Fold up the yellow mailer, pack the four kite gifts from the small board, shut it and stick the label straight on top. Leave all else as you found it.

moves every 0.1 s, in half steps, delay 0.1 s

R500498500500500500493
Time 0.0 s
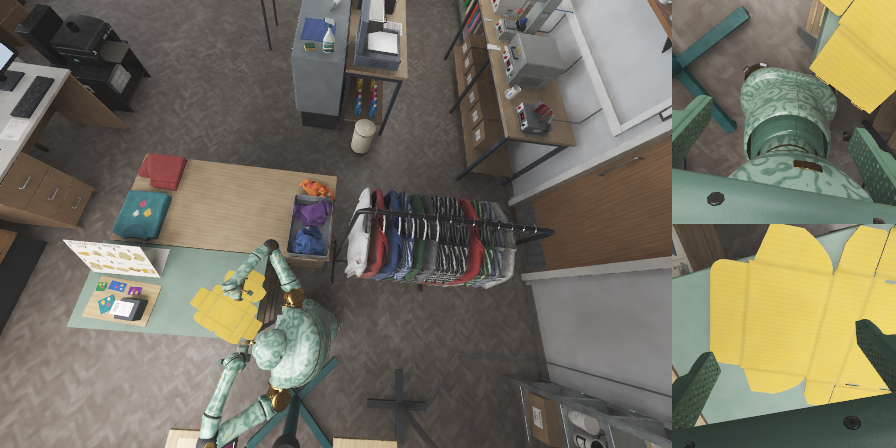C571 R394862263501600501489501401110e435825319 L405872174499600502509498600110e393808105

R508494506499512492500
R518486516494530478492
R523480524491542469500 L503498500
R526476526490546466492
R528476523493544465500
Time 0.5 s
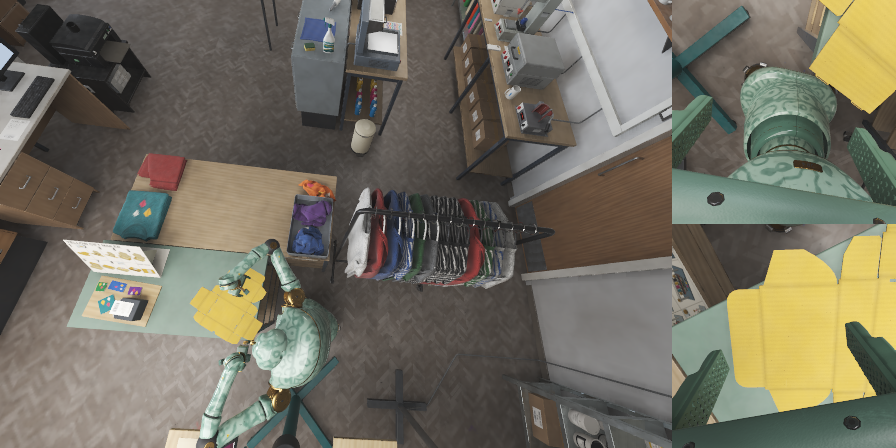C571 R398858267520598492462500407087e437825321 L405872174500600502509498600110e393808105

R528476520493544465493
R525476520492544467500
R523478524492546467492
R521478522492544467500
R522476521490544466493
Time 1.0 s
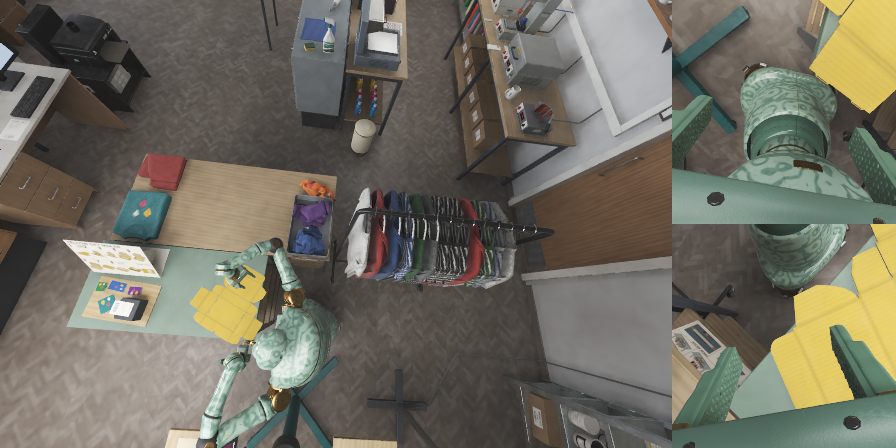C571 R404852273541586471429510430072e442826323 L405872174500600502509498600110e393808105

R522474521491544464500
R520474520493544465493
R519474518492544467500
R519474518492546467492
R518474520492544467500
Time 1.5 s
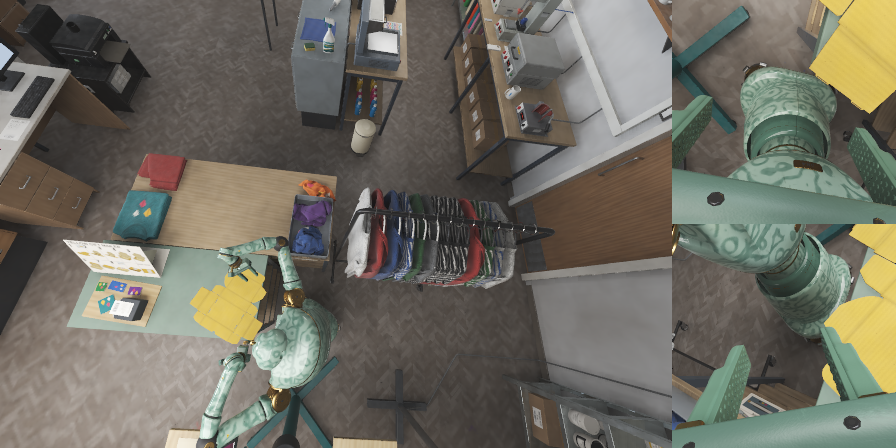C571 R409845279548568444413532463050e450831326 L405872174500600502509498600110e393808105

R516472522492544467500
R510480517493534475500
R504490508495514489500
R502498501500502497500
R501500498
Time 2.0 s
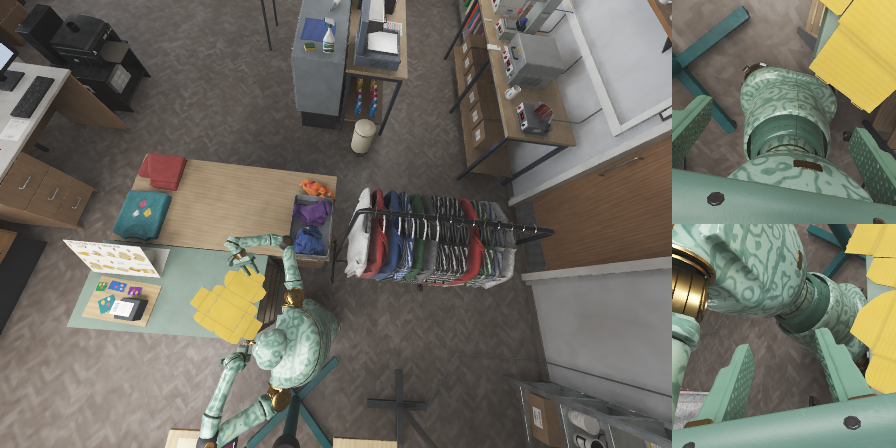C571 R411841282544556430413546482050e455834328 L405872174500600502509498600110e393808105

R501500498500500500496
R490502486504510491500
R472508467515528476496
R458512453520540468500
R454514447521544464496
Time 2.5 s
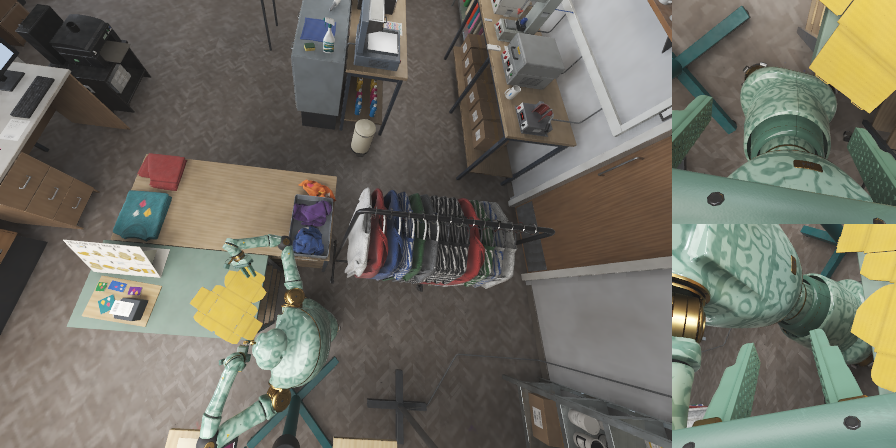C571 R405843276541557428420559501042e451834327 L405872174500600502509498600110e393808105

R454514450521544464500
R452516451521544464495
R452516451520544465500
R452518453522544466496
R455518456522544466500e468492487
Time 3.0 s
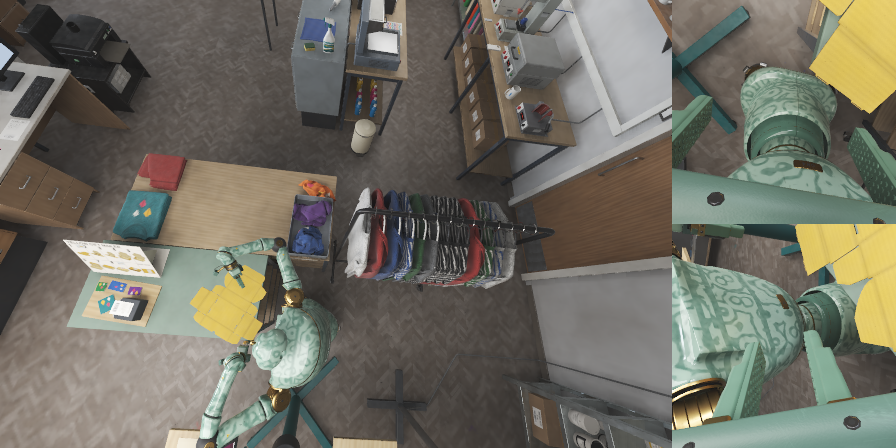C571 R392847263531559425452578542029e442835325 L405872174500600502509498600110e393808105

R455516456521544464496e470490486
R454514455521544464500
R454514455523544465496
R454514455522544466500
R457514454522544466496
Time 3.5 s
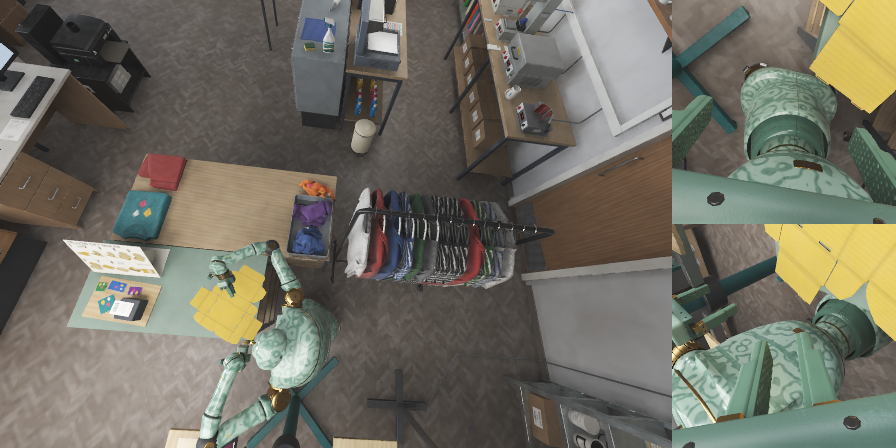C571 R379852252522565427502574567021e432832319 L405872174500600502509498600110e393808105

R458518453523544465500
R455520453523546465496
R454518455522544466500
R454516457520544465496
R454516457521544464500
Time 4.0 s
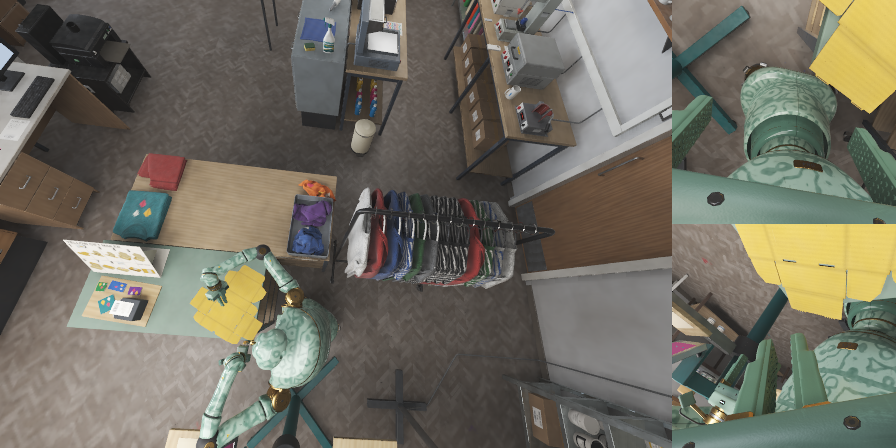C571 R367857240517572433552551569008e420830311 L405872174499600502509498600110e393808105

R454516457523544465500
R457518457522542466500
R459518454523544465492
R458518455523544465500e458480438
R457516457523544465500
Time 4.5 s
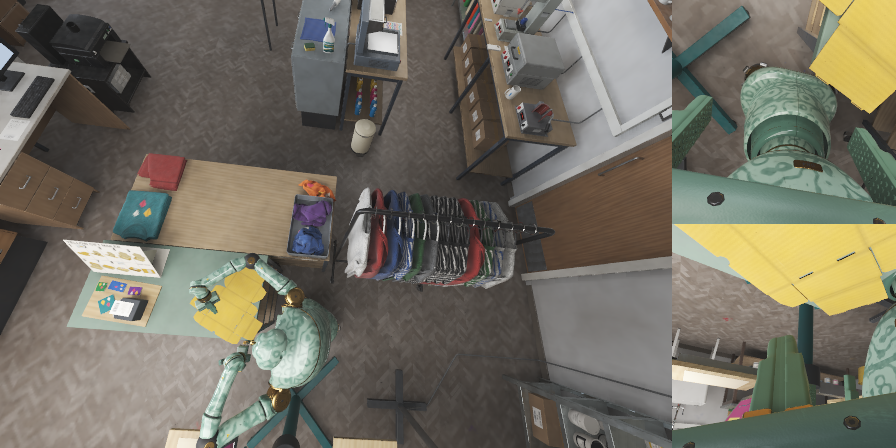C571 R356862228518579442587514547000e408826296 L405872174500600502509498600110e393808105

R469510468516532474500
R488504486507514490500
hold
R502498501
hold
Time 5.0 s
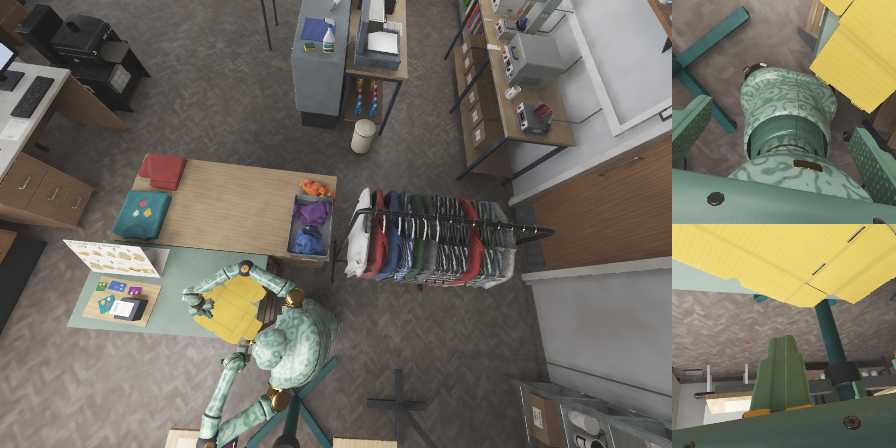C571 R352864224519581445594501534000e404824289 L405872174499600502509498600110e393808105

R501498498500500500500
R500500497497500498500
R495502487480500493500
R487504476465500487500
R484504471457500484500
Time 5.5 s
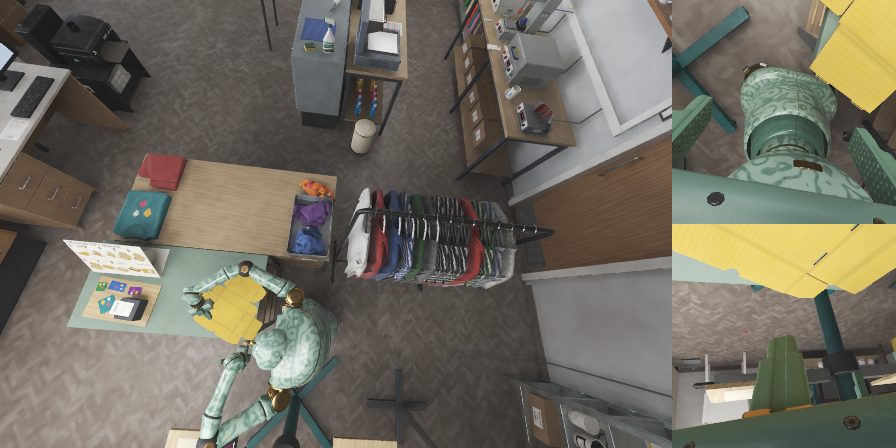C571 R350864221523572435594500534000e402829288 L405872174500600502509498600110e393808105

R485504470454500485500
R485504470454502485500
R487504473460502486500
R492502484476500493500
hold
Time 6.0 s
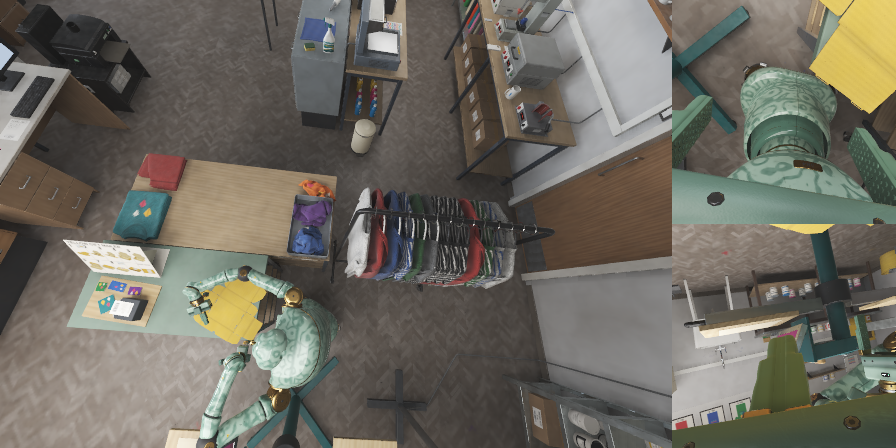C571 R346866215530542414594500534000e399843282 L405872174500600502509498600110e393808105

hold
hold
hold
hold
B496498502
B485494508
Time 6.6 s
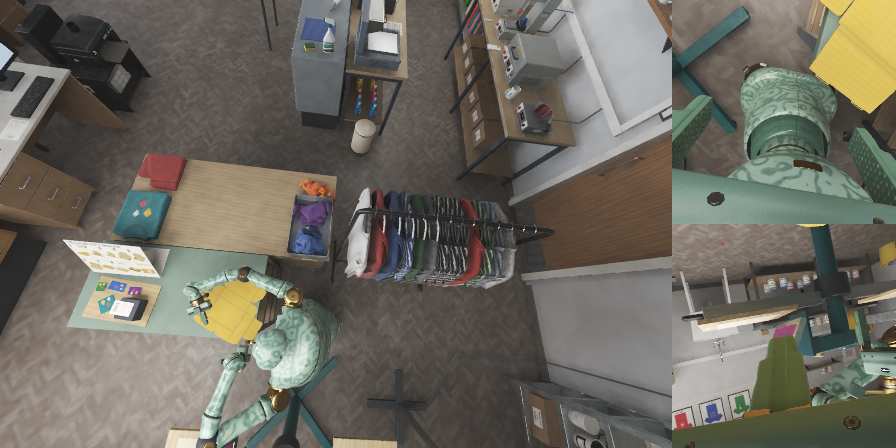C571 R346866214530541414594501534000e399843282 L405872174500600502509498600110e394808105

R504498501500500500500 B472489515
R510494500 B460484522
B452480527
B448479527
B448479527
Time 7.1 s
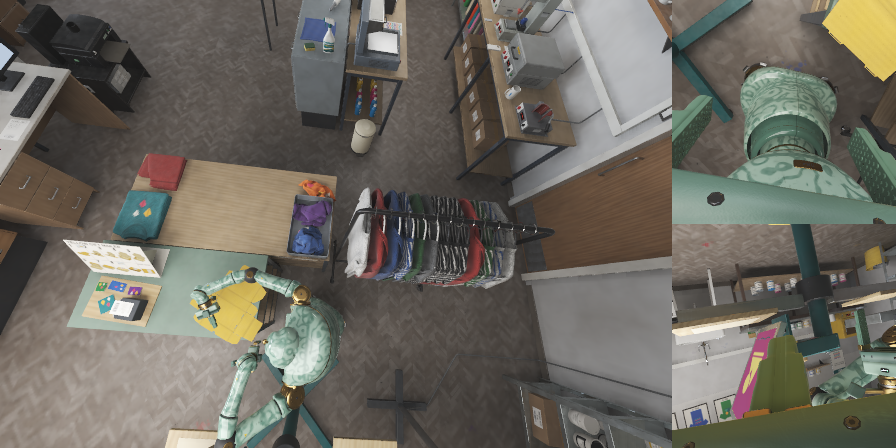C571 R365866210537541417592500540000e414843281 L426872174499600502502498600110e423808104

B452481525
B460485520
B471490514
B486495507
B492500504
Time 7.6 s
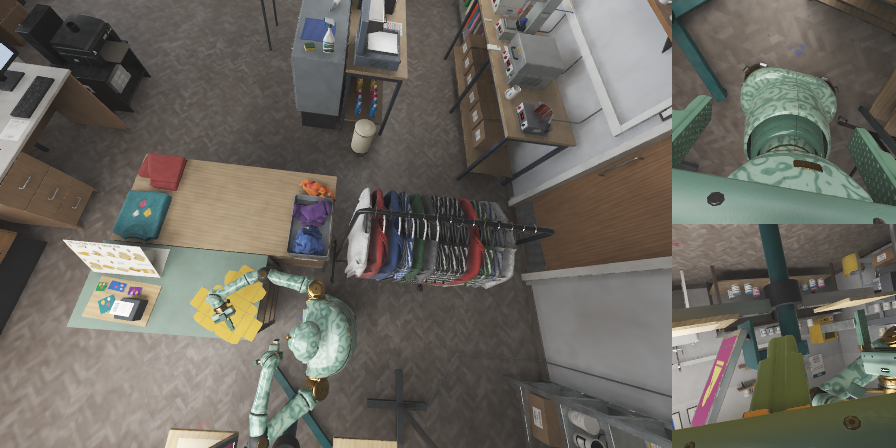C571 R386866207542541419588501547000e427843282 L449872175499600502494498600110e448808105

B485504506
B473507510
B461509515
B452512517
B444513521
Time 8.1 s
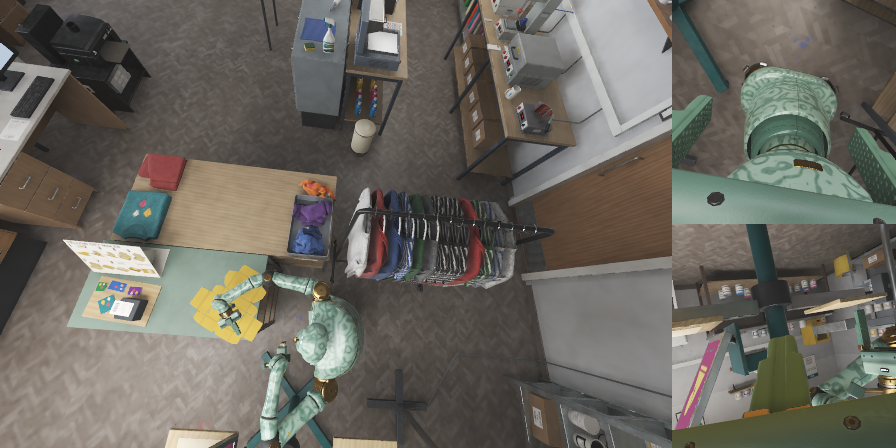C571 R399865199546541421586501550000e441843274 L464872170499600502491498600110e469808098

B440513524
B438513526
B438513525
B442512523
B449511520
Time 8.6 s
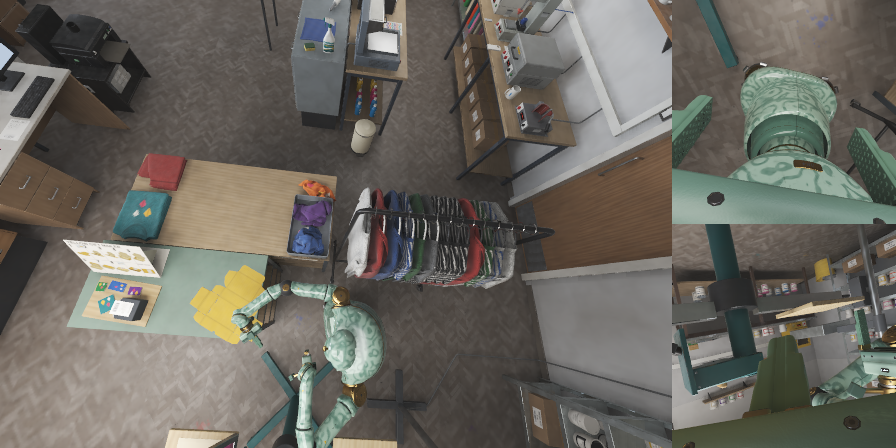C571 R433866182552541426582500558000e467843260 L500872159499600502482498598110e511808088

B457509517
B468507513
B481504508
B492502503
B495502500
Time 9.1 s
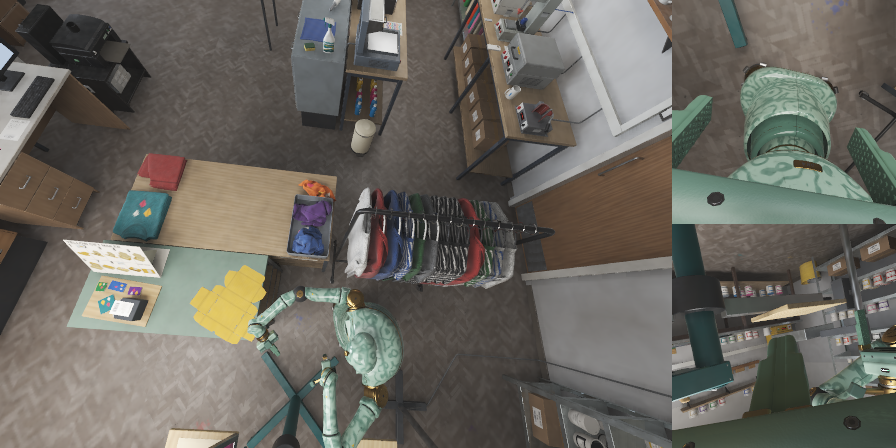C571 R452866174556542428579501562000e480843255 L520872154499600502477498597110e530808085

B492503500
B487505500
B481507500
B475509499
B470511499
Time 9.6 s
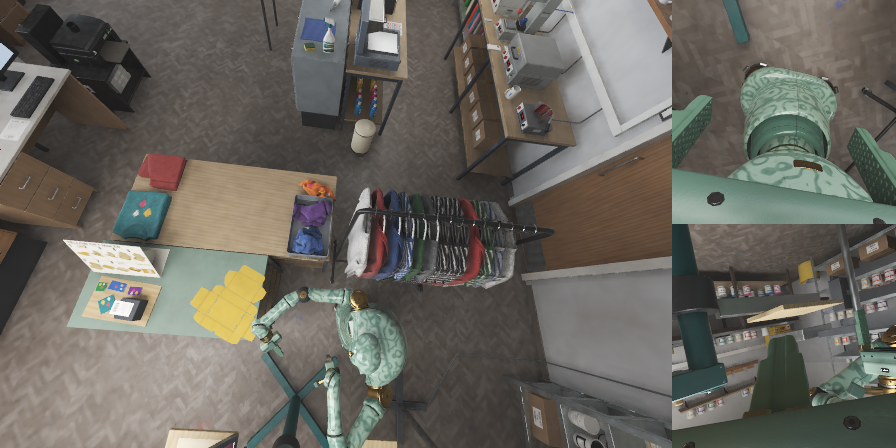C571 R459866173556541428579500562000e489843254 L527872153499600502477498597110e539808083

B465513500
B460514500
B455516499
B451517499
B447519500
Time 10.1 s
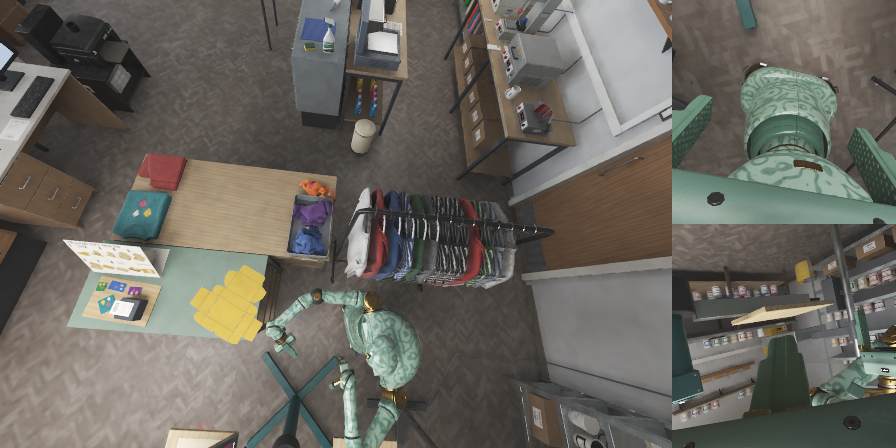C571 R481866171556541428579500561000e513843251 L549872151499600502477498597110e563808081

B444520500
B440521499
B438522499
B435524499
B433524500
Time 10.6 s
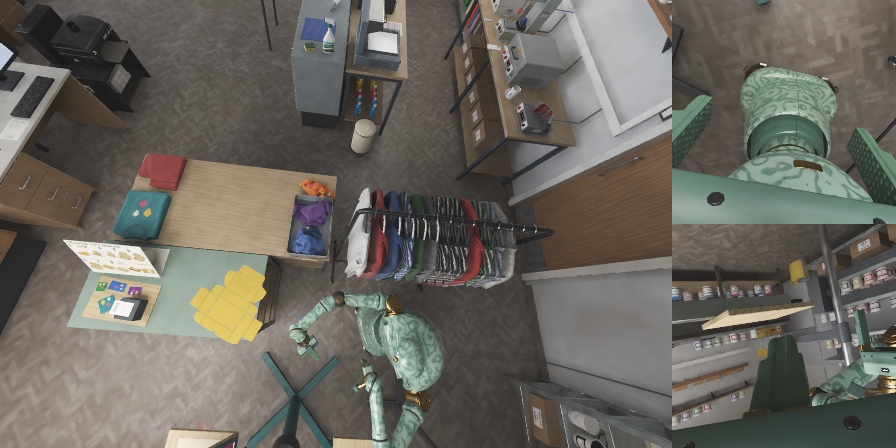C571 R514866167556541428579500561000e547843247 L582872147499600502477498597110e597808076

B431524500
B431525499
B430525499
B430525499
B431525500
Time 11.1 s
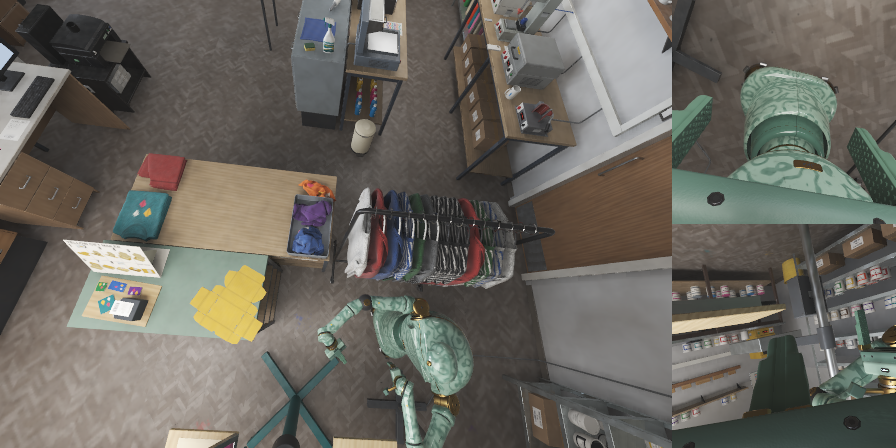C571 R554866161556541428579500561000e587843242 L622872141499600502478498597110e636808071

B431525500
B432524499
B434524499
B435523499
B439522499
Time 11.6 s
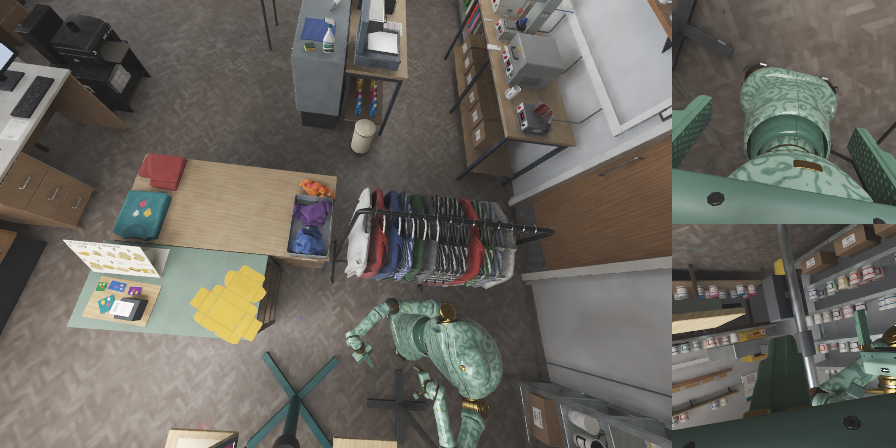C571 R593866157555541428579500561000e625843237 L661872136499600502478498598110e674808066

B441521500
B444520500
B448519500
B451517499
B456515499
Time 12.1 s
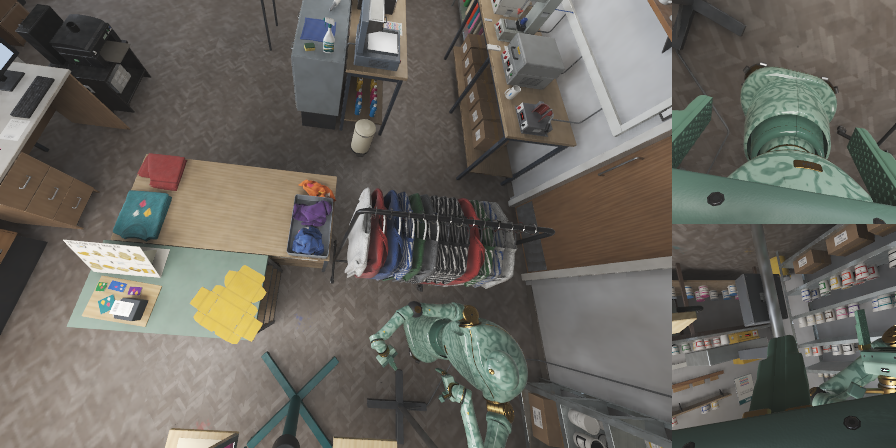C571 R625866152555541428579500561000e656843233 L693872132499600502478498598110e705808062

B461514500
B465513500
B471511500
B476509500
B481507500
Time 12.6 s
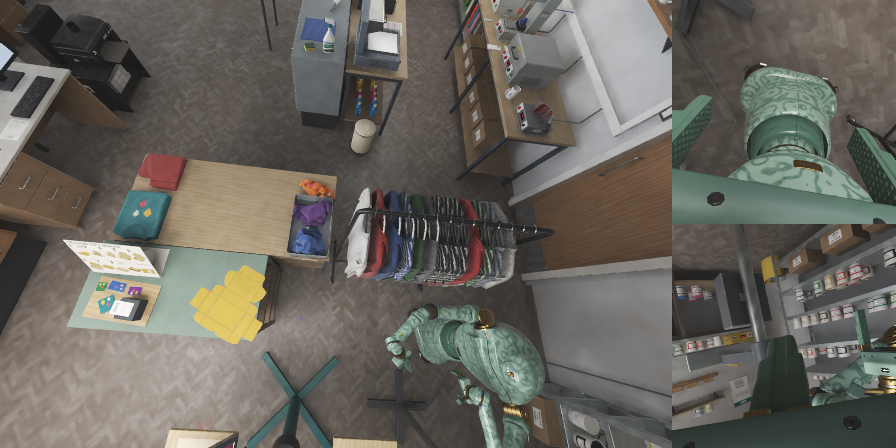C571 R645866149555541428579501561000e675843230 L713872129499600502478498598110e724808059

B486505499
B492503499
hold
hold
hold
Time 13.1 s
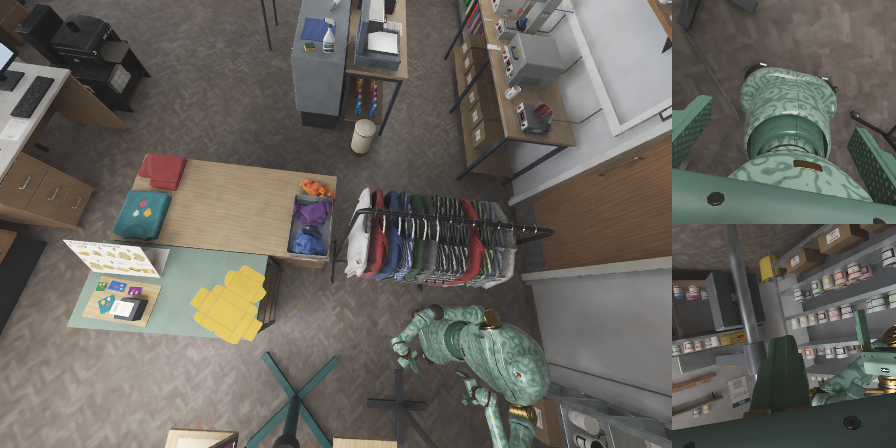C571 R650866149555541427580500561000e679843230 L718872128499600502478498598110e728808059

hold
R509494509517498514500
R514490518533496529500
R518484523540494534500
R518484520541494532500
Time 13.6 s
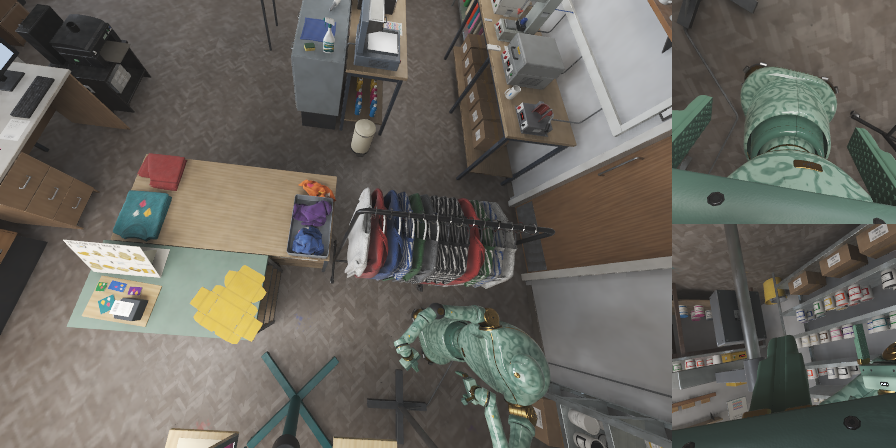C571 R652865151550559436578501562000e680833233 L718872128499600502478498598110e728808059

R516484522543494533500
R518484523538494532500
R513488517525496520500
R505494506
hold
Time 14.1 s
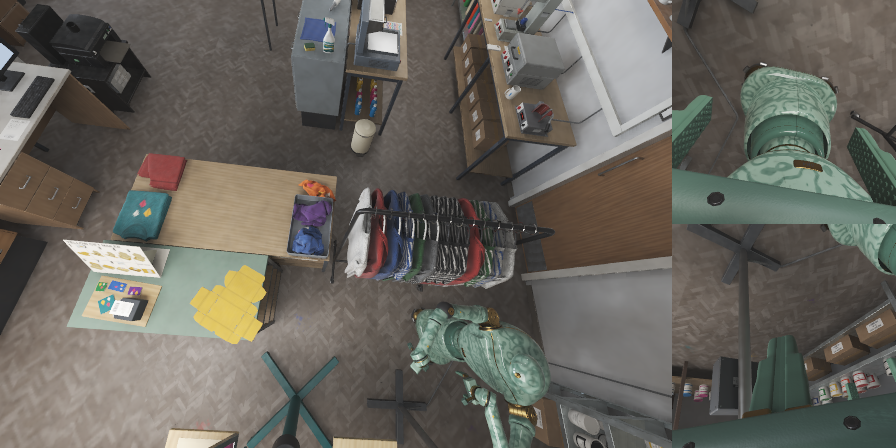C571 R655861156534585460575500566000e682821233 L718872128499600502478498598110e727808059

hold
hold
hold
R503498500
R506498499
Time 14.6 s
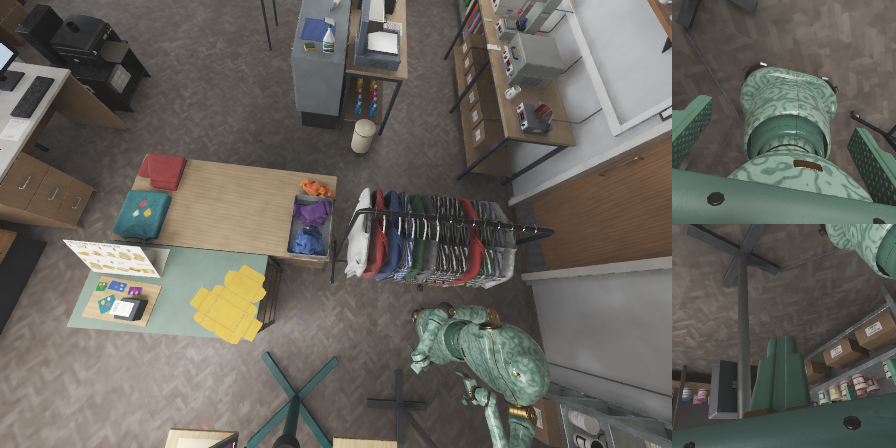C571 R655861156534585460575500566000e682821233 L718872128499600502478498598110e727808059

hold
hold
hold
B499501501
B492505505
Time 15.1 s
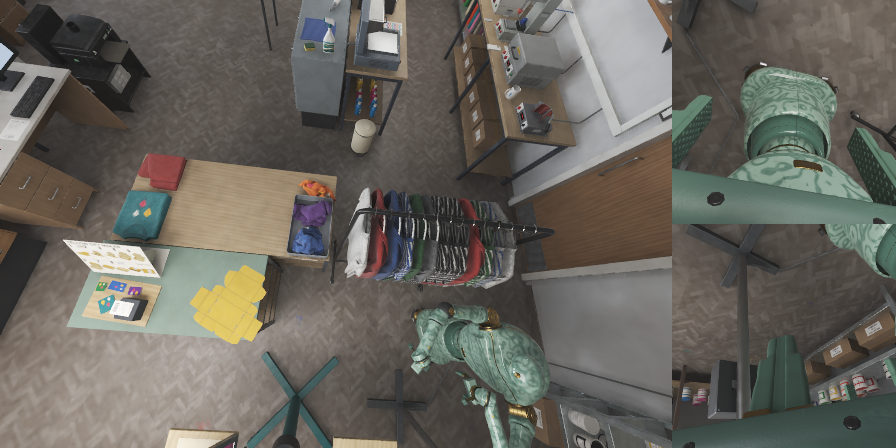C571 R656861156535585460575500566000e683821233 L718872128499600502478498598110e728808058

B480511514
B468516521
B462519525
B465519524
B474514518
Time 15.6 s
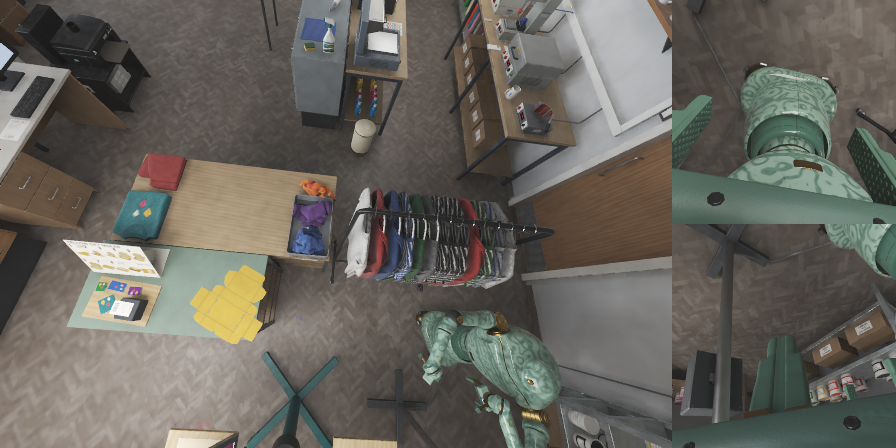C571 R675860141537585463570500571000e695821220 L739872118499600502471498596110e753808049

B487507509
hold
B499501501
B498501501
R504496498 B497501502
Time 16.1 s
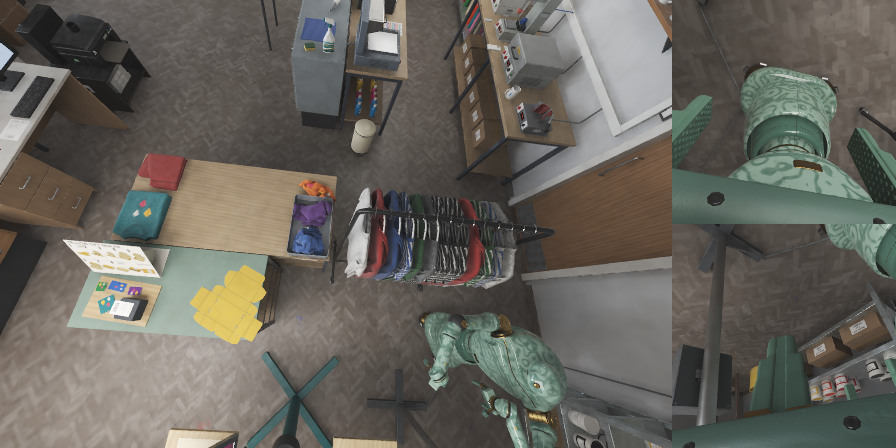C571 R679861138538585464569500573000e698821217 L743872116499600502469498595110e759808047

B497502502
B496502502
B495502503
B495503504
B494504505
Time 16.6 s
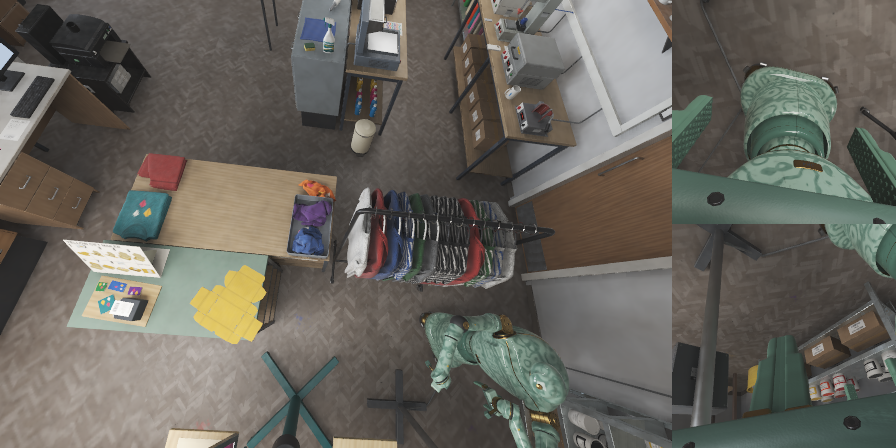C571 R682860136538585464568500573000e700821215 L746872114499600501468498595110e763808046

B493504505
B492504505
B492504505
B492505506
B491505506
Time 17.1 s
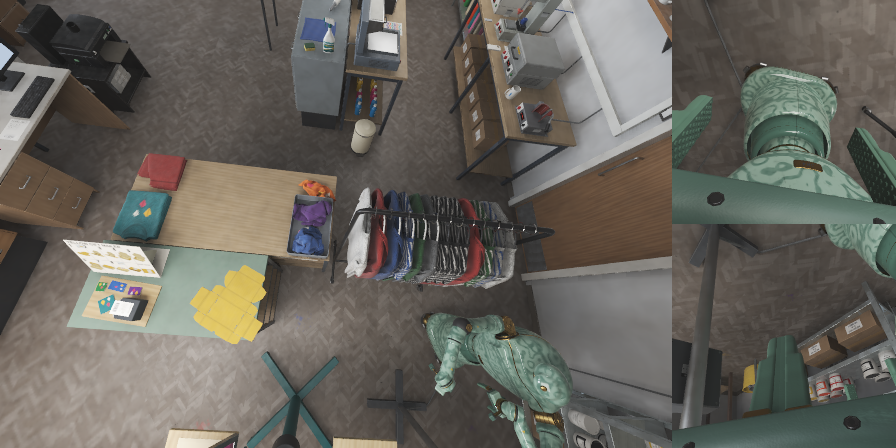C571 R687861132539585465567500575000e704821212 L752872112499600501466498594110e770808044

B491505506
B491505506
B490505507
B490505507
B491505506
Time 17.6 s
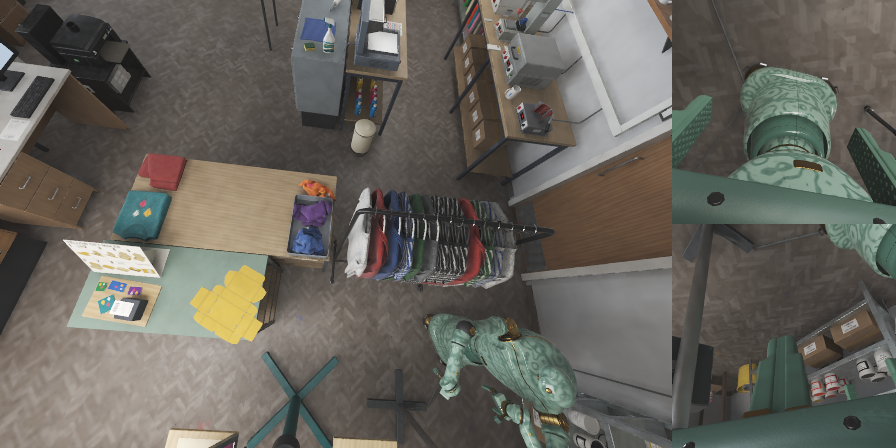C571 R693861127540585466565500576000e709821208 L759872109499600501464498593110e779808042

B491505506
B491505507
B491505507
B491505506
B491505505
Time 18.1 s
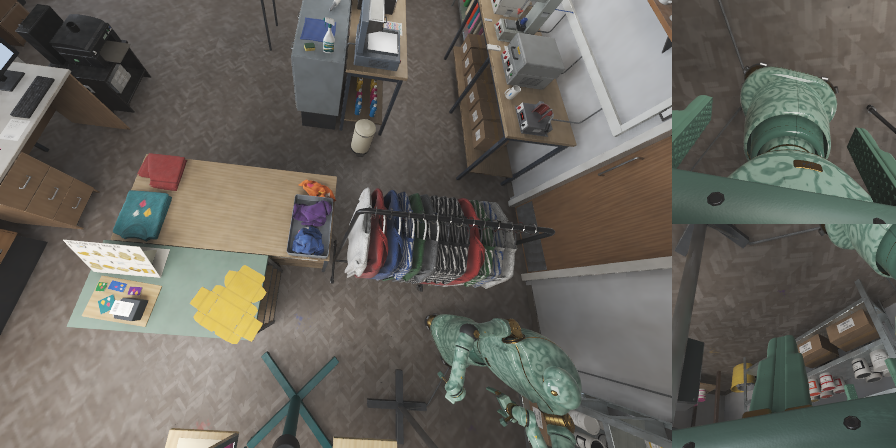C571 R700861123541585467563500578000e713821204 L766872107499600501462498592110e787808040

B492505505
B492504505
B493504505
B494503505
B494503504
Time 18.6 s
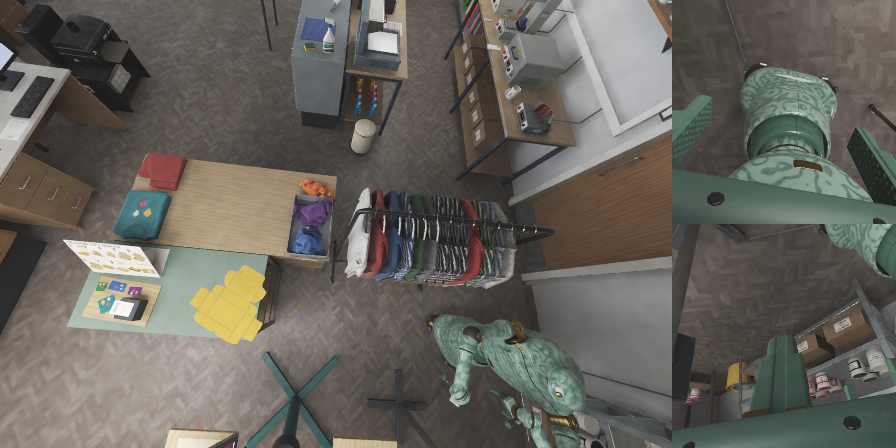C571 R705861120541585468561500579000e717821201 L771872105499600501460498592110e794808038

B495503503
B496502503
B496502503
B497502502
hold
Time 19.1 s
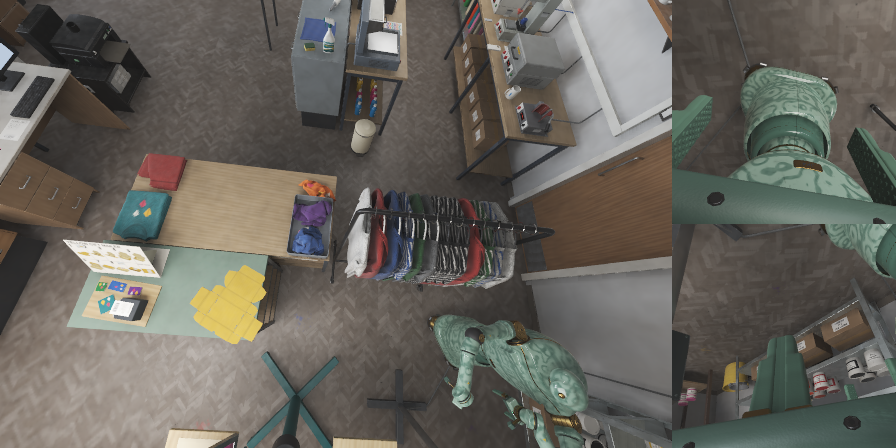C571 R708861119542585468561500580000e719821199 L774872104499600501459498591110e798808037

B499500501
hold
hold
hold
hold
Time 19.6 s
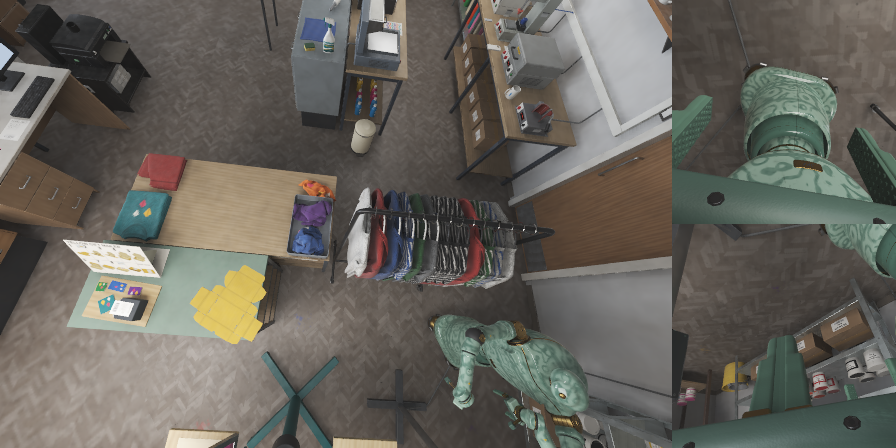C571 R708861118542585468560500580000e719821199 L775872104499600501459498591110e798808037

hold
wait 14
R504498508501474508514 L491496491497500508484
R506498516501448516500 L480492483494500515469
R506496516502438518500 L476490478492500519500
R504494518503440520506 L477488481492500519484
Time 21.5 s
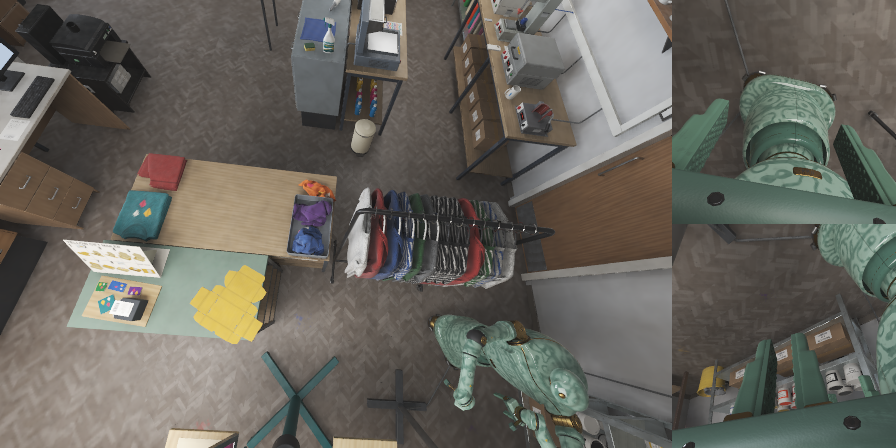C571 R709860120542588479539504592014e721817194 L772871101492600498459498591079e800807037

R503496517503440520500 L477488481492500519500
R504496515503438520507 L475488480492500519484
R502496514503438520500 L474488481492500519500
R501496516502440518504 L474488481492500519484
R502496521498440516500 L474490481492500519500
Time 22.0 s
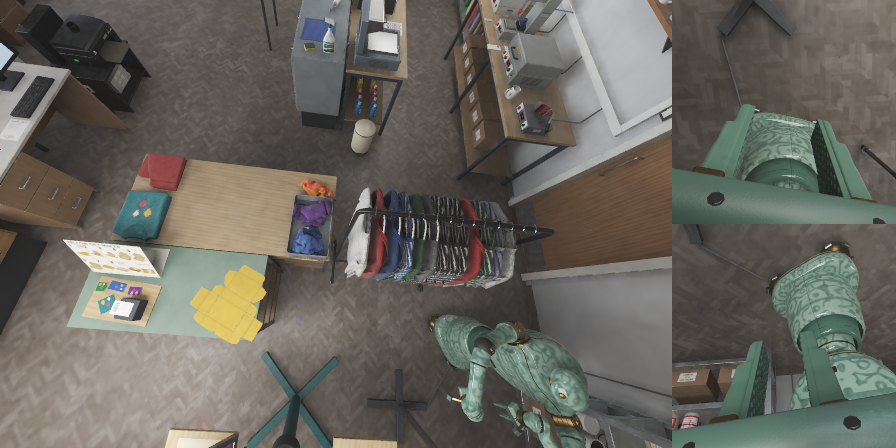C571 R709859124530595502482503598031e725810188 L765868096475596491460498592033e803805036

R506496526494438515500 L472490480493500520485
R507498532491438513500 L472488480493500520500
R508500533489438512505 L474488481492500519484
R508502533489440509500 L476486483492500519500
R511500533489440509500 L476486483492500519500
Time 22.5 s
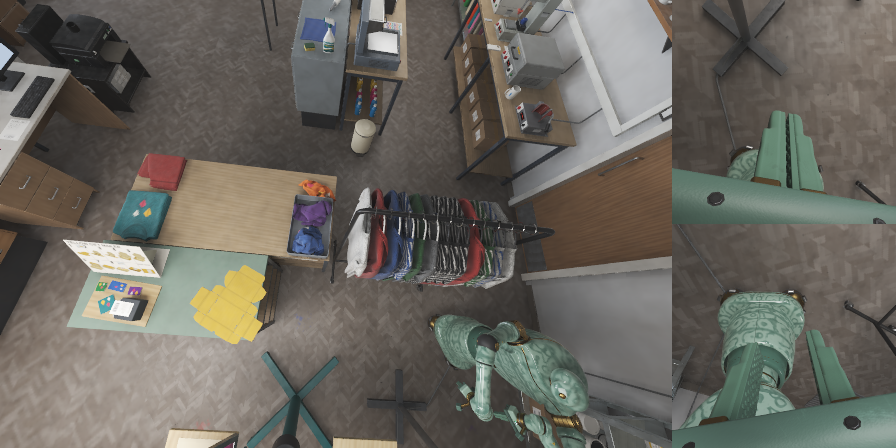C571 R711859131514599508431504572036e725806197 L757865091459590484460497592000e805805034

R512498531487440511500 L485492490
R512498531486438510504 L495496497498500503500
R512498531489438509500
R515498530490440507500
R522498531493438503500 L502500501
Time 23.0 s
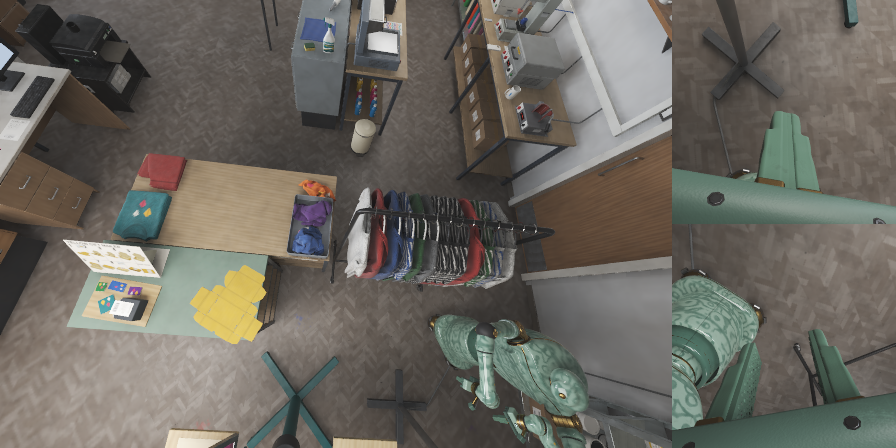C571 R714859139502600501402501521040e726805212 L754863089453586482460498592000e805805034

R527498531497438500505
R531500529500438500500
R533500529501438498500
R532498530501436498500
R529496531500436500505
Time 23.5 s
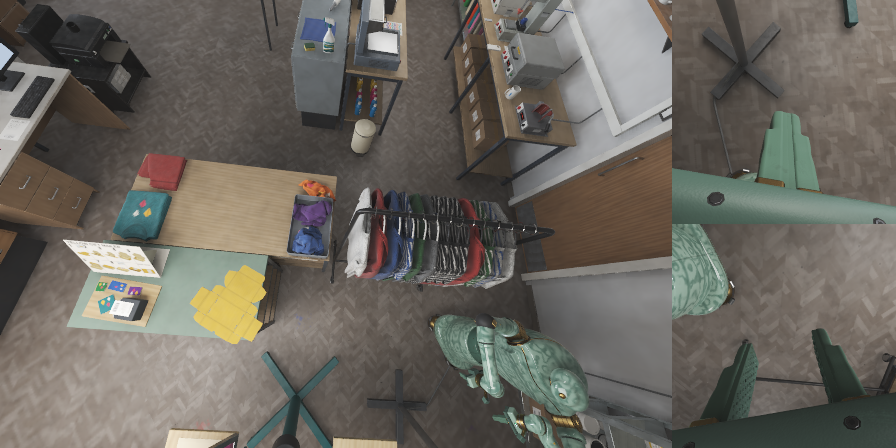C571 R722859147501600500407501463045e727805221 L754864089453586482460498592000e805805034

R528496533500438500500
R525496530501442498500
R514498518501464498500
R507500505502488501500
hold
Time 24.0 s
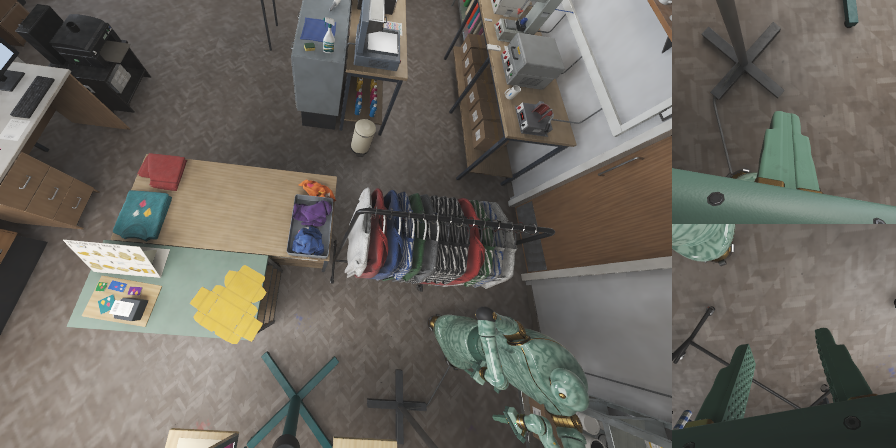C571 R728859154501600500433501425050e729805227 L754863089453586482460498592000e805805034

R500498500500500500500
hold
hold
hold
hold
R500500500e503494500
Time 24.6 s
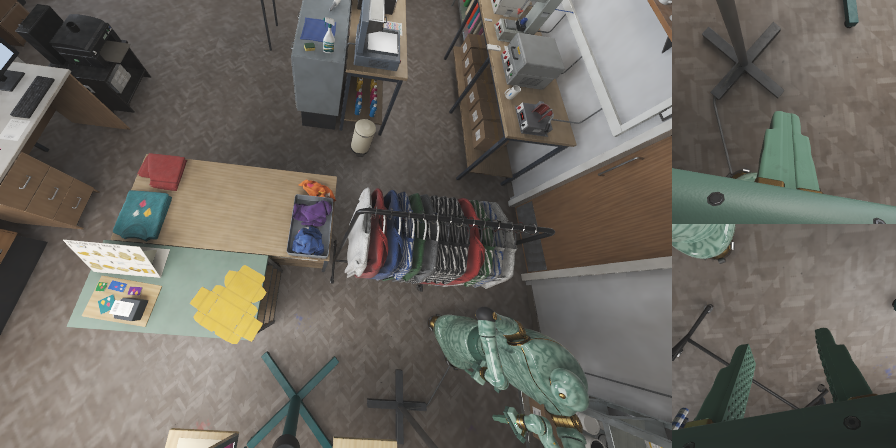C571 R728859154501600500434501425050e729805227 L754863089453586482460498592000e805805034

Le496508499
hold
R500500500
hold
hold
B498498503
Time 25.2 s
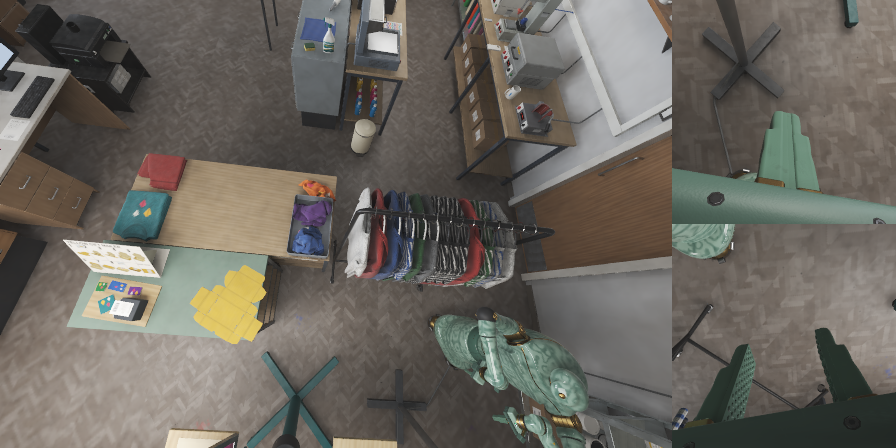C571 R728859154501600500434501425050e729804227 L754863089453586482460498592000e805806034

B491492511
B481484521
B473476531
B469471537
B468470539
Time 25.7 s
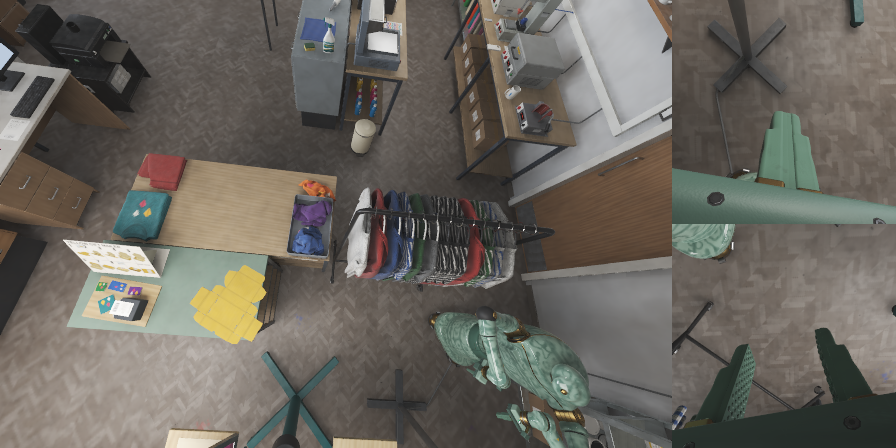C571 R734859157501600500439501421050e730804230 L765863094454586478454498589000e822806044

B469471538
B472475532
B479482523
B489491512
B493498504
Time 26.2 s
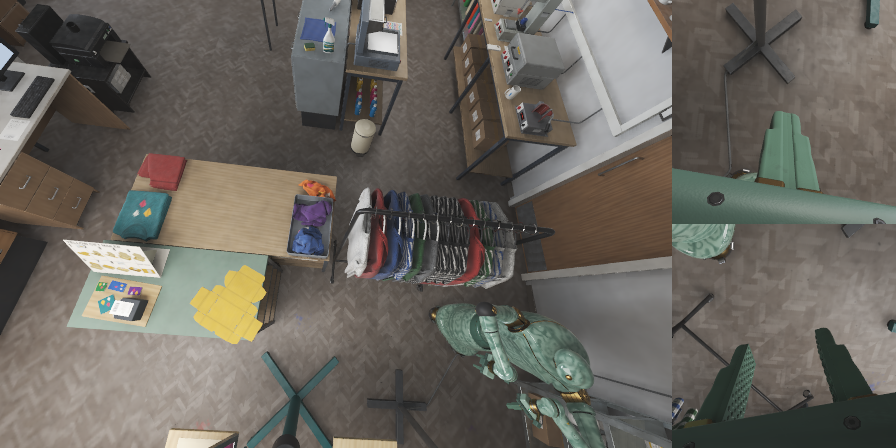C571 R742858162501600500449500414050e730804233 L780863103457586473444498583000e840806058

B488505499
B478510498
B467514497
B458518497
B450521496
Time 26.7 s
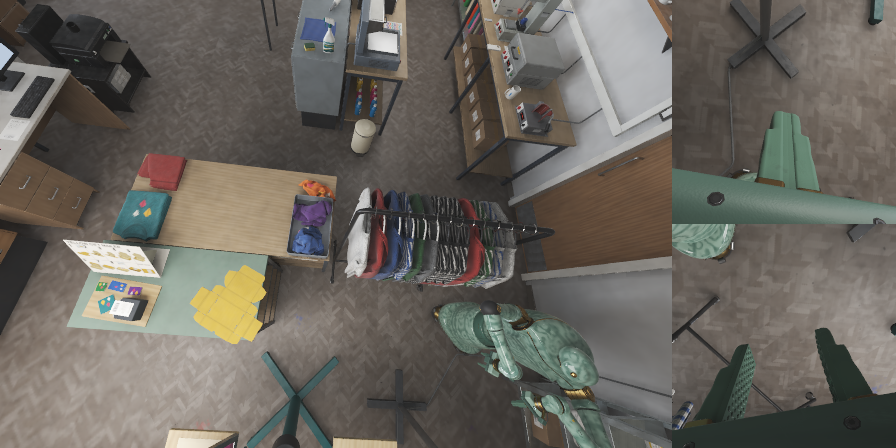C571 R754859165501600500448501414050e745804237 L792863105457586473444498583000e854806061

B445523496
B441525496
B440525496
B441524496
B443524496
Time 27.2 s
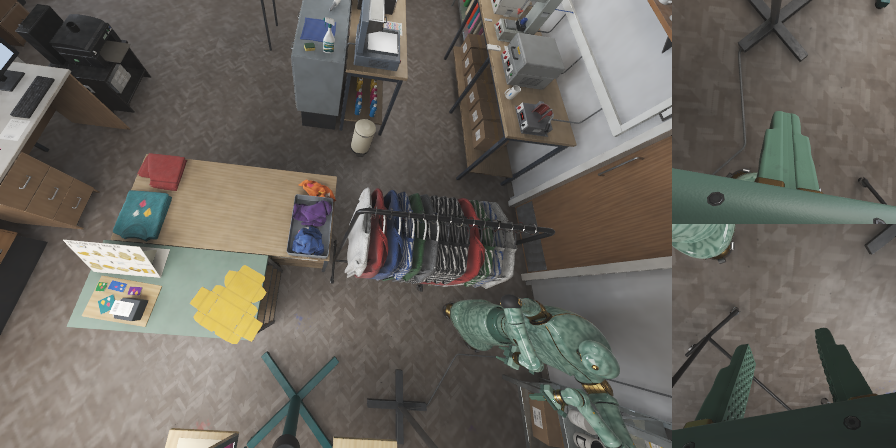C571 R786859172501600500447501415050e779804246 L823863113457586474445498584000e885806068

B450521496
B458517497
B466514498
B476510499
B488505499
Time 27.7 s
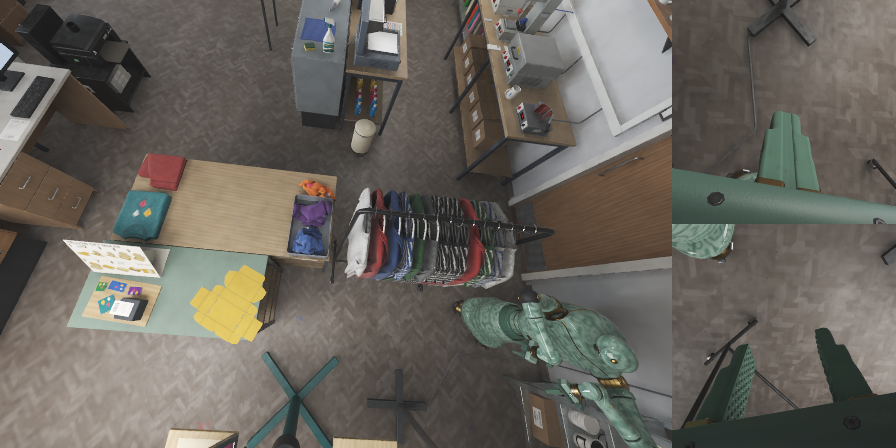C571 R811859178501600500446500416050e802804251 L847863118456586475446498584000e906806072

B496502498
B500500494
B501499488
B500499481
B500499475
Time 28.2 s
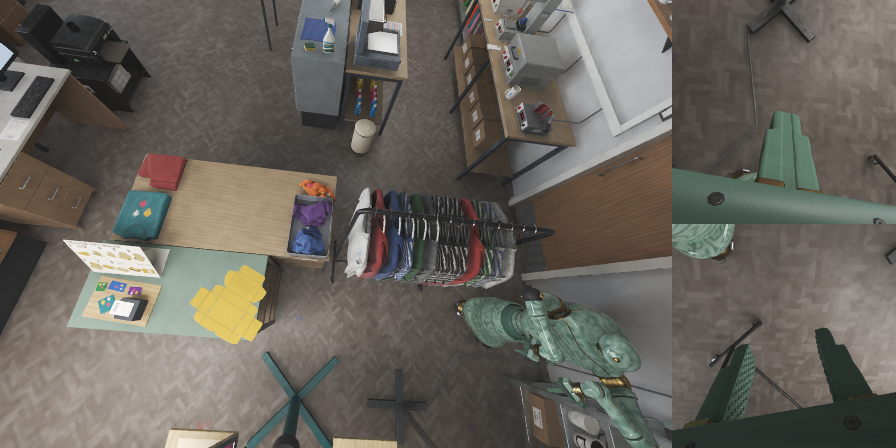C571 R812859182501600500444501417050e805804255 L847864120456586476449498586000e903806073

B500498468
B500498462
B500498457
B500498452
B500497446
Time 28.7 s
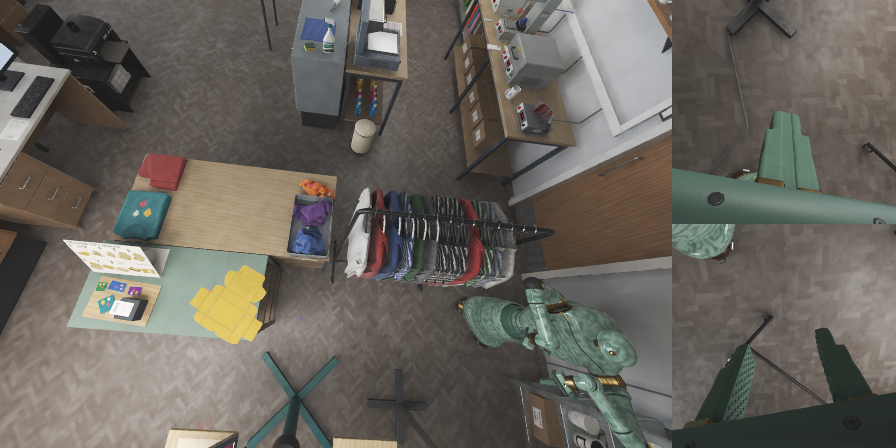C571 R810859198501600500433501426050e813804274 L836863133453586482461498592000e884806079

B500497442
B500497437
B500497432
B500497429
B499496426
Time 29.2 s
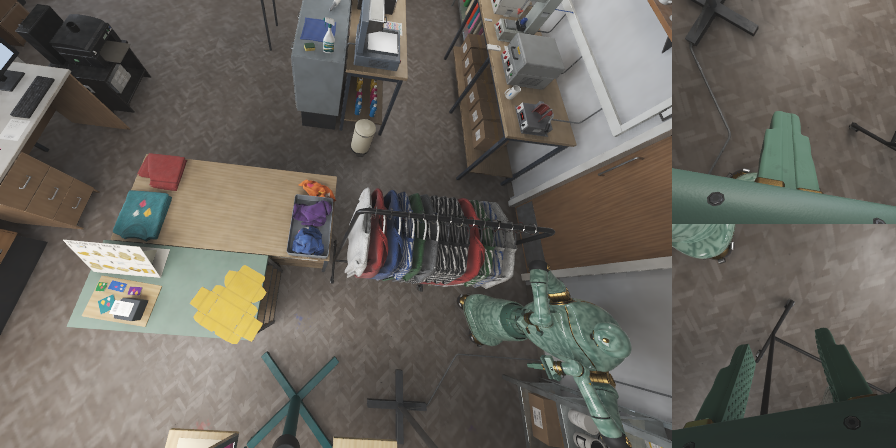C571 R811859227501600500418501443050e833804300 L822864157450586494483498599000e854806094

B499496422
B500496420
B500496418
B499496416
B499496415
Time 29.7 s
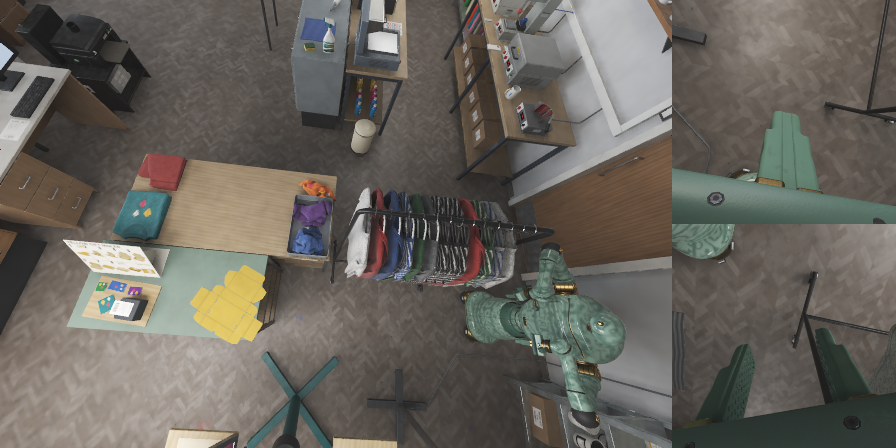C571 R823859262501600500405501470050e866804325 L812864192450586509513498599000e825806122

B500496413
B500496413
B499496414
B499496416
B500496418
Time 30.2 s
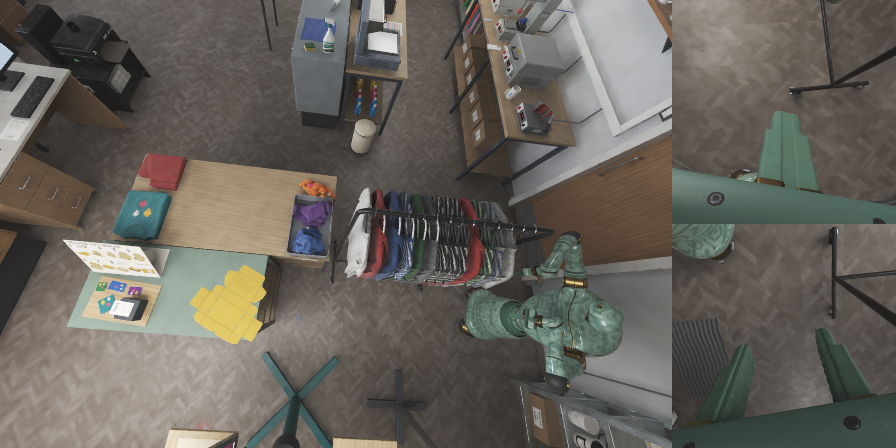C571 R847859293501600499400501502050e908804340 L814864231456586524544498590000e804806161

B500496418
B499496420
B499496423
B500497428
B500497430
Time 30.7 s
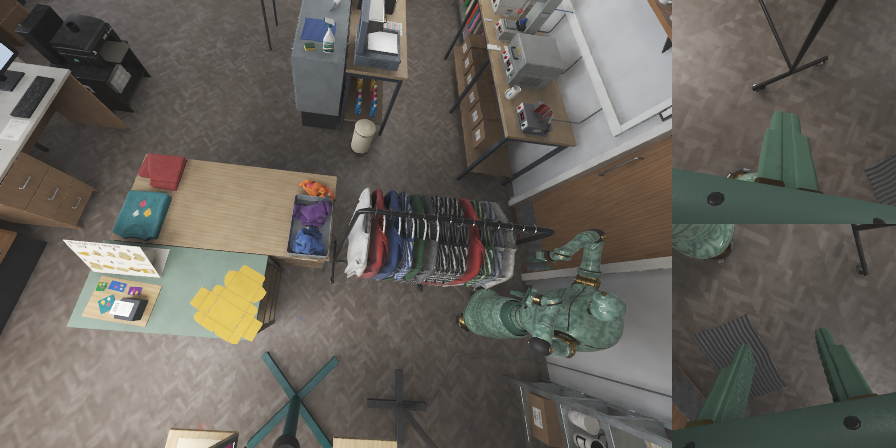C571 R877859315500600499405500532050e948804341 L827863264465586536569498573000e796806200

B500497435
B500497439
B500497444
B500497448
B499498453
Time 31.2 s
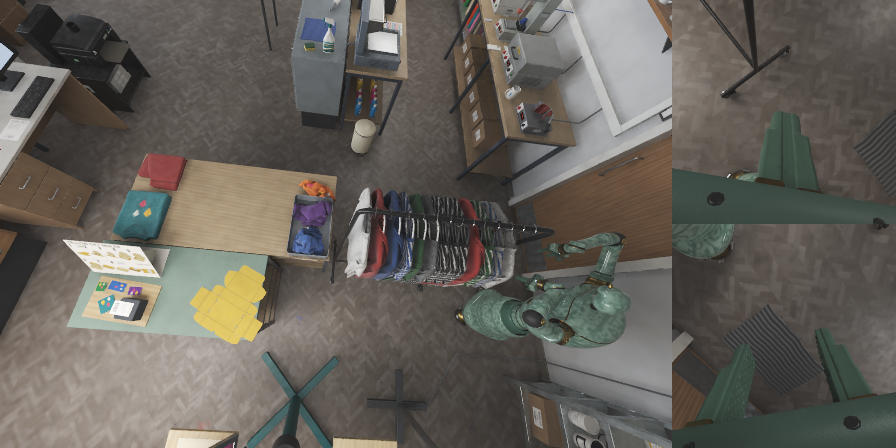C571 R903859324500600499415501553050e978804334 L844863287474586543584498555000e799806230

B499498460
B500498465
B500499472
B500499477
B500499484
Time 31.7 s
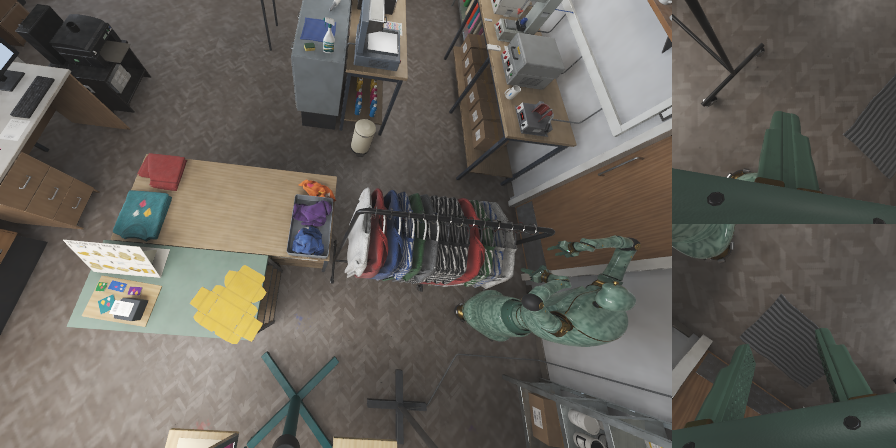C571 R920859327500600499423501564050e994804328 L856864298480586546590498543000e803806247

B500499491
B500500495
B502501494
B505501487
B508501477
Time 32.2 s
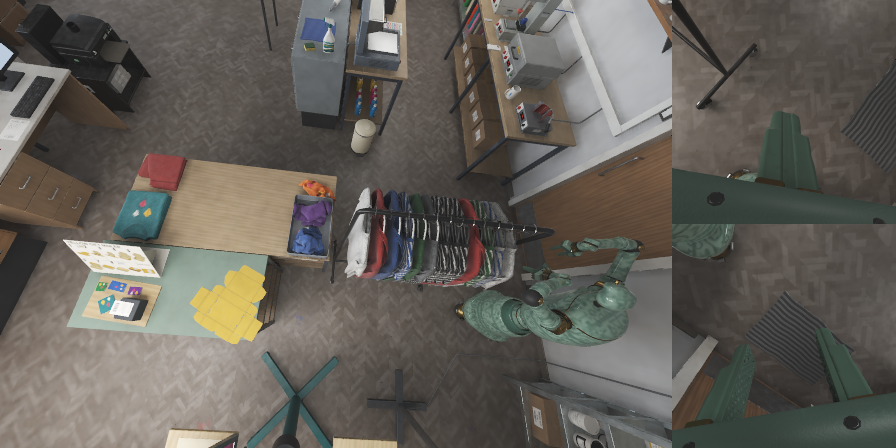C571 R924859328500600499425500566050e997804326 L858863301482586547592498540000e804806252

B511502467
B514503459
B516503451
B519503444
B521504439
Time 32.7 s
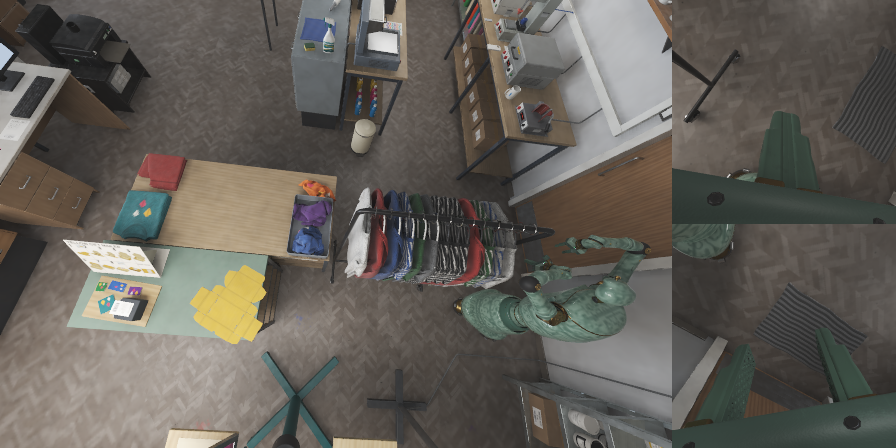C571 R937859333500600499436501577050e999804320 L868864317489586549597498526000e808806279

B522504433
B523504431
B524504428
B525504426
B525503427
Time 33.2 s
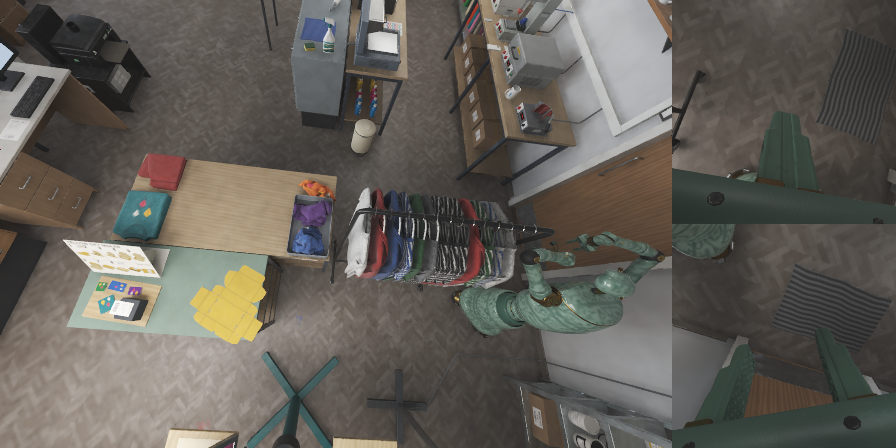C571 R962859338500600499458501591050e999804306 L891863340502586550600498500000e823806319

B524503430
B523504433
L500498497 B521504437
B519503442
B517503449
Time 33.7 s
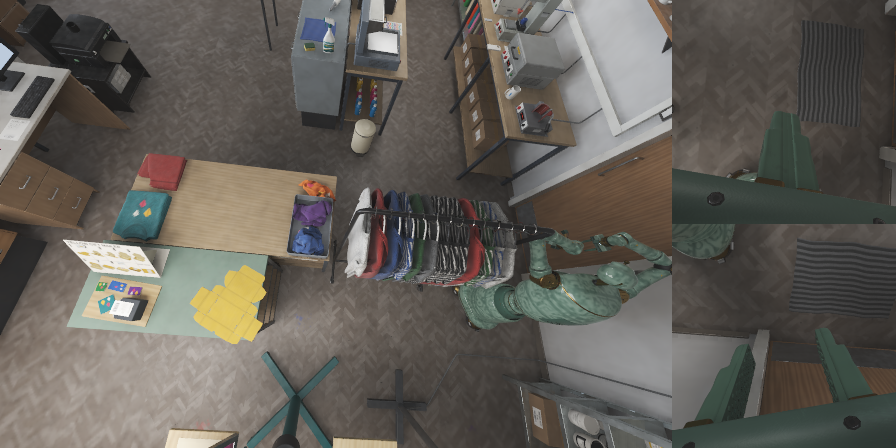C571 R986859337500600499481501598050e999804290 L918864356514586548597498475000e846806352

B515503455
B512502464
B509502473
B506501482
B503500492
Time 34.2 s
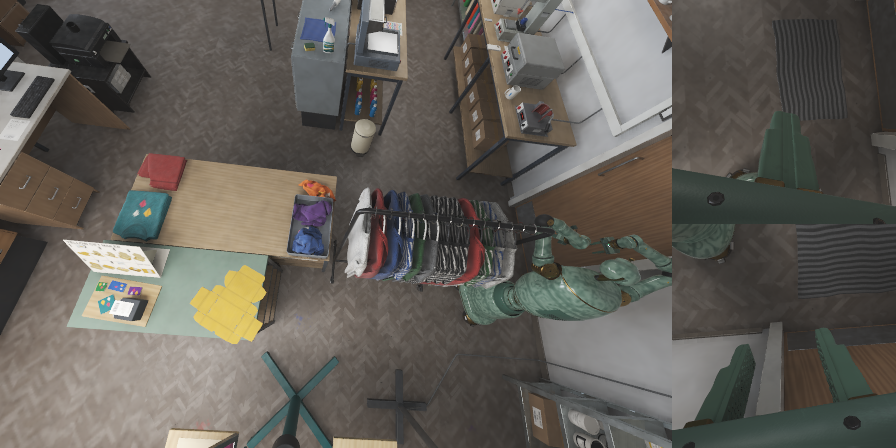C571 R999859334499600499495501600050e999804280 L935863362521586546592498462000e861806366

hold
hold
hold
B501502500
B503505499
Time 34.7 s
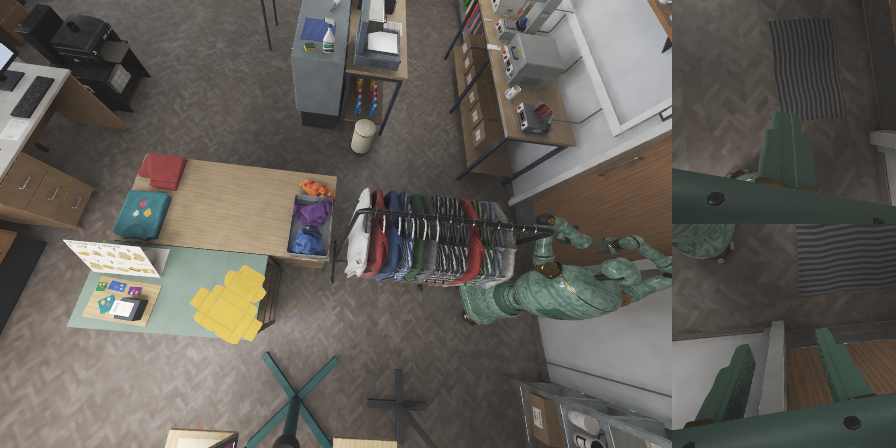C571 R999859333499600499496501600050e999804280 L936863362521586546592498461000e862806367

B506509498
B509514497
B511518497
B514521496
B516524495
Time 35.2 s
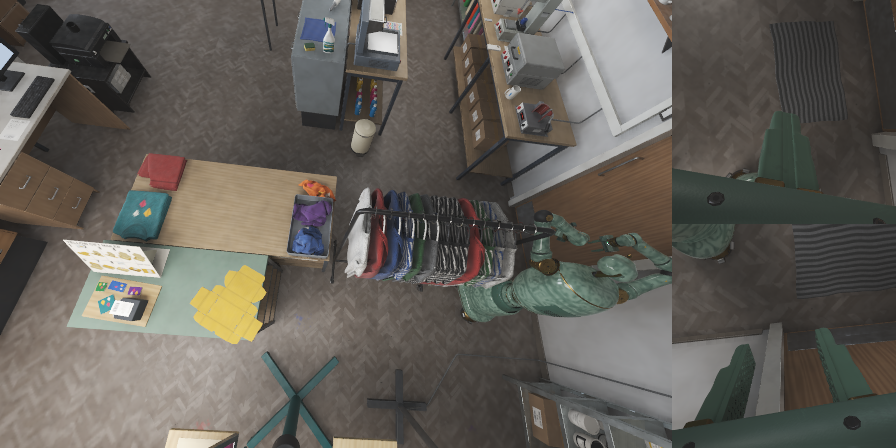C571 R997859340499600499497501600050e999804286 L932863369522586546592498460000e858806376

B518528494
B521531494
B522533494
B523535494
B524536493
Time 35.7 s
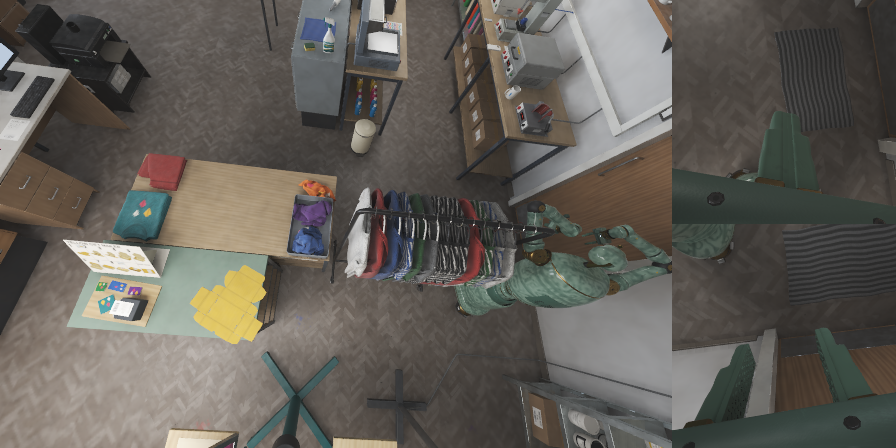C571 R988859354499600499499501600050e999804301 L925864385523586545591498458000e849806394

B525537492
B525538493
B525539493
B525538493
B524536493
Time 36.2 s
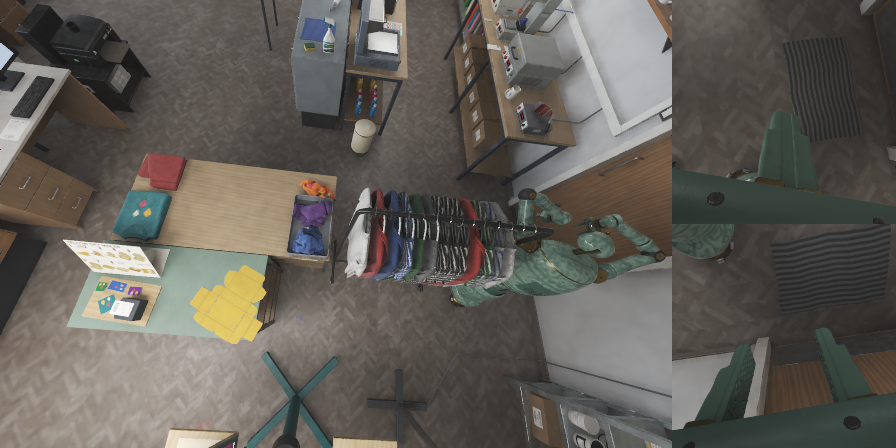C571 R977859373499600499502501600050e999804318 L915863405524586544590498456000e840806417

B522534493
B521533493
B520530494
B518527495
B516524496
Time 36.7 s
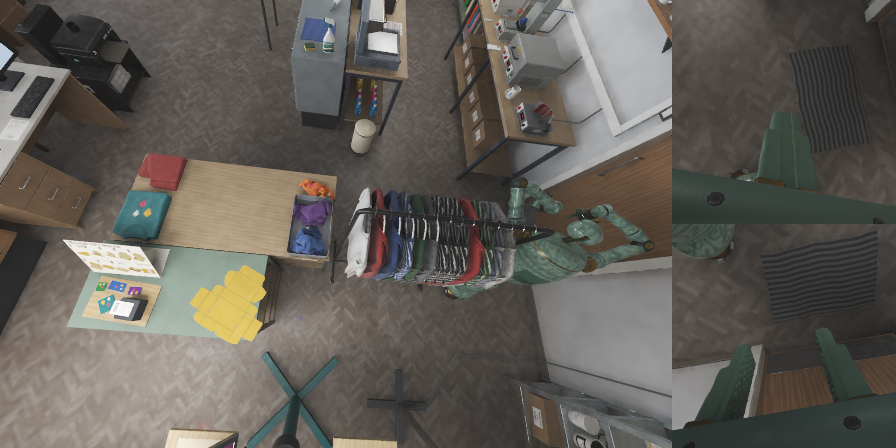C571 R969859389500600499505501600050e999804332 L907864423525586544589498454000e833806435

B514521496
B511517497
B508513498
B505508498
B503504499
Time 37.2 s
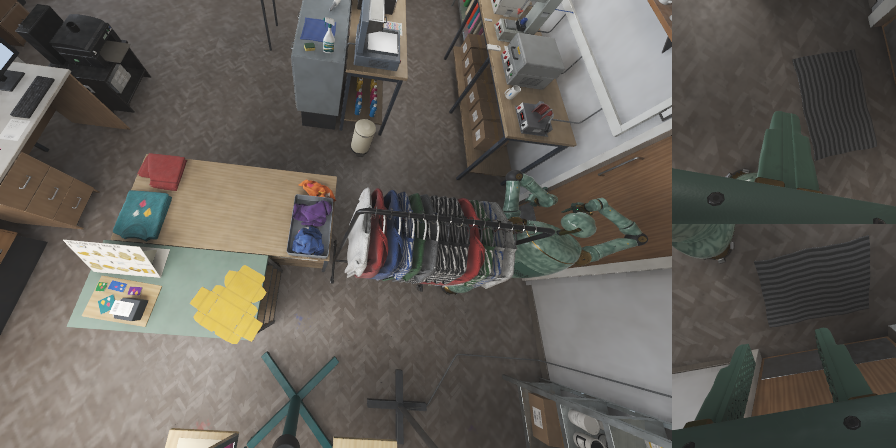C571 R964859398500600499506501600050e999804340 L903864432526586543588498453000e829806444

hold
B502501500
B503501501
B505502502
B506502502
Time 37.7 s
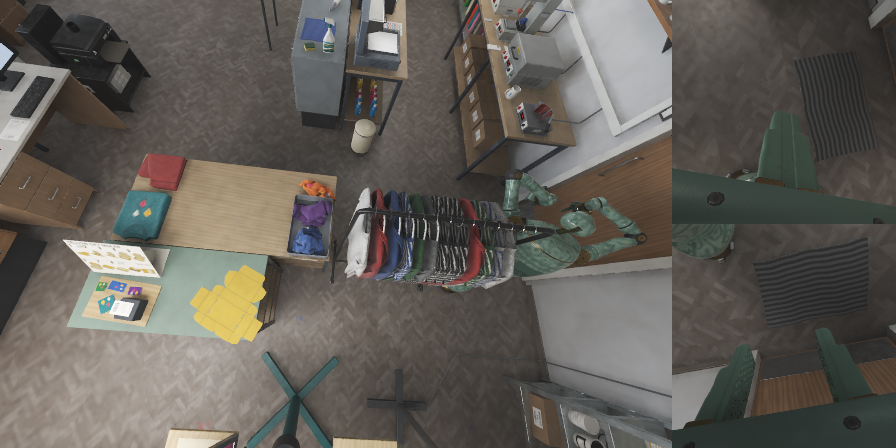C571 R964859399499600499506501600050e999804342 L903863434526586544588498453000e829806446

B508503502
B510504503
B511504504
B512505504
B514506505
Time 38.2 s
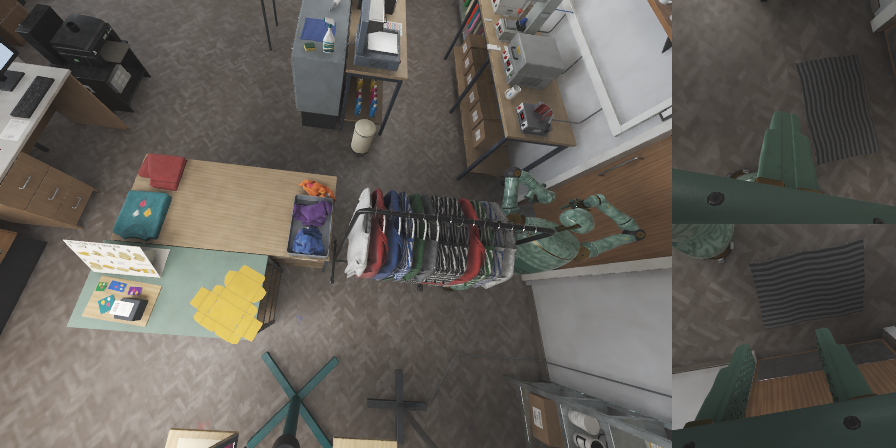C571 R964859406499600499504501600050e999804349 L902864440525586544589498454000e828806451

B516506505
B517507505
B518508506
B519507506
B520508506
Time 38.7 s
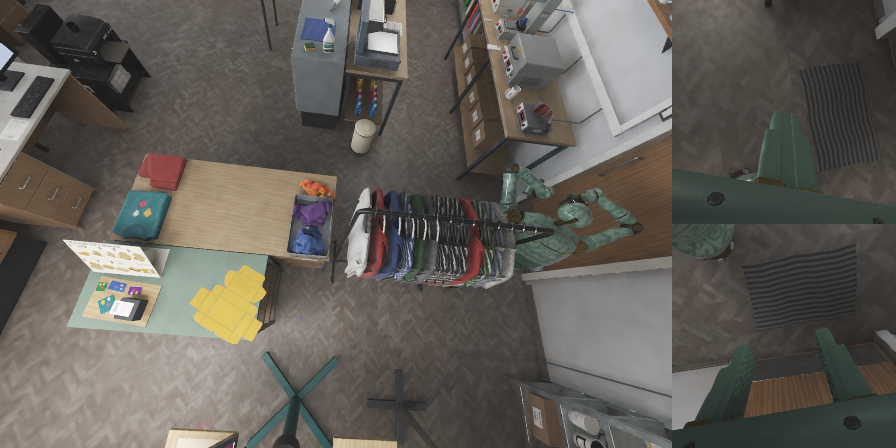C571 R963859417499600499502501600050e999804362 L901863450524586544590498456000e827806460

B521509507
B522509507
B523509507
B524510508
B524510508
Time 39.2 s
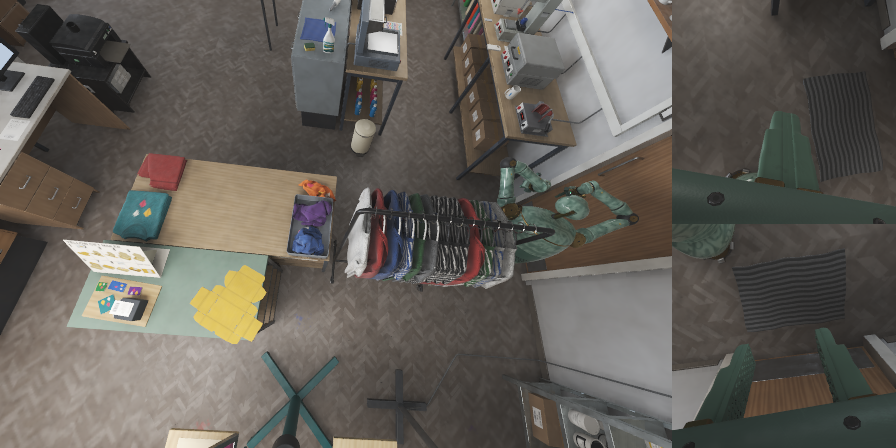C571 R962859432499600500500500600050e999804378 L899863463523586545591498458000e824806472

B524510508
B525510508
B526510508
B526511508
B526511508
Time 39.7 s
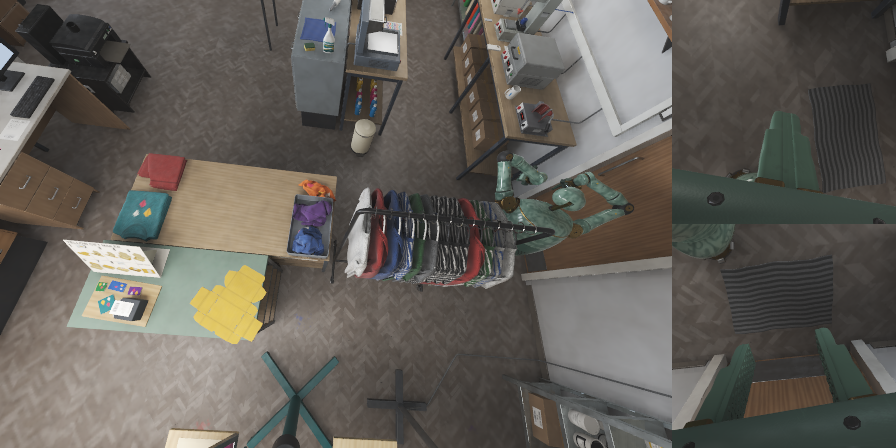C571 R960859449499600499497501600050e999804397 L896863478522586546592498461000e821806485

B526511508
B526510508
B526510508
B525510509
B525511508
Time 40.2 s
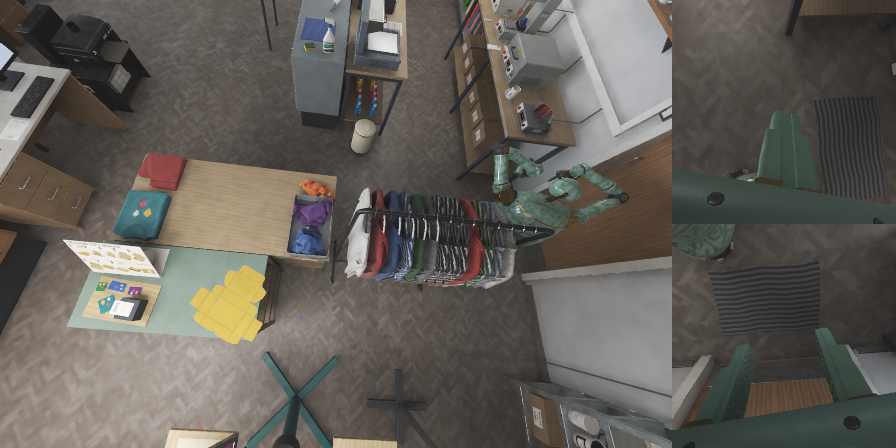C571 R958859467499600499494501600050e999804416 L893863494520586546593498463000e818806498

B525511508
B524510508
B523509508
B523509507
B522509507
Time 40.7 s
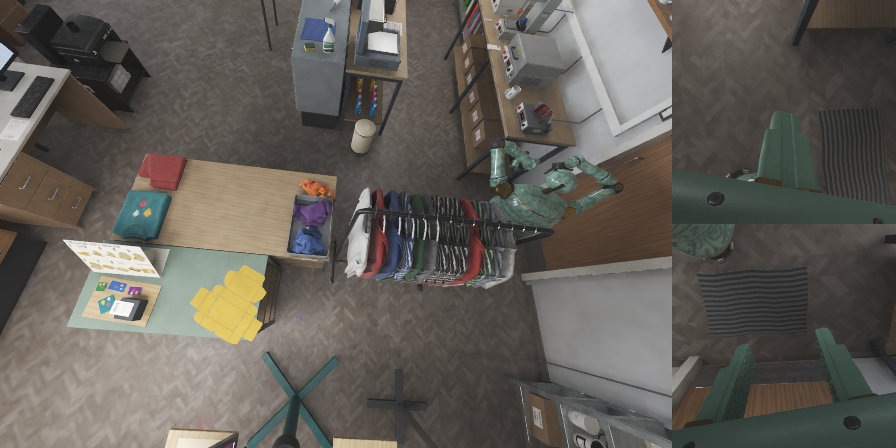C571 R955859483500600499491501600050e999804434 L889863508519586547594498466000e814806510

B521509507
B520508506
B519507506
B518507506
B516507505
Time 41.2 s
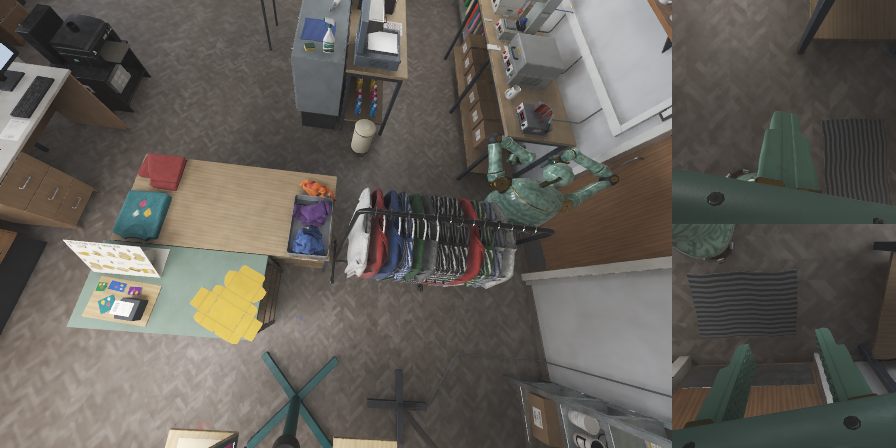C571 R952859497500600499488501599050e999804448 L886863520518586547595498469000e811806520

B515506504
B514506504
B512505504
B511504504
B510504503
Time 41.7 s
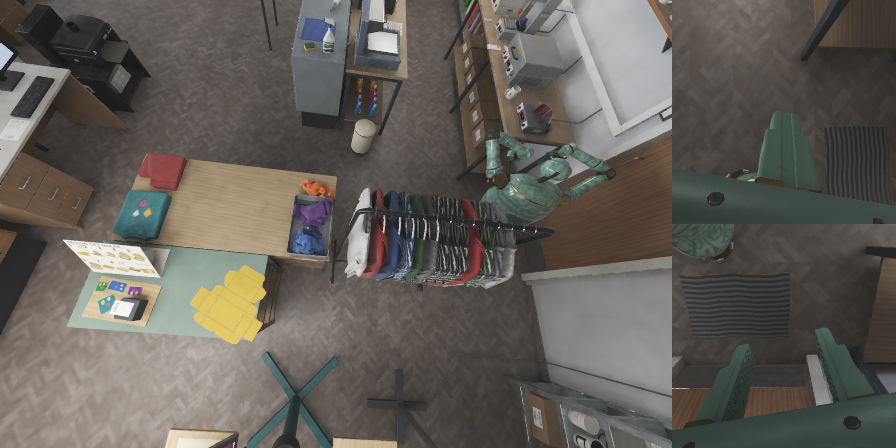C571 R950859506500600499487501599050e999804458 L883864529517586548595498470000e809806527

B508503502
B506502502
B504502502
B503502501
hold
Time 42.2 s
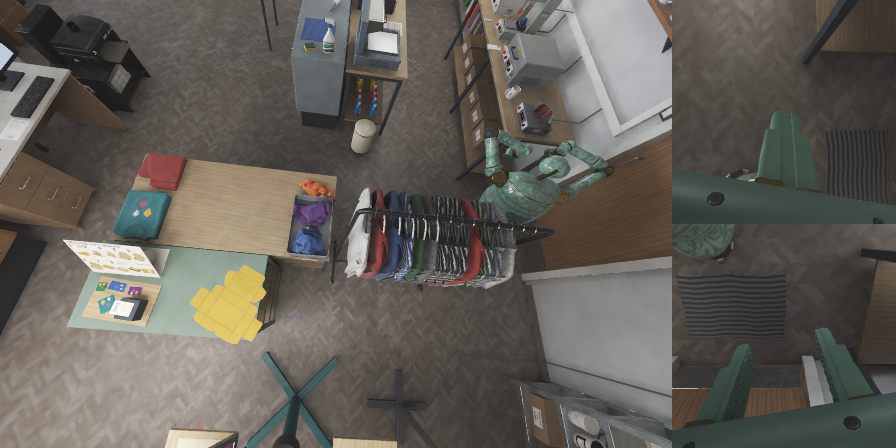C571 R949859511500600499486501599050e999804462 L882863532517586548596498471000e808806530

B501500501
B502500502
B503500504
B505501506
B507501508
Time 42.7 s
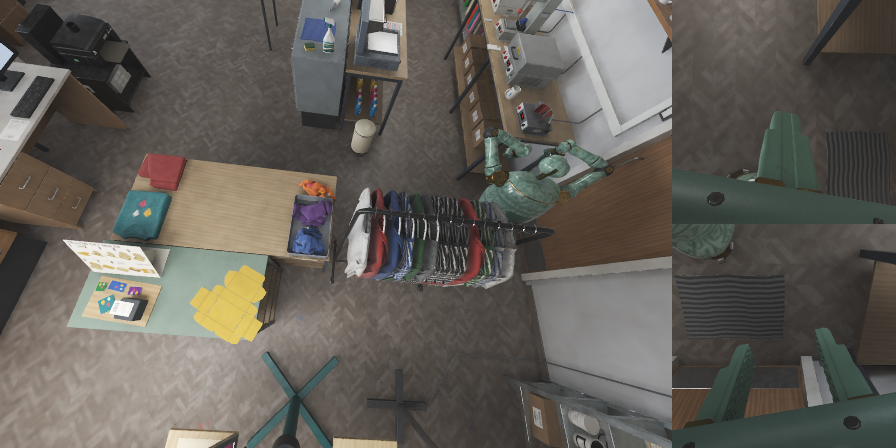C571 R948859512500600499485501599050e999804465 L881863534516586548596498472000e807806530

B508502510
B509502512
B511502513
B513502515
B514503516
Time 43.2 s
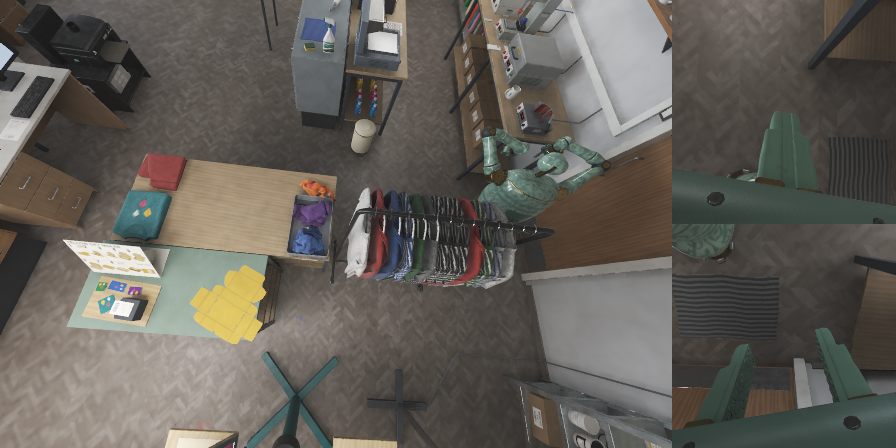C571 R945859520500600499481500598050e999804477 L877863539514586549597498476000e802806532

B515503518
B517503520
B518503521
B519504522
B520504524
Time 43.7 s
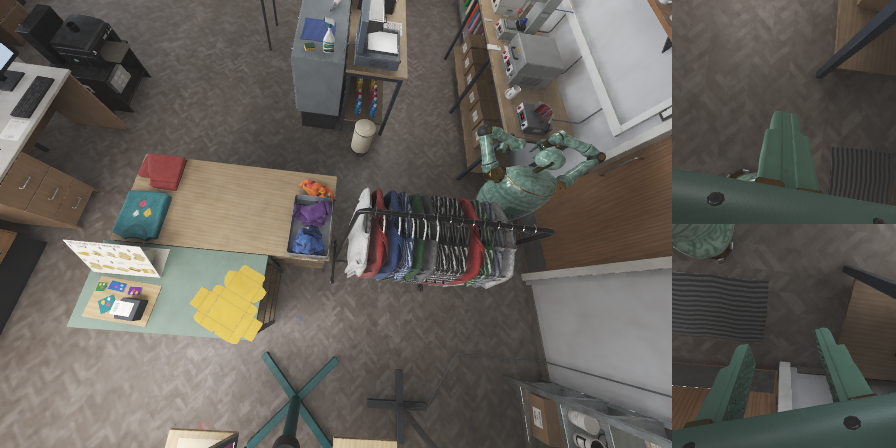C571 R938859534500600499474501596050e998804495 L869863548510586549599498483000e794806536

B521504525
B522504526
B523505527
B524505528
B524505529
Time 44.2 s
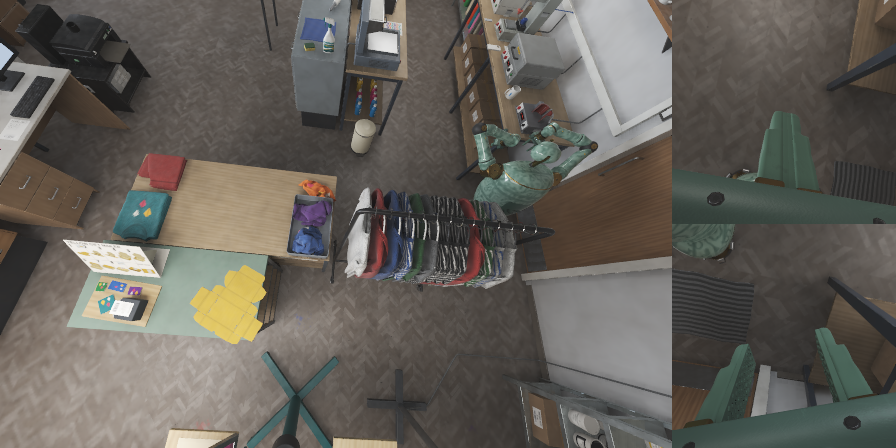C571 R928859552500600499464501593050e990804519 L857863558506586550600498493000e784806539

B525505530
B525505530
B526505530
B526505531
B526505531
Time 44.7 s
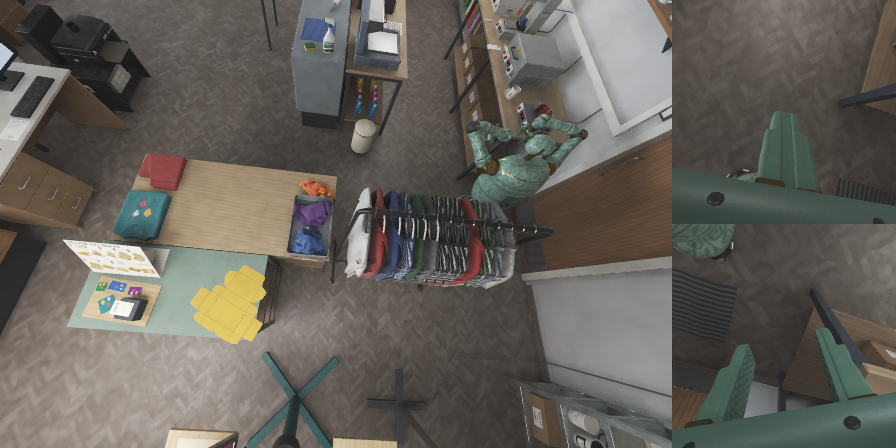C571 R913859570500600499454501589050e979804545 L843863569500586551600498504000e772806542

B526506531
B526506531
B526505530
B525505530
B525505530
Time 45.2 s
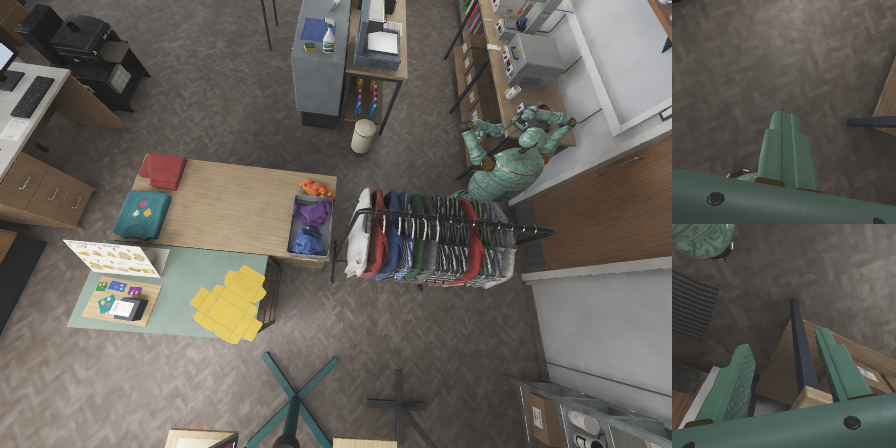C571 R896859588500600499444501583050e965804570 L827864578494586550599498516000e760806543

B525505530
B524505529
B524505528
B523505527
B522504526
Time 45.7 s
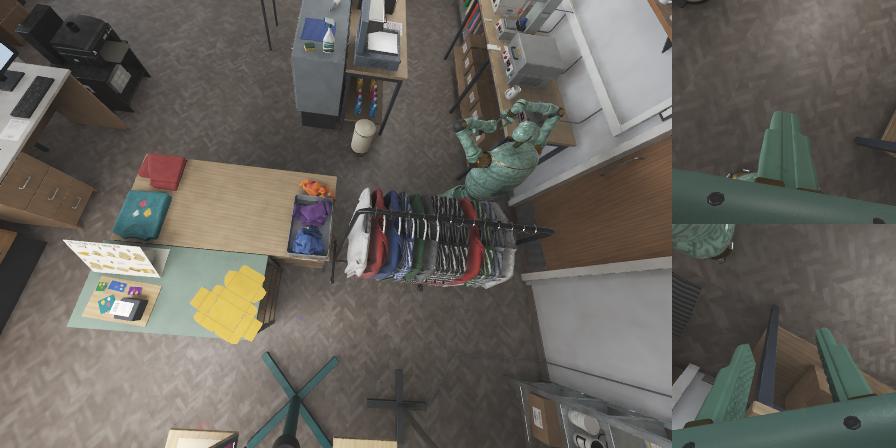C571 R879859602500600499435501576050e949804592 L810863585489586549596498526000e748806542

B521504525
B520504524
B519504522
B518504522
B517503520
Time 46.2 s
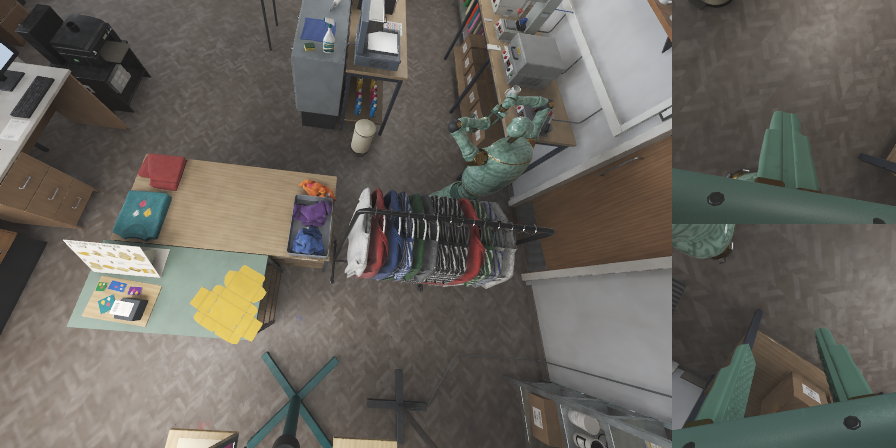C571 R863859612500600499429501570050e934804608 L797863589484586548594498535000e738806541

B516503518
B514503517
B512502515
B511502513
B510502512
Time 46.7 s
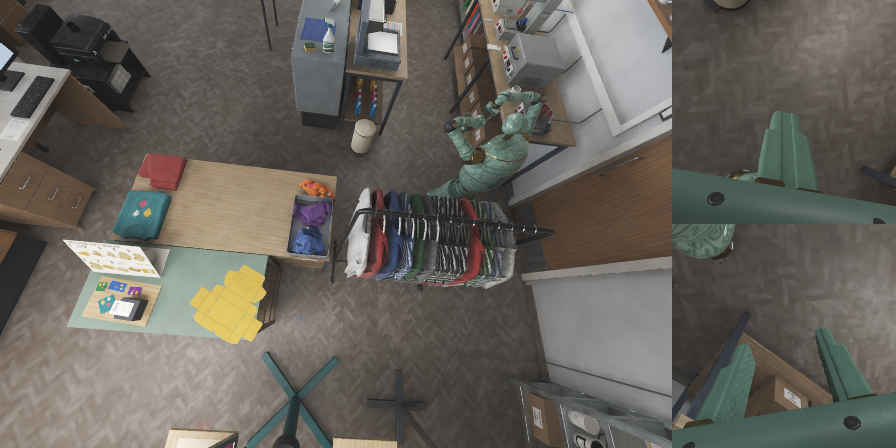C571 R851859619500600499424501565050e923804619 L786863591481586547591498541000e732806540

B508501510
B507501508
B505501506
B503501504
B502500502
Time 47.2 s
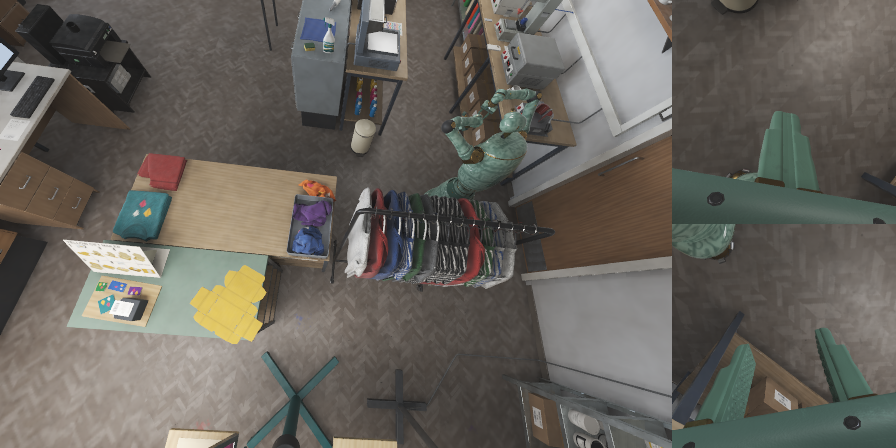C571 R846859622500600499422501563050e918804623 L782864592480586546590498544000e729806539

hold
B501500501
B502501503
B504501504
B505500505
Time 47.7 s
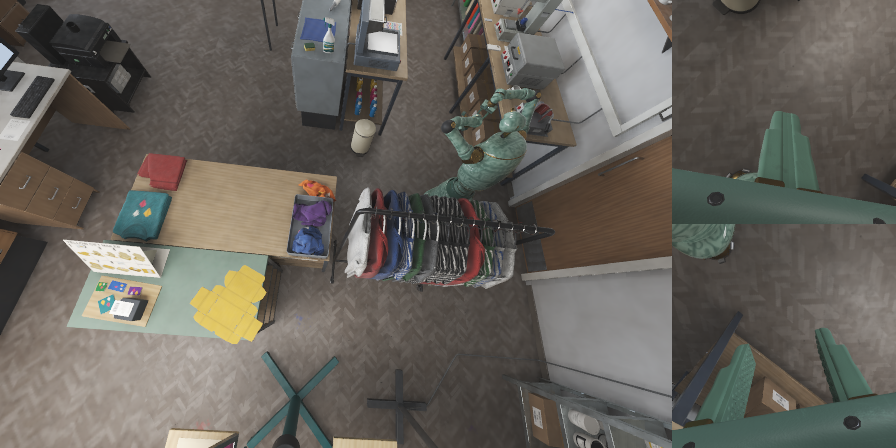C571 R844859622500600499422501562050e917804625 L780863592479586546589498545000e728806539

B506500507
B507501508
B508502509
B509502511
B510501513
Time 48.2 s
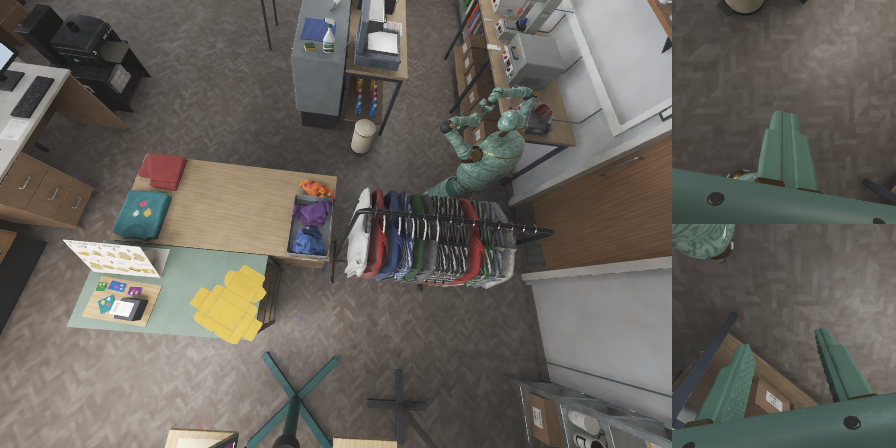C571 R839859625500600499420501560050e910804630 L776863593478586545588498547000e725806538

B512501514
B513502514
B514502516
B515502517
B516502518
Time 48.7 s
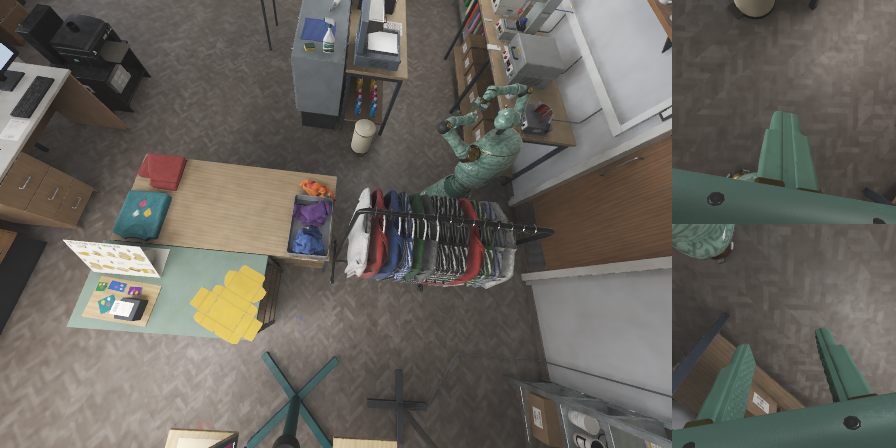C571 R828859630500600499417501555050e899804639 L767863594475586544585498552000e719806537

B517503520
B518503521
B518503521
B519503522
B520503523
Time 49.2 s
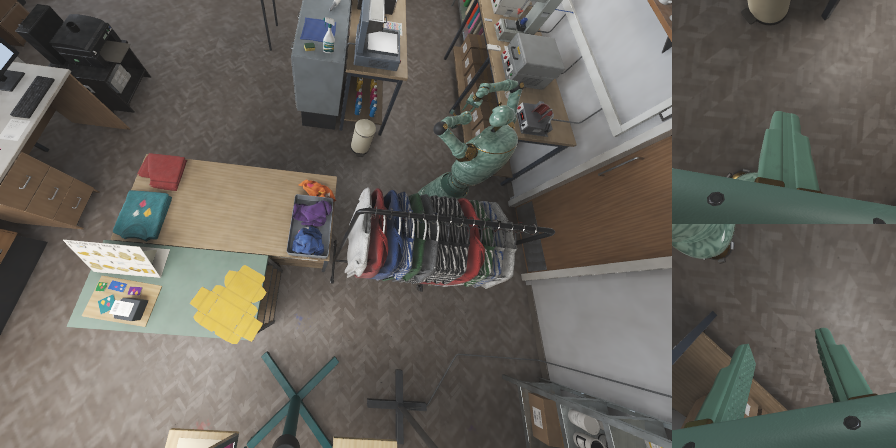C571 R813859635500600499413501549050e883804650 L755863595472586542581498558000e711806534

B521503524
B522503526
B523503526
B523504527
B523504527
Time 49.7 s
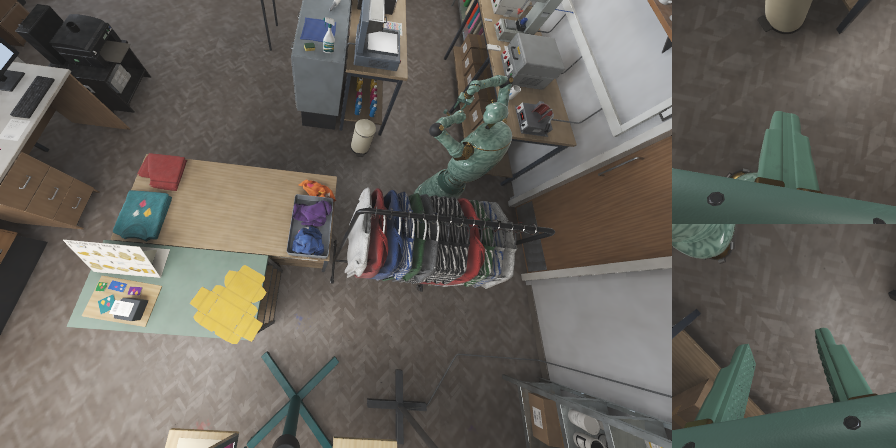C571 R794859640500600499409501541050e862804662 L740863595468586539575498566000e702806529

B524503528
B525504529
B525504529
B525504529
B526504530
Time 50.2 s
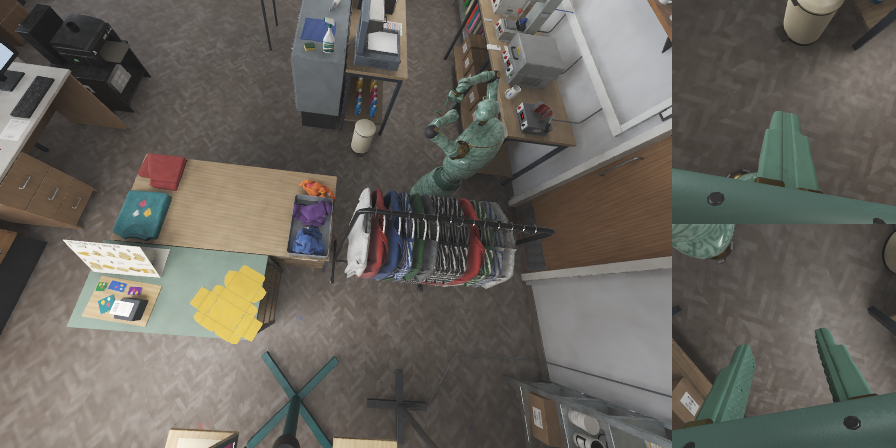C571 R772859643500600499405501530050e837804672 L724864593464586536568498573000e693806524

B526504530
B527504530
B526504530
B526504531
B527504531
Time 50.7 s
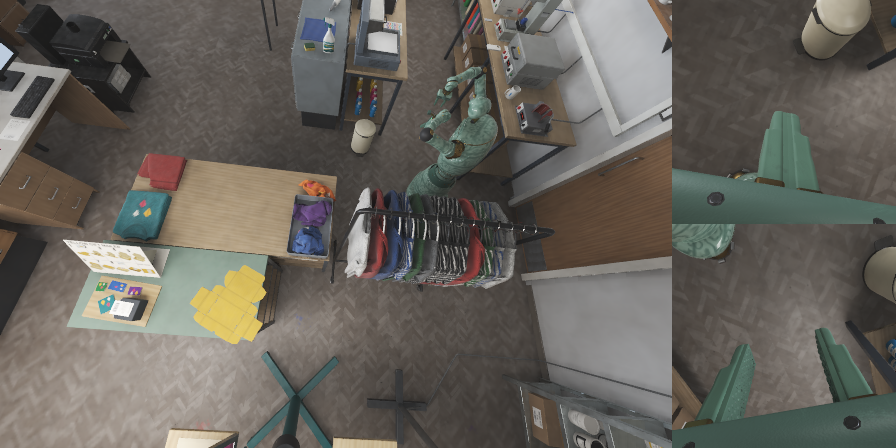C571 R749859645501600499402501519050e810804681 L706864589460586531559498581000e683806516

B527504531
B526504531
B527504531
B526504530
B525504529
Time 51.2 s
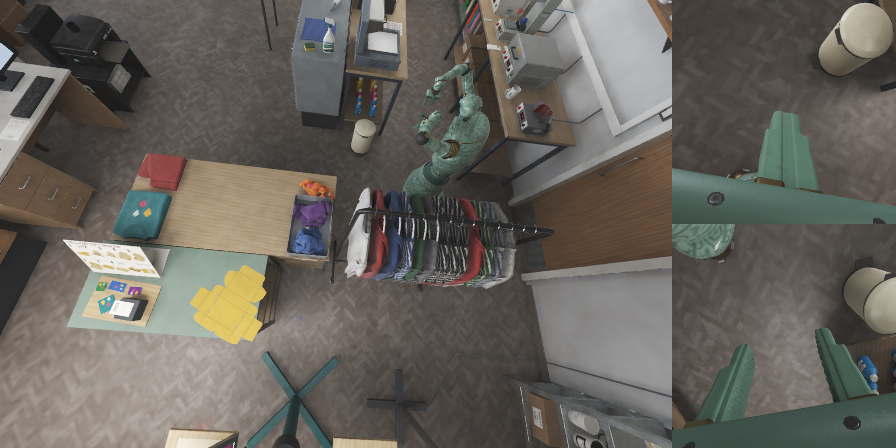C571 R725859643501600499400501508050e781804686 L689863582457586527549498587000e675806508

B526504530
B526504529
B525504529
B524504528
B524504527
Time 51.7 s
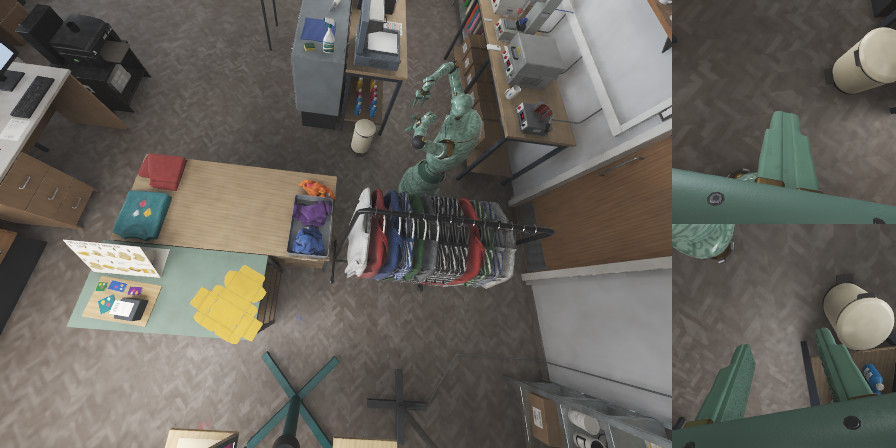C571 R702859639501600499400501497050e754804688 L673864575454586522539498592000e668806499

B524504527
B522503526
B522503526
B521503525
B521503524
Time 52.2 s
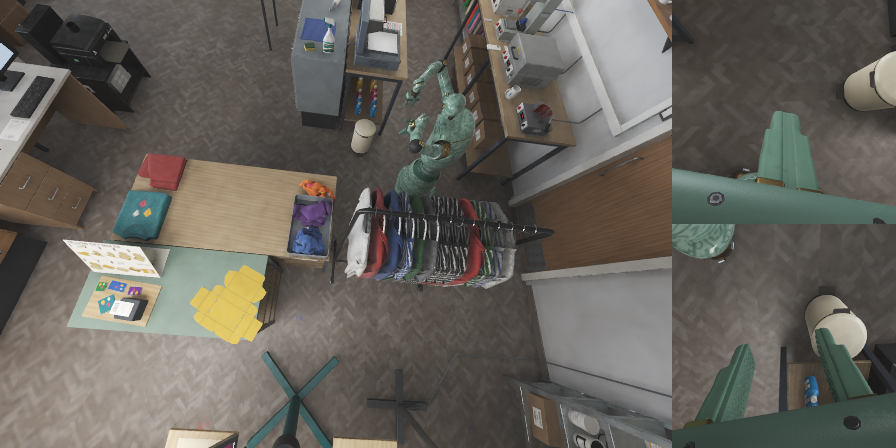C571 R683859633501600500401501487050e730804687 L660863566452586517530498595000e662806491

B520503523
B519503522
B518503521
B517503519
B516503519
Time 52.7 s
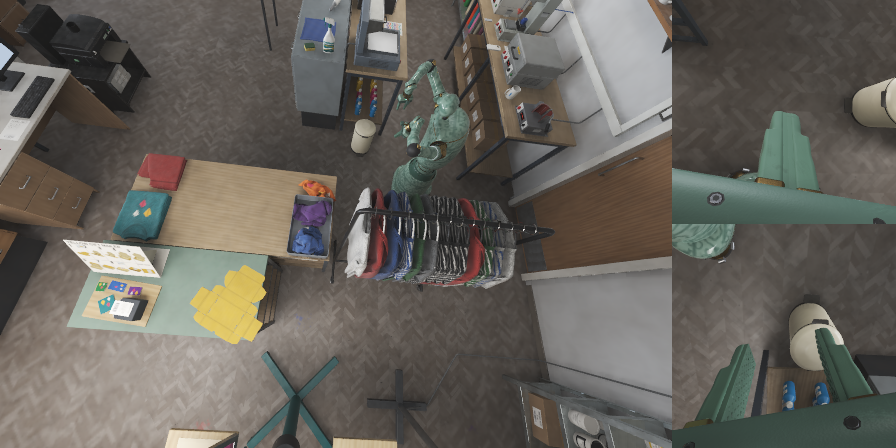C571 R667859627501600500402501479050e709804684 L650863558451586513522498598000e658806483

B515502518
B514502516
B514502515
B512502514
B511501513
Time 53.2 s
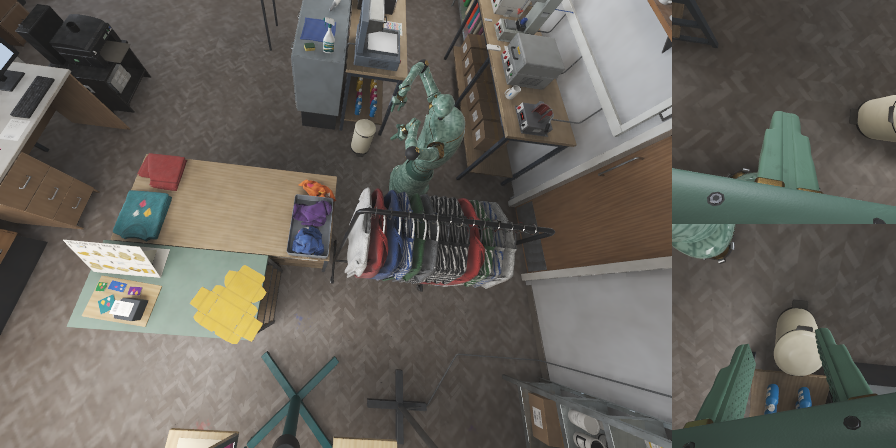C571 R655859621501600500404501473050e694804681 L642863552450586510516498599000e655806478

B510501512
B509501510
B508501509
B506501508
B505501506
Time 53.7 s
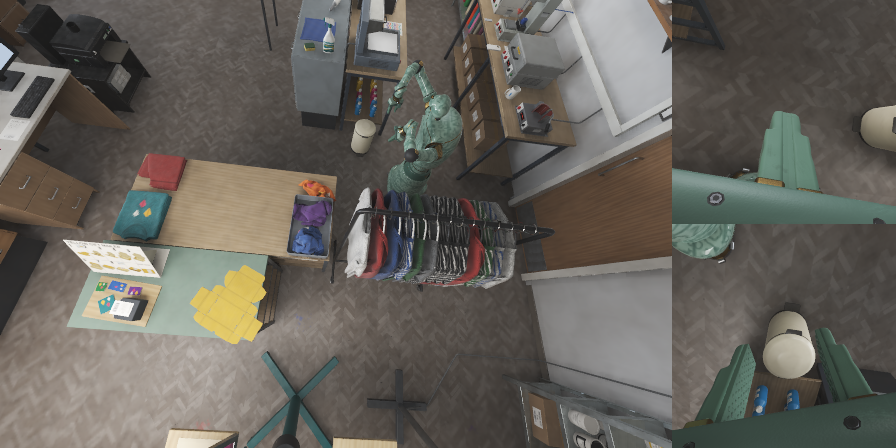C571 R648859617501600500405501469050e685804679 L638864547450586508512498599000e654806474

B504501504
B503500503
hold
hold
hold
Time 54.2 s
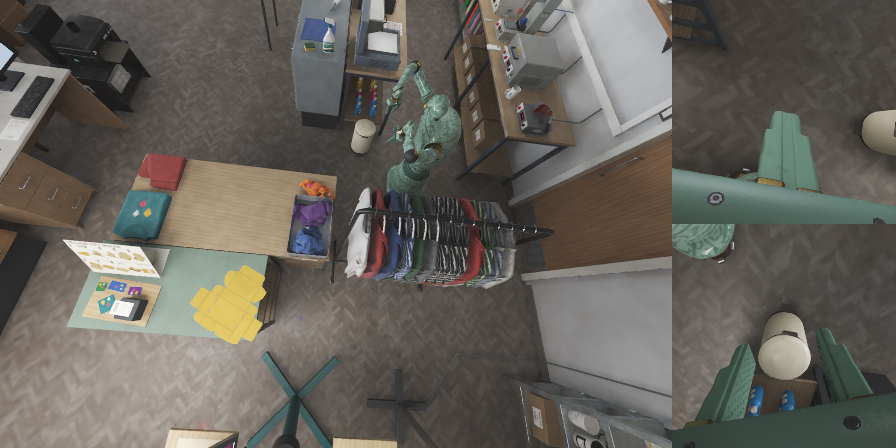C571 R645859616501600500405501468050e683804678 L637864546450586507511498599000e653806473

hold
hold
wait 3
B501500500
B502500500
B502500500
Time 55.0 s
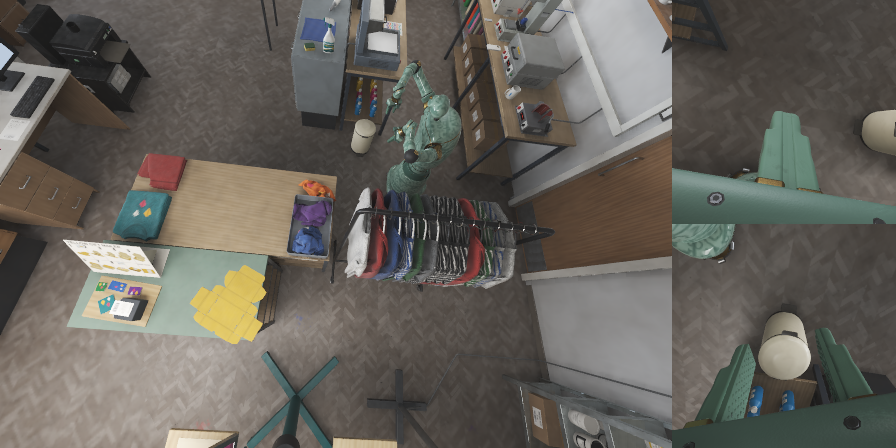C571 R645859616501600500405501468050e683804678 L637863546450586507511498599000e653806473

B502500500
B503500500
B504500500
B504500500
B504500500
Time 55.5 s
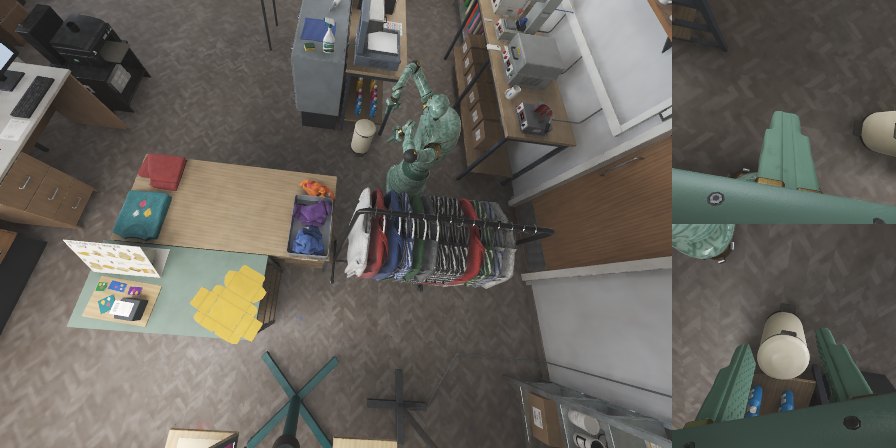C571 R644859616501600500405501468050e681804679 L635863546450586507511498599000e651806473

B505500500
B505500500
B506500500
B506500500
B506500500
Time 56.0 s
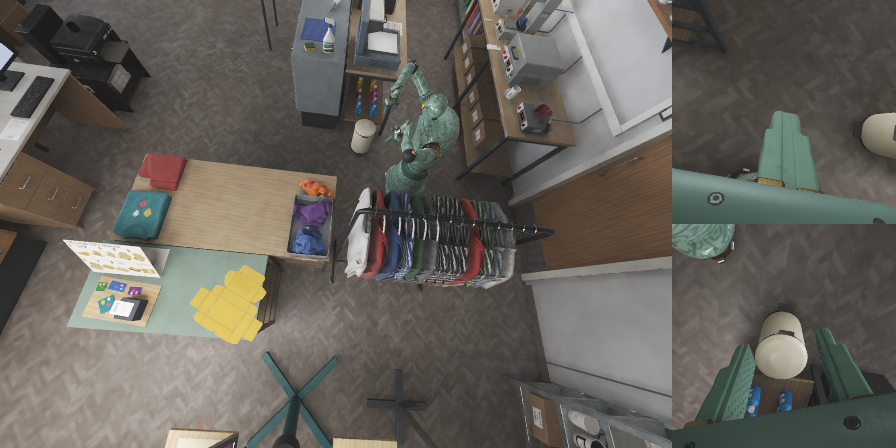C571 R641859616501600500405501468050e678804679 L632863546450586507511498599000e649806474

B507499500
B508499500
B508500500
B508500500
B509500500
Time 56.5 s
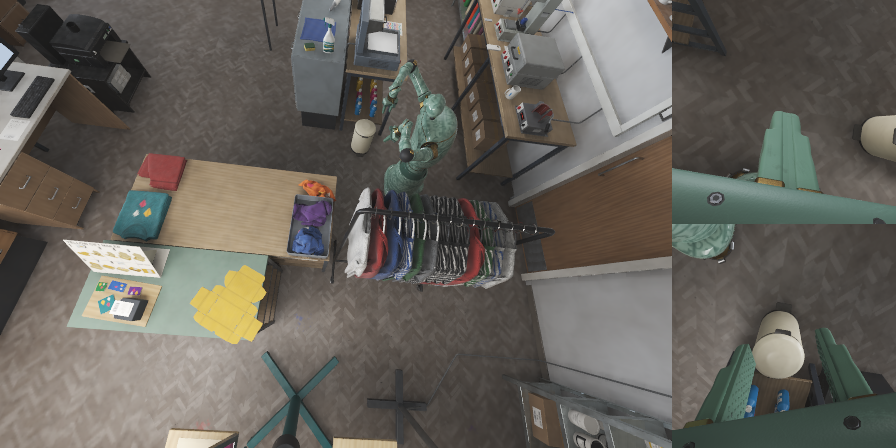C571 R637859617501600500405501468050e674804680 L628864547450586507511498599000e645806474

B510500500
B510500500
B510500500
B510500500
B511500500
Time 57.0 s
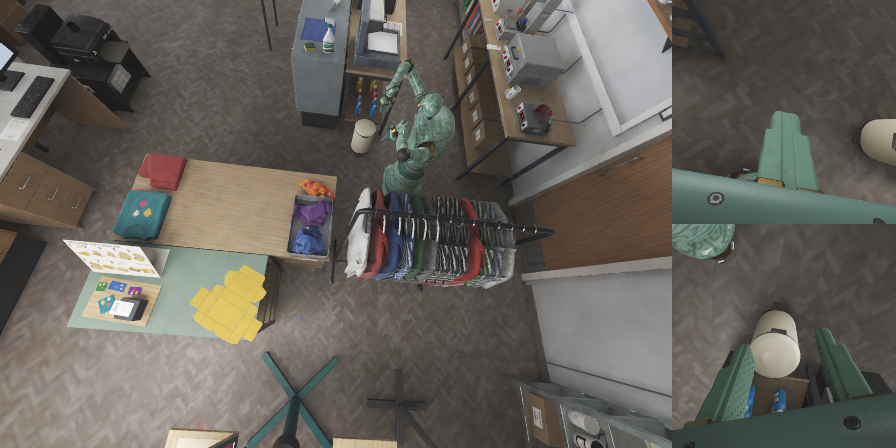C571 R632859617501600500405501468050e669804680 L623863547450586507511498599000e639806475

B512499500
B512499500
B512500500
B513500500
B513500500
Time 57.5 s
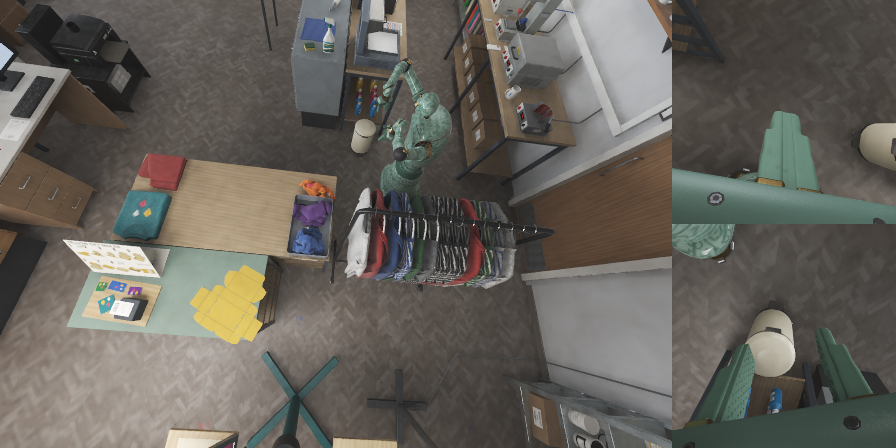C571 R626859618501600500405501468050e662804681 L617863548450586507511498599000e633806476

B513500500
B514500500
B515500500
B515499500
B515499500
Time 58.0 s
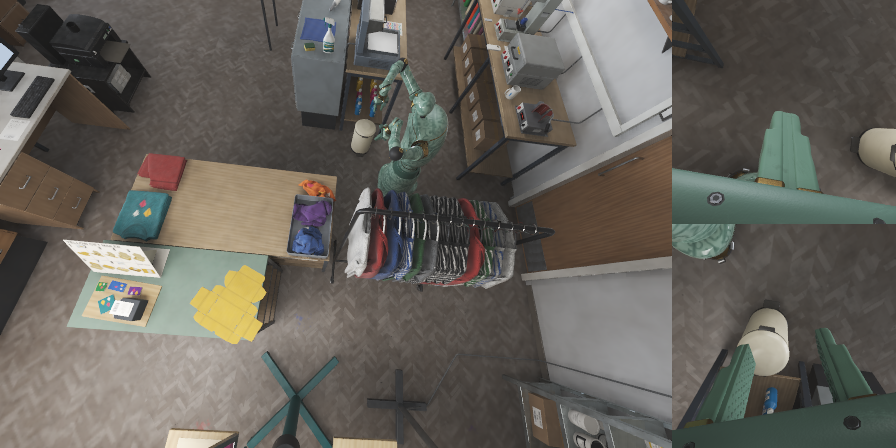C571 R618859619501600500405501468050e655804682 L609863549450586507511498599000e625806477

B515500500
B516500500
B516500500
B517500500
B517499500
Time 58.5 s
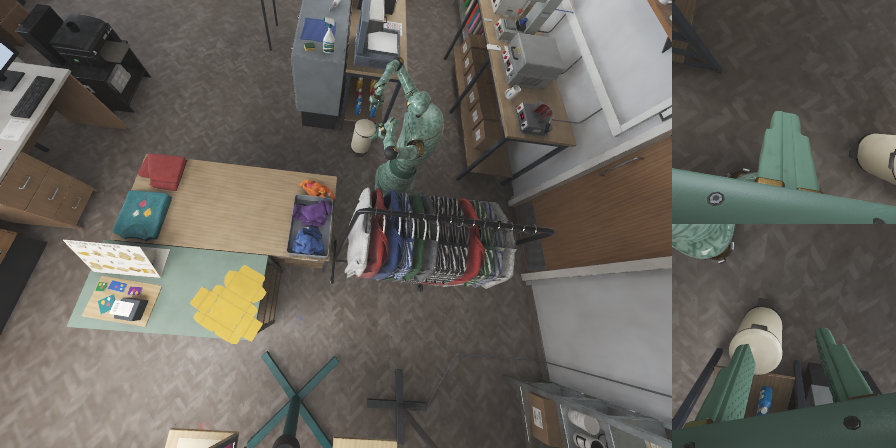C571 R609859620501600500405501468050e646804683 L601863550450586507511498599000e616806478

B517499500
B517500500
B518500500
B519500500
B519500500
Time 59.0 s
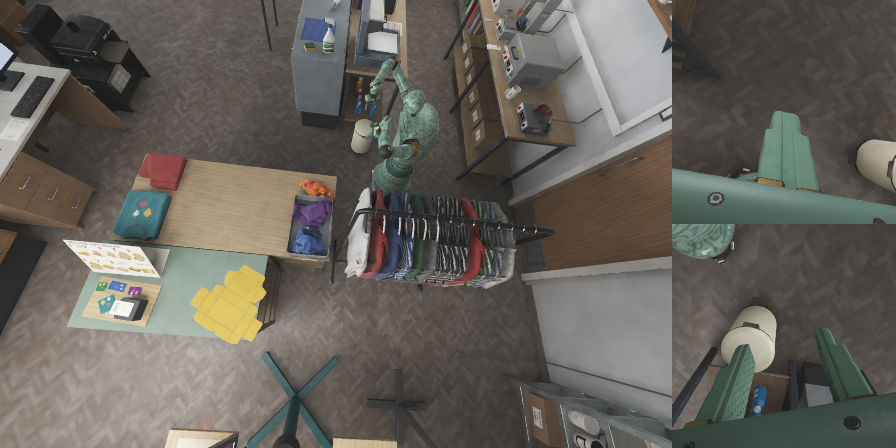C571 R600859622501600500405501468050e636804684 L591863552450586507511498599000e607806479

B519499500
B519499500
B520500500
B520500500
B521499500
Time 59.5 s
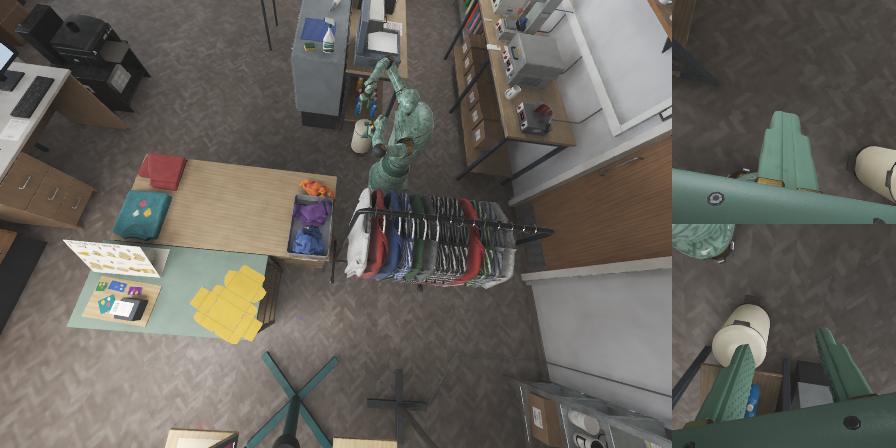C571 R590859623501600500405500468050e626804686 L581863553450586507511498599000e596806481

B521499500
B521500500
B521500500
B522500500
B522499500
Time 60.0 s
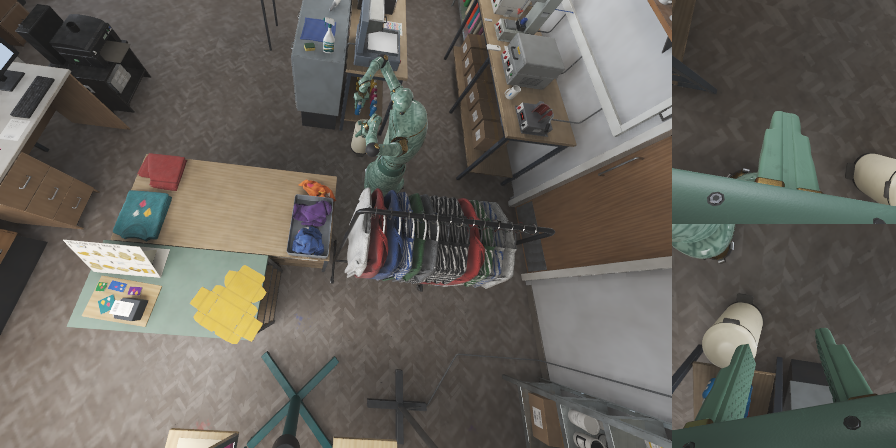C571 R578859624501600500405501468050e614804687 L570863554450586507511498599000e585806482

B522499500
B523500500
B523500500
B523499500
B523499500
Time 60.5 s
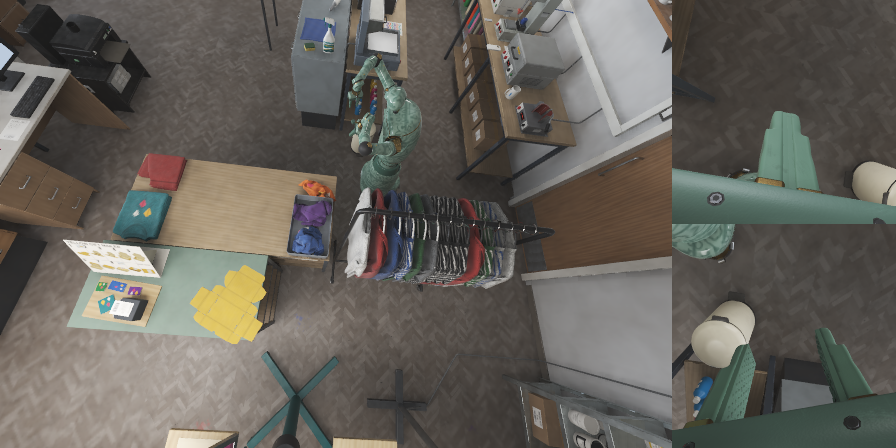C571 R566859626501600500405501468050e602804689 L557864556450586507511498599000e573806484

B523500499
B524500500
B524500500
B525499500
B525499500
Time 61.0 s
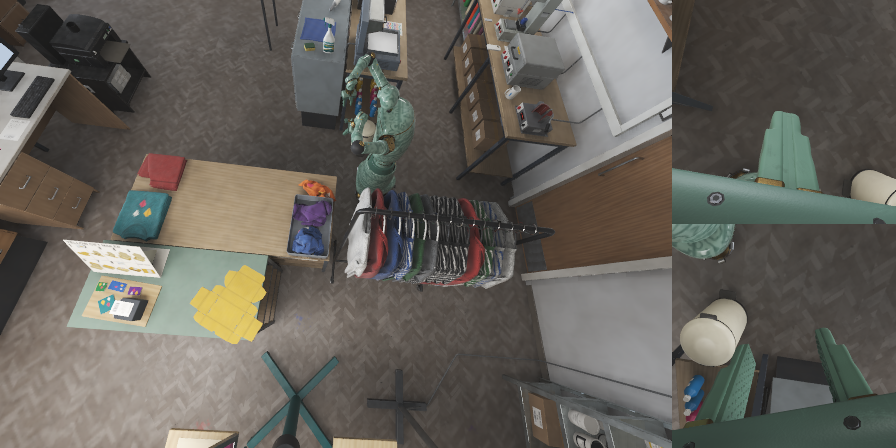C571 R554859628501600500405501468050e590804691 L545863558450586507511498599000e560806486

B524500500
B524500500
B525499500
B526499500
B526500500
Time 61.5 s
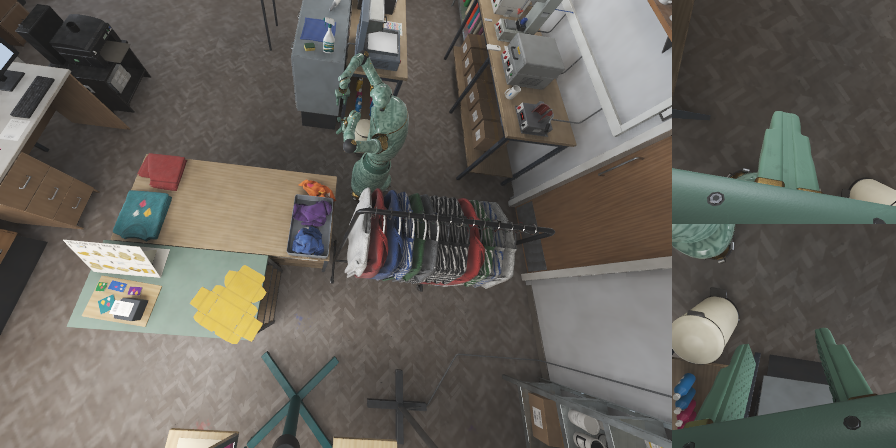C571 R540859630501600500405501468050e576804692 L531863560450586507511498599000e547806487

B526500500
B526499500
B526499500
B526499500
B526500500
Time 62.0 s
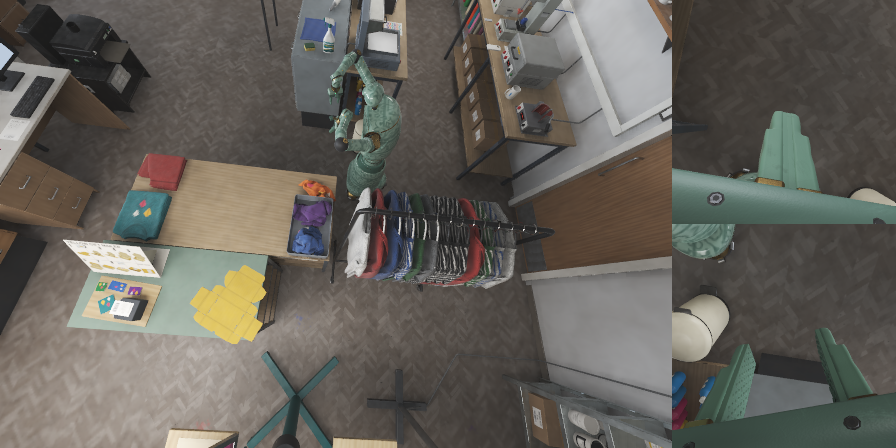C571 R526859632501600500405501468050e562804694 L517863562450586507511498599000e533806489

B526500500
B526499500
B527499500
B527500500
B527500500
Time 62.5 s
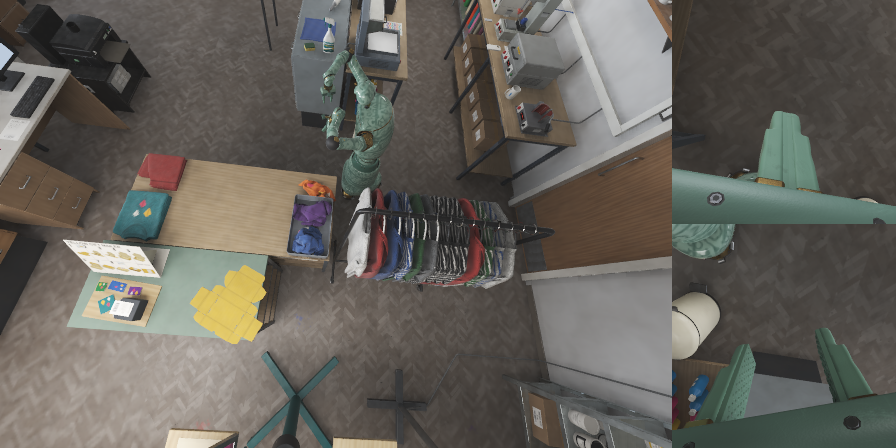C571 R512859634501600500405501468050e548804696 L503863564450586507511498599000e518806491

B527499500
B527499500
B527500500
B527500500
B527499500
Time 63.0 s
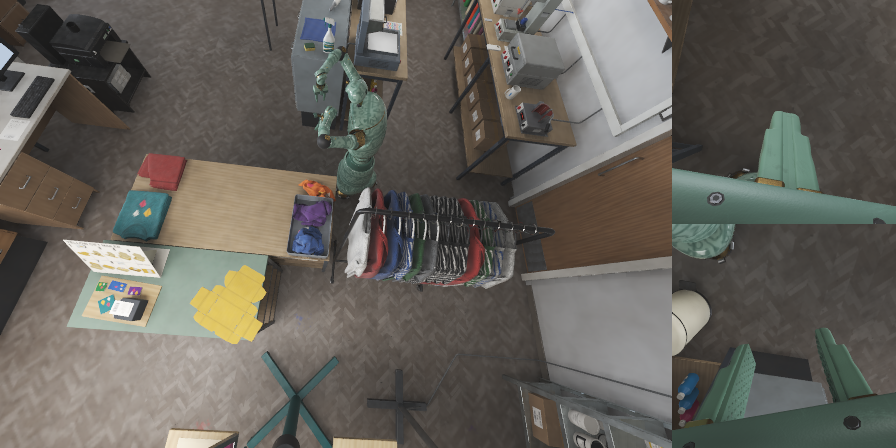C571 R498859635501600500405501468050e534804698 L489863565450586507511498599000e504806493

B528499500
B528499499
B527500499
B527500500
B527499500
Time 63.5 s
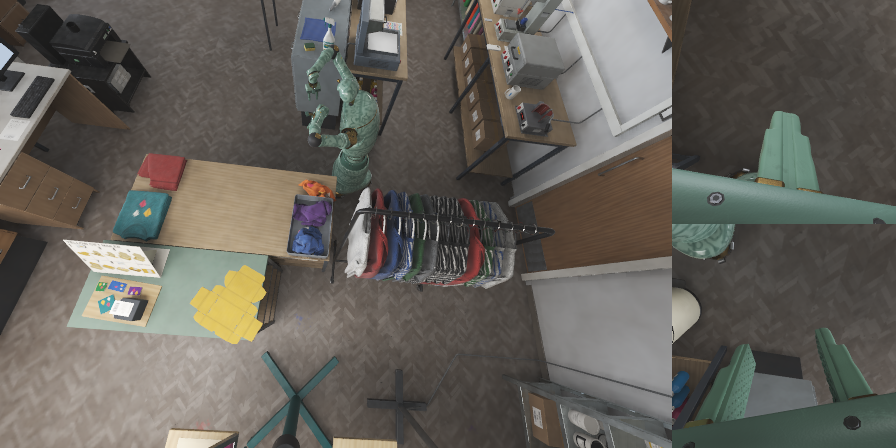C571 R483859637501600500405501468050e519804700 L474864567450586507511498599000e489806495

B527499500
B528500500
B528500500
B528499500
B527499500
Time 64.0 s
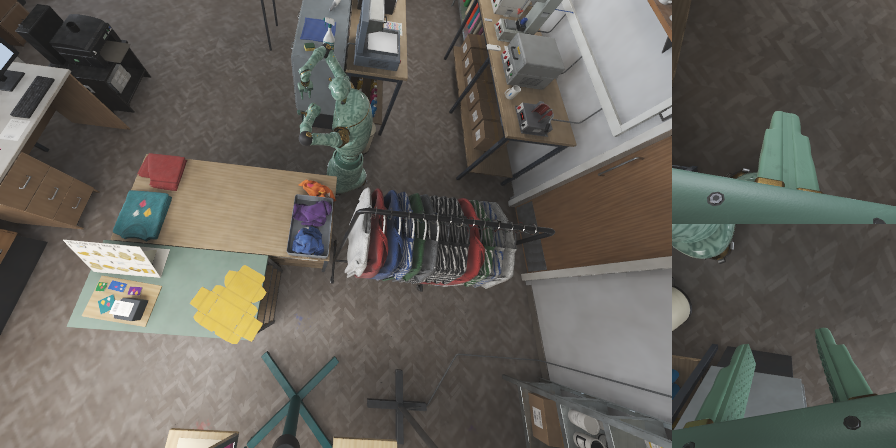C571 R468859639501600500405501468050e504804702 L459864569450586507511498599000e474806497

B527500500
B527500500
B527499500
B528499500
B528500500
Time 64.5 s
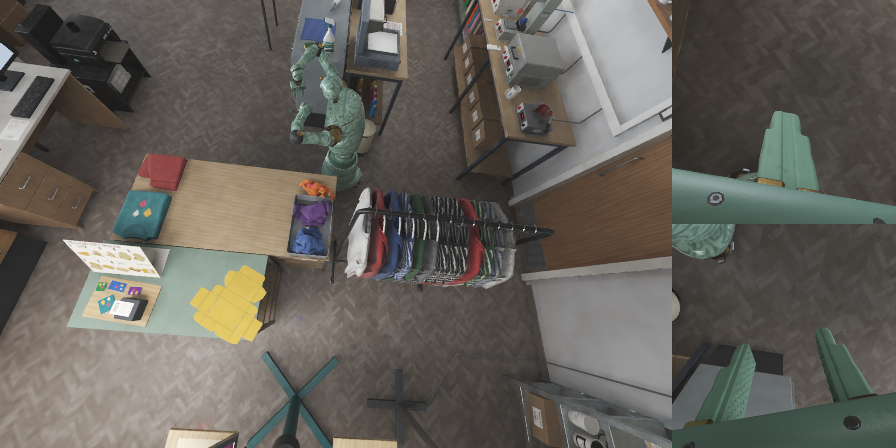C571 R454859641501600500405501468050e490804704 L445863571450586507511498599000e460806499

B527500500
B527499500
B527499500
B527499500
B527500500
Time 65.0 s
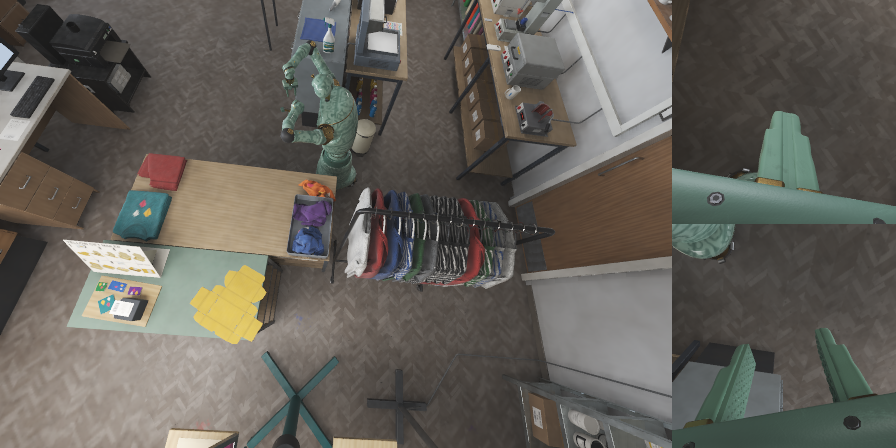C571 R439859643501600500405501468050e475804706 L430863573450586507511498599000e445806501

B527500500
B526499500
B527499500
B526500500
B527500500
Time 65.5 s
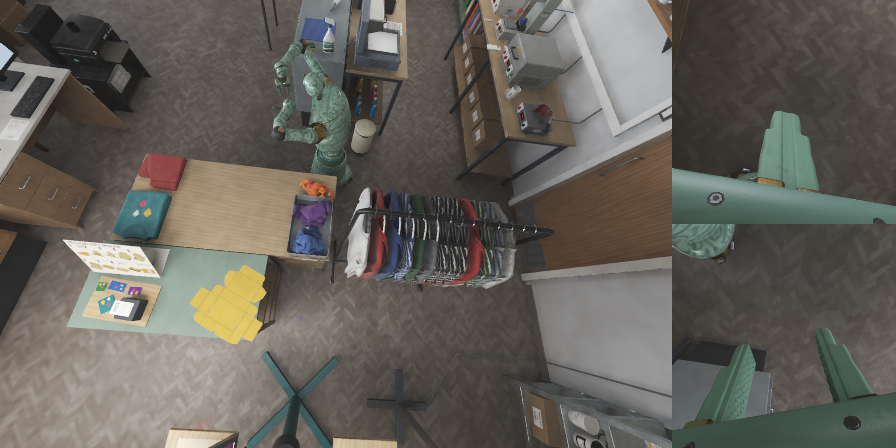C571 R425859645501600500405500468050e461804708 L416863575450586507511498599000e431806503

B526499500
B526499500
B526500500
B526500500
B525499500
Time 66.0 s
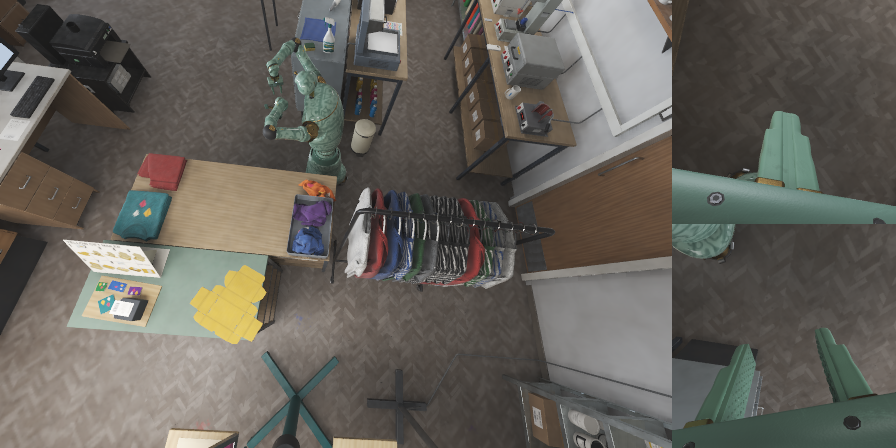C571 R410859647501600500405501468050e447804710 L401863577450586507511498599000e417806504

B525499500
B525500500
B525500500
B525499500
B524499500
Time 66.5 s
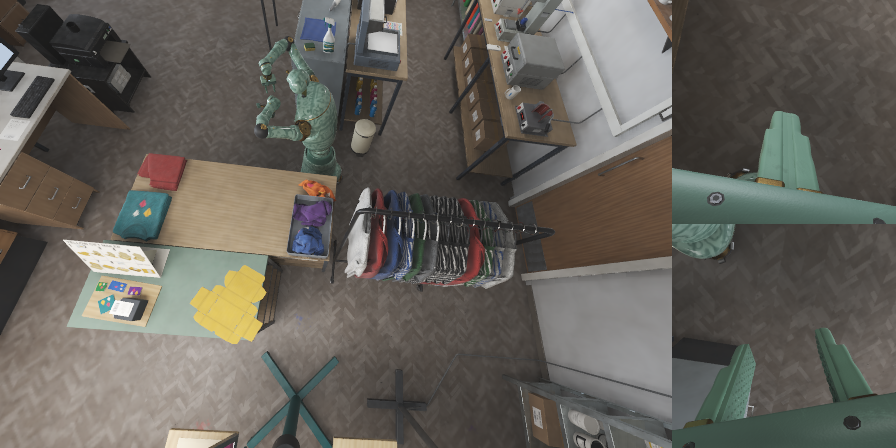C571 R397859648501600500405501468050e433804711 L388864579450586507511498599000e403806506

B524500500
B524500500
B524499500
B524499500
B524500500
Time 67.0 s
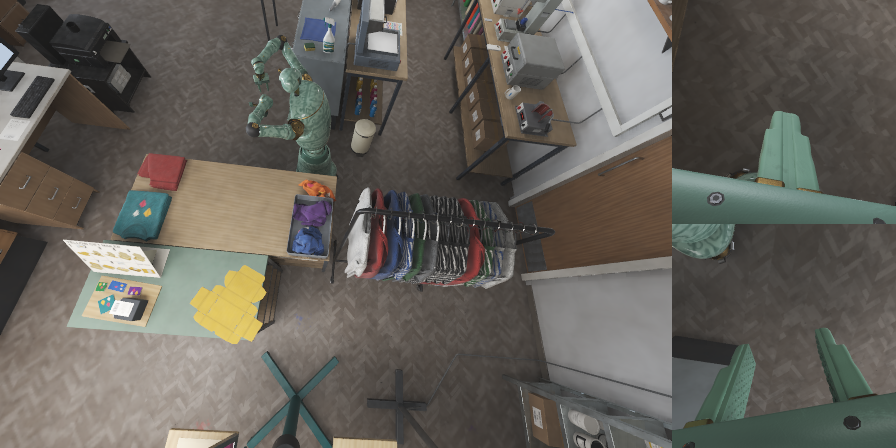C571 R384859650501600500405501468050e420804713 L375863581450586507511498599000e390806508

B523500500
B523500500
B523499500
B523499500
B522500500
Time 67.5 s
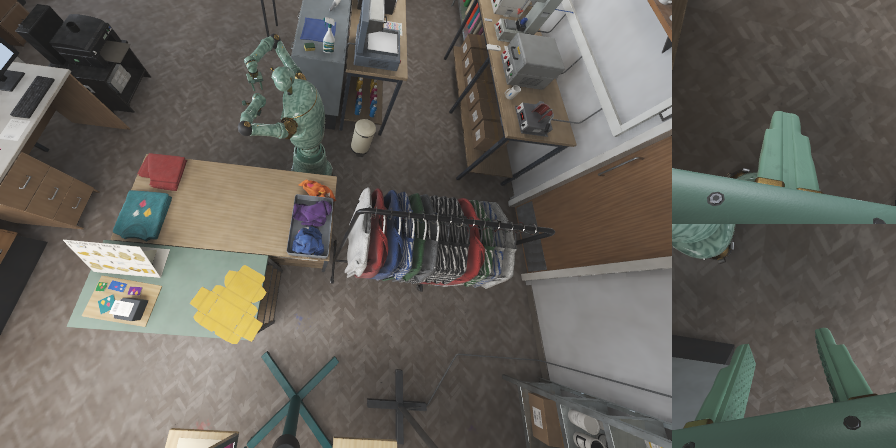C571 R371859652501600500405501468050e408804715 L362863582450586507511498599000e378806510

B521500500
B521499500
B521499500
B521500500
B521500500
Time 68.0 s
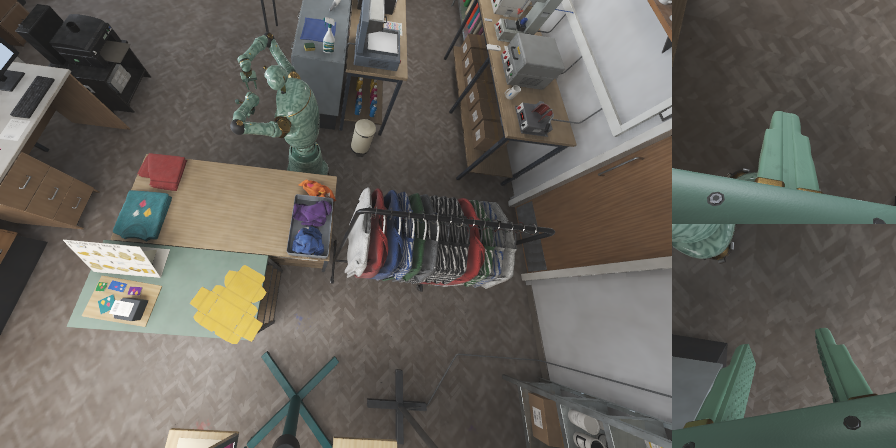C571 R360859654501600500405501468050e396804716 L351863584450586507511498599000e366806511

B520500500
B520499500
B520499499
B519500500
B519500500
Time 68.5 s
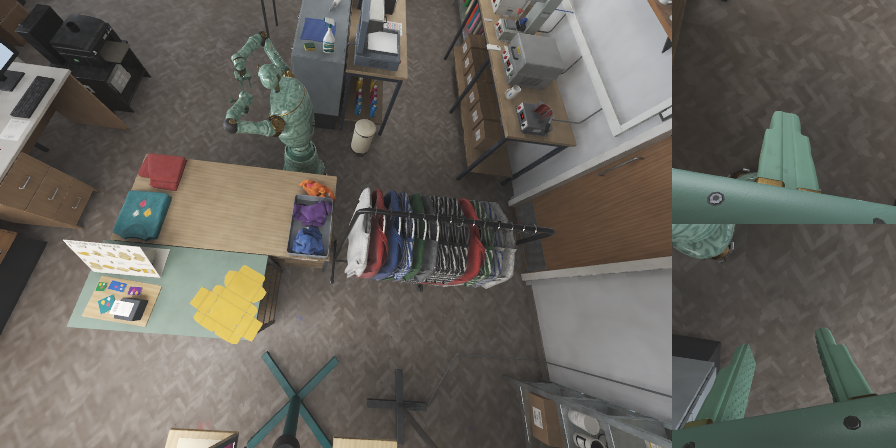C571 R349859655501600500405501468050e386804718 L340863586450586507511498599000e356806513

B519500500
B518500500
B518499500
B518499500
B517500500
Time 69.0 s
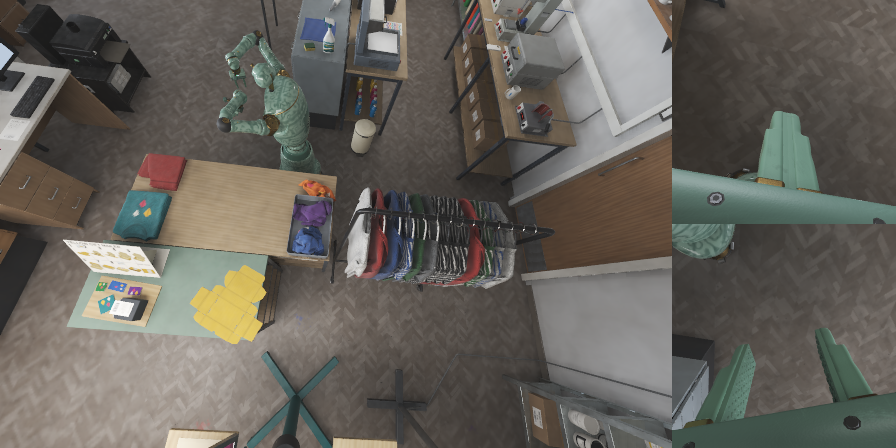C571 R339859657501600500405501468050e376804719 L330863587450586507511498599000e346806514

B517500500
B516500500
B516500500
B516499500
B515499500
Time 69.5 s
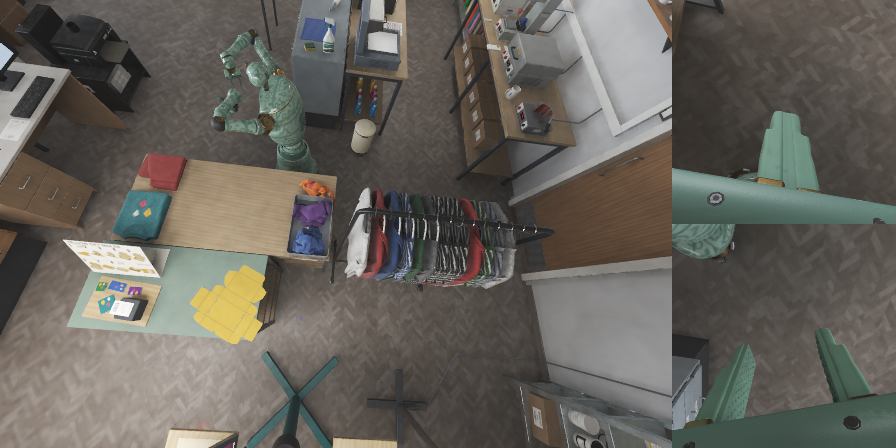C571 R330859658501600500405501468050e367804720 L321863588450586507511498599000e337806515

B515500500
B515500500
B514500500
B514500500
B513500500
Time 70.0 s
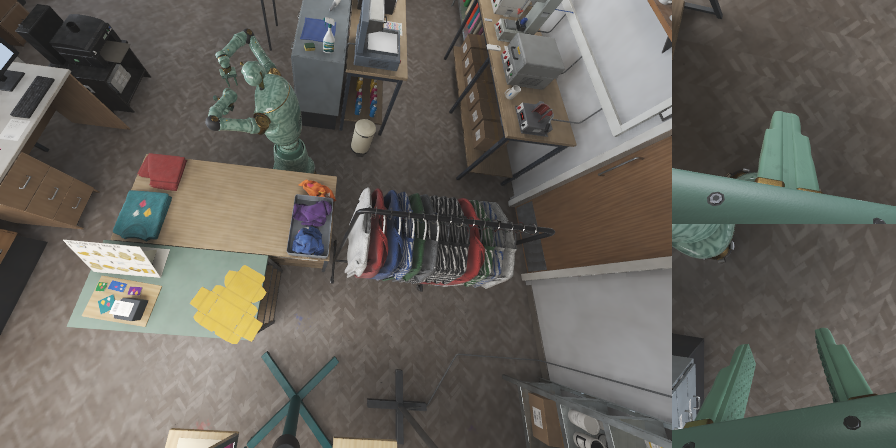C571 R322859659501600500405501468050e359804721 L313863589450586507511498599000e329806516

B513499500
B513499500
B512500500
B511500500
B511500500
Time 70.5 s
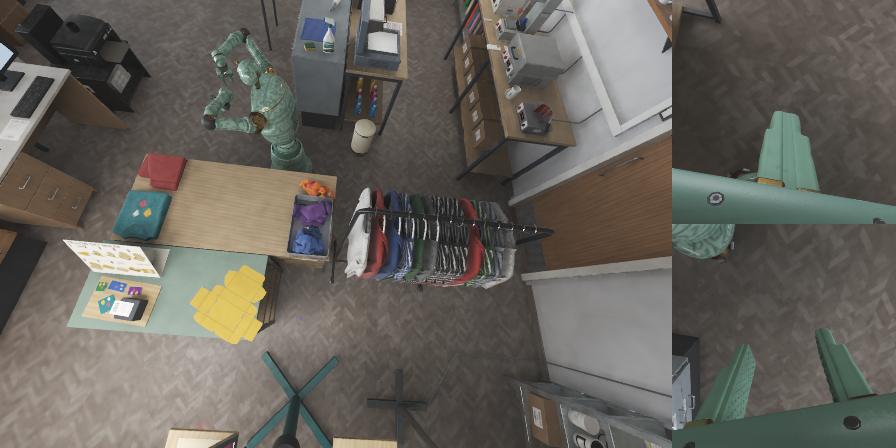C571 R316859660501600500405501468050e353804722 L306863590450586507511498599000e323806517

B511500500
B511500500
B510500500
B509500500
B509499500
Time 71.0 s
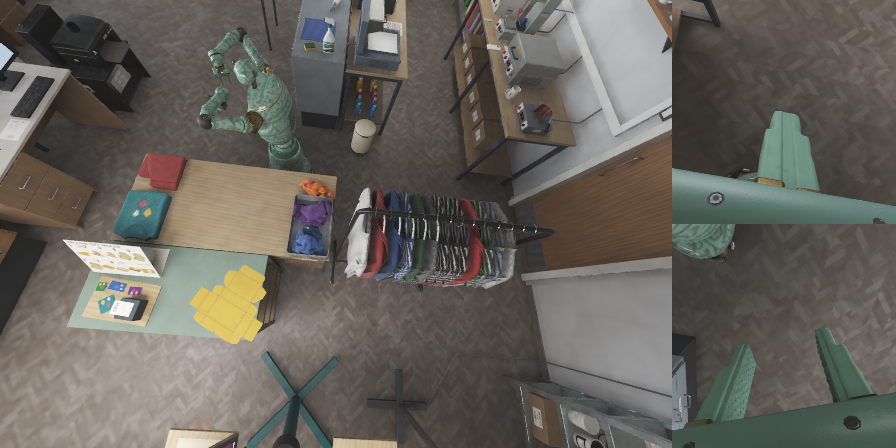C571 R310859660501600500405501468050e347804723 L301864590450586507511498599000e317806518

B509499500
B508500500
B508500500
B507500500
B507500500
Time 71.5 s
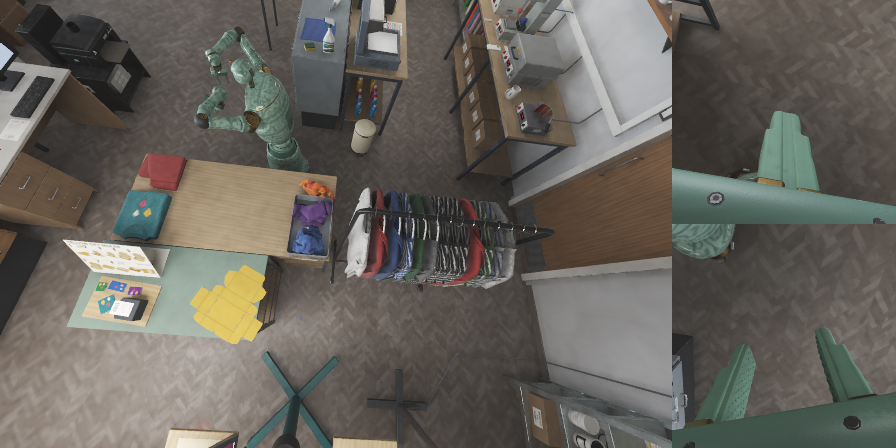C571 R306859661501600500405501468050e343804724 L296863591450586507511498599000e313806518

B507500500
B506500500
B505500500
B505500500
B505500500
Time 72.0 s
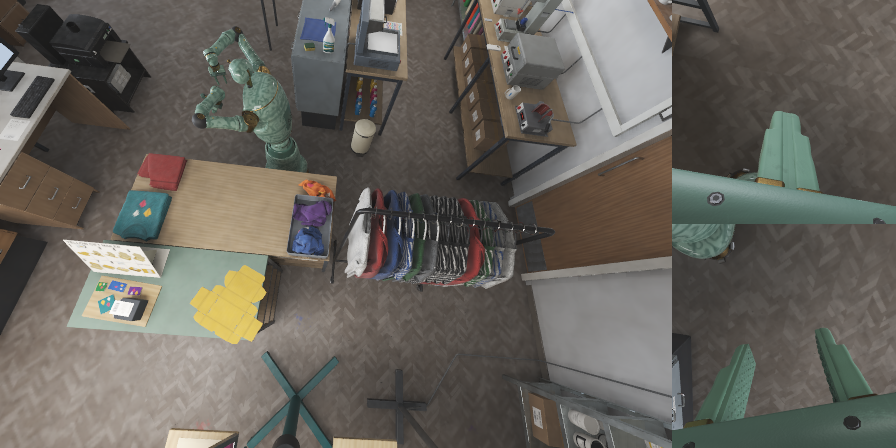C571 R302859661501600500405501468050e340804724 L293863591450586507511498599000e309806519

B504500500
B503500500
B503500500
B503500500
B503500500
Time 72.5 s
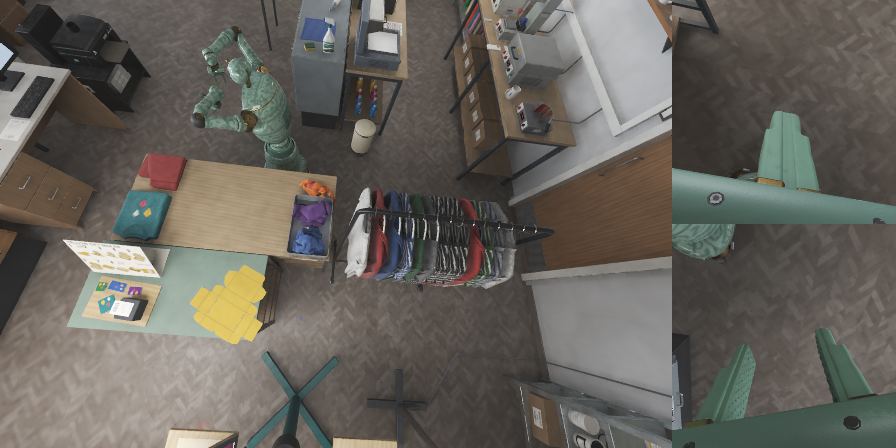C571 R300859662501600500405501468050e338804724 L291863592450586507511498599000e308806519

hold
hold
B501500500
hold
hold
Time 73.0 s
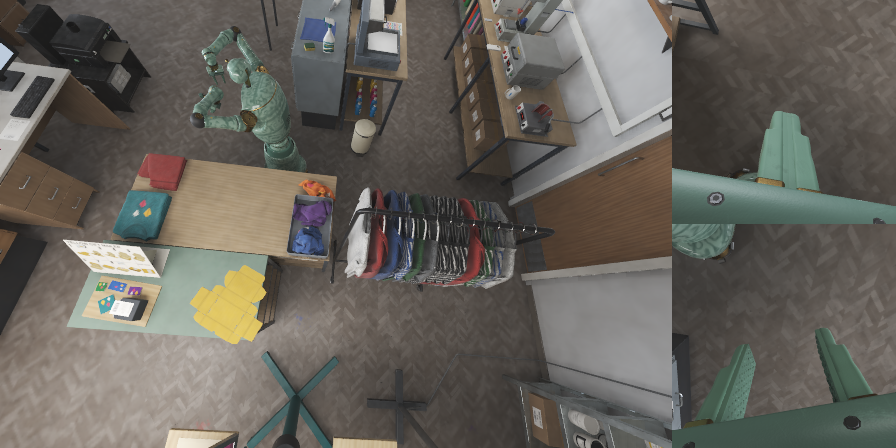C571 R300859662501600500405500468050e337804724 L291863592450586507511498599000e307806519

B501499500
B502499500
B503500500
B503500500
B504499500
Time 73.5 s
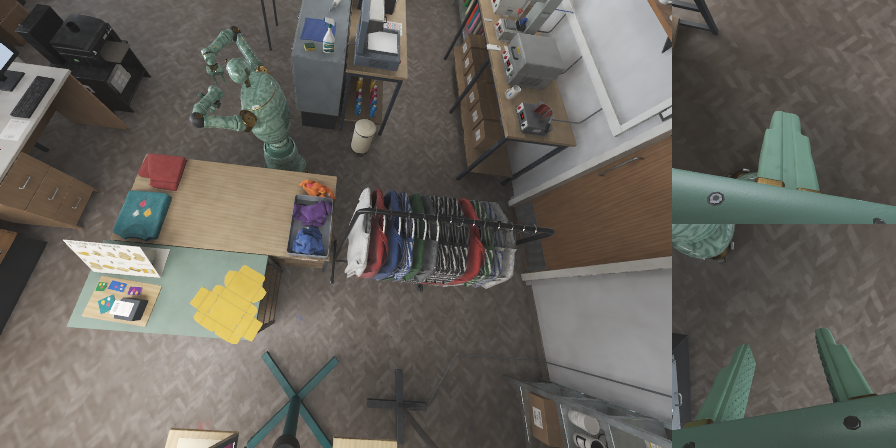C571 R298859662501600500405501468050e336804725 L289863592450586507511498599000e306806519

B506499500
B507499500
B507499501
B508499501
B509499500
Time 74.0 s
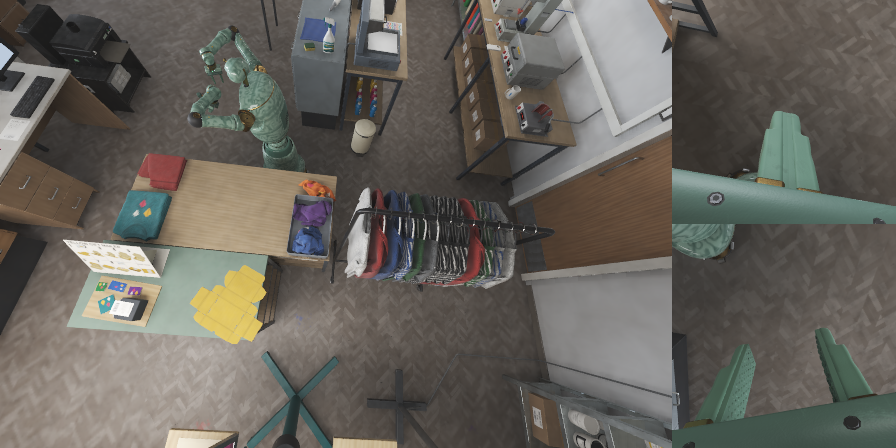C571 R295859663501600500405501468050e332804725 L286864593450586507511498599000e302806520

B509499500
B510498501
B511498501
B512498501
B513499500
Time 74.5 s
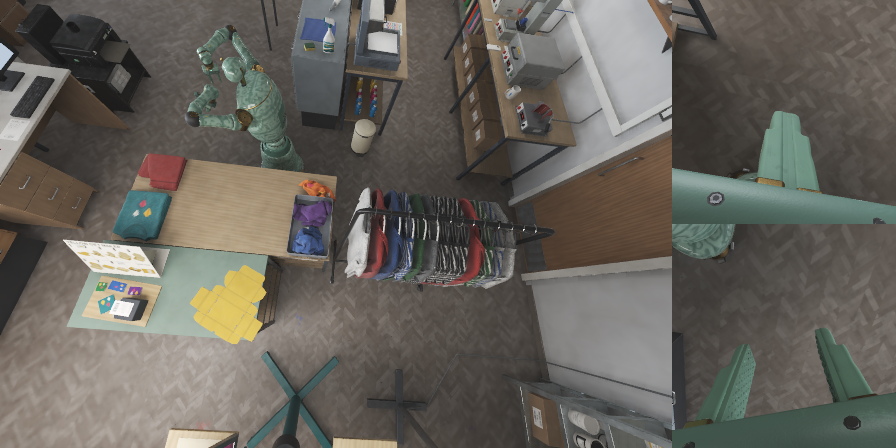C571 R290859664501600500405501468050e326804727 L281863594450586507511498599000e297806522

B514498501
B514498501
B515498501
B516498501
B517498501
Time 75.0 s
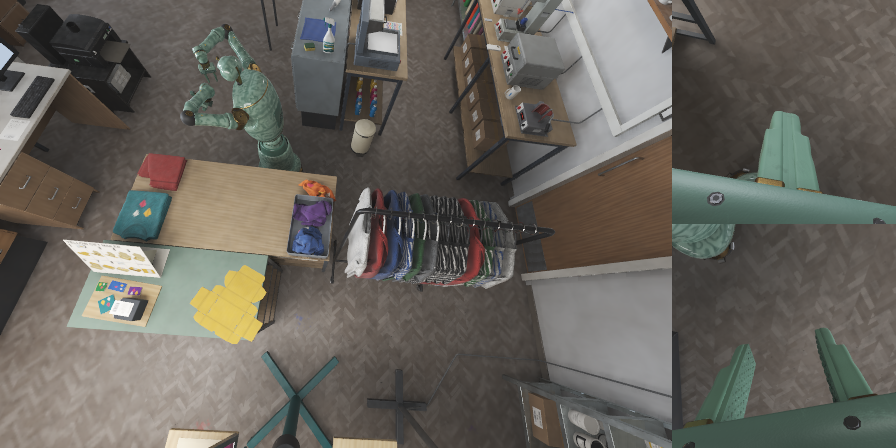C571 R282859666501600500406501467050e318804728 L273863596450586507510498599000e290806523

B518497501
B518497501
B518497501
B519498501
B520498501
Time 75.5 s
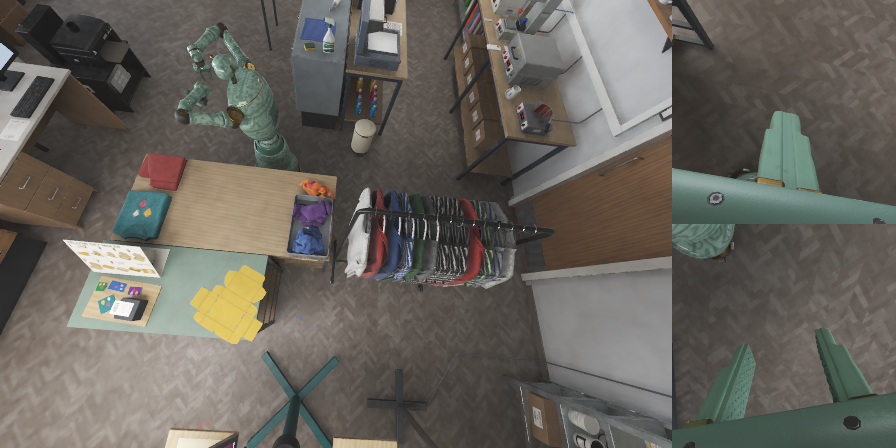C571 R272859668501600500406501467050e308804731 L264863598450586507510498599000e280806525

B520497501
B521497501
B522497501
B522497501
B522497501
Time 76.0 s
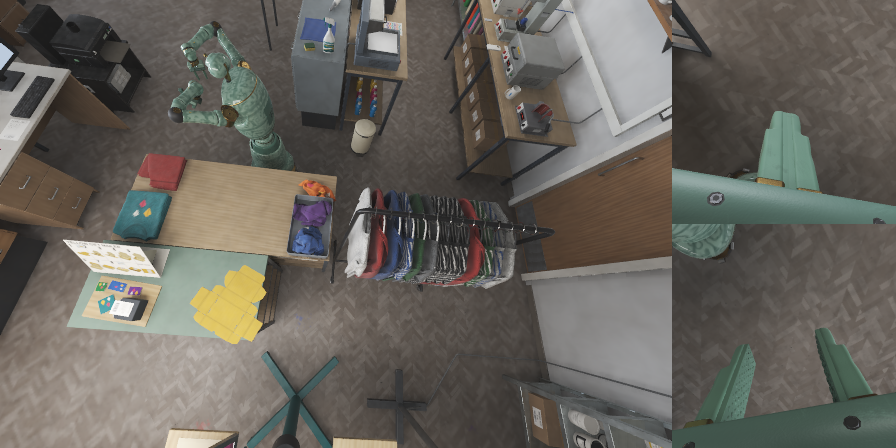C571 R261859670501600500406501467050e296804733 L253863600450586507509498600000e269806528

B523497501
B524496501
B524496502
B524497502
B524497501
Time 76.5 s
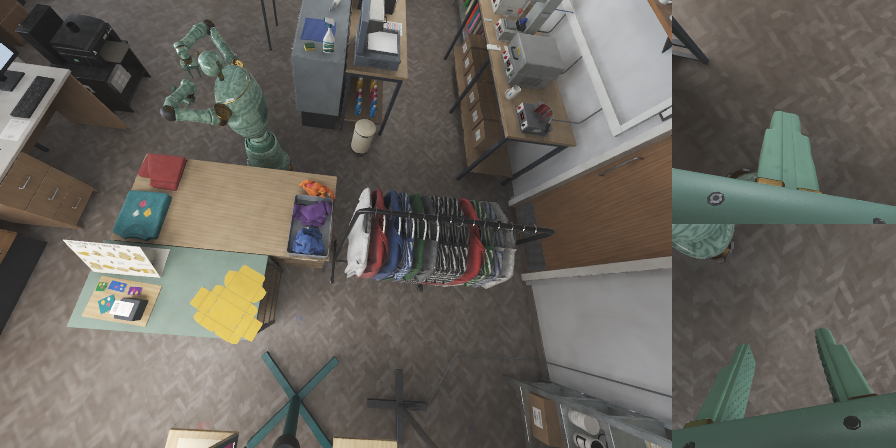C571 R248859672501600500406501466050e283804736 L240864602450586506509498600000e257806530

B525496501
B526496501
B525497501
B526497502
B526496502
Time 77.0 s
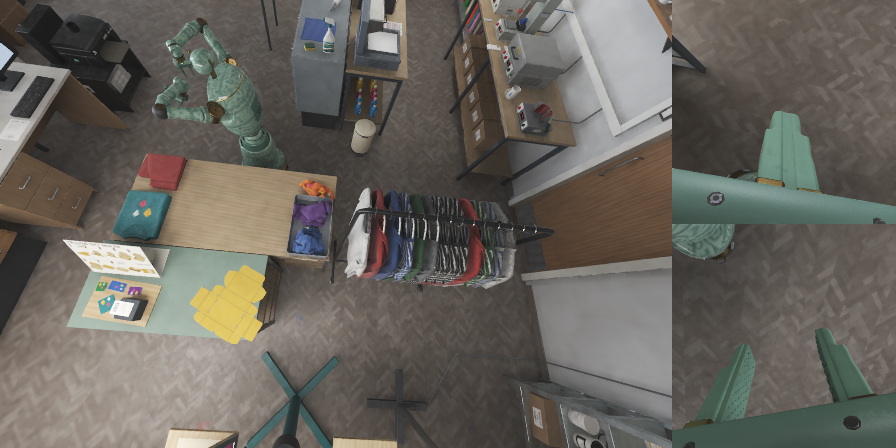C571 R235859675501600500406501466050e269804739 L227864605450586506509498600000e244806533

B526496501
B526496501
B527496502
B527497502
B527497501
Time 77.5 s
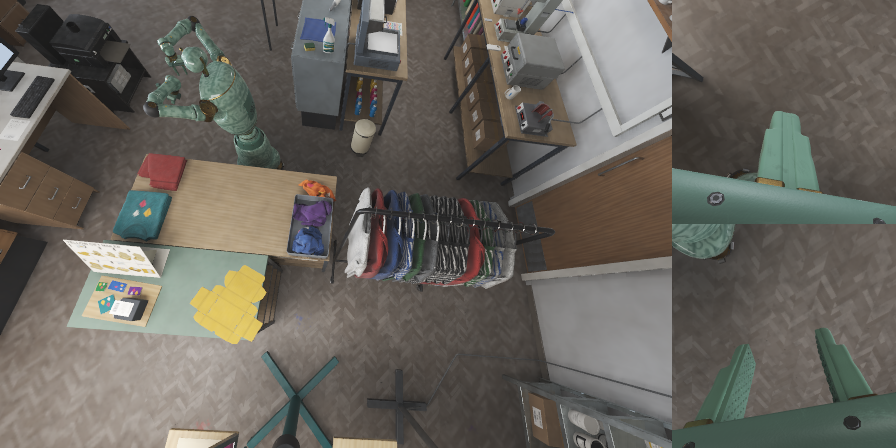C571 R220859678501600500406501465050e254804741 L213863607450586506508498600000e231806536

B527496501
B526496502
B527496502
B527496501
B527496501
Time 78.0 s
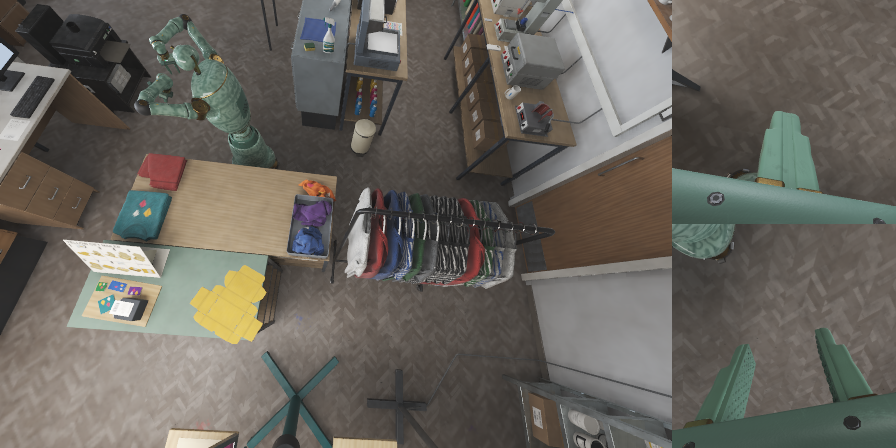C571 R206859680501600500406501465050e239804744 L199863610450586506507498600000e217806538

B526496501
B526496502
B526497502
B526497501
B526496501
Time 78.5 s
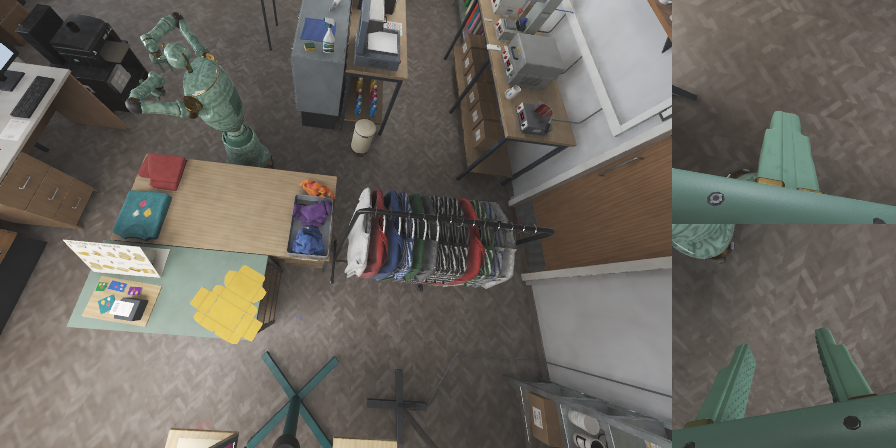C571 R191859683501600500407501464050e225804747 L185863613450586505507498600000e203806541

B527496502
B526496502
B526497501
B525497501
B525496501
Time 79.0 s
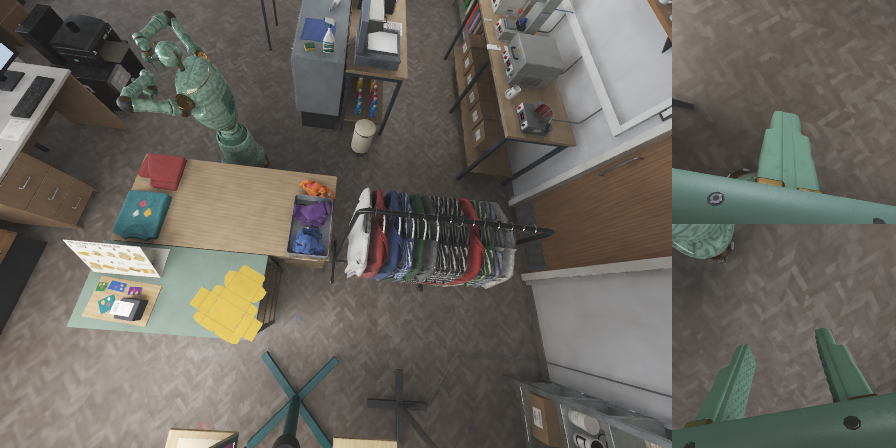C571 R177859685501600500407501464050e210804750 L171863615450586505506498600000e190806543

B524496501
B524497501
B524497502
B523497502
B523497501
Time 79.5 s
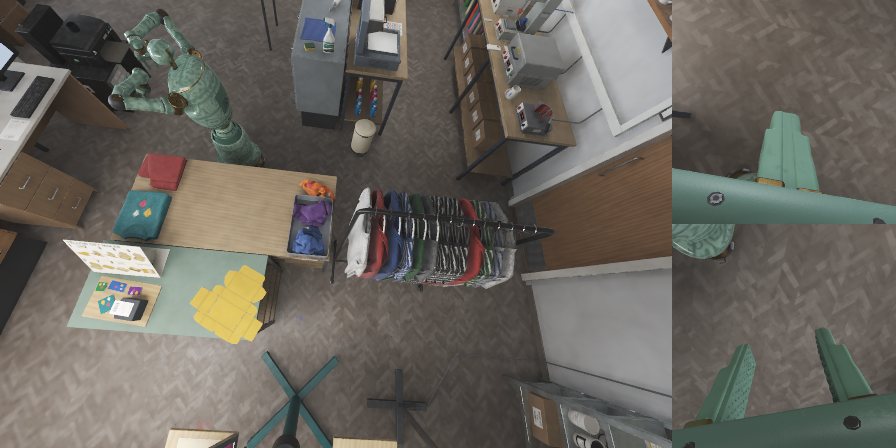C571 R164859687501600500407501463050e197804752 L158863617450586505506498600000e177806545

B522497501
B522497501
B521497501
B520497501
B520497501
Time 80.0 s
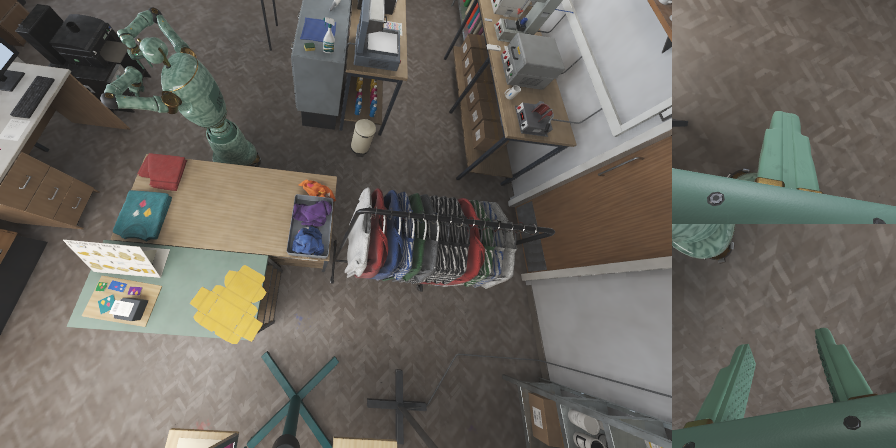C571 R152859689501600500407501463050e185804754 L147864619450586505505498600000e166806548

B520497501
B519497501
B518497501
B517498501
B517498501
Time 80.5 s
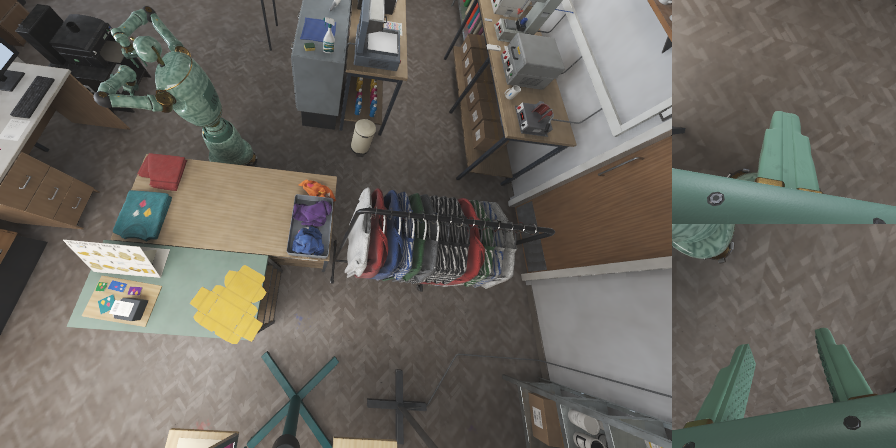C571 R142859691501600500407501462050e174804756 L137863621450586504505498600000e157806549

B516498501
B516498501
B515498501
B514498501
B513498501
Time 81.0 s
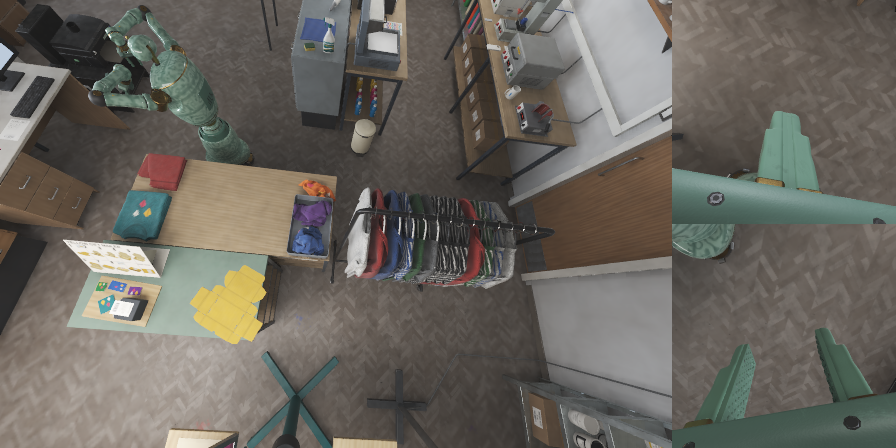C571 R133859692501600500407501462050e166804757 L128863622450586504505498600000e149806550

B513498501
B512498500
B511498500
B510499501
B509499501
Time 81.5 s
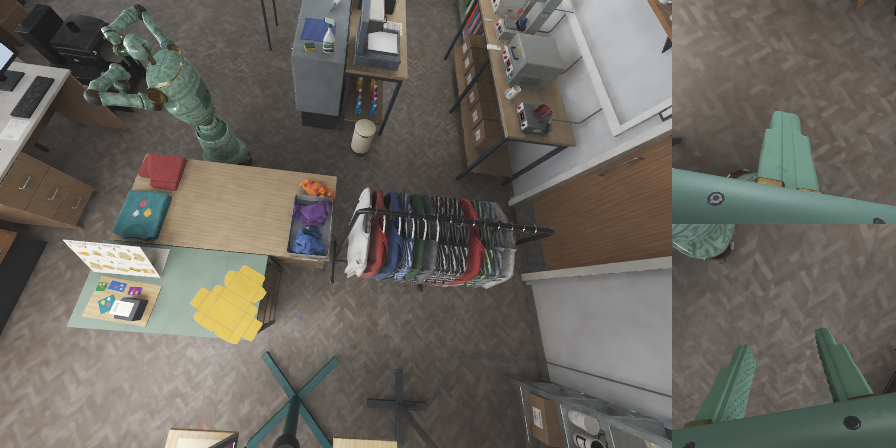C571 R126859693501600500408501462050e159804758 L122863623450586504504498600000e143806551

B508499500
B507499500
B507499500
B506499501
B505499501
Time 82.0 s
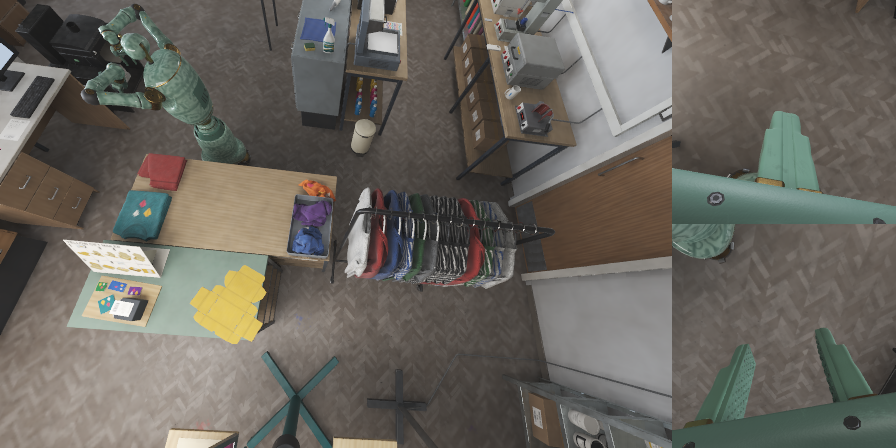C571 R122859694501600500408501462050e155804759 L118863623450586504504498600000e139806552

B504499500
B503500500
B502500500
hold
B501500500
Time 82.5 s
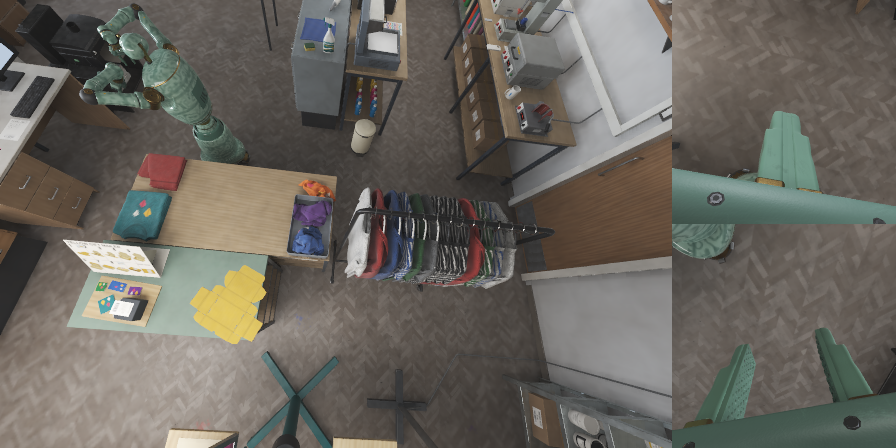C571 R121859694501600500408501462050e154804759 L116863624450586504504498600000e138806552

B501500501
B502499503
B504498506
B505497508
B506496510
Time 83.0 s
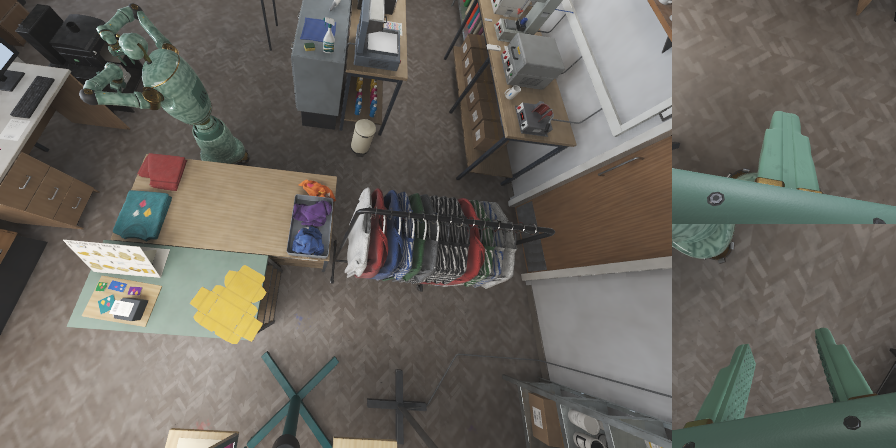C571 R119859693501600500408501460050e151804759 L115863623450586503503498600000e138806552

B508496512
B509495515
B511494517
B512494519
B513493521
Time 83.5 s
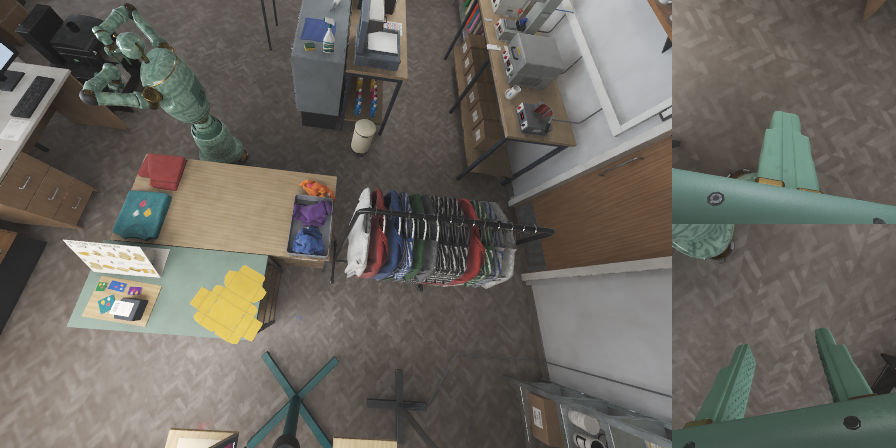C571 R112859690501600500410501456050e139804757 L112863620449586501498498600000e138806550

B515492523
B516492525
B517492527
B518491528
B519490530
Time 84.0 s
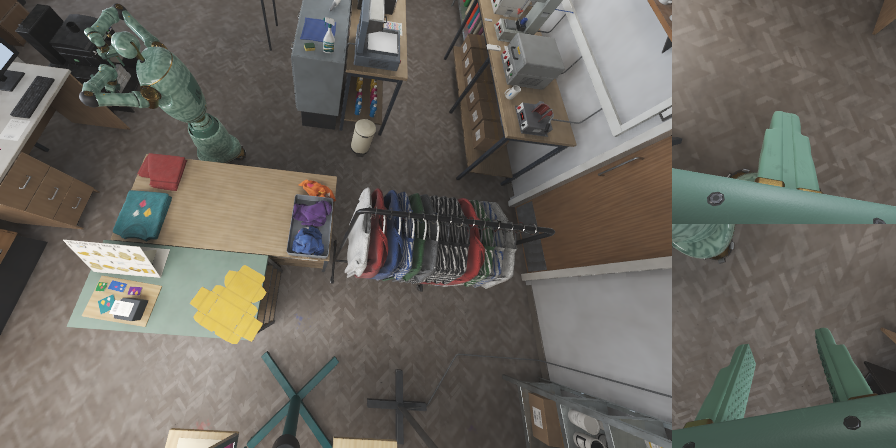C571 R100859684501600500415501447050e120804753 L107863614450586496488498599000e139806546

B520490532
B522489534
B523489535
B523488536
B524488537
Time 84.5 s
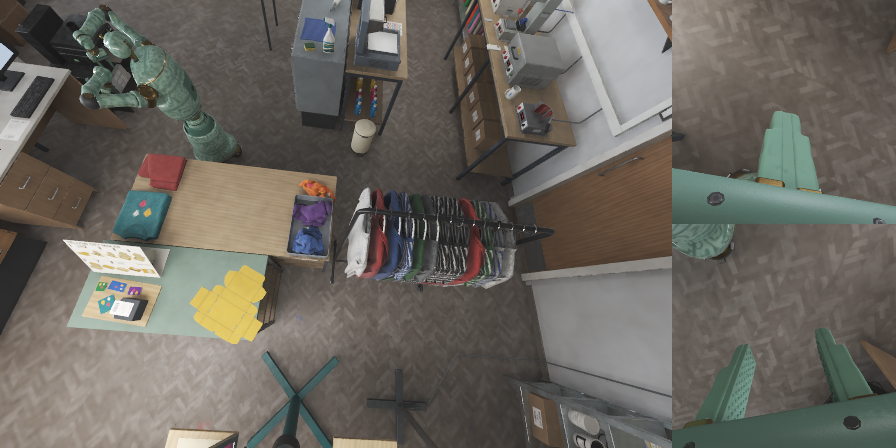C571 R085859674501600500422501437050e096804744 L101863605451586490476498597000e141806542

B525488538
B525487539
B525487539
B526487540
B526487541
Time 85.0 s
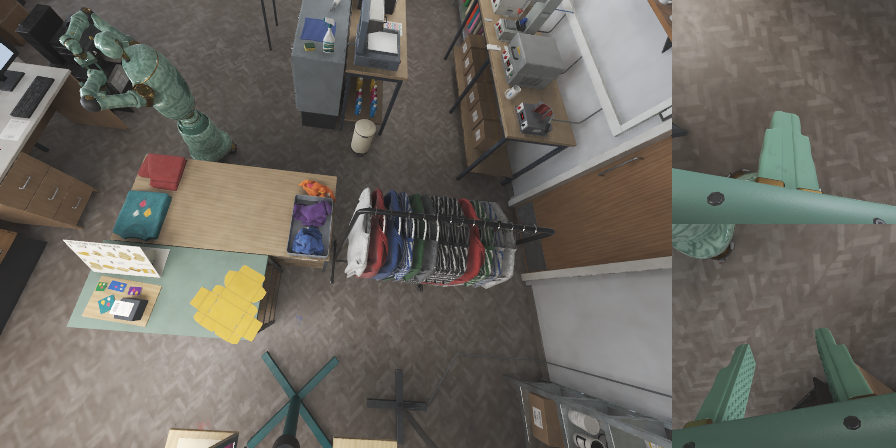C571 R070859660501600500432501427050e070804731 L095863594452586483462498593000e144806538

B527487542
B527487542
B526487542
B527487542
B527487541
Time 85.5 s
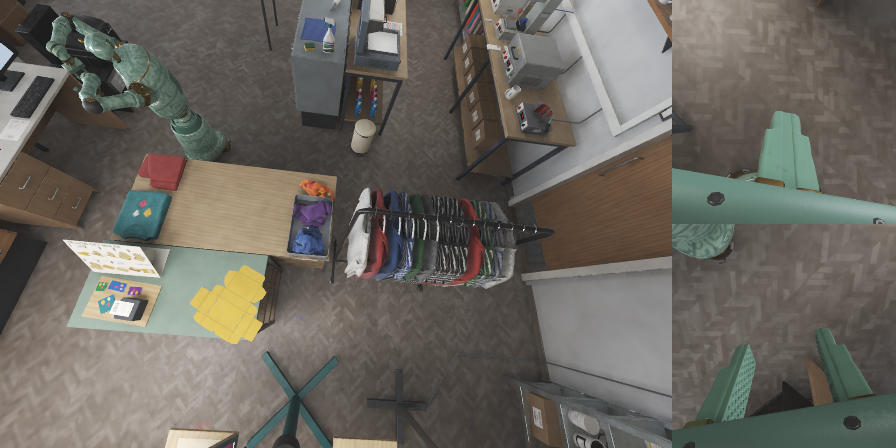C571 R055859642501600500444501417050e045804712 L091863581456586475448498585000e149806533

B527486541
B526487540
B526487541
B525487540
B525488539
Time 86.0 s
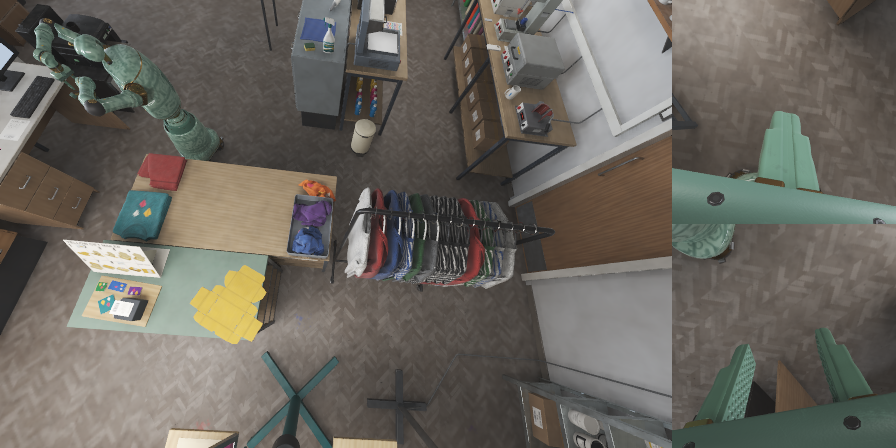C571 R044859623501600500458501409050e023804691 L089863568460586469435498576000e153806530

B524488538
B524488537
B523489536
B522489535
B522489534
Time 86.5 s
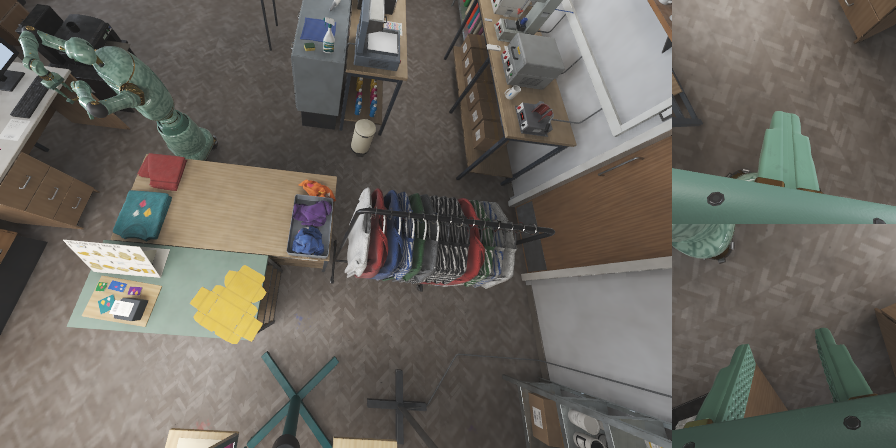C571 R037859604501600500471501404050e006804668 L088863556465586464425498567000e158806527

B521490532
B519490530
B518490528
B517491527
B516492525
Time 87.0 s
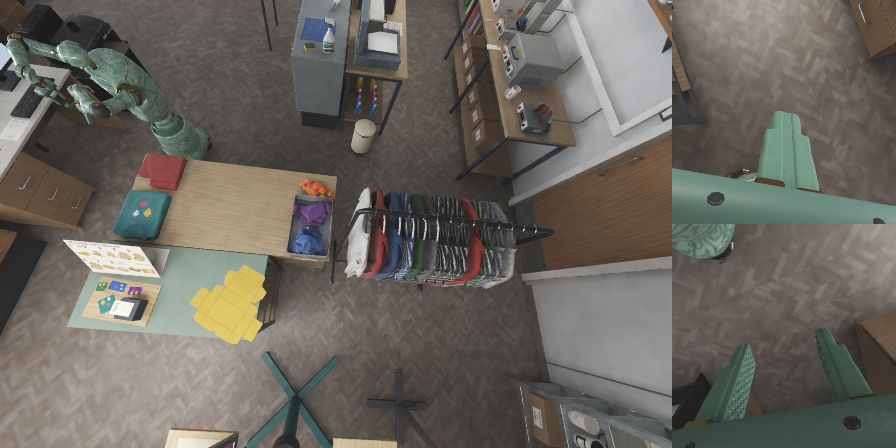C571 R032859588501600500482501402050e000804649 L089863546469586460418498558000e161806525

B515492523
B514493521
B512494520
B511494518
B510495515
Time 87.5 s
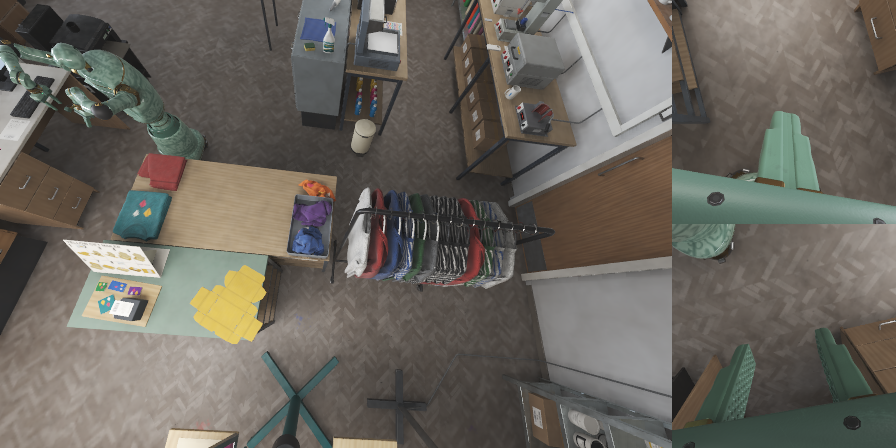C571 R031859576501600501491501400050e000804635 L091864539473586457414498551000e164806525

B508496512
B506497510
B505497509
B504498506
B503499503
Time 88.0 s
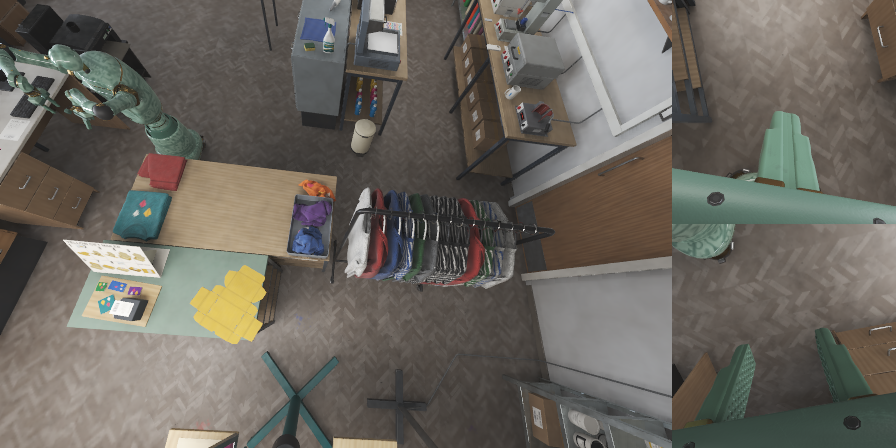C571 R030859570500600501495501400050e000804628 L092863536475586456412498547000e165806524

hold
hold
hold
hold
hold
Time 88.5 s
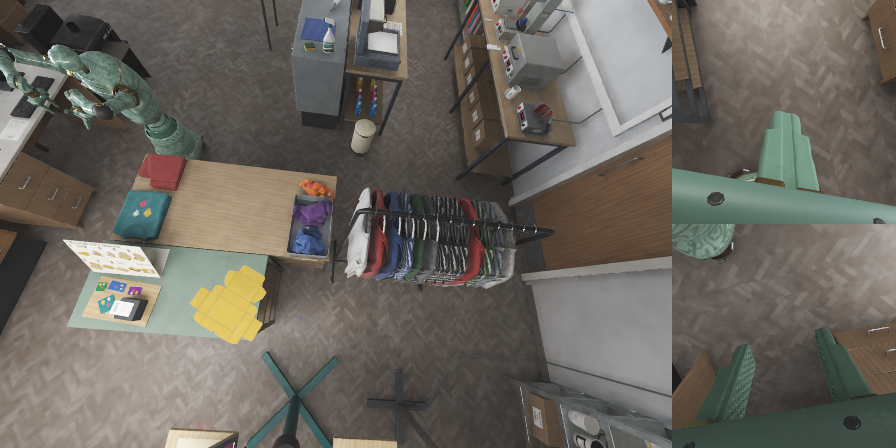C571 R030859569501600501495501400050e000804627 L092863535475586456412498547000e165806524

B502499501
B504498502
B505498502
B506497502
B507497503
B509496504
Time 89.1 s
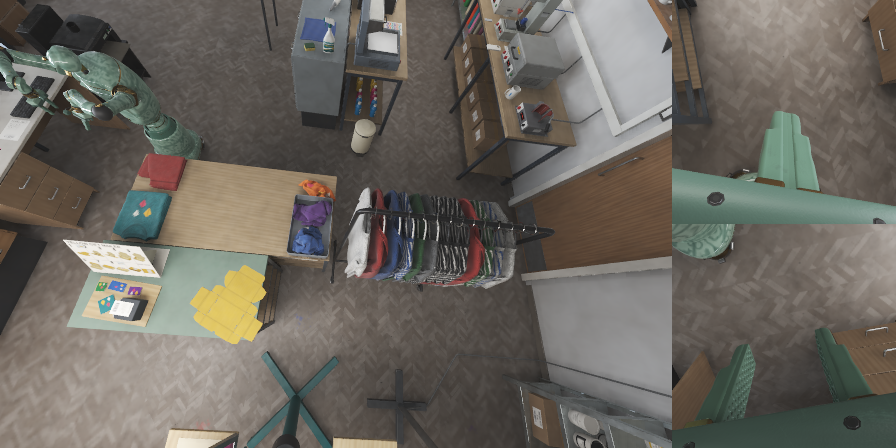C571 R029859567500600501496501400050e000804624 L090863534475586456411498546000e164806522

B510495505
B512495505
B513495505
B514494506
B515493507
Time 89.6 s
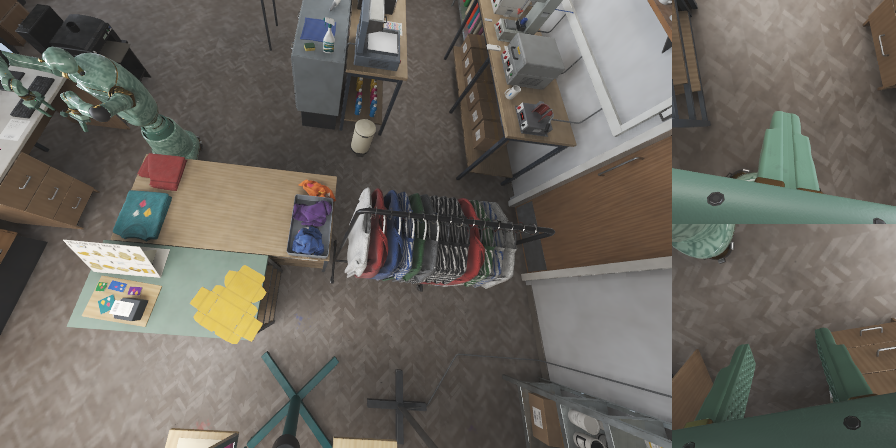C571 R025859561501600501498501400050e000804617 L087863529476586456410498544000e161806519

B516493507
B517493507
B518492508
B519491508
B520491509
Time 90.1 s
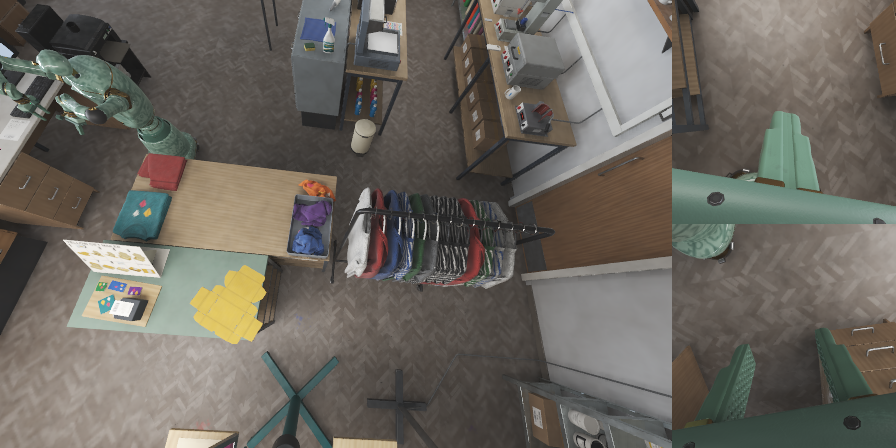C571 R019859553500600501500501400050e000804607 L083863522477586455409498542000e156806514

B521491509
B522490509
B523490510
B523490510
B524490510
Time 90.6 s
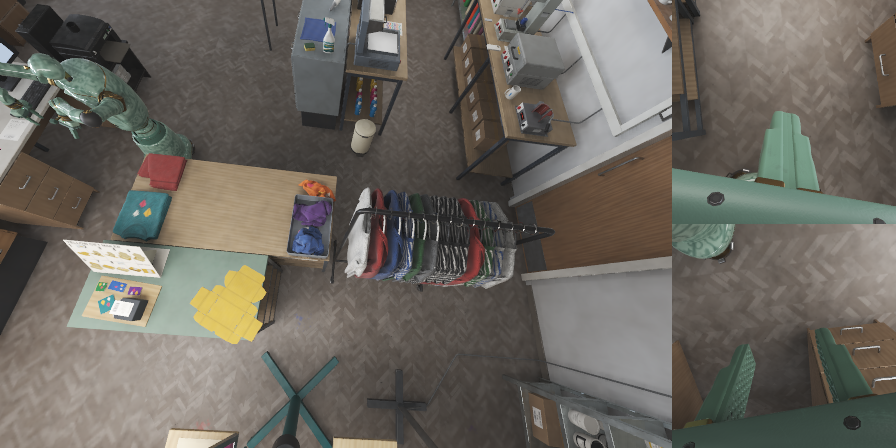C571 R013859541501600501504501400050e000804594 L077863513479586454408498539000e151806507

B524489511
B525489511
B525489511
B526488511
B526488511
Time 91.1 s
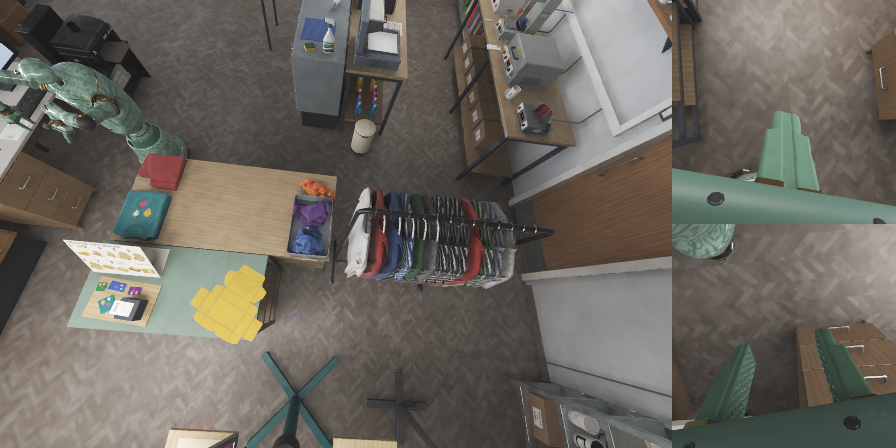C571 R006859528500600501508501400050e000804578 L071863502481586453406498535000e145806499

B526489511
B526489511
B527488512
B527488512
B526489511
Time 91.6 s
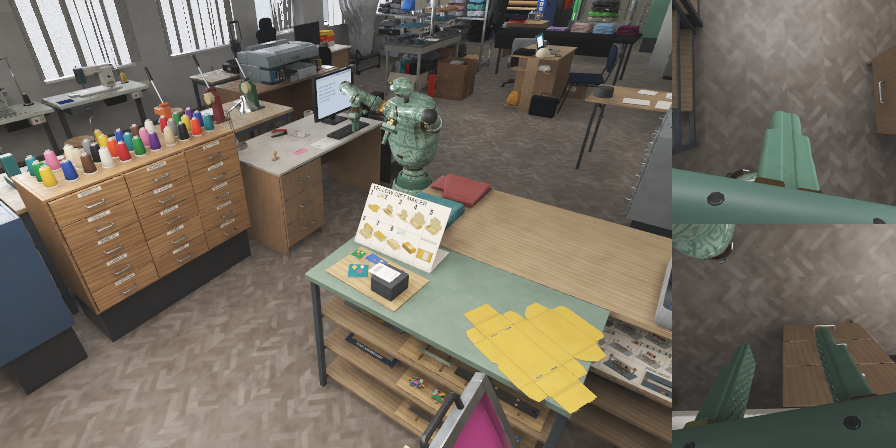C533 R523753938501600500454501411050e505698999 L564757881459586471439498579000e625700839

B526489511
B526488512
B526488512
B526489511
B525489510
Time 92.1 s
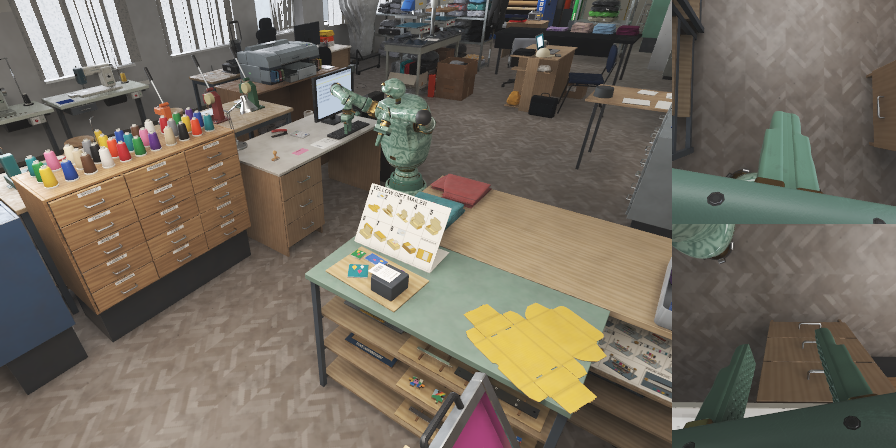C533 R509753929501600500457501409050e489698998 L553757874460586469436498577000e616700835

B524489510
B524490510
B524490510
B523490510
B522490510
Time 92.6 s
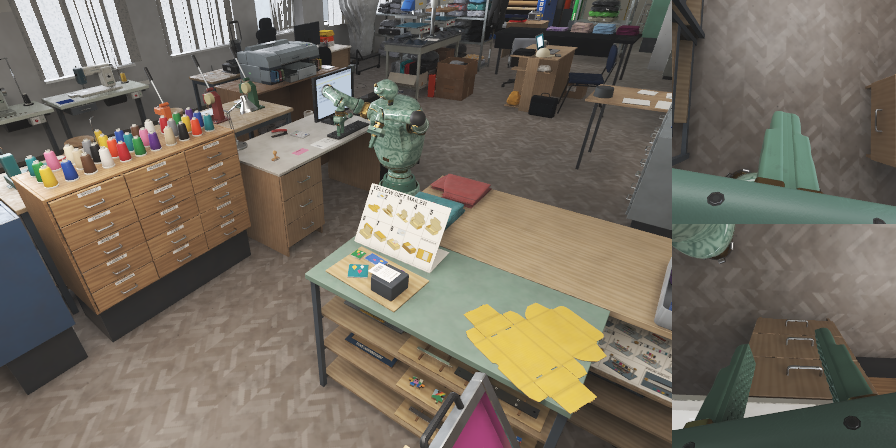C533 R497753921501600500461501408050e474698989 L543757867461586468433498574000e608700831

B521491509
B521491509
B520491509
B518492508
B517493507
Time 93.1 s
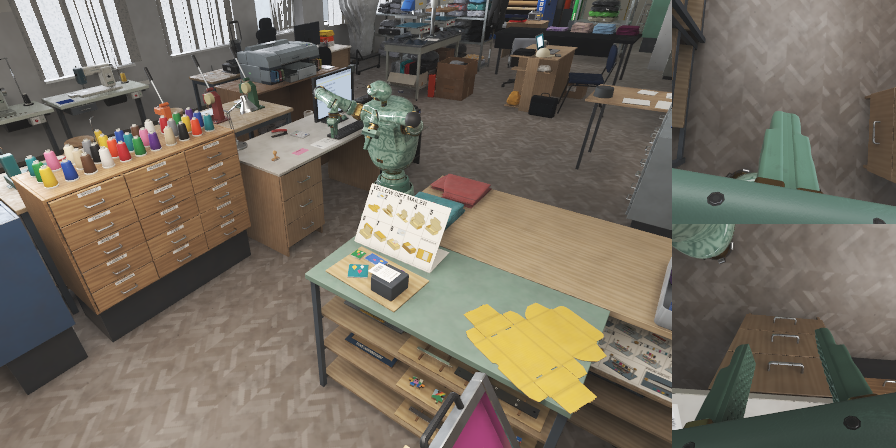C533 R487753913501600500464501407050e462698981 L535757861462586466431498572000e601700828

B516493507
B515493507
B514494506
B513494505
B512494505
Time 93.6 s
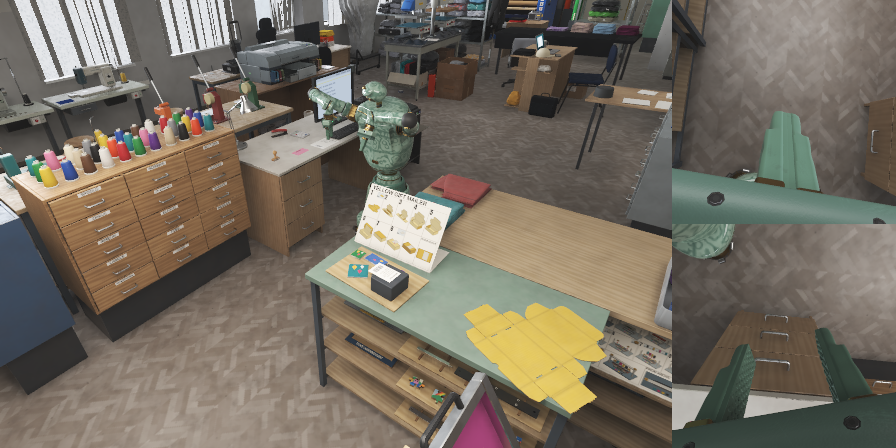C533 R480753907501600500466501406050e453698975 L529757857463586465429498570000e596700825

B510495505
B509496504
B508497503
B507497503
B505498502
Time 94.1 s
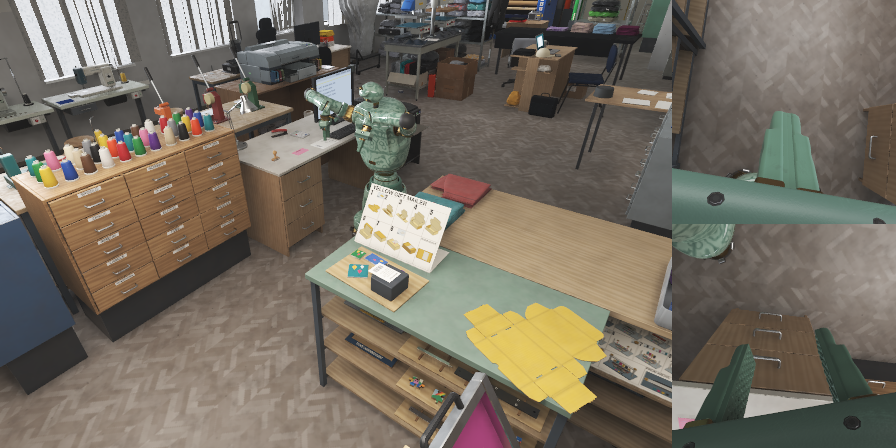C533 R475752904501600500468501405050e448698971 L525757854464586465428498569000e593700823

B503499502
B502499501
hold
hold
B501500500
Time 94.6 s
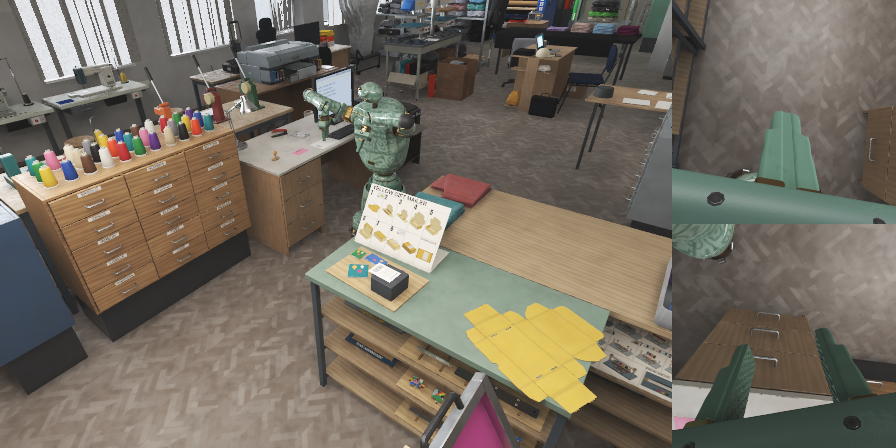C533 R474753903501600500468501405050e447698971 L524757853464586465427498569000e592700823

hold
B501500500
B502500500
B503500500
B503500500
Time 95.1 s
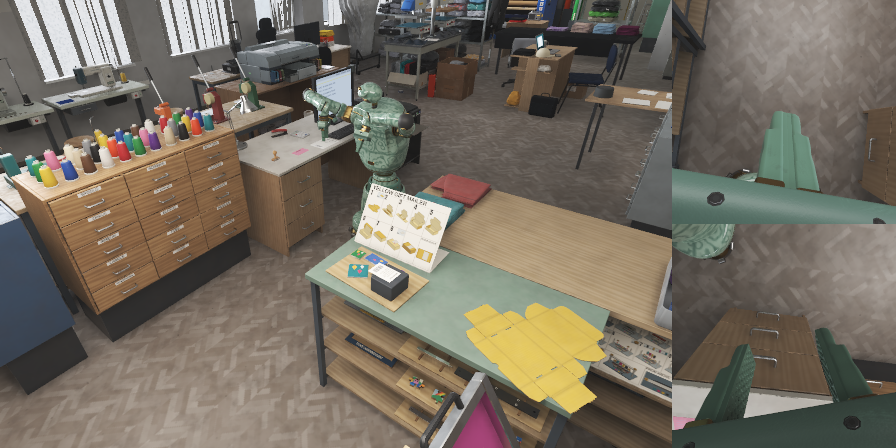C533 R473752902501600500468501405050e446698970 L524757853464586465427498569000e591700822

B503500500
B504499501
B504499501
B505500500
B505500500
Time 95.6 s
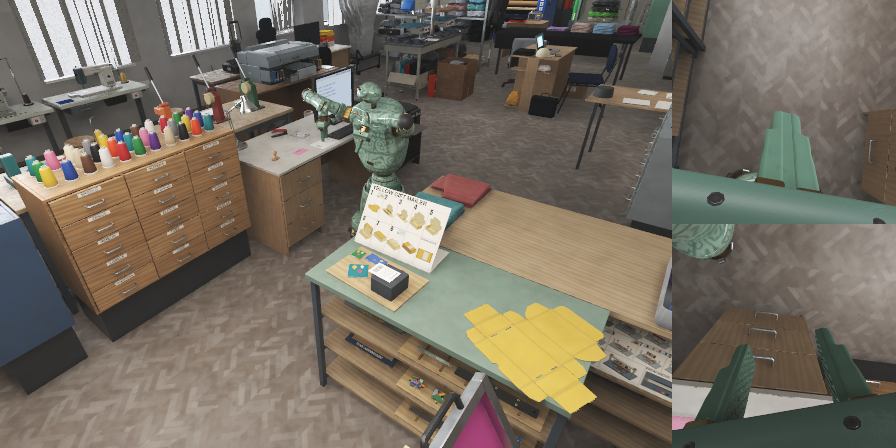C533 R472753901501600500468501405050e445698968 L522757851464586465427498569000e590700821

B506500500
B506500500
B507499500
B507499501
B507500501
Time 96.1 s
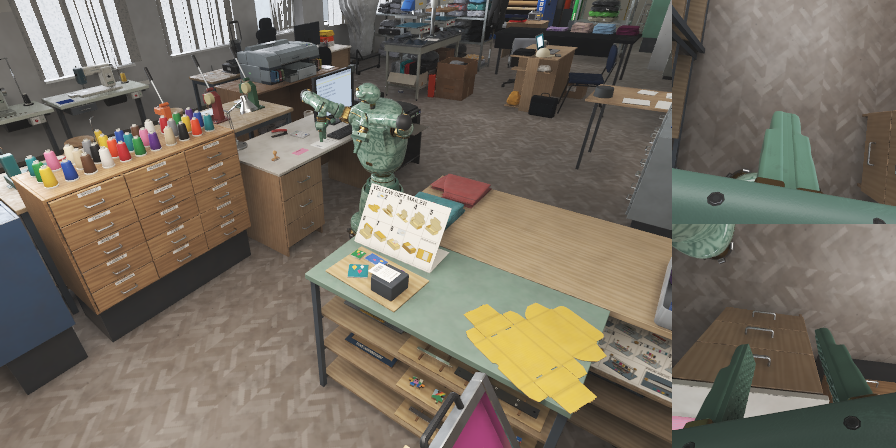C533 R470752898501600500469501405050e442698966 L520757849464586465427498569000e588700818

B508500500
B509499500
B509499501
B509500501
B509500500
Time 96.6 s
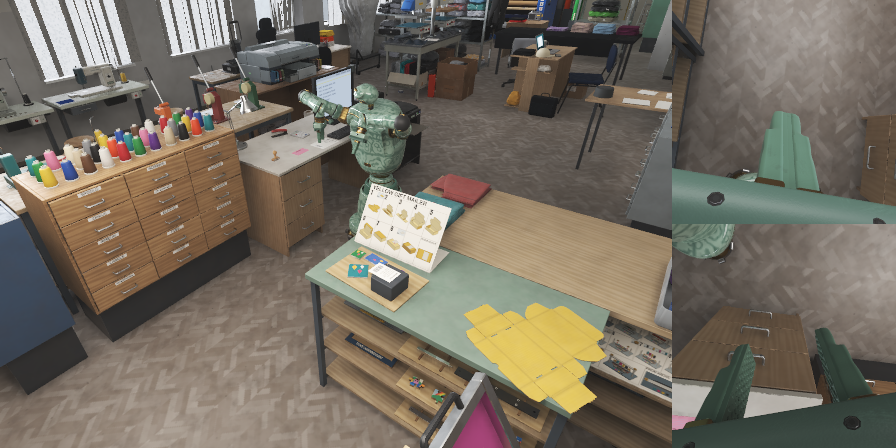C533 R466753895501600500469501405050e439698962 L517757846464586465427498568000e585700815

B510499500
B511499501
B511499501
B511499501
B512500501
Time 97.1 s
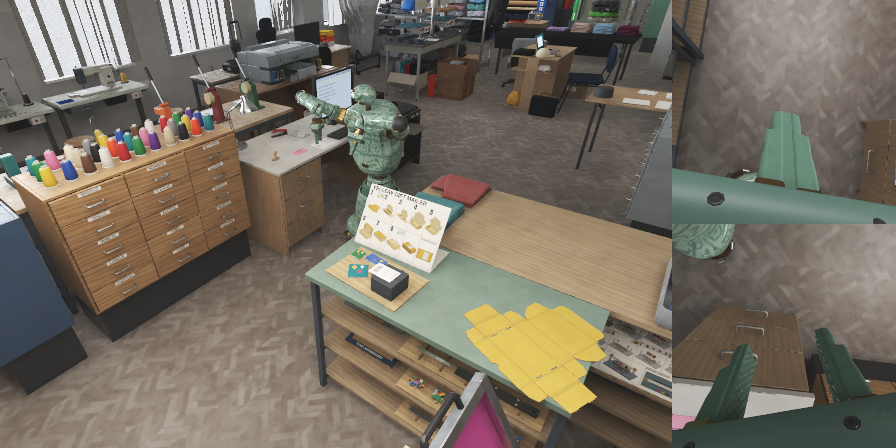C533 R462753891501600500469501405050e434698958 L513757842464586465427498568000e581700811

B512500500
B513499500
B513499501
B513499501
B514499501
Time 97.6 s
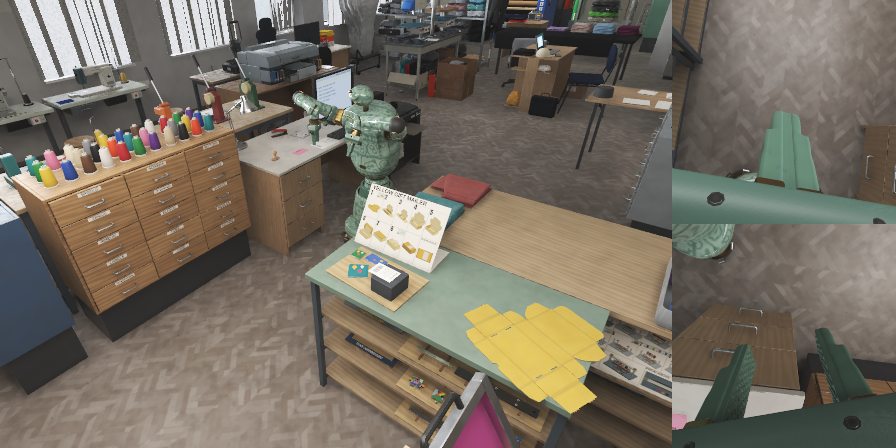C533 R457753886501600500469501405050e429698953 L508757837464586464427498568000e576700807

B515499501
B515499501
B515499501
B515499501
B515499501
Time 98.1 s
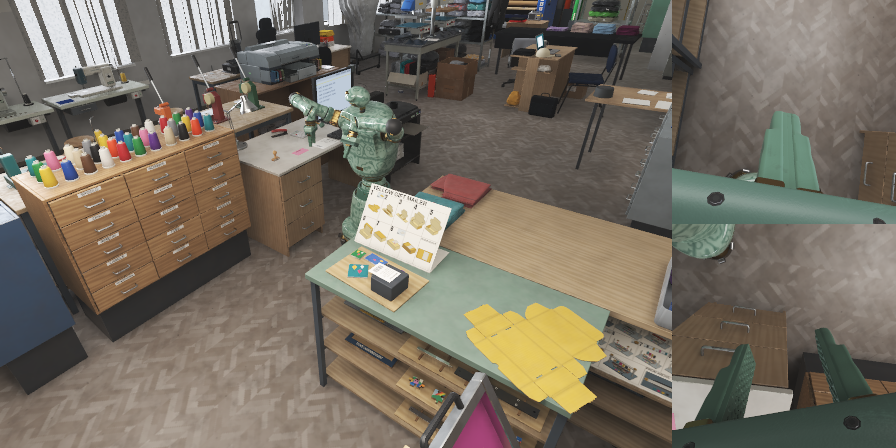C533 R452752880501600500470501405050e423698947 L503757831464586464427498568000e571700801

B516499501
B517499501
B517499501
B517499501
B518499501
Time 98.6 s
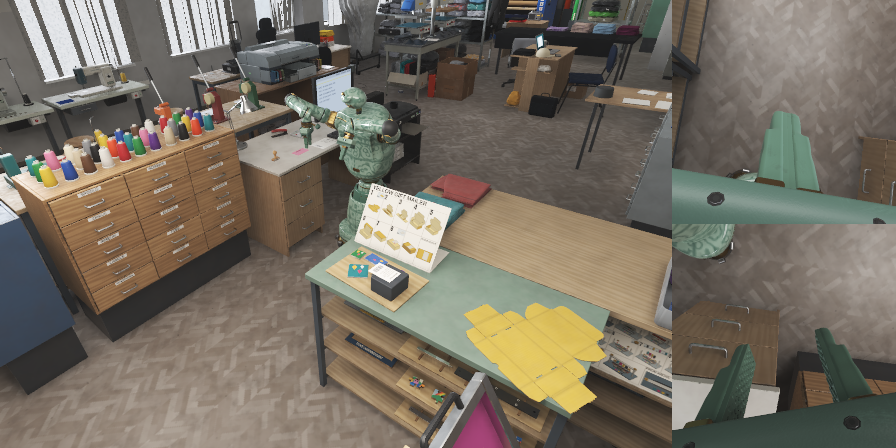C533 R446753874501600500470501405050e417698940 L497757825465586464426498568000e564700795

B518499501
B518499501
B519499501
B519499501
B519499501
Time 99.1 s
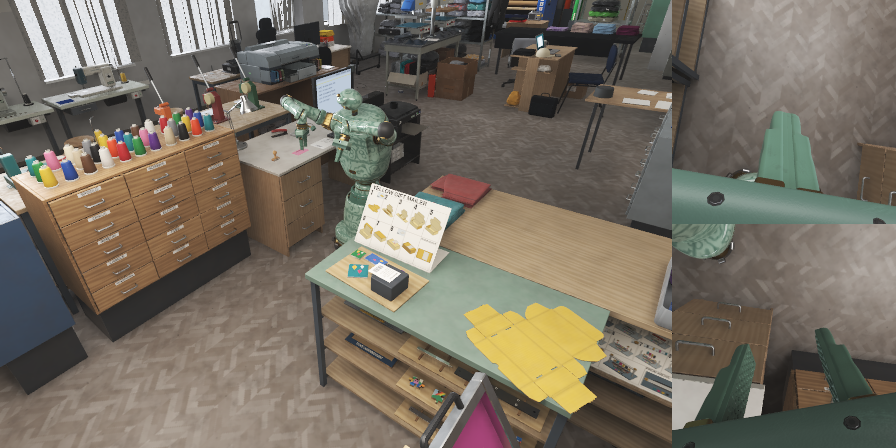C533 R439752866501600500470501405050e410698933 L490757818465586464426498567000e558700788

B520499501
B520499501
B521499501
B521499501
B521498501
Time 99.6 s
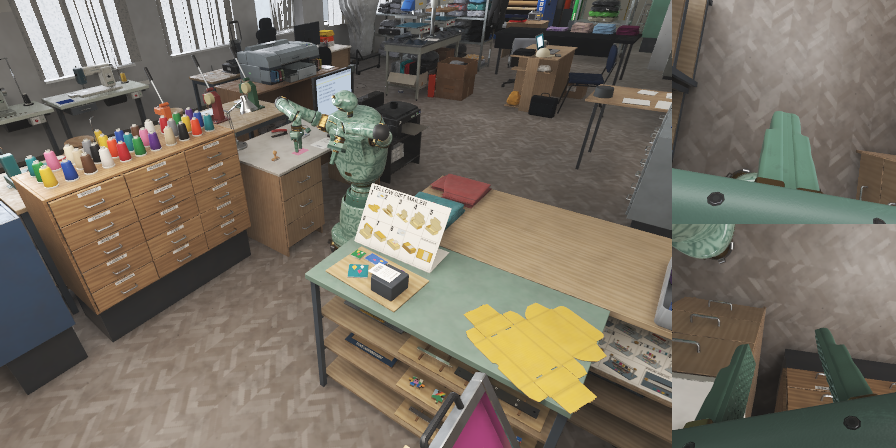C533 R431752858501600500471501404050e402698924 L483757810465586464426498567000e550700780

B521498501
B521499501
B522499501
B522499502
B523499502
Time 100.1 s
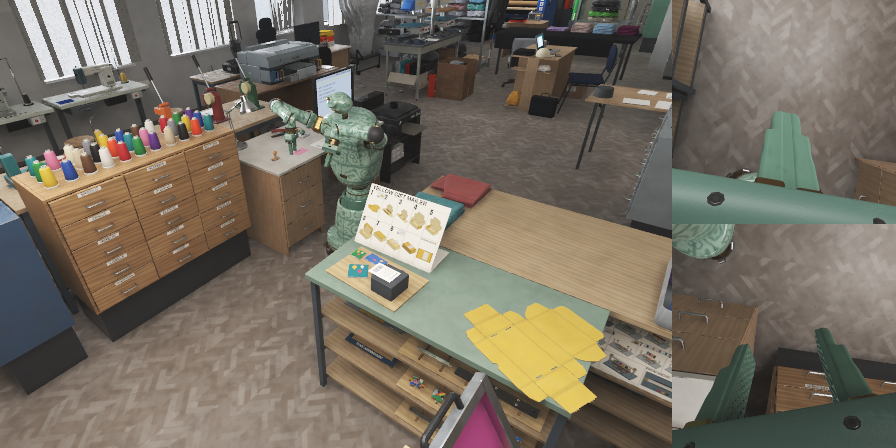C533 R423752850501600500471501404050e393698916 L475757802465586464425498567000e543700772

B523498501
B523498501
B523499501
B523499501
B524499502
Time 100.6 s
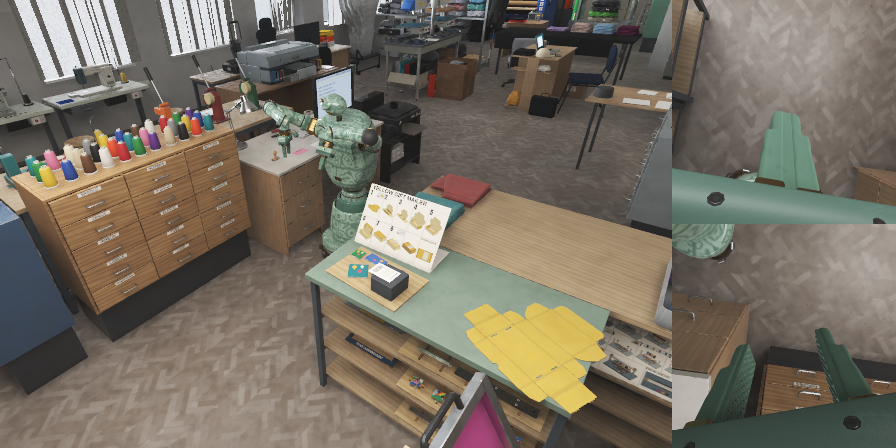C533 R414753841501600500471501404050e384698906 L466757793465586464425498566000e534700763

B524499502
B524498501
B524498501
B524499502
B525499502
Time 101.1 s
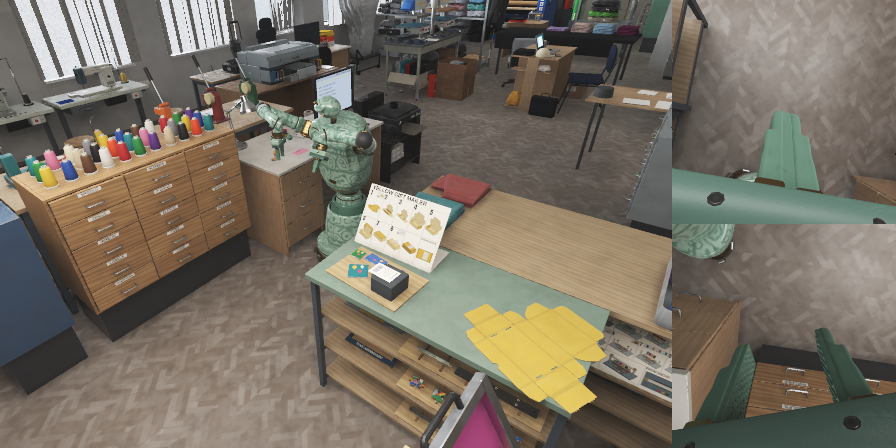C533 R405752831501600500472501404050e375698896 L458757783465586463425498566000e526700754

B525498501
B525498501
B525499501
B526499502
B526498502
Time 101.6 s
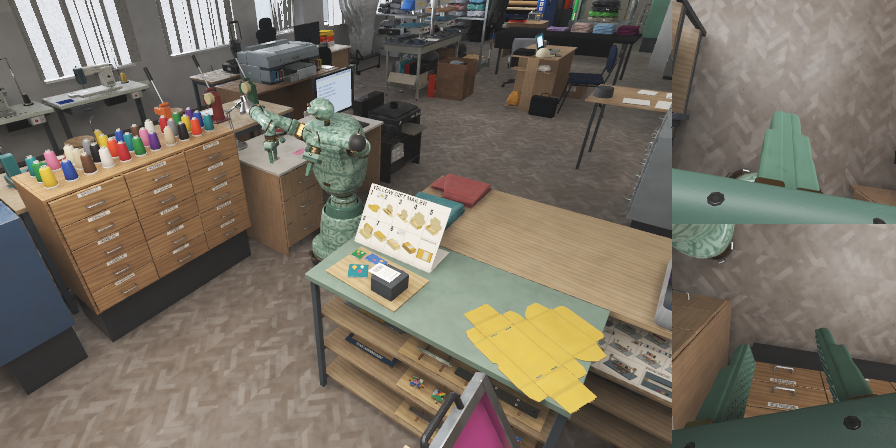C533 R396752821501600500473500404050e365698886 L449757773465586463424498565000e517700745

B526498501
B526499501
B525499502
B526498502
B526498501
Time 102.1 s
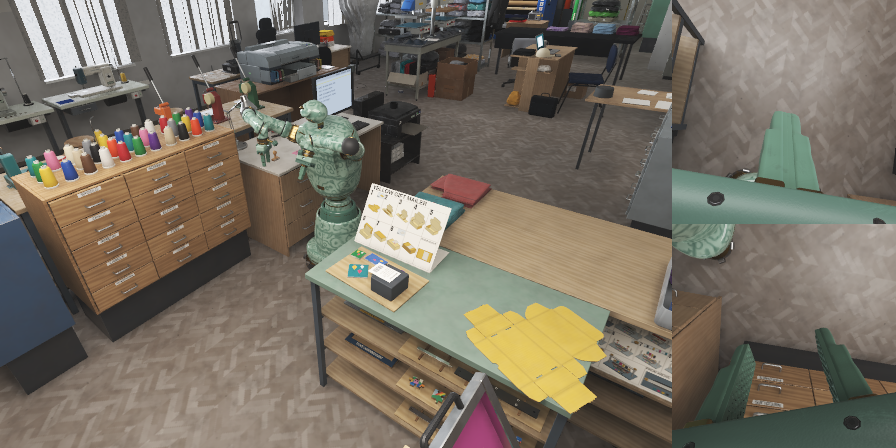C533 R387752810501600500473501404050e355698875 L440757763466586463424498565000e508700735

B526498501
B527499502
B527499502
B527498501
B527498501
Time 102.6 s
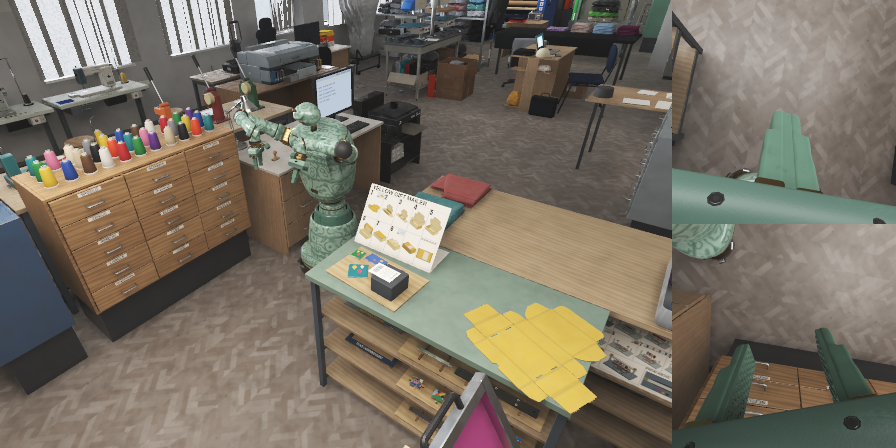C533 R377753799501600501474501404050e345698864 L430757752466586463424498565000e498700724

B527498502
B527499502
B527499501
B527498501
B527498502
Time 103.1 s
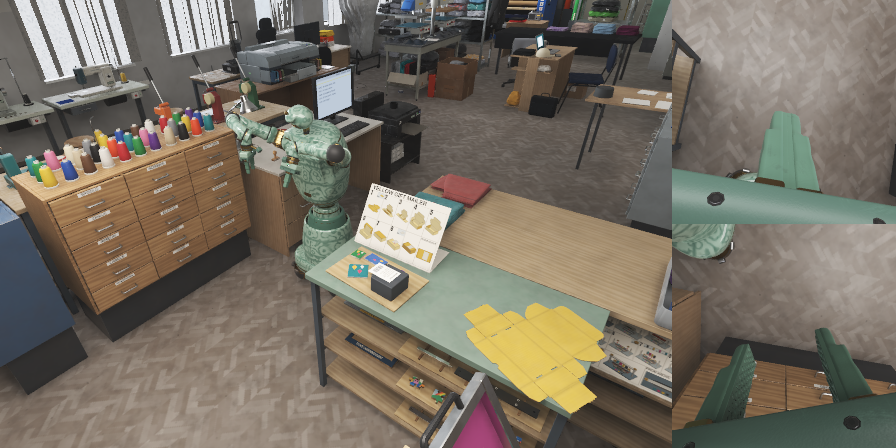C533 R367752788501600500474501403050e335698852 L420757741466586463423498564000e489700714

B527499502
B527499502
B527498501
B528498501
B527498502
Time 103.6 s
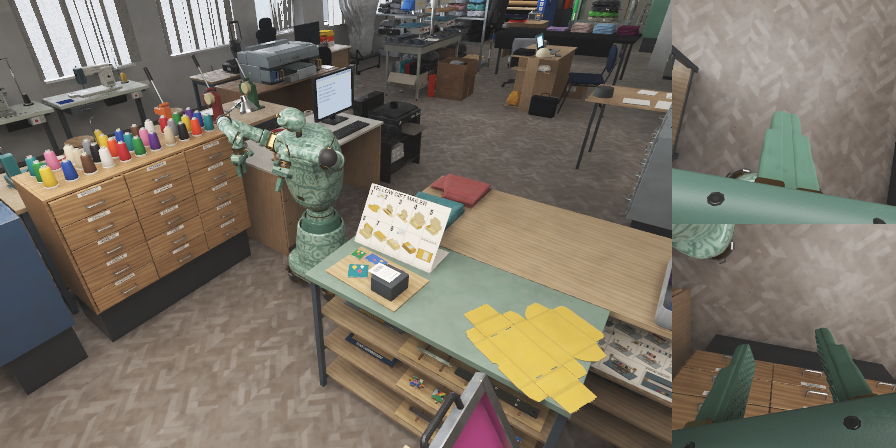C533 R357752776501600500475501403050e325698841 L411757730466586462423498564000e480700703

B527498502
B527499501
B528499501
B527498502
B527498502
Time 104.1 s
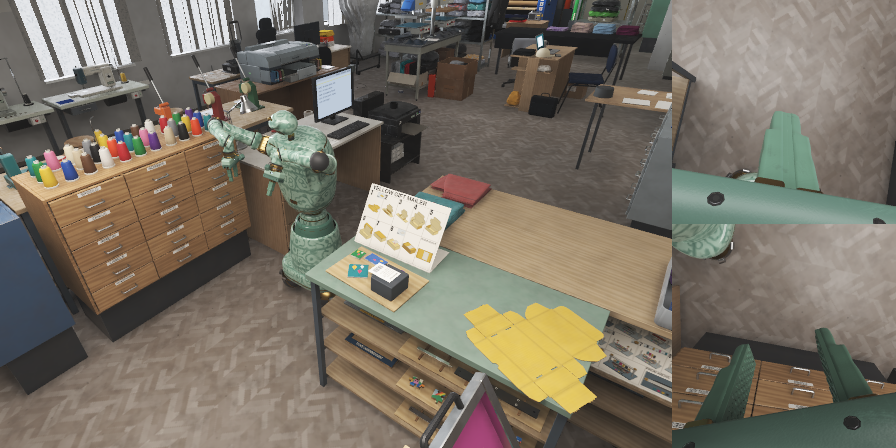C533 R348752765501600500475501403050e315698829 L401757719467586462423498563000e470700693

B527498501
B528498501
B527499502
B527499502
B527498502
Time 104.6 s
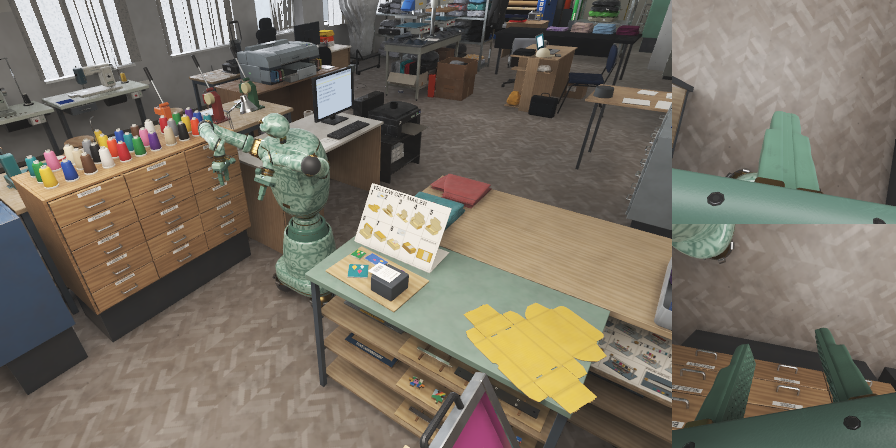C533 R338753753501600500476501403050e305698818 L392757708467586462422498563000e461700682

B527498502
B527499501
B527499501
B527498502
B527498502
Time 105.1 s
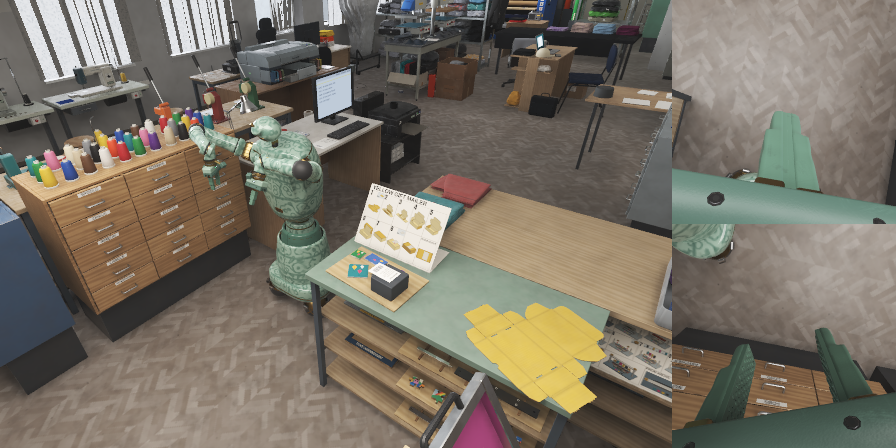C533 R328752742501600500477501403050e295698806 L383757697467586462422498562000e452700671

B526498501
B526499501
B527499502
B526498502
B526498501
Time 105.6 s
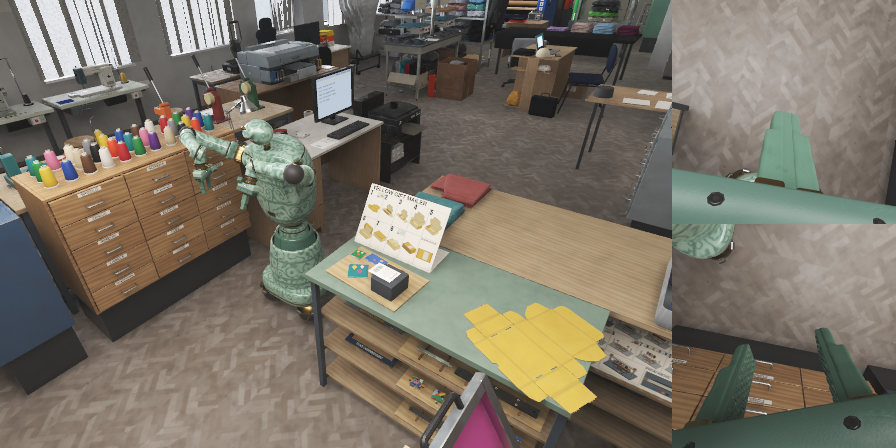C533 R319752731501600500477501403050e285698795 L374757686467586462421498562000e443700661

B526499501
B526499502
B525498502
B525498501
B525499501
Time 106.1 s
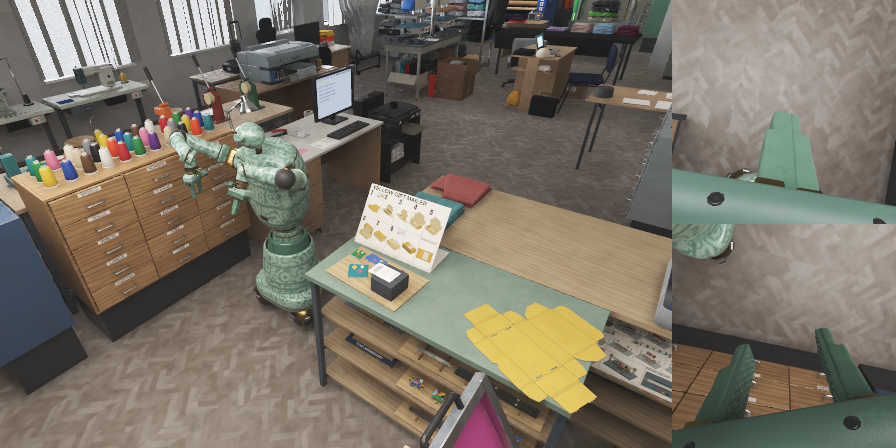C533 R310752720501600500478501403050e276698784 L365757675467586461421498561000e435700650

B525499501
B525498502
B524498502
B524499501
B524499501
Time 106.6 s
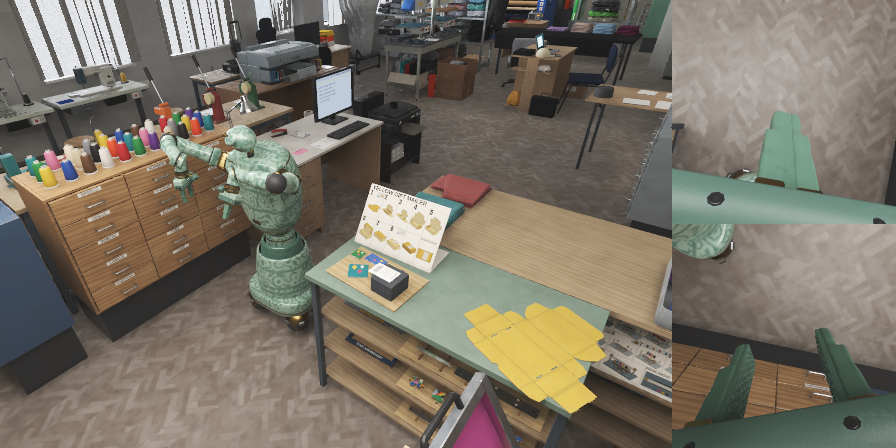C533 R301753709501600500478501402050e267698773 L356757665468586461421498561000e427700641

B524498501
B524498501
B524499502
B523499502
B523499501
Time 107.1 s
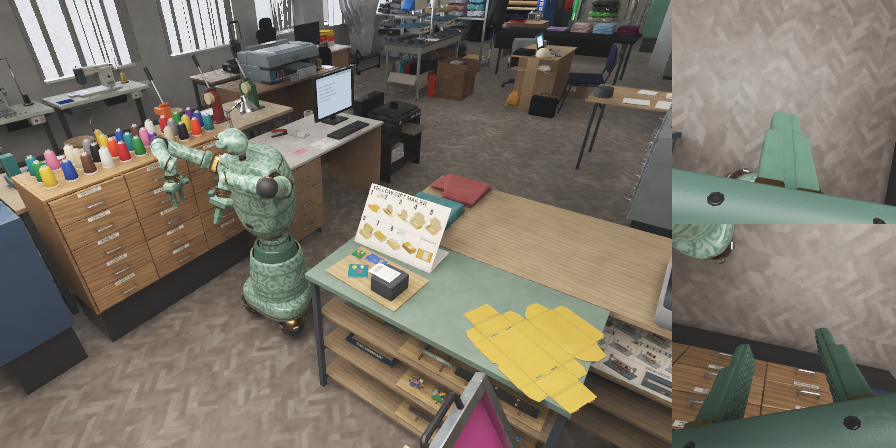C533 R293753699501600500479501402050e258698762 L349757655468586461420498561000e419700631

B523499501
B523498501
B522498501
B521499501
B521499502
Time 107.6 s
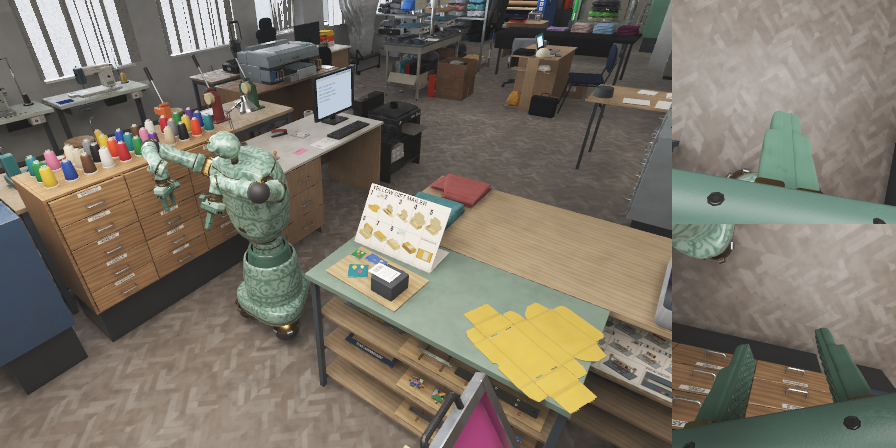C533 R285753689501600500479501402050e250698753 L341757646468586461420498560000e411700622

B522499502
B522499501
B520499501
B520499501
B520498501
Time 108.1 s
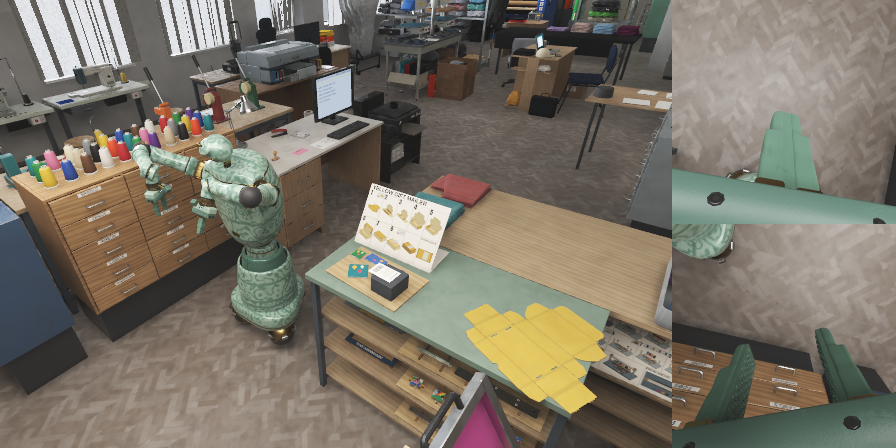C533 R279753680501600500480501402050e243698743 L334757637468586461420498560000e405700613

B520498501
B520499501
B519499501
B519499501
B518499501
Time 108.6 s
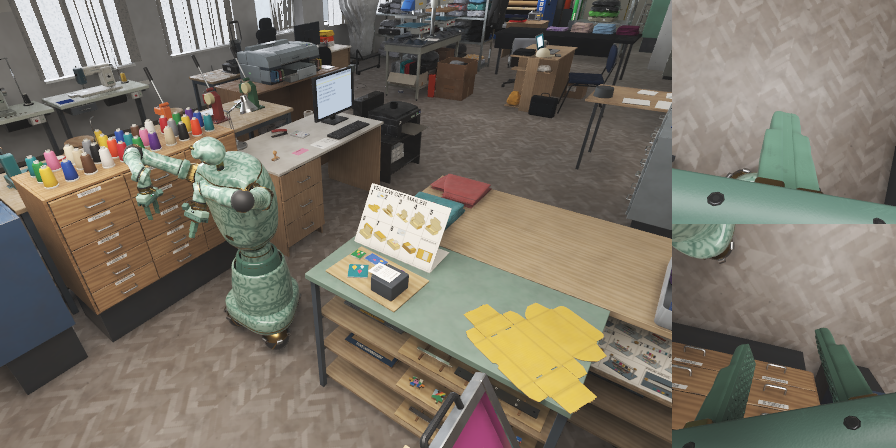C533 R272752672501600500480501402050e236698735 L328757629468586461420498559000e398700606

B518499501
B518499501
B517499501
B517499501
B517499501
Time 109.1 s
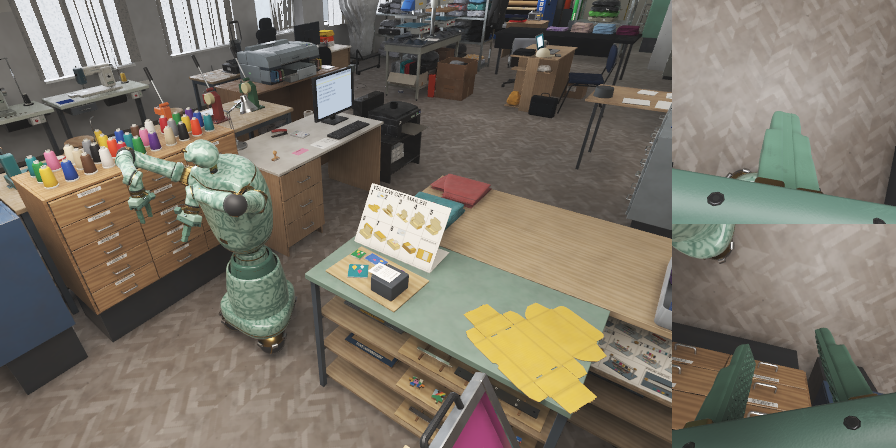C533 R266753664501600500480501402050e230698727 L322757621469586461419498559000e393700598

B516499501
B516499501
B516499501
B515499501
B514499501
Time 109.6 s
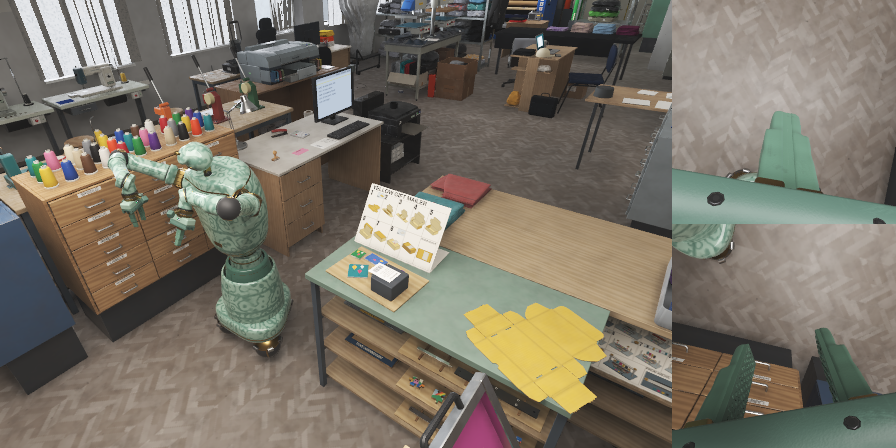C533 R261753657501600500481501402050e225698720 L317757614469586460419498559000e388700592

B515499501
B514499501
B513499501
B513500501
B513500500
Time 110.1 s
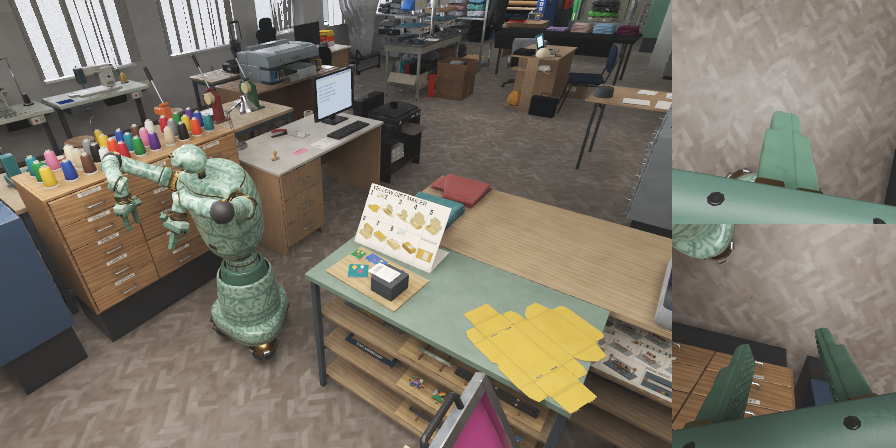C533 R256753651501600500481501402050e220698714 L312757608469586460419498559000e383700586

B513499500
B512499501
B511499501
B511499501
B511500501
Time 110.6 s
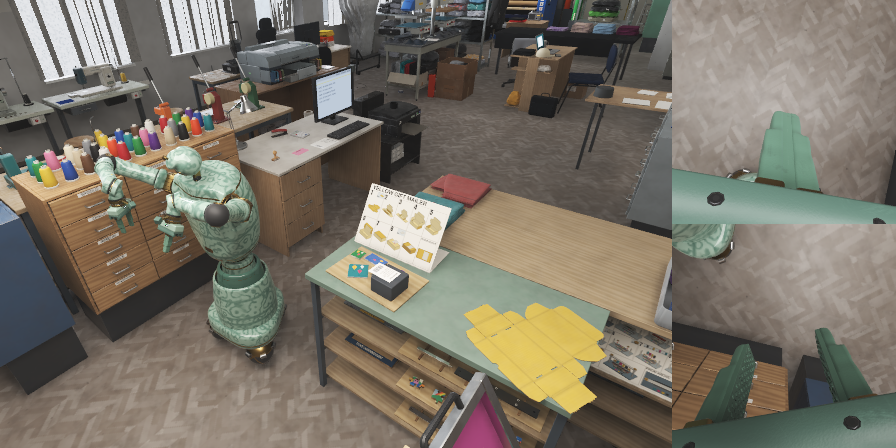C533 R252752646501600500481501402050e216698708 L308757603469586460419498558000e379700581

B510500500
B509499500
B509499501
B509499501
B509500500
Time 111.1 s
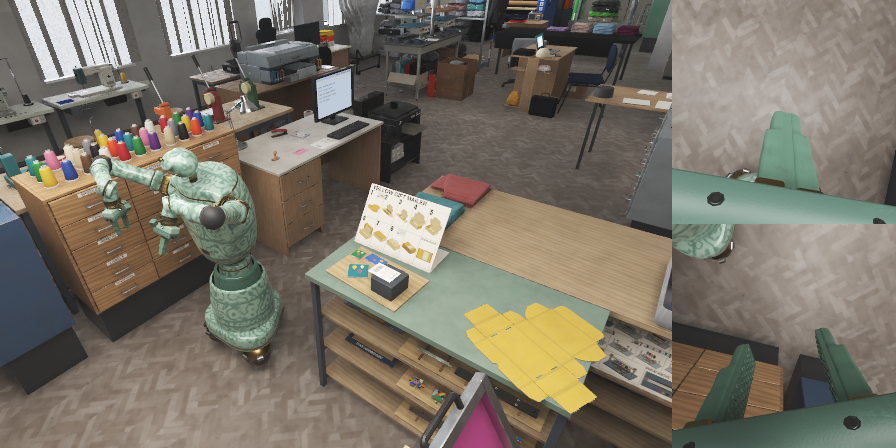C533 R249752641501600500482500402050e212698704 L305757599469586460419498558000e376700578

B508500500
B507499500
B507499501
B507500501
B506500500
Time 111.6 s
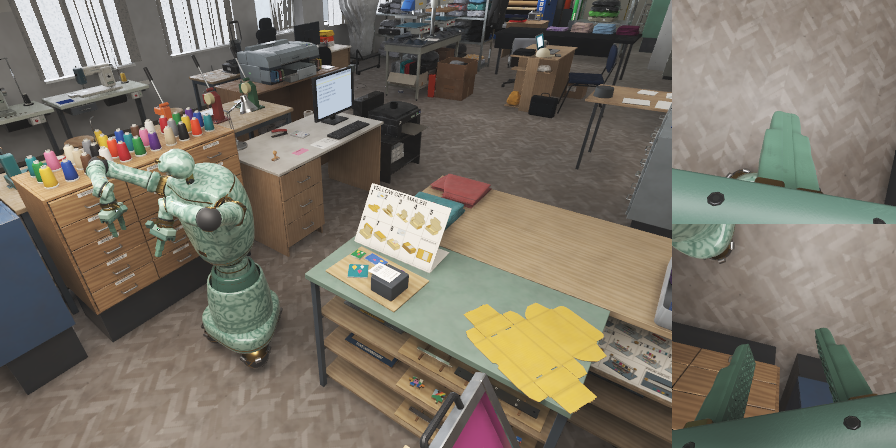C533 R246752638501600500482500402050e210698701 L303757596469586460419498558000e374700574

B506500500
B505500500
B505499500
B505499501
B504500501
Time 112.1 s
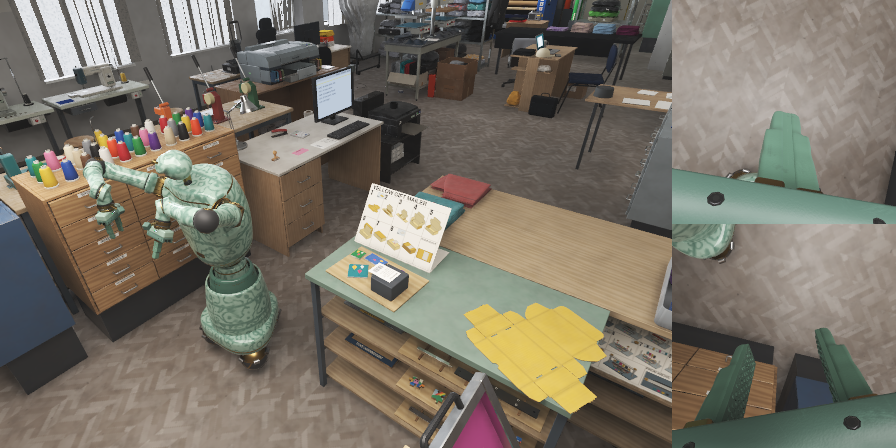C533 R244752636501600500482501402050e208698698 L301757593469586460419498558000e372700572

B503500500
B503500500
B502500500
B502500500
hold
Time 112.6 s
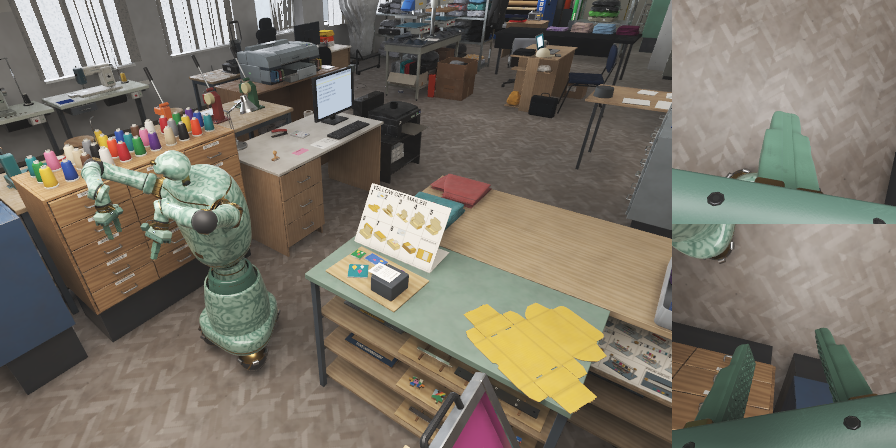C533 R243753634501600501482501402050e207698697 L300757592469586460419498558000e372700571

B501500500
hold
hold
B501500501
B502499502
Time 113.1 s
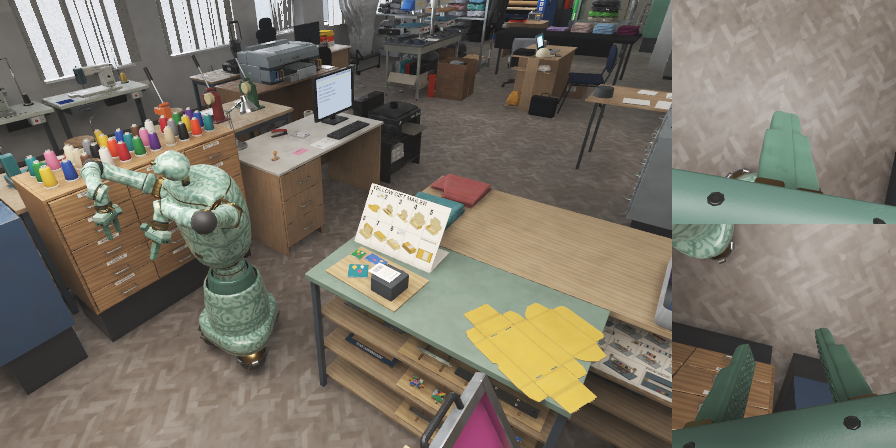C533 R243752634501600500482501402050e207698697 L300757592469586460419498558000e371700571

B502499503
B503499504
B504499506
B505499507
B507498508
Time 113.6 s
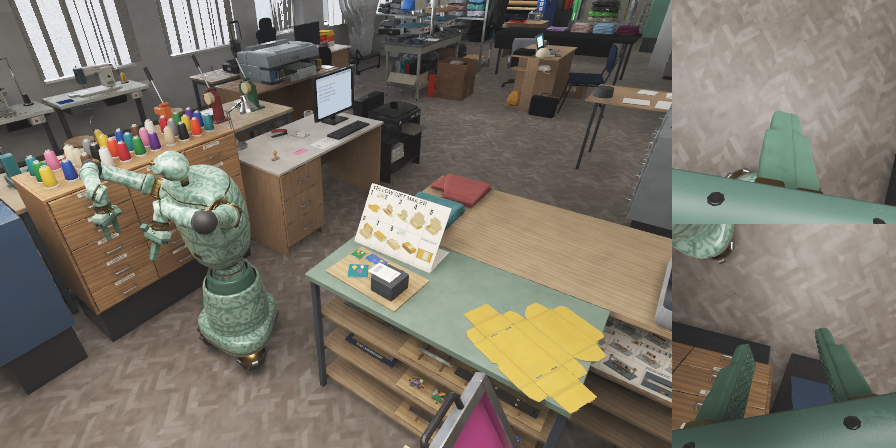C533 R243752631501600500483501401050e205698693 L300757590470586459418498557000e372700570

B508498509
B508498510
B508497512
B509497513
B511497514
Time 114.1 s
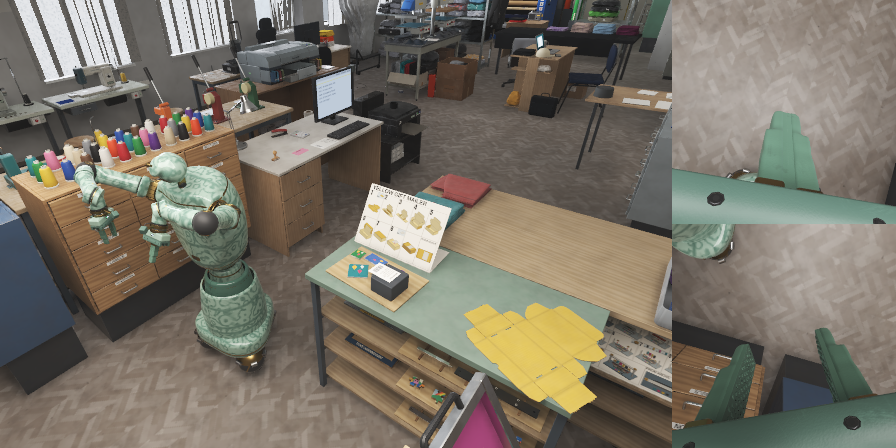C533 R242752625501600501487501401050e202698685 L301757586471586458415498553000e374700569

B512497515
B512497516
B513496517
B514496519
B515496520
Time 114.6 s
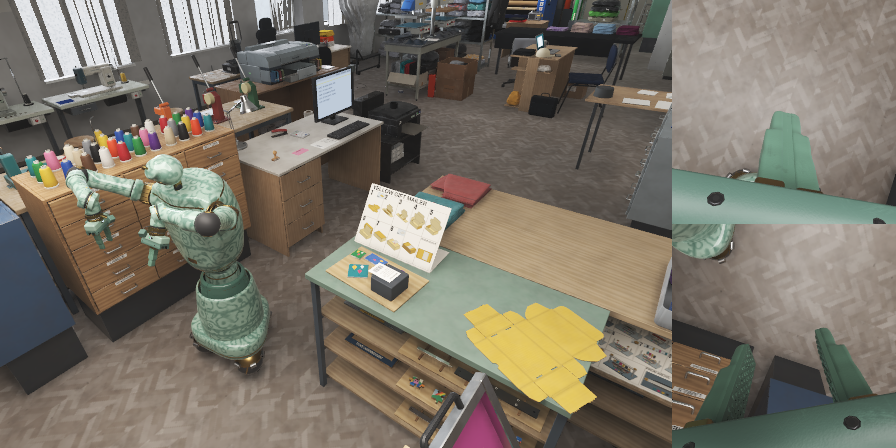C533 R241752615500600500493501400050e198698672 L303757579474586457412498548000e376700567

B515496520
B516495521
B517495523
B518495524
B519495524
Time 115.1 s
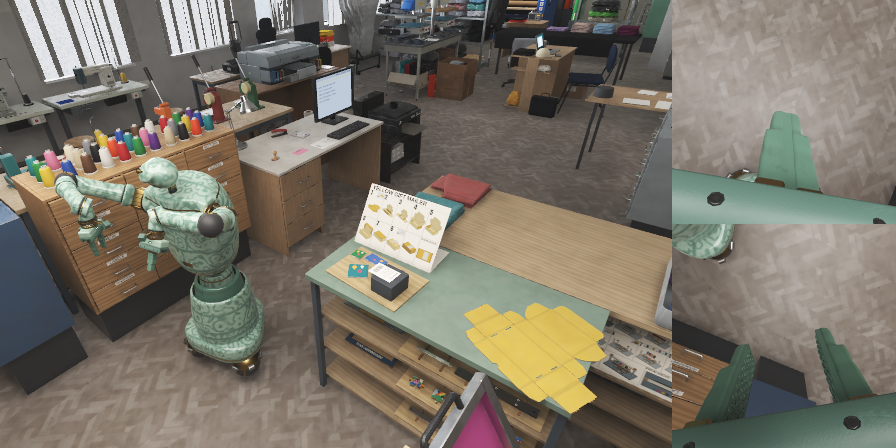C533 R241752601501600500501500400050e193698654 L305757571478586455409498541000e380700564

B519495525
B520495526
B520494527
B521494528
B522494528
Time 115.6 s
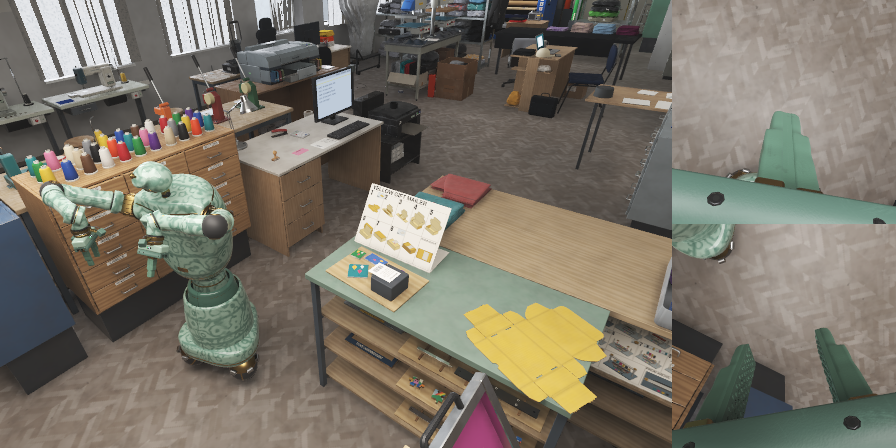C533 R243753585500600501511501401050e190698632 L310757561482586453405498532000e384700561

B522494529
B522494530
B523494531
B524494532
B525493532
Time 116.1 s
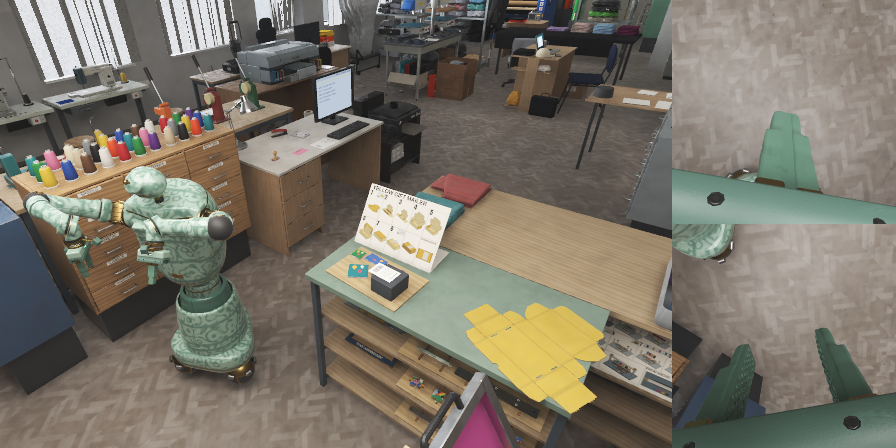C533 R247752566500600501522500403050e189698607 L316757550488586451402498521000e390700559

B524493532
B525493533
B526493533
B526493534
B526493534
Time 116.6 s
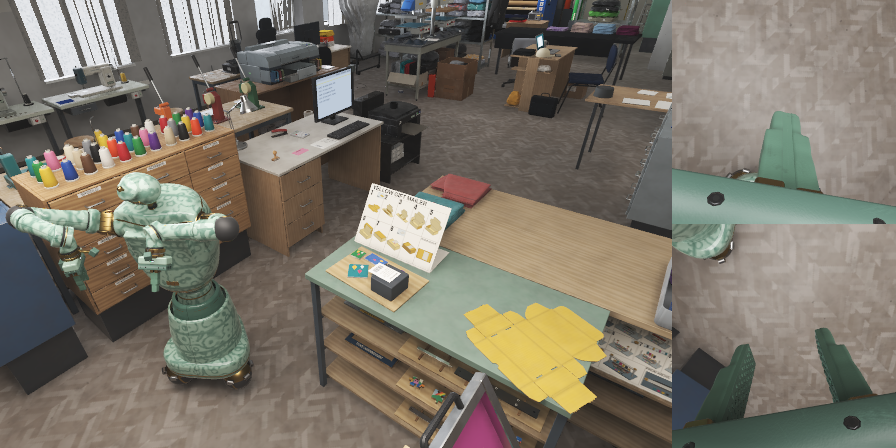C533 R253752547500600501534501406050e190698580 L323757539494586450400498509000e396700557

B526493535
B526494535
B527493535
B527493535
B527493535
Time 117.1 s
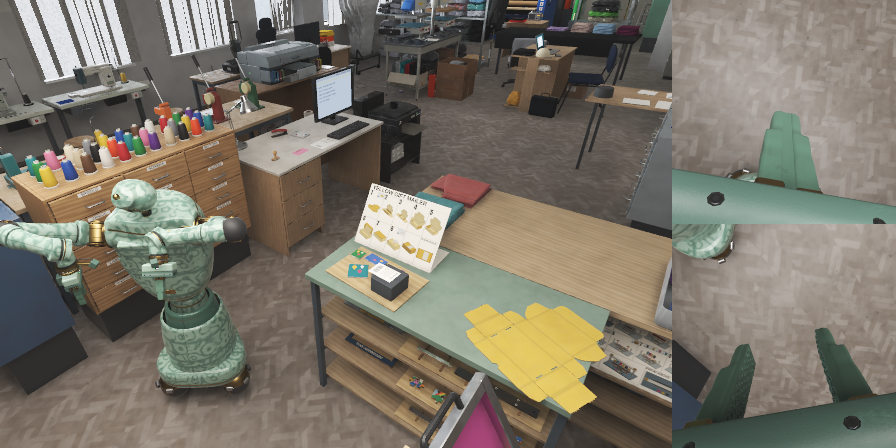C533 R263752527500600501546501411050e196698551 L333757529500586450400498496000e403700556

B527493535
B527493536
B527493536
B527493536
B527493536
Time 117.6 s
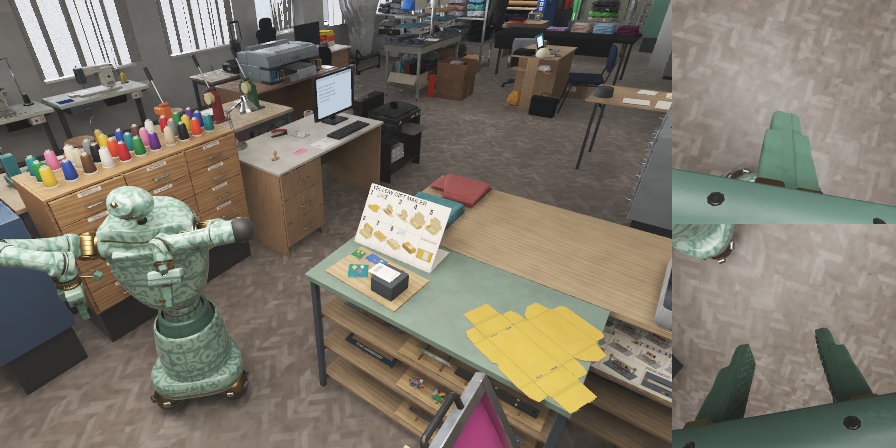C533 R275753508500600501558501418050e206698524 L345757519507586450402498482000e411700556

B527492536
B527492535
B527493535
B527493535
B527493535
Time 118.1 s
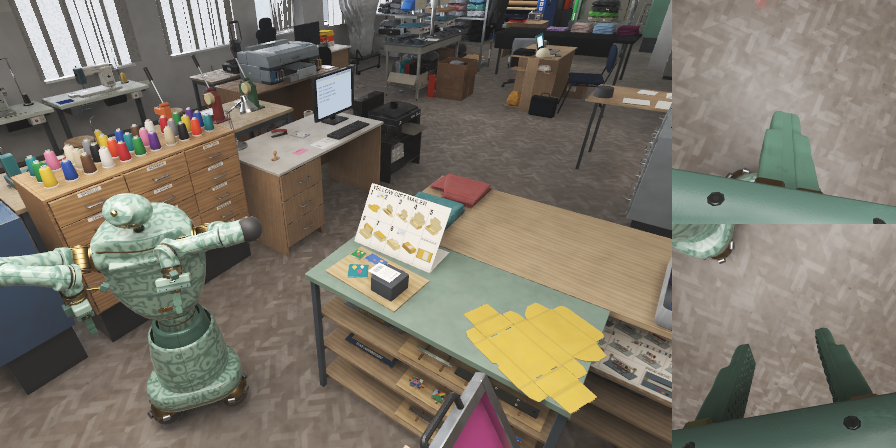C533 R290753491500600501568501427050e219698497 L357757512514586451405498469000e418700556

B526493535
B526493535
B526493534
B526493534
B525494533
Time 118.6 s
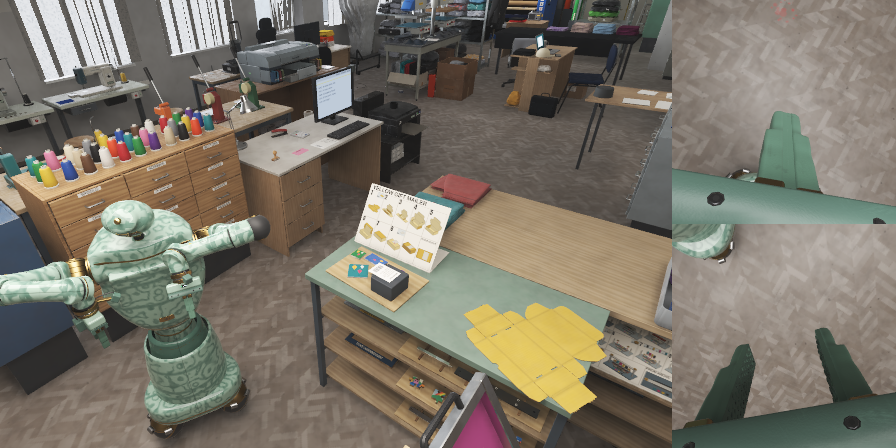C533 R306752477500600501577501436050e235698474 L370757506520586454410498457000e424700558

B525494532
B524493531
B524493532
B523494531
B522494530
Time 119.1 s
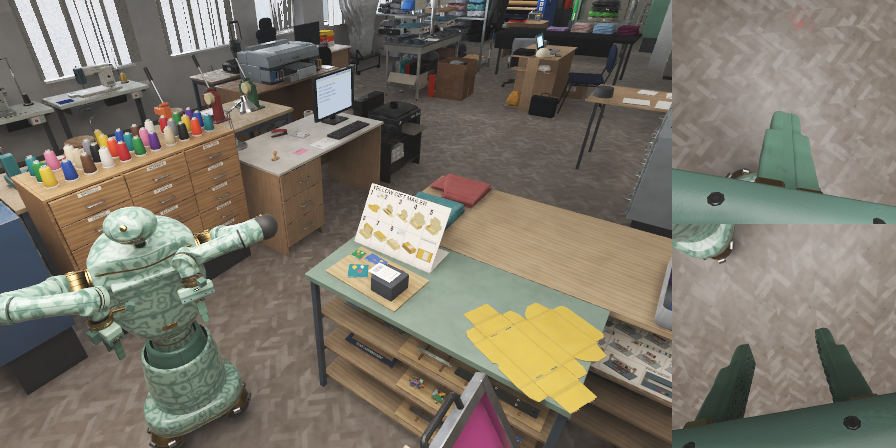C533 R323753465500600501584501446050e253698454 L383757502525586456416498446000e430700560

B522494529
B522494528
B521494528
B520495527
B520495527
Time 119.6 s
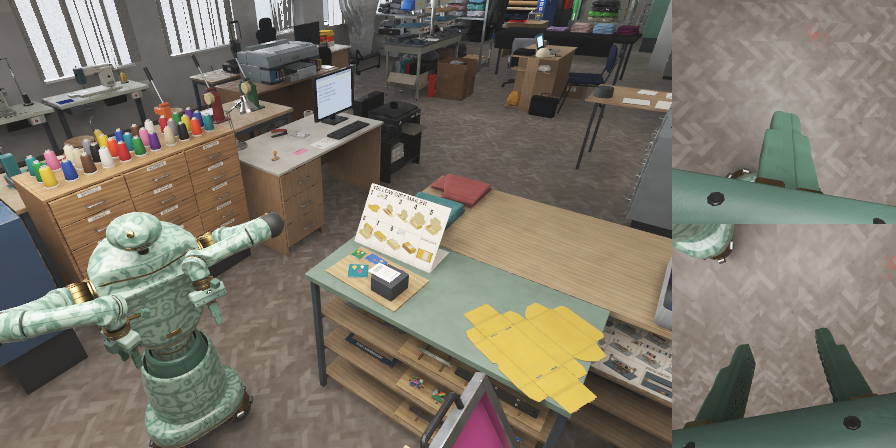C533 R339753457500600501590501456050e270698438 L395757500530586459422498438000e435700563

B520494526
B519494524
B518495523
B517496523
B516496522
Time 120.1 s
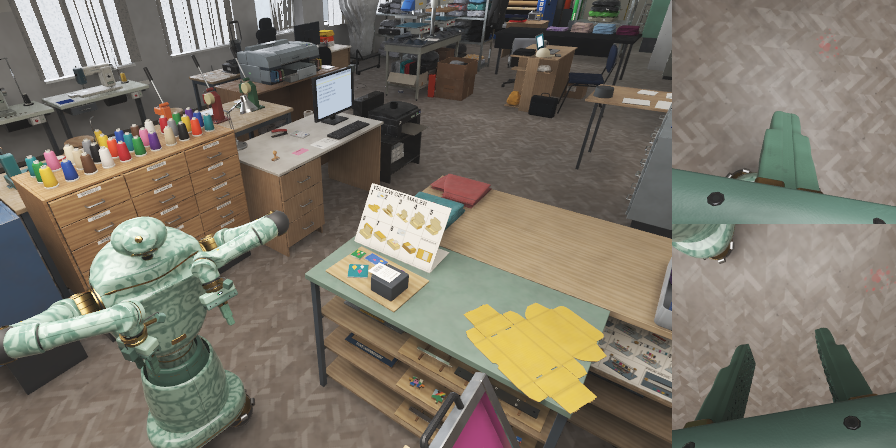C533 R354753451500600501593501464050e287698426 L405757499534586462428498431000e439700566

B516496521
B515495520
B514496519
B513496518
B513496516
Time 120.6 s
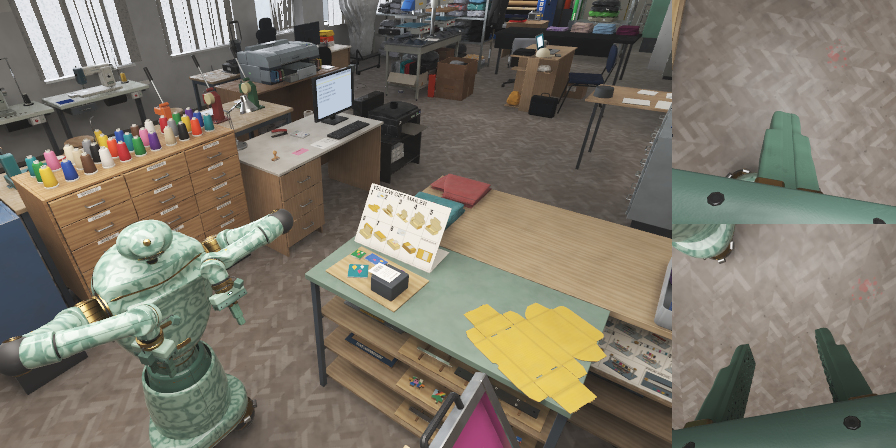C533 R366753447500600501596501471050e300698418 L414757499536586465434498425000e442700568

B512497515
B511497514
B510497514
B509497513
B508498510
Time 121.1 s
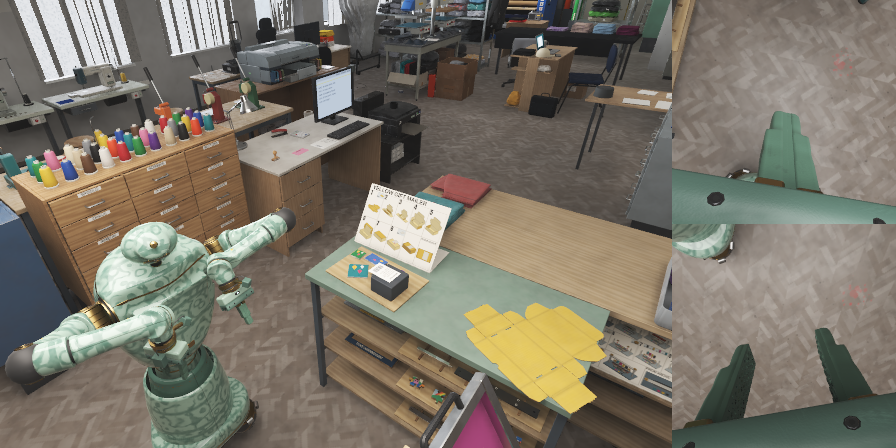C533 R375752445500600501597501477050e311698412 L420757500538586467438498422000e445700570

B508498509
B506498509
B505498508
B505499506
B504499504
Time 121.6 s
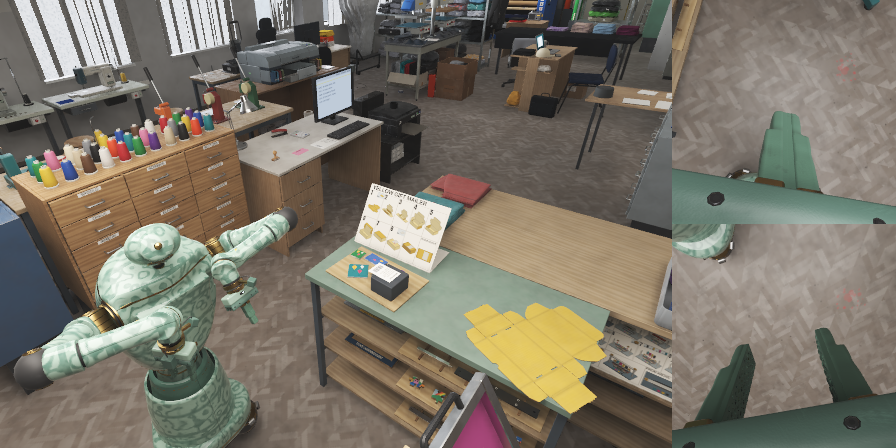C533 R380752444500600501598501480050e317698409 L423757500539586468440498420000e446700571

B503499503
B502500503
hold
B500499501
B501498503
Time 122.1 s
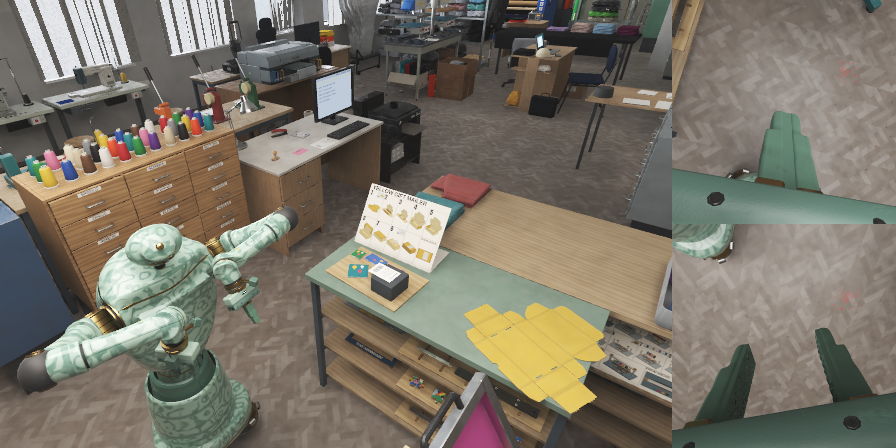C533 R382752444499600501598501481050e318698408 L425757500540586469441498419000e446700572

B503497507
B505496510
B507495514
B508494517
B510492520
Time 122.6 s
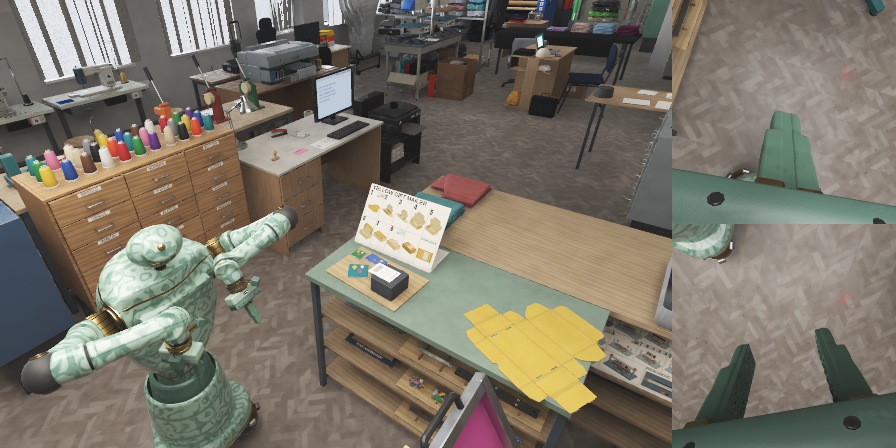C533 R386752443500600501599501485050e325698405 L427757501541586470444498417000e446700573

B512490523
B513490526
B514489528
B515487531
B517486535
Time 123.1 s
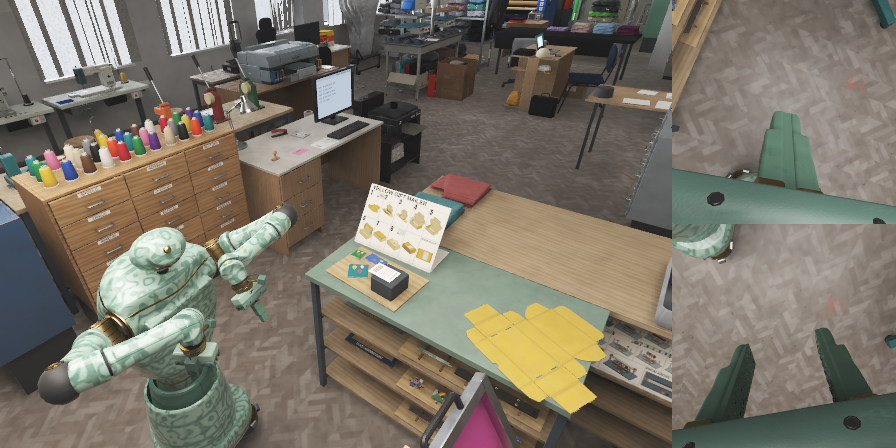C533 R398752442499600500600501494050e341698397 L432757503543586474452498412000e444700577

B519486538
B520485539
B521484542
B521483544
B522483545
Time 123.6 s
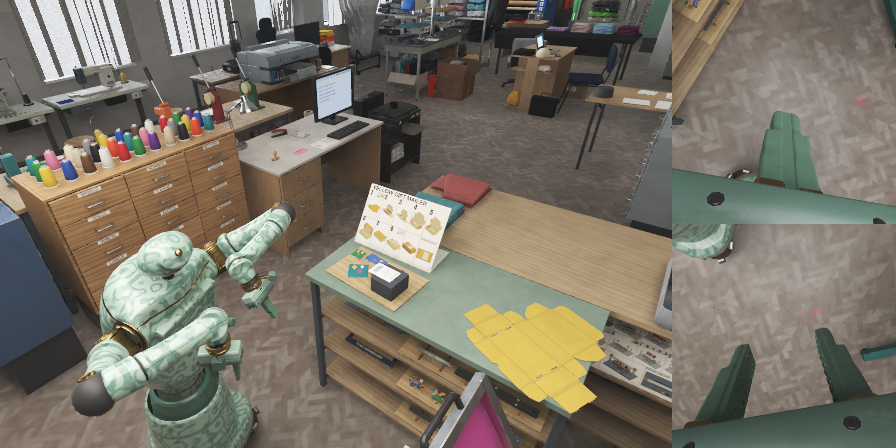C533 R416753442499600500600501509050e367698389 L441757508547586481466498406000e442700583

B524482547
B525481549
B525481549
B525480551
B526480552
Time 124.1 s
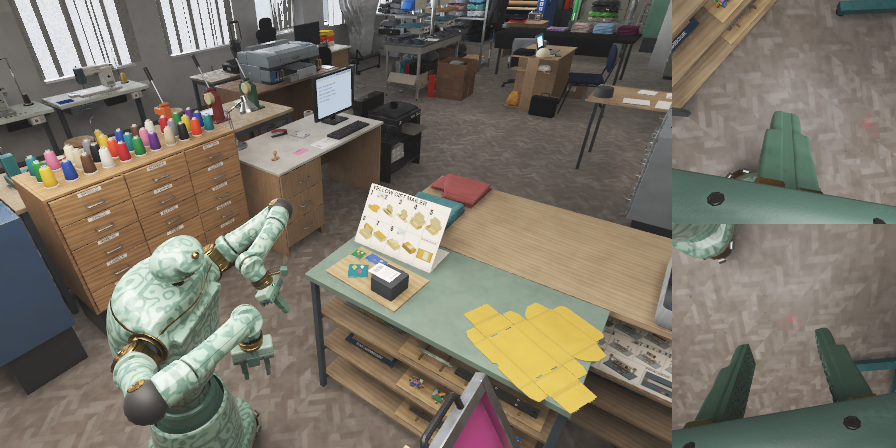C533 R437752445499600500596501527050e400698385 L450757515549586490483498401000e437700589

B527480553
B527479553
B527479554
B527480554
B527480554
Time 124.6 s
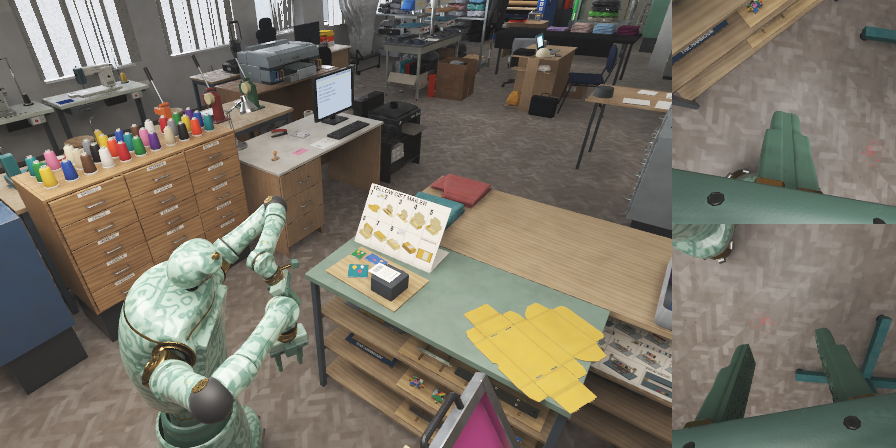C533 R460752454499600500589501545050e436698387 L459757524551586500504498400000e431700595

B527480553
B526480552
B526480552
B526480551
B525480550
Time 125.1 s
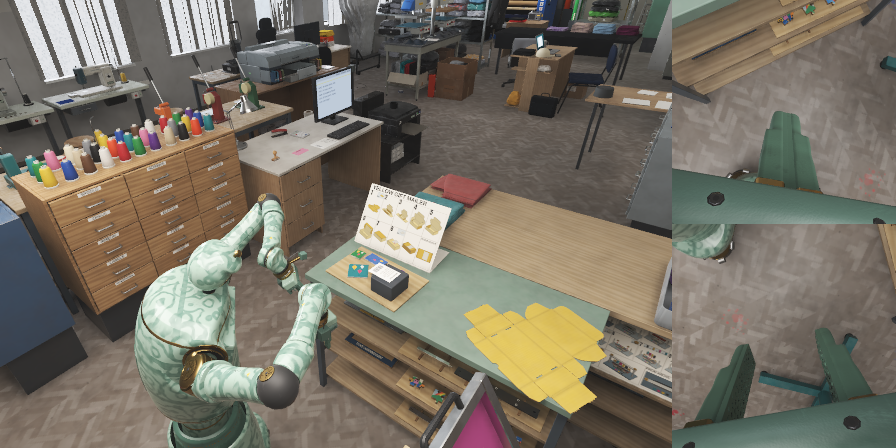C533 R481752467499600500578501562050e470698397 L465757536550586510523498403000e425700599

B524481549
B524482548
B523482546
B522483543
B521484542
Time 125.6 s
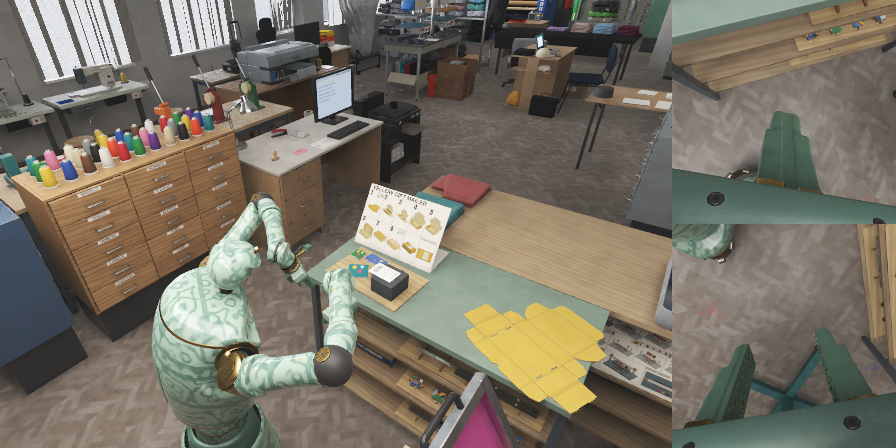C533 R497753482499600500566501575050e498698410 L469757547547586518540498409000e418700601

B520485540
B519485538
B517486535
B516487532
B515489529
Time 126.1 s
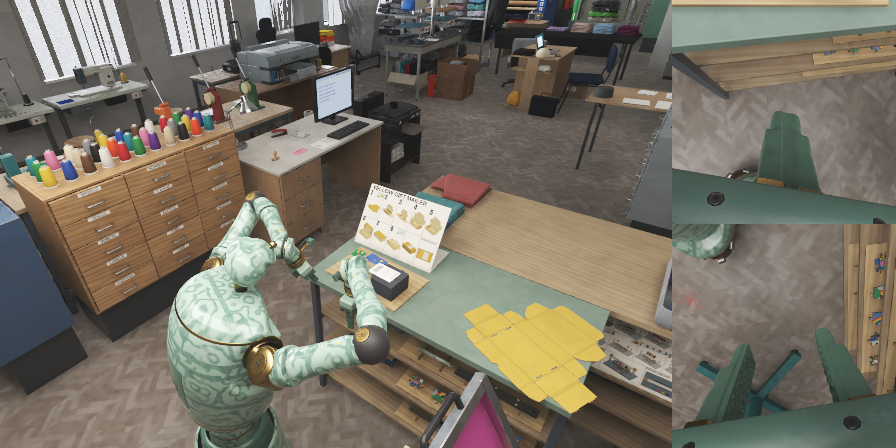C533 R507753495499600500554501584050e518698424 L471757556544586525553498415000e413700603

B513490527
B512490525
B510492521
B508493517
B507494514
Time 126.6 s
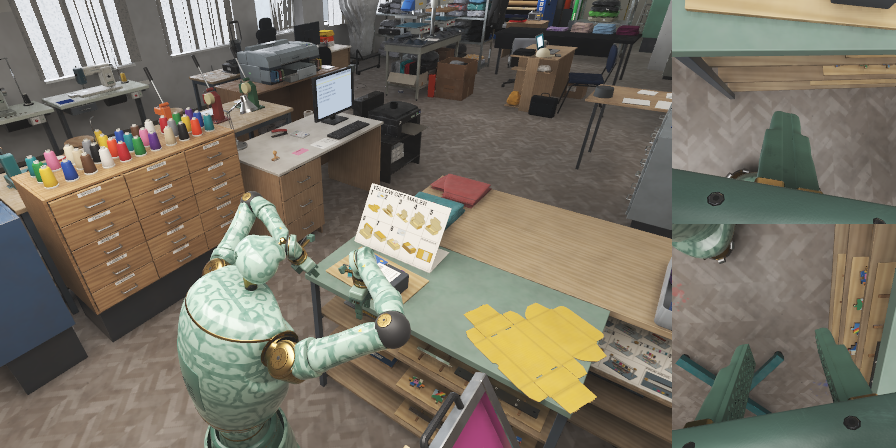C533 R513753505499600500547501588050e529698434 L471757562541586529561498420000e409700603

B506496511
B504497508
B502498505
hold
hold
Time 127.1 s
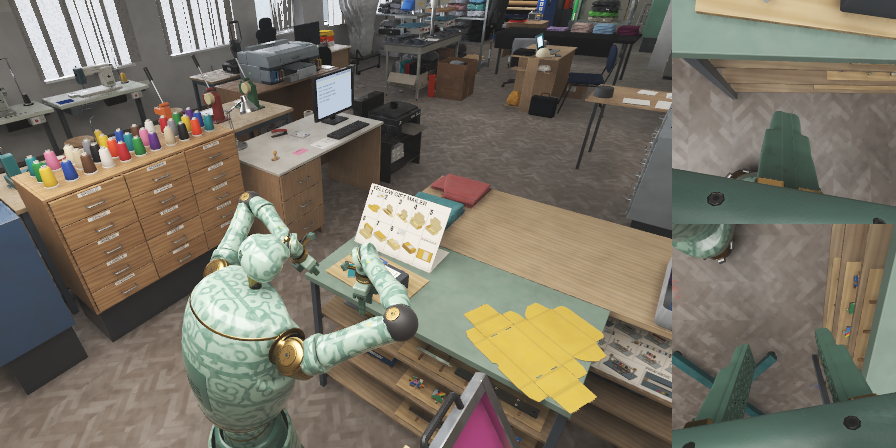C533 R515753508499600500544501590050e533698438 L471757564540586530563498422000e408700603

hold
hold
B501499500
B503496501
B505493503
B507490504
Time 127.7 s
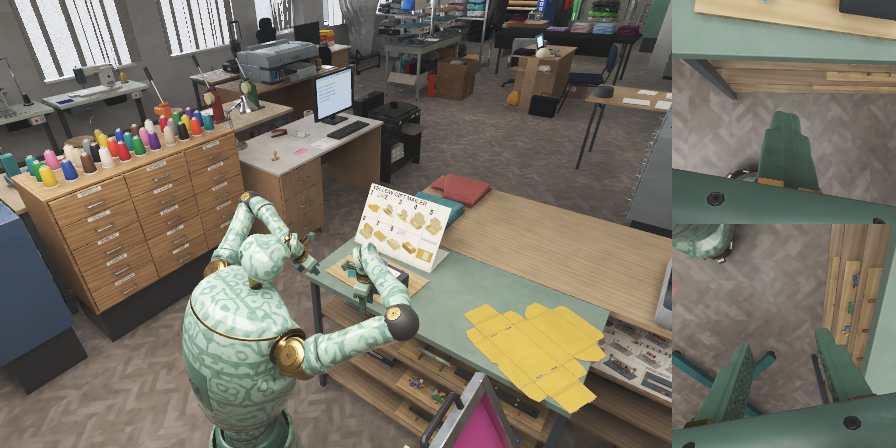C533 R516752508499600500543501590050e535698438 L473757564540586530563498423000e409700603

B509487504
B511484505
B513482506
B515479508
B517476508
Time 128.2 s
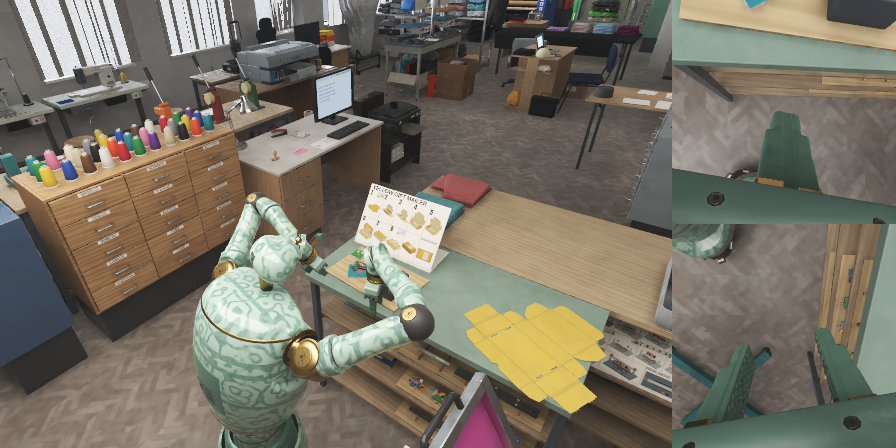C533 R526752508499600500541501591050e546698438 L481757562540586531565498424000e417700600

B519474509
B520472510
B521470510
B523468511
B524467511
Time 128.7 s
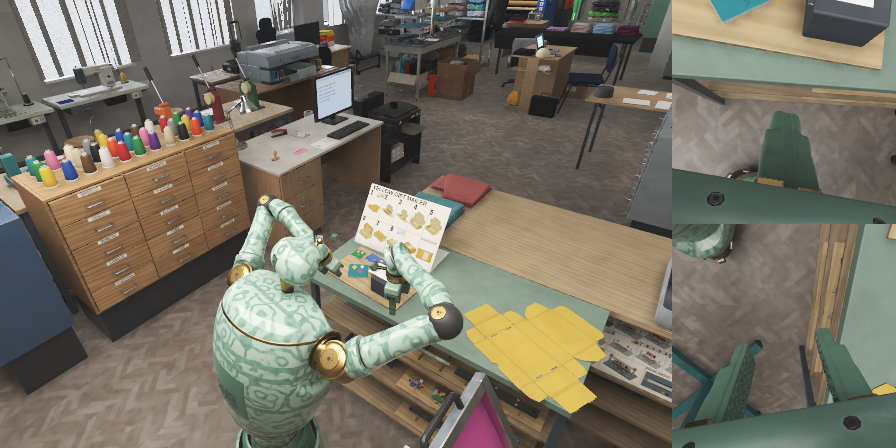C533 R543752507499600500538501593050e566698438 L496757560538586533568498427000e431700595

B525466512
B525465512
B526464512
B526464512
B525464512
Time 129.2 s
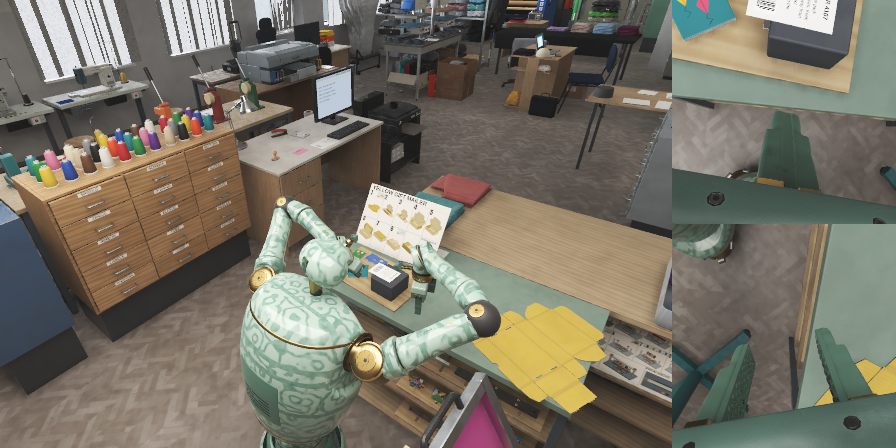C533 R564753507499600500534501594050e590698439 L515757558537586534571498430000e448700590

B526464513
B525465512
B525465512
B524467512
B523468511
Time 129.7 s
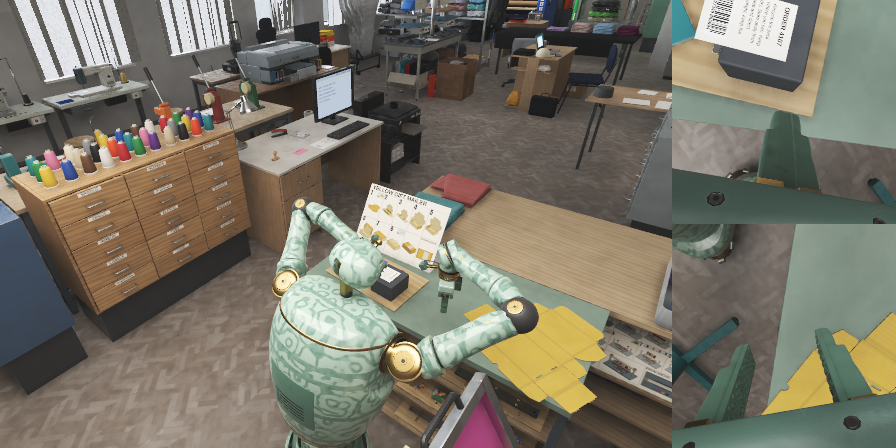C533 R585753509499600500529501596050e614698442 L534757557535586536574498433000e465700586

B522469510
B521471510
B519474509
B518475509
B516478508
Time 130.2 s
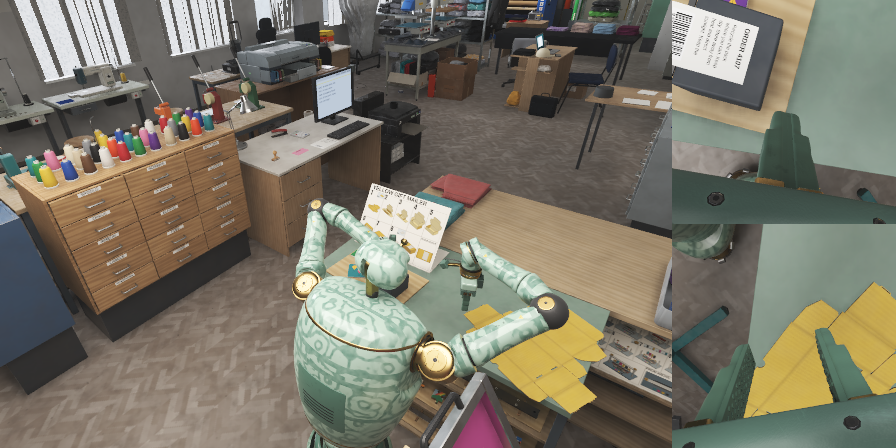C533 R601752511499600500526501597050e633698445 L548757557534586537577498436000e479700584

B514480507
B512483505
B510486505
B508489504
B506492503
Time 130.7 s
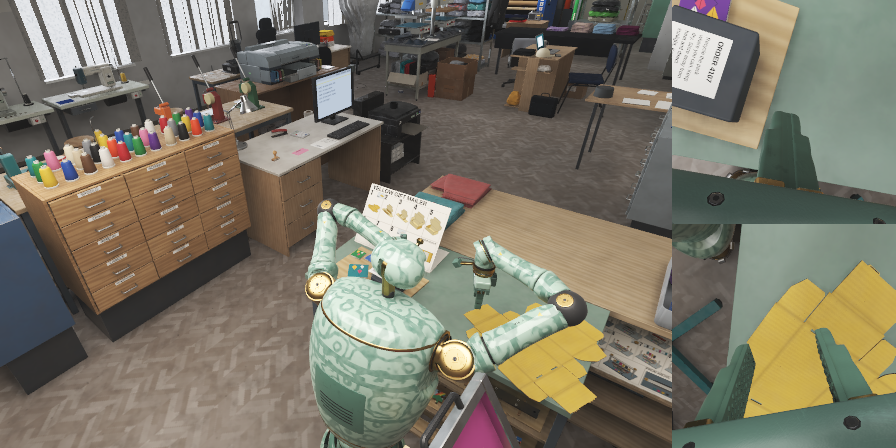C533 R611753512499600500524501597050e643698447 L557757557533586538578498437000e487700582

B503495501
hold
hold
hold
hold
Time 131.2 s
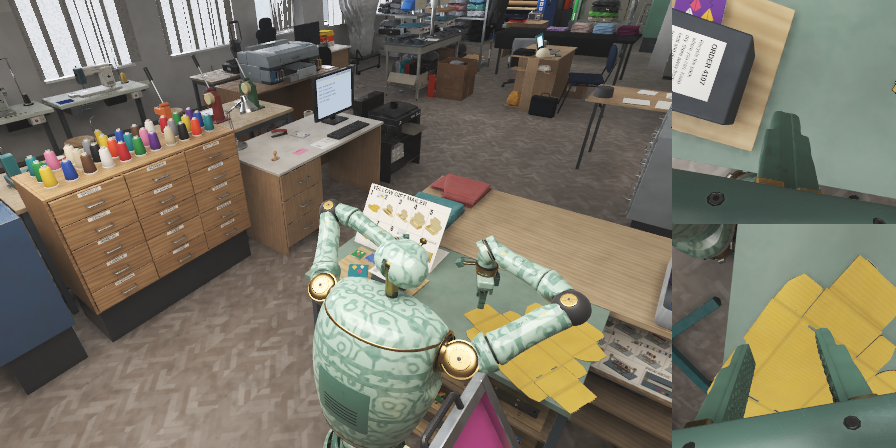C533 R612752512499600500524501597050e645698447 L558757557533586538578498437000e488700582

hold
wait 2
R498492498 L498492498e496480490
R498476498e502496500 L498476498e488452480
R496458496e502486500 L498458496e482430470
R498450496502500498500e496476498 L496450496e481426468
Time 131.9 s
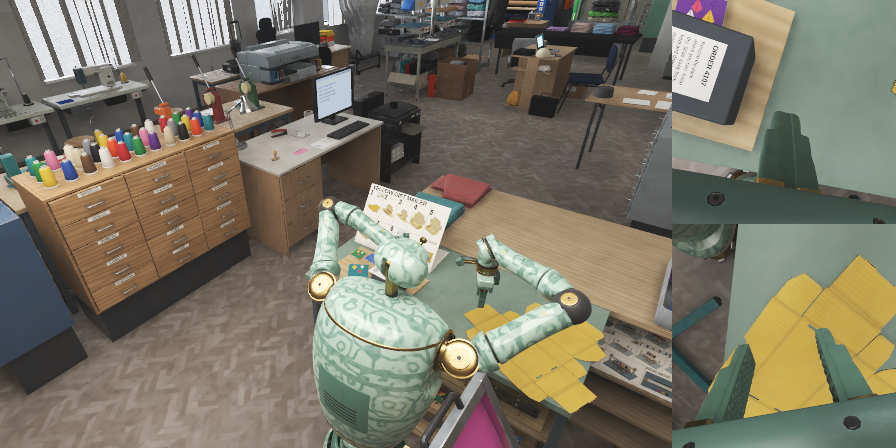C533 R612749512499600500524501597050e645696447 L558754557533586538578498438000e486691578

R500448498e494470498 L498446498e480430470
R500456502500500500500e494470498 L500454500e486440476
R500462502e494470500 L500462502e490444478
R502476500e496476500 L500476502e496452484
R500490500e500490502 Le500470488
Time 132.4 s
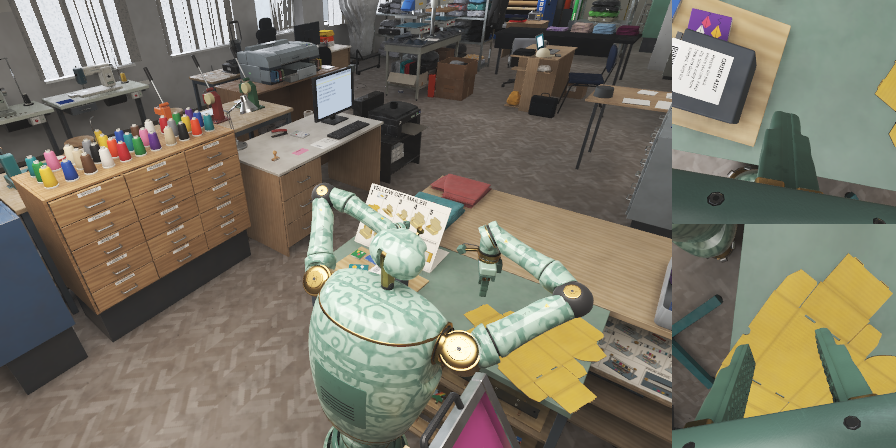C533 R612737512500600500524500597050e643688446 L558742557533586538578498438000e482674571

R500500502 L500500500
hold
R500498500500500500500
hold
hold
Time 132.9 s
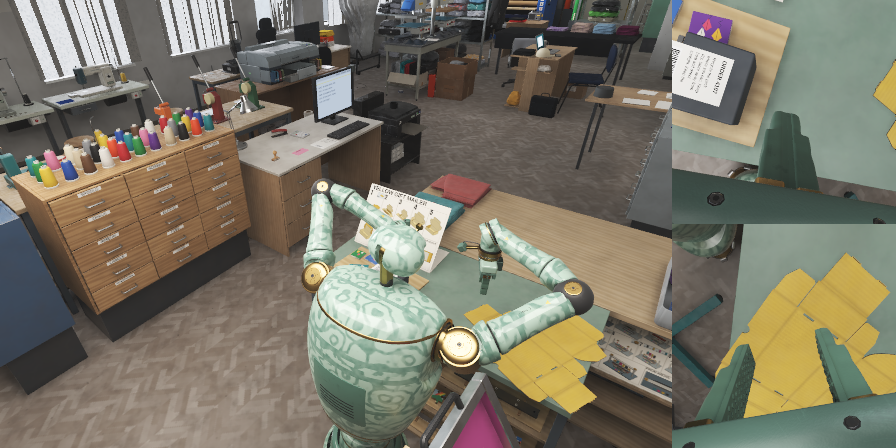C533 R612737512500600500524500597050e644689446 L558741557533586538578498438000e482673571

L506504498502506504500
L518516494508516512500
L532532485514532522500e564518505
L548548473518546530500e592538507
L561566457519562536500e614556504
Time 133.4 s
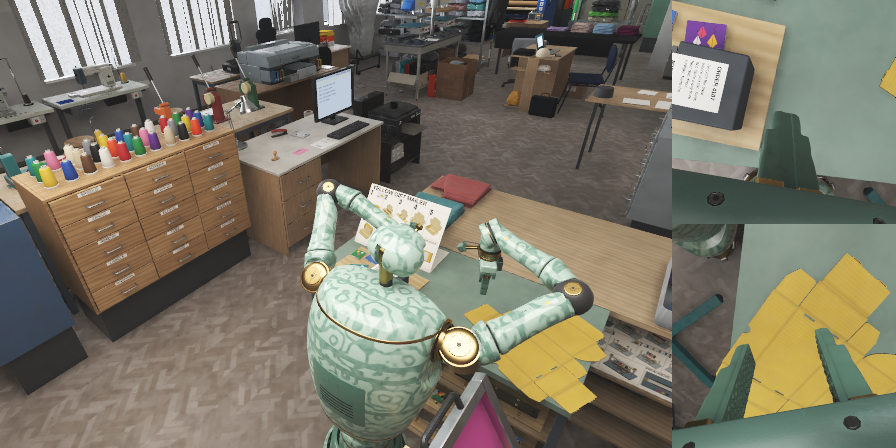C533 R612737512500600500524500597050e643689446 L563746555529587539565511425000e496677572

R500498500 L569578437517574540500e628574492
L571588411517582542500e634592482
L570590389515586540500e633610466
L562586373509586534500e619612450
L550574365506582528500e599612442
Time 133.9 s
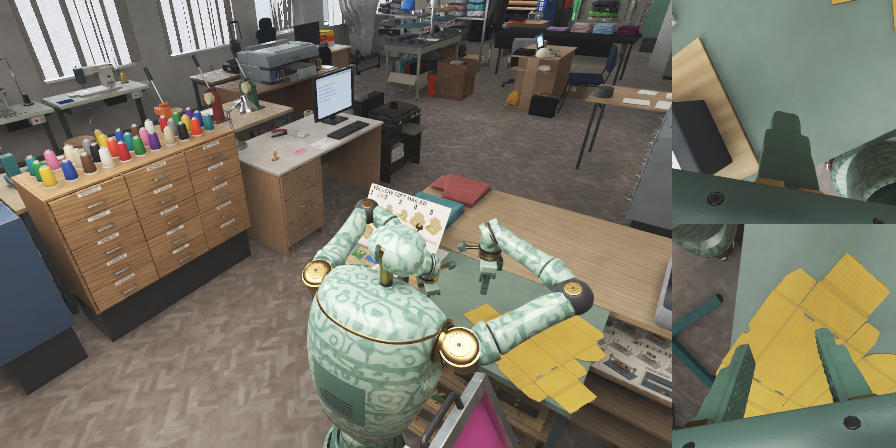C533 R612737512500600500524500597050e643689446 L583769532522591535492537407000e530702564

L536558371504572522500e577602439
L524542388500558516500e555582445
L515526416498542510500e535558457
L507512450500524504500e518534474
L502502480
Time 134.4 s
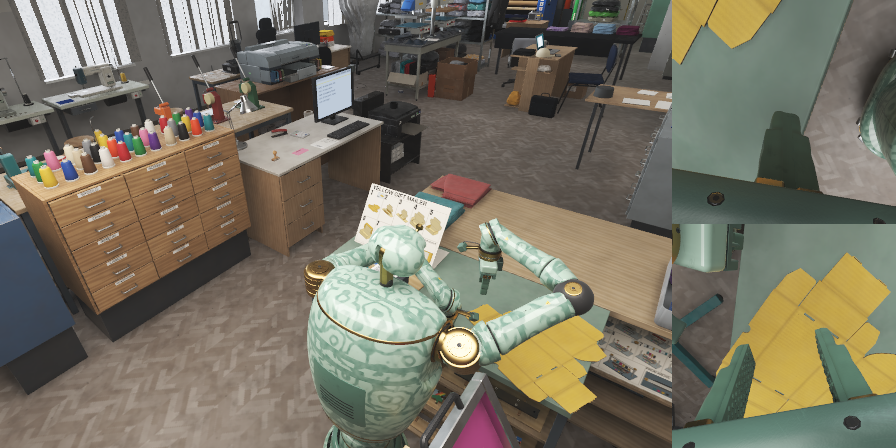C533 R612736512500600500524500597050e643689446 L591781503521595524440532427000e544721551

hold
hold
L498500500
hold
hold
R530528482508516512500
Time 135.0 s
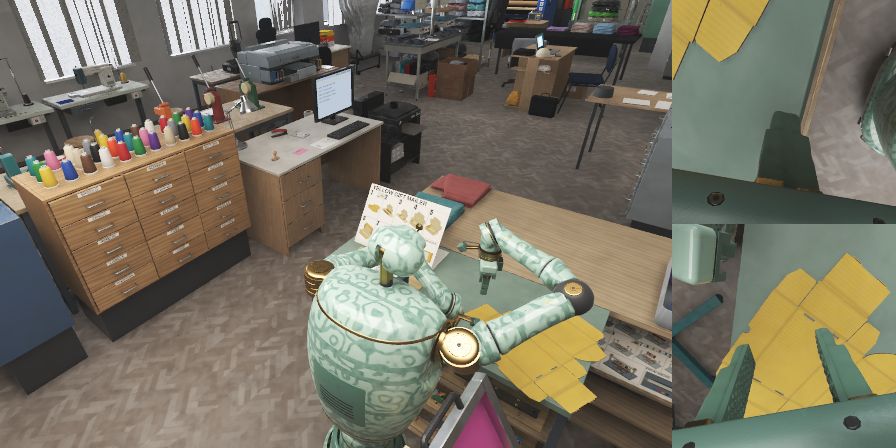C533 R612737512500600500524500597050e643689446 L591781502522594524439533428000e544721551

R563558465518530522503
R581572455522536526500
R579568457522536526500
R573566461520536526500
R571568461520538526504
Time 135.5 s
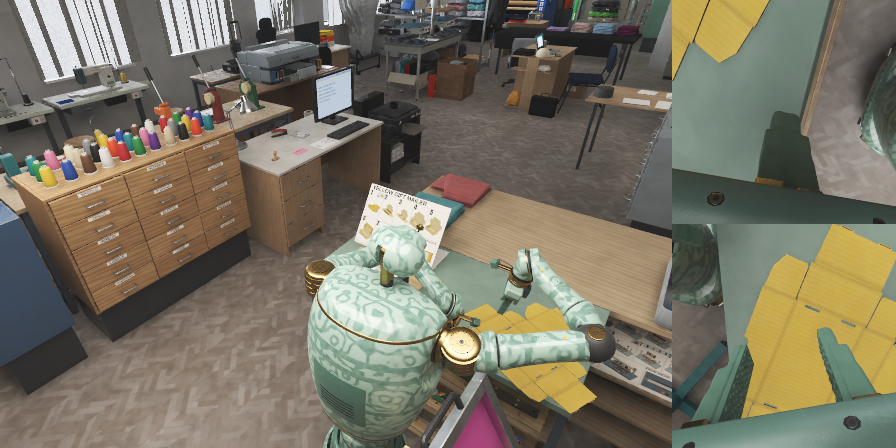C533 R631754502480596521553493584053e649709418 L591781502522594524439533428000e544721551

R573572459522538526500
R573572457522538526500 L500500498
R575570459520536526500
R579568461520536524503
R577568465522536524500
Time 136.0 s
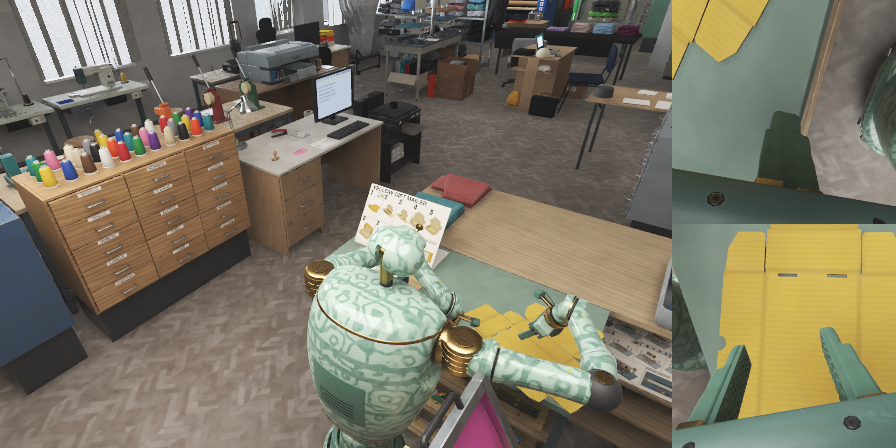C533 R652773491469582547580496559060e643720398 L591782502522594524439533428000e544721551

R571562469520536522500
R542538481512522514500
R514512494
hold
hold
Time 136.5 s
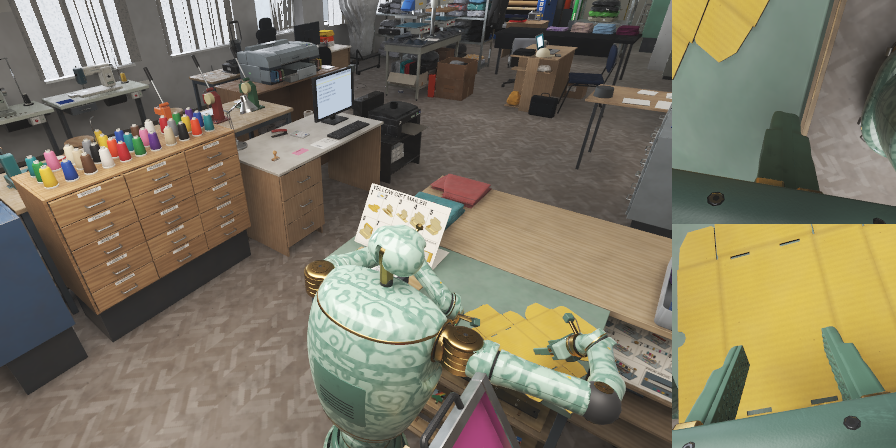C533 R662782487469574560589501545060e642722395 L591782502522594524439533428000e544721551

hold
hold
hold
R496498502
hold
hold
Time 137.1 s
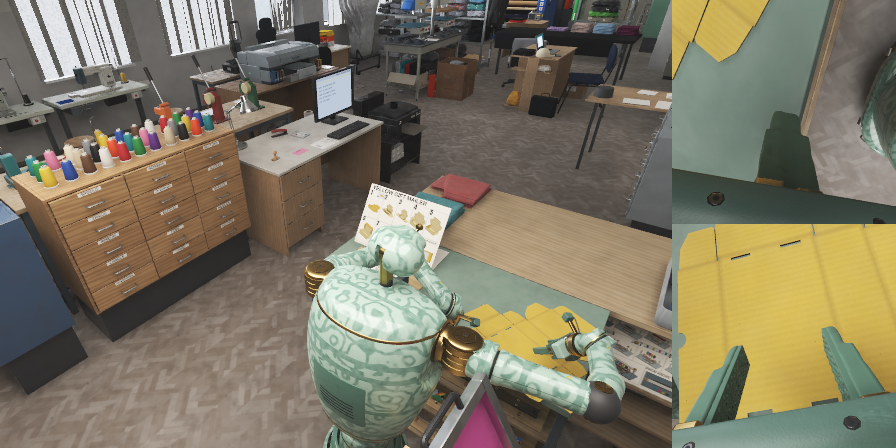C533 R662782487469574560589501545060e642722395 L591782502522594524439533428000e544721551

hold
R498534502 L500500500500500500514
R498568504500502500500 L500502500500500500516
R500566502 L500504502
R502548500 L500504502500500500508
R504534498 L498502500
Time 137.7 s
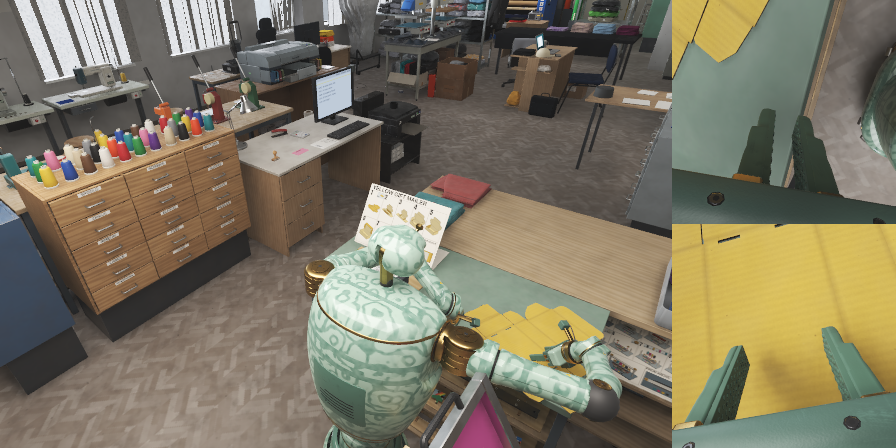C533 R662794488469574560589501545060e643725398 L591782502522595524439533428024e544722551

R502524498 L496502500500500500508
R500512498e502496504 L498504500
R496504500 L498504500500500500508
R480504510500494500500 L500502500
R460504519500490500500 L502502500500500500508
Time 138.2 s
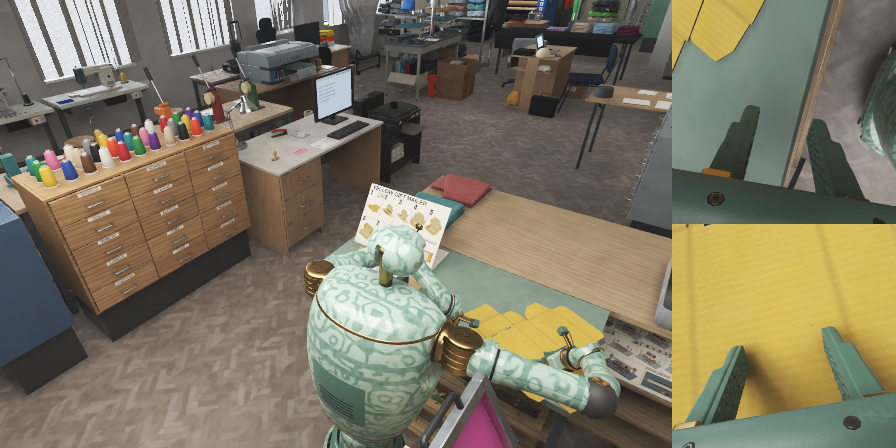C533 R662797488469574560589500545060e644725400 L591783502522595524439533428040e544723551

R450506525498488500500 L502502500
R450508525498488500500 L500502500500500500507
R452508525500488500500 L500504500
R452510525500486502500 L500504500500500500508
R450510527500488500500 L500504500
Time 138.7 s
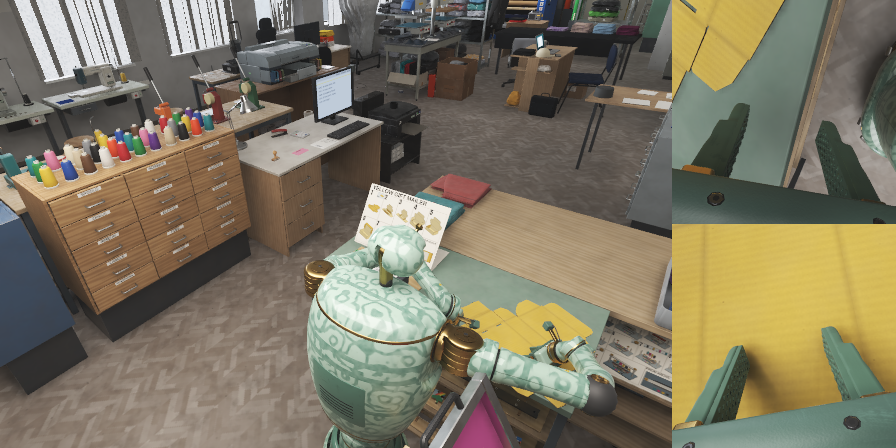C533 R651797494463574557584501554060e645726403 L591784502522595524439533428063e544723551

R446512527500488500500 L500504500500500500508
R446512525498486500500 L498504500
R448512525498488500500 L498502500500500500508
R446514527500488500500 L500502502
R446512527500486500500e509504532 L500502502500502500508
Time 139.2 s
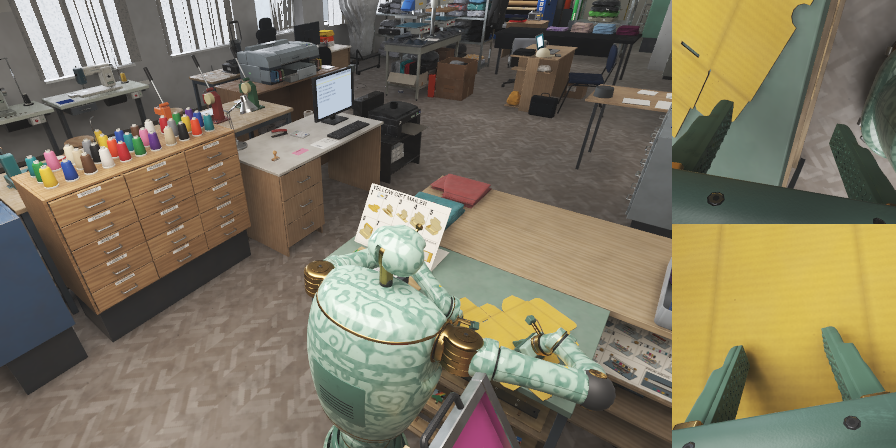C533 R639797500458574553578500562060e647727408 L591785502522595524439533428079e544724551

R444514529498486500500e511502538 L500502500
R446514527498488500500 L500504500498500500508
R446514523498488500500 L502504500
R444514521500486500500
R502500502500500500500
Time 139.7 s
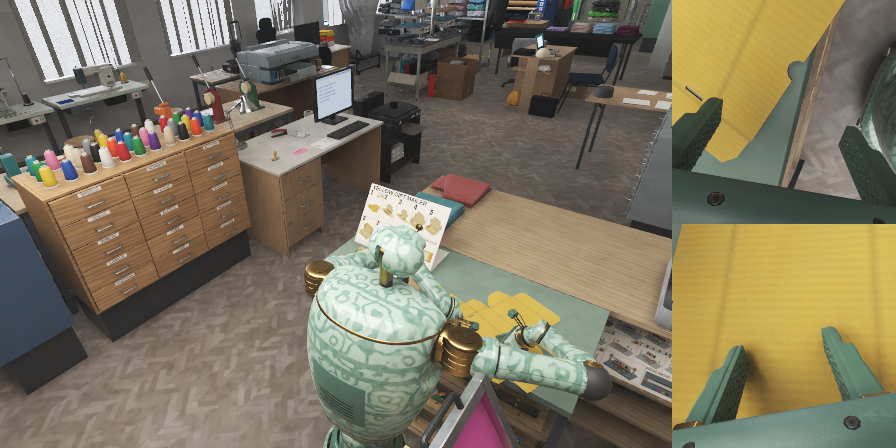C533 R627798506453574548572501570060e649727414 L591786502522595523438532428095e544725551

hold
hold
hold
hold
R498494500 L512502530500500500482
R500490500 L525506560500500500463
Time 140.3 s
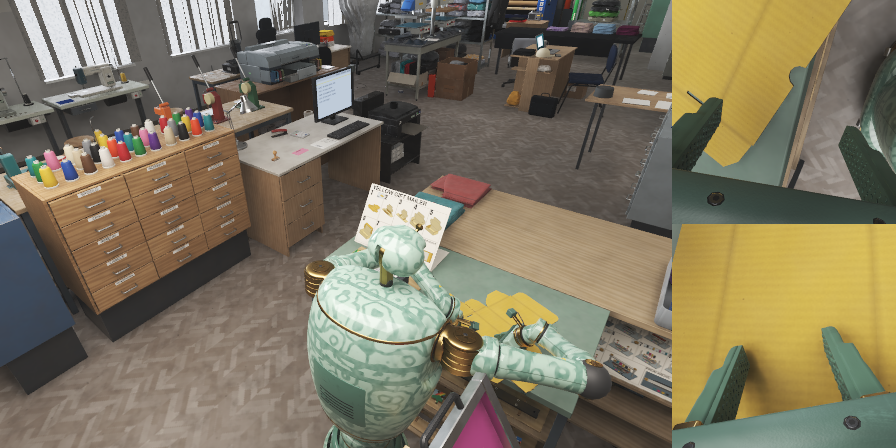C533 R628797506453574548572501570060e649727414 L592786502522595523438532428095e543726552

R504488500500504500500 L529508574
R508490500500510500500 L529506574500500500482
R512494496500514500500 L529506574
R512498496500516500500 L527508572500500498481e474524526
R514500496500516500500 L531508577e476526520
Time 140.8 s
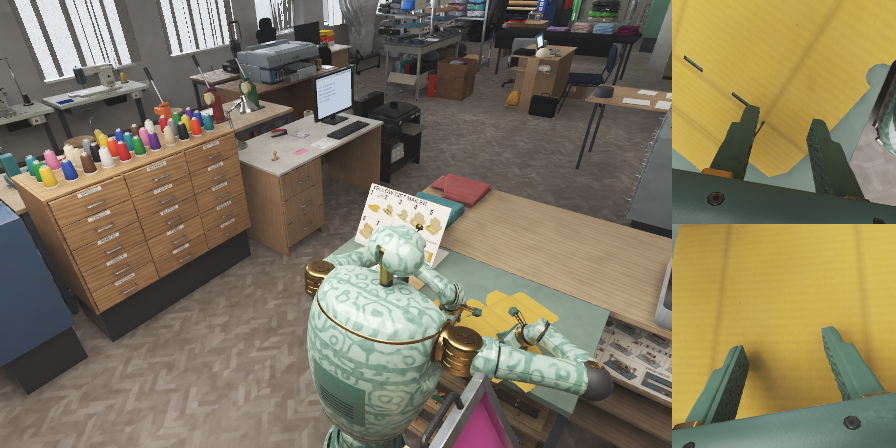C533 R630795506457574552577501564060e648726411 L600788522521595523438532428026e535731561

R516500498500516500500 L535508579500500500488e482522514
R514500496500516500500 L533514567
R512500496500516500500 L525522552502500498492
R510502498500512498500 L514532526
R506506498500508500500 L504538506
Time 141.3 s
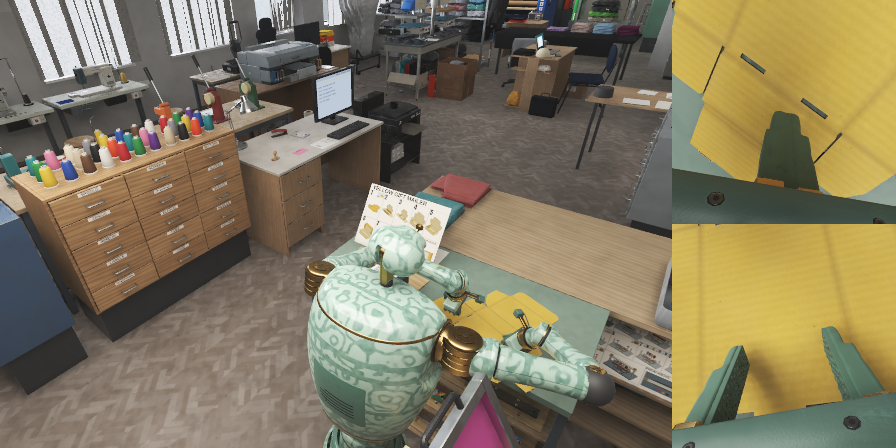C533 R634796505465574558586501552060e647726408 L608793540521595524438532428000e532737563

R502508498 L498530496
R500508500 L498516498
R498508500 L498512498500500500500
R498508500 L498510498
R494506500498496500500 L492506494
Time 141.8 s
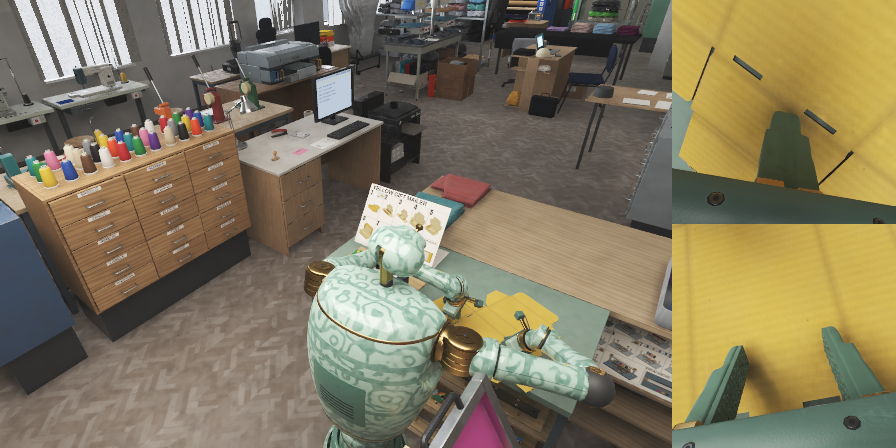C533 R634797505466574559587501550060e647727408 L608799540522595524438532428000e532740562

R492506502498490500500 L484506490
R488506504500486500500 L474508488
R486506506500484500500 L468508487
R484506506498482500500 L462508487
R482508506498480500500 L462508485
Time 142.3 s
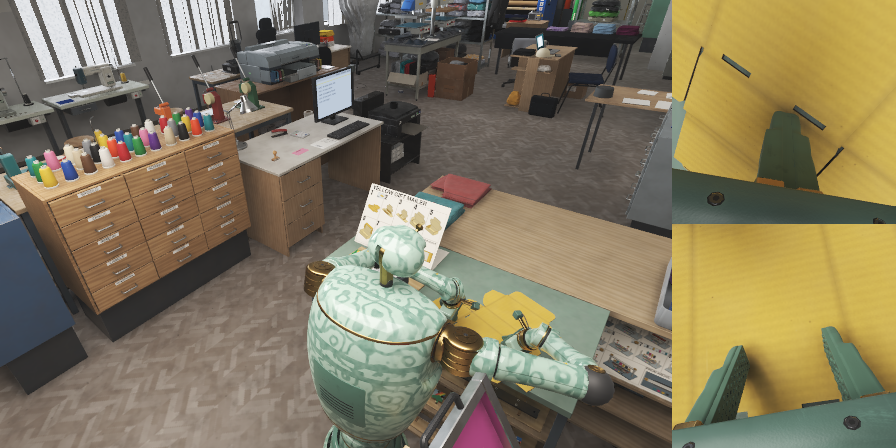C533 R633797506461574555581500558060e648727411 L603799537523594524439533428000e529740564

R480508506500480500500 L460508483
R480508508500480500500 L458508481
R480508508500480500500 L460508481
R480508508500482500500 L466508483
R482508506500484500500 L472506486
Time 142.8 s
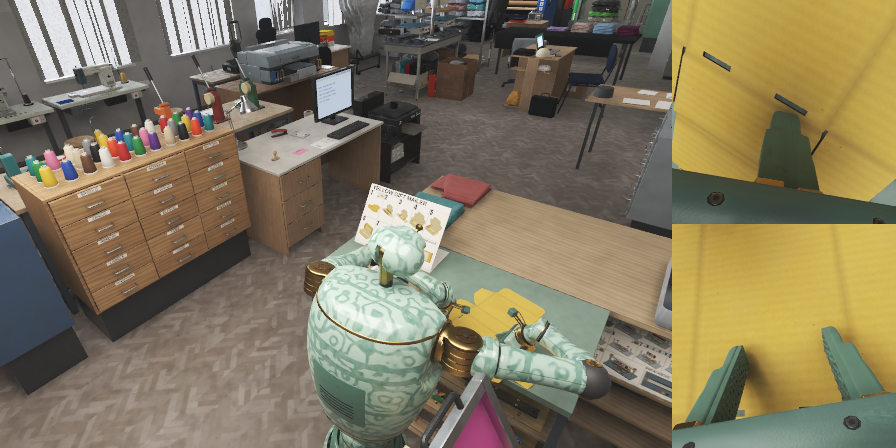C533 R629797507452574547570500572060e649728416 L593799533523594524439533428000e526739567

R484508504500488500500 L476506486
R488508504500492500500
R492508502 L492502496
L496480498
L498456494498500502526
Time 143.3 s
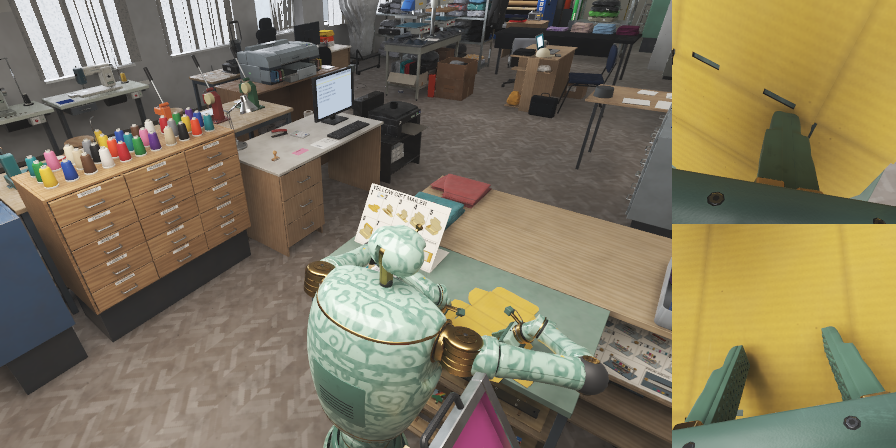C533 R627798508448574543564500577060e649728418 L589799530522595524438532428000e526738568

L502450472
L505464442500498500540
L505478418502498500534
L506482402500498500540
L504484398500498500535
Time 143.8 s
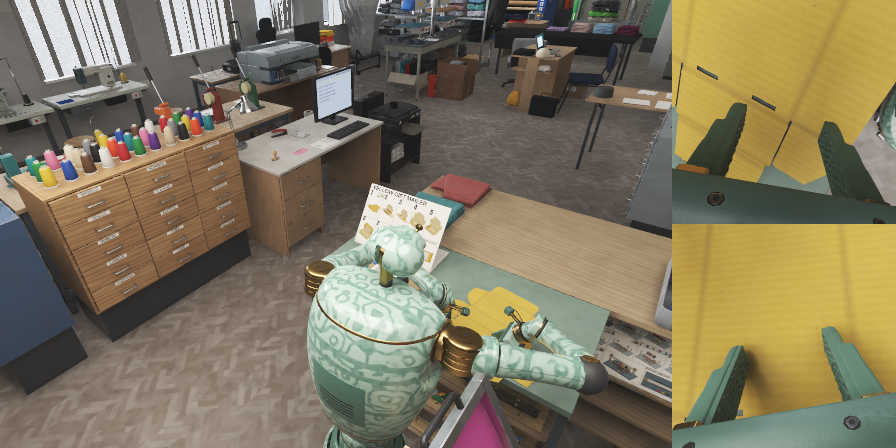C533 R627798508448574543564500577060e649729418 L590789517522595524439533428075e537728559

L500486404500498500500e553482433
L499490442500498500500
hold
L500500500
hold
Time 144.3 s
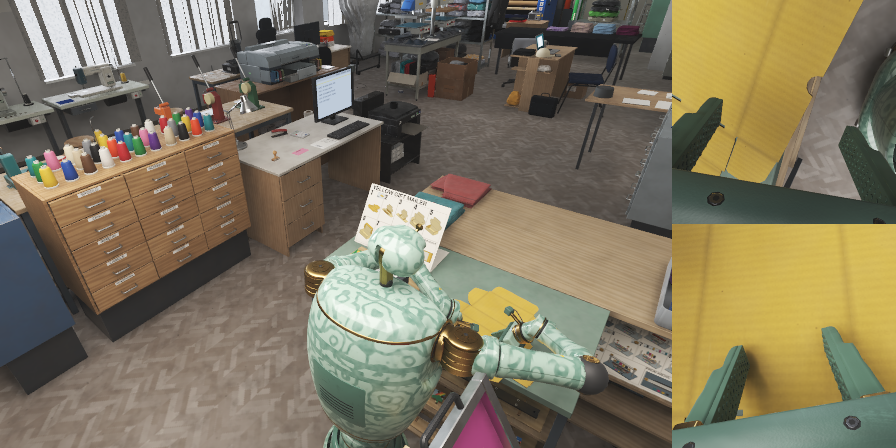C533 R627798508448574543564500577060e649728418 L590787501521594525440533427095e544726550

L500500506500500500478
L505506538
L509512574500500500468
L507512590
L505510590500500500478
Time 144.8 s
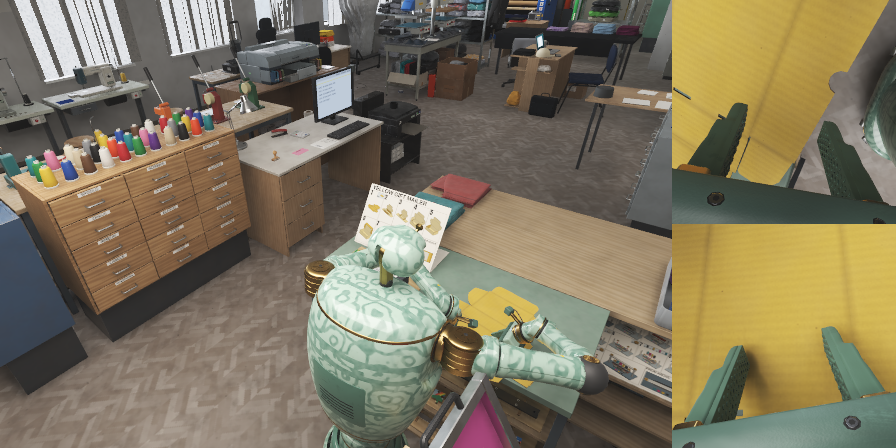C533 R627798508448574543564500577060e649728418 L592788511521595525440533427051e538728558

L507508586e449524549
L507508586500500500480
L505512582
L505518570500500500492
L503532540
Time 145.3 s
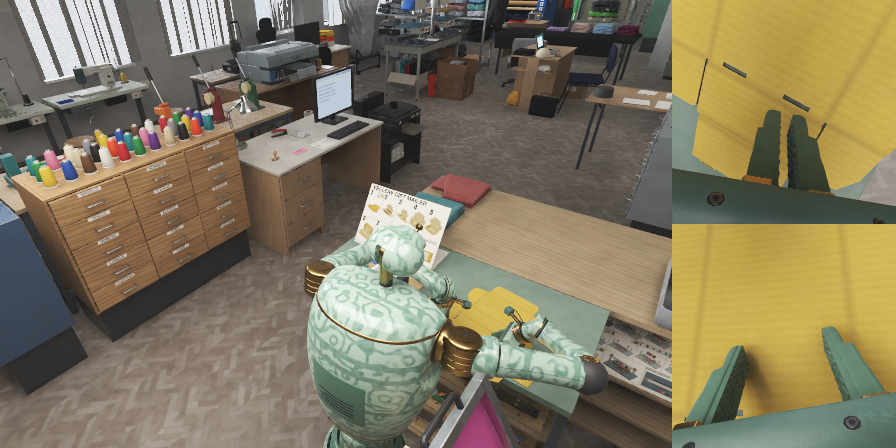C533 R627798508448574543564500577060e649728418 L593791534521595524440532427000e526734569

L502544512
L502534500
L502520500
L502512500
L500512500
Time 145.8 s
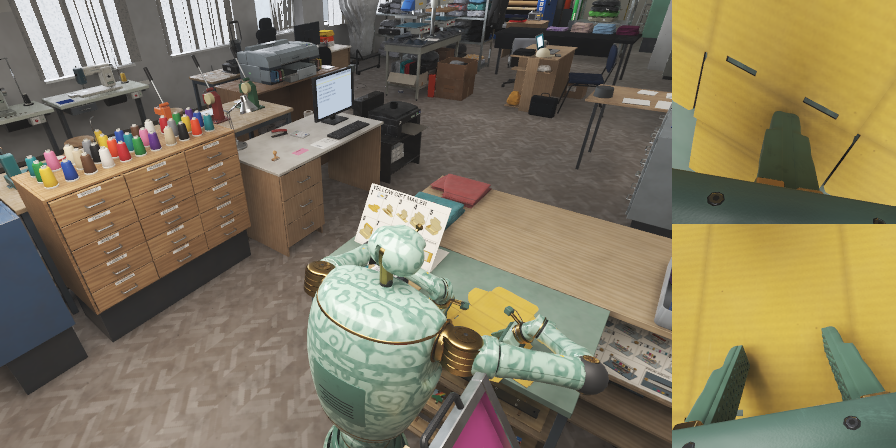C533 R627798508448574543564500577060e649728418 L594799537521595524440532427000e525739568

L498510498
L494510494
L490510488
L486510482
R498508502 L486512480
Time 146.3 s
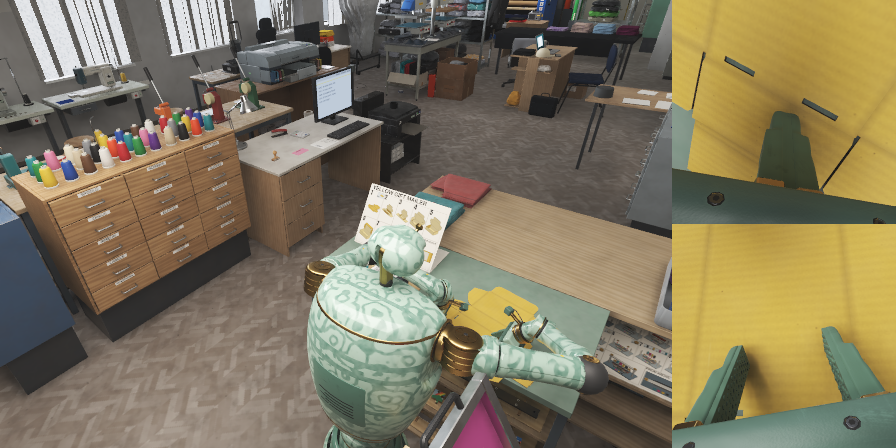C533 R626798508448574543564500577060e649728418 L593799537522594525441534427000e525739568

L486514478
L486514476
L486514474
L486514474
L486514476
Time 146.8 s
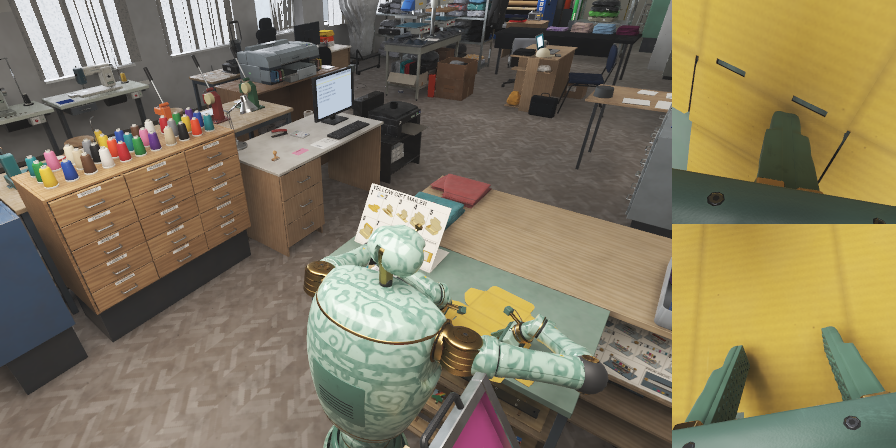C533 R626797508448574543564500577060e649728418 L590799533522594526441534427000e526739567

L488514482
R502508502 L492512486
L494512488
R502508502 L496506490
L498486494
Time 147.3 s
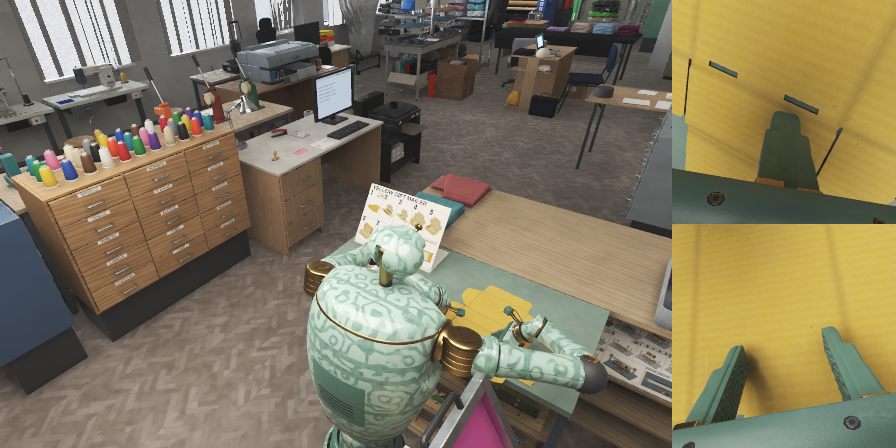C533 R626798508448574543564500577060e649729418 L589799530522594526441534427000e526739567

L498462492496500502524
L502452474
L507460448500500500540
L511470422500500500536
L511478408500500500540e559480445
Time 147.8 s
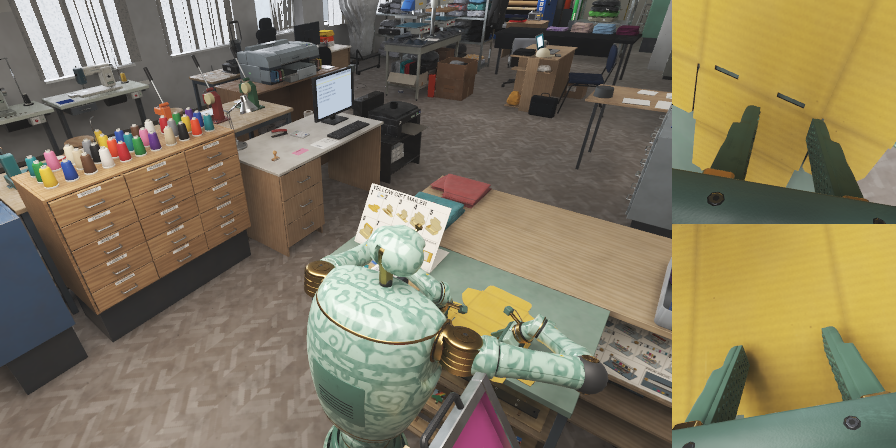C533 R626798508448574543564500577060e649729418 L589790522522594525441533427060e534730563

L508484402500500500535e559484437
L505488410
L503494444
hold
L500500500
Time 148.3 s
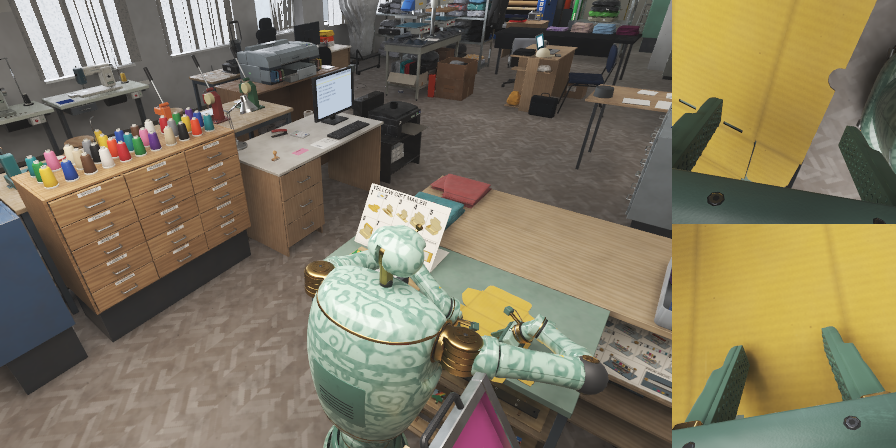C533 R626798508448573543564500577060e649729418 L591787502522594525441533427095e544727550

hold
L500506502500502500500
L494532510500508500500
R500510500 L490560518498514500500
R500512500 L494568516498512500500
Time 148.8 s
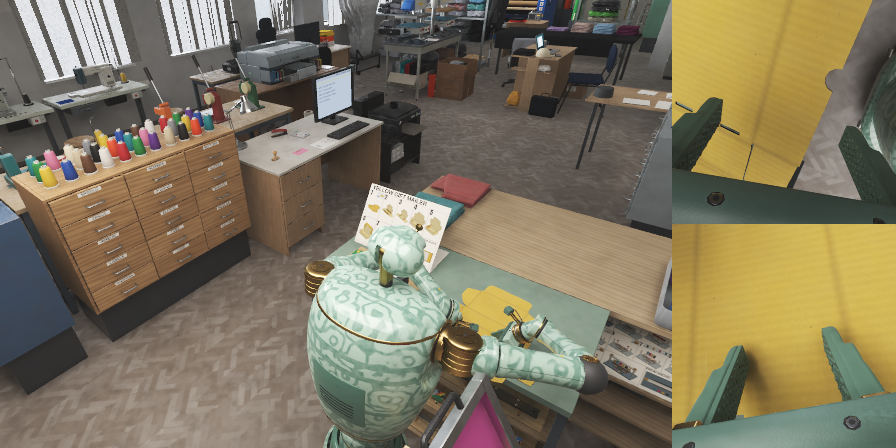C533 R626798508448573543564500577060e649729418 L590791503523594524438533429095e542733553

L500558510
L508534510e490532500
L514510516e492516502
L518498518500500500500
L518496518
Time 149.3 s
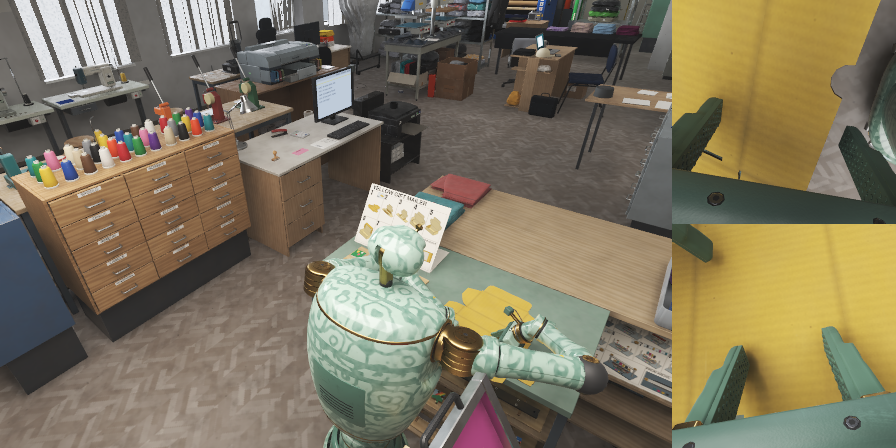C533 R626798508448573543564500577060e649729418 L592801507523595523435532431095e539740554

L514484512
L508468508
L506460504
L508460506500500500489
L514466510492500508500
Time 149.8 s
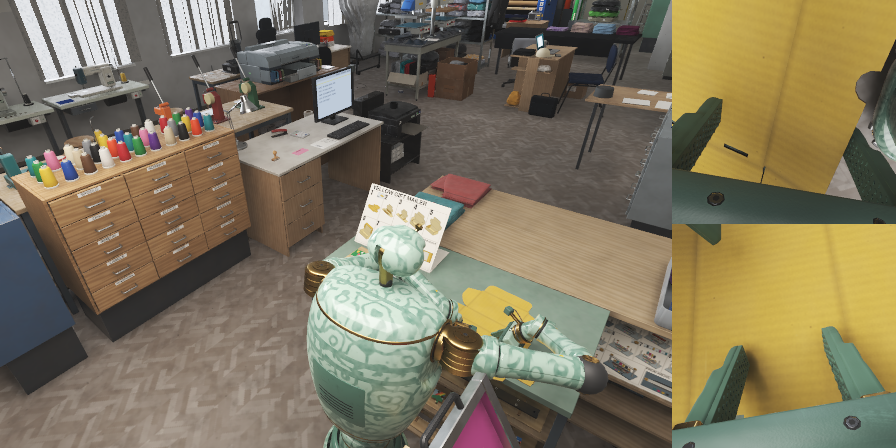C533 R626798508448573544564500577060e649729418 L594795509523595522435532432096e539734555

R500514498 L518474516484500516469
L518490516478498522500
L516508514476498524467
L512516508478498522500
L504518504482498518466
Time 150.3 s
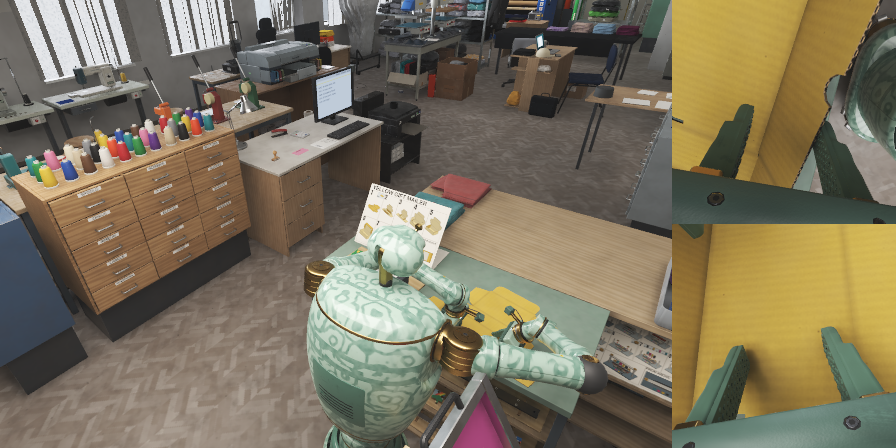C533 R627797508448573544565500576059e649729418 L597792512506600505431508428031e538735556

L494512494488498510500
R496514498 L482512484
L480514482
hold
hold
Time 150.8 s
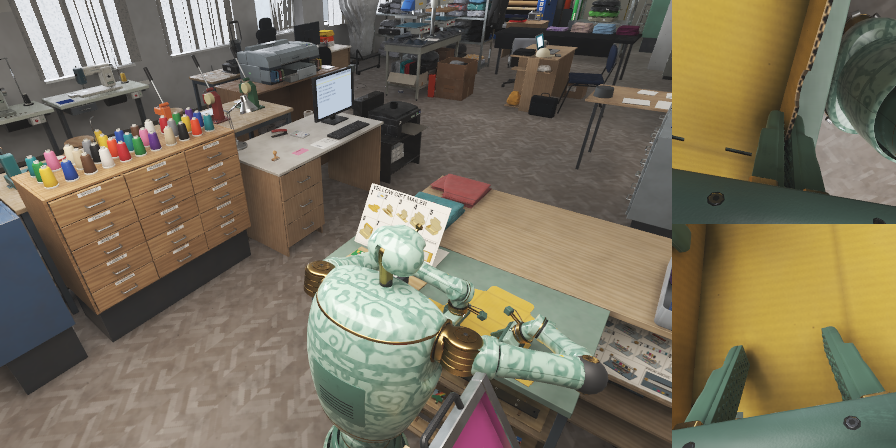C533 R626798508447573543563500577060e649729418 L596792511502600500430502428003e538736556

hold
R512468492496504498500
R522428482494506504500
R528422480488512522500
R534440483477518542506e502484502 L492508496
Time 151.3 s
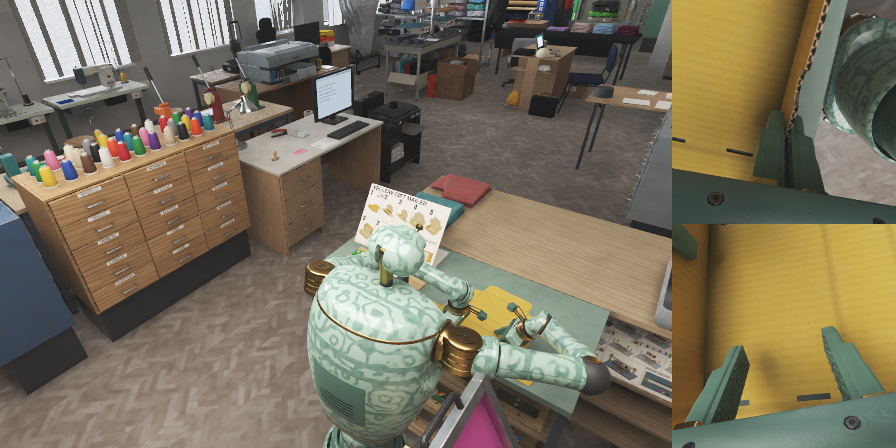C533 R629788506446573542566505575060e649725414 L596792510501600500431500428003e538736556

R540452487473522554500e504492516 L494484498
R542452491473524556500 L496456500
R538450489473524556500 L490438504500504502500e498462512
R536454489471524556504 L482436510500508502500
R536468491471522556500 L480438516500510502500
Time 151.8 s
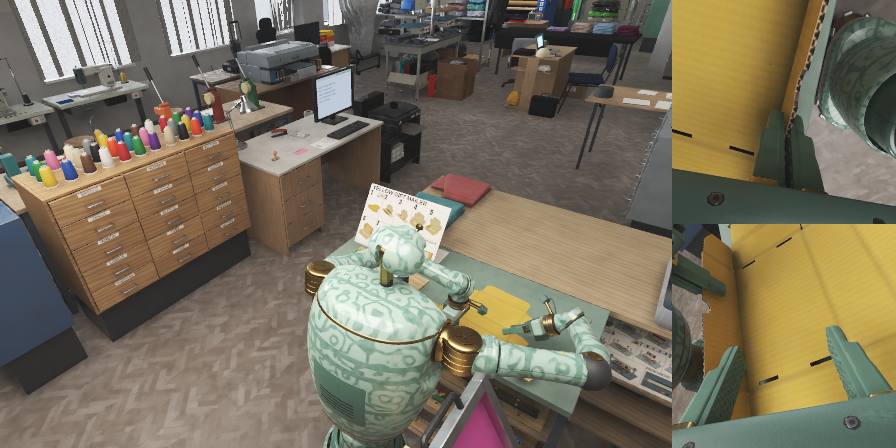C533 R640775502424551541565554553070e650725419 L594783511500600499430499429003e538728559

R536486491473522554500 L484436516500512502500
R532504489473524554500 L484438514500512502500
R530518488471524554500 L484438514500510500500
R530524492471522554500 L484438518500510500500
R532522495473522554500 L482436520500510502500
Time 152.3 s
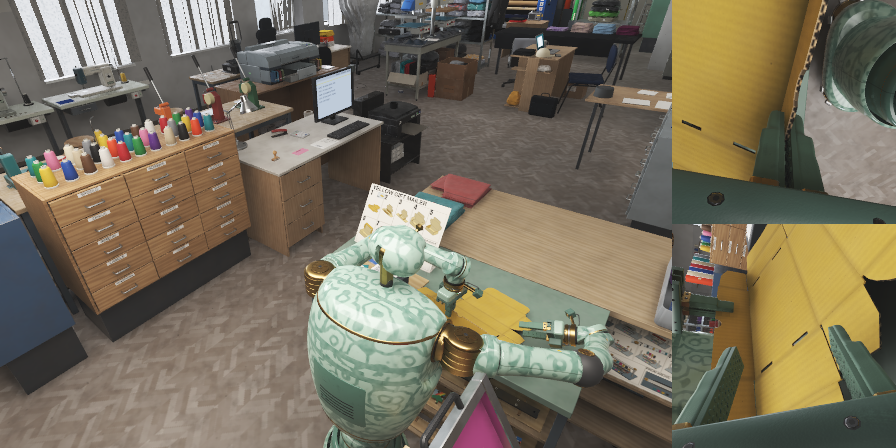C533 R650775499415521549535591522070e650733427 L590766515500600499423499436003e534716563

R532522495473524552500 L482438518500510502500e484464512
R530522492475522548500 L484442512500510502500
R520514494485514532500 L490466506500506500500
R506504498494506512500 L496488502
hold
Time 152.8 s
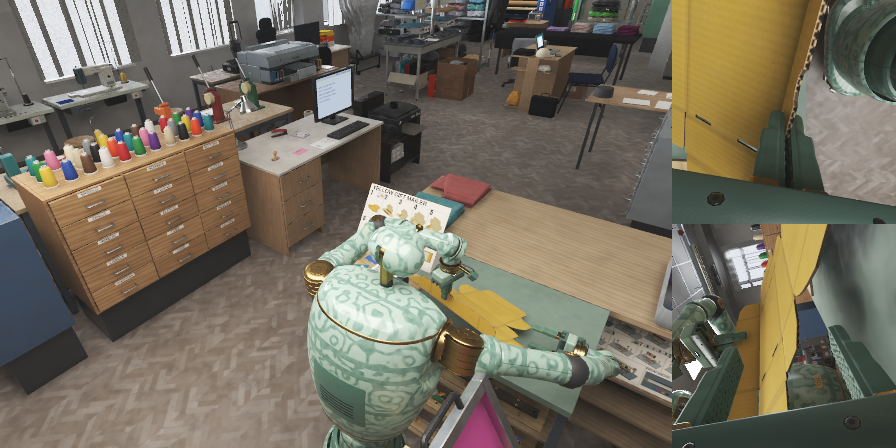C533 R658780498421499561499600500070e648742432 L586753518500600499419499442003e531709565

hold
L500500498500500502500
hold
R500500498
R500502498 L498500500
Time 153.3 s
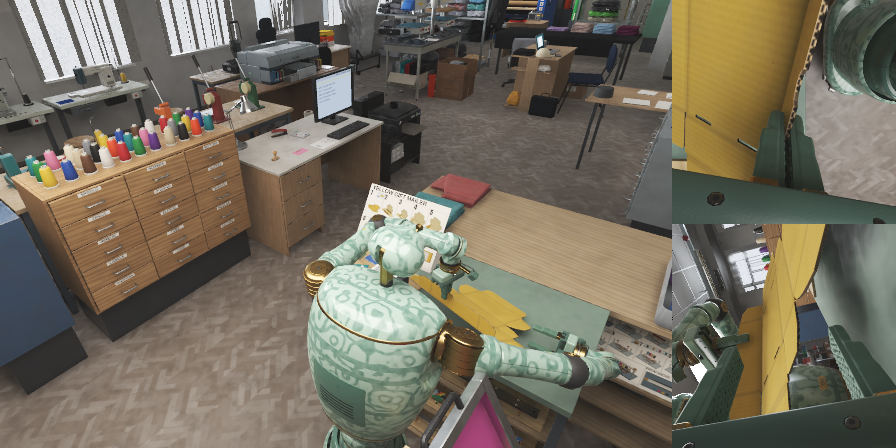C533 R658780498421500561499600500070e648742432 L586753518499600499418498442003e531708565

hold
hold
hold
R476496518502500502500e502488498
R451494537504498502493
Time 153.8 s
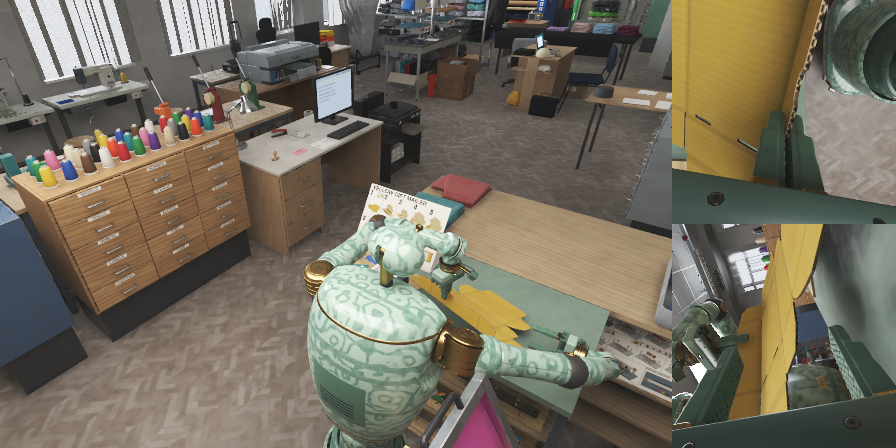C533 R656780499421499561499600500070e648741432 L586753518499600499418498442003e531708565

R441490545
R443488543500500500491
R445486539
R447486537500502500496
R453486531
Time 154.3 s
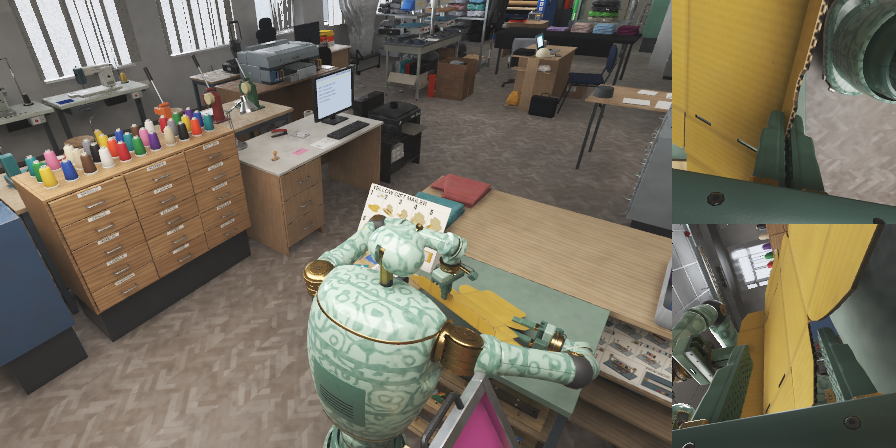C533 R641778511421498561498600501050e649738429 L586753518499600498418498442003e531708565

R464490523
R480494514
hold
hold
hold
R500500498500500500472
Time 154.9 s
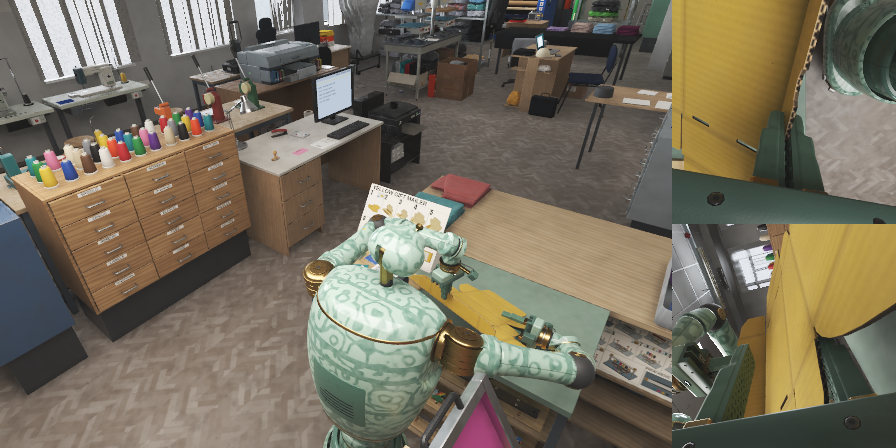C533 R636776514421498561498600501050e649737428 L586753518499600499419498442003e531708565

hold
hold
R498498500
R498498500500500500478
hold
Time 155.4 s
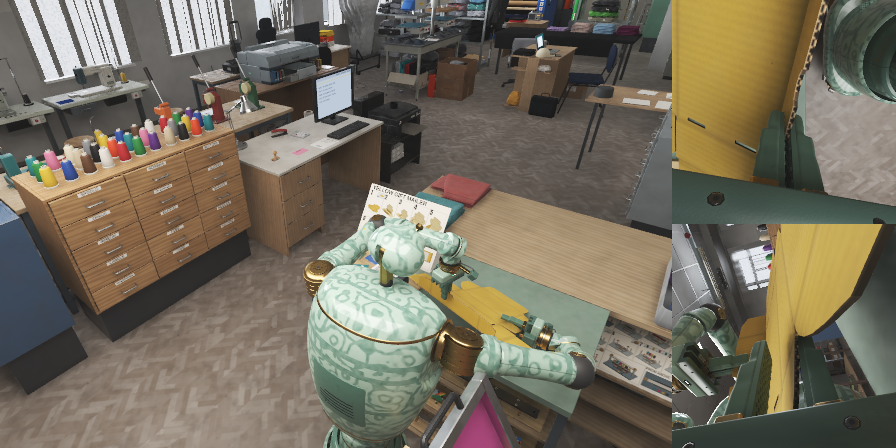C533 R636776514421497561497600501003e649737428 L586753518499600499418498442003e531709565

hold
R500500500502500498500
hold
hold
R500500498
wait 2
L498498498498500500528
hold
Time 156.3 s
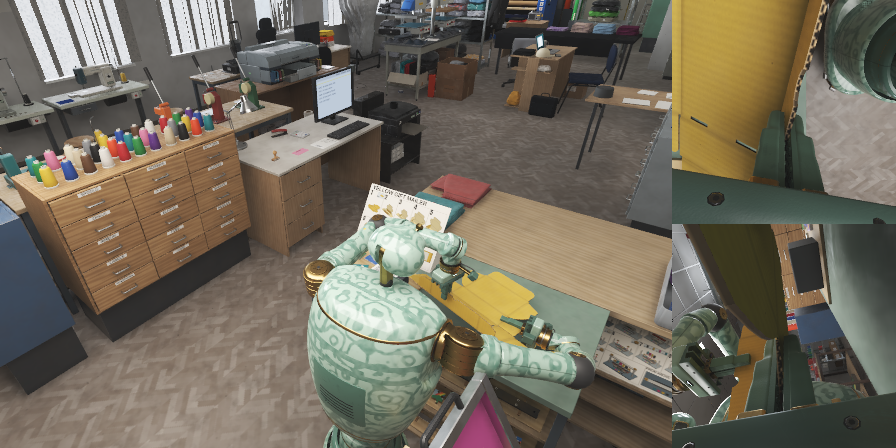C533 R636776514421497561497600501002e649737428 L586753518499600499418498442003e531708565

hold
hold
L500476500
L498436502
R502500502506496490500 L490430494500500500489
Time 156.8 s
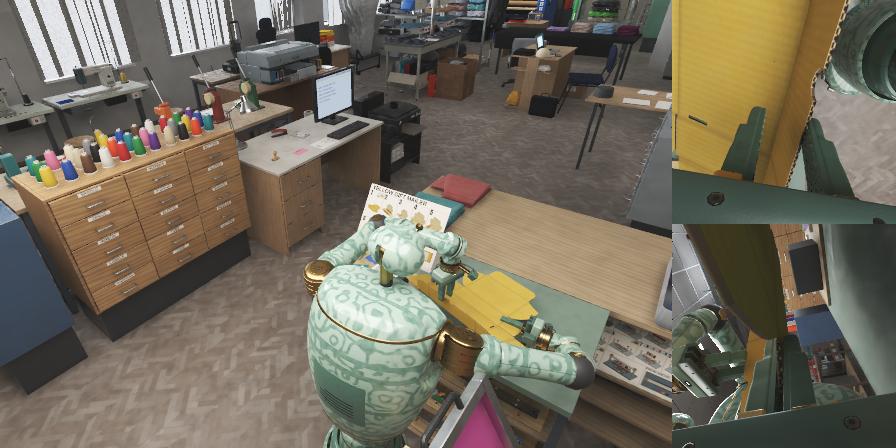C533 R636777514421497561497600502002e649737428 L586750518499600498418498442031e530703565

R506504506514494474500 L482464480
R510506512523492466500 L482504476500498500500
R512508514525492462500e504492522 L488528480500494500500
R510504514527494464500e504490518 L494538482500494500495
R510500512529494464500 L498538482500494500500
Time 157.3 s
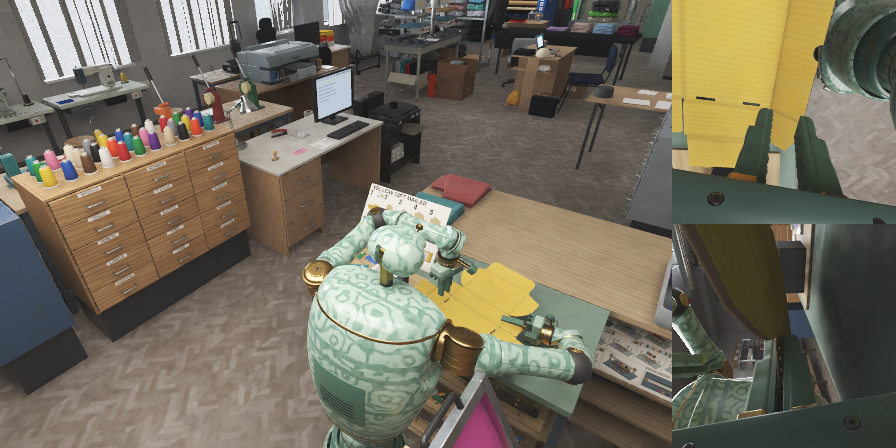C533 R639778517418509557524595519002e649736433 L583747514499600498420498440015e531702564

R508500510529494466500 L498536480500494500500
R508504510529494466500 L496540480500492500500e512530496
R508506510531492466500 L496542482500492500495e510534498
R506508510531492468500 L496540486500494500500
R504512508531494466500 L496540484500494500500
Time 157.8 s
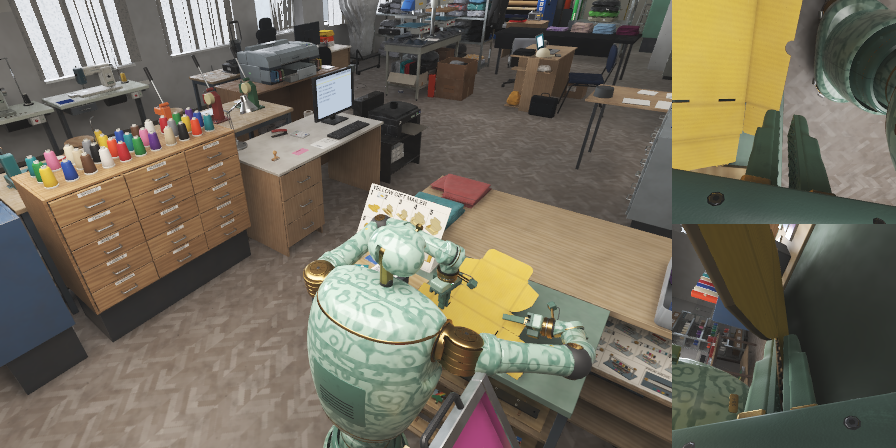C533 R641779520419520555549575545002e649735435 L583757509499600499424498435009e534709563

R504516506531494466500 L496540482498494500500
R504518504533494467500 L496538480500494500500
R504520504535494467500 L496538482500492498500
R500520502535494467500 L496538482500492498503
R496522498535496467500 L496540482500494500503
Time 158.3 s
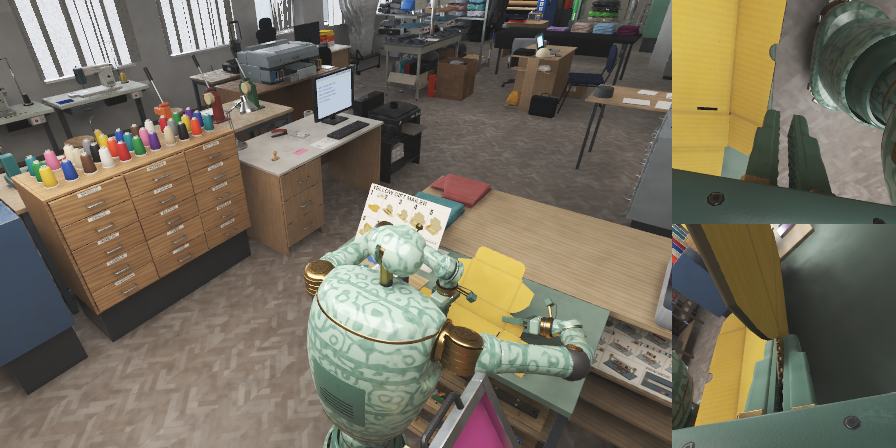C533 R642783521423527558563541565002e649738433 L582768505499600498429498430012e536715561

R492526494533498467500 L498542482500494500488
R490528490533498467500 L498540480500494500500e508534492
R492522490526500474500 L496530486500496500500
R496510494514500488500 L498512494
L500502498
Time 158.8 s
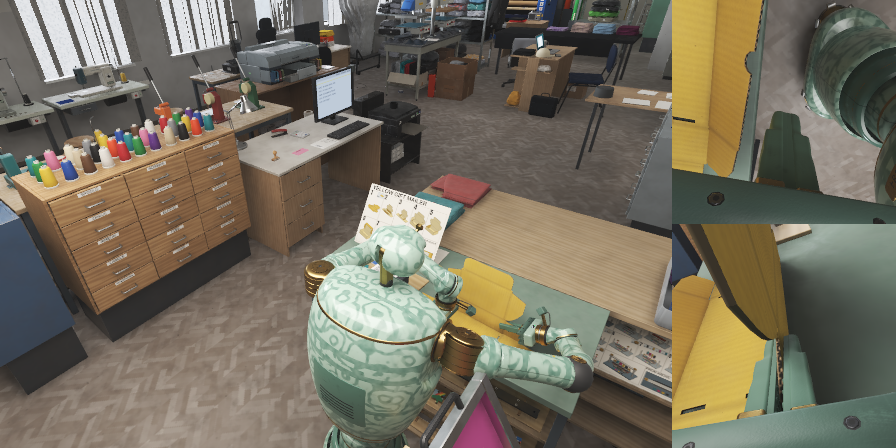C533 R640790519430531565569505572002e648740426 L581778500499600498432498427000e538722559

hold
hold
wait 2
R500502500 L520534492492498492500
L544566485486498486500
R500504500 L556568485486498486500
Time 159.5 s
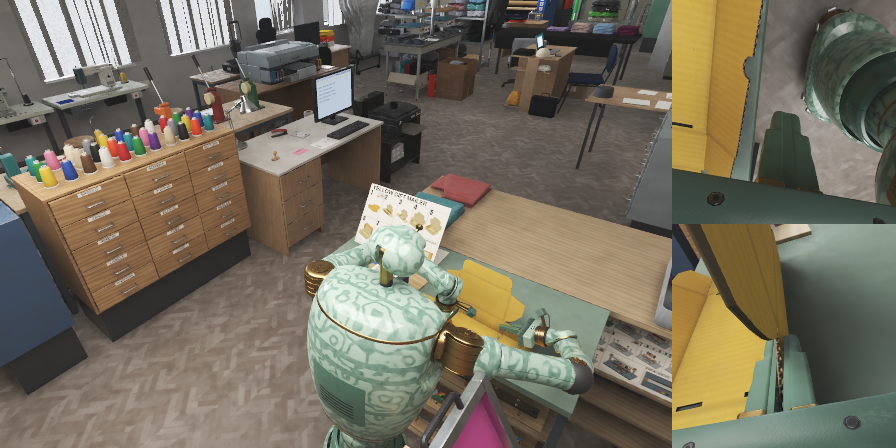C533 R640790519430530565569504573002e648741427 L585783499503600495432498426000e538730558

R498502498 L558550489490500488500
L560520499
L560492509498500496500
L558482525
L551486539
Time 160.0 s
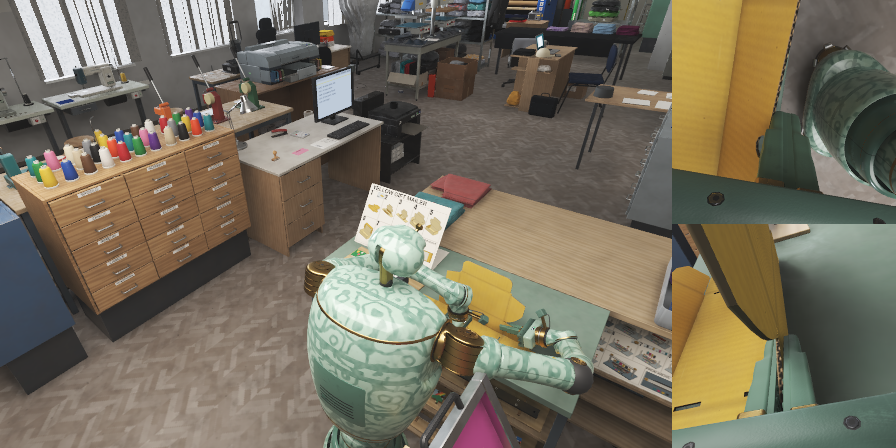C533 R640790519430531565569503573002e648741426 L600789499509599488432497427000e541736553

R496500500 L547490547
L545494547e504506492
L541498545
L535504539
L530504530
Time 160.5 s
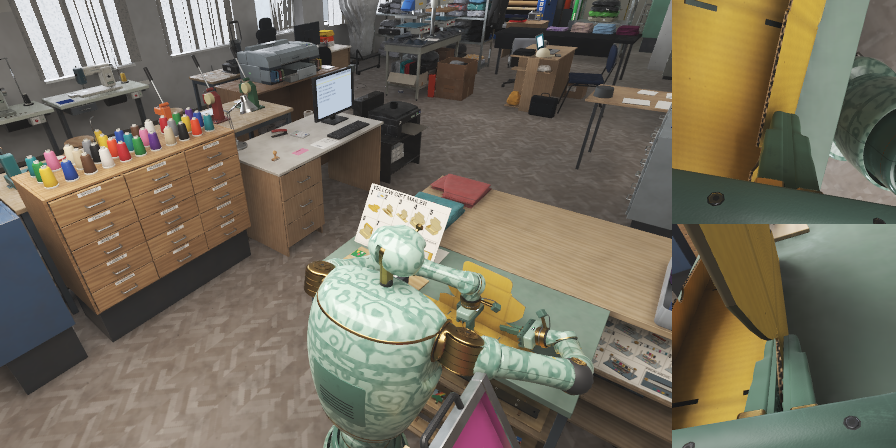C533 R640791519431531565569503572002e648741426 L612788510508599488432497427000e542737550

L522506522
L514512516
L510518514
L510518512
L510516512
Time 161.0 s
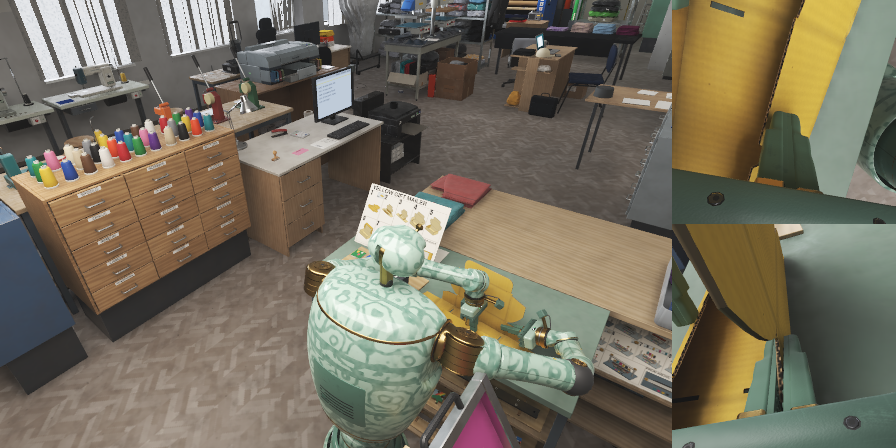C533 R642791519433531567571501570003e648741426 L615791514508599487432496427000e543738549

L510514510
L508514510
L508514510
L508516510
hold
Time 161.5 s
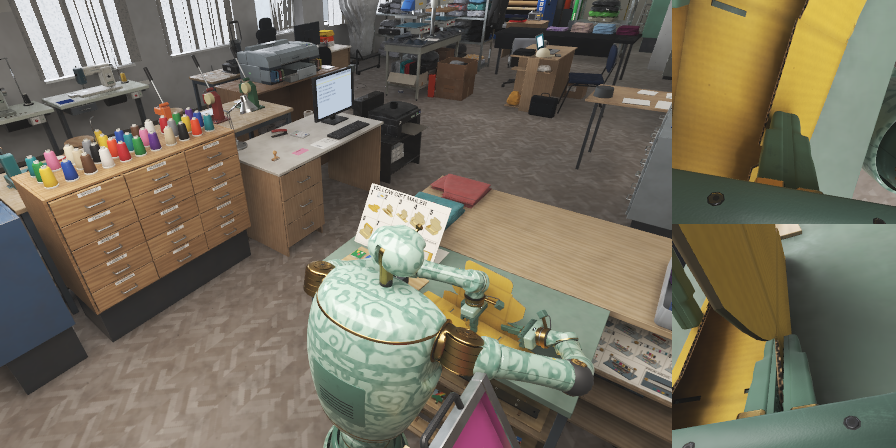C533 R642791519433531567571501570003e648741426 L615792514508599487432496427000e543739549

L508516510
L508518510
L508518510
L506520510
L506520510
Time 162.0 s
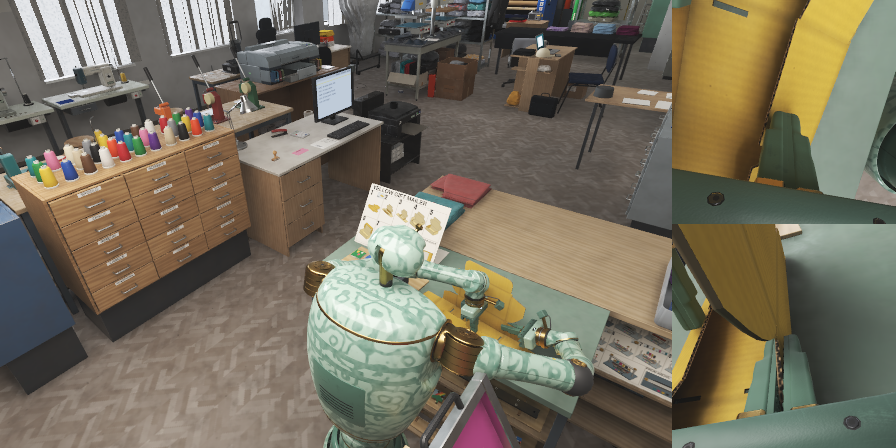C533 R642791519433531567571501570003e648741426 L616792515508599487432496427000e543739549

L506522510
hold
L506524508
hold
L506524508
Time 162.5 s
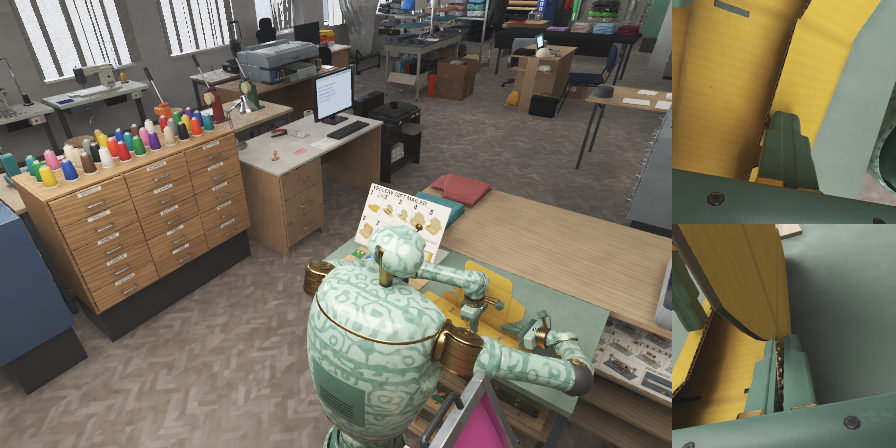C533 R642791519433531567571501570003e648741426 L616793515509599488432497427000e543740548

L506526508
L506526508
L506528508
hold
hold
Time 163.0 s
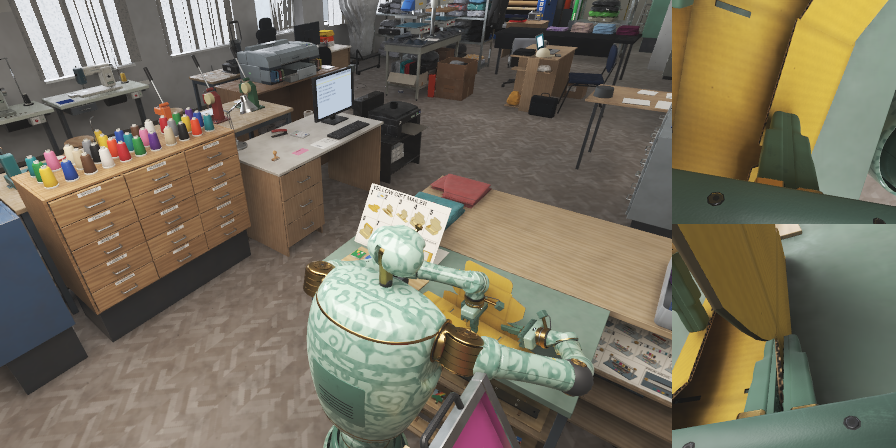C533 R642791519433531567571500570003e648741426 L616793515509599488432497427000e543740548

hold
hold
hold
L502520504
L494498496
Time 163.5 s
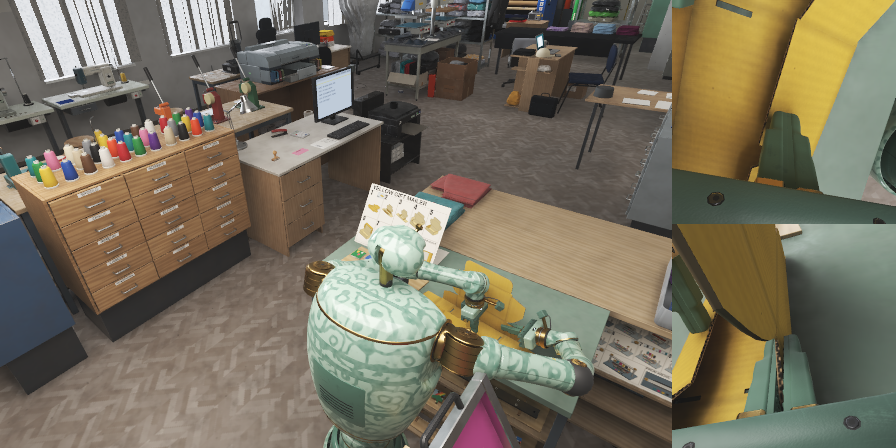C533 R642791519433531567571501570003e648741426 L616794515509599488432497427000e543740548

L482474484
L460466469
L437474463
L421492467
L414504475500500502500
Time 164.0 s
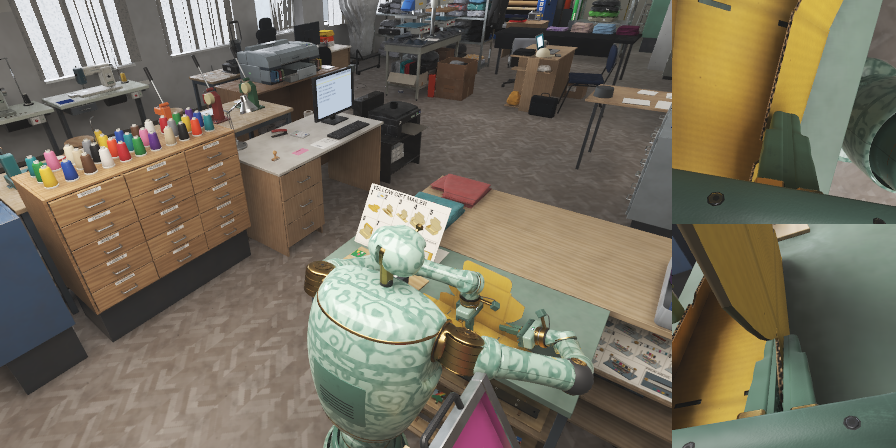C533 R640790519430531565569504572002e648741426 L606788509510599489432499426000e538737556

L412510489506500508500
L420510503512500514500
L448506505508500512500
hold
hold
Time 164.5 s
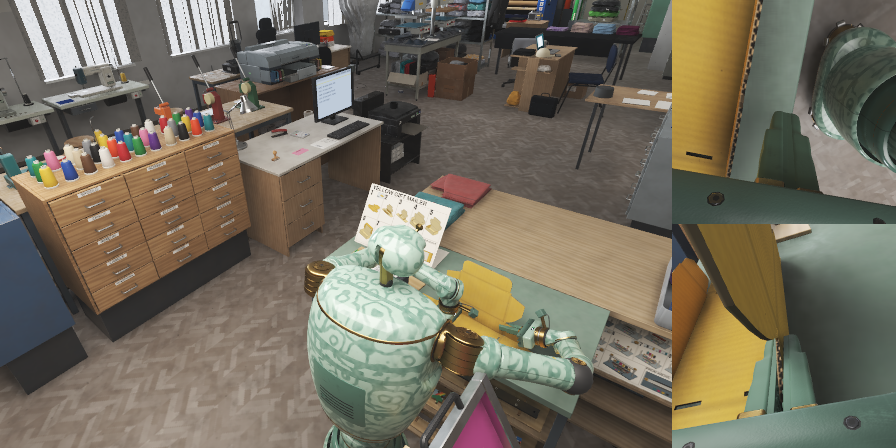C533 R640790519430530565569504573002e648741426 L589790508504600494433498426000e534734561

L498500498
hold
hold
L498500498
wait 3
R500500500 L538490485494500494500
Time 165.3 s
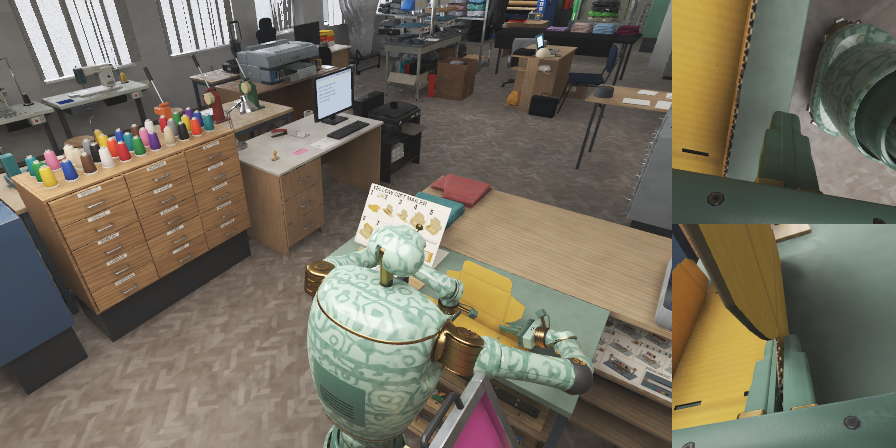C533 R640790519430530565569504573002e648741426 L588790507503600494433498426000e534734561

R500502500 L576484473488502488500
L582490481492502490500
R500502500 L570500499
L554498521
R500502500 L543496537
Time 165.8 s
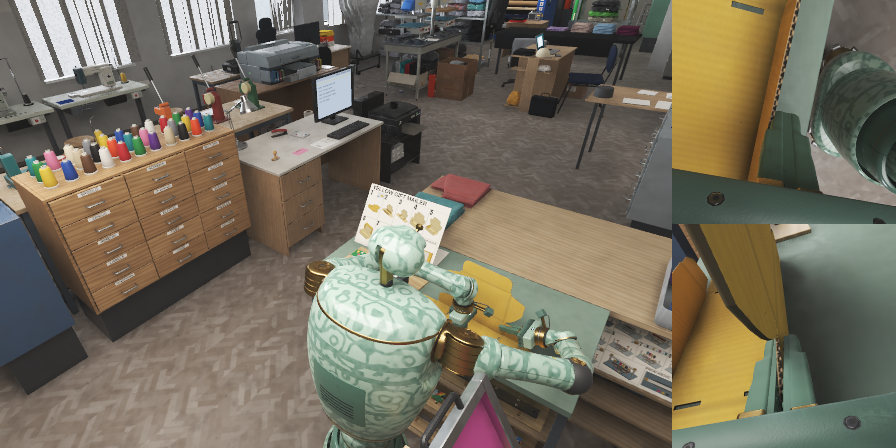C533 R640791519430530564569504573002e648741427 L605788505508599489432498427000e541736552

Re502494504 L537498541
L535504535
L528506526
L518508516
L510512512
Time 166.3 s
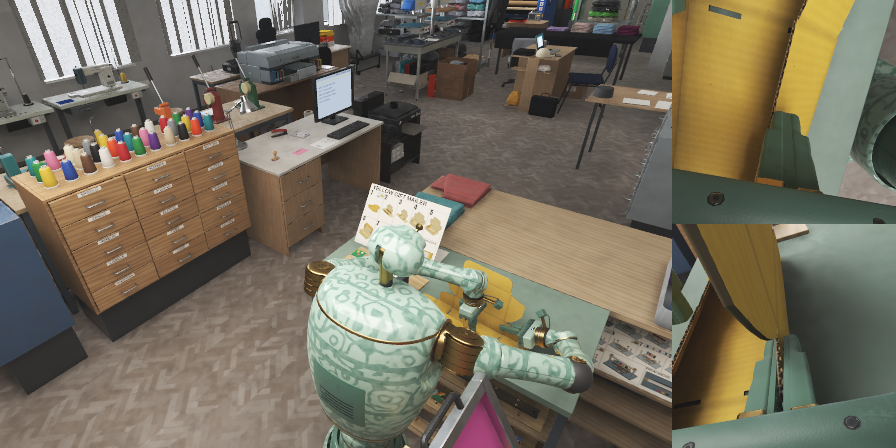C533 R640791519430530565569504572002e648740427 L614789513509599489432497427000e543737550

L506516508
L504518506
L504518506
L504518504
L502518504
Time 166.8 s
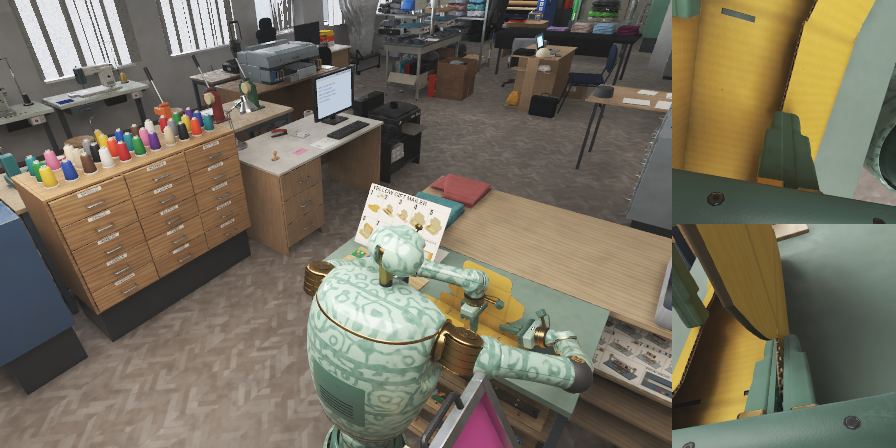C533 R640791519431531565569503572002e648740427 L616791515509599489432498427000e543738549

L502518502
L502520502
L502522502
L500522502
L500524502
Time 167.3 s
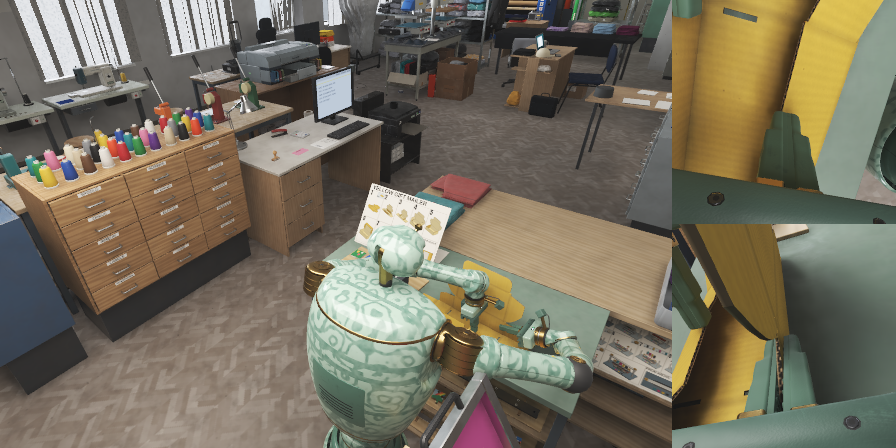C533 R640791519431531565569503572002e648740427 L616792515509599489432498427000e543738549

L500524502
L500526502
L500528502
L500528502
L500530502
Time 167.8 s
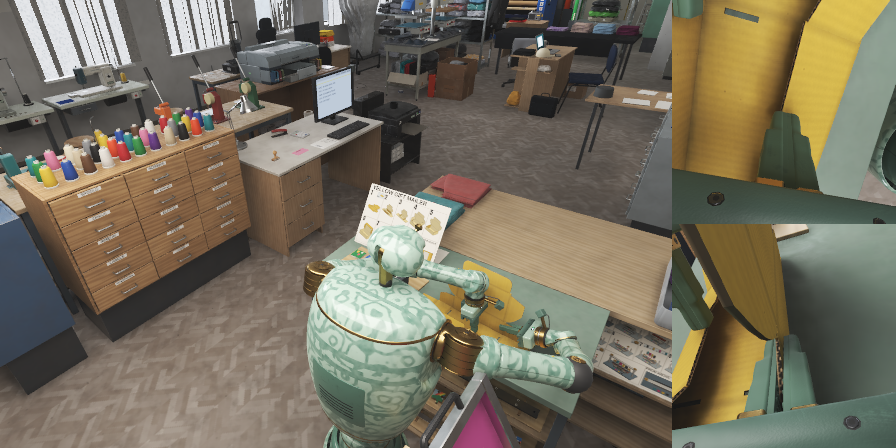C533 R640791519431531565569503572002e648740427 L616792515510599489432499427000e543738549

L500530500
L500532500
L500532502
L500532500
L500534500
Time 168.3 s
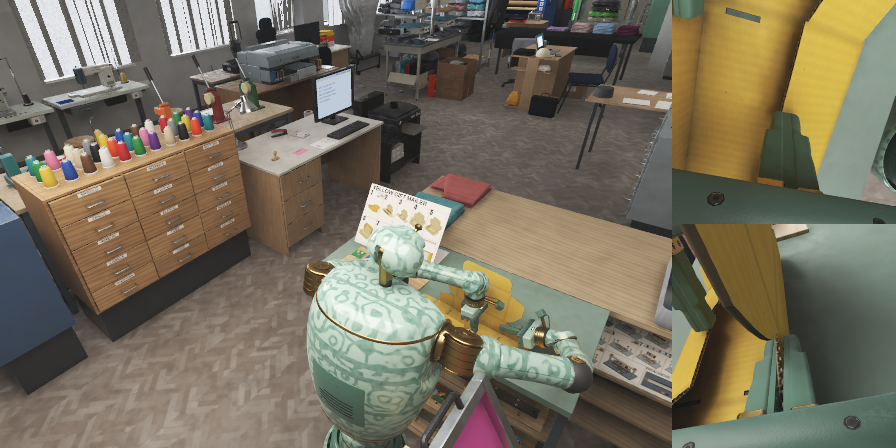C533 R640791519431531565569503572002e648740427 L616793515510599489432499427000e543739548

L500534500
hold
hold
hold
hold
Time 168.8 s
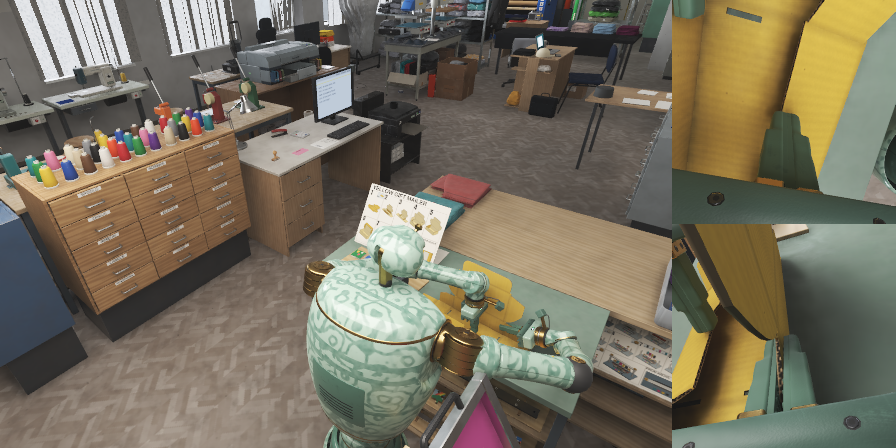C533 R640791519431531565569503572002e648740427 L617793516510599490432499427000e543739548

hold
hold
L498530498
hold
hold
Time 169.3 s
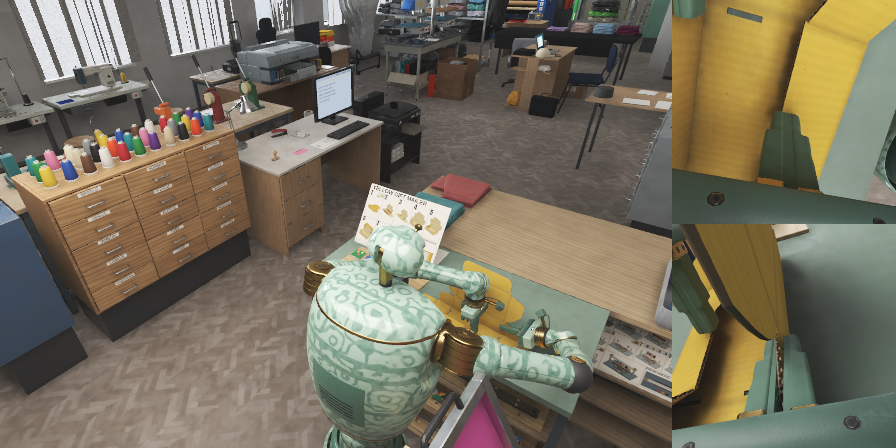C533 R640791519431531565569503572002e648740427 L617794516510599490432499427000e543739548

L496524496
L488498488
L476472476
L455468463
L433480455e477498532
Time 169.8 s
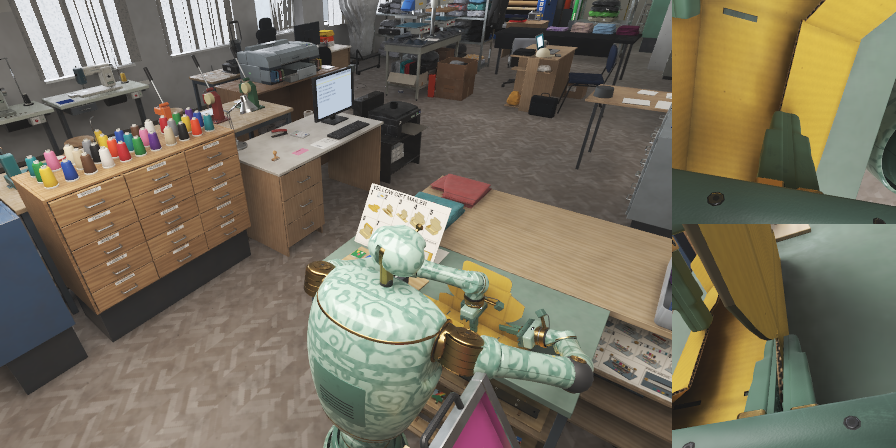C533 R640791519430531564568504573002e648740427 L614789513510599490432499427000e542736551

L415502461
L408512475
L410512491504500510500
L420510503510500516500
L450506505508500512500
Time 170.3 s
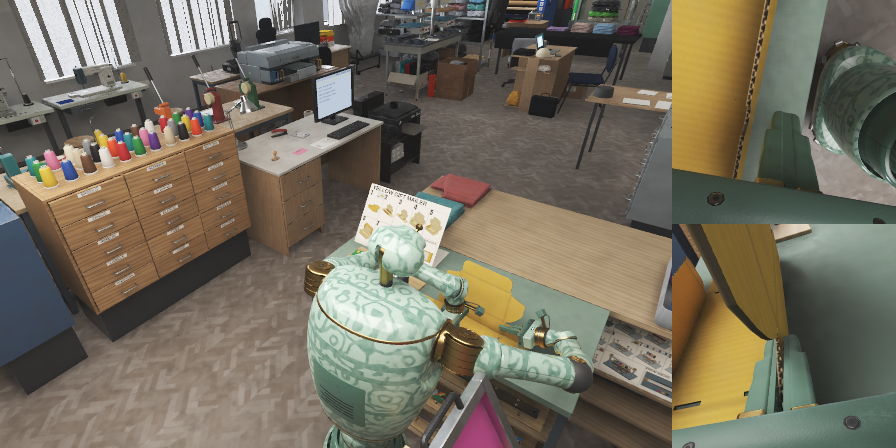C533 R640791519430530564569504573002e648740427 L592790507507599492432499427000e534736561

hold
hold
hold
L470502528502500504500
L441502557504500504500
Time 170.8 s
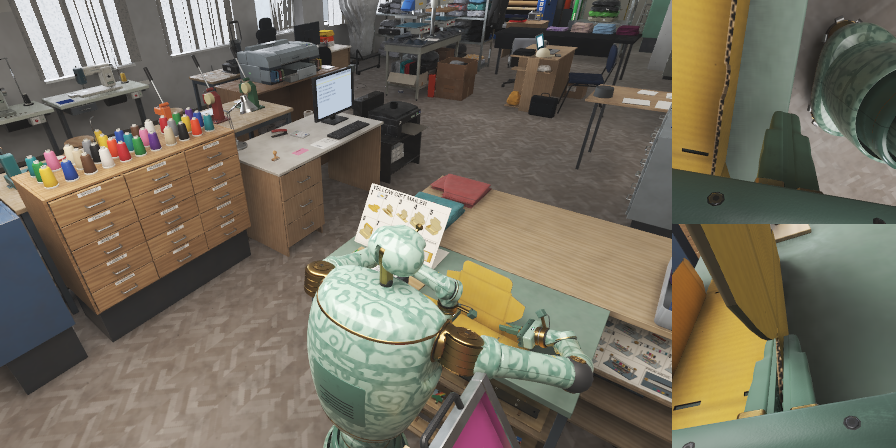C533 R640791519430530564569504573002e648740427 L587790508503600495432498427000e532734563

L431504571504500504500e433502555
L433508571504500504514
L441510571502500504511
L455508567502498504540
L489506550502498504531
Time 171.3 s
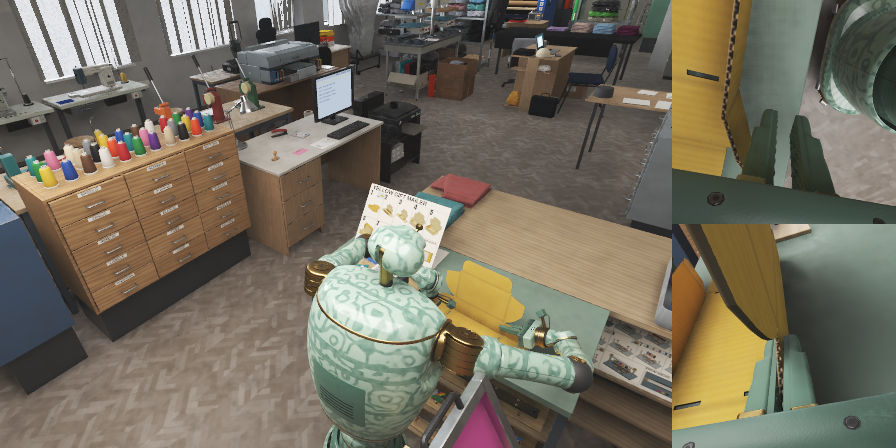C533 R640791519430530564569504573002e648740427 L571792527500600497432498427011e514735576

L528502528502500502500
L554500505
L564498485500500500490
L565498467
L557498459500500498466e555508461
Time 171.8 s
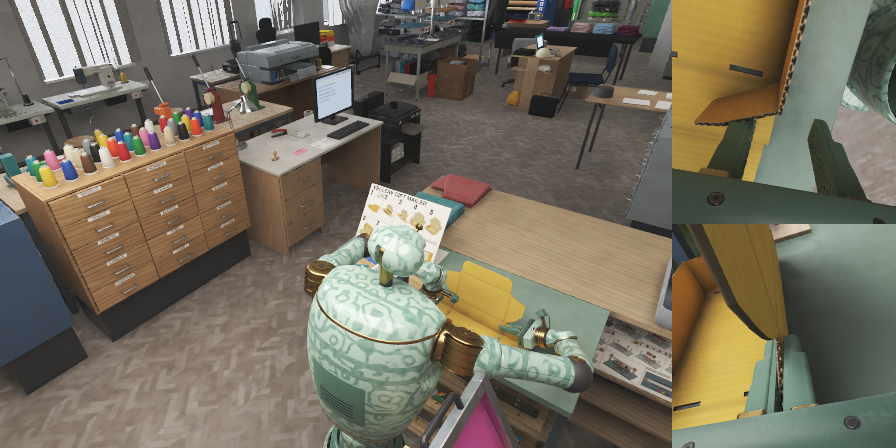C533 R640791519430530564568504573002e648740427 L581792530499600498433498426032e523734571

L537500469
L514500484500500498497
L504498494500500498497
hold
hold
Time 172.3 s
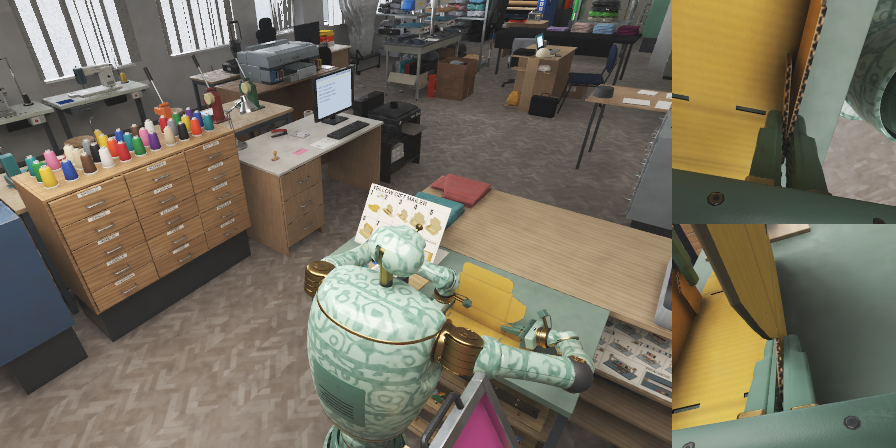C533 R641791518430531564568503573002e648740427 L586793525498600498434497425006e527735567

L506500498500504498529
L512500504
L512496514
L510478512
L506458506
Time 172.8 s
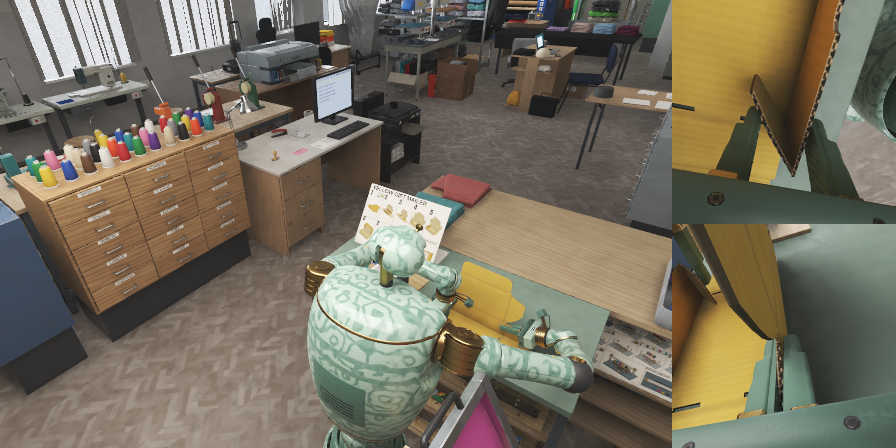C533 R640791519430530564568504573002e648740427 L589792526499600498433497426035e528734567

L500444500
L496446498
L496466500
L498488500
hold
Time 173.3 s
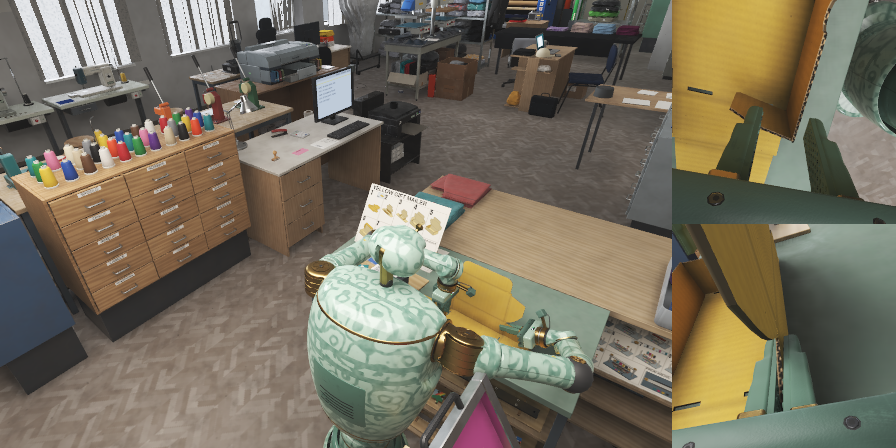C533 R640791519430530565569504573002e648740427 L589781526499600498432498426035e528726568

hold
hold
hold
hold
R500502498 L500498500500498498495
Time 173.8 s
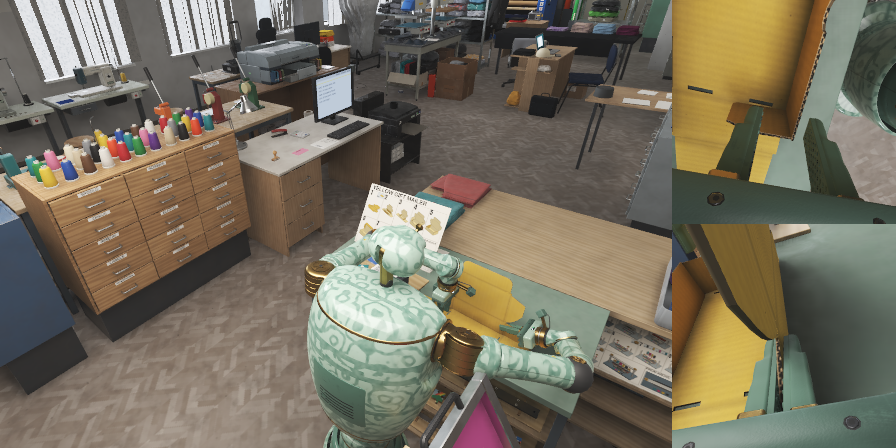C533 R640791519430530564569504573002e648740427 L589781526499600498432498426035e529726568

R510500486500498500500 L500490500492484496500
R524498470500496500500 L502482498482470494493
R539498461500494500500 L506486496476458492500
R549498457500494498500 L508496496472452490492
R549498455500494498500 L508502496472450490500e462538519
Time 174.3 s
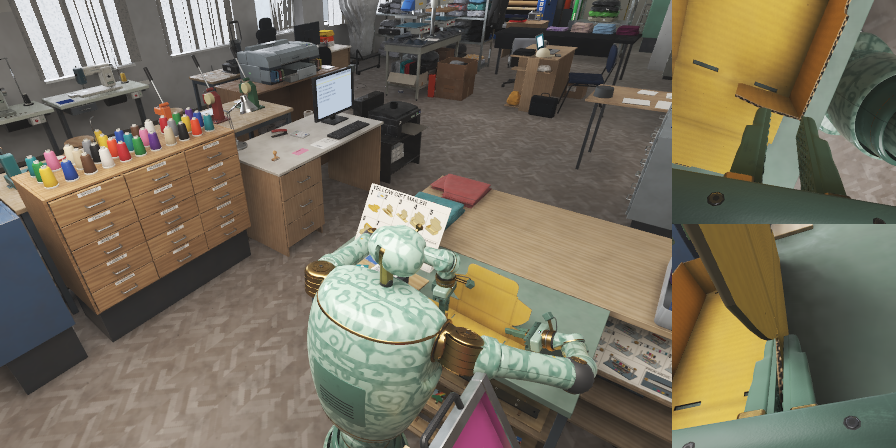C533 R646791513428530562566505575002e648740427 L590778526507599485452490413015e523728572

R547496453502494500500 L510502498470450490494
R543498459 L510500498470450488500
R532502471500496500500 L510500500472450488493
R518502484 L512500500472448490500
L510500500472452490500
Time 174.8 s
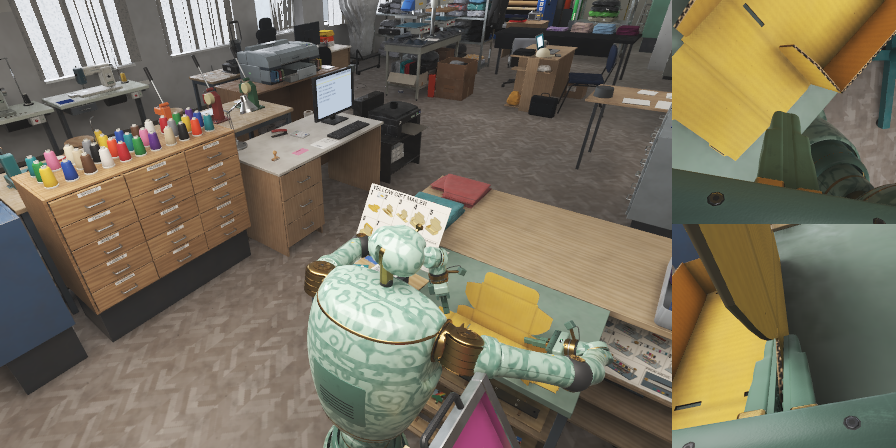C533 R658791502425530559563505577002e648741430 L592779527528590468494468405000e512738576

R500500498 L506498500482472492500
hold
hold
L500500500500500500500
R498500500
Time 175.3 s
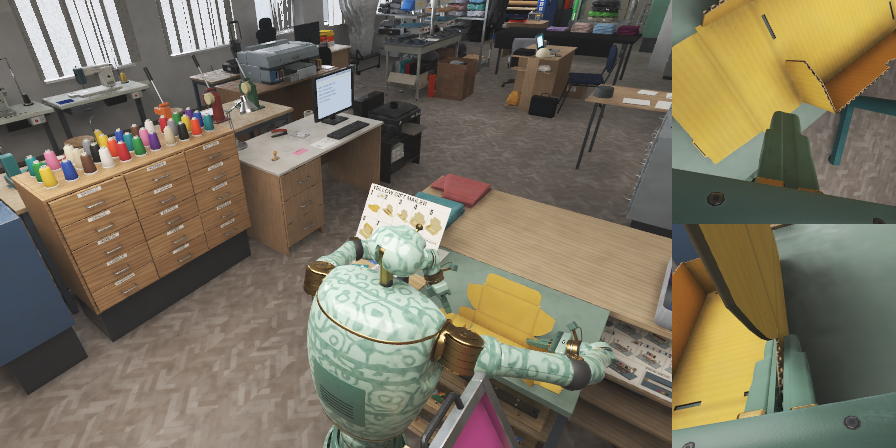C533 R658791502425530559563505577002e648741430 L593779527538585464509458410000e508741577

Le500478506
L498498498e502454510
Le502444512
Le504448508
hold
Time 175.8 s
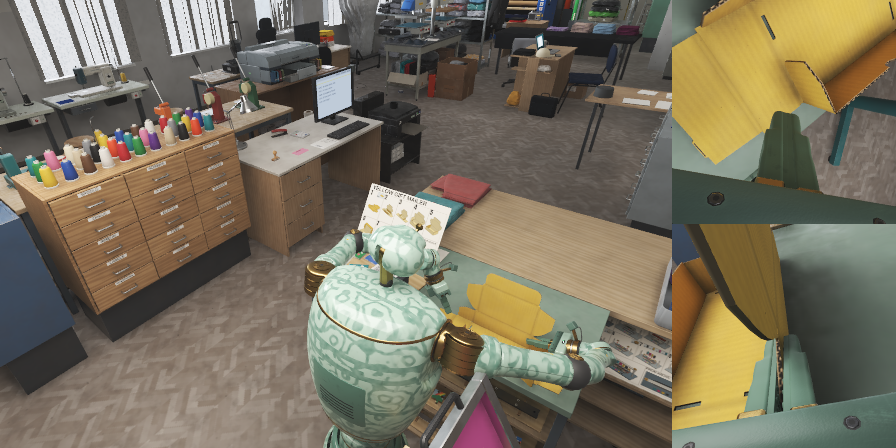C533 R658791502425531559563505577002e648741430 L593779527538585464509458410000e509730579

hold
L500500500
hold
hold
L500500500488480496500
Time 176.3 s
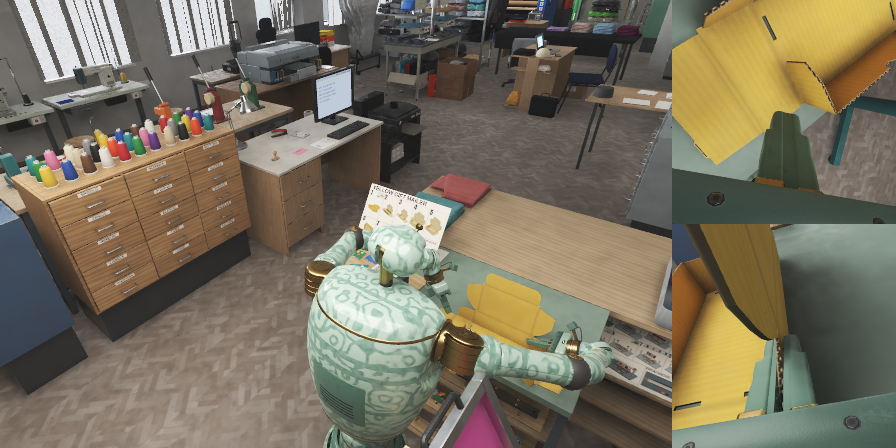C533 R658791502425531559563505577002e648741430 L593779527538585464509458410000e509730579

L500500502478460492500
L500500504472452490500
L500500504472452490500
L504504510472452490500
L510508520472452490500
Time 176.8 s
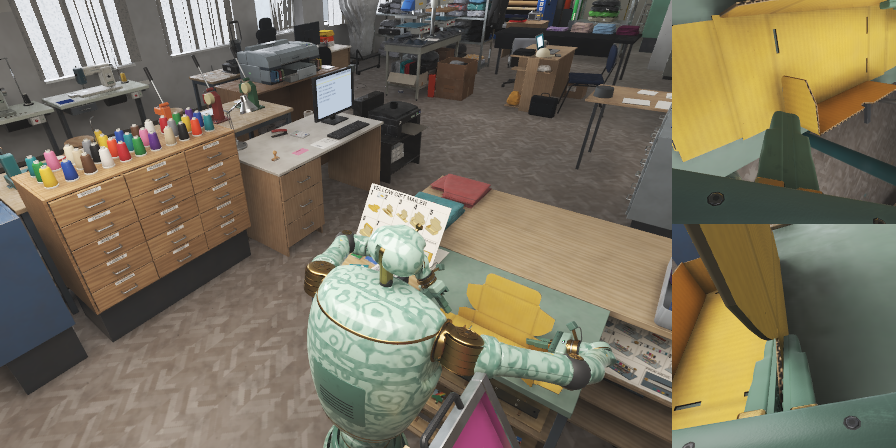C533 R658791502425531559563505578002e648741430 L593780528559573466539437433000e498738581

L521518538472452490500
L531526553472452490500
L533532563472452490500
L531532567474454488500
L533534569474452488500
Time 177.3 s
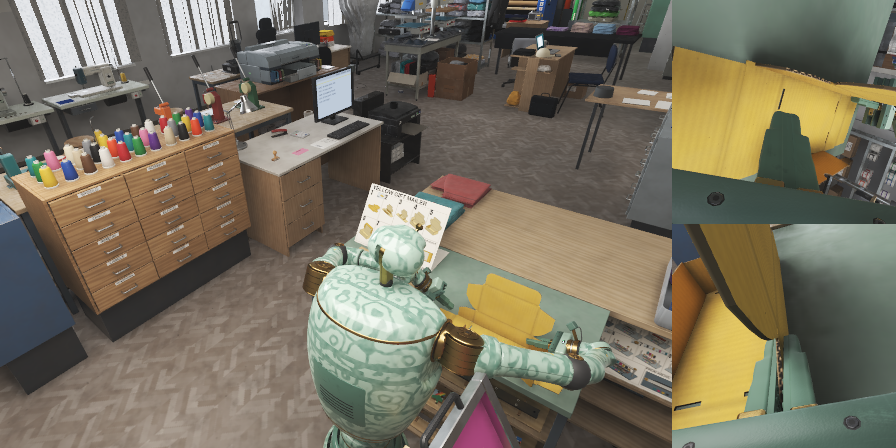C533 R658791502425531559563505577002e648741430 L600787542578559479553420473000e491752578

L537534565474454490500
L551530549484470494500
L564524525e550510483
L558514487e556508481
L541506453e546520475
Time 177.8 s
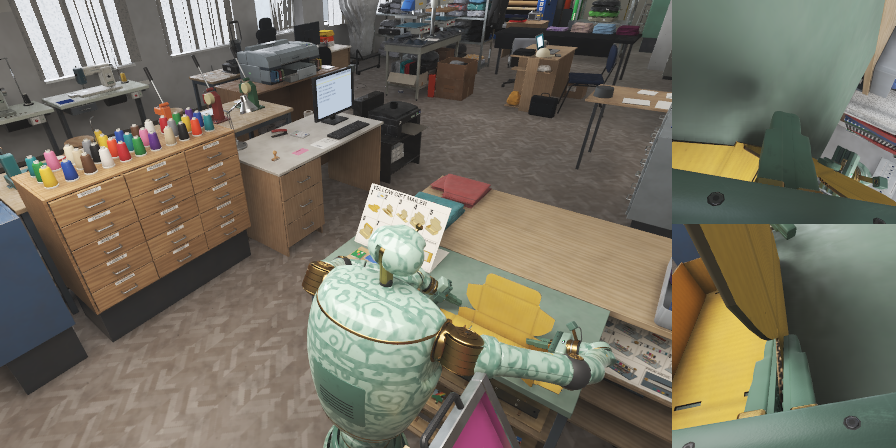C533 R658791502425530559563505577002e648741430 L614794550584553490553415495000e498760572

L507502438
L481498436
L479496432
L493498430
L517500430
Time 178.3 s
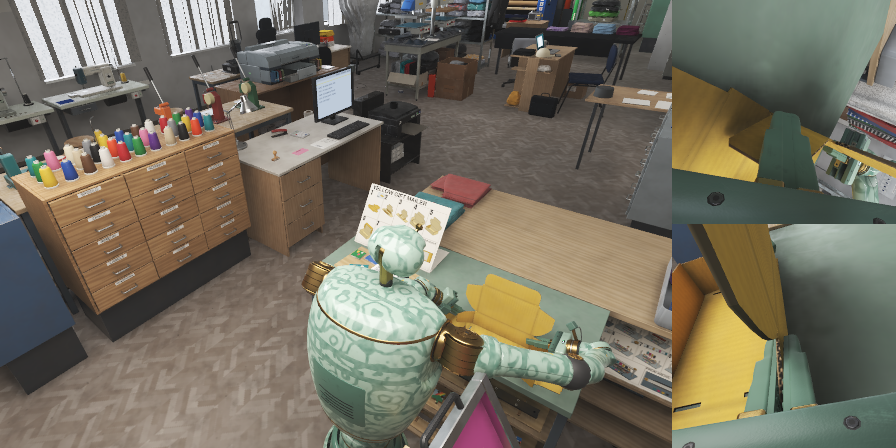C533 R658791502425531558562505578002e648741430 L612794534584553490553415495000e500769565

L539500435e551516463
L555500449e561502465
L559500467e558494471
L538500483
L506498498
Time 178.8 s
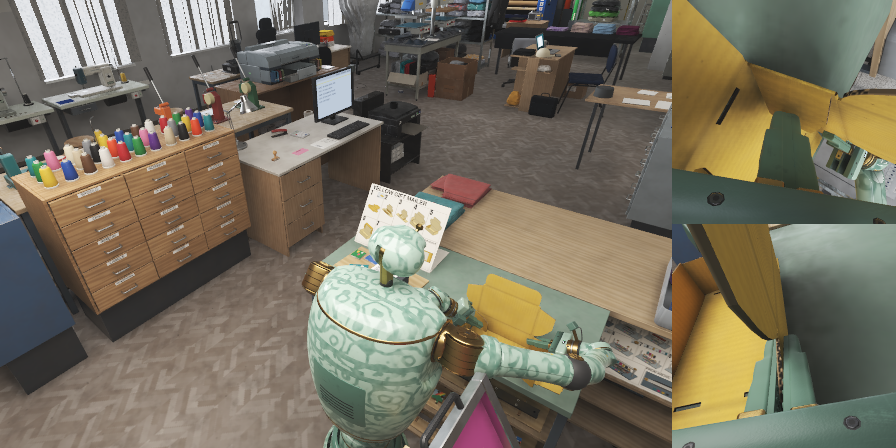C533 R658791502425531559563505577002e648741430 L624795522584553490553415495000e513770556

L464486519
L429476535
L409476541e417492549
L401484540500498502500e411486547
L397494534500496508500
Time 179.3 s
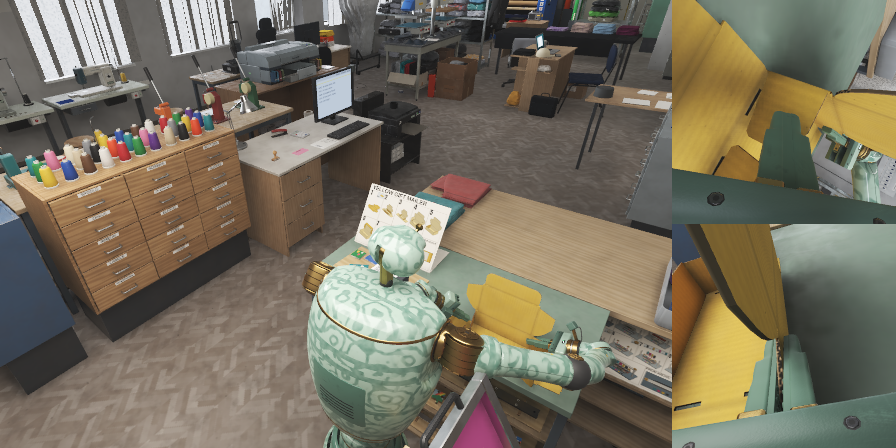C533 R658791502425531559563505578002e648741430 L606790531584553491553415495000e496769566

L396500526500496512500
L394502522502496514500
R500500498502500500500 L394506522502494514500
R502496496506500504500 L408524529500496510500e412478513
R504494496510500510500 L431542531500498506500e422480505
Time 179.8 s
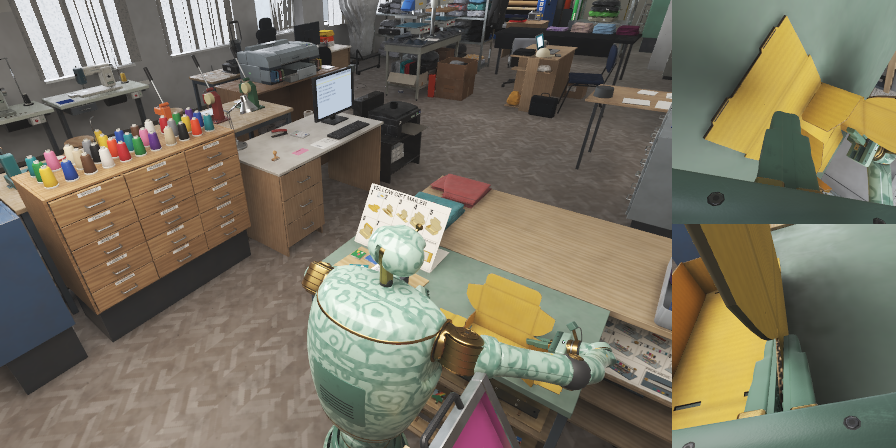C533 R658790502425529559563504578002e648741430 L579792538579562495562421497000e473764572

R504492496514500514500 L462532519e454490499
R504490496514500514500 L492512502
L526502476
L549500459500504502514
R498504502500500498500 L544496471500516502510
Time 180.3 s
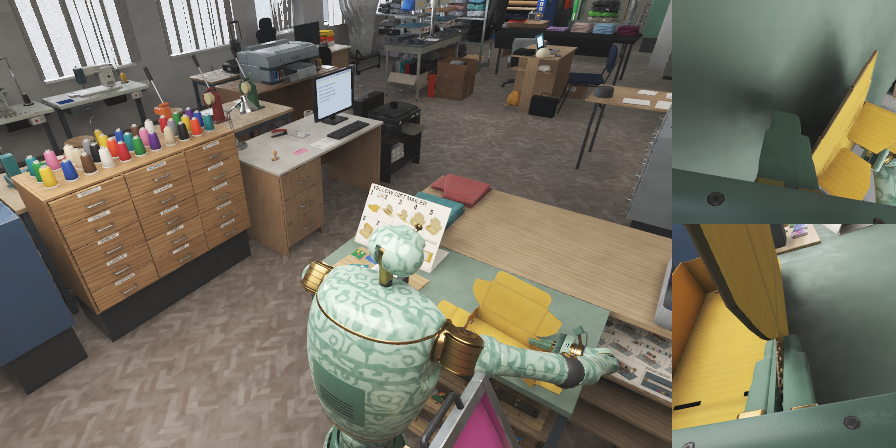C533 R659789501423519561563504578002e647744434 L580796536578563494563422496000e474767570

R496506502496500494500 L530490494500528500519
R486506508496500496500 L526488506500536500500
R484504508496498496500 L526488508500536500535
R484502506496496496500 L528484502500532500500
R484502504496494496500 L528480494500526500500e538460521
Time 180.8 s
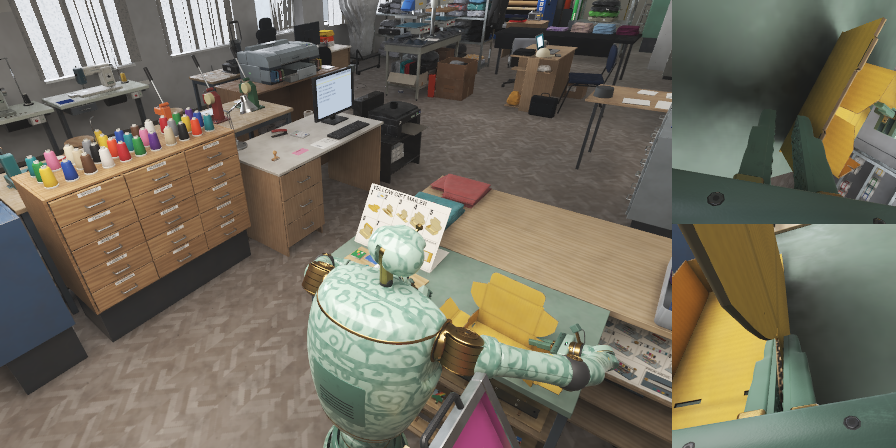C533 R659791502427529561565504576002e648741429 L586793536572563473559423478035e480756577

L522484494
L508492500500504500500
hold
hold
hold
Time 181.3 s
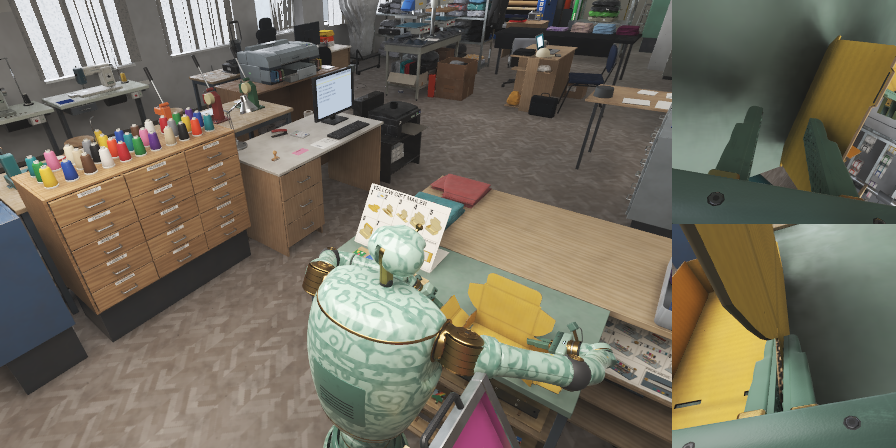C533 R658791502426530560564504577002e648741429 L589792536570563468558423474035e484753578

hold
L520478480500500500525
L541460461
L555464449500500502500
L557480449502502506500
L553496455506504510500
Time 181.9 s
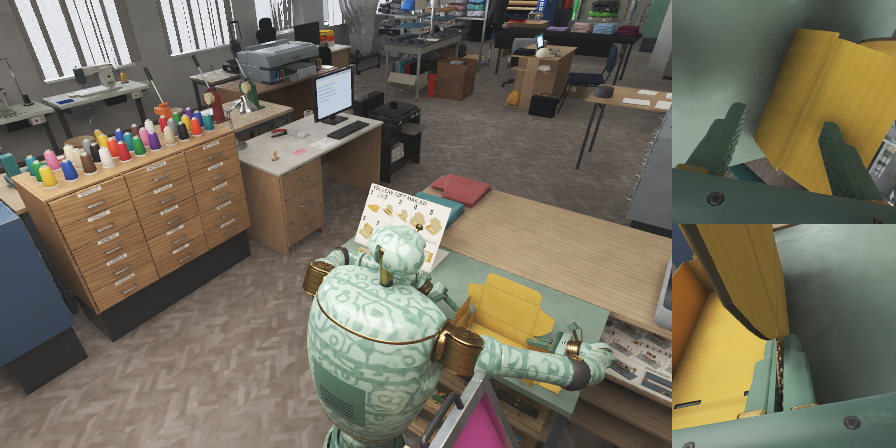C533 R658791502425530560563504577002e648741430 L600785526569565467559424473060e499752576

L549506461510506516492
L543516465512506522500
L535522469514508526493
L522522480516510528500
L508520492520510530493
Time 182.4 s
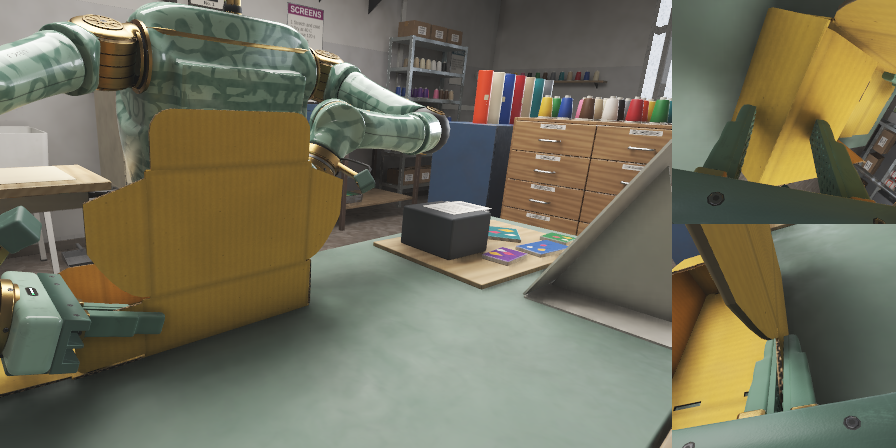C514 R457549358570530565567504426002e387499379 L480547403464581454451441436046e545502483

L500516498527510476500
L500516498527510476490
L504518499525510476490
L504518497525510476495
L506520499525510476500
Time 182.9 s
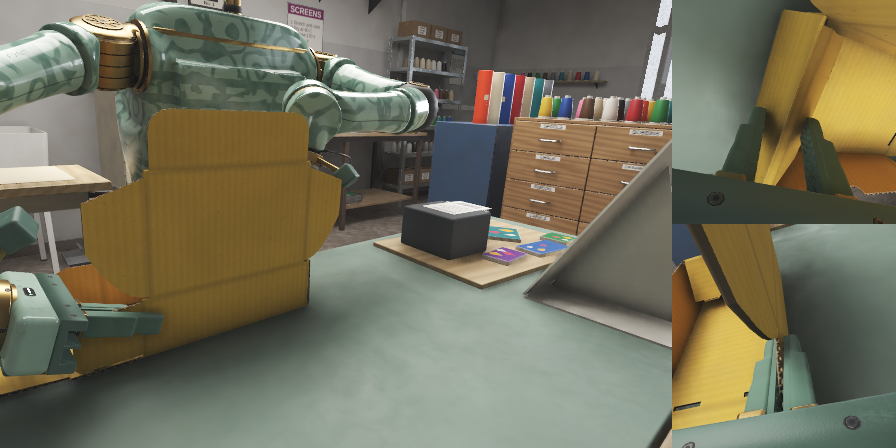C514 R456549358570530565567504426002e387499379 L480550403480596479434471431029e534492471

L506520499523510475500
L504528497521508475500
L501534496517508475500
R500500500500500500500 L500492500495498507500
hold
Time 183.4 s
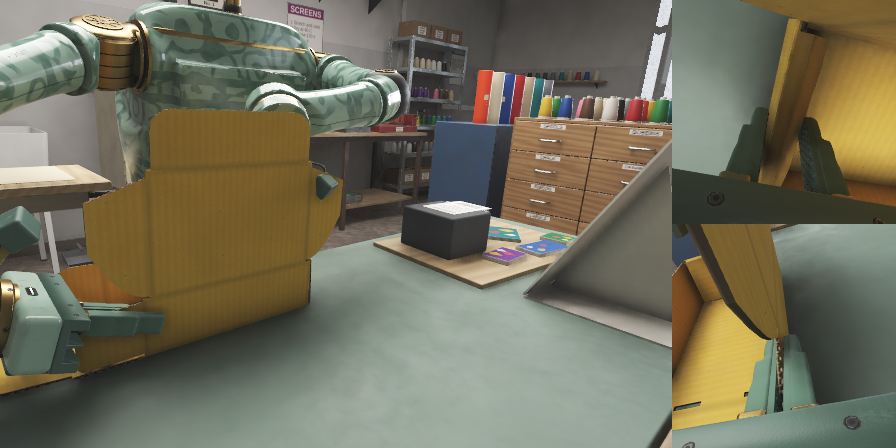C514 R456549358570529565567504426002e387499379 L481553403494600494427491432026e524489464

hold
L498496500498500500500
L496496501
R500500500 L498502500502502498504
R502500500494500503500 L497518496511504488500
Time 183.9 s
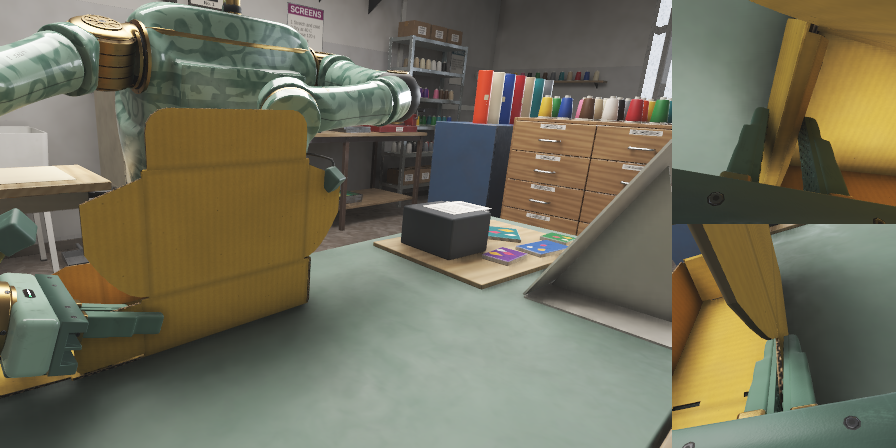C514 R457549358570529565567505426002e387499379 L481552403491599491428487432030e526489465

R500498498 L497526492509504479497
R497500496496500501500 L505518489490502473500
L512508488474502471497
L516502488465502468500
L516500488463500469500
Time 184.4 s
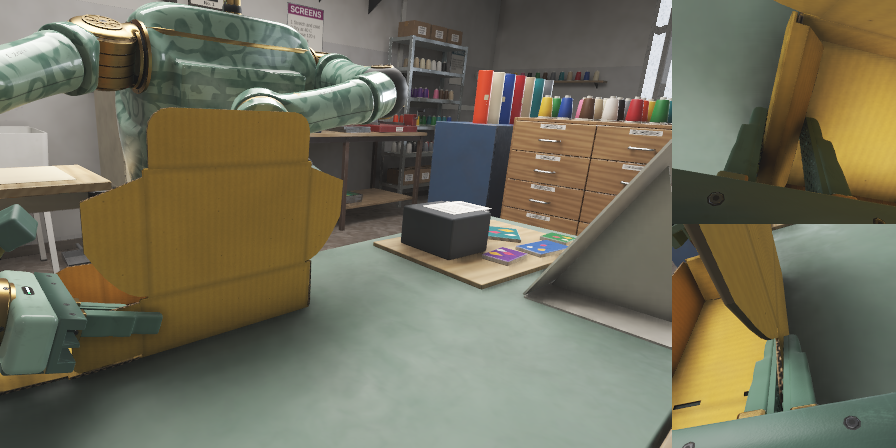C514 R457548357570531564566503425002e386499379 L483555400514597480425498434028e520486462

L518500485463500469500
L518498485463500469494
L518498487463498467500
L516496488468498470491e483508494
L513496494481498482500
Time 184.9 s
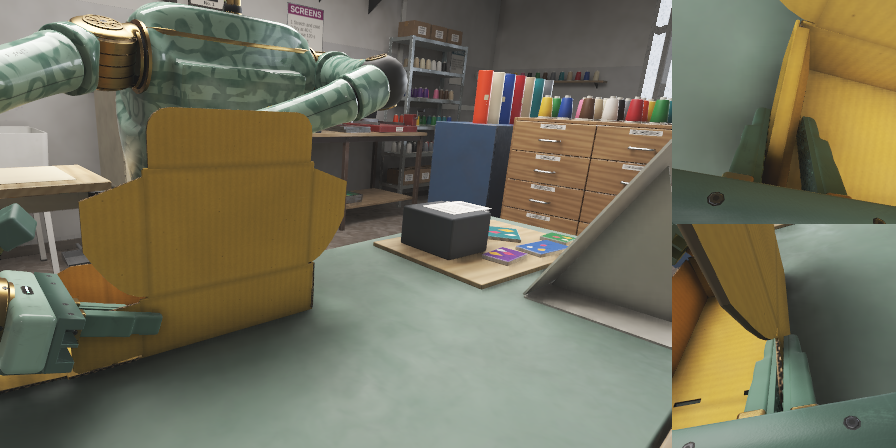C514 R456548357571531563566503425002e386499379 L486553398538579452424497435019e519484462

L512496496493498491491
L510494501
L506492501499498496496
L504490501
hold
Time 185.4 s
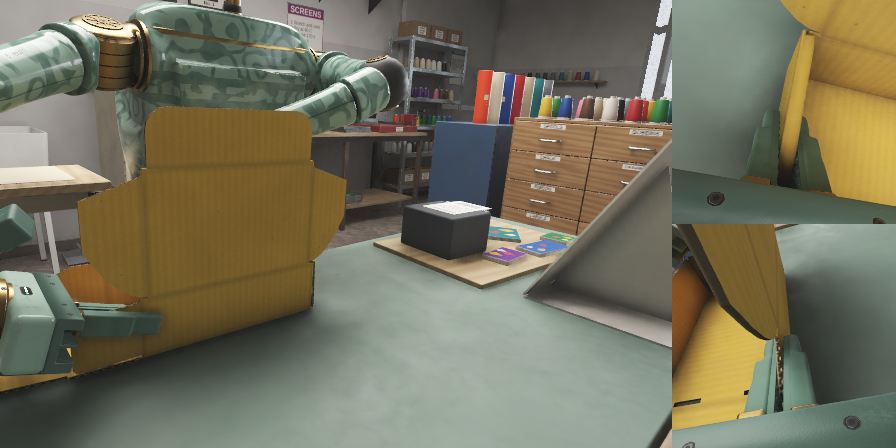C514 R457548357571530563566503425002e386499379 L488552398540576449423498436010e520483462

L502500498
L501510496
L504518497e498532502
L504526499500496500504e503546506
L504536499500496500500
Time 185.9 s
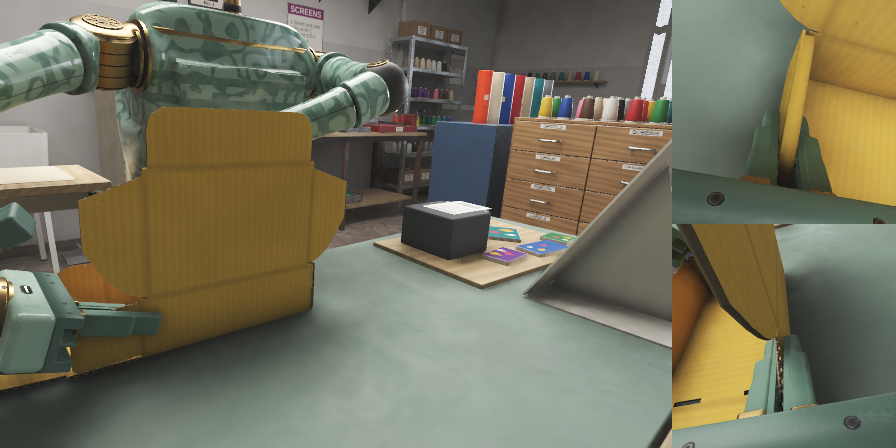C514 R456548357571531563566503425002e386499379 L487554398540576449423497436014e521488463

L504532497500496498497
L506528499
hold
L506524497
L506520497495498495489
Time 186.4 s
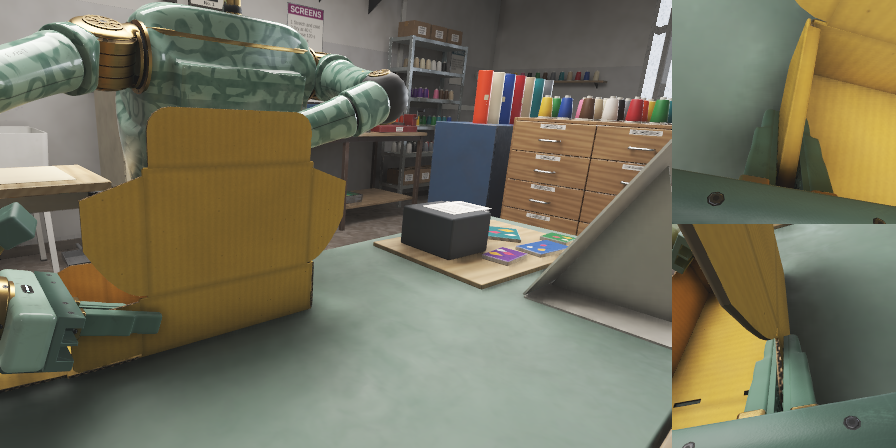C514 R456548357571531563566503425002e386499379 L487556399539578451424497435011e521490463

L505510495
L505502495
hold
hold
L505502495
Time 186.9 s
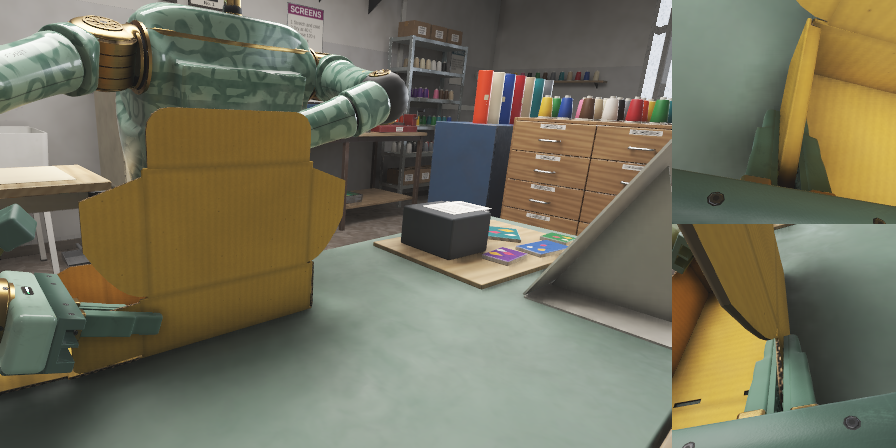C514 R456548357571531564566503425002e386499379 L487556399539578451424497435009e521490463

hold
R501502504500496502538
hold
R502502502498498502500
hold
R489500495500500500500
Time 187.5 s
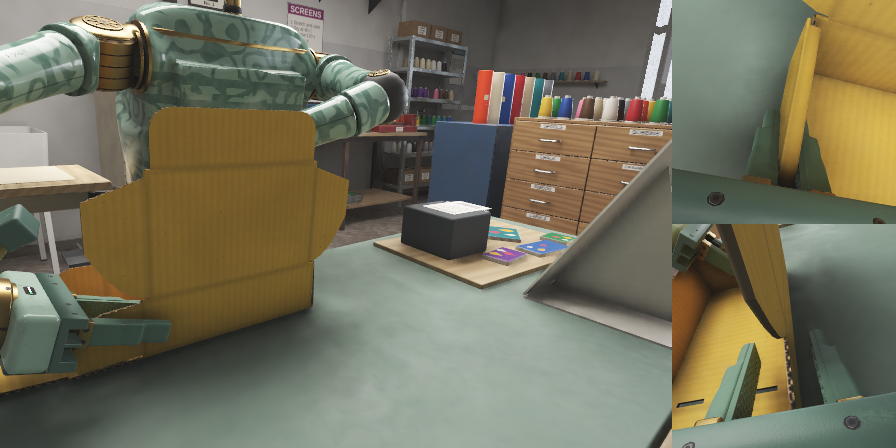C514 R457549358570531564567503426040e387499379 L487555398540577450424497435009e520489463

R459500479504504497500
R432502475505506495500
R430500502
R446500534
R473500552
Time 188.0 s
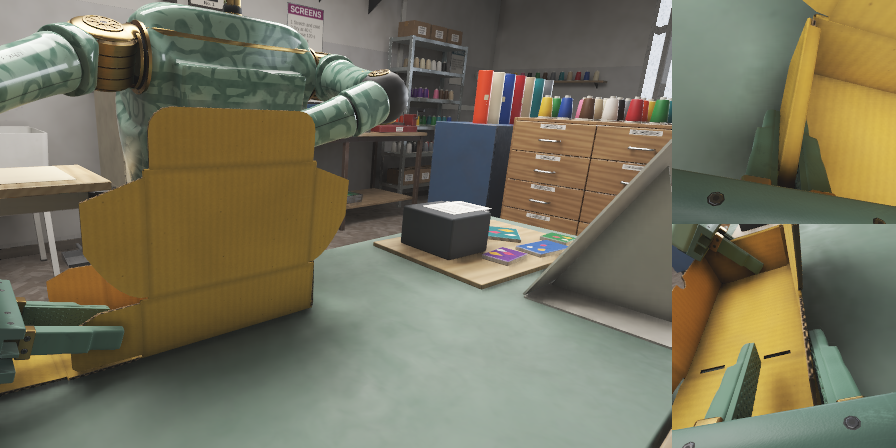C514 R444549356573528563565503424041e377498381 L487555398539577449423497437009e521489463

R498500561
R526500559
R547500548
R561500532e515500494
R561500516
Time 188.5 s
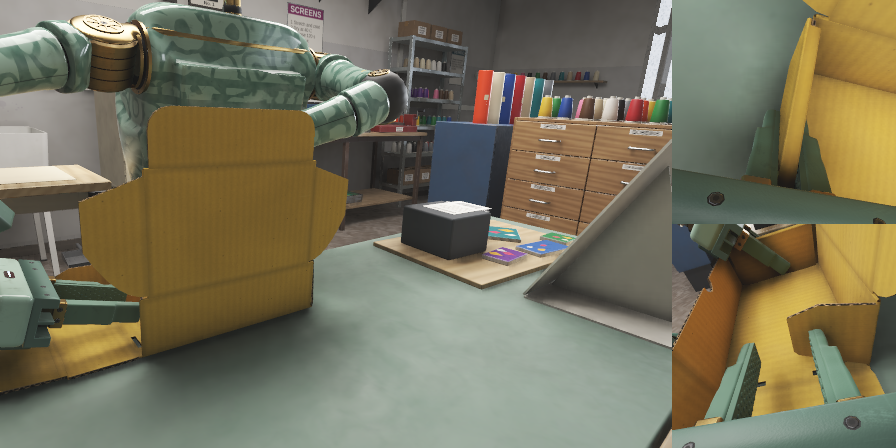C514 R449549370572528563565503424040e371496383 L487555398540577450424497435009e520489463

R537498505
R499498496503504504476
R454492476510510513500
R424490458517518522462
R415490455522522527500
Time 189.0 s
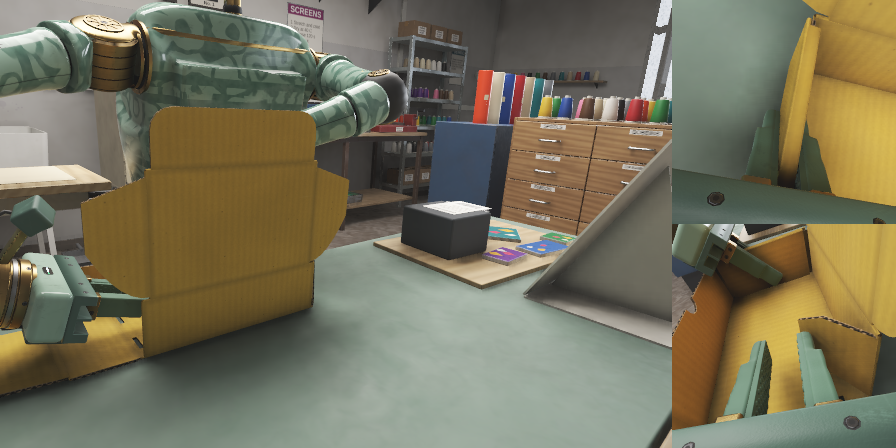C514 R449548368574530561561511421001e368494383 L488555398540577450424497435009e520489463

R420490465526524531500
R432494479529526534500
R443498494532528538500
R445500500534530540500
R445500500534532540500
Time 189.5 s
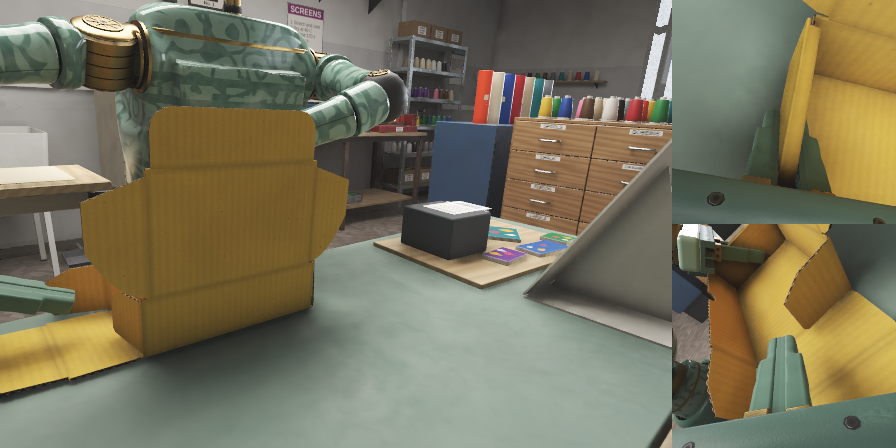C514 R430547361577539551531548418000e357487389 L487555398540577450424497435009e520489463

R445500500532530540500
R448500507532530540500
R455500526534530540500
R458500544534532540500
R460500550534532540500
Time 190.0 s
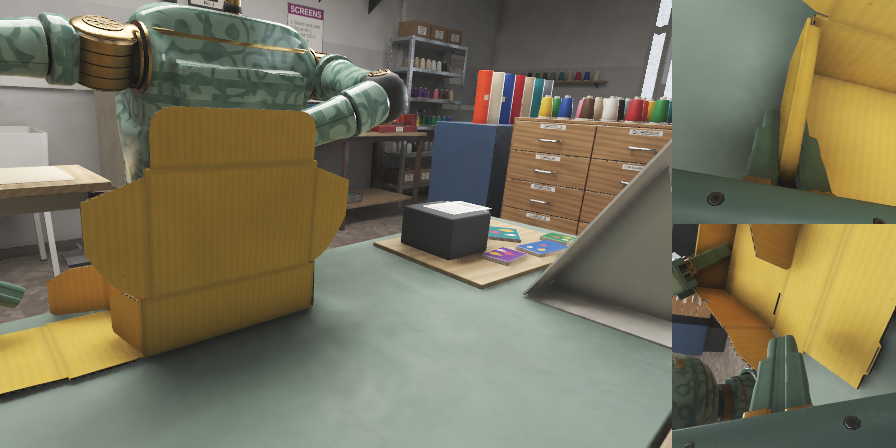C514 R416547365573553543485575435000e345480398 L487555398540577450424497435009e520489463

R462500550534530540500
R466498549532528538500
R481496549526524531500e471486536
R515498550515512518500e483496523
R546500540
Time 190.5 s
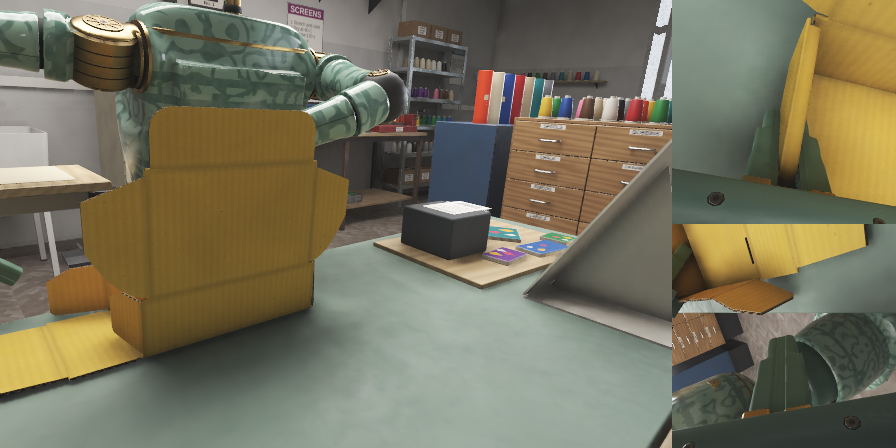C514 R409547378565564541447577465000e337475407 L487555398540577450424497435009e520489463

R558504508
R557506476
R557508458
R557508458
R562504469
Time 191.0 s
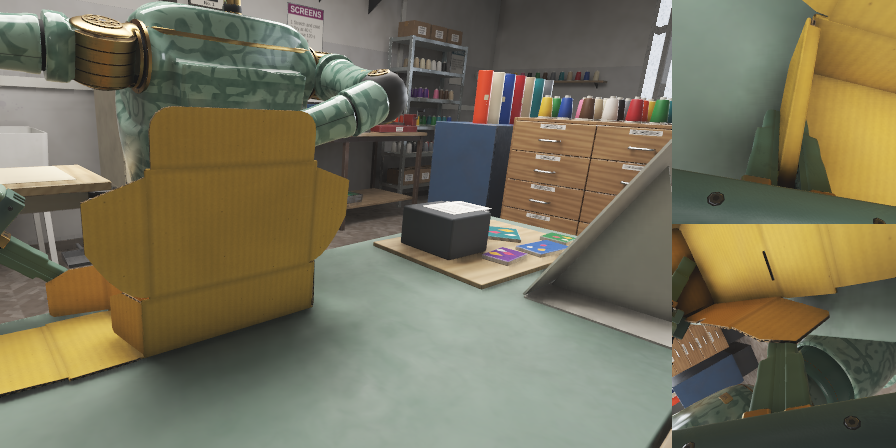C514 R424548376564564542446577465000e345480398 L488555398540577450424497435009e520489463

R565502487
R568500511500502500500
R563500534
R550500554
R532502558
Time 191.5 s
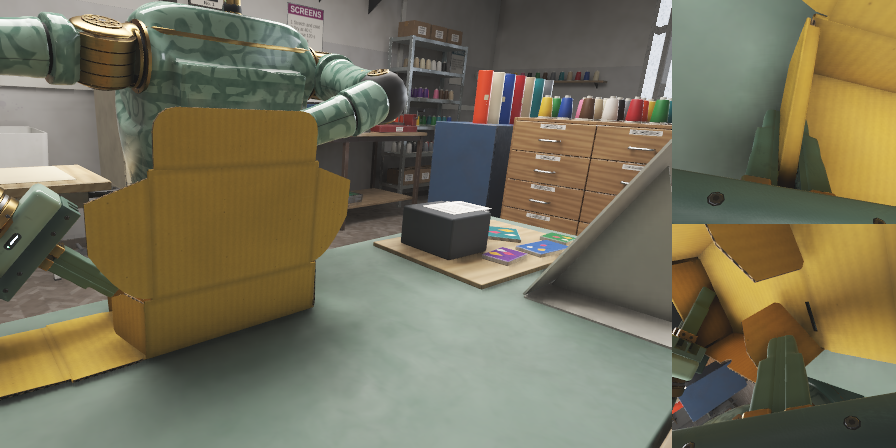C514 R440549378564564542446577466000e351483392 L488555398540577450424498435009e520489463

R513500537
R494498501
R466492462
R444486433
R432484421
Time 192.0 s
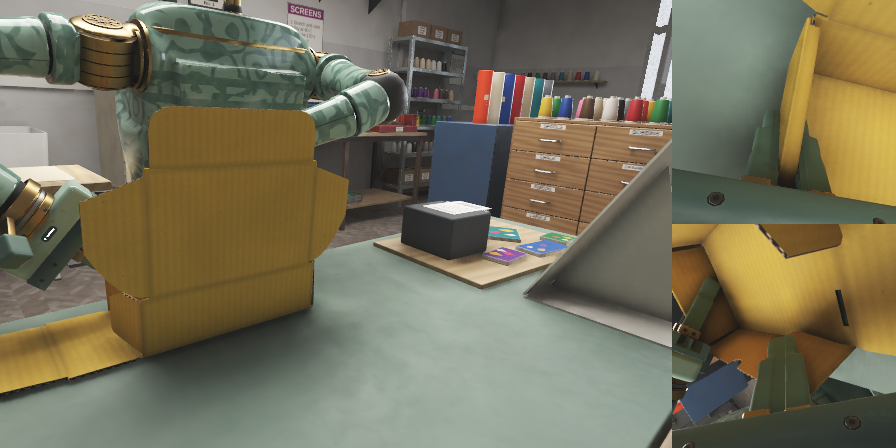C514 R439548378565564541446577466000e349482394 L488555398540577450424497435009e520489463

R431488423500504500500
R429496427500510500500
R424500430500514500500
R418500433500516500500
R426498446500514500500
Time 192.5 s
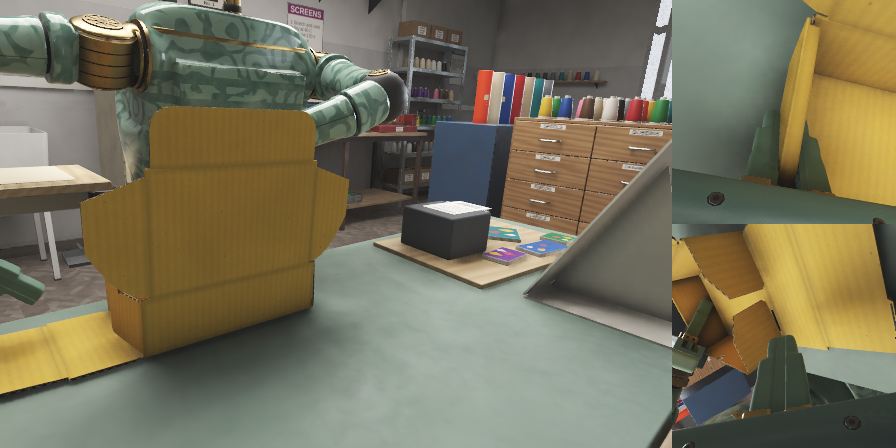C514 R419546358568564536444577470000e347481395 L488555398540577450424497435009e520489463

R457498470
hold
hold
hold
R477522479500502500500 L504504499490498503500
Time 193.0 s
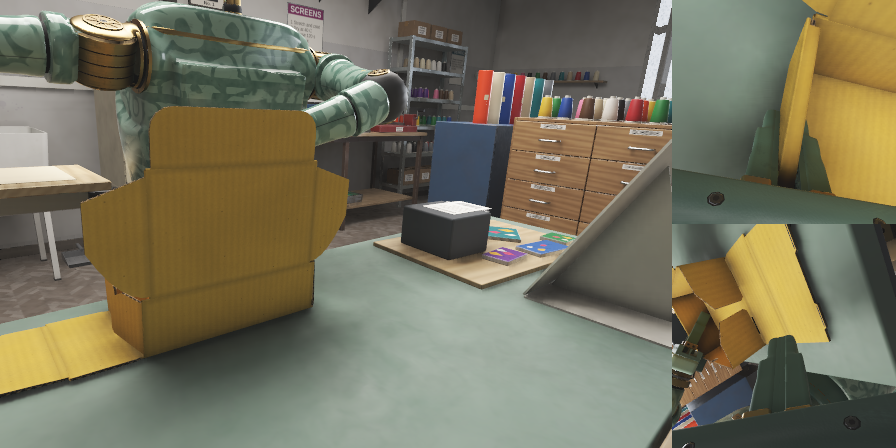C514 R411546353570564533442577473000e347481396 L488555398540577450424497435009e520489463

R458540461 L504504499487498508500
R468532470 L504506497486500512500
R495512495 L502506498486500512500
R532502530
R560498554498500502533
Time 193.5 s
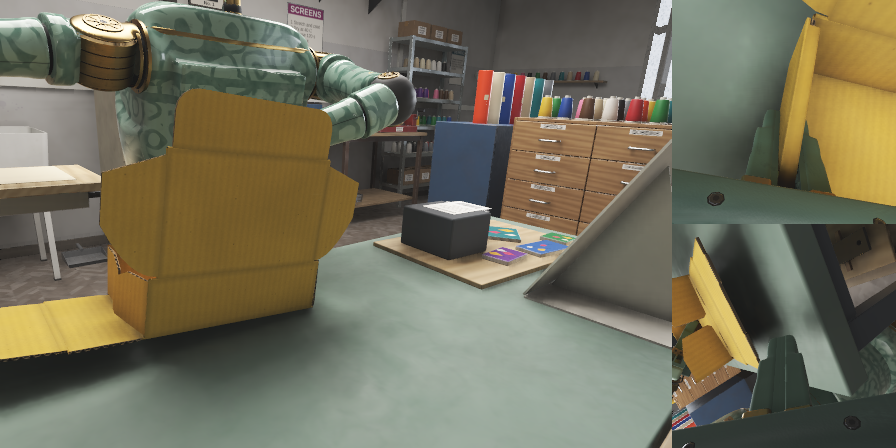C514 R407552348570564533442577473000e350483393 L488556398532576444425485436009e525491465

R556486553 L502506500499498494500
R540468543500498500540 L502504500503498492500
R540458543502496498527 L499504496503500492500
R552454551502496500500 L497504494499500492500
R556466553498498502500 L499504496503498490500
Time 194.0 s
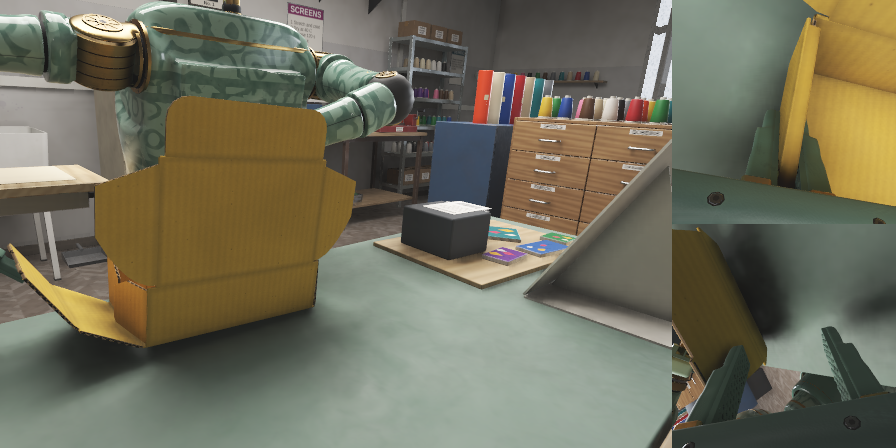C514 R420545361569564533442577472060e344478398 L488555398536577448424492435009e523490464

R556482553497498506500 L500504498503498490500
R553496549495496511500 L502506498501498492500
R550506543492494515493
R546516538489492522500
R538524529487490526493
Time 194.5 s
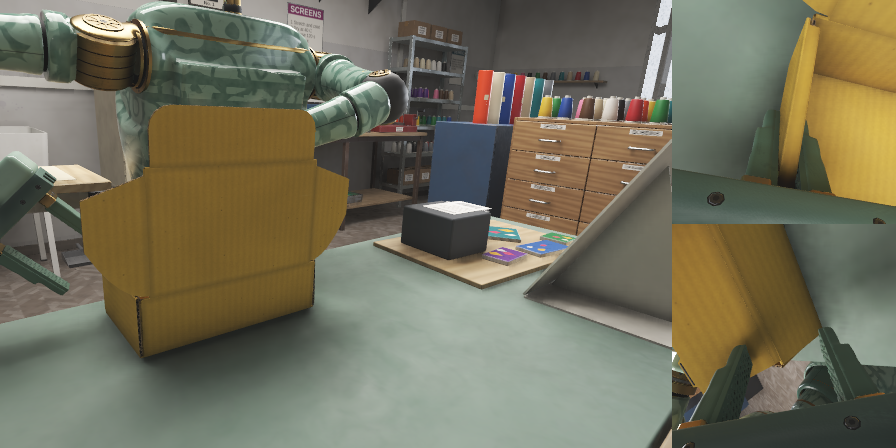C514 R434542374561573532436569466052e346479397 L488555398539577449423497436009e521490463

R525524519486490528500
R509520507482490529494
R502518502482488531500
R502520500482488531490e536504471
R502518498480490531493e537502473
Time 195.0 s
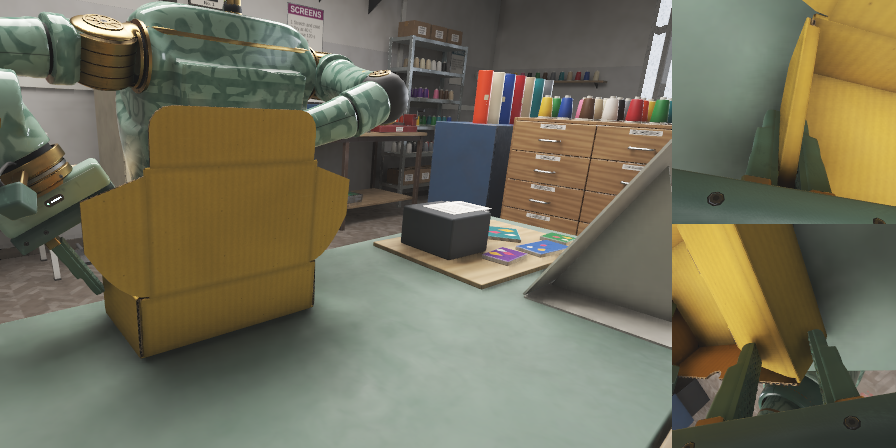C514 R438547377536590524424543451032e354482390 L488555398540577450424498436009e521490463

R502516498480490529494
R497518496480490529494
R497520496480490527497
R500530498482490527500
R504536497479492523500
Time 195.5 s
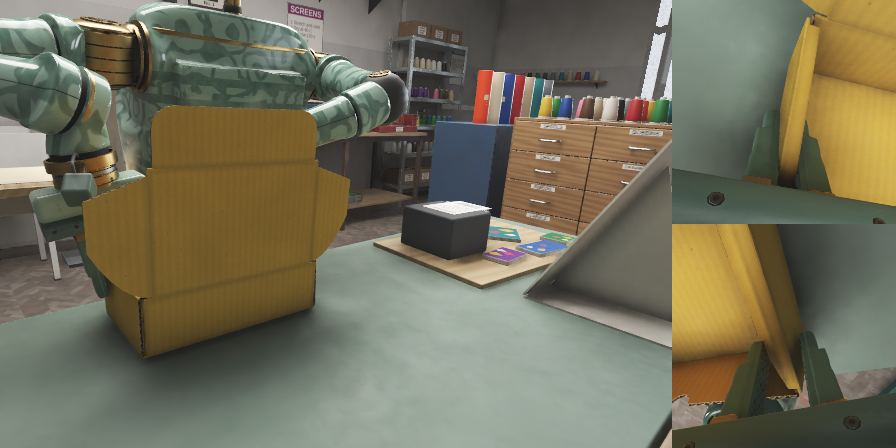C514 R438551377509599507422512438025e364484384 L488555398540577450424498435009e521490463

R514528482472496502500
R526516466467498480500
R530510457463500469500
R532506453463500467495
R532504451461500465496
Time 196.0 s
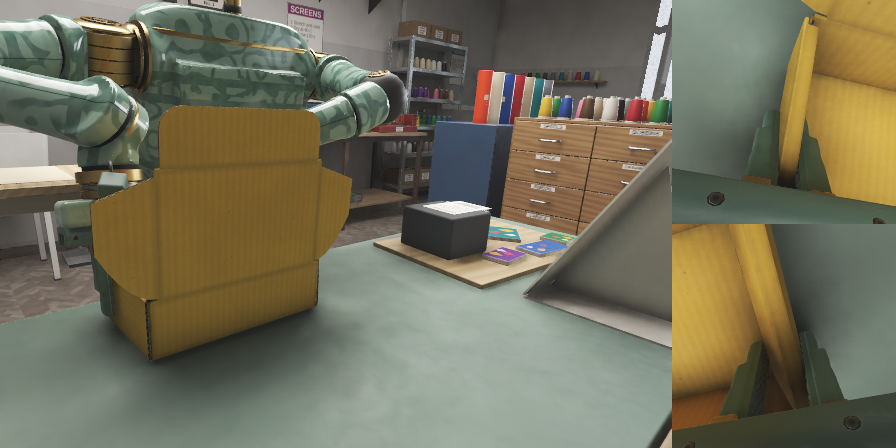C514 R443554371517596480424500435027e363485385 L489555398542577452426498432009e520490463

R530502451461500469489
R517498465475502481500
R503494479489502493486
R500494486
R499494490496502501497
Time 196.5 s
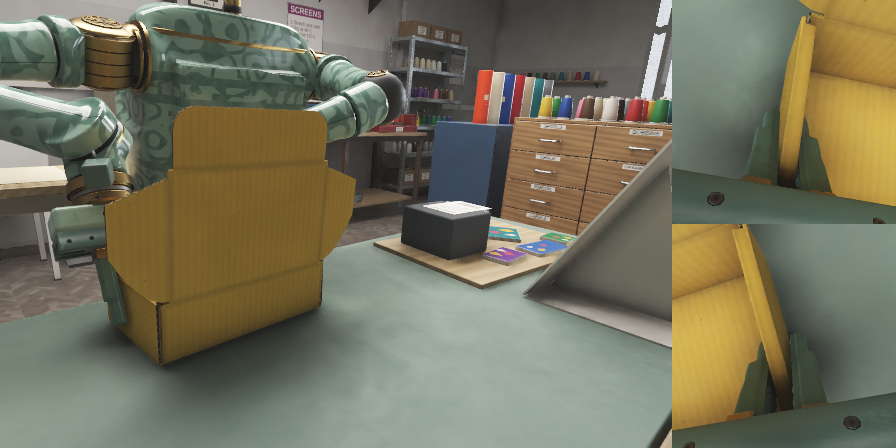C514 R447553364535586462425501434011e359486387 L489555398543577453428498431010e520490462

R499492490
hold
R501502490
R501510490498504500504
R501520490
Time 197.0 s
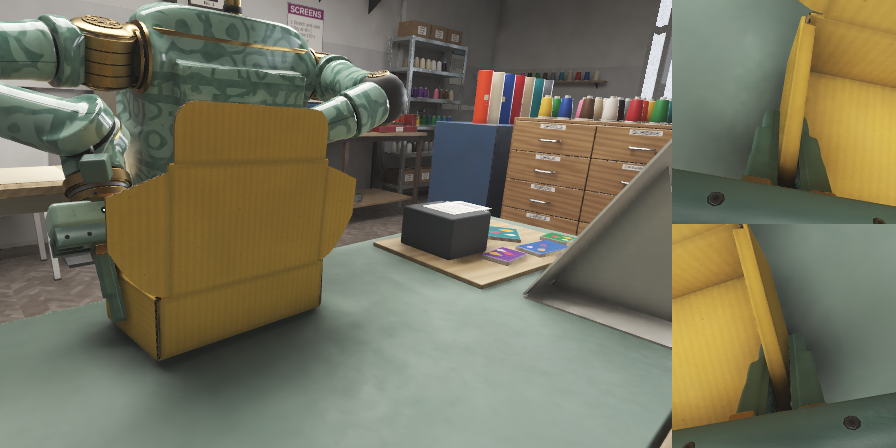C514 R447552364535585462425501434010e358486387 L489555398543577452427497431010e519490462

R499530492498504502496
R498530498 L500506502498502498500
R498528498
R498530500
L500506500
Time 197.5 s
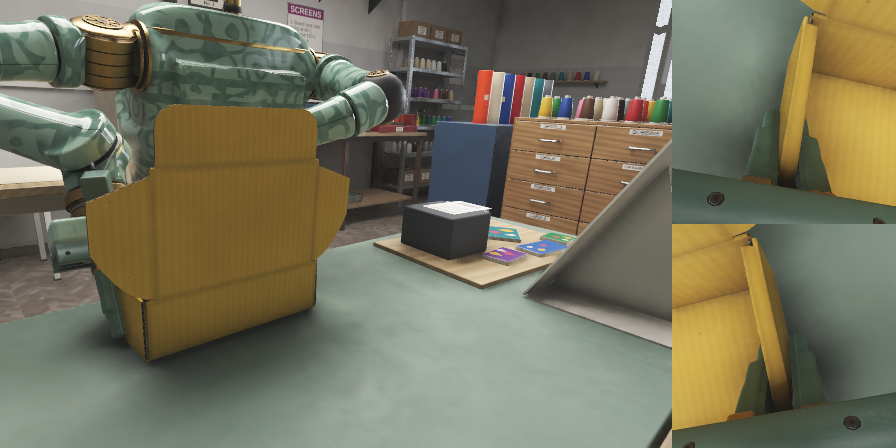C514 R447556363535585461425501434011e360487386 L488555398541577451425498434009e520490462

hold
R496524499
R496514499
R496506501
R498502500
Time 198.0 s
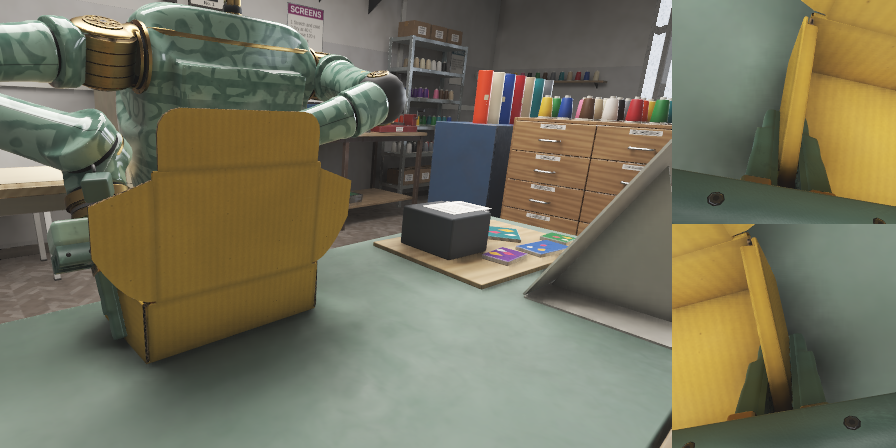C514 R447556363534586462425501434011e360487386 L488556398540578452425498434009e520490463

hold
hold
hold
R505504489498498500500
R512502482498494500500
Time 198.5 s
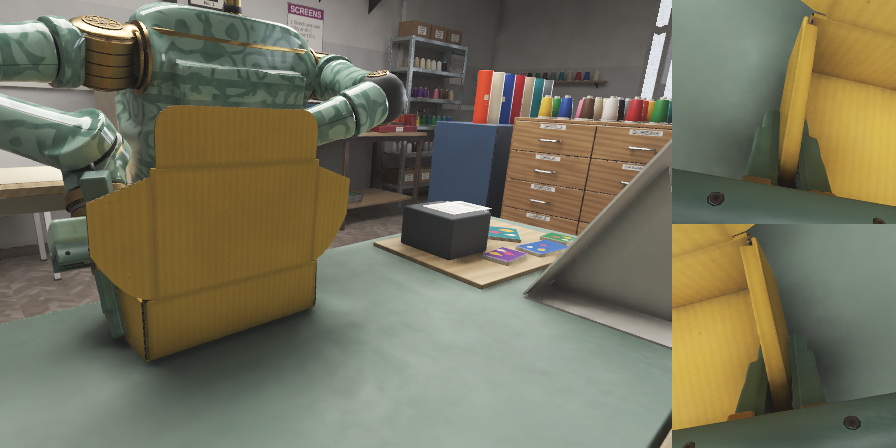C514 R447556363535586462425501434011e360487386 L488555398541577451425498434009e520490462

R509502481
hold
R501508490
R501512492
R499516492
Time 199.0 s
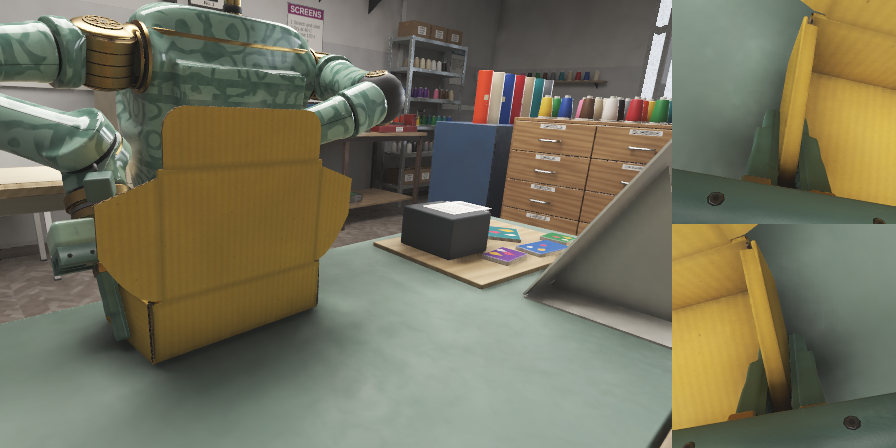C514 R449556361536586463427501432010e361487386 L488555398542577452427498432009e519490462

R500500498500500500500 L500500498500500500500
hold
hold
L500500502
hold
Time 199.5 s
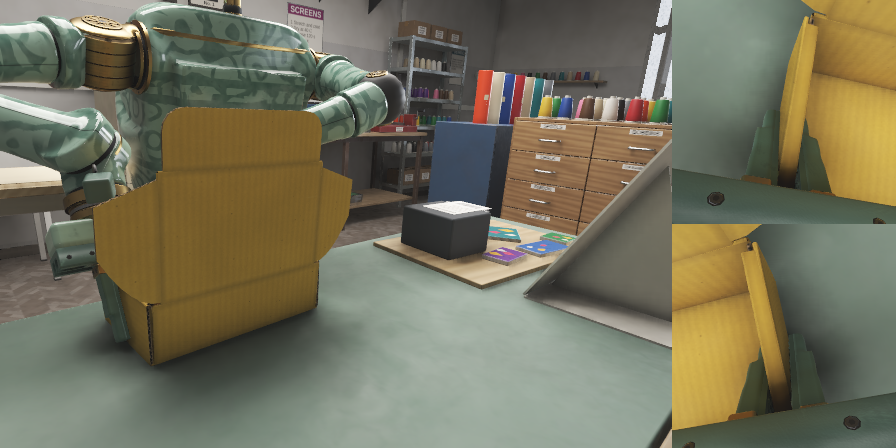C514 R449556361536586463427501432010e361487386 L488555398542577453427498431009e519490462

R500502500
R502510500
R506520499496502499500
R506522499
R506524499
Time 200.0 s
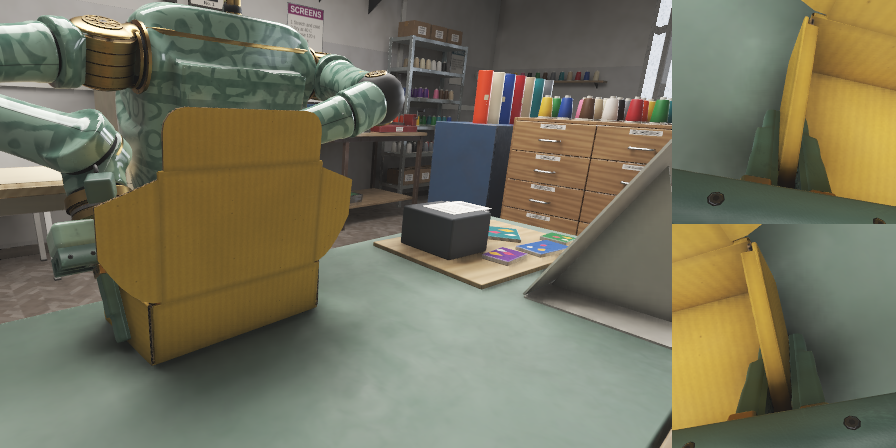C514 R449556361536585462427501432011e361488386 L488555398542578453428498431009e519490462

hold
R504522497495502497500
hold
hold
R504514497
R504506497
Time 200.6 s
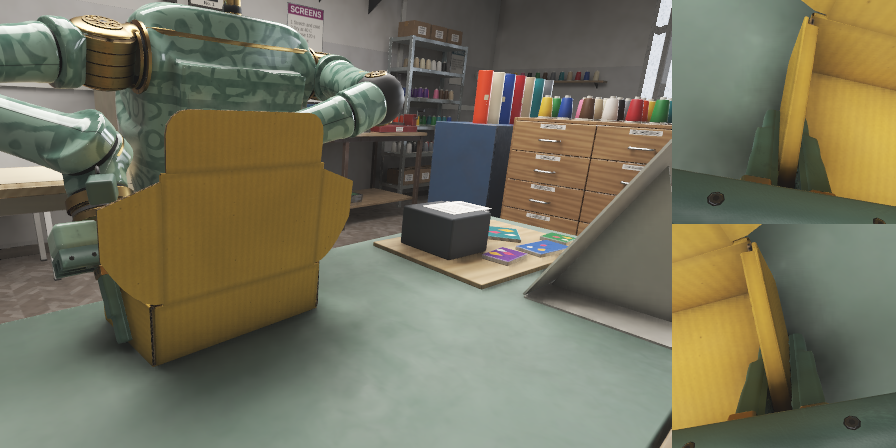C514 R449556361535586463427501432010e361488386 L488556398542579454428498431009e519490462

R504504497
hold
hold
R502500502496502499515 L502496502
R505492507 L507494507
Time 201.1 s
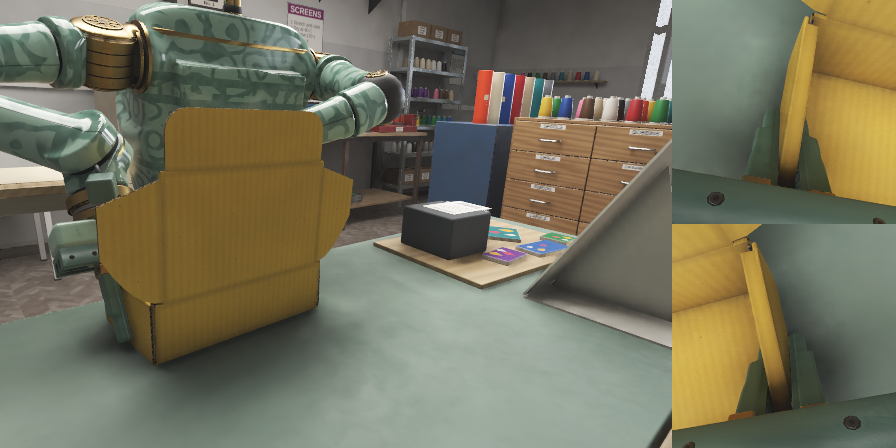C514 R450556361536585462427501432011e361488386 L488555398542578453428498431009e519490462

R516478526 L521496521
R529464546498502498500 L538500539500502500500
R537454565 L554500553500502500500
R544450573500504500500 L561498558
R542452567 L556498553500502500500
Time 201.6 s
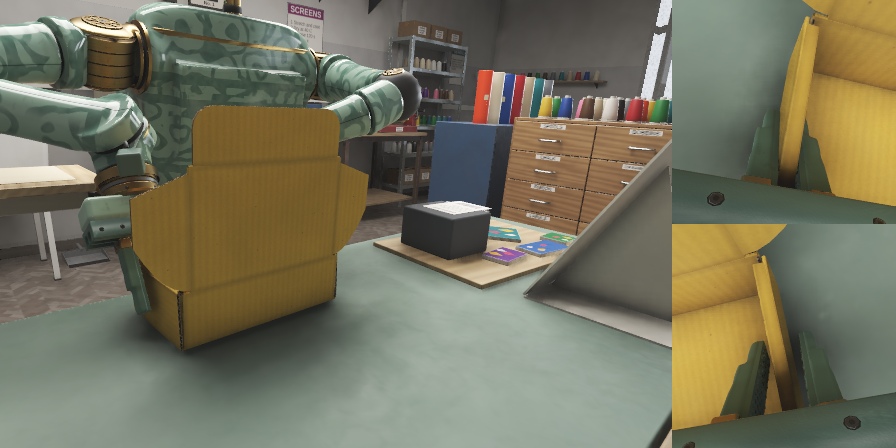C514 R456548372536584460426501433026e368489382 L498555407542577452426498433009e533488469

R536458556e559494478 L545502544
R523466535 L528504528
R509476519500500500500 L514502514
R494484503499492496500 L505500505
R486488490501484492504
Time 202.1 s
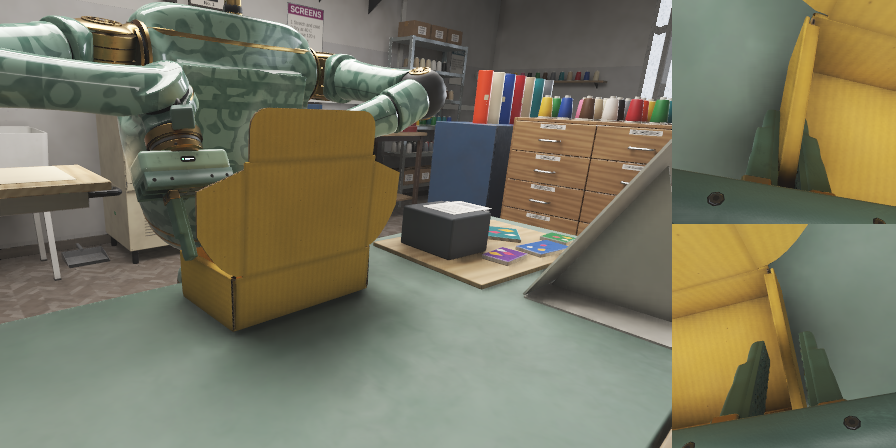C514 R463538382536584460425501434026e374487380 L506555415541577451425498433009e540487474

R484490484501480490500
R484490484500482488500
R488494489501488492500
hold
hold
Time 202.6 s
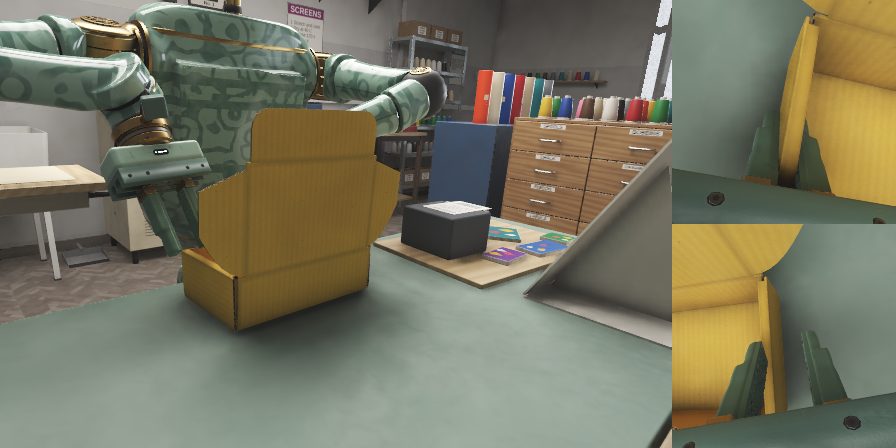C514 R459536379548581466436507424030e362485385 L506555415541577451425498433009e540487474

hold
hold
hold
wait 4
R488496488501482492505 L500500500500500500517
R474492475502466484510 L498492502
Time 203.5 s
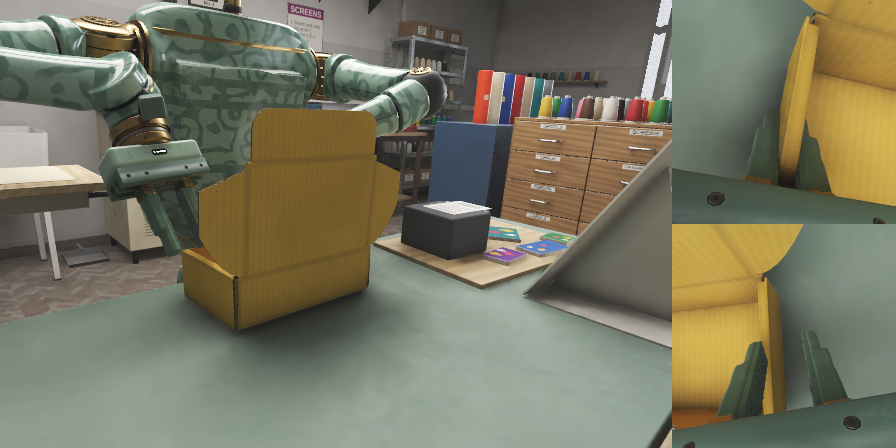C514 R459536378551580469440508421034e359484387 L507555415541577451425498433018e540487474

R466490470501460480500 L488452512e501460496
R470486472501460478500 L481412523500500500523e501428496
R487484476503460475500 L492408527502498502500e509426507
R505484481501460476505 L508426529503496504533
R516484482501460478500 L524444529505494505500
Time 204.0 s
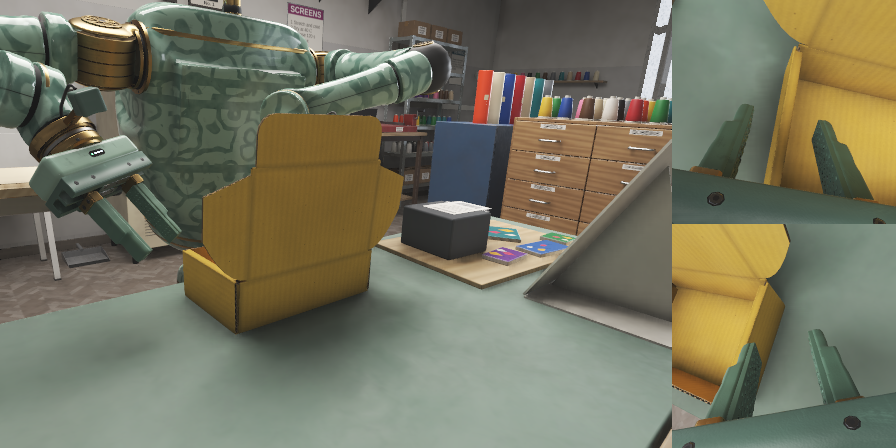C514 R454533371573568494475518405045e347479396 L505537420540578452426497433079e543472476

R518486485501460478500 L534456530505492505531
R516484488501460478500 L543460532505490507500
R515484490501460478505 L550468540505490509500
R516482488501460476500 L570482551508486513500
R516482486501460476500 L589494562512482516500
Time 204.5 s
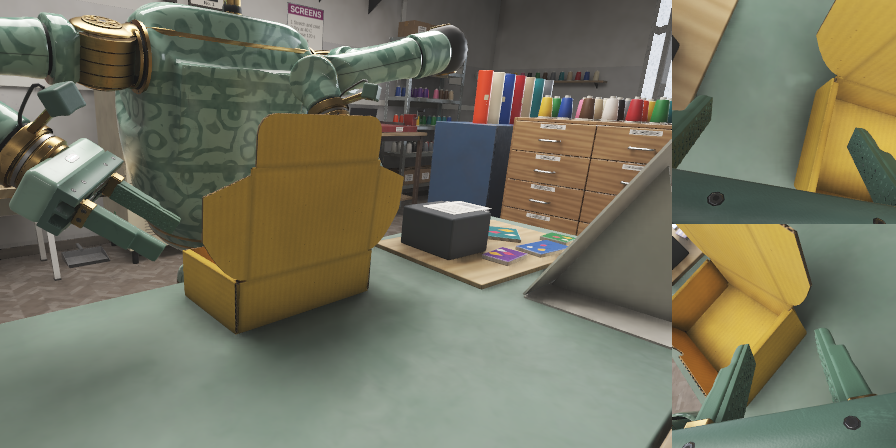C514 R458529367582552523515520403050e353482391 L518528430537584460433494426110e554465490

R514482484501460478500 L600498569513480518500
R512484486501460478505 L601500573511480519500e555520622
R512484486501460478500 L598504579513480520500
R514486484501460478500e576520465 L596506584513482520500
R525490474499460478500 L594504582513482518500
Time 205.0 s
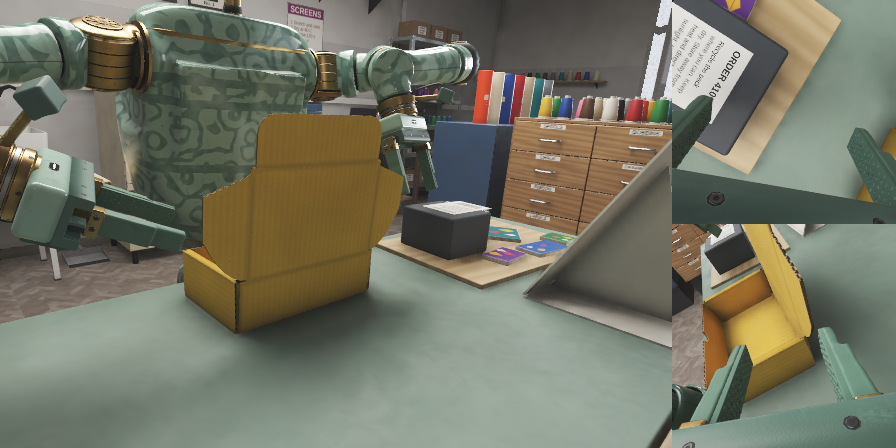C514 R461525362577534554553514416055e369489382 L544529451526593475448492415110e567469523

R532494467499462480500 L594502580513480518500
R525498478500476488500 L594502578513480518500
L594502578513480518500
L592500578513480518500
L593502576513480518500
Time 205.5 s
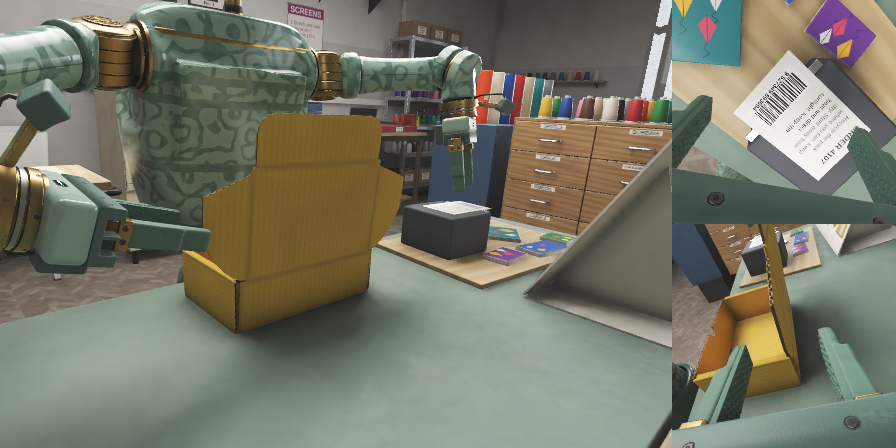C514 R466524358569527568568508427055e386492377 L569530472512599489465494406110e567472548

L595512574513480518500
L588518568510482517500
L552512543507488509500
L516504516
hold
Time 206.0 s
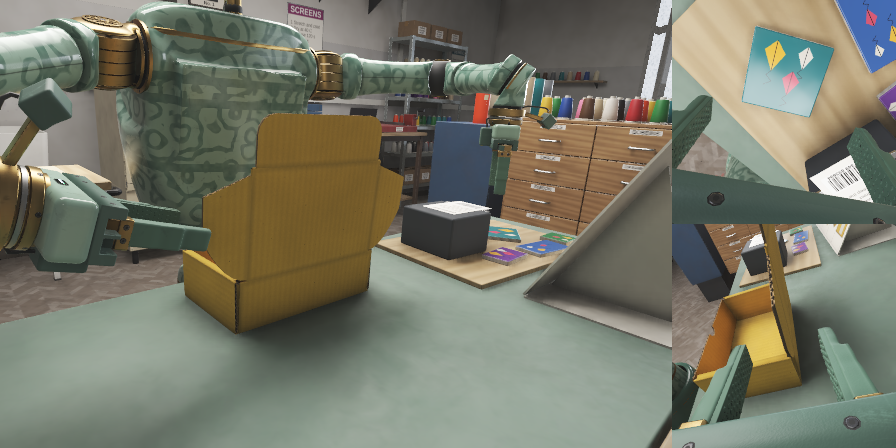C514 R466524358569527567568508427055e386492377 L587533486501600497478498403110e566474555

hold
hold
L500498502
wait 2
L500498502
hold
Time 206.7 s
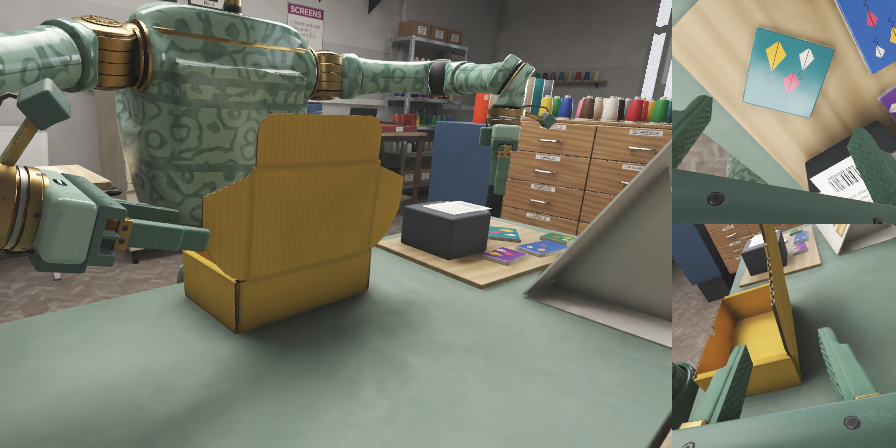C514 R466524358569527567568508427055e386492377 L587532486501600498478498403110e566474555

hold
hold
L509524489500506500500
L517550477500512500500
L514564484
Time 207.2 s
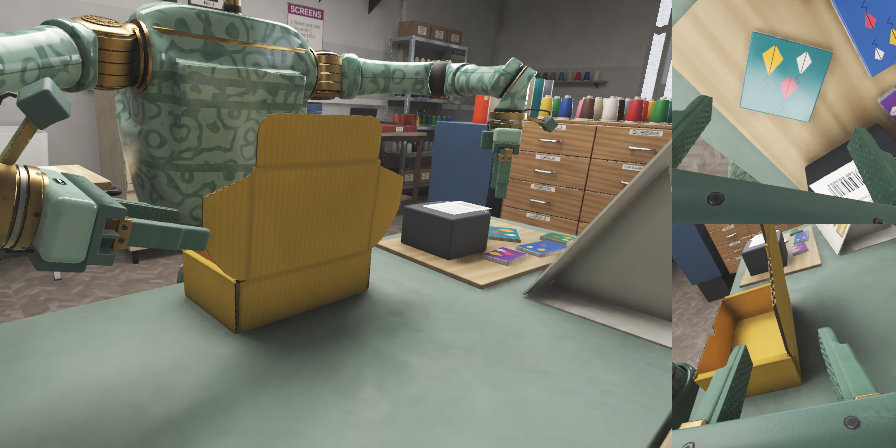C514 R466524358569527567568508427055e386492377 L589538483501600498473498404110e566476551

L506566497
L501564504
L500560502
L500544500
L498526500
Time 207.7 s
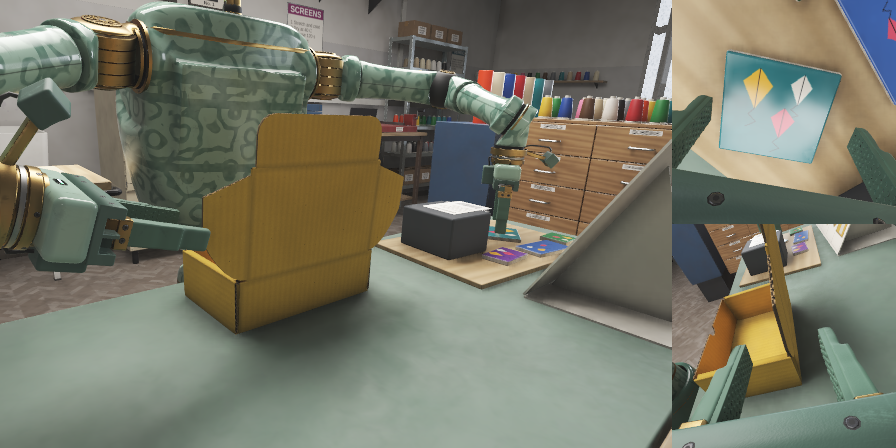C514 R466524358569527567568508427055e386492377 L590554483501600498473498404110e567482549

L498512502
L498506502
L500504502
L498502502
hold
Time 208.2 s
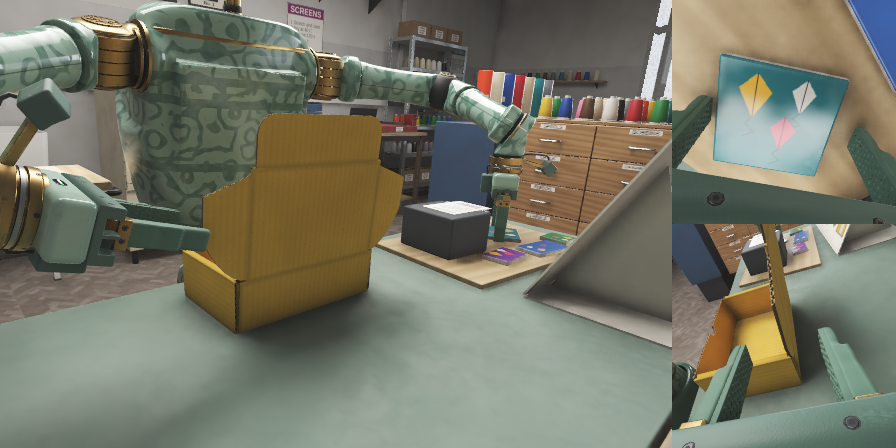C514 R466524358569527567568508427055e386492377 L589556483501600498473498404110e567483549

hold
L500500500500500500474
hold
hold
hold
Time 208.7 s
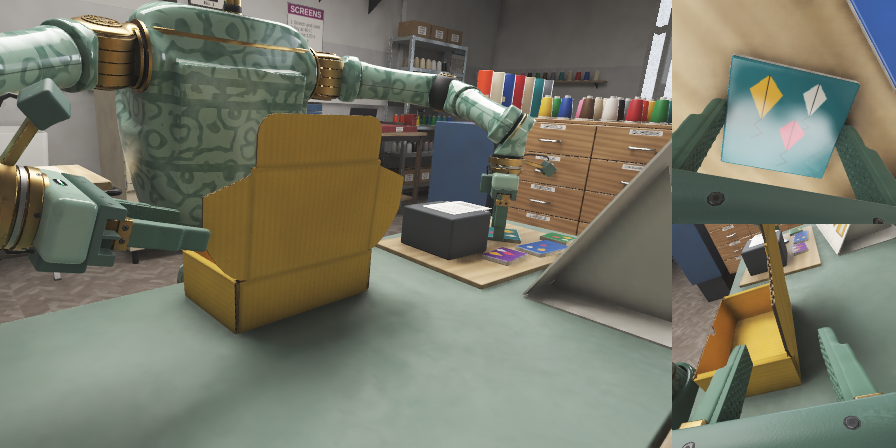C514 R466524358569527567568508427055e386492377 L589556483501600498473498404089e567483549

hold
L500498500500500500493
L500498500500500500504
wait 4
L498458500
L500416500
L502388502
L498386498
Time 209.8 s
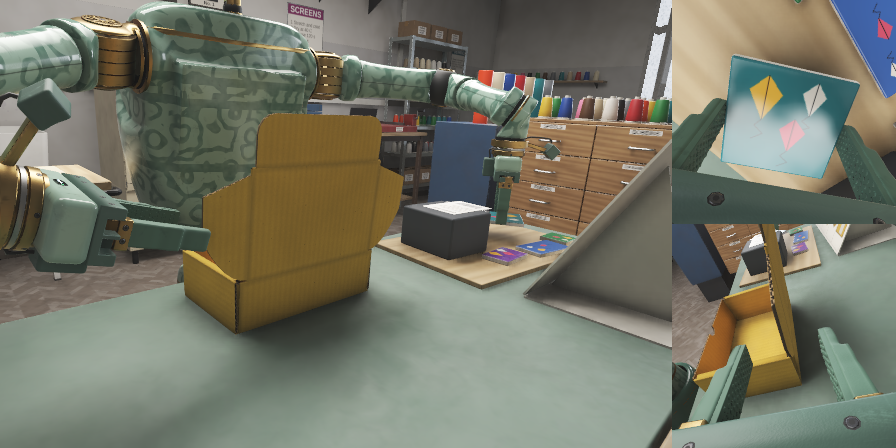C514 R466524358569527567568508427055e386492377 L590541483501600497473498404089e566478551

L466412474500506500500e502458486
L428446447500512500500e505468467
L406474432500514500500
L397490427500514502500
L395498424500516502500
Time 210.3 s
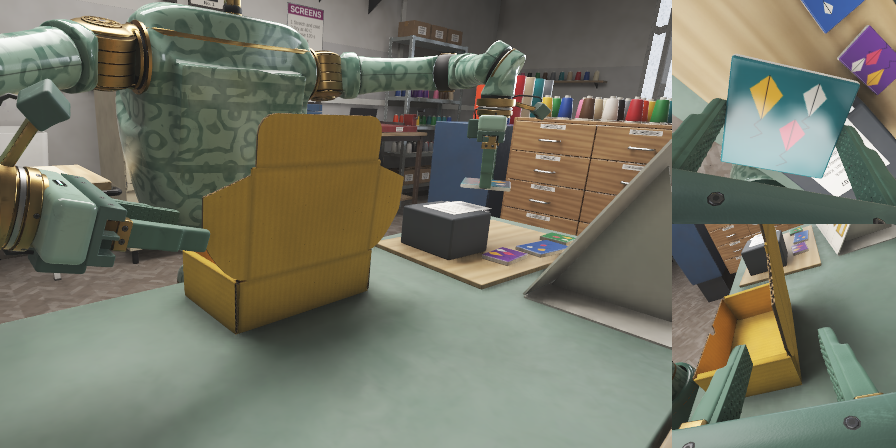C514 R466524358569527567568508427055e385492377 L571528469501600497464498407089e568471541

L396500422500516502500
L398504419500516500500
L398506419498514500500
L398504421498514500500
L400502423498516502500
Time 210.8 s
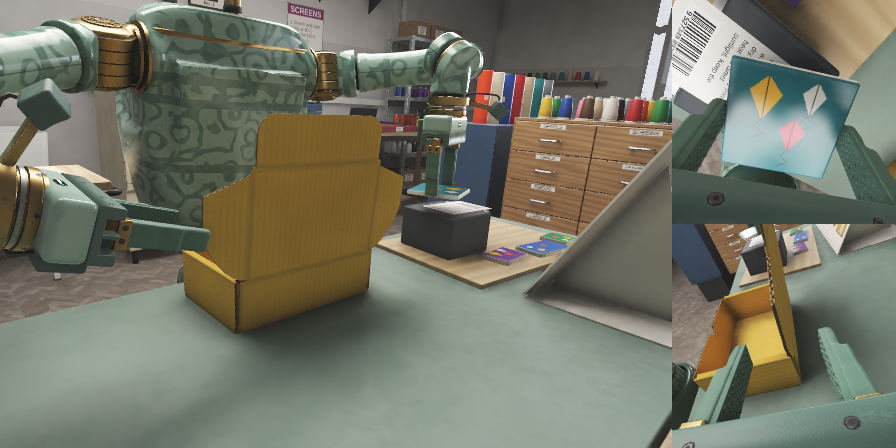C514 R466524358569527567568508427055e385492377 L544529448501600498451499413089e566468516

L400502423498516502500
L401500425498516500500
L395500426498514500500
L390502422498514500500
L392502422498516500500
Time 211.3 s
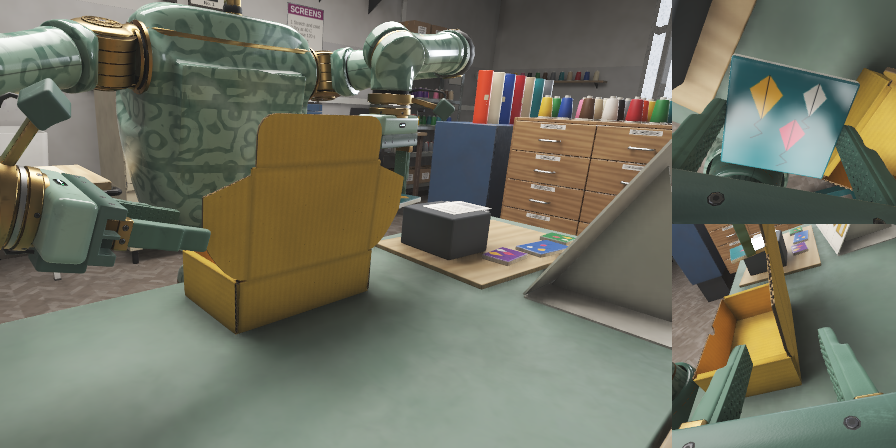C514 R466524358569527567568508427055e385492377 L516530427501600498439499421089e552466488

L398500421498516500500
L400506423498516502500e418522419
L405518426498516502500
L415538429498514500500
L430554435496510501500
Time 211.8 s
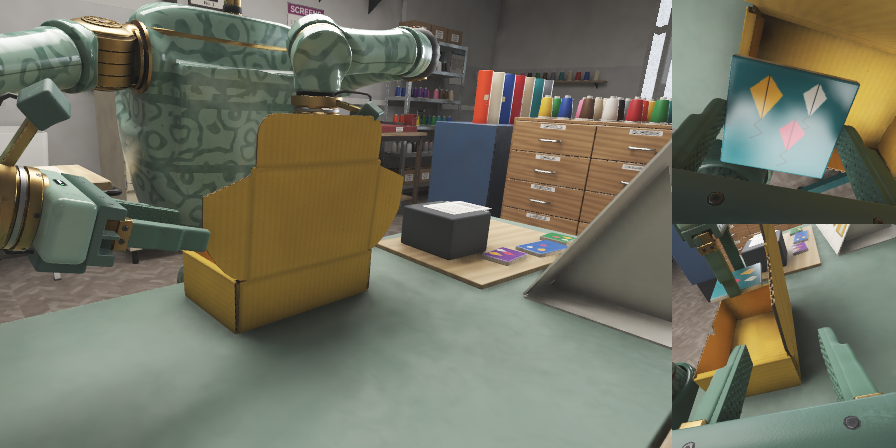C514 R466524358569527567568508427055e385492377 L490535407500600499428499430089e529472466

L458566457496506501500
L485570478
L499570492
L502568500
L502548502
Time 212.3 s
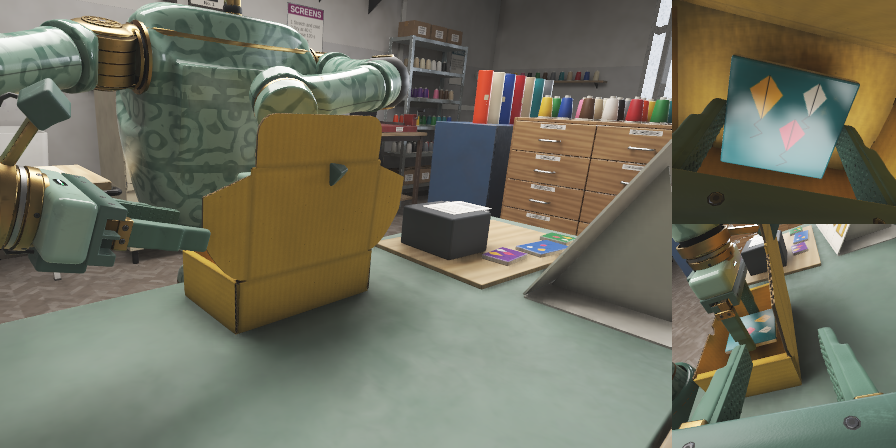C514 R466524358569527567568508427055e385492377 L485553401499600498426498432089e520485462

L502526500
L502512500
L502508500
hold
hold
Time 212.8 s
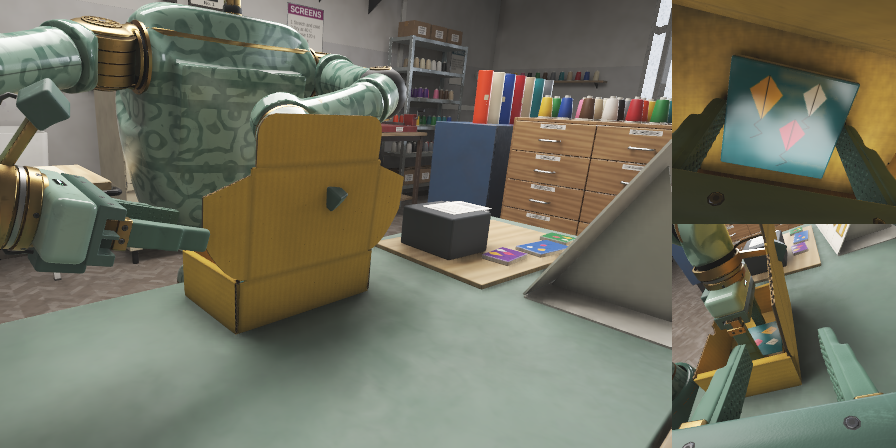C514 R466524357569527567568508427055e385492377 L485558400499600497426498432089e519488462

hold
L500500500500500500514
hold
hold
L500498502
L500468502
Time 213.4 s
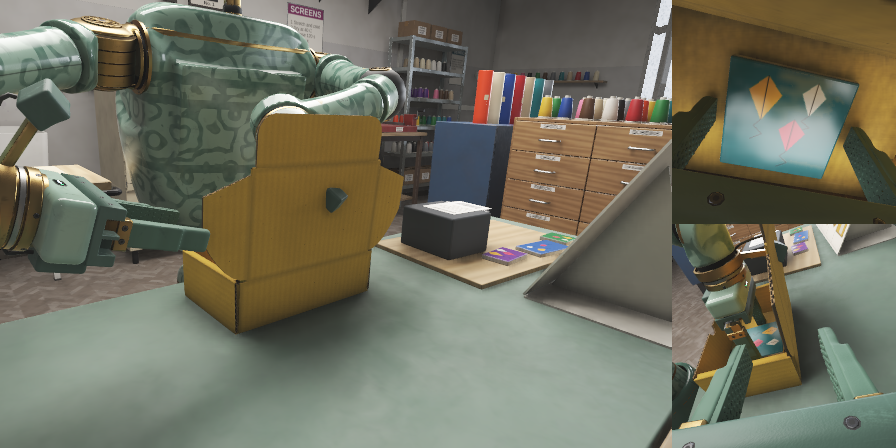C514 R466524358569527567568508427055e385492377 L485558400499600497426498432103e519488462

L498418500
L511388507500496500487
L533388520500488500500
L562414536500478500491
L586444549502468500500
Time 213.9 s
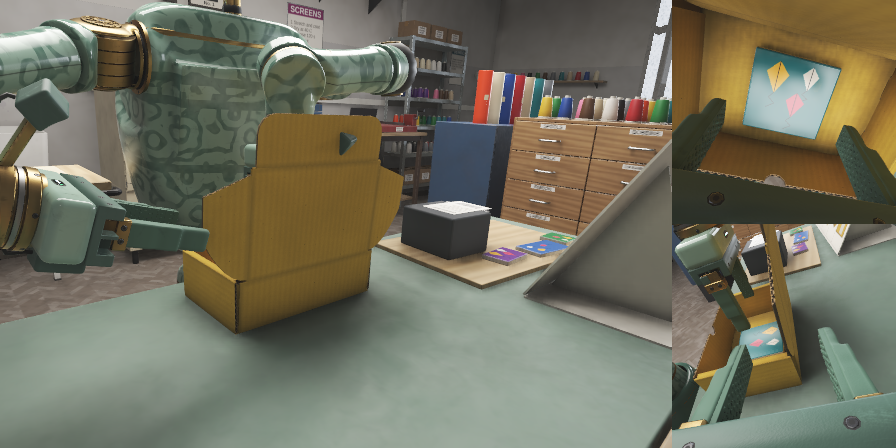C514 R466524357569527567568508427055e385492377 L490535403500600496431497428081e529472466

L603470556502464500500
L613488559502462500500
L617500560502460500500
L620502562502458502500
L618502562502460502500
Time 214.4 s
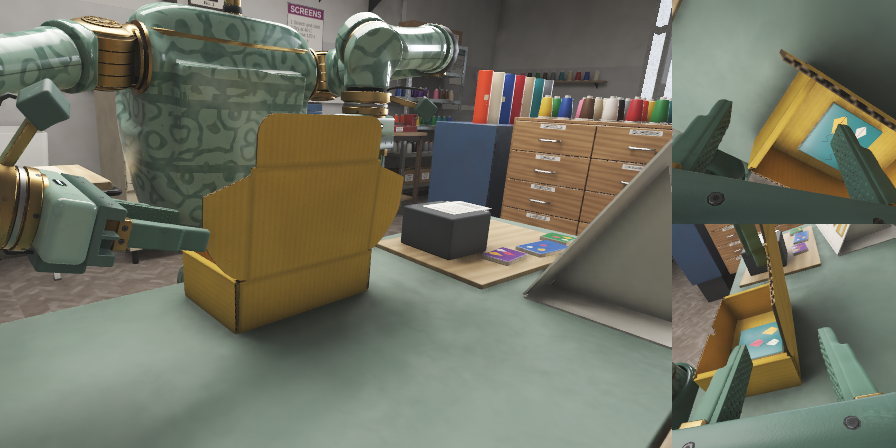C514 R466524358569527567568508427055e385492377 L518530418501600497459497409081e550466485

L618502562502460500500
L617502560502460498500
L619500558502460500500
L619500556500460500500
L612498553500460500500
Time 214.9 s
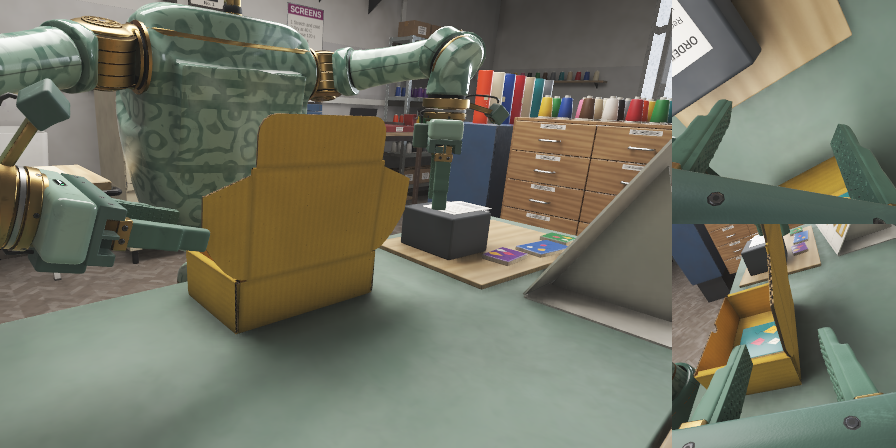C514 R466524358569527567568508427055e385492377 L550530434501600498495498400081e562466506

L610498553502460498500
L615498555502460498500
L617498556500460500500
L617498556500460500500
L615502557500462498500
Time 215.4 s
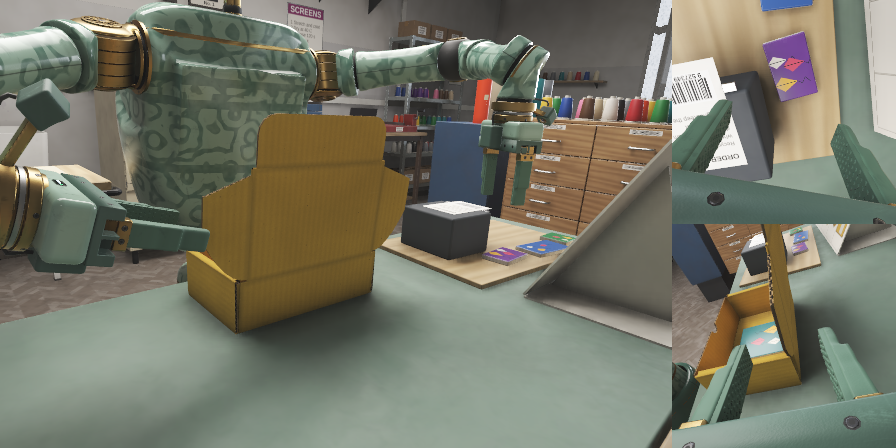C514 R466524358569527567568508427055e385492377 L580530449502600498532498405081e566467519

L615508557502462498500
L589510546502470498500
L543506522500484498500
hold
hold
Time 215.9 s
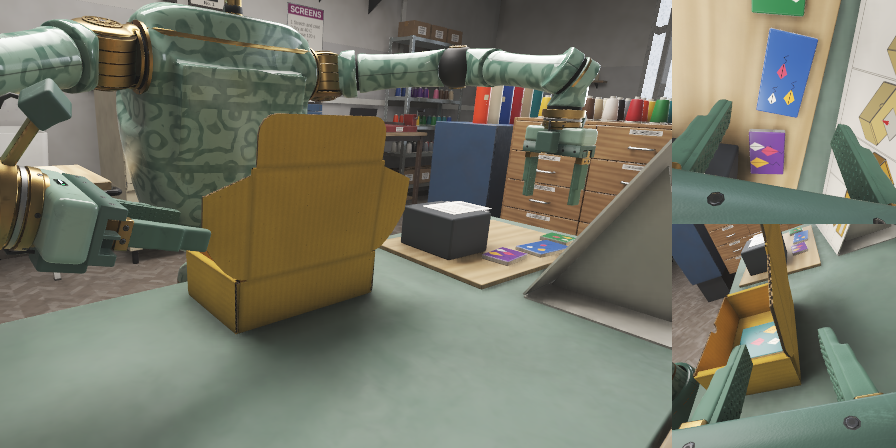C514 R466524358569527567568508427055e385492377 L601532459502600499555498417081e567470522

hold
hold
hold
L498500500
L498500498
hold
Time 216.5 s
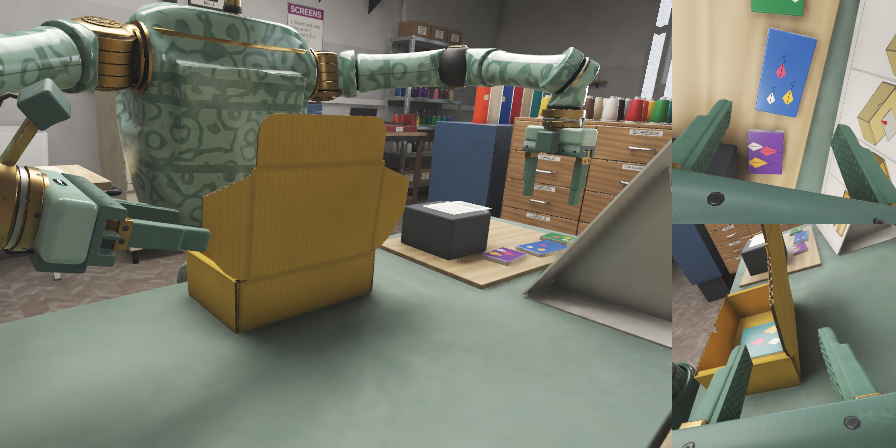C514 R466524358569527567568508427055e385492377 L601532459503600499555498416081e567470522

hold
hold
L506532501
L514564498
L516574498
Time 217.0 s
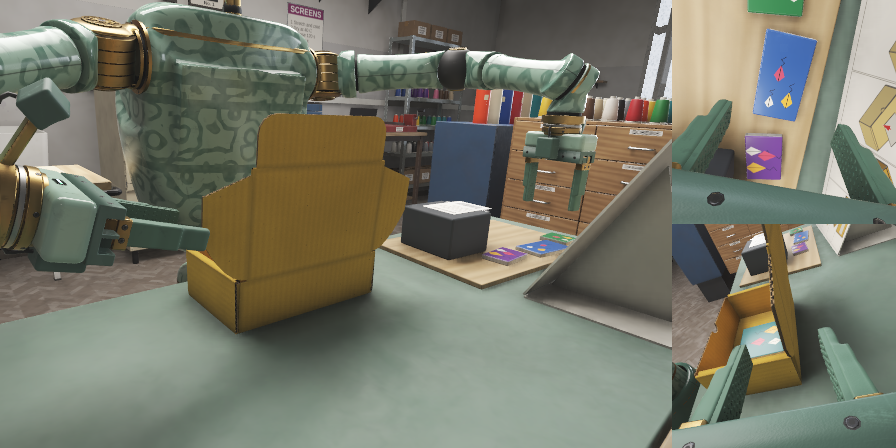C514 R466524358569527567568508427055e385492377 L602539459503600499555498416081e567473520

L512564498
L506556499
L502548502
L502536502
L500522502
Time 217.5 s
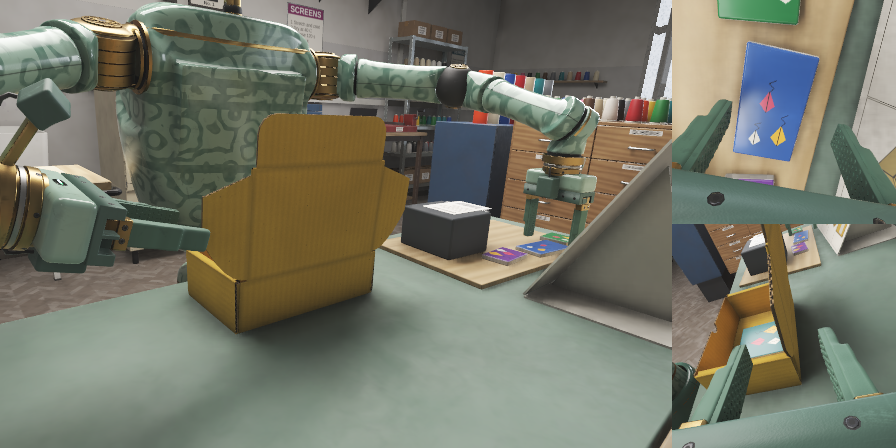C514 R466524358569527567568508427055e385492377 L604553459503600499555498416081e566481517

L498514502
L498508502
L500506502
hold
L498500500
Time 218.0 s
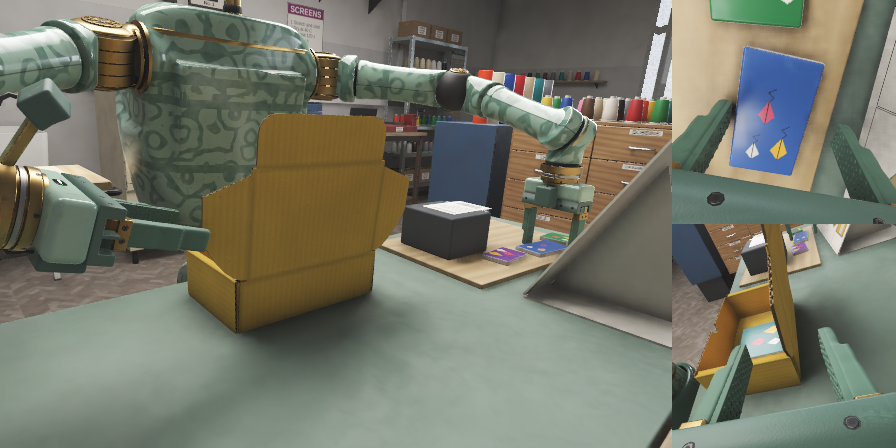C514 R466524358569527567568508427055e385492377 L604556459503600499555498416081e566483517

L498500500500500500468
hold
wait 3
L500498500500500500493
L500498500500500500504
hold
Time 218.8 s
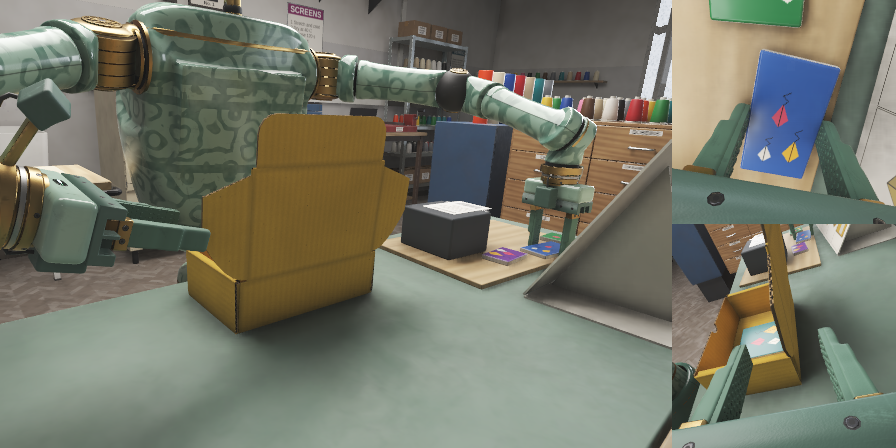C514 R466524358569527567568508427055e385492377 L604556459503600499555498416054e566483517

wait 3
L498460500
L496418499
L496386499
L491380495500502502500
L463406481500514502500e496450503
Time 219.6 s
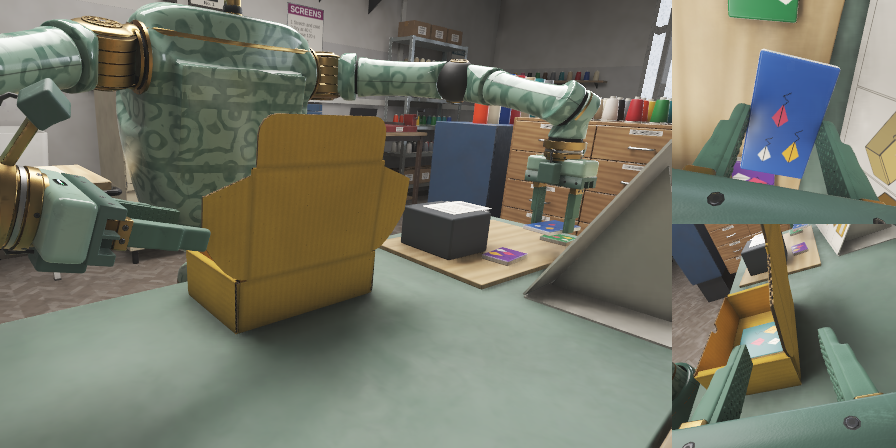C514 R466524358569527567568508427055e385492377 L603538458503600499555497416054e567473519

L426444464502526500500e494460499
L401468453502534500500
L390484449500538502500
L386496447500540502500
L384504450500540502500
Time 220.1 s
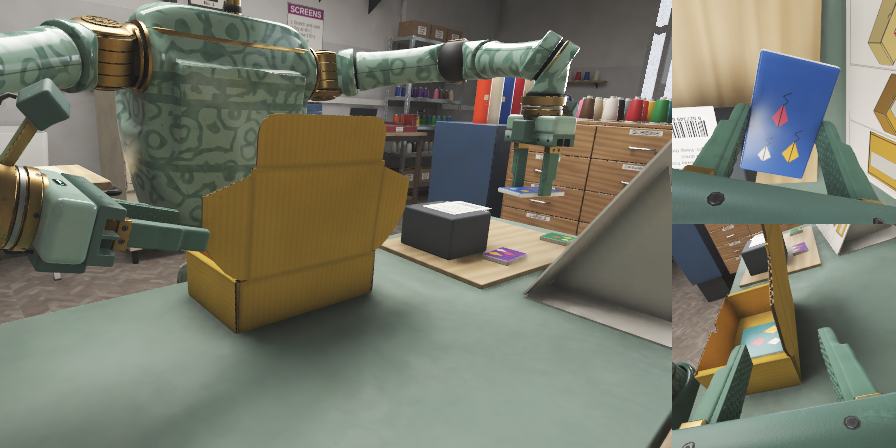C514 R466524358569527567568508427055e386492377 L582527447503600498530498405054e565466516

L382504452500540500500
L381502454500540500500
L380502452500538502500
L382506448500538502500
L385506445500540502500
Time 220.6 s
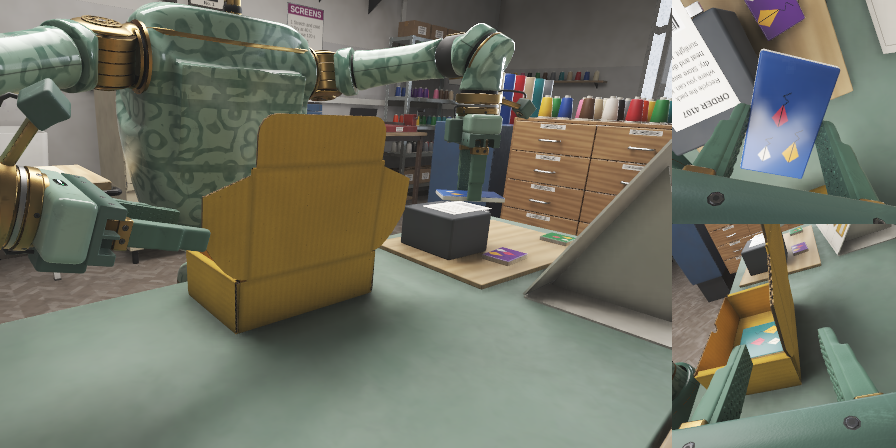C514 R466524358569527567568508427055e386492377 L551528434502600498494498400054e560466501

L387500445498540500500
L383500446498538500500
L382502450500538500500
L382508450500540500500
L384510450498538502500
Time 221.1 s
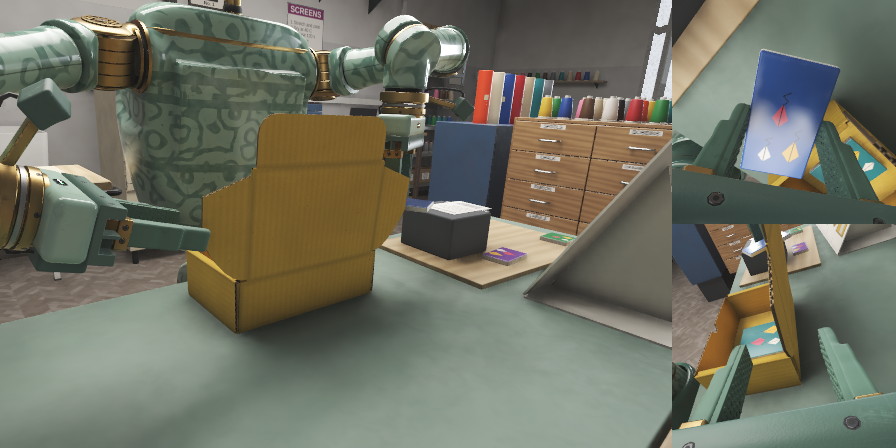C514 R466524358569527567568508427055e386492377 L520530419501600498458499409054e546467481

L388510451498538502500
L393512454498538500500
L399526455498538500500
L411544456498536500500
L443558466498522500500
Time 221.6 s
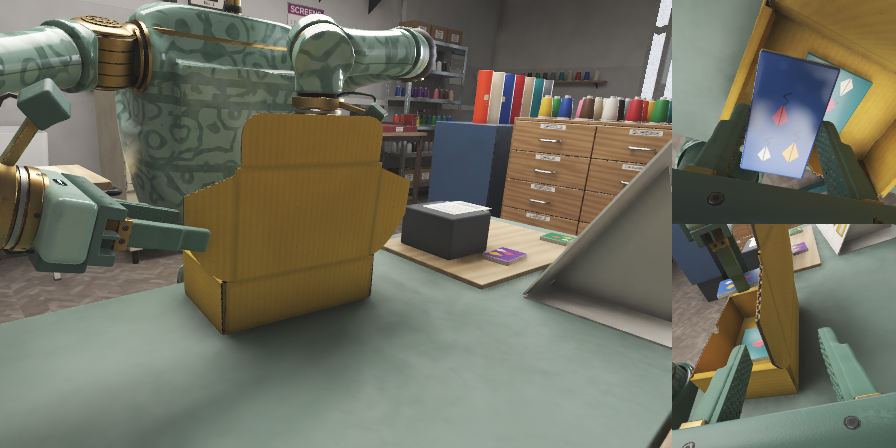C514 R466524358569527567568508427055e386492377 L491535405500600498429499430054e526474464

L472564476
L494566489
L502564498498500500500
L506548499
L506530499
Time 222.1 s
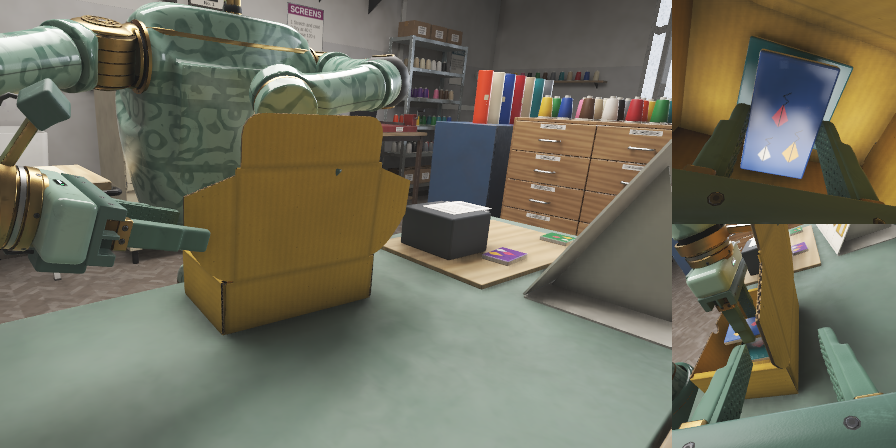C514 R466524358569527567568508427055e386492377 L485552401499600498424498435054e520485462

L504516499
L502508500
L500504500
L500502502
hold
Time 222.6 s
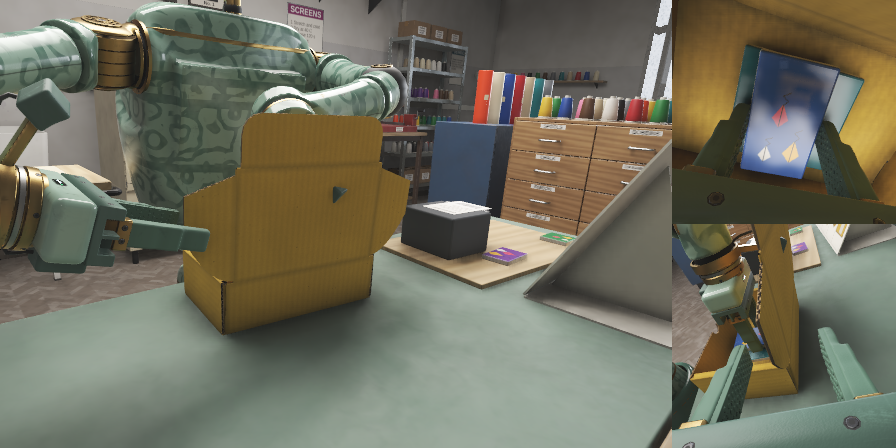C514 R466524358569527567568508427055e386492377 L485556400499600497424498435054e520487462

hold
hold
L500500500500500500514
hold
hold
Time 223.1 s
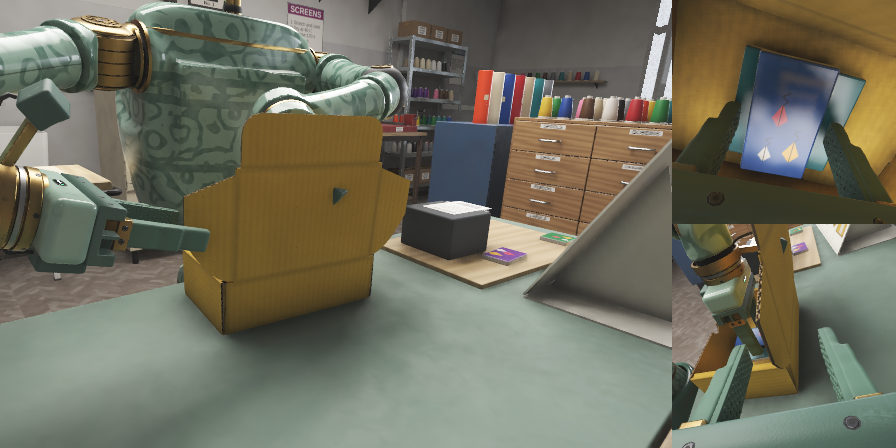C514 R466524358569527567568508427055e386492377 L486556400499600497424498435068e520487462

hold
L498470500
L496416499
L513388508500500500523
L548398524
L580426539500498500515
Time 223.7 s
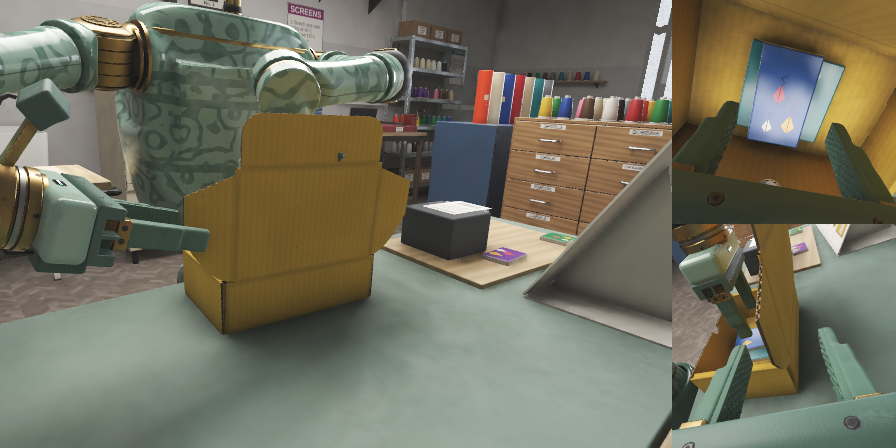C514 R465524357569527567568508427055e386492377 L487539401499600497424498435091e526475464

L602454548
L612478553502498500500
L617492554
L615500555502498500500
L613504555
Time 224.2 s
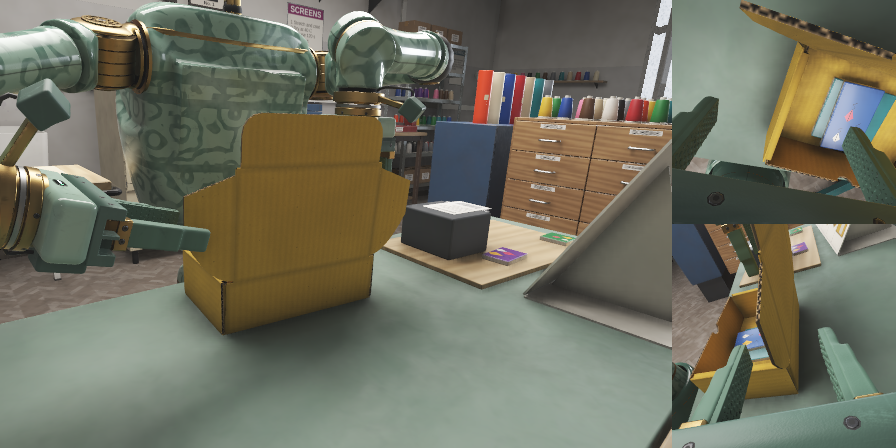C514 R466524358569527567568508427055e386492377 L515530414500600496425497434101e548471482

L607504556502498500500
L610502563
L610500565
L610498563502498500500e539514577
L612498563
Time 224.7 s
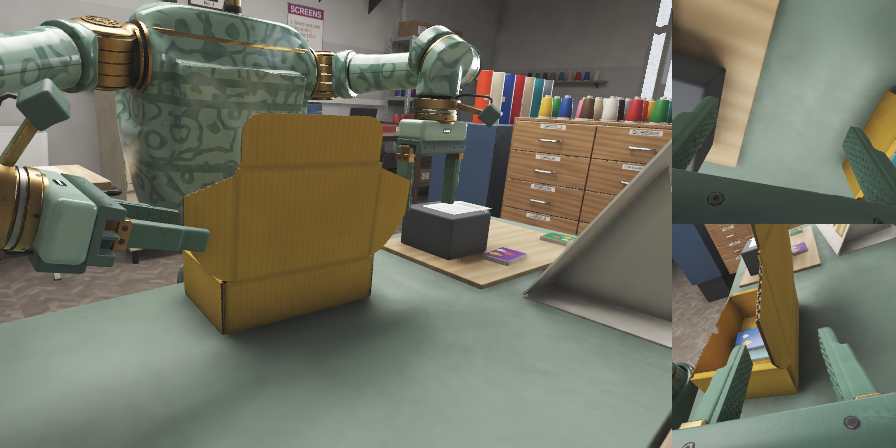C514 R466524358569527567568508427055e386492377 L545531430499600497426497433101e562474503

L612500563500498500500
L614504563500498500500
L613510559
L589510542
L543504520
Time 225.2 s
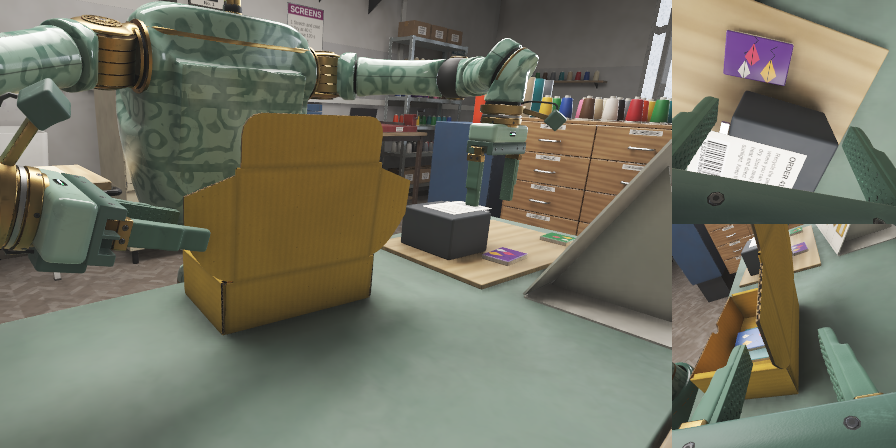C514 R466524358569527567568508427055e386492377 L575532446499600497427497432101e567477519

L509500505
L498498500
hold
L499514492
L499540478
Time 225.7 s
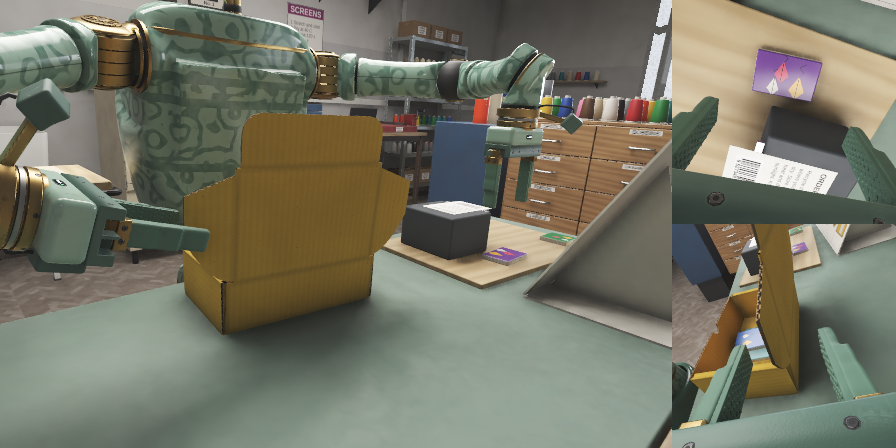C514 R466524358569527567568508427055e386492377 L578533447499600497427497432101e567478519

L501558476
L502564488
L502562498
L498560502
L498550500
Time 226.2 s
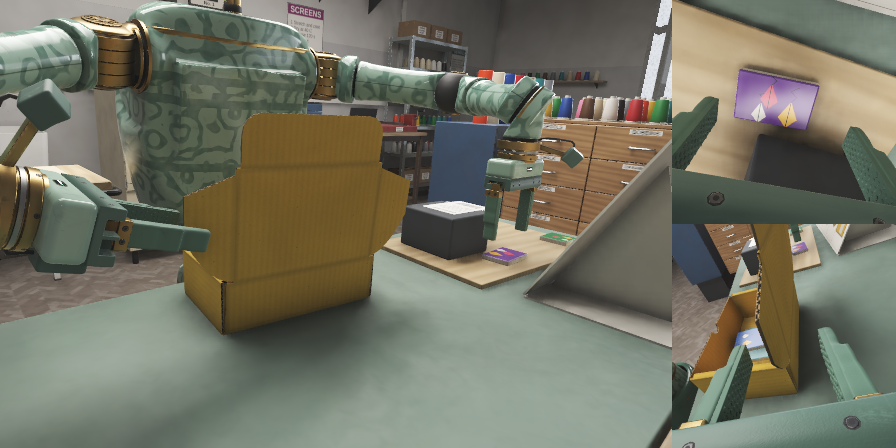C514 R466524358569527567568508427055e386492377 L579549443499600497427498432101e565487514

L498534500
L498518500
L498510500
L498506500
hold
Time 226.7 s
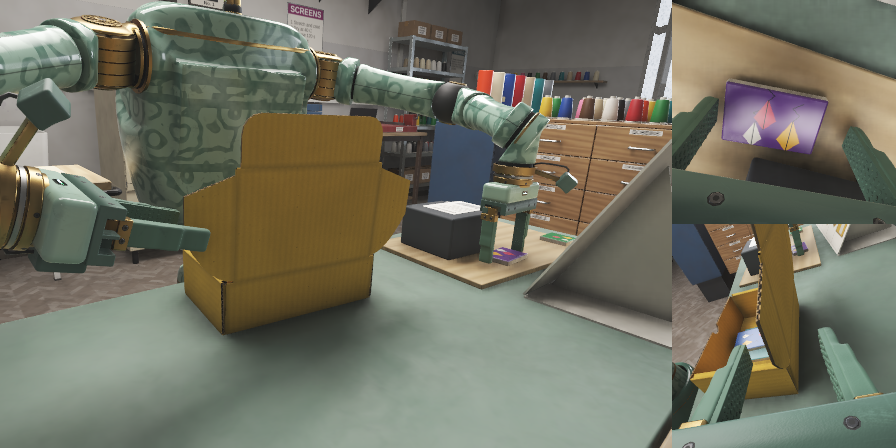C514 R466524358569527567568508427055e386492377 L578556443499600497427498432101e565490514

L500502502
L500500502500498500468
hold
hold
hold
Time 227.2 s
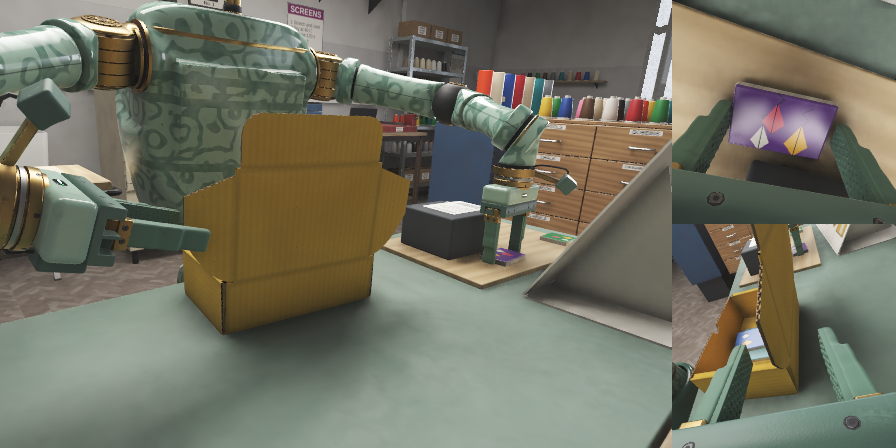C514 R466524358569527567568508427055e386492377 L578556443499600497427498431074e565490514

hold
L500498500500500500493
L500498500500500500504
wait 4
L498456502
L499410504
L499380504
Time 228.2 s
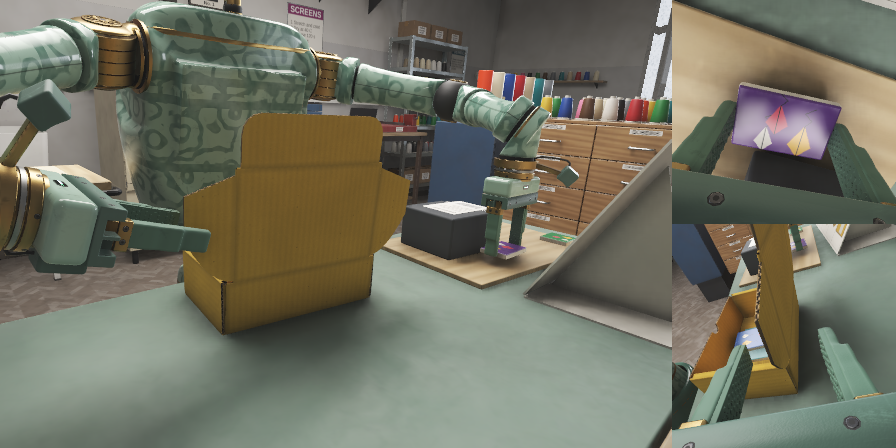C514 R466524358569527567568508427055e386492377 L578547443499600497427497431074e566485515

L490376497
L450410473500502500500
L404454451502504500500
L378480450502506500500
L369492462500506500500
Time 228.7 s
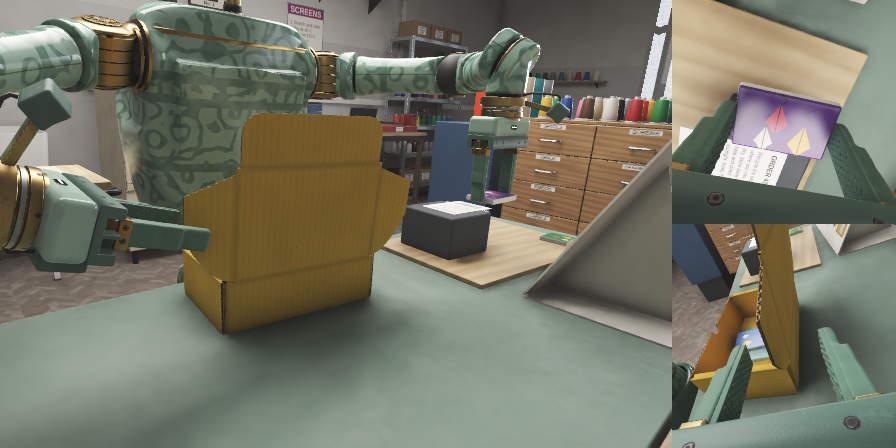C514 R466524357569527567568508427055e386492377 L561528435500600498426499433074e564474508

L372498467
L376498467500504502500
L375502461500506502500
L375504455
L376508449498504500500
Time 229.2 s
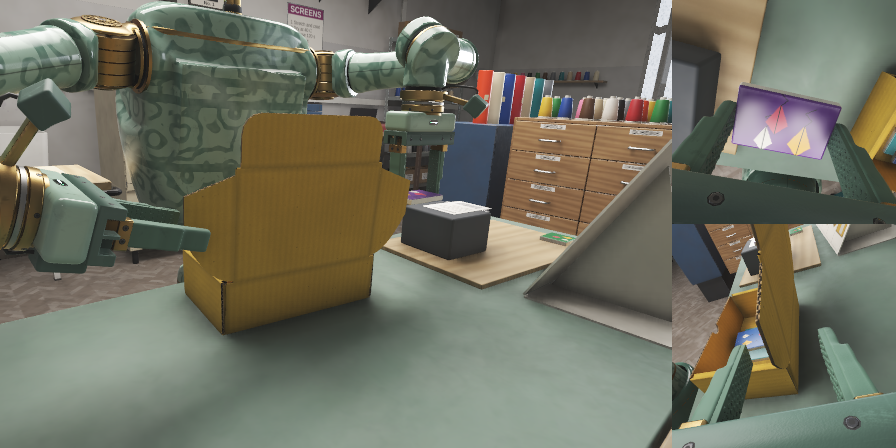C514 R466524358569527567568508427055e386492377 L527529425500600498423499436074e555471491

L381510442498506502500
L382512438498506502500
L382514438498504500500
L387526431498504500500
L395540424498506500500
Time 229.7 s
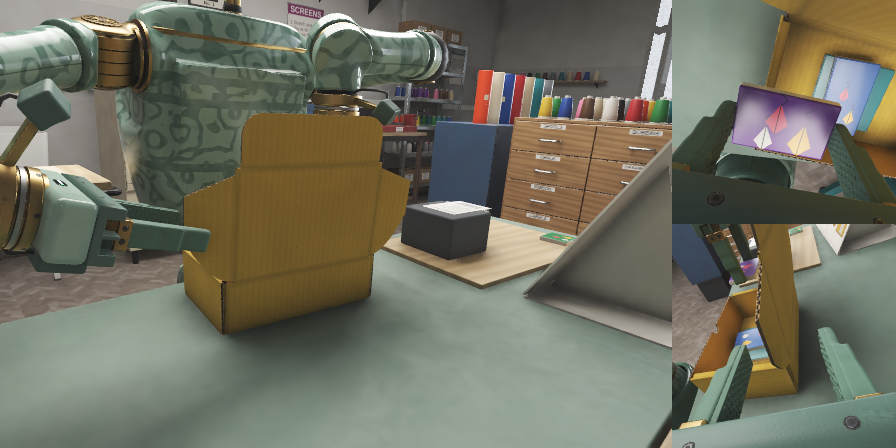C514 R466524358569527567568508427055e386492377 L496533408499600498420498440074e533472469

L424554436
L453562456
L483566478
L499564496
L506548503
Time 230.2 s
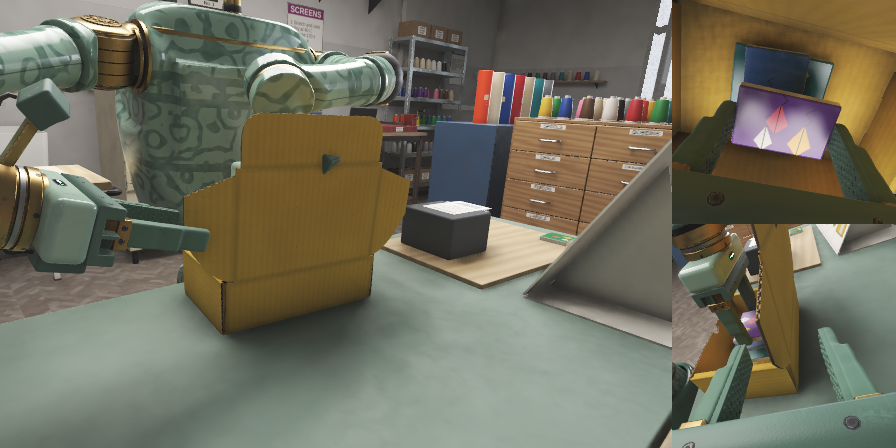C514 R466524358569527567568508427055e386492377 L484549398499600498419498441074e517484461

L506526501
L504512499
L502506502
hold
hold
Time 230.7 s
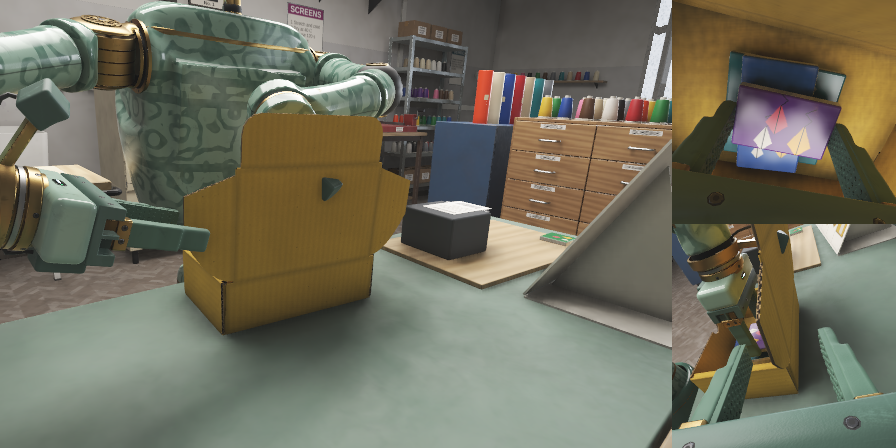C514 R466524358569527567568508427055e386492377 L485554398499600497419498441074e518487461

L500500500
hold
hold
hold
L500498502500500500514
hold
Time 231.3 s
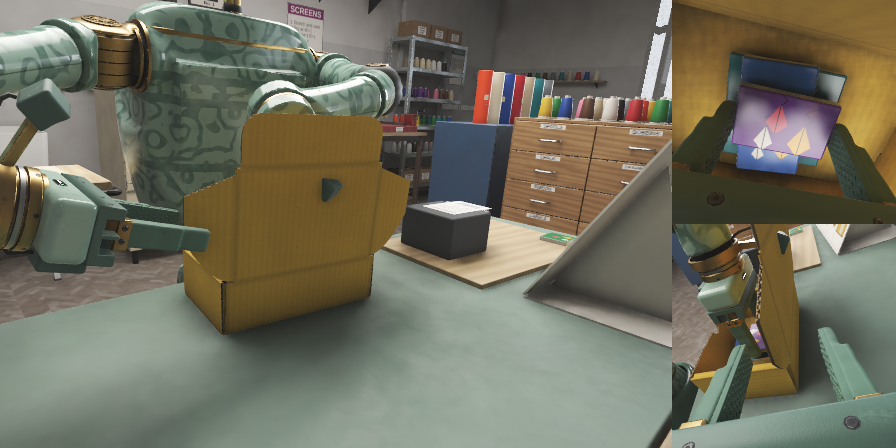C514 R466524358569527567568508427055e386492377 L485554398499600497419498441088e518487461

hold
hold
L500470502
L501416504
L517388522500500500494
L546400554
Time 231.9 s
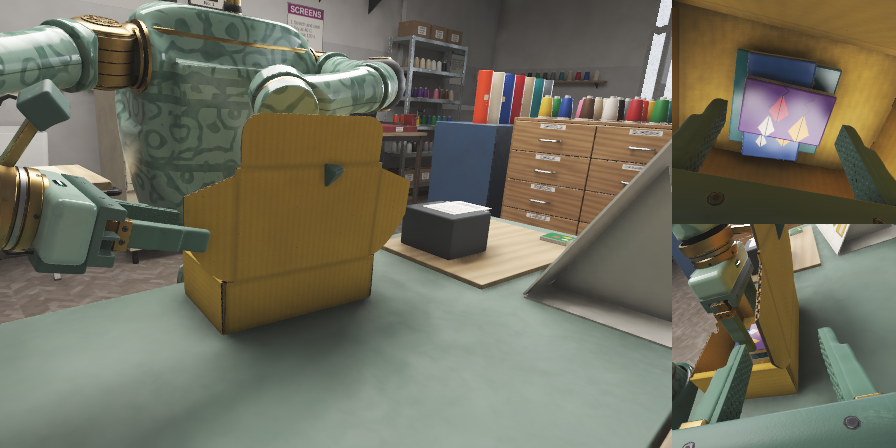C514 R466524357569527567568508427055e386492377 L485542399499600497419498441086e522478462

L573430573
L595464576502498500500
L605488572502496502500
L611500571502496502500
L615502571502496500500e578510584
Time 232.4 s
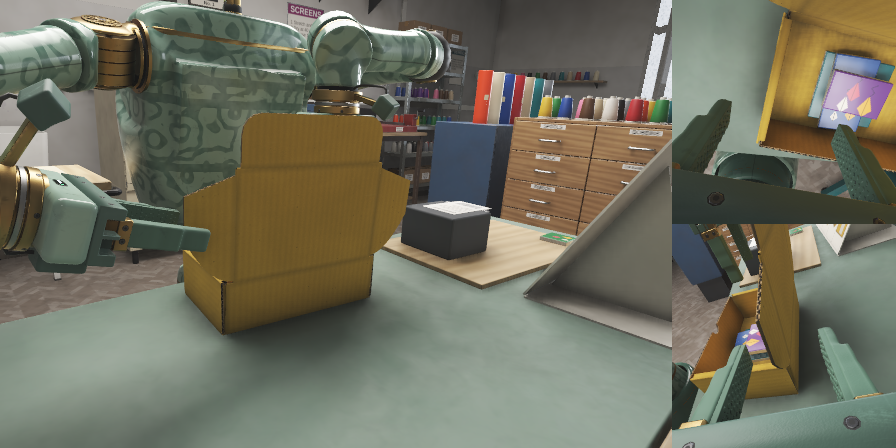C514 R466524357569527567568508427055e386492377 L508530417499600496420497440082e547471481

L618498566
L618498566502498500500
L617502571502496500500
L617506575
L617504573502498500500
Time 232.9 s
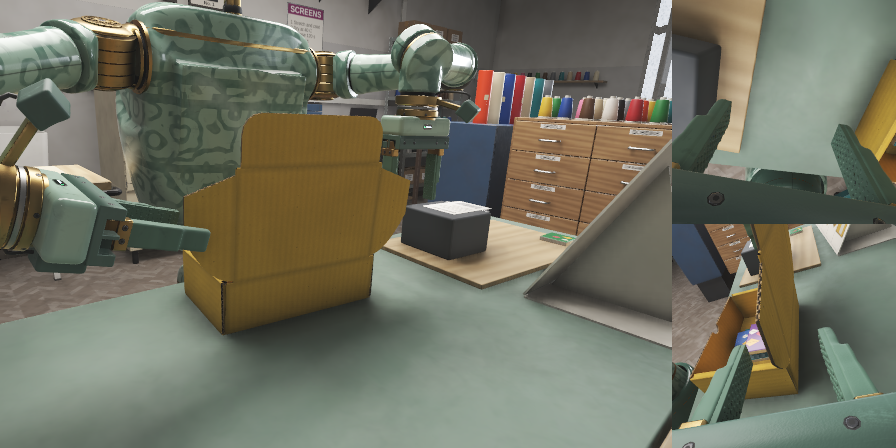C514 R466524358569527567568508427055e385492377 L539530435499600496422497438082e563473506

L621500568502498500500
L620498564502496500500
L618496564
L614496567
L611496569500496498500
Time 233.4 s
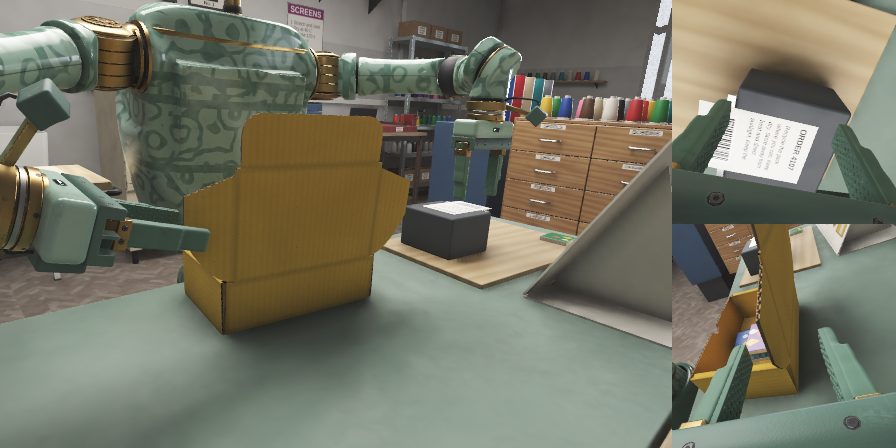C514 R466524358569527567568508427055e385492377 L571530452499600497423497436082e568475527

L611498569
L615498571
L615500569502496500500
L613504569
L611510569500496498500
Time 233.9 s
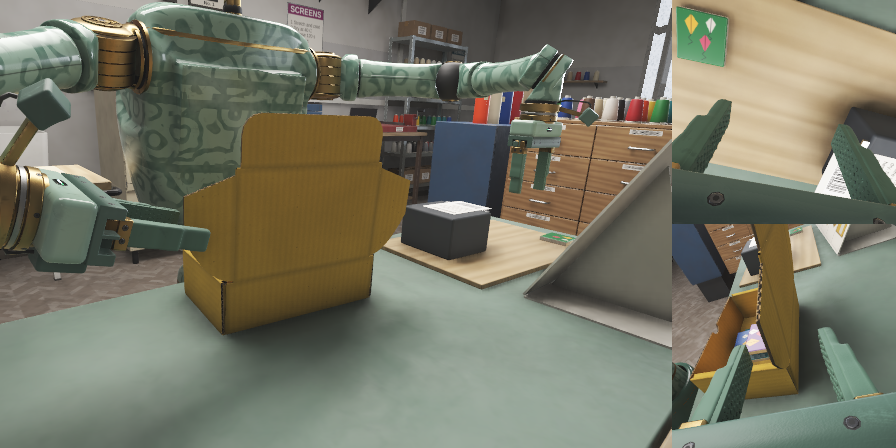C514 R466524358569527567568508427055e385492377 L602530471498600497425497434082e568478537

L584510555
L540506529
hold
hold
hold
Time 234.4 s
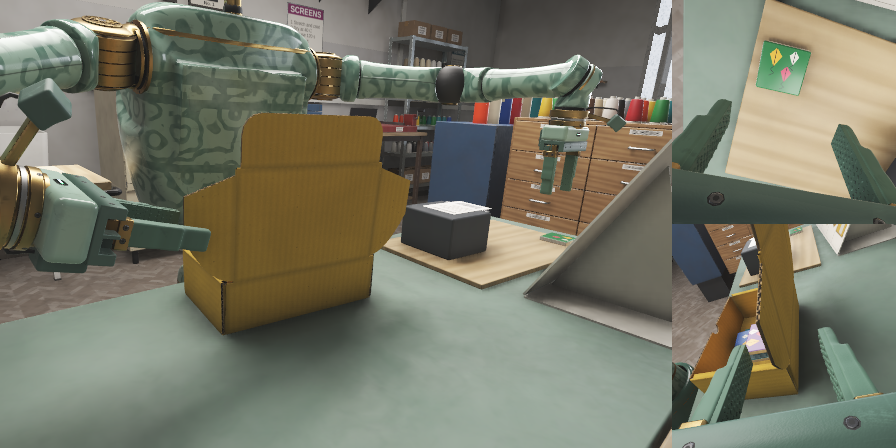C514 R466524358569527567568508427055e385492377 L616532480499600497426497433082e568479537

hold
L507532491500502500500
L512566482500504500500
L514578482500506500500
L512568486
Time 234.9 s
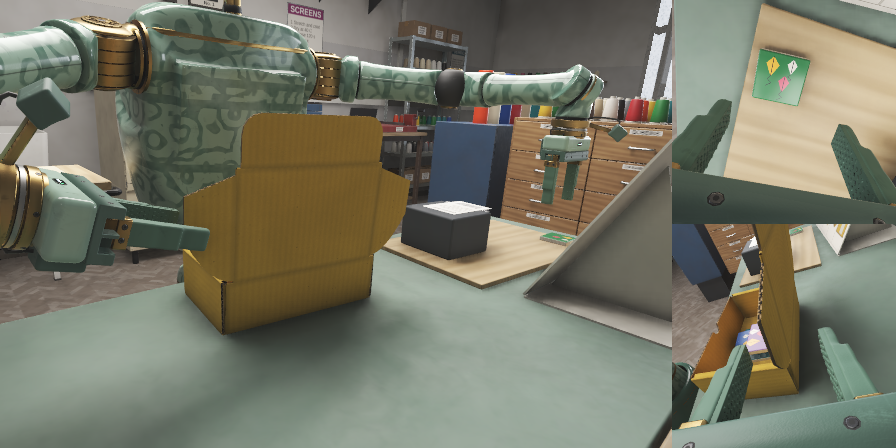C514 R466524358569527567568508427055e385492377 L618541478499600497425497434082e568484532

L505558493500502498500
L502550498
L502536500
L502522500
L500514498
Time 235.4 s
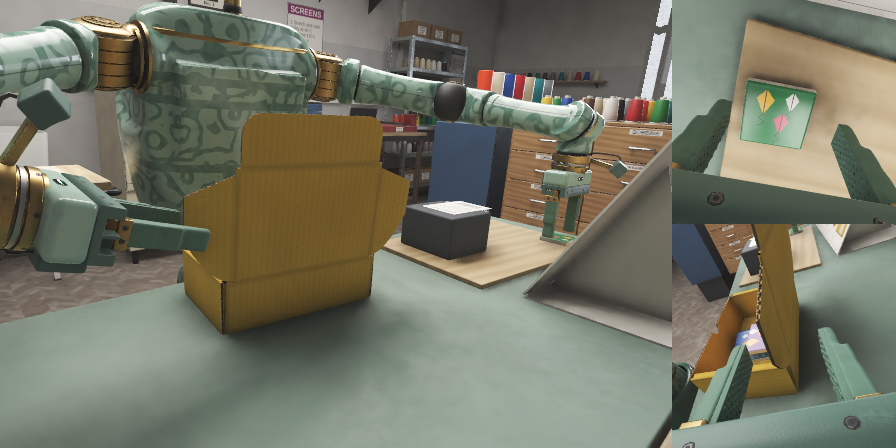C514 R466524358569527567568508427055e385492377 L619554476499600497424498436082e567490528

L500508498
L500504500
hold
hold
L500500502500500500468
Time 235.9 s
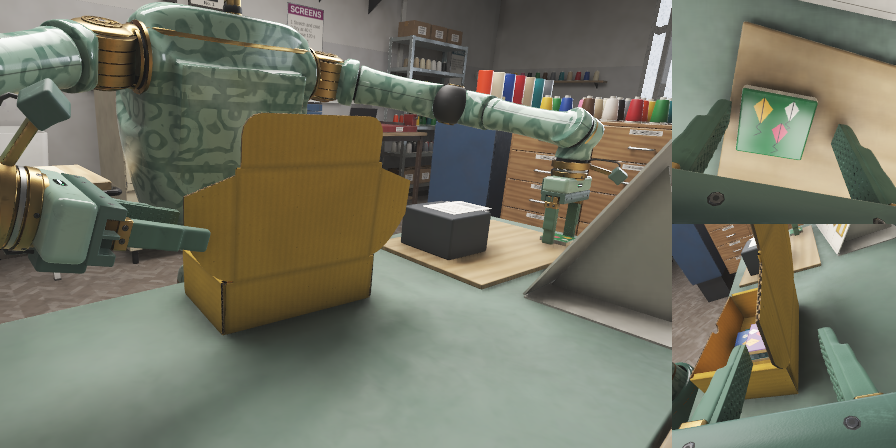C514 R466524358569527567568508427055e385492377 L619556476500600497423498436082e567490528

hold
L498500500
L498498500500500500493
hold
hold
L500462502500500500504
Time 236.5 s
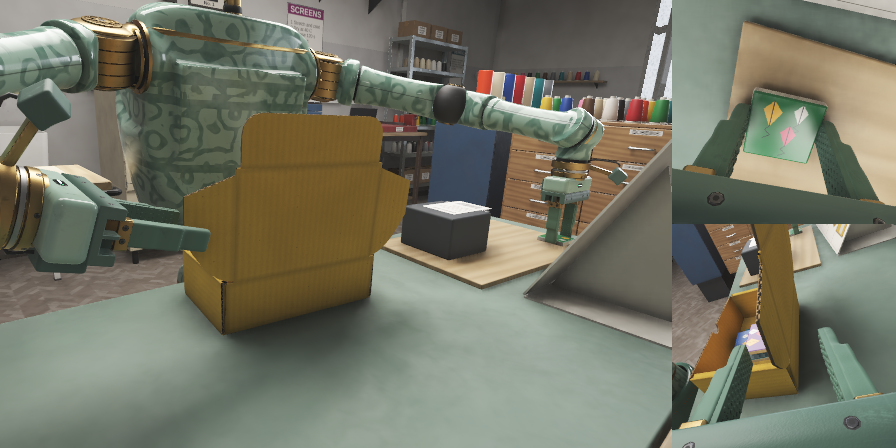C514 R466524358569527567568508427055e385492377 L619556476499600497423498436054e567490528

L499422504
L496394503
L489388495
L460410475
L423444452e501468506
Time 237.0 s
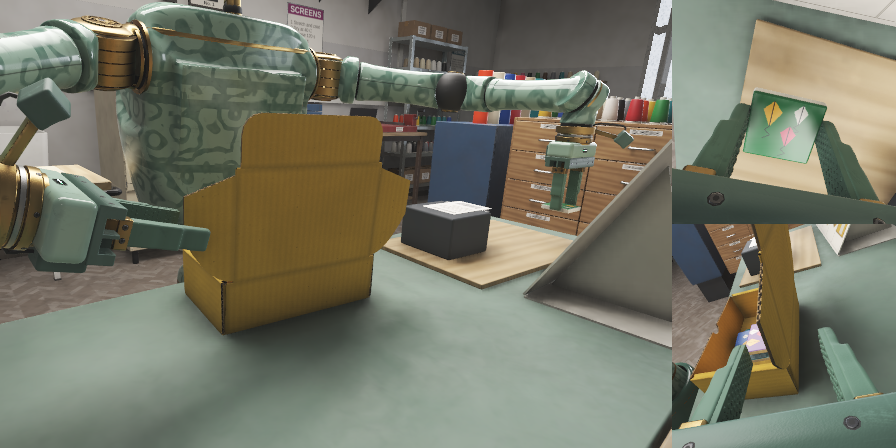C514 R466524358569527567568508427055e386492377 L618534475500600497424498436054e568480531

L403470441500502502500
L394484438500502502500
L390496438500502502500
L387502441500502502500
L383506442500502502500
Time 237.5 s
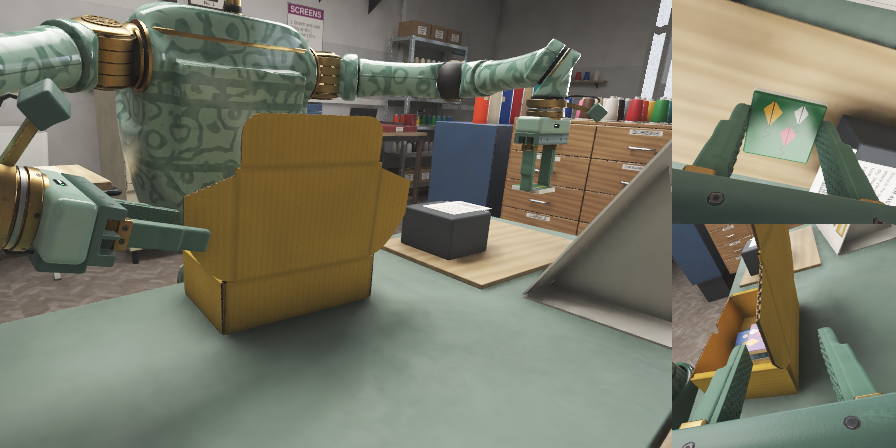C514 R466524358569527567568508427055e386492377 L591528460500600497423499437054e568477529

L381506442500502502500
L381506442
L383504442498502502500
L387502443
L387502443500504500500
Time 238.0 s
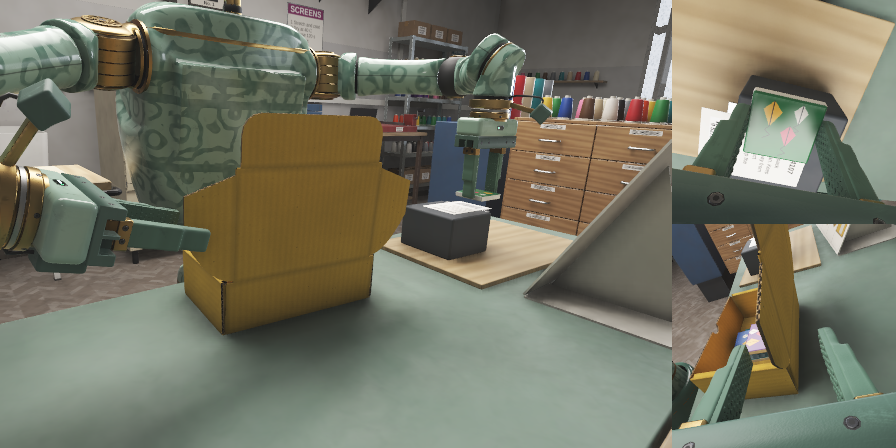C514 R466524358569527567568508427055e386492377 L560530444500600497422498438054e566475515

L387502439
L386500435
L388498437498502502500
L389500439
L389498441
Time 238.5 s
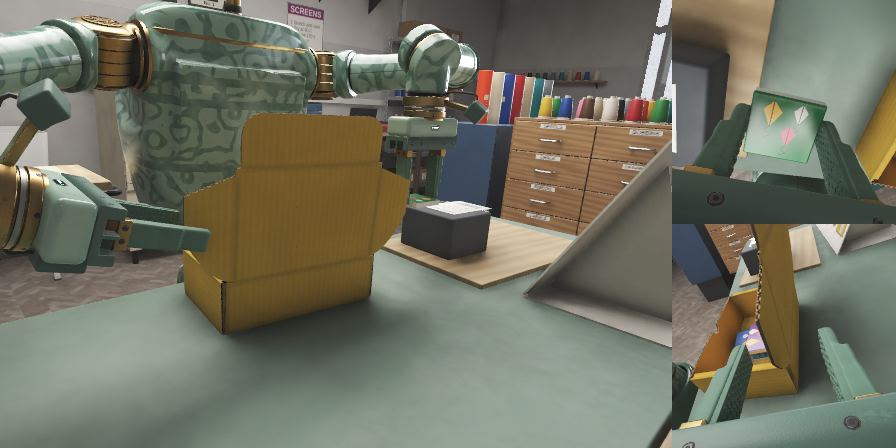C514 R466524358569527567568508427055e386492377 L530530428500600498420498439054e556472492

L389496439498502500500
L388500437
L388508437498502500500
L394518436
L402528433498502500500
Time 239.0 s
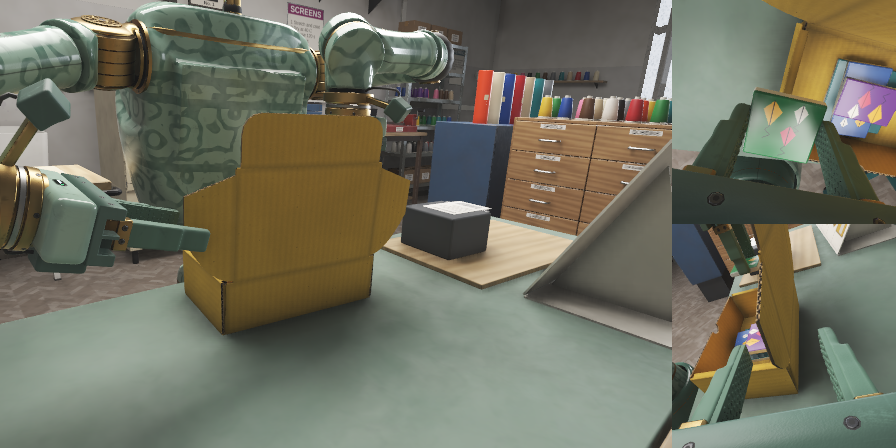C514 R466524358569527567568508427055e386492377 L500531411500600498420498440054e535472470

L422542436
L446556447498502500500
L471562468
L492560487
L504546497
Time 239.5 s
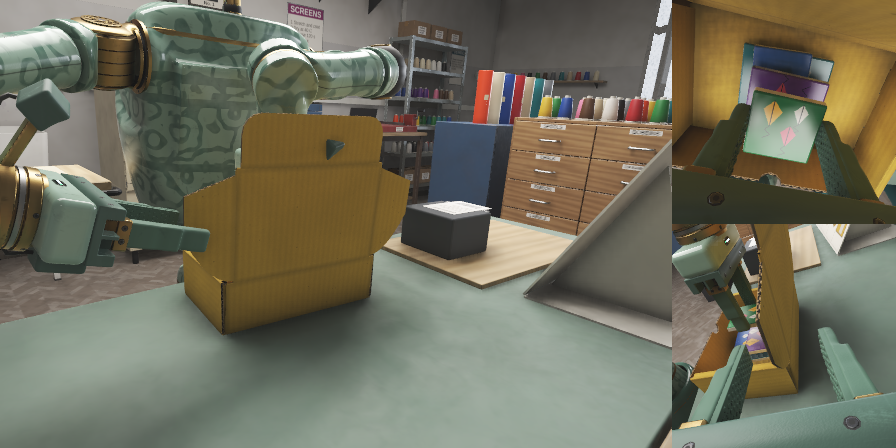C514 R466524357569527567568508427055e386492377 L484545398500600498419499441054e517482461

L504530501
L502516502
L500508502
L500504502
L502502502
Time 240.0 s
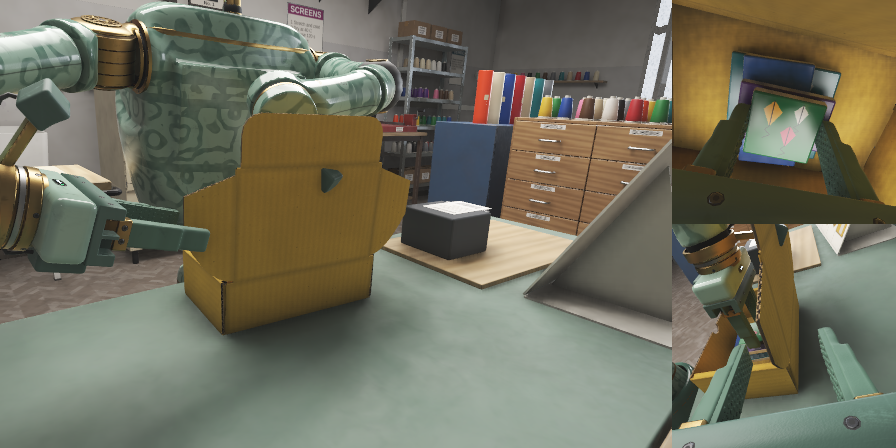C514 R466524358569527567568508427055e386492377 L485551398499600497419498442054e517485461

hold
L500500502
hold
hold
R519512524500506500500 L500500500500500500514
R539524549500514500500 L500492502
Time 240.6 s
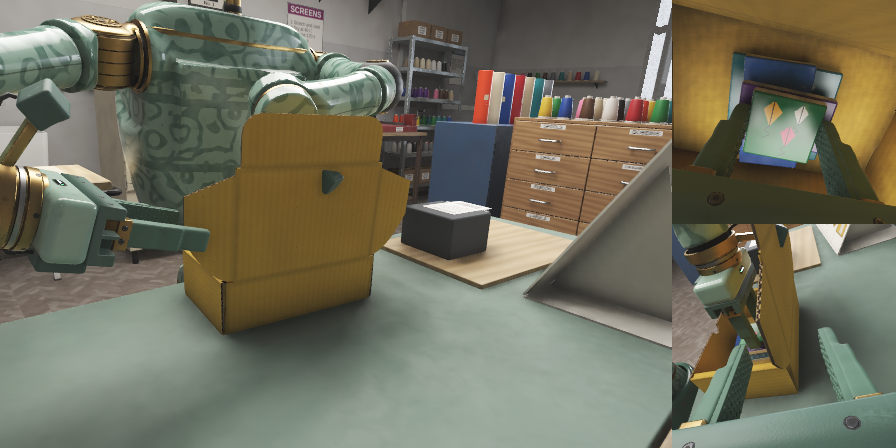C514 R467525359570527566567508426055e384493378 L485551398499600497419498442063e518485461

R544528558500518500500 L501450508500498502500
R540522555500518500473 L507408519499496504491
R525512535500512500500 L534418554499490510500
R510502513500506500463 L559450587499480520493
R503500504500502500500 L571470591500472528500
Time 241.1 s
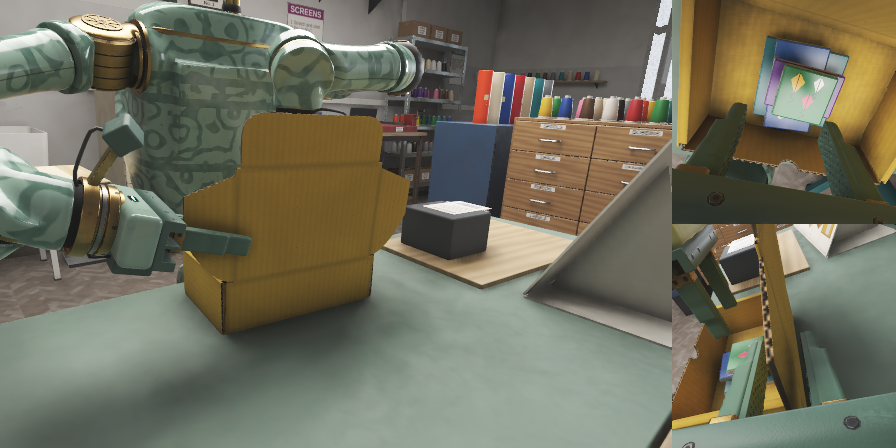C514 R476530370577527558558508419002e378495380 L491536408492600495424491435056e535476470

L568476579499468535500
L561484560500462540500
L556490543498458545500e577546600
L557492530498456547500
R498500500498500498500 L558488528499454549500
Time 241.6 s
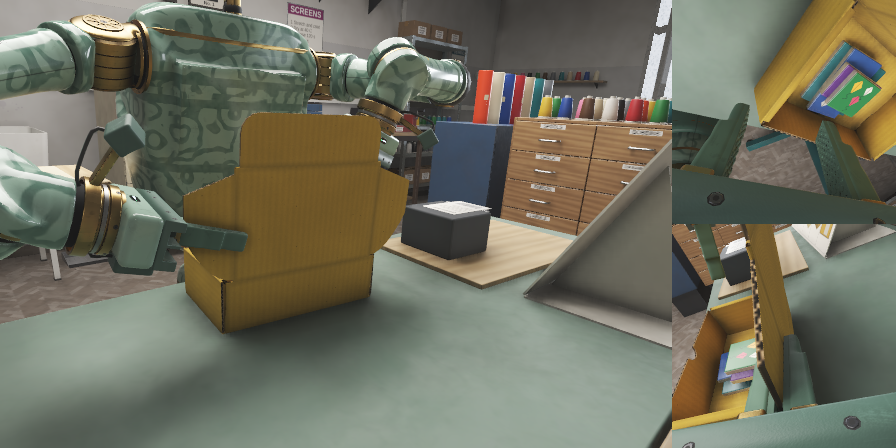C514 R476530370577527558558508419002e377495380 L508533423460590484460467415056e559483496

R497500506489500491500 L556484527497454549500
R491498511477500483500 L555482521496456547500
R490498514473500480500 L567474487496456547500
R490500514471498480500 L580466452496456547500
R489500512471498480500e475494510 L586462436496454547500
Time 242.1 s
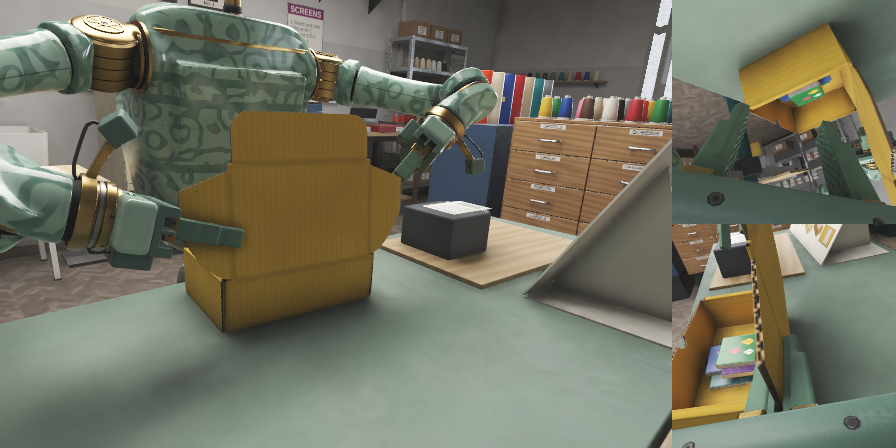C514 R474530373581527552557485419002e371495382 L525527422436565459516458410056e565493515

R491502511473500482500e477494509 L579462428496456545500
R493500509482500486500e487498506 L545472405496458543500
L509486388497464537500
L493496422499478520500e475526451
L494498469e489516481
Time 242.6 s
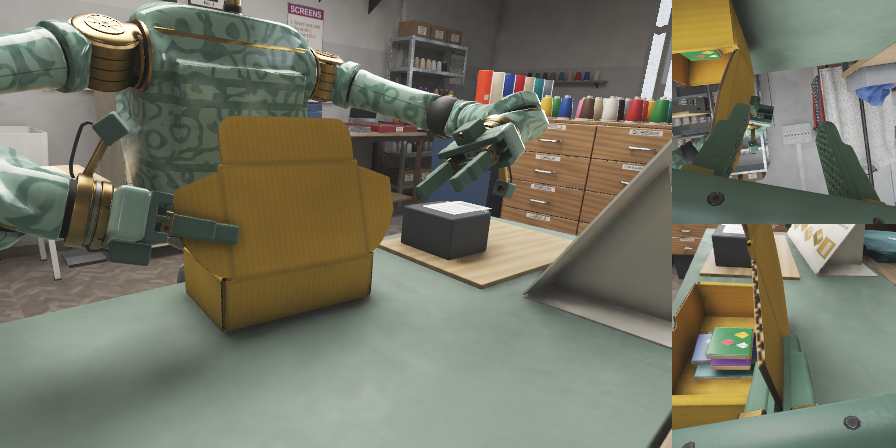C514 R473530374583526549555470422002e368494384 L534521400435542436556470423056e560499505

Le500504498
hold
L498500500
hold
hold
L471502492
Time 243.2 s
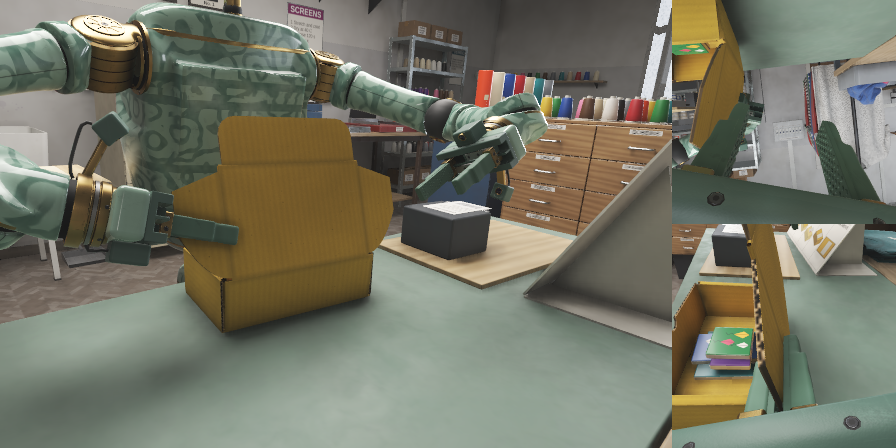C514 R473530374583526549555470422002e368495383 L534521399436541435557469424056e560499505

L442506488
L434510503
L447514524
L455516539
L453516541
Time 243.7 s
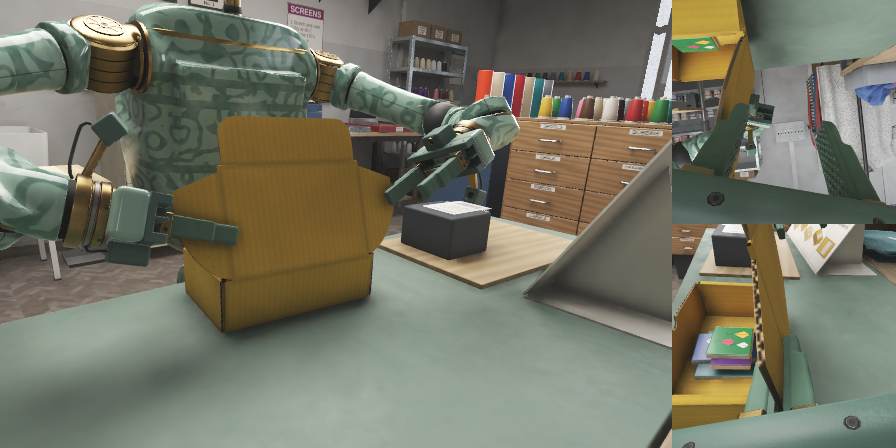C514 R473530374583526549555470422002e368495383 L521524401436541435557469424055e560502508

L441518526
L435518509500504500496
L443510498
L457504494500504500496
L463500493502506500500
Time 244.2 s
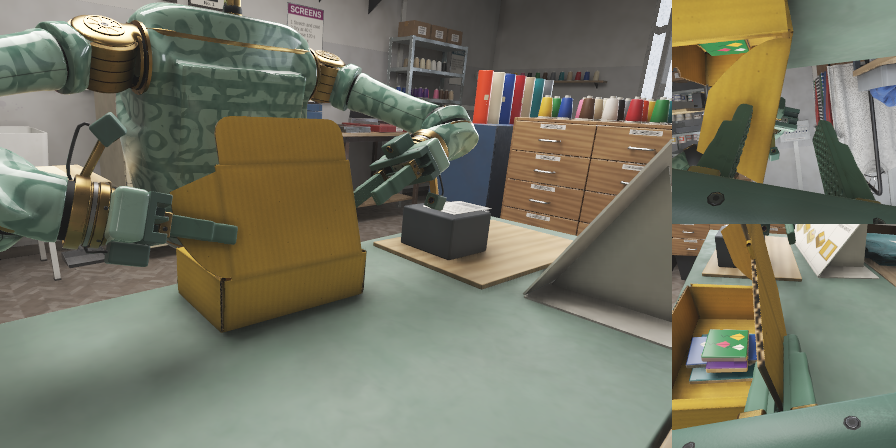C514 R472530374583525550556469423002e368495383 L508527405435541436556469423046e560503509

L468498490502506498480
L475494481500504498500
L486492474500502500473
L497492476
L501494482
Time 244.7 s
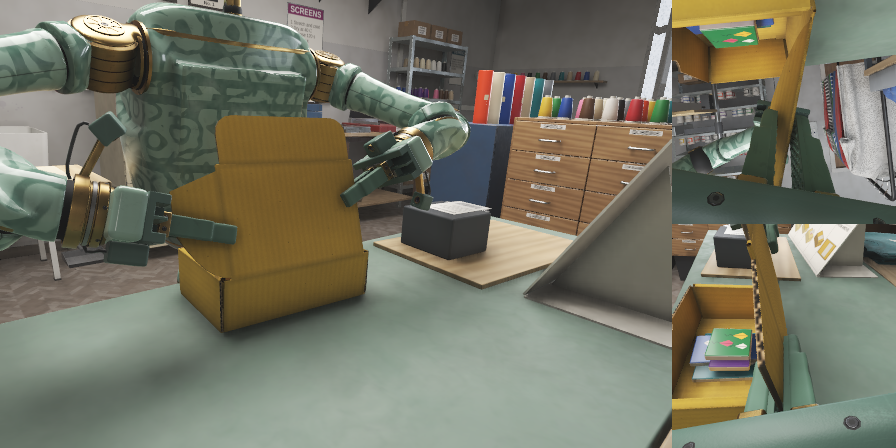C514 R472530374583525550555469423002e368495384 L503526401433543439553469421006e558502503

hold
hold
hold
hold
R503500506498496500500 L491496495498496500500
R498498502500494500500 L483496496498494500500
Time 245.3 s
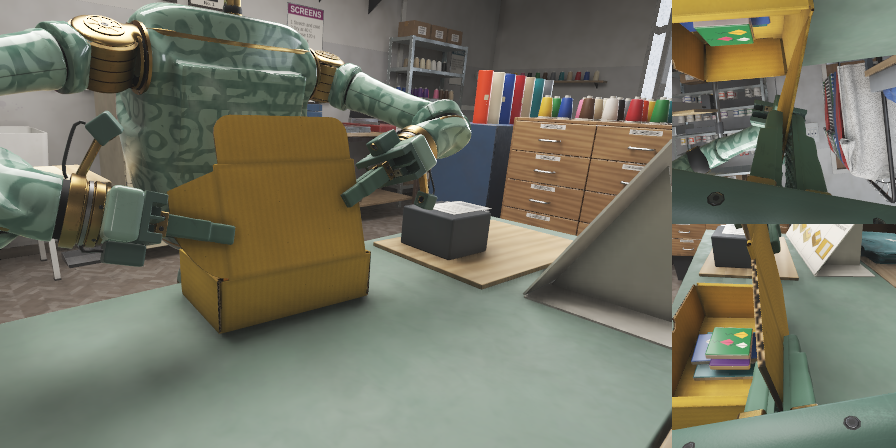C514 R472530373583525549555469422002e368495384 L503526399433543439553469421005e557502502

R492498497500490500500 L473494496498492500500
R487498492498488500500 L467494495498490500500e503478494
R487500492498488500500 L465498495500488500500
R489502493500488500500 L467500495500490500500
R494502497500490500500 L473500496500492502500
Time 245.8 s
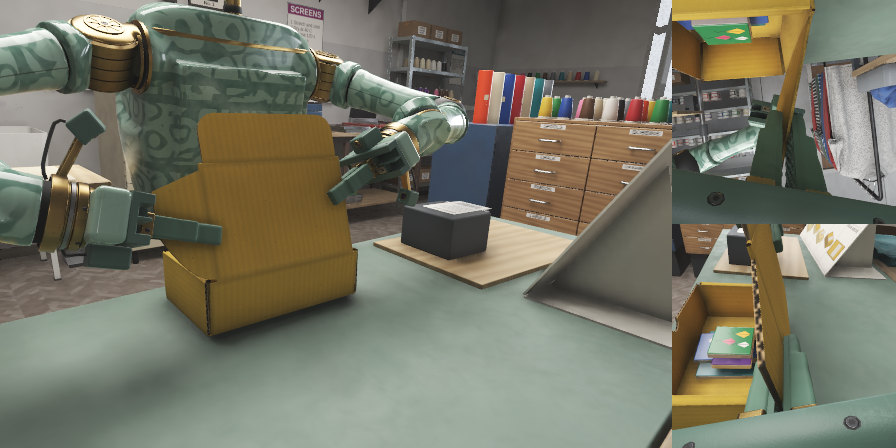C514 R468530370578525557562469428002e371495382 L497525399440543433560469427005e559496501

R498502498 L479500495498496502500
R503500504498496500500 L485498496
L490498497498500500500
hold
R507502507500500500500
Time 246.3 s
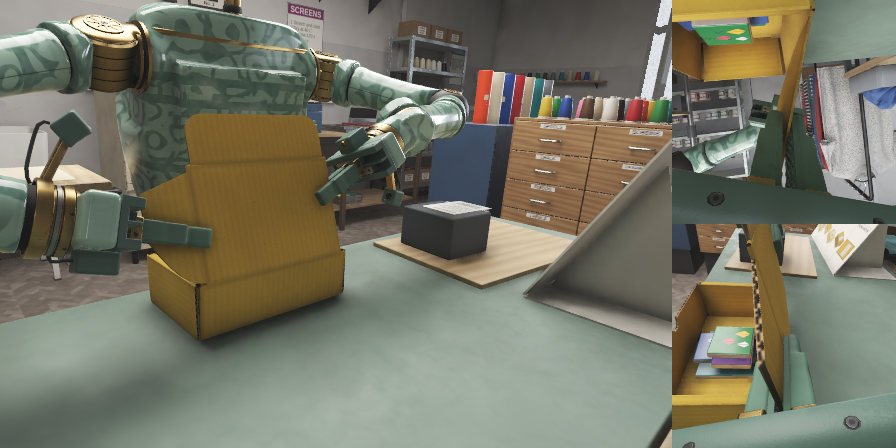C514 R466530369576526560565469431002e372495382 L494526399442542430563469429005e559494500

R507502507500500500528
R505500507 L495498497
R501498506 L499498496
R478492489
R458486476
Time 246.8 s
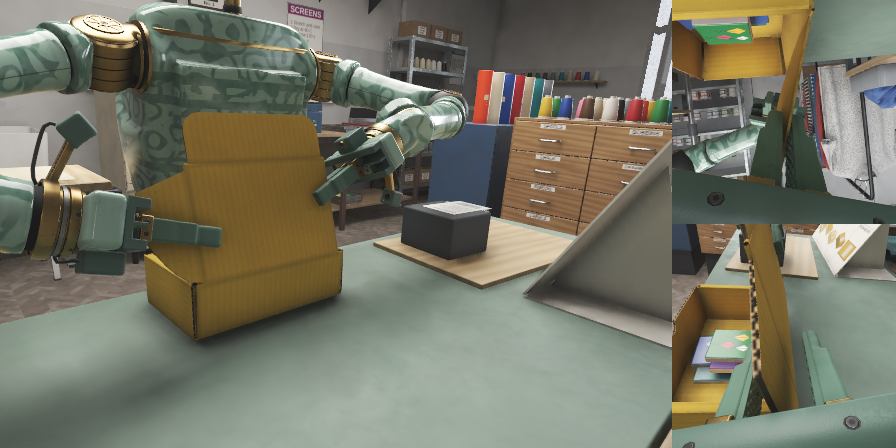C514 R466530370576525560565470431030e372495382 L494526398441542431563470428005e558495500

R448482473
R450484475
R470492486
R488498498
R488504514
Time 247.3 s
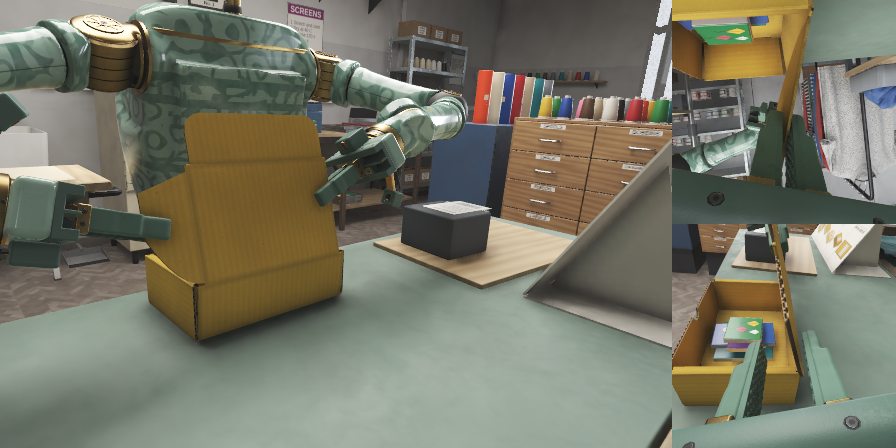C514 R456527364576526560565469430030e368493383 L494526398441542431563469428005e558495500

R479508525
R476512532 L500498502
R481514537
R490514546
R501512554
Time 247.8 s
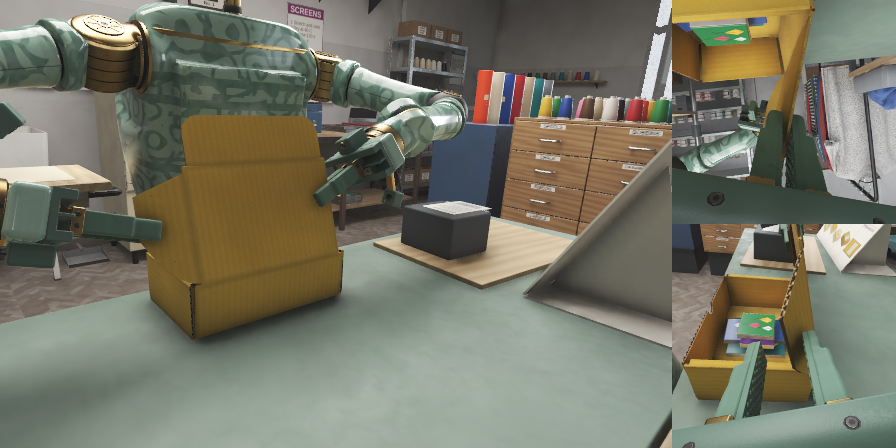C514 R451529371576525559565469430031e360491387 L494526399440543432561469427005e558496500

R518508556 L503496495498494500500
R529506550500498500489
R527504535 L500502500491494491500
R517504522500498500488 L495506507482494484500
R508506511 L490508514479498481500
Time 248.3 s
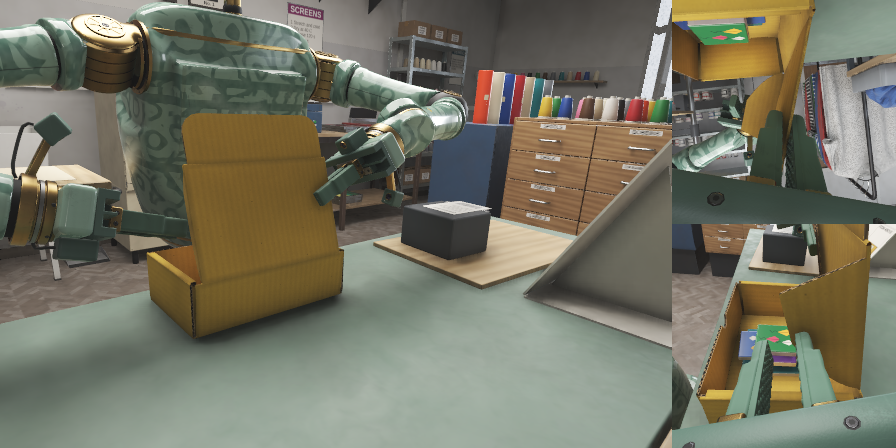C514 R456531382576525560565469430010e359491388 L494526399443541429561464430006e559494501

R503510506 L486508514479500479500
R496514503 L484510514479502479500e496544517
R486514500498502502500 L486508512481502482500e491562519
R466498474495504507500 L491506507486502490500
R452476448489506510511 L495502505
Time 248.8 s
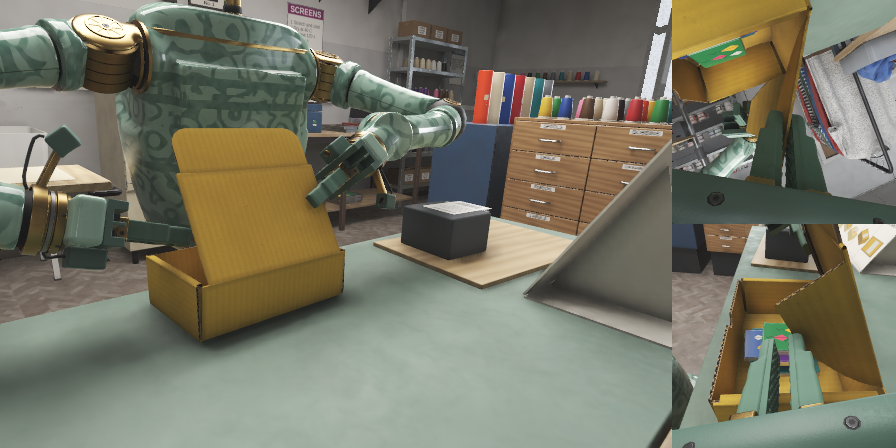C514 R454534382576527559565469431010e358491388 L492528402451537421554443439005e558503505

R468450446482508517500 L496502503495502497500
R493430461475512526522 L497504505493500495500e493526509
R509416475472514528500 L497504506491500493500
R513412480470514528513 L497504506491500493500e489534512
R513410480468516531500 L497504505493500493500
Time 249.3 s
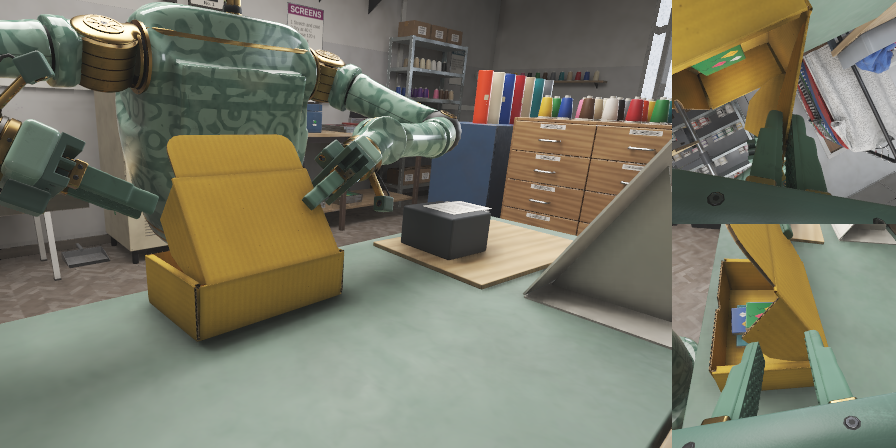C514 R450518371573552544564468430046e353481391 L491529402452535420551437442005e557508507

R516414486470516530500 L497504505493500495500e489528510
R537446517473514526500
R559482550475512524500e541492472
R570500567477512521500
R568504569480510519500
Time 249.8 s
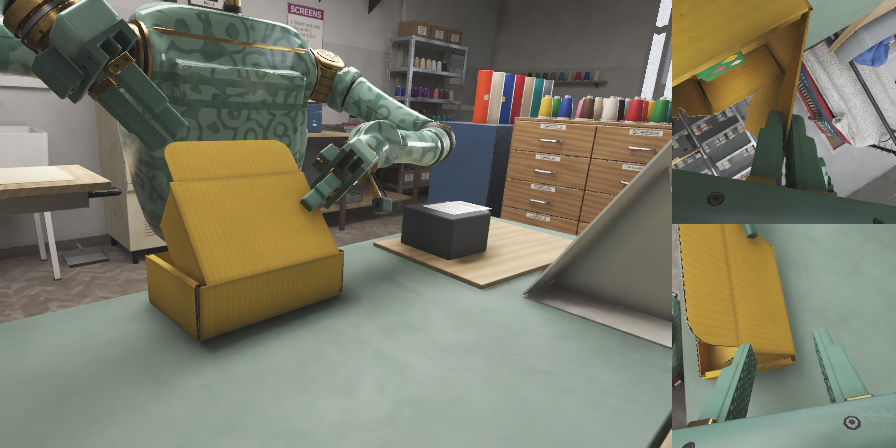C514 R461504376560578518564466431047e362478385 L490530403453534419549434444005e556512508

R562512580489506512500
R548518584
R514526569 L496500503496502499500e497512505
R484536547 L496502503495502497500e493520507
R474542532 L497504505493500493500e491522509
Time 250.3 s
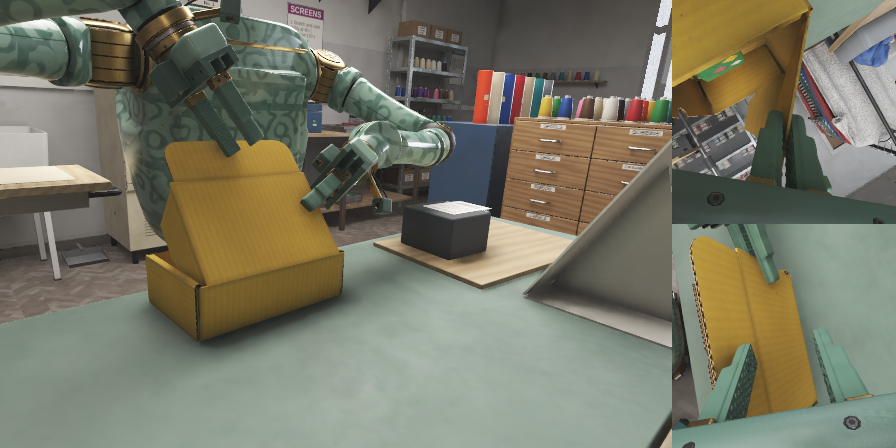C514 R472509395555583510563466431047e370480380 L490531403452534419548433444005e555514508

R476550530 L497502505491498491500
R481558525 L499500504489498493500
R484564516 L496498503490498497500
R493564505 L496498503490496497500
R500560498 L496498503490498497500
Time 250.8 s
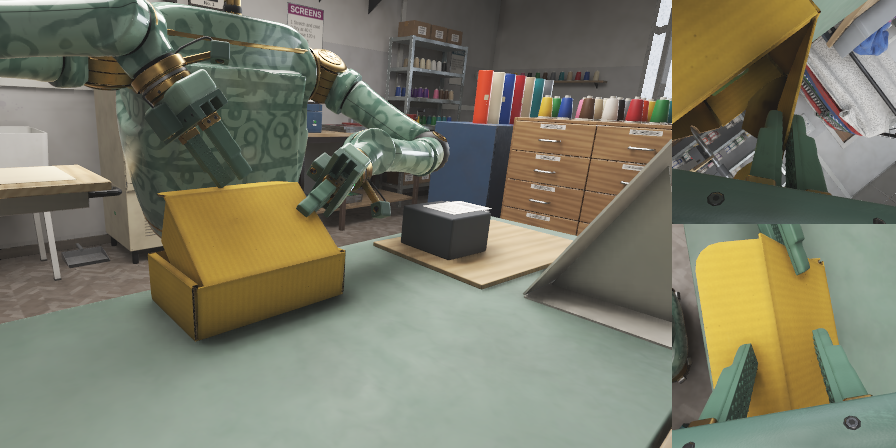C514 R468522400556582510563465431046e365484383 L489533404456531416540423450006e552519511

R508552487 L497498505490498499500
R513544480 L495500507492500499500
R508526485 L493498507494502499500
R503514492498502502497
R499510496500502502509
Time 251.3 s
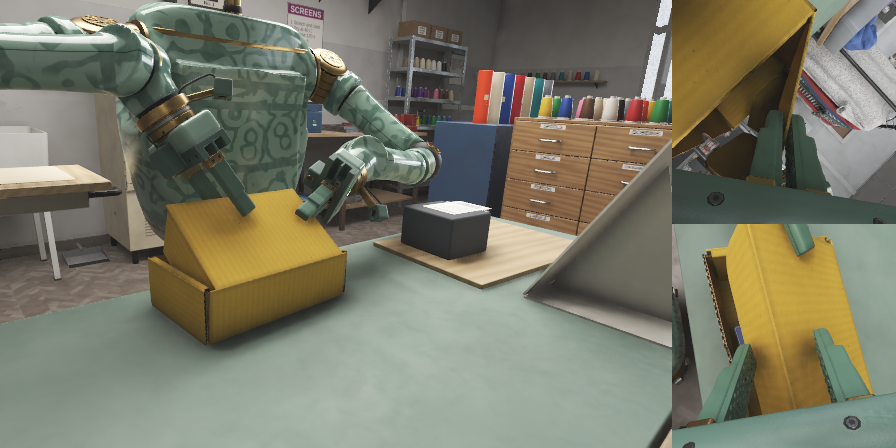C514 R469530398556582510564465431048e367487383 L489534405459528413537418456005e550524513

hold
R500508498500500502500
hold
L496494503
hold
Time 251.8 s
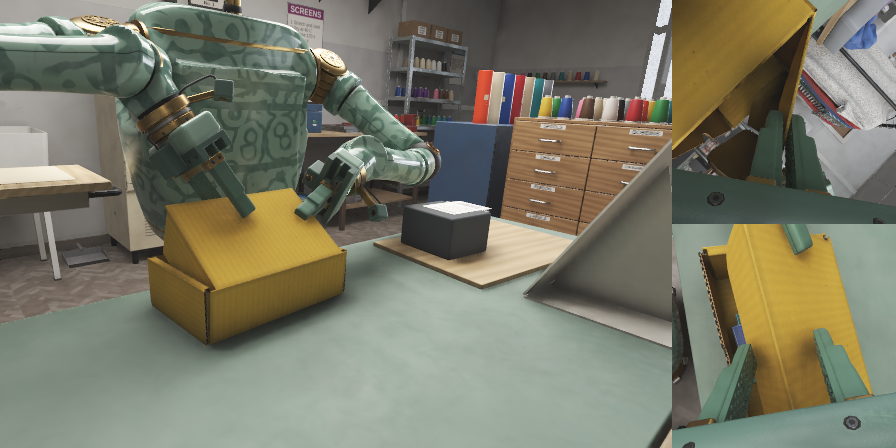C514 R469530398556582510563465431047e367487383 L489534405459528413537418456005e550524513

hold
R495516497 L495498505492502497500
R492526497 L493502507487502492500
R490530497 L491506507484504488500
R492530499 L493508507482504486500
R494532499 L493512507482502484500
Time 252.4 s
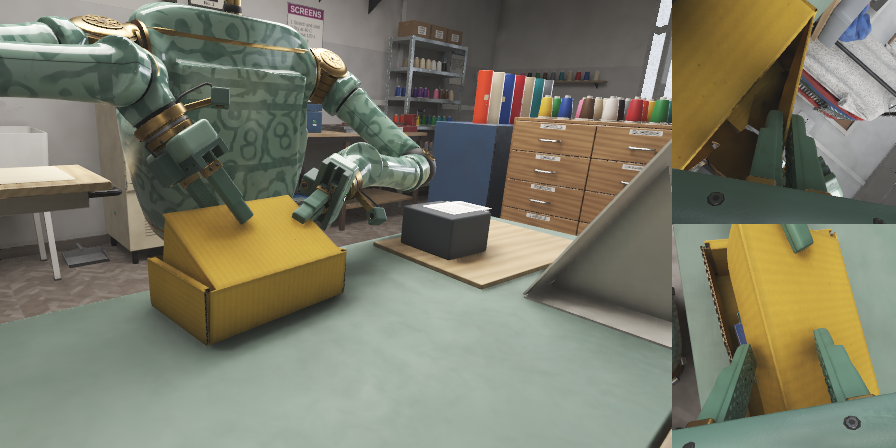C514 R468534398557582510564464432048e365487383 L488537406461523411528410465005e547528516

R494532499 L493510505482502486500
R495526497 L494504503489502493500
hold
R497514496
hold
L500500500500500500500
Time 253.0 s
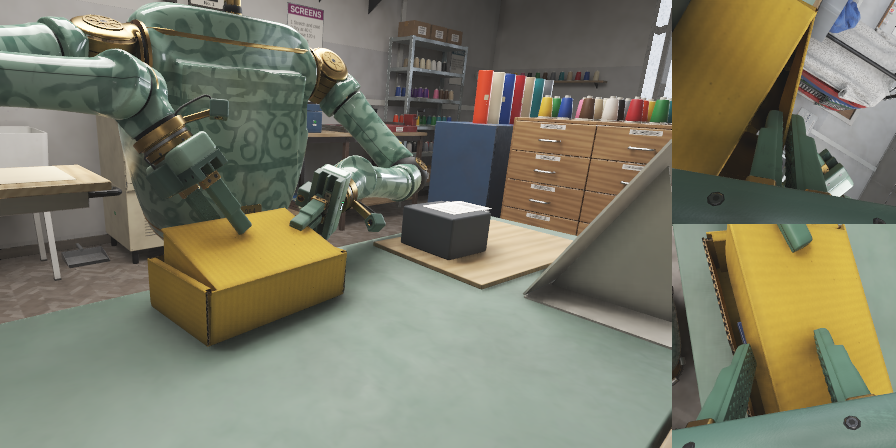C514 R468536399557582509563464432048e365488384 L488539406463519409520406472005e544532518

hold
hold
hold
L500500500500500500500
hold
hold
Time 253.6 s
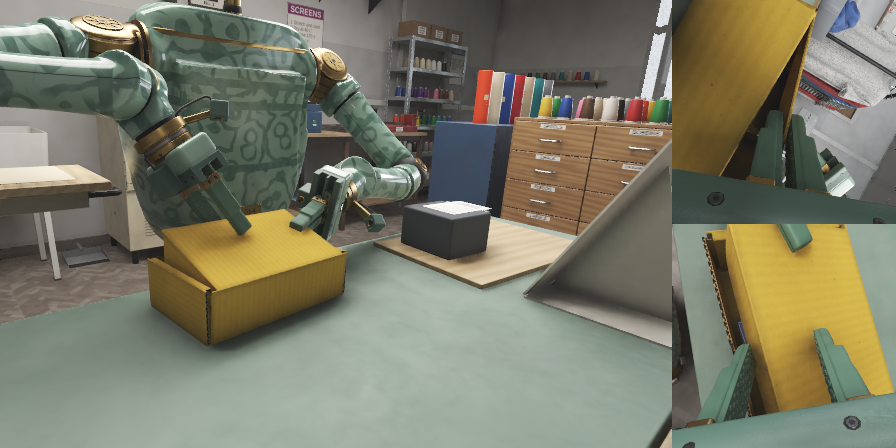C514 R468537399557582509563464432048e365488384 L488539406463518409519406473005e544533518

hold
L500498500500500502514
L500498500500500502508
hold
hold
hold
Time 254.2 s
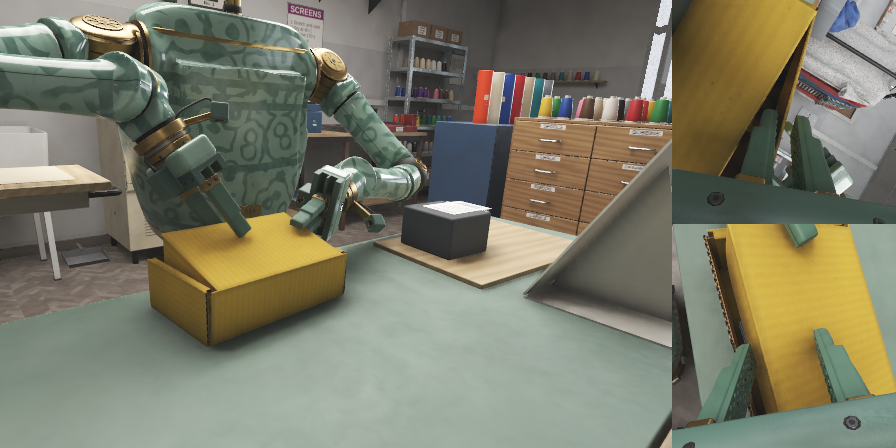C514 R468537399556582510564465431048e365489384 L488539406463518409520406473014e544533518

L504492516500502502500
L512484541501502504500
R496508499 L518480558
R494510499501502504503 L523480563
R490510503507500507500 L522468559
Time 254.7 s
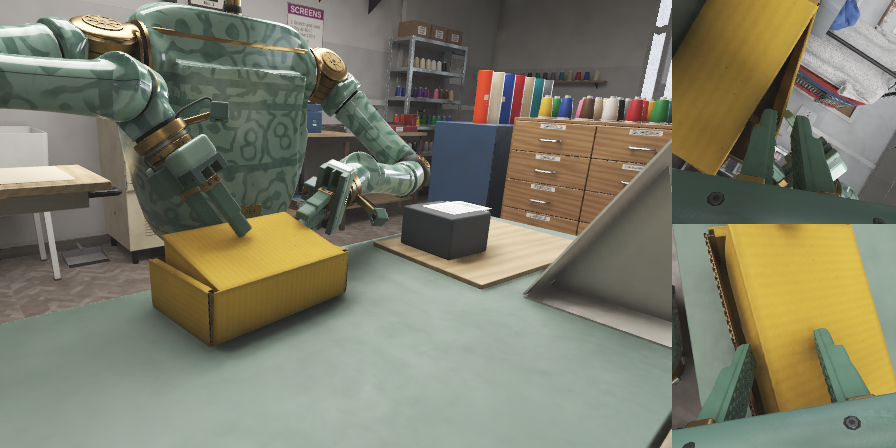C514 R468538399556582510564465431050e365489384 L490536415462518409521406473013e548530529

R489506508514496512505 L524450555500500500507
R486500512517492518500 L524430539e540446529
R486498514519492520504 L526416515500500500508e544438500
R489500512519494518500 L523410493
R491504509517496518503 L518408481
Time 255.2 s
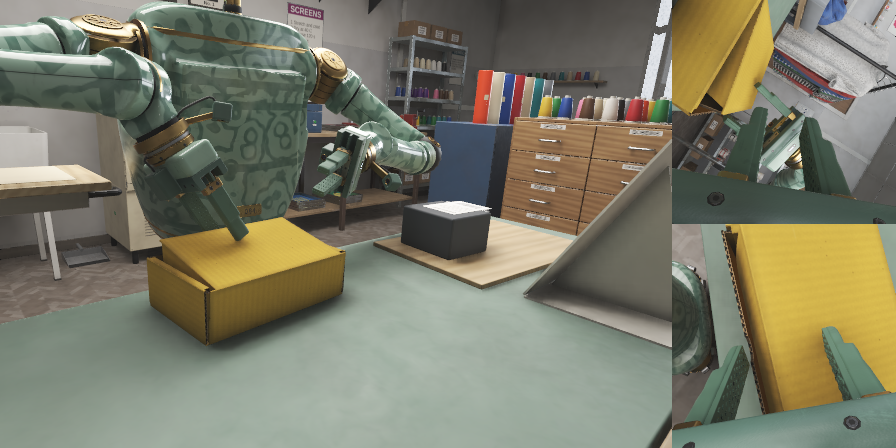C514 R465538401544587523570482431060e369489382 L497519424462518409521406472028e558517533

R491504509516498516500 L508430485
R493504509516500516500 L503468494
R495506507512500514500
R495508505510500511500
R495510505507500507500
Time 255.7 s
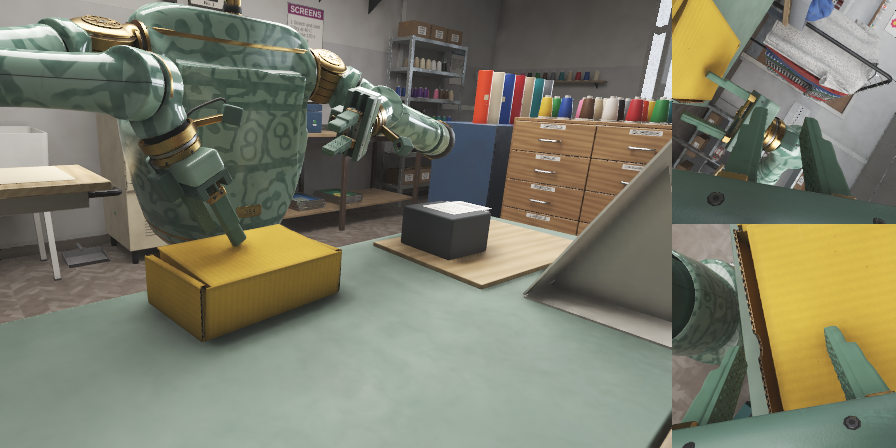C514 R463539403532588535572501431064e373489380 L499508422462518409521406472028e561511529

R494512503507500507500
R496508503505500505500
R498504500502500502497
R500486498498500502507
R497460494497500505469 L498498502
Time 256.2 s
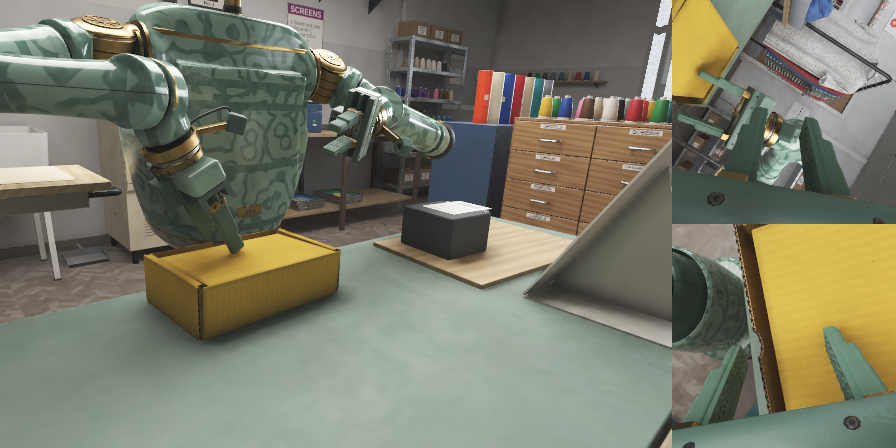C514 R463541403529588539572507431061e374490380 L499508422462518409521406472028e561511529

R492448473484500512500
R484452440465498525460
R477458420452498535470
R474460415449498537500 L500500500
R479468438461500528500
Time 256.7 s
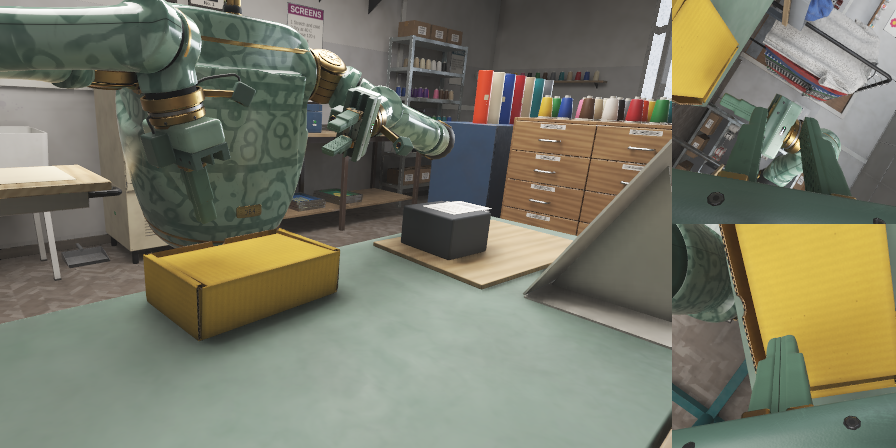C514 R459529390510599513572503430000e382479377 L499508422462518409521406472028e561511529

R490482473482500513500
hold
R500500498
hold
B496502500
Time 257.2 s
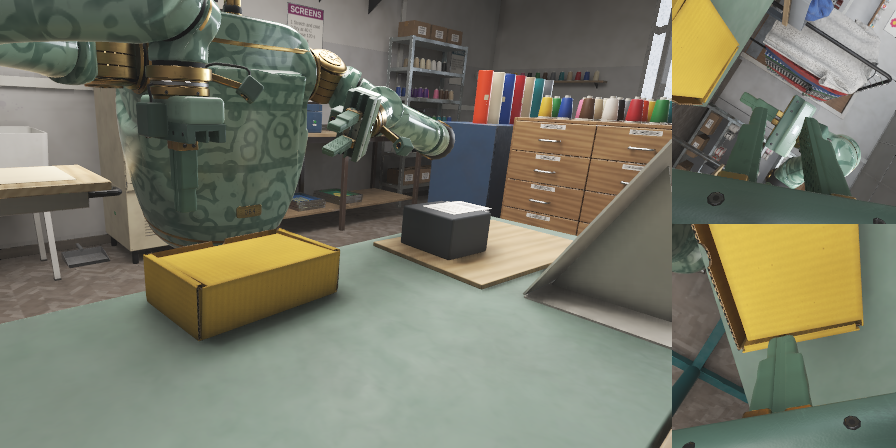C514 R457526384501600501572500430000e384476376 L499508422462518409521406472028e561511529

B485508500
B471514500
R497494510498500500500 B461519500
B457522500
B459521500
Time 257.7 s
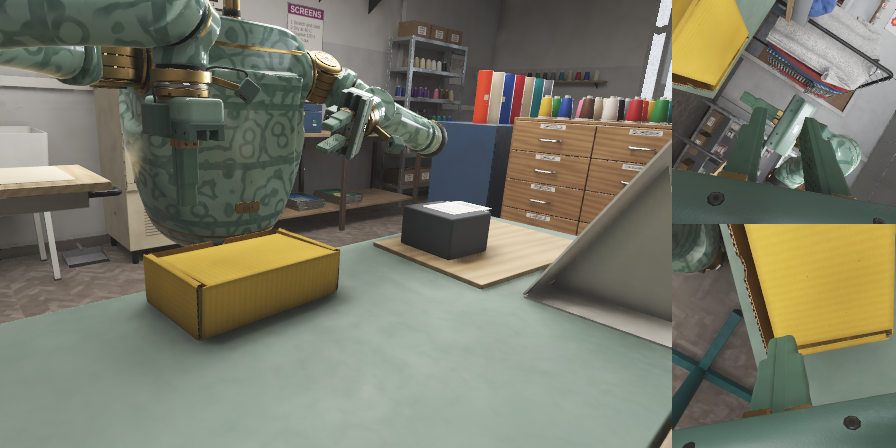C514 R453526399500600501572500430000e380476393 L495508437462518409521406473028e556511546

B466517500
B477511500
hold
R501502494
hold
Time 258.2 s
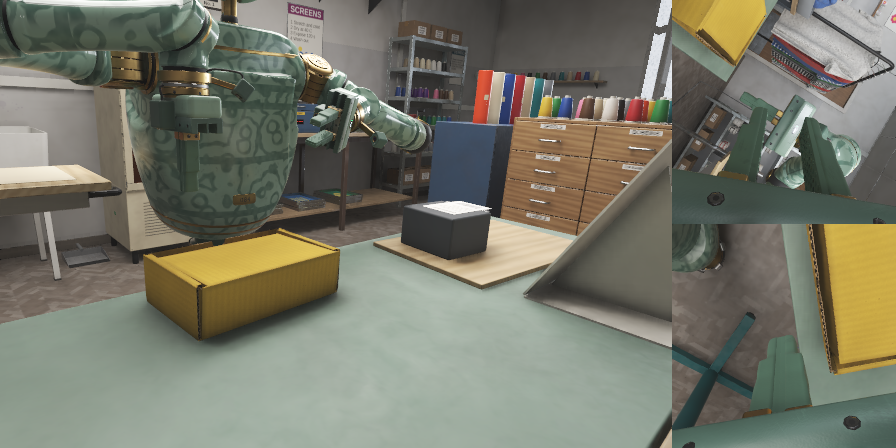C514 R449526412500600500572500430000e377476404 L491508450462518409521406473028e553512557

hold
hold
hold
hold
hold
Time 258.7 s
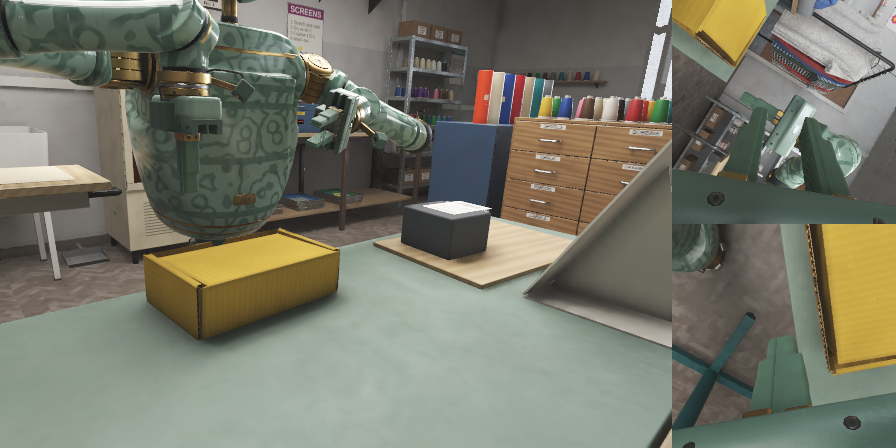C514 R449526412500600501572500430000e377476404 L491508450462518409521406472028e553511557

hold
hold
L502502502499500494500
L510508503498500484500
L519514503496500470500
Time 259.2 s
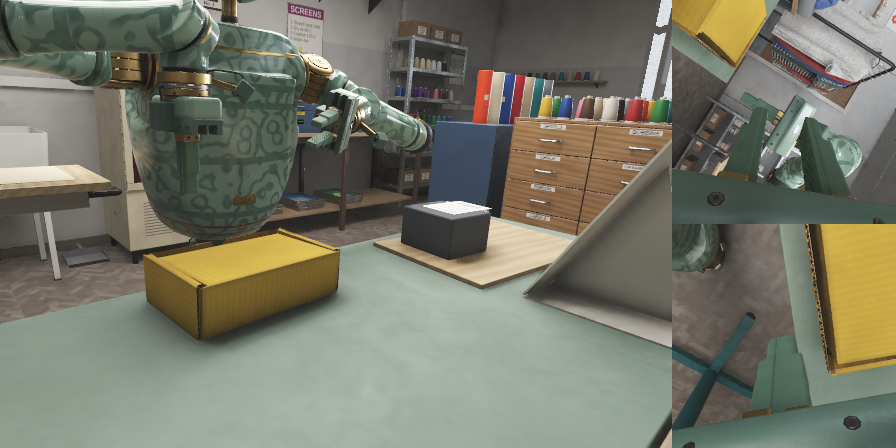C514 R449526412500600501572500430000e377476404 L492508450462519409518405473028e553511557

L527522506494500454500e506490513
L538528509492500441500e505490520
L548532511490502427500e507482523
L557534516492504416500e510476525
L566536521495506406500e510474529
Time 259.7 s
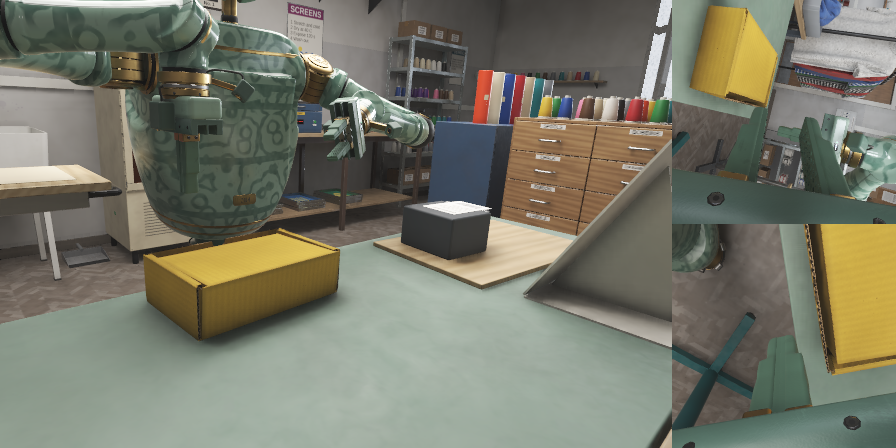C514 R449526412500600501572500430000e377476404 L502515452474529408467408480028e555506563

L574534524498508397500e508470531
L583530529501510391500e507468533
L588526534507512390500e505470538
L590524538513514389500e503470536
L591518542519514388500e503470536
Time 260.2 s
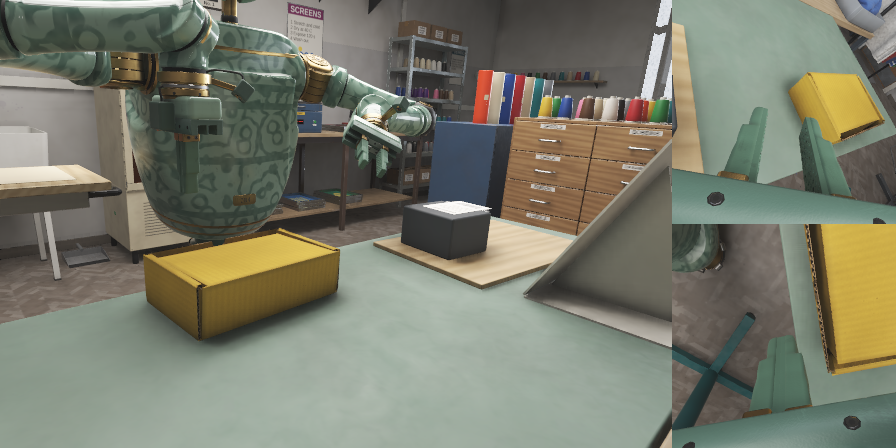C514 R449526412500600501572500430000e377476404 L524522459502542409403477488028e557498573

L587510546523514390500e501472536
L583504547528514395500e499474536
L579500548531512405500
L571498547533512415500
L563496544532510423500
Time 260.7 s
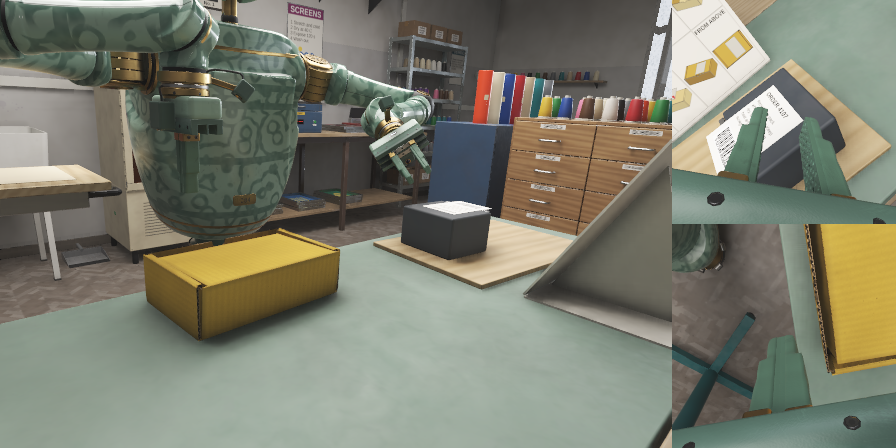C514 R449526412500600501572500430000e377476404 L546523471533546418426567507028e556491583

L554492539529508435500
L543492534527506448500
L532492528522504459500
L521494519514502472500
L514496512508500485500
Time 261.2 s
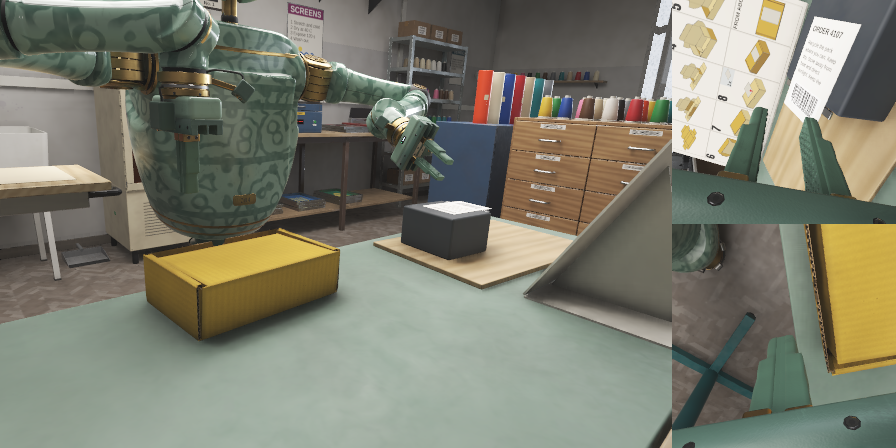C514 R449526412500600501572500430000e377476404 L557522480551543425470590531028e555488588

L505498505503500494500
hold
hold
L502534502493500495500
L506566503486498490500
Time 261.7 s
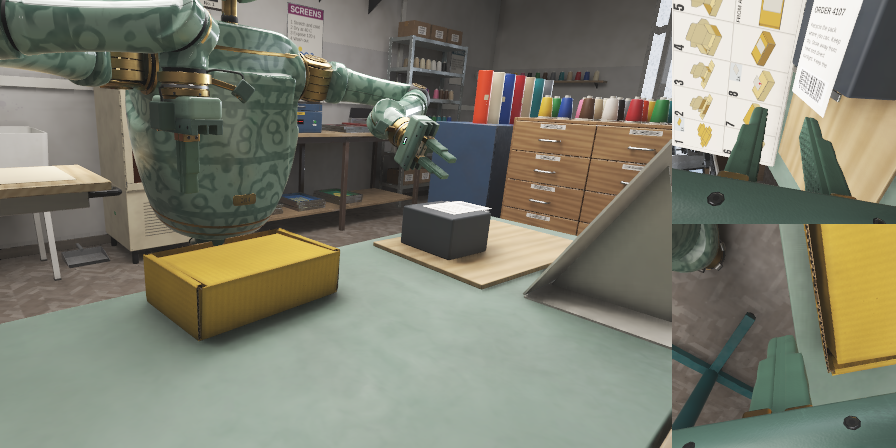C514 R449526412500600501572500430000e377476404 L559522480553541426475591532028e555490589

L506564497487500492500
L509542489491500495500
L515524480
L520514473
L522512469
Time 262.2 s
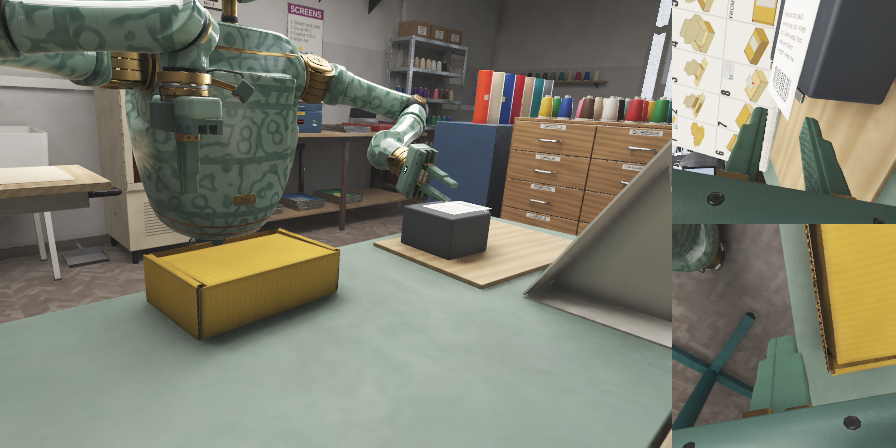C514 R449526412500600501572500430000e377476404 L562535477556532423479595525028e555497584

L520512471e508502473
L512506482
hold
hold
L500498502500500500472
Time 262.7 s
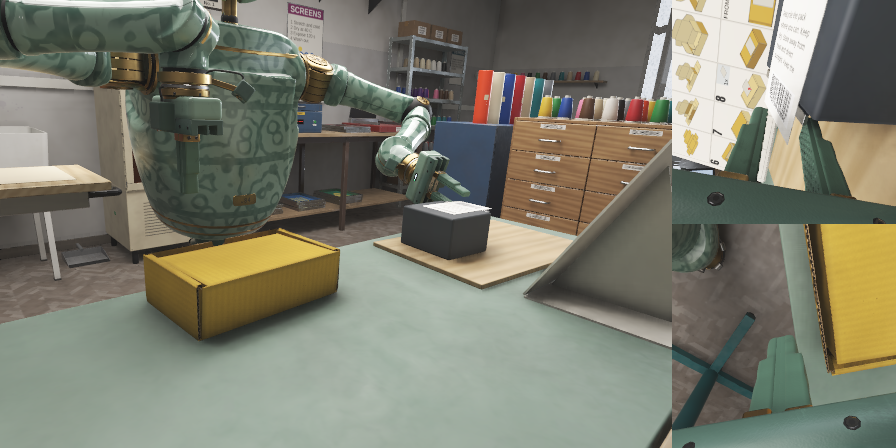C514 R449526412500600501572500430000e377476404 L565537472556533424479595525028e556497580

hold
hold
hold
hold
hold
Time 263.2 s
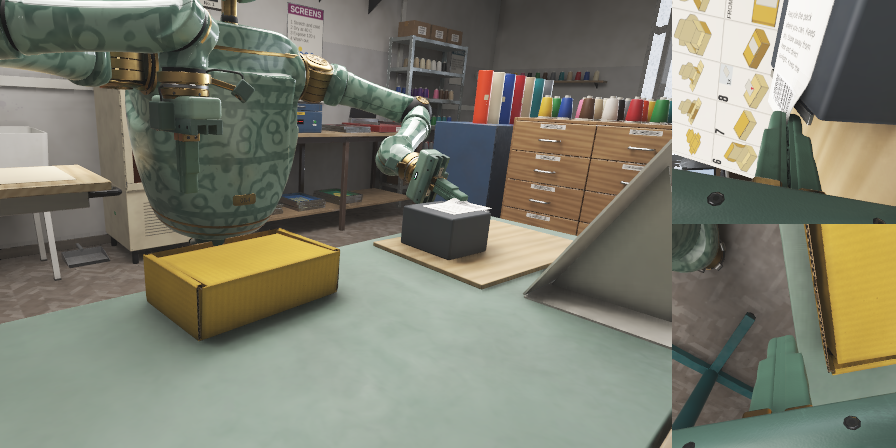C514 R449526412500600501572500430000e377476404 L566536472556532423479595524000e556497580

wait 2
L501488504
L505468507
L512446511
L509438509500502500500
L494446487500510500500
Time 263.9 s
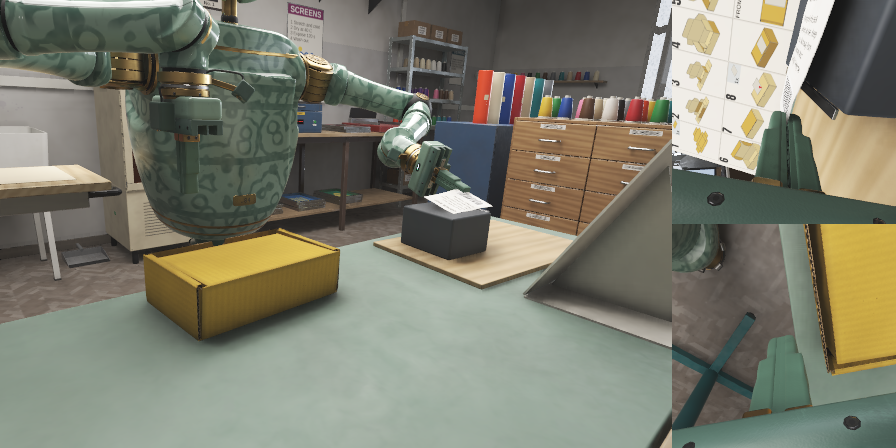C514 R449526412500600501572500430000e377476404 L567528474556533424479595525000e556492584

L475460463502520500500
L451474440502530500500
L435484428500538500500e512492456
L426492421500540500500e513494446
L429494423500540500500e510494442
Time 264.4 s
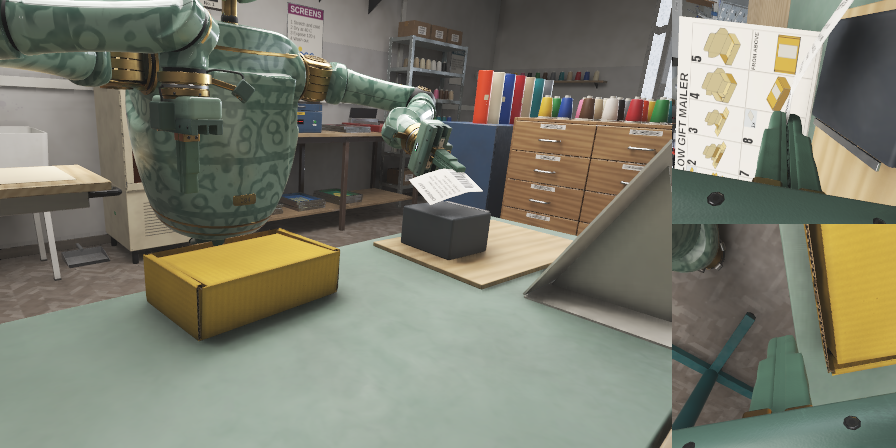C514 R449526412500600501572500430000e377476404 L556520460535533413486594530000e558489575

L429494423500542500500
L429492423502542500500
L428494421502542500500
L431498423500540500500
L429498425500540500500
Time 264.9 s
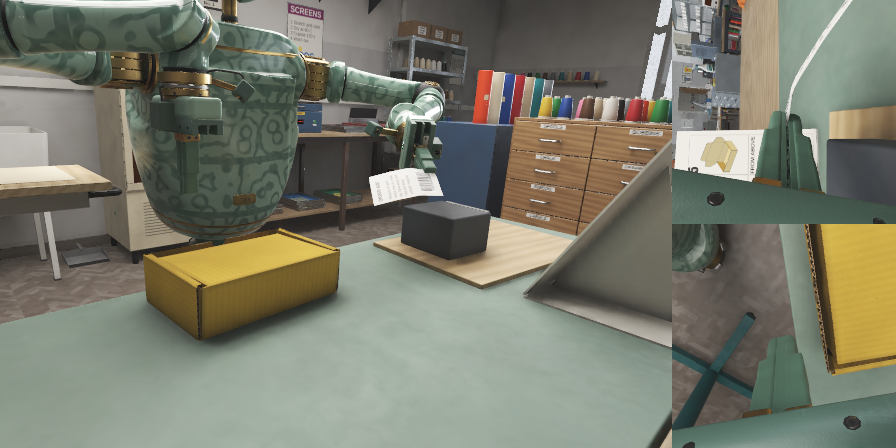C514 R449526412500600501572500430000e377476404 L537519439501534406499594534000e560486557

L427498427502540500500
L428496429502540500500
L428496429502542500500
L428498429502542500500
L430504429502540500500
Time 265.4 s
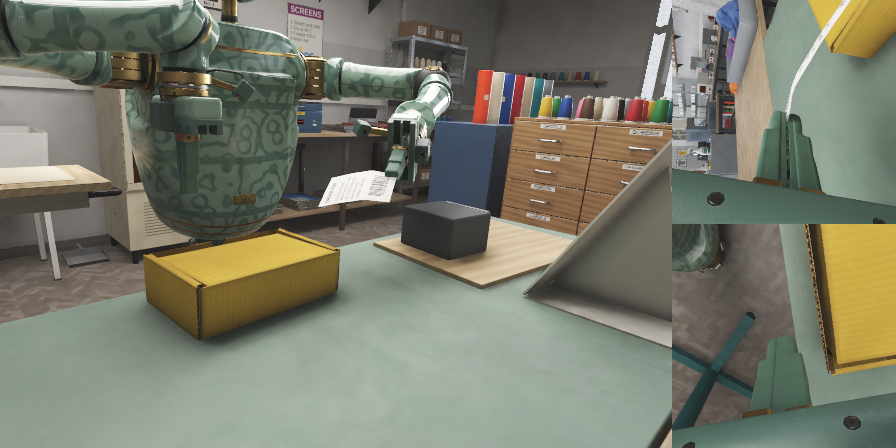C514 R449526412500600501572500430000e377476404 L517518420466535413512594533000e554477531

L434512430502532500500
L440516430500524500500
L440518430500522500500
L439520428502522500500
L435518428502522500500
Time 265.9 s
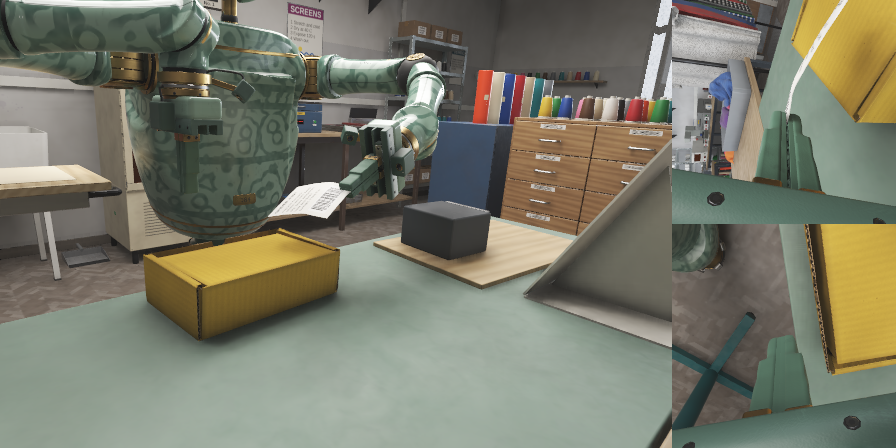C514 R449526412500600501572500430000e377476404 L500522401443535426520594529000e538478506

L436520434500520500500
L453530454500514500500
L470540474
L488528488500502500500
hold
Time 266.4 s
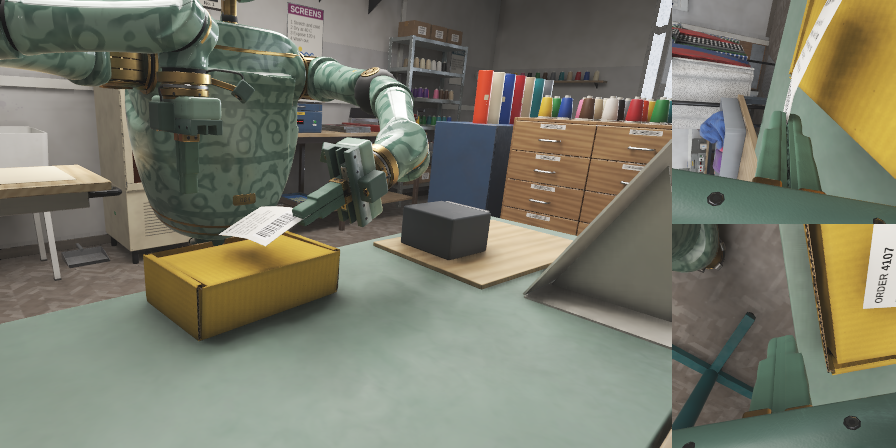C514 R449526412500600501572500430000e377476404 L488529388433536434524593527000e517489492

hold
L500500502500498498500
hold
hold
R521508489 L489502508
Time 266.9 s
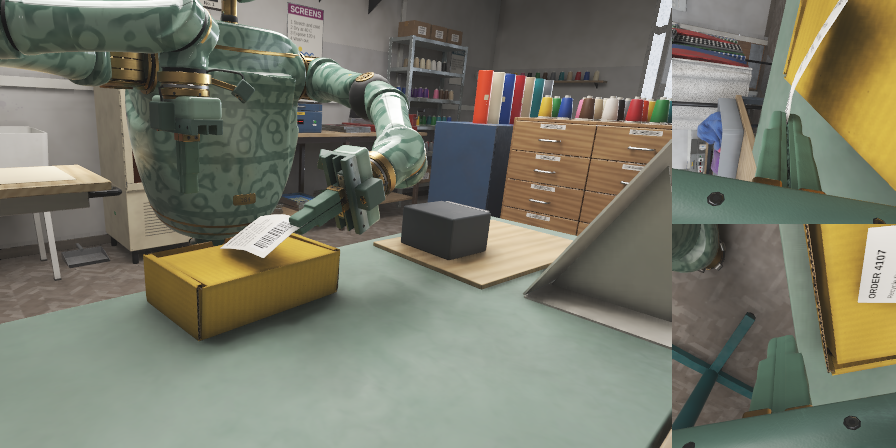C514 R449526412500600501572500430000e377476404 L488530388434536434524593527000e517489493

R541518478 L480506515
R553526474 L488522512
R553528474500502500500 L495534507
R551528473 L499538504
R547528477 L498530502
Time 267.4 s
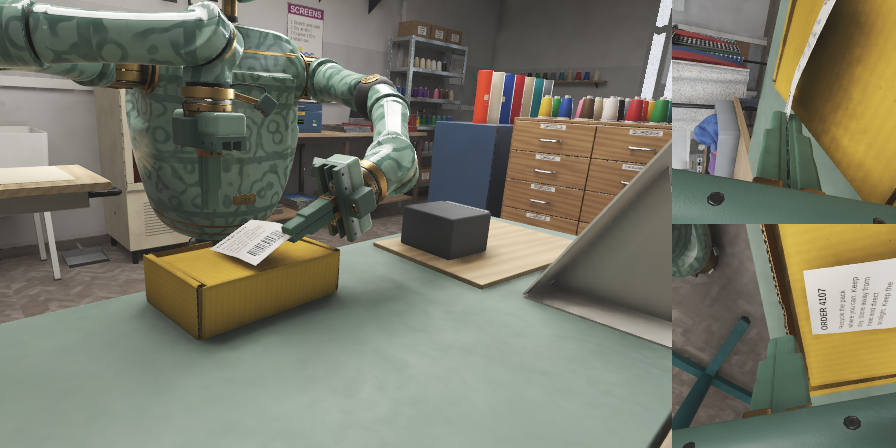C514 R461532406500600501571501430000e389479402 L485535390434536434524593527000e519492494

R531532488 L498516502
R510538499
R498544502
R496540503
R498526502 L500500500
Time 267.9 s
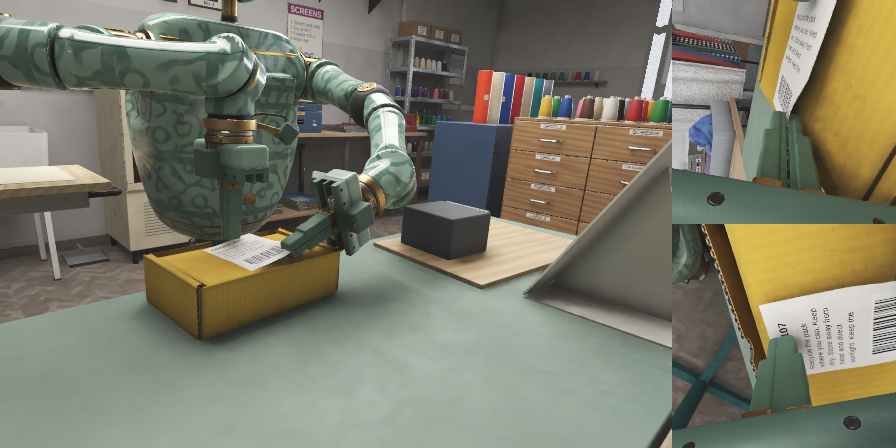C514 R466542404500600501571501430000e393484402 L485539390434536434524593527000e518494494

L500498500500500500514
L500496500500500502509
L502492500
hold
L504496499
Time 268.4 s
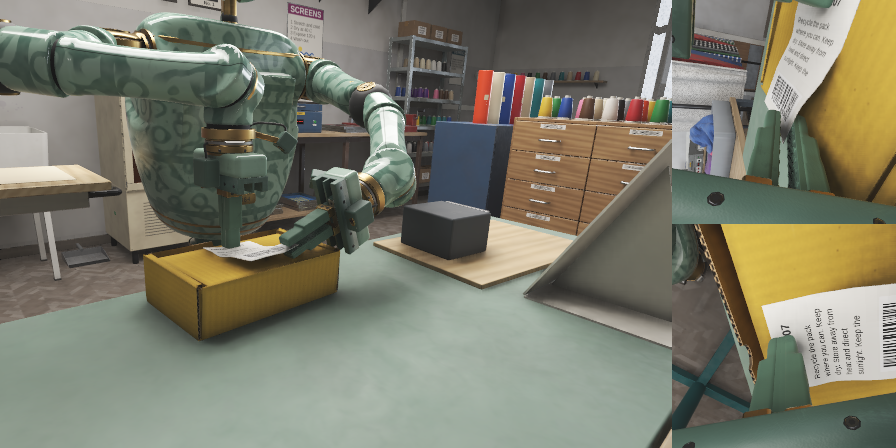C514 R466543404501600500571500430000e393484402 L485537390434535434524593527008e518493494

L511496509
L519496518
L521496519
L521494521
L535484535
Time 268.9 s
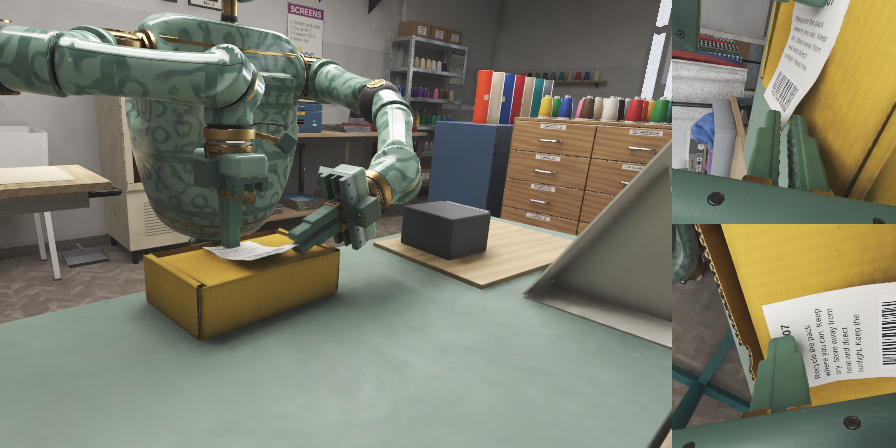C514 R466543404501600500571500430000e393484402 L489537394434536434524593527008e525491498

L549470550500502500515
L554454553
R500508500 L549442546500502500517
R500498498 L544436542
R503488495 L540440539e536444539
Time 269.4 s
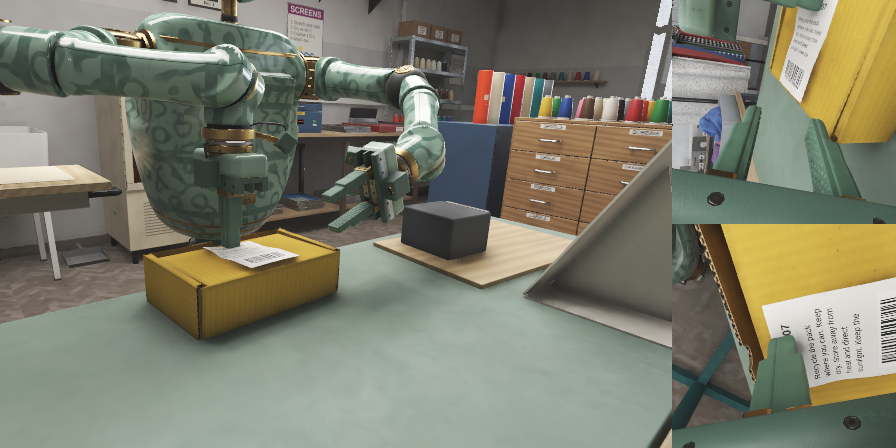C514 R466543404500600501571500430000e393484402 L501526406434536434524593526040e542479510

R516484482 L524462525
R526490472 L507486509
R517508479
R503520495 L500500500500500500500
R496514503
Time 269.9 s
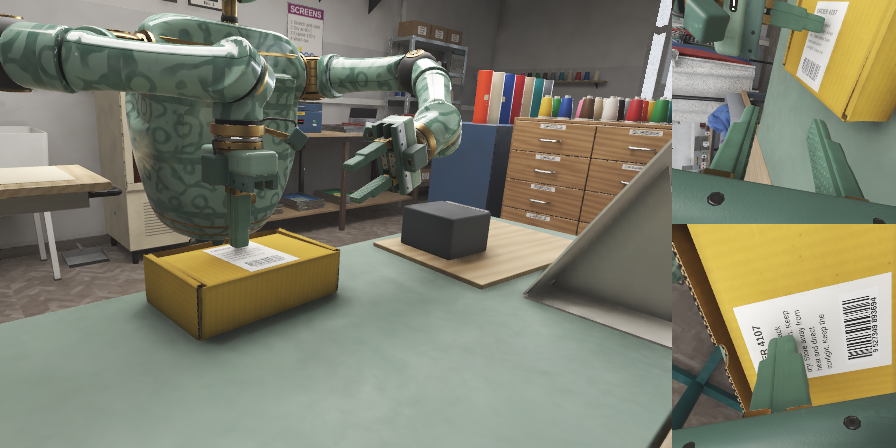C514 R470543399500600501571501430000e397484402 L506520410433536434524593526040e544475513

hold
hold
R498506502
R498496502
R502484500
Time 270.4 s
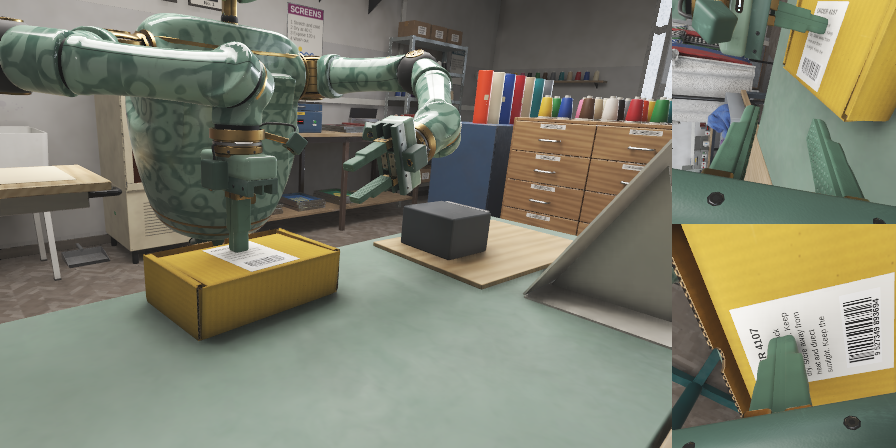C514 R469543399500600501571500430000e397484402 L506520410434536434524593526040e544475513

R520484485
R533494473
R522512481
R504522497
R495516505
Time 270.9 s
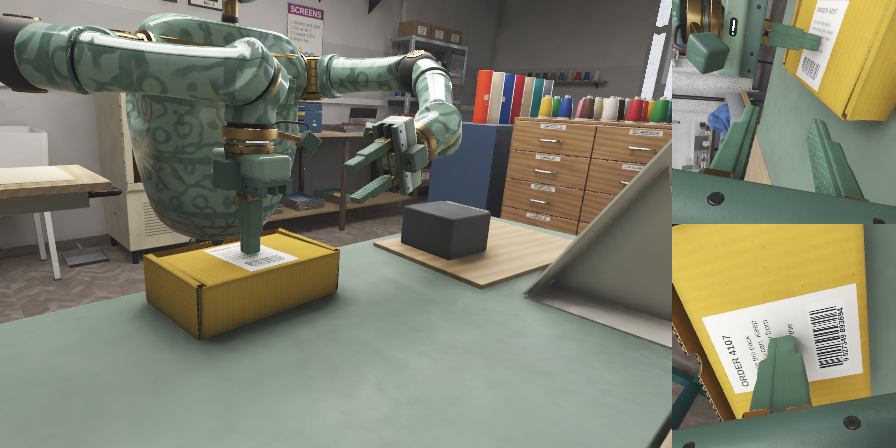C514 R474542395500600501571500430000e401483403 L506519410434536434524593526040e544475513

R495512505
R496512503
R496510503
R496498501
R500486498
R516484482
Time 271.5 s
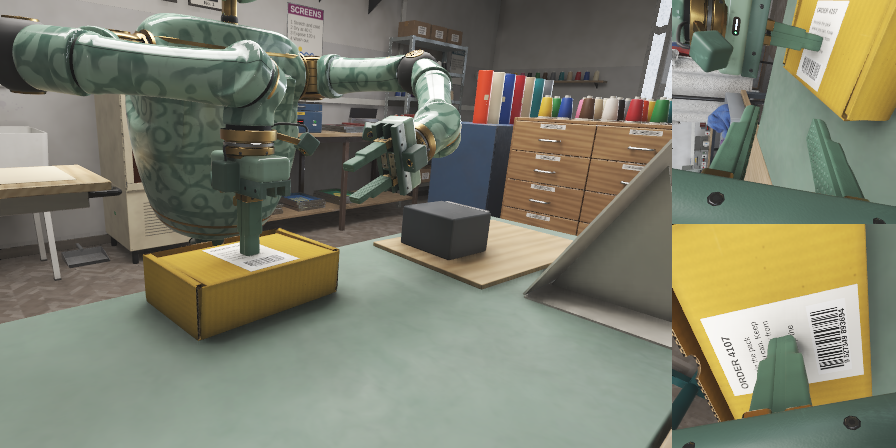C514 R474542395500600501571500430000e401483403 L506520410434536434524593526040e544475513

R530494472
R522512481
R503522495
R496516503
hold
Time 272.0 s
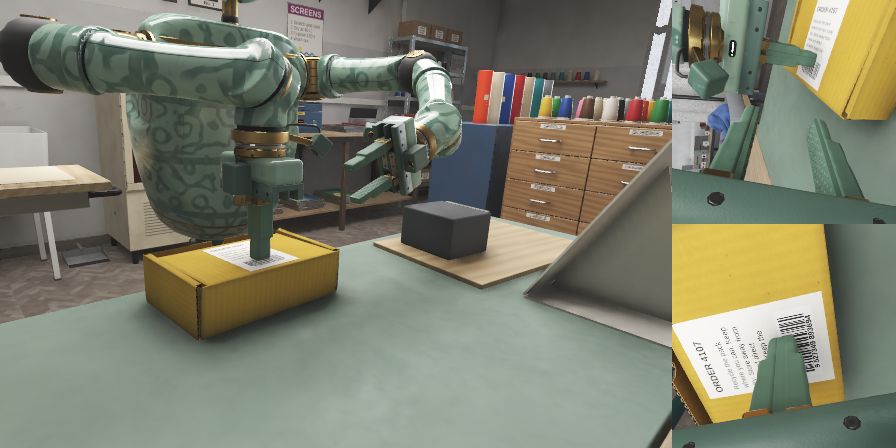C514 R478542391501600501571500430000e406483403 L506519410434536434524593526040e544475514

hold
R496510503
R494498503
R498488498
R514484484
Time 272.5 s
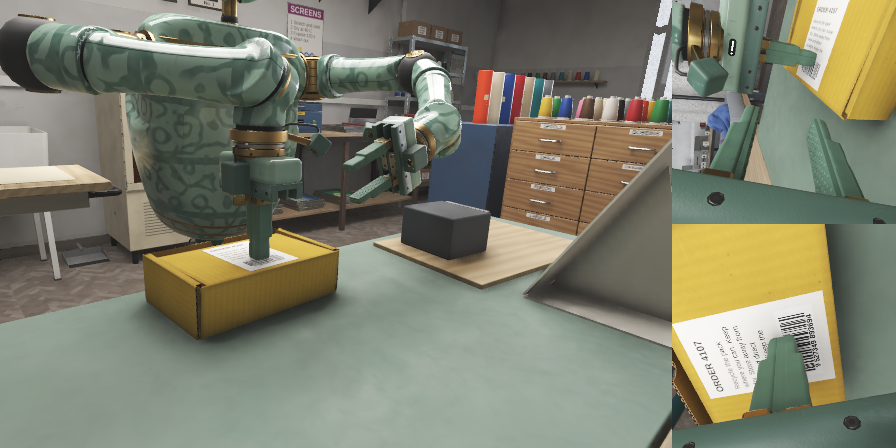C514 R478541391500600501571500430000e406482403 L506520410434536434524593526040e544475513

R529488474
R520506483
R505520495
R496516501
R496508503
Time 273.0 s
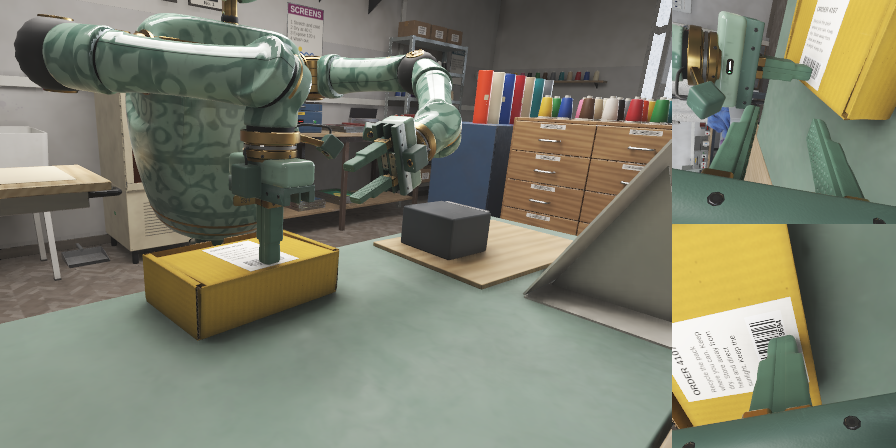C514 R482542387501600501571500430000e411483404 L505519410434536434524593526040e544475514

hold
R498506502
R498494500
R498484500
R498482500
hold
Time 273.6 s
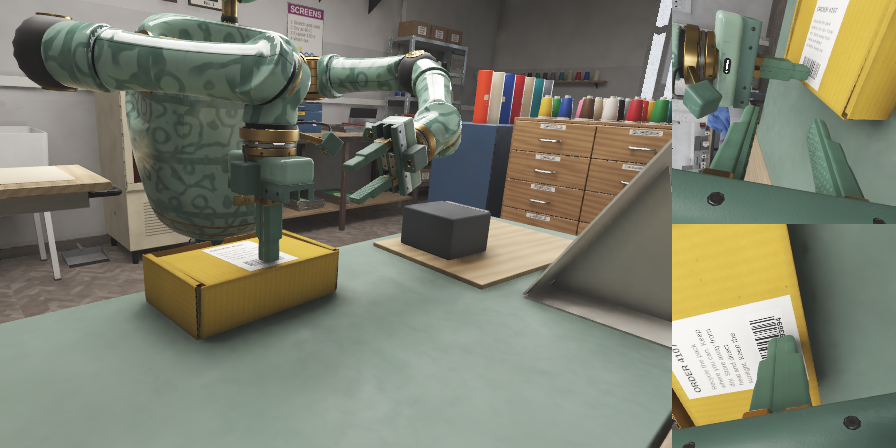C514 R481540387500600501571500430000e410481404 L506520410434536434524593526040e544475513

hold
hold
R500460500500500500520
R498424498500500500530
R475426477 L498498502
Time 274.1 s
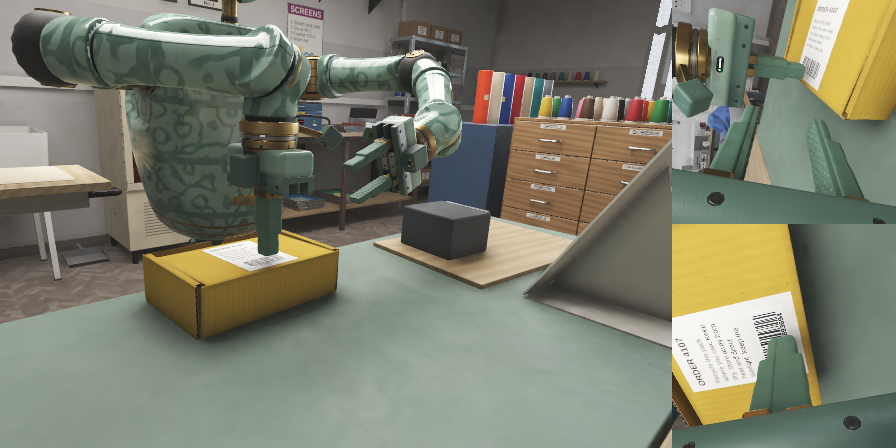C514 R481534387500600501571500430022e410477404 L506520410434536434524593526040e544475513

R447450453500500502510
R437460440
R439458440500502500510
R438456444
R441462450
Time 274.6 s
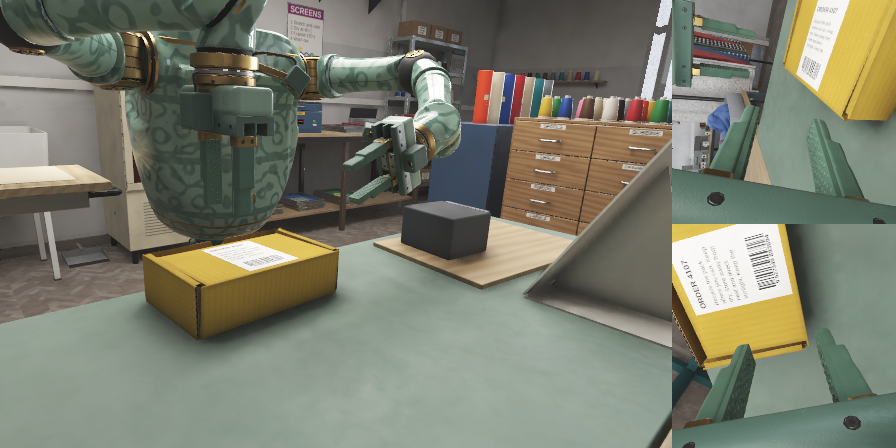C514 R468521374500600501571500429050e400469403 L505520410434536434524593526040e544475513

R463478467
R486492488
hold
hold
R500500502
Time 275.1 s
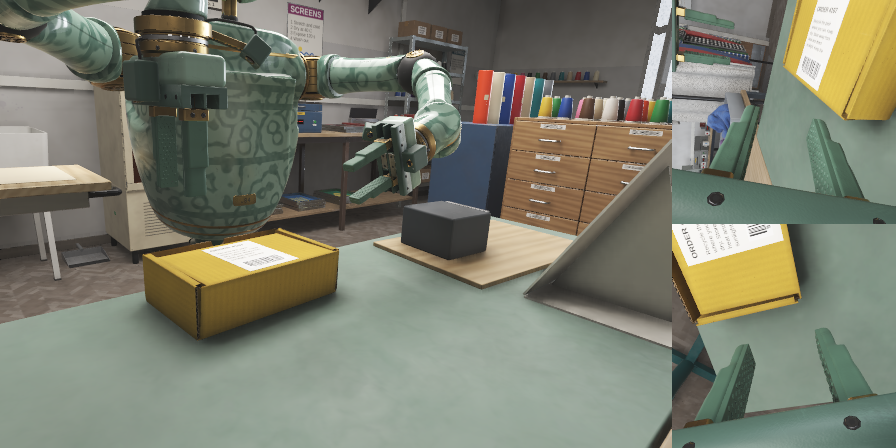C514 R461517368500600501571501429050e398468403 L506520410434536434524593526040e544475514

hold
hold
hold
hold
hold
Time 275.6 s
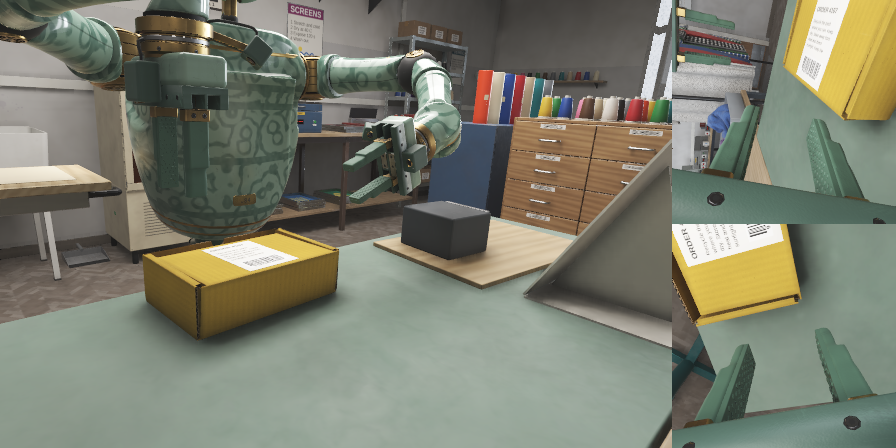C514 R461517368500600501571501429050e398468403 L505520410434536434524593526040e544475513

hold
hold
hold
hold
hold
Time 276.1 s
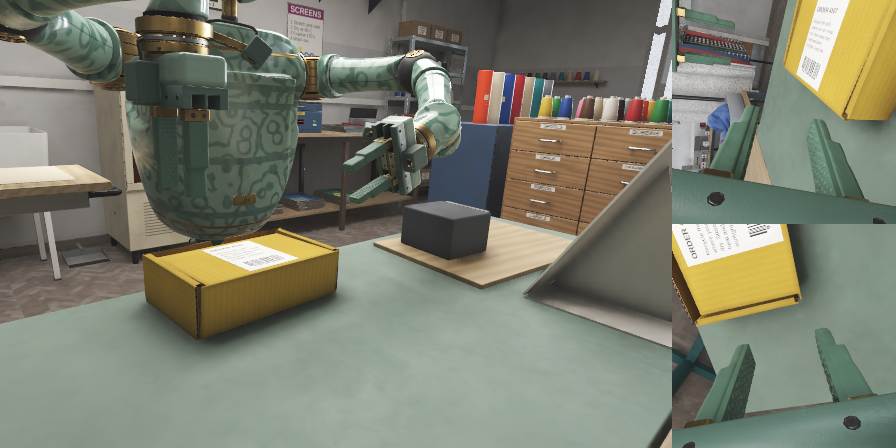C514 R461517368500600501571501429050e398468403 L505520410434536434524593526040e544475513

done
